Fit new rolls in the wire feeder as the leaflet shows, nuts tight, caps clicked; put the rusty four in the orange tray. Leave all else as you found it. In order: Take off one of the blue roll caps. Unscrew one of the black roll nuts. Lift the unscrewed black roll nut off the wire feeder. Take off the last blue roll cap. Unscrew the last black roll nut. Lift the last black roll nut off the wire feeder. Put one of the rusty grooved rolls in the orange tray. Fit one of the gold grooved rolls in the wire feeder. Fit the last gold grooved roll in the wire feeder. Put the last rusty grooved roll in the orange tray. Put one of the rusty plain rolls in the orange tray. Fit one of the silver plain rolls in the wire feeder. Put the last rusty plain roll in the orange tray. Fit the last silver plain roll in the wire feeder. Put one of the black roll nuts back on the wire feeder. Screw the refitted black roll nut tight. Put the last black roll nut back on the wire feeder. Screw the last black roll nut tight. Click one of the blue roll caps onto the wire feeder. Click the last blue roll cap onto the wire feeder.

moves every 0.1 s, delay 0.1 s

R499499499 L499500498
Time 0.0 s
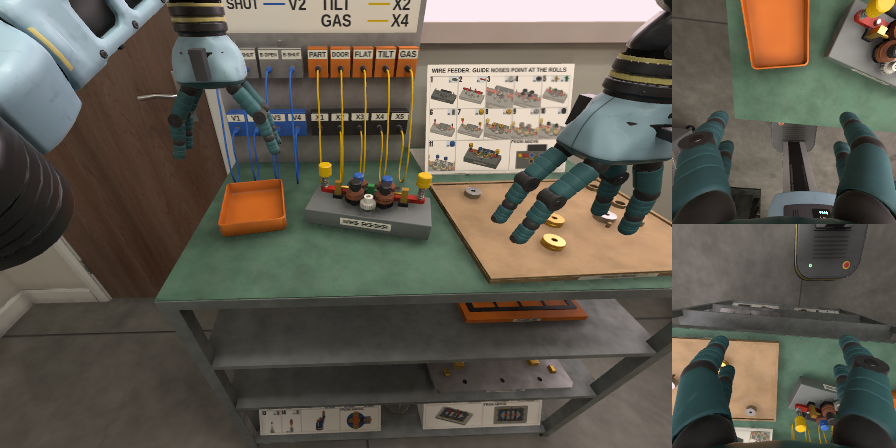C538 R564546317500600500401500488111t519434631i519566631m481566631r481434631e612527269 L458537352499600500599501512112t519566631i519434631m481434631r481566631e442517285

B504499497
B514496490
B527492481
B538488473
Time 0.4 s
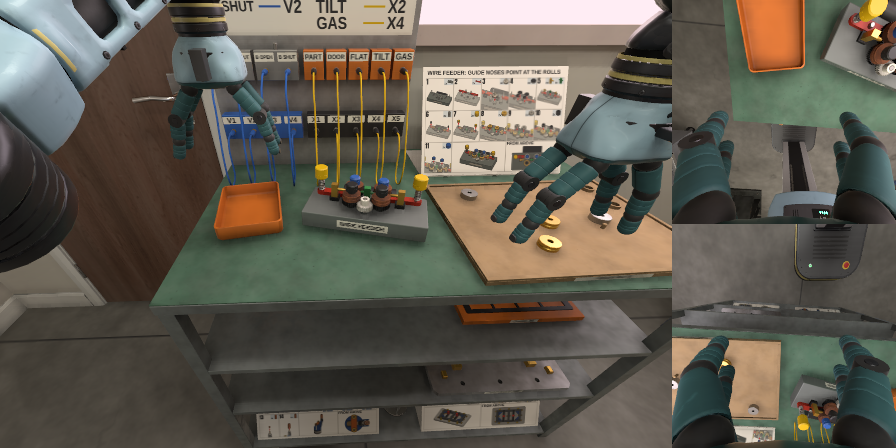C538 R564546318500600500401500488111t519434631i519566631m481566631r481434631e613527271 L458537352500600501599500512112t519566631i519434631m481434631r481566631e443518288

B546485468
B548484467
B545485468
B538488473
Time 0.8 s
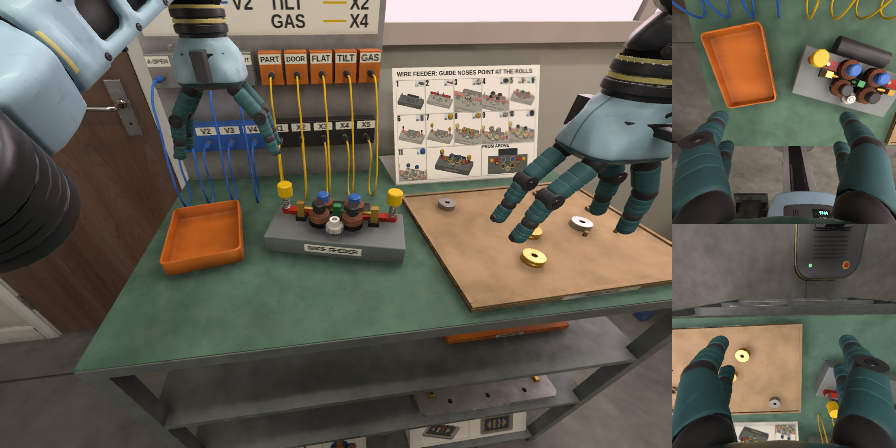C538 R564546317500600500401500488111t519434631i519566631m481566631r481434631e612526269 L458538352499600500599501512112t519566631i519434631m481434631r481566631e443518285

B527492481
B513496491
hold
hold
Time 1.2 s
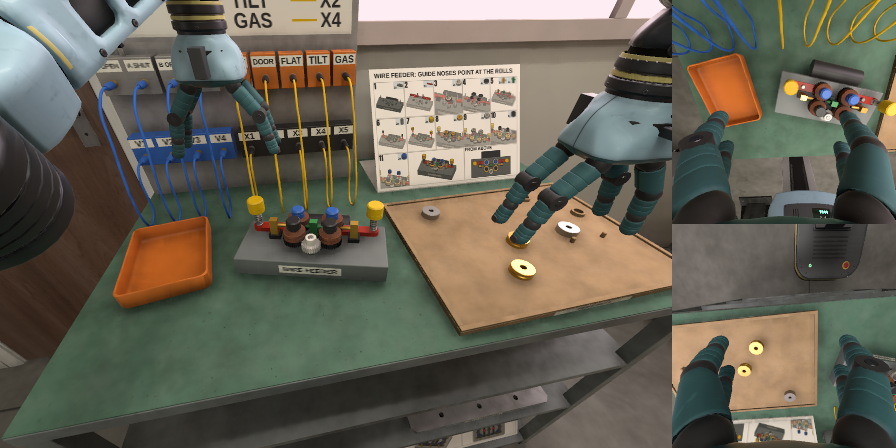C538 R564546316500600500401500488111t519434631i519566631m481566631r481434631e612526268 L458537351499600500599501512112t519566631i519434631m481434631r481566631e442517284

hold
hold
hold
hold
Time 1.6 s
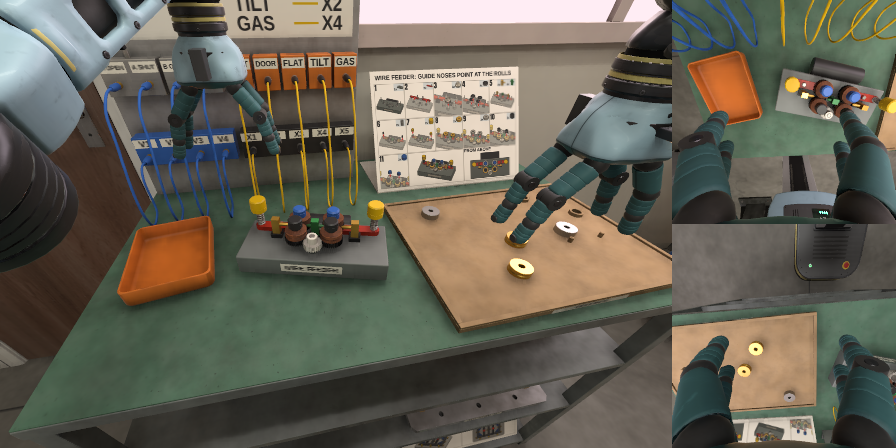C538 R564546317500600500401500488111t519434631i519566631m481566631r481434631e612526269 L458537352499600500599501512112t519566631i519434631m481434631r481566631e442518285

hold
hold
R499496499e499497501 L499497498e501498501
R499490500e499490501 L499491498e501492501
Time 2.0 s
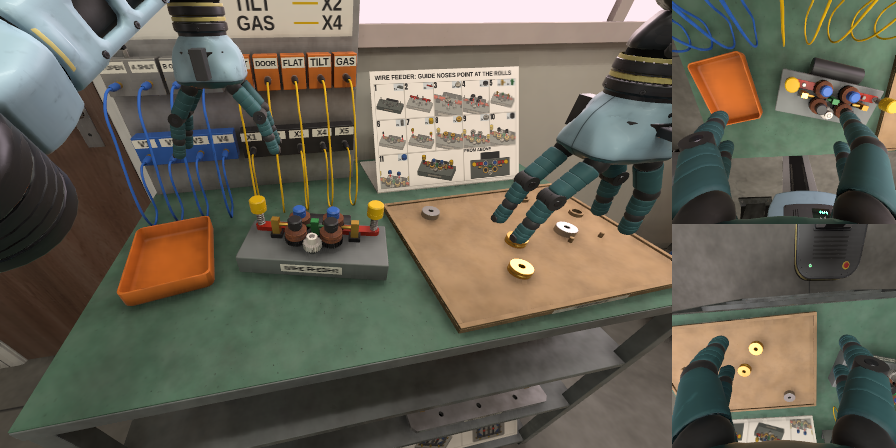C538 R564546317500600500401500488111t519434631i519566631m481566631r481434631e612526270 L458537352499600500599501512112t519566631i519434631m481434631r481566631e443518286

R499481499e499481501 L499482498e506485501
R499472498e498474501 L499472498e510479501
R499465498e498469502 L499466498e511474500
R499465499e498468502 L499465498e507471500
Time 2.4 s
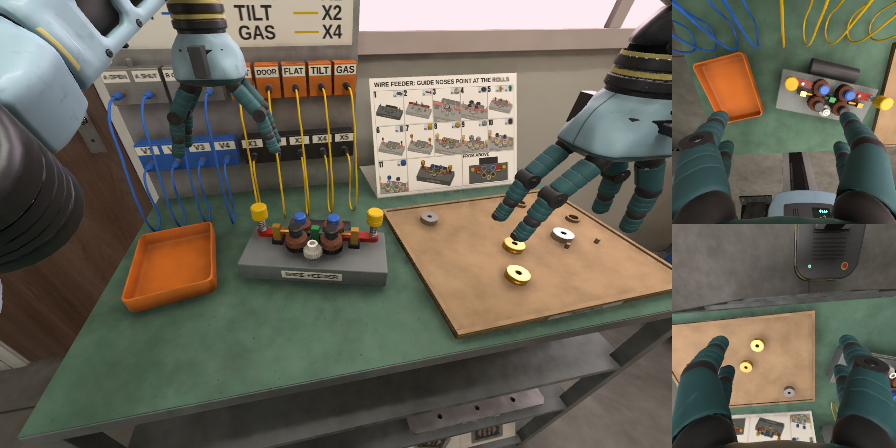C538 R564545317500600500401500488111t519434631i519566631m481566631r481434631e612526270 L458536352499600500599501512112t519566631i519434631m481434631r481566631e445518286

R499467499e499468501 L499468498e503470500
R499469499e499469501 L499469499e500470500
R499469499e500469500 L499470499e499470501
R499470499e500470501 L499470498e499470501
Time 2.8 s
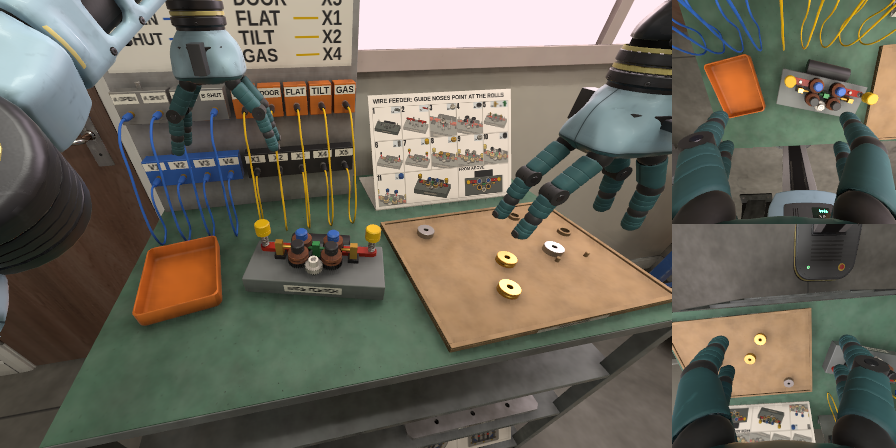C538 R564544317500600500401500488111t519434631i519566631m481566631r481434631e612526270 L458536352499600500599501512112t519566631i519434631m481434631r481566631e445518285

R499474499e501471500 L499474498e493470501
R499481499e501478500 L499481498e490476501
hold
hold
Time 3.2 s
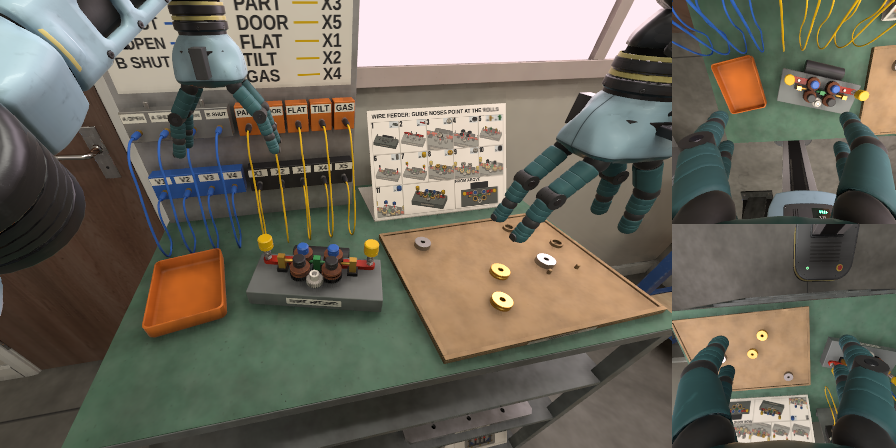C538 R564546317500600500401500488111t519434631i519566631m481566631r481434631e612527270 L458537352499600500599501512112t519566631i519434631m481434631r481566631e443518286

hold
hold
R494499502t500504500i500496500m500496500r500504500 L494500497
R486500506501501500500t500512500i500488500m500488500r500512500 L489501496499500499500
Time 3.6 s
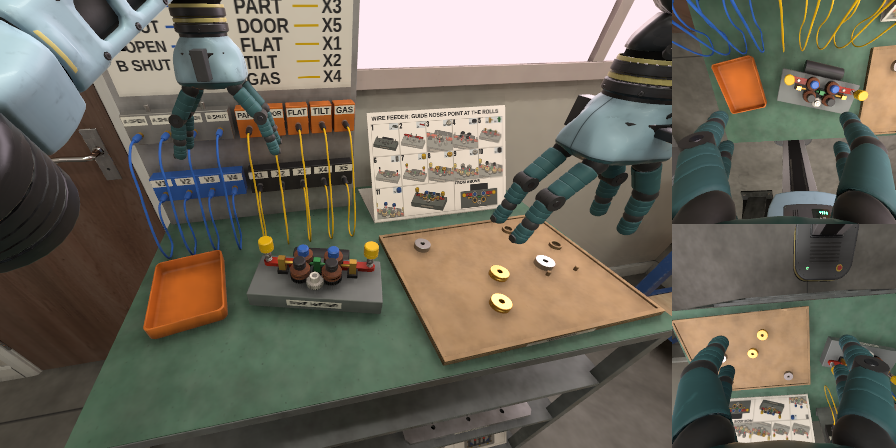C538 R564546317500600500401500488111t519435631i519565631m481565631r481435631e612526270 L458537352499600500599501512112t519566631i519434631m481434631r481566631e442518286

R474506514502502500500 L480507495
R464513522503503500500t500511500i500489500m500489500r500511500 L473514495498500499500
R453522530503504500500t500511499i500490499m500490499r500510499 L464522494497500499500
R445528535504504500500t500511500i500489500m500489500r500511500 L458529493496500499500
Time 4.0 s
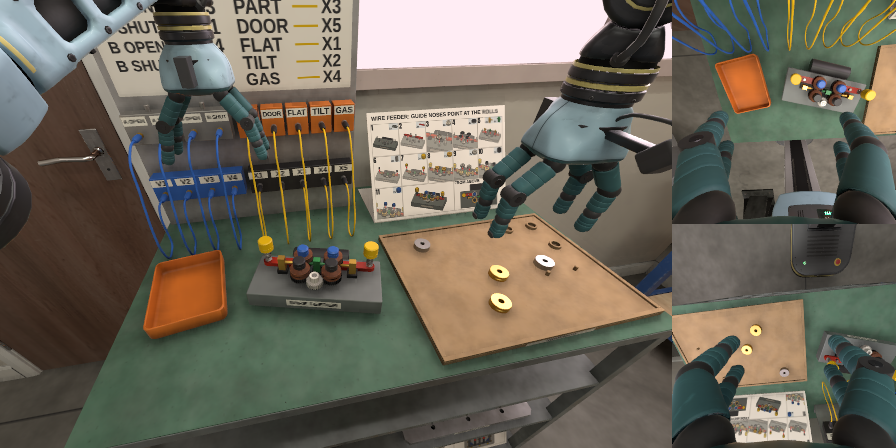C538 R555549324500600502400500491086t519449631i519552631m481552631r481448631e607523275 L451541351500600498599500512112t519566631i519434631m481434631r481566631e431517285

R439533539505505501500t500511500i500489500m500489500r500511500 L453535492496500499500
R436536540506505501500t500512500i500488500m500488500r500512500e457489536 L450539492495500499500
R436539541506505501500t500512500i500489500m500489500r500511500e453492536 L448542492495500499500
R436540541506505501500t500512500i500489500m500489500r500511500 L448543492495500499500
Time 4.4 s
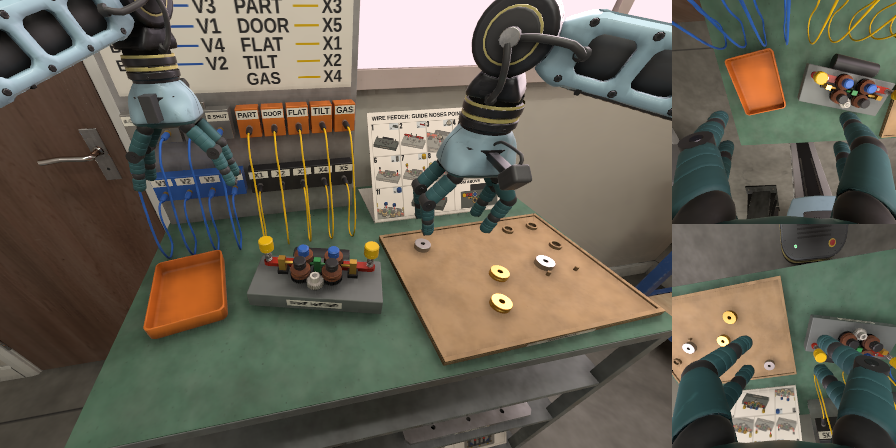C538 R536560336501600506400501497059t519464631i519539631m481539631r481461631e594519286 L436553349501600493599500512112t519566631i519434631m481434631r481566631e415520282

R437541540506505501500t500511500i500488500m500488500r500512500 L449544492495500499500
R437541540506505501500t500505500i500489500m500489500r500511500 L450544492495500499500e470517493
R438542539507505501500t500505500i500495500m500495500r500505500 L453544493495500500500
R440542538507505501500t500501500 L457541493496500500500
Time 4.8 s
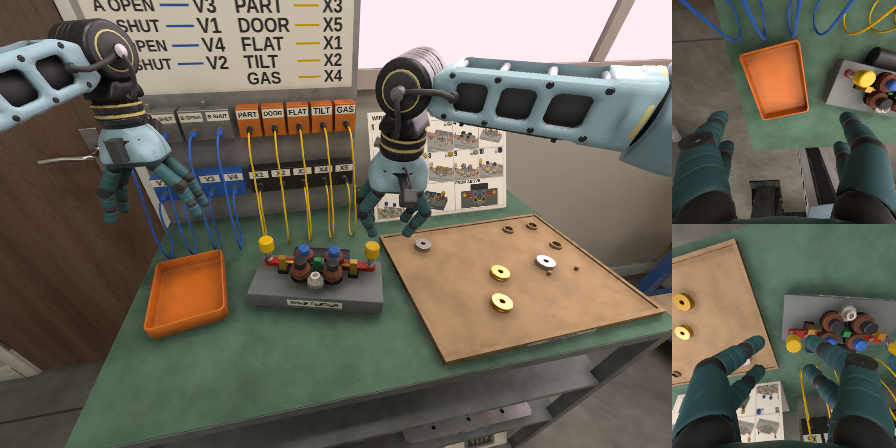C538 R516573350502599510400501502038t519473631i519528631m481528631r481472631e577520297 L421567347502599488599500512112t519566631i519434631m481434631r481566631e404526279

R446539534506504501500t500509498i500488497m500488497r500512497 L463537494496500500500
R454535529505504501500t500501499i500498499m500498499r500502499 L471531495
R467528521504503501500t500508498i500487497m500487497r500513497 L480524496498500500500
R478522514504502501500t500497501i500503501m500503501r500497501 L488517496498500500500
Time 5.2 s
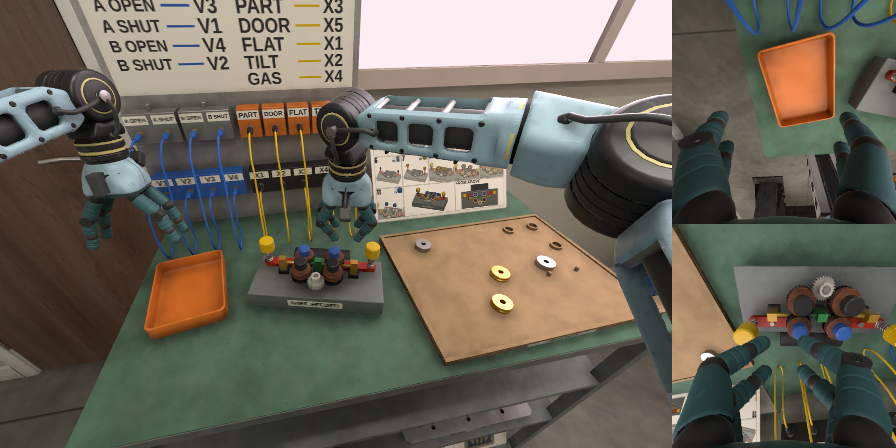C538 R500585360502599515400501507028t519478630i519522630m481522630r481478630e560526304 L410578345502599484599500512112t519566631i519434631m481434631r481566631e399531278

R489514508 L494510497
hold
hold
hold
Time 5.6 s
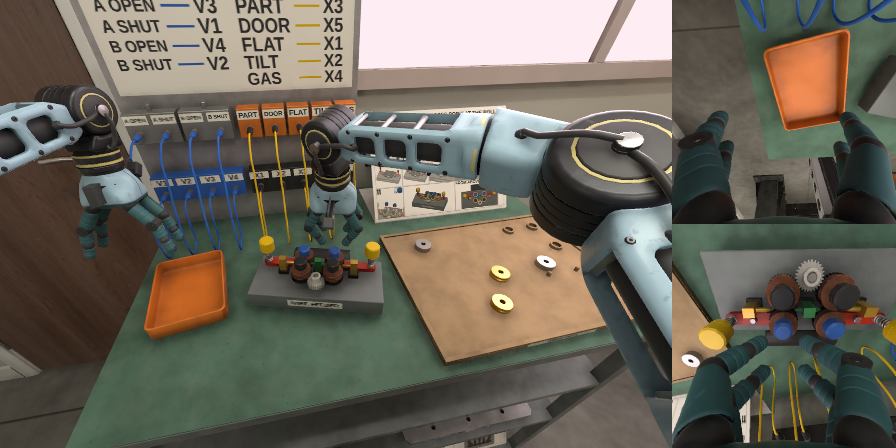C538 R497589362502599517400501508032t519476631i519524631m481524631r481476631e556528305 L408581345502598483599500512112t519566631i519434631m481434631r481566631e398532278

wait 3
R501499498 L502499498
R502498498 L502498498
hold
L502498498
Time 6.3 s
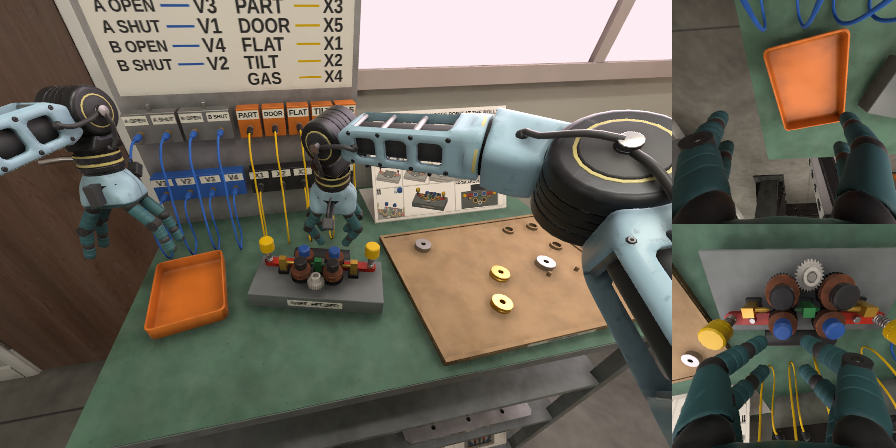C538 R497589362502598517400500508033t519475631i519525631m481525631r481475631e557528305 L408581345502598483599500512112t519566631i519434631m481434631r481566631e398532278

hold
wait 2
R501504499
R501508498
R501514498
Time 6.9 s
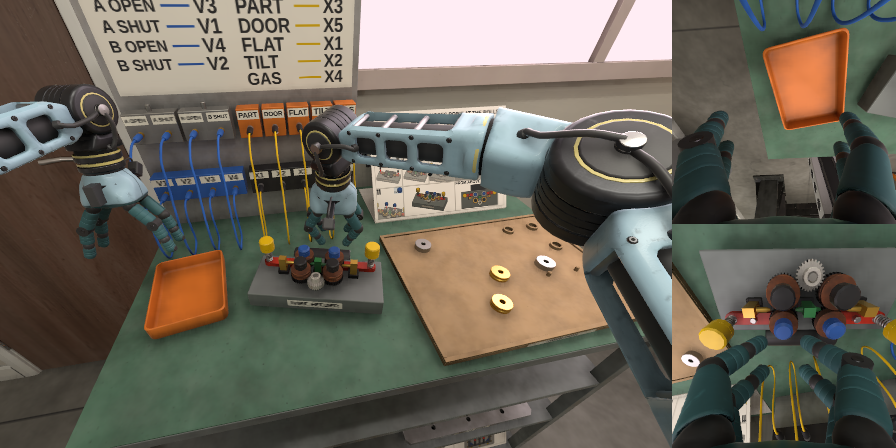C538 R497590362502599517400500508033t519475631i519525631m481525631r481475631e557528305 L408581345502598483599500512112t519566631i519434631m481434631r481566631e398532278

R501516499
R501516499
R501513499
hold
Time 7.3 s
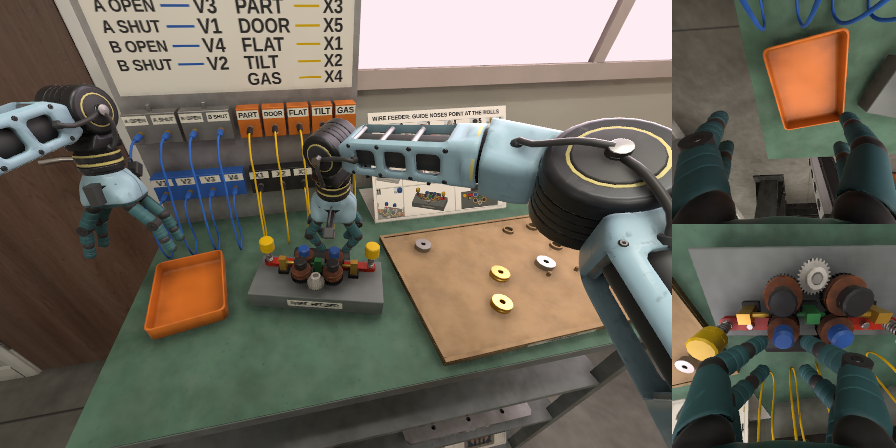C538 R497595362502599517400500508033t519475631i519525631m481525631r481475631e557530306 L408581345502598483599500512112t519566631i519434631m481434631r481566631e398532278

hold
hold
hold
Rt500506500i500494500m500494500r500506500
Rt500512500i500488500m500488500r500512500
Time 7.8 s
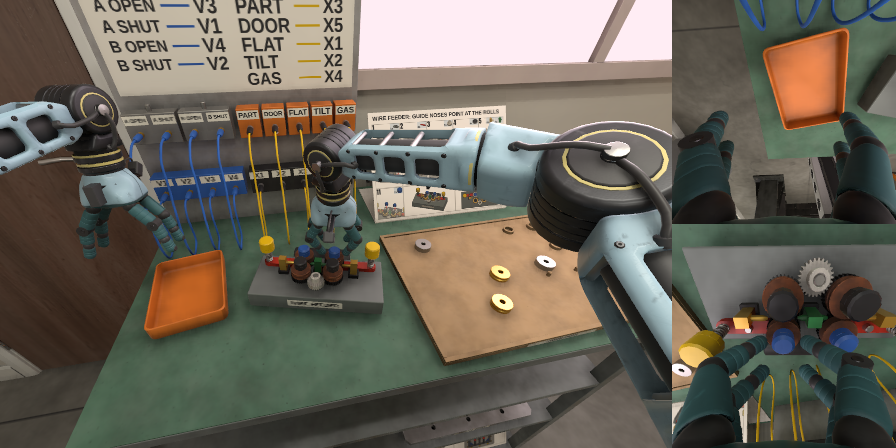C538 R497596362502599517400500508031t519476631i519524631m481524631r481476631e557530306 L408581345502598483599500512112t519566631i519434631m481434631r481566631e398532278

Rt500512500i500488500m500488500r500512500
Rt500502499i500496499m500496499r500504499
R501497499t500506496i500490495m500492496r500508496
R501495499t500512494i500480490m500484492r500516492
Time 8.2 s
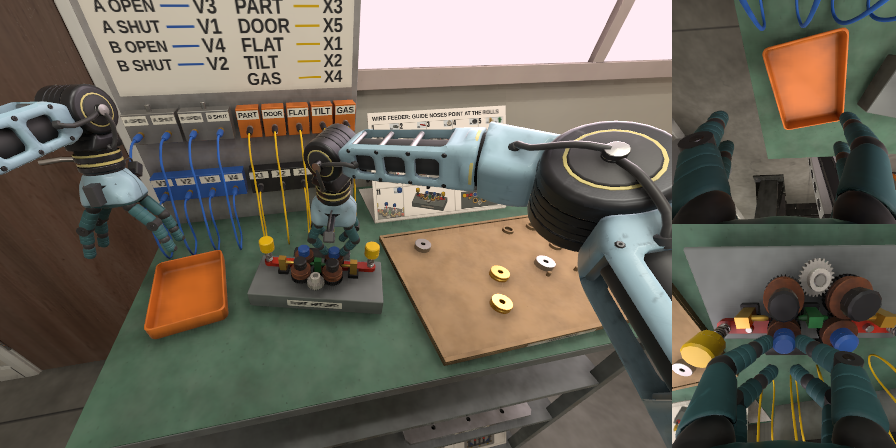C538 R497595362502599517400500508020t519482631i519518631m481514630r481486630e557530306 L408581345502598483599500512112t519566631i519434631m481434631r481566631e398532278

R502487498t500516493i500476488m500480490r500520490
R504478496m500485492r500515492
R512471488500497501500t500517493i500475488m500487493r500513493
R521469478500493501500i500475489r500512494 L501499498
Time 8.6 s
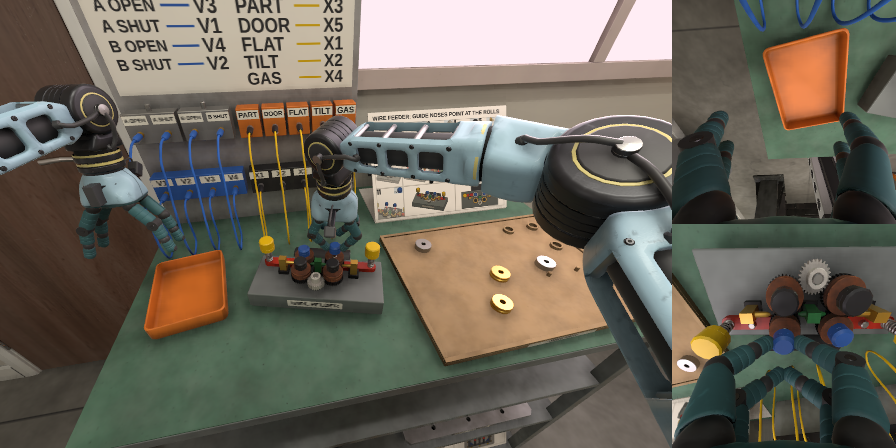C538 R498590361501598518400500507017t519483630i519517630m481506626r481494626e559528305 L408581345502598483599500512112t519566631i519434631m481434631r481566631e398532278

R534474466500485500500m500488494
R542483457500477500500
R543506455500471500500
R537528460499469500500
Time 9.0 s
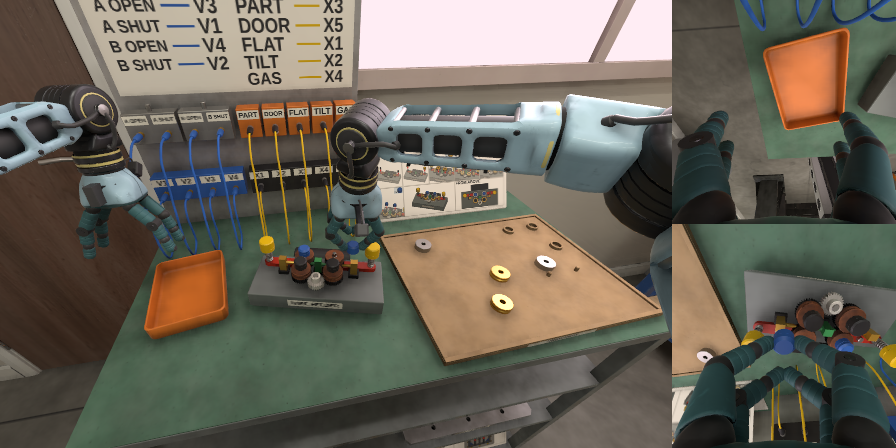C538 R509584350497598519401500487017t519483630i519517631m481506627r481494627e576523300 L408581345502598483599500512112t519566631i519434631m481434631r481566631e398532278

R524545472499476499500e533516494
R513550484499485499500
R505544493
R502534496
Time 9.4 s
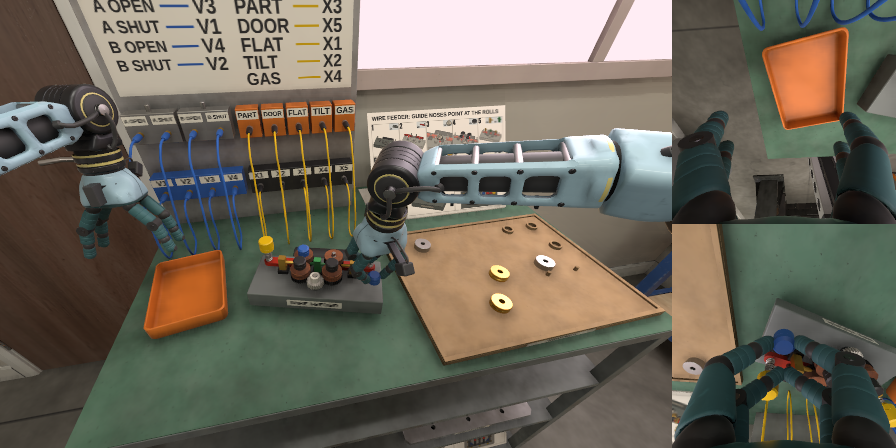C538 R515598343494598517406500466017t519484630i519517631m481506627r481494627e585528298 L408581345502598483599500512112t519566631i519434631m481434631r481566631e398532278

R501522497
R501513498
hold
hold
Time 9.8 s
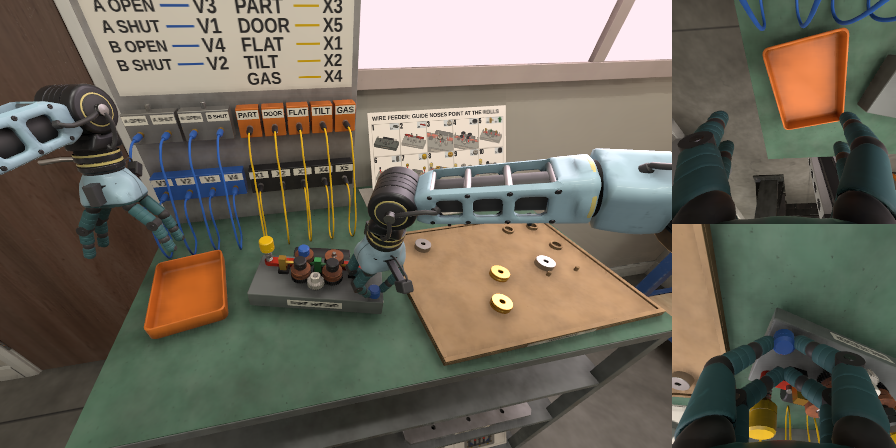C538 R515604343494598517406500466017t519484630i519517631m481506627r481494627e585530299 L408581345502598483599500512112t519566631i519434631m481434631r481566631e398532278

hold
R500500499t500512496i500480492m500491496r500509496
R500498499t500504499i500493498m500497499r500503499
R500494499t500499500i500501500m500501500r500499500
R500490499t500497500i500503500m500503500r500497500
R501482499500501500500t500495500i500505500m500505500r500495500
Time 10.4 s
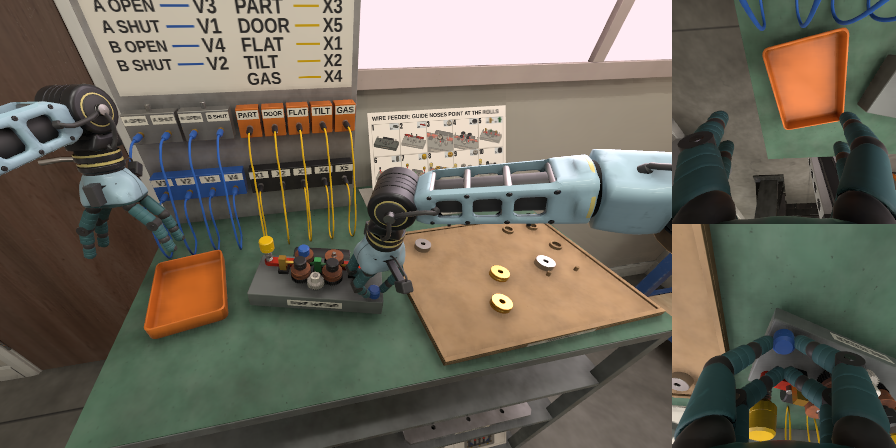C538 R515604343494598517406500466020t519482630i519519631m481507627r481493627e585530299 L408581345502598483599500512112t519566631i519434631m481434631r481566631e398532278

R500474499500503500500t500492500i500507500m500513502r500487502
R498463501500509500500t500494500i500505500m500514503r500486503
R492455505500516500500t500497500m500512503r500488503
R477455511500522500500m500508502r500492502
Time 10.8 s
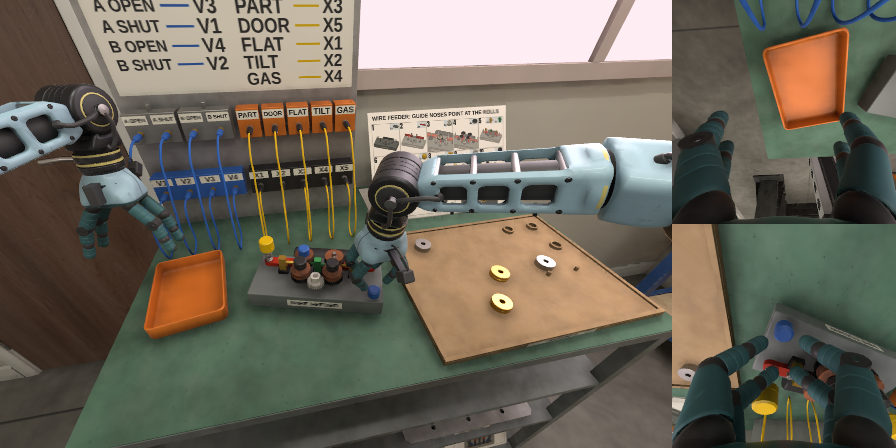C538 R515595343495598517404500471033t519475630i519525631m481518629r481482629e584526298 L408581345502598483599500512112t519566631i519434631m481434631r481566631e398532278

R463463517500525500500
R455479519500524500500t500500501m500503501r500497501
R456496518500521500500
R466506514500516500500
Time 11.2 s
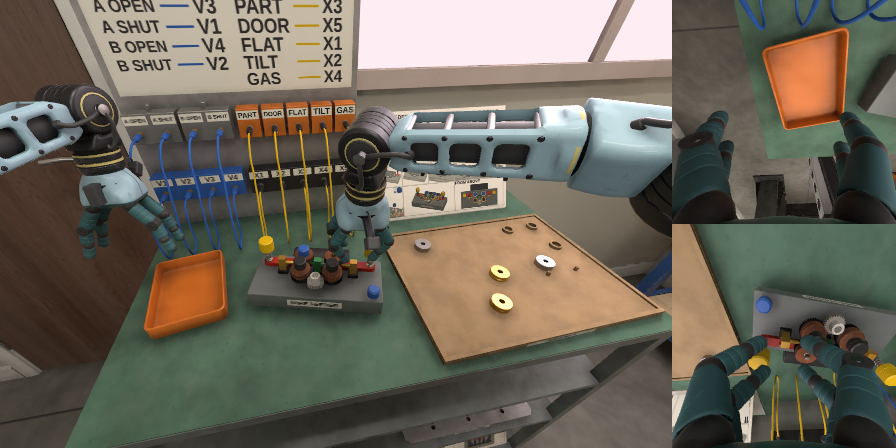C538 R504584349500599517400500496034t519475631i519525631m481524631r481476631e569523301 L408581345502598483599500512112t519566631i519434631m481434631r481566631e398532278

R478511509501512501500
R489509504
R496505501e492500501
hold
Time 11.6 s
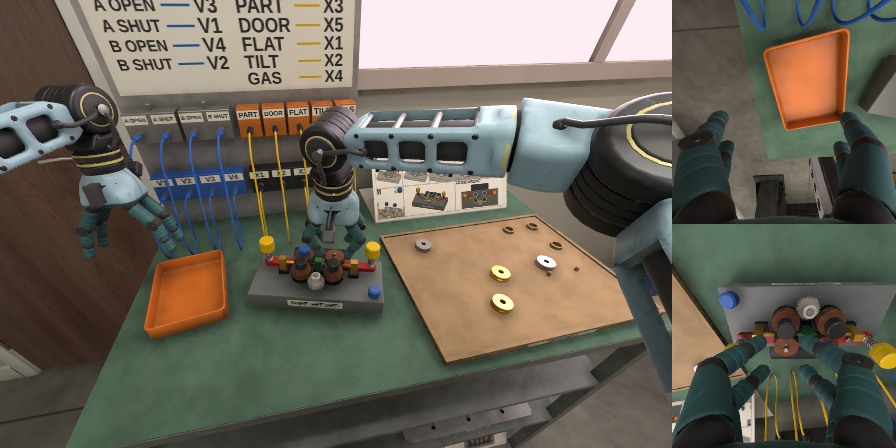C538 R497587352502599517400500509034t519475631i519525631m481524631r481476631e562524303 L408581345502598483599500512112t519566631i519434631m481434631r481566631e398532278

hold
hold
hold
R501504500500500500500t500501500i500499500
R501509500
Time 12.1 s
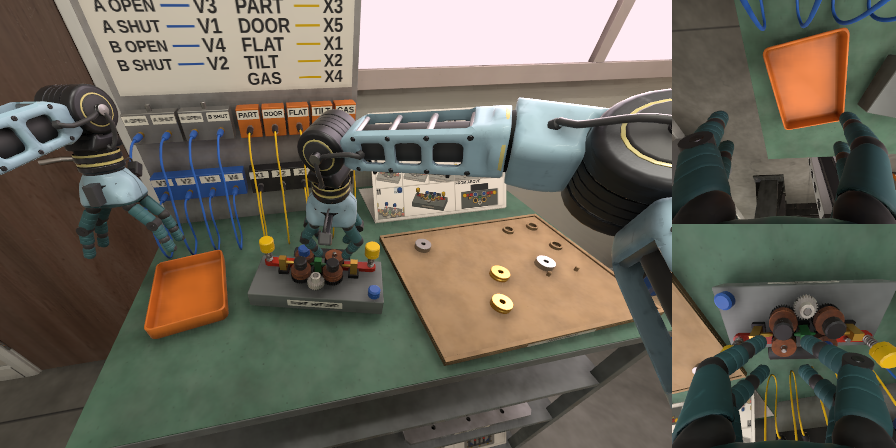C538 R497588352501598518400500509034t519475631i519525631m481524631r481476631e561524303 L408581345502598483599500512112t519566631i519434631m481434631r481566631e398532278

R501515500
R501518499
R501517499
R501513499
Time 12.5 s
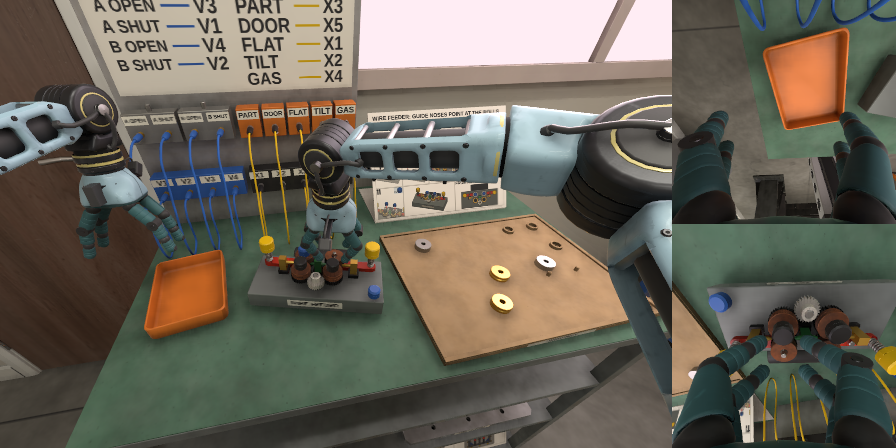C538 R497592352502598517400500509032t519475631i519524631m481524631r481476631e561526304 L408581345502598483599500512112t519566631i519434631m481434631r481566631e398532278

R501508499
hold
hold
hold
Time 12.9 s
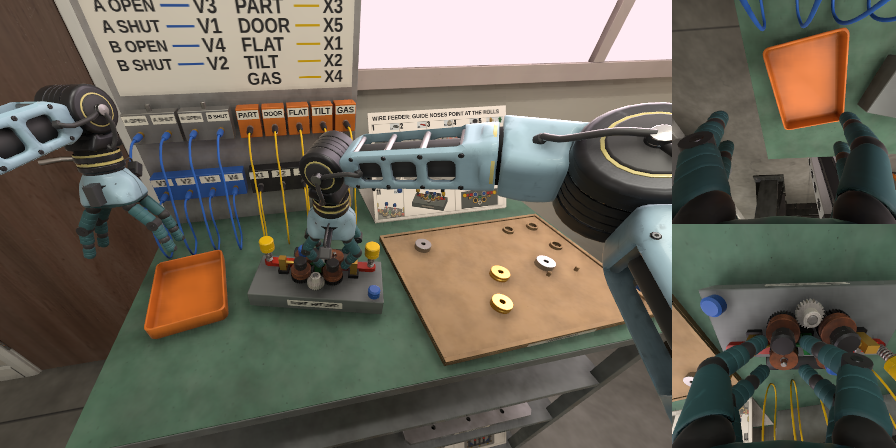C538 R497595352502598517400500509032t519475631i519524631m481524631r481476631e561526304 L408581345502598483599500512112t519566631i519434631m481434631r481566631e398532278

hold
R501500499500499500500t500513500i500488500m500488500r500512500
R501500499500497500500
R501499499500496500500t500509500i500491500m500491500r500509500
R500499499500495500500t500510495i500485493m500486494r500514494
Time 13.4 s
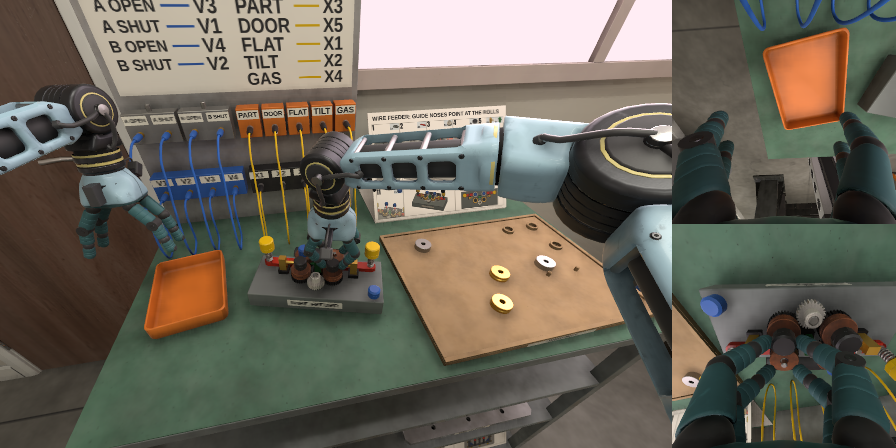C538 R497595352501598517400500507021t519482633i519520632m481515631r481485631e561527304 L408581345502598483599500512112t519566631i519434631m481434631r481566631e398532278

R499500499500494500500t500524486i500464477m500470480r500530480
R499500499500492500500t500534477i500452461m500459465r500541465
R499499499500488500500t500535477i500452460
R499498498500485500500t500537476i500451458m500465468r500535468
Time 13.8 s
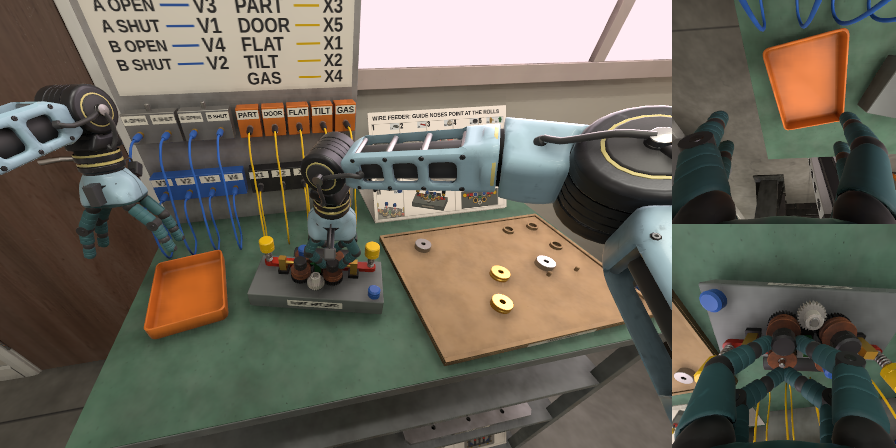C538 R496595352500599517400500499018t519483630i519517631m481505626r481495626e562527304 L408581345502598482599500512112t519566631i519434631m481434631r481566631e398532278

R498498498500481500500i500450457
R497498498500478500500
R497498498500476500500
R497498497500475500500
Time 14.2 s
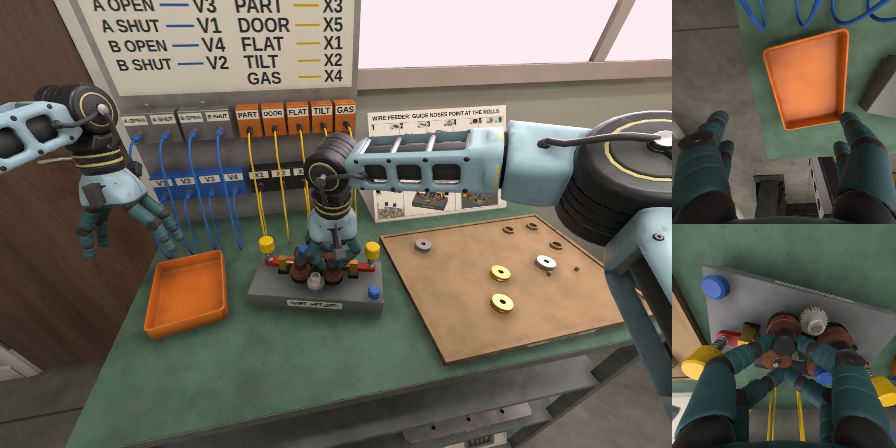C538 R495595352496598517403500477017t520484630i519517631m481505626r481495626e563528304 L408581345502598483599500512112t519566631i519434631m481434631r481566631e398532277

R497497497500474500500
R497497497500473500500
R497497496500468500500
R497498495500465500500
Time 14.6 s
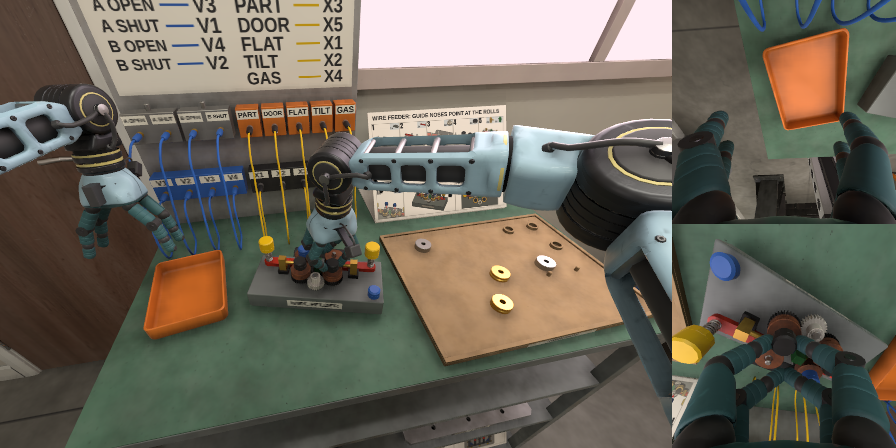C538 R494595351491598515414500450017t520484630i519517631m481505626r481495626e565530305 L408581345502598483599500512112t519566631i519434631m481434631r481566631e398532277

R498498496500472500500
R499498497500483500500
hold
hold
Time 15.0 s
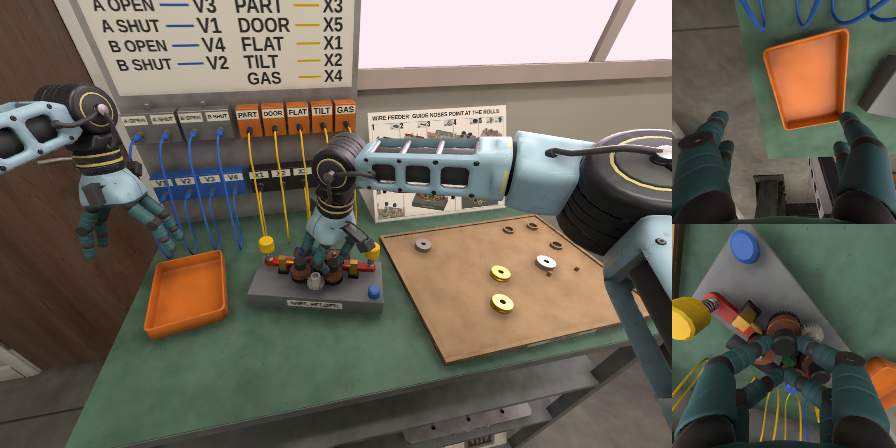C538 R493595351488598513428500430017t519484630i519517631m481505626r481495626e566532306 L408581345502598483599500512112t519566631i519434631m481434631r481566631e398532278

hold
hold
R500498497500488500500t499532481i501454464m500469475r500531475
R499498496500475500500t499527486i501459473m500475482r500525482
R498498493500455500500t499523489i501464478m500480487r500520487
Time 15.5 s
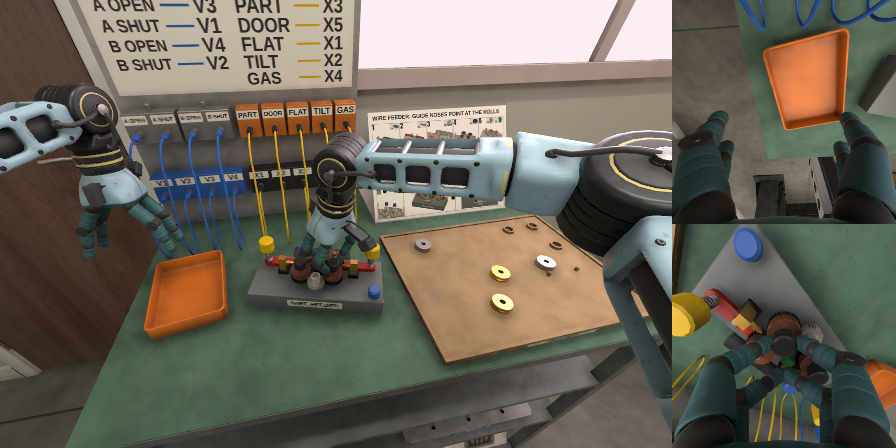C538 R493595350487598511436500423018t519483630i519518631m481505626r481495626e567533306 L408581345502598483599500512112t519566631i519434631m481434631r481566631e398532278

R497498491500440500500t500521491i501467482m500483490r500517490
R498498489500429500500t500519493i501469484m500485492r500515492
R500498489500425500500t500518493i501471485m500486493r500514493
R503498489500423500500t499518493i501472486m500487493r500513493
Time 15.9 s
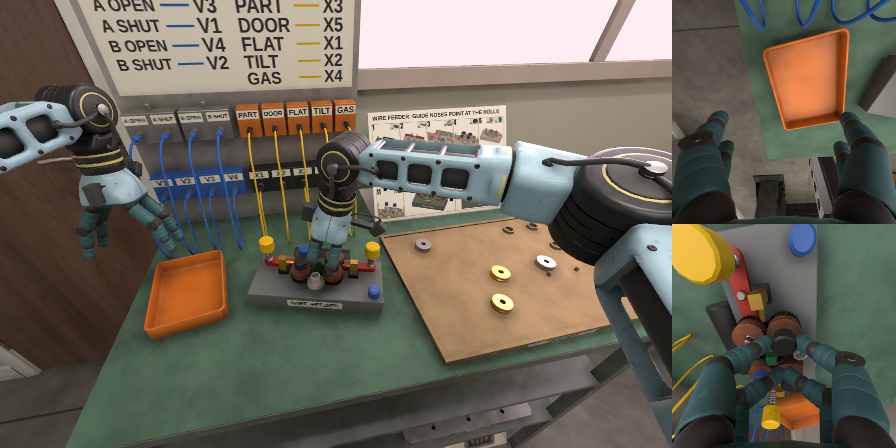C538 R492595348483599500501500400019t519483631i519518631m481505627r481495627e567538307 L408581345502598483599500512112t519566631i519434631m481434631r481566631e398532278

R505498489500422500500t499517494i501473487m500488494r500512494e488511504
R507498490500422500500i501474487m500489494r500511494e486508503
R508498491500422501500t500516494i501474488
R509498493500422501500i501474488m500490495r500510495
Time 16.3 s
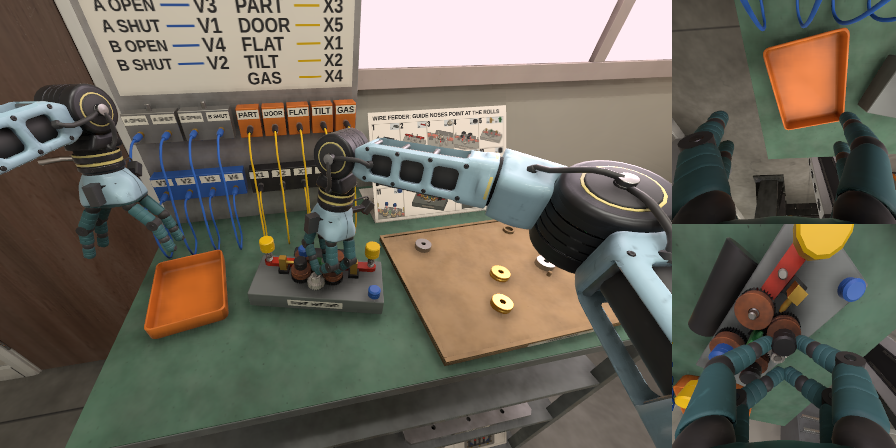C538 R494595344489599487576500435019t518482631i519518631m481506627r481494627e564541308 L408581345502598483599500512112t519566631i519434631m481434631r481566631e398532278

R510498495500422501500i501475488
R511499498500422500500i501475488
R511499500500423500500i501475488
R511499502500423500500t500516494i501475489
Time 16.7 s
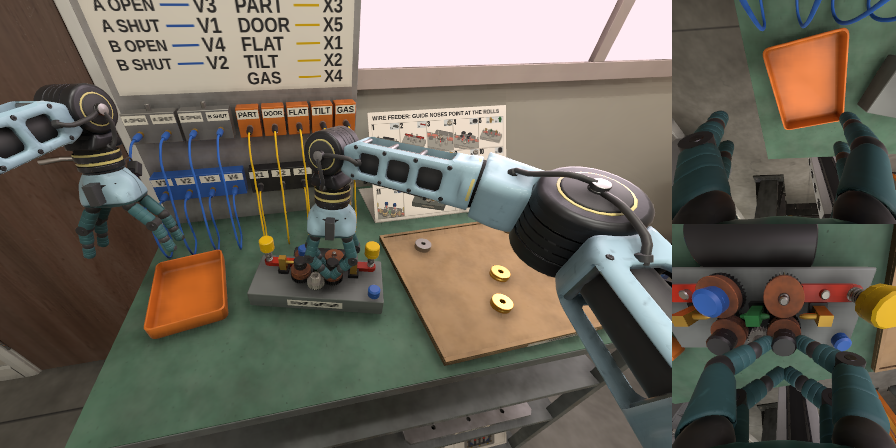C538 R497595343502598482599500514019t518482631i519518631m481506627r481494627e559543309 L408581345502598483599500512112t519566631i519434631m481434631r481566631e398532278

R510499504500422500500
R509499506501422500500
R507499507501422500500e497495499
R505498508500422500500
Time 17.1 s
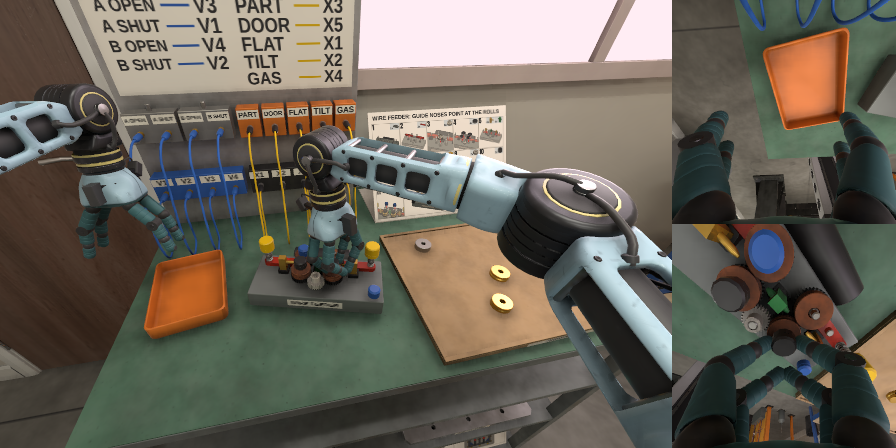C538 R500595345514598490555500584019t518482631i519518631m481506627r481494627e557542309 L408581345502598483599500512112t519566631i519434631m481434631r481566631e398532278

R503498509500422500500
R501499509500422500500
R499499509500423501500
R497499508500423501500
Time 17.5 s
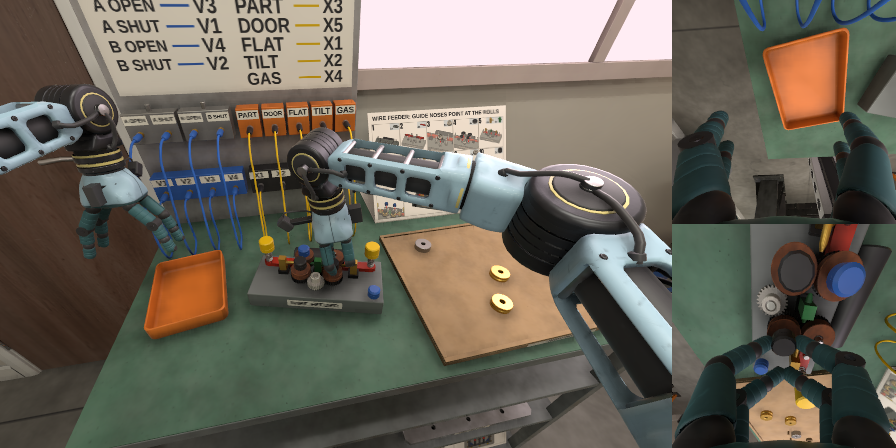C538 R500595349517598505473500596019t518482631i519518631m481506627r481494627e559541309 L408581345502598483599500512112t519566631i519434631m481434631r481566631e398532278

R495499507500426500500
R496499505500446500500
R497498502500469500500
hold
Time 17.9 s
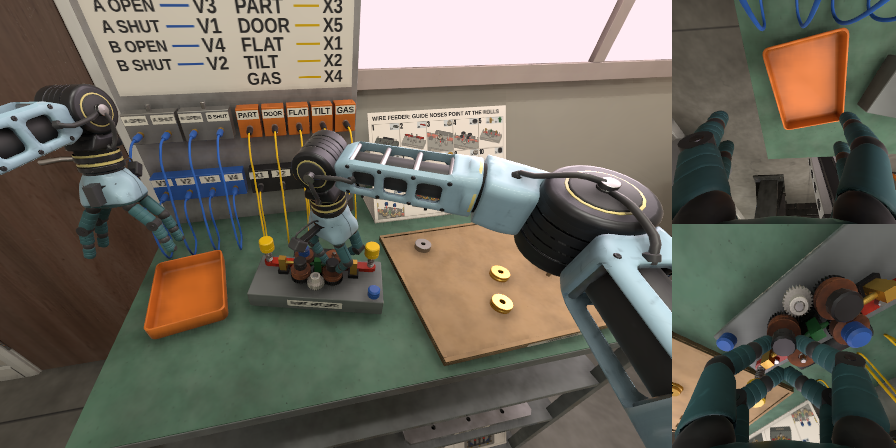C538 R499595351510599514420500559019t518482631i519518631m481506627r481494627e562542309 L408581345502598483599500512112t519566631i519434631m481434631r481566631e398532278

hold
hold
hold
R501499499500504500500t500508498i500487496m500495498r500505498
R502499498500511500500t500501500i500501500m500499500r500499500
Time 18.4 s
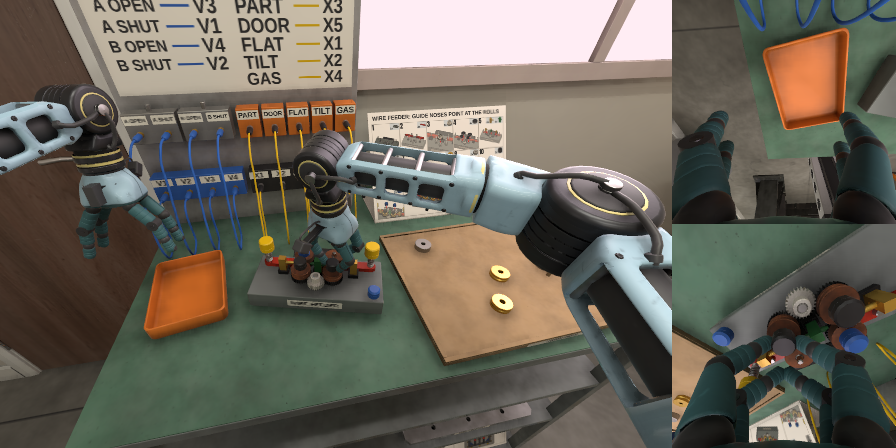C538 R499595351510599514418500557019t518482631i519518631m481506627r481494627e562542309 L408581345502598483599500512112t519566631i519434631m481434631r481566631e398532278

R503499496500532500500t500498500i500502500m500502500r500498500
R505499493500553500500t500496500i500504500m500504500r500496500
R505499491500570500500t500493499i500506499m500511501r500490501
R504500489500577499500t500493499m500513502r500487502
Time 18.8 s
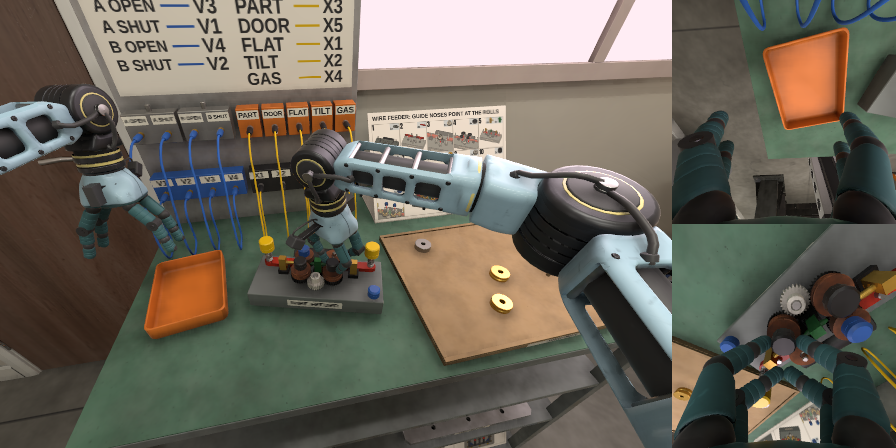C538 R500595350514599509443500583026t518479632i519521631m481508627r481491627e559542309 L408581345502598483599500512112t519566631i519434631m481434631r481566631e398532278

R503500489500580499500t500497500i500503500m500513503r500488503e488500500
R501500488500581499500t500501500r500491502e491500500
R499499489501581499500t500502500m500506502r500494502
R496499490501581500500
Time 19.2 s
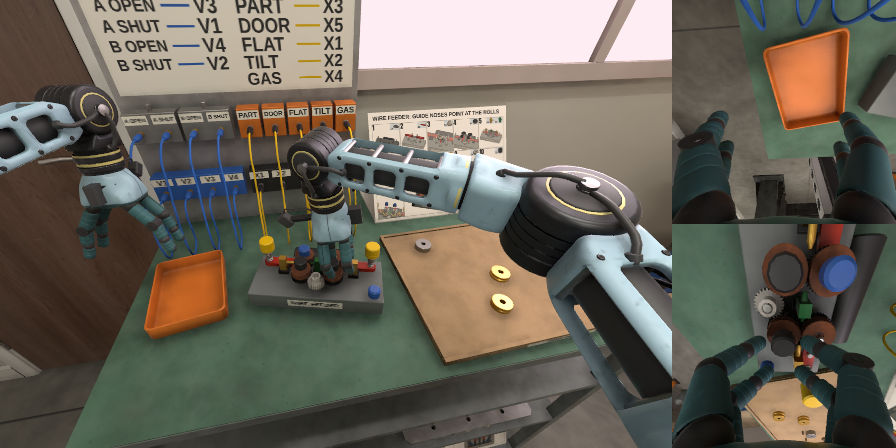C538 R500595347517598495527501596033t518475631i519525631m481521630r481479630e557542309 L408581345502598483599500512112t519566631i519434631m481434631r481566631e398532278

R494499491500581500500
R492499493500581500500
R492500495500581500500
R491500497500581500500
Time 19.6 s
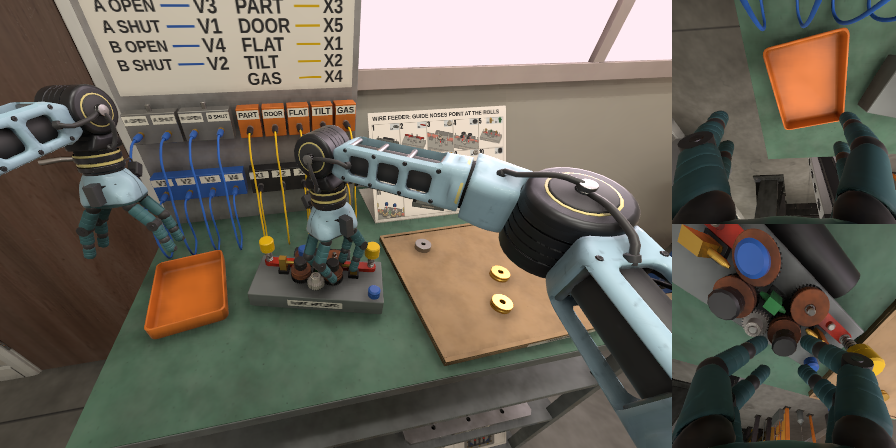C538 R498595344507599484592500540033t518476631i519525631m481524631r481476631e558543309 L408581345502598483599500512112t519566631i519434631m481434631r481566631e398532278

R491499499500581500500e512496499
R491499501499581500500
R492499504499581500500
R493499506500581500500
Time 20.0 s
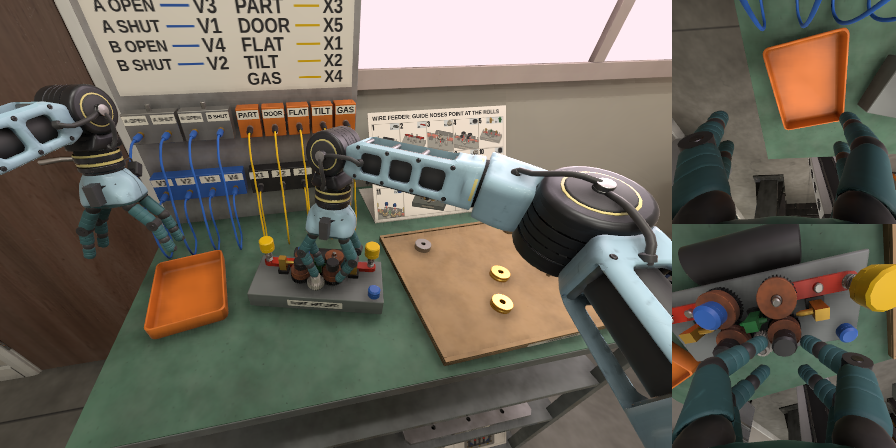C538 R494595344492599485589500454033t518476631i519525631m481524631r481476631e563541309 L408581345502598483599500512112t519566631i519434631m481434631r481566631e398532278

R495499507500581500500
R497499508500581500500
R499499509500582501500
R501499510500581501500e503483495
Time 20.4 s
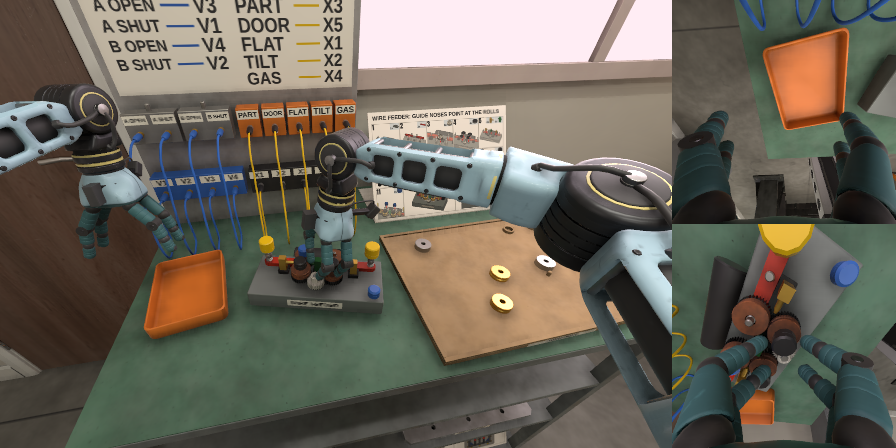C538 R492595347484599497520500402033t518476631i519525631m481524631r481476631e567538307 L408581345502598483599500512112t519566631i519434631m481434631r481566631e398532278

R504499509500581500500
R506499508500581500500
R507499506500581500500
R509500505500581500500
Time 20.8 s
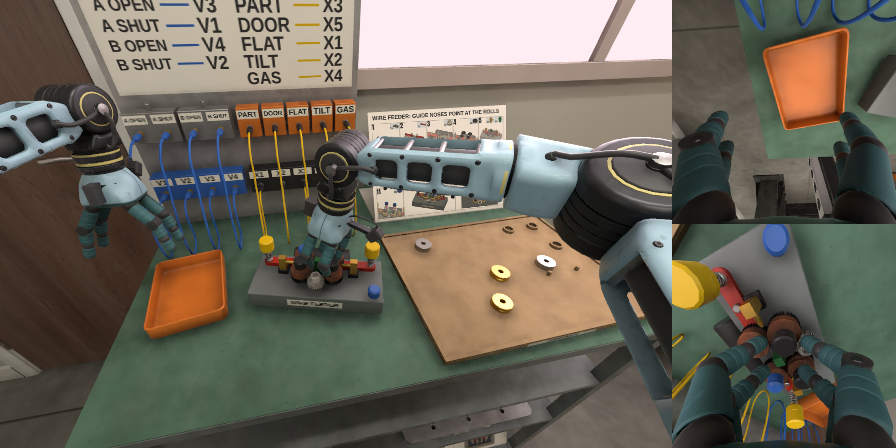C538 R493595350487599511436500423033t518476631i519525631m481524631r481476631e566532306 L408580345502598483599500512112t519566631i519434631m481434631r481566631e398532278

R510500503500581500500
R511499502501578500500
R508499500501557500500
R505499499501533500500
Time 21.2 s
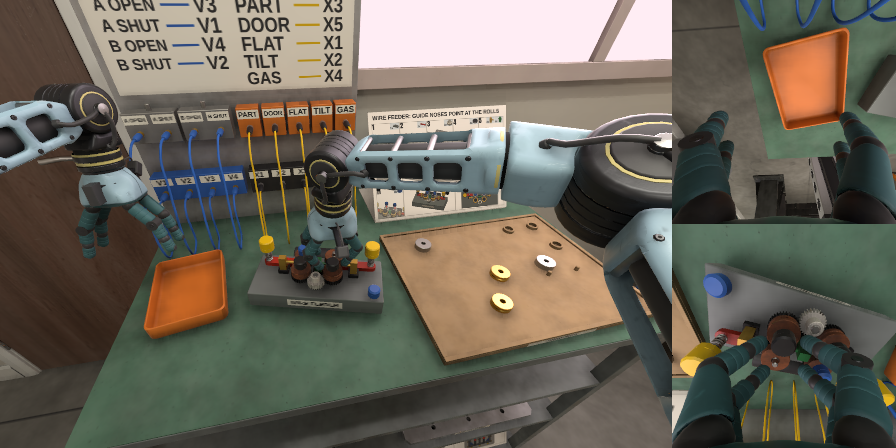C538 R496595352500599517400500499033t518476631i519525631m481524631r481476631e562527304 L408580345502598483599500512112t519566631i519434631m481434631r481566631e398532278

hold
hold
hold
hold
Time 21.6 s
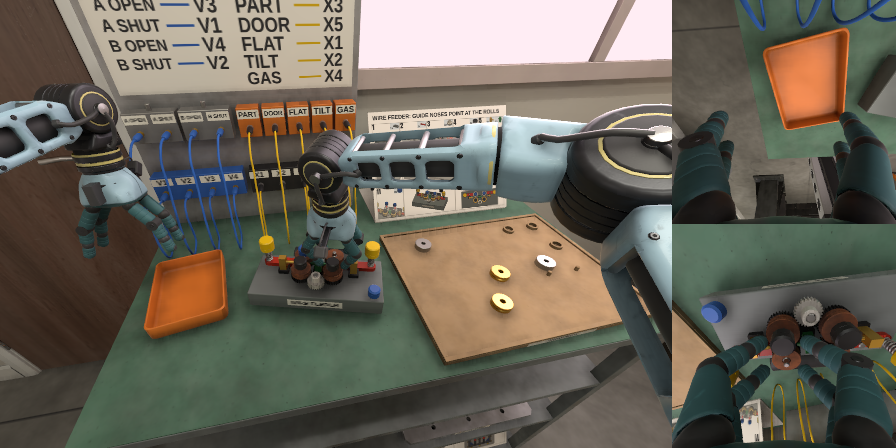C538 R497594352503598517402500518033t518476631i519525631m481524631r481476631e561527304 L408580345502598483599500512112t519566631i519434631m481434631r481566631e398532278

R501499499500496500500t500512500i500488500m500488500r500512500
R500499499500489500500
R497499499499468500500t500511500i500488500r500511500
R494499498499447500500t500502498i500495497m500497498r500503498
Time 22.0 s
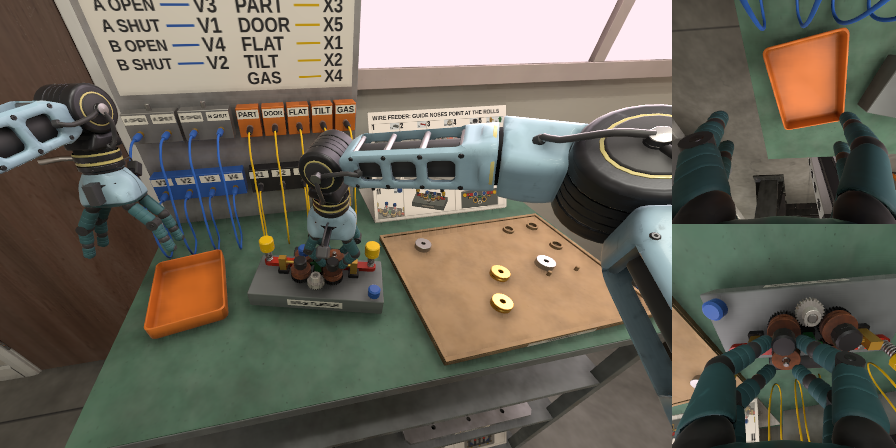C538 R497594352501598517400500507021t518482632i519519633m481514631r481486631e562527305 L408580345502598483599500512112t519566631i519434631m481434631r481566631e398532278

R491500497500430500500t500507495i500486493m500492495r500508495e513513504
R491500495500422501500t500513493i500478489m500485491r500515491e513515504
R493499493500420501500i500479490
R494498491500419501500t500516495i500478491m500488495r500512495
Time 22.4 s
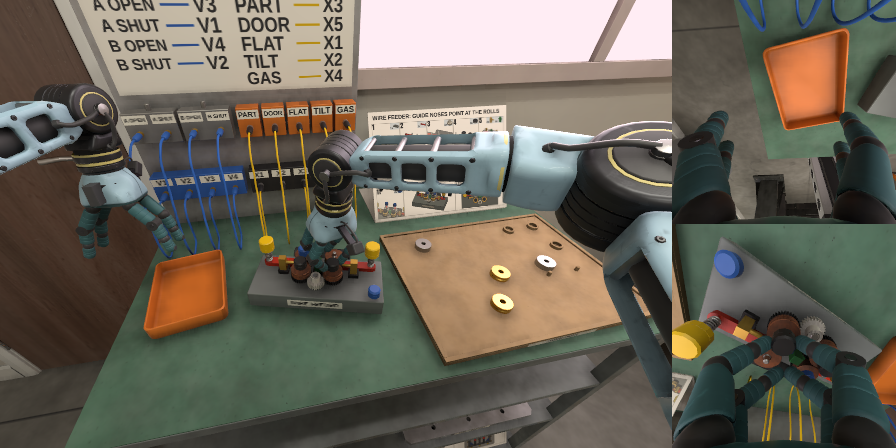C538 R493595351489599512425500434019t519482630i519518631m481506626r481494626e566531305 L408581345502598483599500512112t519566631i519434631m481434631r481566631e398532278

R496498490500419501500t500515495i500478490m500491496r500509496
R498498489500418501500
R501498488500419501500i500477490
R503499488500419501500
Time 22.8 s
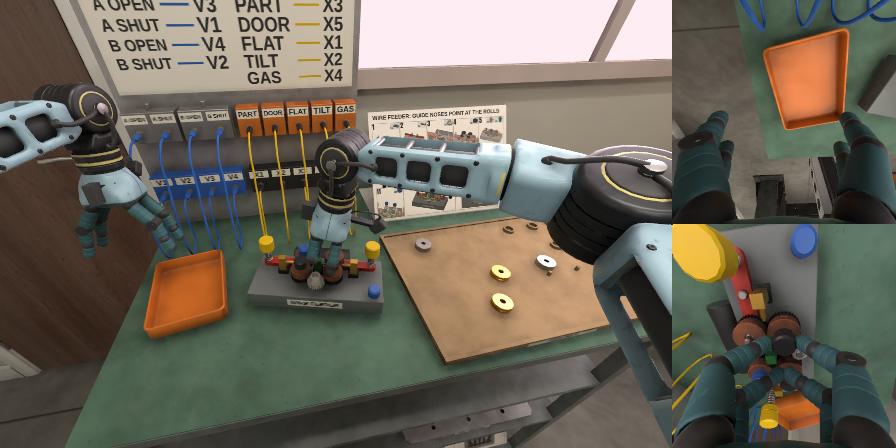C538 R492594347483599499504499400019t519482630i519518631m481506627r481494627e567537307 L408580345502598483599500512112t519566631i519434631m481434631r481566631e398532278

R505499489500419501500
R507499490500418501500
R509499492500418501500
R511499494500418501500e483503502
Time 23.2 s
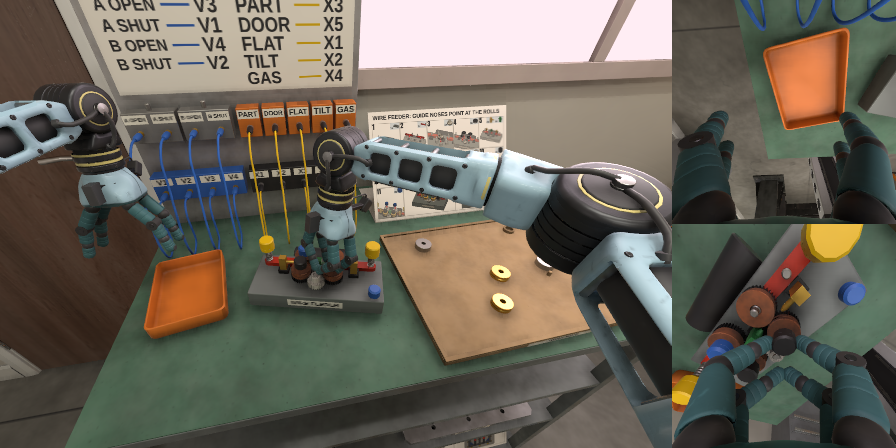C538 R494594344490598486581500441019t519482630i519518631m481506627r481494627e563542309 L408580345502598483599500512112t519566631i519434631m481434631r481566631e398532278

R511499496500419501500
R512499498500419500500
R511499501500419500500
R511499503500419500500
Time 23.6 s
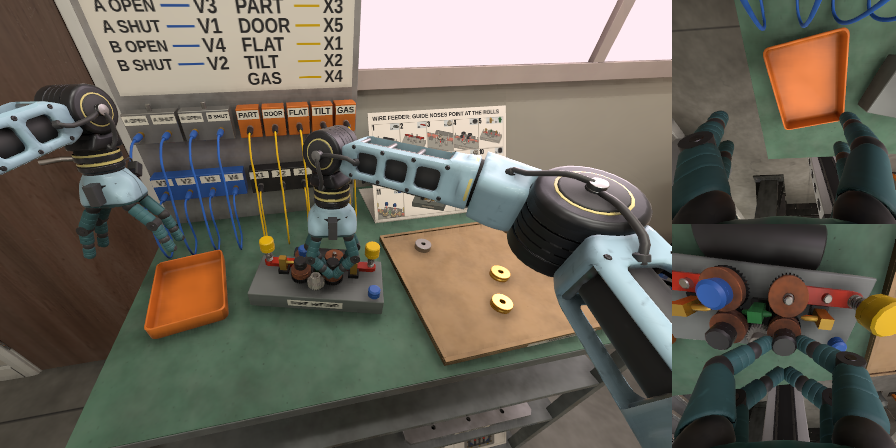C538 R497595344504598483597500525019t518482630i519518631m481506627r481494627e558542309 L408581345502598483599500512112t519566631i519434631m481434631r481566631e398532278

R510499505500419500500
R508499507500419500500
R506499509500419500500
R504499510500419500500
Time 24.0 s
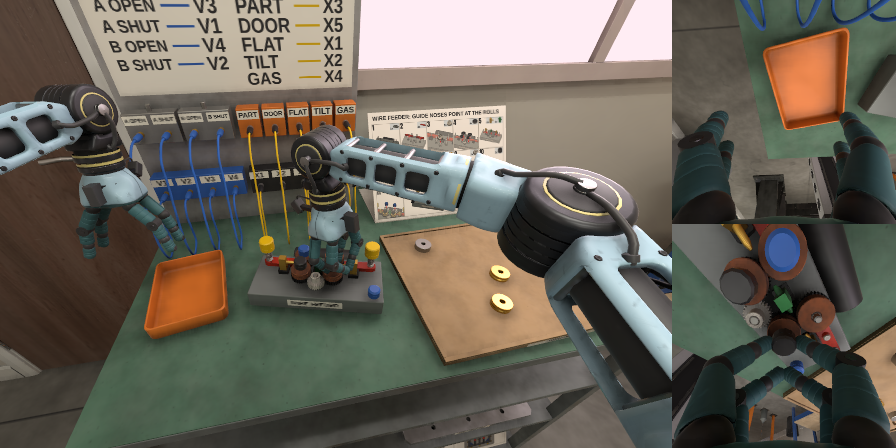C538 R500595346516598492541500591019t518482630i519518631m481506627r481494627e557542309 L408581345502598483599500512112t519566631i519434631m481434631r481566631e398532278

R502499510500419501500
R499499510500419501500
R497499509500418501500
R495499508500422500500
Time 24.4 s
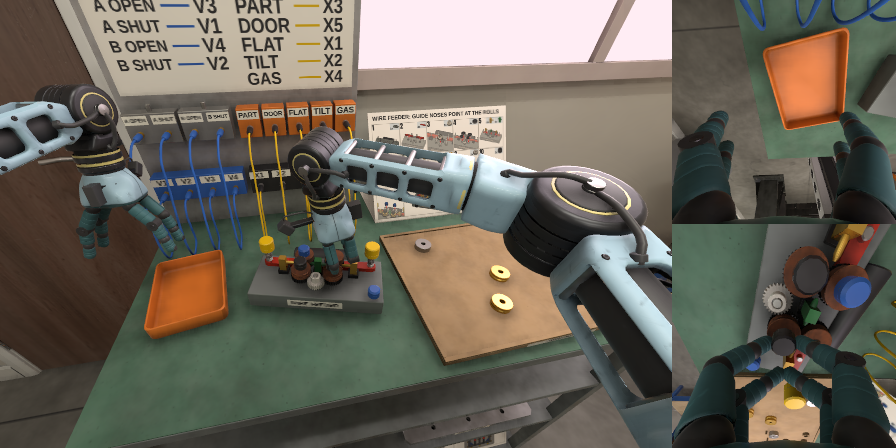C538 R500595350515599507455500589019t519482631i519518631m481506627r481494627e559542309 L408581345502598483599500512112t519566631i519434631m481434631r481566631e398532278

R496499505500443500500
hold
hold
hold
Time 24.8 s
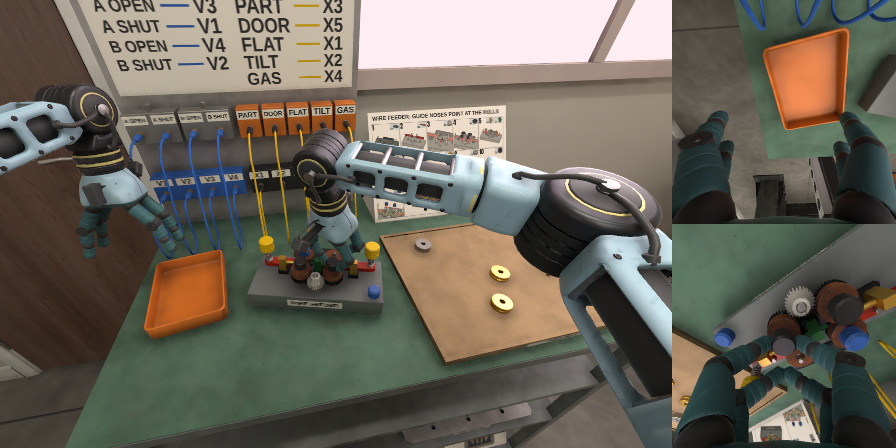C538 R499594351510599514418501557019t519482631i519518631m481506627r481494627e562542309 L408581345502598483599500512112t519566631i519434631m481434631r481566631e398532278

R501499499500499500500
hold
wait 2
R501499499500504500500t500507498i500488496m500495498r500505498e498497499
R502499498500511500500t500499500i500499500m500501500r500501500
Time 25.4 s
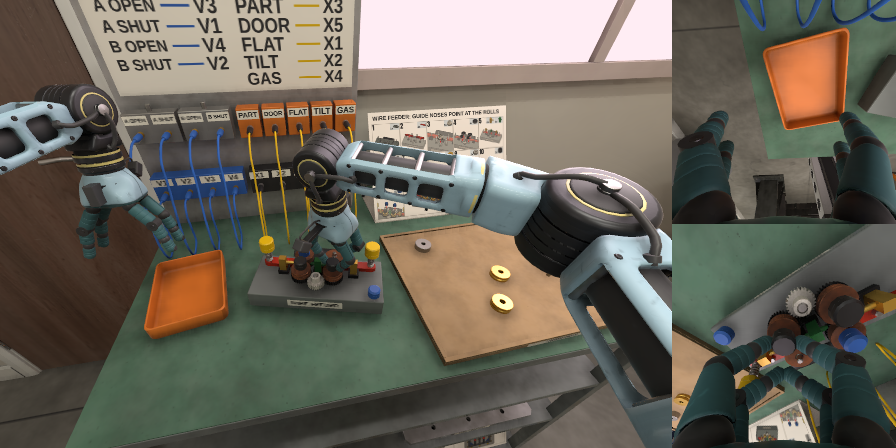C538 R499594351510599514417501557019t519482631i519518631m481506627r481494627e562542309 L408581345502598483599500512112t519566631i519434631m481434631r481566631e398532278

R504499496500532500500t500498500i500502500m500502500r500498500
R505499493500553500500t500496500i500504500m500504500r500496500
R505499491500570500500t500494500i500506500m500510502r500489502
R504500489501578499500t500494500i500506500m500512503r500487503
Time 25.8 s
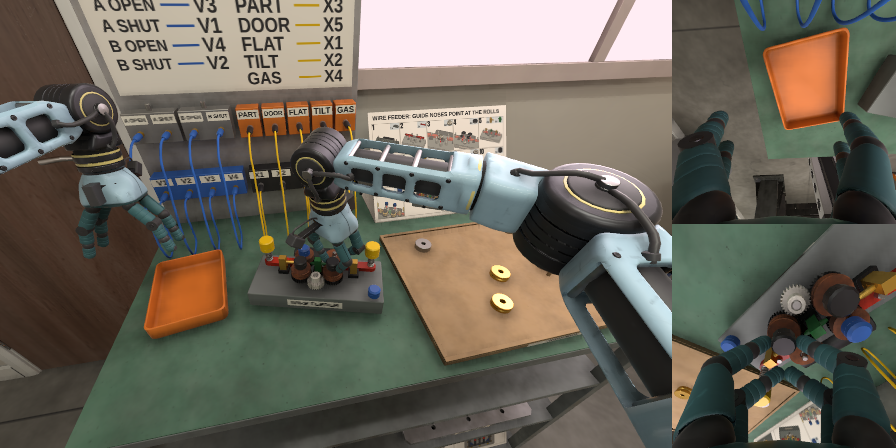C538 R500594350514599509443501582026t519479631i519521631m481509627r481492627e559541309 L408581345502598483599500512112t519566631i519434631m481434631r481566631e398532278

R503500489501580499500t500498500i500503500m500512503r500488503
R501500488501581499500m500509502r500491502
R499499489500581500500
R496499490500581500500i500499500m500504501r500496501
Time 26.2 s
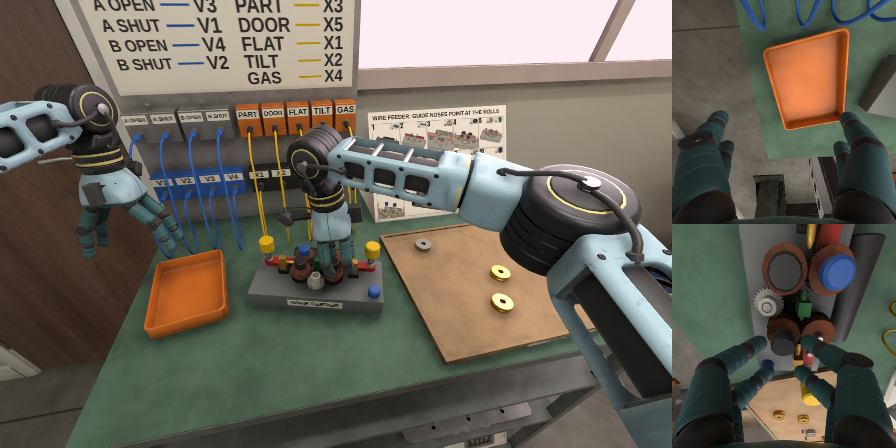C538 R500594347517598495527500596033t519475631i519525631m481521630r481479630e557542309 L408581345502598483599500512112t519566631i519434631m481434631r481566631e398532278

R494499491500581500500e501499500
R492499493500581499500e504498499
R492499495500581499500
R491500497500581500500
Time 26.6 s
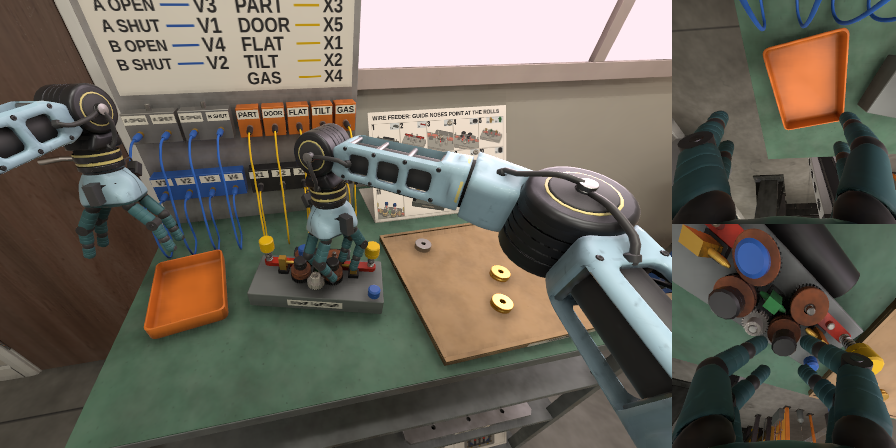C538 R498594344507598484592500540032t519476631i519524631m481524631r481476631e558542309 L408581345502598483599500512112t519566631i519434631m481434631r481566631e398532278

R491500499500581500500
R491500501500581500500
R492499504500581500500
R493499506500581500500
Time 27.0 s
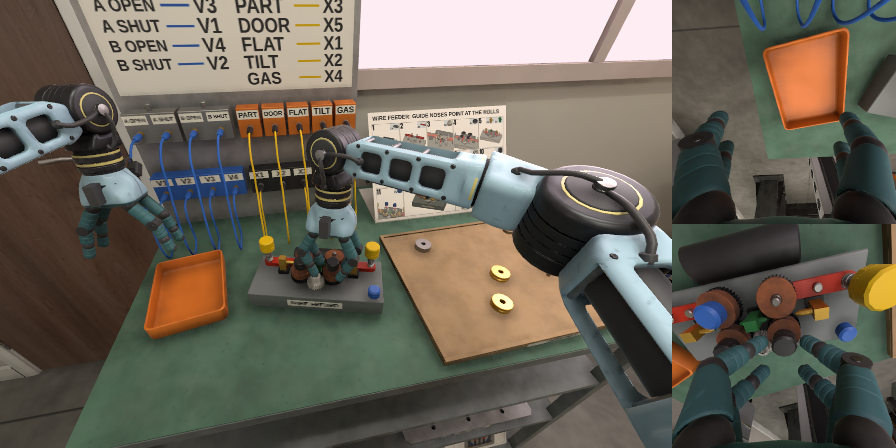C538 R494595344492599485589500454032t519476631i519524631m481524631r481476631e563541309 L408581345502598483599500512112t519566631i519434631m481434631r481566631e398532278

R495499507500581500500
R497499508500581500500
R499499509500581500500e507485495
R501499510500581500500e502482495
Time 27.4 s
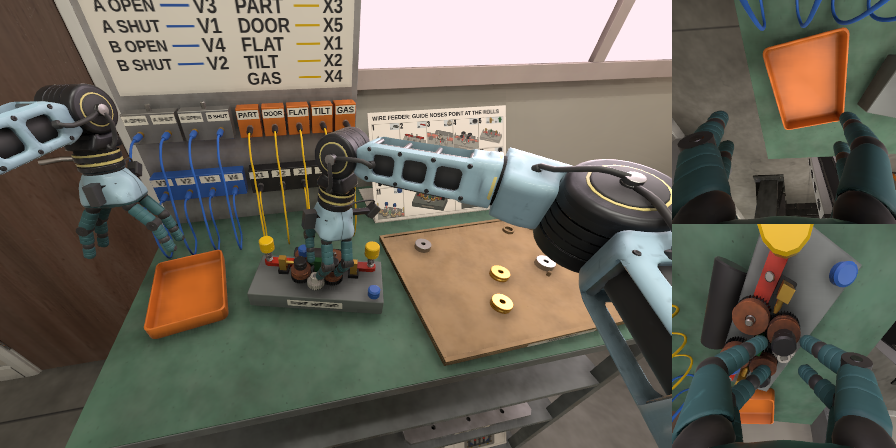C538 R492594347484599497520500402032t519476631i519524631m481524631r481476631e567538308 L408581345502598483599500512112t519566631i519434631m481434631r481566631e398532278

R503499509500581501500
R505499508500581500500
R508500506500582500500
R509499505500582500500
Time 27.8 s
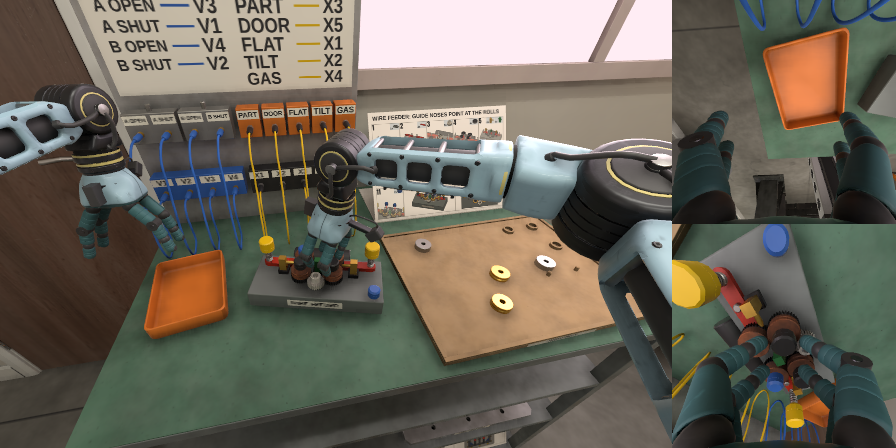C538 R493594350487599511436500423032t519476631i519524631m481524631r481476631e566532306 L408581345502598483599500512112t519566631i519434631m481434631r481566631e398532278

R510499503501581500500
R510499502501577500500
R509499500501556500500
R506499500500533500500
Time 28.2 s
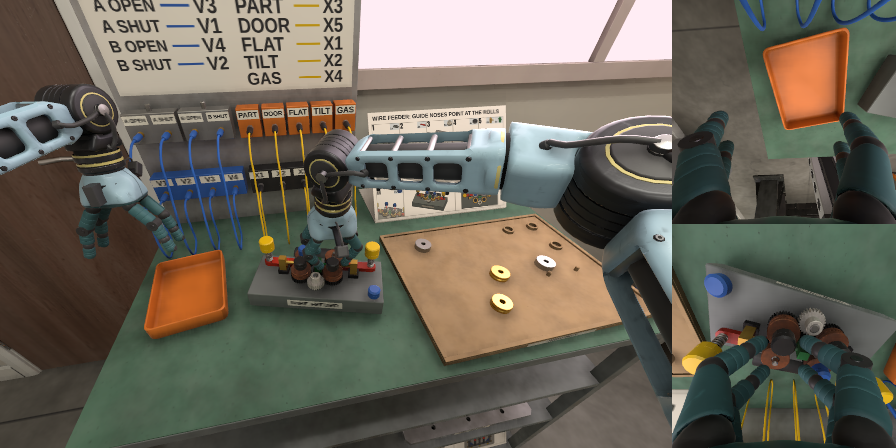C538 R496594352500599517400500499032t519476631i519524631m481524631r481476631e562528305 L408581345502598483599500512112t519566631i519434631m481434631r481566631e398532278

hold
R501499499500504500500
hold
hold
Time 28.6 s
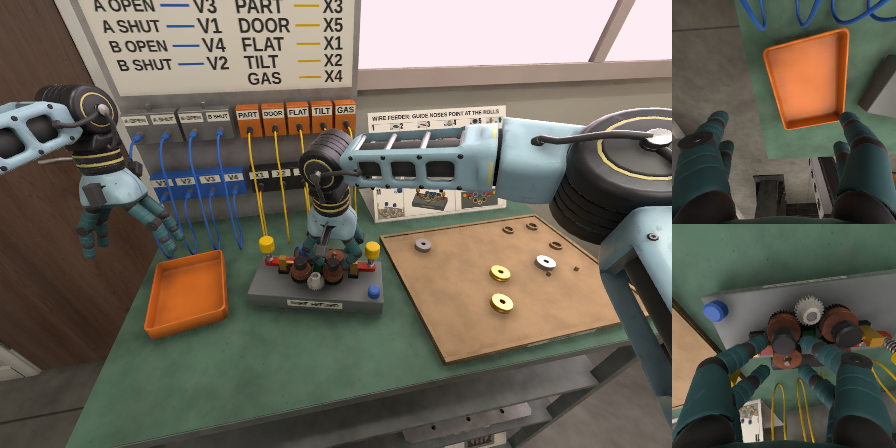C538 R497594352503599517402500518032t519476631i519524631m481524631r481476631e561527305 L408581345502598483599500512112t519566631i519434631m481434631r481566631e398532278

hold
R501500499500496500500t500511500i500488500m500489500r500512500
R500500499500489500500
R497500498500468500500t500511500i500489500m500489500r500511500
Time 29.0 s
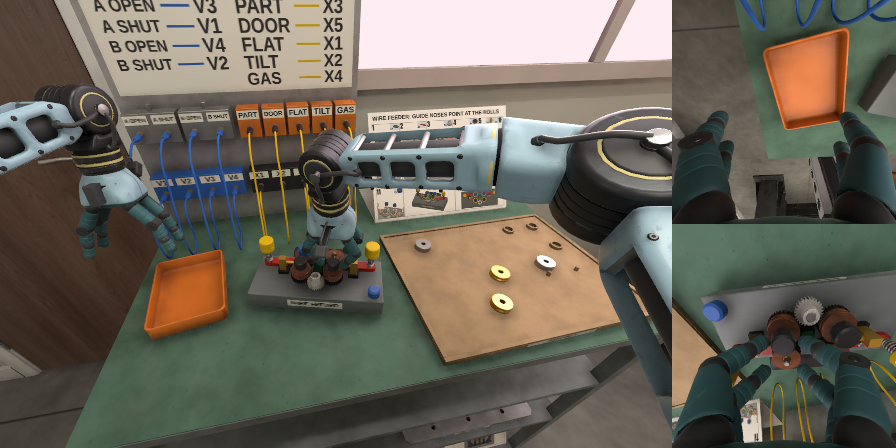C538 R497594352503599517401500515022t519481632i519519632m481518631r481483631e561527305 L408581345502598483599500512112t519566631i519434631m481434631r481566631e398532278

R493500498500447500500t500502498i500495497m500497498r500502498e510508502
R491500496500430500500t500507496i500486493m500492495r500508495e512512503
R491500495500423501500t500512493i500477488m500485491r500515491e512515504
R492499493500420501500i500479490m500486493
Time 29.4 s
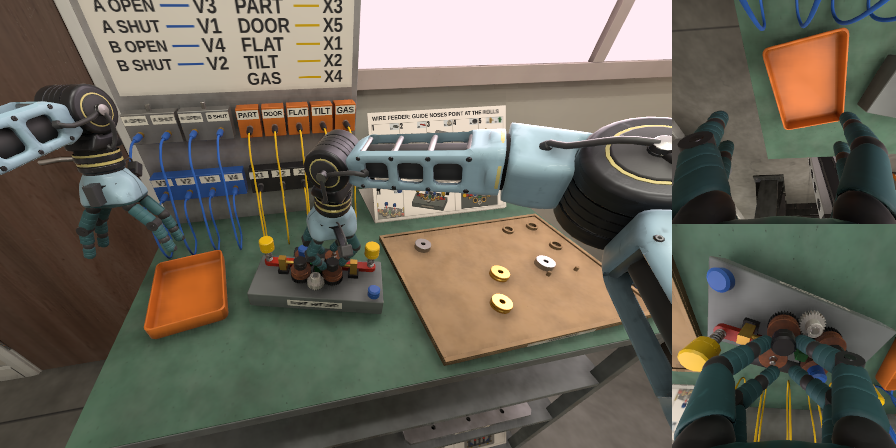C538 R494594351492599515412500452020t519481630i519518631m481509627r481492627e565530305 L408581345502598483599500512112t519566631i519434631m481434631r481566631e398532278

R494498491500419501500t500516494i500477490m500488495r500512495
R496498490500419501500r500509496
R498498489500418501500
R500498489500419501500t500515495m500491496
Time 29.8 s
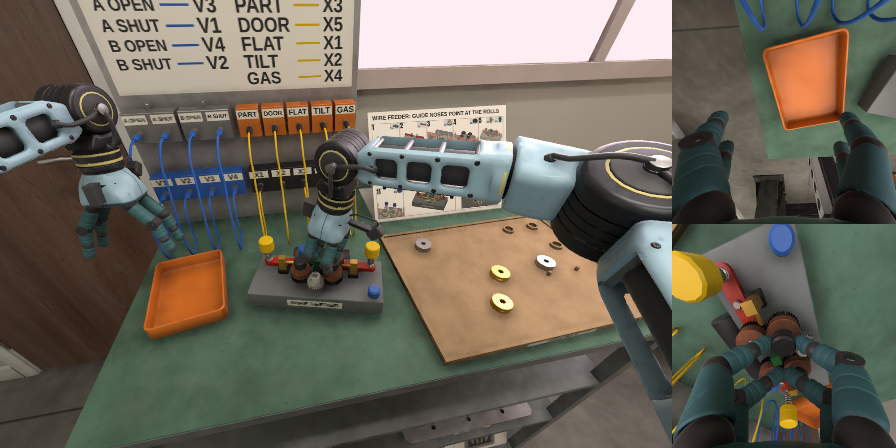C538 R492594348484599503482500402019t519482630i519518631m481506627r481494626e567536307 L408581345502598483599500512112t519566631i519434631m481434631r481566631e398532278

R502498488500418501500
R505499489500419501500
R507499490500419501500
R508499492500419501500
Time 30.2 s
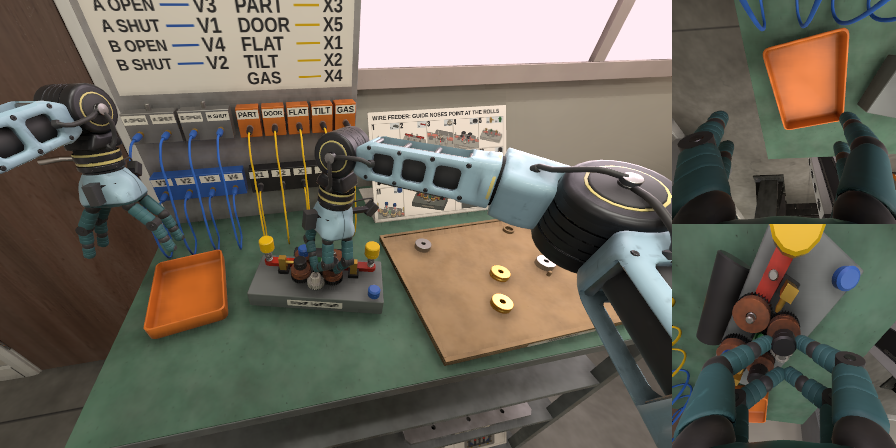C538 R493594345487598488565500424019t519482630i519518631m481506627r481494626e564541308 L408581345502598483599500512112t519566631i519434631m481434631r481566631e398532278

R510499493500418500500e482504502
R511499496500418500500e482501501
R511499498500418500500
R511499500500419500500
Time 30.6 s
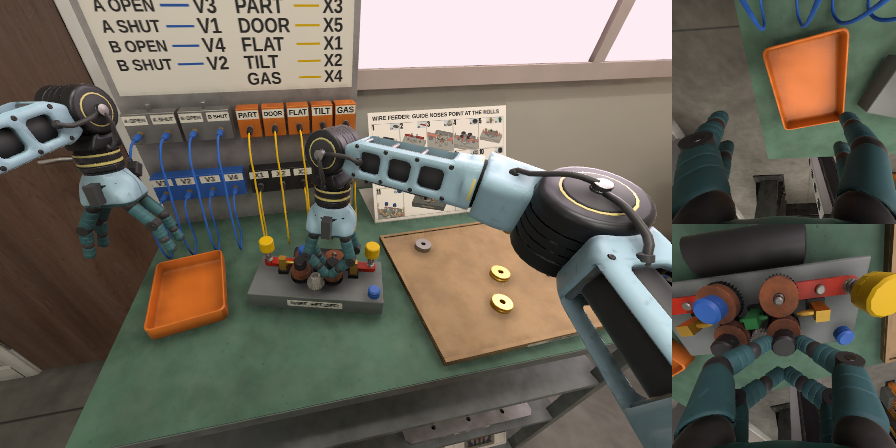C538 R496595343501598483600500504019t519482630i519518631m481506627r481494626e559542309 L408581345502598483599500512112t519566631i519434631m481434631r481566631e398532278

R511499503500419501500
R509499505500419500500
R508498507500419500500
R506498508500419500500
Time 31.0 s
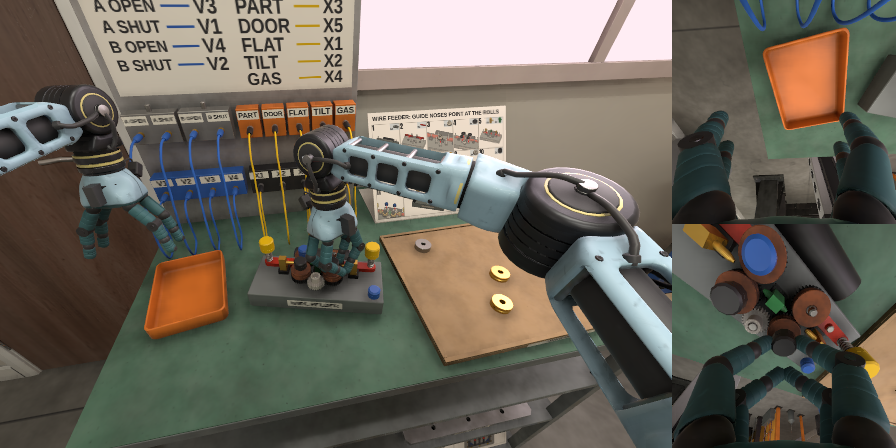C538 R500595345514598490560500580019t519482630i519518631m481506627r481494626e557542309 L408581345502598483599500512112t519566631i519434631m481434631r481566631e398532278

R504499509500419500500
R501499509500419500500
R499499509500419500500
R497498509500419500500
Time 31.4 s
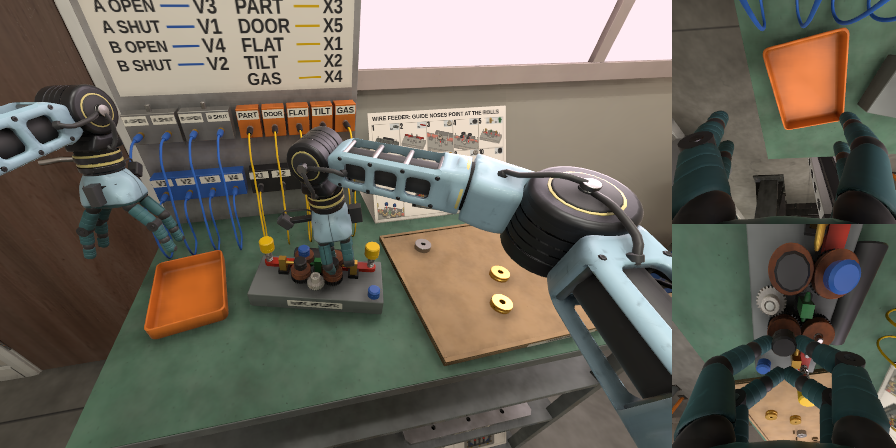C538 R500595349517598504476500597019t519482630i519518631m481506627r481494626e558542309 L408581345502598483599500512112t519566631i519434631m481434631r481566631e398532278

R495498508500423500500
R496499505500443500500
R498499502500467500500
hold
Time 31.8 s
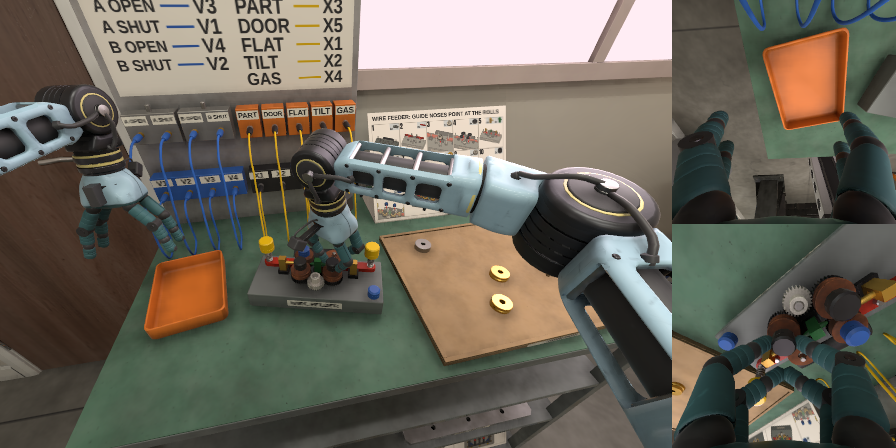C538 R499594351511598514419500559019t519482630i519518631m481506627r481494626e562542309 L408581345502598483599500512112t519566631i519434631m481434631r481566631e398532278

hold
Ri501476489
hold
R501499499500502500500t500507498i501487496m500495498r500505498
R501499499500506500500t500499500i500500501m500501500r500501500
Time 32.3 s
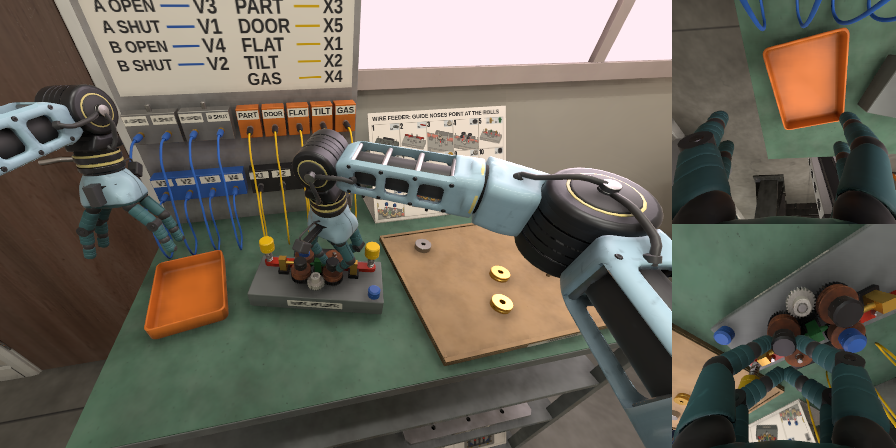C538 R499594351510598514418500557019t519482630i519518631m481506627r481494627e562542309 L408581345502598483599500512112t519566631i519434631m481434631r481566631e398532278

R503499497500521500500t500498500i500502500m500502500r500498500e495496499
R504499495500543501500t500496500i500504500m500504500r500496500
R505499492500563500500t500495500i500506499m500510501r500490501
R505499490500574500500t500494500m500512503r500487503
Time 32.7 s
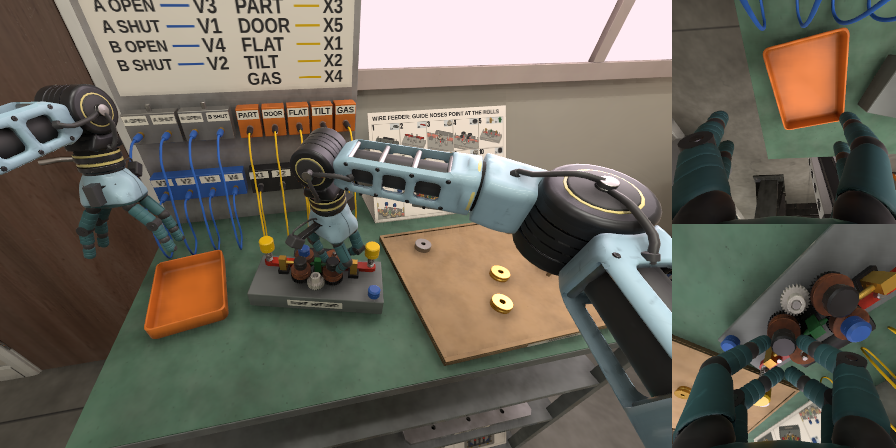C538 R500594350514599509443500582027t519478631i519522632m481510627r481490627e560541309 L408581345502598483599500512112t519566631i519434631m481434631r481566631e398532278

R504499489500579499500t500498500i500503499m500512503r500488503
R502500488501580499500i500501500m500509503r500491503
R499500488501581499500m500506502r500494502
R497500489501581500500
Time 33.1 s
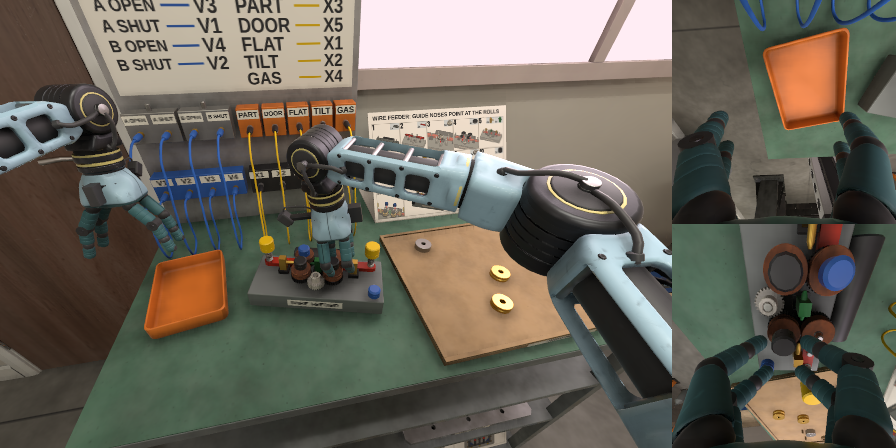C538 R500594347517598495527500596033t519476631i519525631m481522631r481478630e557542309 L408581345502598483599500512112t519566631i519434631m481434631r481566631e398532278

R495499490500581500500
R494499492500581500500
R492499494500581500500m500501500r500499500e506500500
R491499496500581500500e508498500
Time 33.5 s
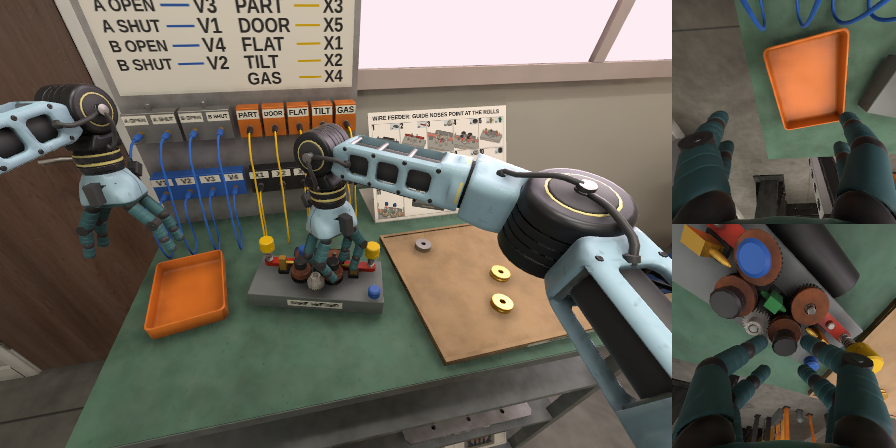C538 R498594344507598484592500540033t519476631i519525631m481523631r481476631e558543309 L408581345502598483599500512112t519566631i519434631m481434631r481566631e398532278

R491499498500581500500e512497499
R491499500500581500500e513497499
R492500503500581500500e515496498
R492500505500581500500
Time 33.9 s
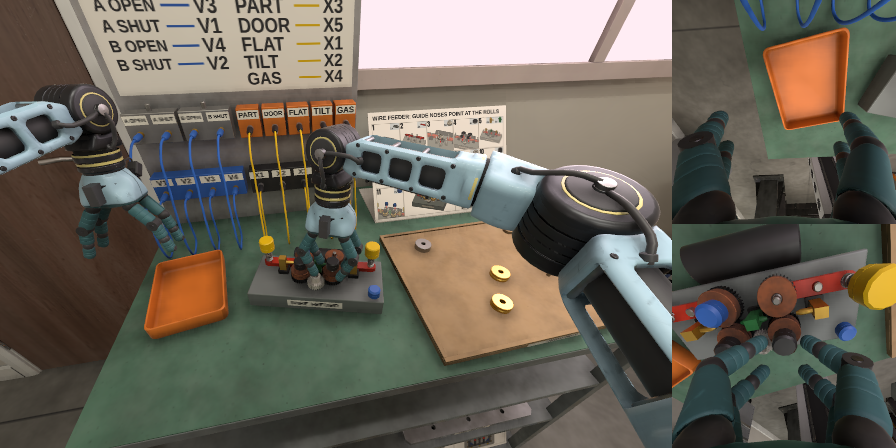C538 R494594344493599485589500454032t519476631i519525631m481524631r481476631e562541309 L408581345502598483599500512112t519566631i519434631m481434631r481566631e398532278

R494499507500582500500
R496499508500582501500
R498499509500581501500
R500499509500581501500
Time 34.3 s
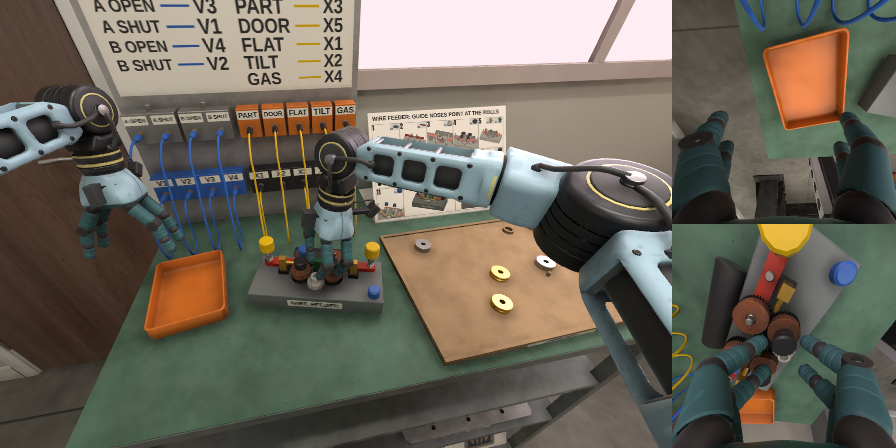C538 R492594347484599497519500402032t519476631i519525631m481524631r481476631e566539308 L408581345502598483599500512112t519566631i519434631m481434631r481566631e398532278

R502499509500581500500e501483495
R505499508500581500500e496481495
R506499507500581500500
R508499506500581500500
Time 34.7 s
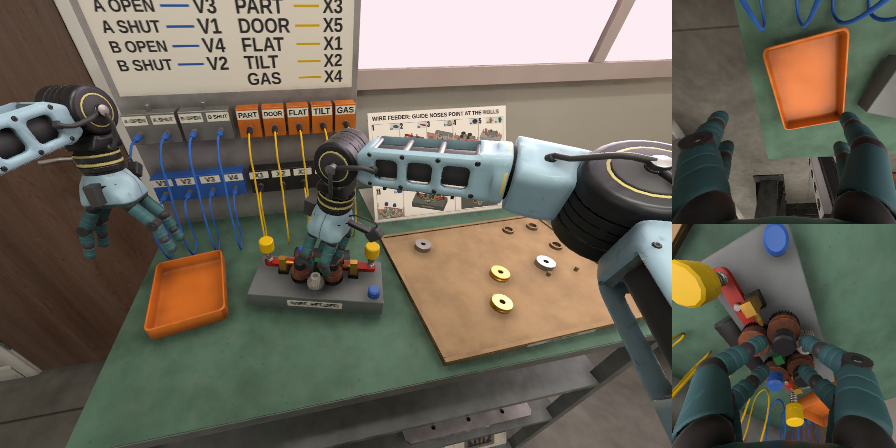C538 R493594350487599511436500423032t519476631i519525631m481524631r481476631e566533306 L408581345502598483599500512112t519566631i519434631m481434631r481566631e398532278

R510499505500581500500
R511500503501581500500
R510499501501568500500
R507499499501544500500
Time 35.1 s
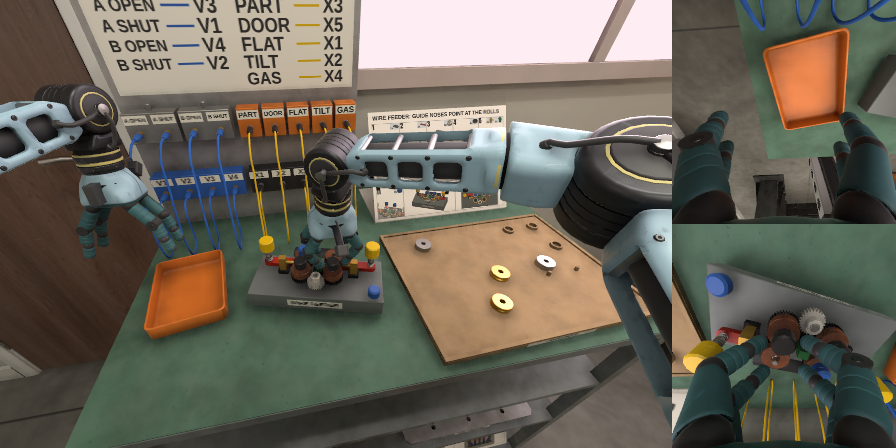C538 R496594352500599517400500499032t519476631i519525631m481524631r481476631e562528305 L408581345502598483599500512112t519566631i519434631m481434631r481566631e398532278

R504499499
R502500499500508500500
hold
hold
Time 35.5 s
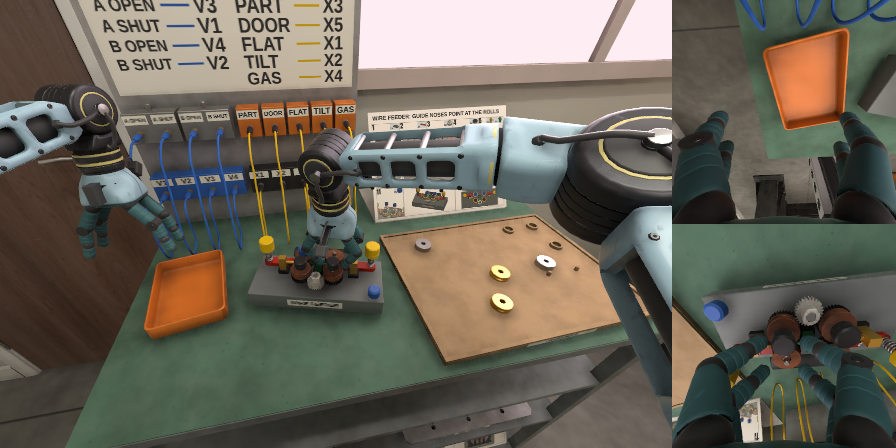C538 R497594352503599517402500518032t519476631i519525631m481524631r481476631e561527305 L408581345502598483599500512112t519566631i519434631m481434631r481566631e398532278

hold
R500499499500496500500t500505501i500494500m500494500r500506500
R500499499500489500500t500511501i500488500m500488500r500512500
R497499498500468500500t500511500i500488500m500488500
R494499498500446500500t500501499i500497499m500497499r500502499
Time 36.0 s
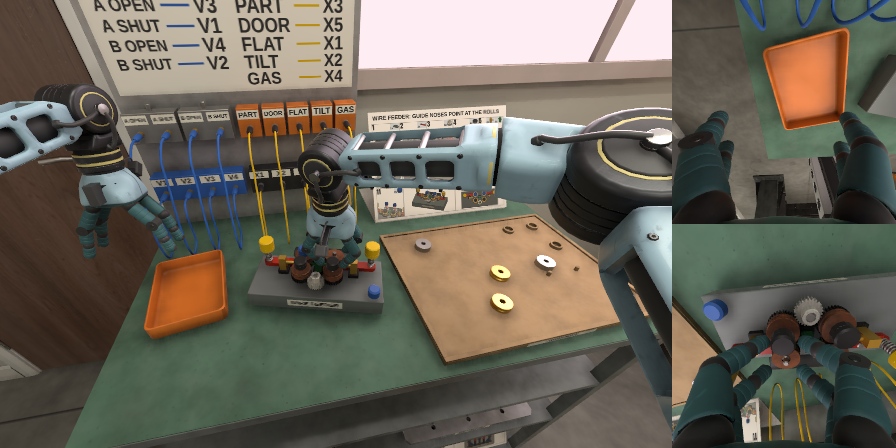C538 R497594352502599517401500512022t519481632i519519632m481518631r481482631e562528305 L408581345502598483599500512112t519566631i519434631m481434631r481566631e398532278

R492500496500430501500t499505496i500490495m500493496r500507496
R491500495500423501500t499511494i500481491m500487493r500513493e513515504
R492499493500420501500t500514494i500478490m500484492r500517492
R494498491501419501500t500515495i500478491m500486494r500514494
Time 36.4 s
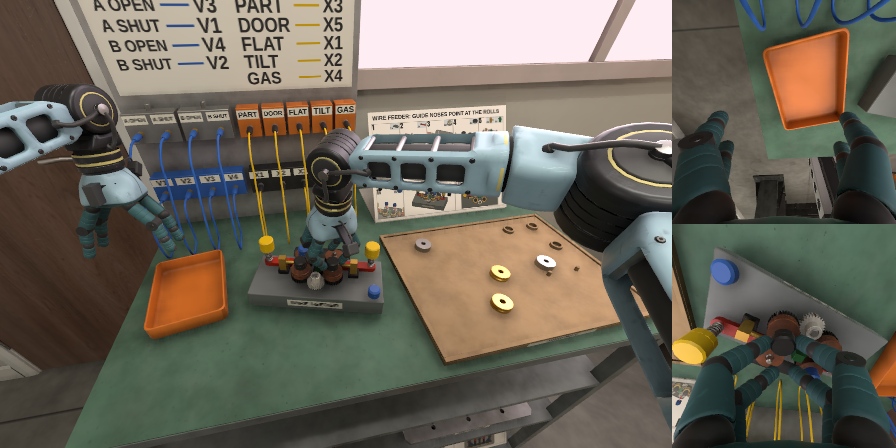C538 R494594351490599514418500442020t518481630i519518631m481507627r481492627e566532306 L408581345502598483599500512112t519566631i519434631m481434631r481566631e398532278

R496499490501419500500t500515495
R498499489500419500500m500491496
R500499488500419500500i500478490
R502499488500418501500
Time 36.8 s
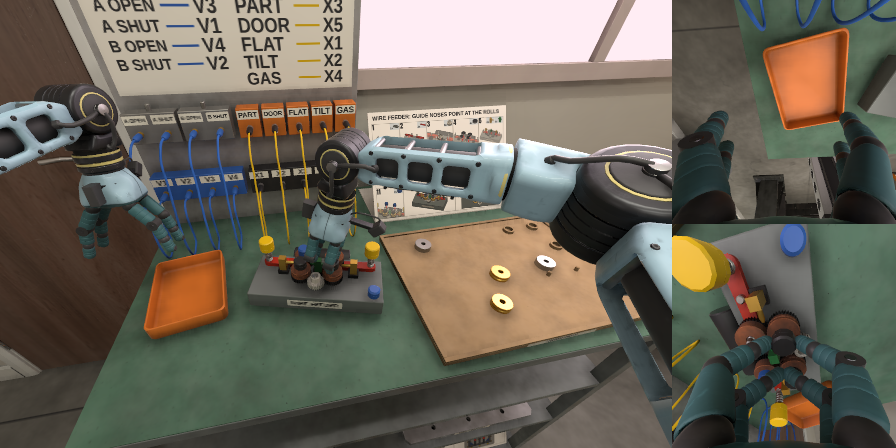C538 R492594348483599501493500400019t519482630i519518631m481506627r481494627e567538307 L408581345502598483599500512112t519566631i519434631m481434631r481566631e398532278

R505499489500418501500
R507499490500418501500
R508499492500419500500
R510499493500419500500
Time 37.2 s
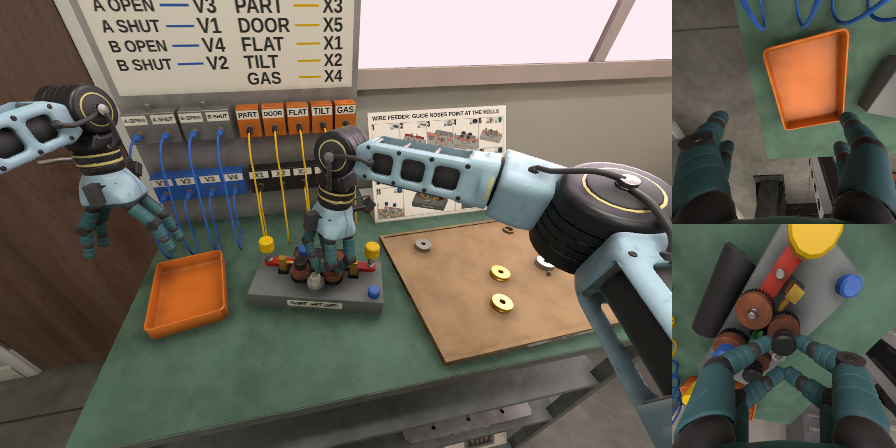C538 R493594344488599487574500432019t519482630i519518631m481506627r481494627e563542309 L408581345502598483599500512112t519566631i519434631m481434631r481566631e398532278

R510499496500419500500e482502501
R511499498500419500500e483500501
R511499500500419500500e486499500
R510499503500419500500e487499500
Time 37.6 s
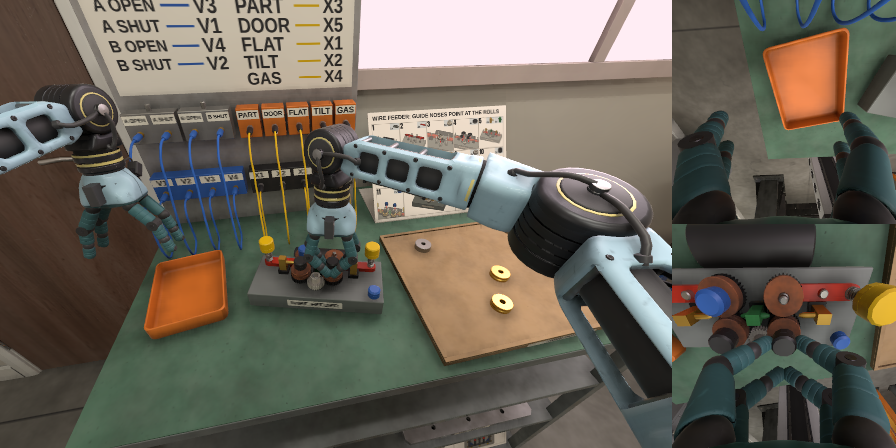C538 R497594343503599483599500514019t519482630i519518631m481506627r481494627e558542309 L408581345502598483599500512112t519566631i519434631m481434631r481566631e398532278

R509499505500418500500
R508499507500418500500
R506499508500418500500
R504499509500419500500
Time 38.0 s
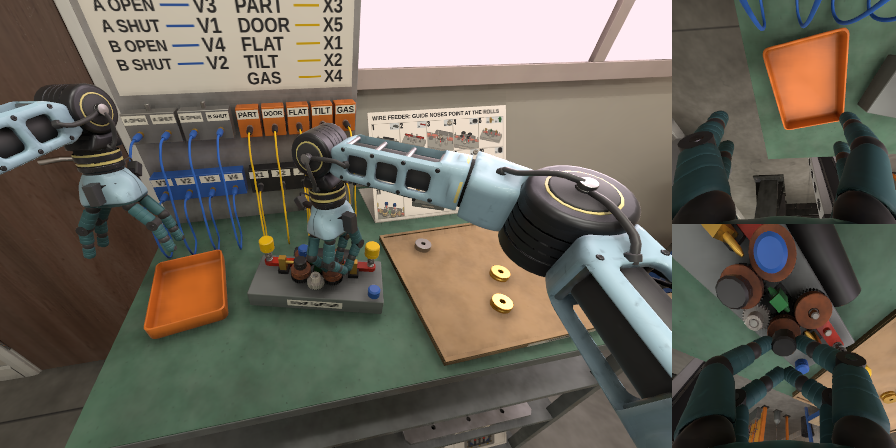C538 R500594346515599491551500586019t518482630i519518631m481506627r481494627e557542309 L408581345502598483599500512112t519566631i519434631m481434631r481566631e398532278

R501499509500419500500
R499499509500419500500i499477489
R497499509500419500500
R495499507500423500500
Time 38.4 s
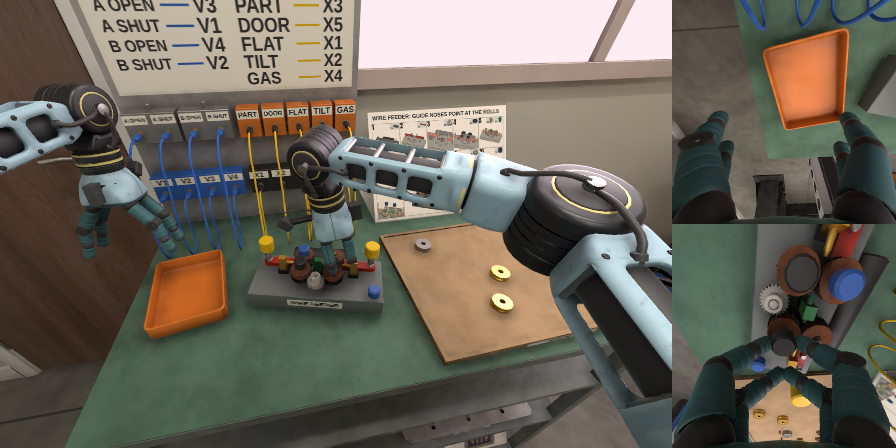C538 R500594349516599506465500594019t518482630i519518631m481506627r481494627e559542309 L408581345502598483599500512112t519566631i519434631m481434631r481566631e398532278

R496499505500443500500
hold
hold
Ri499477490
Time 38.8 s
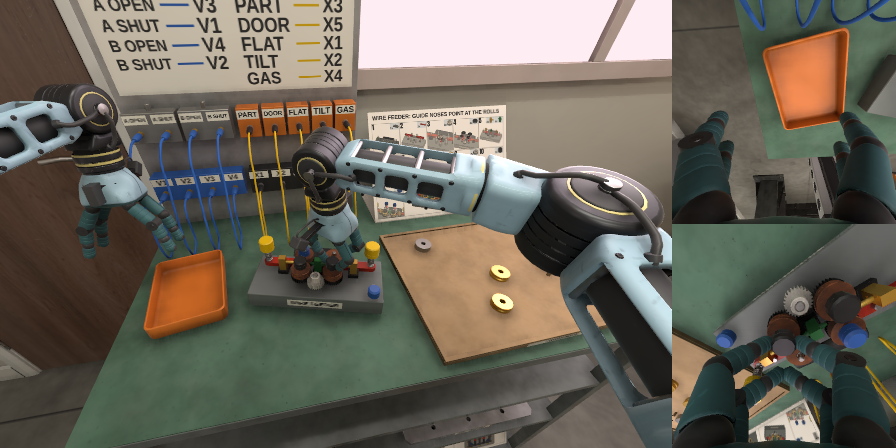C538 R499594351510598514418500558019t518482630i519518631m481506627r481494627e562542309 L408581345502598483599500512112t519566631i519434631m481434631r481566631e398532278

R501499499500499500500
hold
Ri499477490
R501499499500502500500t500507498i499488496m500495498r500505498
R501499498500506500500t500499500i500499500m500499500r500499500
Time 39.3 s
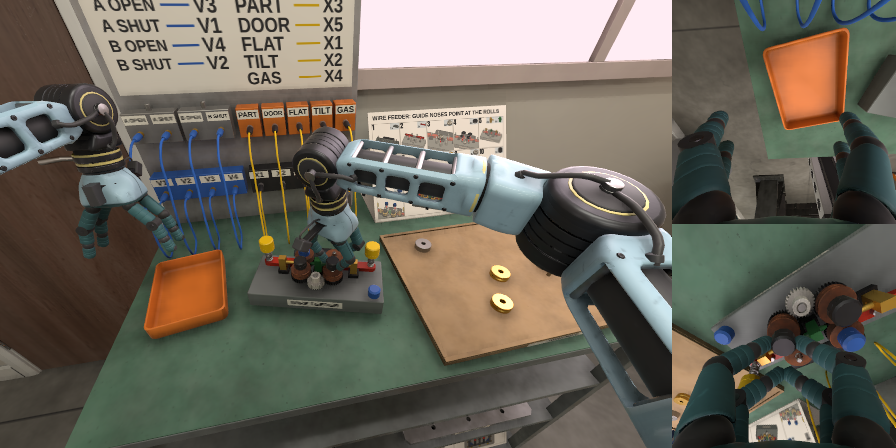C538 R499594351510598514418500557020t519482630i519518631m481506627r481494627e562542309 L408581345502598483599500512112t519566631i519434631m481434631r481566631e398532278

R503499497500521500500t500498500i500502500m500502500r500498500
R505499494500543500500t500496500i500504500m500504500r500496500
R506499492500563500500t500495500i500506500m500511502r500490502e487496500
R505499490500574500500t500494500i500506500m500513503r500488503
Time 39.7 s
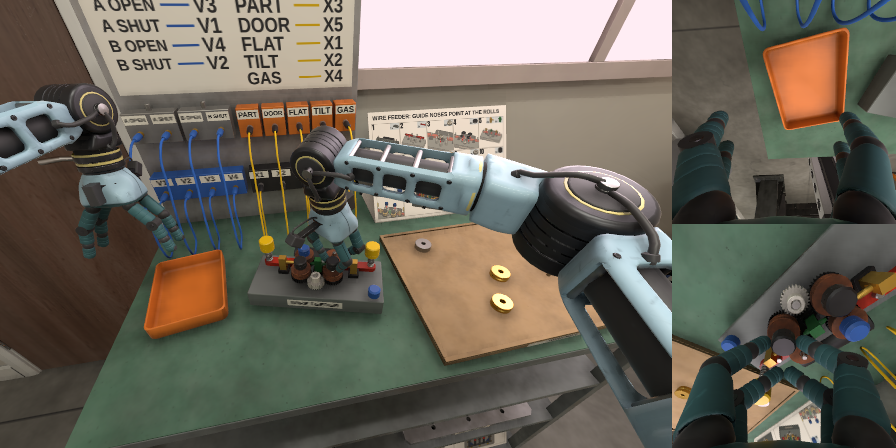C538 R500594350514599510443500582027t518478631i519522631m481510627r481490627e560542309 L408581345502598483599500512112t519566631i519434631m481434631r481566631e398532278

R503499489500579500500t500498500i500503500m500513503r500488503
R501499488501580500500m500509502r500491502
R499500489500581499500
R497500489500581499500m500503501r500496501
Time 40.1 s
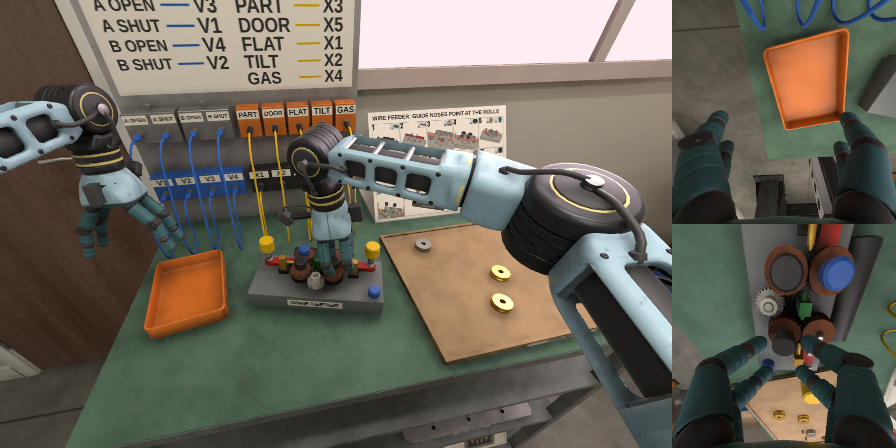C538 R500594346516599496527500596033t518475631i519525631m481522630r481478630e557541309 L408581345502598483599500512112t519566631i519434631m481434631r481566631e398532278

R495500491500581500500m500502501
R494500492500581500500
R492499494500581500500
R492499495500581500500
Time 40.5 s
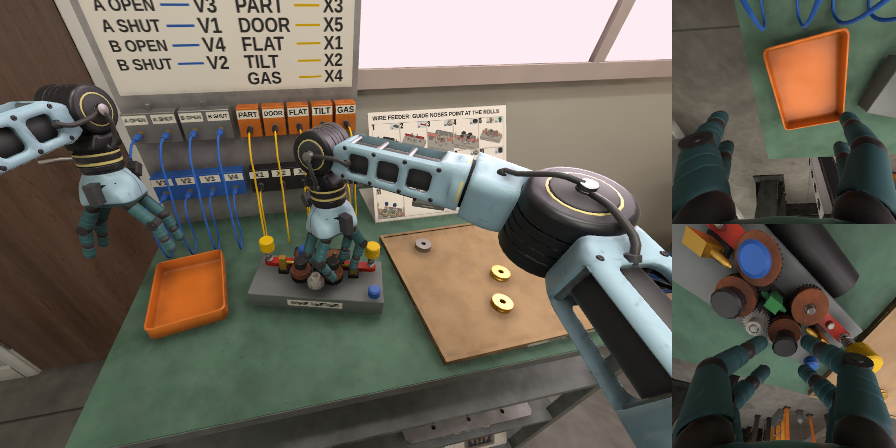C538 R498594344507599484592500540033t518475631i519525631m481524631r481476631e558543309 L408581345502598483599500512112t519566631i519434631m481434631r481566631e398532278

R491499498500581500500e512497499
R491499500500581500500
R491499503500581500500
R492500505500581500500
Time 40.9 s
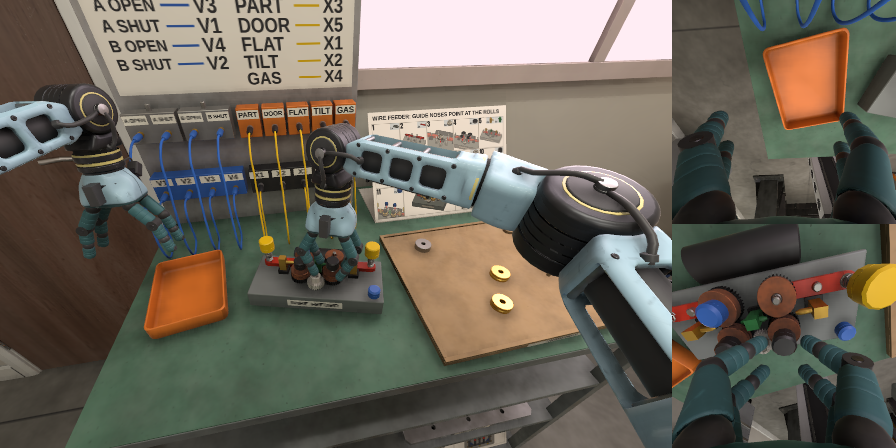C538 R494594344492599485589500454033t518476631i519525631m481524631r481476631e562541309 L408581345502598483599500512112t519566631i519434631m481434631r481566631e398532278

R494499507500581500500
R496499508500581501500
R498499509500581501500
R500499509500581501500e506485495
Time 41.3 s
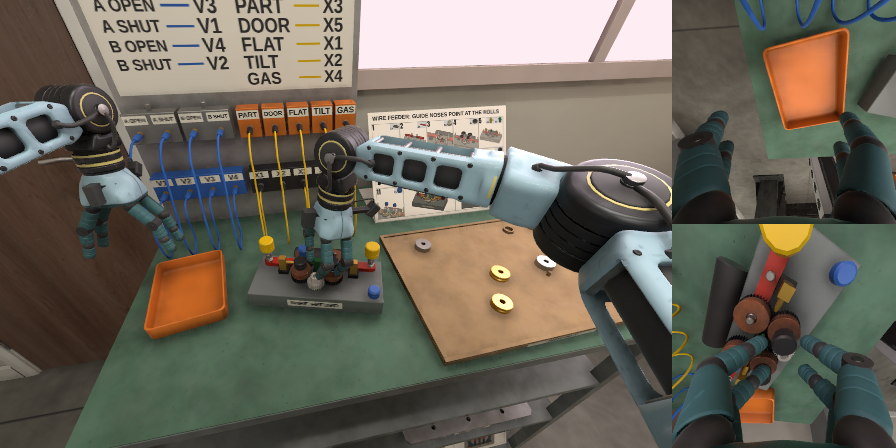C538 R492594347484599497520500402033t518476631i519525631m481524631r481476631e566539308 L408581345502598483599500512112t519566631i519434631m481434631r481566631e398532278

R503499509500582501500e501481495
R505499509500582500500e497481495
R507499507500581500500
R508500506500581500500
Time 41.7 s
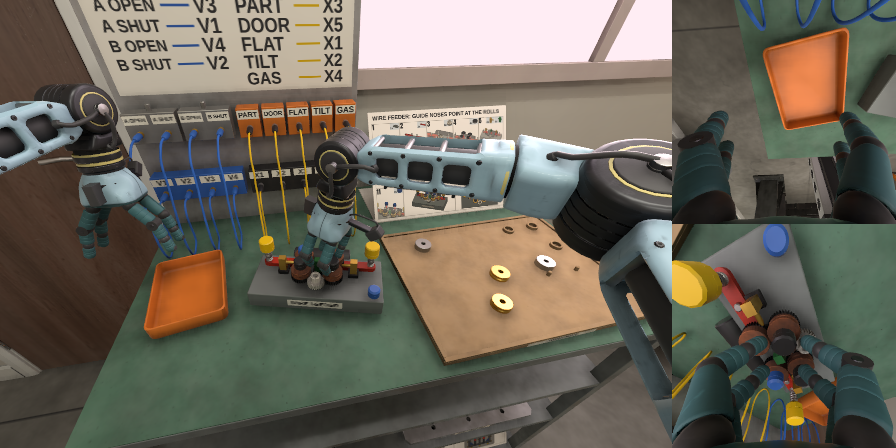C538 R493594350487599511436500423033t518476631i519525631m481524631r481476631e567533306 L408581345502598483599500512112t519566631i519434631m481434631r481566631e398532278

R510500504500581500500
R511499502501581500500
R509499501501568500500
R506499499501544500500
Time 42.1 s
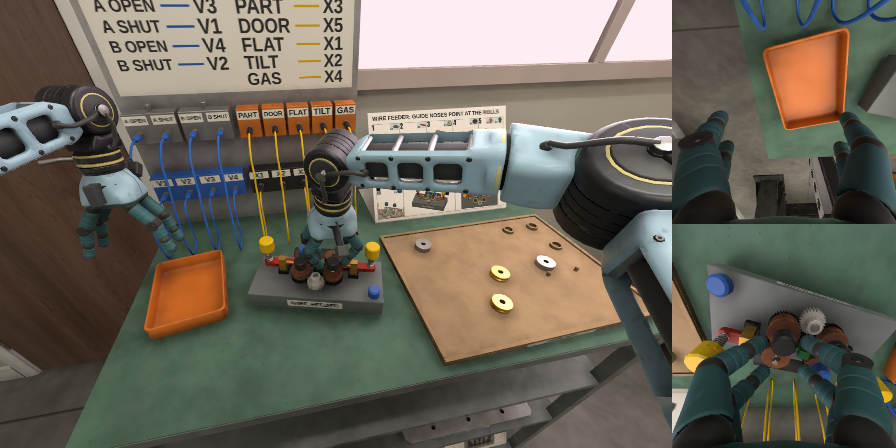C538 R496594352500599517400500499033t518476631i519525631m481524631r481476631e562528305 L408581345502598483599500512112t519566631i519434631m481434631r481566631e398532278

R504499499
hold
hold
hold
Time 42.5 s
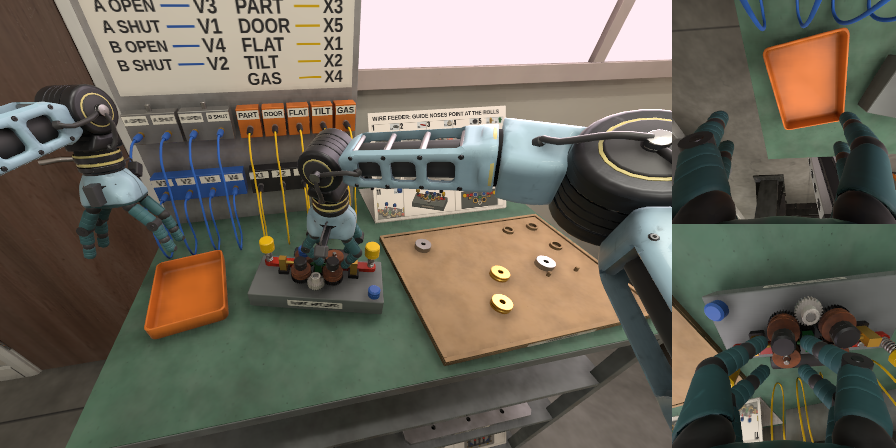C538 R497594352503598517402500518033t518476631i519525631m481524631r481476631e561528305 L408581345502598483599500512112t519566631i519434631m481434631r481566631e398532278

R500500499500496500500t500505500i500494500m500494500r500506500
R499500500500490501500t500511500i500488500m500488500r500512500
R497500499500471501500t500511500i500488500m500488500
R494499499500451501500t500501500i500498499m500497499r500502499
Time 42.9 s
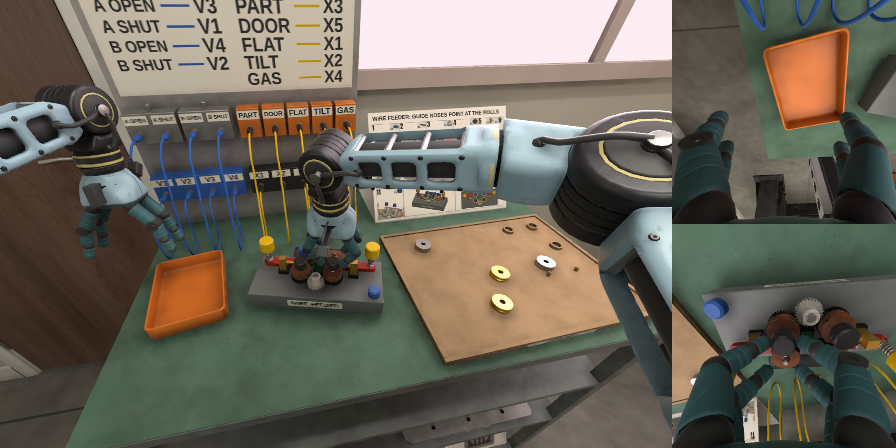C538 R497594352501598517400500507022t519481632i519519632m481516631r481484631e562528305 L408581345502598483599500512112t519566631i519434631m481434631r481566631e398532278

R492499497500436500500t500505497i500491496m500493496r500506497
R492500496500429500500t500510494i500482491m500487492r500512493
R492500494500427500500t500514494i500478490m500483491r500517492e509514503
R494499493500426501500t500513495i500480491
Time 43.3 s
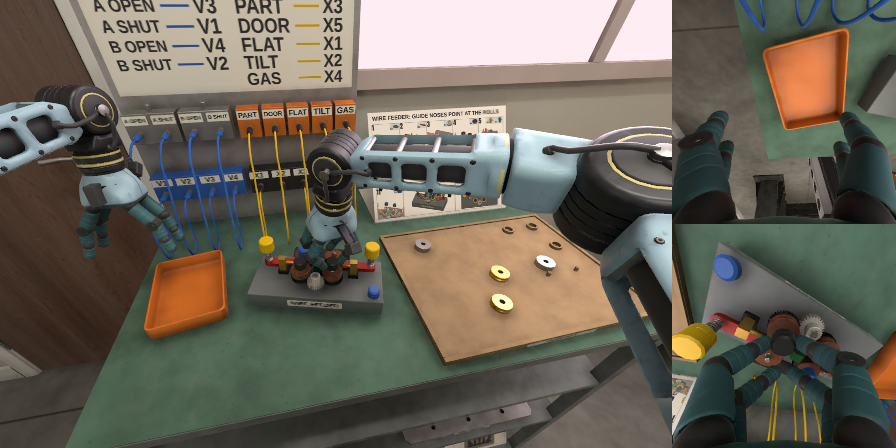C538 R494594351490599513421500439020t519481630i519517630m481506626r481493626e566532306 L408581345502598483599500512112t519566631i519434631m481434631r481566631e398532278

R495498491501426501500t500515495i500479491m500490496r500510496
R497499490501426501500m500491496
R499499490501426501500
R501499490500426500500
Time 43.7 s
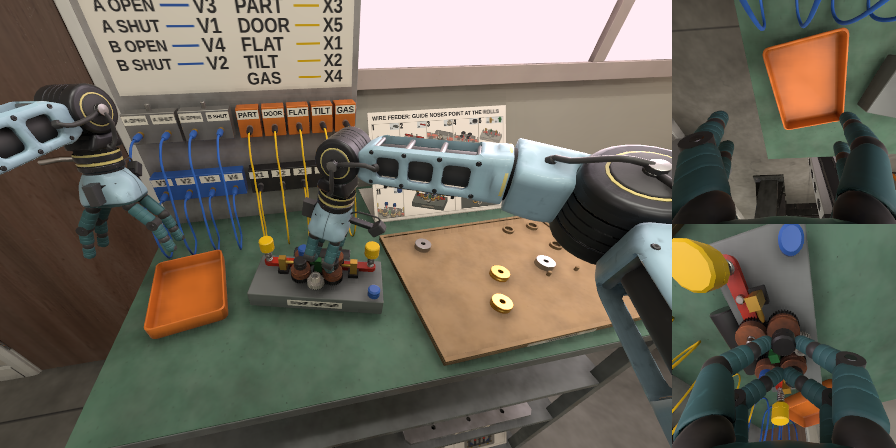C538 R492594348483598502489500401019t519482630i519518631m481505626r481494627e567537307 L408581345502598483599500512112t519566631i519434631m481434631r481566631e398532278

R503499490500426500500
R504499490500426500500
R506499491500426501500
R508499492500426501500
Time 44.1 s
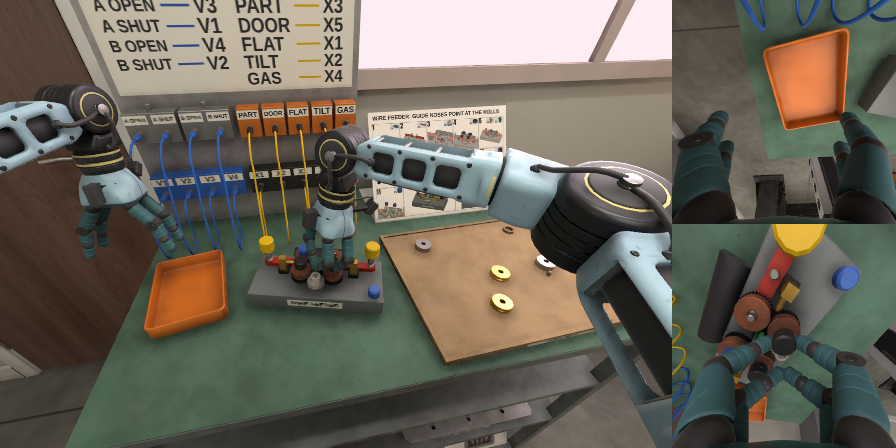C538 R493594345487598488565500424019t519482630i519518631m481505626r481494627e564541309 L408581345502598483599500512112t519566631i519434631m481434631r481566631e398532278

R509499494500426501500
R510499495501426500500
R510500497501425500500e484500501
R510499499500426500500
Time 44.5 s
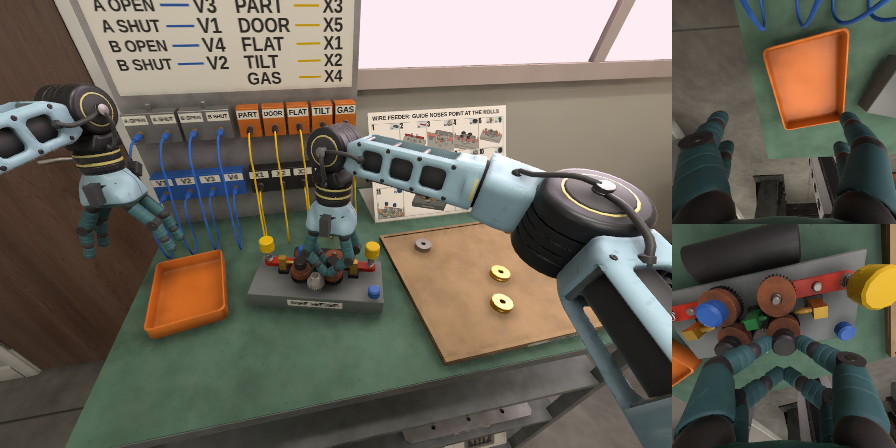C538 R496594343499599483600500495019t519482630i519518631m481505626r481494627e560543309 L408581345502598483599500512112t519566631i519434631m481434631r481566631e398532278

R510499502500426500500
R509499503500430500500
R507498502500448500500
R504495500t500513495i500477490
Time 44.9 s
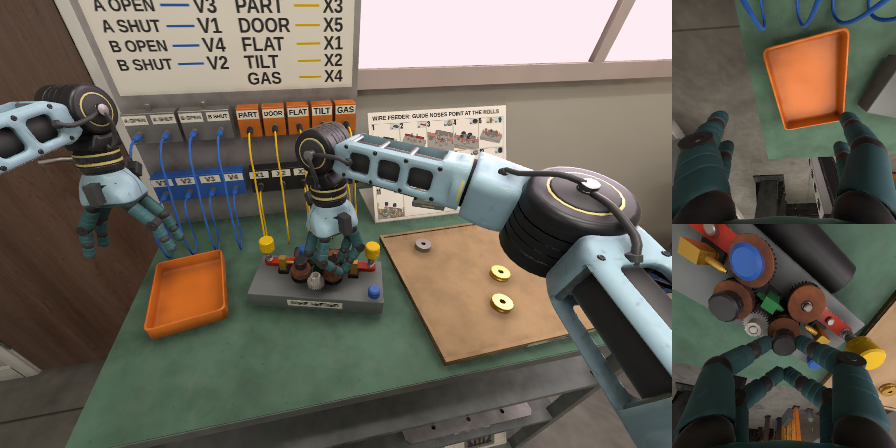C538 R499593345511599487576500565019t519482630i519518631m481505626r481494627e557542309 L408581345502598483599500512112t519566631i519434631m481434631r481566631e398532278

R504490497500491500500
R506488493500504500500
R513495484500518500500t500509498i500484494m500497499r500503499
R518506475500529500500t500505499i501490497m500502502r500498501
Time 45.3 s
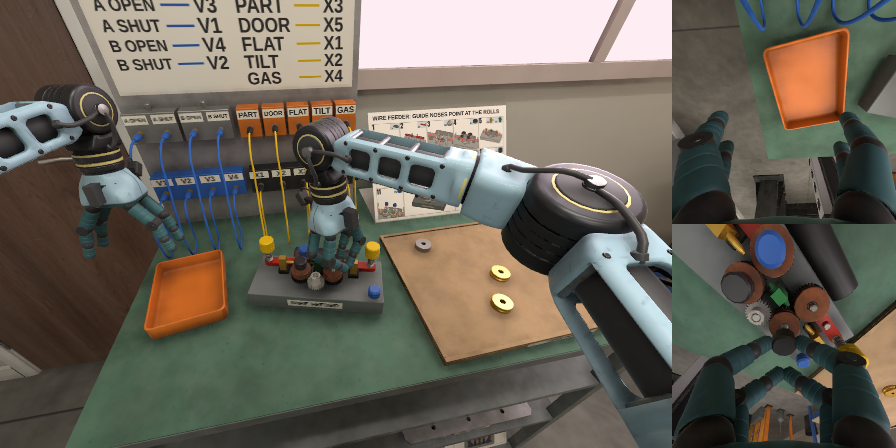C538 R501591343512599487574500567019t519482630i519518631m481505626r481494627e559541309 L408581345502598483599500512112t519566631i519434631m481434631r481566631e399532278

R518521474500536500500m500502501
R513532479500536500500t500508498i501488496m500499500r500501500
R507533488499527500500t500509497i501485495m500496498r500504498
R503529494t500511496i501483493m500494497r500507497
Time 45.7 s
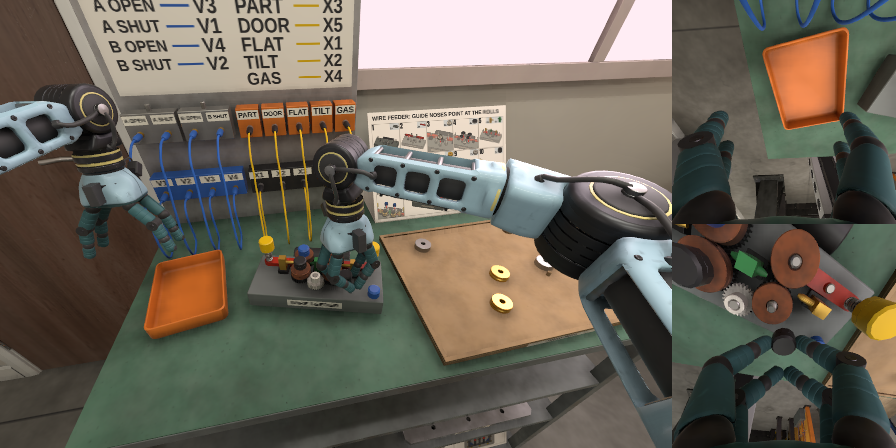C538 R505599336506599484593500536020t519482631i519518631m481507628r481492628e569544308 L408581345502598483599500512112t519566631i519434631m481434631r481566631e398532278

R501519497t500512496i501480492m500492496r500508496
R501512498t500507498i501487496m500499500r500501500
Rt500505499i501490497m500502501r500498501
Ri501490497
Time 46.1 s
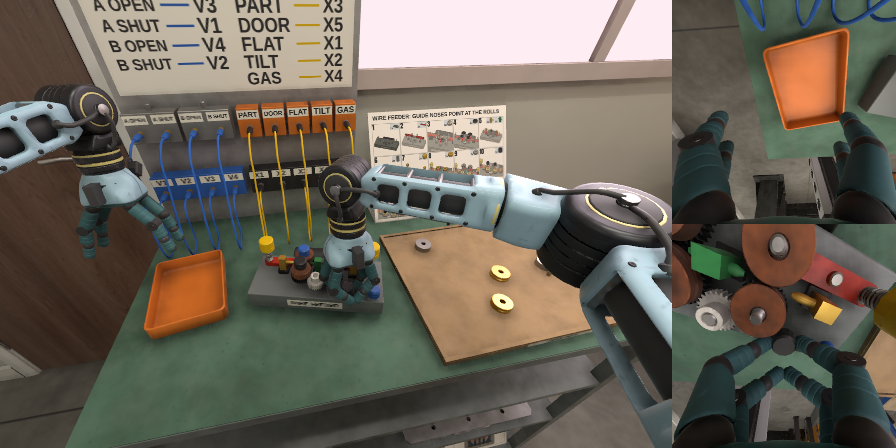C538 R505604336506598484595500531020t519482631i519518631m481507628r481493628e570547309 L408581345502598483599500512112t519566631i519434631m481434631r481566631e398532278

Rt500507498i501488496m500500499r500500499
Rt500509497i501486495m500497498r500503498
Rt500510496i501484494m500494497r500506497
Rt500511496i501482493m500493497r500507497
Rt500506498i500491497m500497499r500503499 L504498499500496500500t500488500i500512500m500512500r500488500
R501499499t500500501i500501500m500501500r500499500 L510496500500489501500
R501496499t500497500i500502500m500503500r500497500 L522494502500478501500t500489500i500511500m500511500r500489500
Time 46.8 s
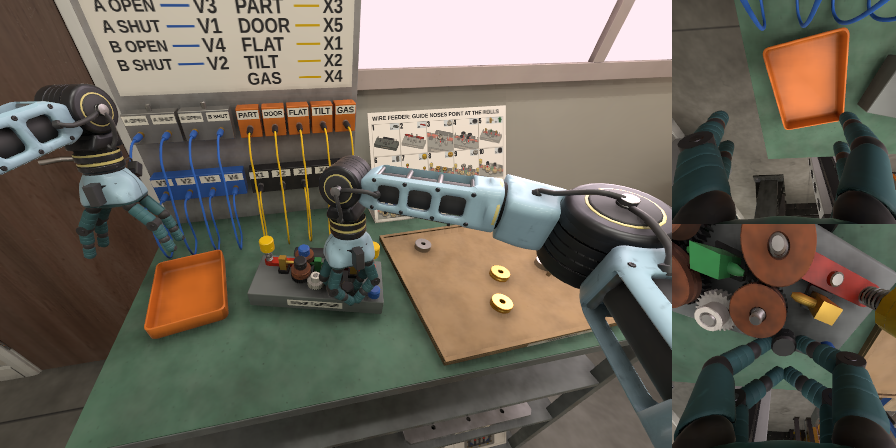C538 R505604336505599484595500531020t519482630i519518631m481506627r481493627e570547309 L409581345503598483599500514105t519560632i519439632m481439632r481561632e399532278

R501492499t500495500i500504500m500505500r500495500 L535494504500466500500t500489499i500510499m500510499r500490499
R503487499t500494500i500505500m500511502r500490502 L549496507500452500500t500489500i500511500m500511500r500489500
R505479498i500505500m500513503r500488503e502488498 L561498510500440500500t500489500i500511500m500511500r500489500e516493508
R517474498t500499500i500502500m500512503r500489503 L569500513500431500500t500488500i500512500m500512500r500488500e519491509
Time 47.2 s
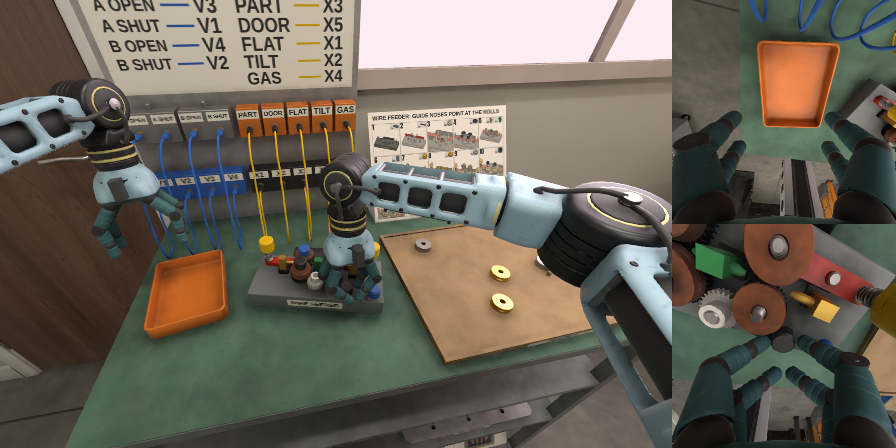C538 R505601336505598483595500531030t519476631i519523631m481513628r481487628e570545308 L420579347508599485587500550078t519546631i519452631m481452631r481548631e402531280

R534471497i500501500m500508502r500492502 L573502515500425499500t500488500i500511500m500512500r500489500e521490509
R553471496m500505501r500495501 L573504516500423499500t500488500i500511500m500511500r500489500e523490509
R569472496m500503501 L572505517500422499500t500488500i500512500m500512500r500488500
R579472495 L570506517500422499500t500495500i500512500m500512500r500488500
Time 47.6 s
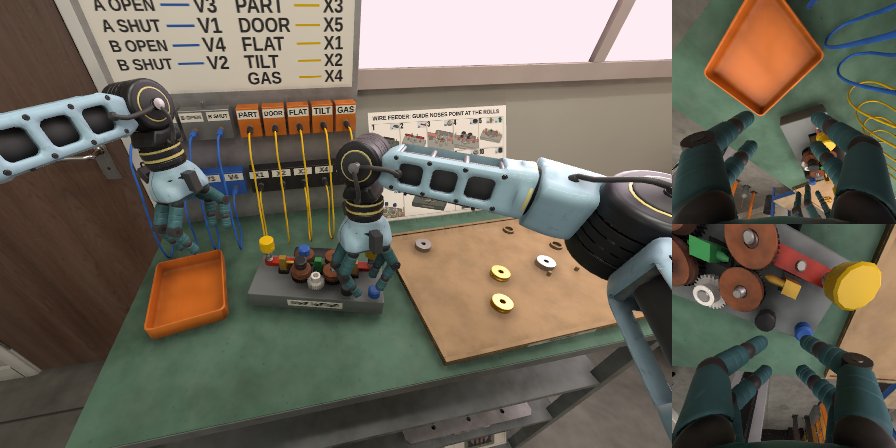C538 R516592335505599484595500531032t519476631i519524631m481522630r481477631e582541304 L442580352516599496524500597052t519532631i519464631m481464631r481536631e409527282

R584473495 L568507517501421499500t500495500i500505500m500505500r500495500
R585475494 L565508516501422499500t500497500i500505500m500505500r500495500
R585477494m500501500 L562509516501423499500t500494499i500507499m500507499r500493499
R580480494r500499500 L556510514501427499500t500486496i500521494m500521494r500479494
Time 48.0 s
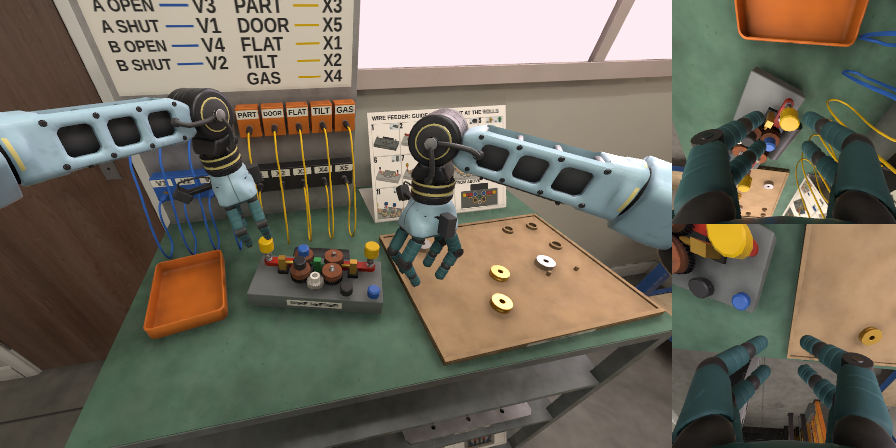C538 R541584334504599484595501531032t519476631i519524631m481524631r481477631e600541293 L463583358513599509442500581038t519526631i519472631m481472631r481528631e421523286

R571485494 L549511512501435499500t500494499i500509498m500509498r500491498
R558490495e525502473 L538511508501447499500t500503501i500497501m500497501r500503501
R542496496 L526511505501460500500
R527500497 L515508502501473500500
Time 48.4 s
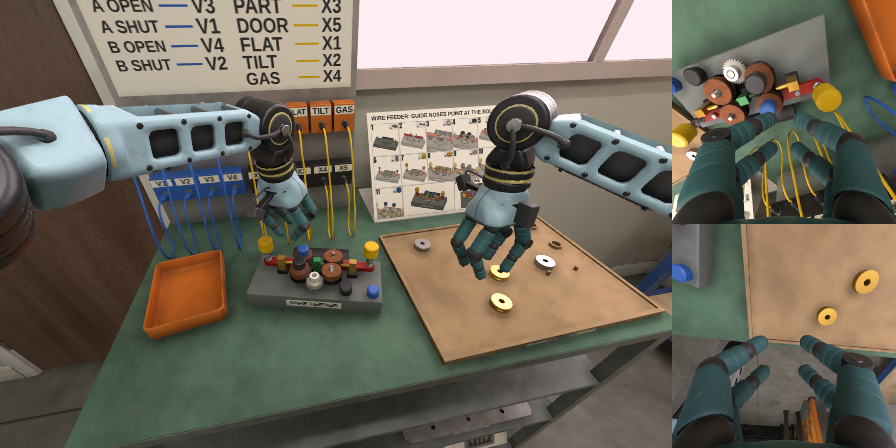C538 R563580333504599484595501531032t519476631i519524631m481524631r481476631e609542283 L478586363504599516403500526024t519521630i519481630m481481630r481519630e436523289

L507505500
Lm500498500
hold
hold
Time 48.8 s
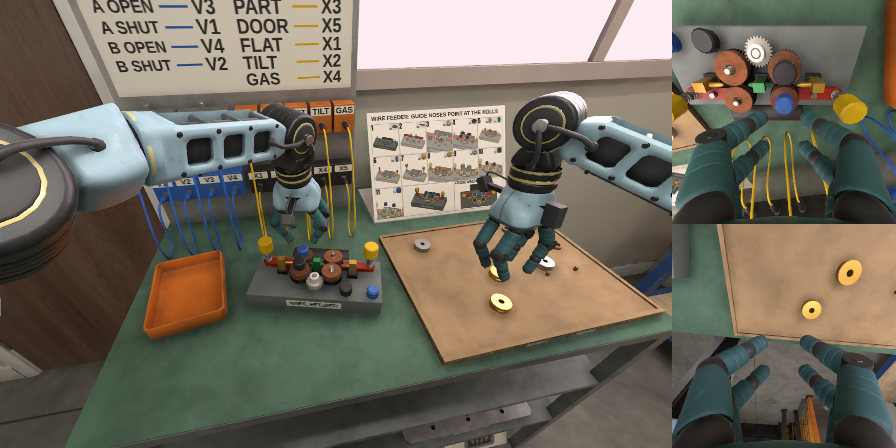C538 R568580333505598483595500531032t519476631i519524631m481524631r481476631e610543282 L481588363501599517400500508033t519525631i519475631m481475631r481525631e439524289

hold
hold
R499499499
R498499499 L498500499
R497499499 L497500499
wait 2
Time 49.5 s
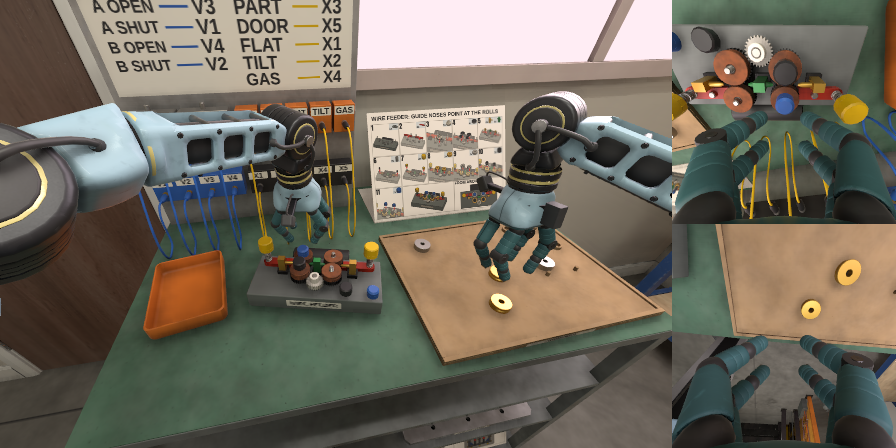C538 R568580333505598483595500531032t519476631i519524631m481524631r481476631e610543282 L481588363501598517400500508033t519525631i519475631m481475631r481525631e439524289

hold
hold
L500503498
L500508499500499500500
L499514499e498510503
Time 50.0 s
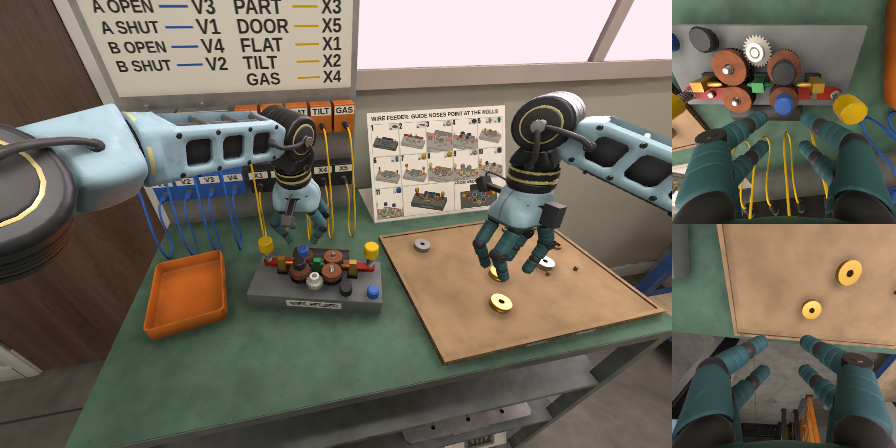C538 R568580333505598483595500531032t519476631i519524631m481524631r481476631e610543282 L481589363501598517400500508033t519525631i519475631m481475631r481525631e439524289

L499518499e497513505
L499517499e495515506
L499514499e496513505
hold
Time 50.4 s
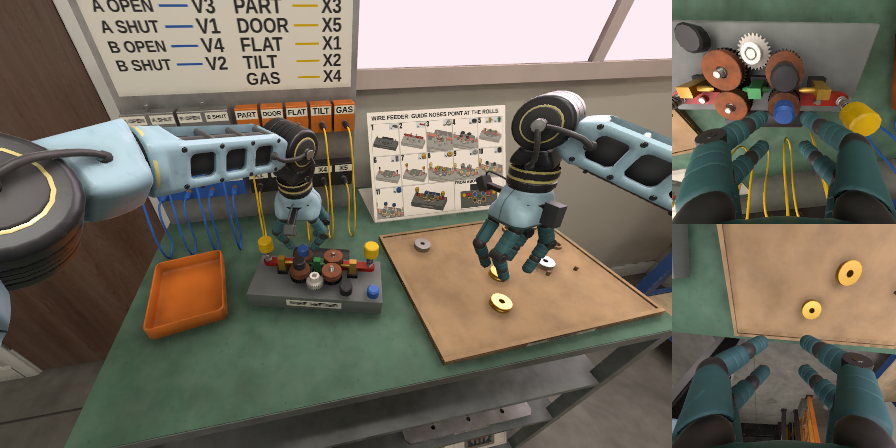C538 R568580333505598483595500531032t519476631i519524631m481524631r481476631e610543282 L481594363501599517400500507033t519525631i519475631m481475631r481525631e438528291

hold
L499501498
hold
hold
hold
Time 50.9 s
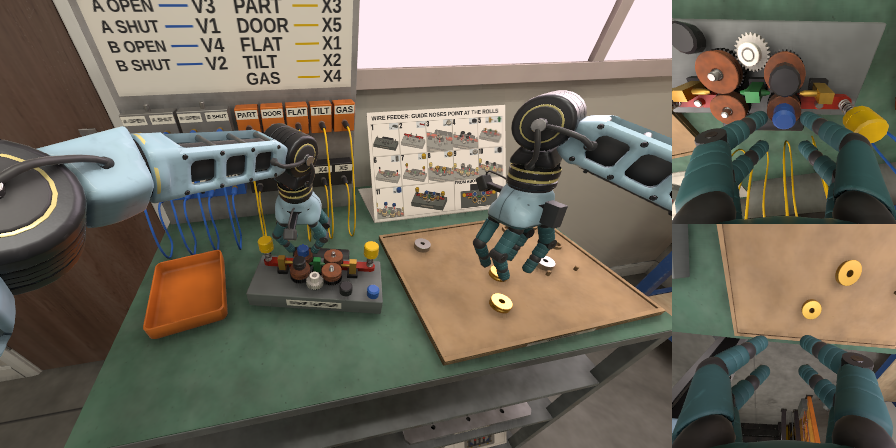C538 R568580333505598483595500531032t519476631i519524631m481524631r481476631e610543282 L481595363501599517400500507033t519525631i519475631m481475631r481525631e437528291

Lt500488500i500513500m500512500r500487500
L499499499500500499500
Lt500489500m500512500
L499498499t500496498i500507497m500505498r500494497
L500497499t500490495i500517492m500512494r500488494
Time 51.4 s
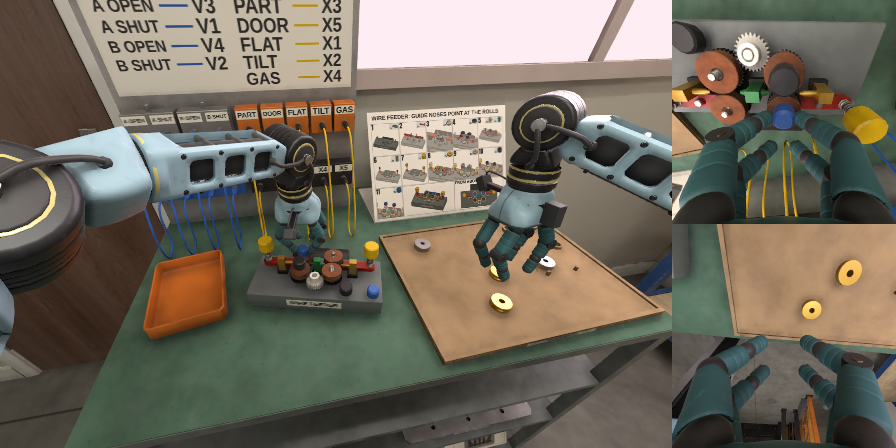C538 R568580333505598483595500531032t519476631i519524631m481524631r481476631e610543282 L481595363502599517400500507020t519517632i519481633m481487631r481513631e437528291

L500494499t500484492i500526486m500519489r500481489
L499487498t500484492i500526487
L496478496501501500500t500481492i500528486m500515492r500485492
L487472489501503500500i500527487m500514493r500486493
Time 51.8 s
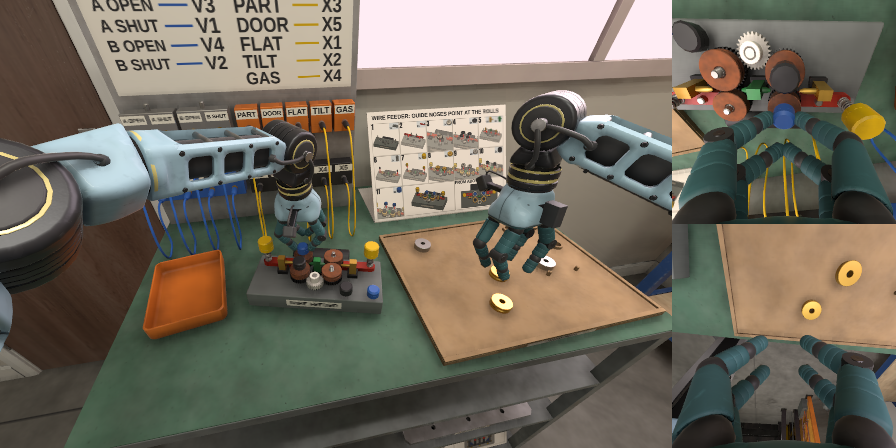C538 R568580333505598483595500531032t519476631i519524631m481524631r481476631e610543282 L481592363502598517400500508018t519517630i519483631m481494627r481505627e436527290

L475469482500507500500
L460474471500516500500
L451483464500524500500
L451506462500530500500
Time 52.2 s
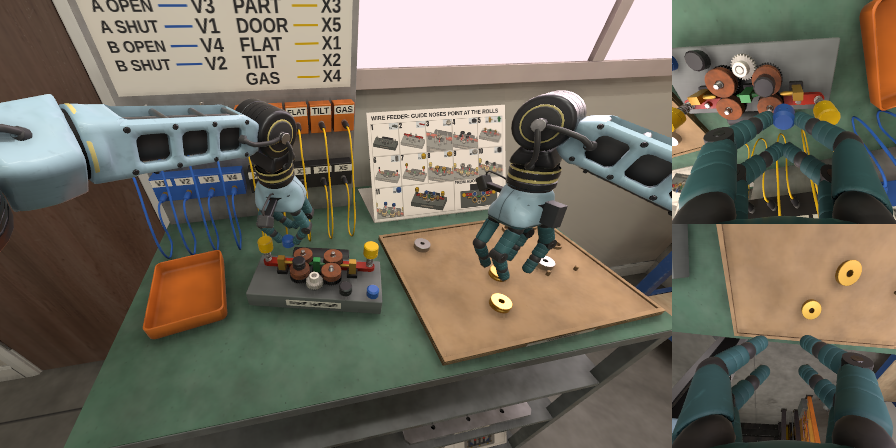C538 R568580333505598483595500531032t519476631i519524631m481524631r481476631e610543282 L471584356504598518402500521017t519517630i519483631m481494627r481505627e423520285

L458528466499531500500
L472544476499524500500
L485550486499515500500
L494544493
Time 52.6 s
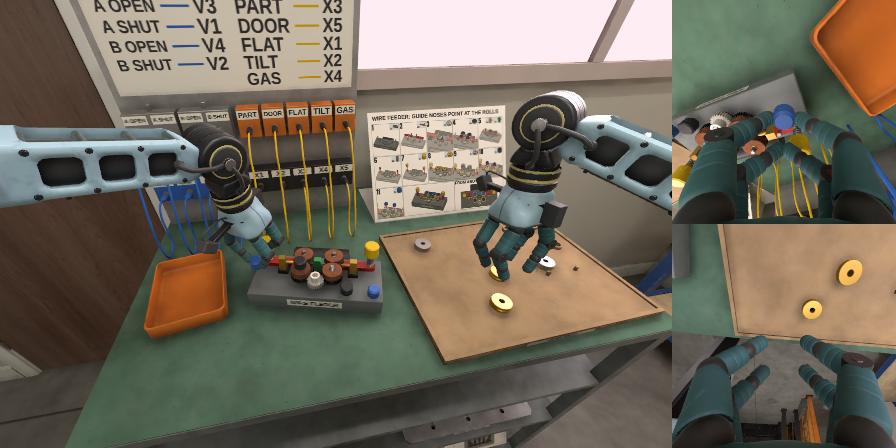C538 R568580333505598483595500531032t519476631i519524631m481524631r481476631e611543282 L461595348509598516412500547017t519517630i519483631m481494627r481505627e409522281

L498534496
L500521498
L500513498t500485495i500524489m500510495r500490495
Lt500490497i500517494m500503499r500497499
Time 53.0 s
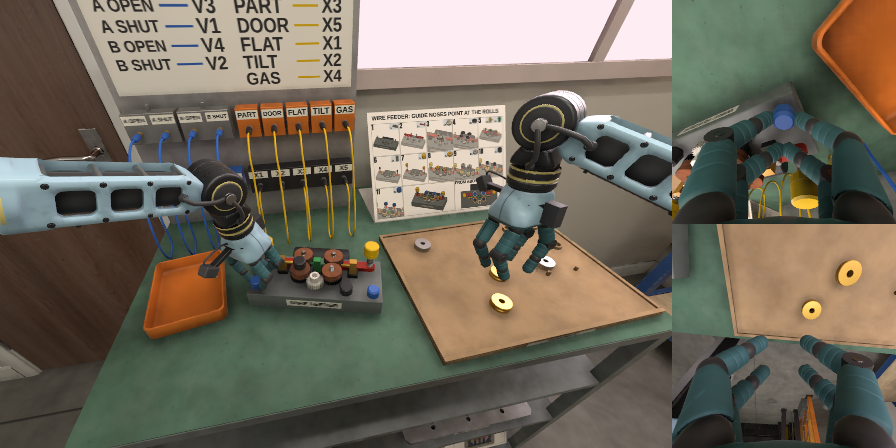C538 R568580333505598483595500531032t519476631i519524631m481524631r481476631e610543282 L460604347509598515413500549018t519517631i519483631m481494627r481505627e409526282

Lt500491498i500514495m500501500r500499500
hold
Lt500489496i500517493m500504498r500496498
Lt500487495i500519492m500507496r500493496
Lt500485494i500522491m500510495r500491495
L499500499t500493498i500511496m500505498r500496498
L499499499t500501500i500501500m500499500r500501500
L499496499t500503500i500498500m500497501r500503501
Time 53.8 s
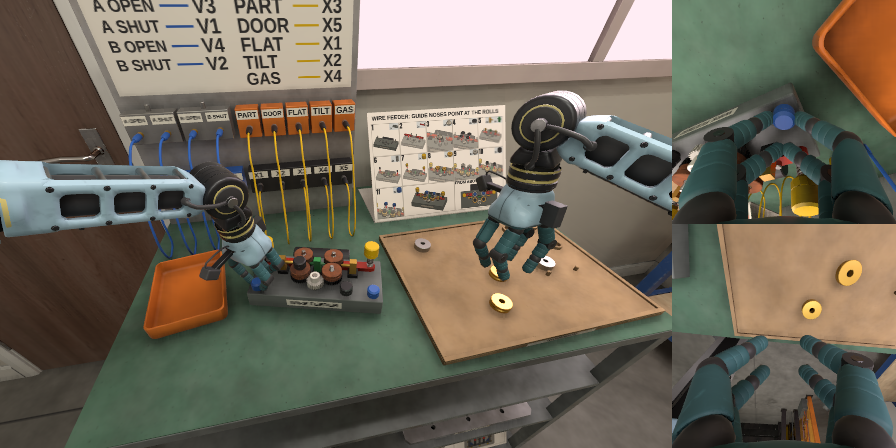C538 R568580333505598483595500531032t519476631i519524631m481524631r481476631e610543282 L460604348509598515413500549019t519517631i519482631m481493628r481506628e409526282

L499492499t500505500i500496500m500495501r500505501
L499486499t500508500i500491500m500488502r500513502
L499478499t500507500i500492499m500487502r500515502
L500471498500506500500t500503500i500496499m500488502r500513502
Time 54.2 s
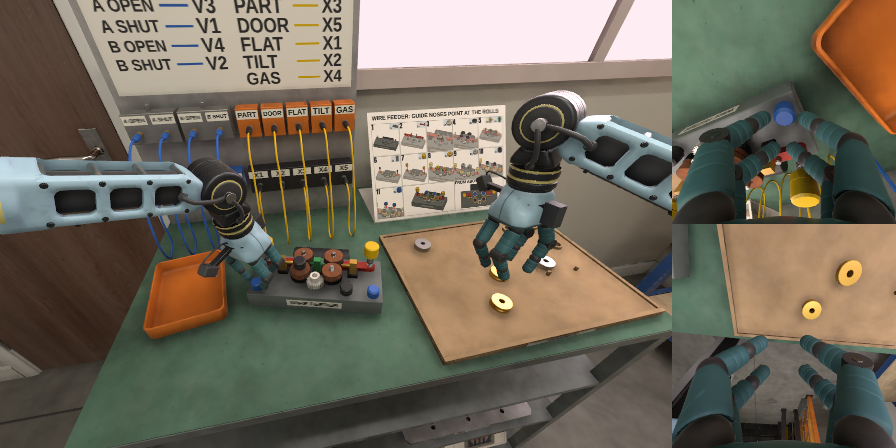C538 R568580333505598483595500531032t519476631i519524631m481524631r481476631e610543282 L460601347509598515413500549034t519525631i519475632m481484629r481516629e408525281

L502465497500516500500m500492502
L504466496500531500500i500501500m500495501r500505501
L505471495501548500500e497503500
L506478493501561500500m500498500
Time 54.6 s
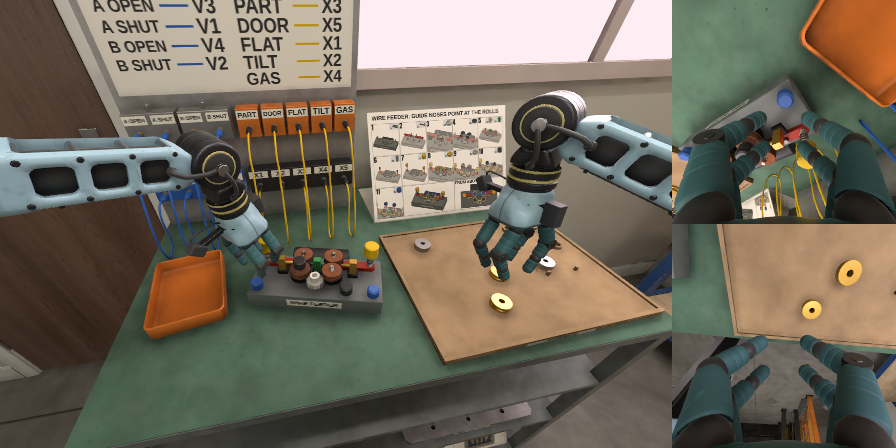C538 R568580333505598483595500531032t519476631i519524631m481524631r481476631e610543282 L461590347513598512429500571035t519525631i519475631m481476631r481524631e407524280

L506483492501569500500
L506485491501572500500
L505486490501573500500
L505486491501574500500
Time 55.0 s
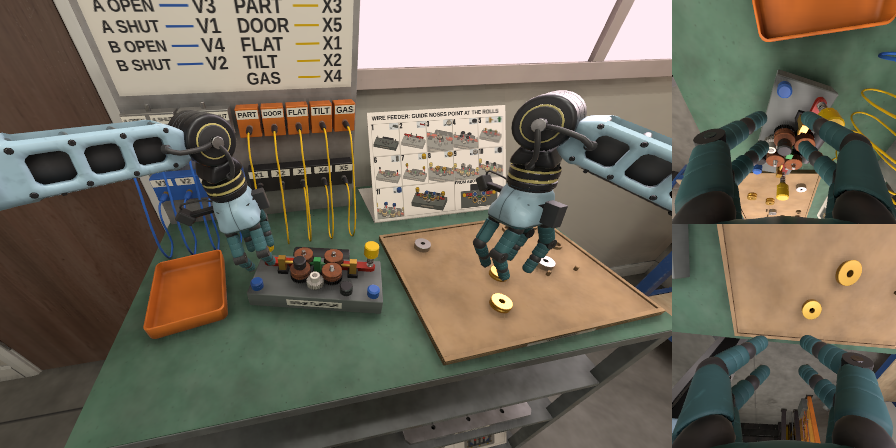C538 R568580333505598483595500531032t519476631i519524631m481524631r481476631e610543282 L463585344517598501498499600034t519525631i519475631m481475631r481525631e407527282

L504487491500574500500
L503487492500574500500e520506513
L503489493500573500500e523503512
L503490495501573500500
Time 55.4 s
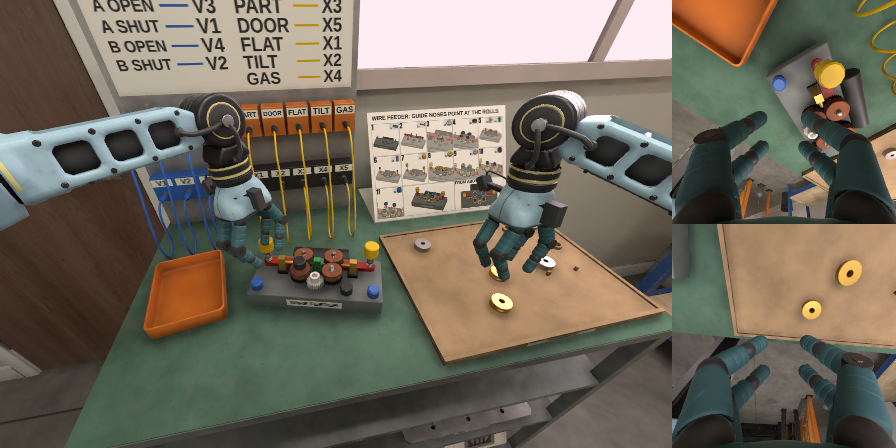C538 R568580333505598483595500531032t519476631i519524631m481524631r481476631e610543282 L465581341512598488571500570034t519525631i519475631m481475631r481525631e412530286

L504491497501573500500
L503492500501574500500
L504494501500574500500
L504496504500574500500
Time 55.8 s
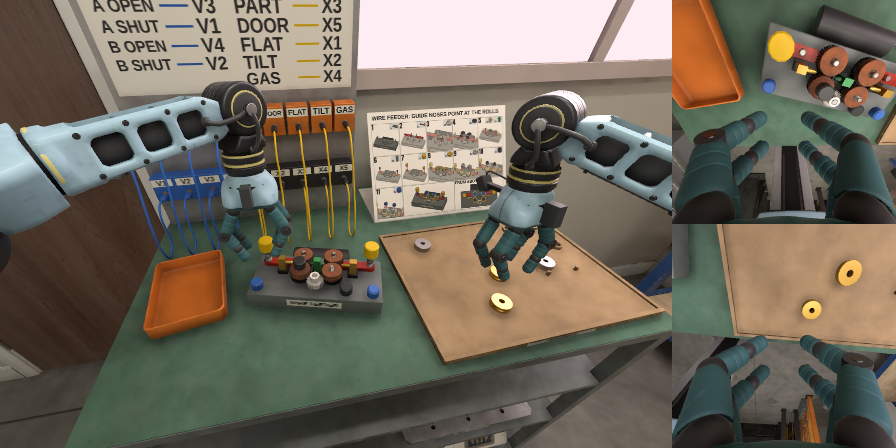C538 R568580333505598483595500531032t519476631i519524631m481524631r481476631e610543282 L466579341500599483600500497034t519525631i519475631m481475631r481525631e420531289

L505497505501573500500
L506498507501573500500
L507499508501573500500e515499503
L508501510501574500500e512499502
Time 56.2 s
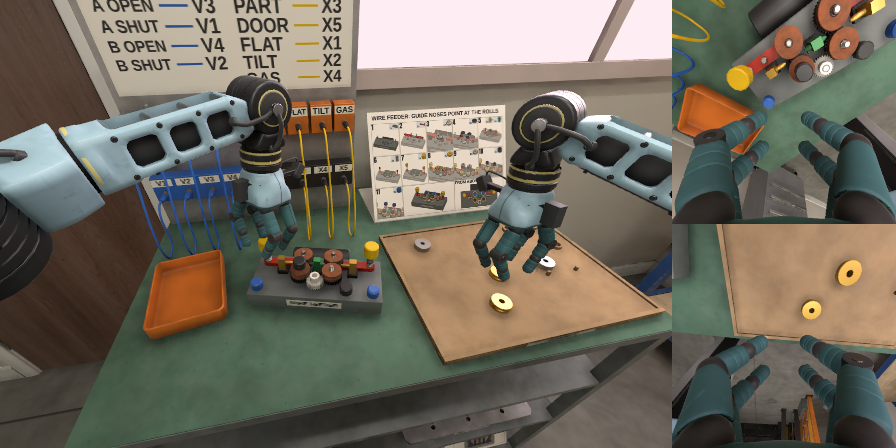C538 R568580333505598483595500531032t519476631i519524631m481524631r481476631e610543282 L467578344488599489567500426034t519525631i519475631m481475631r481525631e425532291

L510502511501574500500
L511504511501573500500
L512505511501572500500
L514509510501564500500
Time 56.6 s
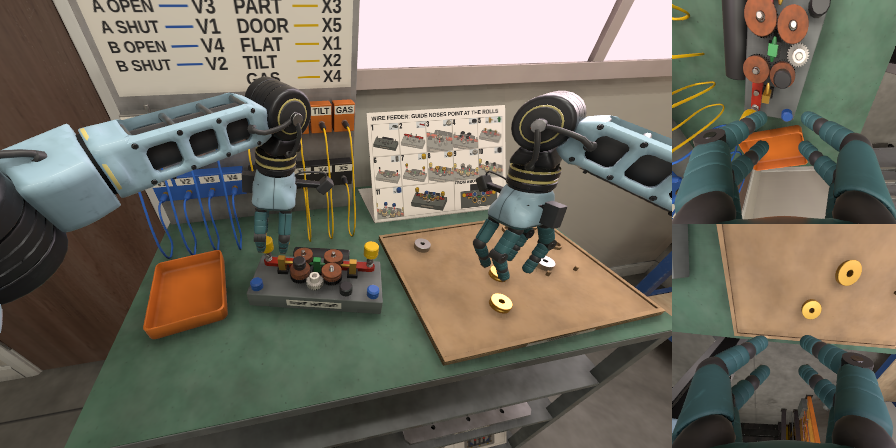C538 R568580333505598483595500531032t519476631i519524631m481524631r481476631e610543282 L471579348483599502493500400034t519525631i519475631m481475631r481525631e427532291

L515514509501552500500
L513519506501536500500
L509521503500520500500
L505518501
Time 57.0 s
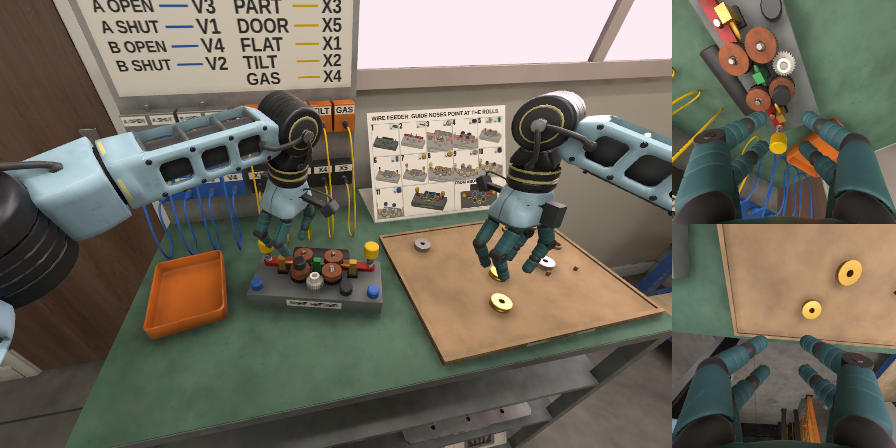C538 R568580333505598483595500531032t519476631i519524631m481524631r481476631e610543282 L475584351486599509447500415034t519525631i519475631m481475631r481525631e428535292

hold
L500505499
hold
hold
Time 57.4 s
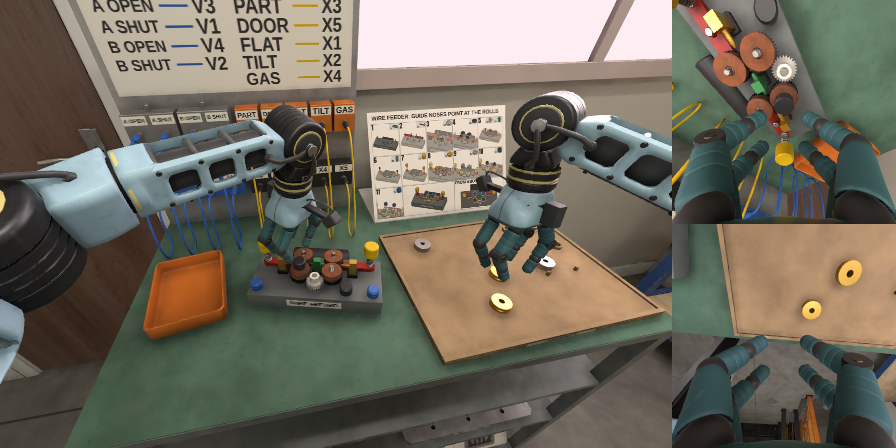C538 R568580333505598483595500531032t519476631i519524631m481524631r481476631e610543282 L476587351486599509446500416034t519525631i519475631m481475631r481525631e428536293

hold
L498504499t500499500i500501500m500501500
L498509499
L498515499
L499518498
L499517498
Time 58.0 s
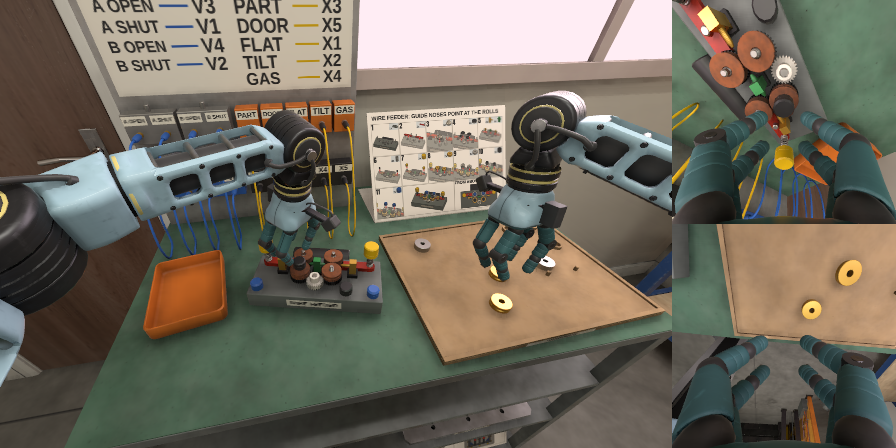C538 R568580333505598483595500531032t519476631i519524631m481524631r481476631e610543282 L476590351486599509446500416033t519524631i519475631m481476631r481525631e427538293

L500514498
L499509499
hold
hold
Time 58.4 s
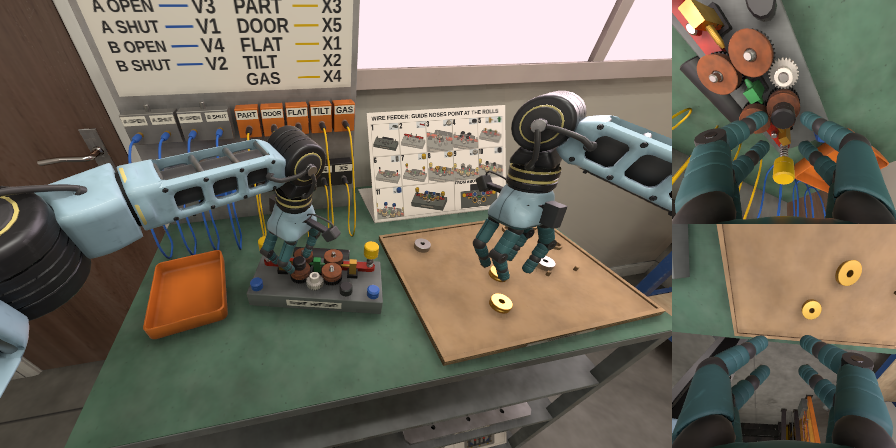C538 R568580333505598483595500531032t519476631i519524631m481524631r481476631e610543282 L476595351486599509446500416033t519524631i519476631m481476631r481525631e427540293

hold
hold
L499499498501498501500t500488500i500512500m500511500r500489500
L499499498500497501500
L499499498500496500500t500489500i500511500m500511500r500488500
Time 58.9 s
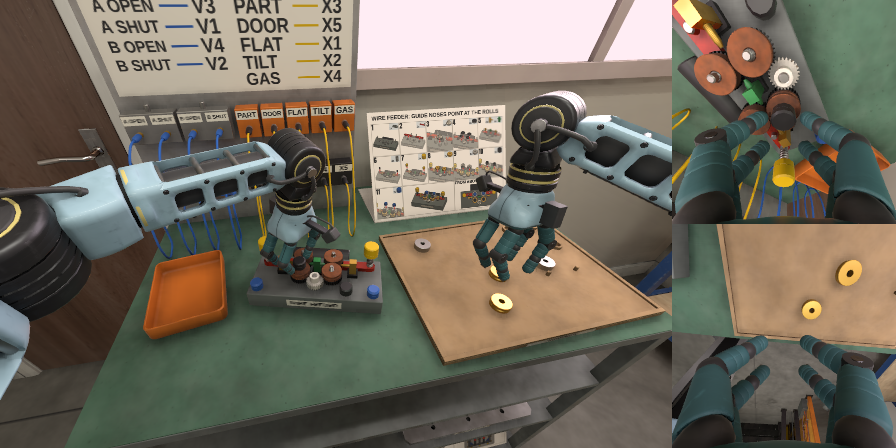C538 R568580333505598483595500531032t519476631i519524631m481524631r481476631e610543282 L476595351485598510446500416024t519520631i519479631m481480631r481521631e427540294

L499499498500495500500t500500499i500500499m500505500r500495500
L499500498500494500500t500496498i500505498m500501500r500499500
L499500498500492500500t500482492i500526488m500520490r500481490
L499500498500488500500t500469484i500544473m500536475r500464475
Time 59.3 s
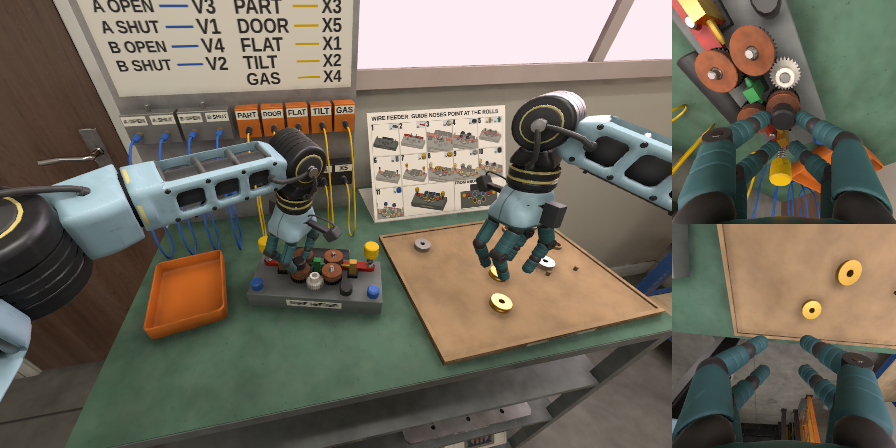C538 R568580333505598483595500531032t519476631i519524631m481524631r481476631e610543282 L476595351485598509451500413022t519518632i519480632m481487631r481513631e428540294

L499499497500485500500t500461473i500552455m500544458r500456458
L499499496500481500500i500552455m500537464r500462464
L499499496501478500500t500462474
L499498496501475500500t501463475r500463465
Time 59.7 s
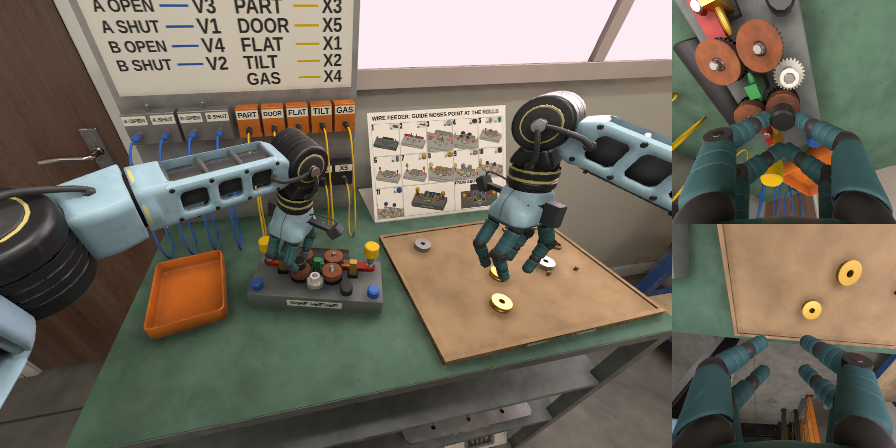C538 R568580333505598483595500531032t519476631i519524631m481524631r481476631e610543282 L475595350483598506466500406017t518516630i519482631m481496627r481505627e429540294

L499498496501474500500
L499498496500474499500
L499499496500473499500
L500499495500468499500
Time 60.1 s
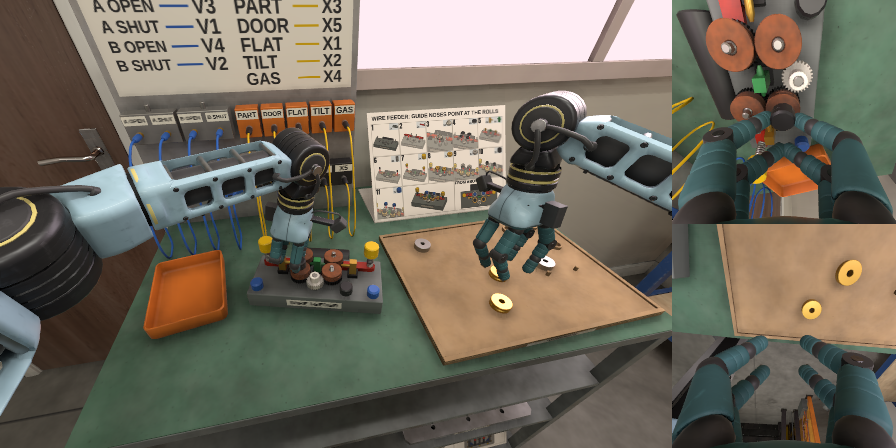C538 R568580333505598483595500531032t519476631i519524631m481524631r481476631e610543282 L475595349482598502492500400018t518516630i519482631m481496627r481505627e430540294

L500499495500464500500e509498501
L500499496500471500500
hold
hold
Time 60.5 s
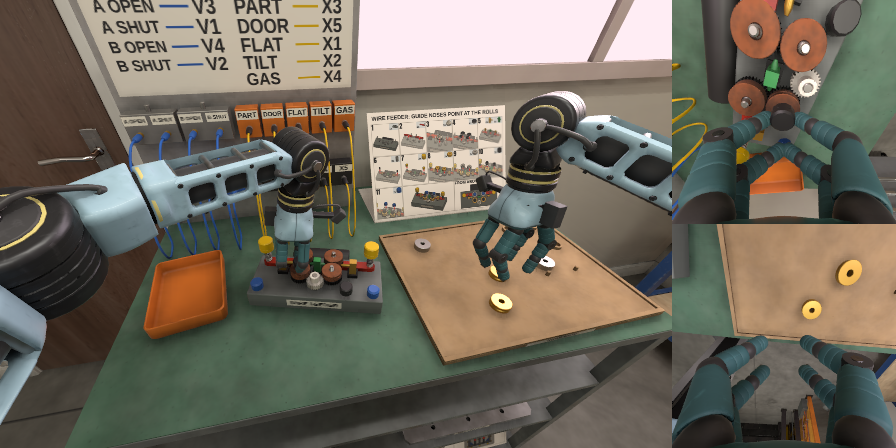C538 R568580333505598483595500531032t519476631i519524631m481524631r481476631e610543282 L475595348483598495525500403018t518515630i519482631m481496627r481505627e432539294

L499499500501497500500
hold
hold
hold
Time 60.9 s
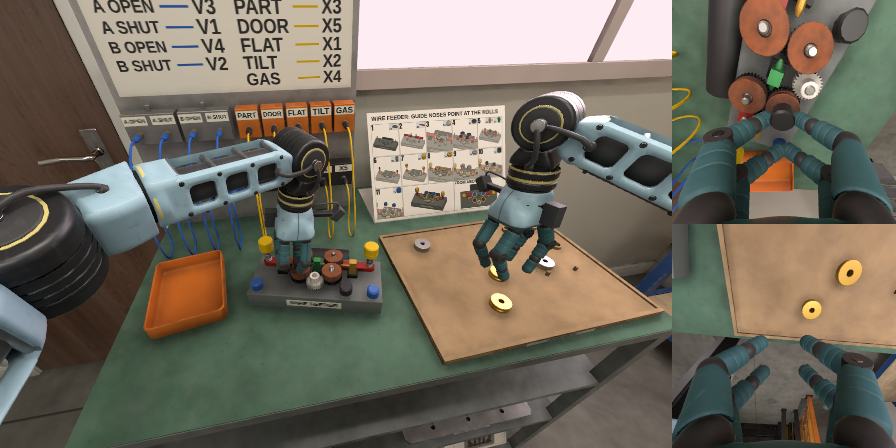C538 R568580333505598483595500531032t519476631i519524631m481524631r481476631e610543282 L475595347483598495529500404018t519516630i519482631m481496627r481505627e432539294

L500498499500488500500t500467480i499548462m500533472r500467472
L501498497500475500500t500472485i499543471m500527480r500473480
L502498495500455500500t500475488i499538477m500522485r500477485
L504499494501440500500t500477490i499535480m500519488r500480488
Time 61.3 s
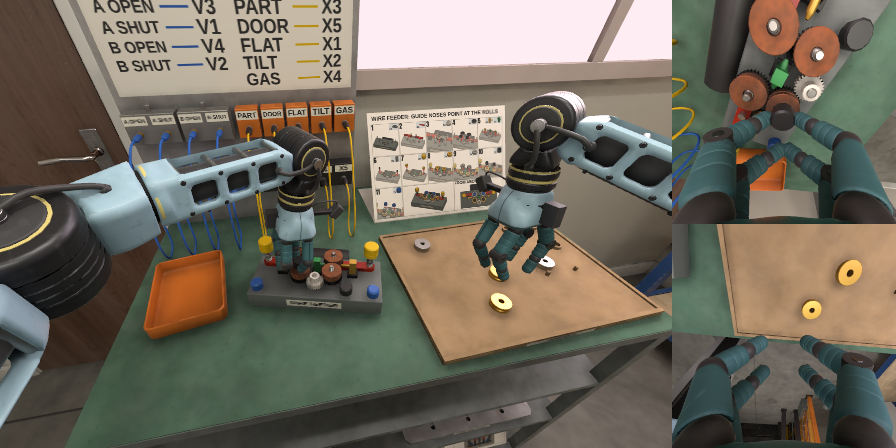C538 R568580333505598483595500531032t519476631i519524631m481524631r481476631e610543282 L476595347484598491549500413018t518516631i519482631m481495627r481505627e433540294

L506499494501429500500t501479492i499533483m500517490r500483490
L507499495501424500500t501480492i499531484m500516491r500484491
L508498497501423500500t501481492i499530485m500514492r500485492
L508498499500422499500i499528486r500486492
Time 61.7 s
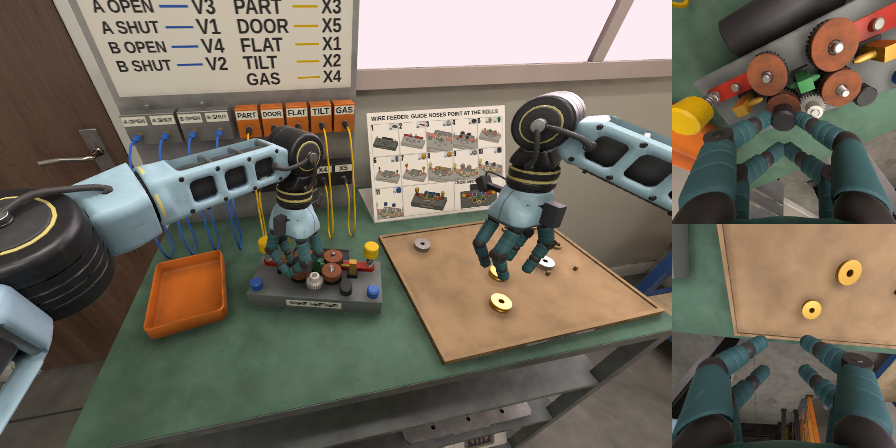C538 R568580333505598483595500531032t519476631i519524631m481524631r481476631e610543282 L479595345495599484596501473019t519517631i519482631m481495627r481506627e432541295

L508498501500422499500i499527487m500513493r500487493
L508498503500422499500t500481493i499527487e487495497
L507498505500422500500t500482493i499527488m500512493e487492496
L505498506500422500500i499526488r500488493e487490496
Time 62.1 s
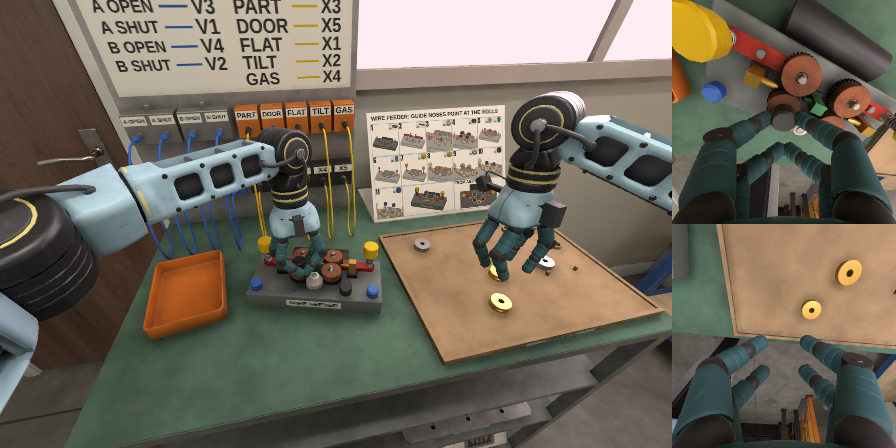C538 R568580333505598483595500531032t519476631i519524631m481524631r481476631e610543282 L482595345509599486584500554019t518517631i519482631m481495628r481506627e428539294

L503498507500422500500i499526488e487488495
L502498508500422500500i499526488r500488494
L500498509500422499500i499526488m500512494
L498498509500422499500
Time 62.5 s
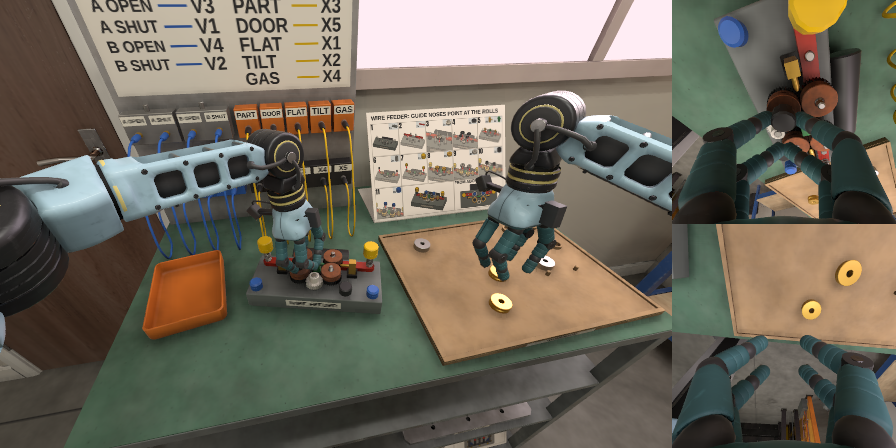C538 R568580333505598483595500531032t519476631i519524631m481524631r481476631e610543282 L484595348516599498515500599019t518517631i519482631m481495627r481506628e424535292

L496498508500423499500i499526488
L494498507500423500500i499526488
L492498506500423500500i499526488
L491498505500422500500i499526488
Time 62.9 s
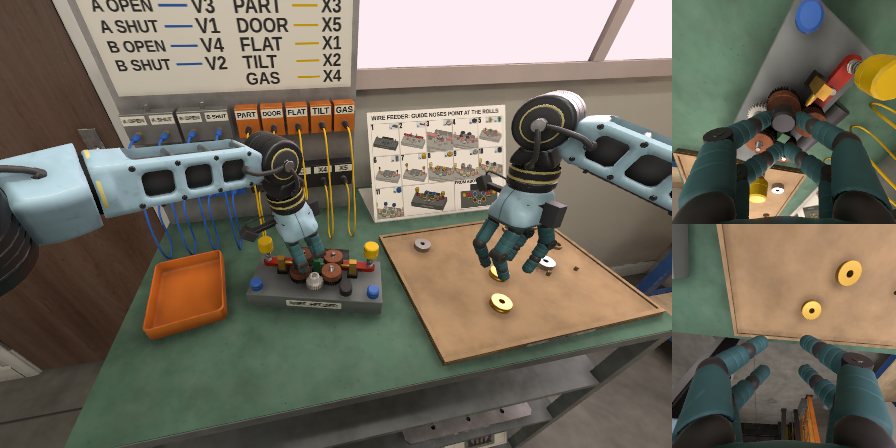C538 R568580332505598483595500531032t519476631i519524631m481524631r481476631e610543282 L483595352513599511436500577019t518517631i519482631m481495628r481506628e423530289

L490498503500422500500i499526488
L489498501500422500500i498526488e521480495
L489498499500423500500i498526488
L489498497500427500500i498526488
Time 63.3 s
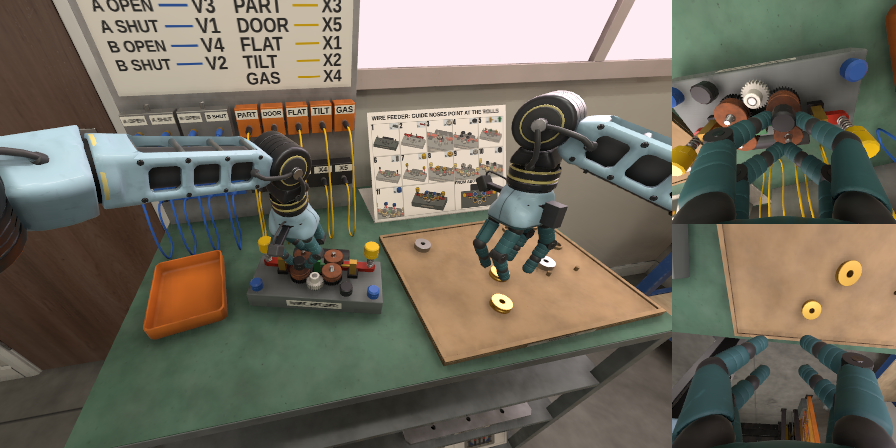C538 R568580332505598483595500531032t519476631i519524631m481524631r481476631e610543282 L480595353500599517400500503019t518517631i519482632m481495628r481506628e429524288

L492498496500446500500i498526488
L495498497501468500500i498526488
L498498497i498526488
Li498526488
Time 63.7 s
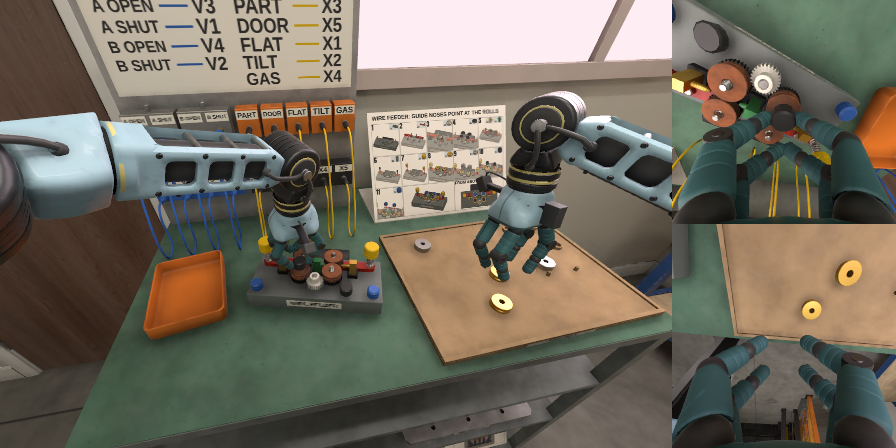C538 R568580332505598483595500531032t519476631i519524631m481524631r481476631e610543282 L478595353493598516409500458019t518517631i519482632m481495628r481506628e433521287

Li498526488
Li498526488
Li498526488
L500498498500502500500t500491497i499514495m500506497r500494497
L500498498500506500500t500499500i500499500m500499500r500499500
L502498499500521500500t500502500i500498500m500498500r500502500
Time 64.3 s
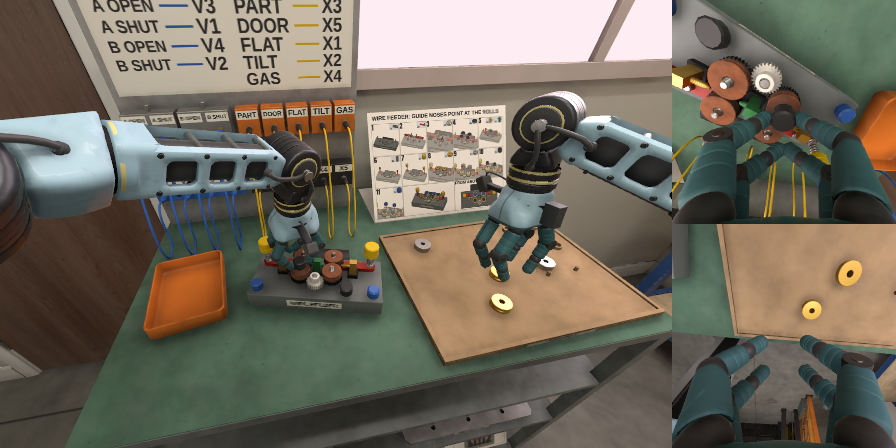C538 R568580332505598483595500531032t519476631i519524631m481524631r481476631e610543282 L478595353492598517409500458020t518517632i519481632m481494628r481506628e433521287

L505498499500543500500t500504500i500496500m500496500r500504500
L508499499500563500500t500508499i500493499m500488501r500512501
L509499498500574500500t500508499i500493499m500487502r500513502
L508500497500579500500t500504499i500498499m500487502r500513502
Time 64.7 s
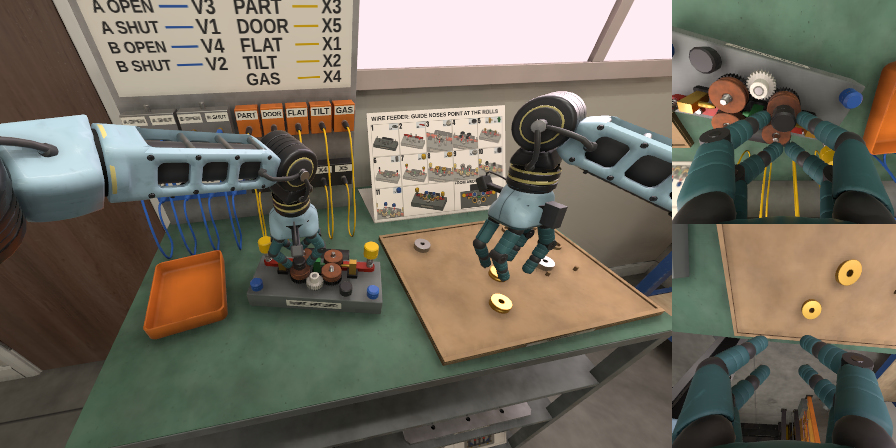C538 R568580333505598483595500531032t519476631i519524631m481524631r481476631e610543282 L480595353500598518400500503031t518523631i519476632m481487628r481512628e427524288

L508500495500580500500t501500500m500492502r500509502
L507500493501581500500t500498500i500502500m500495501
L505499491501581500500m500497501
L503499489501581499500t500499500
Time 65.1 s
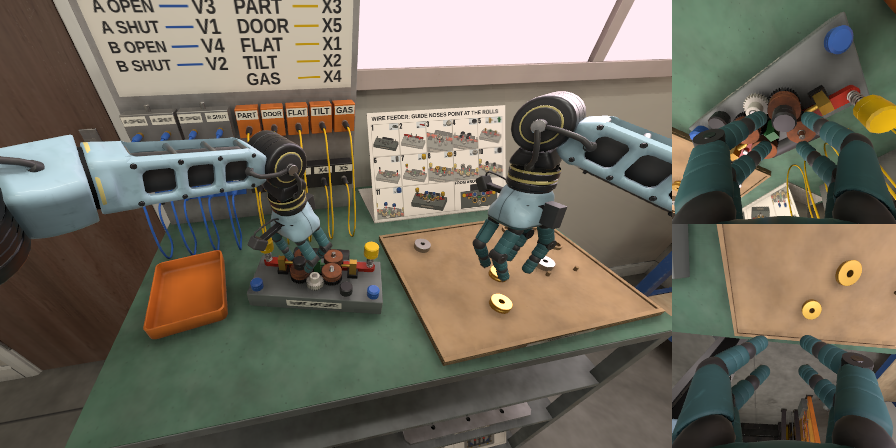C538 R568580333505598483595500531032t519476631i519524631m481524631r481476631e610543282 L483595351513599511438499579034t519525631i519475631m481477630r481523631e423531290

L501500489500581500500
L499500488500581500500
L497500489500581500500e514514507
L495500489500581500500
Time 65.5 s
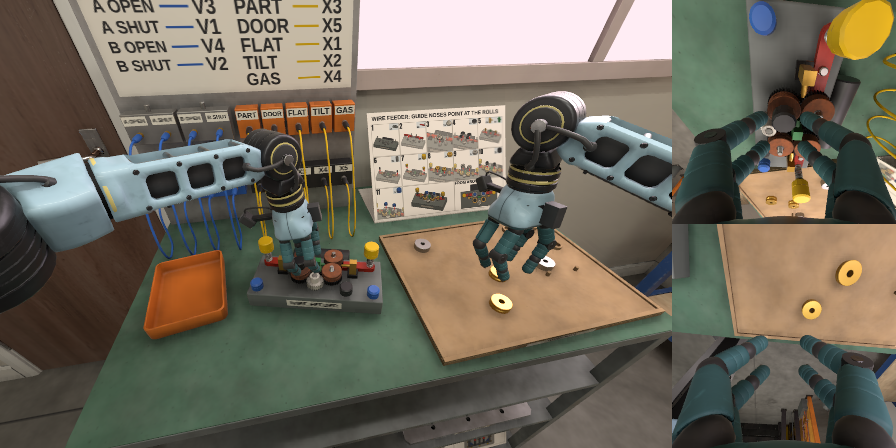C538 R568580333505598483595500531032t519476631i519524631m481524631r481476631e610543282 L484595348516599497522500597033t519524631i519475631m481476631r481524631e424537292

L492500490500582500500
L491499492500582500500
L490500494500581500500
L489499497500581500500
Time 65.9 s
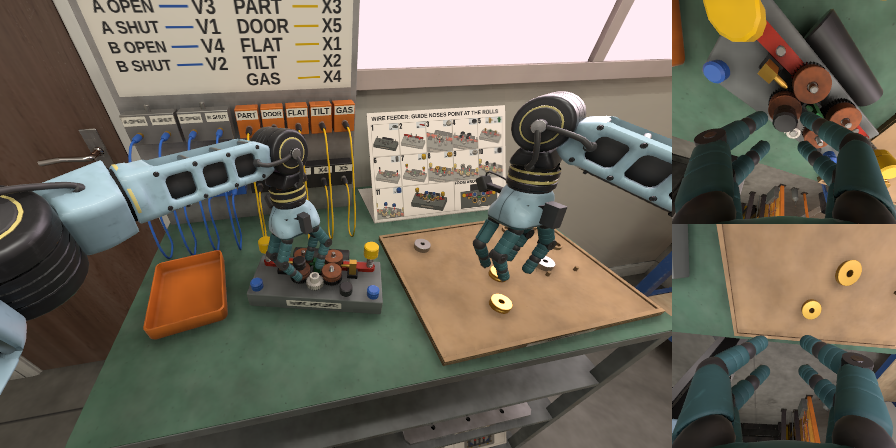C538 R568580333505598483595500531032t519476631i519524631m481524631r481476631e610543282 L481595345507599485590500543033t519524631i519475631m481476631r481524631e429540294

L489500498500581500500
L489500501500581500500
L490499503500581500500
L491499505500581500500
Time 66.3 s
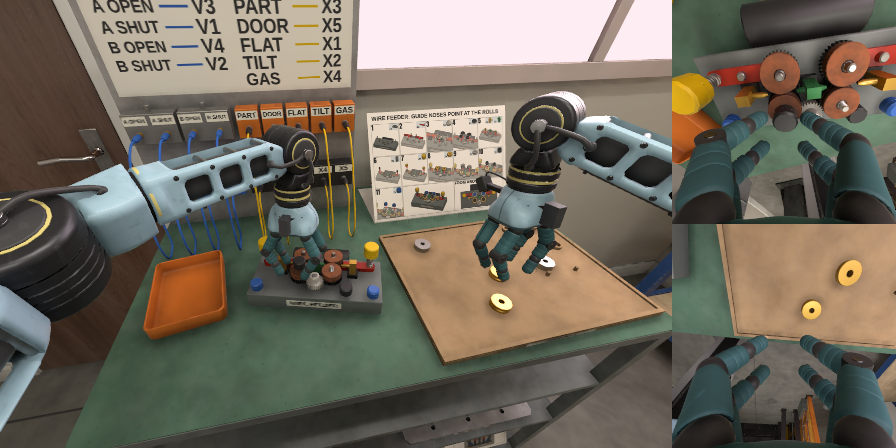C538 R568580333505598483595500531032t519476631i519524631m481524631r481476631e610543282 L478595345492599485590500457033t519524631i519475631m481476631r481524631e432541294

L492499507500581500500e500494498
L494499508500581501500e496494497
L496499509501581501500
L499499509500581501500
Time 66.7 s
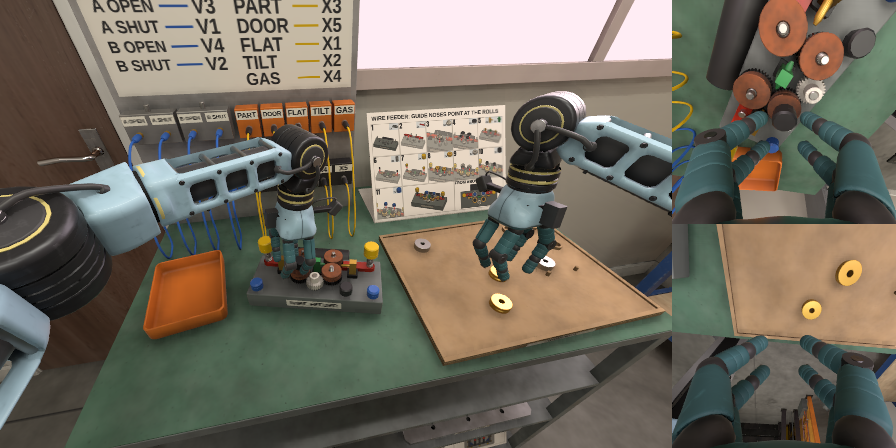C538 R568580333505598483595500531032t519476631i519524631m481524631r481476631e610543282 L475595348483598496524500403033t519524631i519475631m481476631r481524631e431539294

L501499509500581500500
L502500507500568500500
L502500504500544500500
hold
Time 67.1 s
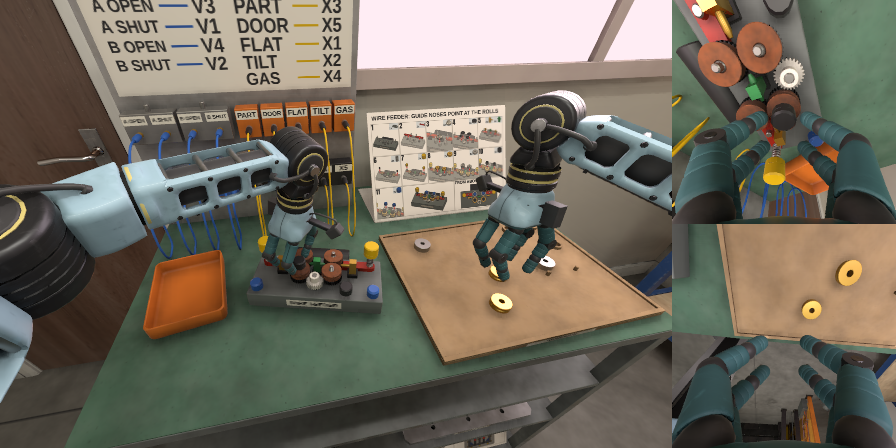C538 R568580333505598483595500531032t519476631i519524631m481524631r481476631e610543282 L476595351485598510444500417033t519524631i519475631m481476631r481524631e427539293

hold
L499499499500502500500
hold
hold
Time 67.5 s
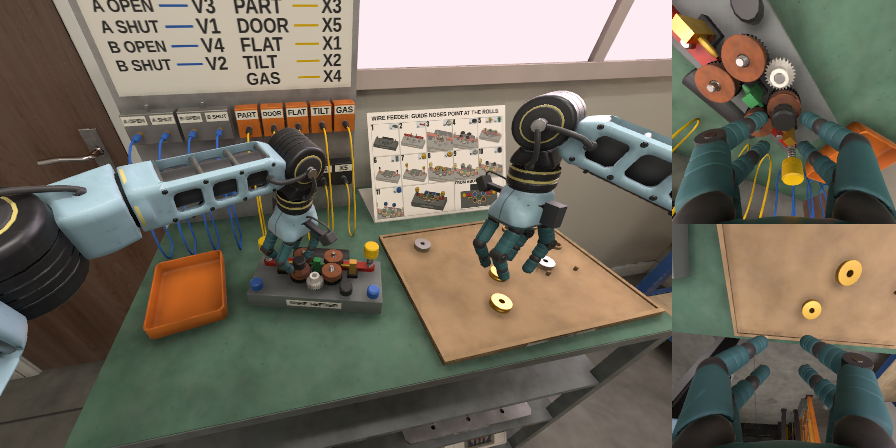C538 R568580333505598483595500531032t519476631i519524631m481524631r481476631e610543282 L476595352486598511435500424033t519524631i519475631m481476631r481524631e427539293

L499499498500496500500t500494500i500506500m500506500r500495500
L498499497500489499500t500488500i500512500m500512500r500489500
L497500494500468499500t500488500i500512500r500489500
L496500492500447499500t500499499i500503499m500503499r500497499
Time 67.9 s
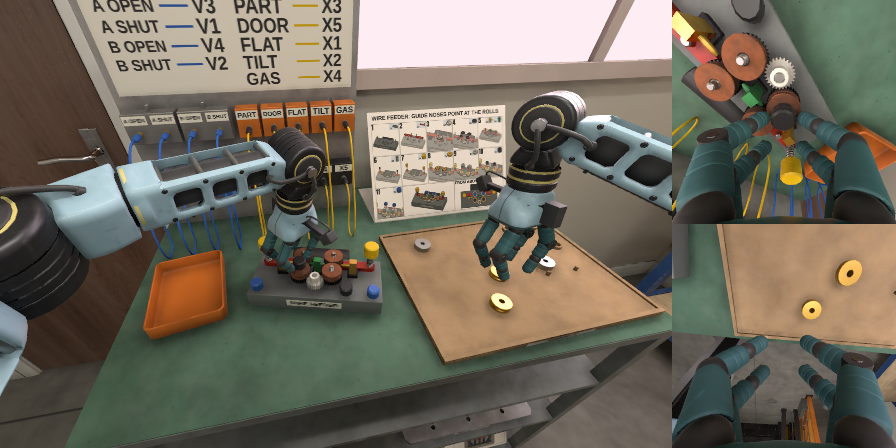C538 R568580333505598483595500531032t519476631i519524631m481524631r481476631e610543282 L476595351486598511440500420022t519518631i519480632m481483631r481518631e427539293

L497500490500430500500t500495497i500511495m500507496r500493497
L498500489499423500500t500489494i500520491m500513493r500487493
L501500488499420500500t500486494i500522490m500517492r500483492
L502499488499419500500t500484494i500523490m500515493r500485493
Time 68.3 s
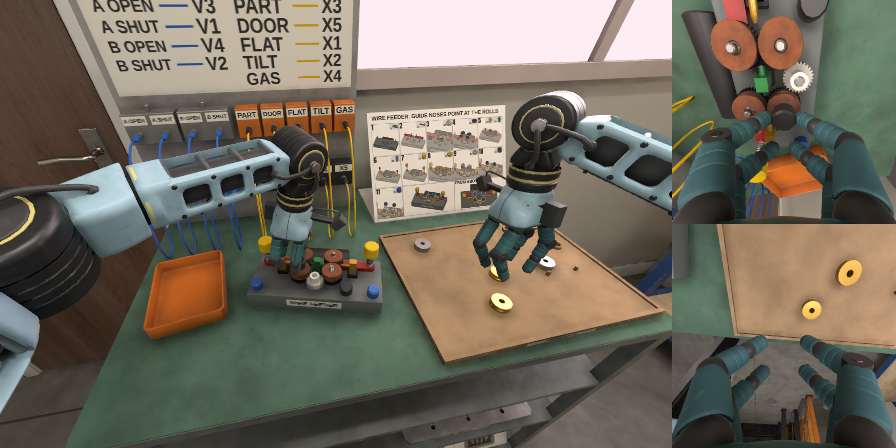C538 R568580333505598483595500531032t519476631i519524631m481524631r481476631e610543282 L475595348483599499509500400020t518518630i519482631m481493627r481508627e431540294

L505499490500419501500m500510496r500490496e508501500
L506499491500419501500m500509496e504499500
L508499494500419501500
L508499496500419500500
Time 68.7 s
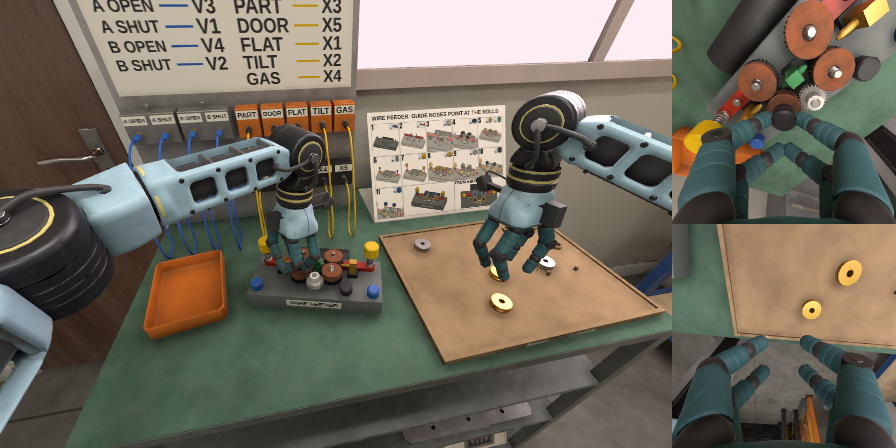C538 R568580333505598483595500531032t519476631i519524631m481524631r481476631e610543282 L477595345490599486583500444019t518518630i519482631m481495627r481506627e432540294

L509499498500419499500
L509499500500418499500
L508499503499418499500
L507498505499418499500
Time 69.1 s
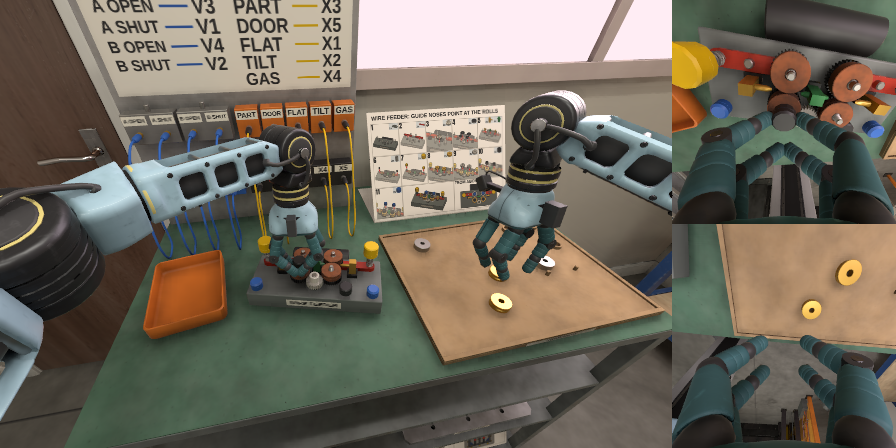C538 R568580333505598483595500531032t519476631i519524631m481524631r481476631e610543282 L481595345505599484596500529019t518518630i519482631m481495627r481506627e428540294

L505498507499419500500
L504498508500419500500e487487494
L502499509500419500500e489484493
L499499509500419499500
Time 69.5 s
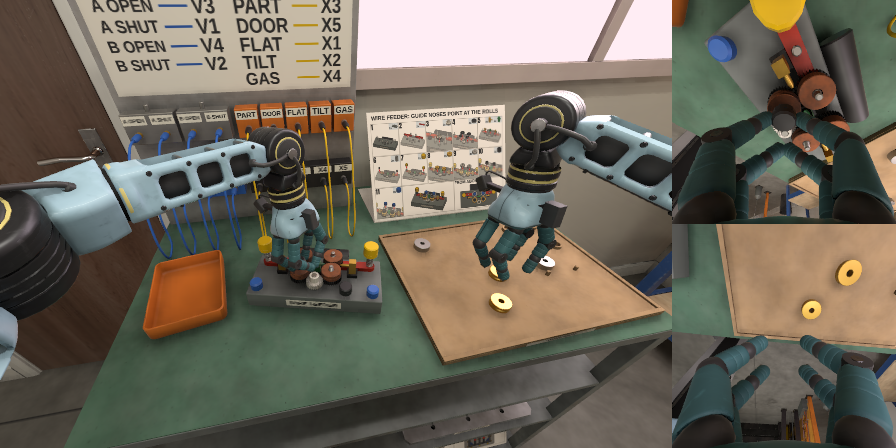C538 R568580333505598483595500531032t519476631i519524631m481524631r481476631e610543282 L484595347516599494537500593019t518518630i519482631m481495627r481506627e424536292

L497499509500419499500
L495498509500419499500
L493499507500418500500
L491499506500419500500
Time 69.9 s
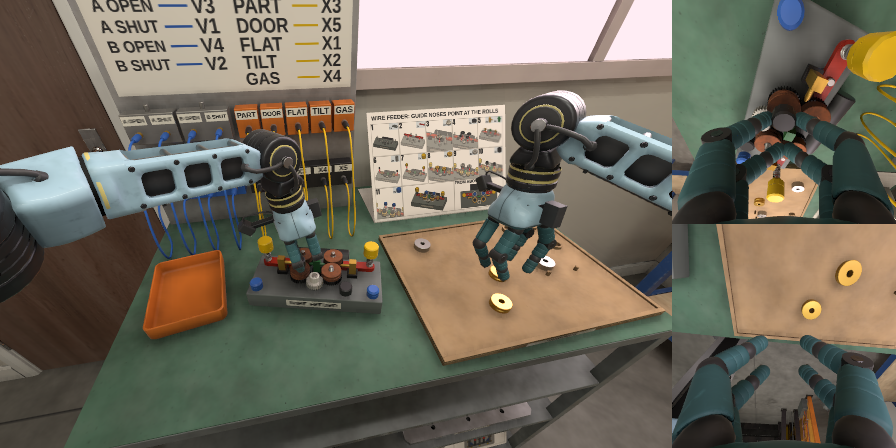C538 R568580333505598483595500531032t519476631i519524631m481524631r481476631e610543282 L483595351515598508451500587019t518518630i519482631m481495627r481506627e423531290

L489499504500419500500
L489499502500419500500e520480495
L488499499500419500500e525481496
L489499497500423500500
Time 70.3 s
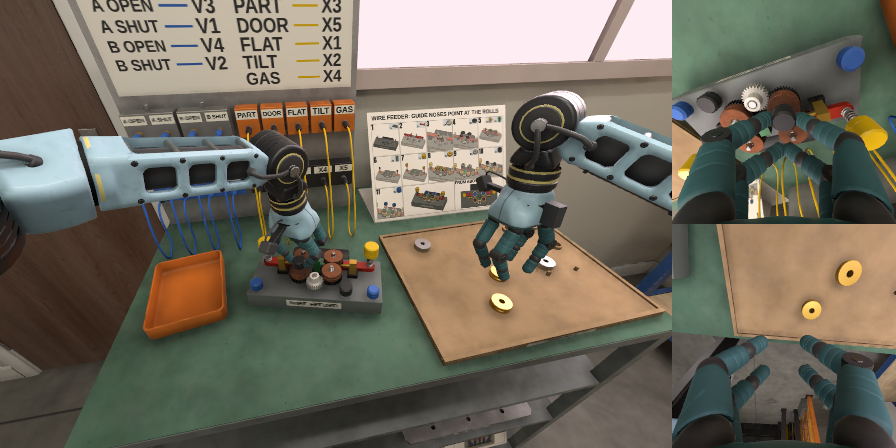C538 R568580333505598483595500531032t519476631i519524631m481524631r481476631e610543282 L480595353503598517401500517019t518517630i519482631m481495627r481506627e428524288

L491499497500443500500
hold
hold
hold
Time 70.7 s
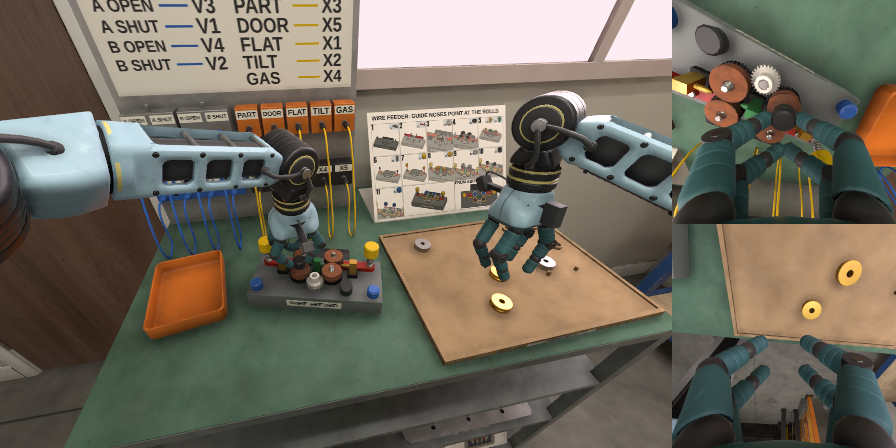C538 R568580333505598483595500531032t519476631i519524631m481524631r481476631e610543282 L478595353493598516409501459019t518517630i519482631m481495627r481506627e432522287

L499499498
hold
L499499498500502500500t500492498i499512496m500505498r500495498
L500499498500506500500t499500500i500500499m500501500r500501500
L502499499500520500500t500502500i500498500m500498500r500502500
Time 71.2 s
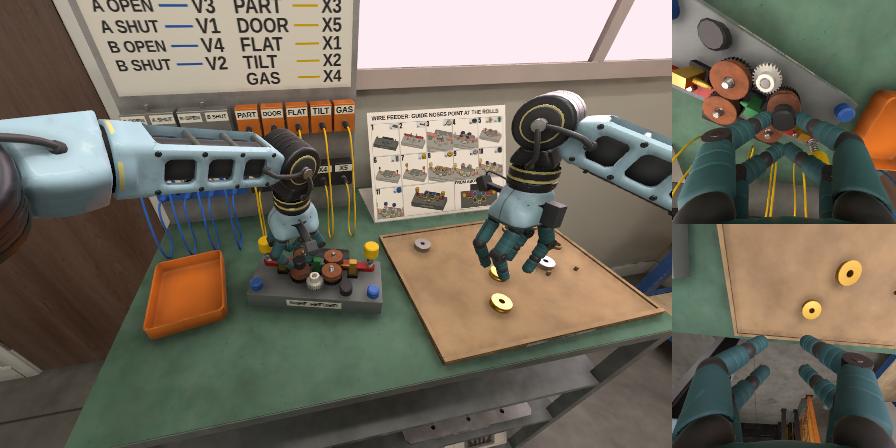C538 R568580333505598483595500531032t519476631i519524631m481524631r481476631e610543282 L478594353493598516409500458020t518518631i519481631m481494627r481506627e432521287

L505499499500542500500t500504500i500496500m500496500r500504500
L507499499501562500500t501506500i500495500m500489501r500510501
L508500498501575500500t501507500i500494500m500487503r500512503
L508499497501579500500t500503500i500498500m500487503r500512503
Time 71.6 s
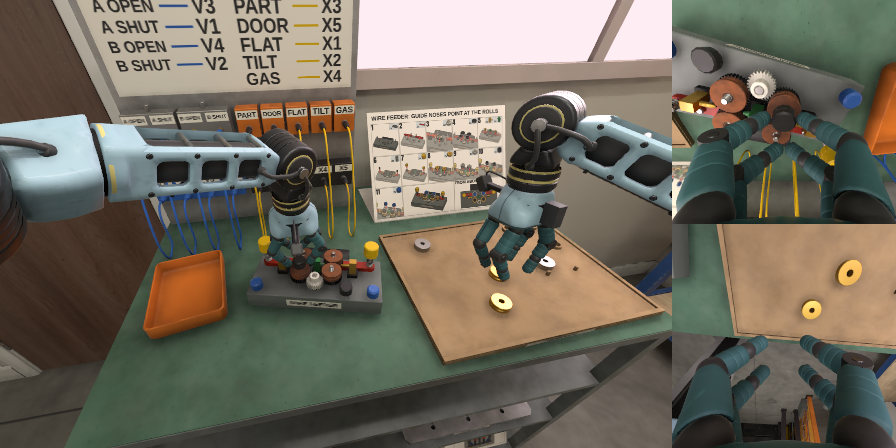C538 R568580333505598483595500531032t519476631i519524631m481524631r481476631e610543282 L480594353500598517400500503030t518523631i519477631m481488628r481512628e427524288

L508500495501581500500r500509502
L507499493501581500500t500499500m500494501r500506501
L506500491501581500500m500496501
L503499490501581499500
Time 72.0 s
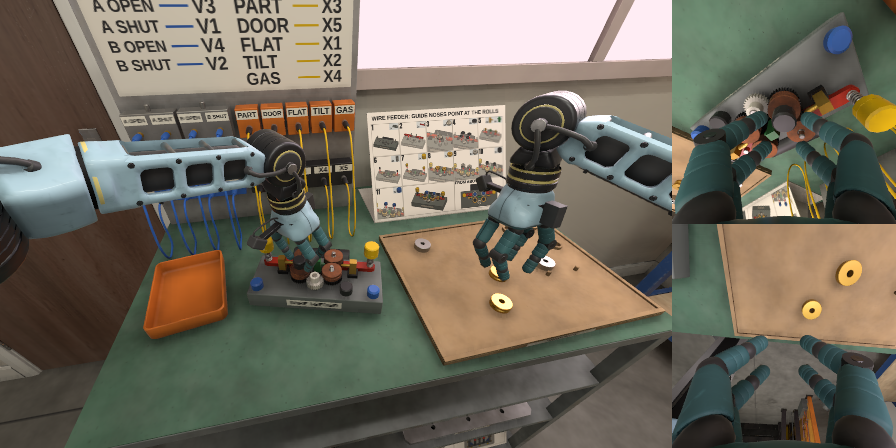C538 R568580333505598483595500531032t519476631i519524631m481524631r481476631e610543282 L483594351513599511439500579033t518525631i519475631m481478630r481523630e423531290

L501500488500581499500
L499500488500581500500e510516507
L497500488500581500500
L495500489501581500500
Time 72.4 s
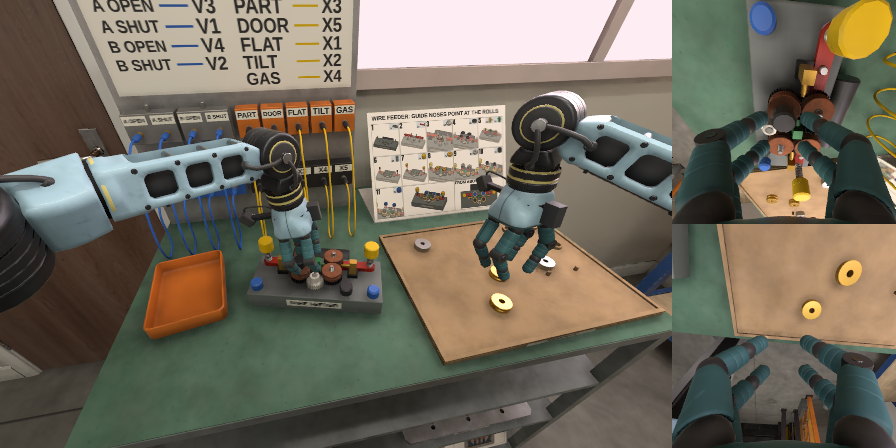C538 R568580333505598483595500531032t519476631i519524631m481524631r481476631e610543282 L484594348516599496523500597033t519525631i519475631m481476631r481524631e424537292

L492500491501581499500
L491499492501581499500
L489500494500581500500
L489499496500582500500
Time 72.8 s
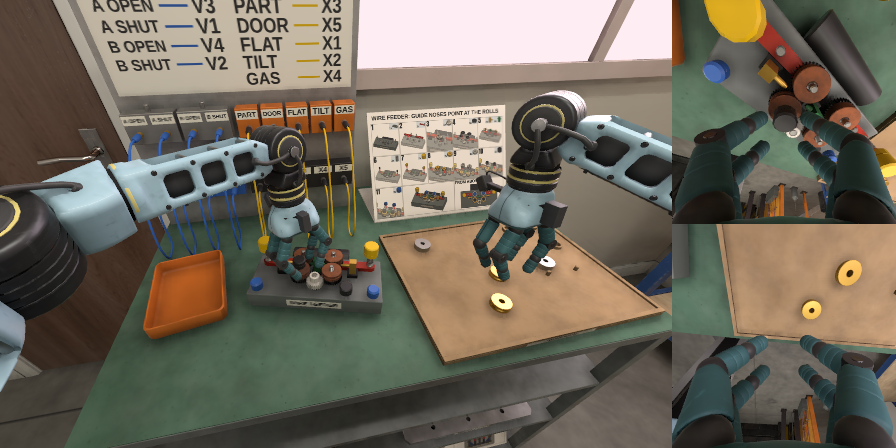C538 R568580333505598483595500531032t519476631i519524631m481524631r481476631e610543282 L481594345508599485590499544033t519525631i519475631m481476631r481524631e429540294

L489500499500581500500
L489500501501581500500
L490500503501581500500e508498501
L491499505501581500500e504494499
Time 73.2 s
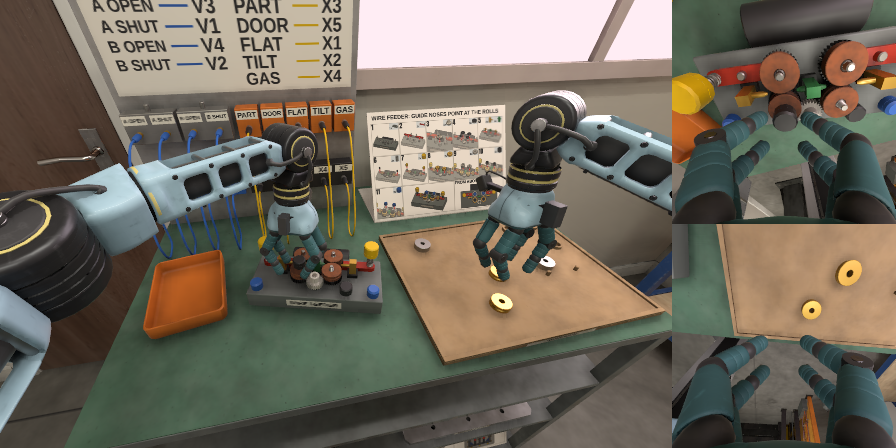C538 R568580333505598483595500531032t519476631i519524631m481524631r481476631e610543282 L478594345493599485590500457033t519525631i519475631m481476631r481524631e432541294

L492499507501581501500e501494499
L495499508501581500500
L496500509501581501500
L499499509500581500500
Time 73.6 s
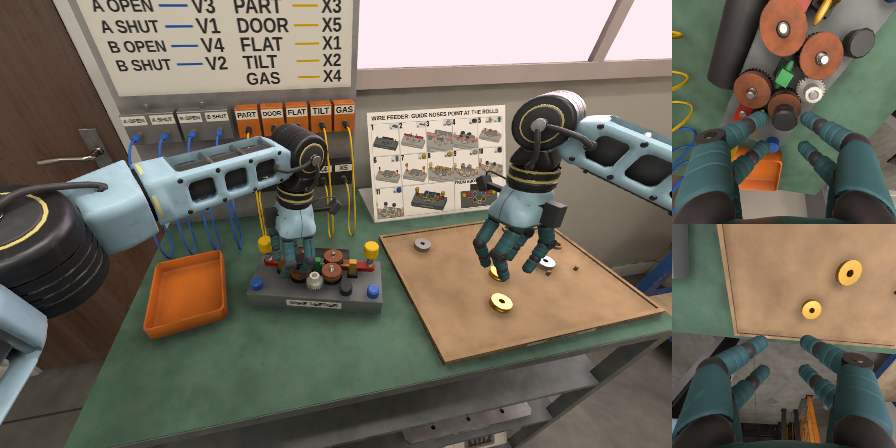C538 R568580333505598483595500531032t519476631i519524631m481524631r481476631e610543282 L475594348484599496524500403033t519525631i519475631m481476631r481524631e431539294

L501499509500581501500
L502499507500568500500
L502499504501545500500
hold
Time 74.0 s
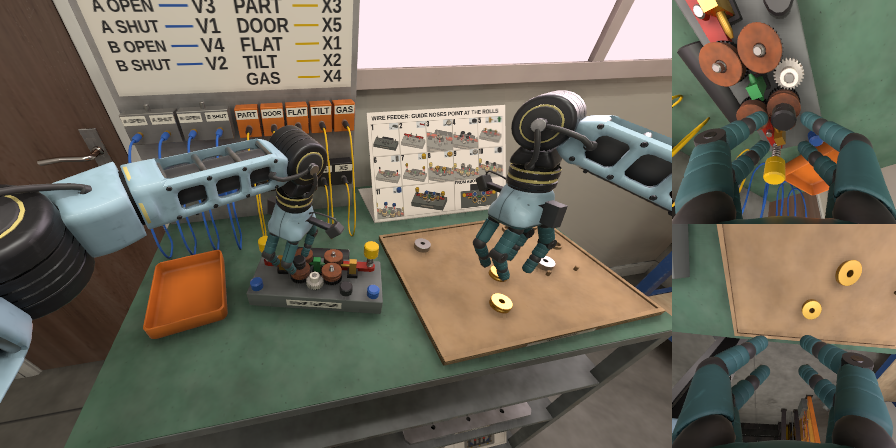C538 R568580333505598483595500531032t519476631i519524631m481524631r481476631e610543282 L476594351486598510444500417033t519525631i519475631m481476631r481524631e427539293

hold
hold
hold
L498500498499496500500t500495500i500506500m500506500r500495500
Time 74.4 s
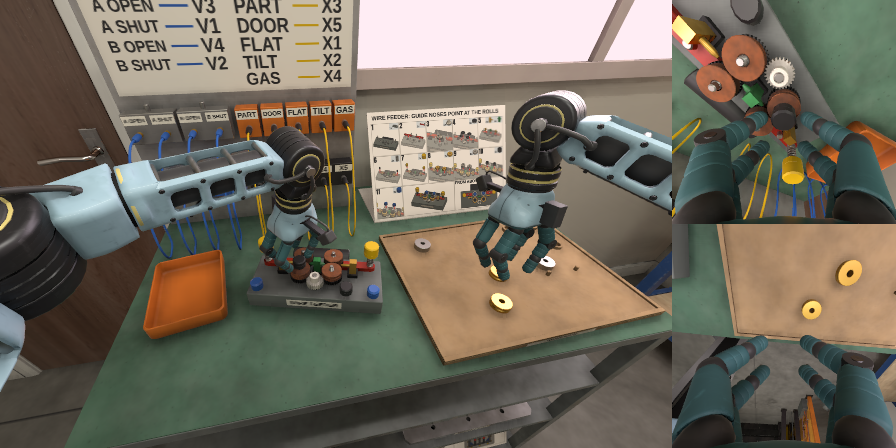C538 R568580333505598483595500531032t519476631i519524631m481524631r481476631e610543282 L476594352487598512435501424033t519525631i519475631m481476631r481524631e426539293

L498500497499488500500t500489500i500512500m500512500r500489500
L497500494499468500500t500489500
L497500492500446501500t500500499i500502500m500501500r500499500
L497500490500430501500t500497498i500510496m500505497r500495498
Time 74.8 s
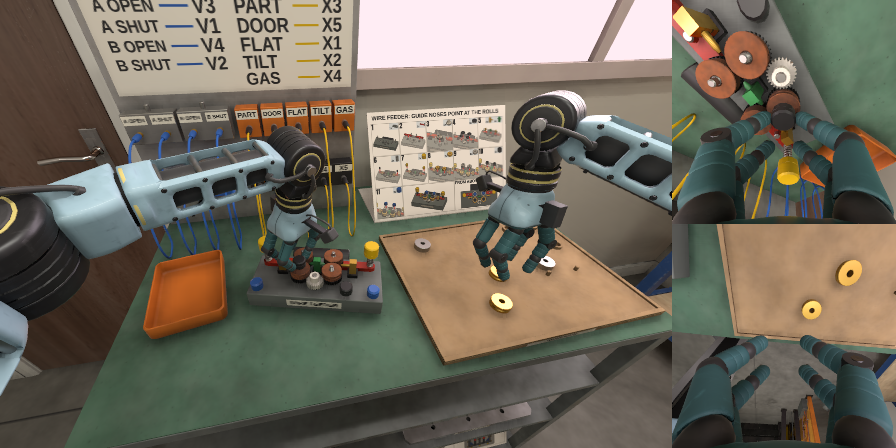C538 R568580333505598483595500531032t519476631i519524631m481524631r481476631e610543282 L476594351485599508450500413022t518518632i519480632m481485631r481515631e428539294

L498500489500423501500t500491495i500518491m500512493r500488493
L500499488500420500500t500487495i500521490m500518491r500483492
L502499488500419500500m500514493
L504499489500419500500t500485495i500521491m500510496r500490496e508500502
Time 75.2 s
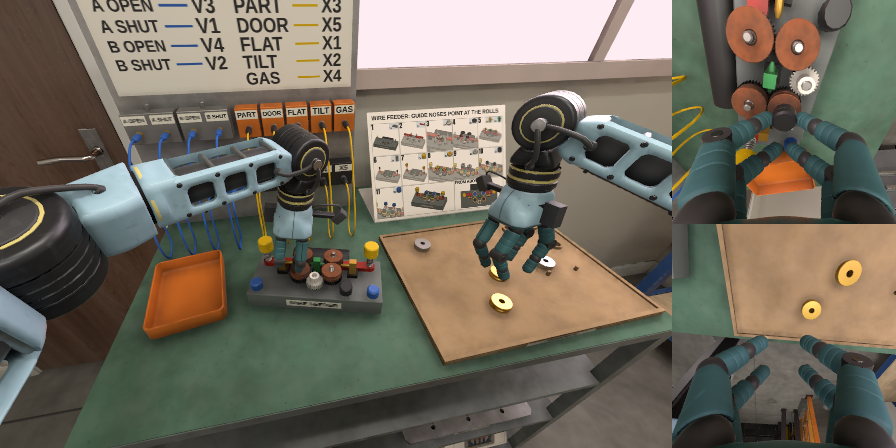C538 R568580333505598483595500531032t519476631i519524631m481524631r481476631e610543282 L475594348484598495530500405020t518518630i519482630m481494626r481506626e432540294

L506499491500419500500
L508498493499419501500
L509499495499419500500
L509499498499419500500
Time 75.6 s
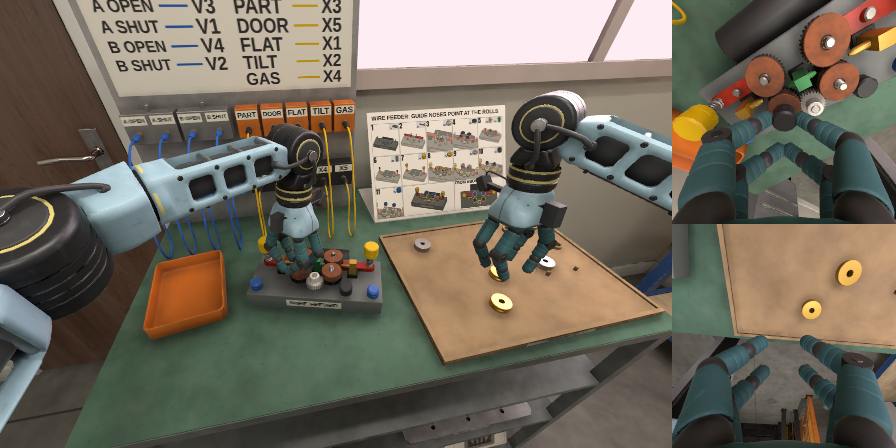C538 R568580333505598483595500531032t519476631i519524631m481524631r481476631e610543282 L478595345494598484593500464019t518518630i519482630m481495627r481506627e432540294

L509499500500419500500
L508499502500418501500
L507499504500418500500
L506499506500418500500
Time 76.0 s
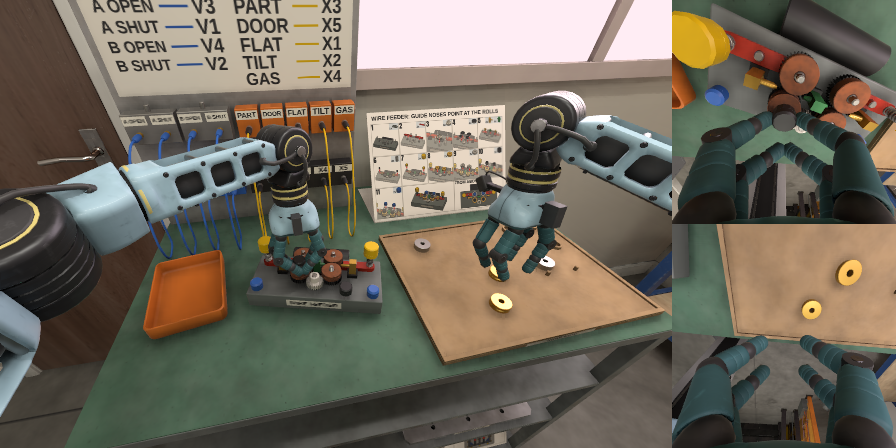C538 R568580333505598483595500531032t519476631i519524631m481524631r481476631e610543282 L482595345508599485587500550019t518518630i519482630m481495627r481506627e427540294

L504499508500419500500e487487494
L502499509500419500500
L500499509500419500500
L497499509500419500500
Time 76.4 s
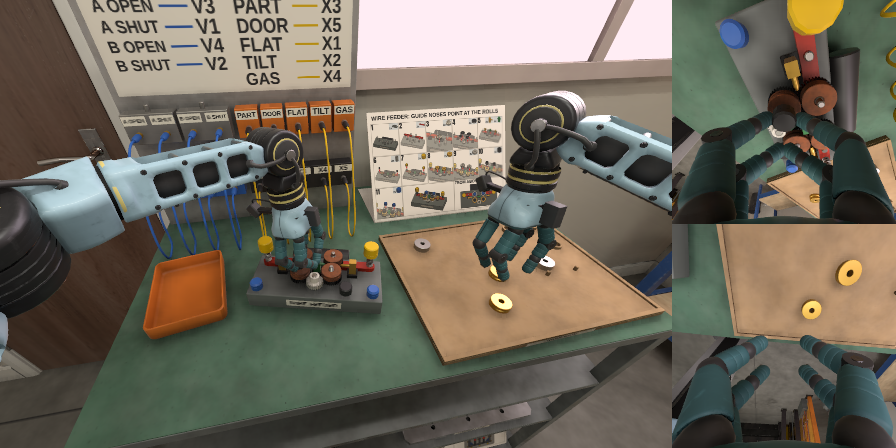C538 R568580333505598483595500531032t519476631i519524631m481524631r481476631e610543282 L484595348516599497516500599019t518518630i519482630m481495627r481506627e423535292

L495499509500419500500
L493499507500419500500
L491499506500419500500
L490499504500419500500
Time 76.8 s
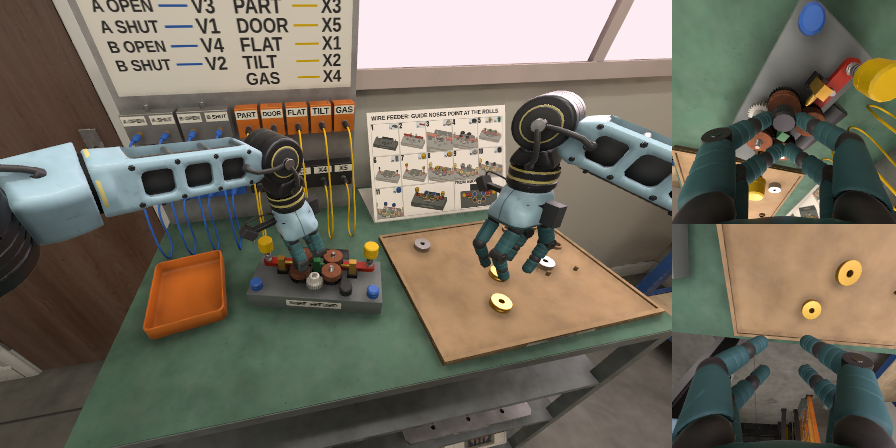C538 R568580333505598483595500531032t519476631i519524631m481524631r481476631e610543282 L483594352512599511433500574019t518518630i519482630m481495627r481506627e424529289

L489499502500419500500
L488499499500419500500e524481496
L488499498500423501500
L491499497500443501500
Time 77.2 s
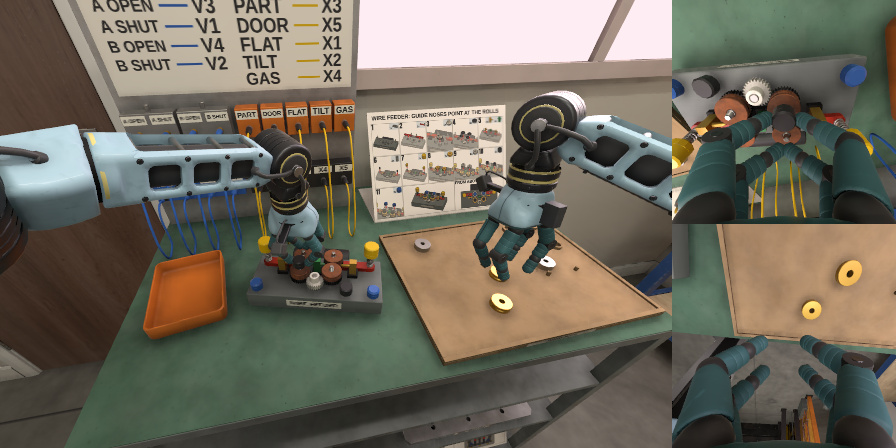C538 R568580333505598483595500531032t519476631i519524631m481524631r481476631e610543282 L479594353500599517400500495019t518518630i519482631m481495627r481506627e430523288

hold
hold
Li499522491
hold
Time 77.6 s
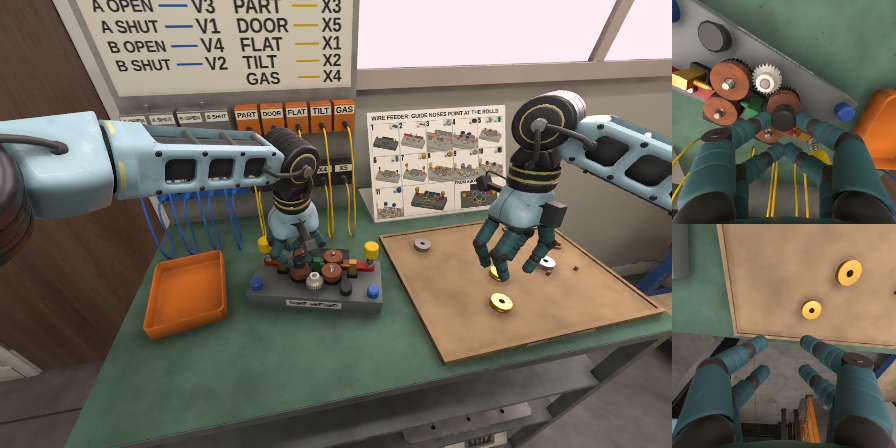C538 R568580333505598483595500531032t519476631i519524631m481524631r481476631e610543282 L478594353493599515409500458019t518517630i519482631m481495627r481506627e432522288

hold
L499499498500504500500t500493498i499512496m500504498r500496498
L500499499500511500500t500501500i500501500m500499500r500499500
L503499499500531500500t500502500i500498500m500498500r500502500
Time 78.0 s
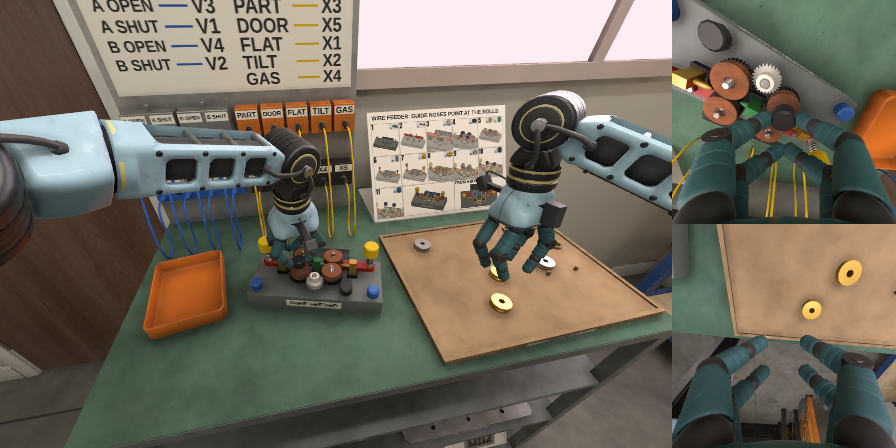C538 R568580333505598483595500531032t519476631i519524631m481524631r481476631e610543282 L478594353493599515408500461021t518518630i519481631m481494627r481507627e432522288

L506499499501553500500t500504500i500496500m500496500r500504500
L508500498501570499500t500506500i500495500m500490502r500510502
L509500497501578499500t500506501i500495500m500487503r500512503
L509499496500580499500t500502500i500498499m500487503r500512503
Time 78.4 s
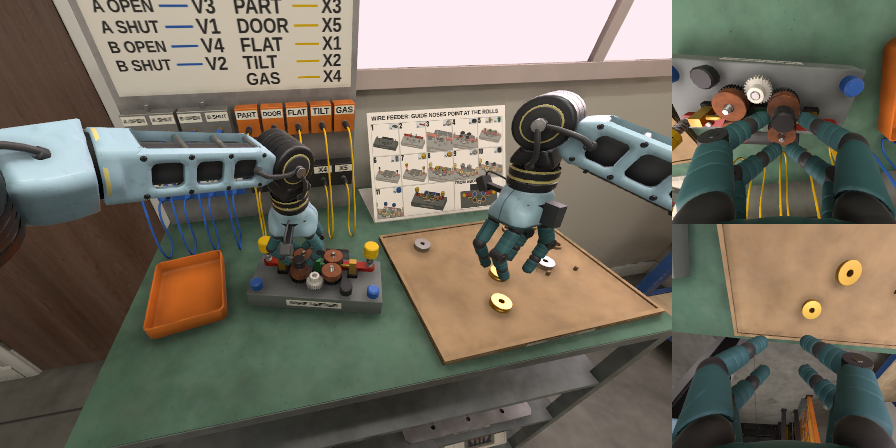C538 R568580333505598483595500531032t519476631i519524631m481524631r481476631e610543282 L480594353504599516403500524032t518524631i519476631m481486628r481514628e426525289

L508499494501581500500i500500499m500491502r500509502
L506499492501581499500t500499500i500501500m500494502r500506502
L504499490501581499500r500504501
L502499489501581499500
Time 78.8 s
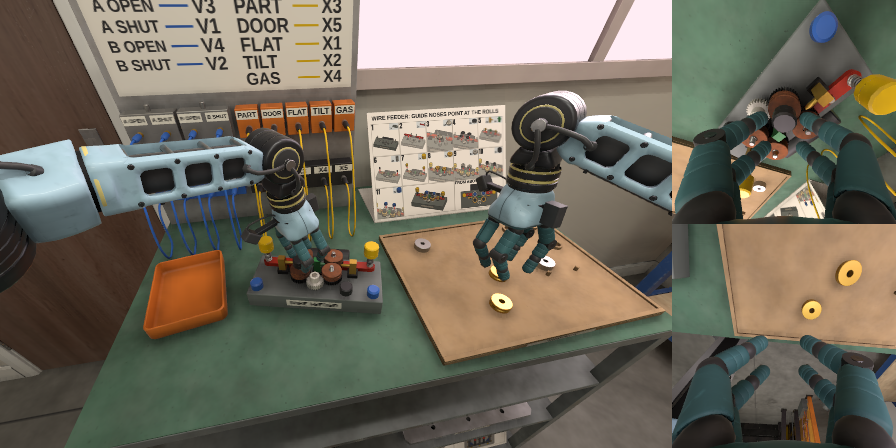C538 R568580333505598483595500531032t519476631i519524631m481524631r481476631e610543282 L483594351515599507458500591032t518524631i519476631m481477631r481523631e422532290

L500500489501581499500
L498500489500581499500
L496500489500581500500
L493500490500581500500e519509506
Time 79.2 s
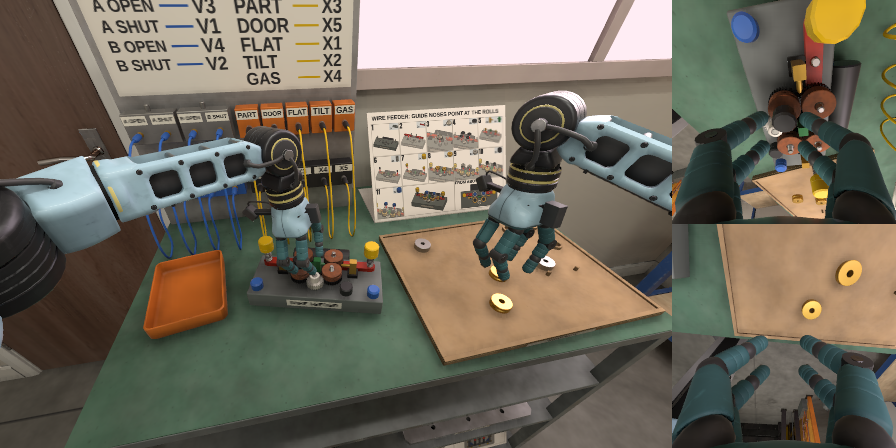C538 R568580333505598483595500531032t519476631i519524631m481524631r481476631e610543282 L483594347515599492544500590032t518524631i519476631m481476631r481524631e425538293

L492500491501581499500
L490500493500581499500
L490499495500581499500
L489500497500581500500
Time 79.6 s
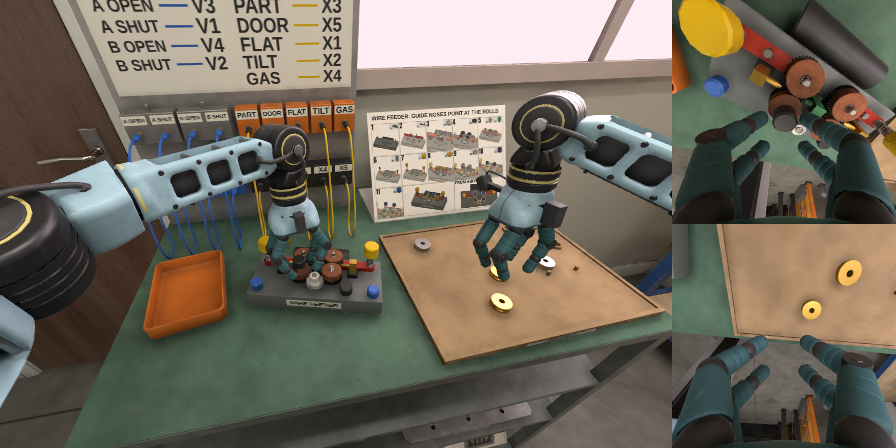C538 R568580333505598483595500531032t519476631i519524631m481524631r481476631e610543282 L480594345504598483597500523032t518524631i519476631m481476631r481524631e430540294

L489500499501581500500
L489500502501581500500
L490499504501581500500
L491499506500581500500
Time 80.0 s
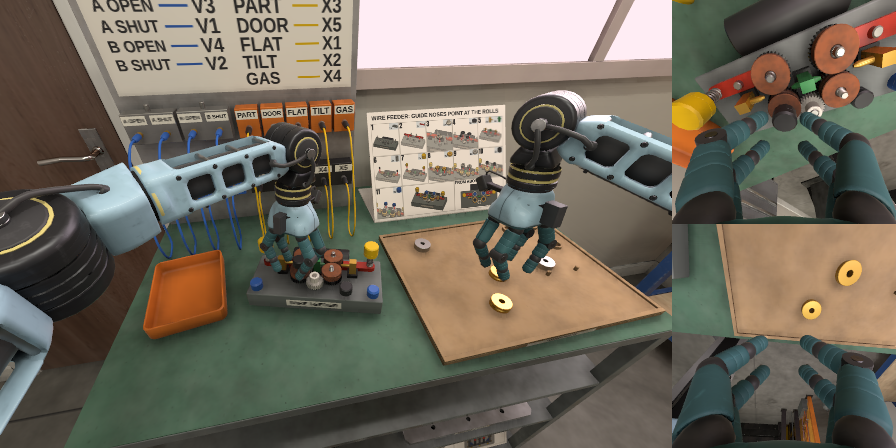C538 R568580333505598483595500531032t519476631i519524631m481524631r481476631e610543282 L477594346489599487579500439032t518524631i519476631m481476631r481524631e432541294

L493499507500582500500
L495499509500581500500e495496499
L498500509500581500500e492495498
L501500509500581500500
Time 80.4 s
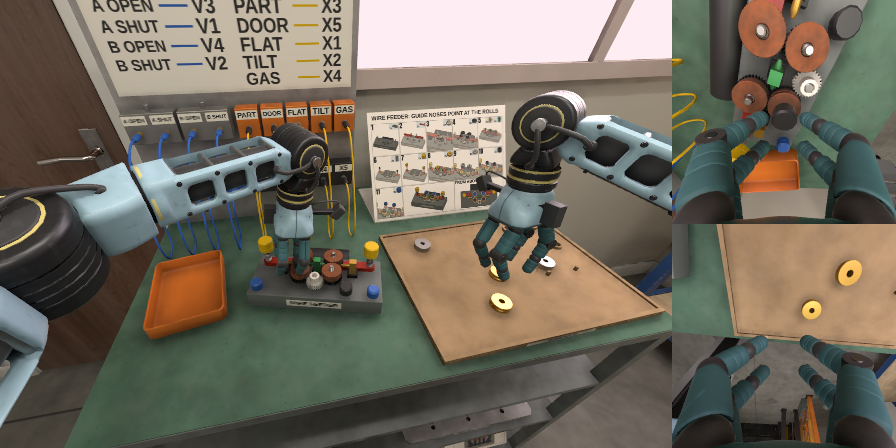C538 R568580333505598483595500531032t519476631i519524631m481524631r481476631e610543282 L475594349483598500502500400032t518524631i519476631m481476631r481524631e431540294

L502500508500577500500
L502499506501557500500
hold
L500499500500513500500
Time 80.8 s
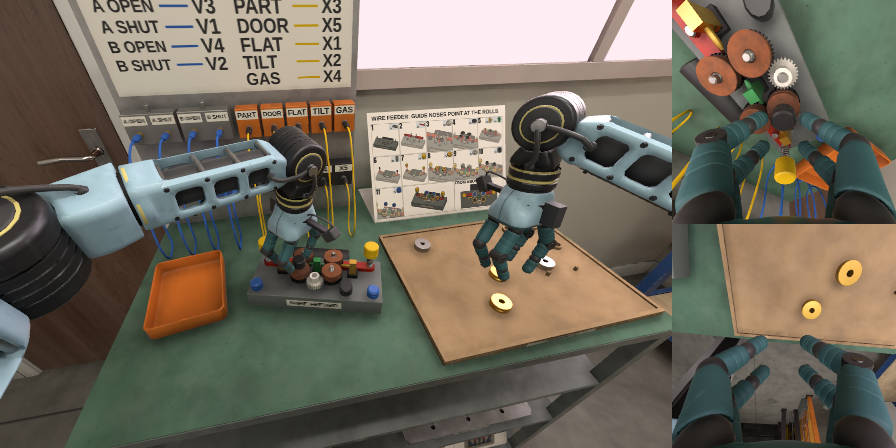C538 R568580333505598483595500531032t519476631i519524631m481524631r481476631e610543282 L476594352486598511437500422032t518524631i519476631m481476631r481524631e427539293

hold
hold
hold
hold
L498499498500496499500t500488500i500512500m500512500r500489500
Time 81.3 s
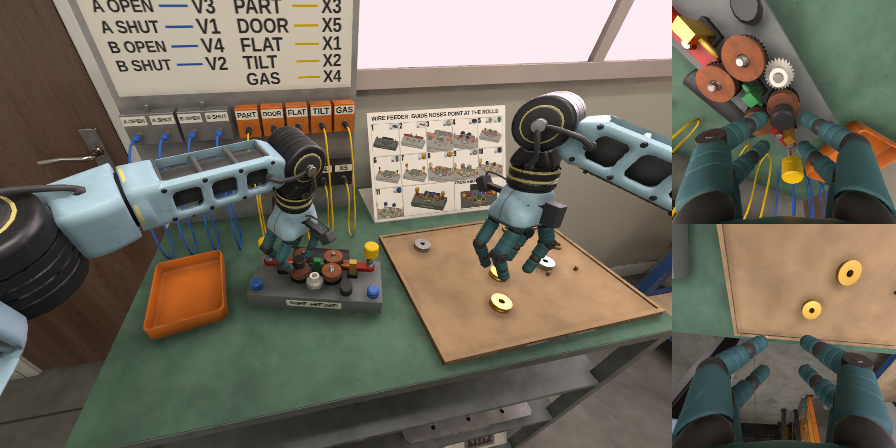C538 R568580333505598483595500531032t519476631i519524631m481524631r481476631e610543282 L476594352486598511435499424032t518524631i519476631m481476631r481524631e427539293

L498499498500489499500
L497500495500468500500i500511500r500489500
L496500492500447500500t500499498i500506497m500504498r500497498
L497500490500430500500t501493495i500515493m500509494r500492495
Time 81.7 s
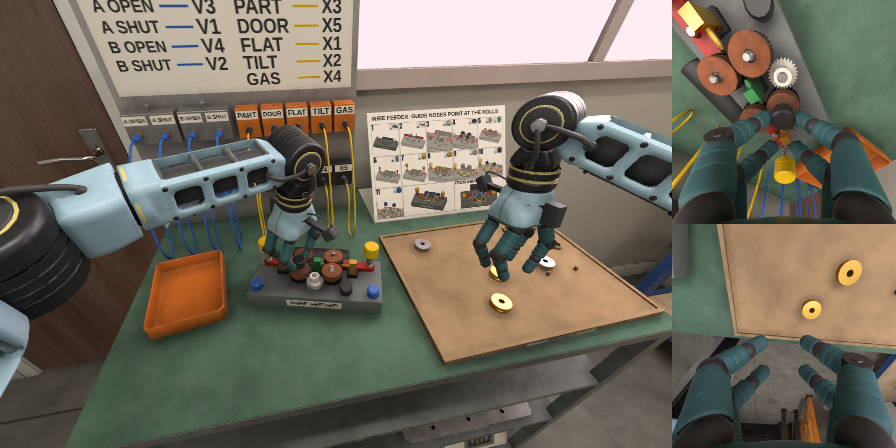C538 R568580333505598483595500531032t519476631i519524631m481524631r481476631e610543282 L476594351485599507458500409021t518518632i519480633m481487631r481513631e428539294

L498500489500422500500t501488493i500523488m500516490r500485491
L500499488500420501500i500522490m500514492r500486493
L502499488499419501500t500484495i500522491m500511495r500488495
L505499490499419501500
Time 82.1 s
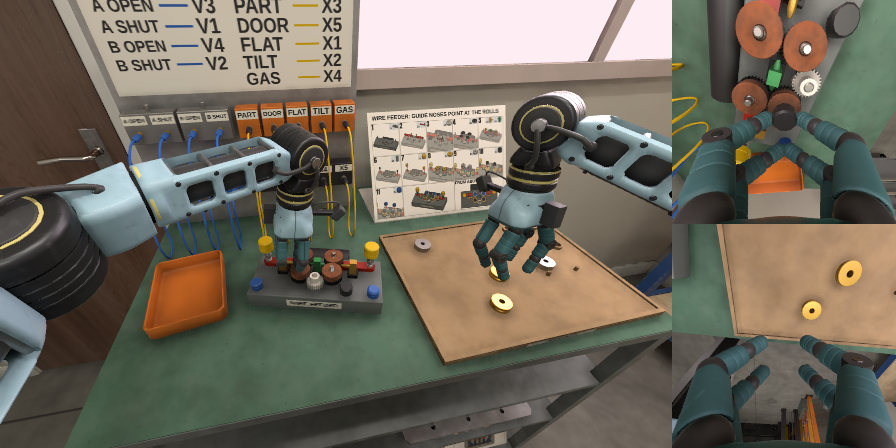C538 R568580333505598483595500531032t519476631i519524631m481524631r481476631e610543282 L476594347484599493541500409020t519518630i519482631m481495626r481507626e432540294

L507499491500419500500i500522491r500491496
L508499494500419500500e500499500
L508499496500419500500
L509499498499419500500
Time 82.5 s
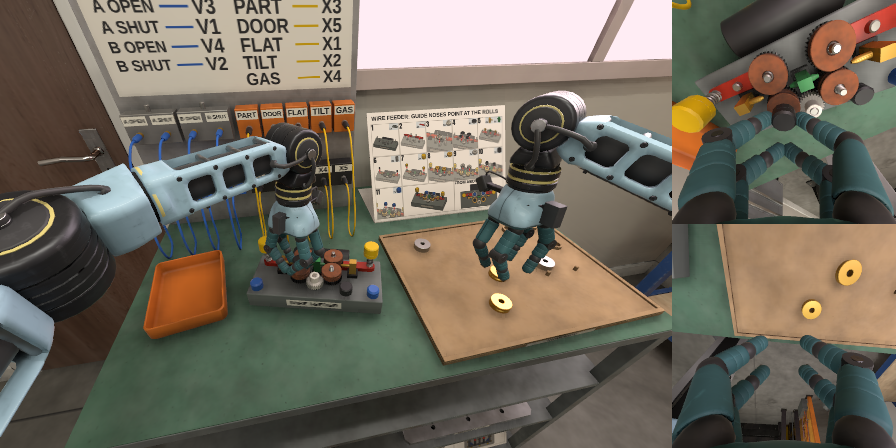C538 R568580333505598483595500531032t519476631i519524631m481524631r481476631e610543282 L479594345496599483597500474020t518518631i519482631m481495627r481506627e432540294

L509499500499418500500
L508499503499418500500
L507499505500418500500
L506499507500419500500
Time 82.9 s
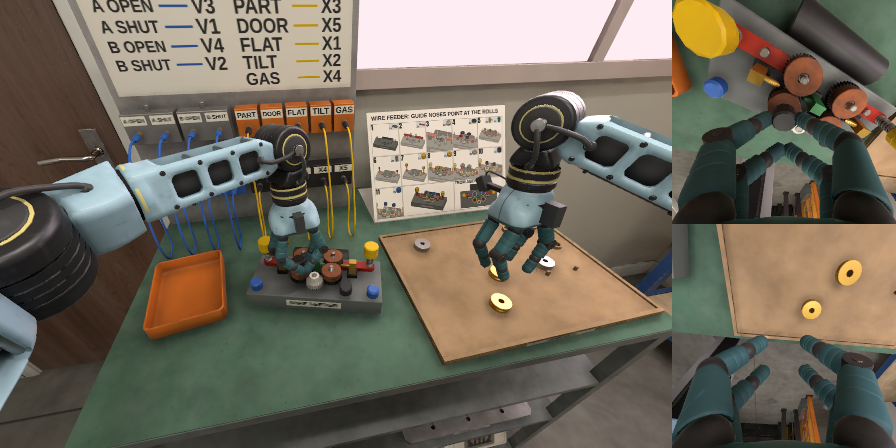C538 R568580333505598483595500531032t519476631i519524631m481524631r481476631e610543282 L482594345510598486581500559020t518518631i519482631m481495627r481506627e427539294

L504499508500419500500
L501499509500419500500
L499499509500419500500e491483493
L497499509500419499500e495480493
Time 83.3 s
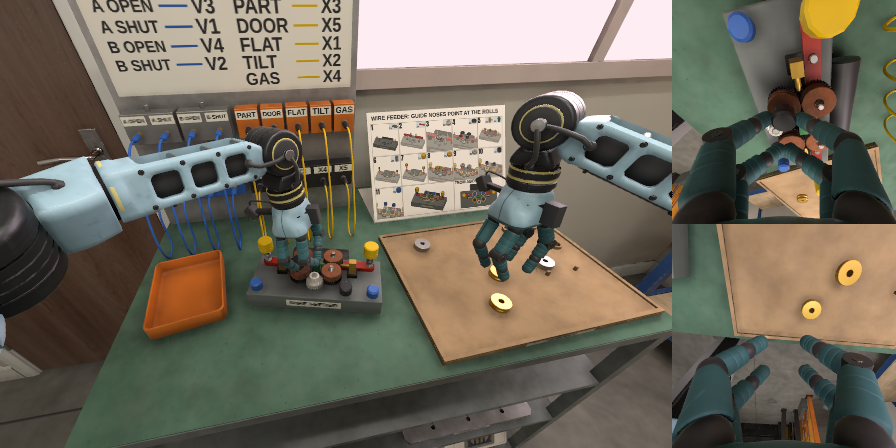C538 R568580333505598483595500531032t519476631i519524631m481524631r481476631e610543282 L484594349517599499505500600020t518517631i519482631m481495627r481506627e423536292

L495499508500418499500
L493499507500418499500
L491499506499419500500
L490499504499419500500
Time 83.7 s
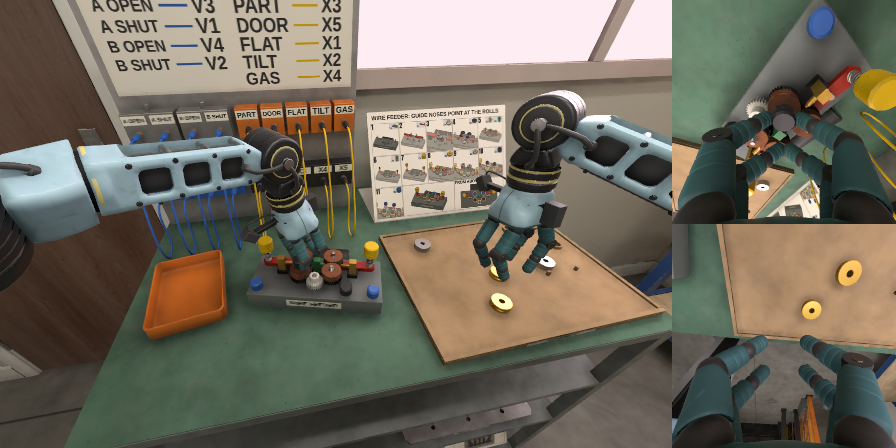C538 R568580333505598483595500531032t519476631i519524631m481524631r481476631e610543282 L482594352512598513425500566020t518518631i519482631m481495627r481506627e423529289

L489499502499419500500
L488499499500419500500
L489499497500423501500
L491499497500443501500
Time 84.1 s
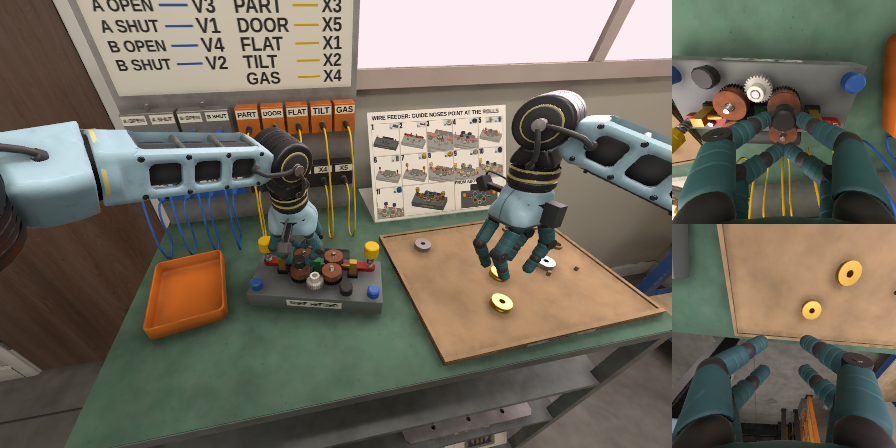C538 R568580332505598483595500531032t519476631i519524631m481524631r481476631e610543282 L479594353498599517401501484019t518517631i519481631m481495627r481506627e429524288

L495499497
hold
hold
hold
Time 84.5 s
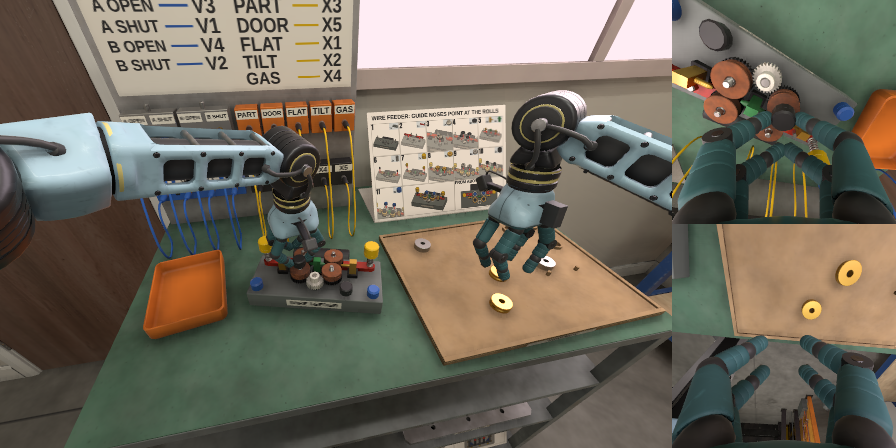C538 R568580333505598483595500531032t519476631i519524631m481524631r481476631e610543282 L478594353493599515410500457019t518517631i519481631m481495627r481506627e432523288

hold
L500499498500504500500t500493498i500512496m500505498r500495498
L501499499500511500500t500499500i500499500m500501500r500501500
L503499499501532500500t500502500i500498500m500498500r500502500
L506500499501553499500t500504500i500496500m500496500r500504500
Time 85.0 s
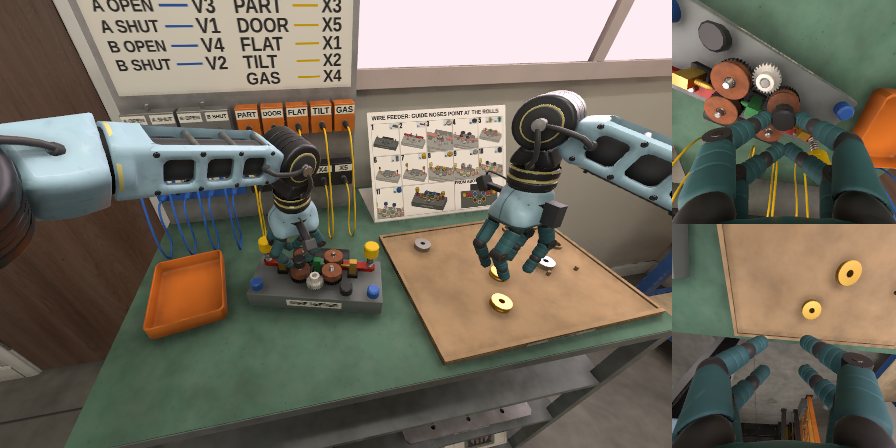C538 R568580333505598483595500531032t519476631i519524631m481524631r481476631e610543282 L478594353494599516407500463022t518518631i519480631m481494627r481508627e431523288

L508500499501570499500t500507500i500494500m500489502r500509502
L509500498501577500500t500507500m500487503r500512503
L508499496501580500500t500503500i500498500m500487503r500512503e485518505
L508499493501581500500m500490503e489519505
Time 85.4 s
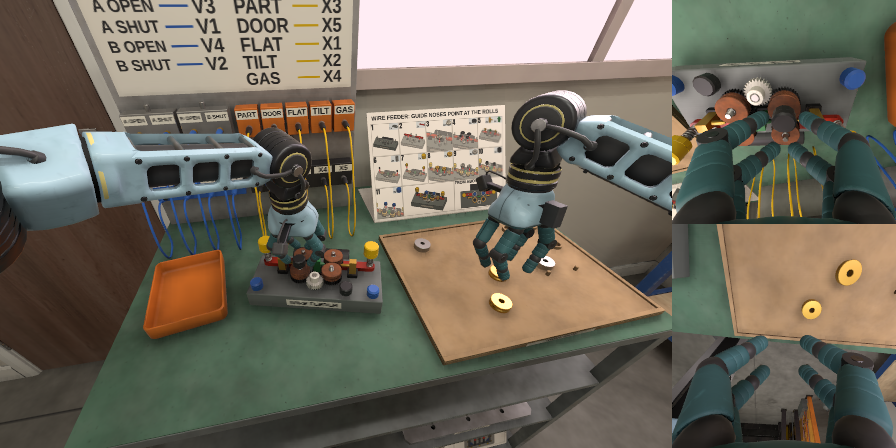C538 R568580333505598483595500531032t519476631i519524631m481524631r481476631e610543282 L481594353506599516406500535034t518525631i519475632m481484629r481516629e425528289

L506499491501581499500r500506502e492520506
L504499490501581499500
L502499489501581499500m500498500
L500500489501581499500
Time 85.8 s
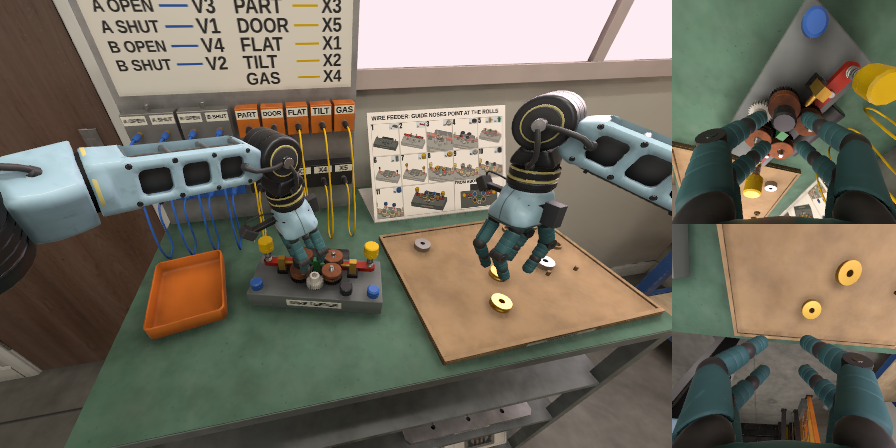C538 R568580333505598483595500531032t519476631i519524631m481524631r481476631e610543282 L483594350516599506468500595034t518525631i519475632m481477631r481523631e422534291

L498500489501581500500r500501500
L496500489501581500500
L494500490501581500500
L492500491500581500500
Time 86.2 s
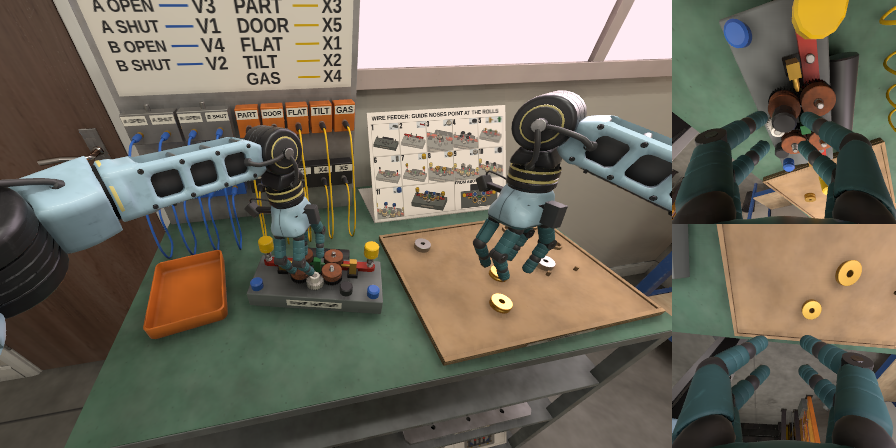C538 R568580333505598483595500531032t519476631i519524631m481524631r481476631e610543282 L483594347515599491553500585033t518525631i519475632m481476631r481524631e426539293

L490500493500581500500
L489500495500581500500
L488500497500581500500
L489500499501581500500e513499502
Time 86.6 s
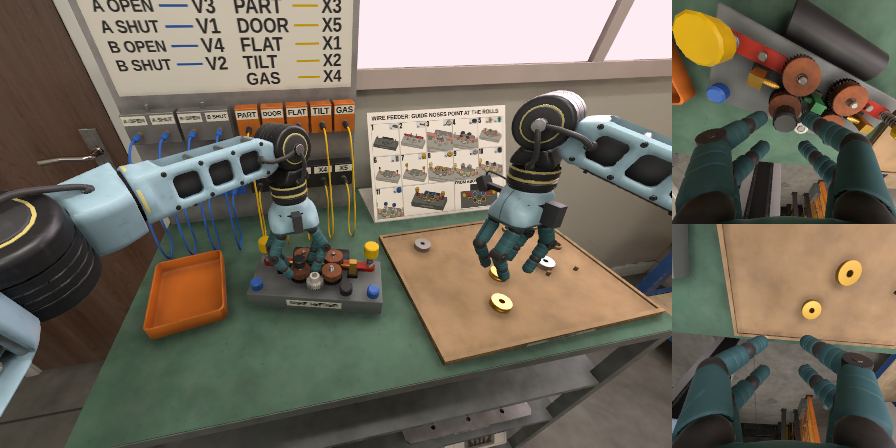C538 R568580333505598483595500531032t519476631i519524631m481524631r481476631e610543282 L480594345502599483599500512033t518525631i519475632m481476631r481524631e431541294

L490499502501581500500e509497500
L491499504501581500500e506496500
L491499506500581500500e502496499
L493500507500581500500e498499500
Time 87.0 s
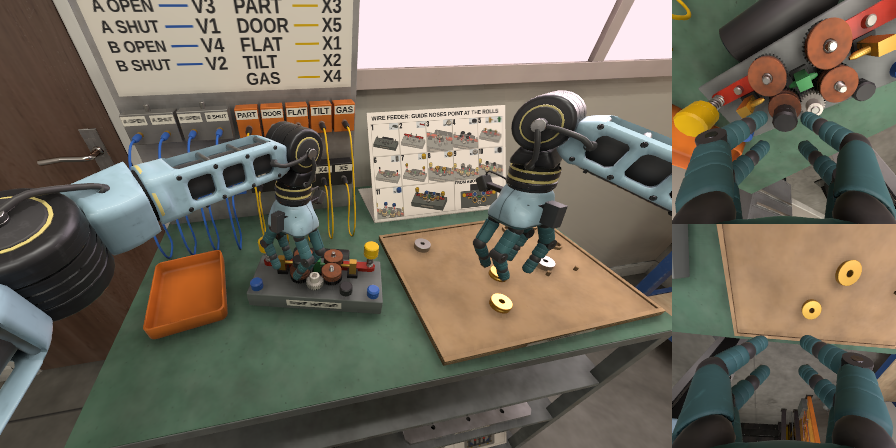C538 R568580333505598483595500531032t519476631i519524631m481524631r481476631e610543282 L477594346488599488572500430033t518525631i519475632m481476631r481524631e432540294

L495499509500581500500e494499499
L498499509501581500500e490499499
L500499509501582500500e487499498
L502499508501577500500
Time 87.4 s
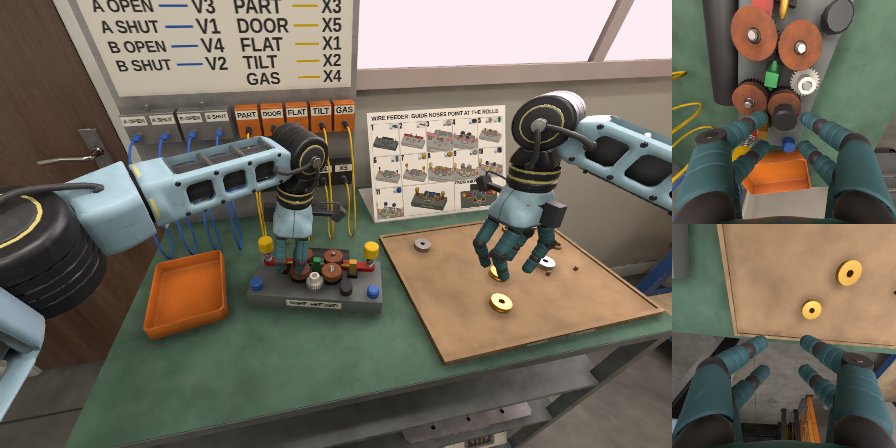C538 R568580333505598483595500531032t519476631i519524631m481524631r481476631e610543282 L475594349483599502491500400033t518525631i519475632m481476631r481524631e429539294

L502499506500557500500
hold
L500500500500513500500
hold
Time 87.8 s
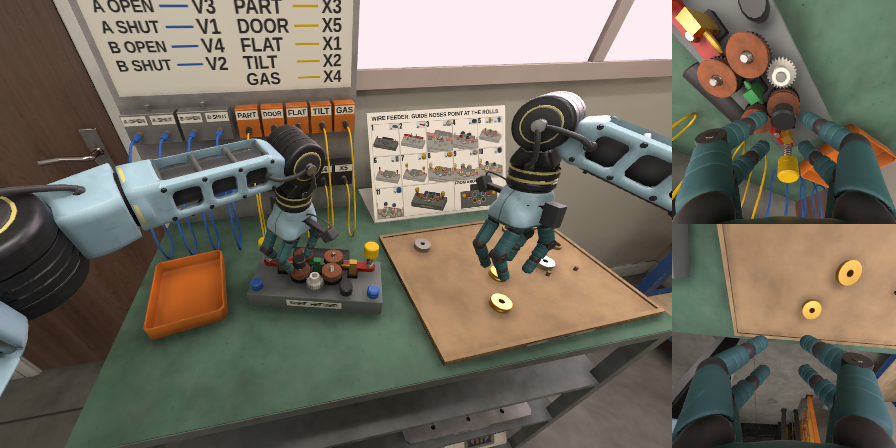C538 R568580333505598483595500531032t519476631i519524631m481524631r481476631e610543282 L476594352487599511436500423033t518525631i519475632m481476631r481524631e427539293

hold
hold
L499499498500496500500t500488500i500513500m500511500r500487500
L498499498500489500500
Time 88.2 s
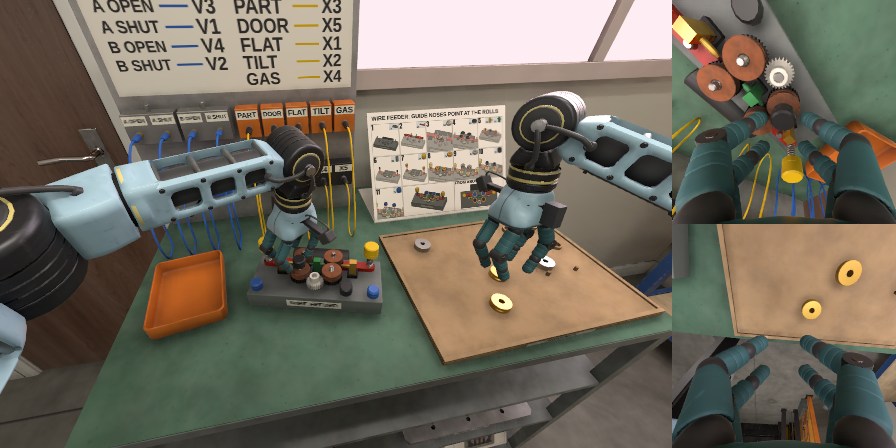C538 R568580333505598483595500531032t519476631i519524631m481524631r481476631e610543282 L476594352487599511436500424030t518523631i519477632m481477631r481523631e426539293

L497499495500470500500t500489500m500511501
L496500493500450500500t500499499i500506497m500502499r500497498
L497500491500435500500t500493496i500515493m500508496r500492495
L498500490499429500500t500488493i500523488m500515491r500485491
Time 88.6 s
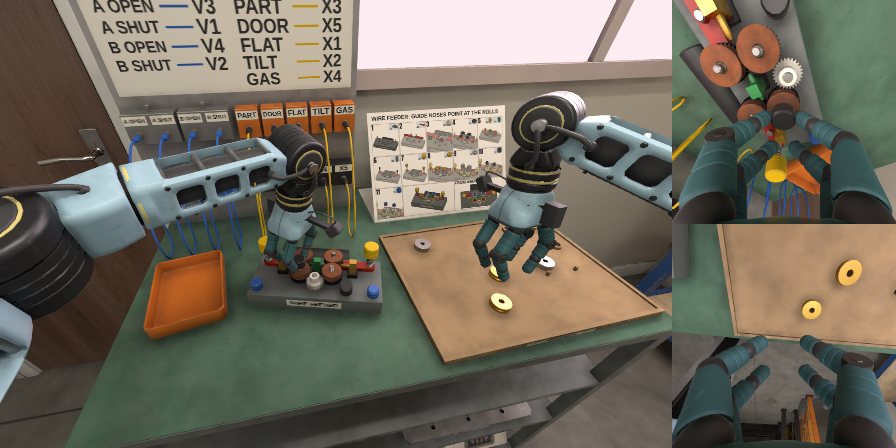C538 R568580333505598483595500531032t519476631i519524631m481524631r481476631e610543282 L475594350484599505474500403021t518519632i519481632m481487630r481512630e429540294

L500499489499426500500t500487494
L502499489500426500500t501482494i500524490m500513494r500487494
L504498489500425501500
L506498491500425501500t501483494
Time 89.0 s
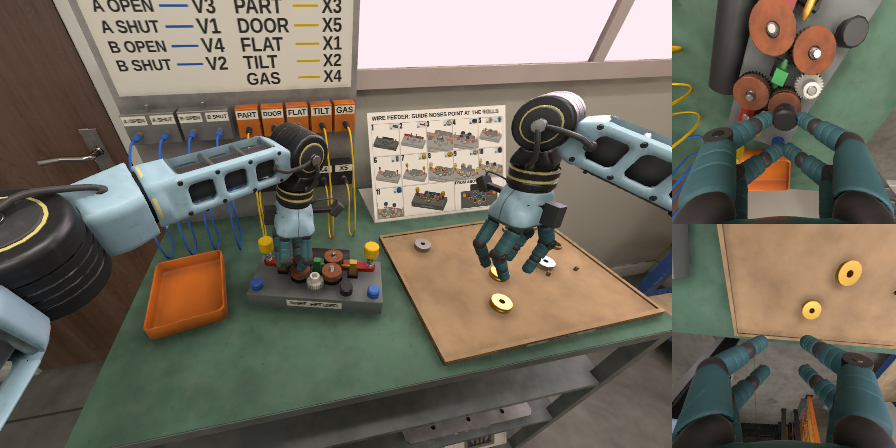C538 R568580333505598483595500531032t519476631i519524631m481524631r481476631e610543282 L476594347486599491552500415019t518518631i519482631m481494627r481505626e432541294

L507499493499425500500e503500500
L508499495500425500500
L508499497500425500500
L508499499500425500500
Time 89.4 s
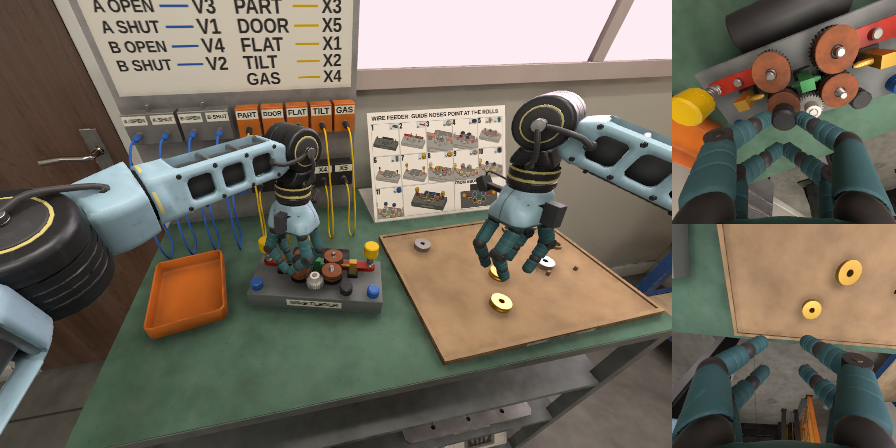C538 R568580333505598483595500531032t519476631i519524631m481524631r481476631e610543282 L479594345496598483598500480019t519518631i519482631m481494627r481505627e432540295

L508499501500425500500
L507499503500425500500
L506499505500425499500
L505499506500425499500
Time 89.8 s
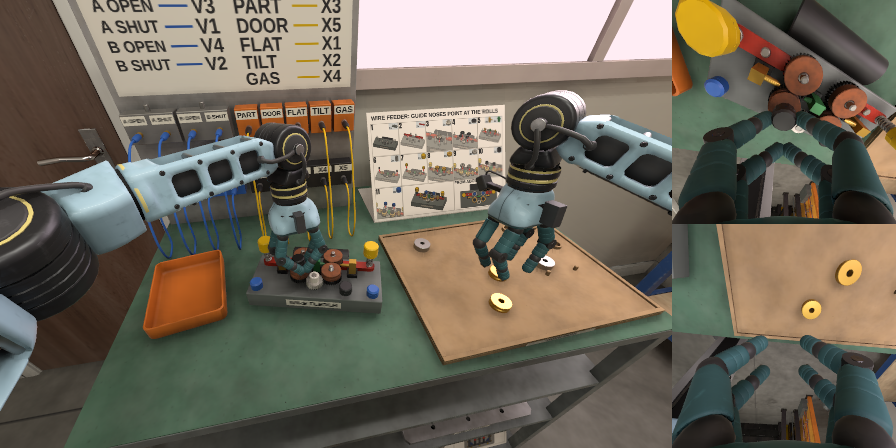C538 R568580333505598483595500531032t519476631i519524631m481524631r481476631e610543282 L482594345510599486581500558019t519518631i519482632m481494627r481505627e427539294

L504499508500425499500
L502499508499425500500
L500499509499425500500e492485494
L498499508500429500500
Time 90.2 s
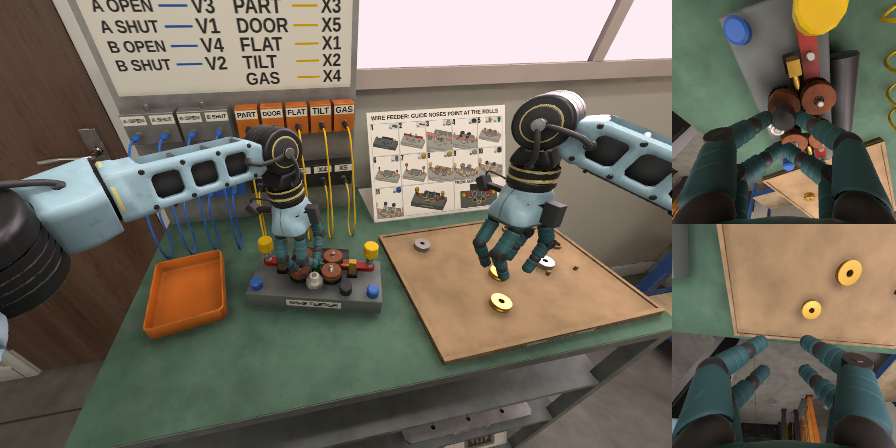C538 R568580333505598483595500531032t519476631i519524631m481524631r481476631e610543282 L484594348517599497513500599019t519517631i519482632m481494627r481505627e423537292

L497497506500448500500
L497494503500470500500
L497487500
L497480498501498500500i501525489
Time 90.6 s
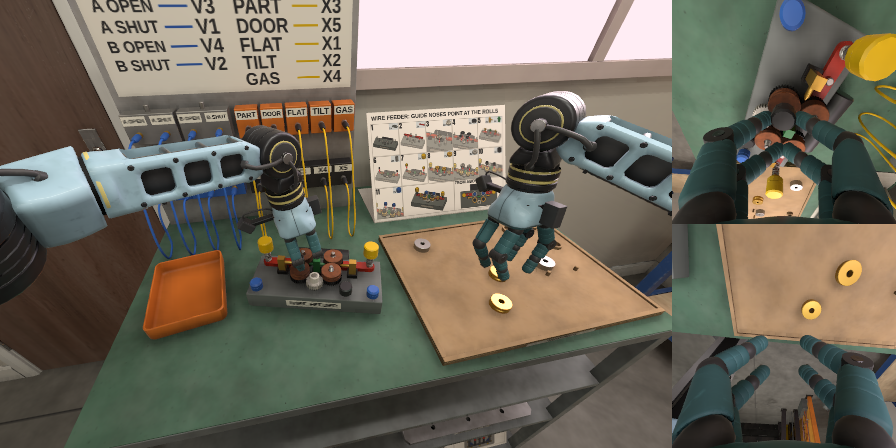C538 R568580333505598483595500531032t519476631i519524631m481524631r481476631e610543282 L484592350516599505468501595019t519517631i519482632m481494627r481505627e422533291

L496479494501513500500t499489496i501519492m500504498r500496498
L494483490501529500500t499493498i501513496m500499501r500502501
L491491486500547500500i501513496
L488499483500560500500t500491497i501516494m500502499r500499499
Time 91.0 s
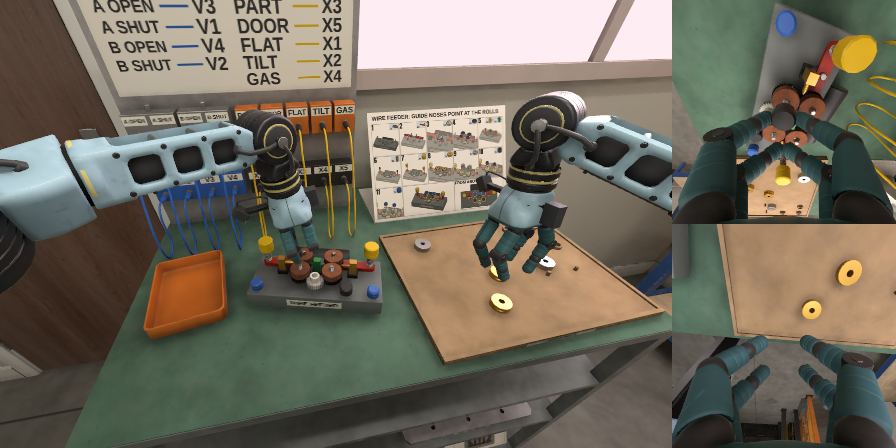C538 R568580333505598483595500531032t519476631i519524631m481524631r481476631e610543282 L482587348517599502491500600020t518518631i519481632m481492628r481507628e421532290

L486504482500567500500t500489497i501518493m500505498r500495498
L485507482500571499500t500488496i501521492m500507497r500493497
L484509483500572499500t500486495i501523490m500508496r500491496
L483510485500573500500t500485494i501525489m500510495r500490495
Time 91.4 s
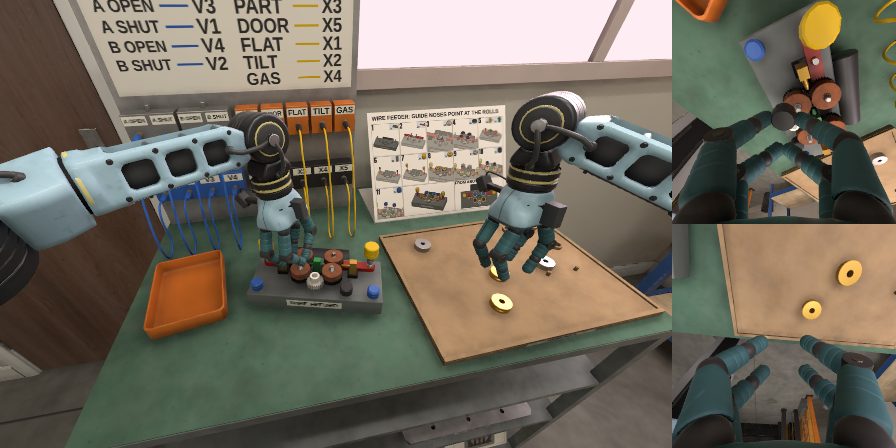C538 R568580333505598483595500531032t519476631i519524631m481524631r481476631e610543282 L478589343514598489562500579020t518517631i519481632m481493628r481505627e419536291

L483511487500573500500i501526488m500511494r500489494e503507502
L483512489500572500500i501526488e504507503
L484513492500572500500t500485494i501526488r500490495e504508503
L485514494500569500500e503508503
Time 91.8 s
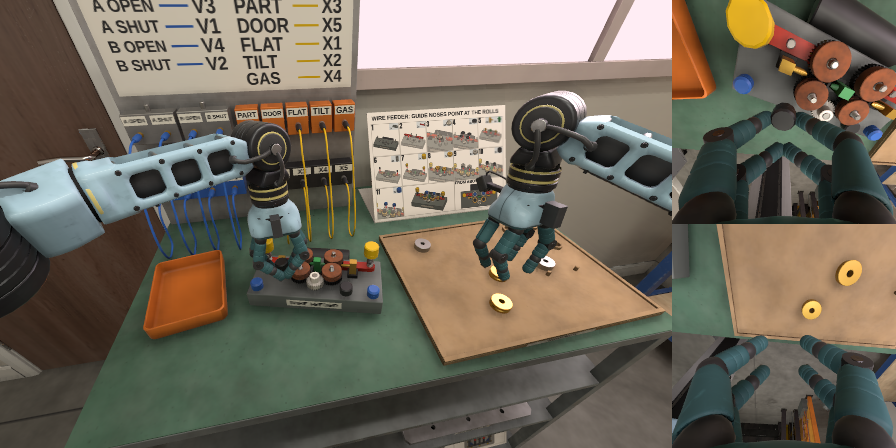C538 R568580333505598483595500531032t519476631i519524631m481524631r481476631e610543282 L473593339502598483599500511019t518517631i519482632m481494627r481505627e419539291

L488518497500558500500
L491522498500543500500
L494525499500526500500
L497524499
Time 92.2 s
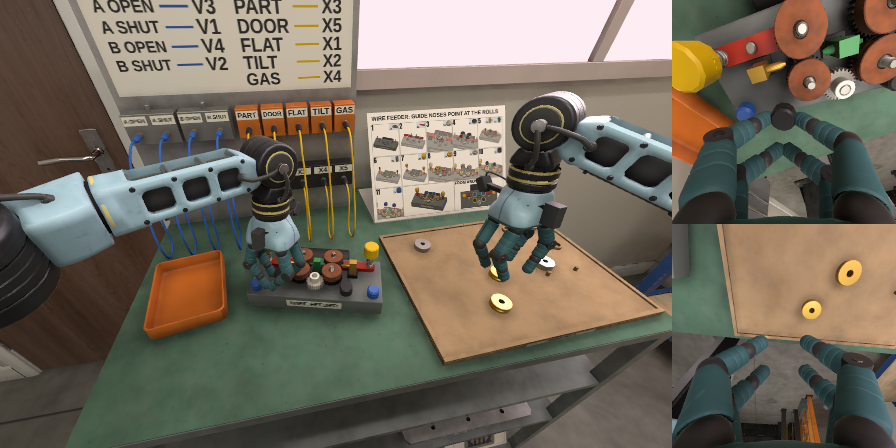C538 R568580333505598483595500531032t519476631i519524631m481524631r481476631e610543282 L469599338492598484591500458019t518517631i519482632m481494627r481505627e420542292

L498519499
L499512498t500490496i501519492m500504498r500496498
Lt500493498i501513495m500499500r500502500
L499502499i501513495
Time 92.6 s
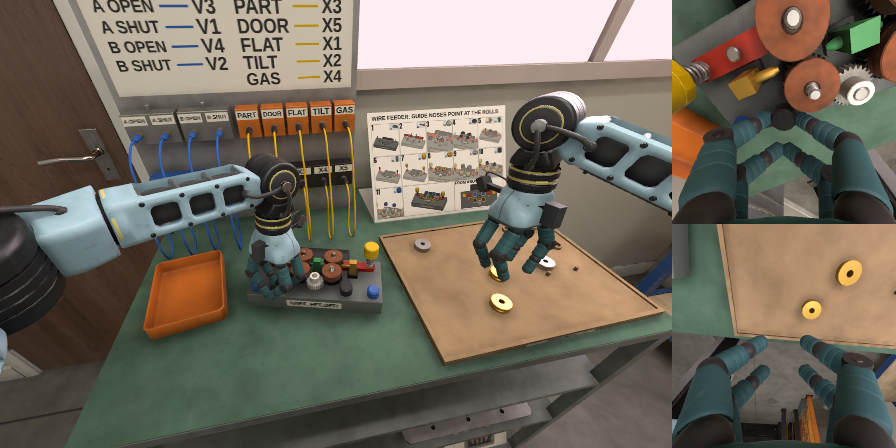C538 R568580333505598483595500531032t519476631i519524631m481524631r481476631e610543282 L469604339492598484589500454020t518518631i519482632m481493628r481506627e419544293

Lt500491497i501515494m500502499r500498499
Lt500489496i501518493m500505498r500495498
Lt500487495i501520492m500507497r500493497
Lt500486495i501522491m500508496r500492496
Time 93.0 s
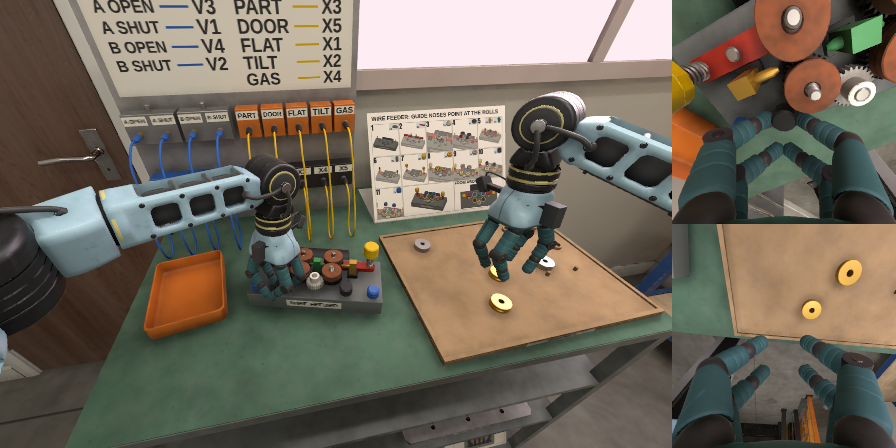C538 R568580333505598483595500531032t519476631i519524631m481524631r481476631e610543282 L469604339492598484589500454019t518518631i519482631m481493627r481506627e419544293

R501501499500501500500t500493500i500507500m500507500r500493500 L499500499t500493498i500511496m500504498r500496498
R503503499500502500500 L499499499t500501500i500499500m500499500r500501500
R506508500500505500500i500506500 L499496499t500503500i500498500m500497500r500503500
R510514500501508500500 L499492499t500504500i500496500m500495501r500505501
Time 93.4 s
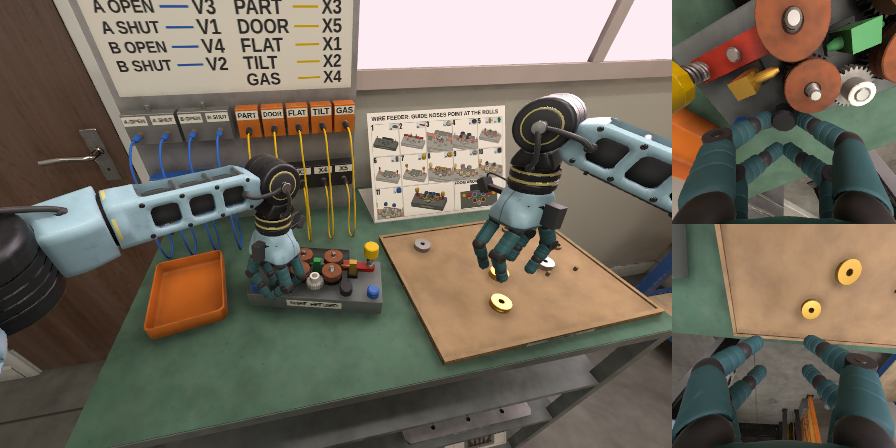C538 R569581333505598483596500530044t519470631i519530631m481530631r481470631e611543282 L469604339492598484589500454023t518519631i519480631m481492627r481507627e419544293

R513521501501511500500 L499487498t500506500i500494500m500490502r500511502
R517528501501514500500 L500482498500499500500t500506500m500488503r500513503
R519533501500515500500 L504478501500493500500t500502500i500498500m500489503r500512503
R520536501500517500500 L512474505500482500500m500492502r500509502
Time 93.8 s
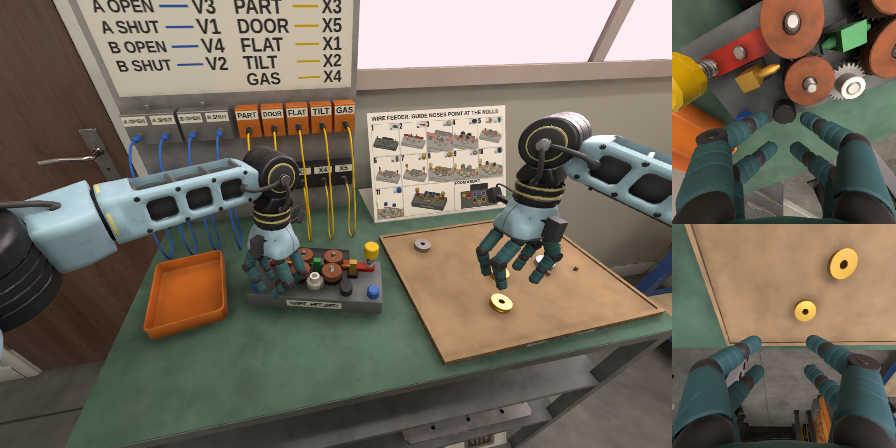C538 R574589334502599483599500516045t519469631i519531631m481531631r481469631e613546279 L469599339492598484590500456034t518525631i519475631m481481630r481518630e420542292

R519535501500516500500 L519474510500474500500m500495501
R516531501500514500500 L523476513500470500500
R512525501501511500500 L522482513500473500500m500498500r500502501
R508518500501508499500 L518489510500479500500
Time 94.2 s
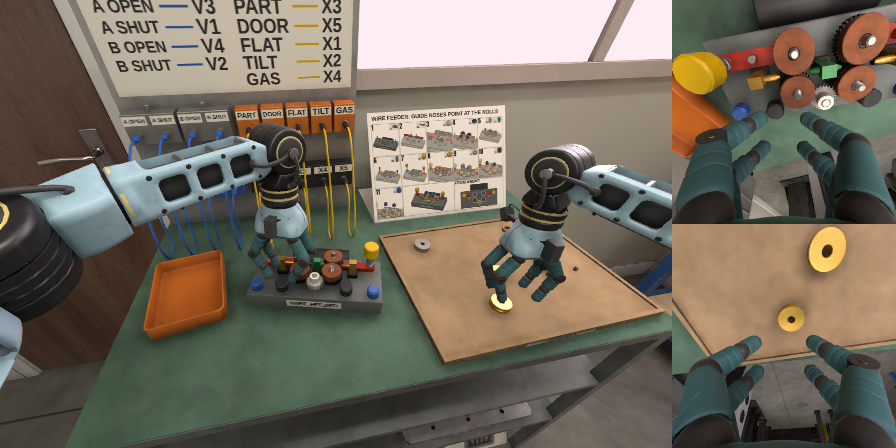C538 R579600334499598482600501500045t519469631i519531631m481531631r481469631e615550276 L476592343497598482599500483032t518524631i519476631m481477631r481523631e427540294

R504511500501506499500 L512495506501486500500
hold
R500502499 L502499500
R499500499500500500500
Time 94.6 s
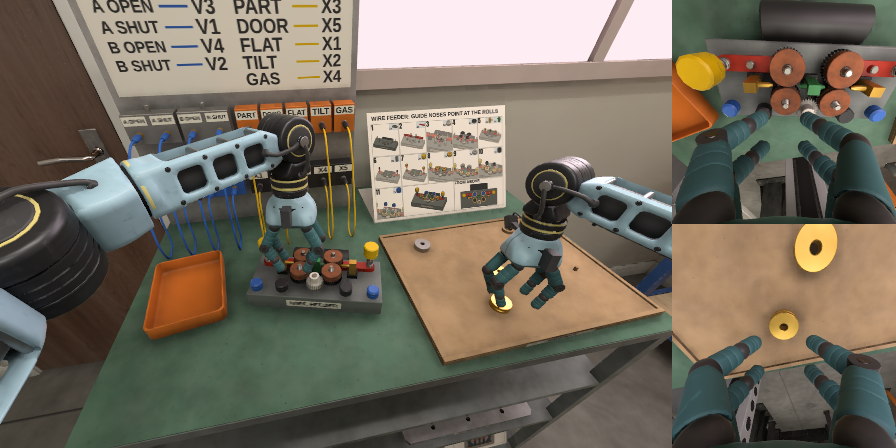C538 R581603334499599483600500495045t519469631i519531631m481531631r481469631e616551275 L479591344499598483600500496032t518524631i519476631m481476631r481524631e431540294

hold
hold
R500504498 L500505499500500499500t500506500i500494500m500494500r500506500
R500510498 L500511499t500507500i500493500m500493500r500507500
R500518498 L500519499
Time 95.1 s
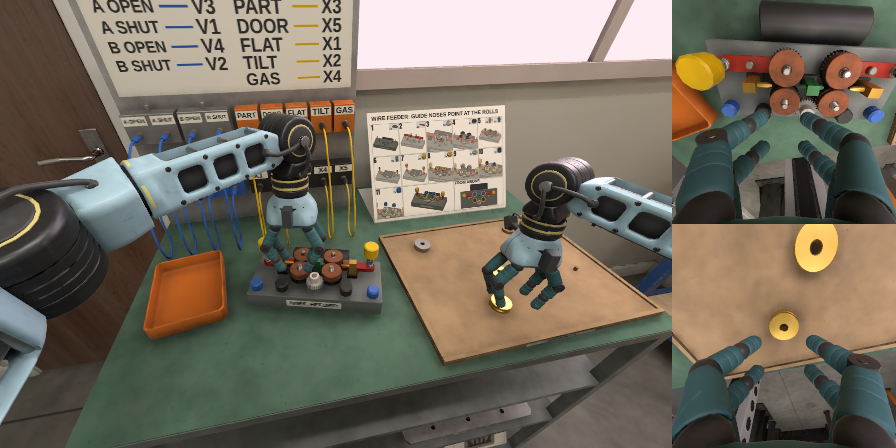C538 R581604334499598483600500495045t519469631i519531631m481531631r481469631e616551275 L479591345499599483600500496037t518527631i519474632m481474631r481526631e431540294

R499523499 L500523499
R499522499 L499522499500500500500
R499517499 L499518499
R499510499 L499511499
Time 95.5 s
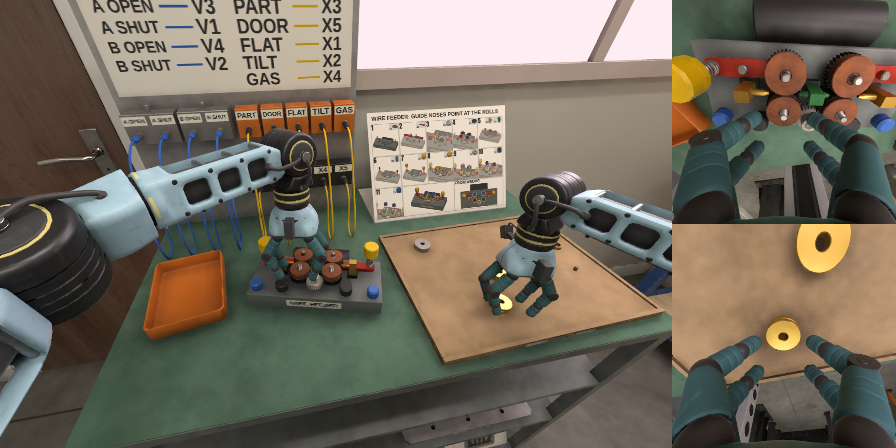C538 R581611334499598482600500495045t519469631i519531631m481531631r481469631e616552275 L480598345500598483600500496046t518531631i519469631m481470631r481531631e430543295

hold
hold
hold
hold
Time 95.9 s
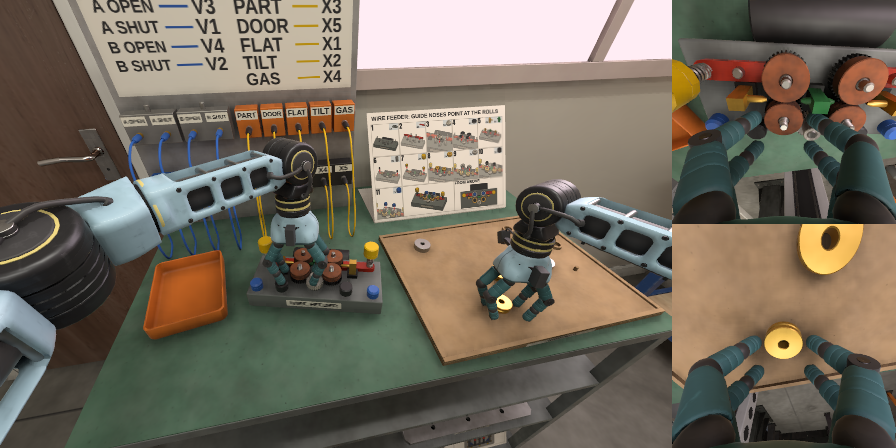C538 R581613334499598483600500495045t519469631i519531631m481531631r481469631e616553275 L480600345500598483600500496046t518531631i519469631m481469631r481531631e430544295

Rt500511500i500488500m500488500r500511500 Lt500488500i500512500m500512500r500488500
L499499499
Rt500511500i500488500m500488500r500511500 Lt500489500i500512500m500511500r500488500
Rt500501499i500496498m500499499r500501499 L499498499t500498499i500506498m500502499r500497499
R500497498t500505498i500489496m500495498r500505498 L499497499t500494497i500513495m500506497r500493497
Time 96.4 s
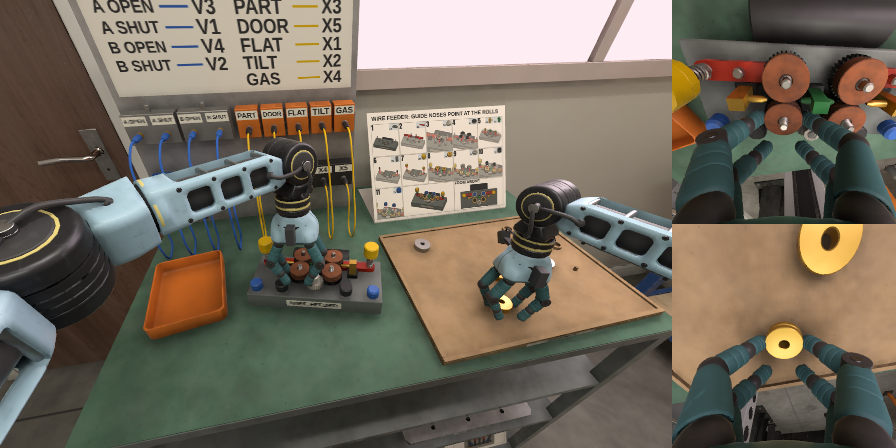C538 R581613335499599483600500495034t519475632i519526632m481520631r481480631e616553275 L480600345500598483600500496035t518525632i519473633m481480631r481519631e431544295

R499495498t500510496i500482493m500489495r500511495 L499494499t500489495i500520492m500511494r500488494
R498488499 L499486498i500519493m500511495
R494483499t500514496i500480494m500488496r500512496 L497478497t501486496i500521493m500511496r500489496
R484480501m500494498r500507498 L484475494m500506499r500495499
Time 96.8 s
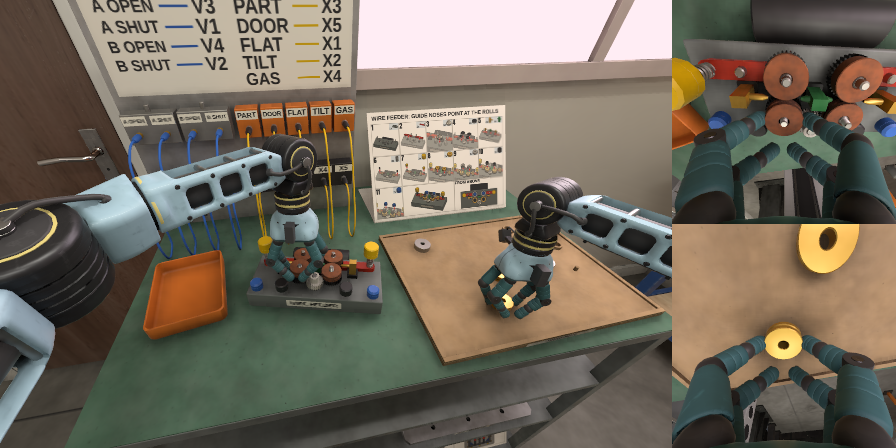C538 R581610334499598483600500495033t519475630i519524631m481510626r481489626e616552275 L479597345499598483600500496033t518525630i519475631m481490626r481509626e430543294

R471478502e490490515 L471477490500496500500
R456478503r500501500 L462486488500477500500i500520494e461489490
R445478504 L462495488499454500500
R438479505 L468501490499436500500
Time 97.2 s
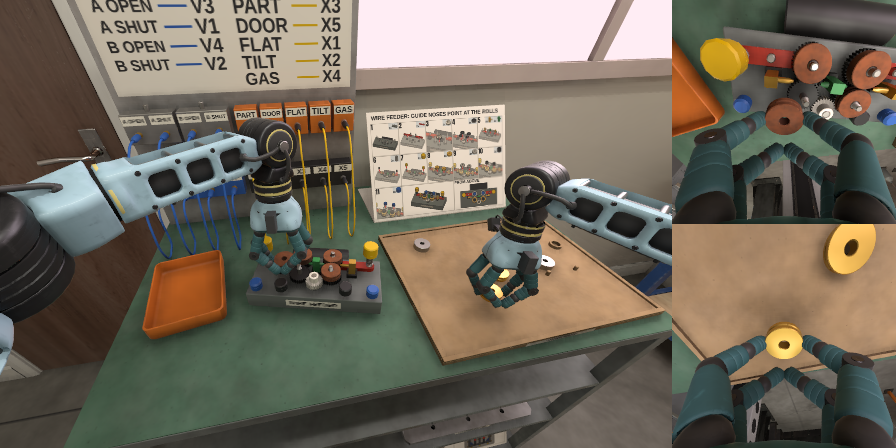C538 R569603336499598483600500495032t519476630i519525631m481507626r481493626e612549281 L470591342503599483599500515033t519525630i519475631m481493626r481507626e419539291

R435481505 L473504493499426500500
R433482506 L476505495499423500500
R431483505 L475505497499422500500
R430484505 L473505498499422500500e467493479
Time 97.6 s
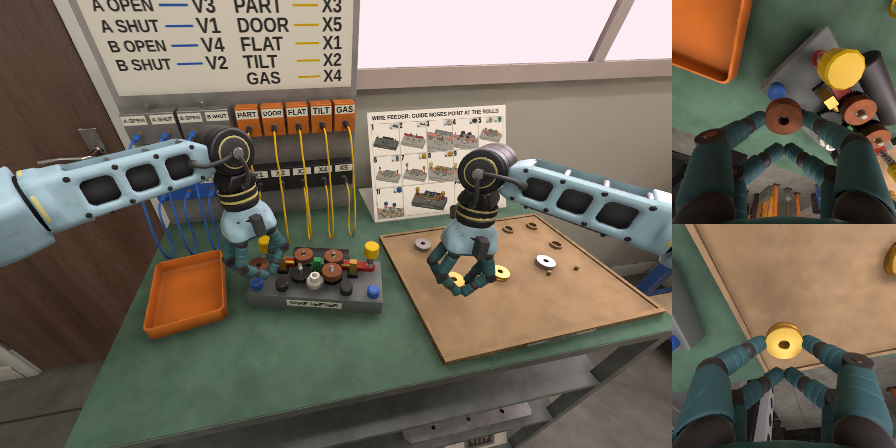C538 R549598338500598482600499495032t519476630i519525631m481507626r481492626e602546292 L463593341514599491557500582033t519524630i519475631m481493626r481507626e406538285

R429485505 L471505499499422500500e470491478
R430486505 L469506500499422500500e473490477
R430486505 L468506500499422500500e476491478
R430487506 L466507499499422499500e479492479
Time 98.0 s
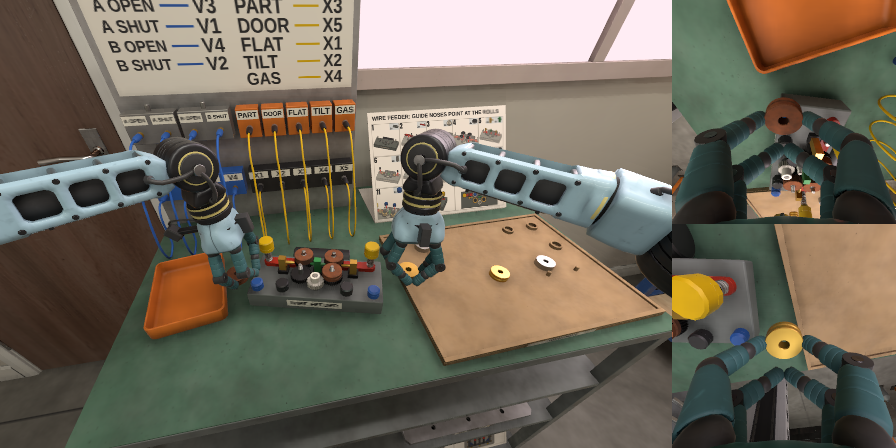C538 R527594340500598482600499495032t519476630i519525631m481507626r481492626e587543302 L453595341516599504475500597033t519524630i519475631m481493626r481507626e397535278

R430488506 L464507498499423500500t499487497i501521493e482492480
R430490506 L462507497499422500500e486491482
R430491505 L461507495499422500500e489491484
R433493505 L461507494500423500500
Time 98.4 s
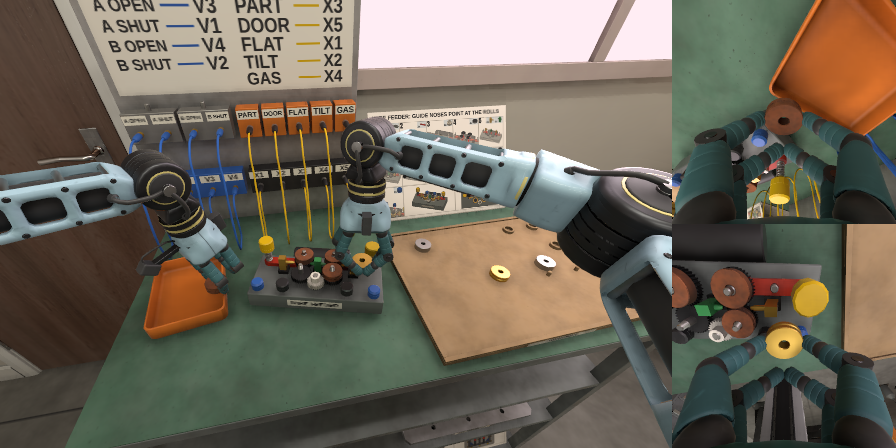C538 R505590342500598482600499495032t519476630i519525631m481507626r481492626e568541308 L441598341508599515410500544033t518524631i519475631m481493626r481507626e392532271

R437494505 L461508491500427500500
R445497504 L459510489500443501500
R454500503 L459512488499461501500
R467504502 L466514489499479501500
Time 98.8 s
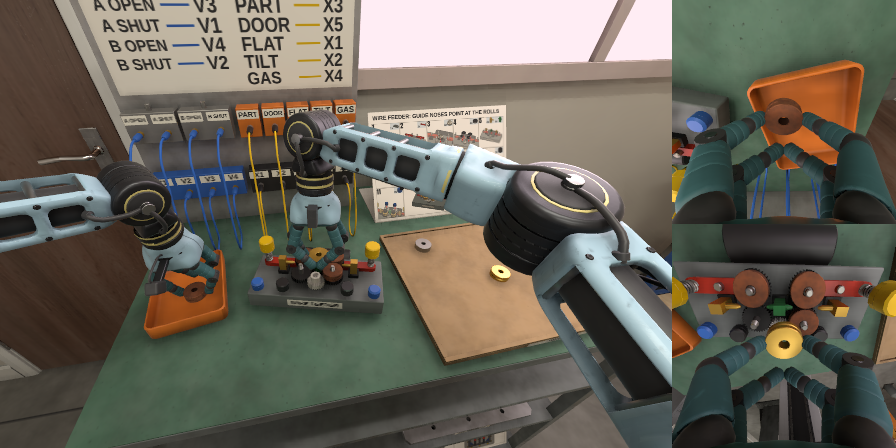C538 R486589344500598482600499495032t519476630i519525631m481507626r481492626e548541308 L428601338497598517403500478033t518524631i519475631m481493626r481507626e388531266

R478506501 L476514492
R489505501 L488510494500497500500
L495505497
hold
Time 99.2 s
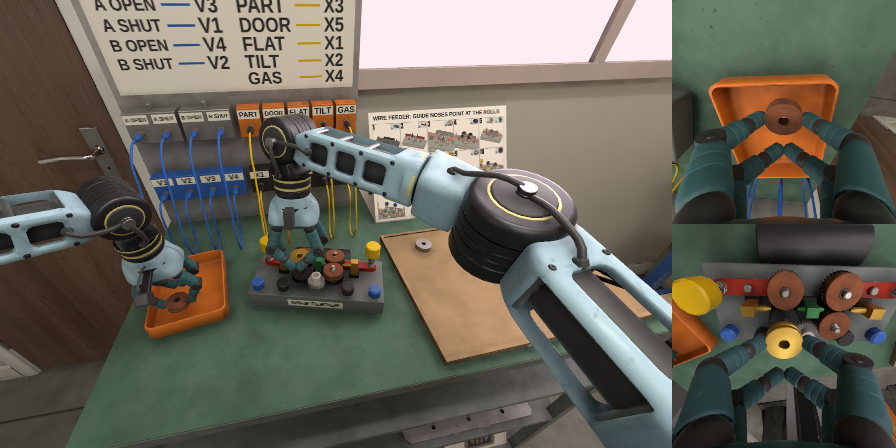C538 R480591344499598482600500495032t519476630i519525631m481507626r481492626e542542307 L422605337495599516405500470033t518524631i519475631m481493626r481507626e385533264

hold
hold
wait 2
R503499499 L502498499
R504499499 L503498499
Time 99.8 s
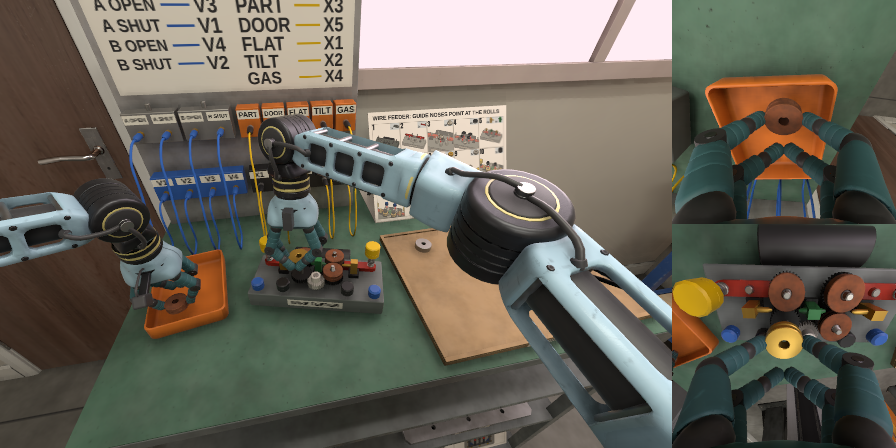C538 R480591344499598483600500495032t519476630i519525631m481507626r481492626e542542307 L422605337495599516405500470033t518524631i519475631m481493626r481507626e385534264

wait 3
L501499499
hold
hold
R501500499 L503500498500498500500
R501502500 L504501496500497501500
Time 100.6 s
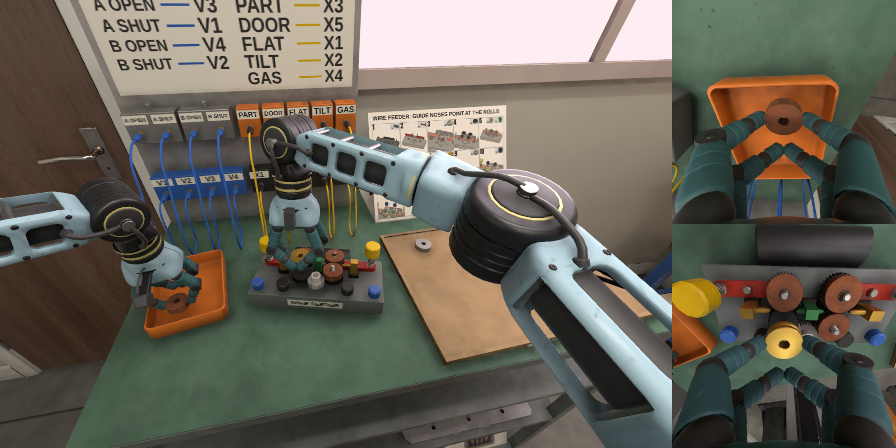C538 R480591344499598483600500495032t519476630i519525631m481507626r481492626e542542308 L422605337495599516405500470033t518524631i519475631m481493626r481507626e385533264

R501503500 L505502495500496501500
R501505500 L504504496
R501505499 L503505497500498500500
R501506499 L502506498e499508503
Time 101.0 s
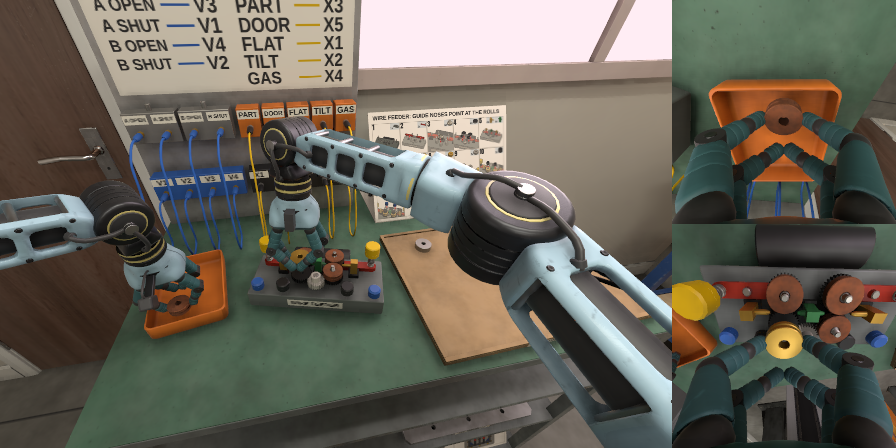C538 R480592345499598483600500495032t519476630i519525631m481507626r481492626e542543308 L423606336494598516406500466033t518524631i519475631m481493626r481507626e385533264

R501507499 L501506498
R502507499 L501506499
R502507498 L501507499
R502507498 L501507499
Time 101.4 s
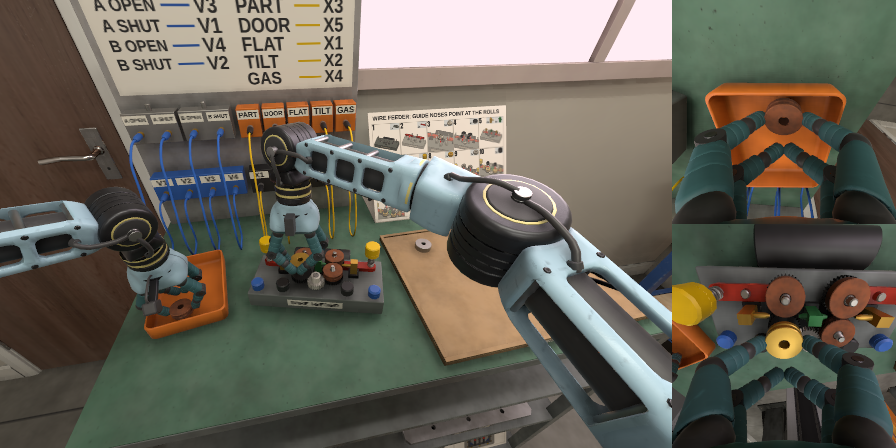C538 R480595345499598483600500495032t519476630i519525631m481507626r481492626e542544308 L423609335494599516406500466033t518524631i519475631m481493626r481507626e385536265

R501507498 L501507499
R501506499 L501507499
R501506499 L501506499
R501506499 L501506499
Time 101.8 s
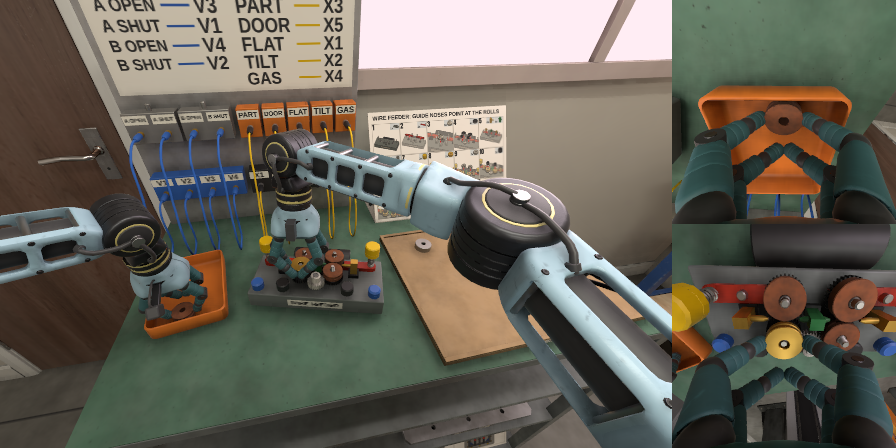C538 R480597345499598483600500495032t519476630i519525631m481507626r481492626e542545308 L423612336494599516406500466033t518524631i519475631m481493626r481507626e385537265

R501507499 L501506499
R502507499 L501506499
L501505499
hold
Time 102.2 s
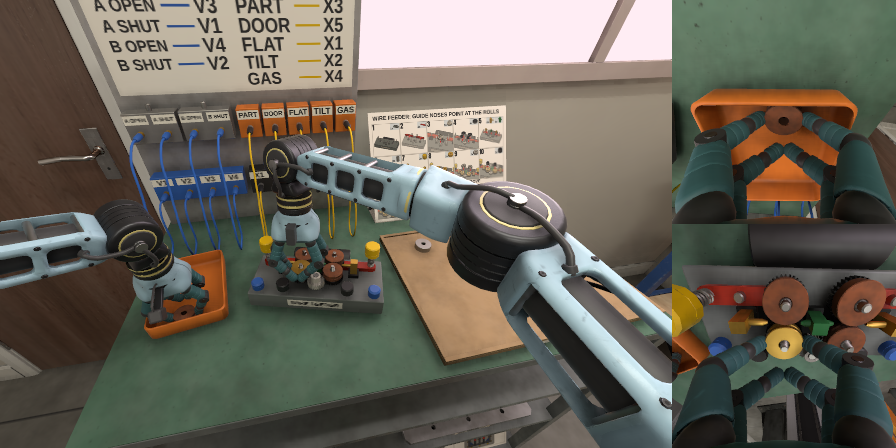C538 R480599345499598483600500495032t519476630i519525631m481507626r481492626e542546308 L423614336494599516406500466033t518524631i519475631m481493626r481507626e385537266

hold
hold
Rt500507498i500488497 L501498499t500493499i501512497
R501498499t500501500i500499500m500499500 L501496499t500499500i500501500m500501500r500499500
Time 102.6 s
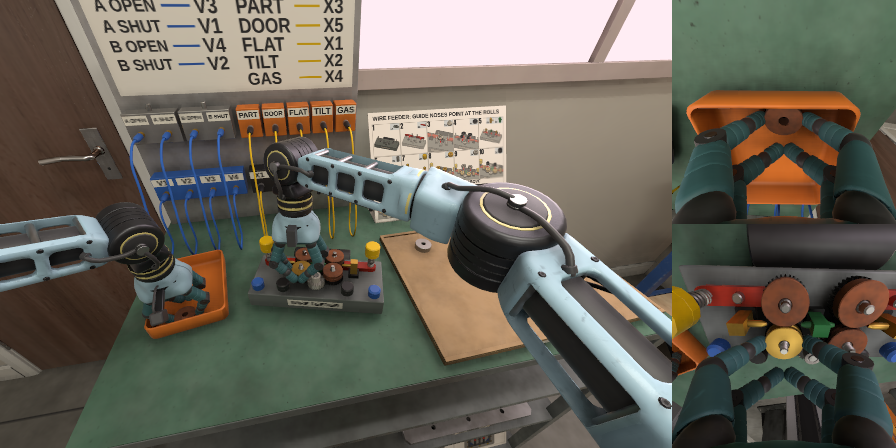C538 R480600345499599483600500495033t519476630i519525631m481507626r481492626e543546308 L423614336494599516406500466033t518525631i519475631m481493626r481507626e385538266

R501494499t500498500i500502500m500502500r500498500 L501493499t500502500i500498500m500498500r500502500
R501489499t500496500i500504500m500504501r500496501 L501489499t500504500i500496500m500496501r500504501
R502481499t500492500i500507500m500515503r500486503 L503483499500503500500t500507499i500493499m500486502r500514502
R504474498t500492500i500507500m500518504r500483504 L506478500500509500500i500495499m500483503r500517503
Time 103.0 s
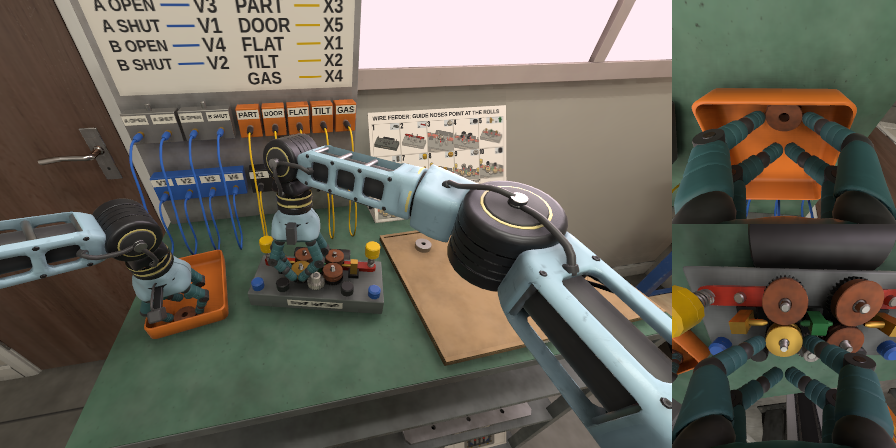C538 R480597345499598483600500495041t519471631i519529631m481511627r481489627e542545308 L423612336494599516406500467041t518529631i519471631m481489627r481511627e385537265

R515467500t500497501i500503500m500517504r500483504 L516475502500523500500t500501500i500499500m500484504r500517503
R531464501m500512503r500488503 L529475505500539500500i500501500m500488503r500512503
R552469504500501500500t500502500m500507501r500492501 L543476507500554500500
R568477505i500499500m500504501r500495501 L553477508501565500500m500495501r500504501e517496520
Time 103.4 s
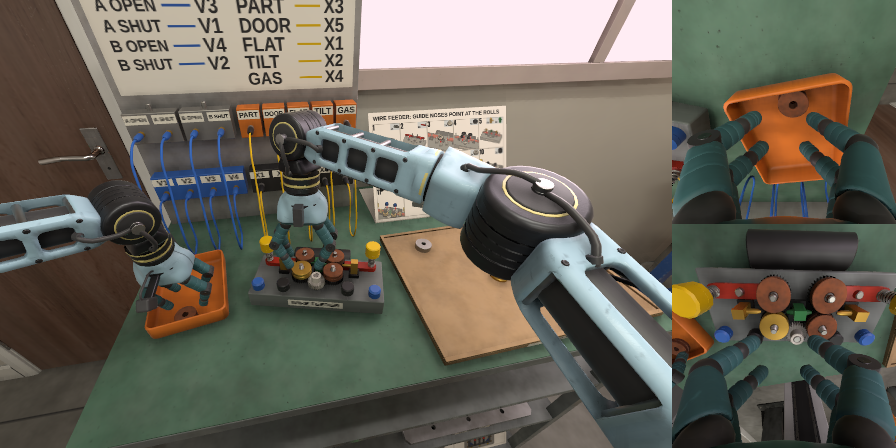C538 R488587346499599483600500495047t519468631i519532631m481528631r481472631e550540309 L431604337500599517400500501044t518530631i519469631m481473631r481527631e387535267

R579488506m500503500e566492497 L559478507501571500500e521496524
R584496506499502500500 L561480506501573500500e525498527
R585502505 L560482504501574500500r500501500e529500529
R585506505 L559483503501574499500
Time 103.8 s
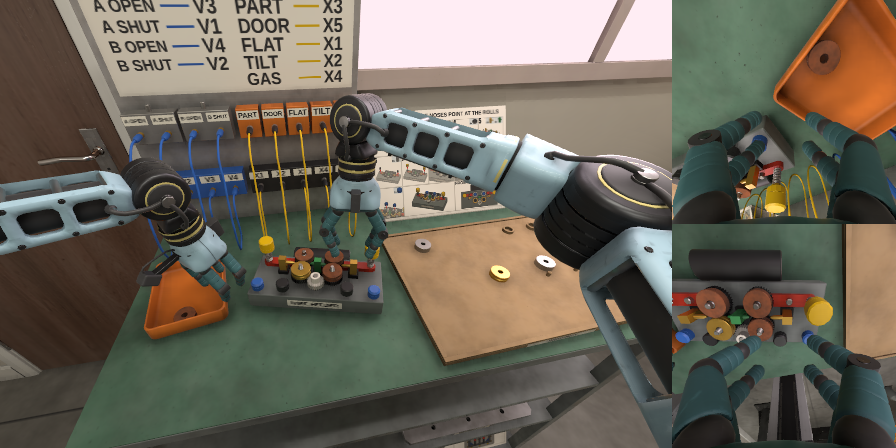C538 R512584348498599483600501493046t519469631i519532631m481531631r481469631e571539307 L449598339511599512430500571044t518530631i519469631m481470631r481529631e393534274

R585510505499501499500 L558484502500575499500
R585513506499501499500 L556485502500575499500
R585515506 L555486501501575499500
R584517506500502499500 L553487501501575499500
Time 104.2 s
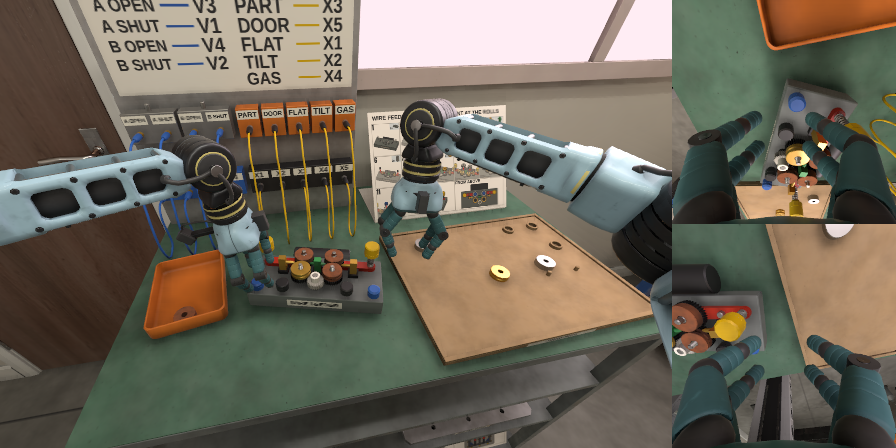C538 R539588350498598483600501492046t519469631i519532631m481531631r481469631e589542301 L467593340516599499504501600044t518530631i519469631m481470631r481530631e405536284

R583518505 L551488501501575499500
R582520505 L549489502501574499500
R581522505500501499500 L547492503500573499500
R578523505e521508484 L544494504500571499500
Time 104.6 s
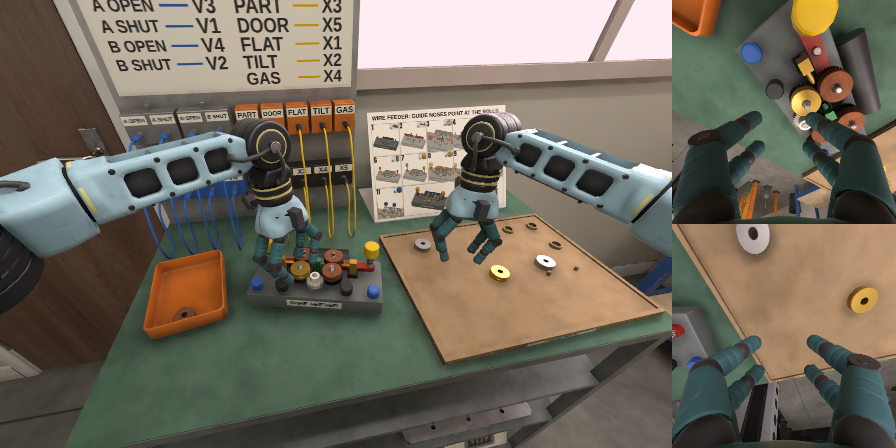C538 R565594353498599483600501490046t519469631i519532631m481531631r481469631e600546293 L482589341511599487576501565044t518530631i519469631m481470631r481530631e424538292

R570522504500501499500 L539497505500565499500
R559520504500501499500 L533499505501557499500
R544517502 L524503504501544499500
R529514501500501499500 L515506502501532499500
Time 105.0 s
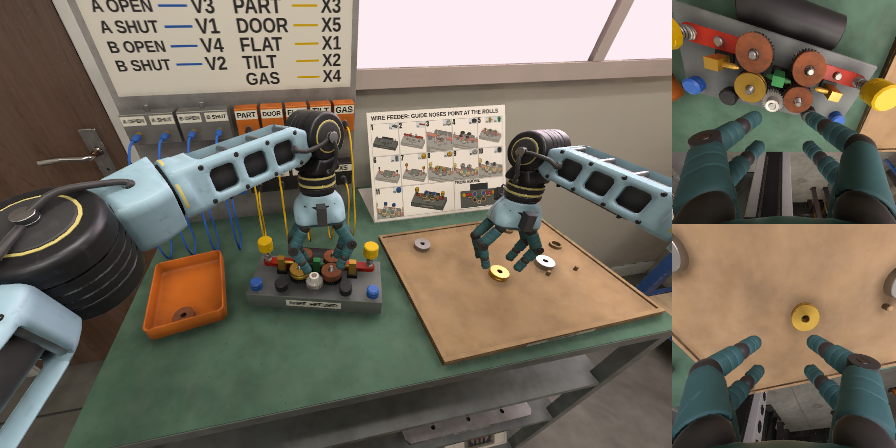C538 R585601354497598482599501489046t519469631i519532631m481531631r481469631e605548289 L494589343501598482600500505044t518530631i519469631m481470631r481530631e443541294

R516509500 L507505501501519500500
hold
hold
hold
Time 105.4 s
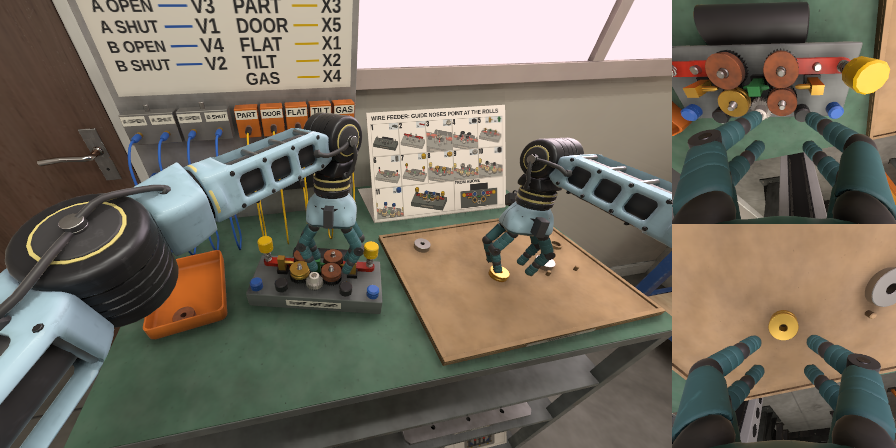C538 R589603355498598483599500489046t519469631i519532631m481531631r481469631e605549289 L496590344498598482599500488044t518530631i519469631m481470631r481530631e448542294

hold
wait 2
R498499499 L498500498
R497499499 L497500498
hold
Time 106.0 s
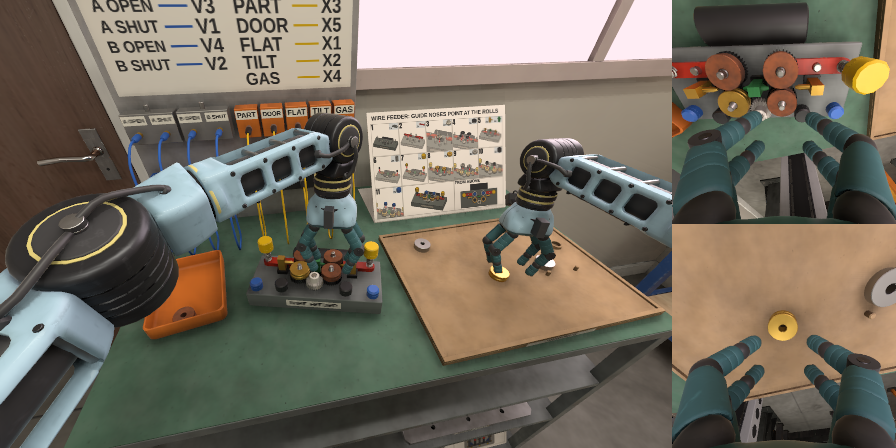C538 R589603355498598483599500489046t519469631i519532631m481531631r481469631e605549289 L496590344498598483599500488044t518530631i519469631m481470631r481530631e447542294

L497500498
hold
hold
hold
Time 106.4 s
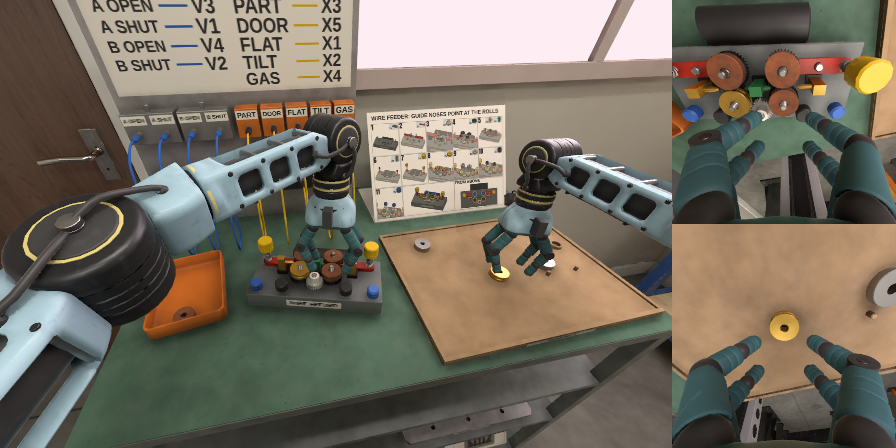C538 R589603355498598483599500489046t519469631i519532631m481531631r481469631e605549289 L495590344498598483599500488044t518530631i519469631m481470631r481530631e447542294

R499504498 L498505498t501501500i500499500m500499500r500501500
R500510497 L498511497
R500517497 L498518497
R500522498 L498523498t500501500r500501500
R499521499 L498521499501500499500
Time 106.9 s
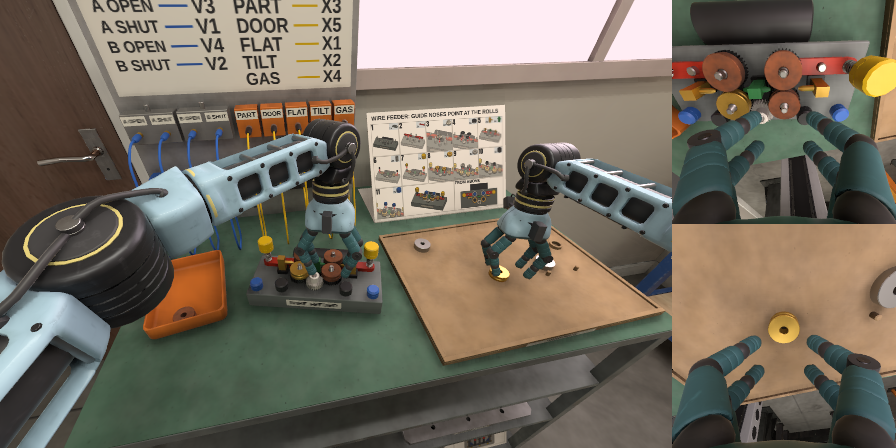C538 R589607354498598482599500488046t519469631i519532631m481531631r481469631e606550289 L495594343498598482599500488045t519531631i519469631m481470631r481530631e445544295

R499517499 L499518498
R499510499 L499511498
hold
hold
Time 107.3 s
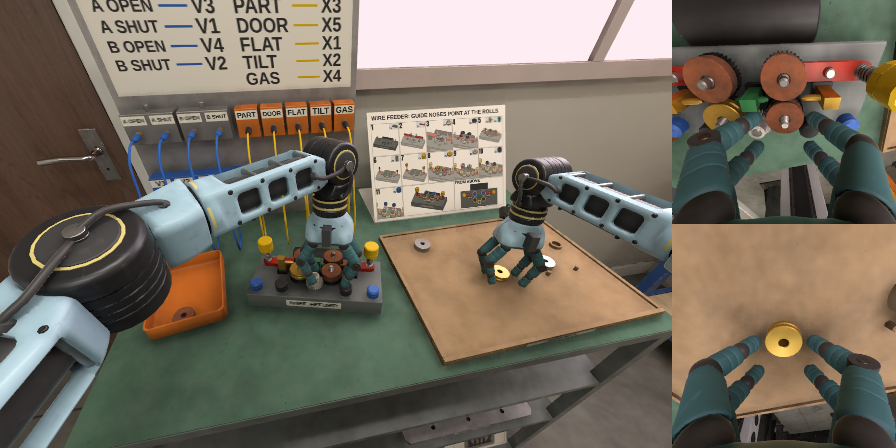C538 R589612354498598482599500489046t519469631i519532631m481531631r481469631e606552289 L495600343498599483599500488046t519531631i519469631m481469631r481531631e444546295

hold
hold
Rt500512500i500488500m500488500r500512500 Lt500488500i500512500m500512500r500488500
L499499499
Rt500511500i500488500m500488500r500511500 Lt500489500i500512500m500511500r500489500
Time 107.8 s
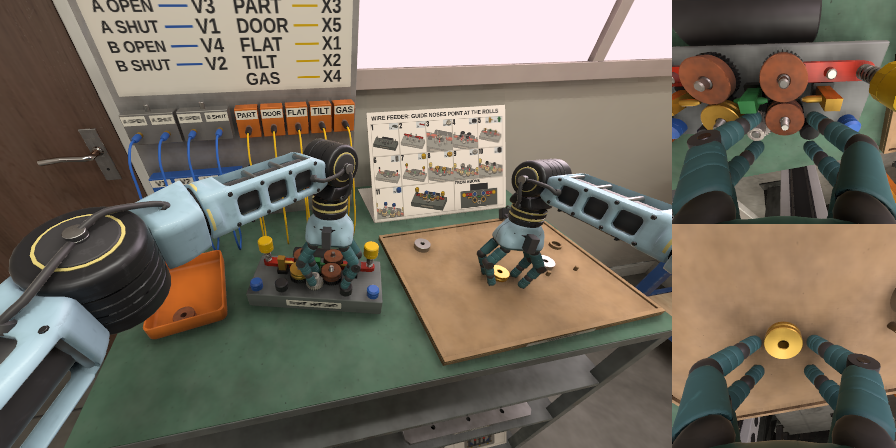C538 R589613354498598483599500489038t519474631i519528632m481527631r481473631e606552289 L495600343498599483599500488038t519527631i519473631m481474631r481527631e444546295

Rt500500499i500495498m500498499r500502499 Lt500499499i500503499m500501499r500499499
Rt500504498i500488496m500495498r500506497 Lt500494497i500511496m500505497r500495497
Rt500509496i500481493m500489495r500512495 Lt500490496i500518494m500511495r500489495
Ri500482494r500512495 Lt500489496i500517494
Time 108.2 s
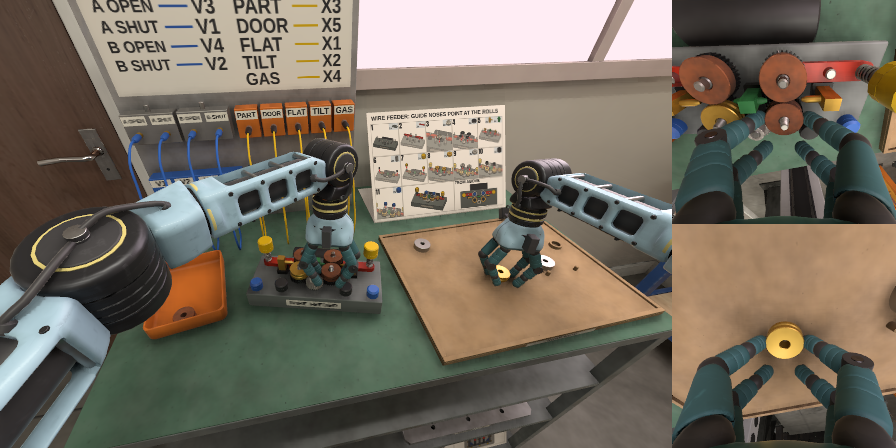C538 R589613354498598483599500489034t519475631i519525631m481519630r481482630e606552289 L495600343498599483599500488035t519526631i519475631m481481630r481519630e444546295

R499498499t500514496i500480494m500488496r500512496 Lt500486496i500519494m500512496r500489496
R499497499m500493498r500507498 L499497498m500507498
R499495499m500496499r500504499 L499495498m500504499r500496499
R498490498m500499500r500501500 L499490498i500519494m500501500
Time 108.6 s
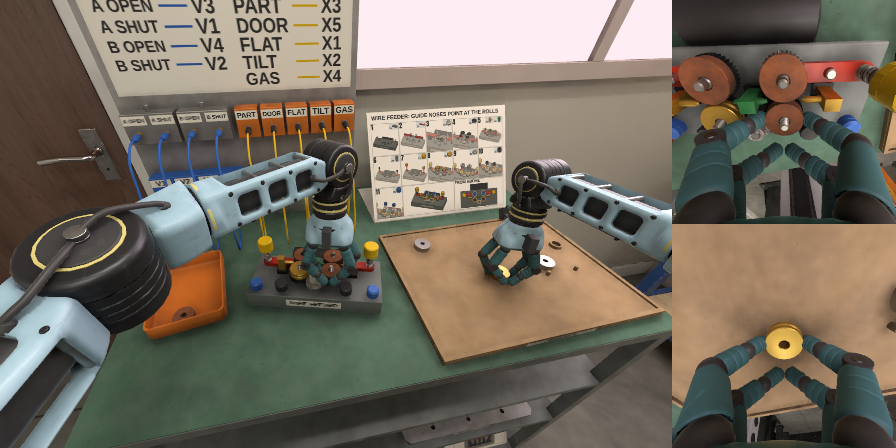C538 R589612354498598483599500489032t519476630i519525631m481507626r481493626e605552289 L495600343498599483599500488033t519525631i519475631m481493626r481508626e444546295

R495483498 L498483498
R486475497 L495473499500499500500
R473469495 L490463500500497500500
R456466494 L476461502500495500500
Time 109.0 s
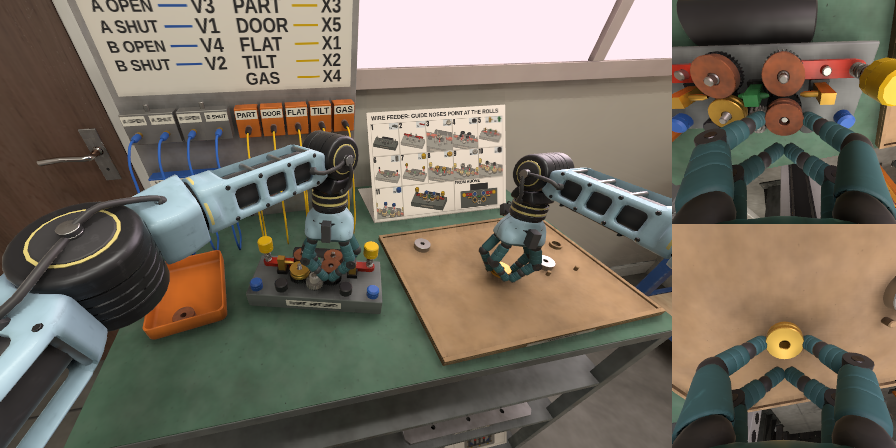C538 R587607354498598483599500489032t519477630i519525631m481508626r481493626e605550289 L494594343498599483599500489033t519525631i519475631m481493626r481507626e444542295

R441466491 L457465504500492500500
R431467490e483486514 L439476507500490500500
R424469490e477485518 L428487508500489500500
R422471489e472485521 L423496509500489500500e451495493
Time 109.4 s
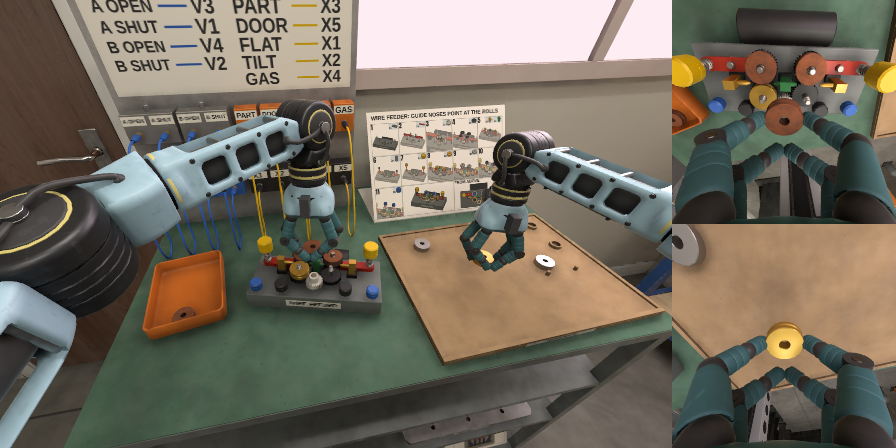C538 R569597352498599483599500489032t519477630i519525631m481508626r481493626e601546292 L481584345500599483600500497033t519525631i519475631m481493626r481507626e432538294

R421474489e467486523 L422503509500489500500
R420476489 L423507510500489500500
R419479489 L423512510500489501500
R418481489 L424516510499488501500
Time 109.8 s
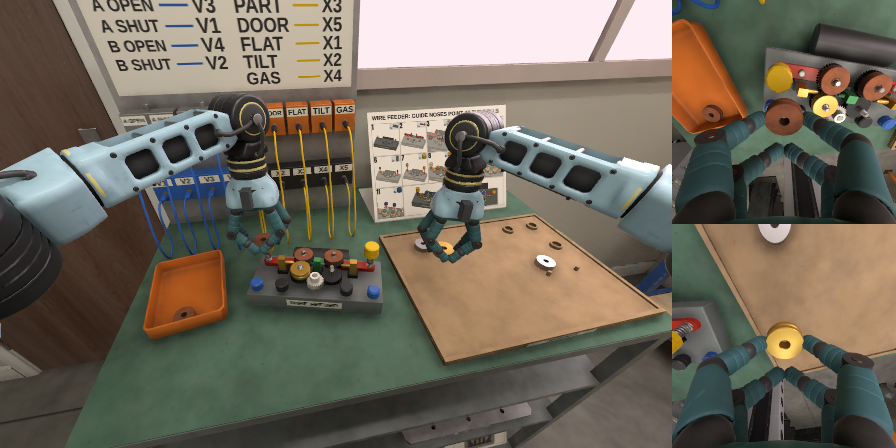C538 R545589349499598483599499489032t519477630i519525631m481508626r481493626e591541299 L458585349503599483600499510033t519525631i519475631m481493626r481507626e417538290

R417484489 L424520509500488501500
R418488488 L426523509500488500500
R418493488 L429527509500489501500
R424500489 L436529508500490501500
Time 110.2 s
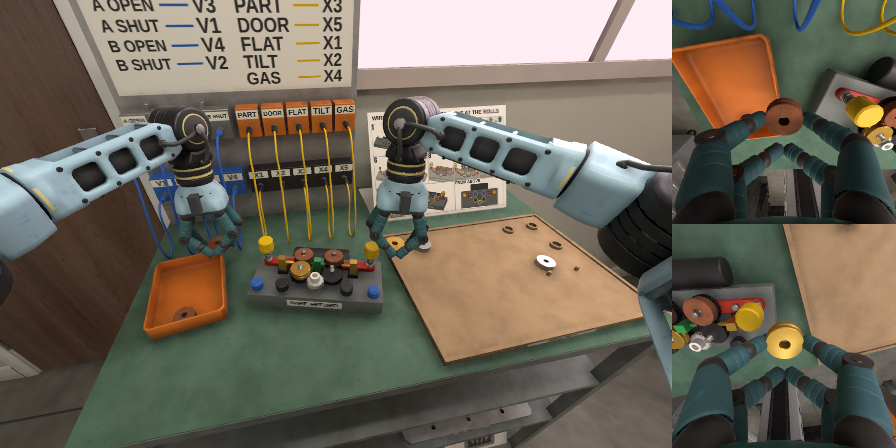C538 R519584346499598483599499489032t519477630i519525631m481508626r481493626e575539306 L434592353505598483597499523033t519525631i519475631m481493626r481507626e409542288

R434508490 L447530506500491501500
R450515493 L461529504501493501500
R467519495 L476525502501495501500
R483518497 L487518501501496501500
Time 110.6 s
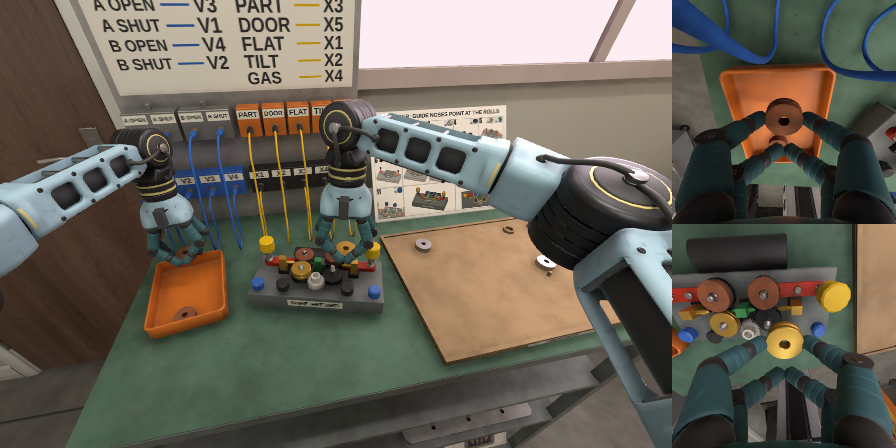C538 R499587343499598482599499489032t519477630i519525631m481508626r481493626e561540308 L417601355506598483595500532033t519525631i519475631m481493626r481507626e407547287

L495510500
R499505499 L499504499
hold
hold
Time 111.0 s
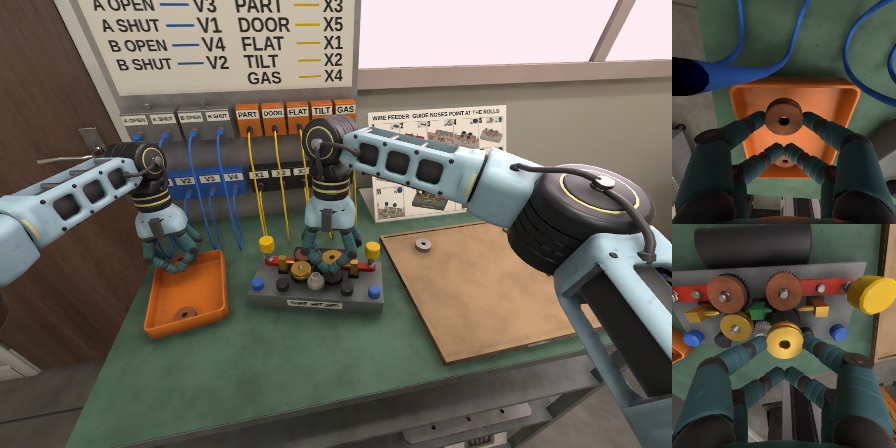C538 R495591343498598482599500489032t519477630i519525631m481508626r481493626e559542309 L415605355506598484594500535033t519525631i519475631m481493626r481507626e406549287

hold
hold
hold
R502499498 L502498498
R503500498 L503498498
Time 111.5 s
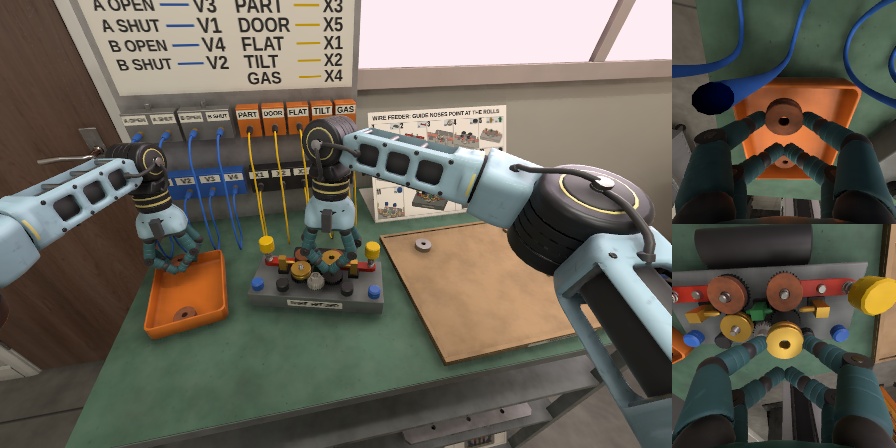C538 R495591343498598483599500489032t519477630i519525631m481508626r481493626e560542309 L415605355506598484594500535033t519525631i519475631m481493626r481507626e406549287

L503498498
hold
R502499499
hold
hold
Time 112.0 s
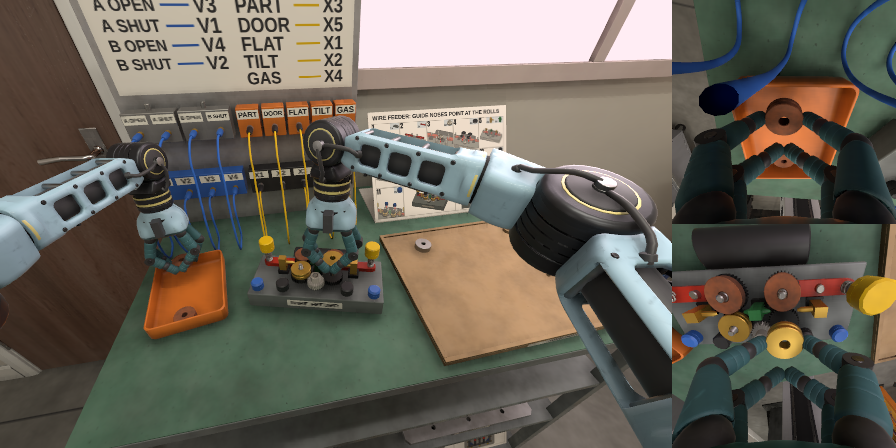C538 R496591343498598483599500489032t519477630i519525631m481508626r481493626e560542309 L415605355506598484594500535033t519525631i519475631m481493626r481507626e406549287

hold
R501500500 L501500499500498500500
R500502501 L502502500500495500500
R500505501 L502504500500495500500t500487497i500520493
R500506500 L502506500
R501507499501500500500 L501506499
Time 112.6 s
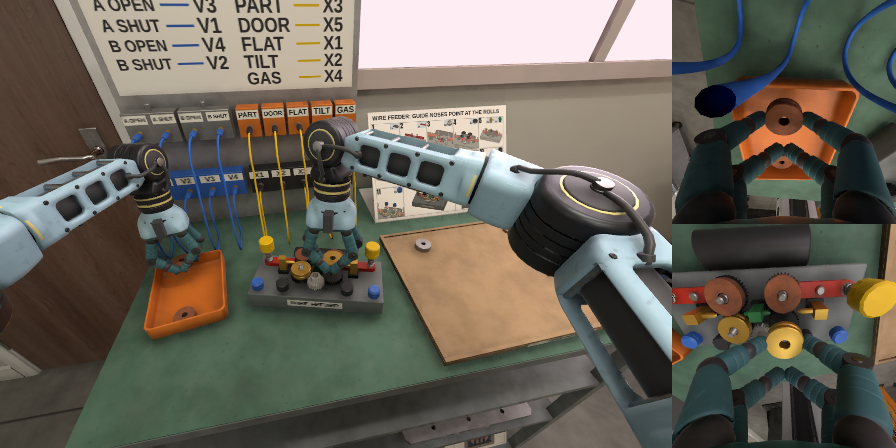C538 R496592344498598482599500489032t519477630i519525631m481508626r481493626e560542309 L416606356507598484592500538033t519525631i519475631m481493626r481507626e407549288

R501506498 L501506498
R501507499 L501506498
R501507499 L501506498
R501507499 L501507498
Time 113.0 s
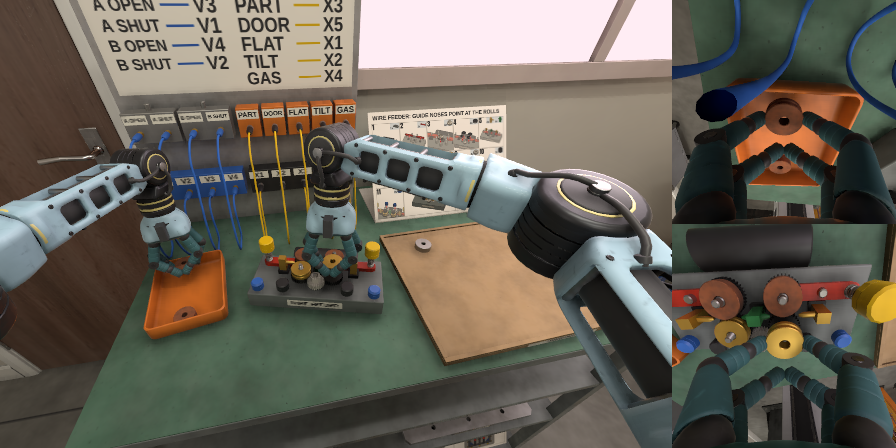C538 R496594344498599483599500489032t519477630i519525631m481508626r481493626e560543309 L416609356507598484592500539033t519525631i519475631m481493626r481507626e407551288

R501507499 L501507498
R501507498 L501507498
R501507499 L501507498
R501507499e499502500 L501506499
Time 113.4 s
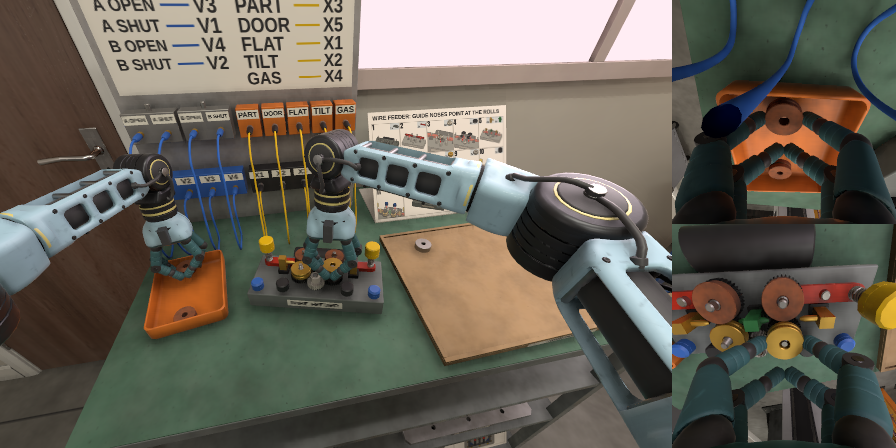C538 R496597344498599483599500489032t519477630i519525631m481508626r481493626e560545309 L416611356507598484592500539033t519525631i519475631m481493626r481507626e407552288

R501507499e499501500 L501506499
R501506499e499501500 L501506499
R501505499e499502500 L501505498
Re499502500
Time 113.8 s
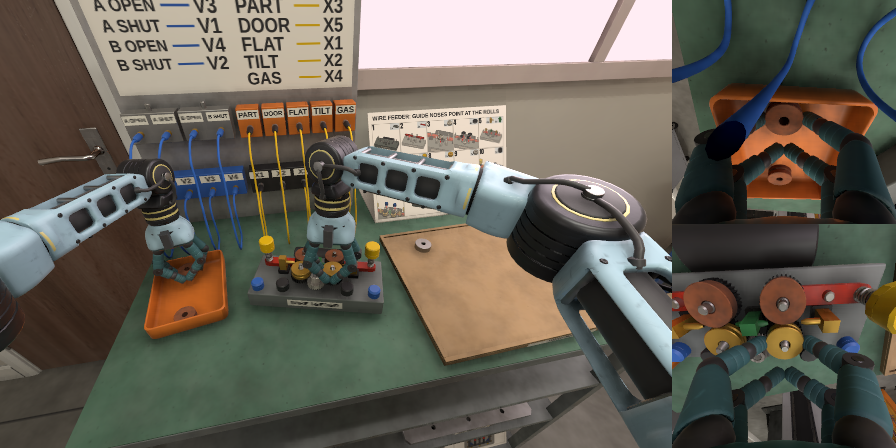C538 R496599343498599483599500489032t519477630i519525631m481508626r481493626e560545309 L416614356507598484592500539033t519525631i519475631m481493626r481507626e408553288

hold
Rt500512497i500479493
hold
hold
Rt500509498i500485496 L501499499t500491498i500514496
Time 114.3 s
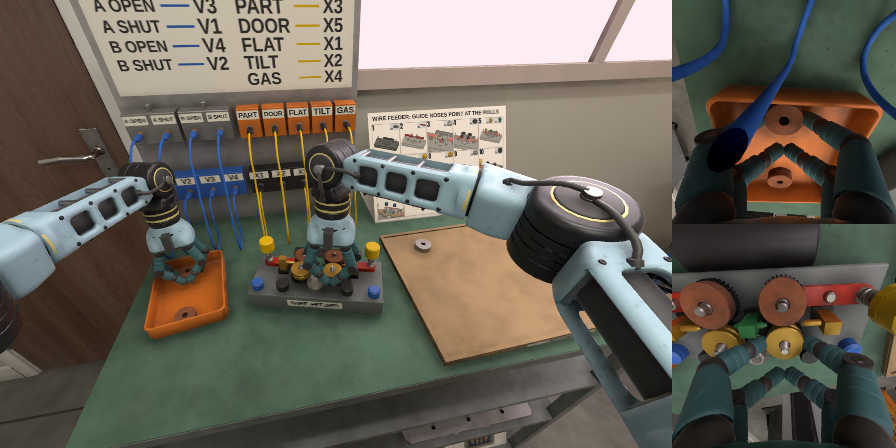C538 R496600344498599483599500489032t518476631i519525631m481508626r481493626e560545310 L416614356507598484592500539033t519525631i519475631m481493626r481507626e407553288

R501498500t500503499i500496499m500499500 L501497499t500497500i500504499r500499500
R501494500t500499500i500502500m500501500r500499500 L501493499t500501500i500499500m500499500r500501500
R501489499t500497500i500504500m500504500r500496500 L501489499t500503500i500497500m500496500r500504500
R501483499500502500500t500495500i500505500m500507501r500492501 L501483498500498500500t500505500i500495500m500492501r500507501
R502478499500507500500t500491500i500508500m500517503r500482503 L503478498500494500500t500507500i500493500m500483504r500516504
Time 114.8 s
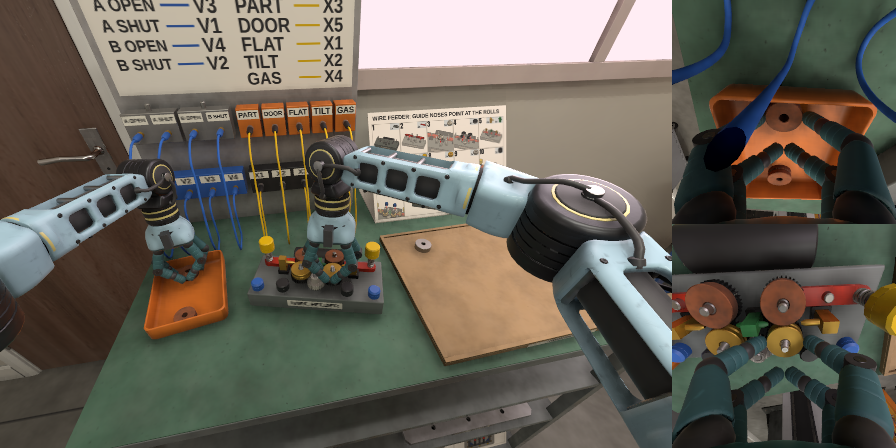C538 R496597344498599483599500488039t518473631i519529631m481511627r481490626e560544309 L416612356507598484592500539039t519528631i519472631m481490626r481510626e407552288

R507474504500520500500t500495500i500503500m500518504r500482504 L510472499500483500500t500503500i500497500m500483504r500517504
R514472511500535500500t500498500m500515503r500484503 L520468500500471500500m500486504r500515504
R525474520500550500500i500498500m500510502r500490502 L534465502500457500500t500498500i500501500m500491502r500510502
R535478528500560500500 L547464502500448500500
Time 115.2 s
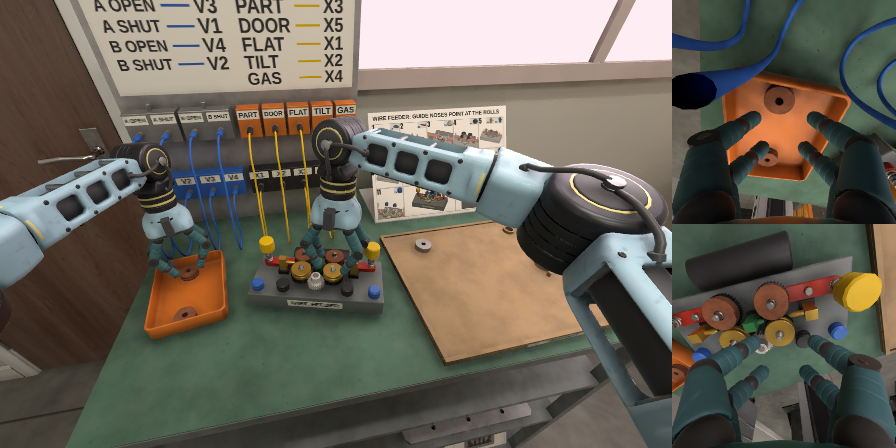C538 R499589347493599485591500458047t518468631i519532631m481528630r481472630e564540308 L421603357511599487579500562046t519531631i519469631m481473631r481527631e407548287

R542485533500566500500r500497501 L556466504499441500500t500499500i500501500m500497500
R546491537500569501500 L560469504499438499500r500502500e508482501
R549496539500570501500m500501500e527494492 L562473505499436499500
R551500540500571500500r500499500e524496492 L563476505500435499500m500499500
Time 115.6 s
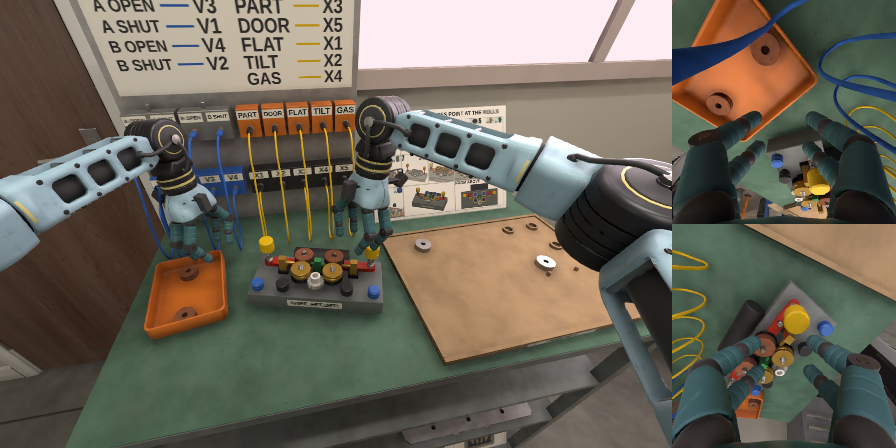C538 R512585358484598493539500408046t518469631i519531631m481530631r481469631e573539306 L439593359516599496525500597044t519530631i519469631m481471631r481530631e408542287

R553503539500571500500e521498493 L562479505500435499500
R554506539500571500500e516500495 L562482505500435499500
R555511539500570500500 L561485505499435499500
R556515538500570499500 L560488505500435499500
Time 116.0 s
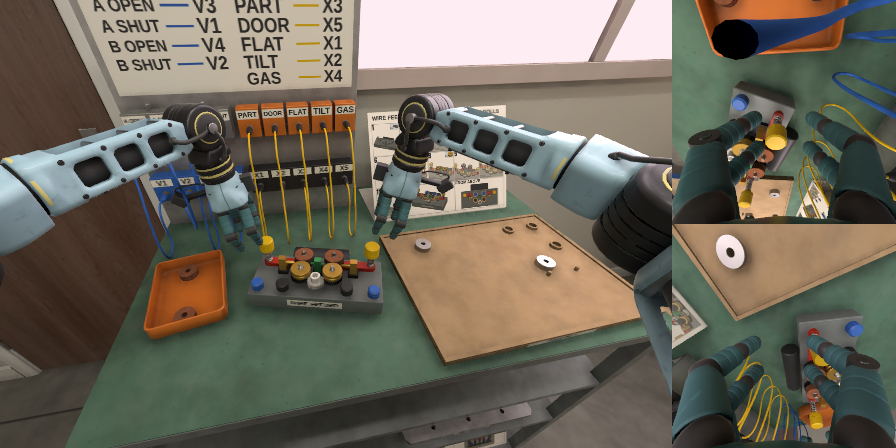C538 R529587372483598506463499407046t518469631i519531631m481531631r481469631e580538304 L458587361515599508455500589044t519530631i519469631m481470631r481530631e415536289

R555520535501570499500 L558492503500437499500
R555523529501568499500 L562494496502437502500
R496490483501487501500 L504493489502503502500 B500500500
B499500498
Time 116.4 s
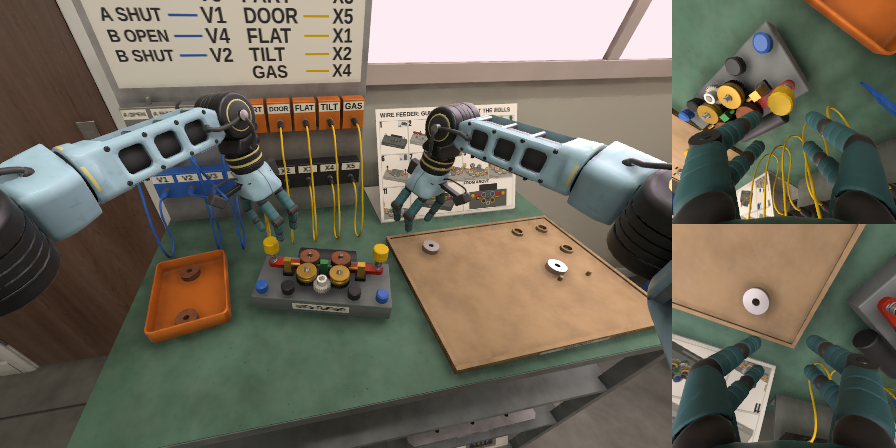C539 R545593379491599513416500446046t518469631i519531631m481531631r481469631e587539298 L469586360525597499428519567044t519530631i519470631m481470631r481530631e427536287

L497495489511511510500
R492491486501484501500 B498501498
L496501499518508518500 B500500501
L504497494500500501500 B500500500
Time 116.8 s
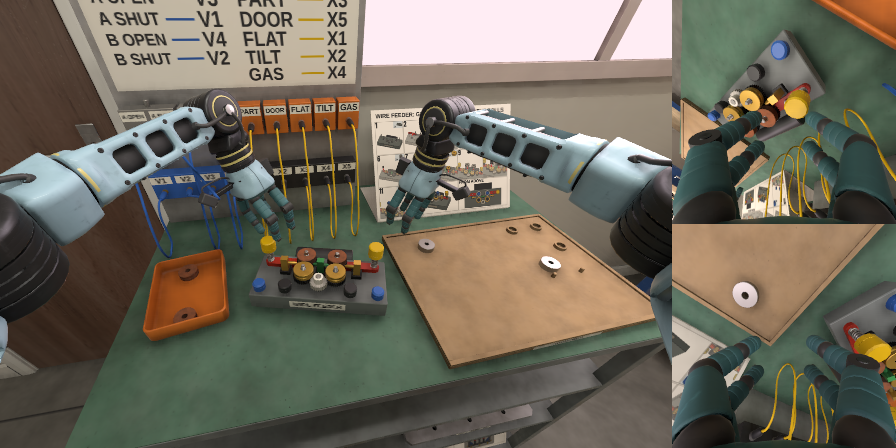C539 R536589374486599510439499421046t518469631i519531631m481531631r481469631e585538300 L468585360532595493434527570044t519530631i519470631m481470631r481530631e425539289

hold
hold
L504500499502490504500
L503499500
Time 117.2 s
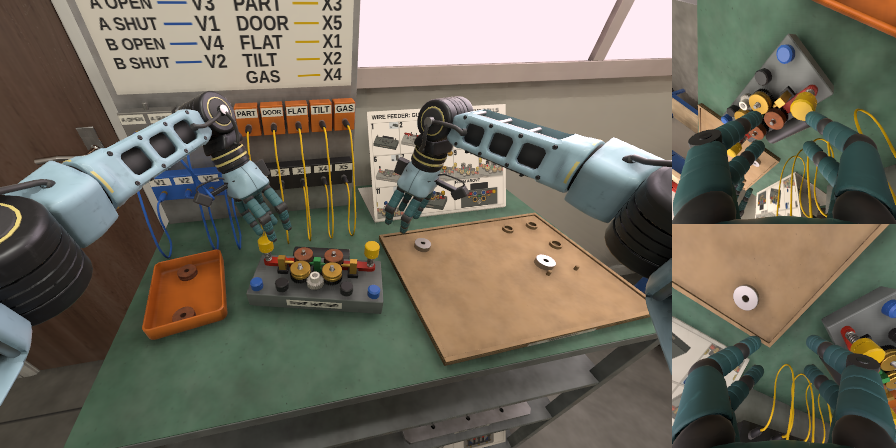C538 R535589375486598510440499420046t518469631i519531631m481531631r481469631e582538302 L466585360537592486438535570044t519530631i519470631m481470631r481530631e427542292

L502498500
L502498500
R503499497
L502499501
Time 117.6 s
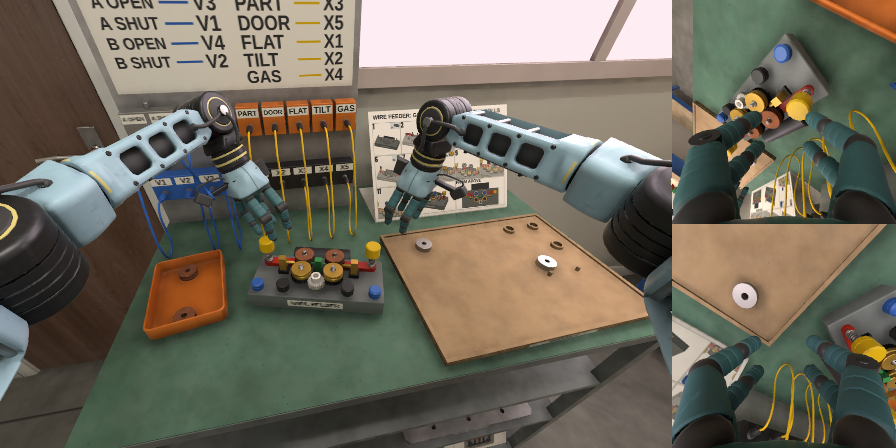C538 R535589376486598510440499420046t518469631i519531631m481531631r481469631e582538302 L466585361536593488436534569044t519530631i519470631m481470631r481530631e427541292

hold
L501499501
hold
L501499500
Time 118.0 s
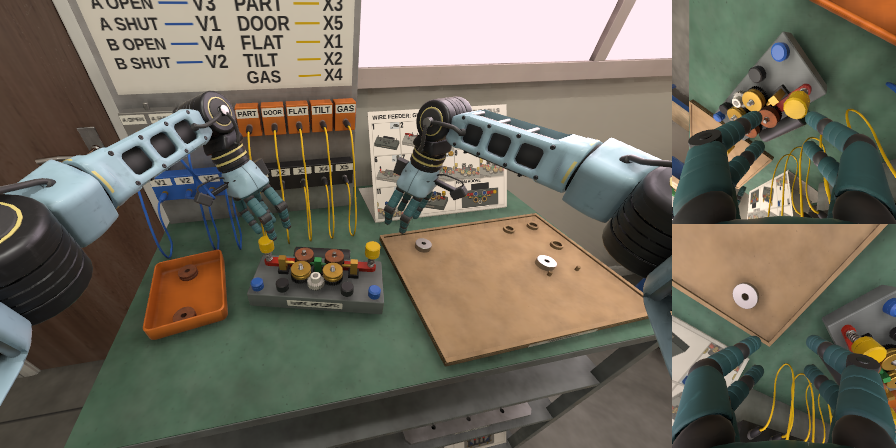C538 R535589376486598510440499420046t518469631i519531631m481531631r481469631e582538303 L465585362535593489435532569044t519530631i519470631m481470631r481530631e427541293

L500499499503497504500
L497497497504499505500
L493495494505502506500
L490494491505506506500
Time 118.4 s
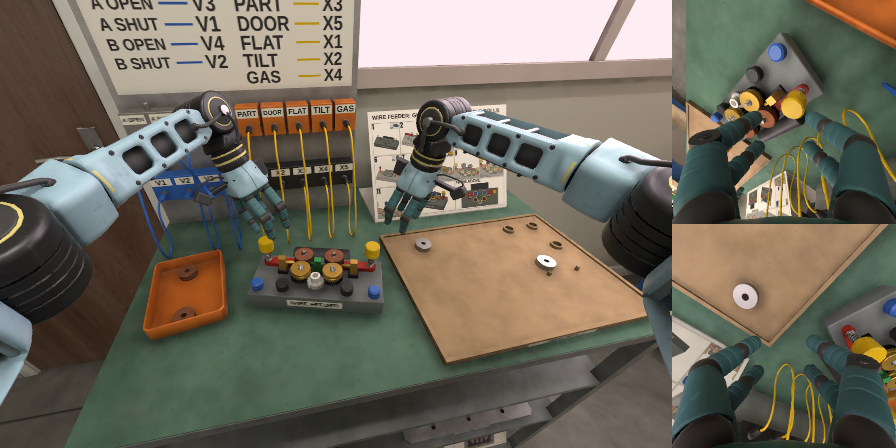C538 R535589376486598510440499420046t518469631i519531631m481531631r481469631e581538303 L464584362533594491435530570044t519530631i519470631m481470631r481530631e426541293

L489494488505511506500
L489496485505515506500
L490497484505519506500
L490498483505522505500
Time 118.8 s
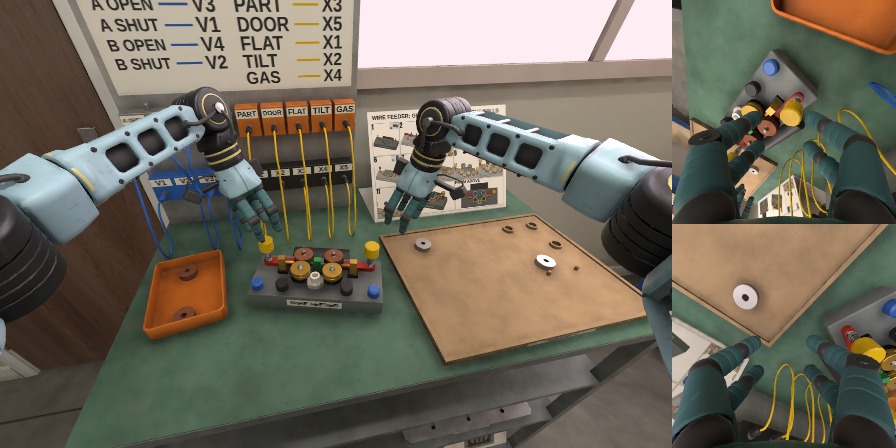C538 R535589376486598510440499420046t518469631i519531631m481531631r481469631e581538303 L460583359527596490445524580044t519530631i519470631m481470631r481530631e421539291

L489499483505523505500
L488500484505524504500
L488501484505524504500
L488502485504524503500
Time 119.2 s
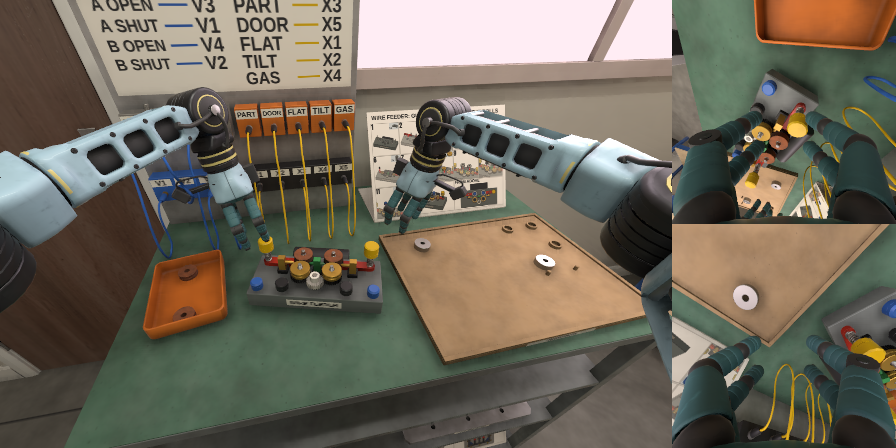C538 R535589376485598510440499420046t518469631i519531631m481531631r481469631e581539304 L457583355520597489467517593044t519530631i519470631m481470631r481530631e416538290

L488502485504524502500
L488503486504524502500
L488503486504524502500
L487504486504524501500
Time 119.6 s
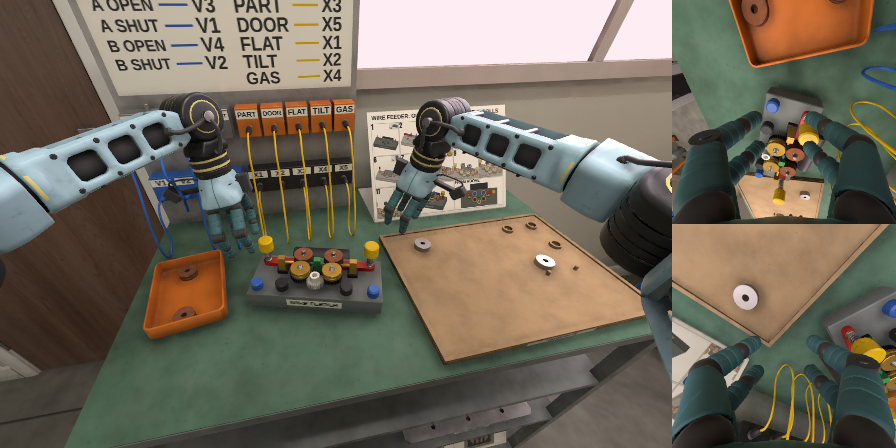C538 R535589376485598510440499420046t518469631i519531631m481531631r481469631e581539304 L453584350515598489493512599044t519530631i519470631m481470631r481530631e410538287

L487504487504524501500
L487504488504524500500
L487504489504524500500
L487505489504524500500
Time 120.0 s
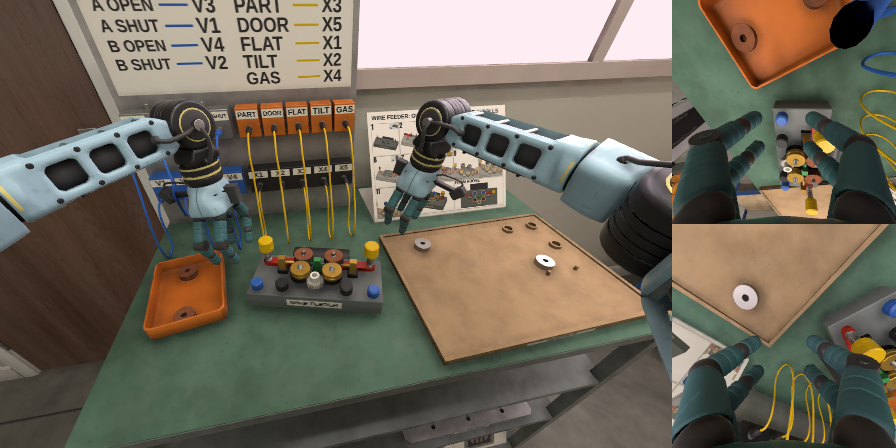C538 R535589376485598510440499420046t518469631i519531631m481531631r481469631e581539304 L449586347512599490519507598044t519530631i519470631m481470631r481530631e405538285

L487505489504524500500
L486506490503524499500
L486506490503524499500
L486506491503524498500
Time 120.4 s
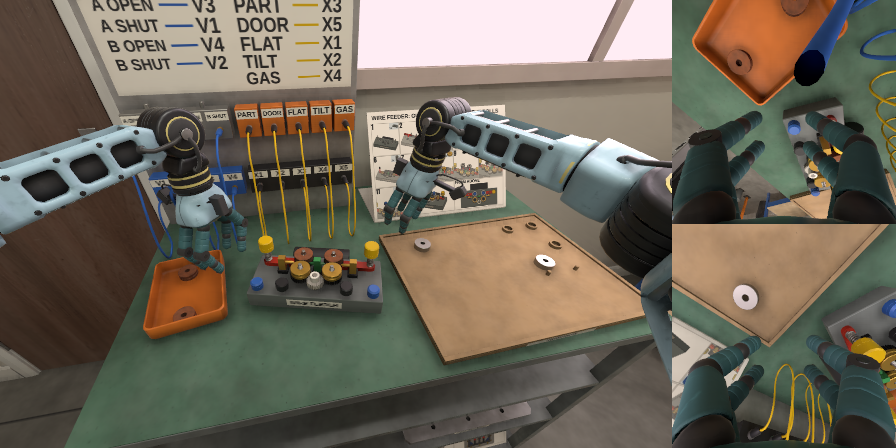C538 R535589376485598510440499420046t518469631i519531631m481531631r481469631e581539304 L445588344510599491544504590044t519530631i519470631m481470631r481530631e401540282

L486506491503524498500
L485505491502525499500
L484505491501525500500
L483505491500525500500
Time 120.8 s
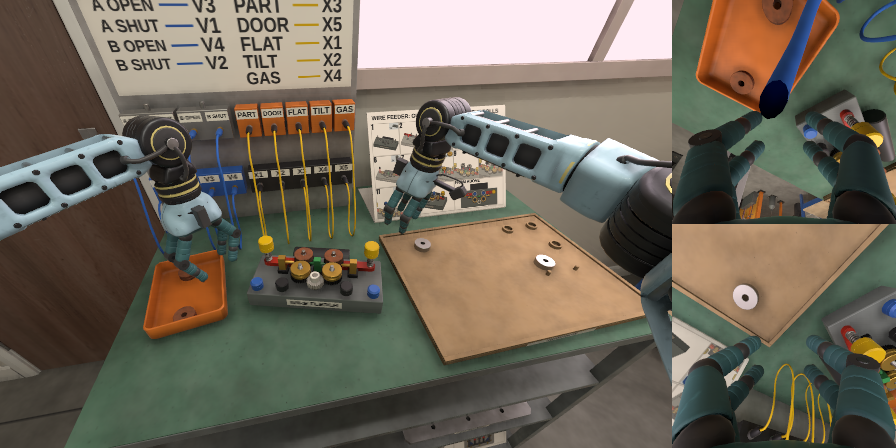C538 R535589376485598510440499420046t518469631i519531631m481531631r481469631e581539304 L440590342509599491567501574044t519530631i519470631m481470631r481530631e397541280

L482506491499525501500e495501496
L481506492499525501500
L481506493499525501500
L481505494499524501500
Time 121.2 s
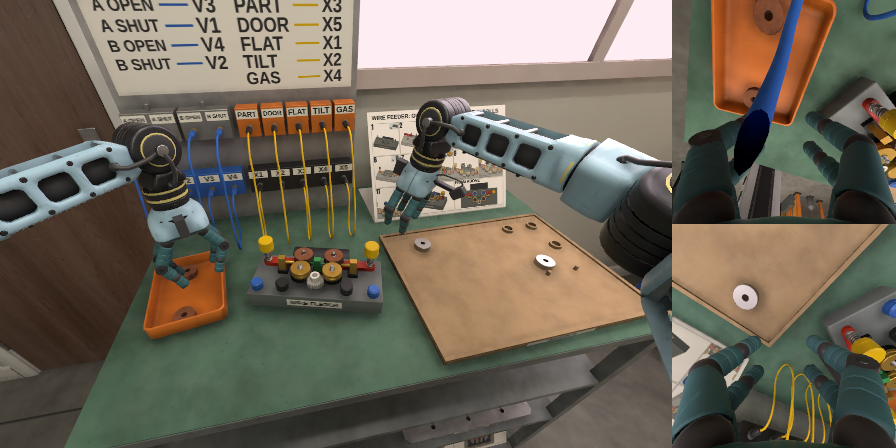C538 R535589376485598510440499420046t518469631i519531631m481531631r481469631e581539304 L434592339505599488585502553044t519530631i519470631m481470631r481530631e394542278

L481505495499524501500
L481505496499524501500
L480505498499525501500
L480504499499525501500
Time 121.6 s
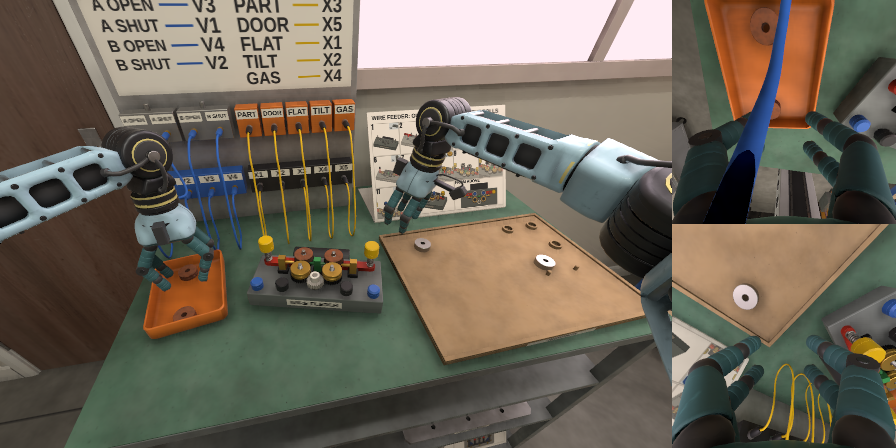C538 R535589376486598510440499420046t518469631i519531631m481531631r481469631e581539304 L428594338501599486596503528044t519530631i519470631m481470631r481530631e393543277

L480504500499525501500
L480503501499525501500
L481503502499525501500
L481503503499525501500
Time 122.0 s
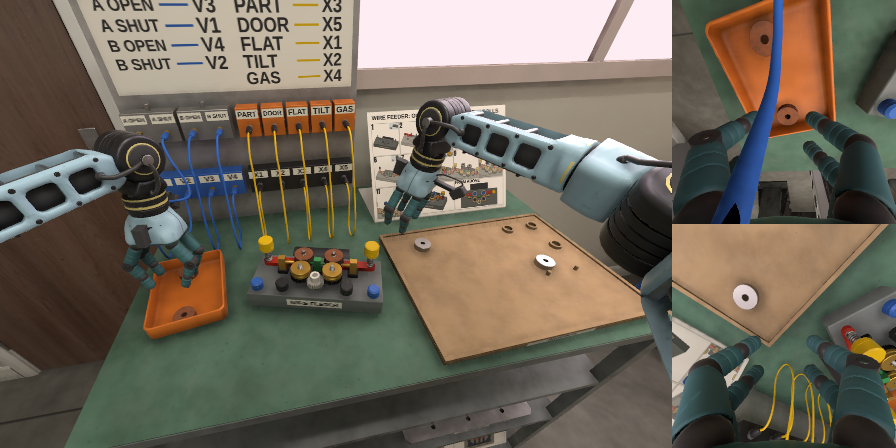C538 R535589376486598510440499420046t518469631i519531631m481531631r481469631e581539304 L421595339496599485600504501044t519530631i519470631m481470631r481530631e392544276

L481503504500525501500
L482503505500525501500
L482503507500525501500
L482502508499525501500
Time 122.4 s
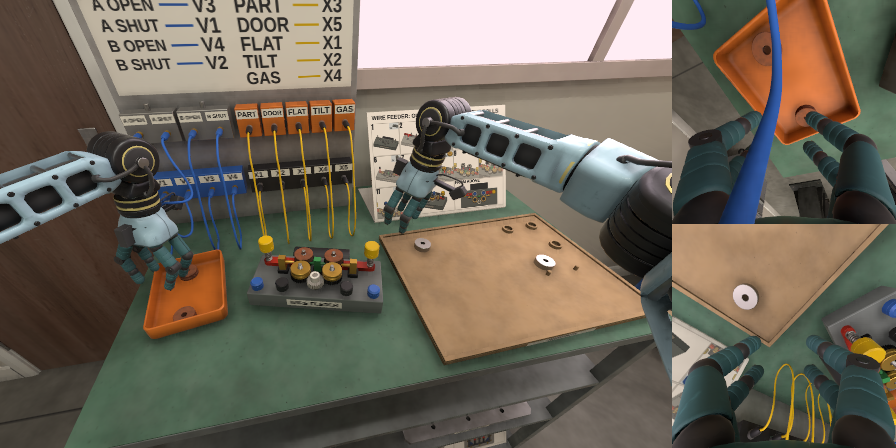C538 R535589376486598510440499420046t518469631i519531631m481531631r481469631e581539304 L415596341492599486596504473044t519530631i519470631m481470631r481530631e392544276

L483502509499525501500
L484502509499525501500
L485502510500524501500
L487502509500520501500
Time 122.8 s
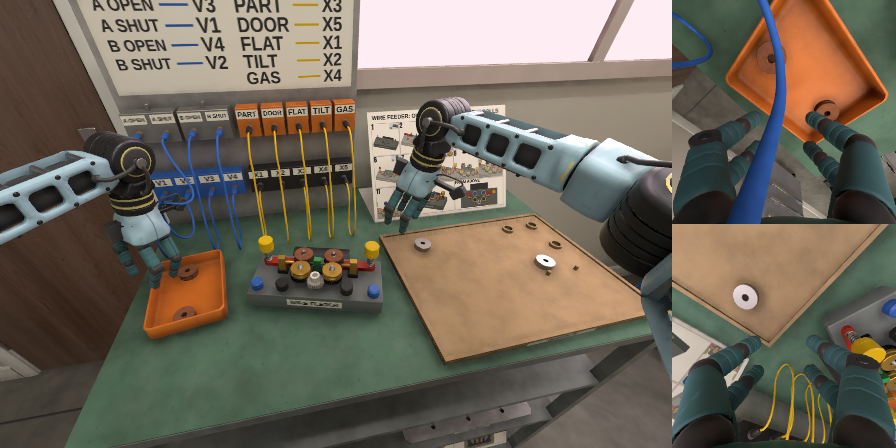C538 R535589376486598510440499420046t518469631i519531631m481531631r481469631e581539304 L409597344488598487585504448044t519530631i519470631m481470631r481530631e393545277

L490501508500516501500
hold
L498500502500505500500
hold
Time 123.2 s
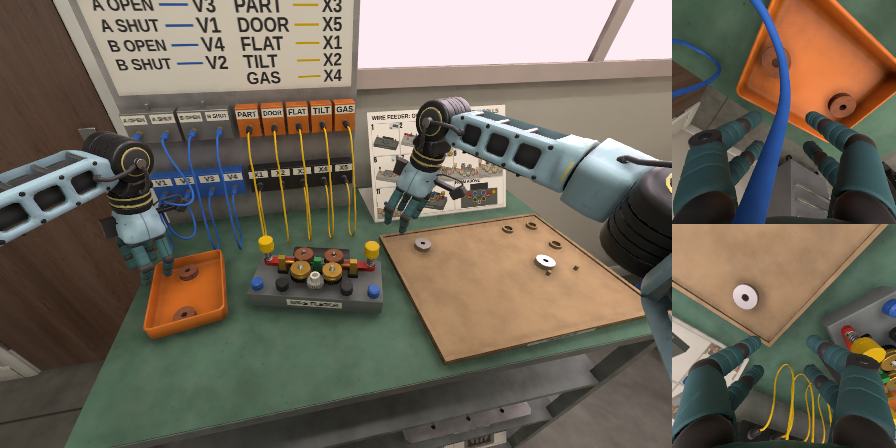C538 R535589376486598510440499420046t518469631i519531631m481531631r481469631e581539304 L407597346485598489577504437044t519530631i519470631m481470631r481530631e394545278

hold
L500499499
hold
L500500498499500500500
L500500496496500500500
L499502494494500502500
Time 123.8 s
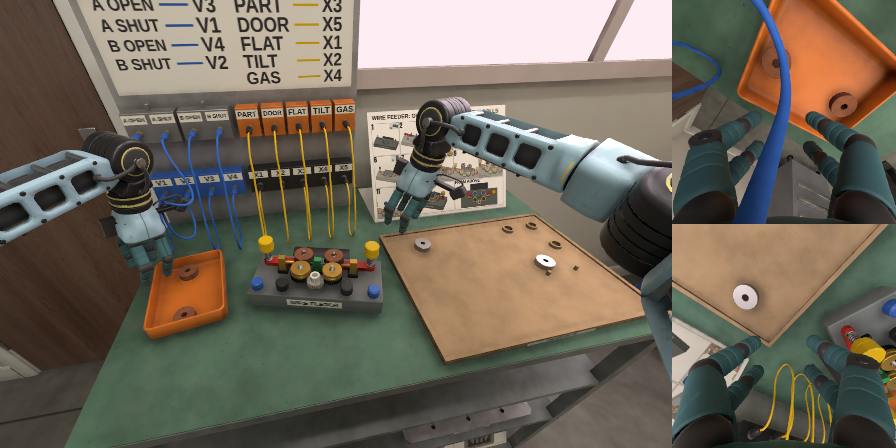C538 R535589376486598510440499420046t518469631i519531631m481531631r481469631e581539304 L407598346486598488577503436044t519530631i519470631m481470631r481530631e394545278

L497502493493500504500
L496503493492500506500
L494503493491500507500
L494503492490500508500
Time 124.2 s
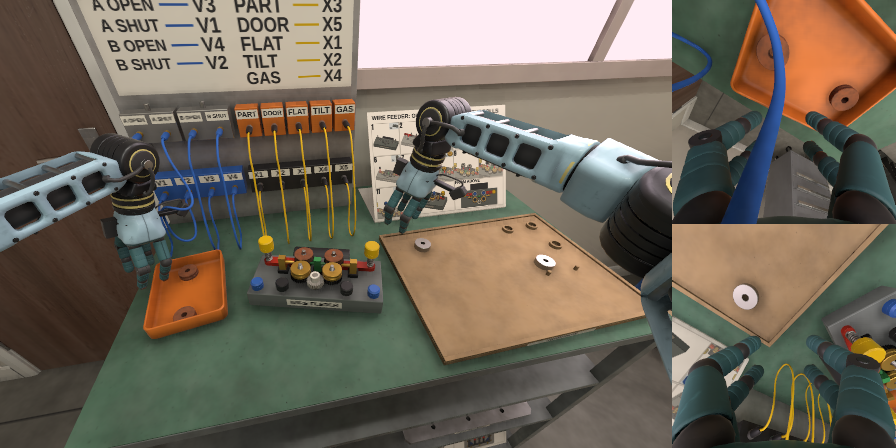C538 R535589376486598510440499420046t518469631i519531631m481531631r481469631e581539304 L405598344481596479577502436044t519530631i519470631m481470631r481530631e397545281

L494503492490500508500
L494503492490501509500
L493503492489501509500e518499511
L493503492489501510500e520498513
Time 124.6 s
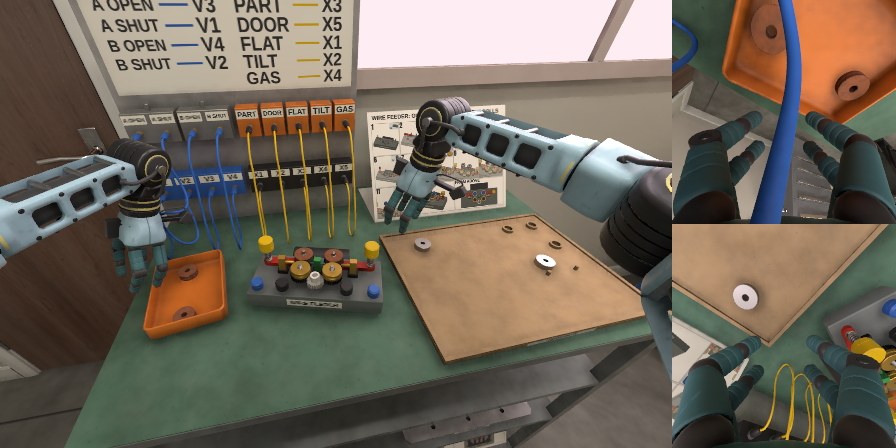C538 R535589376486598510440499420046t518469631i519531631m481531631r481469631e581539304 L403600342472591469577502436044t519530631i519470631m481470631r481530631e401546284

L494502493489501509500e522497513
L494501494490500509500
L495501495490500509500
L495501495491500508500
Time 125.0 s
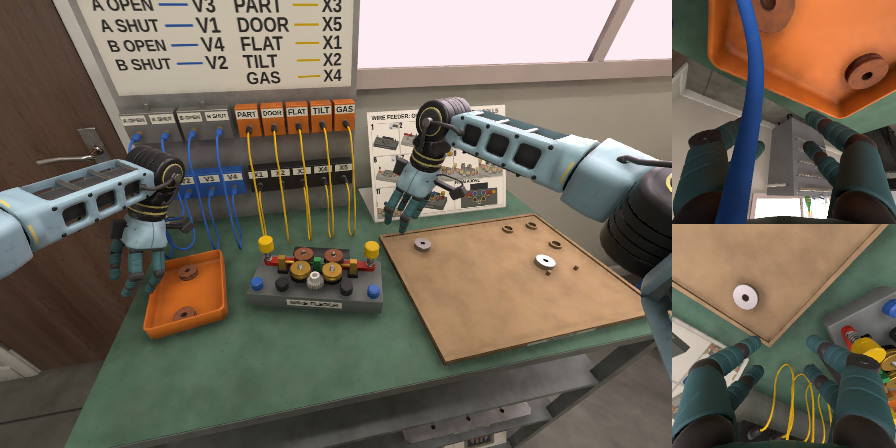C538 R535589376486598510440499420046t518469631i519531631m481531631r481469631e581539304 L401600340463583459576501435044t519530631i519470631m481470631r481530631e407545287

L496501495491501508500
L496501495493501507500
L497501496494501506500
L498500497496500504500
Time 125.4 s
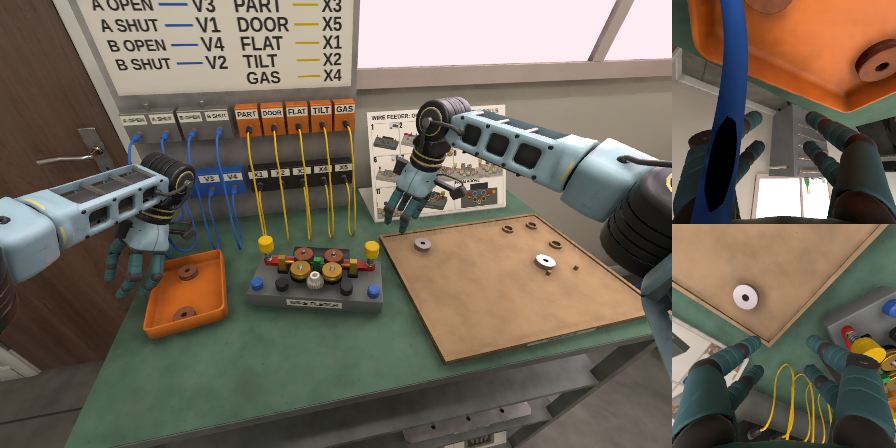C538 R535589376486598510440499420046t518469631i519531631m481531631r481469631e581539304 L399600339457576452576502435044t519530631i519470631m481470631r481530631e411547290

hold
L500499498499500501500
hold
hold
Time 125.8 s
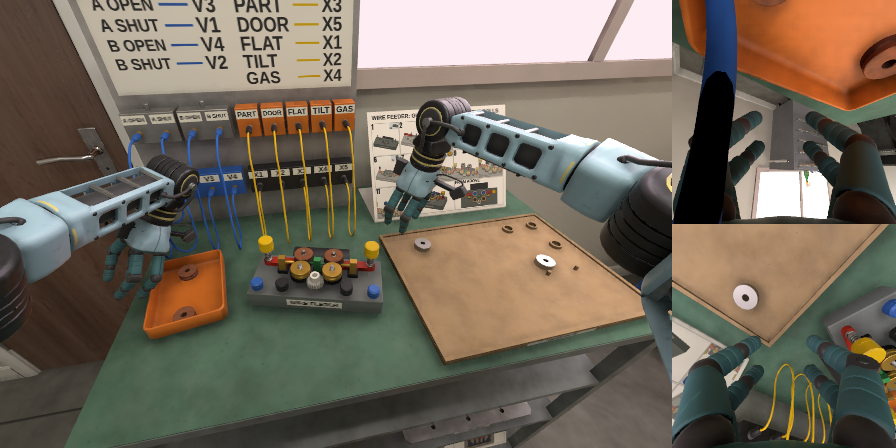C538 R535589376486598510440499420046t518469631i519531631m481531631r481469631e581539304 L399600338455574450576502435044t519530631i519470631m481470631r481530631e413548290

hold
hold
L499500498
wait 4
L504499496e503496501
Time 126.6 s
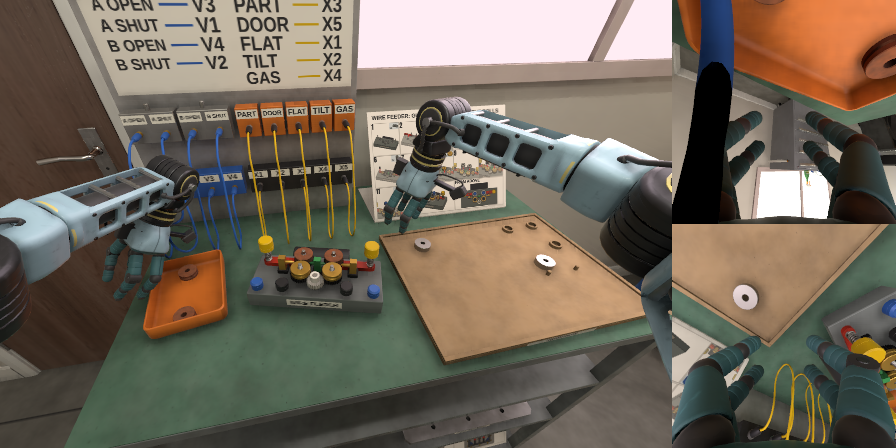C538 R535589376486598510440499420046t518469631i519531631m481531631r481469631e581539304 L399601338455574450576502435044t519530631i519470631m481470631r481530631e412548290

L507499493500499499500
L511499490501498497500
L514499488503497496500
L516498487504497496500
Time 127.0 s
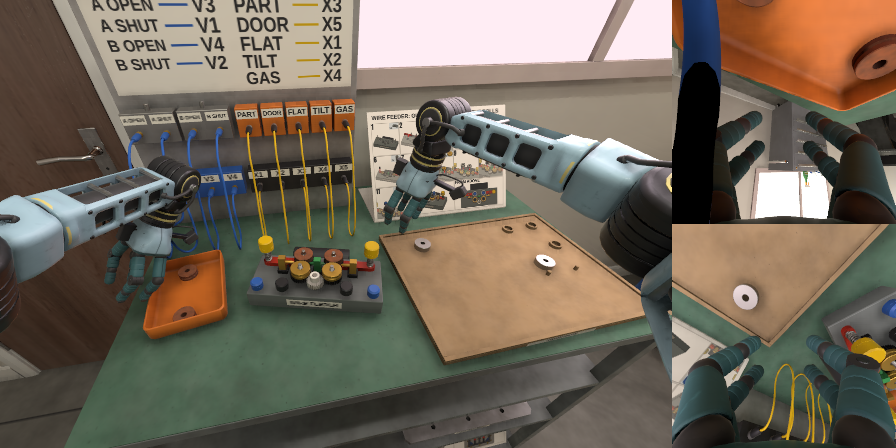C538 R535589376485598510440499420046t518469631i519531631m481531631r481469631e581539304 L401601336457576450576501436044t519530631i519470631m481470631r481530631e410545289

L518498487506496495500e486488491
L519498487507496494500e487484490
L520498488509495493500e485485488
L520497489510495492500
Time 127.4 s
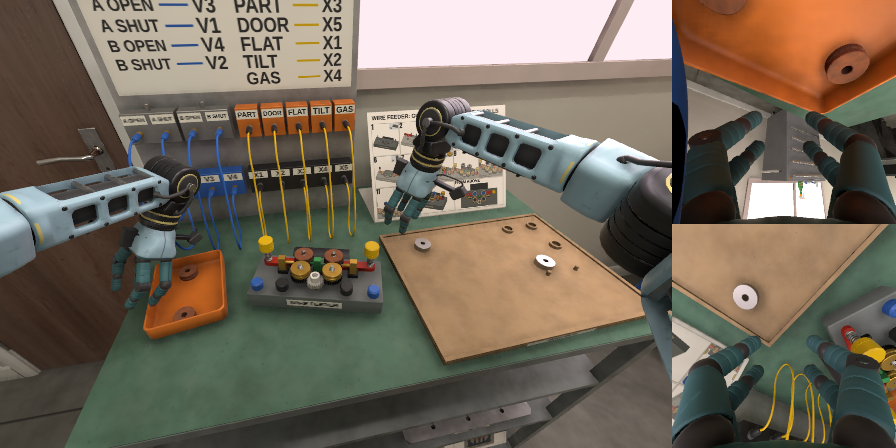C538 R535589376485598510440499420046t518469631i519531631m481531631r481469631e581539304 L407601333463581455579501438044t519530631i519470631m481470631r481530631e405541285

L520496491510494491500
L518496493510494491500
L517496494510494492500
L515496496509495493500
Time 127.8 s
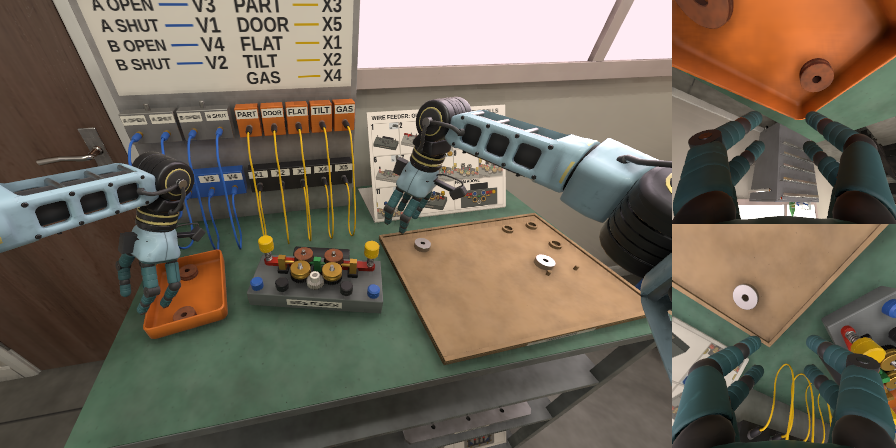C538 R535589376485598510440499420046t518469631i519531631m481531631r481469631e581539304 L414600331473589463582501443044t519530631i519470631m481470631r481530631e399538281

L512496497508496494500
L508496498
hold
hold
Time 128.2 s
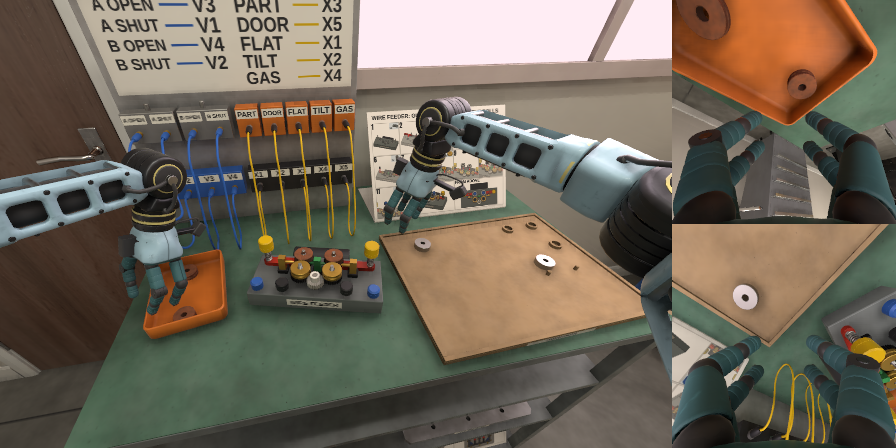C538 R535589376485598510440499420046t518469631i519531631m481531631r481469631e581539304 L417599331479593468584501446044t519530631i519470631m481470631r481530631e397537279

hold
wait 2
R501499499500502500500 L506495496502500499500t500501500i500499500m500499500r500501500
R502499500501503499500 L513489494504499498500
R504500501501505499500 L524480492507496496500
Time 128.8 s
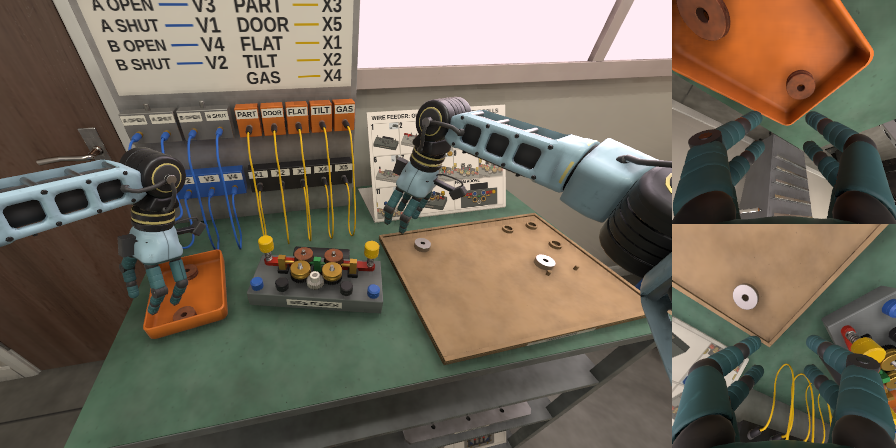C538 R535589376486598510439499421046t518469631i519531631m481531631r481469631e581538304 L418598330480593469584501446045t519530631i519469631m481470631r481530631e396537278

R505501501501506500500 L534475492509490495500
R507503502500509500500 L542473494510472495500
R508504504500511500500 L548474496511453495500e502488497
R509506505500513500500 L550477501510438497500e506487500
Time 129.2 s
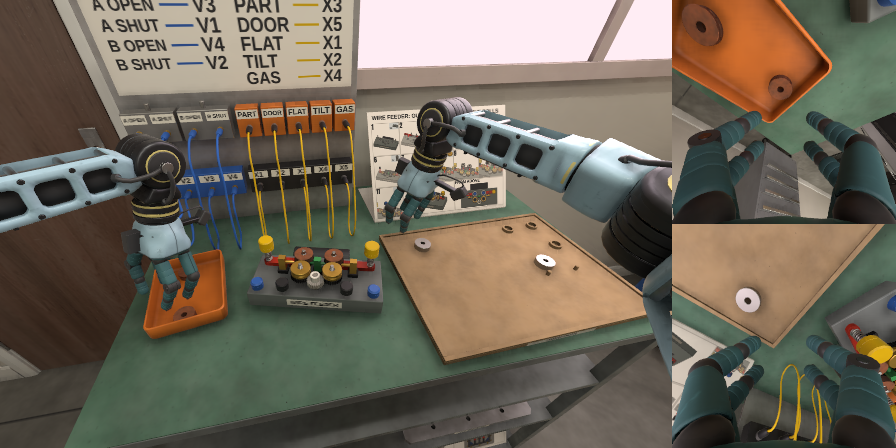C538 R537589377487598511433500425046t518469631i519531631m481531631r481469631e581539304 L428591329488596476592501461046t519531631i519469631m481469631r481531631e395533276

R510507506500514500500 L551480505508430498500e510486502
R511508506500516500500 L550483510505426499500e515487506
R512509506500518500500 L549486514503425499500e519487509
R514510507500521500500 L547488518501424499500
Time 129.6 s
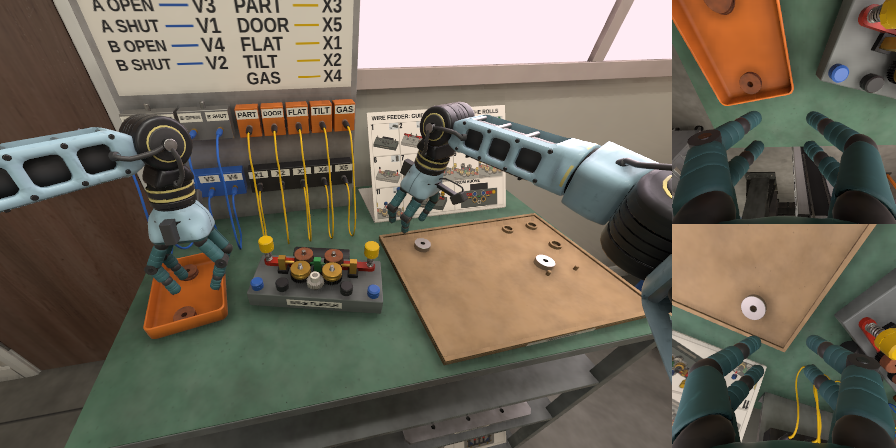C538 R540592380489599513422500437046t518469631i519531631m481531631r481469631e581540304 L445585331505599484594501534046t519531631i519469631m481469631r481531631e399529277

R515511508501523500500 L545490521500425499500
R515512508501523500500 L543492524500425499500
R515512507501523499500 L541494526500425499500
R514511507500522499500 L538496528500424499500e531485510
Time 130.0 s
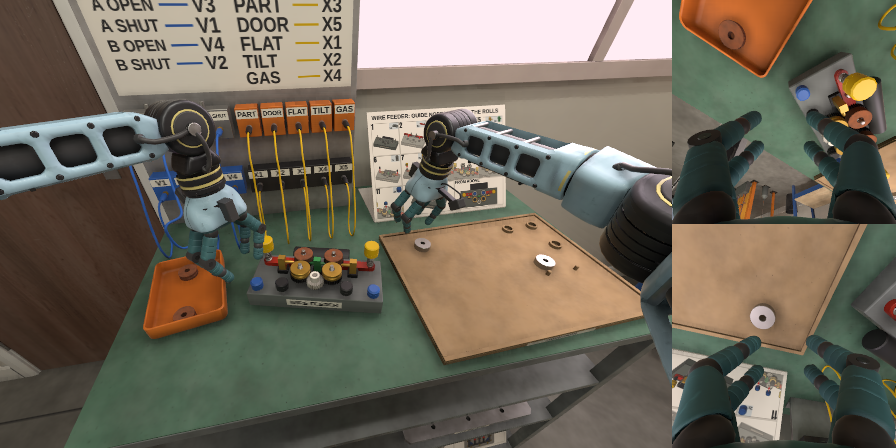C538 R544595383492598516409500458046t518469631i519531631m481531631r481469631e581541304 L459582338515599493539500592046t519531631i519469631m481469631r481531631e406525280

R513511506500521500500 L536498529500424499500e535484509
R512510505500519500500 L533500531501424499500
R511509504500517500500 L531503532501425500500
R509508503500515500500 L529507533501425500500
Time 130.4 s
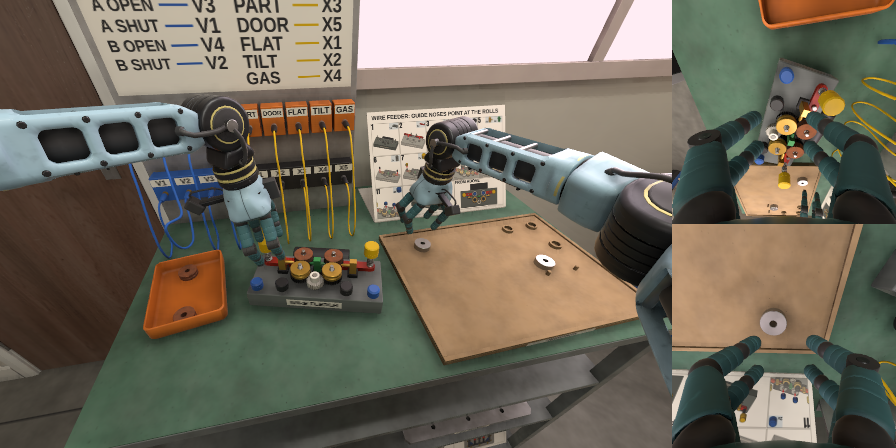C538 R549599385496599517402500479046t518469631i519531631m481531631r481469631e580542305 L470582348515599506459500591046t519531631i519469631m481469631r481531631e418520283

R508507503500513500500 L527510533501427500500
R506506502500511500500 L523513530502434500500
R505505501501509499500 L518516526502444500500e542516514
R503504500501507499500 L513517521502460500500
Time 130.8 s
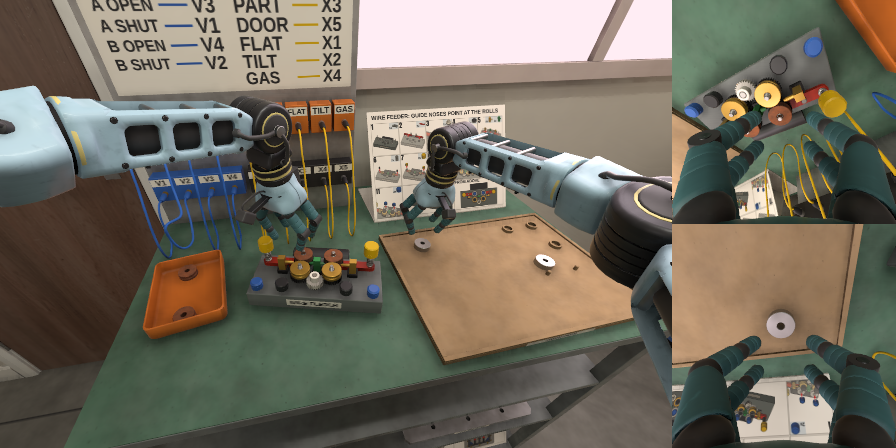C538 R551602386498599517400499494046t518469631i519531631m481531631r481469631e579543305 L478585358506599515407500537046t519531631i519469631m481469631r481531631e433521287

R501503499 L509516515501474499500
R500501499500503500500 L505511509
L502506504
R499499498 L500502501501498500500
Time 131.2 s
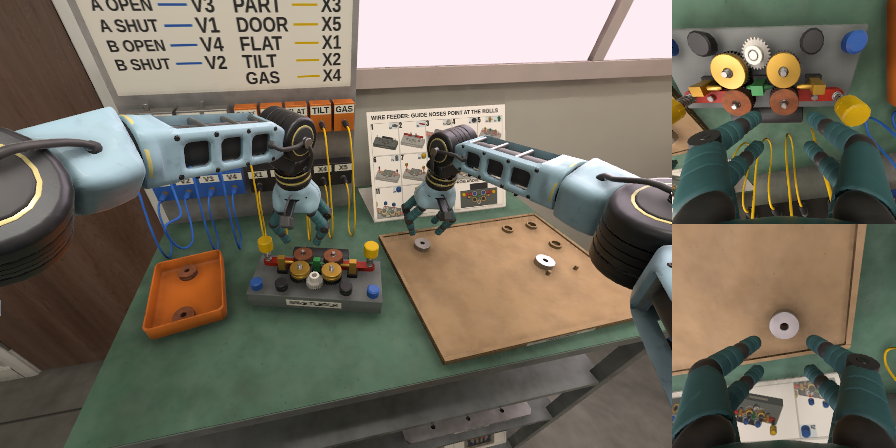C538 R552603387500598517400500499046t518469631i519531631m481531631r481469631e579543305 L481590363502599517400500509046t519531631i519469631m481469631r481531631e439526290

hold
hold
hold
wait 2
R497499498 L498499499
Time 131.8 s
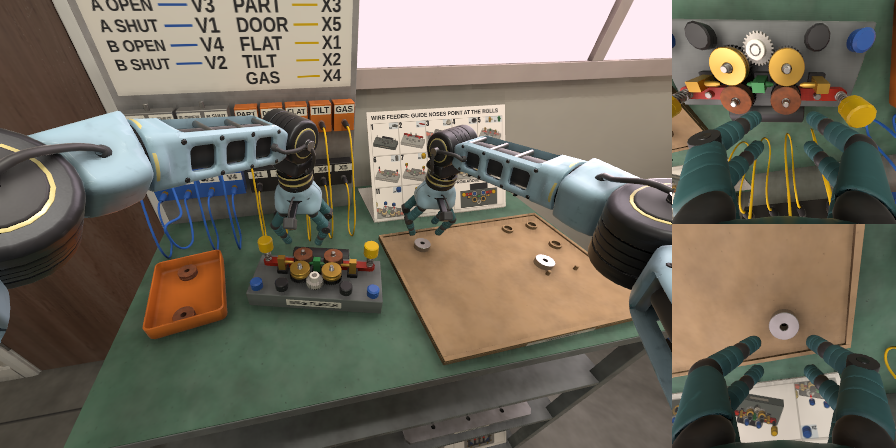C538 R552603387500598517400500500046t518469631i519531631m481531631r481469631e579543305 L481590364501598517400500508046t519531631i519469631m481469631r481531631e439526290

hold
hold
hold
hold
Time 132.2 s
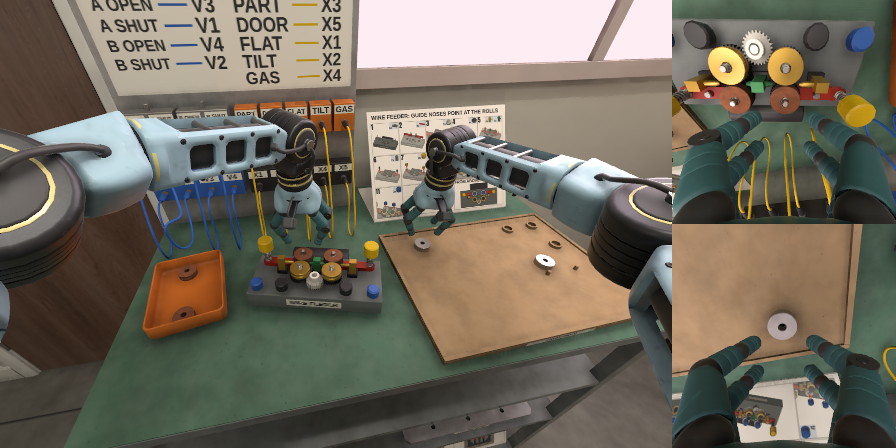C538 R551603386500598517400500500046t518469631i519531631m481531631r481469631e579543305 L481590364501598517400500508046t519531631i519469631m481469631r481531631e439526290

R500504499 L498505497
R500510498 L497511496
R500518498 L497519496e493512505
R500522498 L497523498
R500521499 L498522498
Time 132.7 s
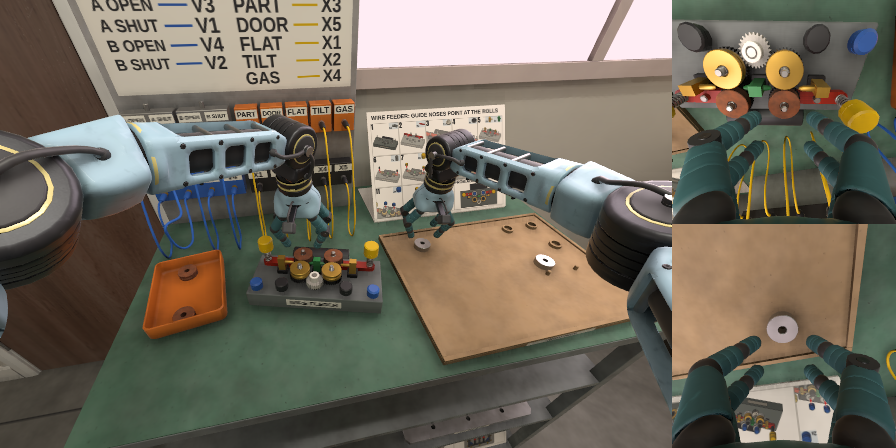C538 R552606386500599517400500500046t518469631i519531631m481531631r481469631e579545305 L480594363501598517400500508046t519531631i519469631m481469631r481531631e437528291

R500517499 L499518499
R500510499
hold
L499501498
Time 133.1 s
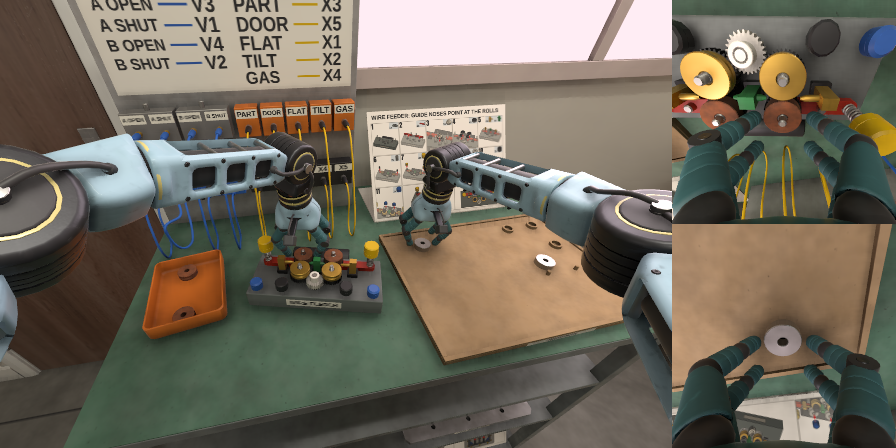C538 R552612387500599517400500500046t518469631i519531631m481531631r481469631e579547306 L480599363501598517400500508046t519531631i519469631m481469631r481531631e437530291

hold
R499499498
hold
Rt500511500i500488500m500488500r500512500 Lt500488500i500512500m500512500r500488500
hold
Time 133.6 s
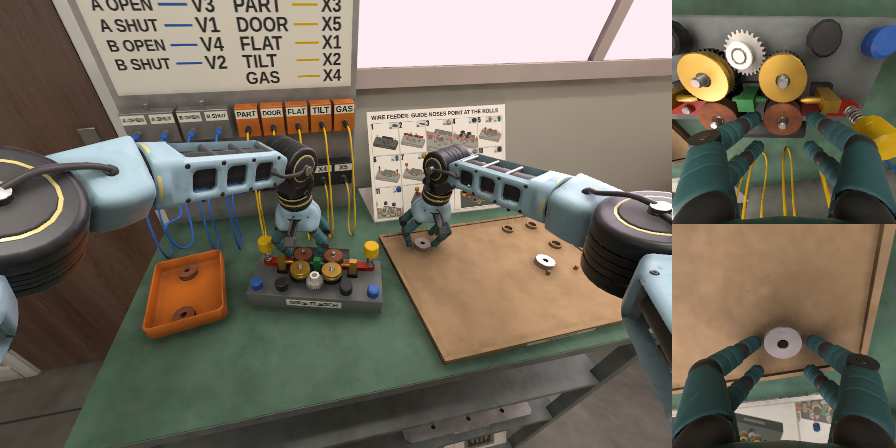C538 R552612386500598517400500499043t518470631i519530631m481529631r481470631e579547306 L480600363501598517400500508043t519529631i519470631m481471631r481530631e437530291

Rt500512500i500489500m500489500r500512500 Lt500489500i500512500m500511500r500488500
Rt500500499i500496498m500499499r500501499 Lt500499498i500505498m500501499r500499499
Rt500504498i500489496m500495498r500505498 Lt500495497i500512496m500505498r500495498
Rt500509496i500482493m500489495r500510495 Lt500490495i500519493m500511495r500490495
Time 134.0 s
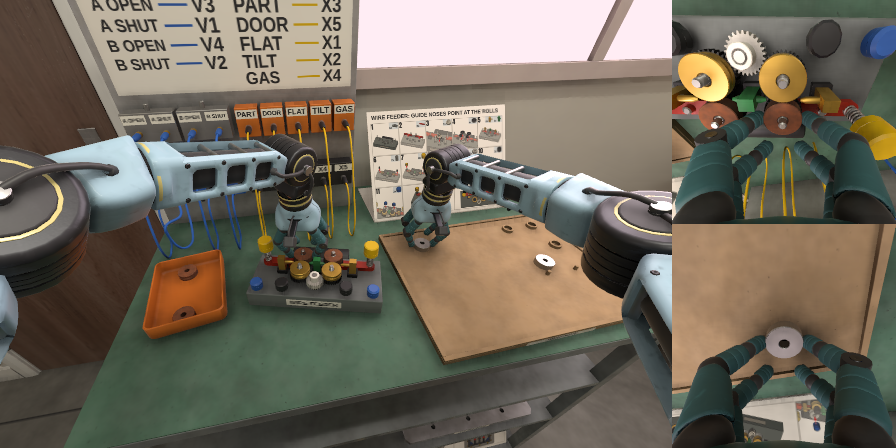C538 R552612387500599517400500499035t518474631i519525632m481520630r481479630e579547306 L480600363501598517400500508036t519525631i519473632m481480630r481520630e437530291

hold
Rt500514497i500480494m500488496r500512496 Lt500486496i500521493m500511496r500489496
R499497498t500514497m500493498r500507498 L499497498r500494498
R499495498m500496499 L499495498t500487497m500503499
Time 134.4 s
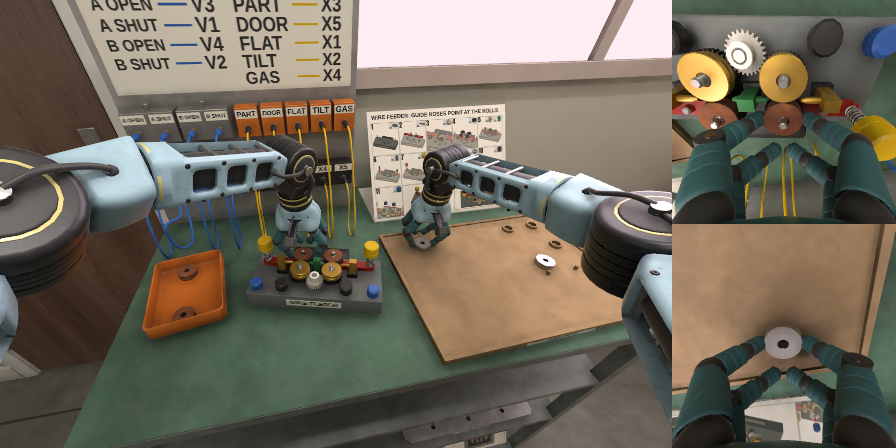C538 R552612386500598517400500500033t518475631i519525631m481508626r481492626e579547305 L480600363501598517400500508034t519524630i519474631m481492626r481509626e437530291

R497490498m500499500 L499490498m500501500r500499500
R494484496 L499483498
R483478493 L495473498500498500500
R468475488 L487463495501496500500
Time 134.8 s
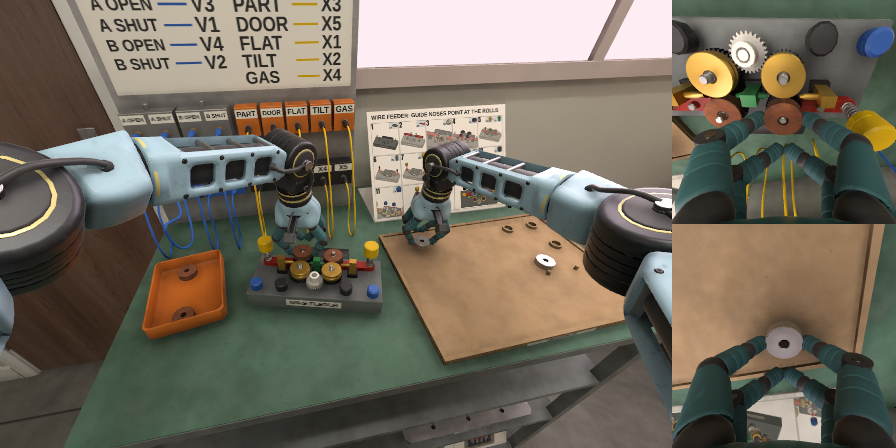C538 R550609386500598517400500500033t518476631i519525631m481507626r481493626e579545305 L480595363501598518400500507034t519524631i519474631m481492626r481508626e436528290

R451473483500501500500 L471462491502492500500
R437473478500502500500 L451469485503489500500
R428473475500503500500 L434483481503487500500
R423474473e464483505 L425497478503486500500e439488476
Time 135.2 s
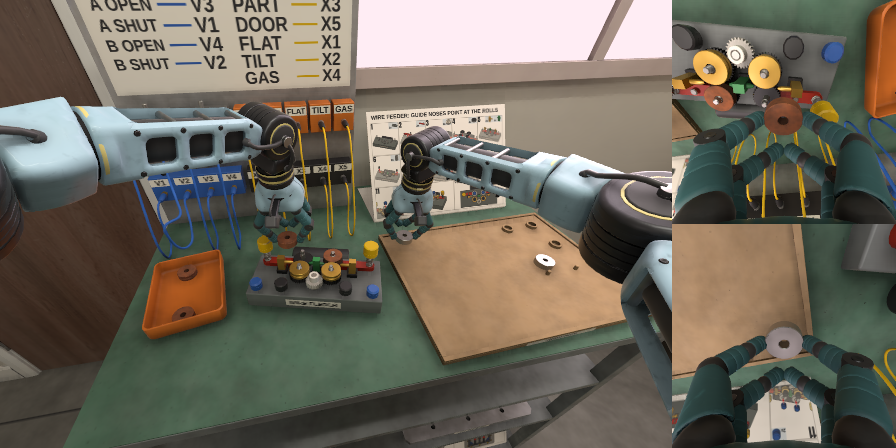C538 R533600380500598518400500501033t518476631i519525631m481507626r481493626e574540306 L468585360499598521400500497034t519524631i519474631m481492626r481508626e426520285

R422476473500502500500e458484505 L422508476503485500500e437497475
R422478472500502500500 L422516476503485500500e436508475
R422480472500503500500 L424523477502484501500e439517475
R422482472 L427528477502485501500e442527476
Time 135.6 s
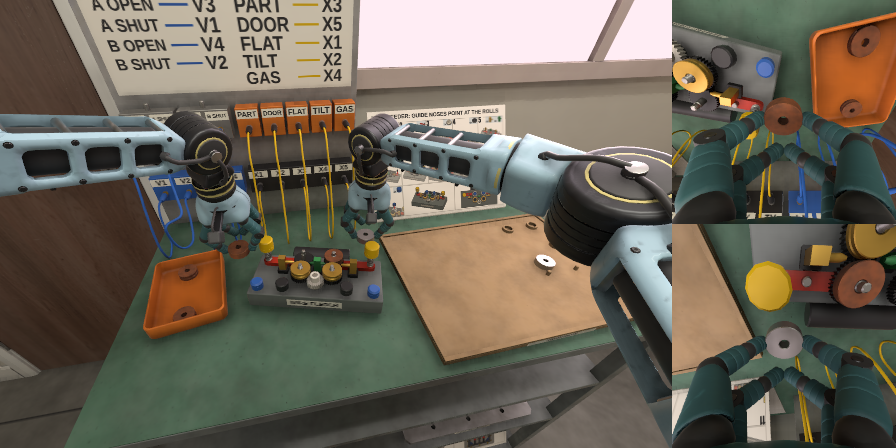C538 R508594372501598518400500504032t518476631i519525631m481507626r481493626e561535307 L444589353496597524402500481034t519524631i519474631m481492626r481508626e406520276

R427486474500502501500 L435532480502486501500e450531478
R435491477500502501500 L445533482502488501500e459532480
R448497481 L459530487502490501500e471528486
R463503486 L474525491501492501500
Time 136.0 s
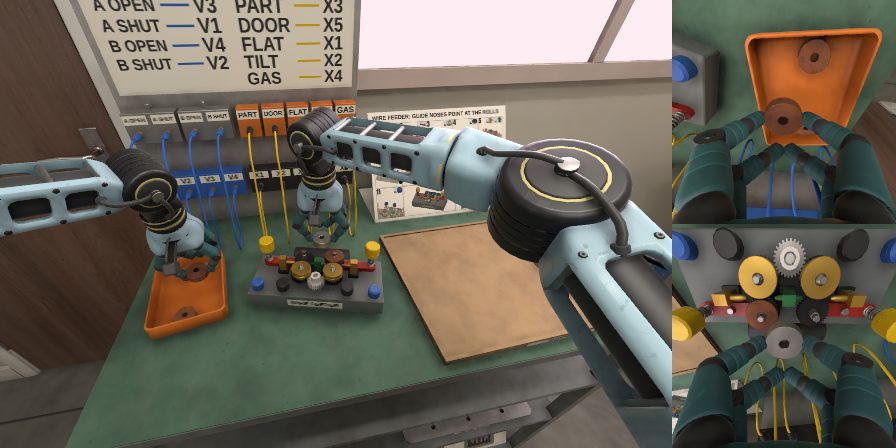C538 R487590365502598518400501507032t518476631i519525631m481507626r481493626e546535306 L425600348492596526405501467034t519524631i519474631m481492626r481508626e392529269

R478505491500501501500 L486519494501494501500
hold
R497501497
hold
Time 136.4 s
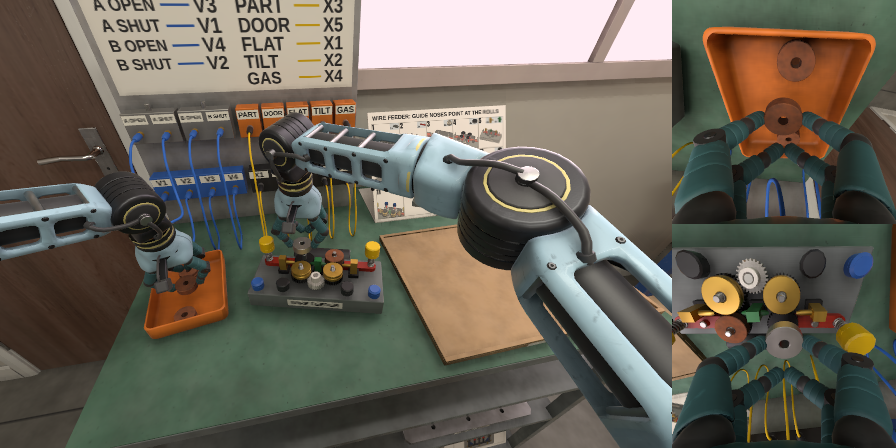C538 R481592363501598517400500507032t518476631i519525631m481507626r481493626e541536306 L421605347490596526407500463034t519524631i519474631m481492626r481508626e389532268

L500499499
hold
hold
hold
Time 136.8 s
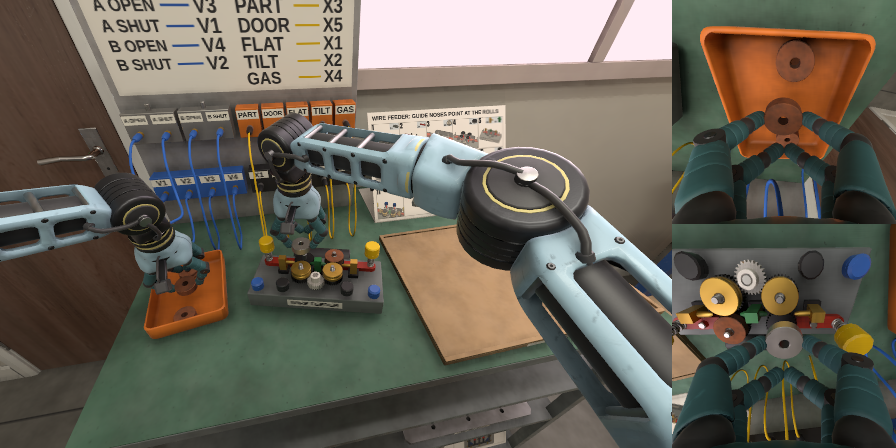C538 R481592363501598517400500507032t518476631i519525631m481507626r481493626e541536306 L421605347490596526407500463034t519524631i519474631m481492626r481508626e389533268

R503499499 L502498499
R504499499 L503498499
R504499499
hold
L502499499
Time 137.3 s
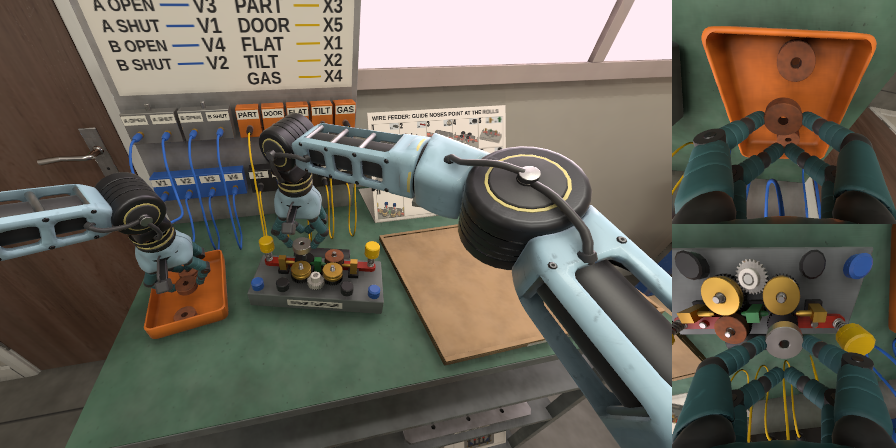C538 R481592363501598518400500507032t518476631i519525631m481507626r481493626e541536306 L421605347490596526407500463034t519524631i519474631m481492626r481508626e389532268

hold
hold
L501499499500501500500
R503501499 L501501499500502500500
R503503500 L502503498500503500500
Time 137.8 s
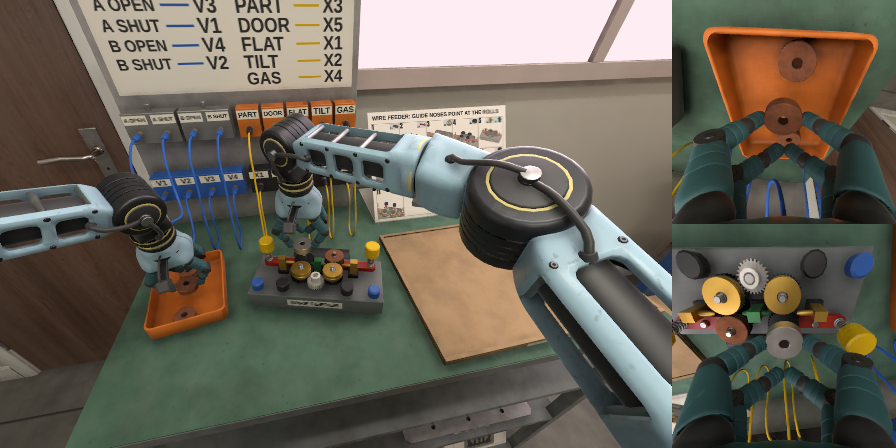C538 R481592363501598518400500507032t518476631i519525631m481507626r481493626e541536306 L422605347490596526407500463034t519524631i519474631m481492626r481508626e389533269

R503505500 L502505498500503501500
R502506499 L502506498
R502506498 L501506499
R502506498 L501506499
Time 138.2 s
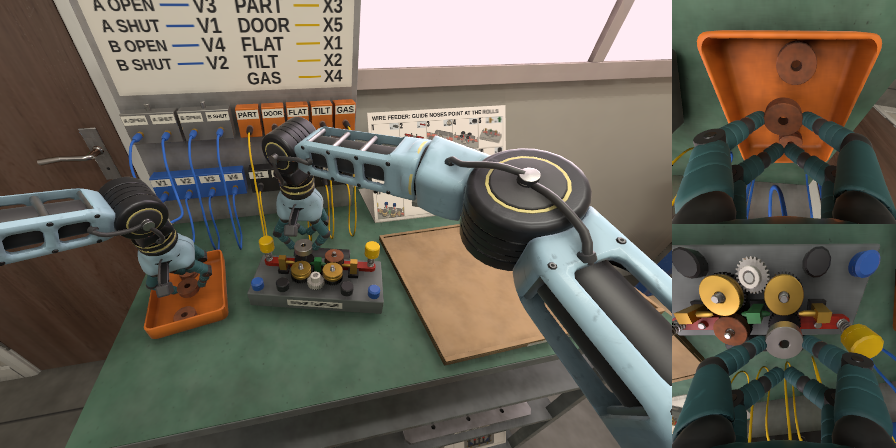C538 R482594363501598518400500507032t518476631i519525631m481507626r481493626e542537306 L422607347490596526406500466034t519524631i519474631m481492626r481508626e389533269

R502506498 L501506499
R501506499 L501506499
R501506499 L501506499
R501505499 L501506499
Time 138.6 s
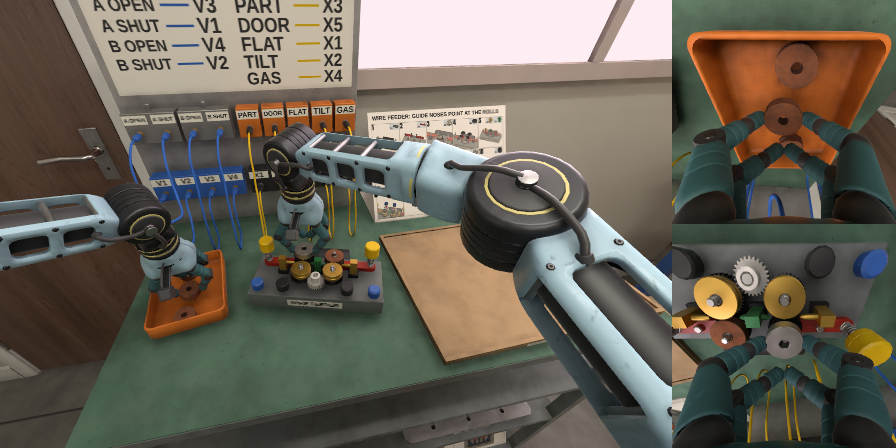C538 R482596363501598517400500507032t518476631i519525631m481507626r481493626e542538306 L422609347490596526406500466034t519524631i519474631m481492626r481508626e389534269

R501505498 L501507499e499508502
R502506498 L501507499e499510503
R502506499 L501507499
R501506499 L501506499
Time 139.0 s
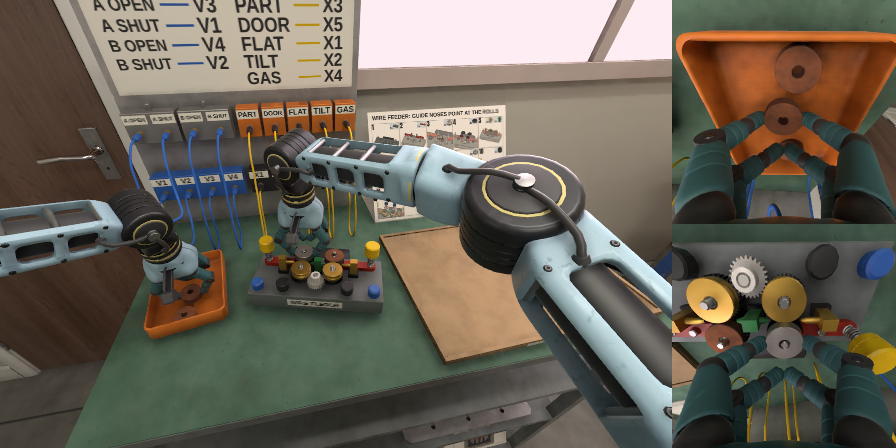C538 R482598363501598518400500507032t518476631i519525631m481507626r481493626e542538307 L422612347490596526406500466034t519524631i519474631m481492626r481508626e389536270

R501505499 L501506499
hold
hold
hold
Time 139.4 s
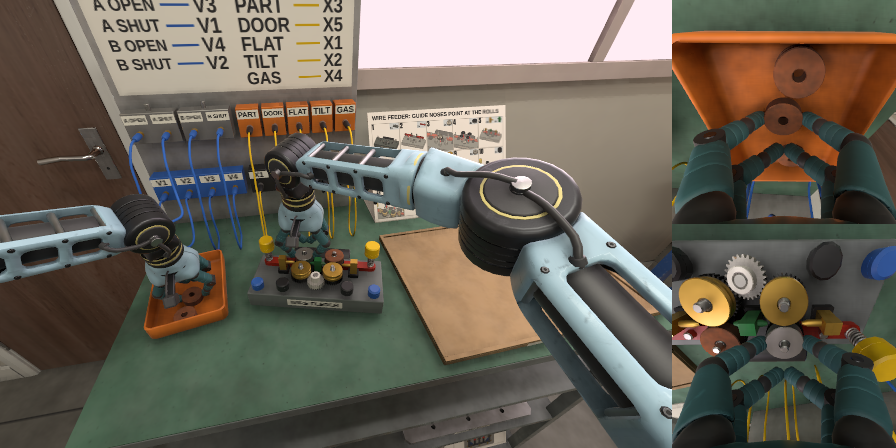C538 R482599364501598518400500507032t518476631i519525631m481507626r481493626e542539307 L422614347490596526406500466034t519524631i519474631m481492626r481508626e389537270

hold
L501499499t500494499i500511497
L501497499t500499500i500500501
L501493498501500500500t500502500i500498500m500498500r500502500
L501488498503500501500t500504500i500496500m500495501r500505501
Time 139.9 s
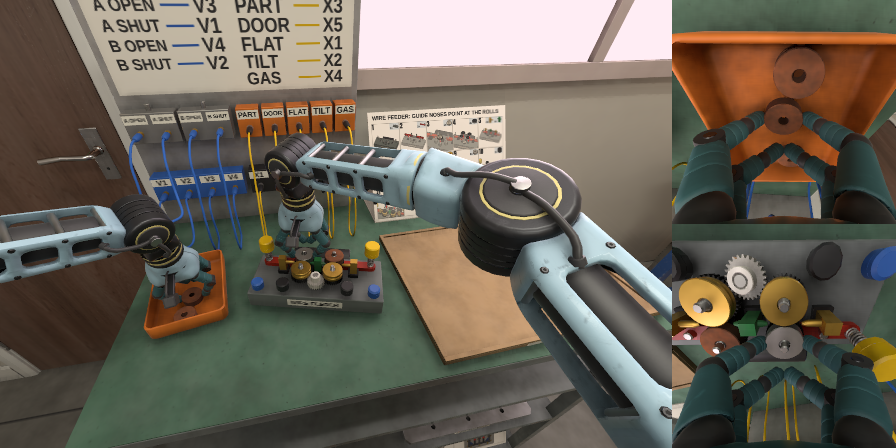C538 R482600364501598517400500507032t518476631i519525631m481507626r481493626e542539307 L422613347490596526406500466037t519525631i519472632m481492626r481508626e389537270

L501481497506501502500t500507500i500494499m500486503r500514503
L501475495508502503500t500505500m500483504r500516504
L500466491511505504500t500502500i500499500m500484504r500515504
L498457488513508504500t500499500m500489502r500511502
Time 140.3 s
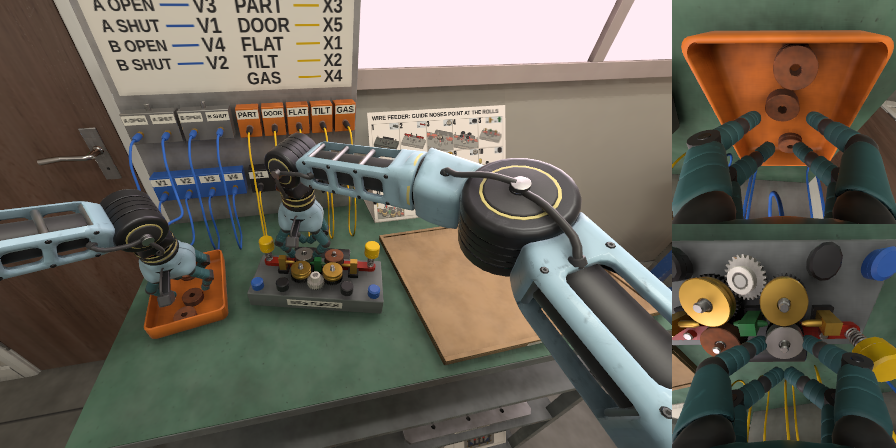C538 R482600364501598517400500507032t518476631i519525631m481507626r481493626e542539307 L422606346488593534405500468047t519531631i519467631m481478630r481522630e386535266

L497453487512509504500m500493501r500507501
L496454489511509503500i500502500
L496462494508507502500r500503501
L497472499505505502500
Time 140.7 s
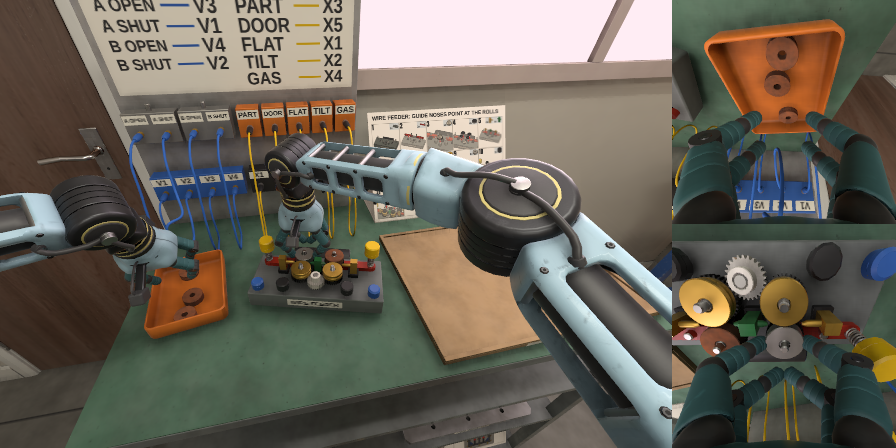C538 R482599364501598517400500507032t518476631i519525631m481507626r481493626e542539307 L420592343489588547403500477044t519530631i519470631m481471631r481529631e381534256

L498483500
L500492500501501501500
hold
hold
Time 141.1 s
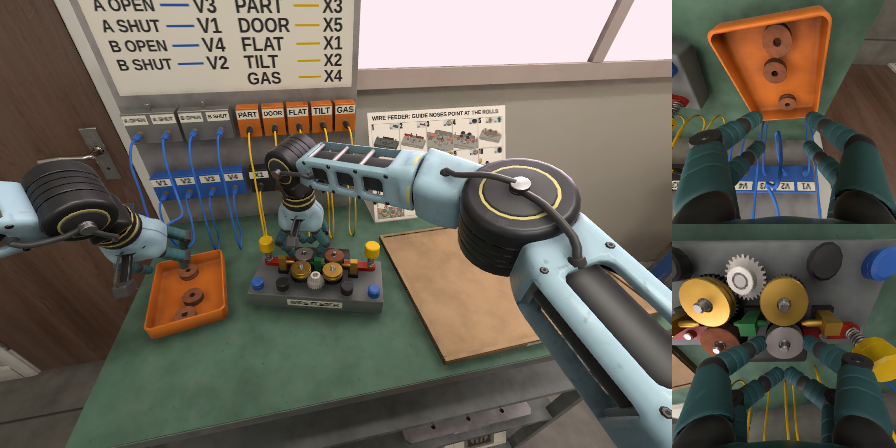C538 R482600364501598517400500507032t518476631i519525631m481507626r481493626e542539307 L420588343489587549402500479044t519530631i519470631m481471631r481530631e380533255

hold
L501496502
L501493506
L501489509
L501487511
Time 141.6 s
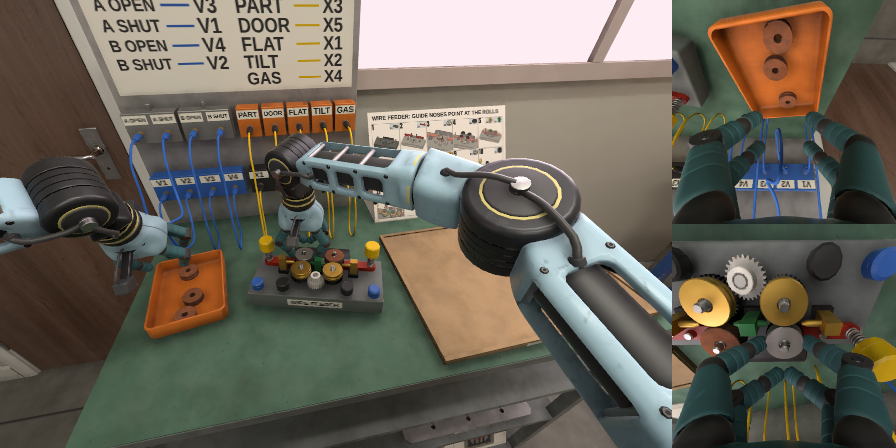C538 R482600364501598517400500507032t518476631i519525631m481507626r481493626e542539307 L420586345489587549402500479044t519530631i519470631m481471631r481530631e381533256

L500487510
L500490508
L501493505
hold
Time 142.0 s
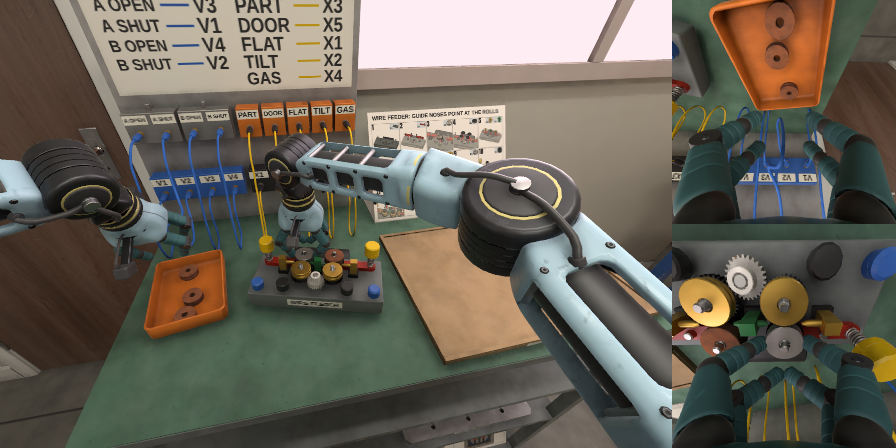C538 R482599364501598517400500507032t518476631i519525631m481507626r481493626e542539307 L419583348490587549402500479044t519530631i519470631m481471631r481530631e382531258

hold
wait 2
Lt500495500i500505500m500504501r500495500
hold
Lt500495500i500505500r500495500
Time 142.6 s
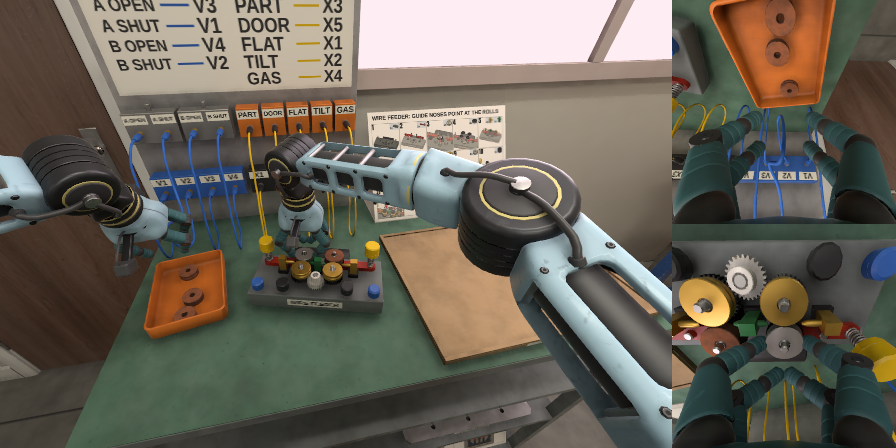C538 R482599364501598517400500507032t518476631i519525631m481507626r481493626e542539307 L420583348489587549402500479040t519528631i519472631m481472631r481529631e382531258

L501500499t500495500i500506500m500505500r500495500
L499501504t500495500i500506500m500506500r500494500
L498503510t500495500i500506500m500506500
L496505517t500495500i500506500m500506500r500494500
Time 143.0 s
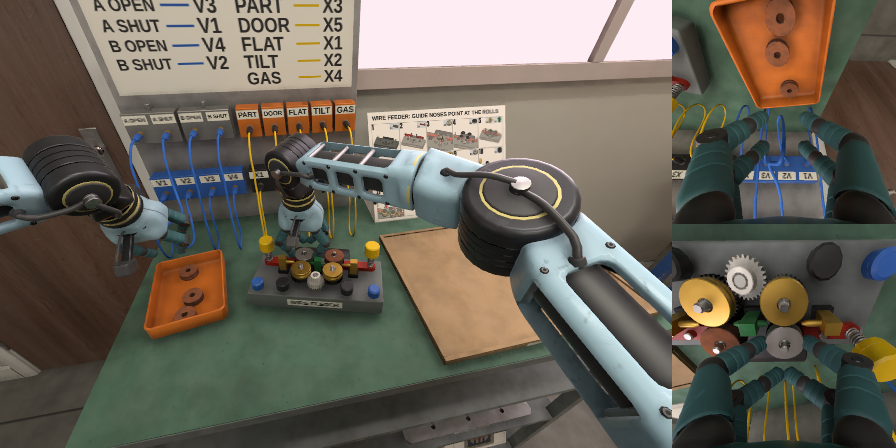C538 R482599364501598517400500507032t518476631i519525631m481507626r481493626e542539307 L419583349489587549402500479027t519522631i519478631m481478631r481523631e383531259

L495508521t500495500i500506500m500506500r500494500e509499514
L494512525t500495500i500506500m500506500r500494500
L494516526t500495500i500506500m500506500r500494500
L494520527t500495500i500506500m500506500r500494500
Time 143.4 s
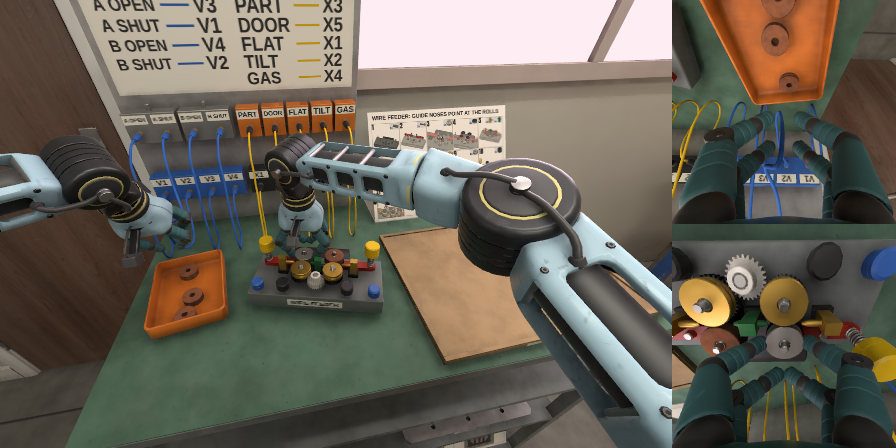C538 R482599364501598517400500507032t518476631i519525631m481507626r481493626e542539307 L417586356490587548402500479015t519516631i519485631m481484631r481516631e386531264

L494524525t500495500i500506500m500506500r500494500
L494526522501500500500t500495500i500506500m500506500r500494500
L495527519t500495500i500506500m500506500r500494500
L496525516t500495500i500506500m500506500r500494500
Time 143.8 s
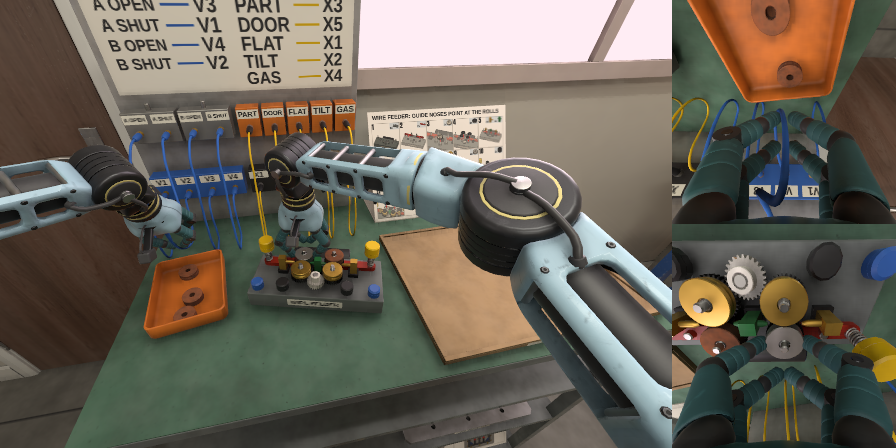C538 R482599364501598517400500507032t518476631i519525631m481507626r481493626e542539307 L415594364490587548402500479003t519510631i519491631m481491631r481510631e389535269

L497522513t500495500i500506500m500506500r500494500
L497518509t500495500i500506500m500506500r500494500
L499513506t500494500i500506499m500507499r500493499
L500508502t500493499
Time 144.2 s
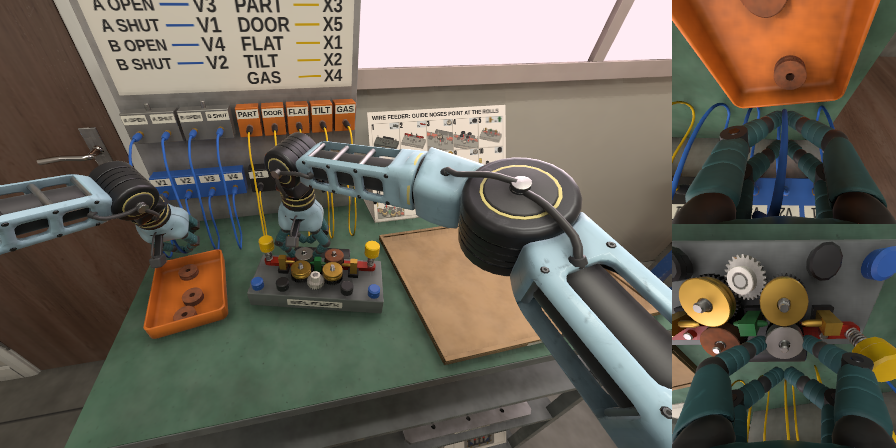C538 R482599364501598517400500507032t518476631i519525631m481507626r481493626e542539307 L414601368490587549402500479000t519507632i519494633m481494633r481507633e390537272

Lt500493497i500511495m500511495r500489495
Lt500488494i500519491m500518491r500482491
Lt500485492i500524488m500523488r500478488
Li500523488m500522488
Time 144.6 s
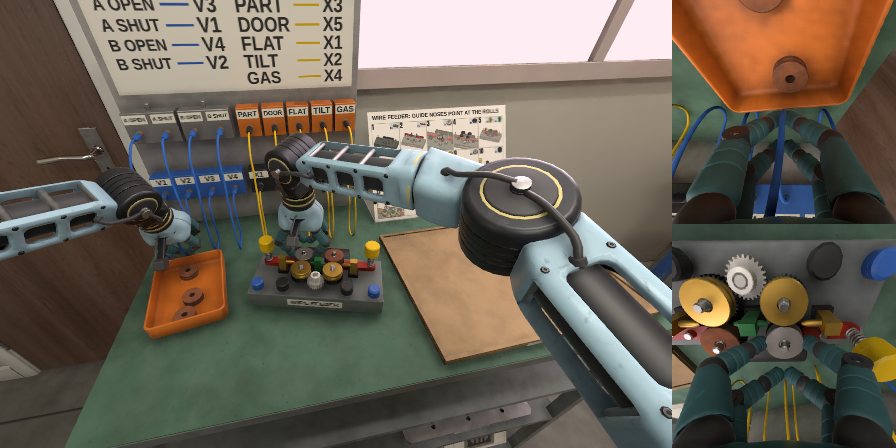C538 R482599364501598517400500507032t518476631i519525631m481507626r481493626e542539307 L414602369490587549402500479000t519505632i519494633m481495633r481506633e390538273

Lt500486493
Lt500489494i500519490m500518490r500482490
Lt500501497i500504495m500503495r500496495
Lt500514499i500488498m500487498r500512498
Lt500518499i500481498m500481498r500518498
Lt500517500i500481499m500483500r500517500
Lt500509500i500488500
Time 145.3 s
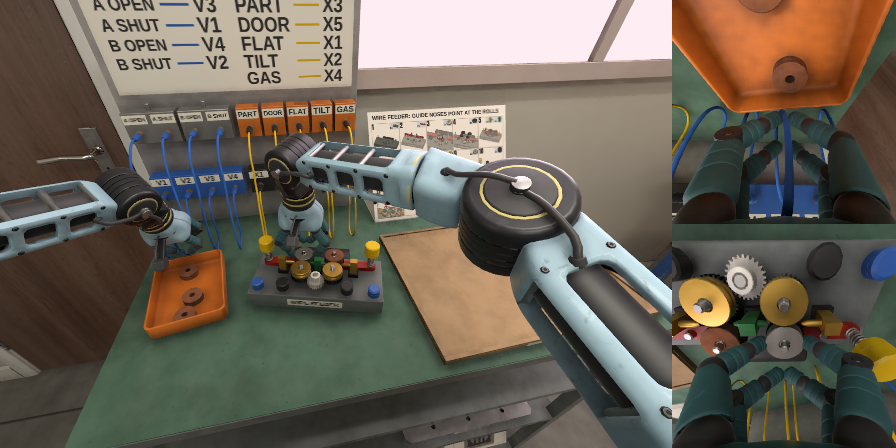C538 R482599364501598517400500507032t518476631i519525631m481507626r481493626e542539307 L414602369490587549402500479019t519519631i519484631m481484631r481516631e390538273

Lt500503500
hold
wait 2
L501498497
L503496491499500500500
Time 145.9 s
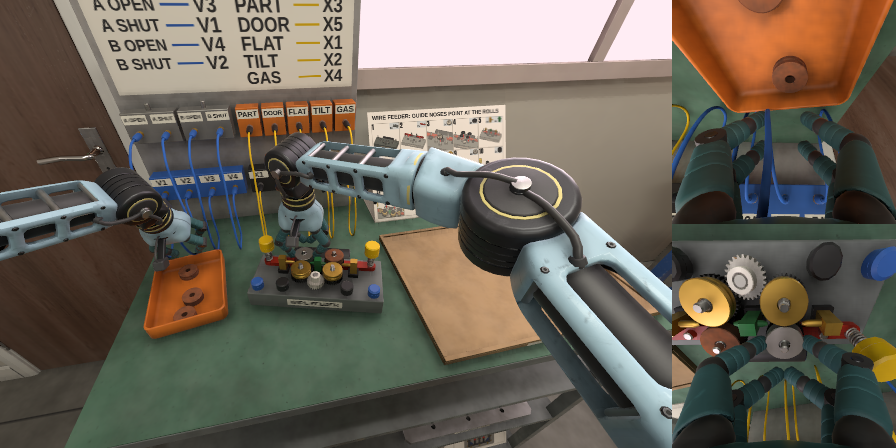C538 R482599364501598517400500507032t518476631i519525631m481507626r481493626e542539307 L414602369490587549402500479032t519525631i519476631m481476631r481524631e390538272

L505493483498500499500
L507490474496500499500e493492489
L509486467494500499500e492489486
L510482462491500498500
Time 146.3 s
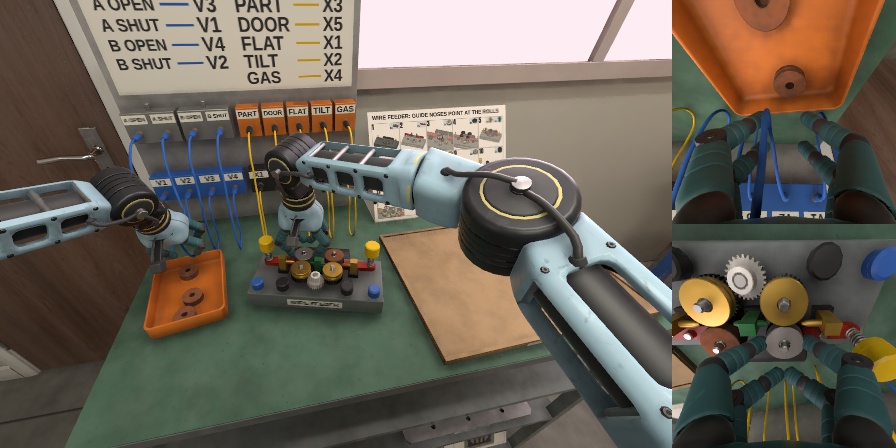C538 R482599364501598517400500507032t518476631i519525631m481507626r481493626e542539307 L415600364490588547402500479032t519525631i519476631m481476631r481524631e388536269

L511480461489500498500
L510480463488500497500
L508482470489500498500
L507486477490500498500
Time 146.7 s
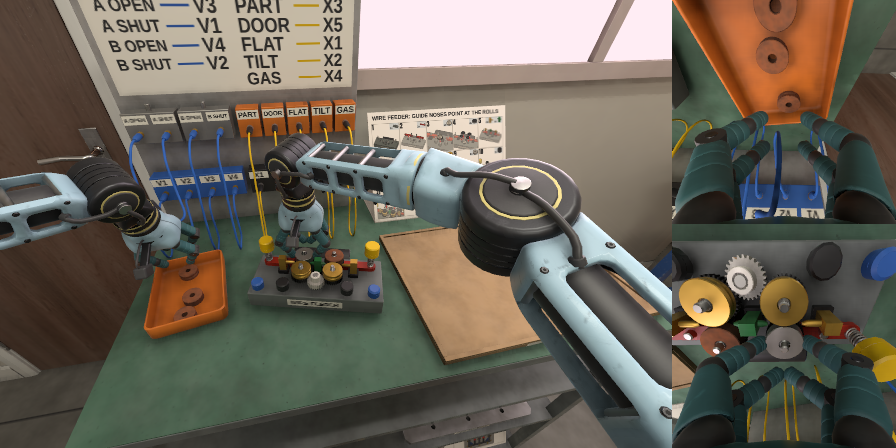C538 R482600364501598517400500507032t518476631i519525631m481507626r481493626e542539307 L418595352492592538402501479032t519525631i519476631m481476631r481524631e385533264

L505490484
L504494491495500499500
hold
hold
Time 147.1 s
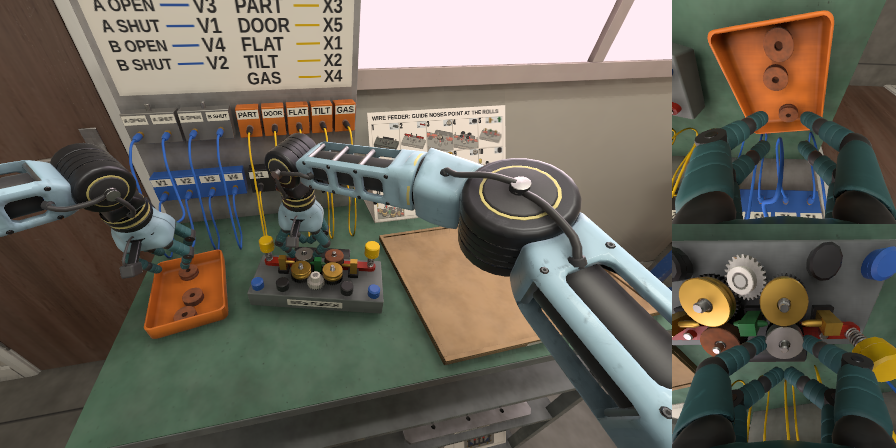C538 R482600364501598517400500507032t518476631i519525631m481507626r481493626e542539307 L419592347494595531402500479032t519525631i519476631m481476631r481524631e385532263

L501499499
hold
hold
L502495496502500501500t500495500i500505500m500505500r500495500
L503490494505500502500
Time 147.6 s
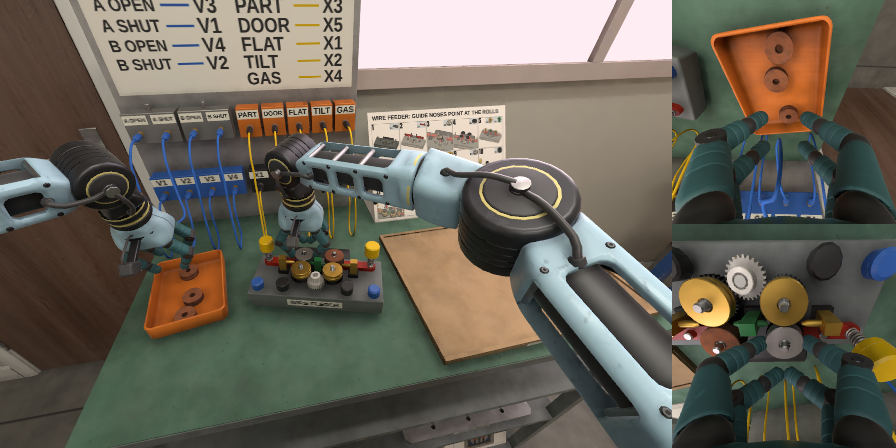C538 R482600364501598517400500507032t518476631i519525631m481507626r481493626e542539307 L419592347494595530402500479031t519524631i519476631m481477631r481523631e385532263

L504482492508500502500t500495500i500505500m500505500r500495500
L505476493510500502500t500495500i500505500m500505500r500495500
L504473497511500503500t500495500i500505500m500505500r500495500
L503475502511500503500t500495500i500505500m500505500r500495500
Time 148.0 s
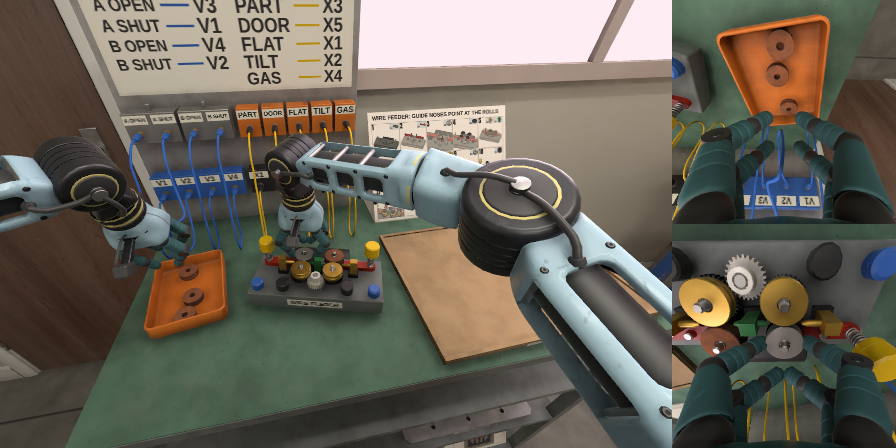C538 R482600364501598517400500507032t518476631i519525631m481507626r481493626e542539307 L420585345492591540402500479018t519517631i519483631m481483631r481517631e383531259

L501482508511500503500t500495500i500505500m500505500r500495500
L499492513510500502500t500495500i500505500m500505500r500495500e501497500
L497502518508500502500t500495500i500505500m500505500r500495500
L496510521506500501500t500495500i500505500m500505500r500495500
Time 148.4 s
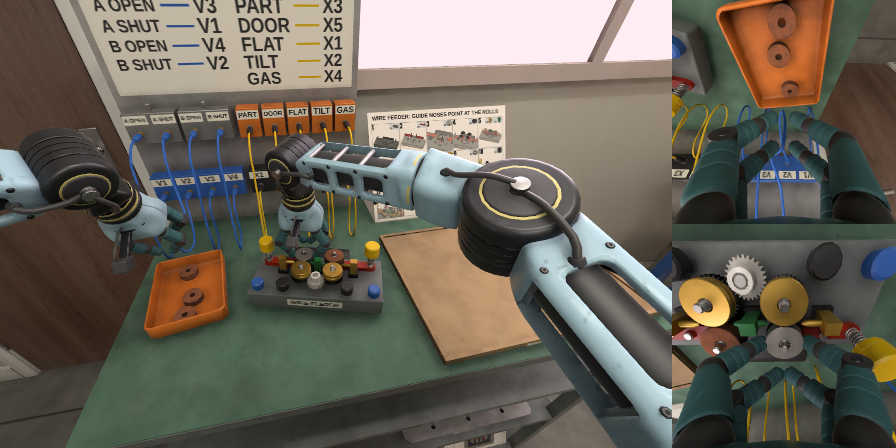C538 R482600364501598517400500507032t518476631i519525631m481507626r481493626e542539307 L420582349489586549402500479007t519511631i519488631m481489631r481512631e383530258

L494515523t500495500i500505500m500505500r500495500
L493519524t500495500i500505500m500505500r500495500
L492521526t500495500i500505500m500505500r500495500
L492523527t500495500i500505500m500506500r500494500
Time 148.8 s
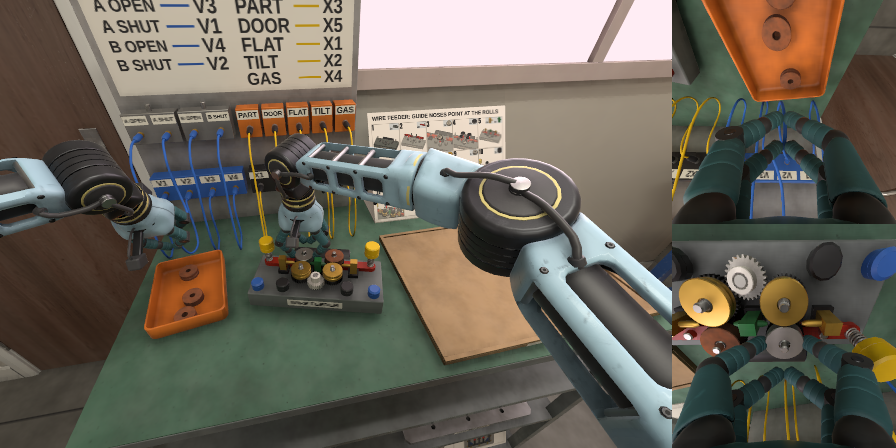C538 R482600364501598517400500507032t518476631i519525631m481507626r481493626e542539307 L417587357489585552402500479000t519506631i519492631m481492632r481508632e385532263

L492523527t500494500i500506500m500507499r500493499
L492523526i500507499m500508499r500492499
L492522525t500495498i500507497m500508497r500492497
L492521524t500491495i500514493m500514493r500485493
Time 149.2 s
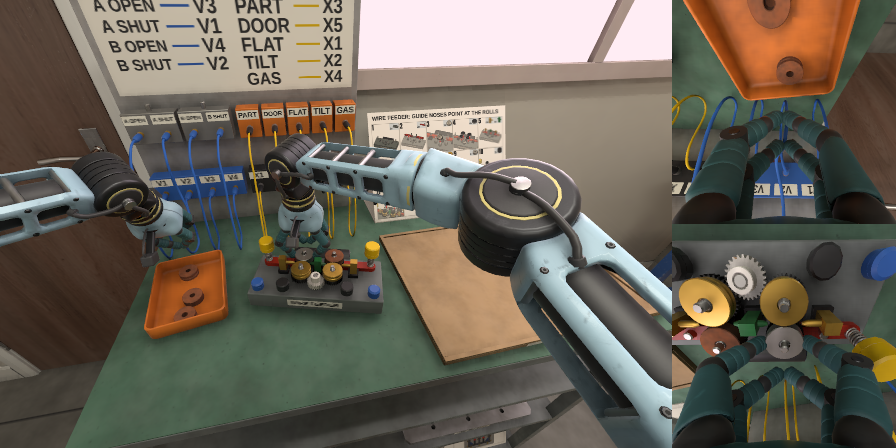C538 R482600364501598517400500507032t518476631i519525631m481507626r481493626e542539307 L415595366489585551402500479000t519505633i519492633m481493633r481508634e388535269

L493519521t500487493i500520490m500520489r500479489
L494516518t500485493i500522489m500522488r500477488
L495513514
L497509509t500486493
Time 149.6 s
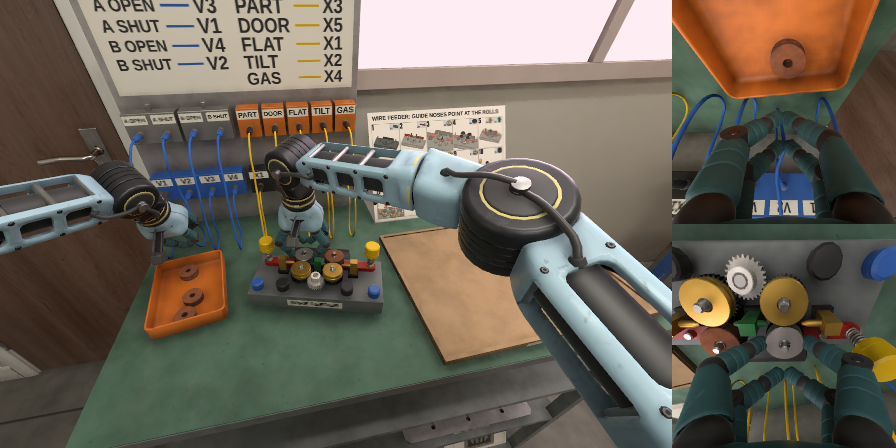C538 R482600364501598517400500507032t518476631i519525631m481507626r481493626e542539307 L412600372489585552402500479000t519503632i519493633m481494633r481507633e391538273

L500503502
L502497494
L506490483498500500500e496491492
L509483472496500499500
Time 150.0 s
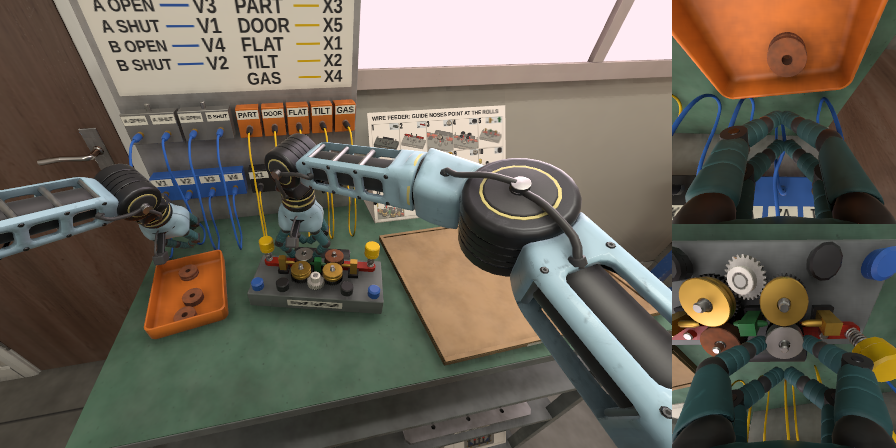C538 R482600363501598517400500507032t518476631i519525631m481507626r481493626e542539307 L412600372489585552402500479000t519503632i519493633m481494633r481507633e391538273

L513475462492500498500
L517470454488500498500
L519467451486500497500
L520467452484500497500
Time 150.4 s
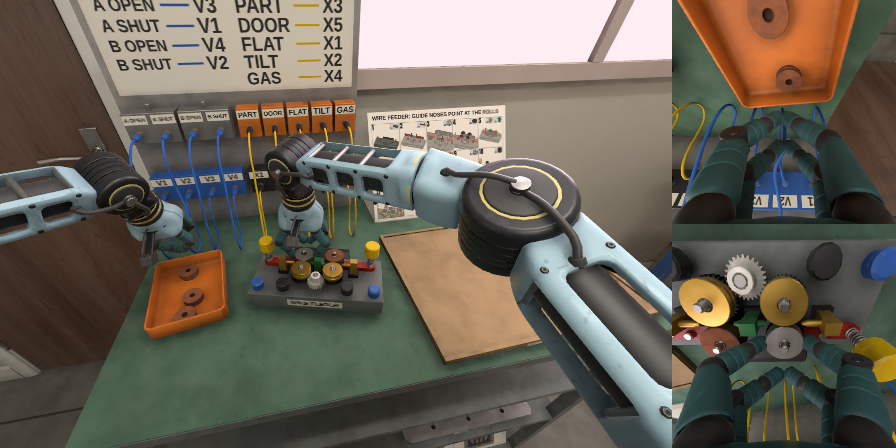C538 R482600364501598517400500507032t518476631i519525631m481507626r481493626e542539307 L417592359491590543402500479000t519503632i519493633m481494633r481507633e387533267

L518472458484500497500
L516478467485500497500
L511486479
hold
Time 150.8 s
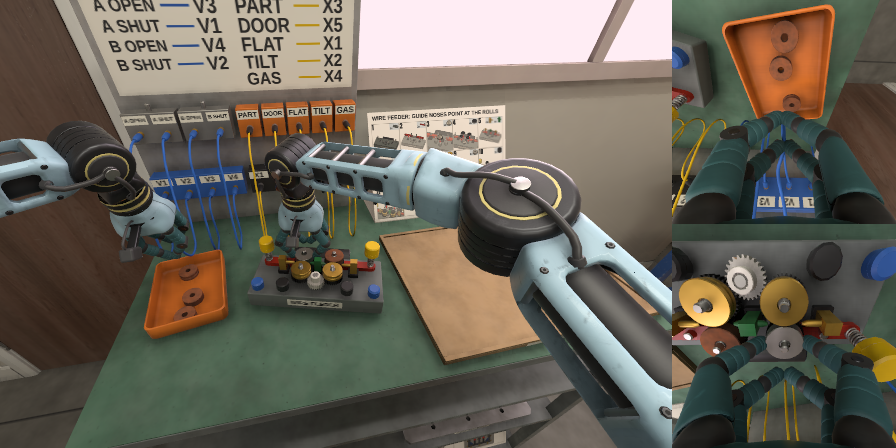C538 R482600364501598517400500507032t518476631i519525631m481507626r481493626e542539307 L421585347494595530402500479000t519503632i519493633m481495633r481506633e387530264

L503497495
hold
hold
hold
hold
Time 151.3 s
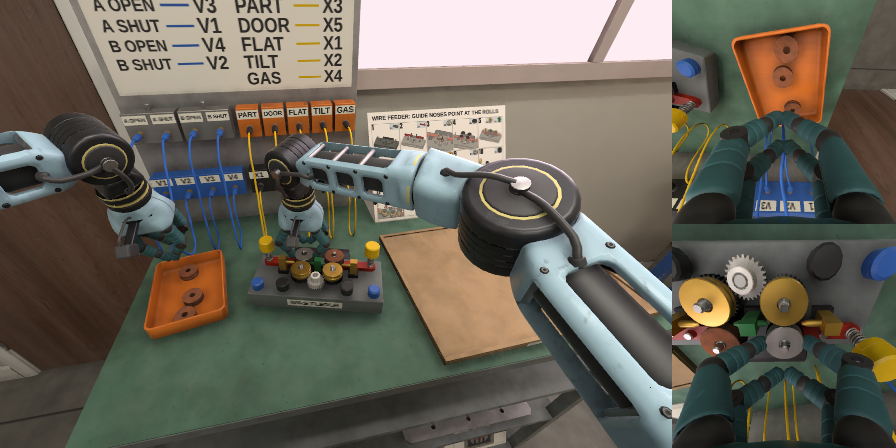C538 R482600364501598517400500507032t518476631i519525631m481507626r481493626e542539307 L422584346494596527402500479000t519503632i519493633m481495633r481506633e387530264

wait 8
Rt500508498i500486496 L502498496t500488493i500520489m500519489r500480489
R502498499t500502500i500497499r500501500 L504497493t500500497i500508494m500506495r500493494
R502494499t500498500i500502500m500502500r500498500 L507496489499501500500t500518499i500488498m500486498r500513498
R502489499t500496500i500504500m500504500r500496500 L511496487t500526500i500476499m500475499r500524499
R502481499t500493500i500506500m500510502r500490502 L517496487499502500500t500524500m500475500r500524500e503494500
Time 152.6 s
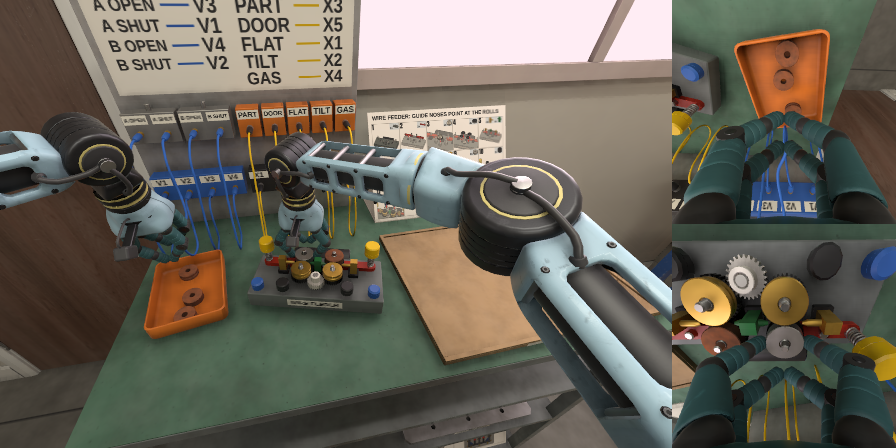C538 R482598364501598517400500507037t518474631i519528631m481509626r481491626e542539307 L423583344494596527402500479014t519517631i519486631m481486631r481514631e386529263

R506475499t500492500i500508500m500517504r500483504 L524496488499502500500e506492503
R519471499t500497500i500503500m500518504r500483504 L531496491499503500500
R537471501m500514503r500486503 L536497494499504500500m500497500
R557475502i500498500m500509502r500491502 L541498498498504500500
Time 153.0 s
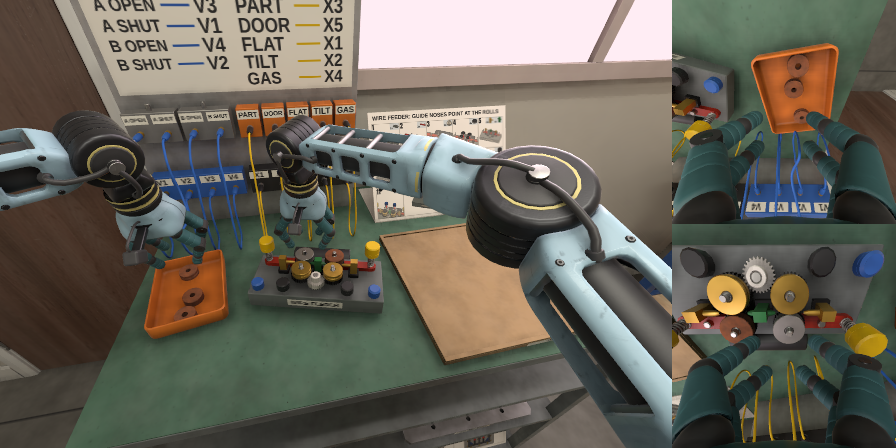C538 R486590364501598518400500507048t518468631i519533631m481525630r481475630e547534307 L432583341495596526402500482045t519531631i519470631m481469631r481531631e389527265

R572481503m500505501 L545499502498505500500
R581487503 L546500506498505500500
R584492503499500499500m500502500r500498500 L546501509498505499500
R585497503 L546502511498505499500
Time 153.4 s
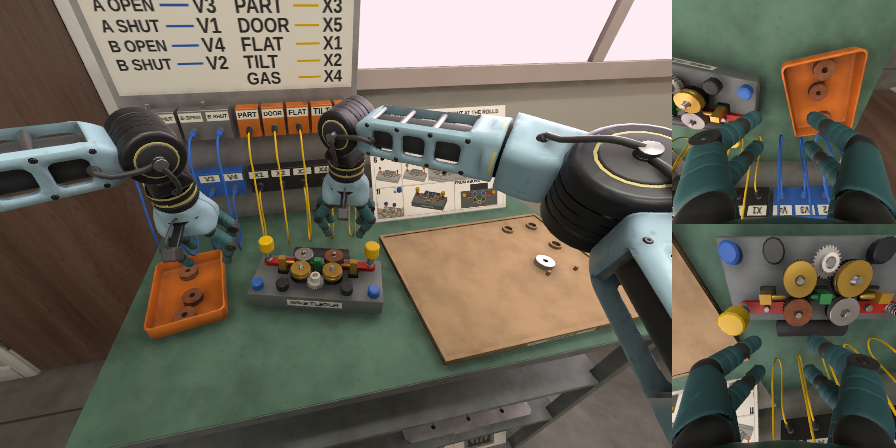C538 R509585365501598518400499507046t518469631i519532632m481530631r481470631e567530305 L445583343496597524401499487046t519531631i519469631m481469631r481531631e396525272

R586500503 L546502512498505499500
R586502503 L545503514499505499500
R586504503 L545502515499505499500
R586505503e547508477 L544503516499505500500
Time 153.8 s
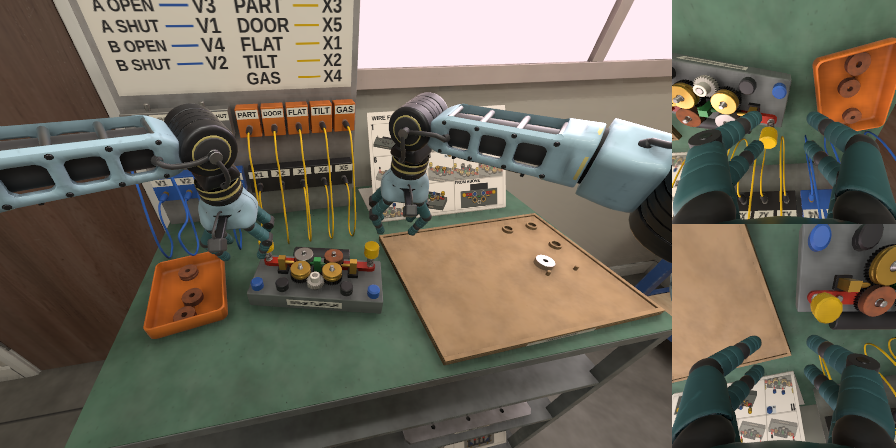C538 R536585367501598518400500507046t518469631i519531632m481531631r481469631e586532299 L460584347498598522400500492046t519531631i519469631m481469631r481531631e407525280

R586507503 L543503517499505500500
R585508503 L543505517499505500500
R584510503 L543505517499505499500
R584510503 L542505517499505499500
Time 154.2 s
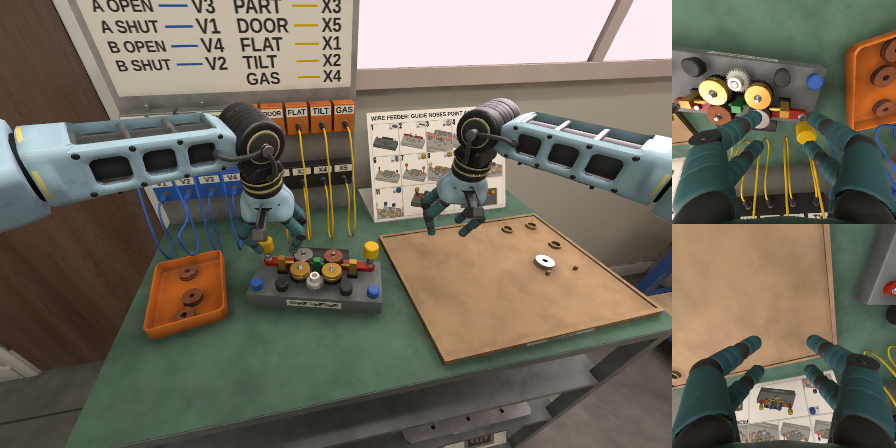C538 R563588368501598517400500507046t518469631i519531632m481531631r481469631e599536291 L473585353499598520400499498046t519531631i519469631m481469631r481531631e420527287

R584511503 L541505517499505499500
R583513503 L538506516499505500500
R582514503 L536506514499504500500
R581516503 L532506512500504500500
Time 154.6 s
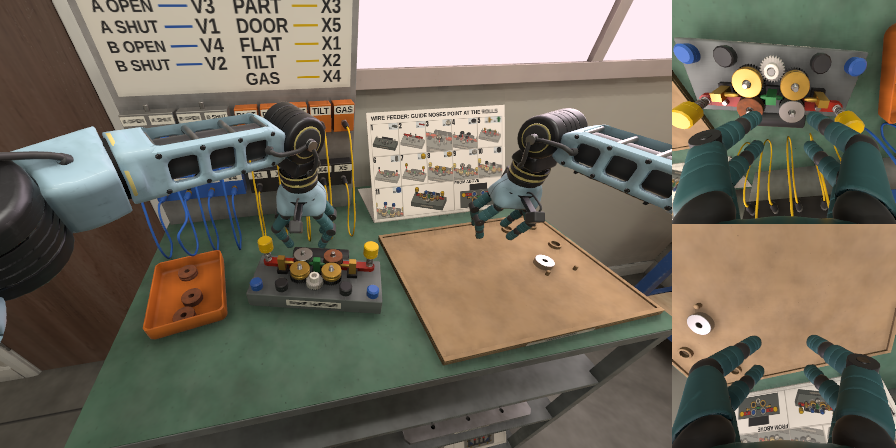C538 R589592370501599517400499507046t518469631i519531632m481531631r481469631e607541286 L486587358500598517400499503046t519531631i519469631m481469631r481531631e434531292

R578517503 L528506510500503499500
R570519502e501510501 L522506507500503499500
R559519501e498508504 L517506505
R543518501e496508505 L512506503501502500500
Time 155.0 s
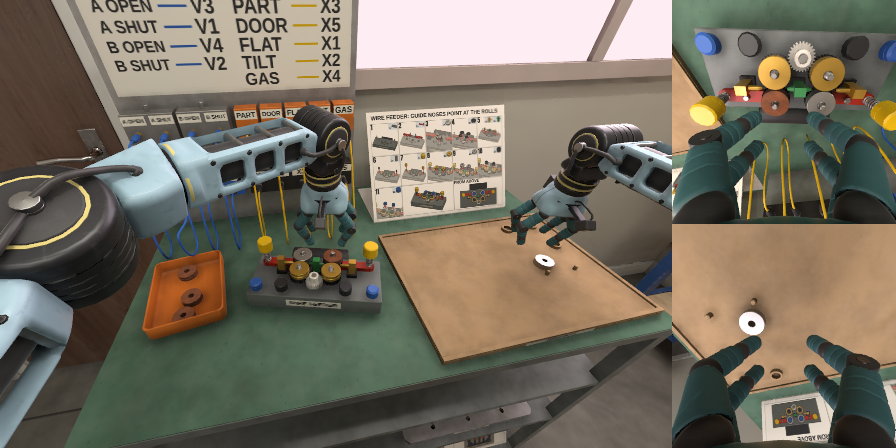C538 R612598371500599517400499507046t518469631i519531632m481531631r481469631e608544285 L494589361501599516400500506046t519531631i519469631m481469631r481531631e444535293

R529516500e496507506 L508505501
R515511500 L504503500
hold
L499500499500500500500
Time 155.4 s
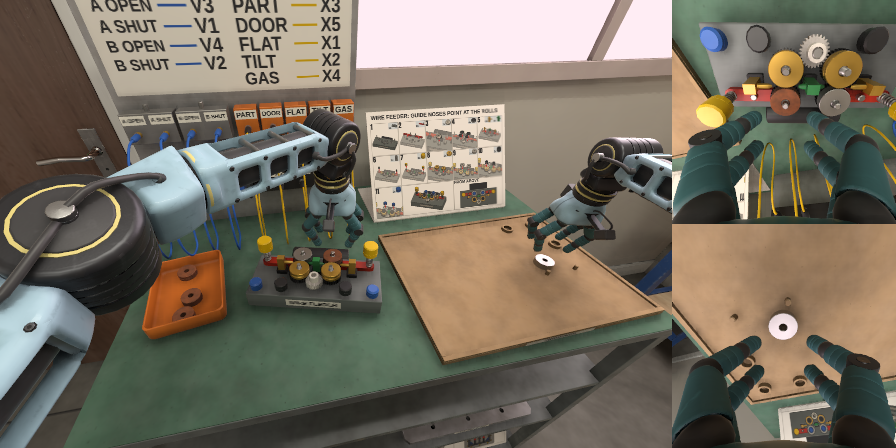C538 R620603371501599517400500507046t518469631i519531632m481531631r481469631e607546286 L497590362501599517400500508046t519531631i519469631m481469631r481531631e447537293

hold
L499500498
hold
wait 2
R497498498 L497500498
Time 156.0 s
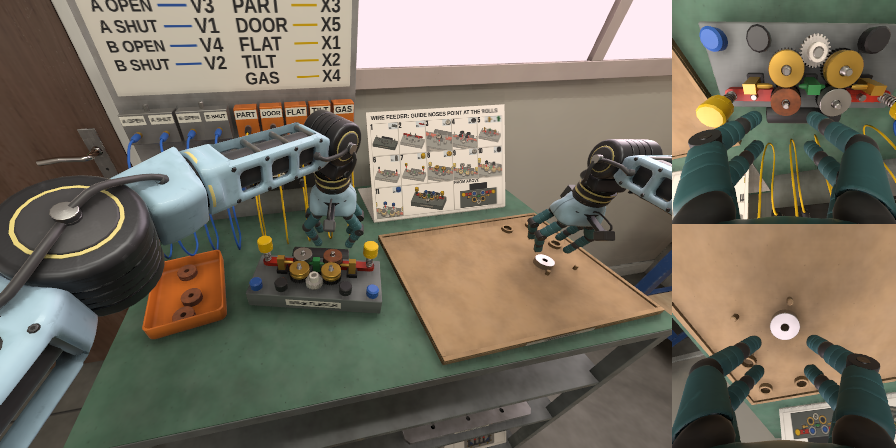C538 R620603371502599517400500507046t518469631i519531632m481531631r481469631e608546286 L497590362501599517400500508046t519531631i519469631m481469631r481531631e447537293

R496498498 L497500497
hold
hold
hold
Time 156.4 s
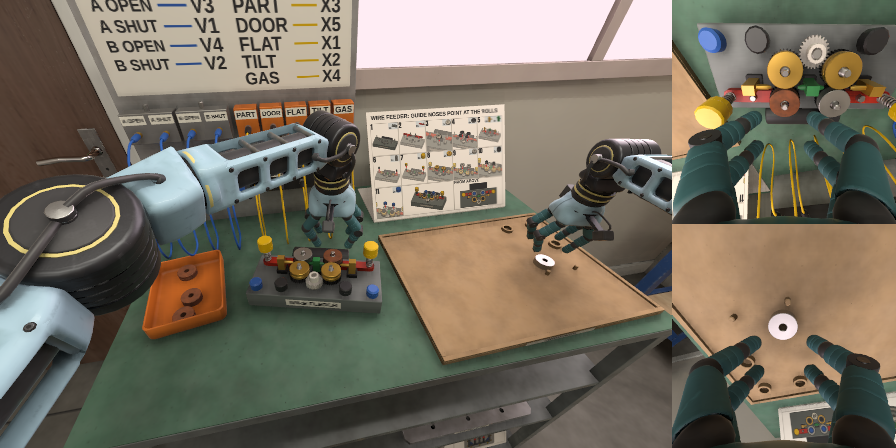C538 R619603371502599517400500507046t518469631i519531632m481531631r481469631e608545285 L497591362501599517400500508046t519531631i519469631m481469631r481531631e447537293

hold
R499504499 L498505499
R500510500 L497510499500500499500
R500518500 L497518499
R500523500501500501500 L498522498
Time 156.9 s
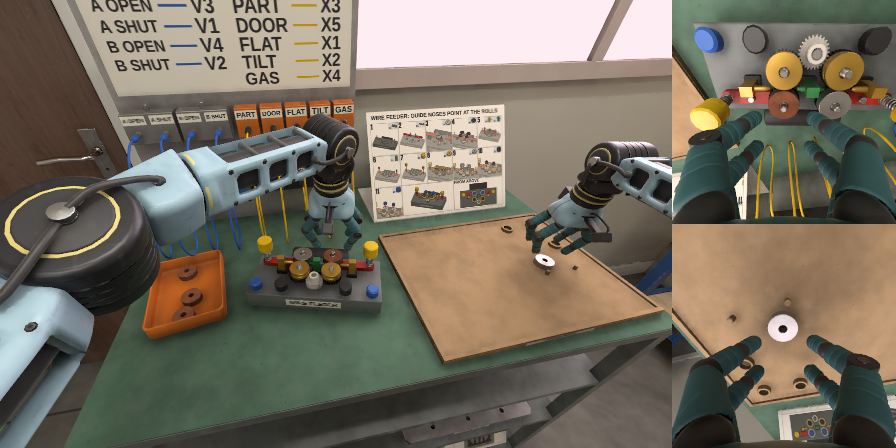C538 R620605372502599517400500507046t518469631i519531632m481531631r481469631e607546286 L496593362501599517400500508046t519531631i519469631m481469631r481531631e446538294

R499522499 L499521498
R499517498 L499516498
R499510498 L499510498
hold
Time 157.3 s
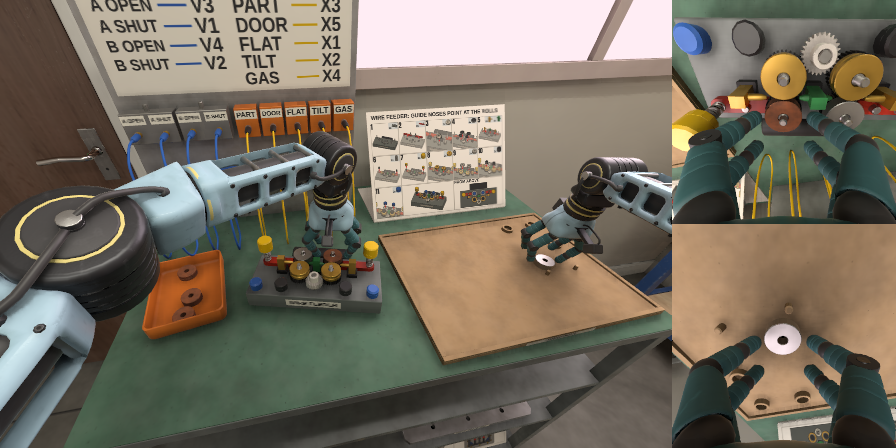C538 R620612372501598518400499507046t518469631i519531632m481531631r481469631e608549286 L496599362502599517400500508046t519531631i519469631m481469631r481531631e445540294

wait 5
L499499499
hold
hold
hold
R499499498500500499500t500512500i500487499m500488500r500512500 Lt500488500i500512500m500512500r500488500
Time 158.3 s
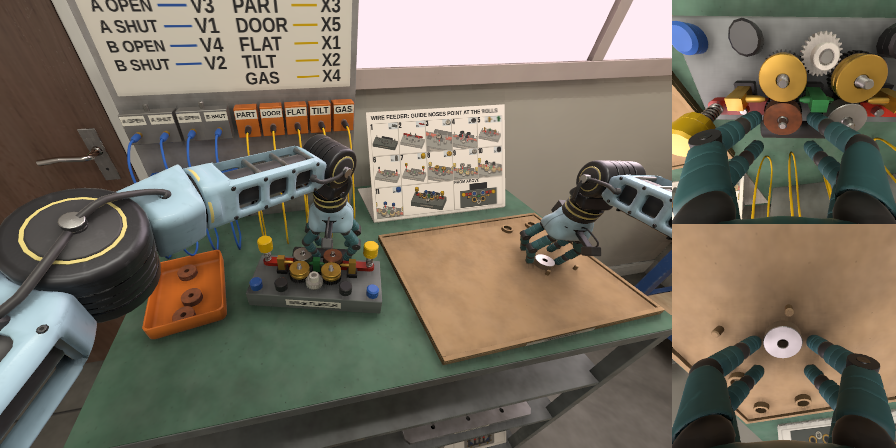C538 R620612372501598518400499507046t518469631i519531632m481531631r481469631e608549286 L496600362502599517400500508046t519531631i519469631m481469631r481531631e445540294

hold
R499498498t500511500m500488500r500511500 L499498498t500489500i500511500m500512500r500488500
Rt500501499i500496499m500498499r500502499 Lt500500499i500505498m500502499r500498499
R499497499t500505497i500488496m500495497r500505497 L499497499t500496498i500513496m500505497r500494497
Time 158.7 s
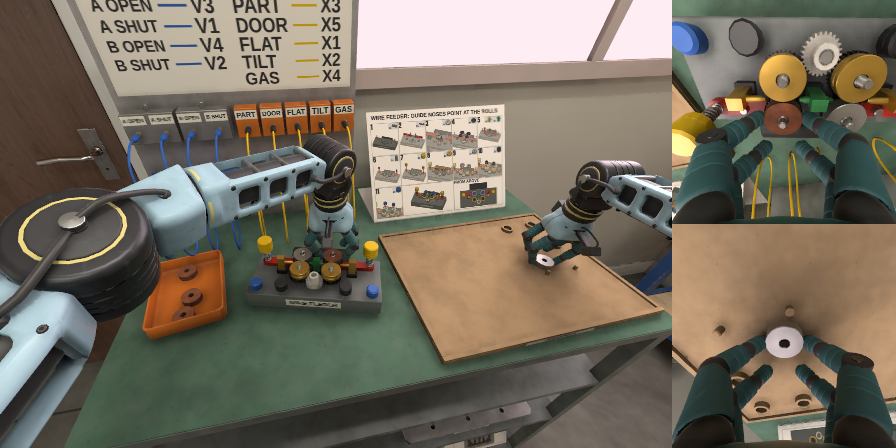C538 R620612372502598518400500507034t518476632i519526632m481519631r481480631e608549286 L496599362502599517400500508035t519525632i519473633m481480631r481520631e445540294

R498494499t500509496i500481493m500489495r500511495 L499495499t500491496i500519493m500511495r500489495
R495487498i500482494 L498489498r500489495
R488481497t500514496i500480494m500489496r500511496 L498482498501501500500t500486496i500521493m500512496r500488496
R474477496i500481494m500494498r500506498 L495474497501504500500
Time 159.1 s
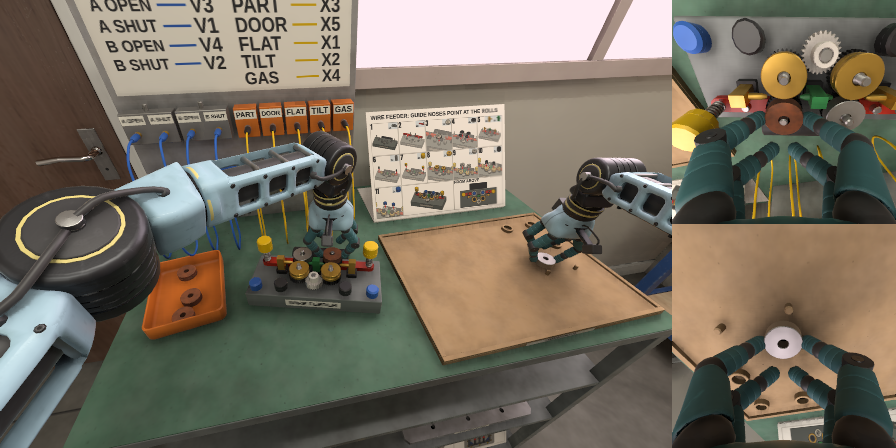C538 R618610372501598518400500507033t518475631i519524631m481510626r481490626e608548285 L496597362502599517400500508034t519525631i519475631m481490627r481510627e445539294

R459474495 L491468495502507500500i500521493m500504499r500496499
R442473494m500499500r500501500 L478468490503512500500e470477494
R431472493 L465472483504516499500
R423472493e492485506 L451480477505520499500
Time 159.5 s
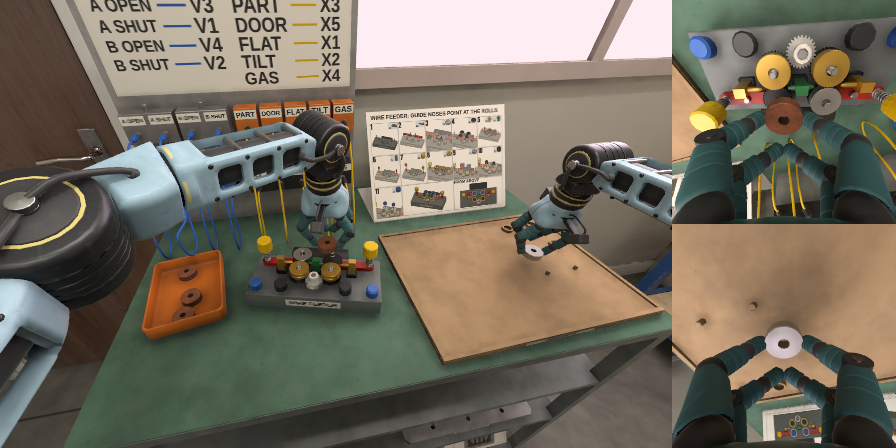C538 R603602370502598518400500508032t518476630i519525631m481507626r481492626e609544284 L491588360503598520402500519034t519525631i519475631m481493626r481507626e436532292

R420473492e487483512 L444488472505522498500
R418474492 L441496469505523498500
R418476492 L441501468505524497500
R418478492 L441506467505524497500
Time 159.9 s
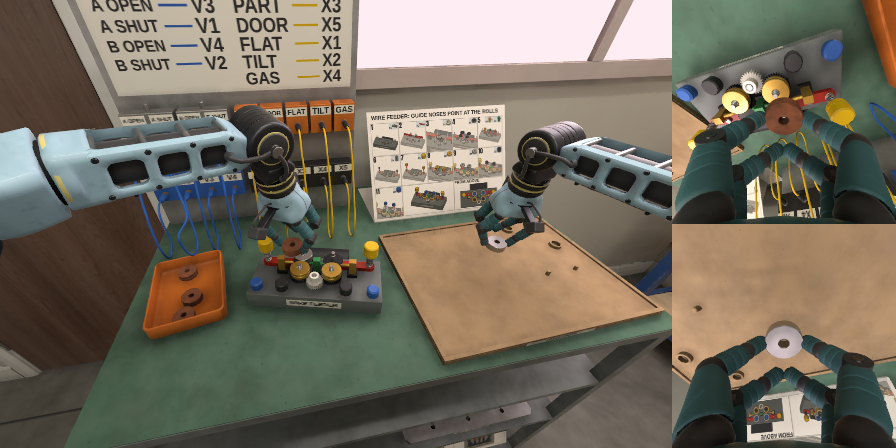C538 R579594369502598518400501508032t518476630i519525631m481507626r481492626e605539287 L474585352511596524409500542034t519525631i519475631m481493626r481507626e412529285

R418479492 L441508468505524497500
R417480492 L440511469504524497500
R416481492e460483525 L439513470504524497500
R416483492e455483525 L438515472504524496500
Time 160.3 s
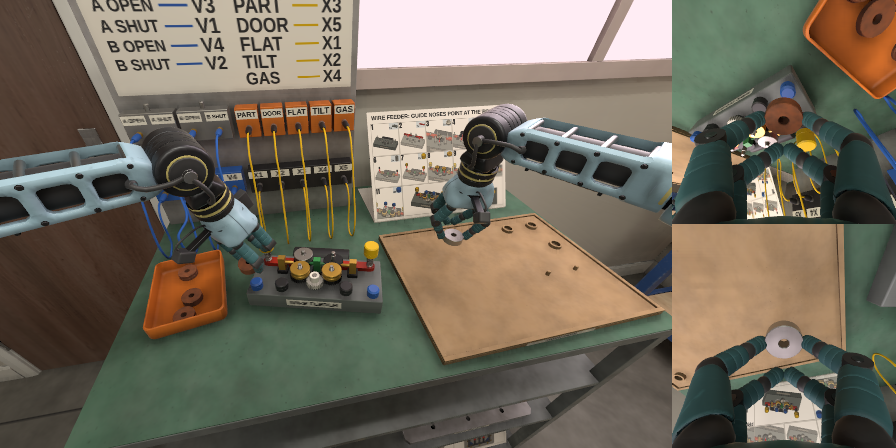C538 R553588367502598518400501508032t518476630i519525631m481507626r481492626e596534294 L456588343521594526423500564034t519525631i519475631m481493626r481507626e391534272

R417485492e450484524 L438517474504524496500
R417487492 L438518477504524496500
R417490492500500501500 L439520481503523496500
R417495492 L441521487503522496500
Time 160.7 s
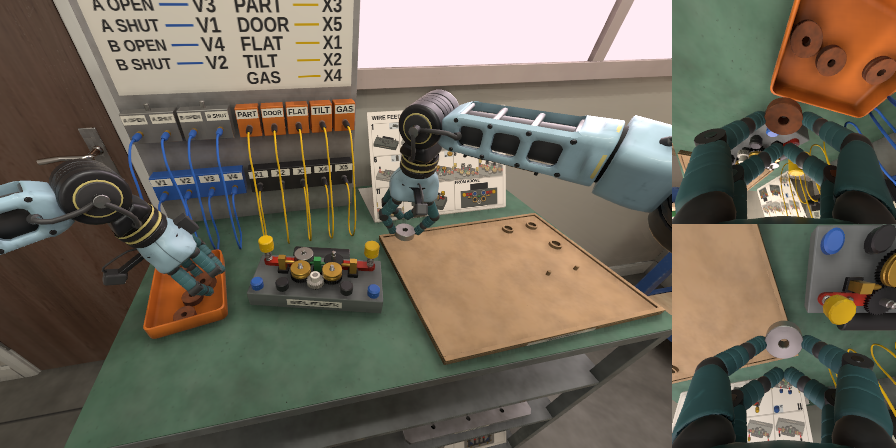C538 R526583365502598517400501508032t518476630i519525631m481507626r481492626e580529301 L437594335532592523443500582034t519525631i519475631m481493626r481507626e379543257

R420501493 L445521494502520495500e488515478
R429510493500500501500 L454520501502518496500
R441517494 L463518507502514497500
R460522496 L476515511501510499500
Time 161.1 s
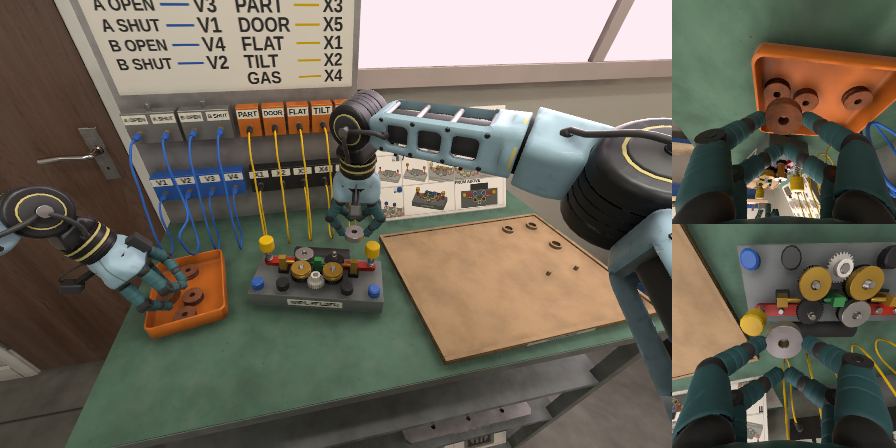C538 R503585363502599517400501508032t518476630i519525631m481507626r481492626e562530306 L421601335541589517461501592034t519525631i519475631m481493626r481507626e376547252

R477523497 L485511512501506499500
R491517499
L498502504
hold
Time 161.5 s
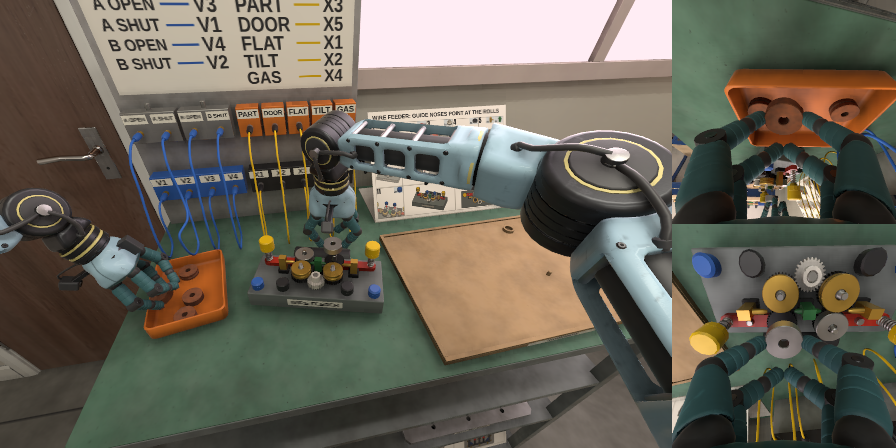C538 R497591362502599517400500508032t518476630i519525631m481507626r481492626e557533307 L417604338543589515466501594034t519525631i519475631m481493626r481507626e377548254

R501500498
hold
L501499499500500501500
hold
hold
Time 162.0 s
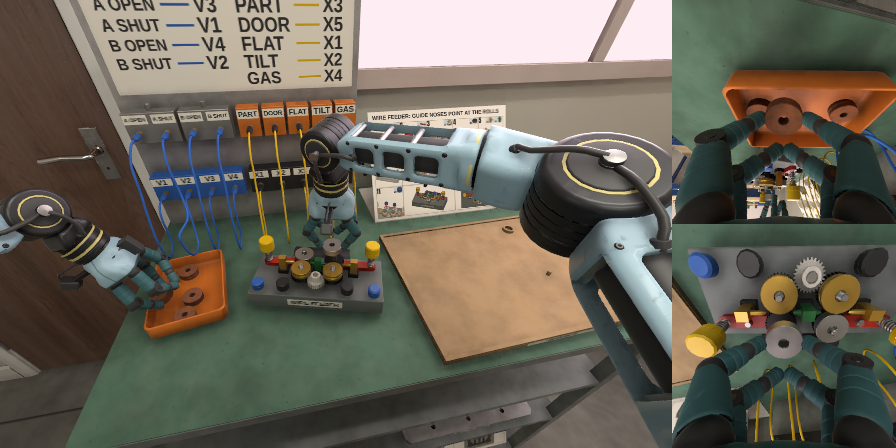C538 R496592362502598517400500508032t518476630i519525631m481507626r481492626e558533307 L417604338543589515466500594034t519525631i519475631m481493626r481507626e377548254

hold
hold
R503499499 L503498499
R504500499
hold
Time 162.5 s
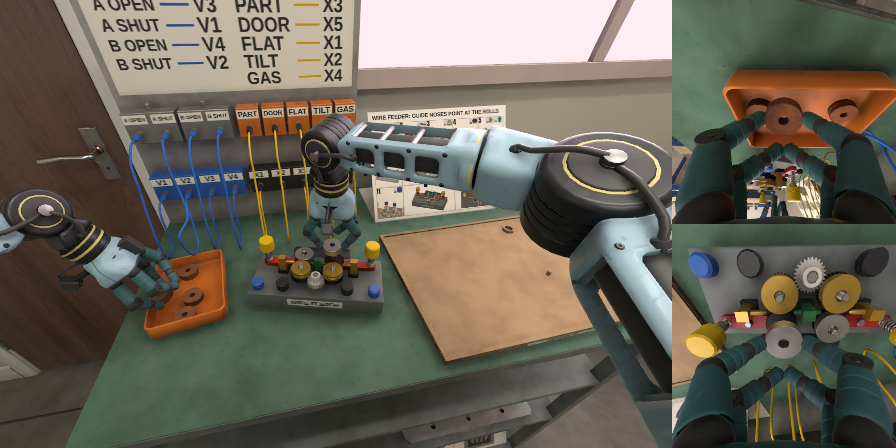C538 R497592362501598517400500508032t518476630i519525631m481507626r481492626e558533307 L417604338543589515466500594034t519525631i519475631m481493626r481507626e377548255

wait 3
L501499499
R502500499 L501501498
R503502500 L500502497
R503504500 L500504497
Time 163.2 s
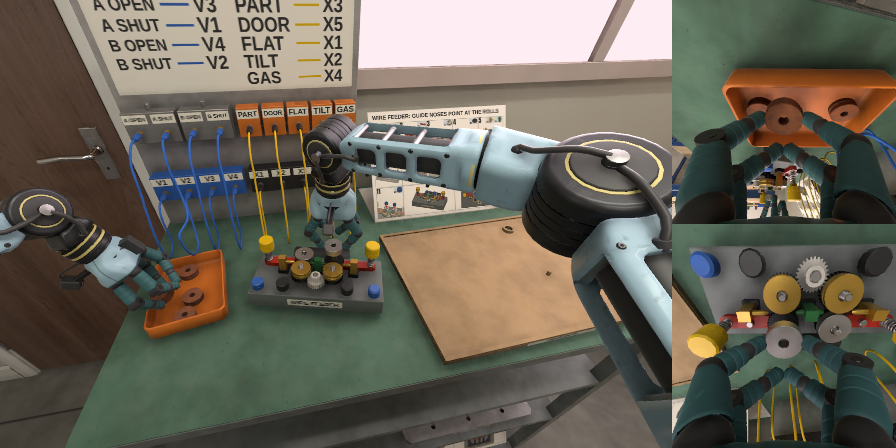C538 R497592362501598517400500508032t518476630i519525631m481507626r481492626e558533307 L418604338543589515466500594034t519525631i519475631m481493626r481507626e377548254

R502505499 L500505497
R502505499 L501507498
R501505499 L501507498
R501505499 L501507499
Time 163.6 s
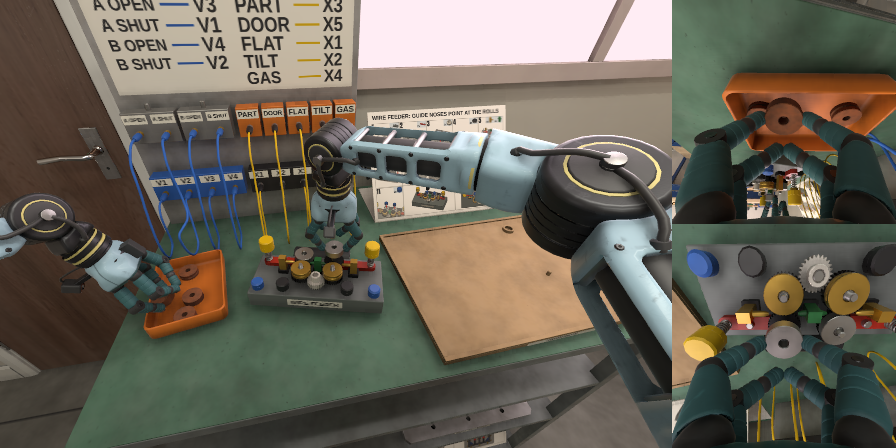C538 R498594363501598517400500508032t518476630i519525631m481507626r481492626e559534307 L417606338543589515466500594034t519525631i519475631m481493626r481507626e377549254

R501505499 L501506499
R502505498 L501506499
R502506498 L501506499
R502506498 L501507499
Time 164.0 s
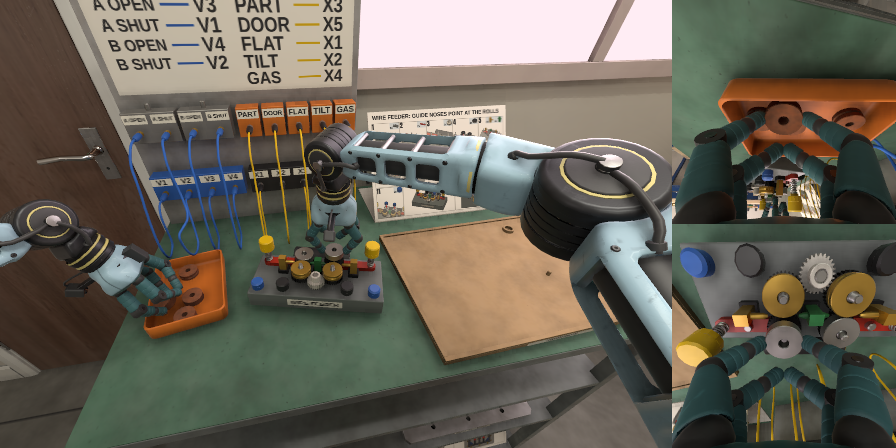C538 R498596363502598517400500508032t518476630i519525631m481507626r481492626e559535307 L417608338543589515466500594033t519525631i519475631m481493626r481507626e377550254

R501506499 L501507499
R501506499 L501507499
R501506499 L501506499
R501506499 L501506499
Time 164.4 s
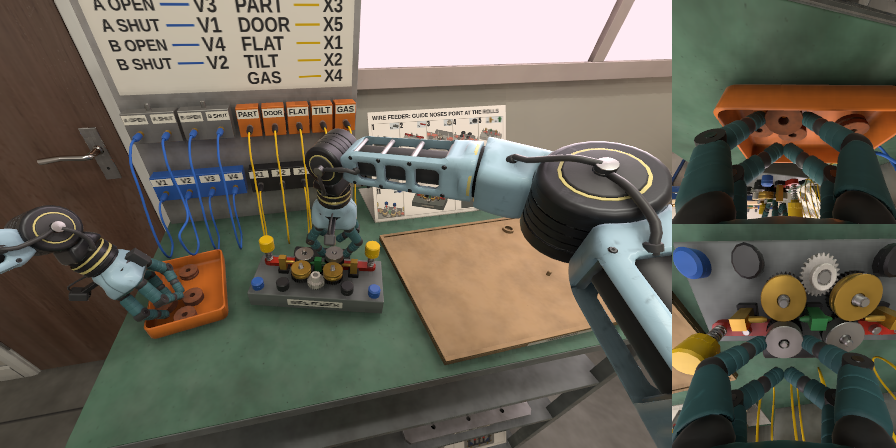C538 R498598363501598517400500508032t518476630i519525631m481507626r481492626e559536308 L417611338543589515466500594033t519525631i519475631m481493626r481507626e377551255

L501504499
hold
hold
hold
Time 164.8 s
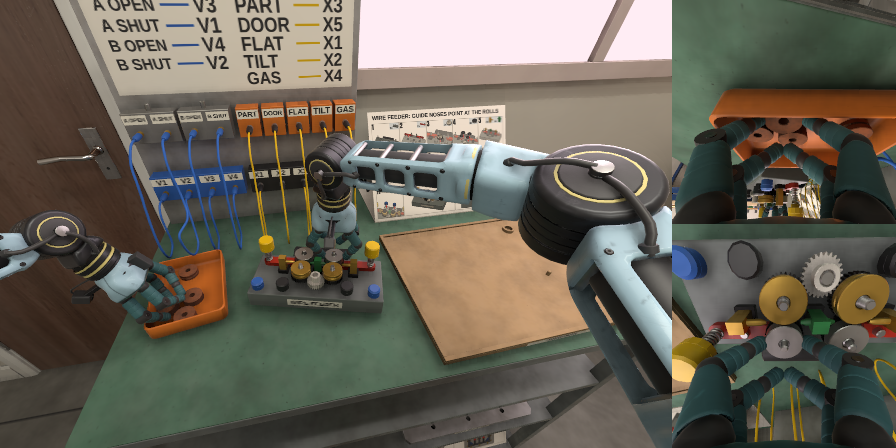C538 R497599363501598517400500508032t518476630i519525631m481507626r481492626e558536308 L417613338543589515466500594033t519525631i519475631m481493626r481507626e377551255

R502499499t500510498i500483495 L501498499t500490498i500517495
R502498499t500504499i500494498 L501497499t500496500i500507499m500501500r500499500
R501494499t500499500i500501500m500501500r500499500 L501493499t500501500i500499500m500499500r500501500
R501489499t500497500i500503500m500503500r500497500 L501490499t500503500i500497500m500497500r500503500
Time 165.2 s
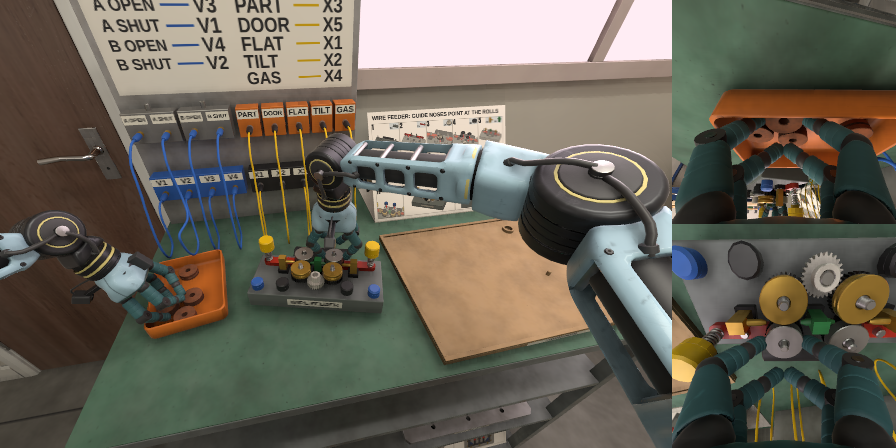C538 R498599363501599517400500508033t518476631i519526631m481507626r481492626e559536308 L417612338543589515466500594035t519525631i519474632m481493626r481507626e377551255

R502481497t500495500i500504500m500505501r500495501 L501488499t500505499i500495499m500495500r500505500
R502476494500498500500t500492500i500507500m500517503r500484503 L501488499t500507500i500494499m500484503r500516503
R502478490500485500500t500496500i500504500m500518504r500482504 L502489498t500502500i500497500m500483504r500518504
R501483486500469500500i500502500m500517504r500483504 L502489496m500484504r500516504
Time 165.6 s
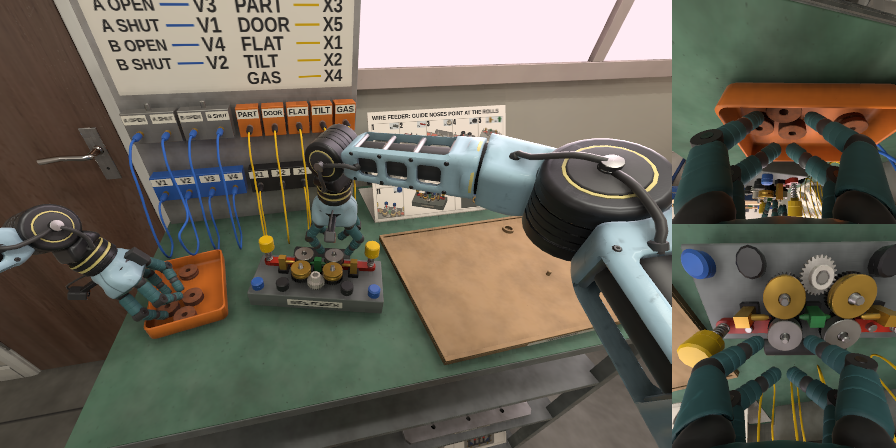C538 R498594362501598517400500507045t518469631i519531631m481516628r481484628e560533307 L417609338543589515466500594045t519531631i519469631m481484628r481515628e376550254

R500489484500450500500 L503488492500500501500i500501500m500490502r500511502
R498493483500437500500m500506501r500494501 L503487489499500503500m500494501r500506501
R498495482500428500500 L504485486499500504500
R498496480499425500500 L505482485498500505500
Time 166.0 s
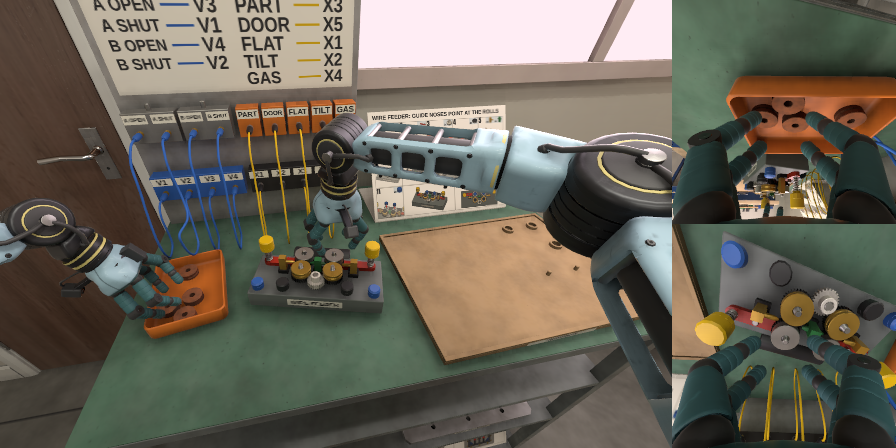C538 R497590357493598516411500455046t518469631i519532631m481529631r481471631e566534307 L418605335541590515466500594044t519530631i519469631m481472631r481528630e376549252

R499497479499423500500e512511501 L504479485497500506500
R500498478499423500500m500501501r500499501e508510501 L504476485497500508500m500499500
R503498478500422501500 L504474485497500508500
R505499477500422501500 L504473486497501509500
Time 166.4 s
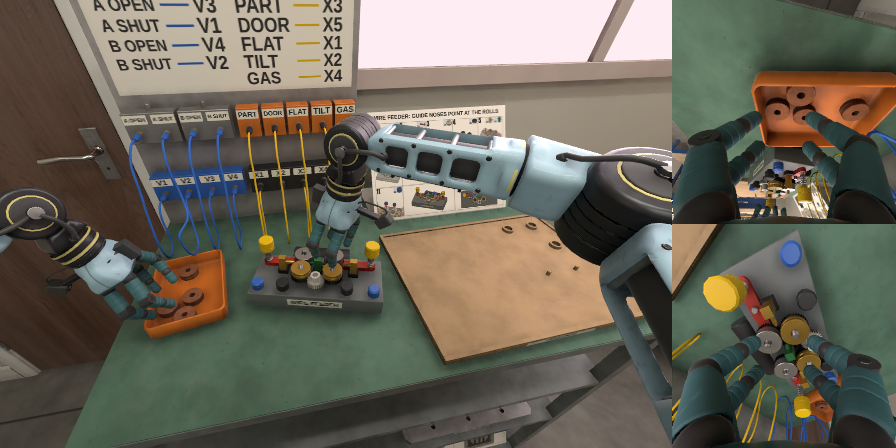C538 R496589351484599504474500403046t518469631i519532631m481531631r481469631e570537307 L419599331535593513465500594044t519530631i519470631m481471631r481529631e375547250

R507499477500422501500 L504474488496500509500
R509499477499423500500 L504476489496500508500
R511500479499423500500 L504478490497500507500
R512501480499423500500 L503480491497501507500
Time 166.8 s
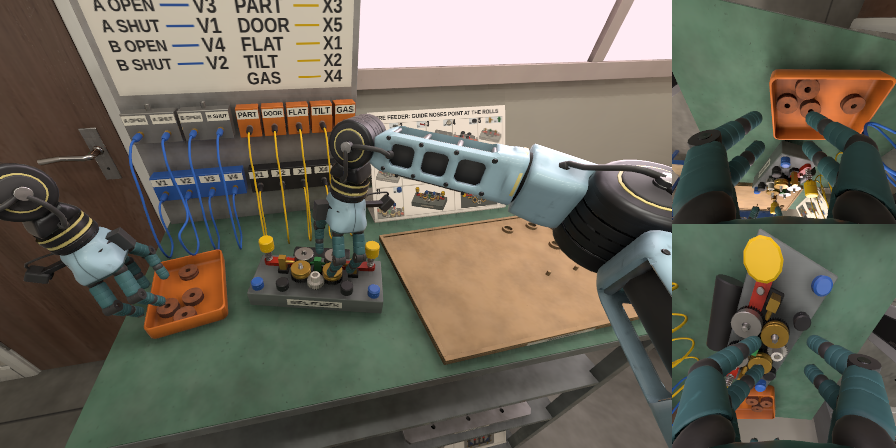C538 R498589343486599491556500417046t518469631i519532631m481531632r481469631e570541308 L419591327526596510465500594044t519530631i519470631m481470631r481529631e376544251

R513503482499423501500 L502482492498501506500e504488505
R514504484500424501500 L502484493498500505500
R513506488500431500500 L503487494498500504500
R511508491500440500500 L503490494498500504500
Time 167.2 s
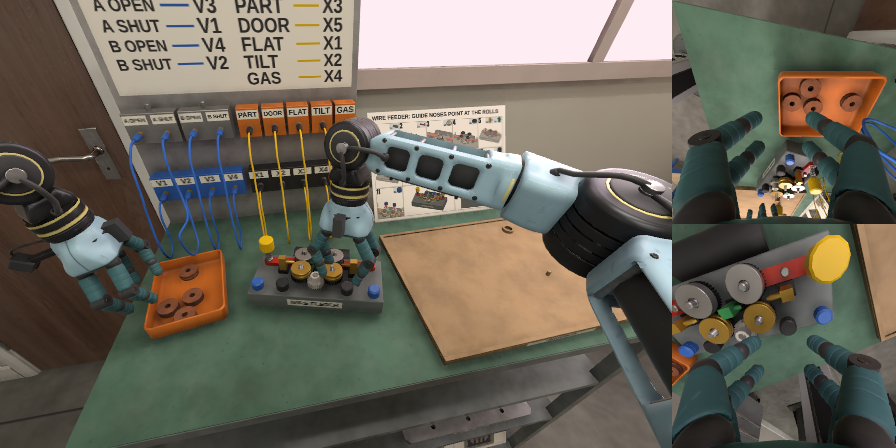C538 R502590338498599483599500486046t518469631i519532631m481531632r481469631e570543308 L419586325520598508466500594044t519530631i519470631m481470631r481529631e376541251

R508512494499459500500 L502493495
R505516496499477500500 L501495496
R503514497 L501497497
hold
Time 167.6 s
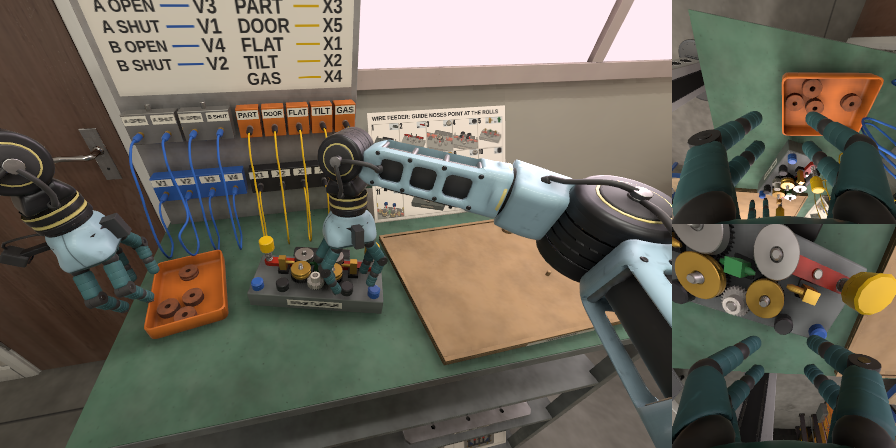C538 R505594336505598483595500530046t518469631i519532631m481531632r481469631e569545309 L420584324517598506466500594044t519530631i519470631m481470631r481529631e377540252

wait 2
R501500499
hold
L501500499500500501500
R501500499t500504501i500495500m500494500r500505500
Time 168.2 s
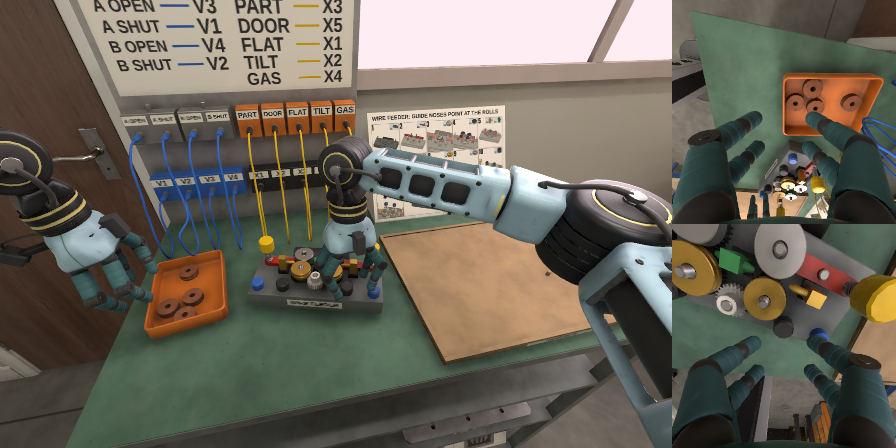C538 R505596336506598483595500531046t518469631i519532631m481531632r481469631e569546309 L420584323517598506466500594044t519530631i519470631m481470631r481529631e377540252

R501504500501500500500
R501509500t500505500i500495500r500506499
R501514500t500501500i500499500r500502500
R501518500t500505499i500493499m500492498r500508498 L501499499
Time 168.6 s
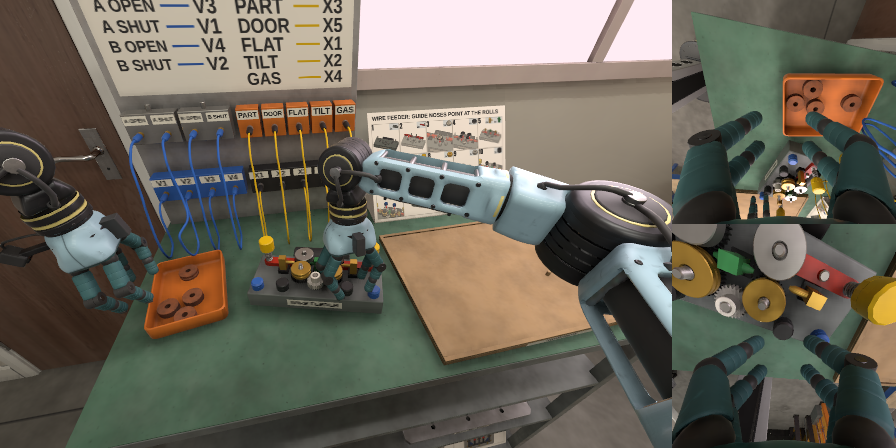C538 R505598336506598484595500531037t518473631i519527631m481526632r481474631e569547309 L420584323516598506466500594044t519530631i519470631m481470631r481529631e377540252

R501517500t500502500i500497500m500499499r500502500
R501514500t500505499i500493499m500493498r500507499e500504500
R501509499t500500501i500500501m500502500r500498500e499500500
Rt500499500i500501500e499499500
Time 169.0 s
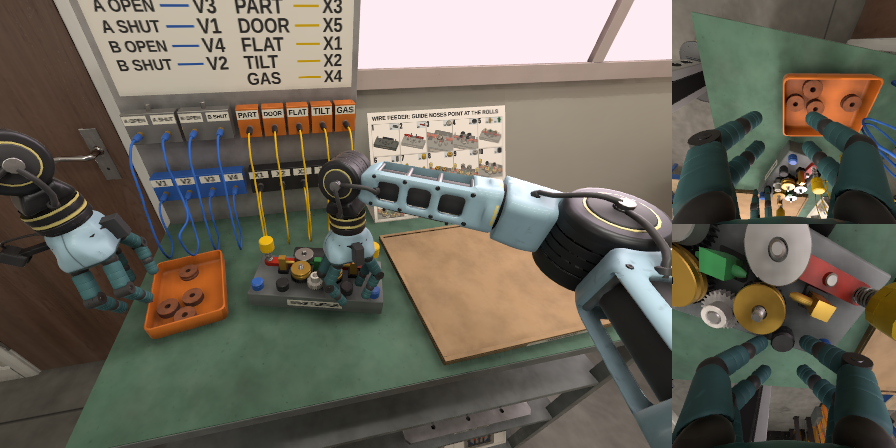C538 R505603336506598484595500531029t518477631i519523631m481521630r481479631e569548309 L420584323516598506466500594044t519530631i519470631m481470631r481529631e377540252

Rr500497501
Rm500502501
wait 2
Rt500512500i500488500m500489500r500512500
R501499499m500488500r500513500
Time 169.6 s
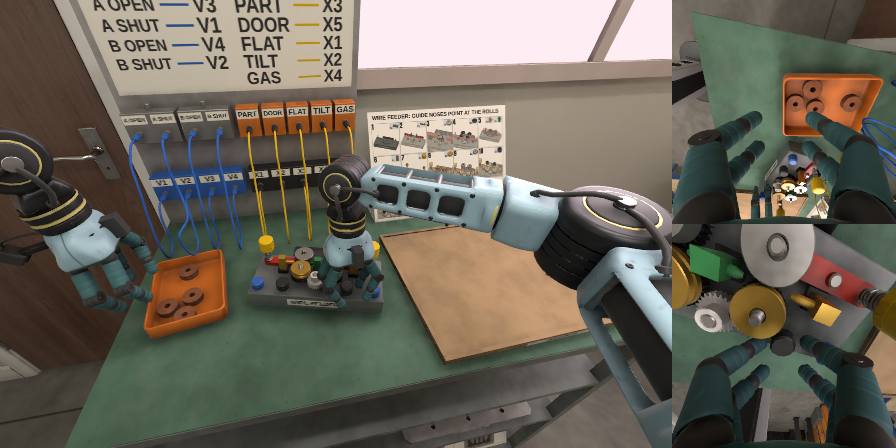C538 R505603336506599484595500531032t518475631i519524631m481524631r481476631e569548309 L420583323516598506466500594044t519530631i519470631m481470631r481529631e377540252

Rt500512500i500489500m500489500
R501498499t500502499i500495498m500496498r500504498
R501497499t500507496i500485493m500491495r500509494
R501495499500499501500t500512493i500476488m500484490r500516490
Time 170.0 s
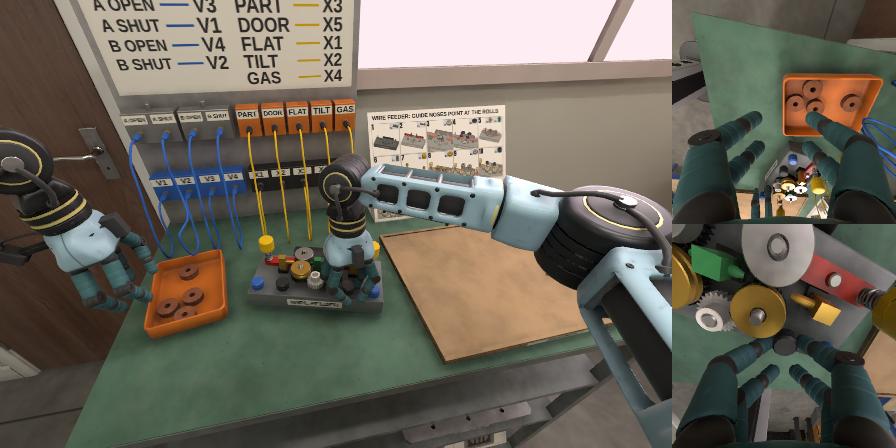C538 R505603336506599484595500531021t518482632i519520632m481513631r481488631e569547309 L420583323516598506466500594044t519530631i519470631m481470631r481529631e377540252

R501491499500496501500t500513494m500485492
R502488500500490500500t500516494i500477490m500487494r500513494
R503486501500478500500r500511495
R504485502500466500500
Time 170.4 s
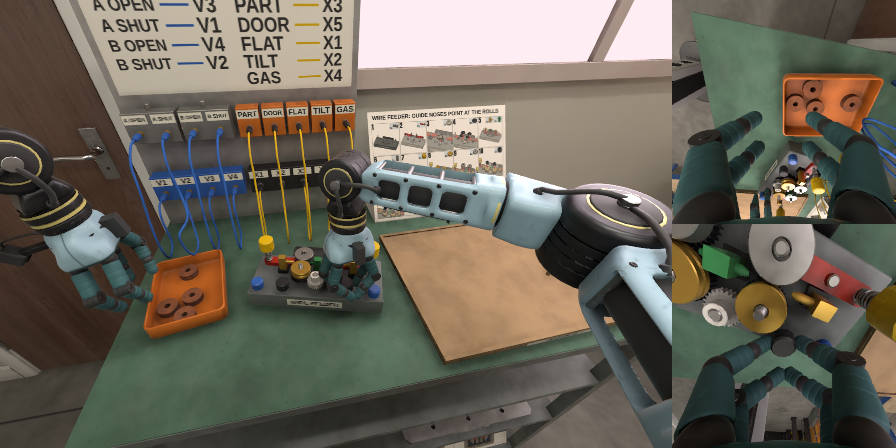C538 R505600337506599484593500537019t518482630i519517631m481506627r481495626e569546309 L420583323516598506466500594044t519530631i519470631m481470631r481529631e377540252

R504484505500453500500
R504483507500443500500
R502483511500436500500
R499483513500433500500
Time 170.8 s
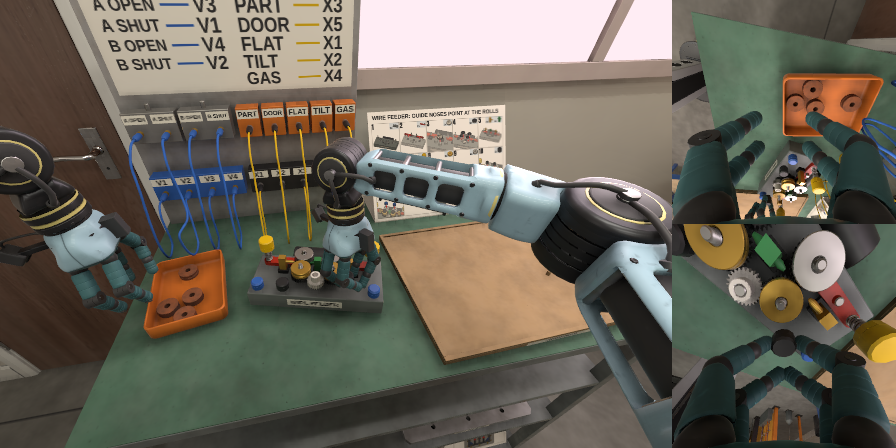C538 R506595339513599489563500578019t518482630i519518631m481506627r481495627e567544309 L420583323516598506466500594044t519530631i519470631m481470631r481529631e377540252

R496485516500432500500
R493486518500432500500
R490489519501433500500
R488491519501436500500
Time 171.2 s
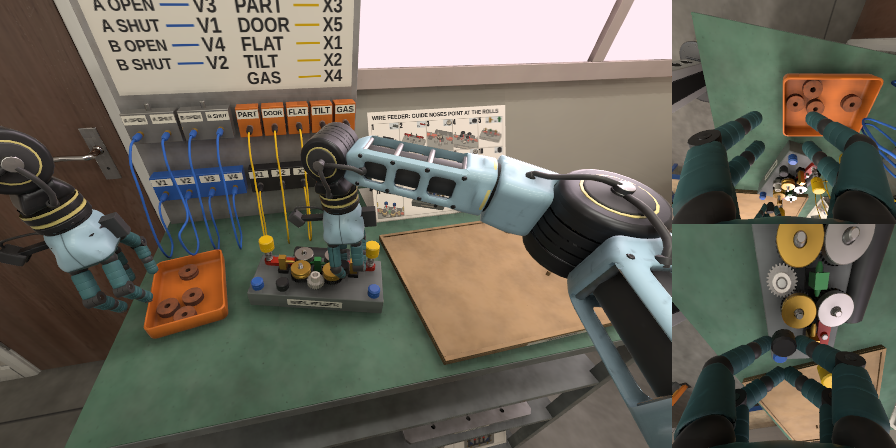C538 R505591344517599501493500600019t518482630i519518631m481506627r481495627e563542309 L420583323516598506466500594044t519530631i519470631m481470631r481529631e377540252

R488494517501443500500
R489497514501451500500
R492500510501463500500
R495501506501474500500
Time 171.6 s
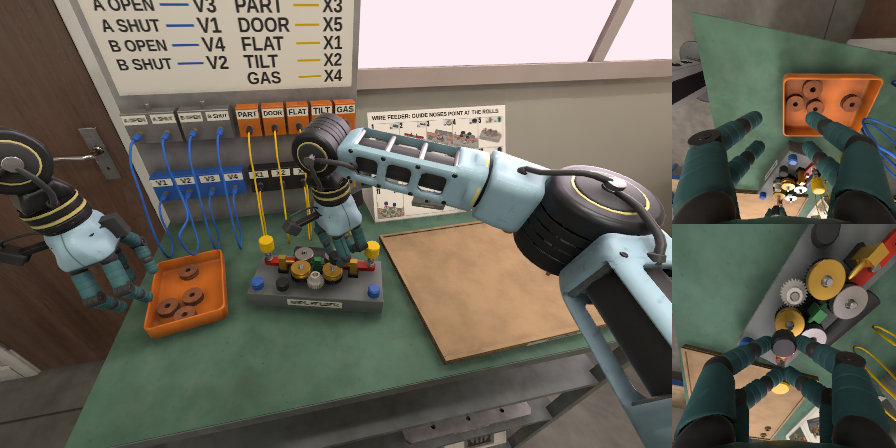C538 R501589350513599511437500578019t518482630i519518631m481506627r481495627e561542309 L420584323516598506466500594044t519530631i519470631m481470631r481529631e377540252

R498501503500485500500
hold
R500500500500497500500
hold
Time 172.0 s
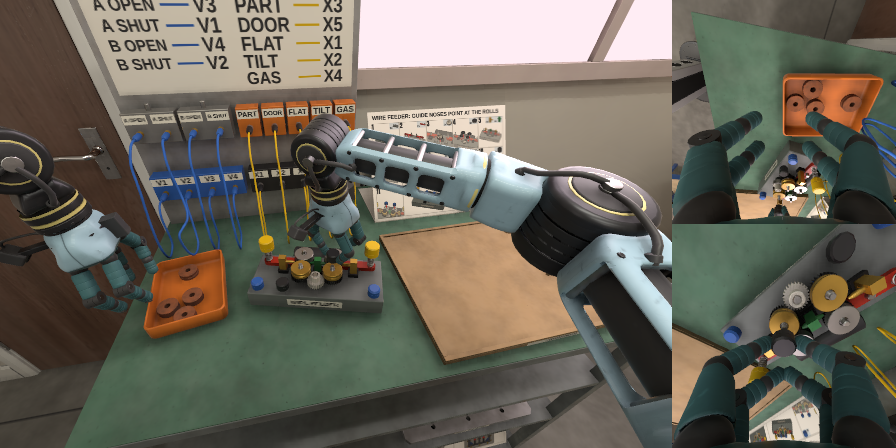C538 R499589351511599513424500565019t518482630i519518631m481506627r481495627e561542309 L420583323516598506466500594044t519530631i519470631m481470631r481529631e377540252

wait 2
R501500498
R500502498
R500504498
R500505498
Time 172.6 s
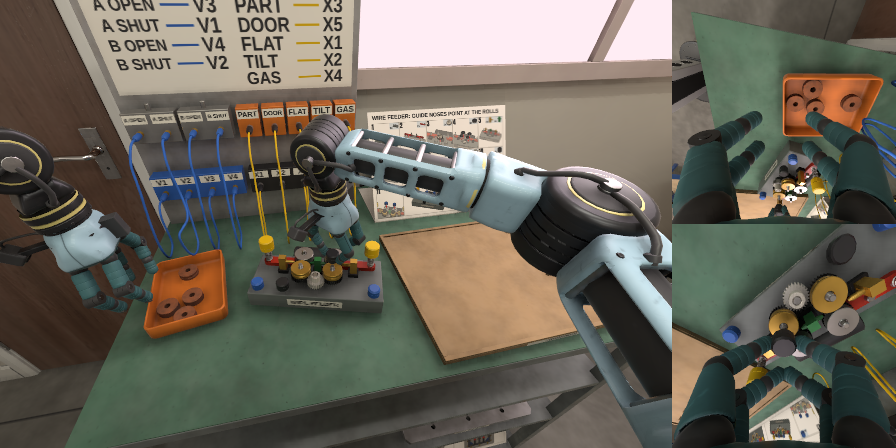C538 R499590351511598513424500565019t518482630i519518631m481506627r481495627e561542309 L420583323516598506466500594044t519530631i519470631m481470631r481529631e377540252

R501506498
R501507499
R502507499
R502507499
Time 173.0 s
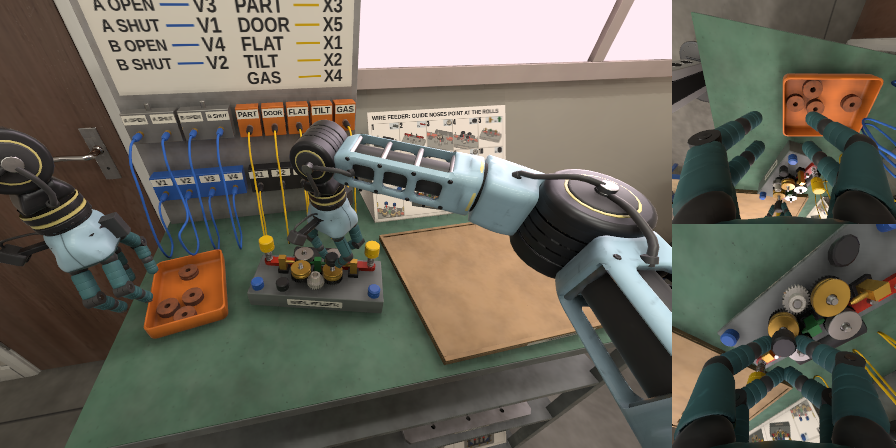C538 R499592351511598513424500565019t518482630i519518631m481506627r481495627e561543309 L420583323516598506466500594044t519530631i519470631m481470631r481529631e377540252

R501506499
hold
hold
R501500499
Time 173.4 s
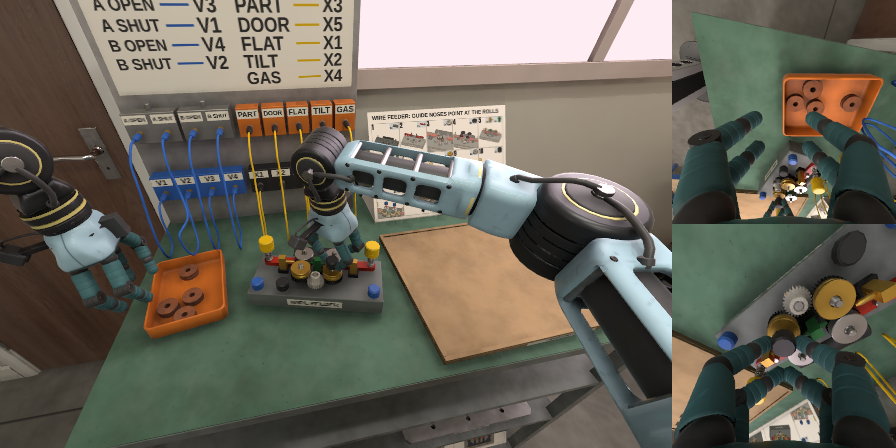C538 R499594351511598513424500565019t518482630i519518631m481506627r481495627e561544309 L420583323516598506466500594044t519530631i519470631m481470631r481529631e377540252

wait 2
R502499498500508500500
R503497498500518500500
R504497495500538500500
R505498493500556500500e489496500
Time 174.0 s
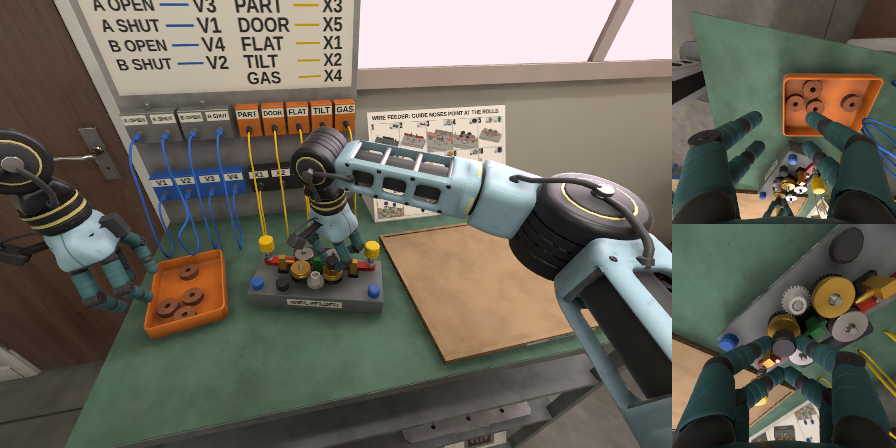C538 R499594351512599512431500573019t518482630i519518631m481506627r481495627e560544309 L420584323516598506466500594044t519530631i519470631m481470631r481529631e377540252

R504498490500570500500
R503498489500576500500
R501498489500578500500
R499498489500578500500
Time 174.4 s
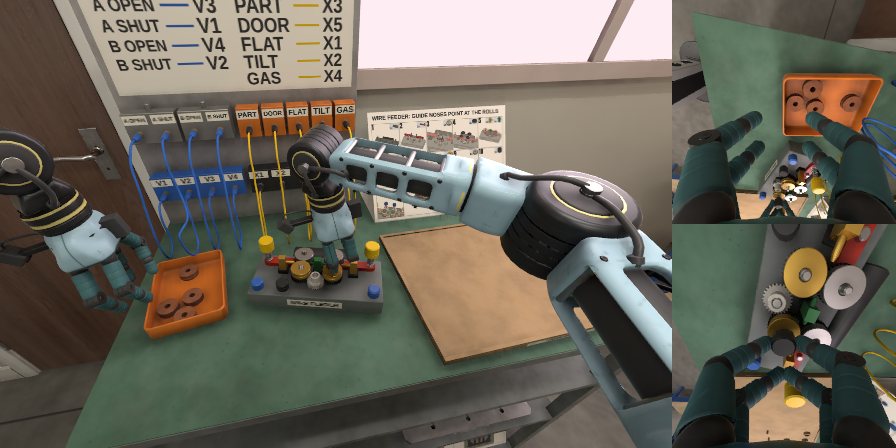C538 R500594348517599500498500600019t518482631i519518631m481506627r481495627e557544309 L420584323516598506466500594044t519530631i519470631m481470631r481529631e377540252

R497498490500578500500
R495499491500579500500
R493499492500579500500i500476489r500511495
R492498494500579500500
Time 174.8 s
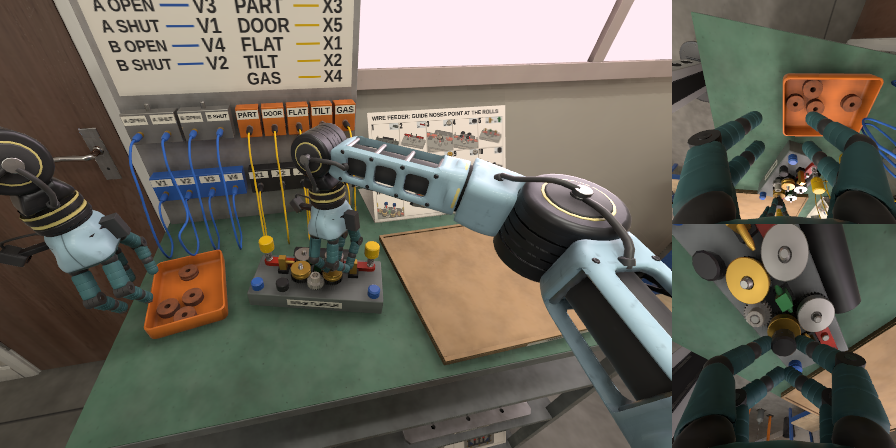C538 R499594345511599487574500567019t518482631i519518631m481506627r481495627e557545310 L420584323516598506466500594044t519530631i519470631m481470631r481529631e377540252

R491498496500578500500
R491498498500578500500
R491499501500578500500
R491499503500579501500e516497498
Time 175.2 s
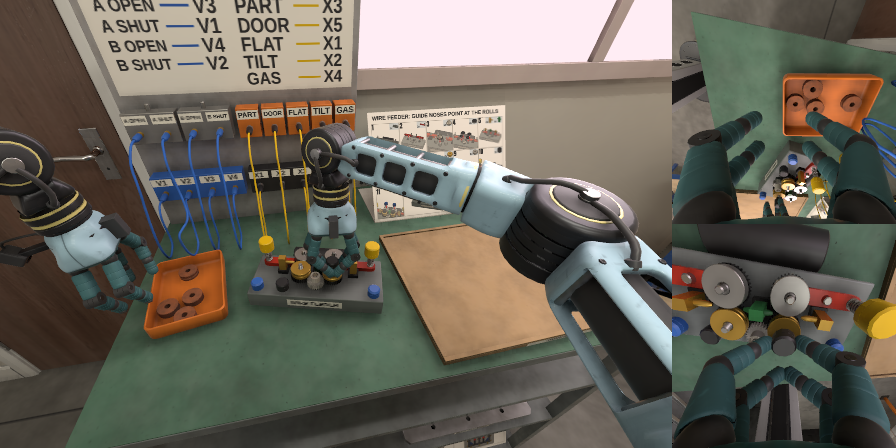C538 R496594344498599483599500487019t518482631i519518631m481506627r481495627e561546310 L420584323516598506466500594044t519530631i519470631m481470631r481529631e377540252

R492499505500579500500e515493497
R494498506500579501500
R496498508500579500500
R498498509500579501500
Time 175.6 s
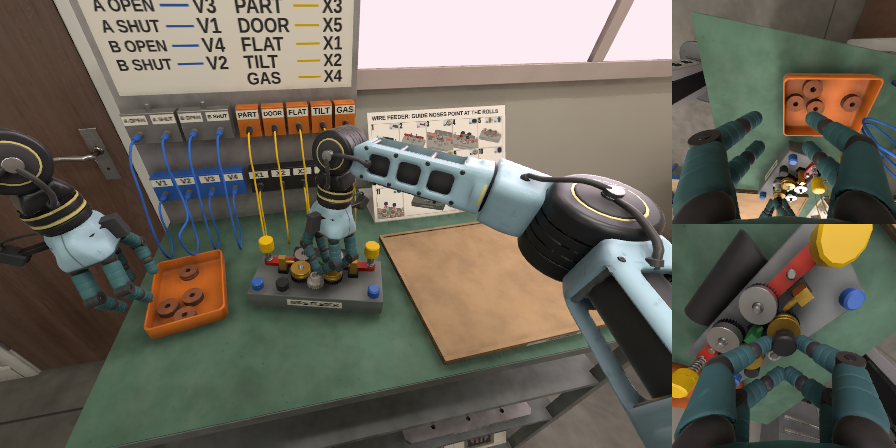C538 R493594346486599491554500416019t518482631i519518631m481506627r481495627e566543309 L420584323516598506466500594044t519530631i519470631m481470631r481529631e377540252

R500498509500578500500
R502498509500578501500
R504499509500578500500
R506499508500579500500
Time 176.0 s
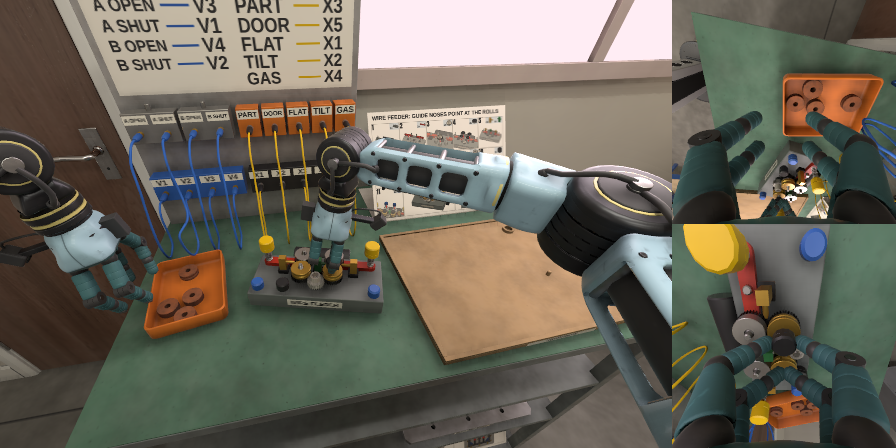C538 R492594349483598505472500404019t518482631i519518631m481506627r481495627e568540308 L420584323516598506466500594044t519530631i519470631m481470631r481529631e377540252

R508499507500579500500
R509498505500579500500
R510498503500578501500
R511498501500575501500e486487498
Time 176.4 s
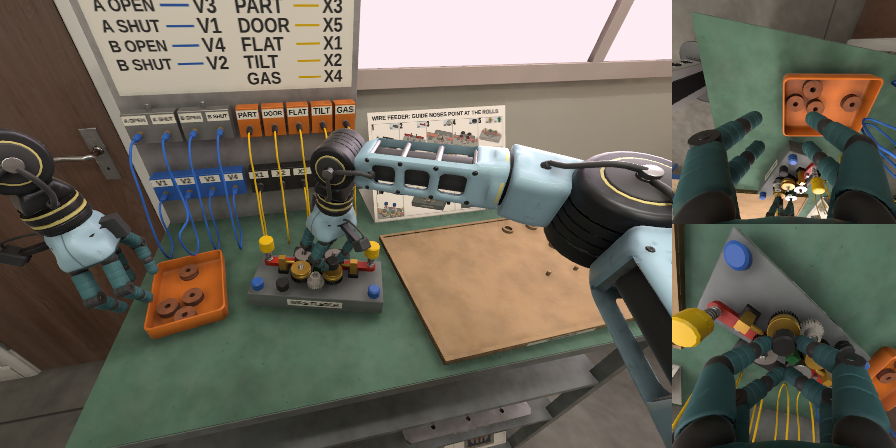C538 R494594352493599516409500459019t518482631i519518631m481506627r481495627e566536307 L420584323516598506466500594044t519530631i519470631m481470631r481529631e377540252

R508498500501555500500
hold
R503499499500513500500
hold
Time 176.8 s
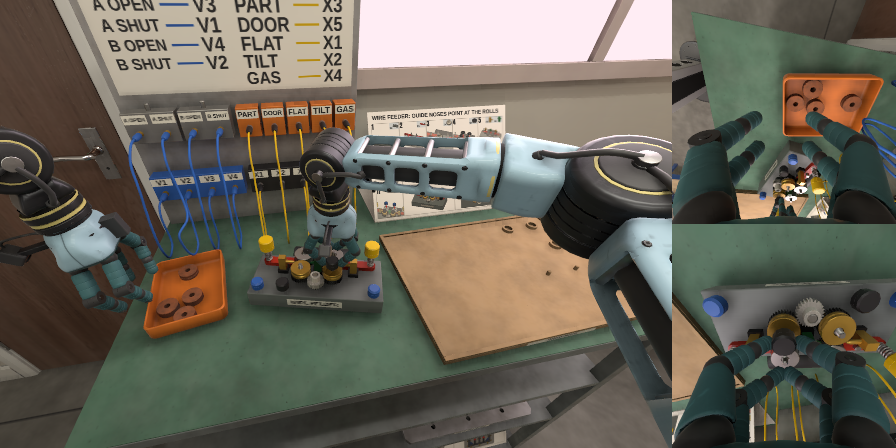C538 R497594352503598518401500515019t518482631i519518631m481506627r481495627e563533307 L420583323516598506466500594044t519530631i519470631m481470631r481529631e377540252

R501499499
R501499499500500500500
hold
R500499499500498500500t500507498i500487496m500494498r500506498
R500499499500494500500t499500500i500501500m500499500r500499500
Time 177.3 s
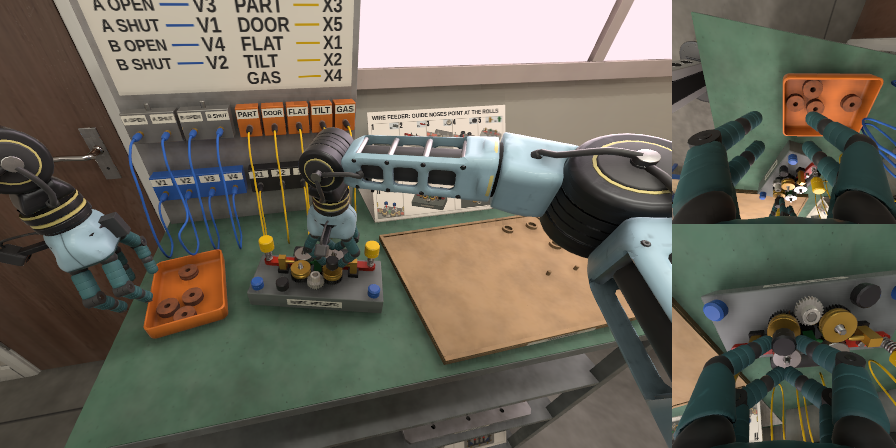C538 R497594352503598517401500517019t518482631i519518631m481506627r481495627e563533307 L420583323516598506466500594044t519530631i519470631m481470631r481529631e377540252

R498499499500479500500t500498500i500502500m500502500r500498500
R495499499500457500500t500496500i500504500m500504500r500496500
R493499498500437500500t500494500i500506500m500511501r500489501
R492499496500426500500t500493500m500513503r500487503
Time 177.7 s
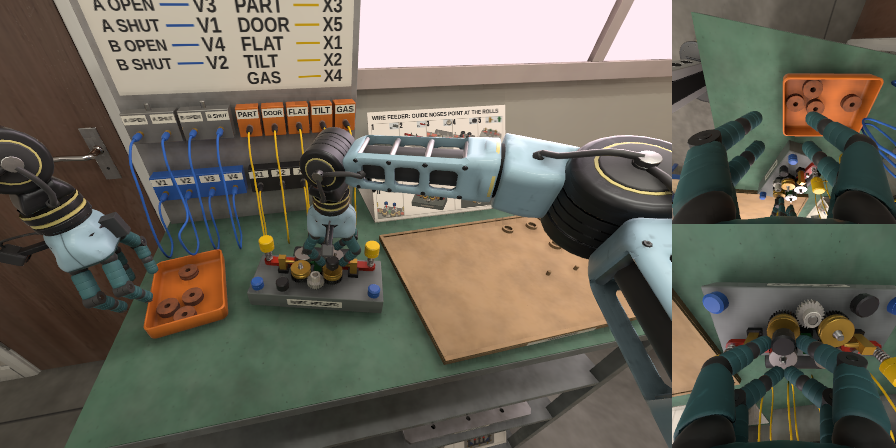C538 R496593352498598517401500490026t518479631i519521631m481509628r481492628e565535307 L420583323516598506466500594044t519530631i519470631m481470631r481529631e377540252

R493500494500421501500t500497500i500503500m500512503r500487503
R494500492500420501500t501500500m500509502r500491502
R496500490500419501500t500502500
R497499489501419500500r500497501
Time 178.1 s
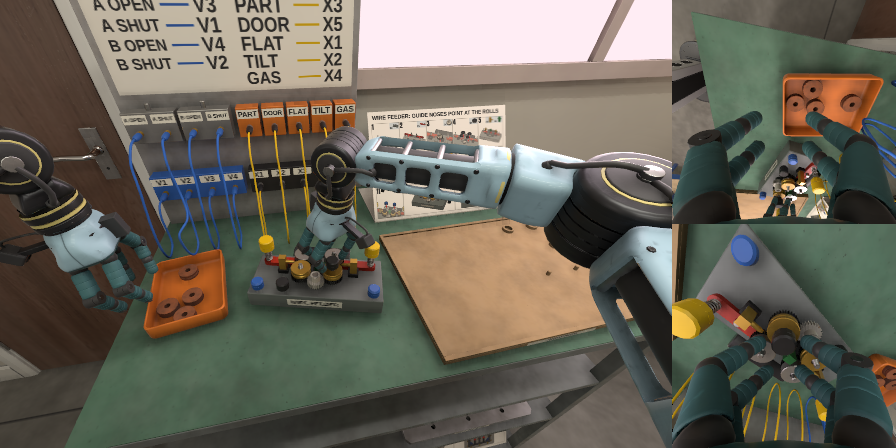C538 R493593350486599510443500418034t519475631i519525631m481521631r481478630e568540308 L420583323516598506466500594044t519530631i519470631m481470631r481529631e377540252

R499499489501419500500m500502500
R501500489501419500500
R503500489500419501500r500499500
R506500489500418501500
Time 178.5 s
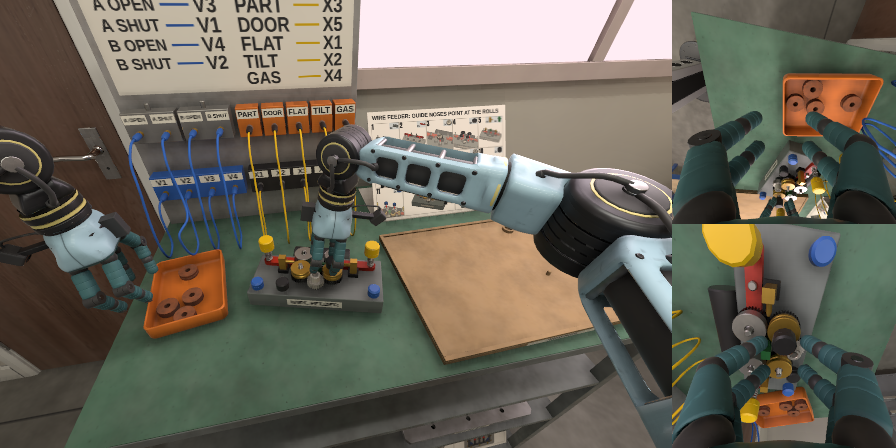C538 R492594347484599496527500404033t518476631i519525631m481524631r481476631e566544309 L420583323516598506466500594044t519530631i519470631m481470631r481529631e377540252

R508499491500418500500
R509499492500418500500e481500502
R510499495500419500500
R511500497500419500500
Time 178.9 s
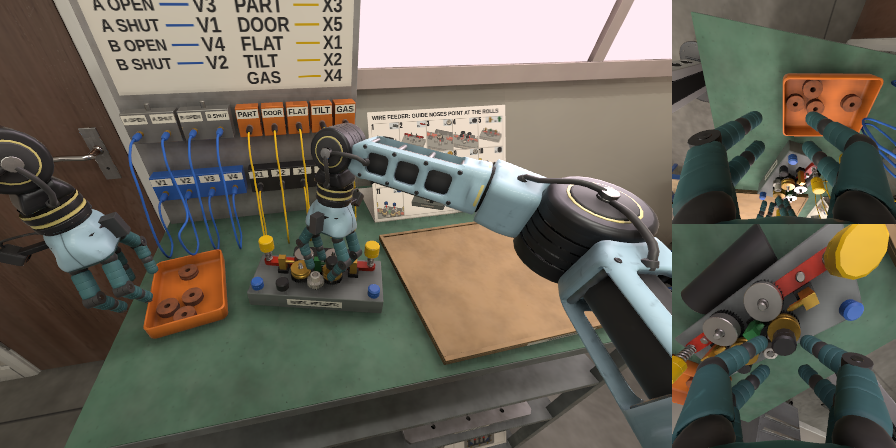C538 R495594344493599484592500462033t518476631i519525631m481524631r481476631e561545310 L420583323516599506466500594044t519530631i519470631m481470631r481529631e377540252

R512500500500419500500
R512500502500419500500
R511499504500419500500
R509499506500419500500
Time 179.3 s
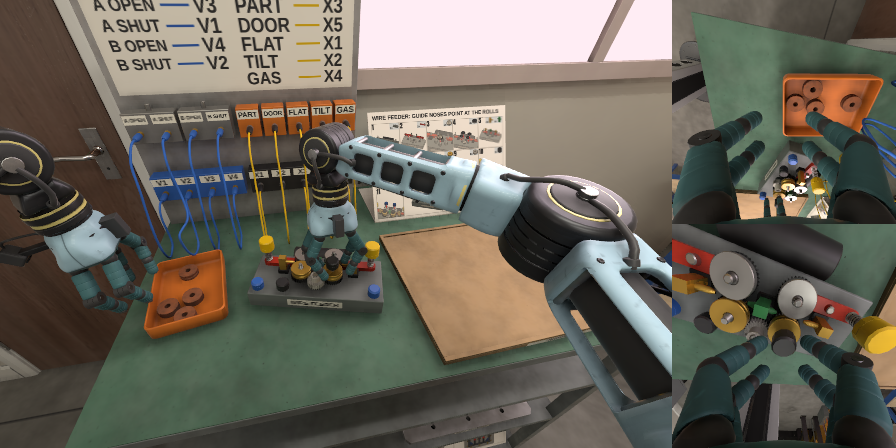C538 R498594344508599485588500547033t518476631i519525631m481524631r481476631e557545310 L420584323516598506466500594044t519530631i519470631m481470631r481529631e377540252

R507499507500419500500
R505499508500419500500
R503499509501419500500
R501499510501419500500
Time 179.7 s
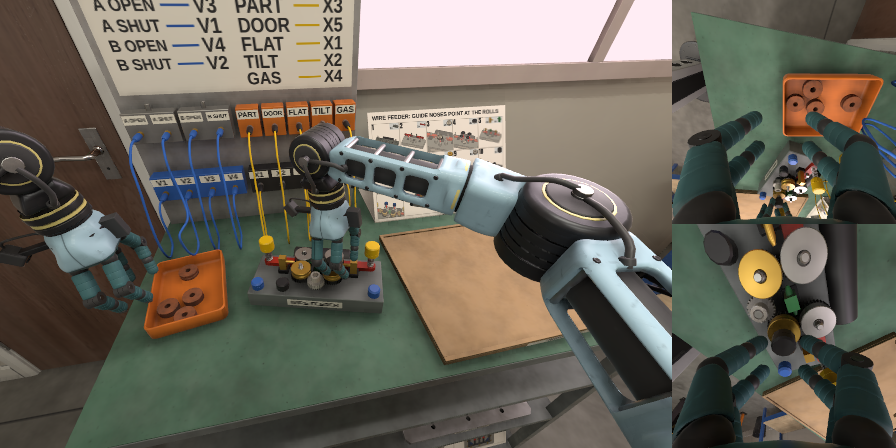C538 R500594347517599497519500598033t518476631i519525631m481524631r481476631e558544310 L420584323516598506466500594044t519530631i519470631m481470631r481529631e377540252

R499500509501419500500
R496500508500419499500
R496499506500432499500
R497499504500456499500
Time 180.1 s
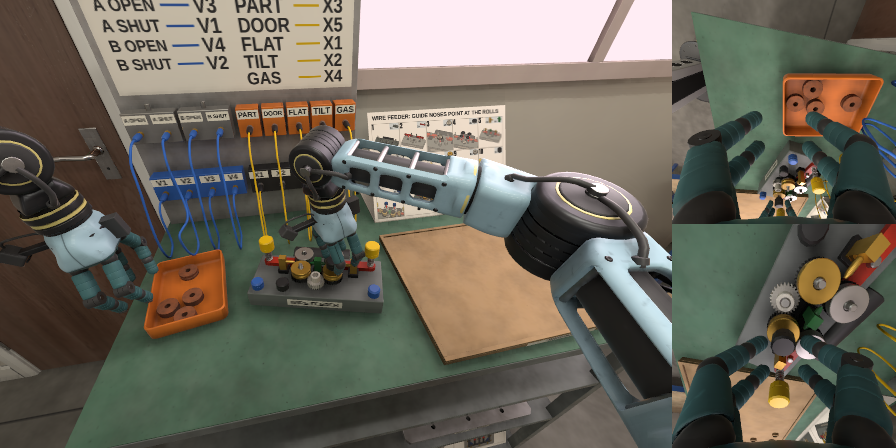C538 R499594351513599511435500576033t518476631i519525631m481524631r481476631e561544309 L420584323516598506466500594044t519530631i519470631m481470631r481529631e377540252

hold
hold
R501500499500498501500
hold
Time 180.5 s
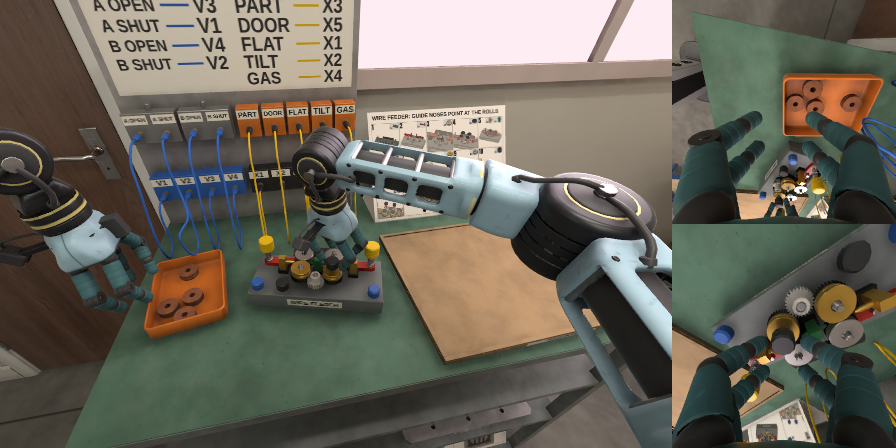C538 R499594352510598515417500556033t518476631i519525631m481524631r481476631e562544309 L420584323516598506466500594044t519530631i519470631m481470631r481529631e377540252

hold
R502499498500504500500t500506500i500494500m500495500r500506500
R503499498500511500500t500512500i500487500m500489500r500512500
R504499496500532500500t500512500m500489500r500512500
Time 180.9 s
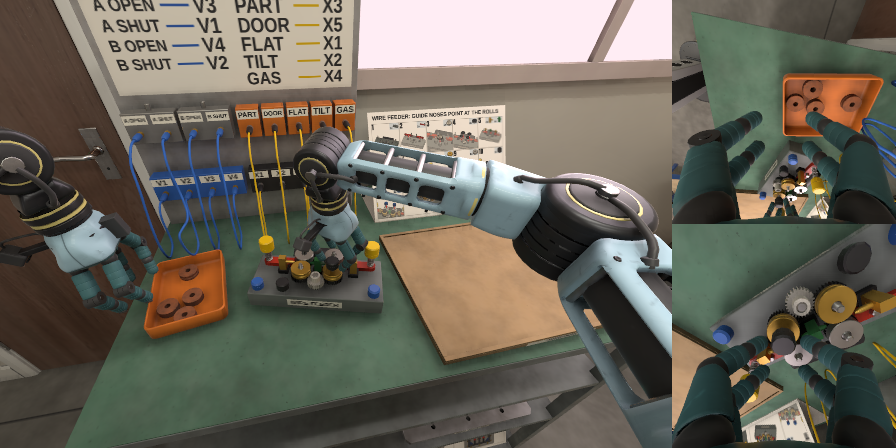C538 R499594352510598515418500557028t518478631i519523631m481522631r481478631e562544309 L420584323516598506466500594044t519530631i519470631m481470631r481529631e377540252

R506500493500554500500t500501499i500498499m500499499r500502499
R505500491500570500500t500505497i500490495m500495497r500506497
R504501490500577500500t500511494i500481491m500488494r500512493e485499501
R502500489500580500500t500514494i500478490m500483492r500517491
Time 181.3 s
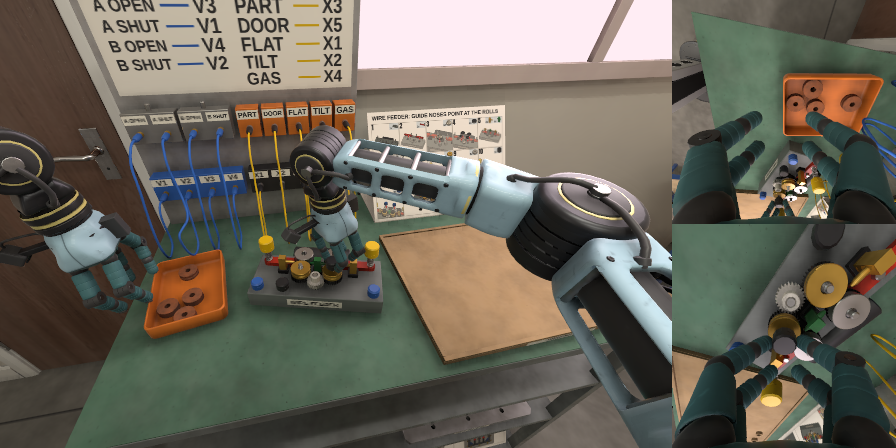C538 R500594350516599507461500592021t518481631i519519631m481515629r481486630e559544310 L420584323516598506466500594044t519530631i519470631m481470631r481529631e377540252

R501499488500581500500r500513493
R498499489500581500500t501516494i500478490m500490496r500509496
R496499490500581500500
R494499491500581500500
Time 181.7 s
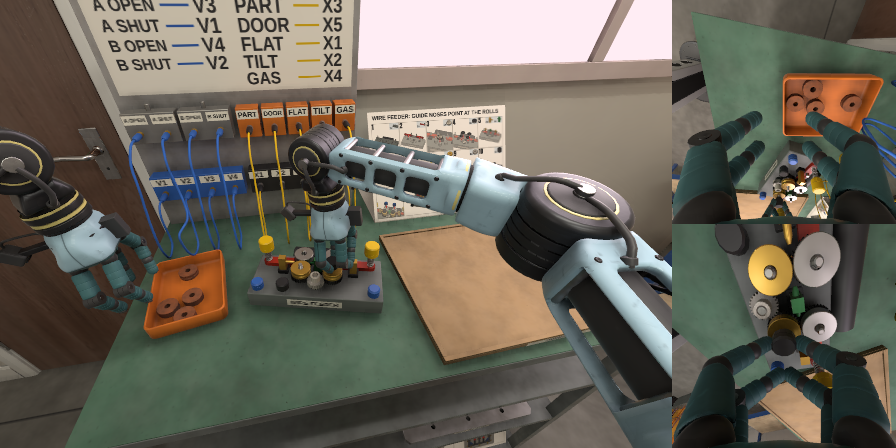C538 R500594346515599492546500589019t518482630i519518631m481506626r481495626e557545310 L420584323516598506466500594044t519530631i519470631m481470631r481529631e377540252

R493499493500581500500
R491499495500581500500
R491499497499581500500
R491499500500582500500
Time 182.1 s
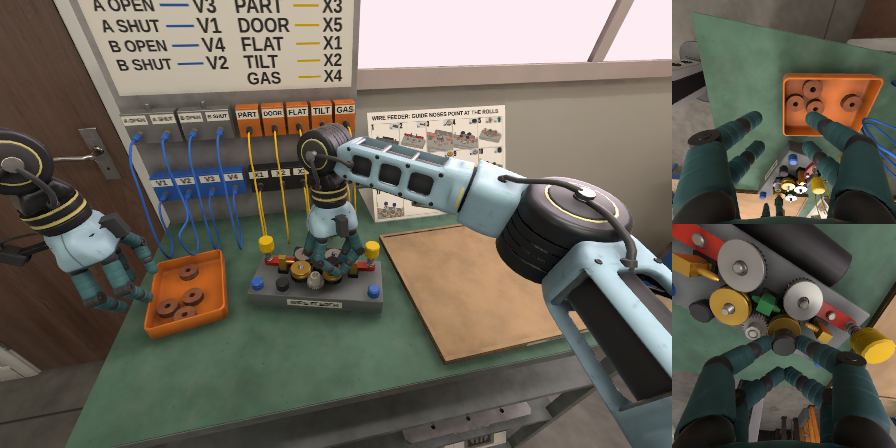C538 R497594344503599483598500520019t519482630i519518631m481506627r481494626e559546310 L420584323516598506466500594044t519530631i519470631m481470631r481529631e377540252

R491499502500582500500e515495498
R492499504500582500500e515494498
R493499506500581501500
R495499508500581501500
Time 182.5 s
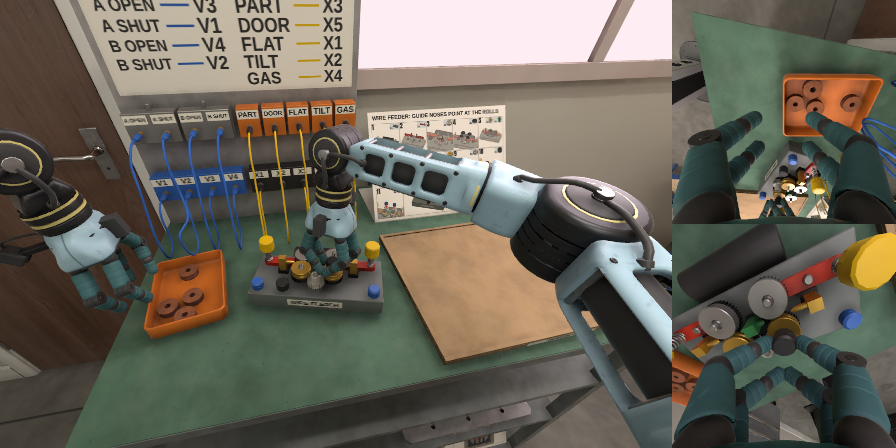C538 R494594345489599487577500436019t519483630i519518631m481506627r481494626e564544309 L420584323516598506466500594044t519530631i519470631m481470631r481529631e377540252

R497499509500581501500
R500499509500581500500
R502499509500581500500
R504499509500581500500
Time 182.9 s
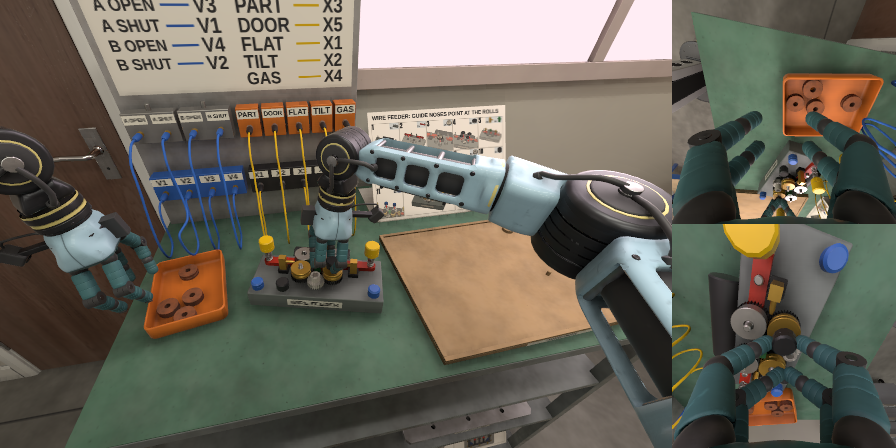C538 R492594348483599501499500400019t519483630i519518631m481506627r481494626e568542308 L420584323516598506466500594044t519530631i519470631m481470631r481529631e377540252

R506499508500581501500
R508499507500581501500
R510499505500582500500e491484497
R511499503500582500500e486484498
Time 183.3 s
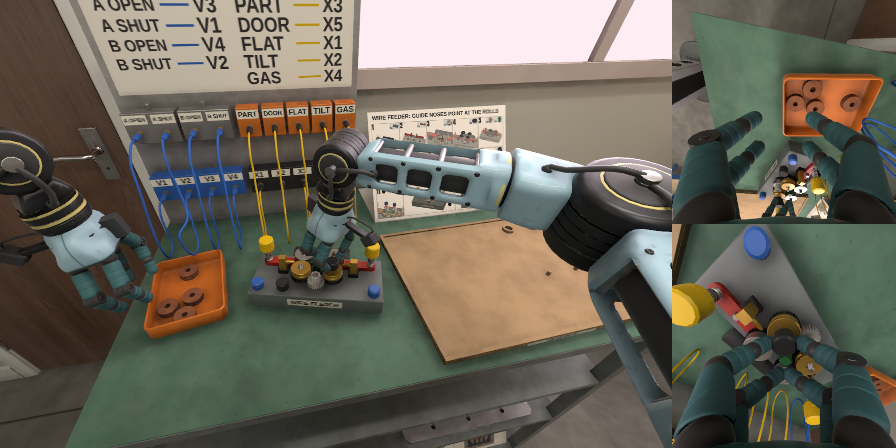C538 R494594351489598514422500438019t519483630i519518631m481506627r481494626e567537307 L420584323516598506466500594044t519530631i519470631m481470631r481529631e377540252

R511499501500578500500
R508499500500557500500
R505499499t500514495i501477490m500492496
hold
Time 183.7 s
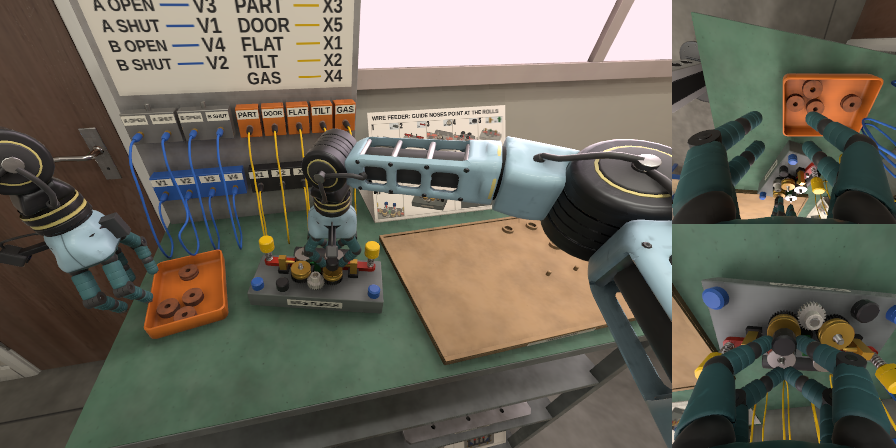C538 R497594352502599517401500510019t519483630i519518631m481506627r481494626e563534307 L420584323516598506466500594044t519530631i519470631m481470631r481529631e377540252

hold
hold
hold
R500499499501496500500t500507498i500488496m500496498r500504498
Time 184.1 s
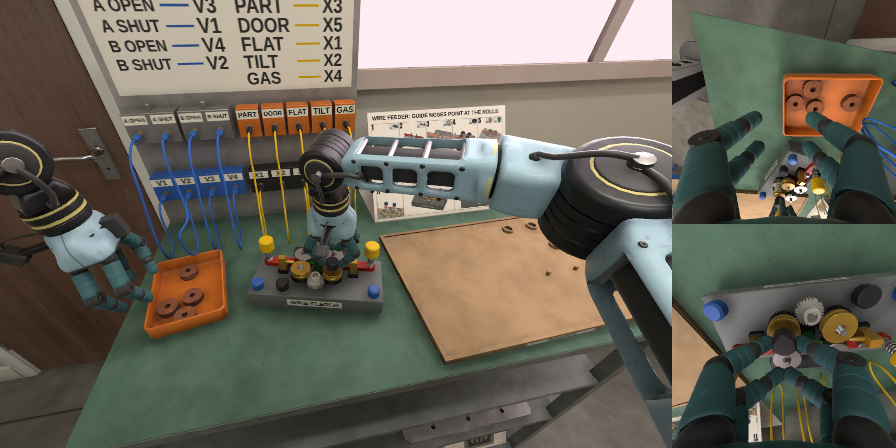C538 R497594352503599517401500517019t519482630i519518631m481506627r481494626e563534307 L420584323516598506466500594044t519530631i519470631m481470631r481529631e377540252

R499499499500489500500t500501500i500500499m500499500r500501500
R497499499500469500500t500498500i500502500m500502500r500498500
R494499498500447501500t500496500i500504500m500504500r500496500
R492499496500430501500t500494500i500505500m500510502r500490502
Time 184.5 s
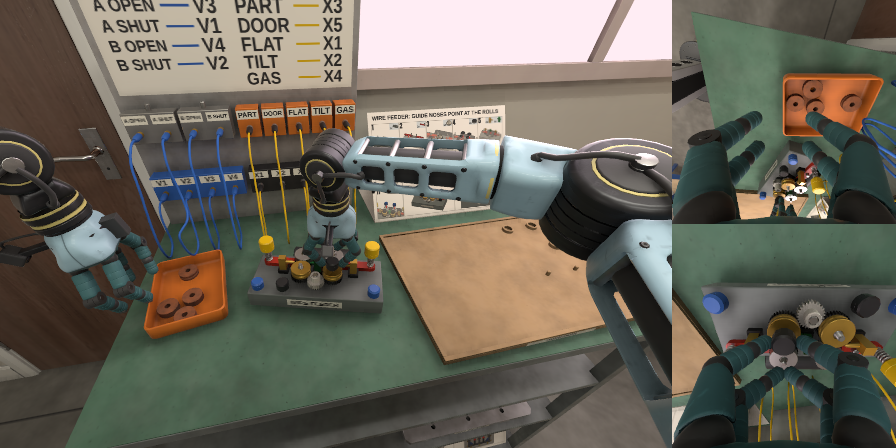C538 R496594352498599517401500490024t519480631i519521631m481508627r481492627e565535307 L420584323516598506466500594044t519530631i519470631m481470631r481529631e377540252

R492500495500422501500t500494500i500505500m500512503r500487503
R493500493500420500500t500498500i500502500m500512503r500488503
R495500492501419500500m500509502r500491502
R496499490501419501500r500494501
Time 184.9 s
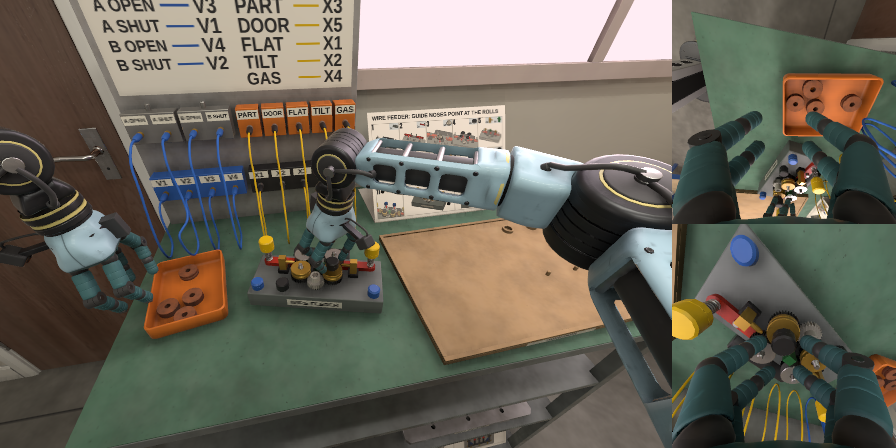C538 R493594350486599509443500418033t519475631i519524631m481520630r481480630e568540308 L420584323516598506466500594044t519530631i519470631m481470631r481529631e377540252

R498499489500419501500m500504501r500496501
R501500488500419501500
R503500488500419501500
R505500489500419501500
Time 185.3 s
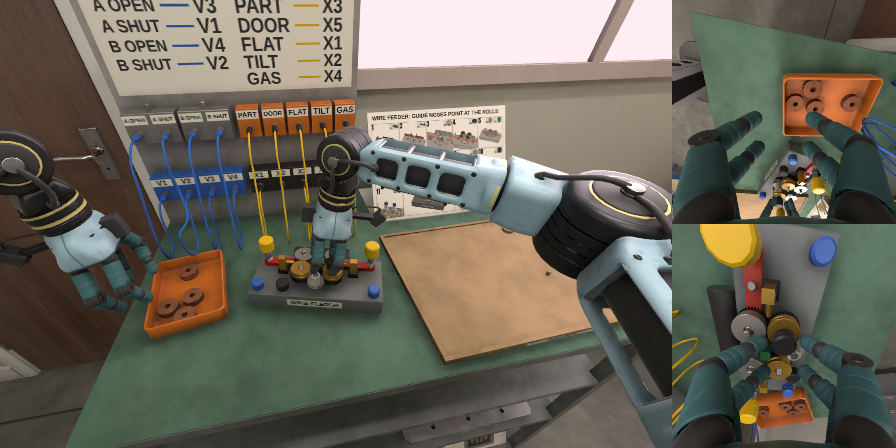C538 R492594347484599495528500404032t519476631i519524631m481524631r481476630e567544309 L420584323516598506466500594044t519530631i519470631m481470631r481529631e377540252

R507499490500419501500
R508499492501419501500
R510499494501419500500e483500501
R511500496500419500500e483498500
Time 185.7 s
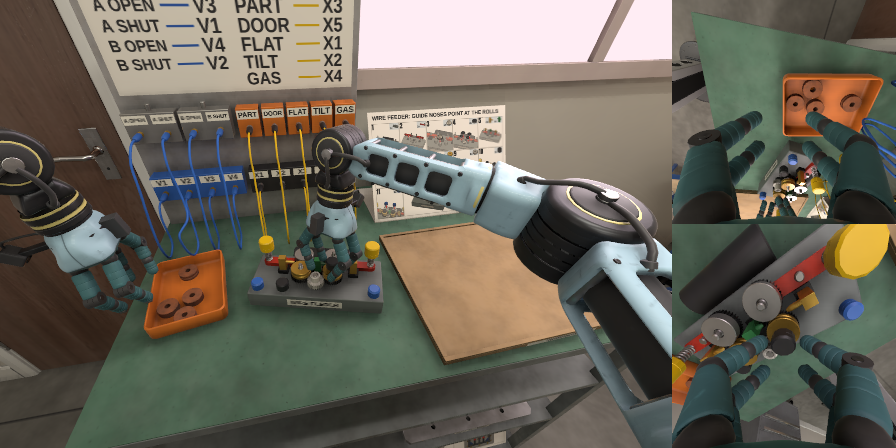C538 R495594344493598484592500461032t519476631i519524631m481524631r481476631e562546310 L420584323516598506466500594044t519530631i519470631m481470631r481529631e377540252

R511500498500419500500
R511500501500418500500
R511499503500419500500
R510499505500419500500
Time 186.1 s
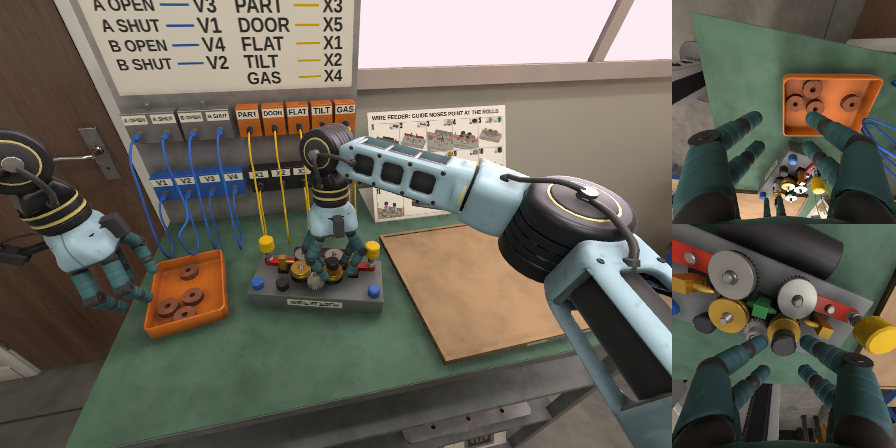C538 R498594344508599485588500547032t519476631i519524631m481524631r481476631e558545310 L420584323516598506466500594044t519530631i519470631m481470631r481529631e377540252

R508499506500419500500
R506499508500419500500
R504499509500419500500
R502499510500419500500
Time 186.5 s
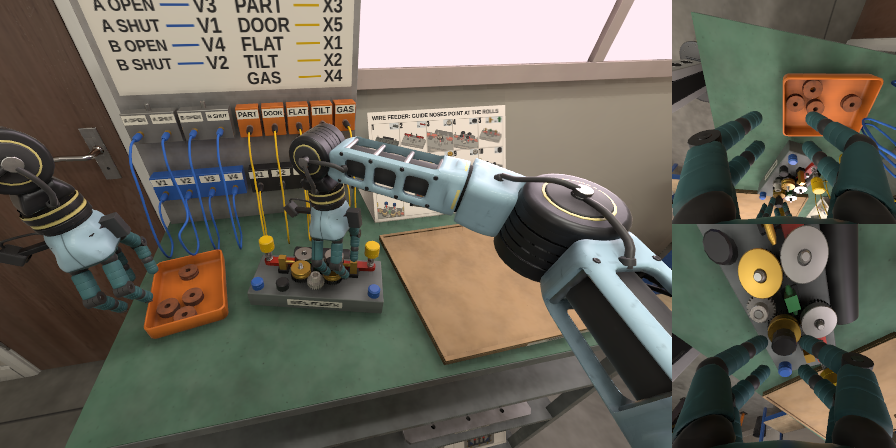C538 R500594347517599497519500598032t519476631i519524631m481524631r481476631e557544310 L420584323516598506466500594044t519530631i519470631m481470631r481529631e377540252

R500500509500419500500
R497500509500419500500
R496500507500423500500
R497499505501443500500
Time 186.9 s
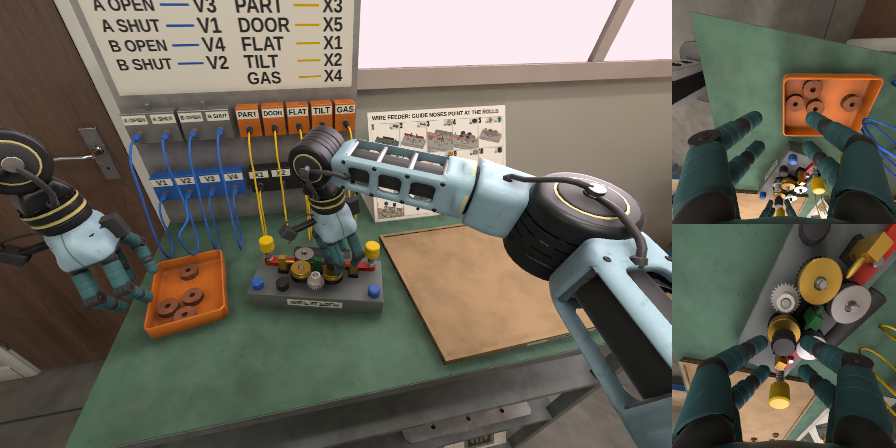C538 R499594351513599511436500577032t519476631i519524631m481524631r481476631e560544309 L420584323516598506466500594044t519530631i519470631m481470631r481529631e377540252

hold
hold
R500499499500496500500
hold
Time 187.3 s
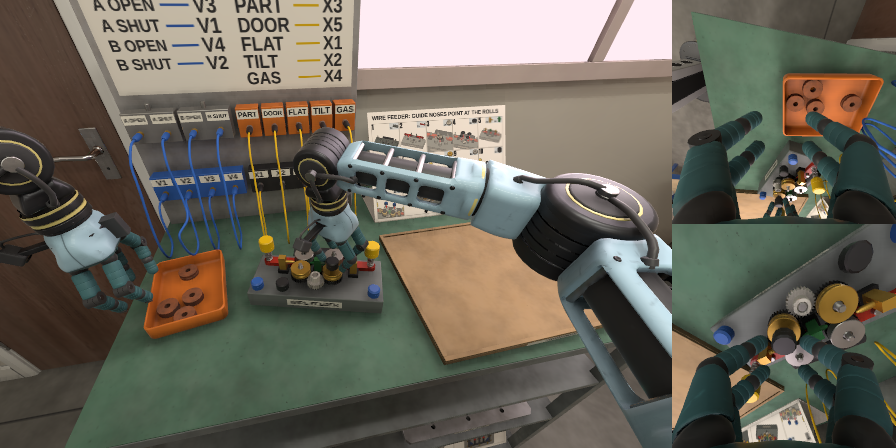C538 R499594352510598515417500556032t519476631i519524631m481524631r481476631e562544309 L420584323516598506466500594044t519530631i519470631m481470631r481529631e377540252

R501500499
hold
R502500499500502500500t500511500i500489500m500489500r500511500
R502500499500506500500
R503500497499521500500t500511500i500489500m500489500r500511500
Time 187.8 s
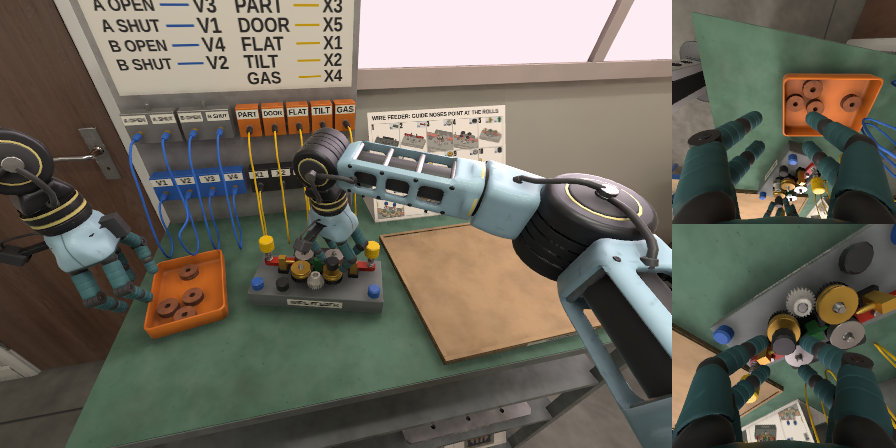C538 R499594352510598515417500556024t519480631i519520631m481520631r481480631e562544309 L420584323516598506466500594044t519530631i519470631m481470631r481529631e377540252

R505500495499543500500t500502499i500496498m500497499r500502499
R505500493500563500500t500507496i500487494m500492495r500507496
R505500491500575500500t500512493i500478489m500485491r500514492
R503499489500579500500t500513494r500515492
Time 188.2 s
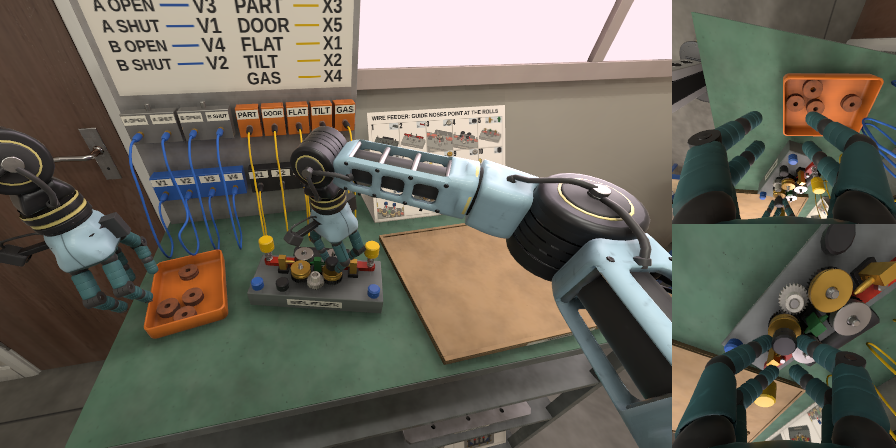C538 R500594350515599508451501587020t519481631i519518631m481511629r481488629e559544310 L420584323516598506466500594044t519530631i519470631m481470631r481529631e377540252

R501499488500580500500t500517494i500477491m500487494r500513494e491500500
R499499488500581499500i500478491m500491496
R497499489500581499500r500509496
R495499491500581499500t500515494
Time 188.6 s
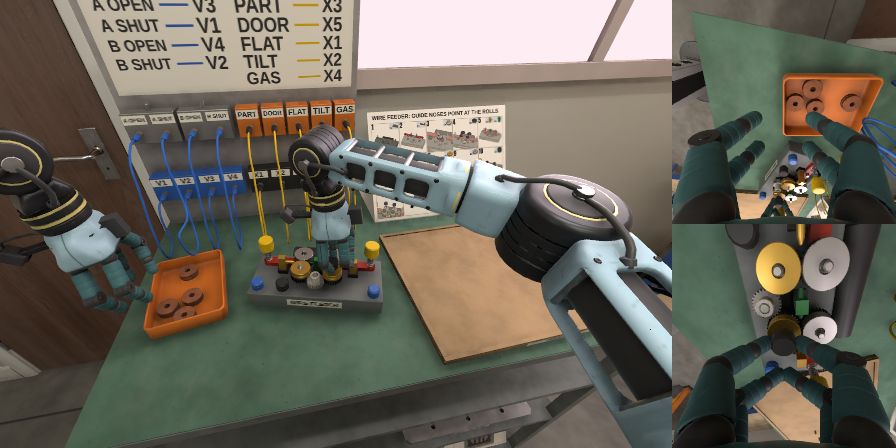C538 R500594346516599493536501593019t519482631i519518631m481505626r481494626e557545310 L420584323516599506466500594044t519530631i519470631m481470631r481529631e377540252

R493499493500581499500
R492499494500581500500
R491499496500582500500
R491499499500582500500
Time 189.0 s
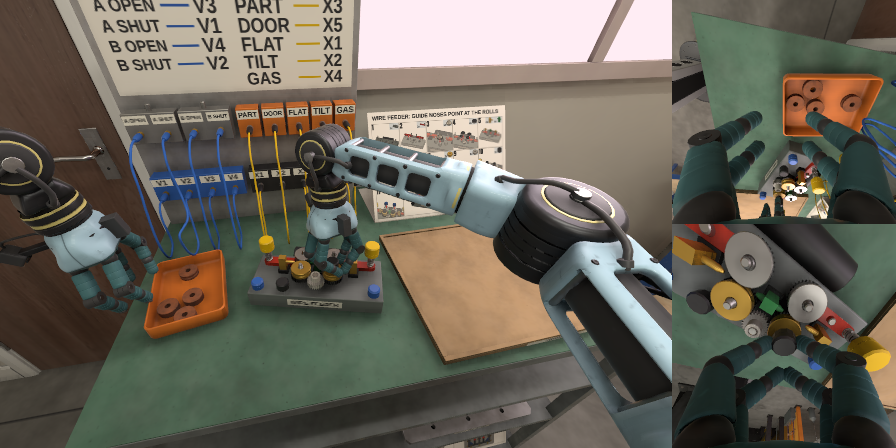C538 R498594344505598483595500531019t519482630i519518631m481505626r481494626e558546310 L420584323516598506466500594044t519530631i519470631m481470631r481529631e377540252

R491499501500582500500
R492499504500581500500e516496498
R493499505500581500500
R494499507500581500500
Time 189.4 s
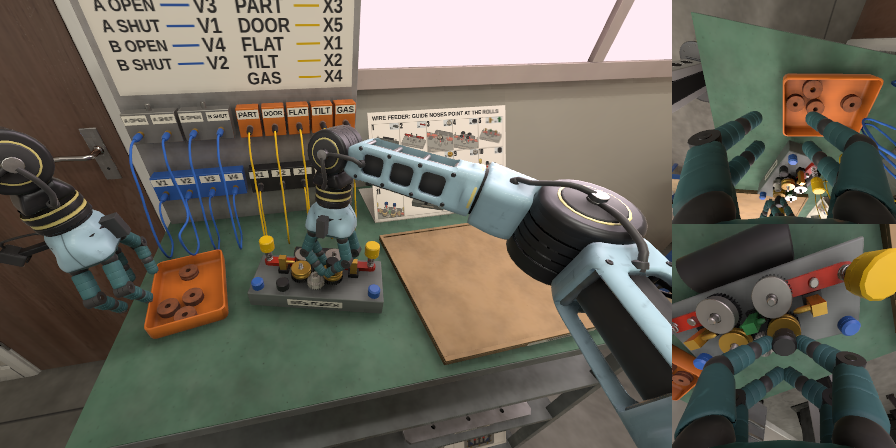C538 R494594344491598485584500445019t519483630i519518631m481505626r481494626e563545309 L420584323516598506466500594044t519530631i519470631m481470631r481529631e377540252

R496499508500581500500
R499499509500581500500
R501499510500582500500
R503499509500582500500
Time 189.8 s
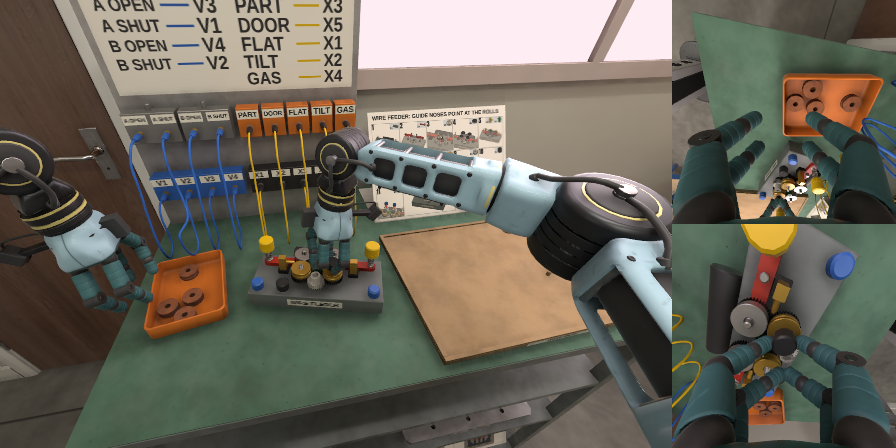C538 R492594348483599498510500401019t519483630i519518631m481505626r481494626e567543308 L420584323516598506466500594044t519530631i519470631m481470631r481529631e377540252

R505499509500582500500i499476490
R507499507500581500500
R509499506500581500500e493484497
R510499504500581500500
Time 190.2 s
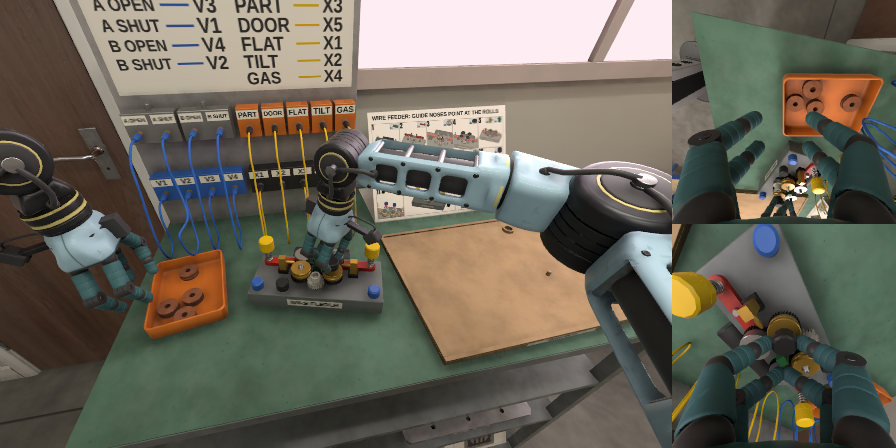C538 R493595351488599512429500430019t519483630i519518631m481505626r481494626e567539308 L420584323516598506466500594044t519530631i519470631m481470631r481529631e377540252

R511499502500581500500
R510499500501568500500
R507499499501545500500
hold
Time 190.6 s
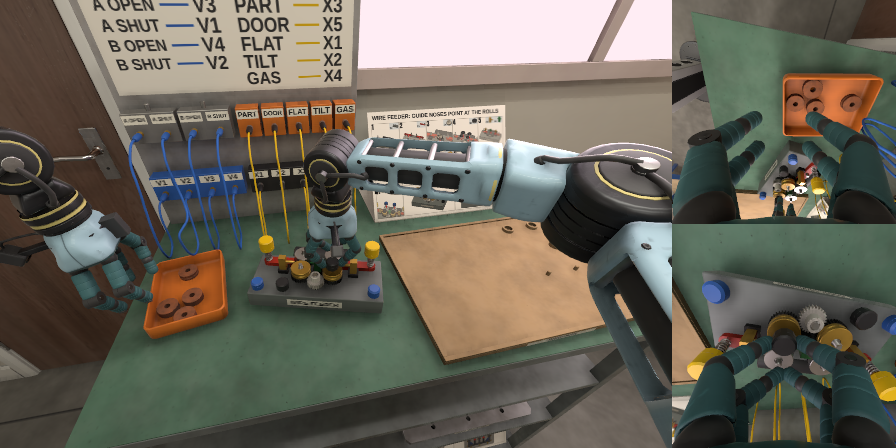C538 R497594352501599517400500505019t519483630i519518631m481505626r481494626e564535307 L420584323516598506466500594044t519530631i519470631m481470631r481529631e377540252

hold
hold
hold
R500499499500496500500t500511496i499482493m500493497r500507497
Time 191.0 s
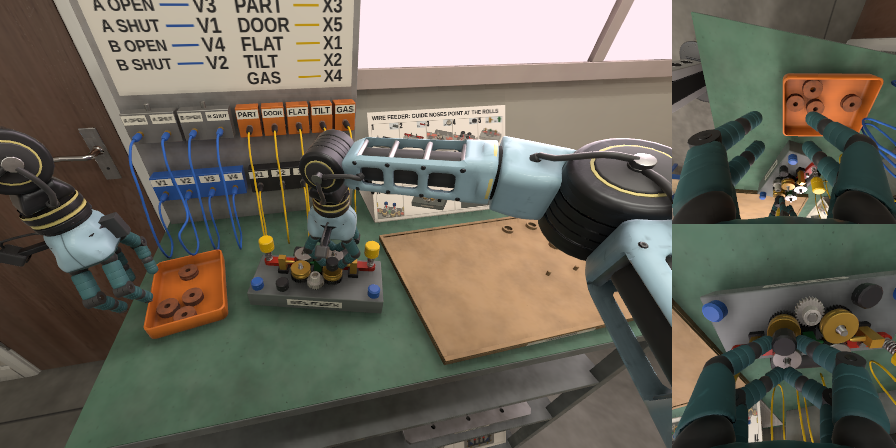C538 R497594352503598517402500517019t519483630i519518631m481505626r481494626e563534307 L420584323516598506466500594044t519530631i519470631m481470631r481529631e377540252

R499499499500489500500t500504499i500494498m500498499r500502499
R497499499500468500500t500499500i500501500m500501500r500499500
R494499498500447500500t500497500i500503500m500503500r500497500
R492499496500430500500t500495500i500505500m500505500r500495500
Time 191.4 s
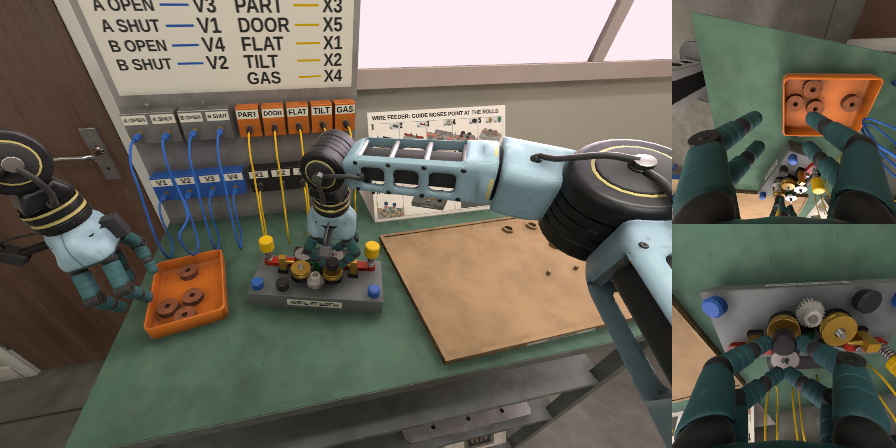C538 R496594352500598517400500499022t519481631i519520631m481507627r481493627e565535307 L420584323516598506466500594044t519530631i519470631m481470631r481529631e377540252

R492499495500422500500t500494500i500506500m500512503r500489502
R493499493500420501500i500504500m500513504r500488503
R494500492500419501500t500499501i500501500m500512504r500489504
R496500490500419501500m500508502r500492502
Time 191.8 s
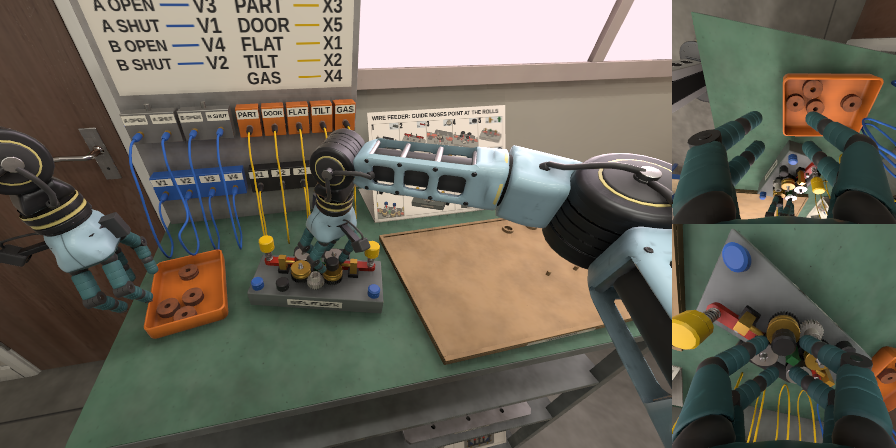C538 R493594351487599511434500425033t519475631i519525631m481517629r481483629e568540308 L420584323516598506466500594044t519530631i519470631m481470631r481529631e377540252

R498500489500419501500t500501500m500505501r500495502
R501500489500419501500
R503500489500419501500
R505499489501419501500r500499500
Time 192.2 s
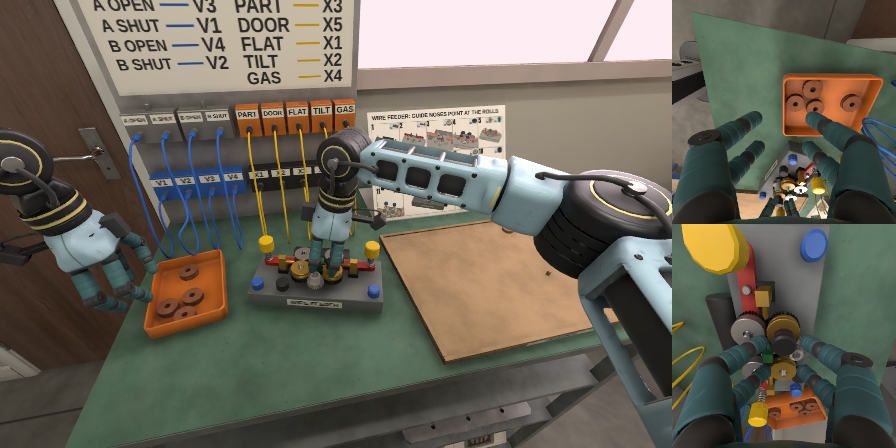C538 R492594347483599497516499401032t519476631i519524631m481523631r481477631e566544309 L420584323516598506466500594044t519530631i519470631m481470631r481529631e377540252

R507499490500418501500e485505502
R508499492500418501500e482503502
R510500494500419501500e482502502
R511500496500419501500m500501500e483500501
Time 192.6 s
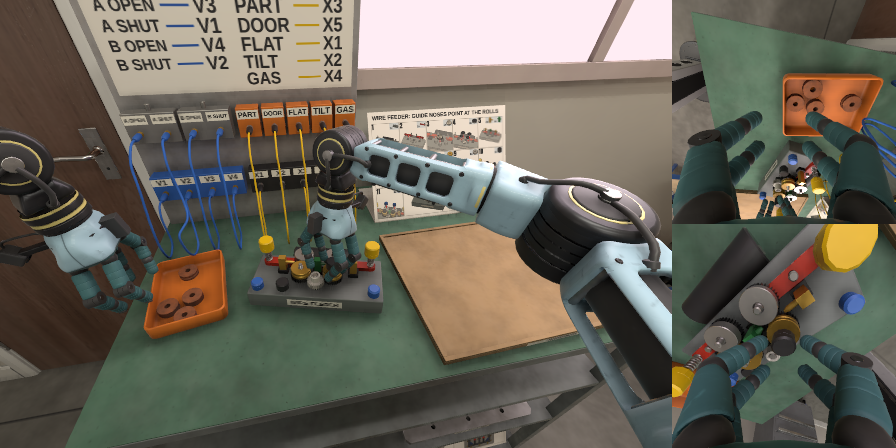C538 R494594344492598485587500451032t519476631i519524631m481524631r481476631e562546310 L420584323516598506466500594044t519530631i519470631m481470631r481529631e377540252

R512500498500419501500
R511499500500419500500
R511499503501419500500
R509499505501419500500
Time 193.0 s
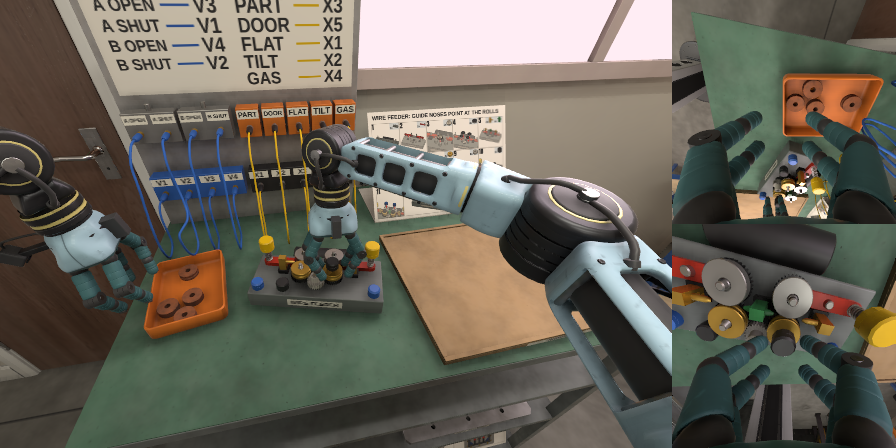C538 R498594344506598483593500537032t519476631i519524631m481524631r481476631e557545310 L420584323516598506466500594044t519530631i519470631m481470631r481529631e377540252

R508499507500419500500
R506499508500419500500
R504499509500419500500
R502500509500419500500
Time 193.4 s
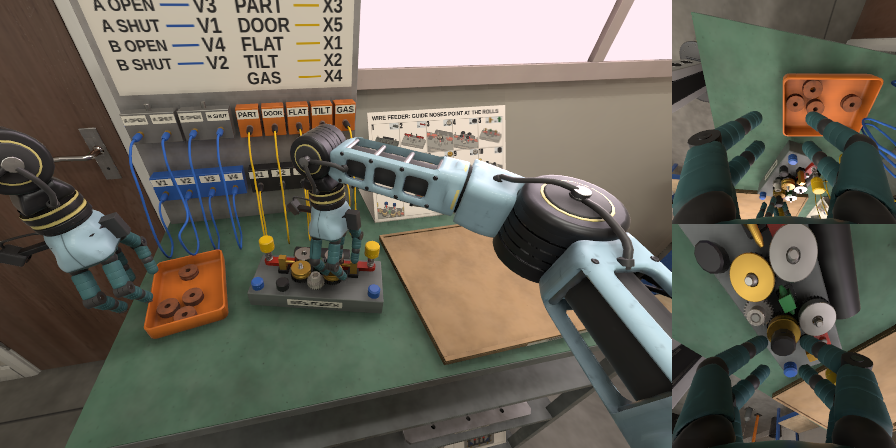C538 R500594347516599495530500596032t519476631i519524631m481524631r481476631e557545310 L420584323516598506466500594044t519530631i519470631m481470631r481529631e377540252

R500500509500419500500
R498500508500419500500
R496499507500423500500
R497499505500443500500
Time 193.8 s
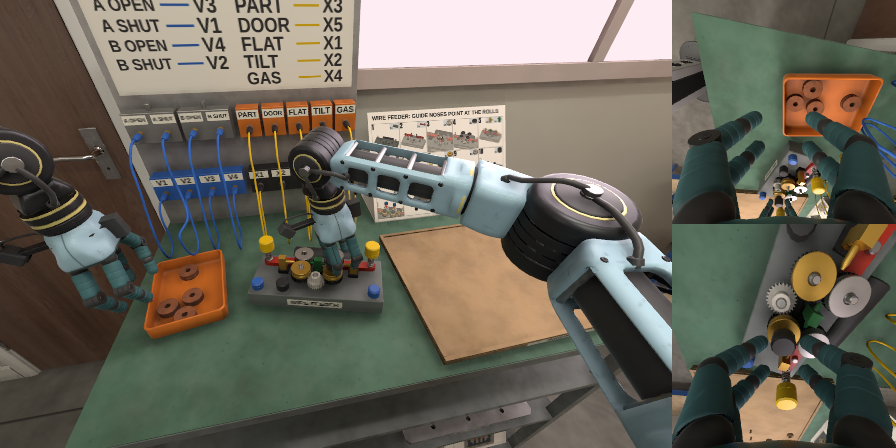C538 R500594350514599509444500583032t519476631i519524631m481524631r481476631e561544310 L420584323516598506466500594044t519530631i519470631m481470631r481529631e377540252

hold
hold
hold
hold
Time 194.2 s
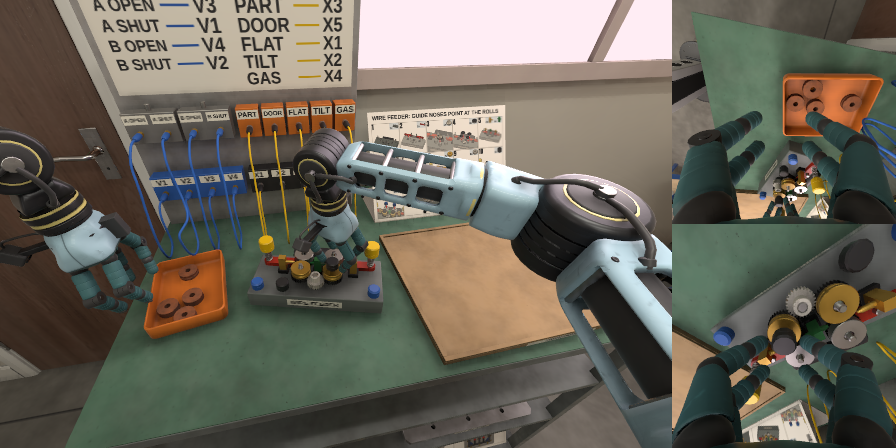C538 R499594352510599514417500556032t519476631i519524631m481524631r481476631e562544309 L420584323516598506466500594044t519530631i519470631m481470631r481529631e377540252

hold
R501499499500504500500t500512500i500488500m500489500r500512500
R501499498500511501500
R503499496500531500500t500511500i500489500m500489500r500511500
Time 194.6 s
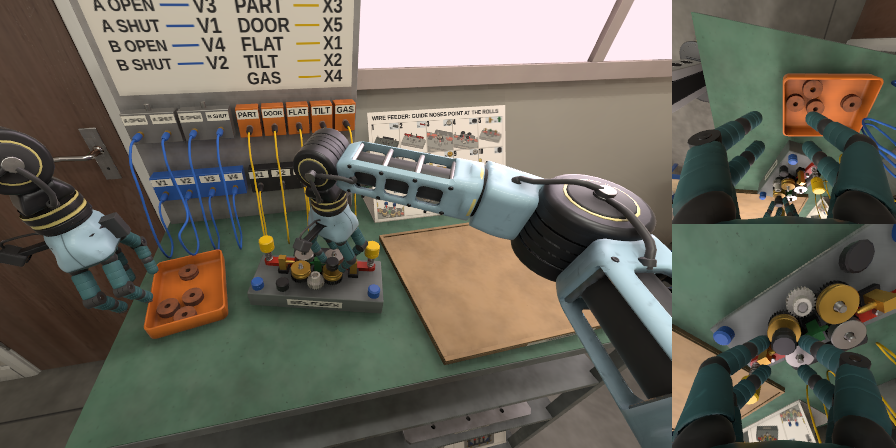C538 R499594352510599514419500559021t519481632i519519632m481518631r481483631e562544309 L420584323516598506466500594044t519530631i519470631m481470631r481529631e377540252

R505500493500553500500t500502498i500495497m500498498r500502498
R505500491500570500500t500508496i500486494m500493496r500507496
R504500490500578500500t500513493i500478489m500486492r500514492
R502499489500580500500t500514494i500478490m500485493r500515492
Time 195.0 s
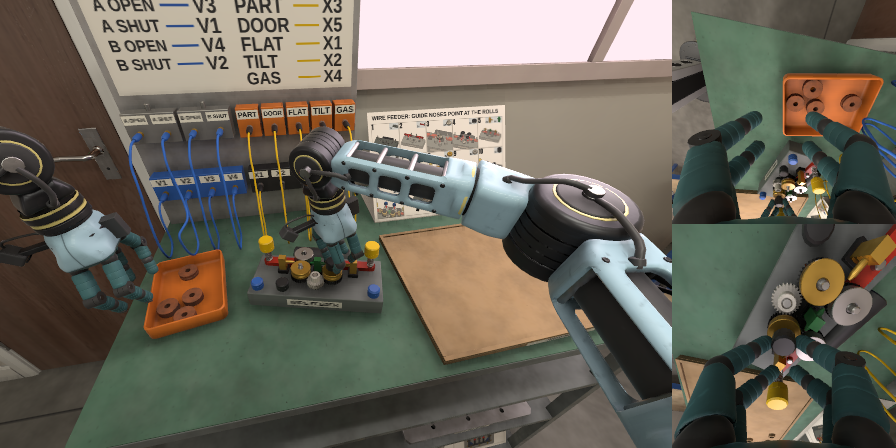C538 R500594349516599504471501596020t518482631i519518631m481510628r481491628e559545310 L420584323516598506466500594044t519530631i519470631m481470631r481529631e377540252

R500499488500581499500t500517494i500476490m500487495r500513494e490500500
R498499489500581499500i500477490
R496499490500581499500
R494499491500581500500
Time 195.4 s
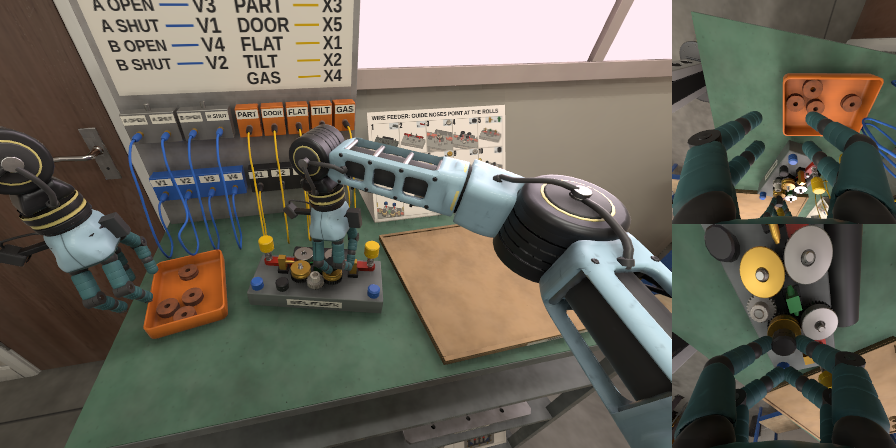C538 R500594346514598490556500583019t518482631i519518631m481506627r481494627e557545310 L420583323516598506466500594044t519530631i519470631m481470631r481529631e377540252

R492499493500581500500
R491499495500581500500
R490499498500581500500
R490499500500581500500
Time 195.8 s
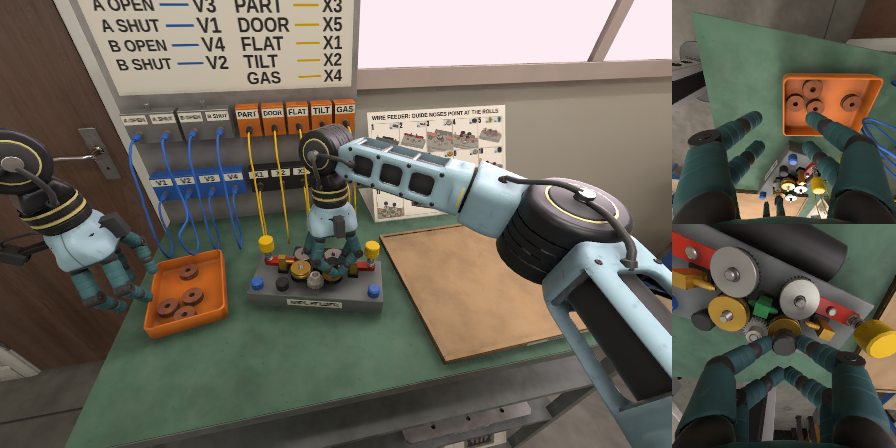C538 R496594344501599483600500509019t518483631i519518631m481506627r481494627e559546310 L420583323516598506466500594044t519530631i519470631m481470631r481529631e377540252

R491499502500581500500
R492499504500581500500
R493499506500581500500e514493498
R495500507499581500500
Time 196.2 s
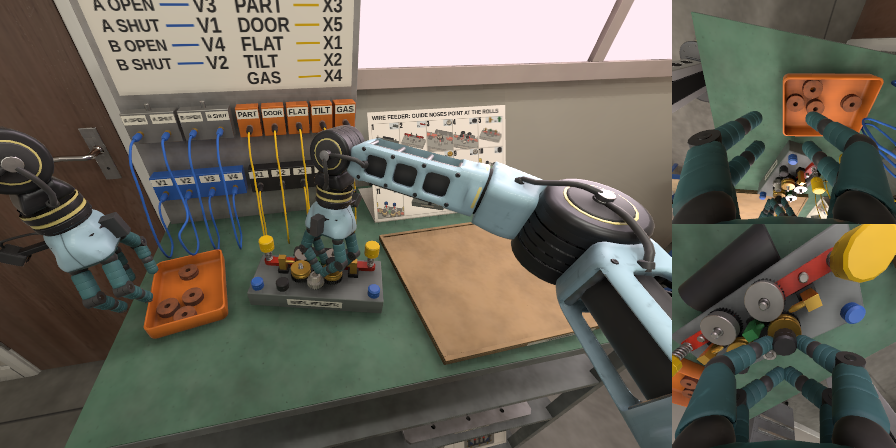C538 R493594345488599488570500428019t518483631i519519631m481506627r481494627e564545309 L420584323516598506466500594044t519530631i519470631m481470631r481529631e377540252

R497500509500582501500
R499499509500582501500
R501499509500581501500
R504499509500581501500
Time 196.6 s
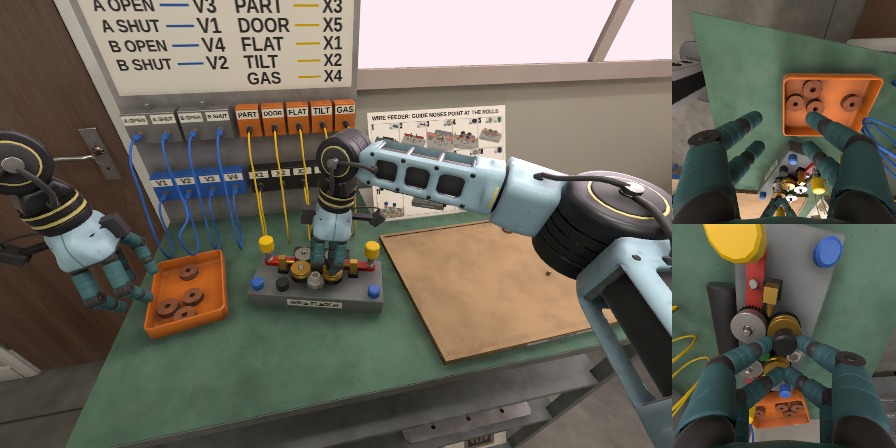C538 R492595349483598503487500401019t518483631i519518631m481506627r481494627e568542308 L420584323516598506466500594044t519530631i519470631m481470631r481529631e377540252

R506500508499581500500
R508500507500581500500t501515494i499475489
R509500505500581500500
R510499503500581500500e487485498
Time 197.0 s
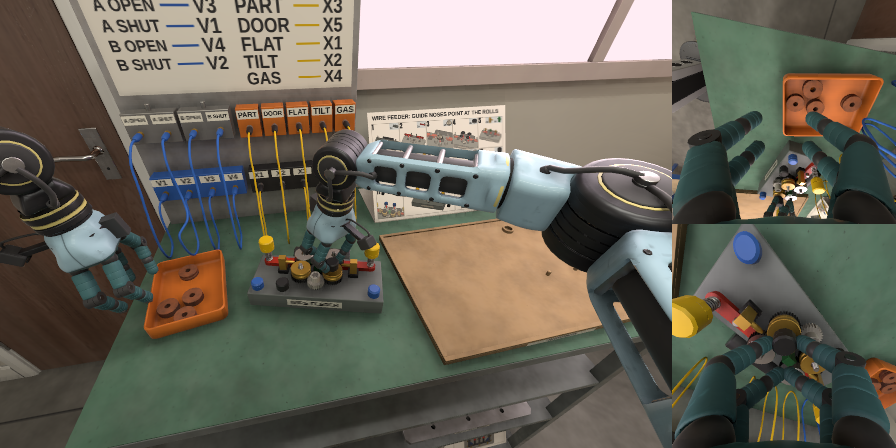C538 R494595352491599515415500447019t519483631i519518631m481506627r481494627e567538308 L420584323516598506466500594044t519530631i519470631m481470631r481529631e377540252

R510500501500578500500
R508499500500557500500
R505499499500533500500
hold
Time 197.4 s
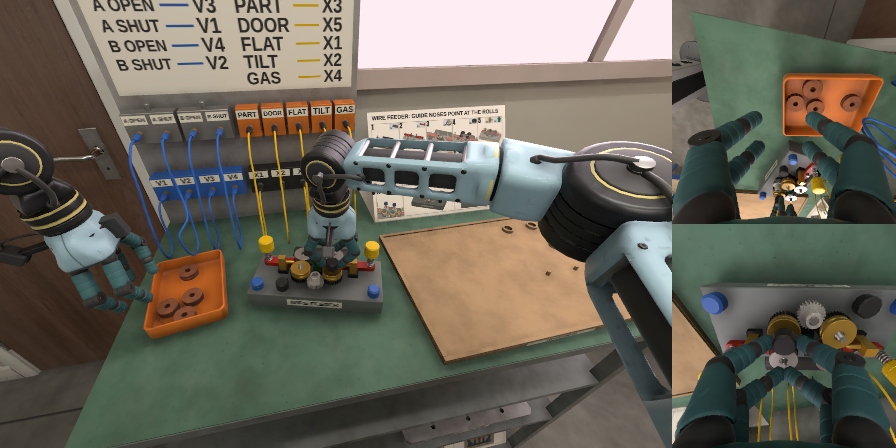C538 R497595352502599517401500513019t519483631i519518631m481506627r481494627e563535307 L420584323516599506466500594044t519530631i519470631m481470631r481529631e377540252

hold
hold
hold
R500499499501496500500t500508498i500487496m500496498r500505498
R499499499501489500500t500501500i500501500m500499500r500499500
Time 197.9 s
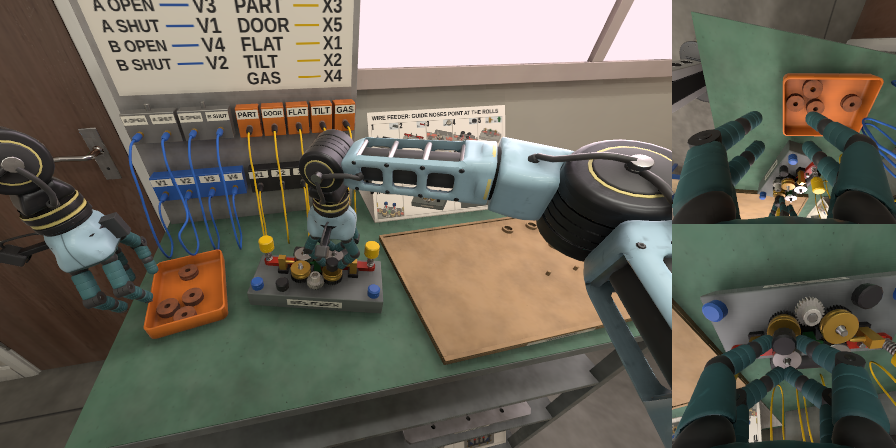C538 R497595352503599517401500517019t519483631i519518631m481506627r481494627e563535307 L420584323516598506466500594044t519530631i519470631m481470631r481529631e377540252

R496499499500470500500t500498500i500502500m500502500r500498500
R494500498500451500500t500496500i500504500m500504500r500496500
R492500497500436501500t500493499i500506499m500511501r500490501
R493500496500429501500t499494500i500505500m500513503r500487503
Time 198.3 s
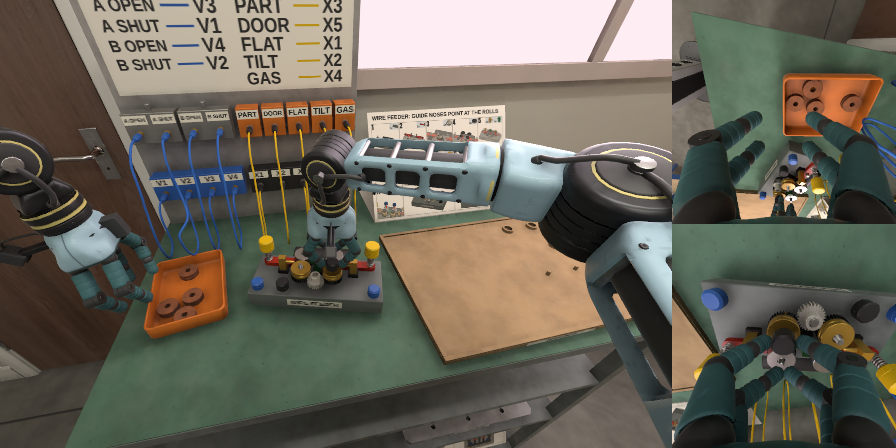C538 R495594352497599517402500482026t519479631i519521632m481508627r481491627e566537308 L420584323516598506466500594044t519530631i519470631m481470631r481529631e377540252

R493499494500426501500t499497500i500502500m500512503r500488503
R495499492501425500500t499500500m500509503r500491503
R496500491501425500500
R497500490501425501500t500501500m500504501r500496501
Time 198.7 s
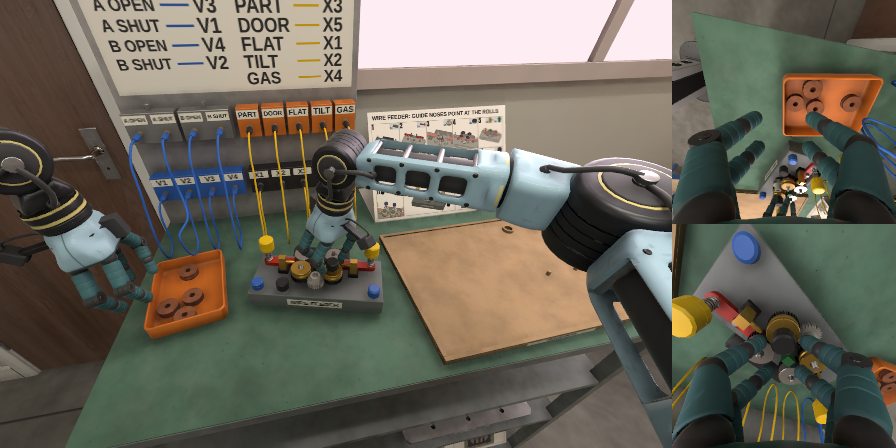C538 R493594350486599509445500417033t518475631i519524631m481521630r481479630e568541308 L420584323516598506466500594044t519530631i519470631m481470631r481529631e377540252

R499500490500425501500
R501500489500425501500
R503499489500425501500
R505499490500425501500
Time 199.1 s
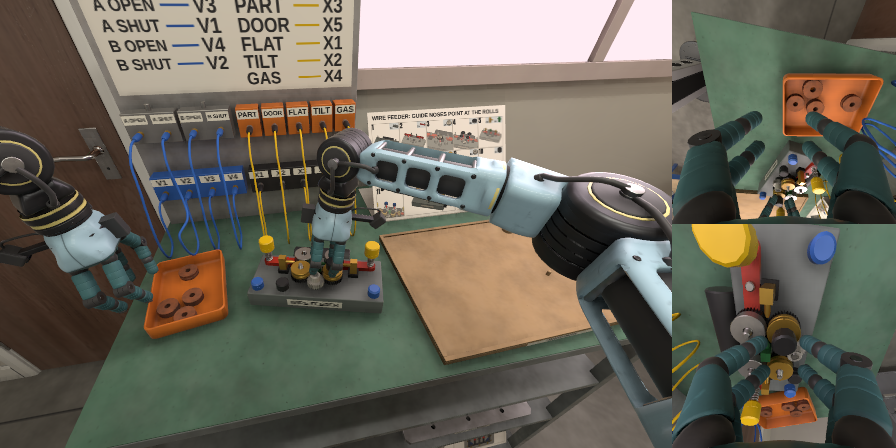C538 R492595347483598496523500403032t518475631i519524631m481524631r481476631e566545309 L420584323516598506466500594044t519530631i519470631m481470631r481529631e377540252

R507499491501425500500
R508500493501425500500
R509500494501425500500
R510500496500425500500
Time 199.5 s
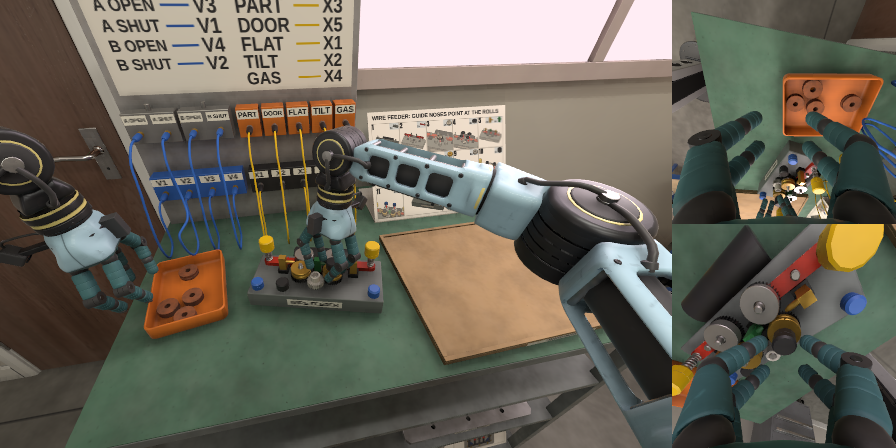C538 R494595344491599485587500451032t518475631i519524631m481524631r481476631e562546310 L420584323516598506466500594044t519530631i519470631m481470631r481529631e377540252

R511499498500425500500e485497500
R511499500500425500500
R511499502500425500500
R510500503500425500500
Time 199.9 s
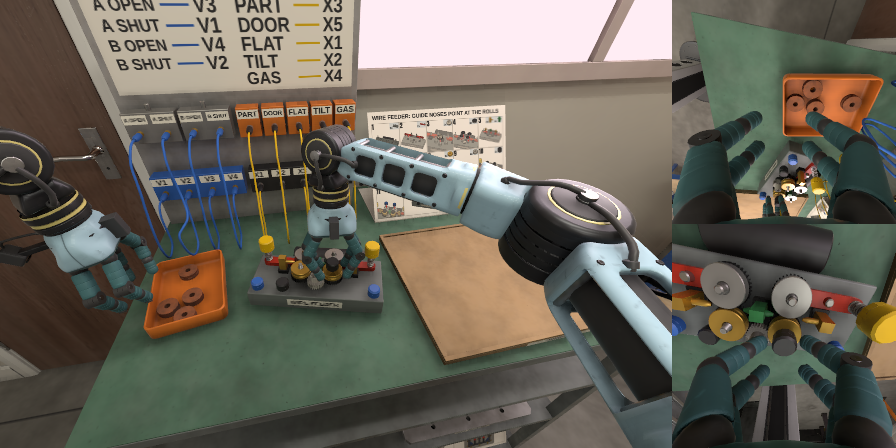C538 R497594344505599484595500531032t518475631i519524631m481524631r481476631e558545310 L420583323516598506466500594044t519530631i519470631m481470631r481529631e377540252

R508500505500425500500
R507500507500426500500
R505499508500425500500
R504499508500429500500
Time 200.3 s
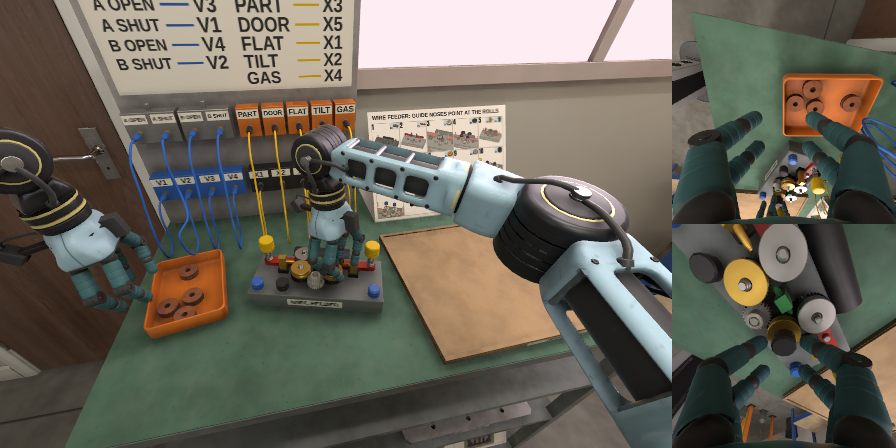C538 R500595346515599493542500591032t518475631i519524631m481524631r481476631e557545310 L420583323516598506466500594044t519530631i519470631m481470631r481529631e377540252

R502499506500448500500
R502499503
R501499501500488500500
hold
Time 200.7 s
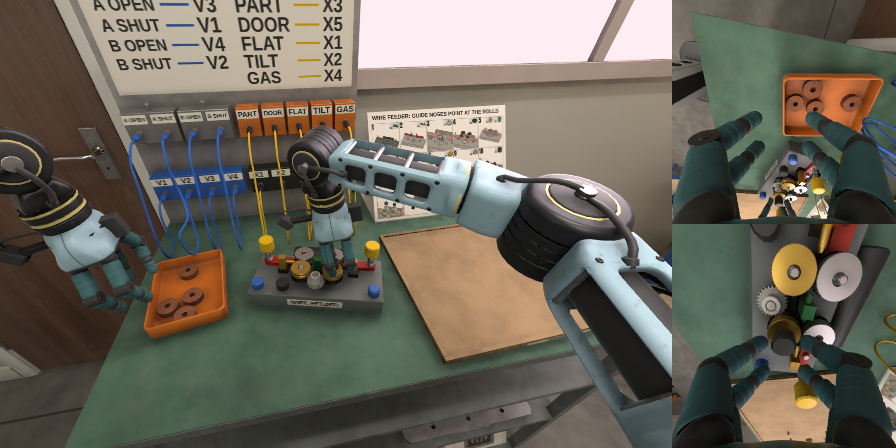C538 R500594348517599502489500599032t518475631i519524631m481524631r481476631e558544310 L420583323516598506466500594044t519530631i519470631m481470631r481529631e377540252

hold
hold
hold
R501500498500502500500t500512500i500487500m500488500r500512500
R502500498500507500500
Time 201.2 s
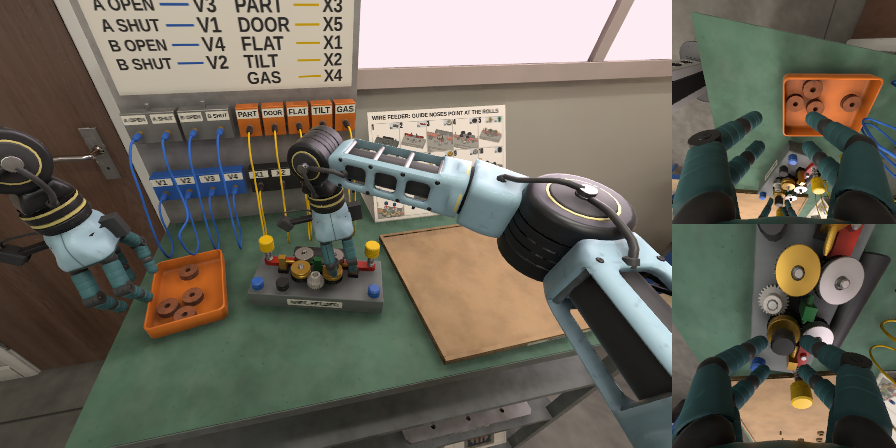C538 R500594349517598502487500599029t518477631i519523632m481523631r481477631e558544310 L420583323516598506466500594044t519530631i519470631m481470631r481529631e377540252

R501500495500524500500t500511500i500492500m500489500r500511500
R501500493500542500500t500509495i500484492m500487494r500513494
R500500492500556500500t500523487i500464477m500471481r500530481
R499500492500562500500t500532478i500452460m500461466r500539466
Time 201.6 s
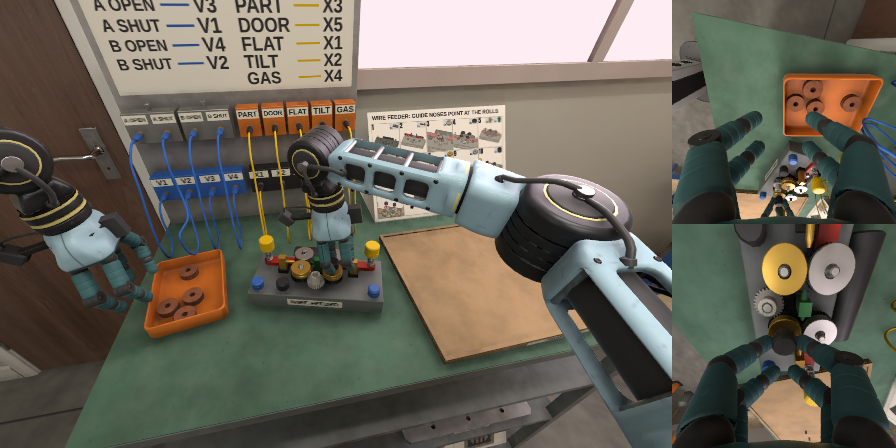C538 R500594347517599496523500597019t518482631i519518631m481506627r481494627e557545310 L420583323516598506466500594044t519530631i519470631m481470631r481529631e377540252

R497499492500564500500t500533478i500452460m500467470r500533470
R495499492500565500500t500534478i500453459m500467470r500533470
R494498493500565500500i500452459
R493498495500565500500e504500500
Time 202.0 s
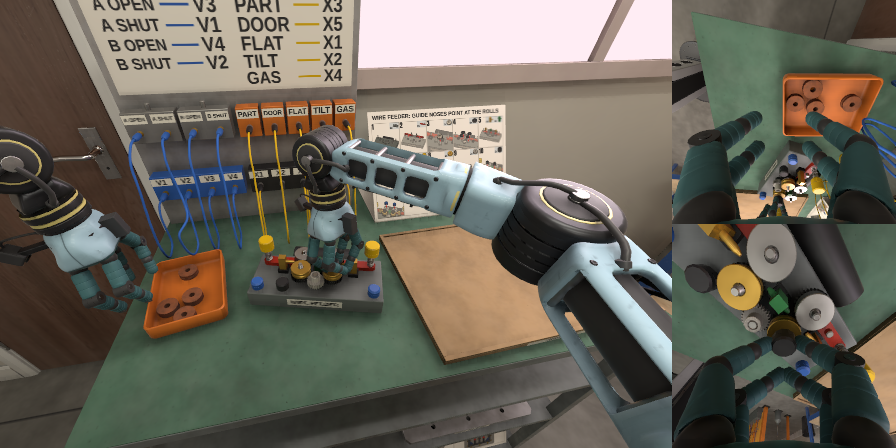C538 R499595344510598486581500559018t518483630i519517631m481505626r481495626e557546310 L420583323516598506466500594044t519530631i519470631m481470631r481529631e377540252

R493498496500565500500t501533479e506497500
R493498497500562500500i500452458e508499500
R495498498500546500500e506499500
hold
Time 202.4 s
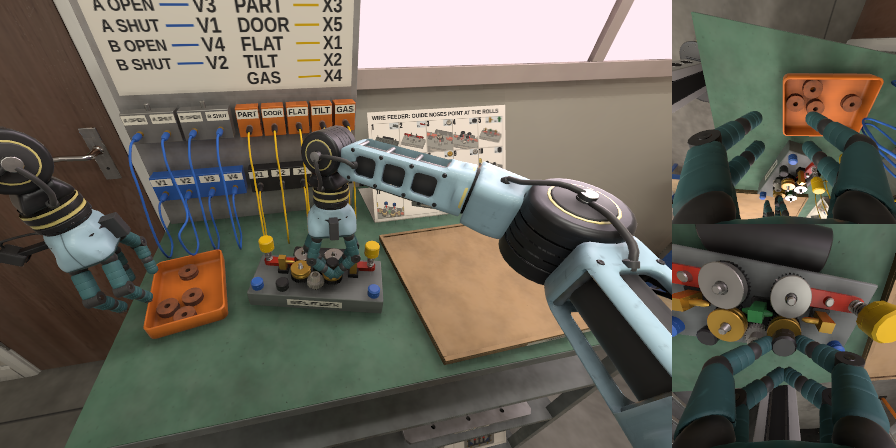C538 R496595343499598482600500496018t519483630i519517631m481505626r481495626e560546310 L420584323516598506466500594044t519530631i519470631m481470631r481529631e377540252

hold
hold
hold
hold
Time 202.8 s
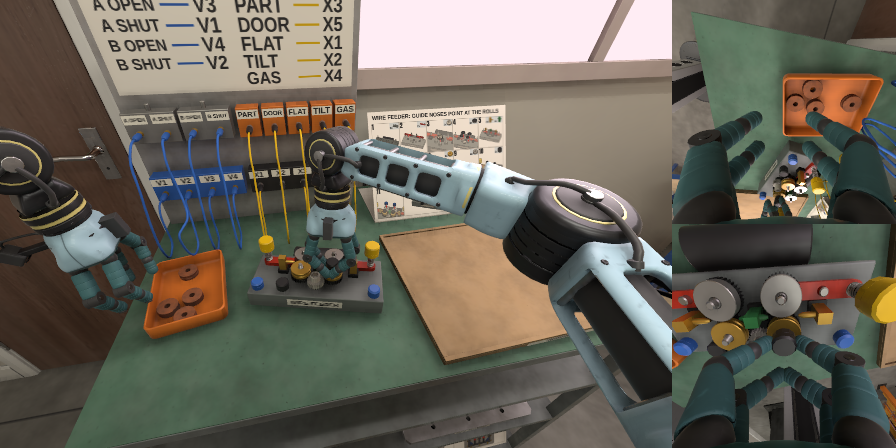C538 R496595343498598482599500487018t519483630i519517631m481505626r481495626e560546310 L420584323516598506466500594044t519530631i519470631m481470631r481529631e377540252

R500498500501508500500
R499498500501516500500
R498498500501522500500
R498498500500524500500
R498498500500525500500
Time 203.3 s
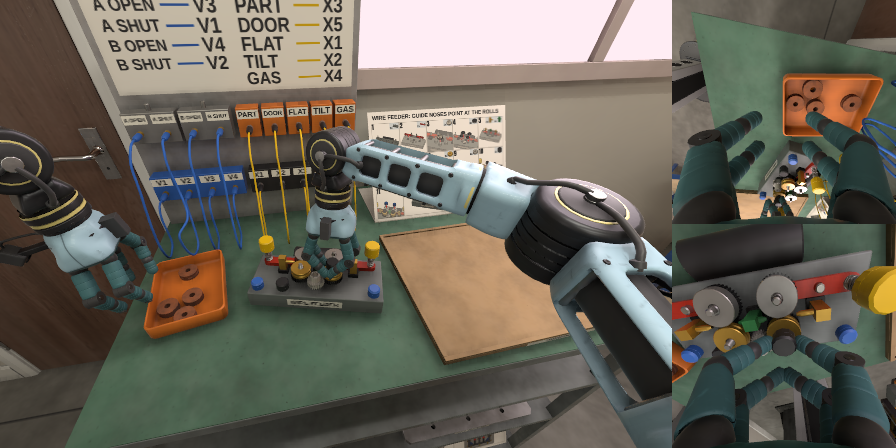C538 R495595344495598483596500471018t519483630i519517631m481505626r481495626e561546310 L420584323516598506466500594044t519530631i519470631m481470631r481529631e377540252

R498498501500525500500
R498498501500525500500
R498498501501525500500
R498498501501525500500
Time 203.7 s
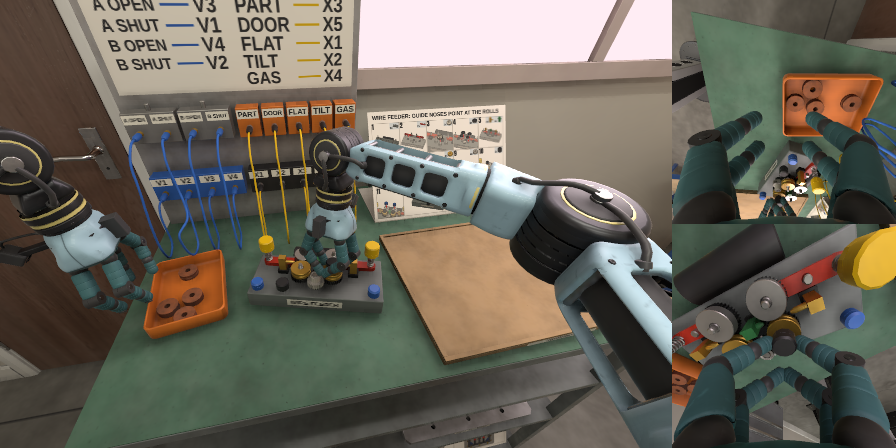C538 R494595344491598485585500447018t519483630i519517631m481505626r481495626e563546309 L420584323516598506466500594044t519530631i519470631m481470631r481529631e377540252

R499498501501524500500
R499498501500520500500
R501499499500498500500
hold
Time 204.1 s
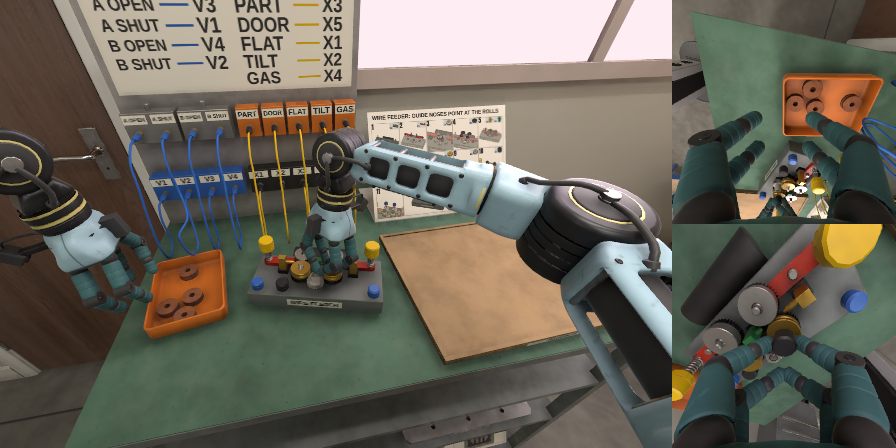C538 R493595345488598488570500428018t518483629i519517631m481505626r481495626e564546309 L420584323516598506466500594044t519530631i519470631m481470631r481529631e377540252

hold
hold
hold
R501499499500506500500
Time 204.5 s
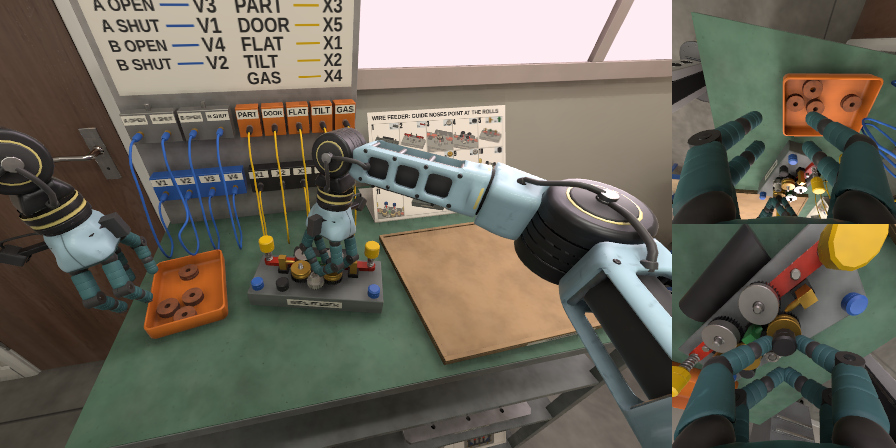C538 R493595345489598487576500435017t519483629i519517631m481505626r481495626e563546310 L420584323516598506466500594044t519530631i519470631m481470631r481529631e377540252

R500499500500513500500
R499499501501518500500
R499499501501521500500
R499498501501521500500
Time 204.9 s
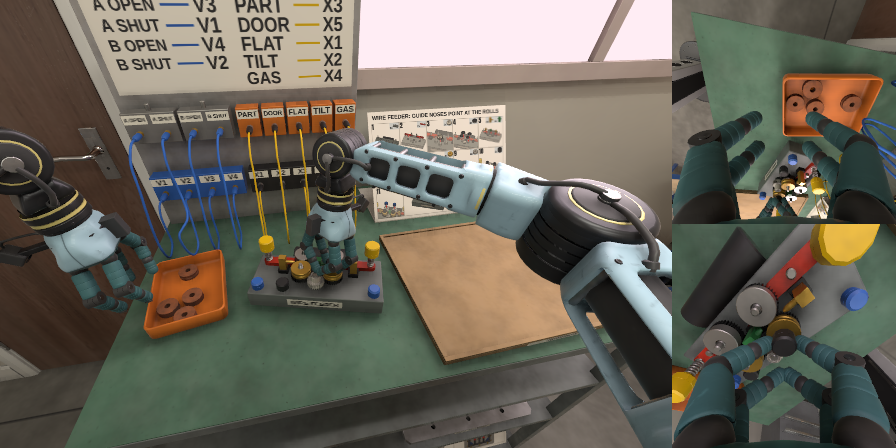C538 R493595345487598488567500426017t518483629i519517631m481505626r481495626e564546309 L420584323516598506466500594044t519530631i519470631m481470631r481529631e377540252

R500498501500521500500
R499498500500515501500
hold
R500499499
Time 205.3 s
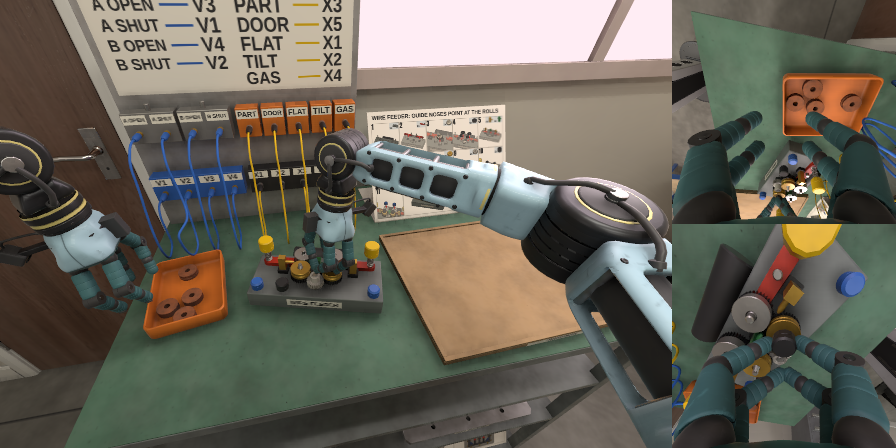C538 R492595346485598491551500414017t518483629i519517631m481505626r481495626e565545309 L420584323516599506466500594044t519530631i519470631m481470631r481529631e377540252

hold
hold
L501499502501493499500t500495500i500505500m500505500r500496500
L502498505501486497500
L503497509503475496500i500505500
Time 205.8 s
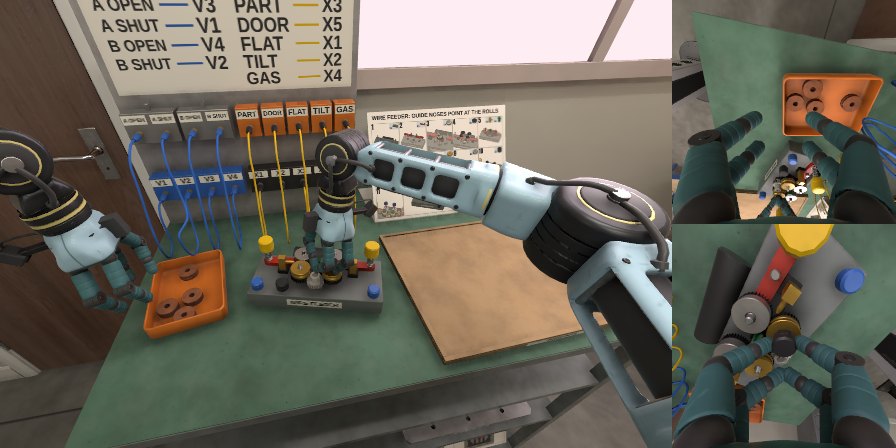C538 R492595346485598491550500413017t518483629i519517631m481505626r481495626e566545309 L420583324516598507463500593040t519528631i519471631m481472631r481528631e377540252

Rt501533480i500452457 L503496513504466494500t500495500i500505500m500504500r500496500
L504496517506456493500t500495500i500505500m500505500r500496500
L503496521508447492500i500505500r500496500
L503497524511441493500t500496500i500505500m500504500r500496500
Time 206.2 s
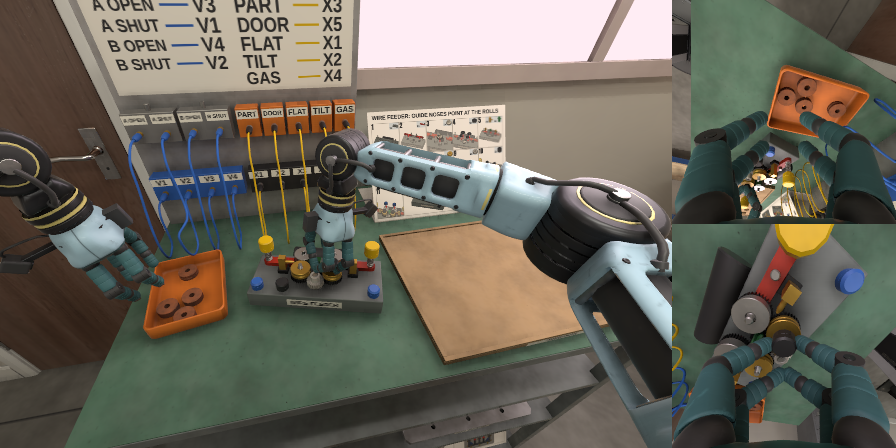C538 R492595346485598491550500413017t517483629i519517631m481505626r481495626e566545309 L421583329518597518431499572029t519522631i519477631m481477631r481523631e376540251

L503498527513439493500t500496500i500505500m500504500r500496500e503494504
L503501530516440495500t500496500i500505500m500504500r500496500e506491510
L502505533517444497500t500496500i500505500m500504500r500496500e510490518
L500509533516456499500t500496500i500505500m500504500r500496500e511493521
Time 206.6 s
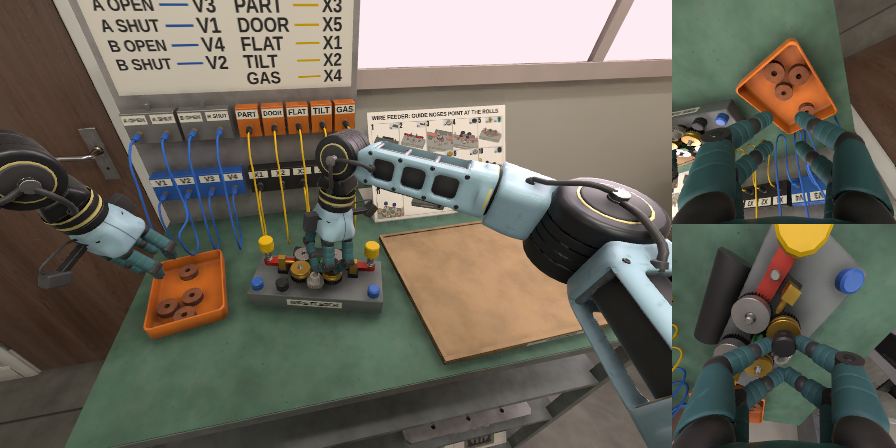C538 R492595346485598492550500413017t517483629i519517631m481505626r481495626e566545309 L421583338504592539401498515019t519517631i519482631m481481631r481519631e378538253

L498513532515469500500t500496500i500505500m500504500e511497522
L496516531511483501500t500496500i500505500m500504500r500496500e510500520
L493518530508492501500t500496500i500505500m500504500
L492519530505497501500t500496500i500505500m500504500r500496500
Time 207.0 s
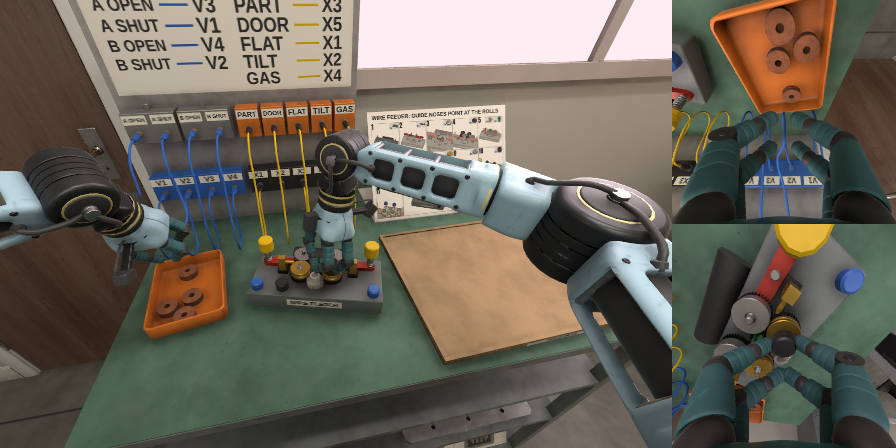C538 R492595346485598492550500413017t517483629i519517631m481505626r481495626e565545309 L420587349489585551402499480009t519513631i519488631m481486631r481515631e381538259

L491520529505499501500t500496500i500505500m500504500r500496500
L490521529504500501500t500496500i500505500m500499500
Ri499452456 L489521529504501501500t500496500i500505500r500496500
L488520530504501501500t500495500i500505500
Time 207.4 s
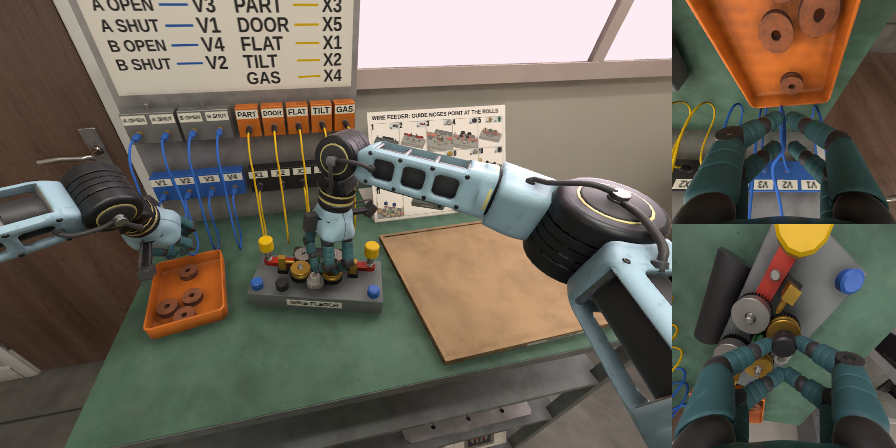C538 R492595346485598492550500413017t517483629i519517631m481505626r481495626e566545309 L417593359488583554402500479000t519508631i519493631m481488631r481511630e383540265

L489520530t500495500i500505500r500496501
Rt502532481i499452456 L489520529503500501500t500494500i500506500r500496501
Ri499452456 L490519528t500494499r500496500
Ri499452456 L491517525t500494499i500506498r500495500
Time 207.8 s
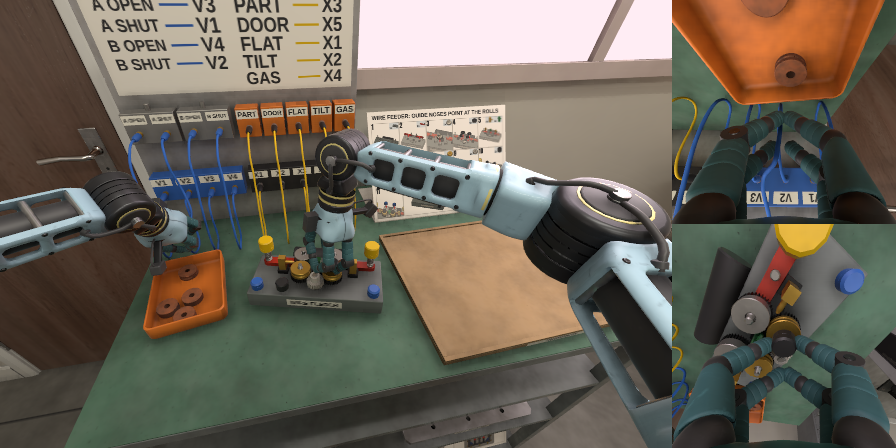C538 R492595346485598492550500413017t517483630i519517631m481505626r481495626e566545309 L414600369488581557402500479000t519506633i519493633m481487631r481507631e387543270

Ri499452456 L492514521r500494499e513506516
Ri498452456 L494511516r500495500e511505513
Ri498452456 L496507511t500494497i500510496m500503499r500498499e509503510
Ri498452456 Lt500490495i500515493m500508497r500494496
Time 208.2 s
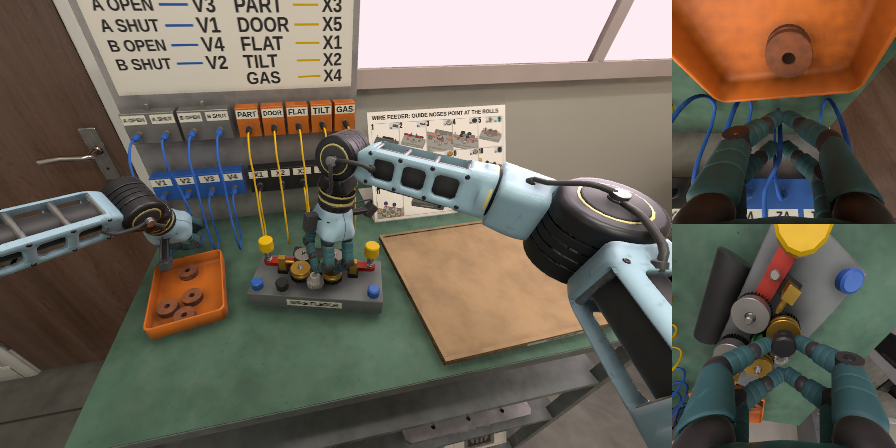C538 R492595345485598491550500413017t518483630i519517631m481505626r481495626e566545309 L411604376487581557402500479000t519505633i519493634m481486631r481502631e390545274

Ri498452456 Lt500486493i500521489m500514494r500489493
Ri498452456 Lt500485492i500524487m500516493r500486492
Ri498452456 L500500499m500514494r500487493
Ri498452456 Li500523488
Ri498452456
Ri498452456 Lt500486493
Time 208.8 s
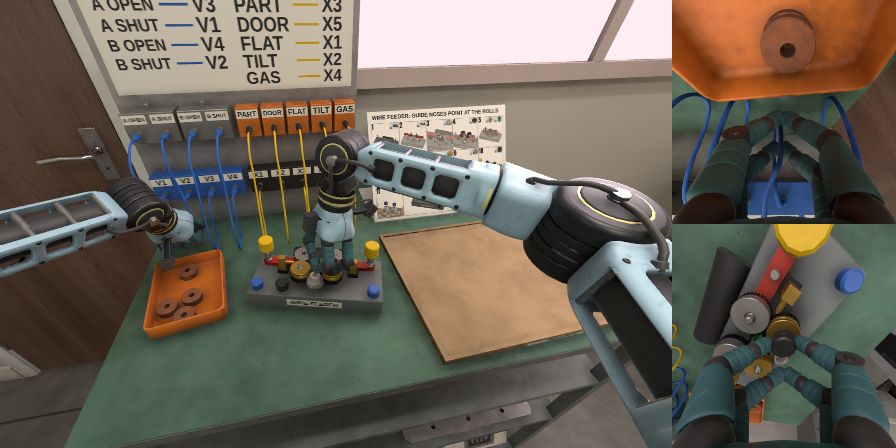C538 R492595345485598491550500413017t518483630i519517631m481505626r481495626e566545309 L411605377487581558402499479000t519504632i519493633m481490630r481501630e390545275

Ri498452456
Ri498452456
Ri498452456
Ri498452456 L499499498
Ri498452456
Ri498452456
Ri498452456
Ri498452456
Ri498452456
Ri498452456
Ri498452456
Ri498452456
Ri498452456
Ri498452456
Ri497452455
Ri497452455
Ri497452455
Ri497453456 Lt500488494i500521489m500512495r500489494
Ri497453456 L501499498t500497497i500509494m500505498r500499498
Ri497453456 L502497494t500509499i500495497m500496501r500512501
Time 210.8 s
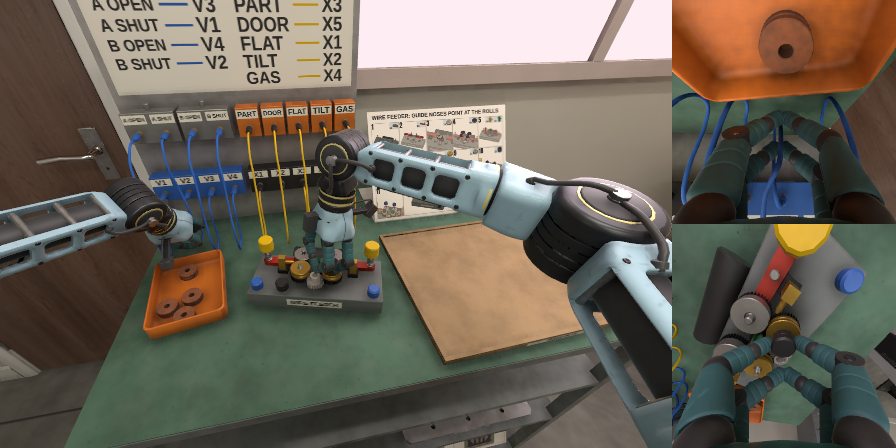C538 R492595345485598491550500413017t518483630i519516630m481505626r481495626e566545309 L410605377487581558402499479000t519504632i519494633m481490630r481501630e390545274

Ri497453456 L504493488t500514499i500489498m500493501r500517501
Ri497453456 L506487479499501499500i500489499
Ri497453456 L509479469497501499500m500494501
Ri497453456 L513472459493500498500
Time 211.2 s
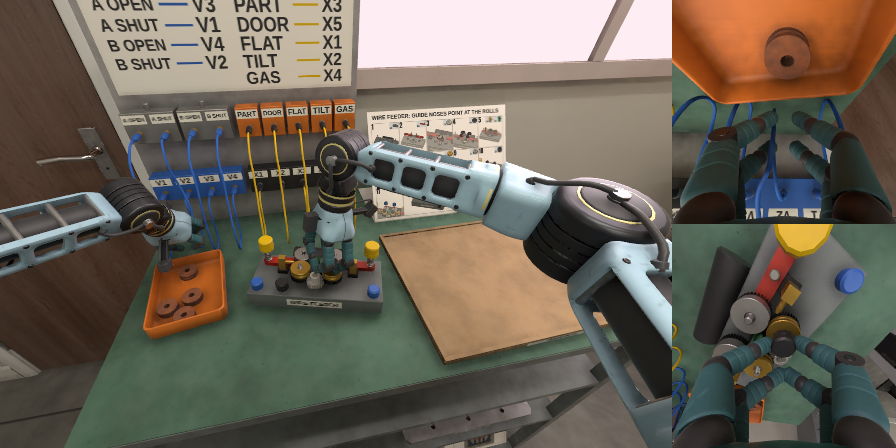C538 R492595345485598491550500413017t518483630i519516630m481505626r481495626e566545309 L412602372488581557402500479017t519517631i519484631m481483631r481517631e387543271

Ri497453456 L517466449489500498500
Ri497453456 L521464445484500497500e493481484
Ri497453456 L523465446481500496500e498480489
Ri497453456 L522470452479500496500
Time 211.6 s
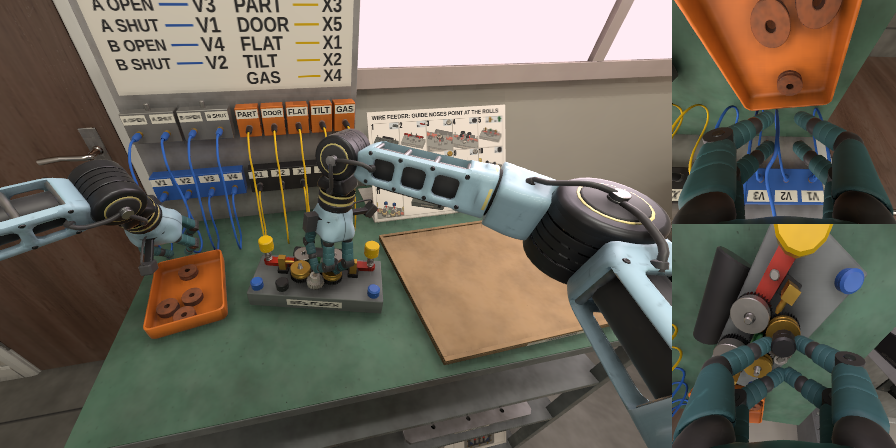C538 R492595346485598491550500413017t518482630i519516630m481505626r481495626e566545309 L418592356490588546402500479020t519518631i519482631m481482631r481518631e384538264

Ri497453456 L520477463480501496500
Ri497453456 L515484474483501496500
Ri497453456 L510491485
Ri497453456 L505495493494500499500
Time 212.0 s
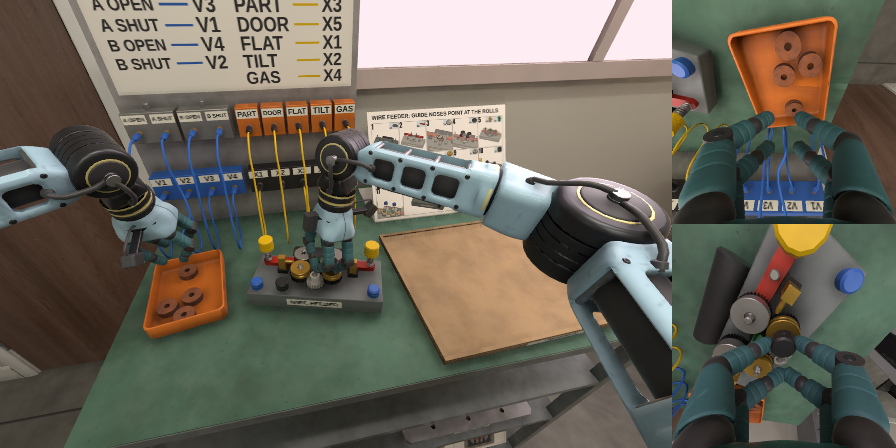C538 R492595346485598491550500413017t518482630i519516630m481505626r481495626e565545309 L423586346494596529402500480020t519518631i519482631m481482631r481518631e385535265

Ri497453456
Ri497453456
Ri497453456
Rt501527486i498458467m500472477r500528477 L500499499500501500500t500505500i500495500m500495500r500505500
R500497499t501511496i498481491m500488493r500512493 L503498499500506500500t500506500i500493500m500494500r500506500
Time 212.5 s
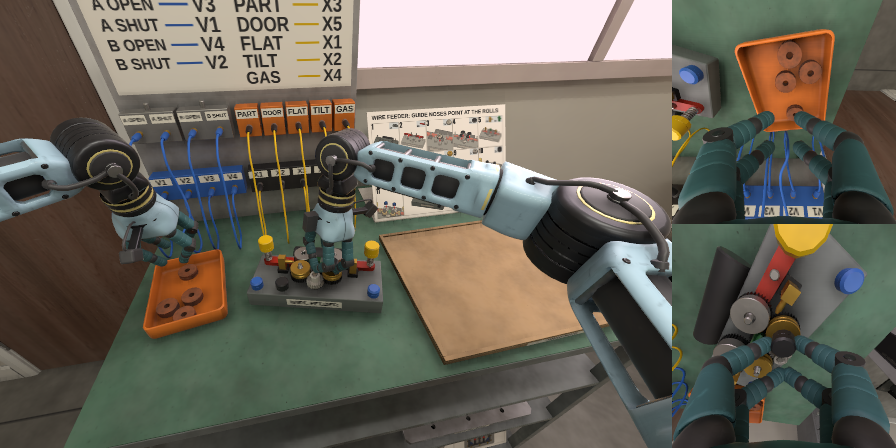C538 R492595346485598491550500413017t518482630i519516630m481505626r481495626e566545309 L423586345494596527402500479020t519518631i519482631m481482631r481518631e385534265

R500496499t500499500i500501500m500501500r500499500 L507496499500514499500i500494500
R500493499t500497500i500503500m500503500r500497500 L514496499499528499500
R501489499t500495500i500504500m500504500r500496500 L522496499499541500500
R505486498m500503500r500497500 L531498498499555500500
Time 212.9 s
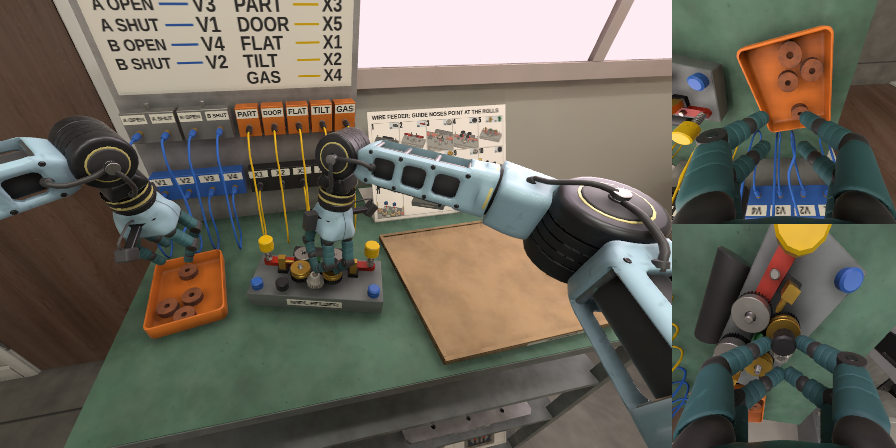C538 R492594346484598492549500413024t518480630i519520631m481507626r481493626e566545309 L426585345499596527400500498032t519524631i519476631m481476631r481524631e386535266

R511485498t500498500 L538499497499565501500
R523485496t500501500i500502500m500508502r500492502 L541501496499572501500e512506518
R534485495t501500501m500511504r500489504 L542503495499576501500e517506523
R548485492t501499501i500502500m500512504r500488504 L542504493499577501500e521507526
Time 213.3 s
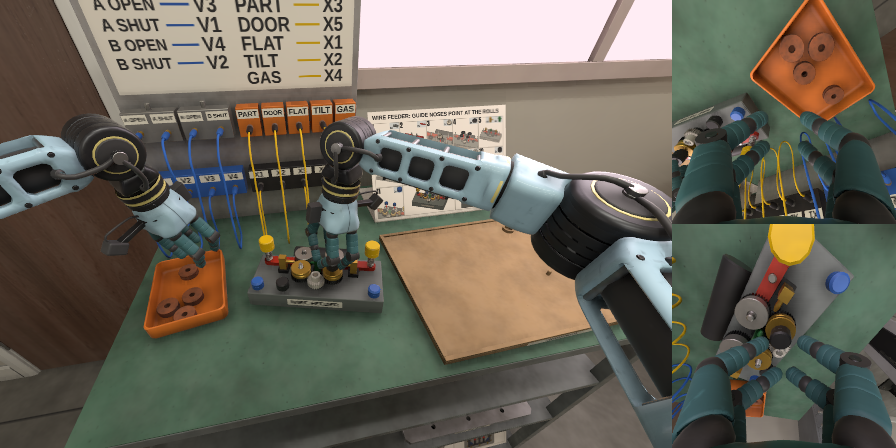C538 R496589345484598492549501413028t518477630i519522631m481512627r481488627e571543308 L438585345515597519422500563032t519524631i519476631m481476631r481524631e389537270

R558485491m500509503r500491503 L540504492500578501500e525506528
R565485490m500506502r500494502 L538505491500578501500
R568486489 L536506490500578501500
R570486489 L534507490501578501500
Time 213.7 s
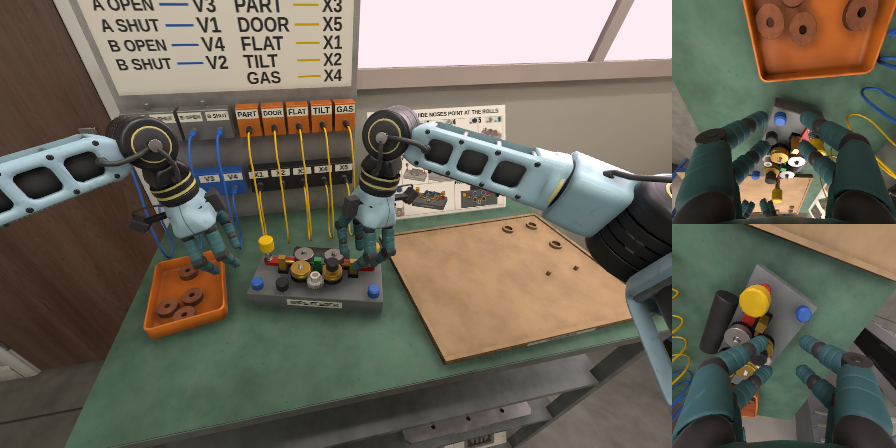C538 R514585343484598492549501413031t519476631i519524631m481522631r481478631e587542302 L450587342522598500496500600032t519524631i519476631m481476631r481524631e397539279

R571487488 L531508491501578501500
R571488488m500501500r500499500 L529508492502578501500
R571489488 L527509493502577501500
R568490489e535502467 L525510494503577500500
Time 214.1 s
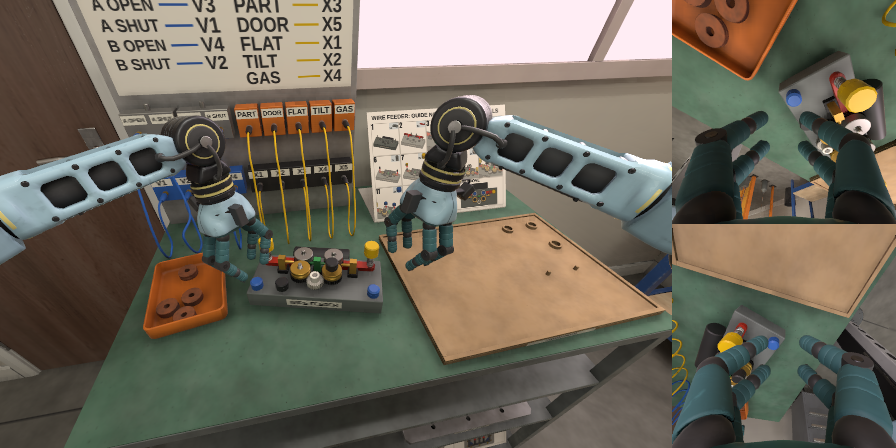C538 R536581340484598493549502413031t519476631i519524631m481524631r481476631e602544292 L460589339514598484573501568032t519524631i519476631m481476631r481524631e408542287

R565491490 L523511496502576500500
R557494490 L520511498502570500500
R547496492 L516511499502562500500
R534501494 L512510500502548499500
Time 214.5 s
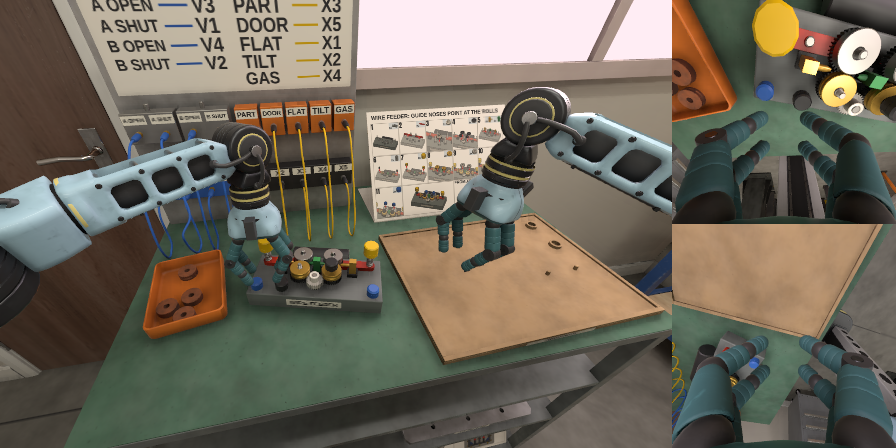C538 R556579337484598492549501413031t519476631i519524631m481524631r481476631e611545282 L467593338499598481600500494032t519524631i519476631m481476631r481524631e417543292

R522504496 L507509500502536499500
R512505497 L503506500501522499500
hold
R501501498500500499500
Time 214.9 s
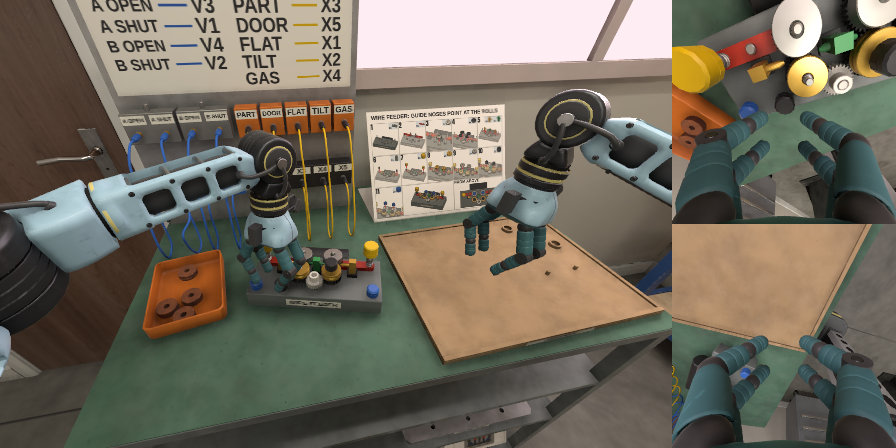C538 R563580336484598492549501413031t519476631i519524631m481524631r481476631e613546279 L469596339492598484590500456032t519524631i519476631m481476631r481524631e419544293

hold
hold
R499499499
hold
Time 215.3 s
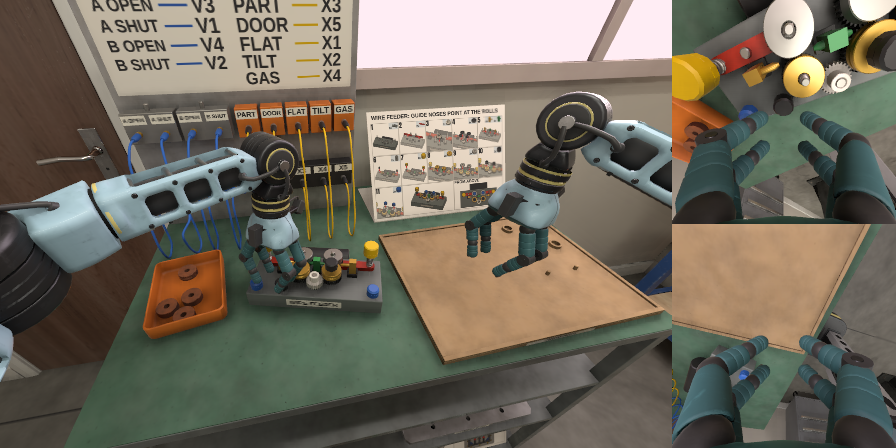C538 R564580336485598492549500413031t519476631i519524631m481524631r481476631e613546279 L469596339492598484589500454032t519524631i519476631m481476631r481524631e420544293

hold
R498499499 L498500499
R497499499
hold
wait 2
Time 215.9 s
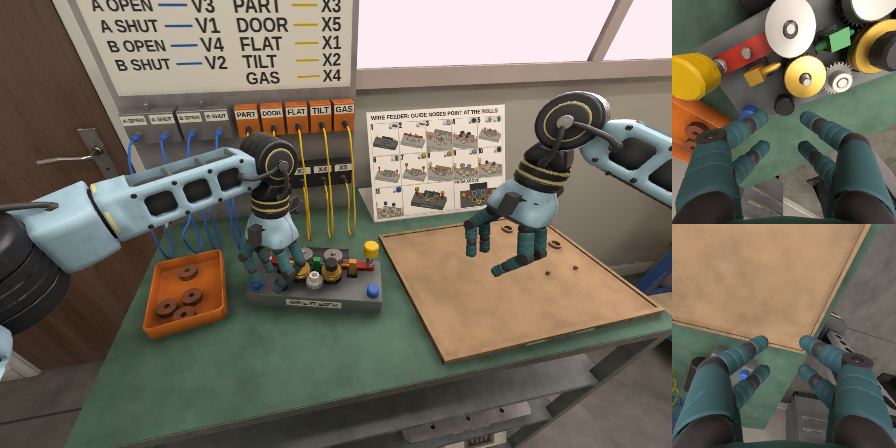C538 R563580336485598492549500413031t519476631i519524631m481524631r481476631e613546279 L469596339492598484589500454032t519524631i519476631m481476631r481524631e419544293

L499499498
hold
L499501498
L499505498
L499510498e500501500
L499515499
L499518499
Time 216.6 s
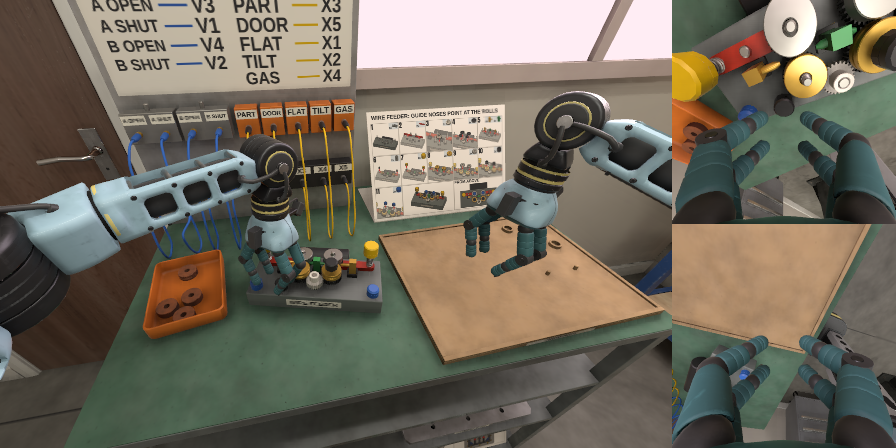C538 R563580336485598492549500413031t519476631i519524631m481524631r481476631e613546279 L469598339492598484589500454032t519524631i519476631m481476631r481524631e419545293

L499516499
L499512499
L499507499
hold
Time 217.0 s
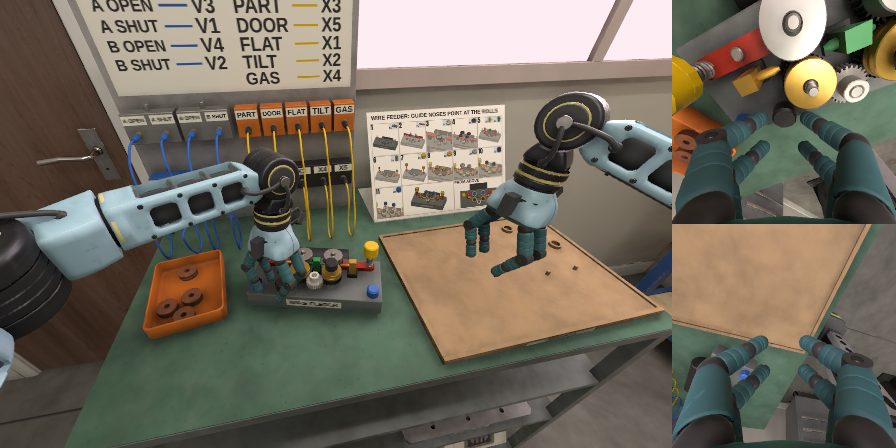C538 R563580336485598492549500413031t519476631i519524631m481524631r481476631e613546279 L469603339492598484589500454032t519524631i519476631m481476631r481524631e419547293

hold
hold
Lt500496500i500504500m500504500r500497500
Lt500488500i500512500m500512500r500489500
Lt500488500i500512500m500512500r500489500
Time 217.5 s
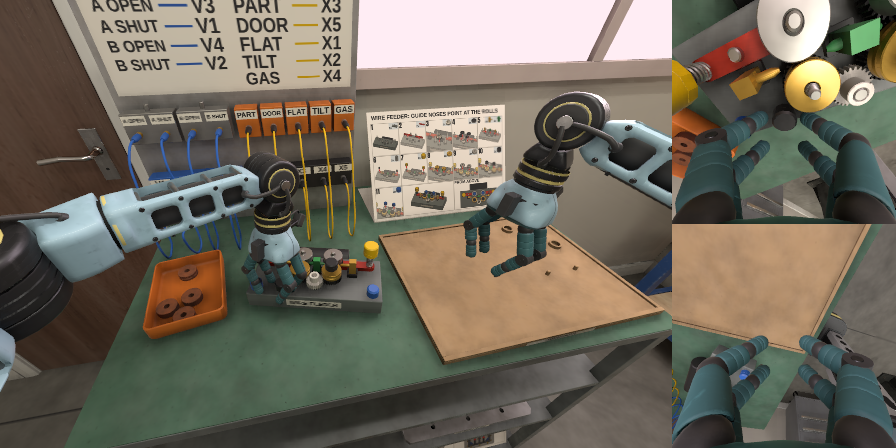C538 R563580336485598492549500413031t519476631i519524631m481524631r481476631e613546279 L469603339492598484589500454029t519522631i519477631m481477631r481523631e419547293

Lt500498500i500503500m500502500r500497500
Lt500496497i500509496m500505497r500495498
Lt500490494i500519491m500512493r500489494
Lt500485493i500524489m500518491r500482491
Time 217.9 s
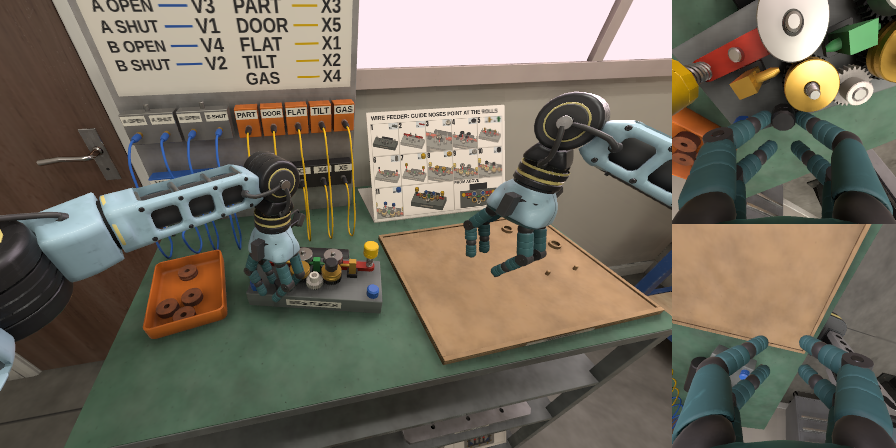C538 R563580336485598492549500413031t519476631i519524631m481524631r481476631e613546279 L469603339492598484589500454021t519519631i519481632m481486630r481515630e419547293

Lt500486494i500522490r500486493
Lt500484495i500523490m500510496r500490496
L499497498t500485495
L499495498
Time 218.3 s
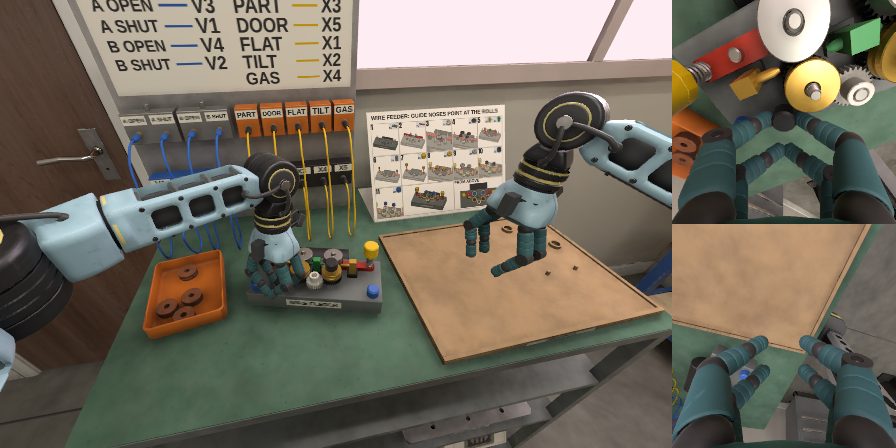C538 R563580336485598492549500413031t519476631i519524631m481524631r481476631e613546279 L469603339492598484589500454019t519518630i519482631m481495626r481507626e419547293

L499487499
L500480499501499500500
L502477498500485500500
L504480497500467500500
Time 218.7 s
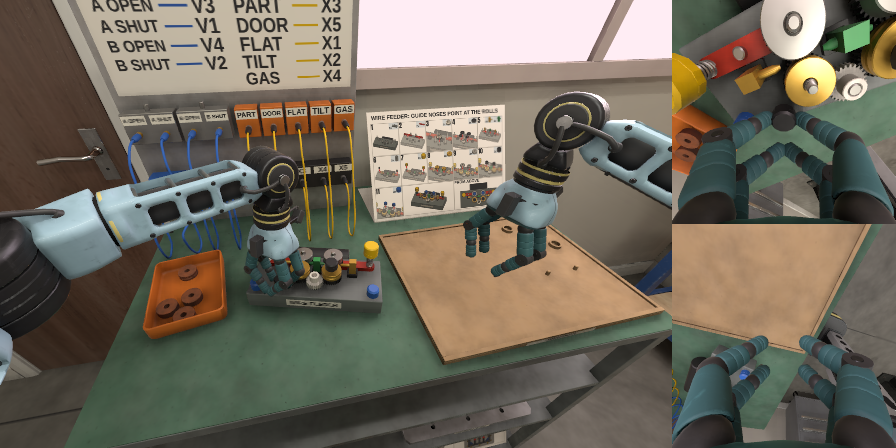C538 R563580336485598492549500413031t519476631i519524631m481524631r481476631e613546279 L469599339492599485589500455019t519518631i519482631m481495627r481507627e419545292

L507484498500448500500
L508487499500436500500
L510489501500428500500
L510490503499425499500
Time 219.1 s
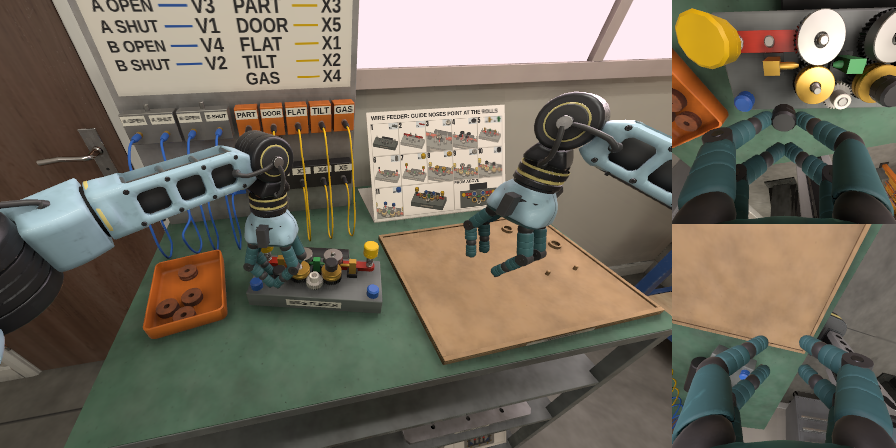C538 R563580336485598492549500413031t519476631i519524631m481524631r481476631e613546279 L472594338501599483600500508019t519518631i519482631m481495627r481507627e417543292

L510490506499424499500
L510490507499423499500e492490495
L509490509499423500500
L508490510499423500500
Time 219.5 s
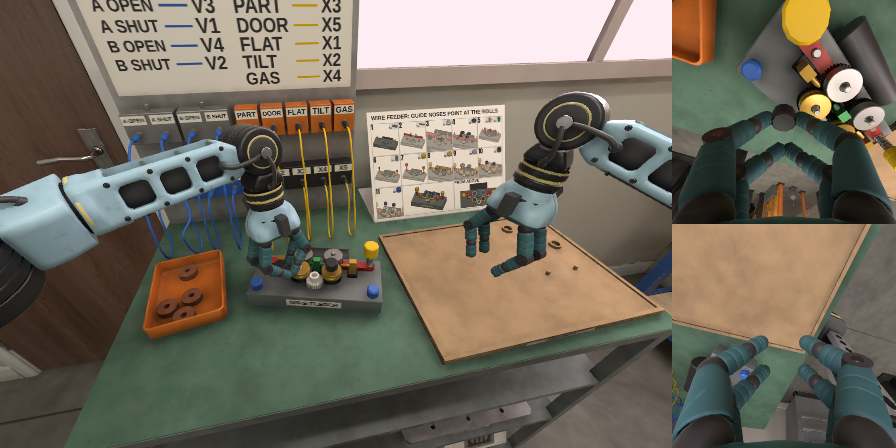C538 R563580336485598492549500413031t519476631i519524631m481524631r481476631e613546279 L475591341514599490561500579019t519518631i519482631m481495627r481507627e415540290

L507491512500423500500
L505492513500424499500
L503492513500424499500
L501493512500424499500
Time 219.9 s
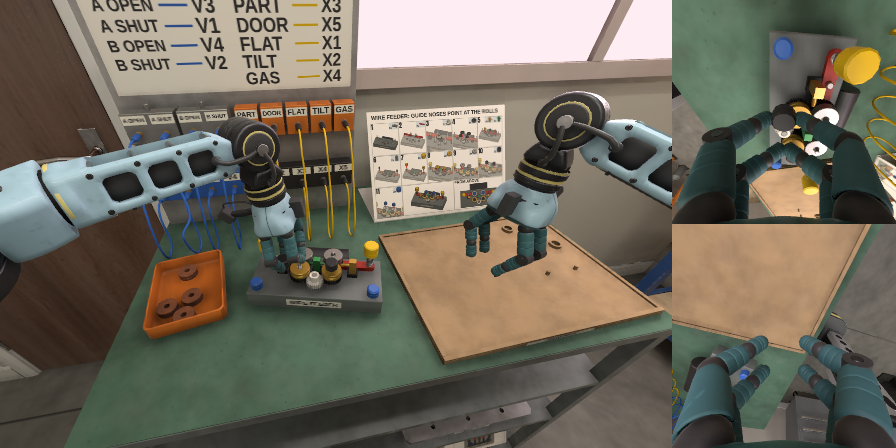C538 R563580336485598492549500413031t519476631i519524631m481524631r481476631e613546279 L478589345517599503481500598019t519518631i519482631m481495627r481507627e414536289

L500494511500423500500
L499494510500423500500
L499495509500424500500e520482500
L498496508500425499500e523483501
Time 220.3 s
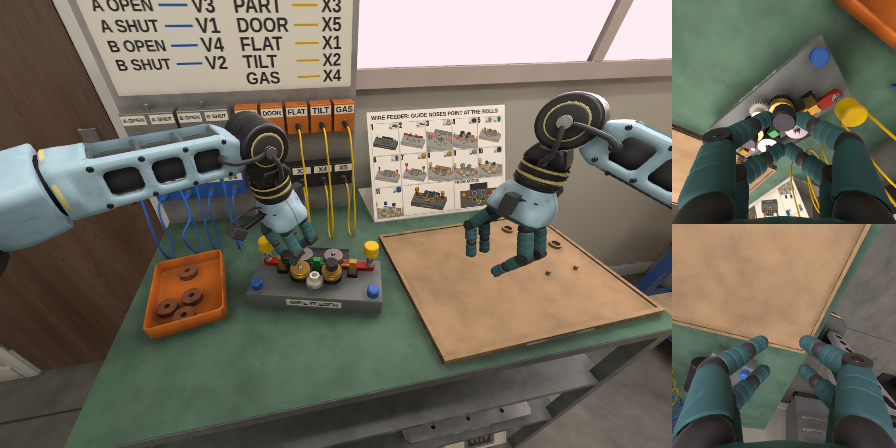C538 R563580336485598492549500413031t519476631i519524631m481524631r481476631e613546279 L478587350509599515414500551019t519518631i519482631m481495627r481507627e418531288

L498498506500432499500
L498499504500440500500
L500504503500458500500
L502510503
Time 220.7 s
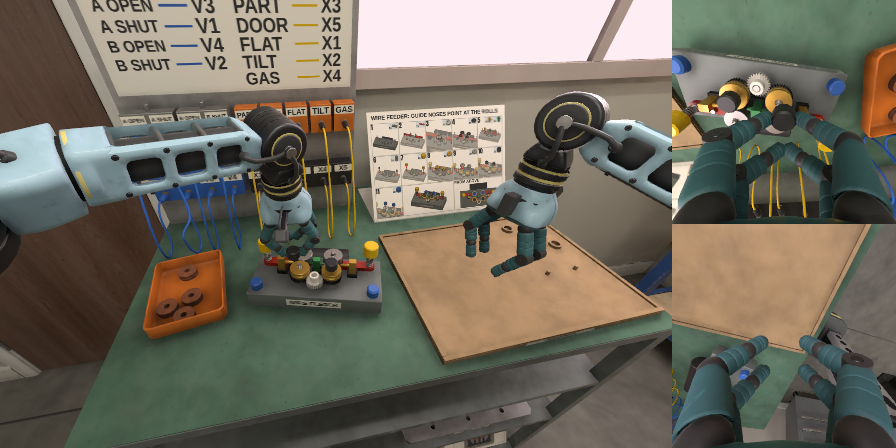C538 R563580336485598492549500413031t519476631i519524631m481524631r481476631e613546279 L477587352497599517402500481019t519518631i519482631m481495627r481507627e425527289

L503511502
L502507500501497500500
L500502499
hold
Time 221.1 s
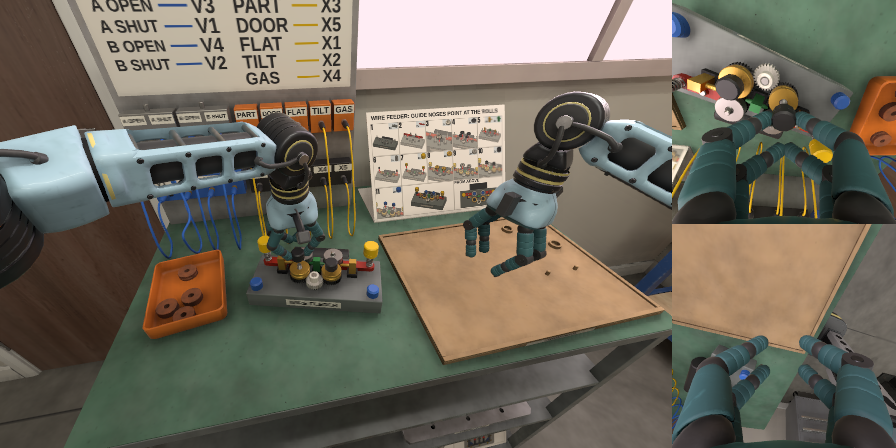C538 R563580336485598492549500413031t519476631i519524631m481524631r481476631e613546279 L478589353494598517406500467019t519518631i519482631m481495627r481507627e426528290

hold
hold
L499500500
L499502501
L499504501
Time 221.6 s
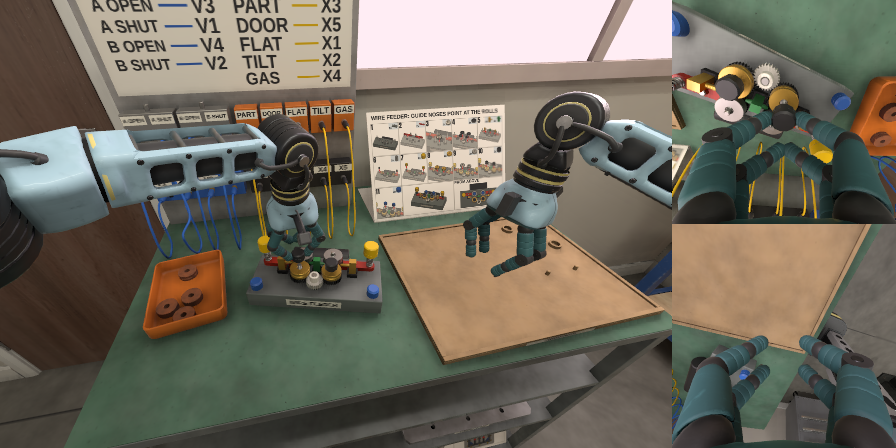C538 R563580336485598492549500413031t519476631i519524631m481524631r481476631e613546279 L478590353494598517406500467019t519518631i519482631m481495627r481507627e426528290

L499506501
L499507500
L499507499
L499507498
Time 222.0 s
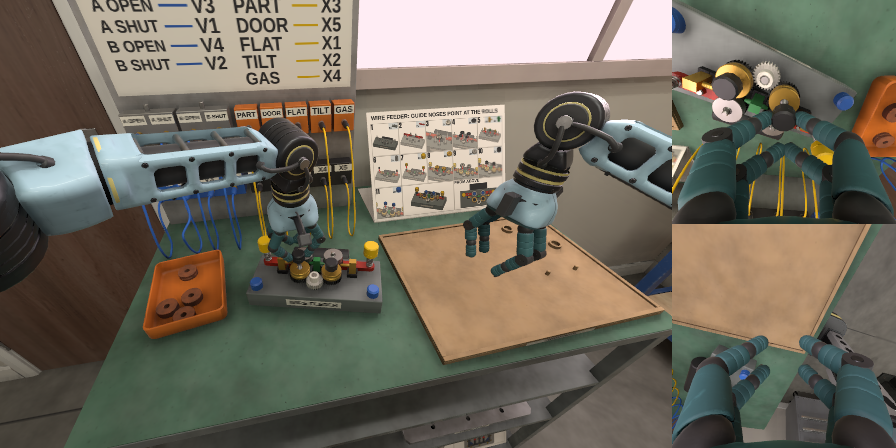C538 R563580336485598492549500413031t519476631i519524631m481524631r481476631e613546279 L478591354494598517406500467019t519518631i519482631m481495627r481507627e427529290

L499507498
L499506499
L499504499
hold
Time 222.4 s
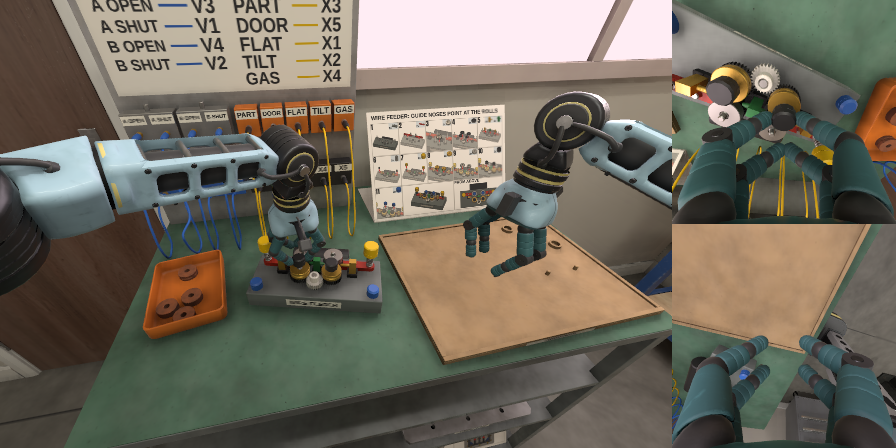C538 R563580336485598492549500413031t519476631i519524631m481524631r481476631e613546279 L478594353494598517406500467019t519518631i519482631m481495627r481507627e427530291

hold
L500500500499507500500
L501499499500518500500
L504499499500538500500
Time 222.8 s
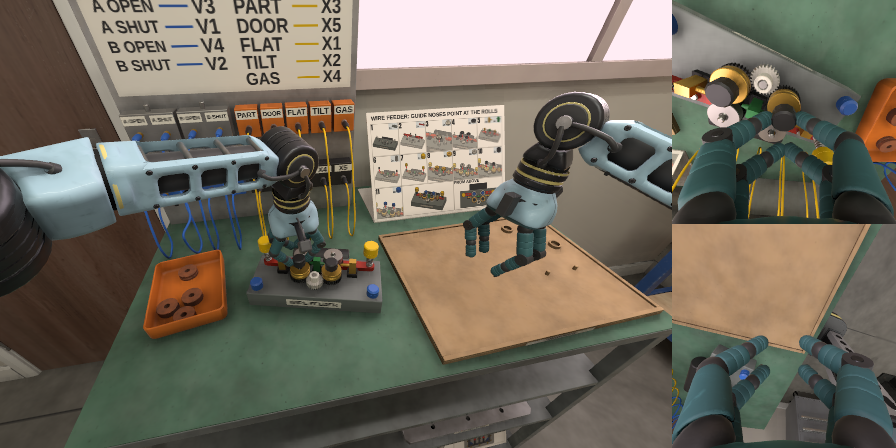C538 R563580336485598492549500413031t519476631i519524631m481524631r481476631e613546279 L478594354495598516404500470019t519518631i519482631m481495627r481507627e426530291

L507499499501556499500i500524489
L508499497501570499500
L508499495501576499500
L508499493501578500500
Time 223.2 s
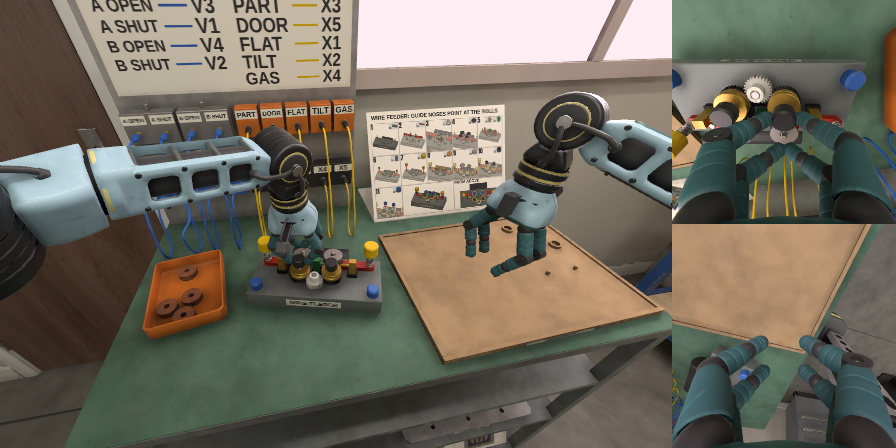C538 R563580336485598492549500413031t519476631i519524631m481524631r481476631e613546279 L481594353505598516404500529019t519518631i519482631m481495627r481507627e422534291

L506499492501578500500
L505499490501578500500
L503499489501578499500
L500499489501579499500
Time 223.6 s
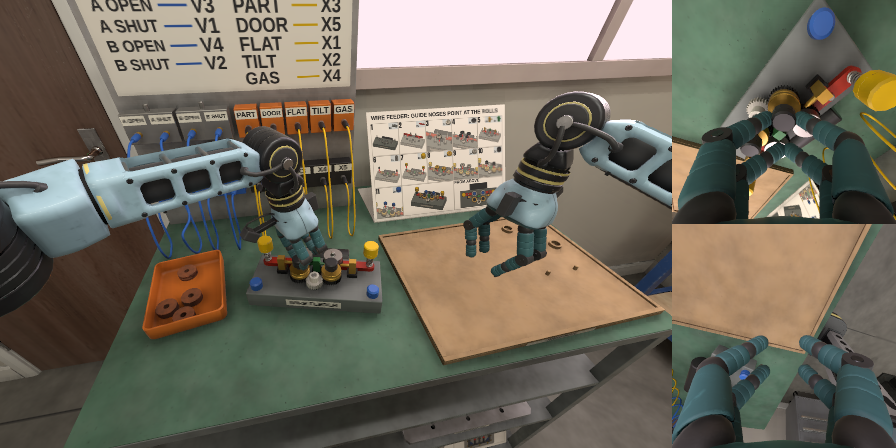C538 R563580336485598492549500413031t519476631i519524631m481524631r481476631e613546279 L483594351516599507459500591019t519518631i519482631m481495627r481507627e421539292

L498499488501579500500
L496499489501579500500
L494499490501579500500
L492499491500579500500
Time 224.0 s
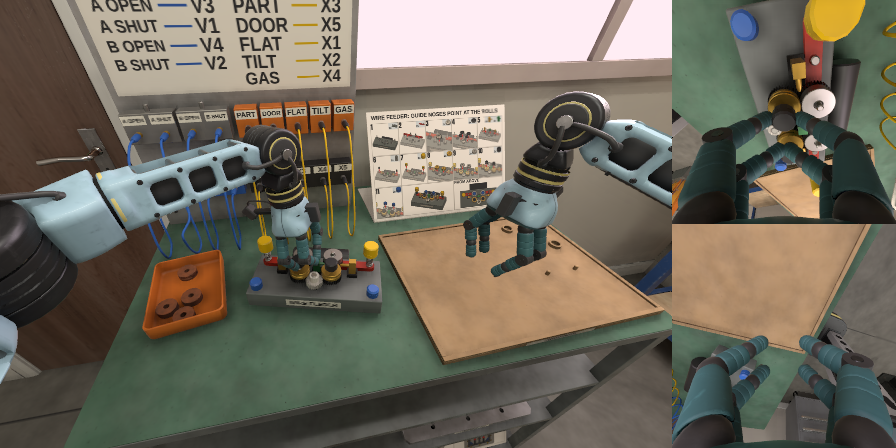C538 R563580336485598492549500413031t519476631i519524631m481524631r481476631e613546279 L483594347516599493543500590019t519518631i519482631m481495627r481507627e424543294

L490499492501579499500
L489500494501579500500
L489500496501578500500
L488500499501578500500
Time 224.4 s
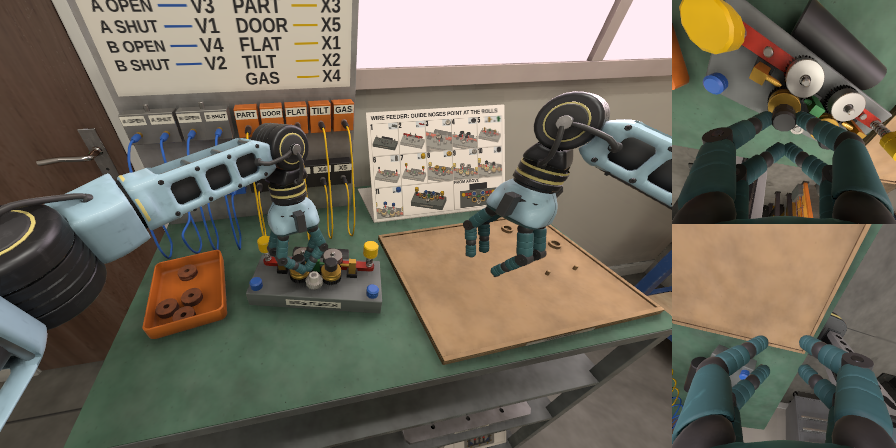C538 R563580336485598492549500413031t519476631i519524631m481524631r481476631e613546279 L480594345505598483597500526019t519518631i519482631m481495627r481507627e429544295

L489499501500578500500
R499499499 L489499503501579500500e509495501
L490499505501579500500e505494500
L492499507501579500500e501494499
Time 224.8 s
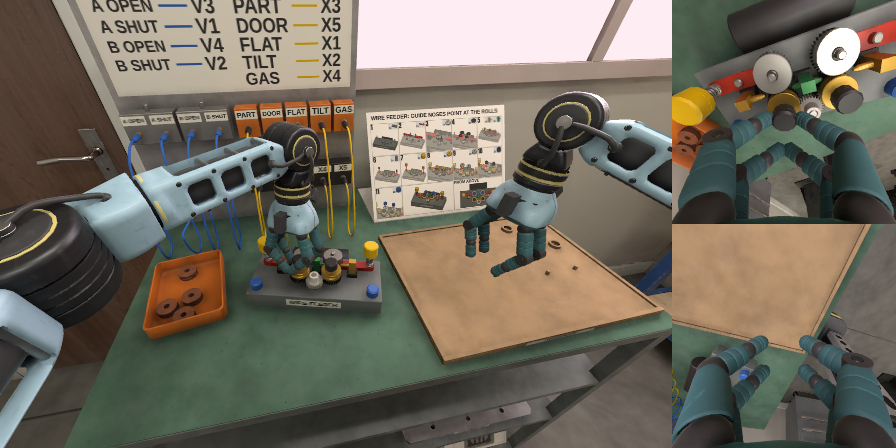C538 R563580336485598492549500413031t519476631i519524631m481524631r481476631e613546279 L477594346491599486582500443019t519518631i519482631m481495627r481507627e432543295

L494499508501579500500
L496499509501579500500
L498499509500578500500
L500499509500578500500
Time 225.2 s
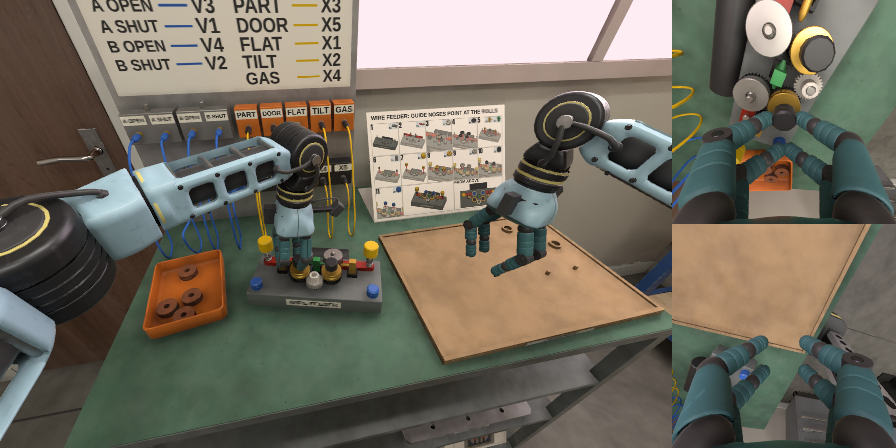C538 R563580336485598492549500413031t519476631i519524631m481524631r481476631e613546279 L475594349483599498510500401019t519518631i519482631m481495627r481507627e430542294

L502499508500574500500
L502499505501555500500
hold
hold
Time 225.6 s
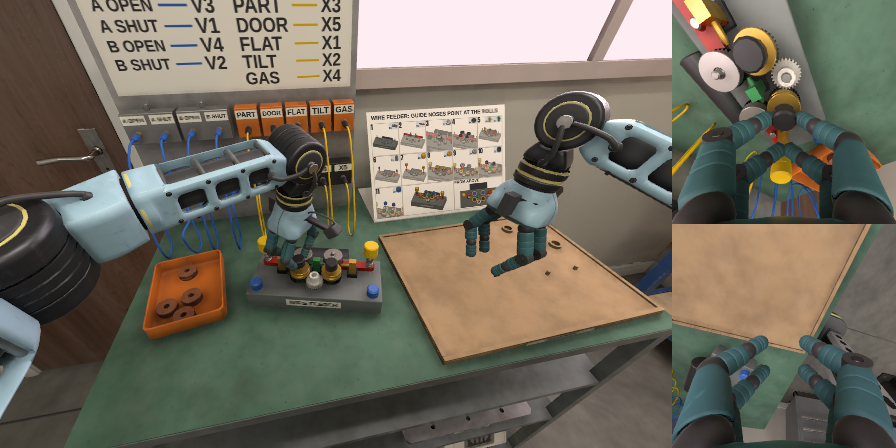C538 R563580336485598492549500413031t519476631i519524631m481524631r481476631e613546279 L476594352486598510440500420019t519518631i519482631m481495627r481507627e426542294

L499499499500504500500
hold
hold
hold
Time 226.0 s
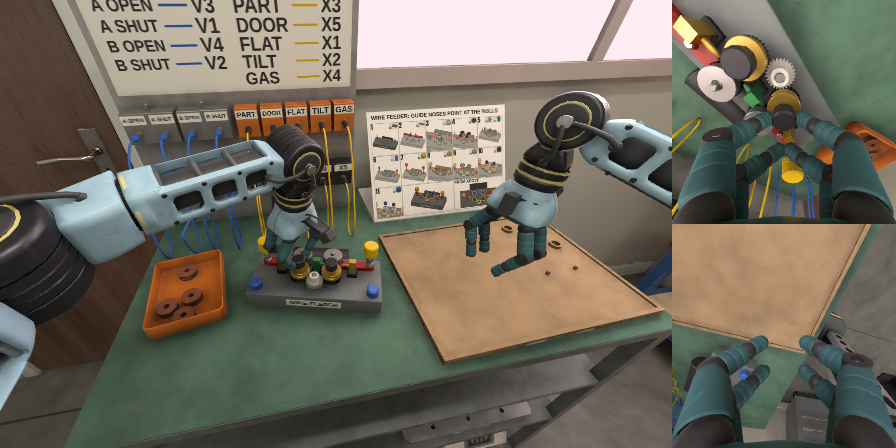C538 R563580336485598492549500413031t519476631i519524631m481524631r481476631e613546279 L476594352487598511435500424019t519518631i519482631m481495627r481507627e426542294

L498499499500496500500t500492498i500512496m500504498r500495498
L498499498500489500500t500501500i500501500m500499500r500499500
L497500495500468500500t500502500i500498500m500498500r500502500
L496500492500447500500t500504500i500496500m500496500r500504500
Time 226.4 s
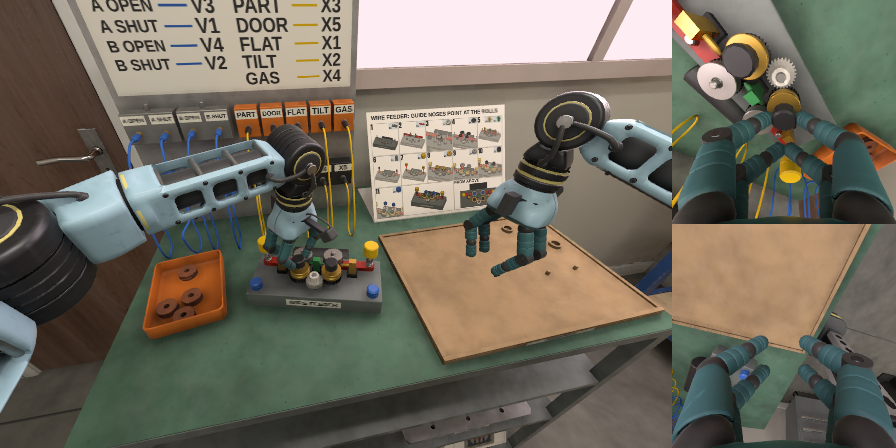C538 R563580336485598492549500413031t519476631i519524631m481524631r481476631e613546279 L476594352485598510444500417023t519520631i519480631m481493627r481507628e427542294

L497500490500430500500t500506500i500494500m500489502r500511502
L498499488500423500500t500506500i500494500m500487503r500512503
L501499488499420500500t500502500i500497500m500487503r500512503
L502499489499419500500m500491502r500508502
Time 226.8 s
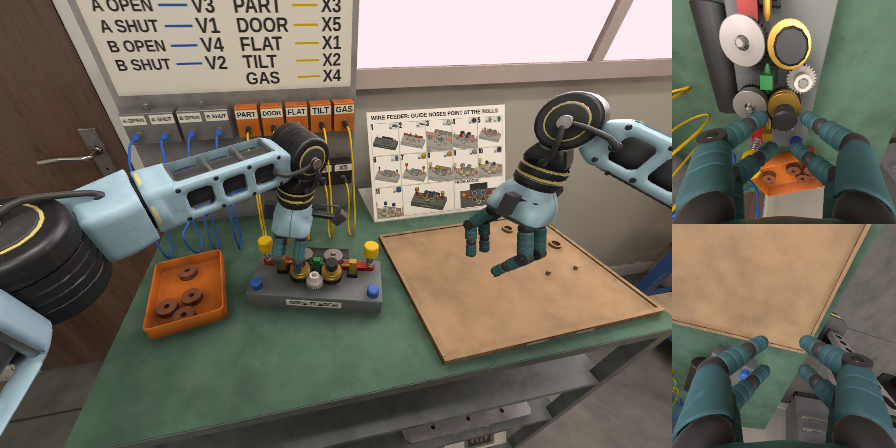C538 R563580336485598492549500413031t519476631i519524631m481524631r481476631e613546279 L475594348483599496520500402034t519526631i519475631m481482629r481518630e431543295

L505500490499419500500i500501500r500506501
L506500491500419501500m500497501
L507500493500419501500m500498501e499501500
L508499494500419501500e494499499
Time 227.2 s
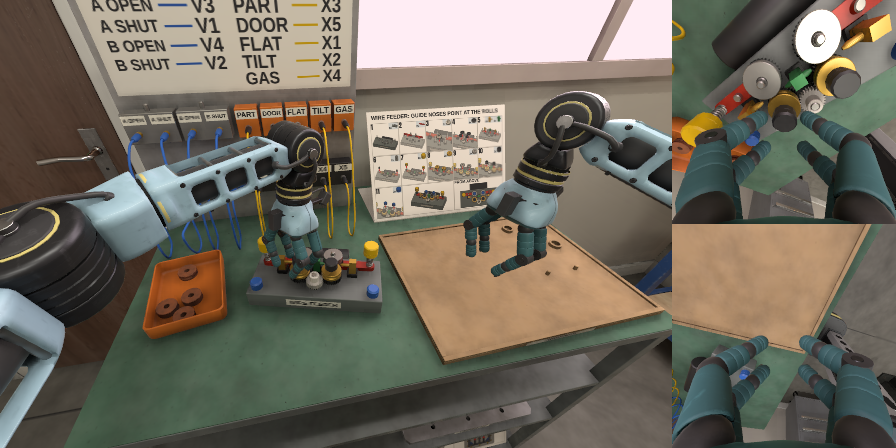C538 R563580336485598492549500413031t519476631i519524631m481524631r481476631e613546279 L478594345492598485589500454033t519524631i519476631m481477631r481524631e432544295

L509499497499419500500
L509499499499419500500
L509499502499419499500
L508499504500419500500
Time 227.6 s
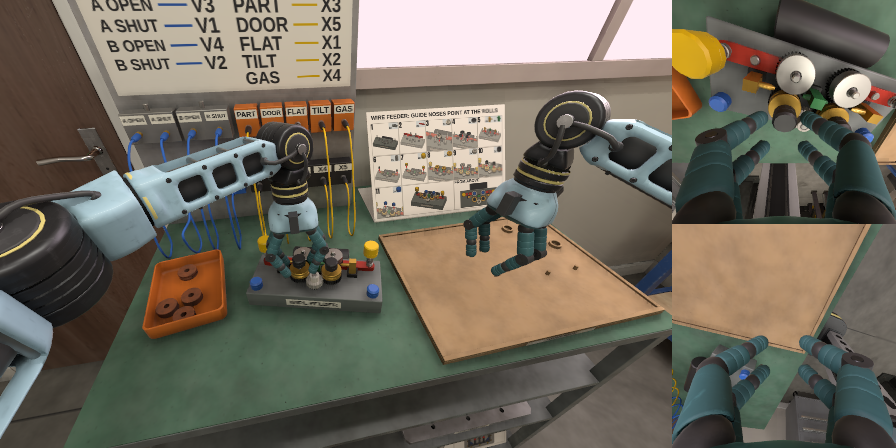C538 R563580336485598492549500413031t519476631i519524631m481524631r481476631e613546279 L481594345507598484592500540032t519524631i519476631m481476631r481524631e428543294

L507499506500419500500
L505499507499419500500
L503499508499419499500
L501499509499419499500
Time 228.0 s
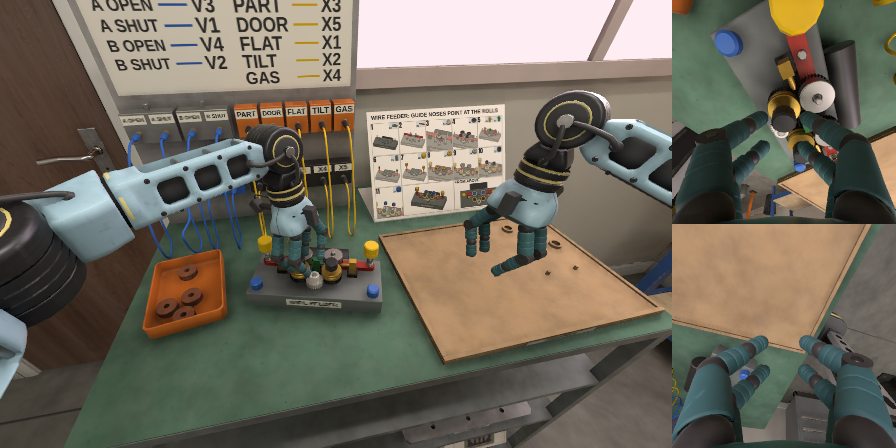C538 R563580336485598492549500413031t519476631i519524631m481524631r481476631e613546279 L484594348516599496526500596032t519524631i519476631m481476631r481524631e423542293

L498499509500419499500
L496499509500419500500e496484495
L494499507500418500500e501482496
L492499506499418500500e507481497
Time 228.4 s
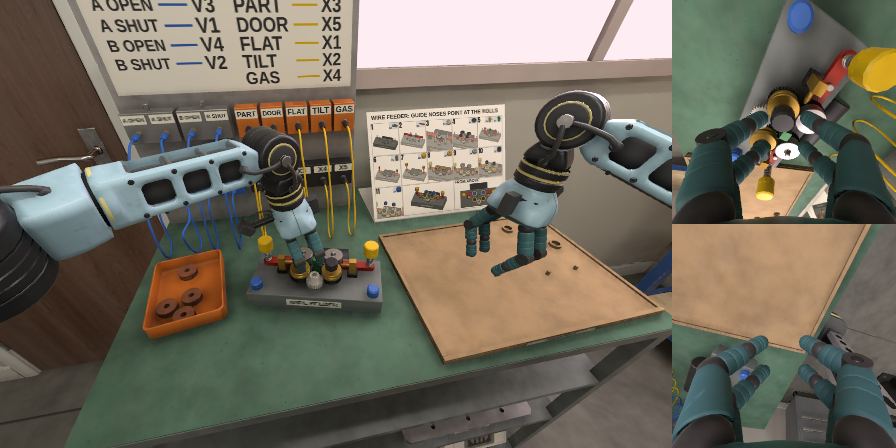C538 R563580336485598492549500413031t519476631i519524631m481524631r481476631e613546279 L483594352514599510442500581032t519524631i519476631m481476631r481524631e421537291

L491499504499419500500
L490500503500419499500
L489500500500419500500
L489499499500423500500
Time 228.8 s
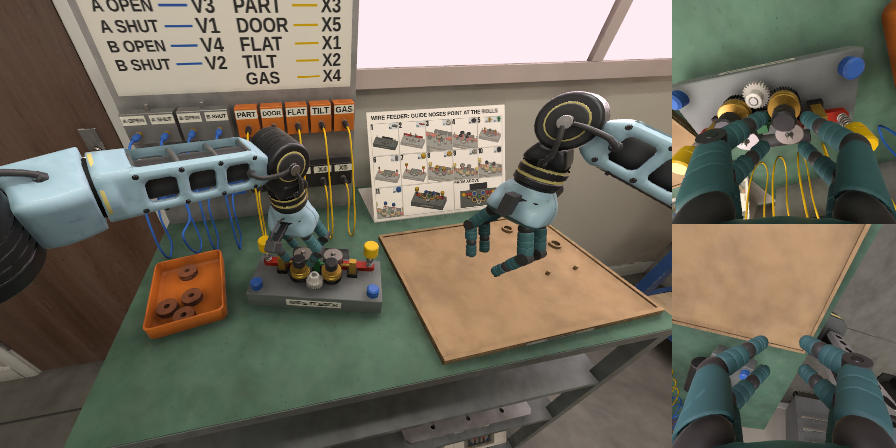C538 R563580336485598492549500413031t519476631i519524631m481524631r481476631e613546279 L480594353501599517400500505032t519524631i519476631m481476631r481524631e424532291

L491499498500443500500
hold
hold
L499499498500496500500
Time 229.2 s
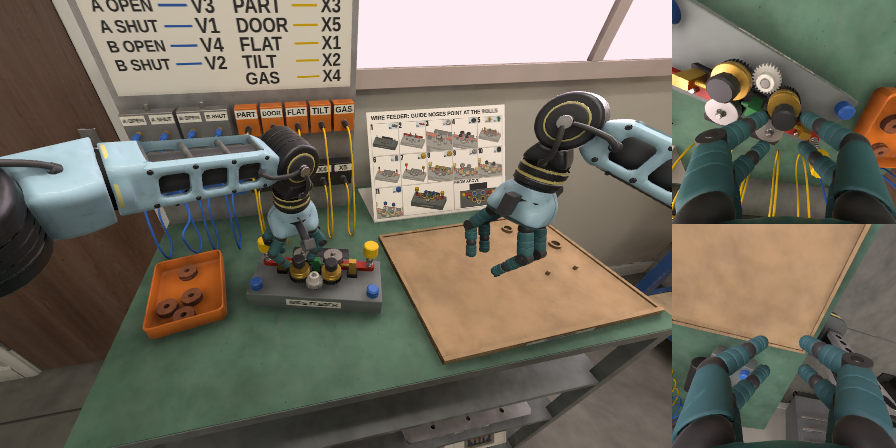C538 R563580336485598492549500413031t519476631i519524631m481524631r481476631e613546279 L478594353493599516409500458032t519524631i519476631m481476631r481524631e427530291

hold
hold
L499500499
L499500499500502500500t500488500i500512500m500512500r500489500
L499500499501506500500
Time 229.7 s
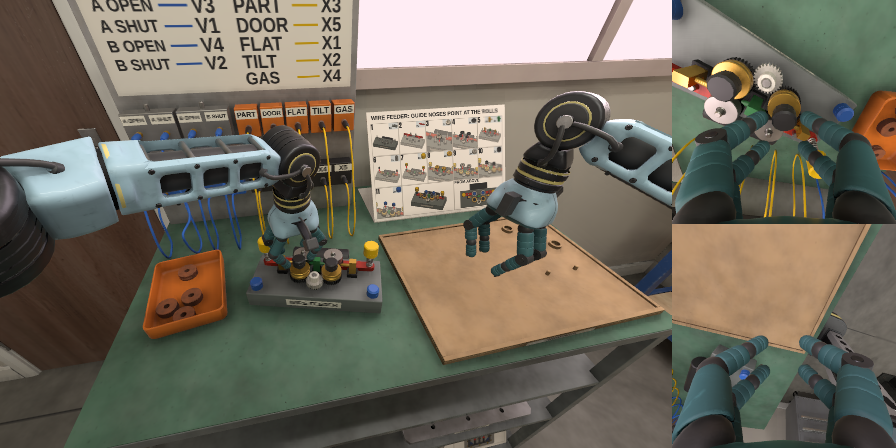C538 R563580336485598492549500413031t519476631i519524631m481524631r481476631e613546279 L478594353493599515410500457032t519524631i519476631m481476631r481524631e427530291

L502499500501521500500t500489500i500511500m500511500r500489500
L505499500501543500500t500498498i500506497m500503498r500497498
L508500500500563500500t500492496i500515493m500509495r500492496
L509500498500574500500t500486493i500523489m500515491r500485492
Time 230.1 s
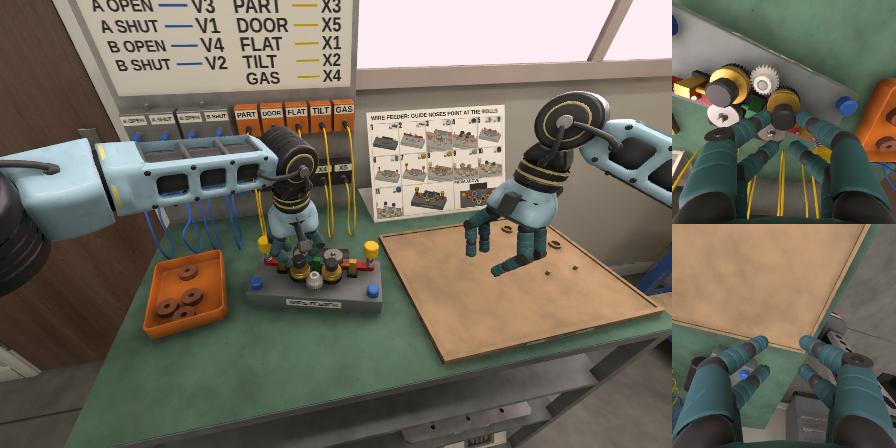C538 R563580336485598492549500413031t519476631i519524631m481524631r481476631e613546279 L479594353497598517402500483022t519519632i519481632m481487631r481513630e425532291

L509499496501579500500m500515492
L508499494501580499500t499483493i500524489m500513494r500487494
L507499492501581499500m500510495r500490495
L505499490501581500500
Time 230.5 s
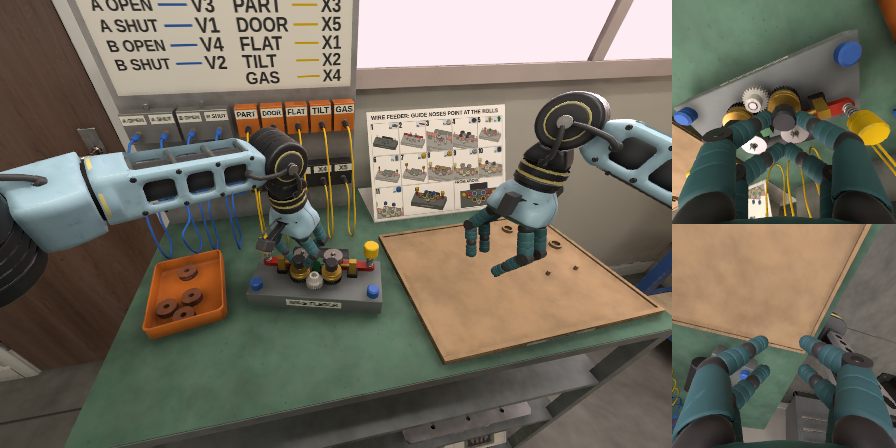C538 R563580336485598492549500413031t519476631i519524631m481524631r481476631e613546279 L482594352511599513422500563019t519518631i519482631m481495626r481506627e421537291

L503499489501581500500t500484494i500525489
L501499488501582500500
L498499488501582500500
L496499489500582499500
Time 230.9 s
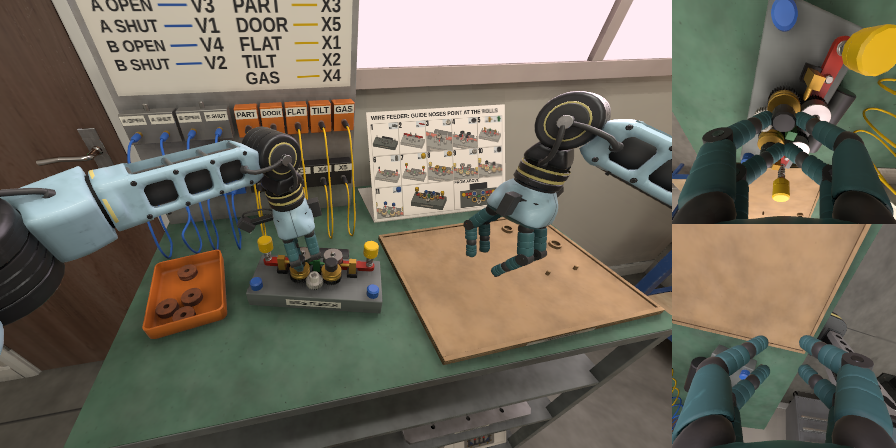C538 R563580336485598492549500413031t519476631i519524631m481524631r481476631e613546279 L484594349517599500500500600019t518518631i519482631m481495626r481506627e422542293

L494499490500581500500
L492499491501581500500
L490499492501581500500
L489499494501581500500
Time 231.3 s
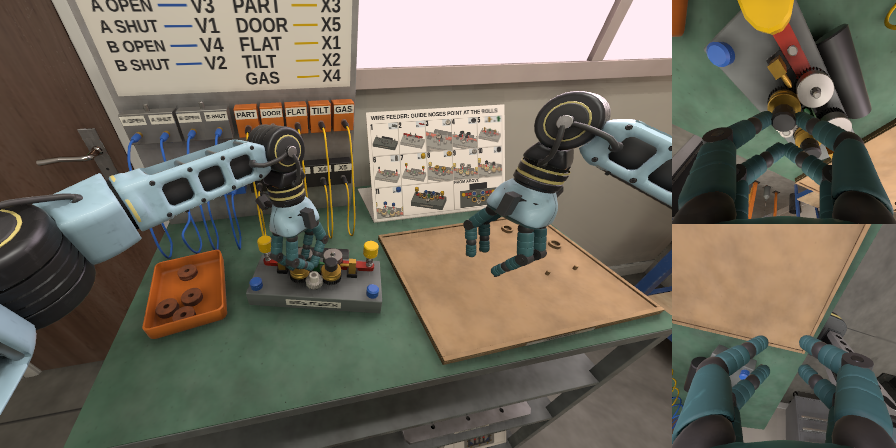C538 R563580336485598492549500413031t519476631i519524631m481524631r481476631e613546279 L482594346511599487578500563019t518518631i519482631m481495626r481506627e427544294

L488499497500581500500e518497501
L488499499500581500500
L488499502500581500500
L489500504501581500500
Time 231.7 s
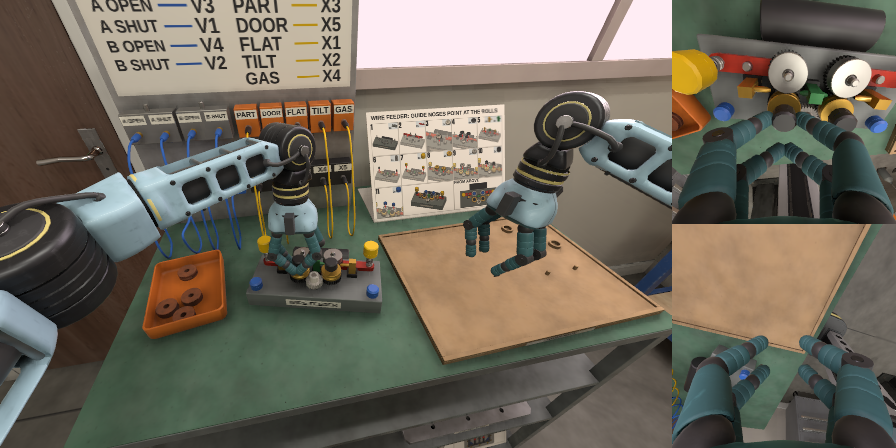C538 R563580336485598492549500413031t519476631i519524631m481524631r481476631e613546279 L479594345496598483598500479019t518518631i519482631m481495626r481506627e432543295

L490499506501581500500
L492499507501581500500
L494499509500582500500
L496499509500582500500
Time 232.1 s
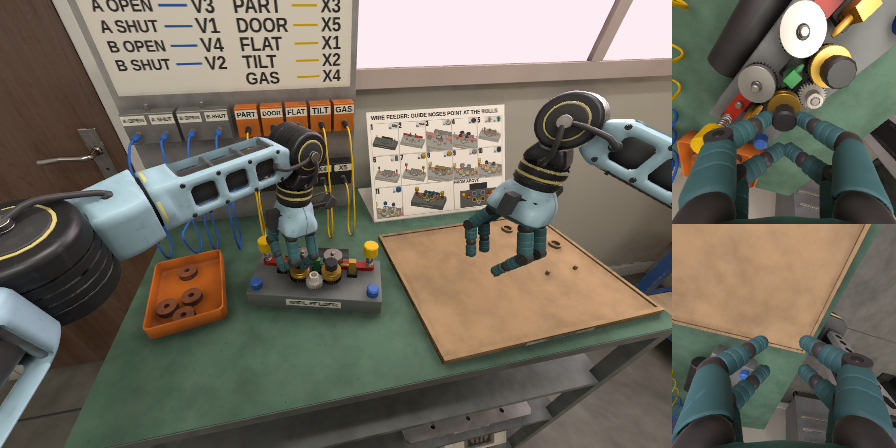C538 R563580336485598492549500413031t519476631i519524631m481524631r481476631e613546279 L476594347485599493545500411019t519518631i519482631m481495626r481506627e431543295

L499499510500581500500
L501499509501581500500
L502499507501568500500
L501499504501544500500
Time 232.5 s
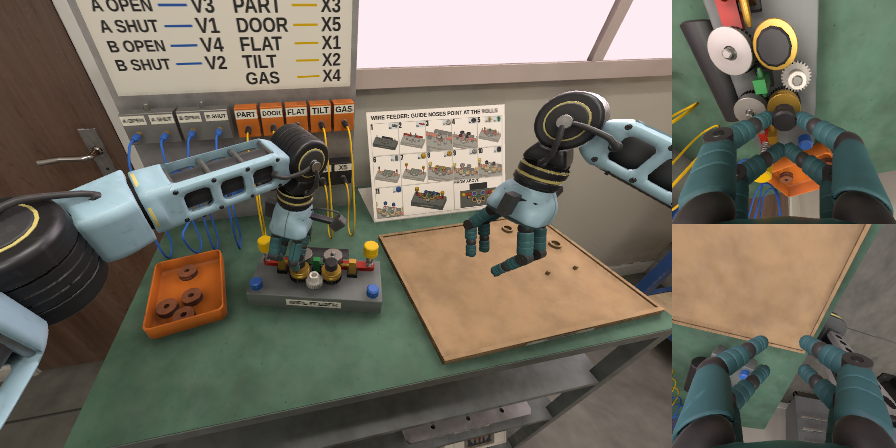C538 R563580336485598492549500413031t519476631i519524631m481524631r481476631e613546279 L476594351484598507459500409019t519518631i519482631m481495626r481506627e427542294

hold
hold
L499499499500502500500
hold
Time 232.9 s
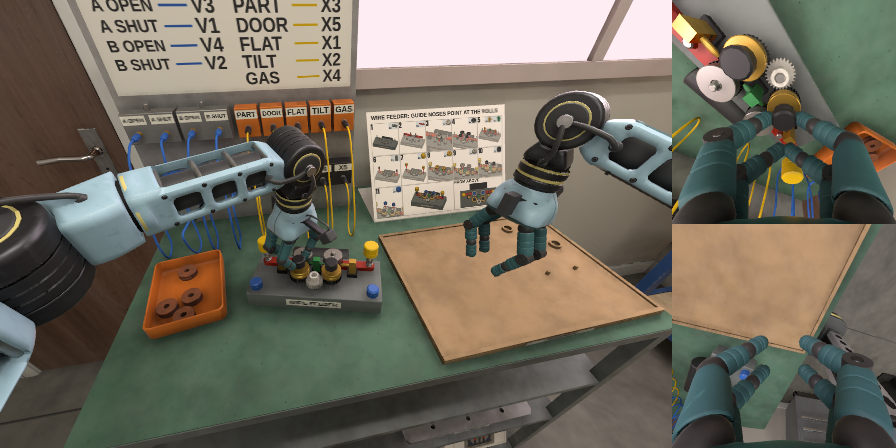C538 R563580336485598492549500413031t519476631i519524631m481524631r481476631e613546279 L476594352487598512435500424019t519518631i519482631m481495626r481506627e426542294

hold
L498499499500496500500t500488496i499519493m500507497r500492497
L498499498500488500500t500496499i500507498m500503499r500497499
L497499495500468500500t500501500i500499500m500499500r500501500
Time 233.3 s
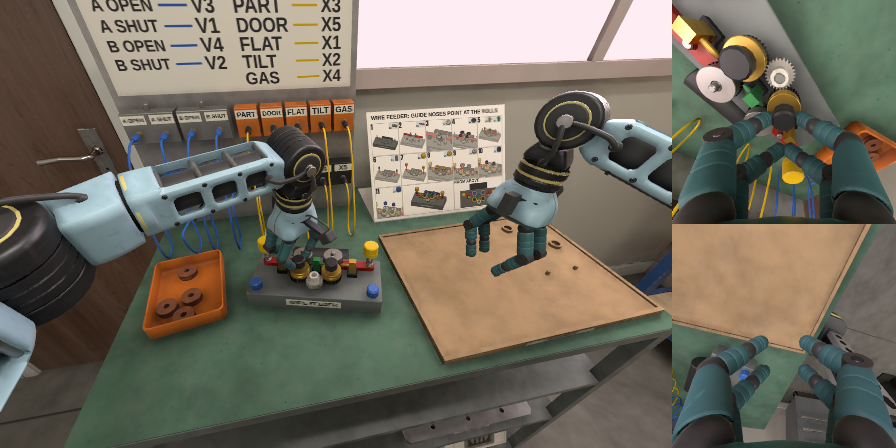C538 R563580336485598492549500413031t519476631i519524631m481524631r481476631e613546279 L476594352486598511436500423020t519518631i519482631m481495627r481506627e426542294

L496500492500446499500t500503500i500497500m500497500r500503500
L496500490500430499500t500505500i500495500m500495500r500505500
L498500488499423500500t500507499i500494499m500488502r500511502
L501499488499420500500t500505500i500496499m500486503r500512503
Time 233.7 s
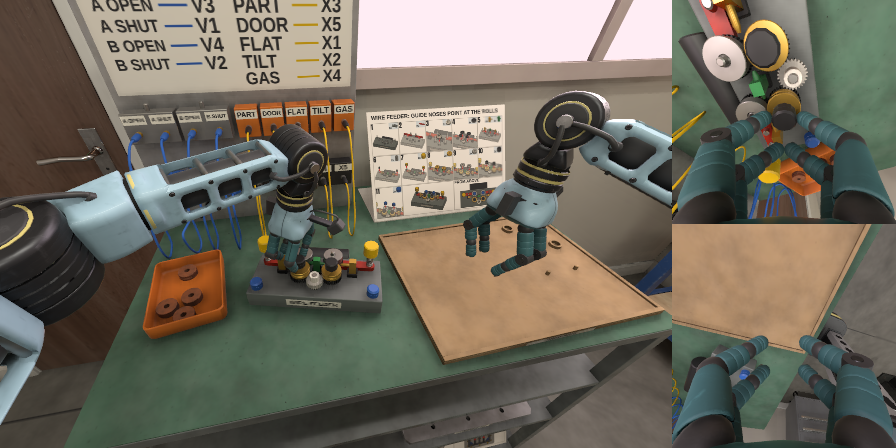C538 R563580336485598492549500413031t519476631i519524631m481524631r481476631e613546279 L475594350483599503488500401028t519522631i519478632m481491627r481510627e430543294

L503499488499419500500t500501500m500488503r500511503
L505499490500419500500m500492502r500508502
L506500491500419500500m500495501e504501502
L507500493499419500500m500497501r500503501
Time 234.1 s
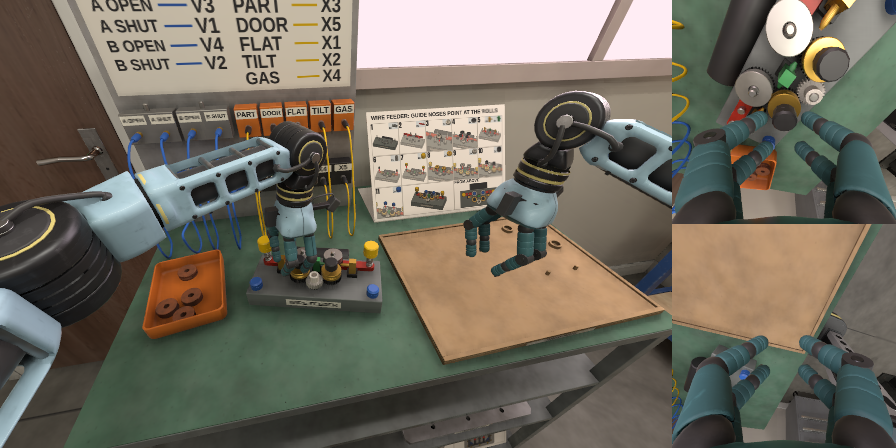C538 R563580336485598492549500413031t519476631i519524631m481524631r481476631e613546279 L476594346488599488569500428033t519525631i519475631m481478630r481522630e432544295

L508500495499419500500
L509499497499419500500
L510499499499419500500i500501500
L509499502499419500500
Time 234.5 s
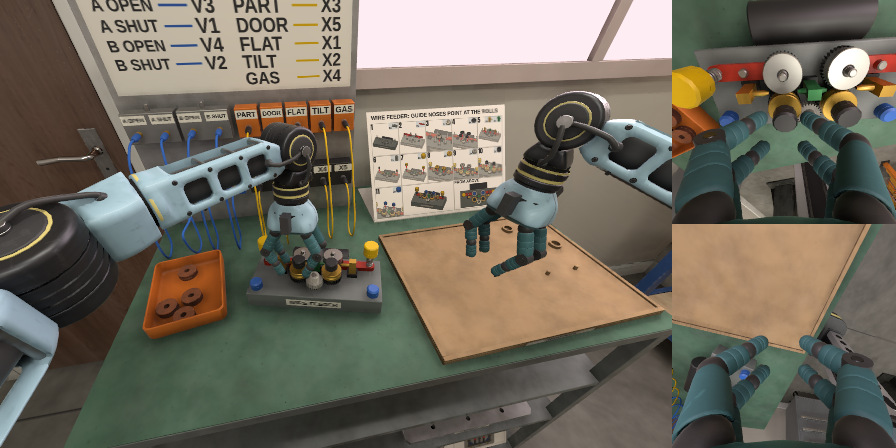C538 R563580336485598492549500413031t519476631i519524631m481524631r481476631e613546279 L480594345502599483600500508033t519524631i519475631m481476631r481524631e429544295

L508499504499419500500
L507499506500419500500
L505499507500419500500
L502499508500419500500e486490495
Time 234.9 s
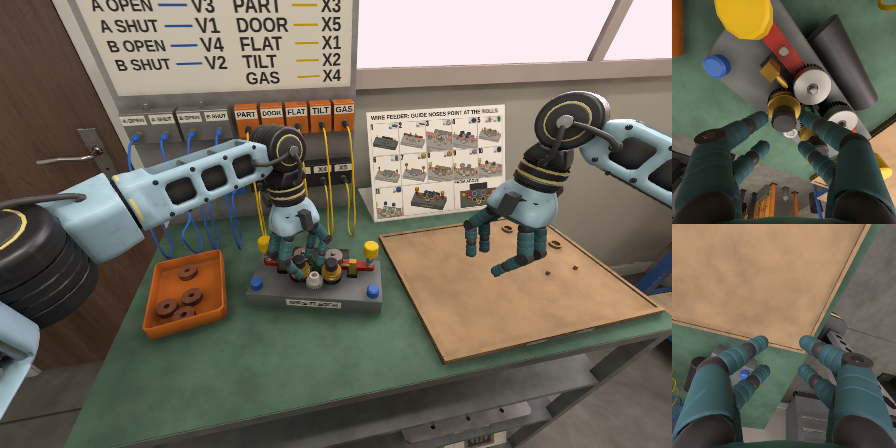C538 R563580336485598492549500413031t519476631i519524631m481524631r481476631e613546279 L483594347514599491557500582032t519524631i519476631m481476631r481524631e424543294

L501499509500419499500e489487495
L498499509499419499500
L496499509500419499500
L494499507499419499500
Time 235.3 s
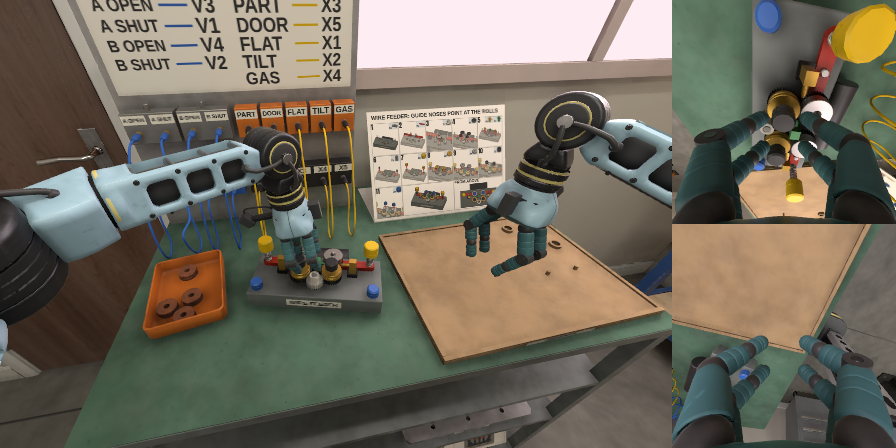C538 R563580336485598492549500413031t519476631i519524631m481524631r481476631e613546279 L484594350516599505472500596032t519524631i519476631m481476631r481524631e421539292

L493499506500419499500
L491499504500419499500
L490500502500418500500
L488499500500418500500
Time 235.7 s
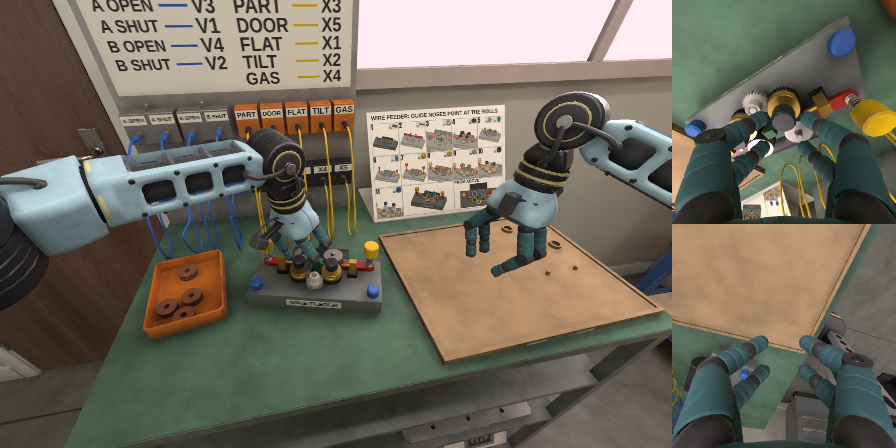C538 R563580336485598492549500413031t519476631i519524631m481524631r481476631e613546279 L481594353507598516408500538032t519524631i519476631m481476631r481524631e422534291

L489499499500423500500
L492499498500444500500
L495499498500468500500
hold
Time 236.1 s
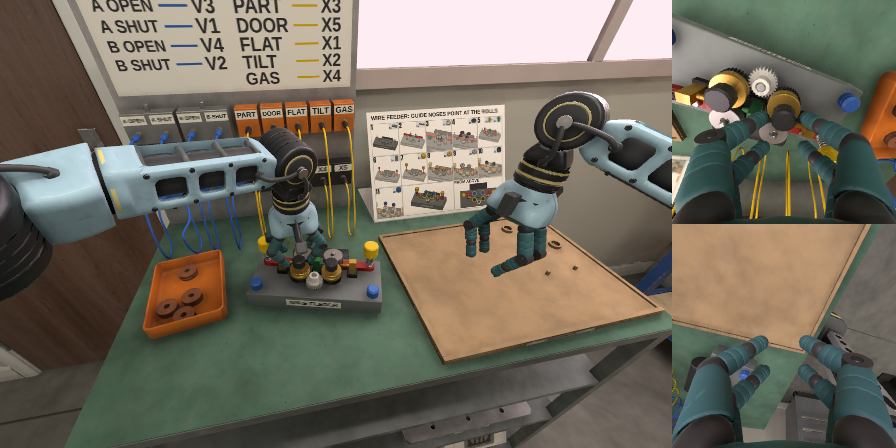C538 R563580336485598492549500413031t519476631i519524631m481524631r481476631e613546279 L478594353494598516407500463032t519524631i519476631m481476631r481524631e426531291

hold
hold
hold
L500500499500504500500t500488500i500511500m500511500r500488500
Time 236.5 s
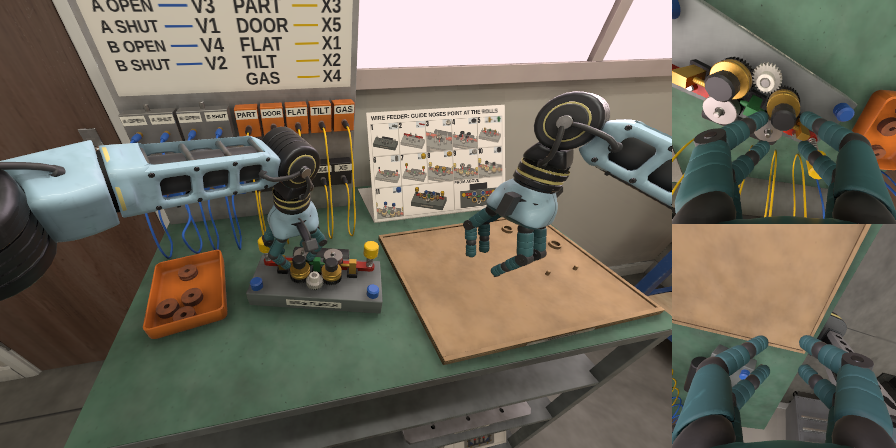C538 R563580336485598492549500413031t519476631i519524631m481524631r481476631e613546279 L478594353492598516410500457032t519524631i519476631m481476631r481524631e427531291

L501500499500511500500m500512500
L503500500500532500500t500489500i500511500m500511500r500489500
L506500500500553500500t500497498i500505498m500503498r500497498e491506500
L508500499501570500500t500492495i500514494m500508495r500491495
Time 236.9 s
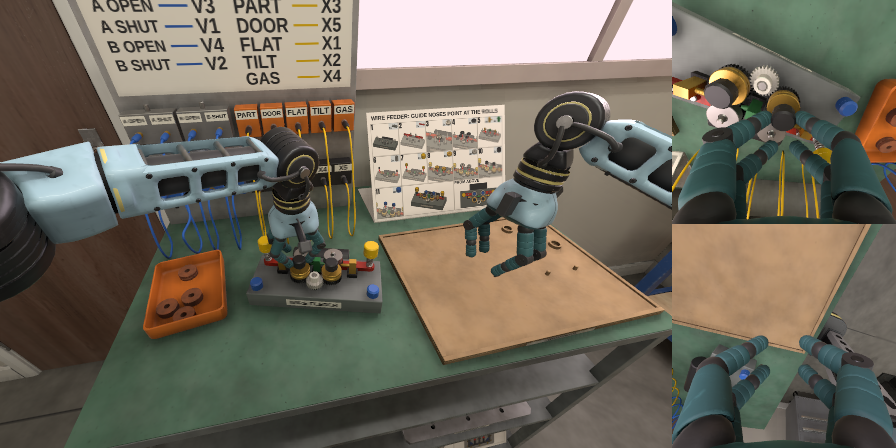C538 R563580336485598492549500413031t519476631i519524631m481524631r481476631e613546279 L479594353497599517402500483021t519518632i519480632m481487631r481513631e425532291

L510500498501577499500t500487493i500522489m500515491r500485491
L509499495501580499500r500485492
L508499493501581499500t500484494i500523490m500512495r500488494
L506499491501581500500
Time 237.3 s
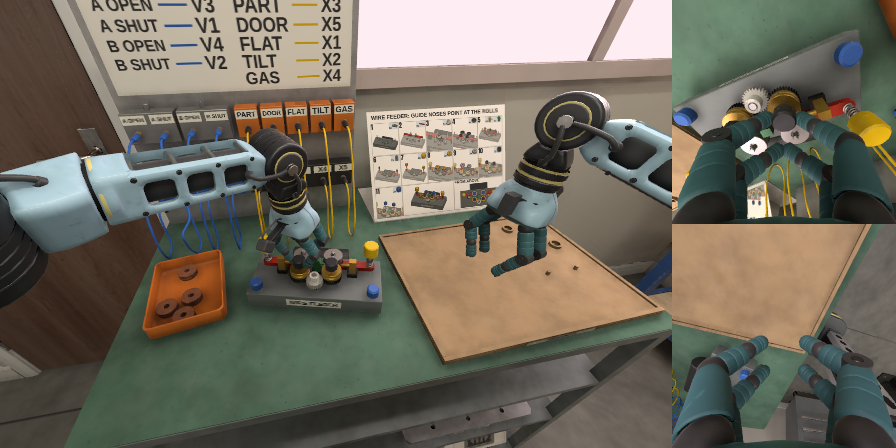C538 R563580336485598492549500413031t519476631i519524631m481524631r481476631e613546279 L482594352511599513422500563020t519518630i519482631m481494626r481506626e421536291

L504499490501581500500
L502499489501581500500
L500499488501581499500
L497499488500581499500
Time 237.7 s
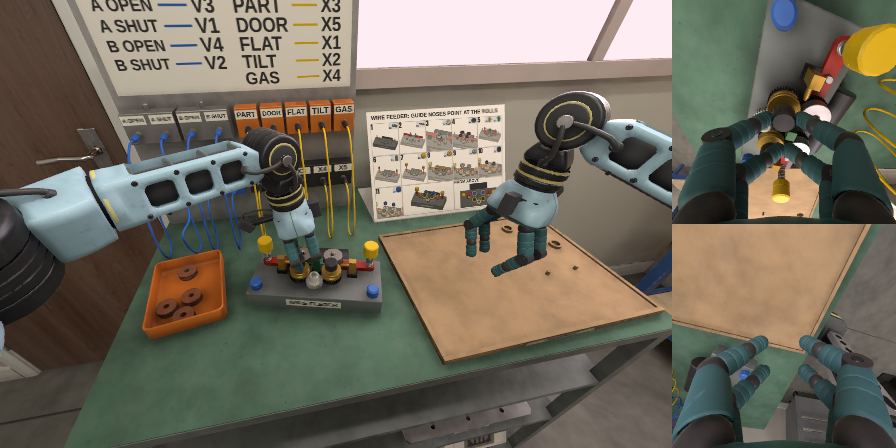C538 R563580336485598492549500413031t519476631i519524631m481524631r481476631e613546279 L484594349517599500500500600019t519518630i519482631m481494627r481506627e422541293

L495499489500581500500
L493499490501582500500
L491499491501582500500
L489499493501581499500
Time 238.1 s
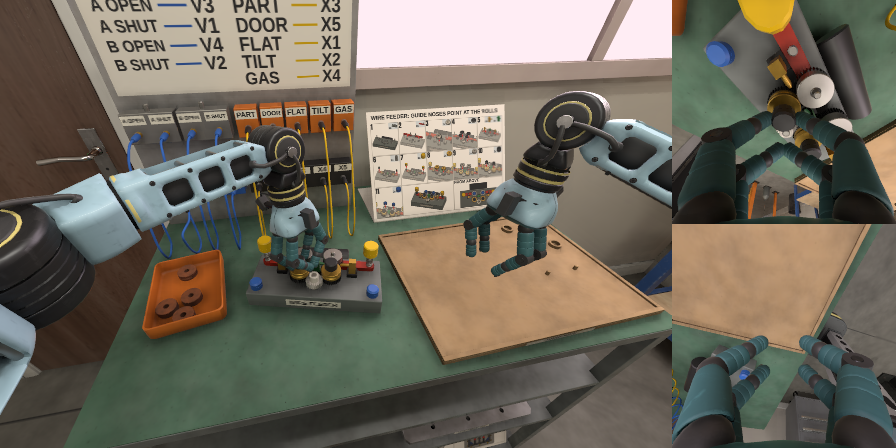C538 R563580336485598492549500413031t519476631i519524631m481524631r481476631e613546279 L482594346511599487578500563019t519518631i519482631m481494627r481506627e426544294

L488499495500581500500
L488499498500581500500
L488500500501581500500
L489500503501581500500
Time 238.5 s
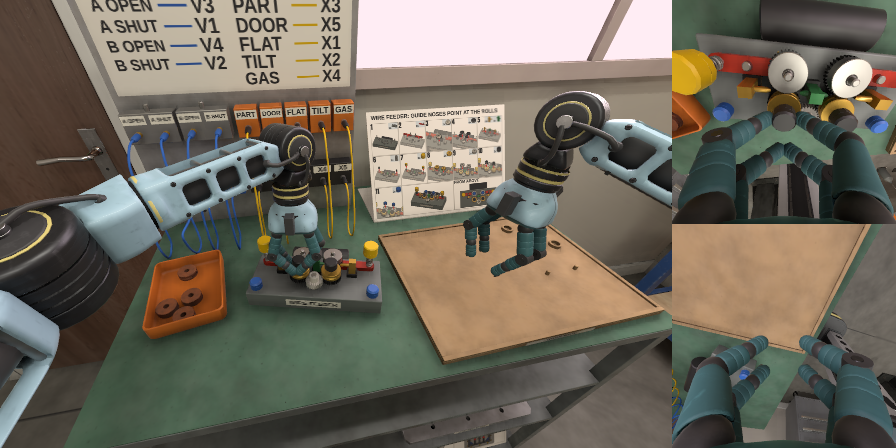C538 R563580336485598492549500413031t519476631i519524631m481524631r481476631e613546279 L479594345496598483598500479019t519518631i519482631m481494627r481506627e431544295

L490499505501581500500
L491499507500581500500e503494499
L493499508500581500500
L495499509500581500500
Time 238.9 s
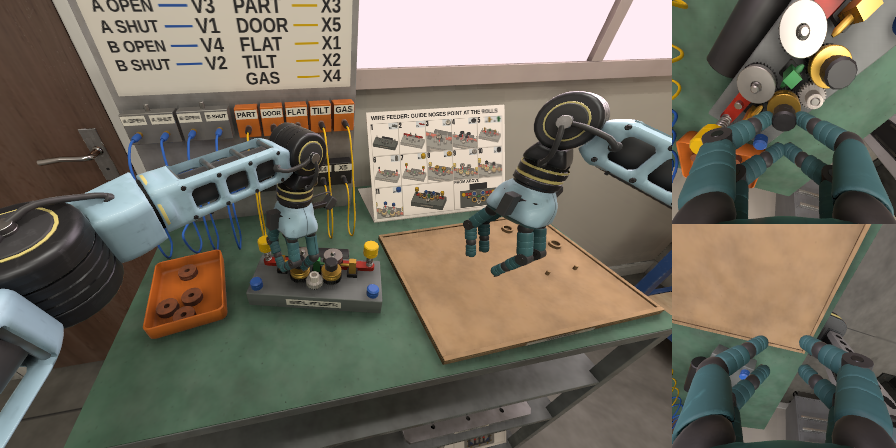C538 R563580336485598492549500413031t519476631i519524631m481524631r481476631e613546279 L476594347485598492545500411019t519518631i519482631m481494627r481506627e432543295

L497499510501581500500
L500499510501581500500
L502499509501577500500
L502499506500557500500
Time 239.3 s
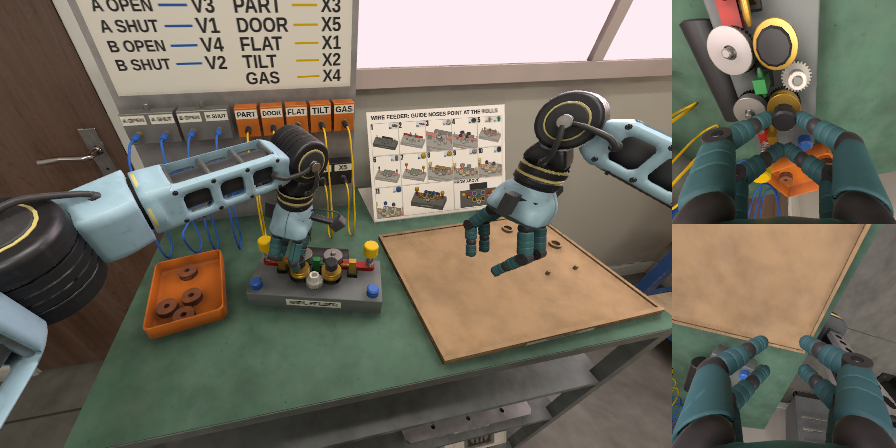C538 R563580336485598492549500413031t519476631i519524631m481524631r481476631e613546279 L476594351484598507460500409019t519518631i519482631m481494627r481506627e428542294

hold
hold
hold
hold
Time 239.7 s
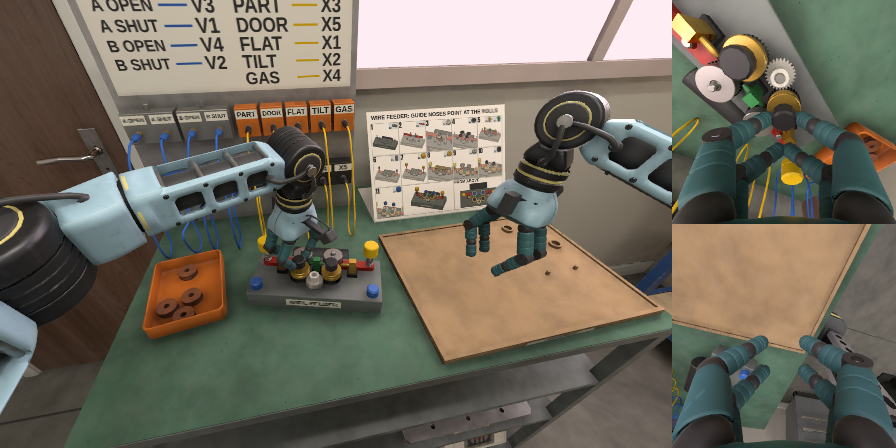C538 R563580336485598492549500413031t519476631i519524631m481524631r481476631e613546279 L476594352486598511436500423019t519518631i519482631m481494627r481506627e426542294

hold
L499499499500496500500t500492498i500512496m500505498r500495498
L498499498500489500500t500501500i500501500m500500499r500499500
L497499495500468500500t500502500i500498500m500498500r500502500
L496500492500447500500t500504500i500496500m500496500r500504500
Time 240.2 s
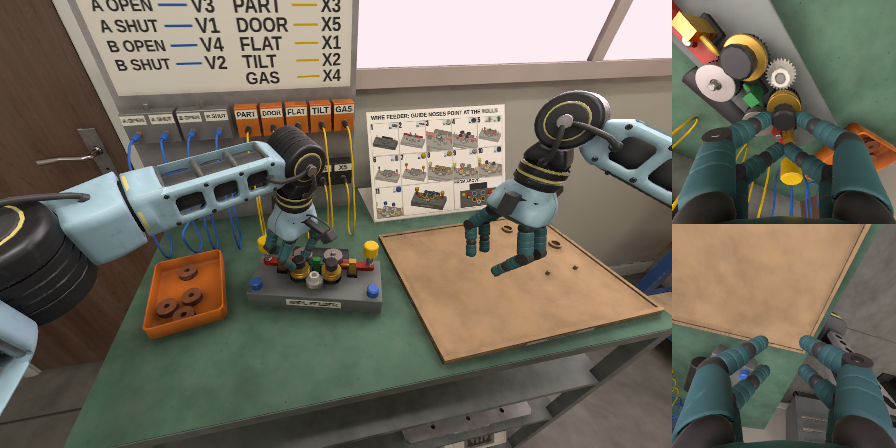C538 R563580336485598492549500413031t519476631i519524631m481524631r481476631e613546279 L476594352486598510441500420022t519519631i519481631m481493627r481506627e427542294

L497500490500430500500t500506500i500494500m500490502r500511502
L498500488500423500500t500506500m500487503r500513503
L501499488500420500500t500502500i500497500m500488503r500512503
L502499488500419500500m500491502r500509502
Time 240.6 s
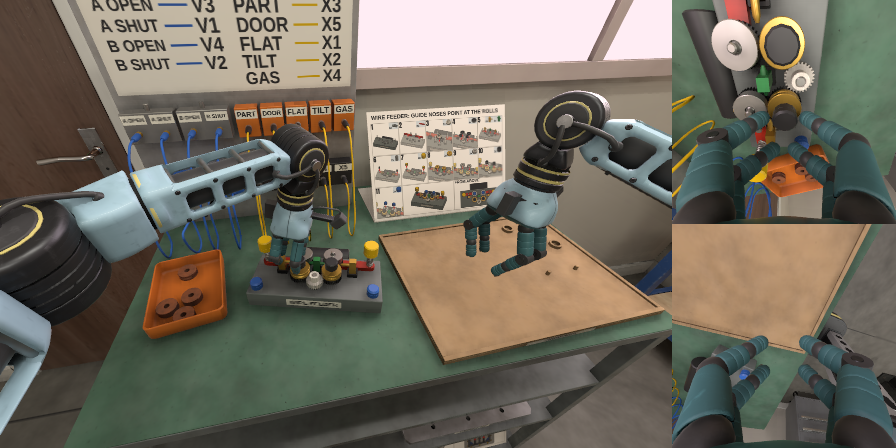C538 R563580336485598492549500413031t519476631i519524631m481524631r481476631e613546279 L475594349483599498510500400033t519525631i519476631m481484629r481516629e431543295

L505500490500419500500
L506500491499419500500m500496501r500504501
L508500493499419500500
L508499495499419500500e495500500
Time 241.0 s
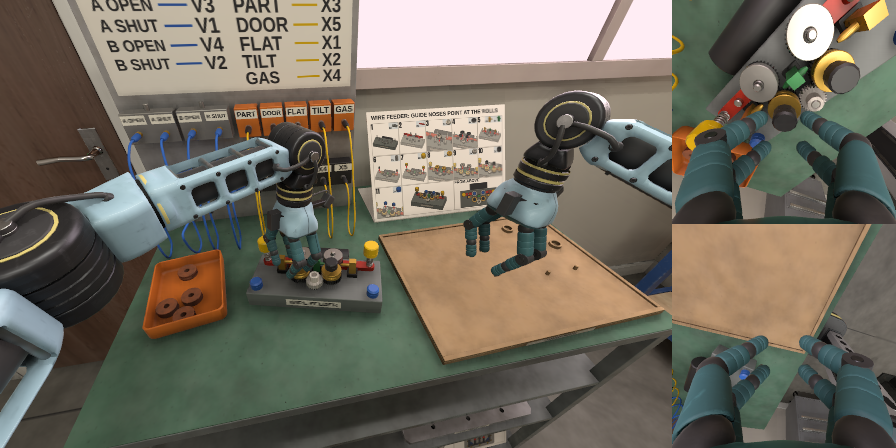C538 R563580336485598492549500413031t519476631i519524631m481524631r481476631e613546279 L477594346491599486583500445033t519524631i519475631m481477630r481523631e432544295

L509499497500419500500
L509499499500419500500
L509499502499419500500
L508499504499419500500
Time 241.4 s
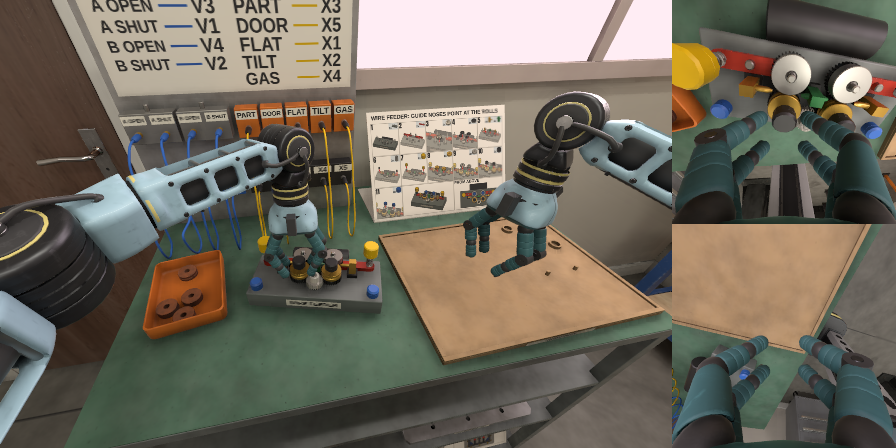C538 R563580336485598492549500413031t519476631i519524631m481524631r481476631e613546279 L481595345505599484595500530033t519524631i519475631m481476631r481524631e428544294

L506499506499419500500
L505499507499419500500
L503499508500419499500
L501499509500419499500
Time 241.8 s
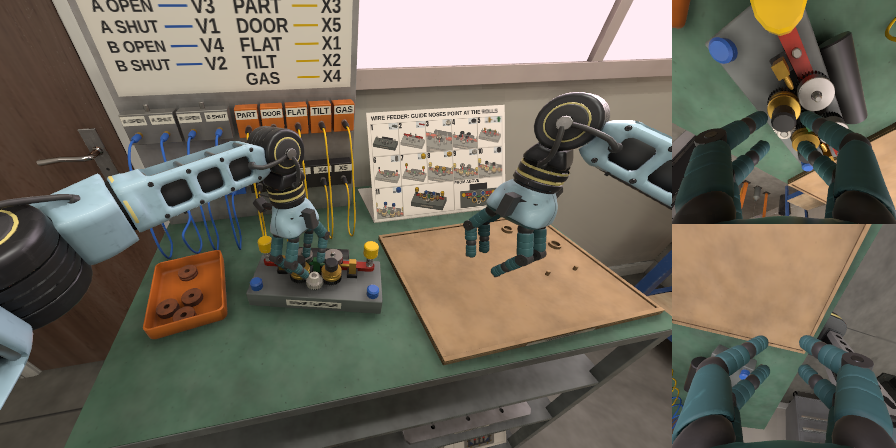C538 R563580336485598492549500413031t519476631i519524631m481524631r481476631e613546279 L483595348515599494537500593033t519524631i519475631m481476631r481524631e423543293

L498499509500419499500e492486495
L496499508499419499500e496484495
L494499507499419499500
L492499506499419500500
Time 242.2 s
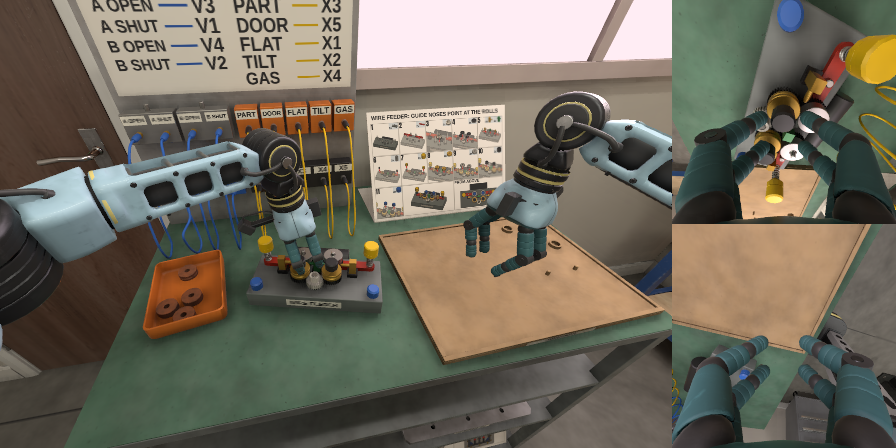C538 R563580336485598492549500413031t519476631i519524631m481524631r481476631e613546279 L483594351515599509451500587033t519524631i519475631m481476631r481524631e421538292

L491500505500419500500
L490500503500419500500
L489500500500418500500
L489499498500422500500
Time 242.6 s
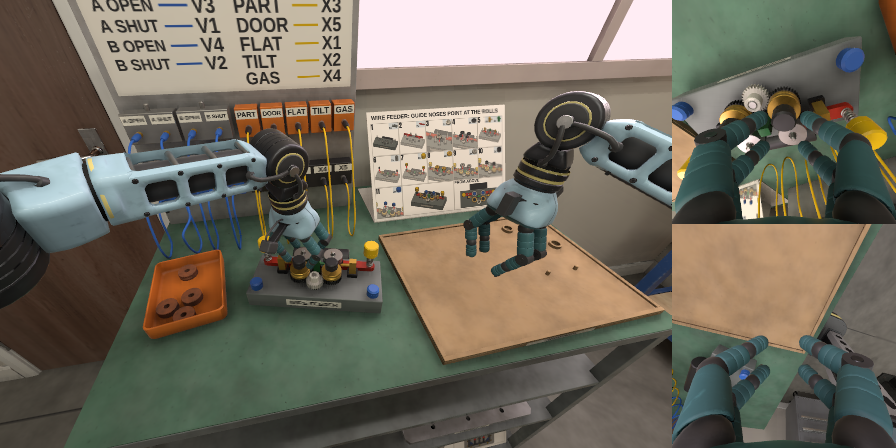C538 R563580336485598492549500413031t519476631i519524631m481524631r481476631e613546279 L480594353503599517401500516033t519524631i519475631m481476631r481524631e424533291

L492499498500443500500
L495499498
hold
hold
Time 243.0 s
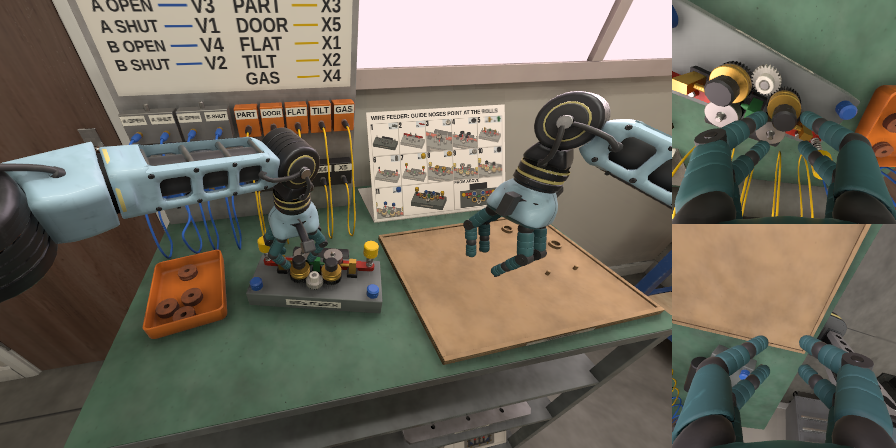C538 R563580336485598492549500413031t519476631i519524631m481524631r481476631e613546279 L478594353493599516409500458033t519524631i519475631m481476631r481524631e427531291

L499499498500499500500
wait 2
L499500499
L499500499501502500500t500488500i500512500m500511500r500488500
L499500499501506500500
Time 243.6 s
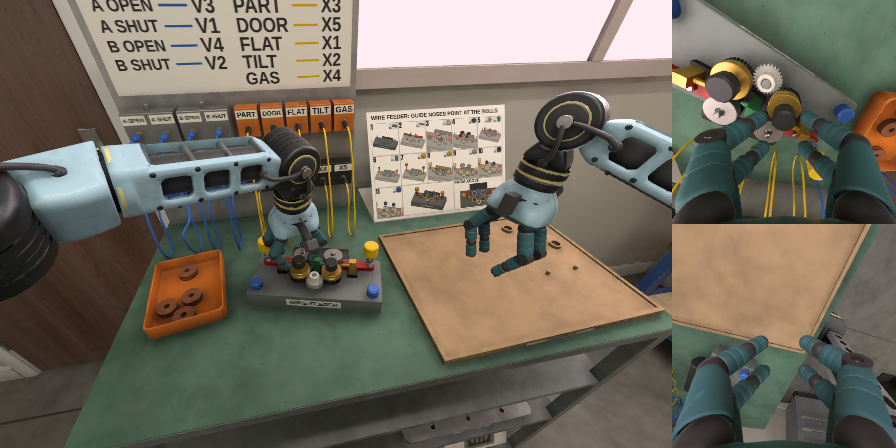C538 R563580336485598492549500413031t519476631i519524631m481524631r481476631e613546279 L478594353492599515410500456033t519524631i519475631m481476631r481524631e427531291

L501500500501521500500t500489500i500512500m500511500r500489500
L505499500500543500500t499498498i500505497m500503498r500496498
L508500500500562500500t499492495i500515493m500509495r500491495
L509500499500574500500t500487493i500523488m500515491r500484491
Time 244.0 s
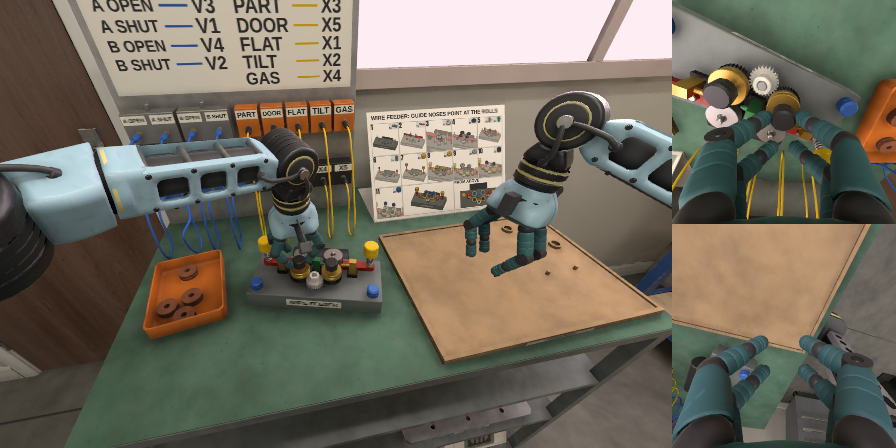C538 R563580336485598492549500413031t519476631i519524631m481524631r481476631e613546279 L479594353497598517402500482022t519518632i519480632m481486630r481513630e424533291

L509499496501579500500t500486494i500522490r500486492
L508498494501581499500t500484494i500523490m500512495r500488494
L507498492501581499500
L505499490500581500500r500491496e500514503
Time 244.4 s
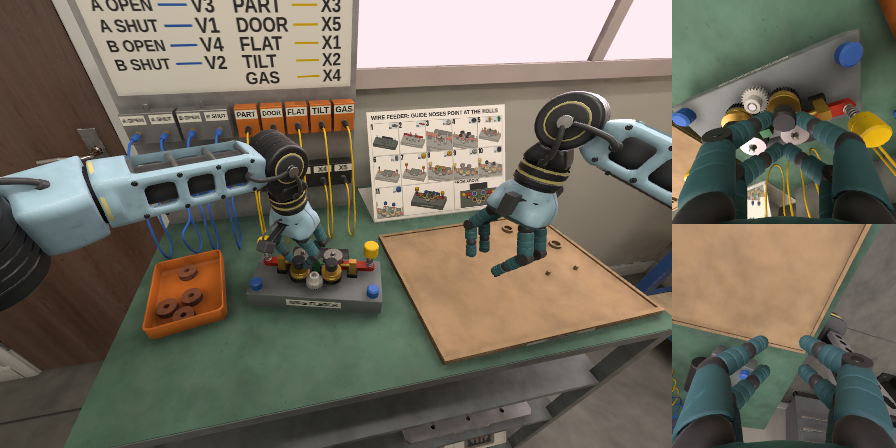C538 R563580336485598492549500413031t519476631i519524631m481524631r481476631e613546279 L482595352511599514422500563020t519518630i519482631m481494626r481505626e420538291

L503499489501581500500e504513504
L501499488501582500500e509511505
L498499488501582500500
L496499488500582500500
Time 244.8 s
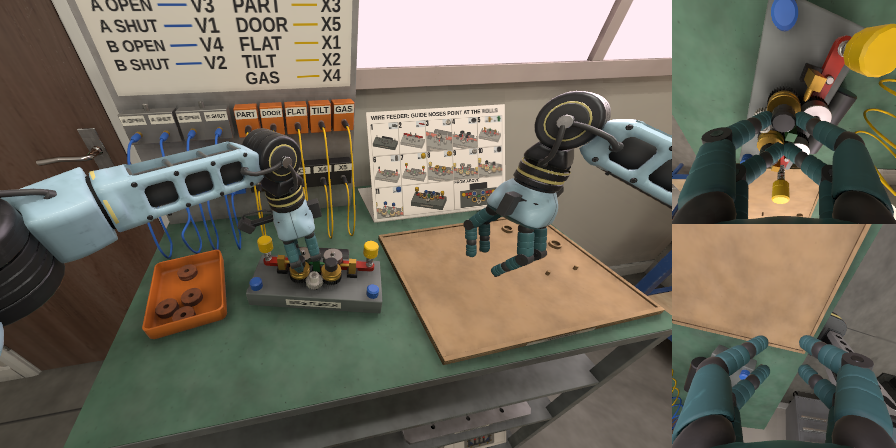C538 R563580336485598492549500413031t519476631i519524631m481524631r481476631e613546279 L484595349517599500500500600019t519517630i519482631m481494627r481506627e422541293

L493499489500581500500
L492499491500581500500
L490499492501581499500
L489499494501581499500
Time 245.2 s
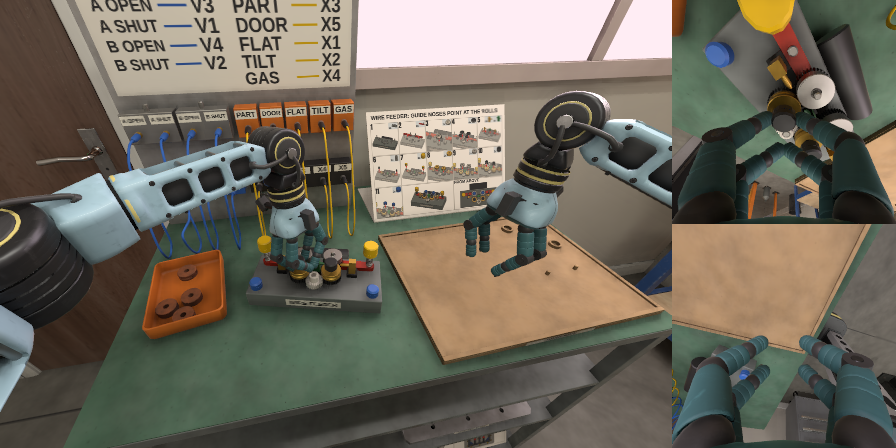C538 R563580336485598492549500413031t519476631i519524631m481524631r481476631e613546279 L482595346511599486578500563019t518518630i519482631m481494627r481506627e427544294

L488499497501581500500
L488499499501581500500
L488499502501581500500
L489499504501581500500
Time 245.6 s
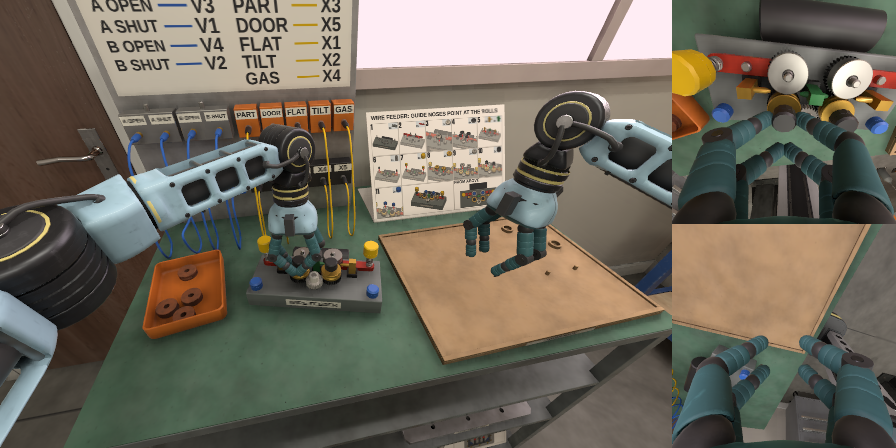C538 R563580336485598492549500413031t519476631i519524631m481524631r481476631e613546279 L479595345497599483598500479019t518518630i519482631m481494627r481506627e431544295

L490499506501582501500
L492499507501582501500
L494499509501581501500
L496499509501581500500
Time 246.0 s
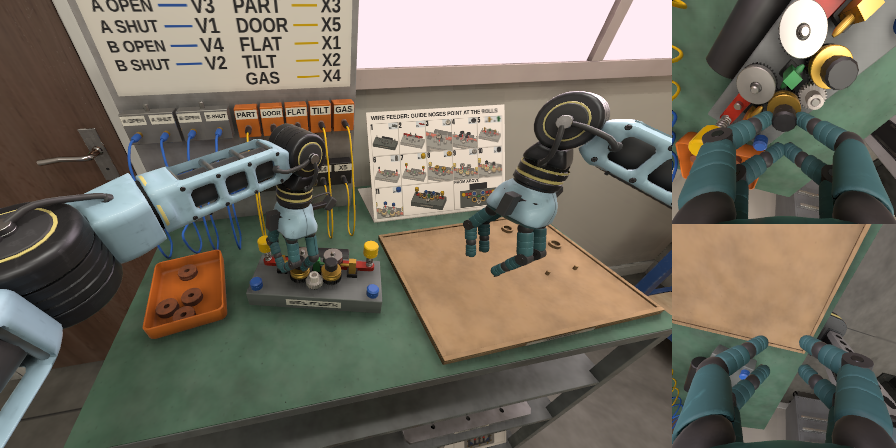C538 R563580336485598492549500413031t519476631i519524631m481524631r481476631e613546279 L476595347485599493545500411019t519518631i519482631m481494627r481506627e431543295

L499499510500581500500
L501499510500581500500
L502499508500568500500
L501499504501544500500
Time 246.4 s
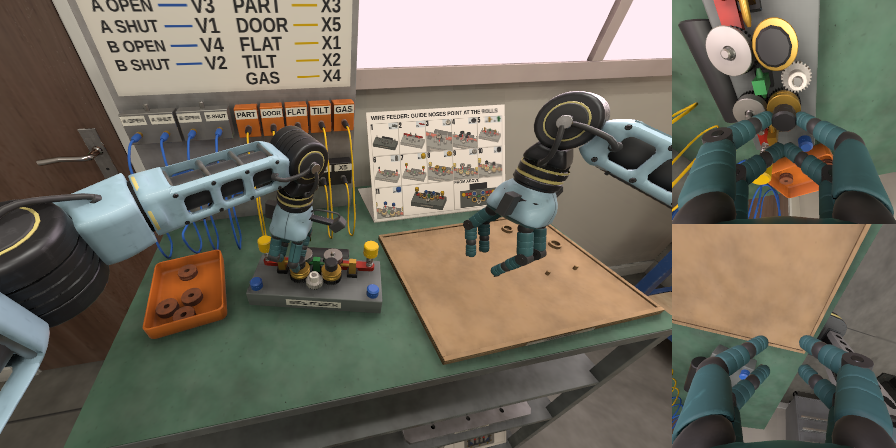C538 R563580336485598492549500413031t519476631i519524631m481524631r481476631e613546279 L476595351484599507459500409019t519518631i519482631m481494627r481506627e427543294

Li499523490
Li499523490
L499499499500502500500i499523490
Li499523490
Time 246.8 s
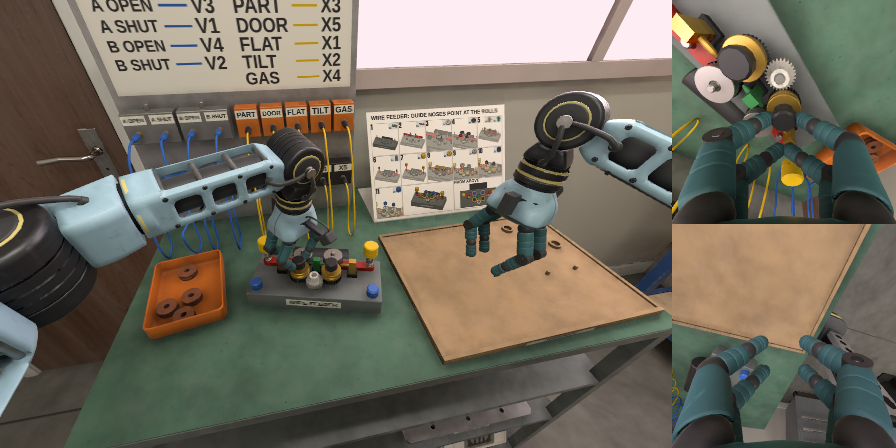C538 R563580336485598492549500413031t519476631i519524631m481524631r481476631e613546279 L476595352487598512435500424019t519518630i519482631m481494627r481506627e426543294

Li499523490
L499499499500499500500t500489496i499518493m500507497r500492496
L498499499500496500500t500496499i500506498m500502499r500497499
L498499498500489500500t500501500i500499500m500499500r500501500
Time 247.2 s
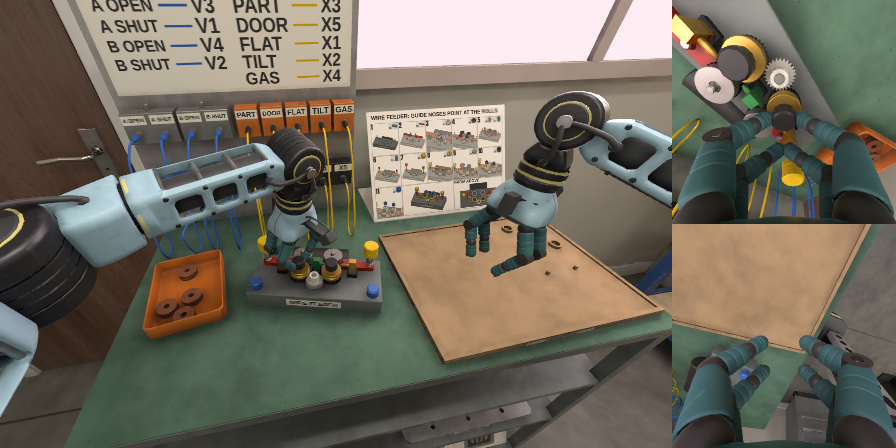C538 R563580336485598492549500413031t519476631i519524631m481524631r481476631e613546279 L476595352486598512436500423020t519518631i519482631m481494627r481506627e426543294

L497499495500470500500t500503500i500497500m500497500r500503500e507497500
L496499493500450499500t500505500i500495500m500495500r500505500e512497502
L497500490500435499500t500507500i500494500m500488502r500512502
L498499489500429500500t500505500i500496500m500487503r500513503
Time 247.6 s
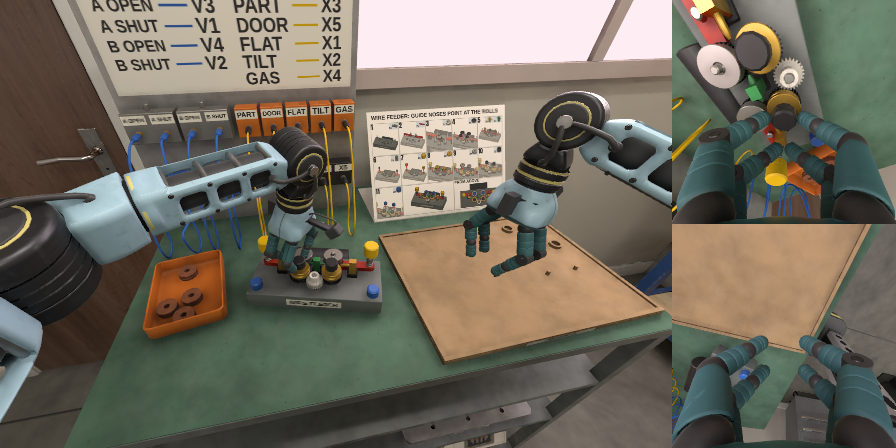C538 R563580336485598492549500413031t519476631i519524631m481524631r481476631e613546279 L475595350483599505474500403030t519523631i519477631m481489627r481511628e429542294

L500499489499427500500t500501500i500498500m500488503r500512503
L502499489499426500500m500492502r500508502
L503500490500425500500i500501500
L505500491500425500500r500503501
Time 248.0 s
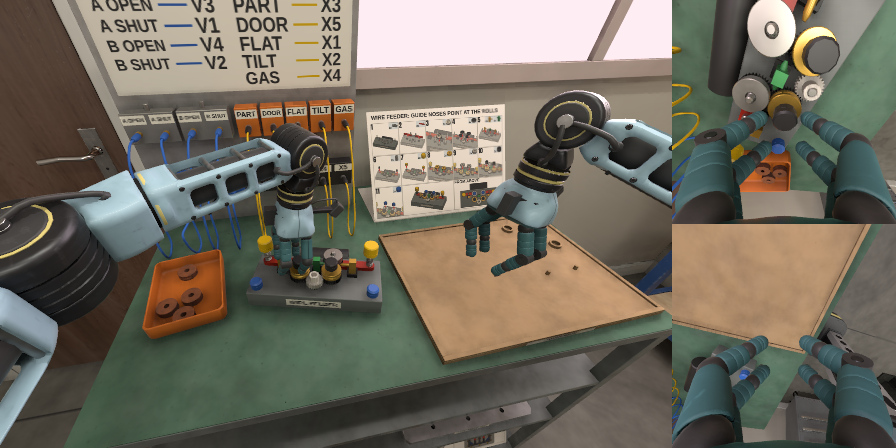C538 R563580336485598492549500413031t519476631i519524631m481524631r481476631e613546279 L476594347486599491552500415033t519524631i519475631m481477630r481522630e432543295

L506500492500425500500
L507499494499426500500
L508499496499426500500
L509499498499426500500
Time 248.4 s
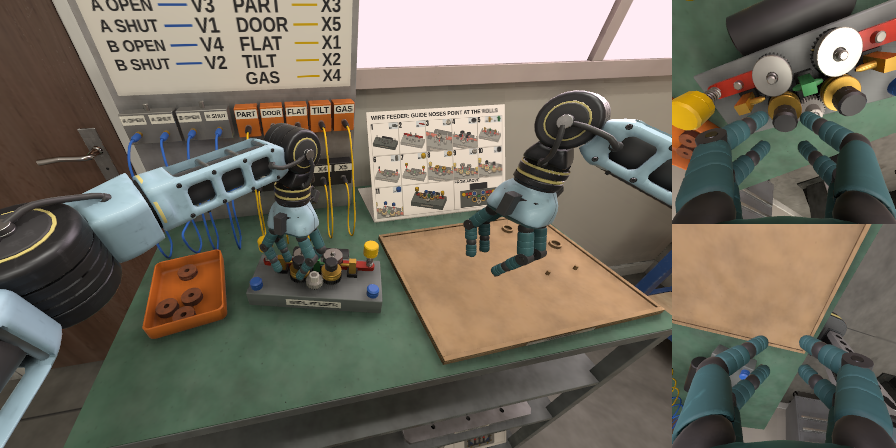C538 R563580336485598492549500413031t519476631i519524631m481524631r481476631e613546279 L479595345497599483598500480032t519524631i519476631m481477631r481524631e431544295

L509499500500425500500
L508499501500425500500
L507499503500425500500e485496497
L506499505499425499500e485493496
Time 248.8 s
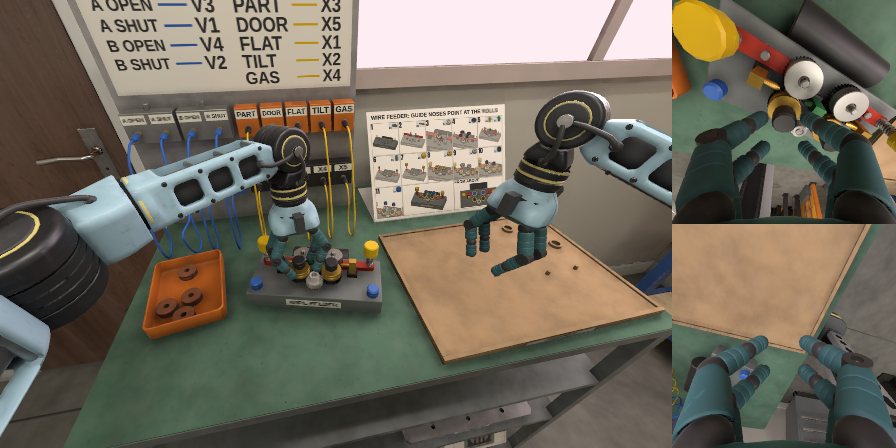C538 R563580336485598492549500413031t519476631i519524631m481524631r481476631e613546279 L482595346510599487581500558032t519524631i519476631m481477631r481524631e427544294

L505499506499425499500e486492496
L503500507499425499500e487493496
L502499508500426499500
L499499508500425500500
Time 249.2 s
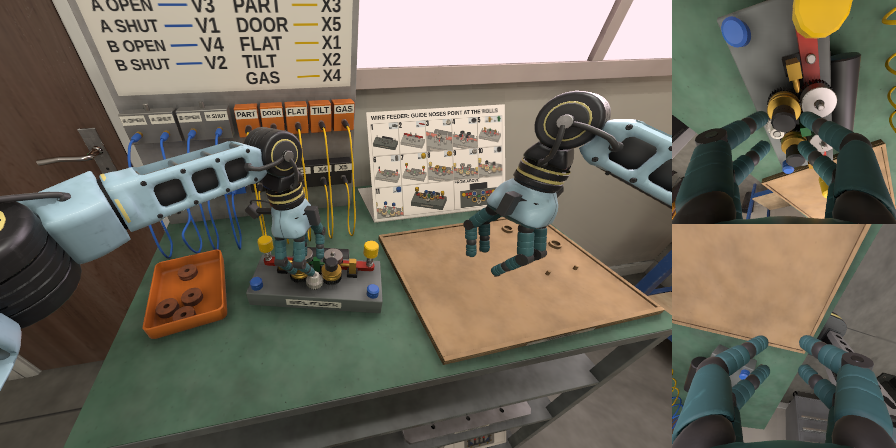C538 R563580336485598492549500413031t519476631i519524631m481524631r481476631e613546279 L484595349517599498513500599032t519524631i519476631m481477631r481524631e422541293

L497499508500425500500
L495499508500425499500
L494500507500426499500
L493499506500429499500
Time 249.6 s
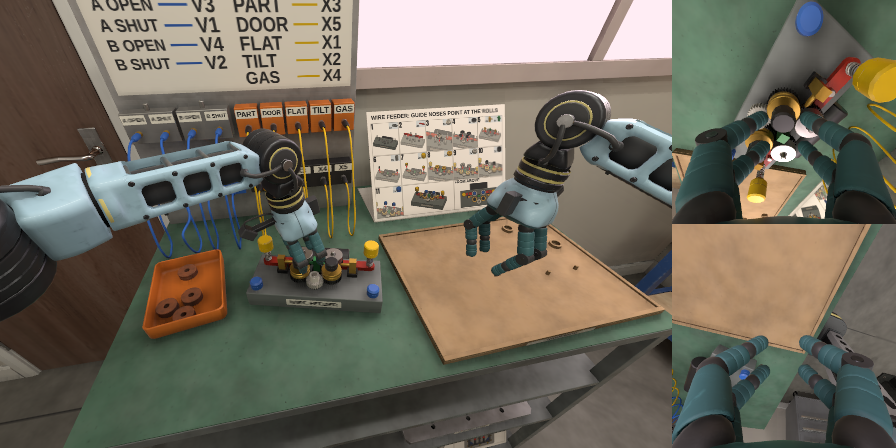C538 R563580336485598492549500413031t519476631i519524631m481524631r481476631e613546279 L483595352513598512436499577032t519524631i519476631m481477631r481524631e420537291

L495499503500448499500
L496499501
L498499499500488500500
hold
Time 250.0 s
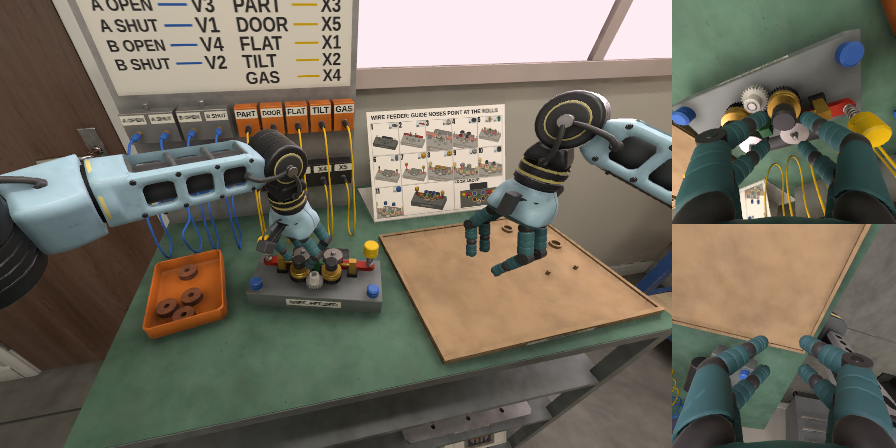C538 R563580336485598492549500413031t519476631i519524631m481524631r481476631e613546279 L481594353507598517409500541032t519524631i519476631m481477631r481524631e421535291

hold
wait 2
L499500499500502500500t500489501i500512500m500511501r500488500
L500500499500508500500
L502499497500528500500t500489500i500511500m500511500r500489500
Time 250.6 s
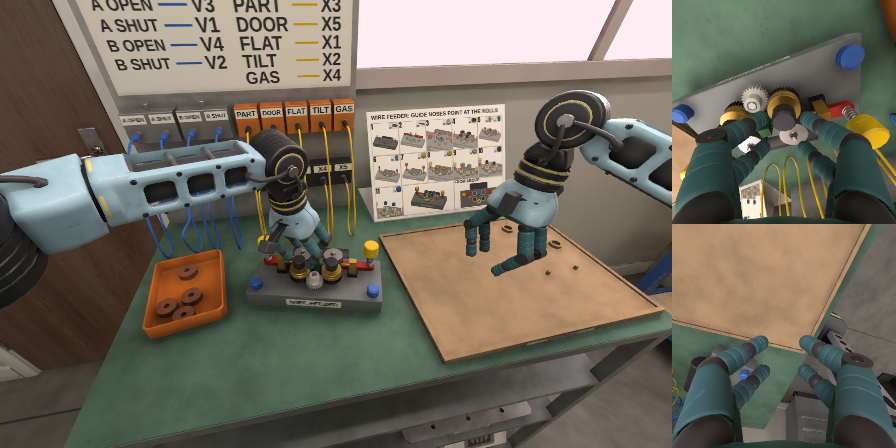C538 R563580336485598492549500413031t519476631i519524631m481524631r481476631e613546279 L481594353507598516409500541024t519520632i519480632m481480631r481520631e422535291

L504499494500551500500t500491495i500517493m500513494r500486494
L505500492500569500500t500477486i500537477m500530480r500470480
L505500490500577499500t500468479i500547462m500538468r500462467
L502499489500580499500t500467479i500548460m500533471r500467470
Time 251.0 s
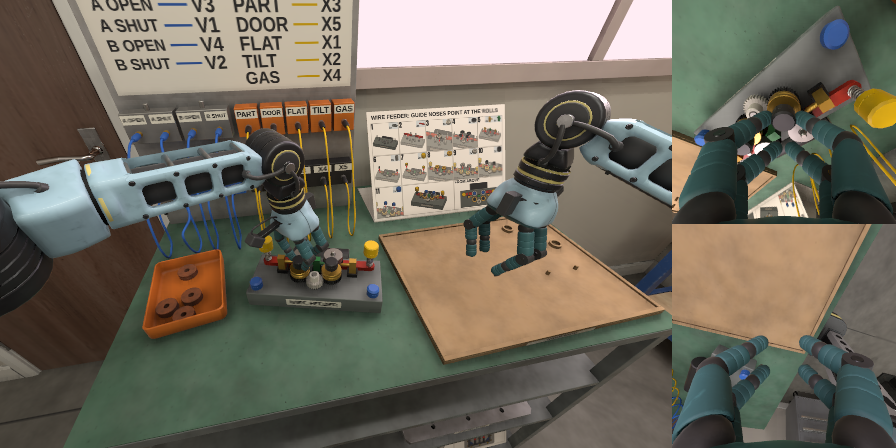C538 R563580336485598492549500413031t519476631i519524631m481524631r481476631e613546279 L483595351514599510443500582019t519517630i519482632m481495627r481505627e421539292

L500498488501581499500t500467479i500548458m500533470r500467470
L498498488501582499500i500549457m500533469r500467469
L496498489501578499500t499467479
L495498491501557500500
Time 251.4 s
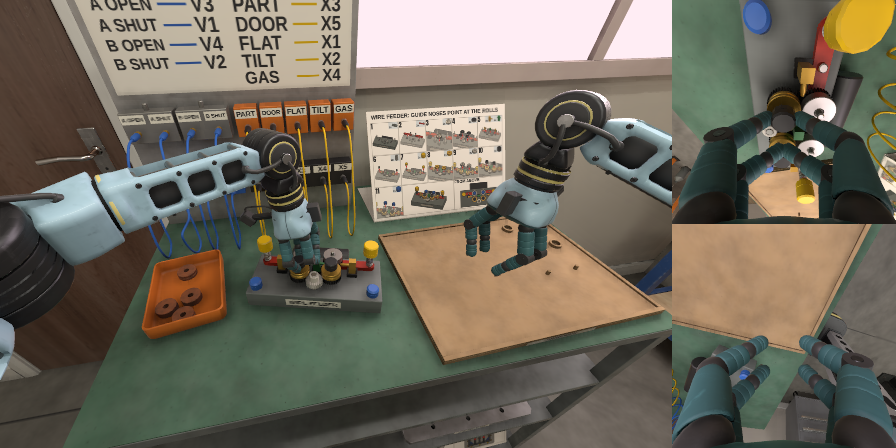C538 R563580336485598492549500413031t519476631i519524631m481524631r481476631e613546279 L484595348517598495527500596018t519517630i519482631m481495626r481504626e423543293

L496498495501533500500
hold
hold
hold
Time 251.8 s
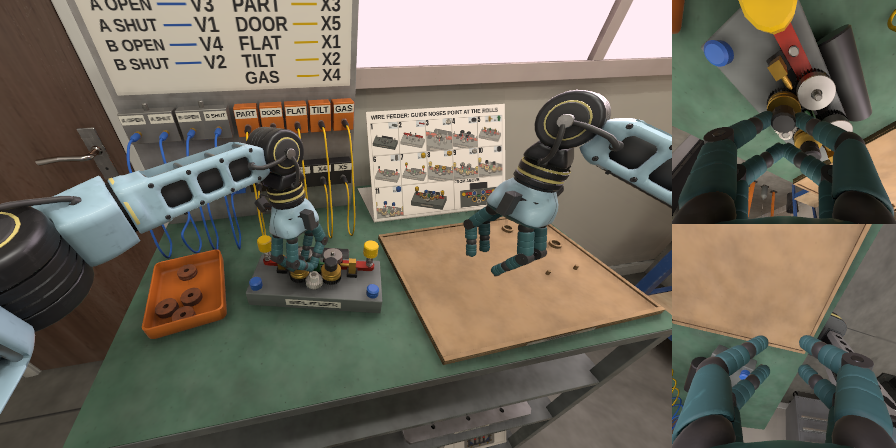C538 R563580336485598492549500413031t519476631i519524631m481524631r481476631e613546279 L483595346514598489562500578018t518517630i519483631m481495626r481504626e425544294

hold
hold
L498498498500507500500
L497498497500514500500
L497498496501521500500
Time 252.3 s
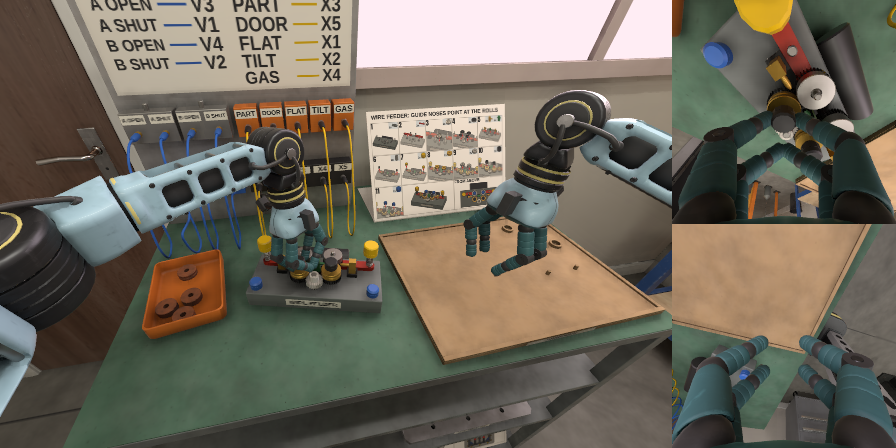C538 R563580336485598492549500413031t519476631i519524631m481524631r481476631e613546279 L483595346513598488565500576018t518517630i519483631m481495626r481504626e425544294

L496498496501523500500
L496498496501524500500
L496498497501525500500
L495498497501525500500
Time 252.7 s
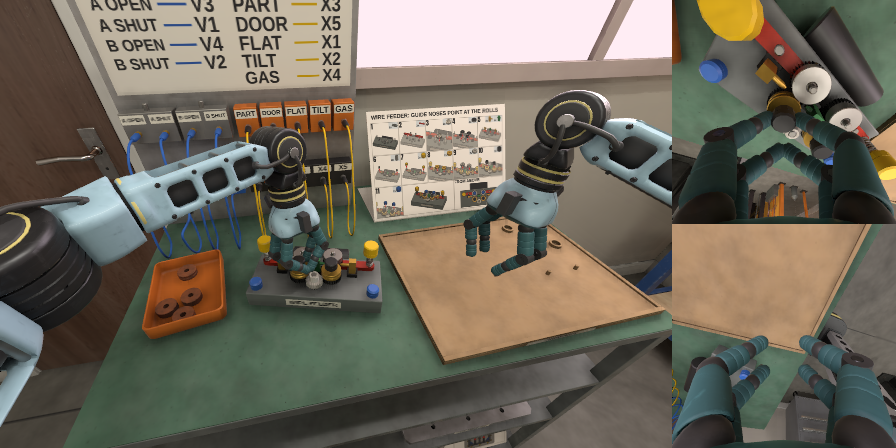C538 R563580336485598492549500413031t519476631i519524631m481524631r481476631e613546279 L482595345510598485582500557018t518517630i519483631m481495626r481504626e427545294

L495498497501525500500
L495498497500525500500
L495498498500524500500
L496498498500520500500
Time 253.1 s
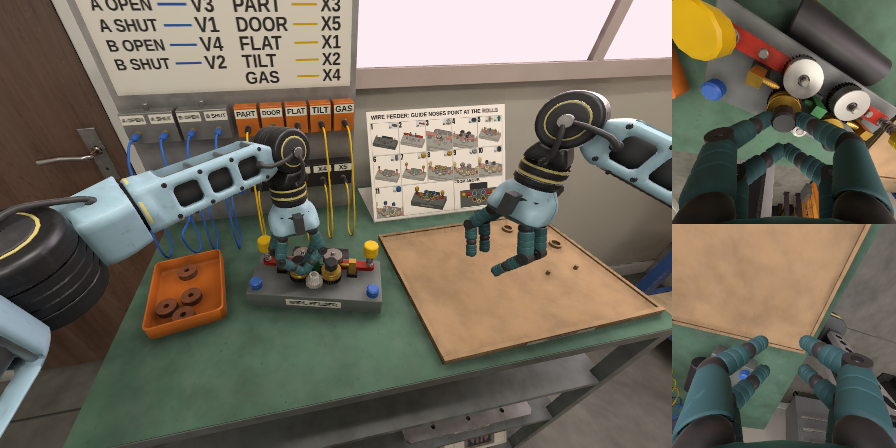C538 R563580336485598492549500413031t519476631i519524631m481524631r481476631e613546279 L481595345506598483594500533018t519517630i519483631m481495626r481504626e428545295

L496498498501516500500
L497498498501512500500
L499499498500498500500i500548456
L499499499500495500500
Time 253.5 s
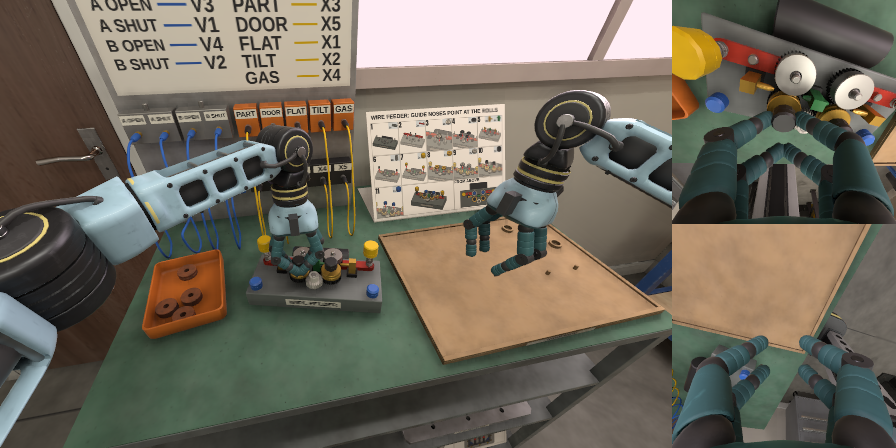C538 R563580336485598492549500413031t519476631i519524631m481524631r481476631e613546279 L480595345503598482599500517018t519517630i519483631m481495626r481504626e429545295

hold
hold
hold
L498499499500506500500
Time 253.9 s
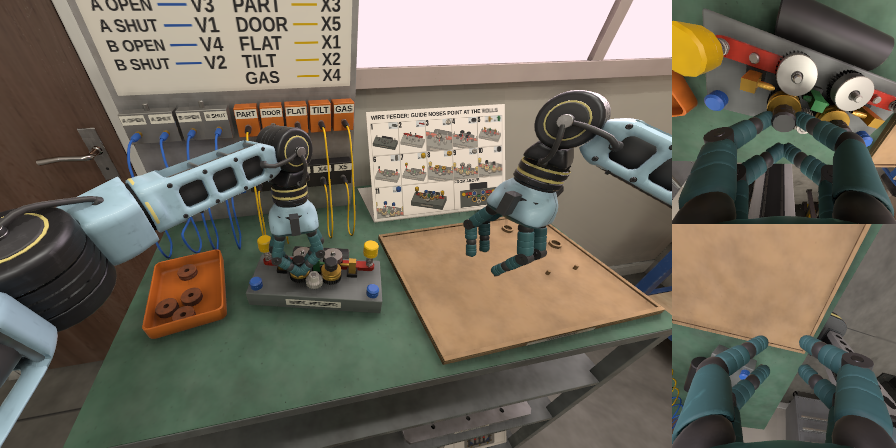C538 R563580336485598492549500413031t519476631i519524631m481524631r481476631e613546279 L480595345504598482597500522018t519517630i519483631m481495626r481504626e429545295

L497499498500513500500
L496499498500519500500
L496499499501521500500
L496499499501522500500
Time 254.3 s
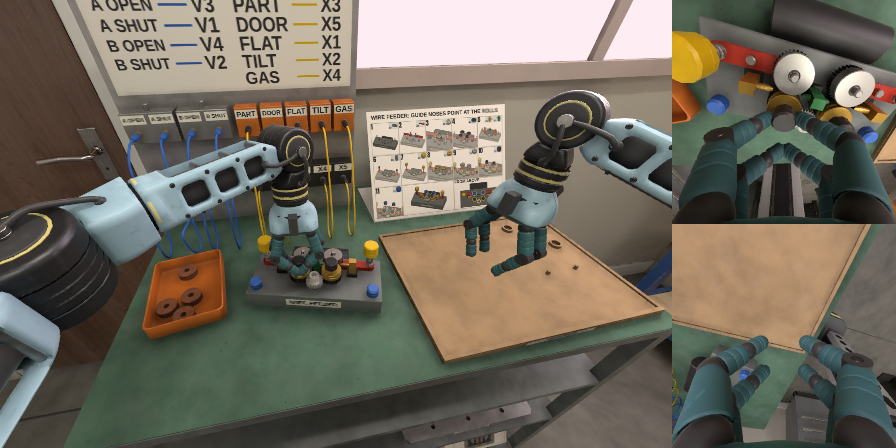C538 R563580336485598492549500413031t519476631i519524631m481524631r481476631e613546279 L480595345502598481599500510018t520517630i519483631m481495626r481504626e430545295

L496499499501521500500
L497500497500516500500
Lt499468480i500548456
L498499496
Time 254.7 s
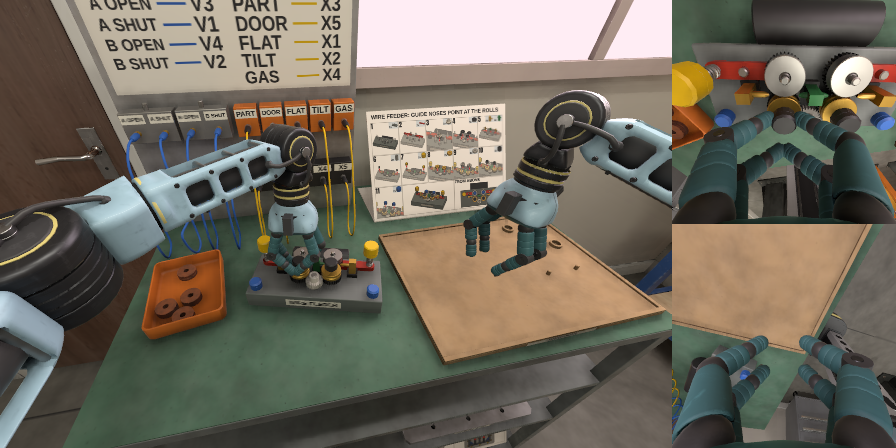C538 R563580336485598492549500413031t519476631i519524631m481524631r481476631e613546278 L479595345498598482600500490017t519517629i519483631m481495626r481504626e431545295

hold
hold
L499497496t499475487i500541470m500527478r500473478
L499496496t500491497i500516493m500510494r500490494
L499492496t500501500i500499500m500499500r500501500
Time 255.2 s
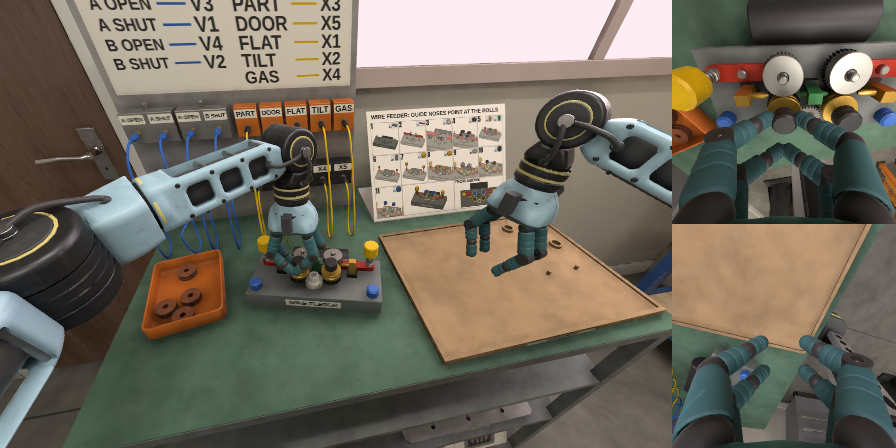C538 R563580335485598492549500413031t519476631i519524631m481524631r481476631e613546278 L479595345498598482599500489018t520517629i519483631m481495626r481505626e431545294

L498488496t499503500i500497500m500497500r500503500
L495482496t499504500i500495500m500496500r500505500
L491479496501498500500t499506500i500494499m500489502r500512502
L488481496500487500500t499505501i500495500m500487504r500514504
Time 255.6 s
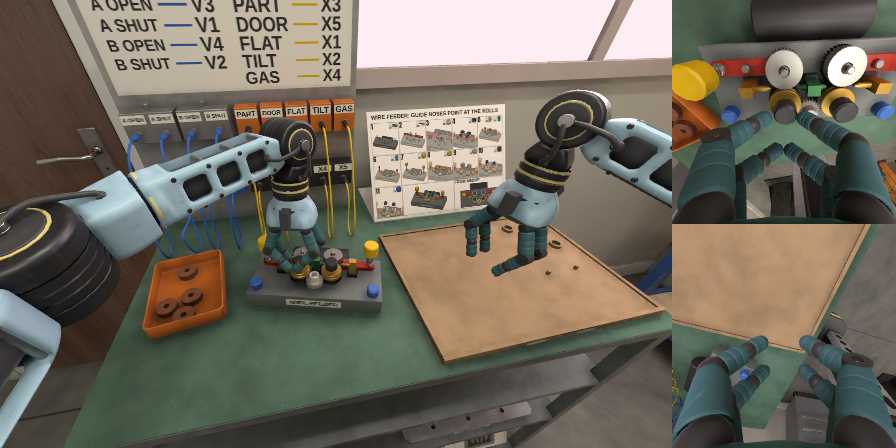C538 R563579336485598492549500413031t519476631i519524631m481524631r481476631e613546279 L478590344498598482599500488028t520522630i519478631m481490627r481510627e431543295

L487484496500473500500t499502501i500497500m500487504r500513504
L488487496500456500500i500499500
L489489496500443500500m500495501r500505501
L488491497499435500500m500497501r500503501
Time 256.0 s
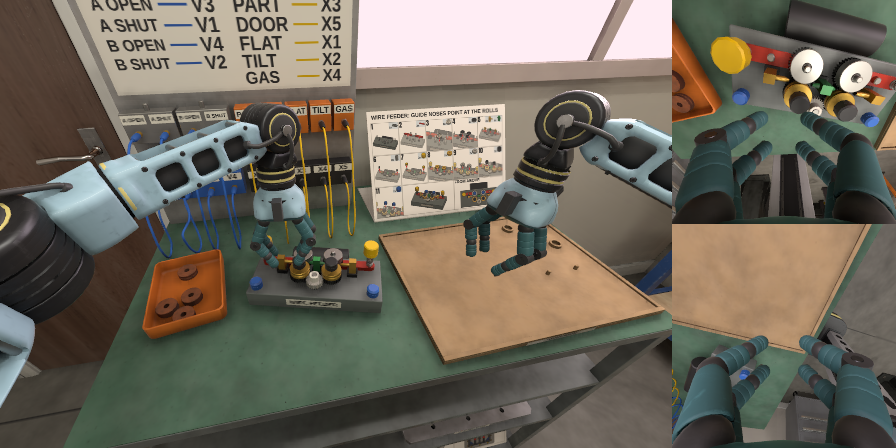C538 R563580336485598492549500413031t519476631i519524631m481524631r481476631e613546279 L475586343505598483596500527032t519524631i519476631m481478630r481522630e424541293

L487493499499431500500
L486495500499430500500
L484496501500429500500
L483498502500429500500e471492486
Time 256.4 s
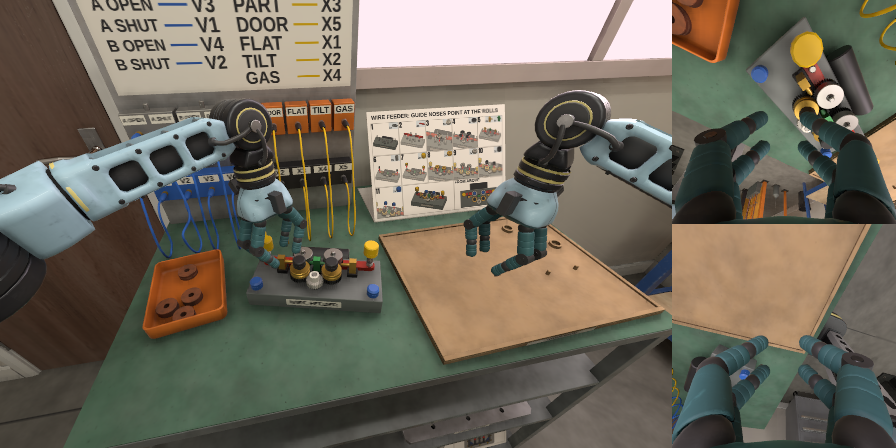C538 R563580336485598492549500413031t519476631i519524631m481524631r481476631e613546279 L471584344515599491551500586032t519524631i519476631m481476631r481524631e414540290

L481500503500429499500e473492486
L480503503499429499500e477493487
L480506504499430499500e480493487
L481511504499431500500
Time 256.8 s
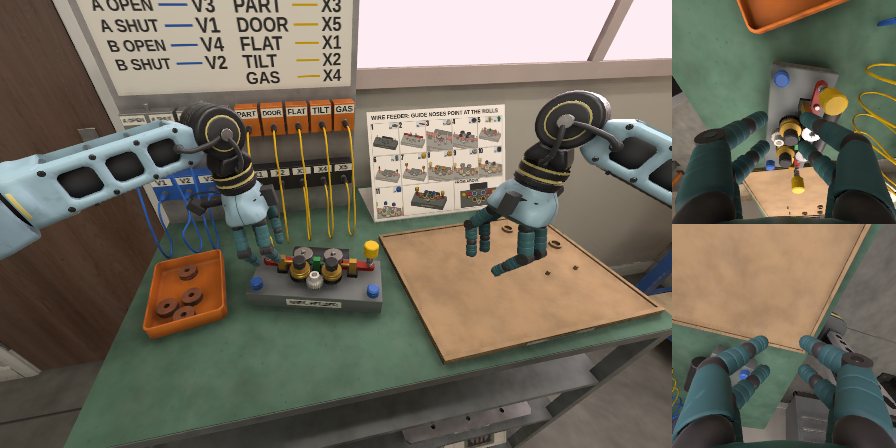C538 R563580336485598492549500413031t519476631i519524631m481524631r481476631e613546279 L465585346517598505476500597032t519524631i519476631m481476631r481524631e406538285

L483514504499433500500
L487518503499442500500
L490520502500453500500
L494522501500470500500
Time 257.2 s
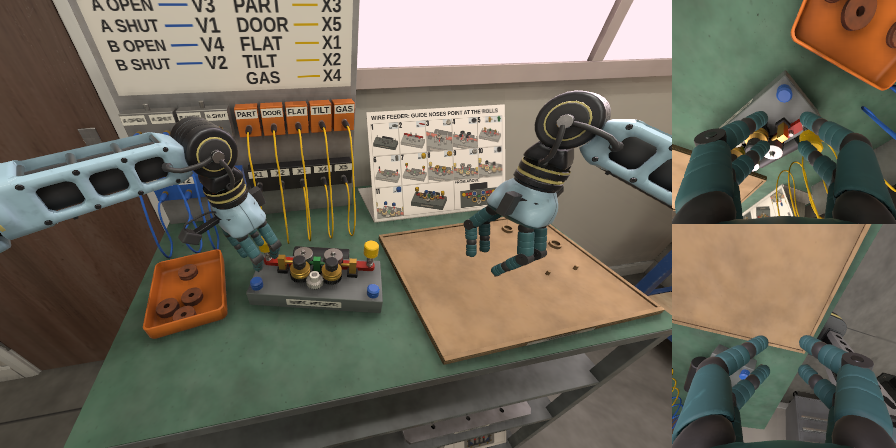C538 R563580336485598492549500413031t519476631i519524631m481524631r481476631e613546279 L461590348511598514421500561032t519524631i519476631m481476631r481524631e403536283

L496522499500484500500
L498516499
hold
hold
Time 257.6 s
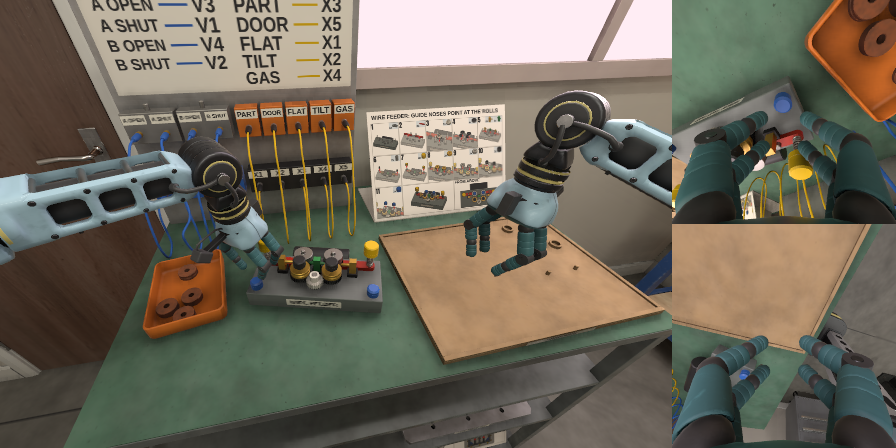C538 R563580336485598492549500413031t519476631i519524631m481524631r481476631e613546279 L460596348508599515413500549032t519524631i519476631m481476631r481524631e402538283

hold
hold
L501504499t500501500m500499500r500501500
L502508499
L502515499
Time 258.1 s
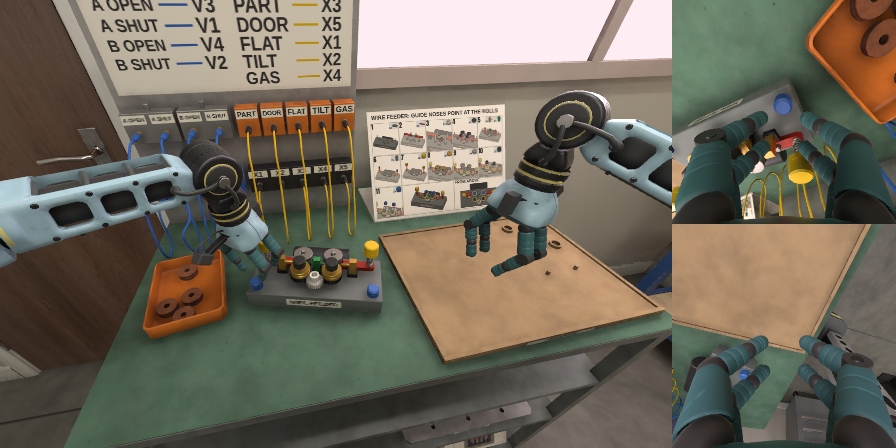C538 R563580336485598492549500413031t519476631i519524631m481524631r481476631e613546279 L460597348509599515413500549033t519525631i519476631m481476631r481525631e402539284

L501518499
L500517498
L499514498
hold
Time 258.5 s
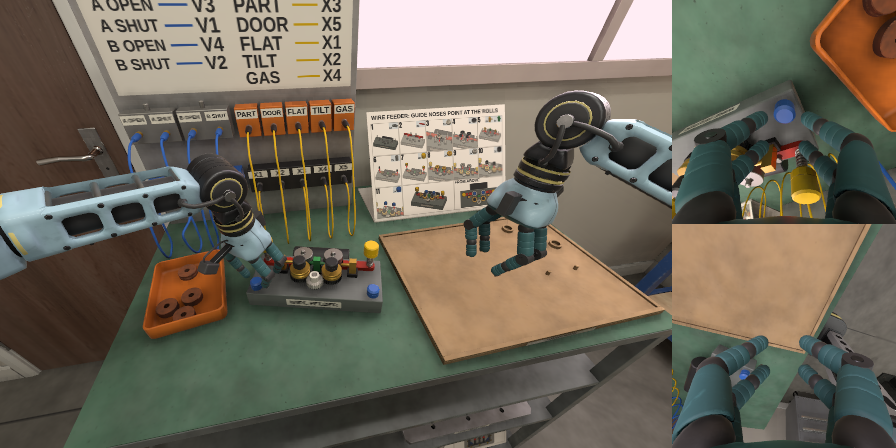C538 R563580336485598492549500413031t519476631i519524631m481524631r481476631e613546279 L460603348509599515413500550033t519525631i519476631m481475631r481525631e402541284

L499504499
hold
hold
hold
Lt500495500i500506500m500506500r500494500
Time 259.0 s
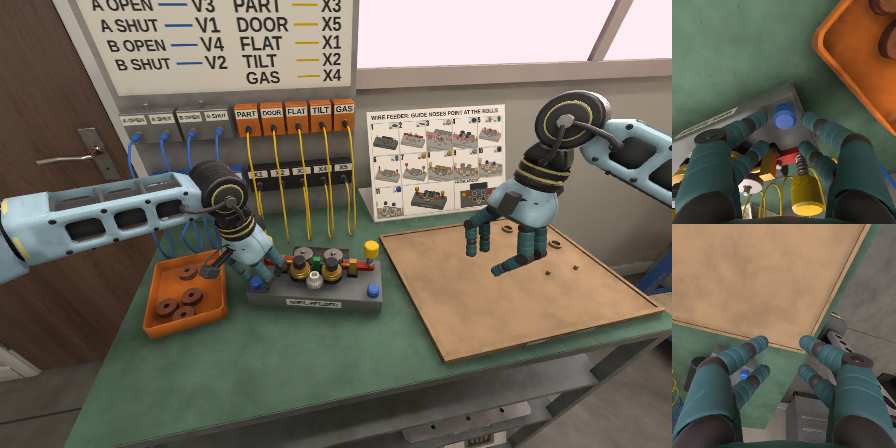C538 R563580336485598492549500413031t519476631i519524631m481524631r481476631e613546279 L460604348509599515413500550033t519525631i519476631m481475631r481525631e402541284

Lt500489500i500512500m500512500r500488500
Lt500489500m500512500r500488500
Lt500497500i500502499m500502499r500497499
Lt500496498i500510496m500508496r500492496
Lt500489495i500520491m500515492r500485492
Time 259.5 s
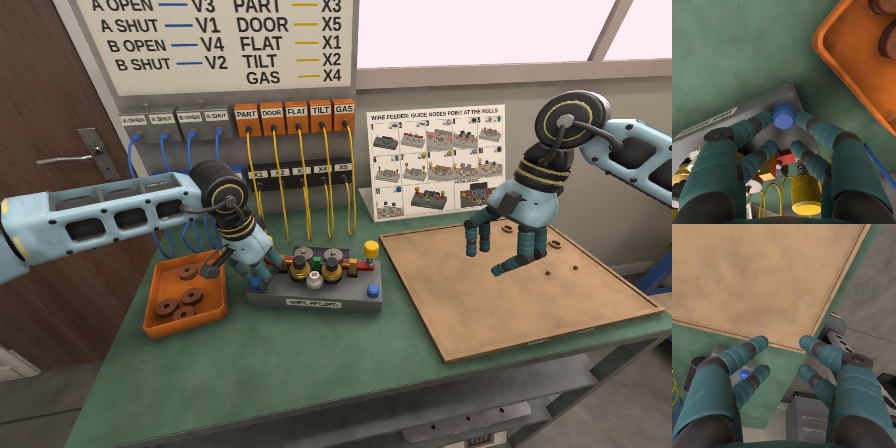C538 R563580336485598492549500413031t519476631i519524631m481524631r481476631e613546279 L460604348509599515413500550021t519518631i519481632m481485631r481515631e402541284

Lt500485493i500525488m500522489r500479489
Lm500517492r500484492
L499498499t500484494i500526489m500513494r500487494
L499497499t500484494i500526488
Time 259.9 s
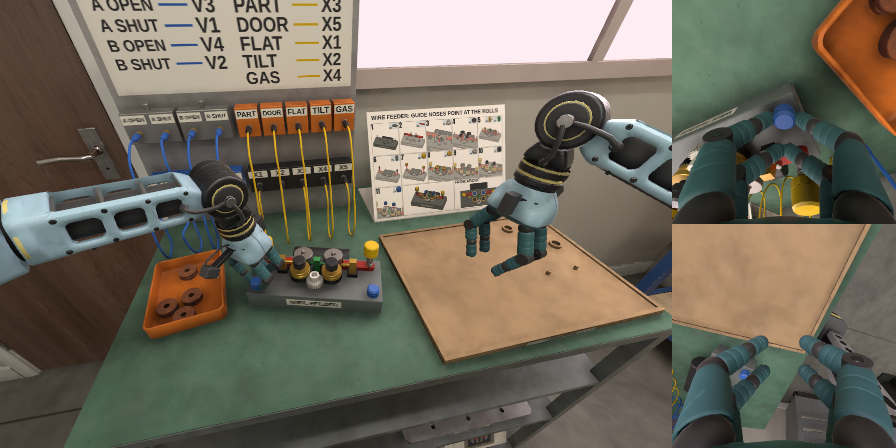C538 R563580336485598492549500413031t519476631i519524631m481524631r481476631e613546279 L460604348509599515413500550018t519517630i519483630m481495626r481506626e402541284

L499494499
L499488499
L500479499
L500467499500497500500
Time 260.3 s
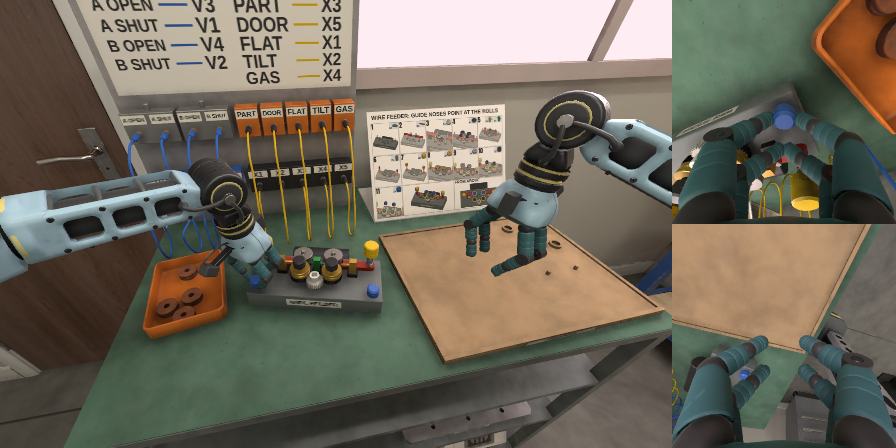C538 R563580336485598492549500413031t519476631i519524631m481524631r481476631e613546279 L460602348508598515413500550017t519517630i519483631m481495627r481506627e402540284

L503457502500493500500
L514453510500485500500
L527456520500478500500
L540470529500472500500
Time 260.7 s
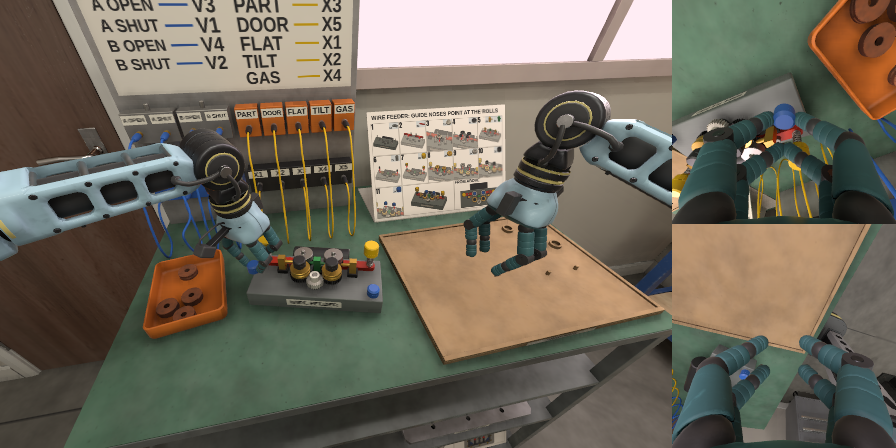C538 R563580336485598492549500413031t519476631i519524631m481524631r481476631e613546279 L462589350507598516409500541017t519517630i519483631m481495627r481506627e408535286

L547488533500471500500
L545506531501477500500
L538517525501484500500
L525521516
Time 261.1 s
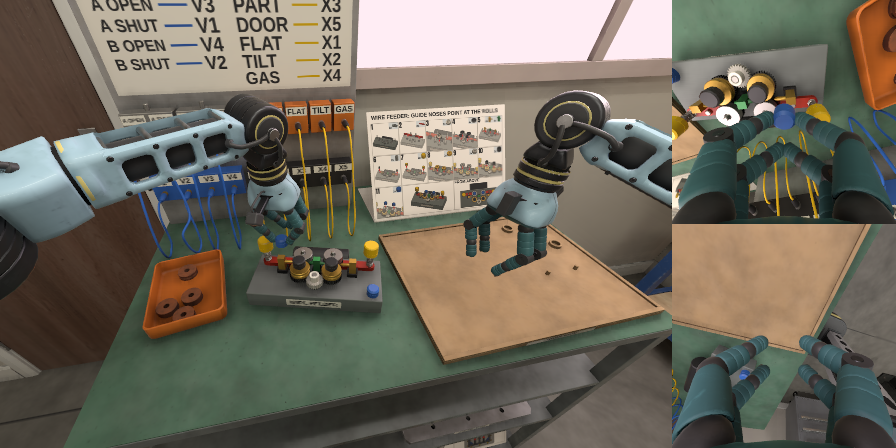C538 R563580336485598492549500413031t519476631i519524631m481524631r481476631e613546279 L476585360502599516401500514017t519517630i519483631m481495627r481506627e427535292

L514519509
L505513503
hold
hold
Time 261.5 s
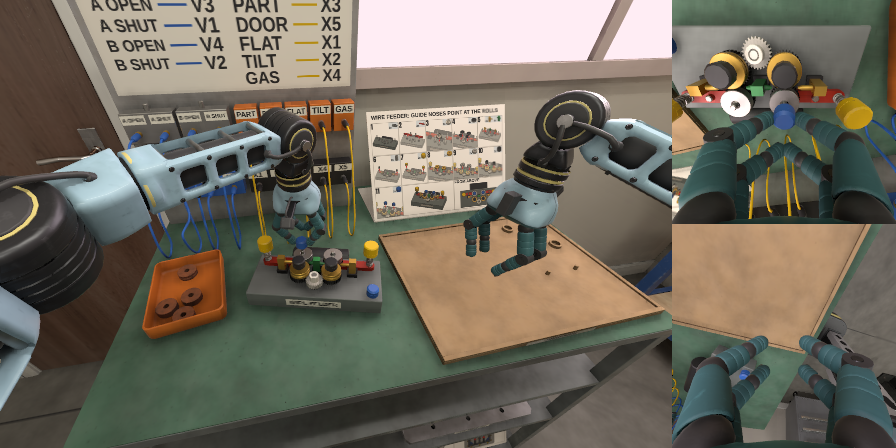C538 R563580336485598492549500413031t519476631i519524631m481524631r481476631e613546279 L481591363501599517400500509017t519517630i519483631m481495627r481506627e432537294

hold
L499500499
hold
L499501499
L499503500500499499500
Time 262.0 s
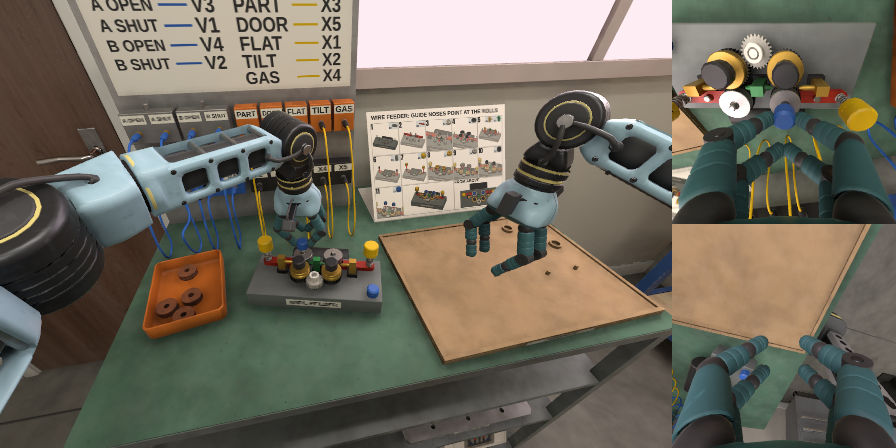C538 R563580336485598492549500413031t519476631i519524631m481524631r481476631e613546279 L481591363501598517400500509017t519517630i519483631m481495627r481506627e432538294

L498505500
L498507499
L498507499
L499507499
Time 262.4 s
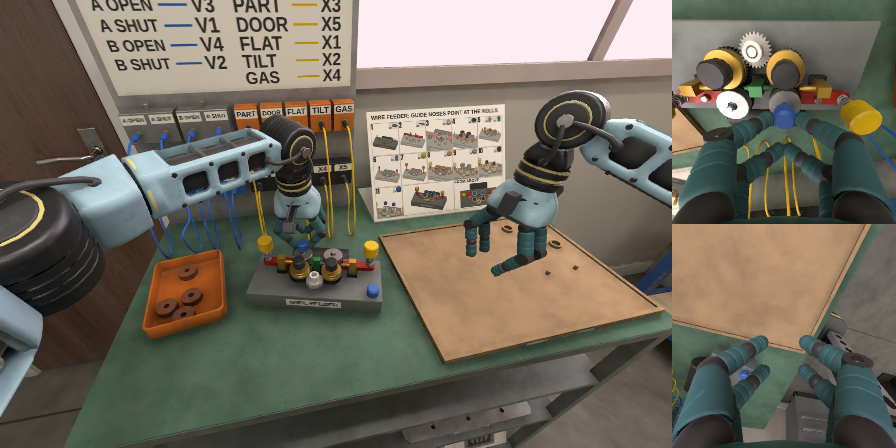C538 R563580336485598492549500413031t519476631i519524631m481524631r481476631e613546279 L481593364502598517400501508017t519517630i519483631m481495627r481506627e431539294

L499507499
L499507499
L499508499
L499506499
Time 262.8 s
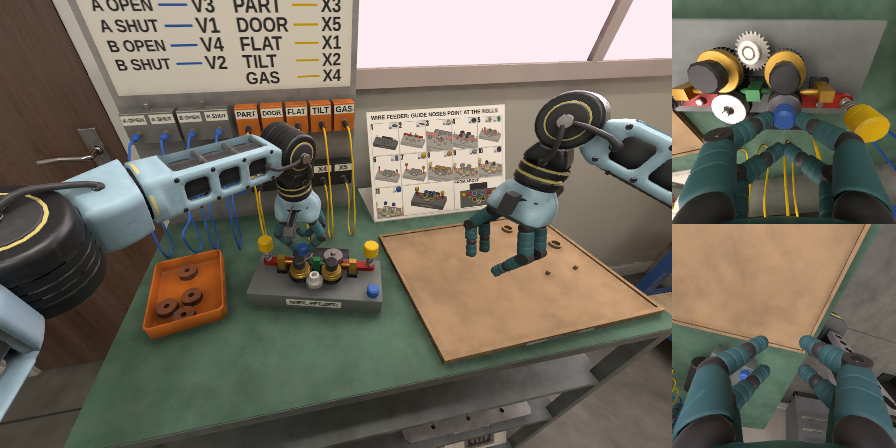C538 R563580336485598492549500413031t519476631i519524631m481524631r481476631e613546279 L481595364502598517400501508017t519517630i519483631m481495627r481506627e431540294

hold
hold
Rt500499500i500501500m500501500r500499500 Lt500485494i500524488
R496498500500503500500 L499502499t500493498i500512496m500506497r500494497
R493496500500507500500 L499500499t500501500i500499500m500499500r500501500
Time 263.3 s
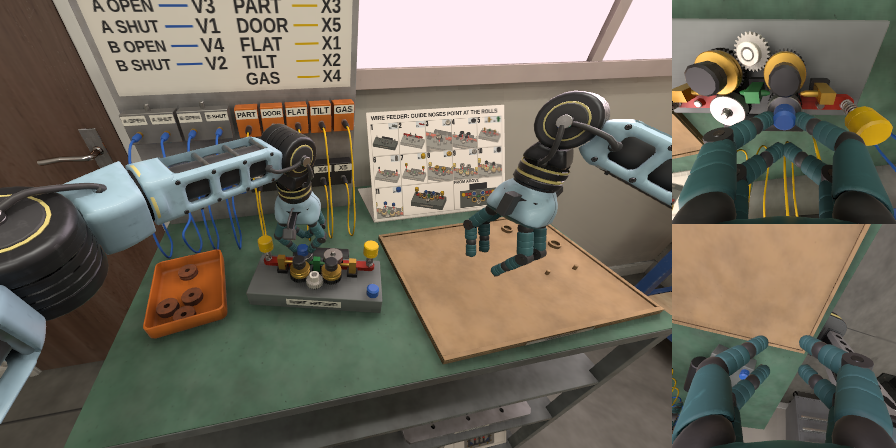C538 R563580336485598492549500413032t519476631i519524631m481524631r481476631e613546280 L481596364502599517400501508017t519517630i519484630m481495627r481506627e431540295

R486496501500512500500 L499496499t500502500i500497500m500498500r500502500
R480498502500517500500 L499492499t500504500i500496500m500496500r500504500
R473501503500523500500 L494485496t500507500i500493500m500488502r500512502
R467504503500529500500 L488480492t500508501m500486503r500514503
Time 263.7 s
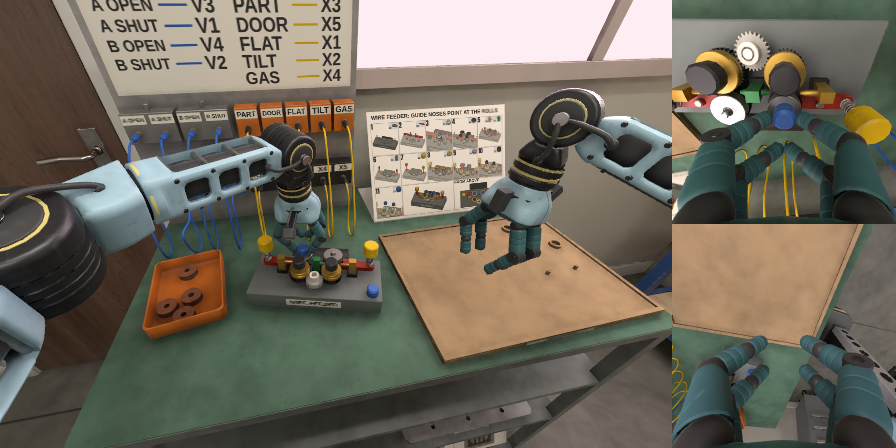C538 R559579336484598494537500407033t519475631i519525631m481525631r481475631e611545281 L481595364502599517400501508024t519521630i519480631m481492627r481509627e431539294

R460507504500535500500 L475477484501501500500t500503501i500496500m500487503r500513503e472483491
R455510505500540500500 L461478477m500491502r500509502
R452512505500543500500 L447479469500501500500
R450514506501546500500 L437482463499502500500m500497501r500503501
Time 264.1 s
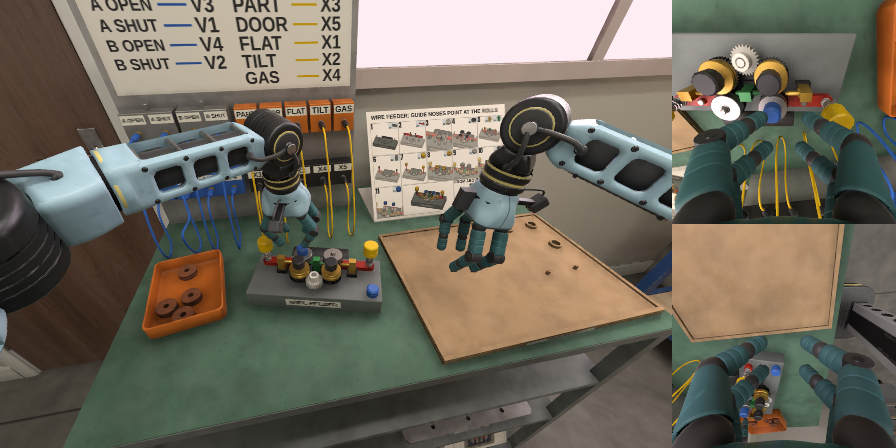C538 R546581338483599500499500400033t519475631i519525631m481525631r481475631e607544286 L473588359502598518400500509034t519525631i519475631m481478630r481522630e418533290

R450515506501547501500e479495521 L431485459499502500500
R452516506501548501500e474493523 L429488457499502500500m500498500
R454517505501547501500 L428491456499502500500m500499500r500501500
R457518504501545500500 L428493456499502501500
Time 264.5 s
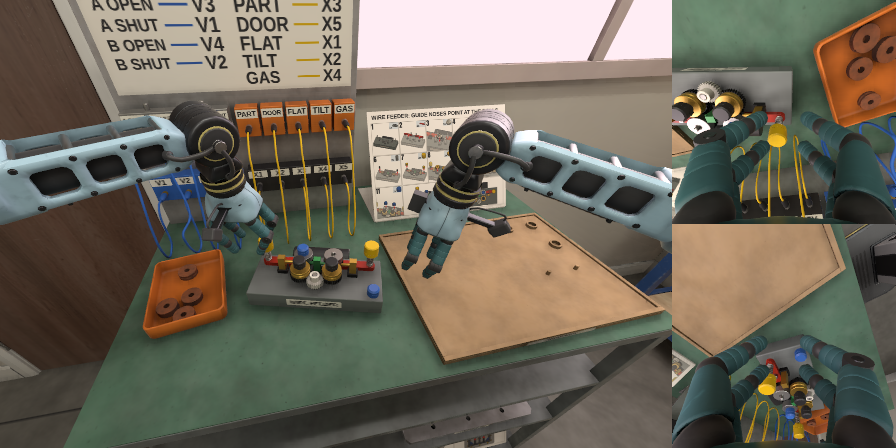C538 R532586341485599509450500413033t519475631i519525631m481525631r481475631e600542293 L452583347503598519401501511033t519525631i519475631m481476631r481524631e397531277

R461517504501541500500 L428495457499502501500
R467516503501537501500 L431498458498502501500
R473515502500531501500 L438500462e464514451
R480514501500526501500 L447503467498502500500e472513456
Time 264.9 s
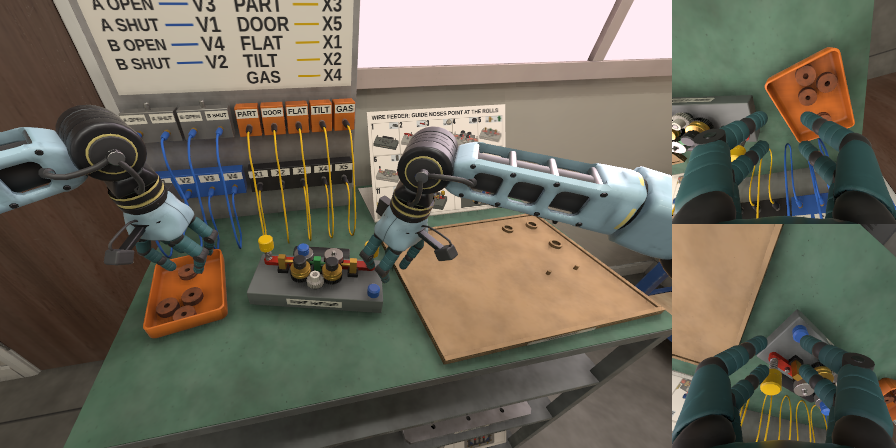C538 R520592343491599515417501444033t519475631i519525631m481525631r481475631e592542299 L430582334503598519401500513033t519525631i519475631m481475631r481525631e382536260

R486511501500519501500 L461505475
R492509501501514500500 L473506483
R496506500 L485505490499500501500
hold
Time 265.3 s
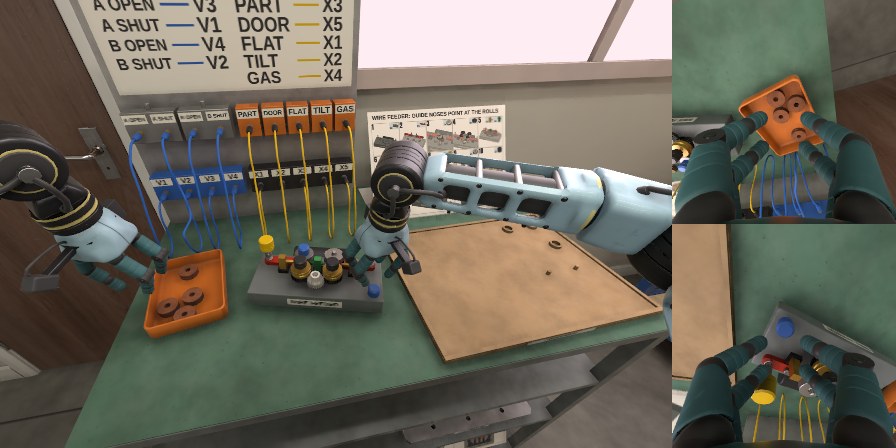C538 R515596343494599516407500463033t519475631i519525631m481525631r481475631e588542302 L417583327504598518401501514033t519525631i519475631m481475631r481525631e377539251

hold
hold
hold
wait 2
R502500499 L502499499
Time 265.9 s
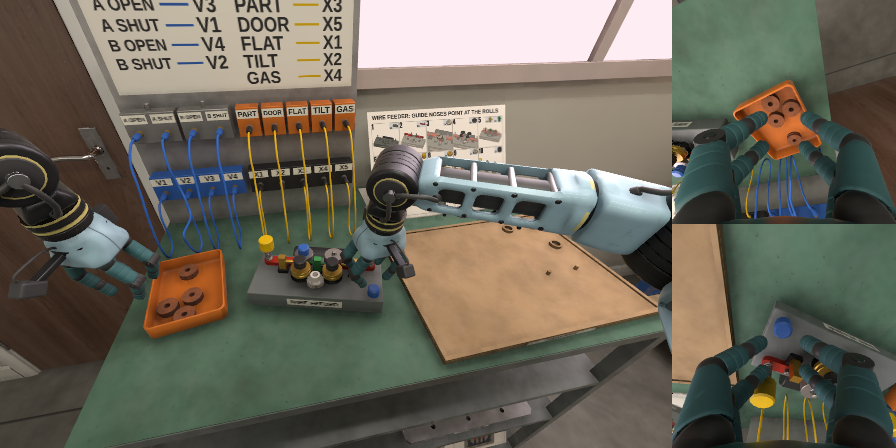C538 R515596343494598517407501464033t519475631i519525631m481525631r481475631e587542302 L416584326503598517401500514033t519525631i519475631m481475631r481525631e376539250

hold
hold
hold
hold
R502501499500505501500
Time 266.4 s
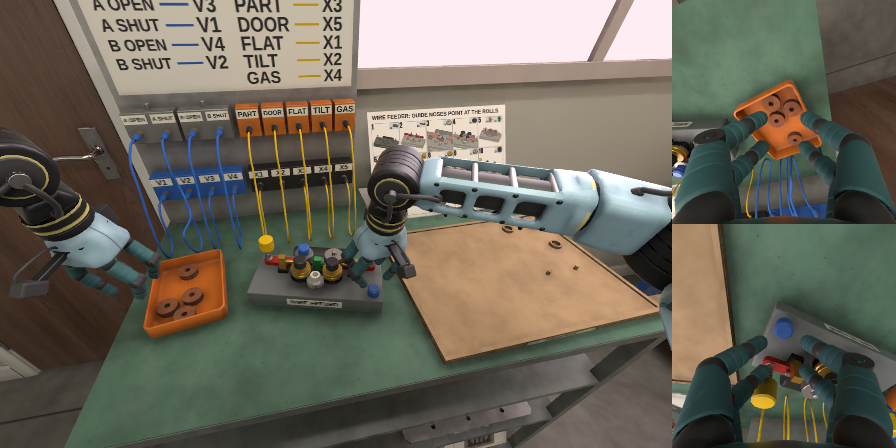C538 R515596343494598517407501464033t519475631i519525631m481525631r481475631e588542302 L416584326503598517401500514033t519525631i519475631m481475631r481525631e376539250

R502504499500509501500
R502512499500509501500
R501518499
R501520499500503500500
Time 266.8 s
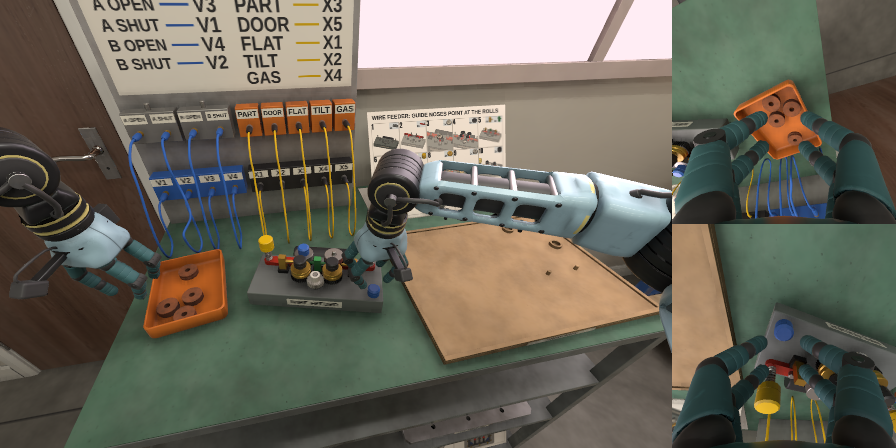C538 R515599343495598517404500472033t519475631i519525631m481525631r481475631e588543302 L416584326503598517401500514033t519525631i519475631m481475631r481525631e376539250

R501517499
hold
R501505499 L501500499
hold
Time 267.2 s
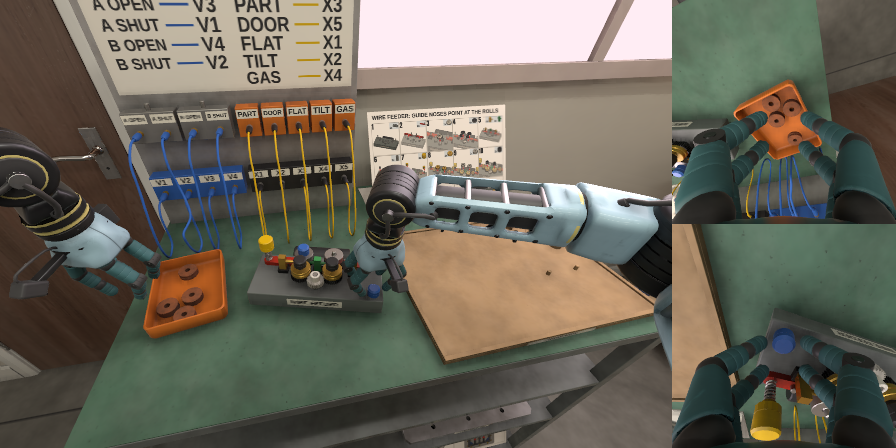C538 R515604343495598517404500473033t519475631i519525631m481525631r481475631e588545302 L416584326503598517401500514033t519525631i519475631m481475631r481525631e376539250

hold
hold
Rt500505500i500495500m500494500r500506500
R500499499t500511500i500489500m500488500r500512500
Rt500512500m500488500r500513500
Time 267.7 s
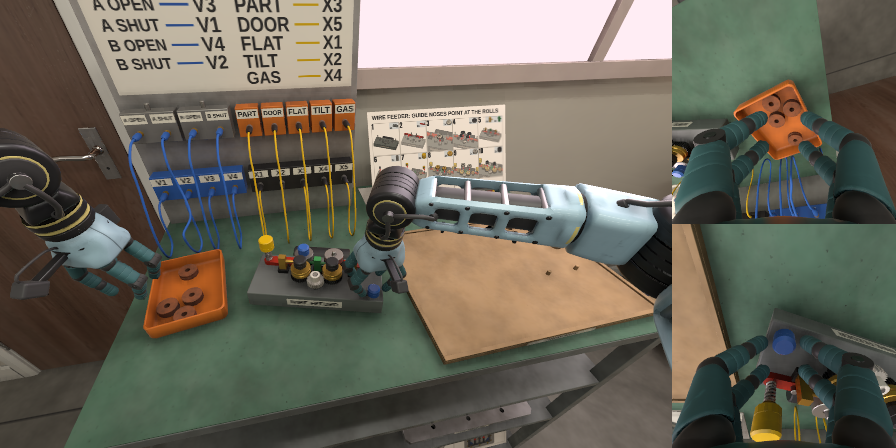C538 R515604343495598517404500473025t519479631i519521631m481521631r481479631e588545302 L416584326503598517401500514033t519525631i519475631m481475631r481525631e376539250

R500498499t500503500i500497500m500498499r500503499
R501497499t500503498i500492497m500494497r500506497
R501494499t500509495i500482492m500486493r500514493
R501488499t500516493i500475488m500478489r500522489
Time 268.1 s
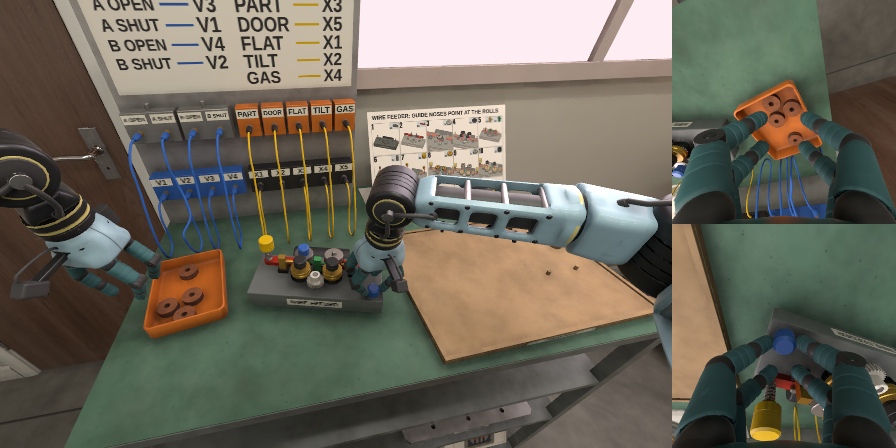C538 R515603343495598517404500473019t519483631i519518631m481512629r481488629e588545302 L416584326503598517401500514033t519525631i519475631m481475631r481525631e376539250

R501479499m500482491r500518491
R500468500500502500500t500517493i500475489m500487493r500513493
R497458503500505500500m500487494e492481500
R488453513500512500500e478477505
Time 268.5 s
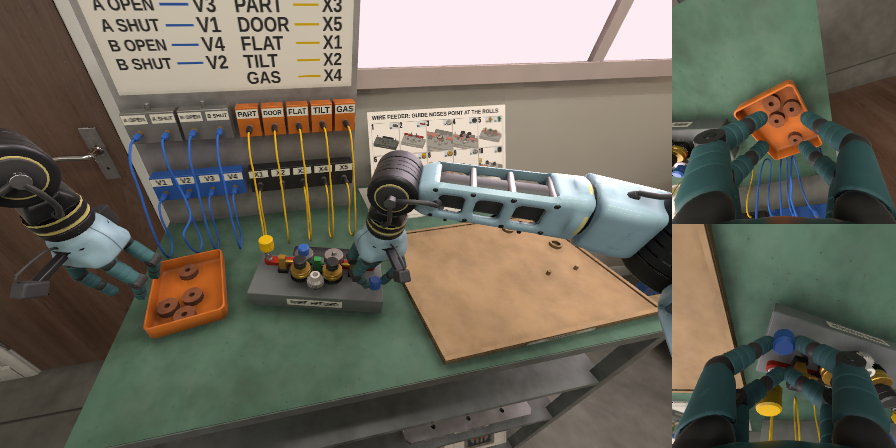C538 R515595344495598517403500475017t519484630i519517630m481506626r481495627e587542302 L416584326503598517401500514033t519525631i519475631m481475631r481525631e376539250

R477455524499518500500t500516494
R466470535499523500500
R460489541500523500500
R462506538501519500500
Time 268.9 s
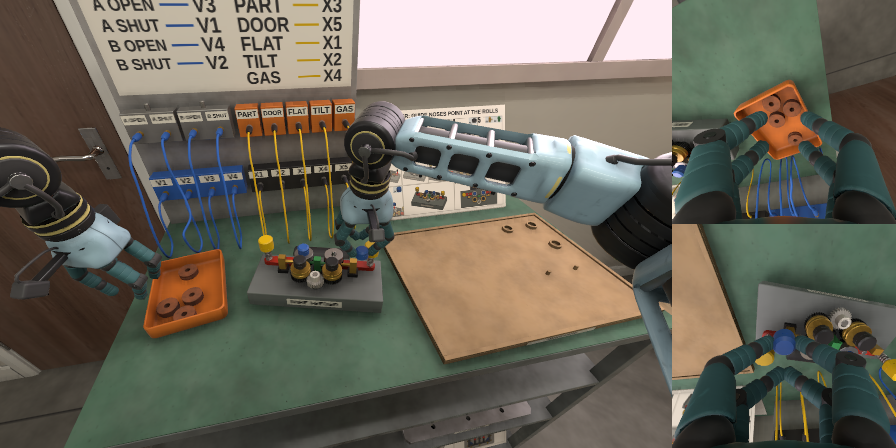C538 R506584353499599516400500496017t519484630i519517631m481505627r481494627e573536306 L416584326503598517401500514033t519525631i519475631m481475631r481525631e376539251

R468517531501513500500
R479520520
R489519512
R496513505
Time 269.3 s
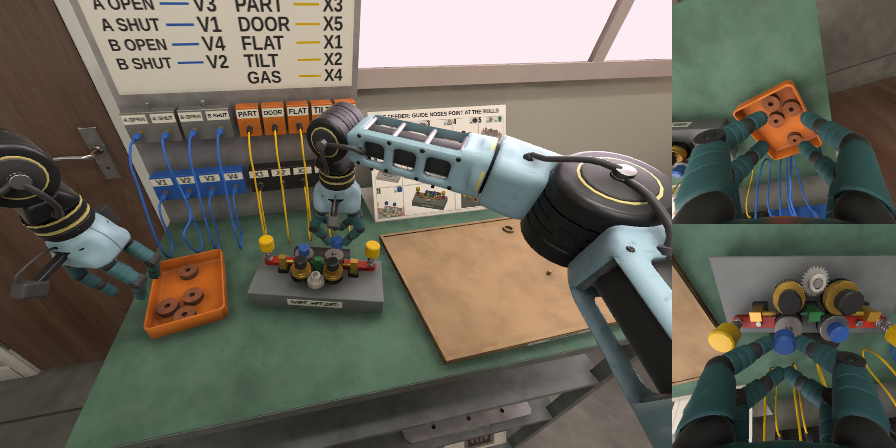C538 R498589362501599516400500508017t519484630i519518631m481505627r481494627e560539308 L417584326503598517401500514033t519525631i519475631m481475631r481525631e377539250

hold
hold
hold
hold
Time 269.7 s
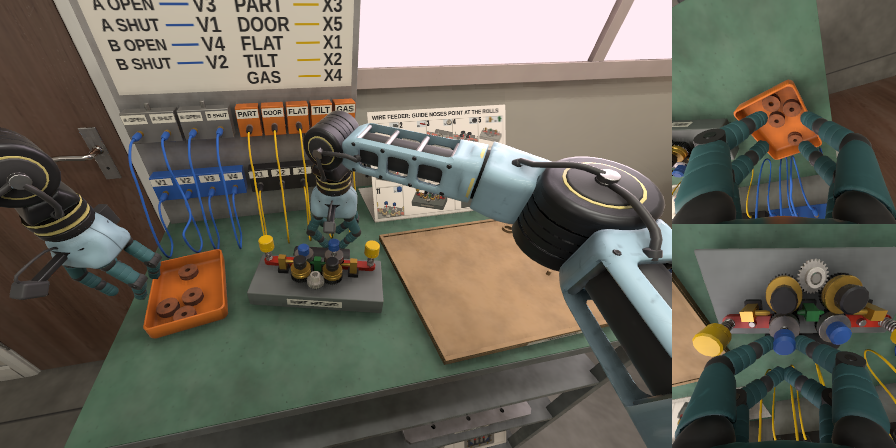C538 R497591362501599517400500508017t519484630i519518631m481505627r481494627e560539309 L417584326503598517401500514033t519525631i519475631m481475631r481525631e376539250

R501501499
R501502499501500500500
R501504498501501500500
R501506498
R501507498
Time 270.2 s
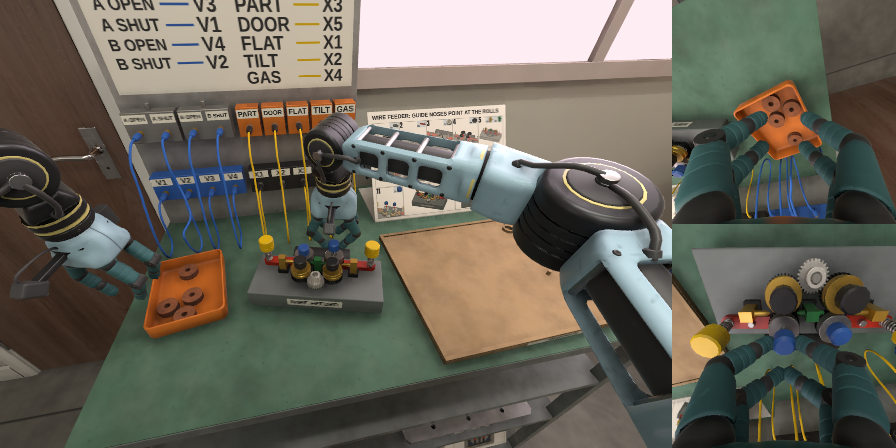C538 R497592362501598517400500508017t519484630i519518631m481505627r481494627e560540309 L416584326503598517401500514033t519525631i519475631m481475631r481525631e376539250

R501507499
R501507499
R501507499
R501507499
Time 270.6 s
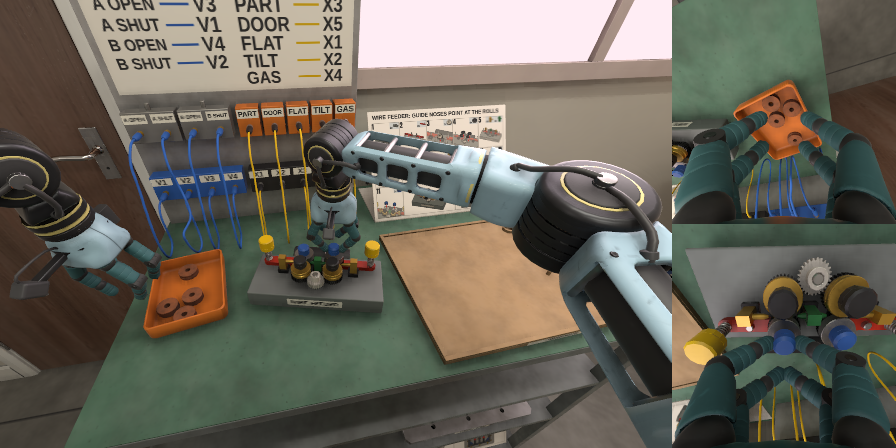C538 R497594362502598518400500508017t519484630i519518631m481505627r481494627e560541309 L416584326503598517401500514033t519525631i519475631m481475631r481525631e376539250

R501507499
hold
hold
hold
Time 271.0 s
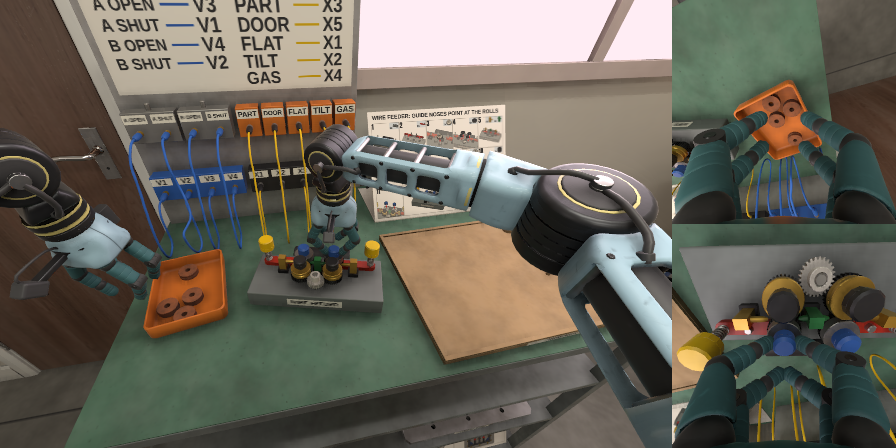C538 R497596362501598518400500509017t518484630i519517630m481505627r481494627e560541309 L416584326503598517401500514033t519525631i519475631m481475631r481525631e376539251

R501501499t500511496i500482492m500491495r500509495
R501500499t500503499i500494498m500497499r500503499
R501496499t500499500i500501500m500501500r500499500
R501492498t500497500i500503500m500503500r500497500
R505486496t500495500i500505500m500507500r500493500
R510480493t500492500i500508500m500513502r500487502
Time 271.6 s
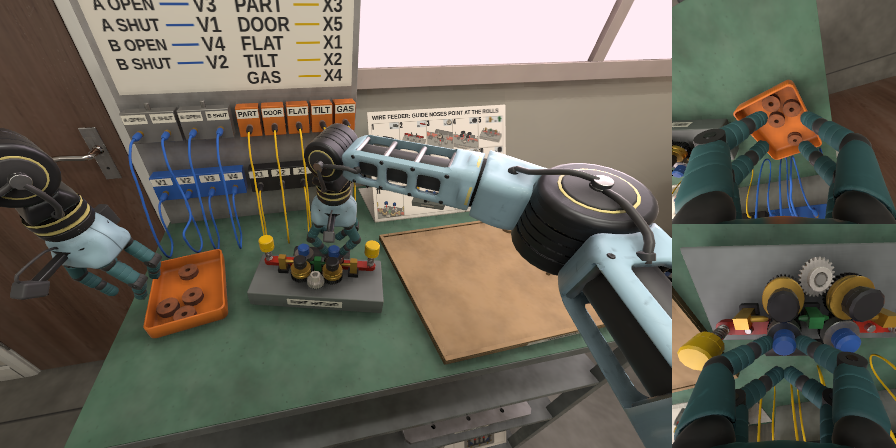C538 R497595362501598517400500508022t518481630i519520631m481508627r481492627e561541309 L417584326503598517401500514033t519525631i519475631m481475631r481525631e376539250

R520475487t500494500i500506500m500514503r500486503
R530472481i500502500m500512503r500488503
R541468475m500508502
R549465470r500496501
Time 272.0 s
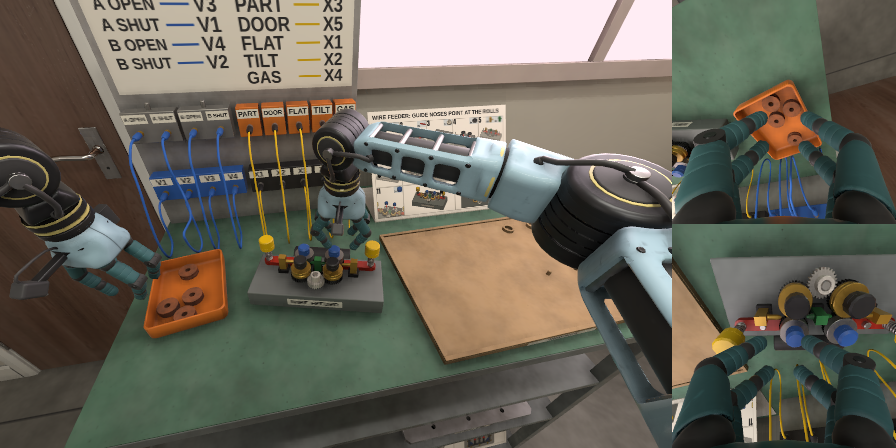C538 R504587358501598518400500508035t518475630i519526631m481521630r481479630e570537307 L417584326503598517401501514033t519525631i519475631m481475631r481525631e377539250

R554464467t500500501
R554466466r500498501
R550471469
R543478474
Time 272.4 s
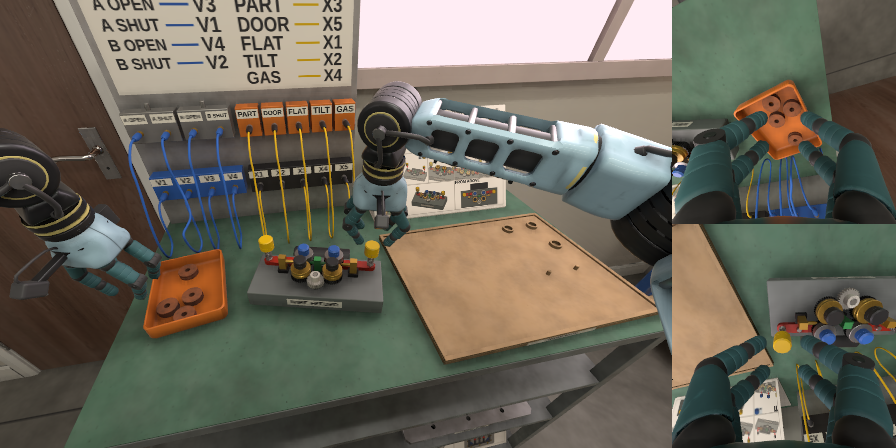C538 R519576348501598519400499508034t518474631i519525631m481524631r481476631e587533300 L416584326503598517401500514033t519525631i519475631m481475631r481525631e376539250

R532487481
R521496487
R512500492
hold
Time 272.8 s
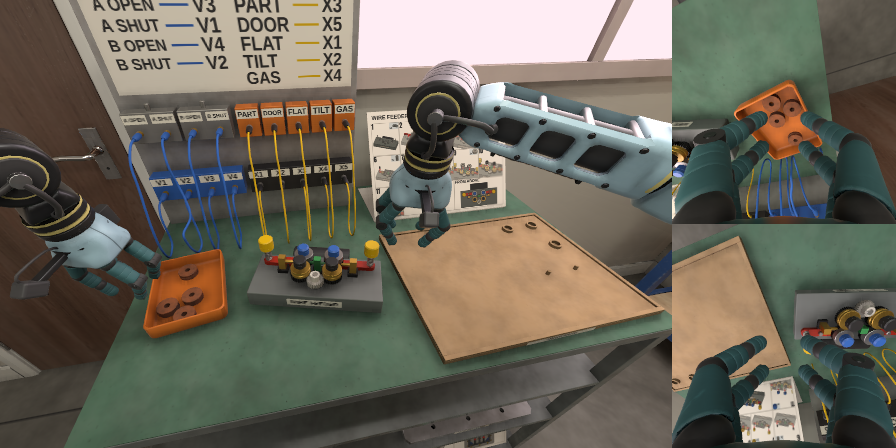C538 R529572343501598518400499508034t518475631i519525631m481524631r481475631e594534295 L416584326503598517401500514033t519525631i519475631m481475631r481525631e376539251

hold
R501500498
hold
hold
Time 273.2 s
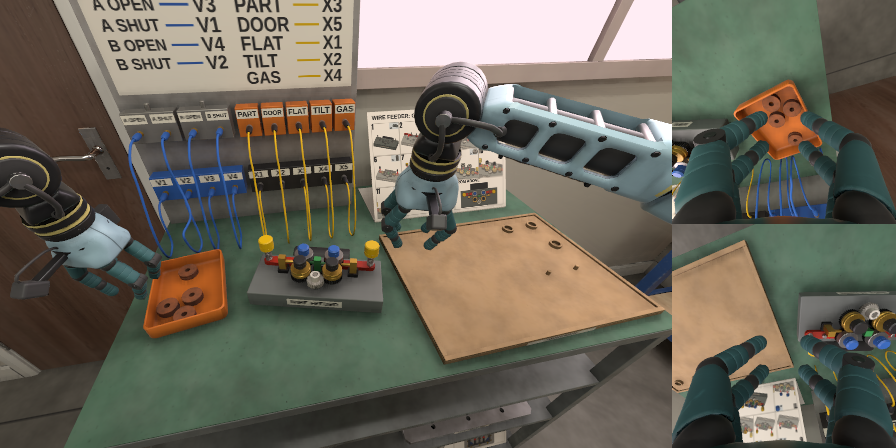C538 R530572342501598518400500508034t518475631i519525631m481524631r481475631e595534295 L416584326503598517401500514033t519525631i519475631m481475631r481525631e376539251

hold
hold
hold
hold
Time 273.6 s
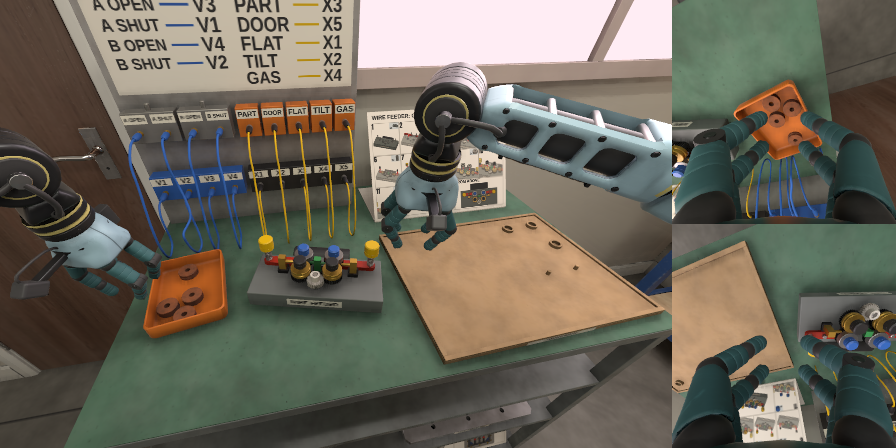C538 R530573342501598518400500508034t518475631i519525631m481524631r481475631e595534295 L416584326503598517401500514033t519525631i519475631m481475631r481525631e376539251

hold
hold
hold
hold
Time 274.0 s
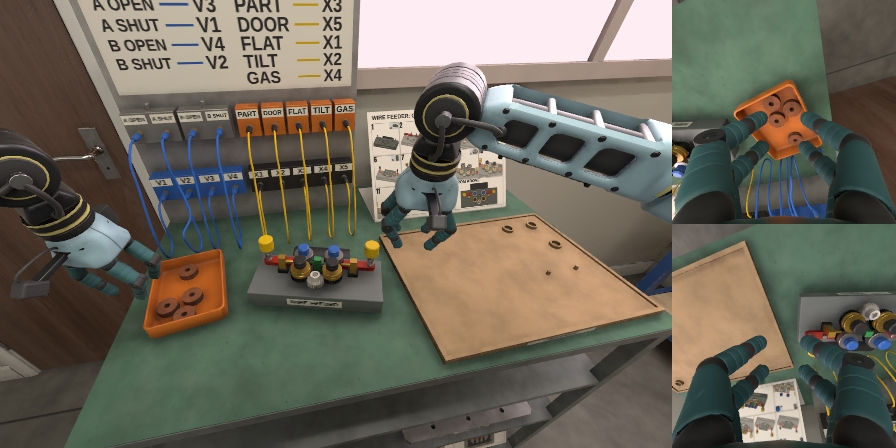C538 R530573342501598518400500508034t518475631i519525631m481524631r481475631e595534295 L416584326503598517401500514033t519525631i519475631m481475631r481525631e376539251

done
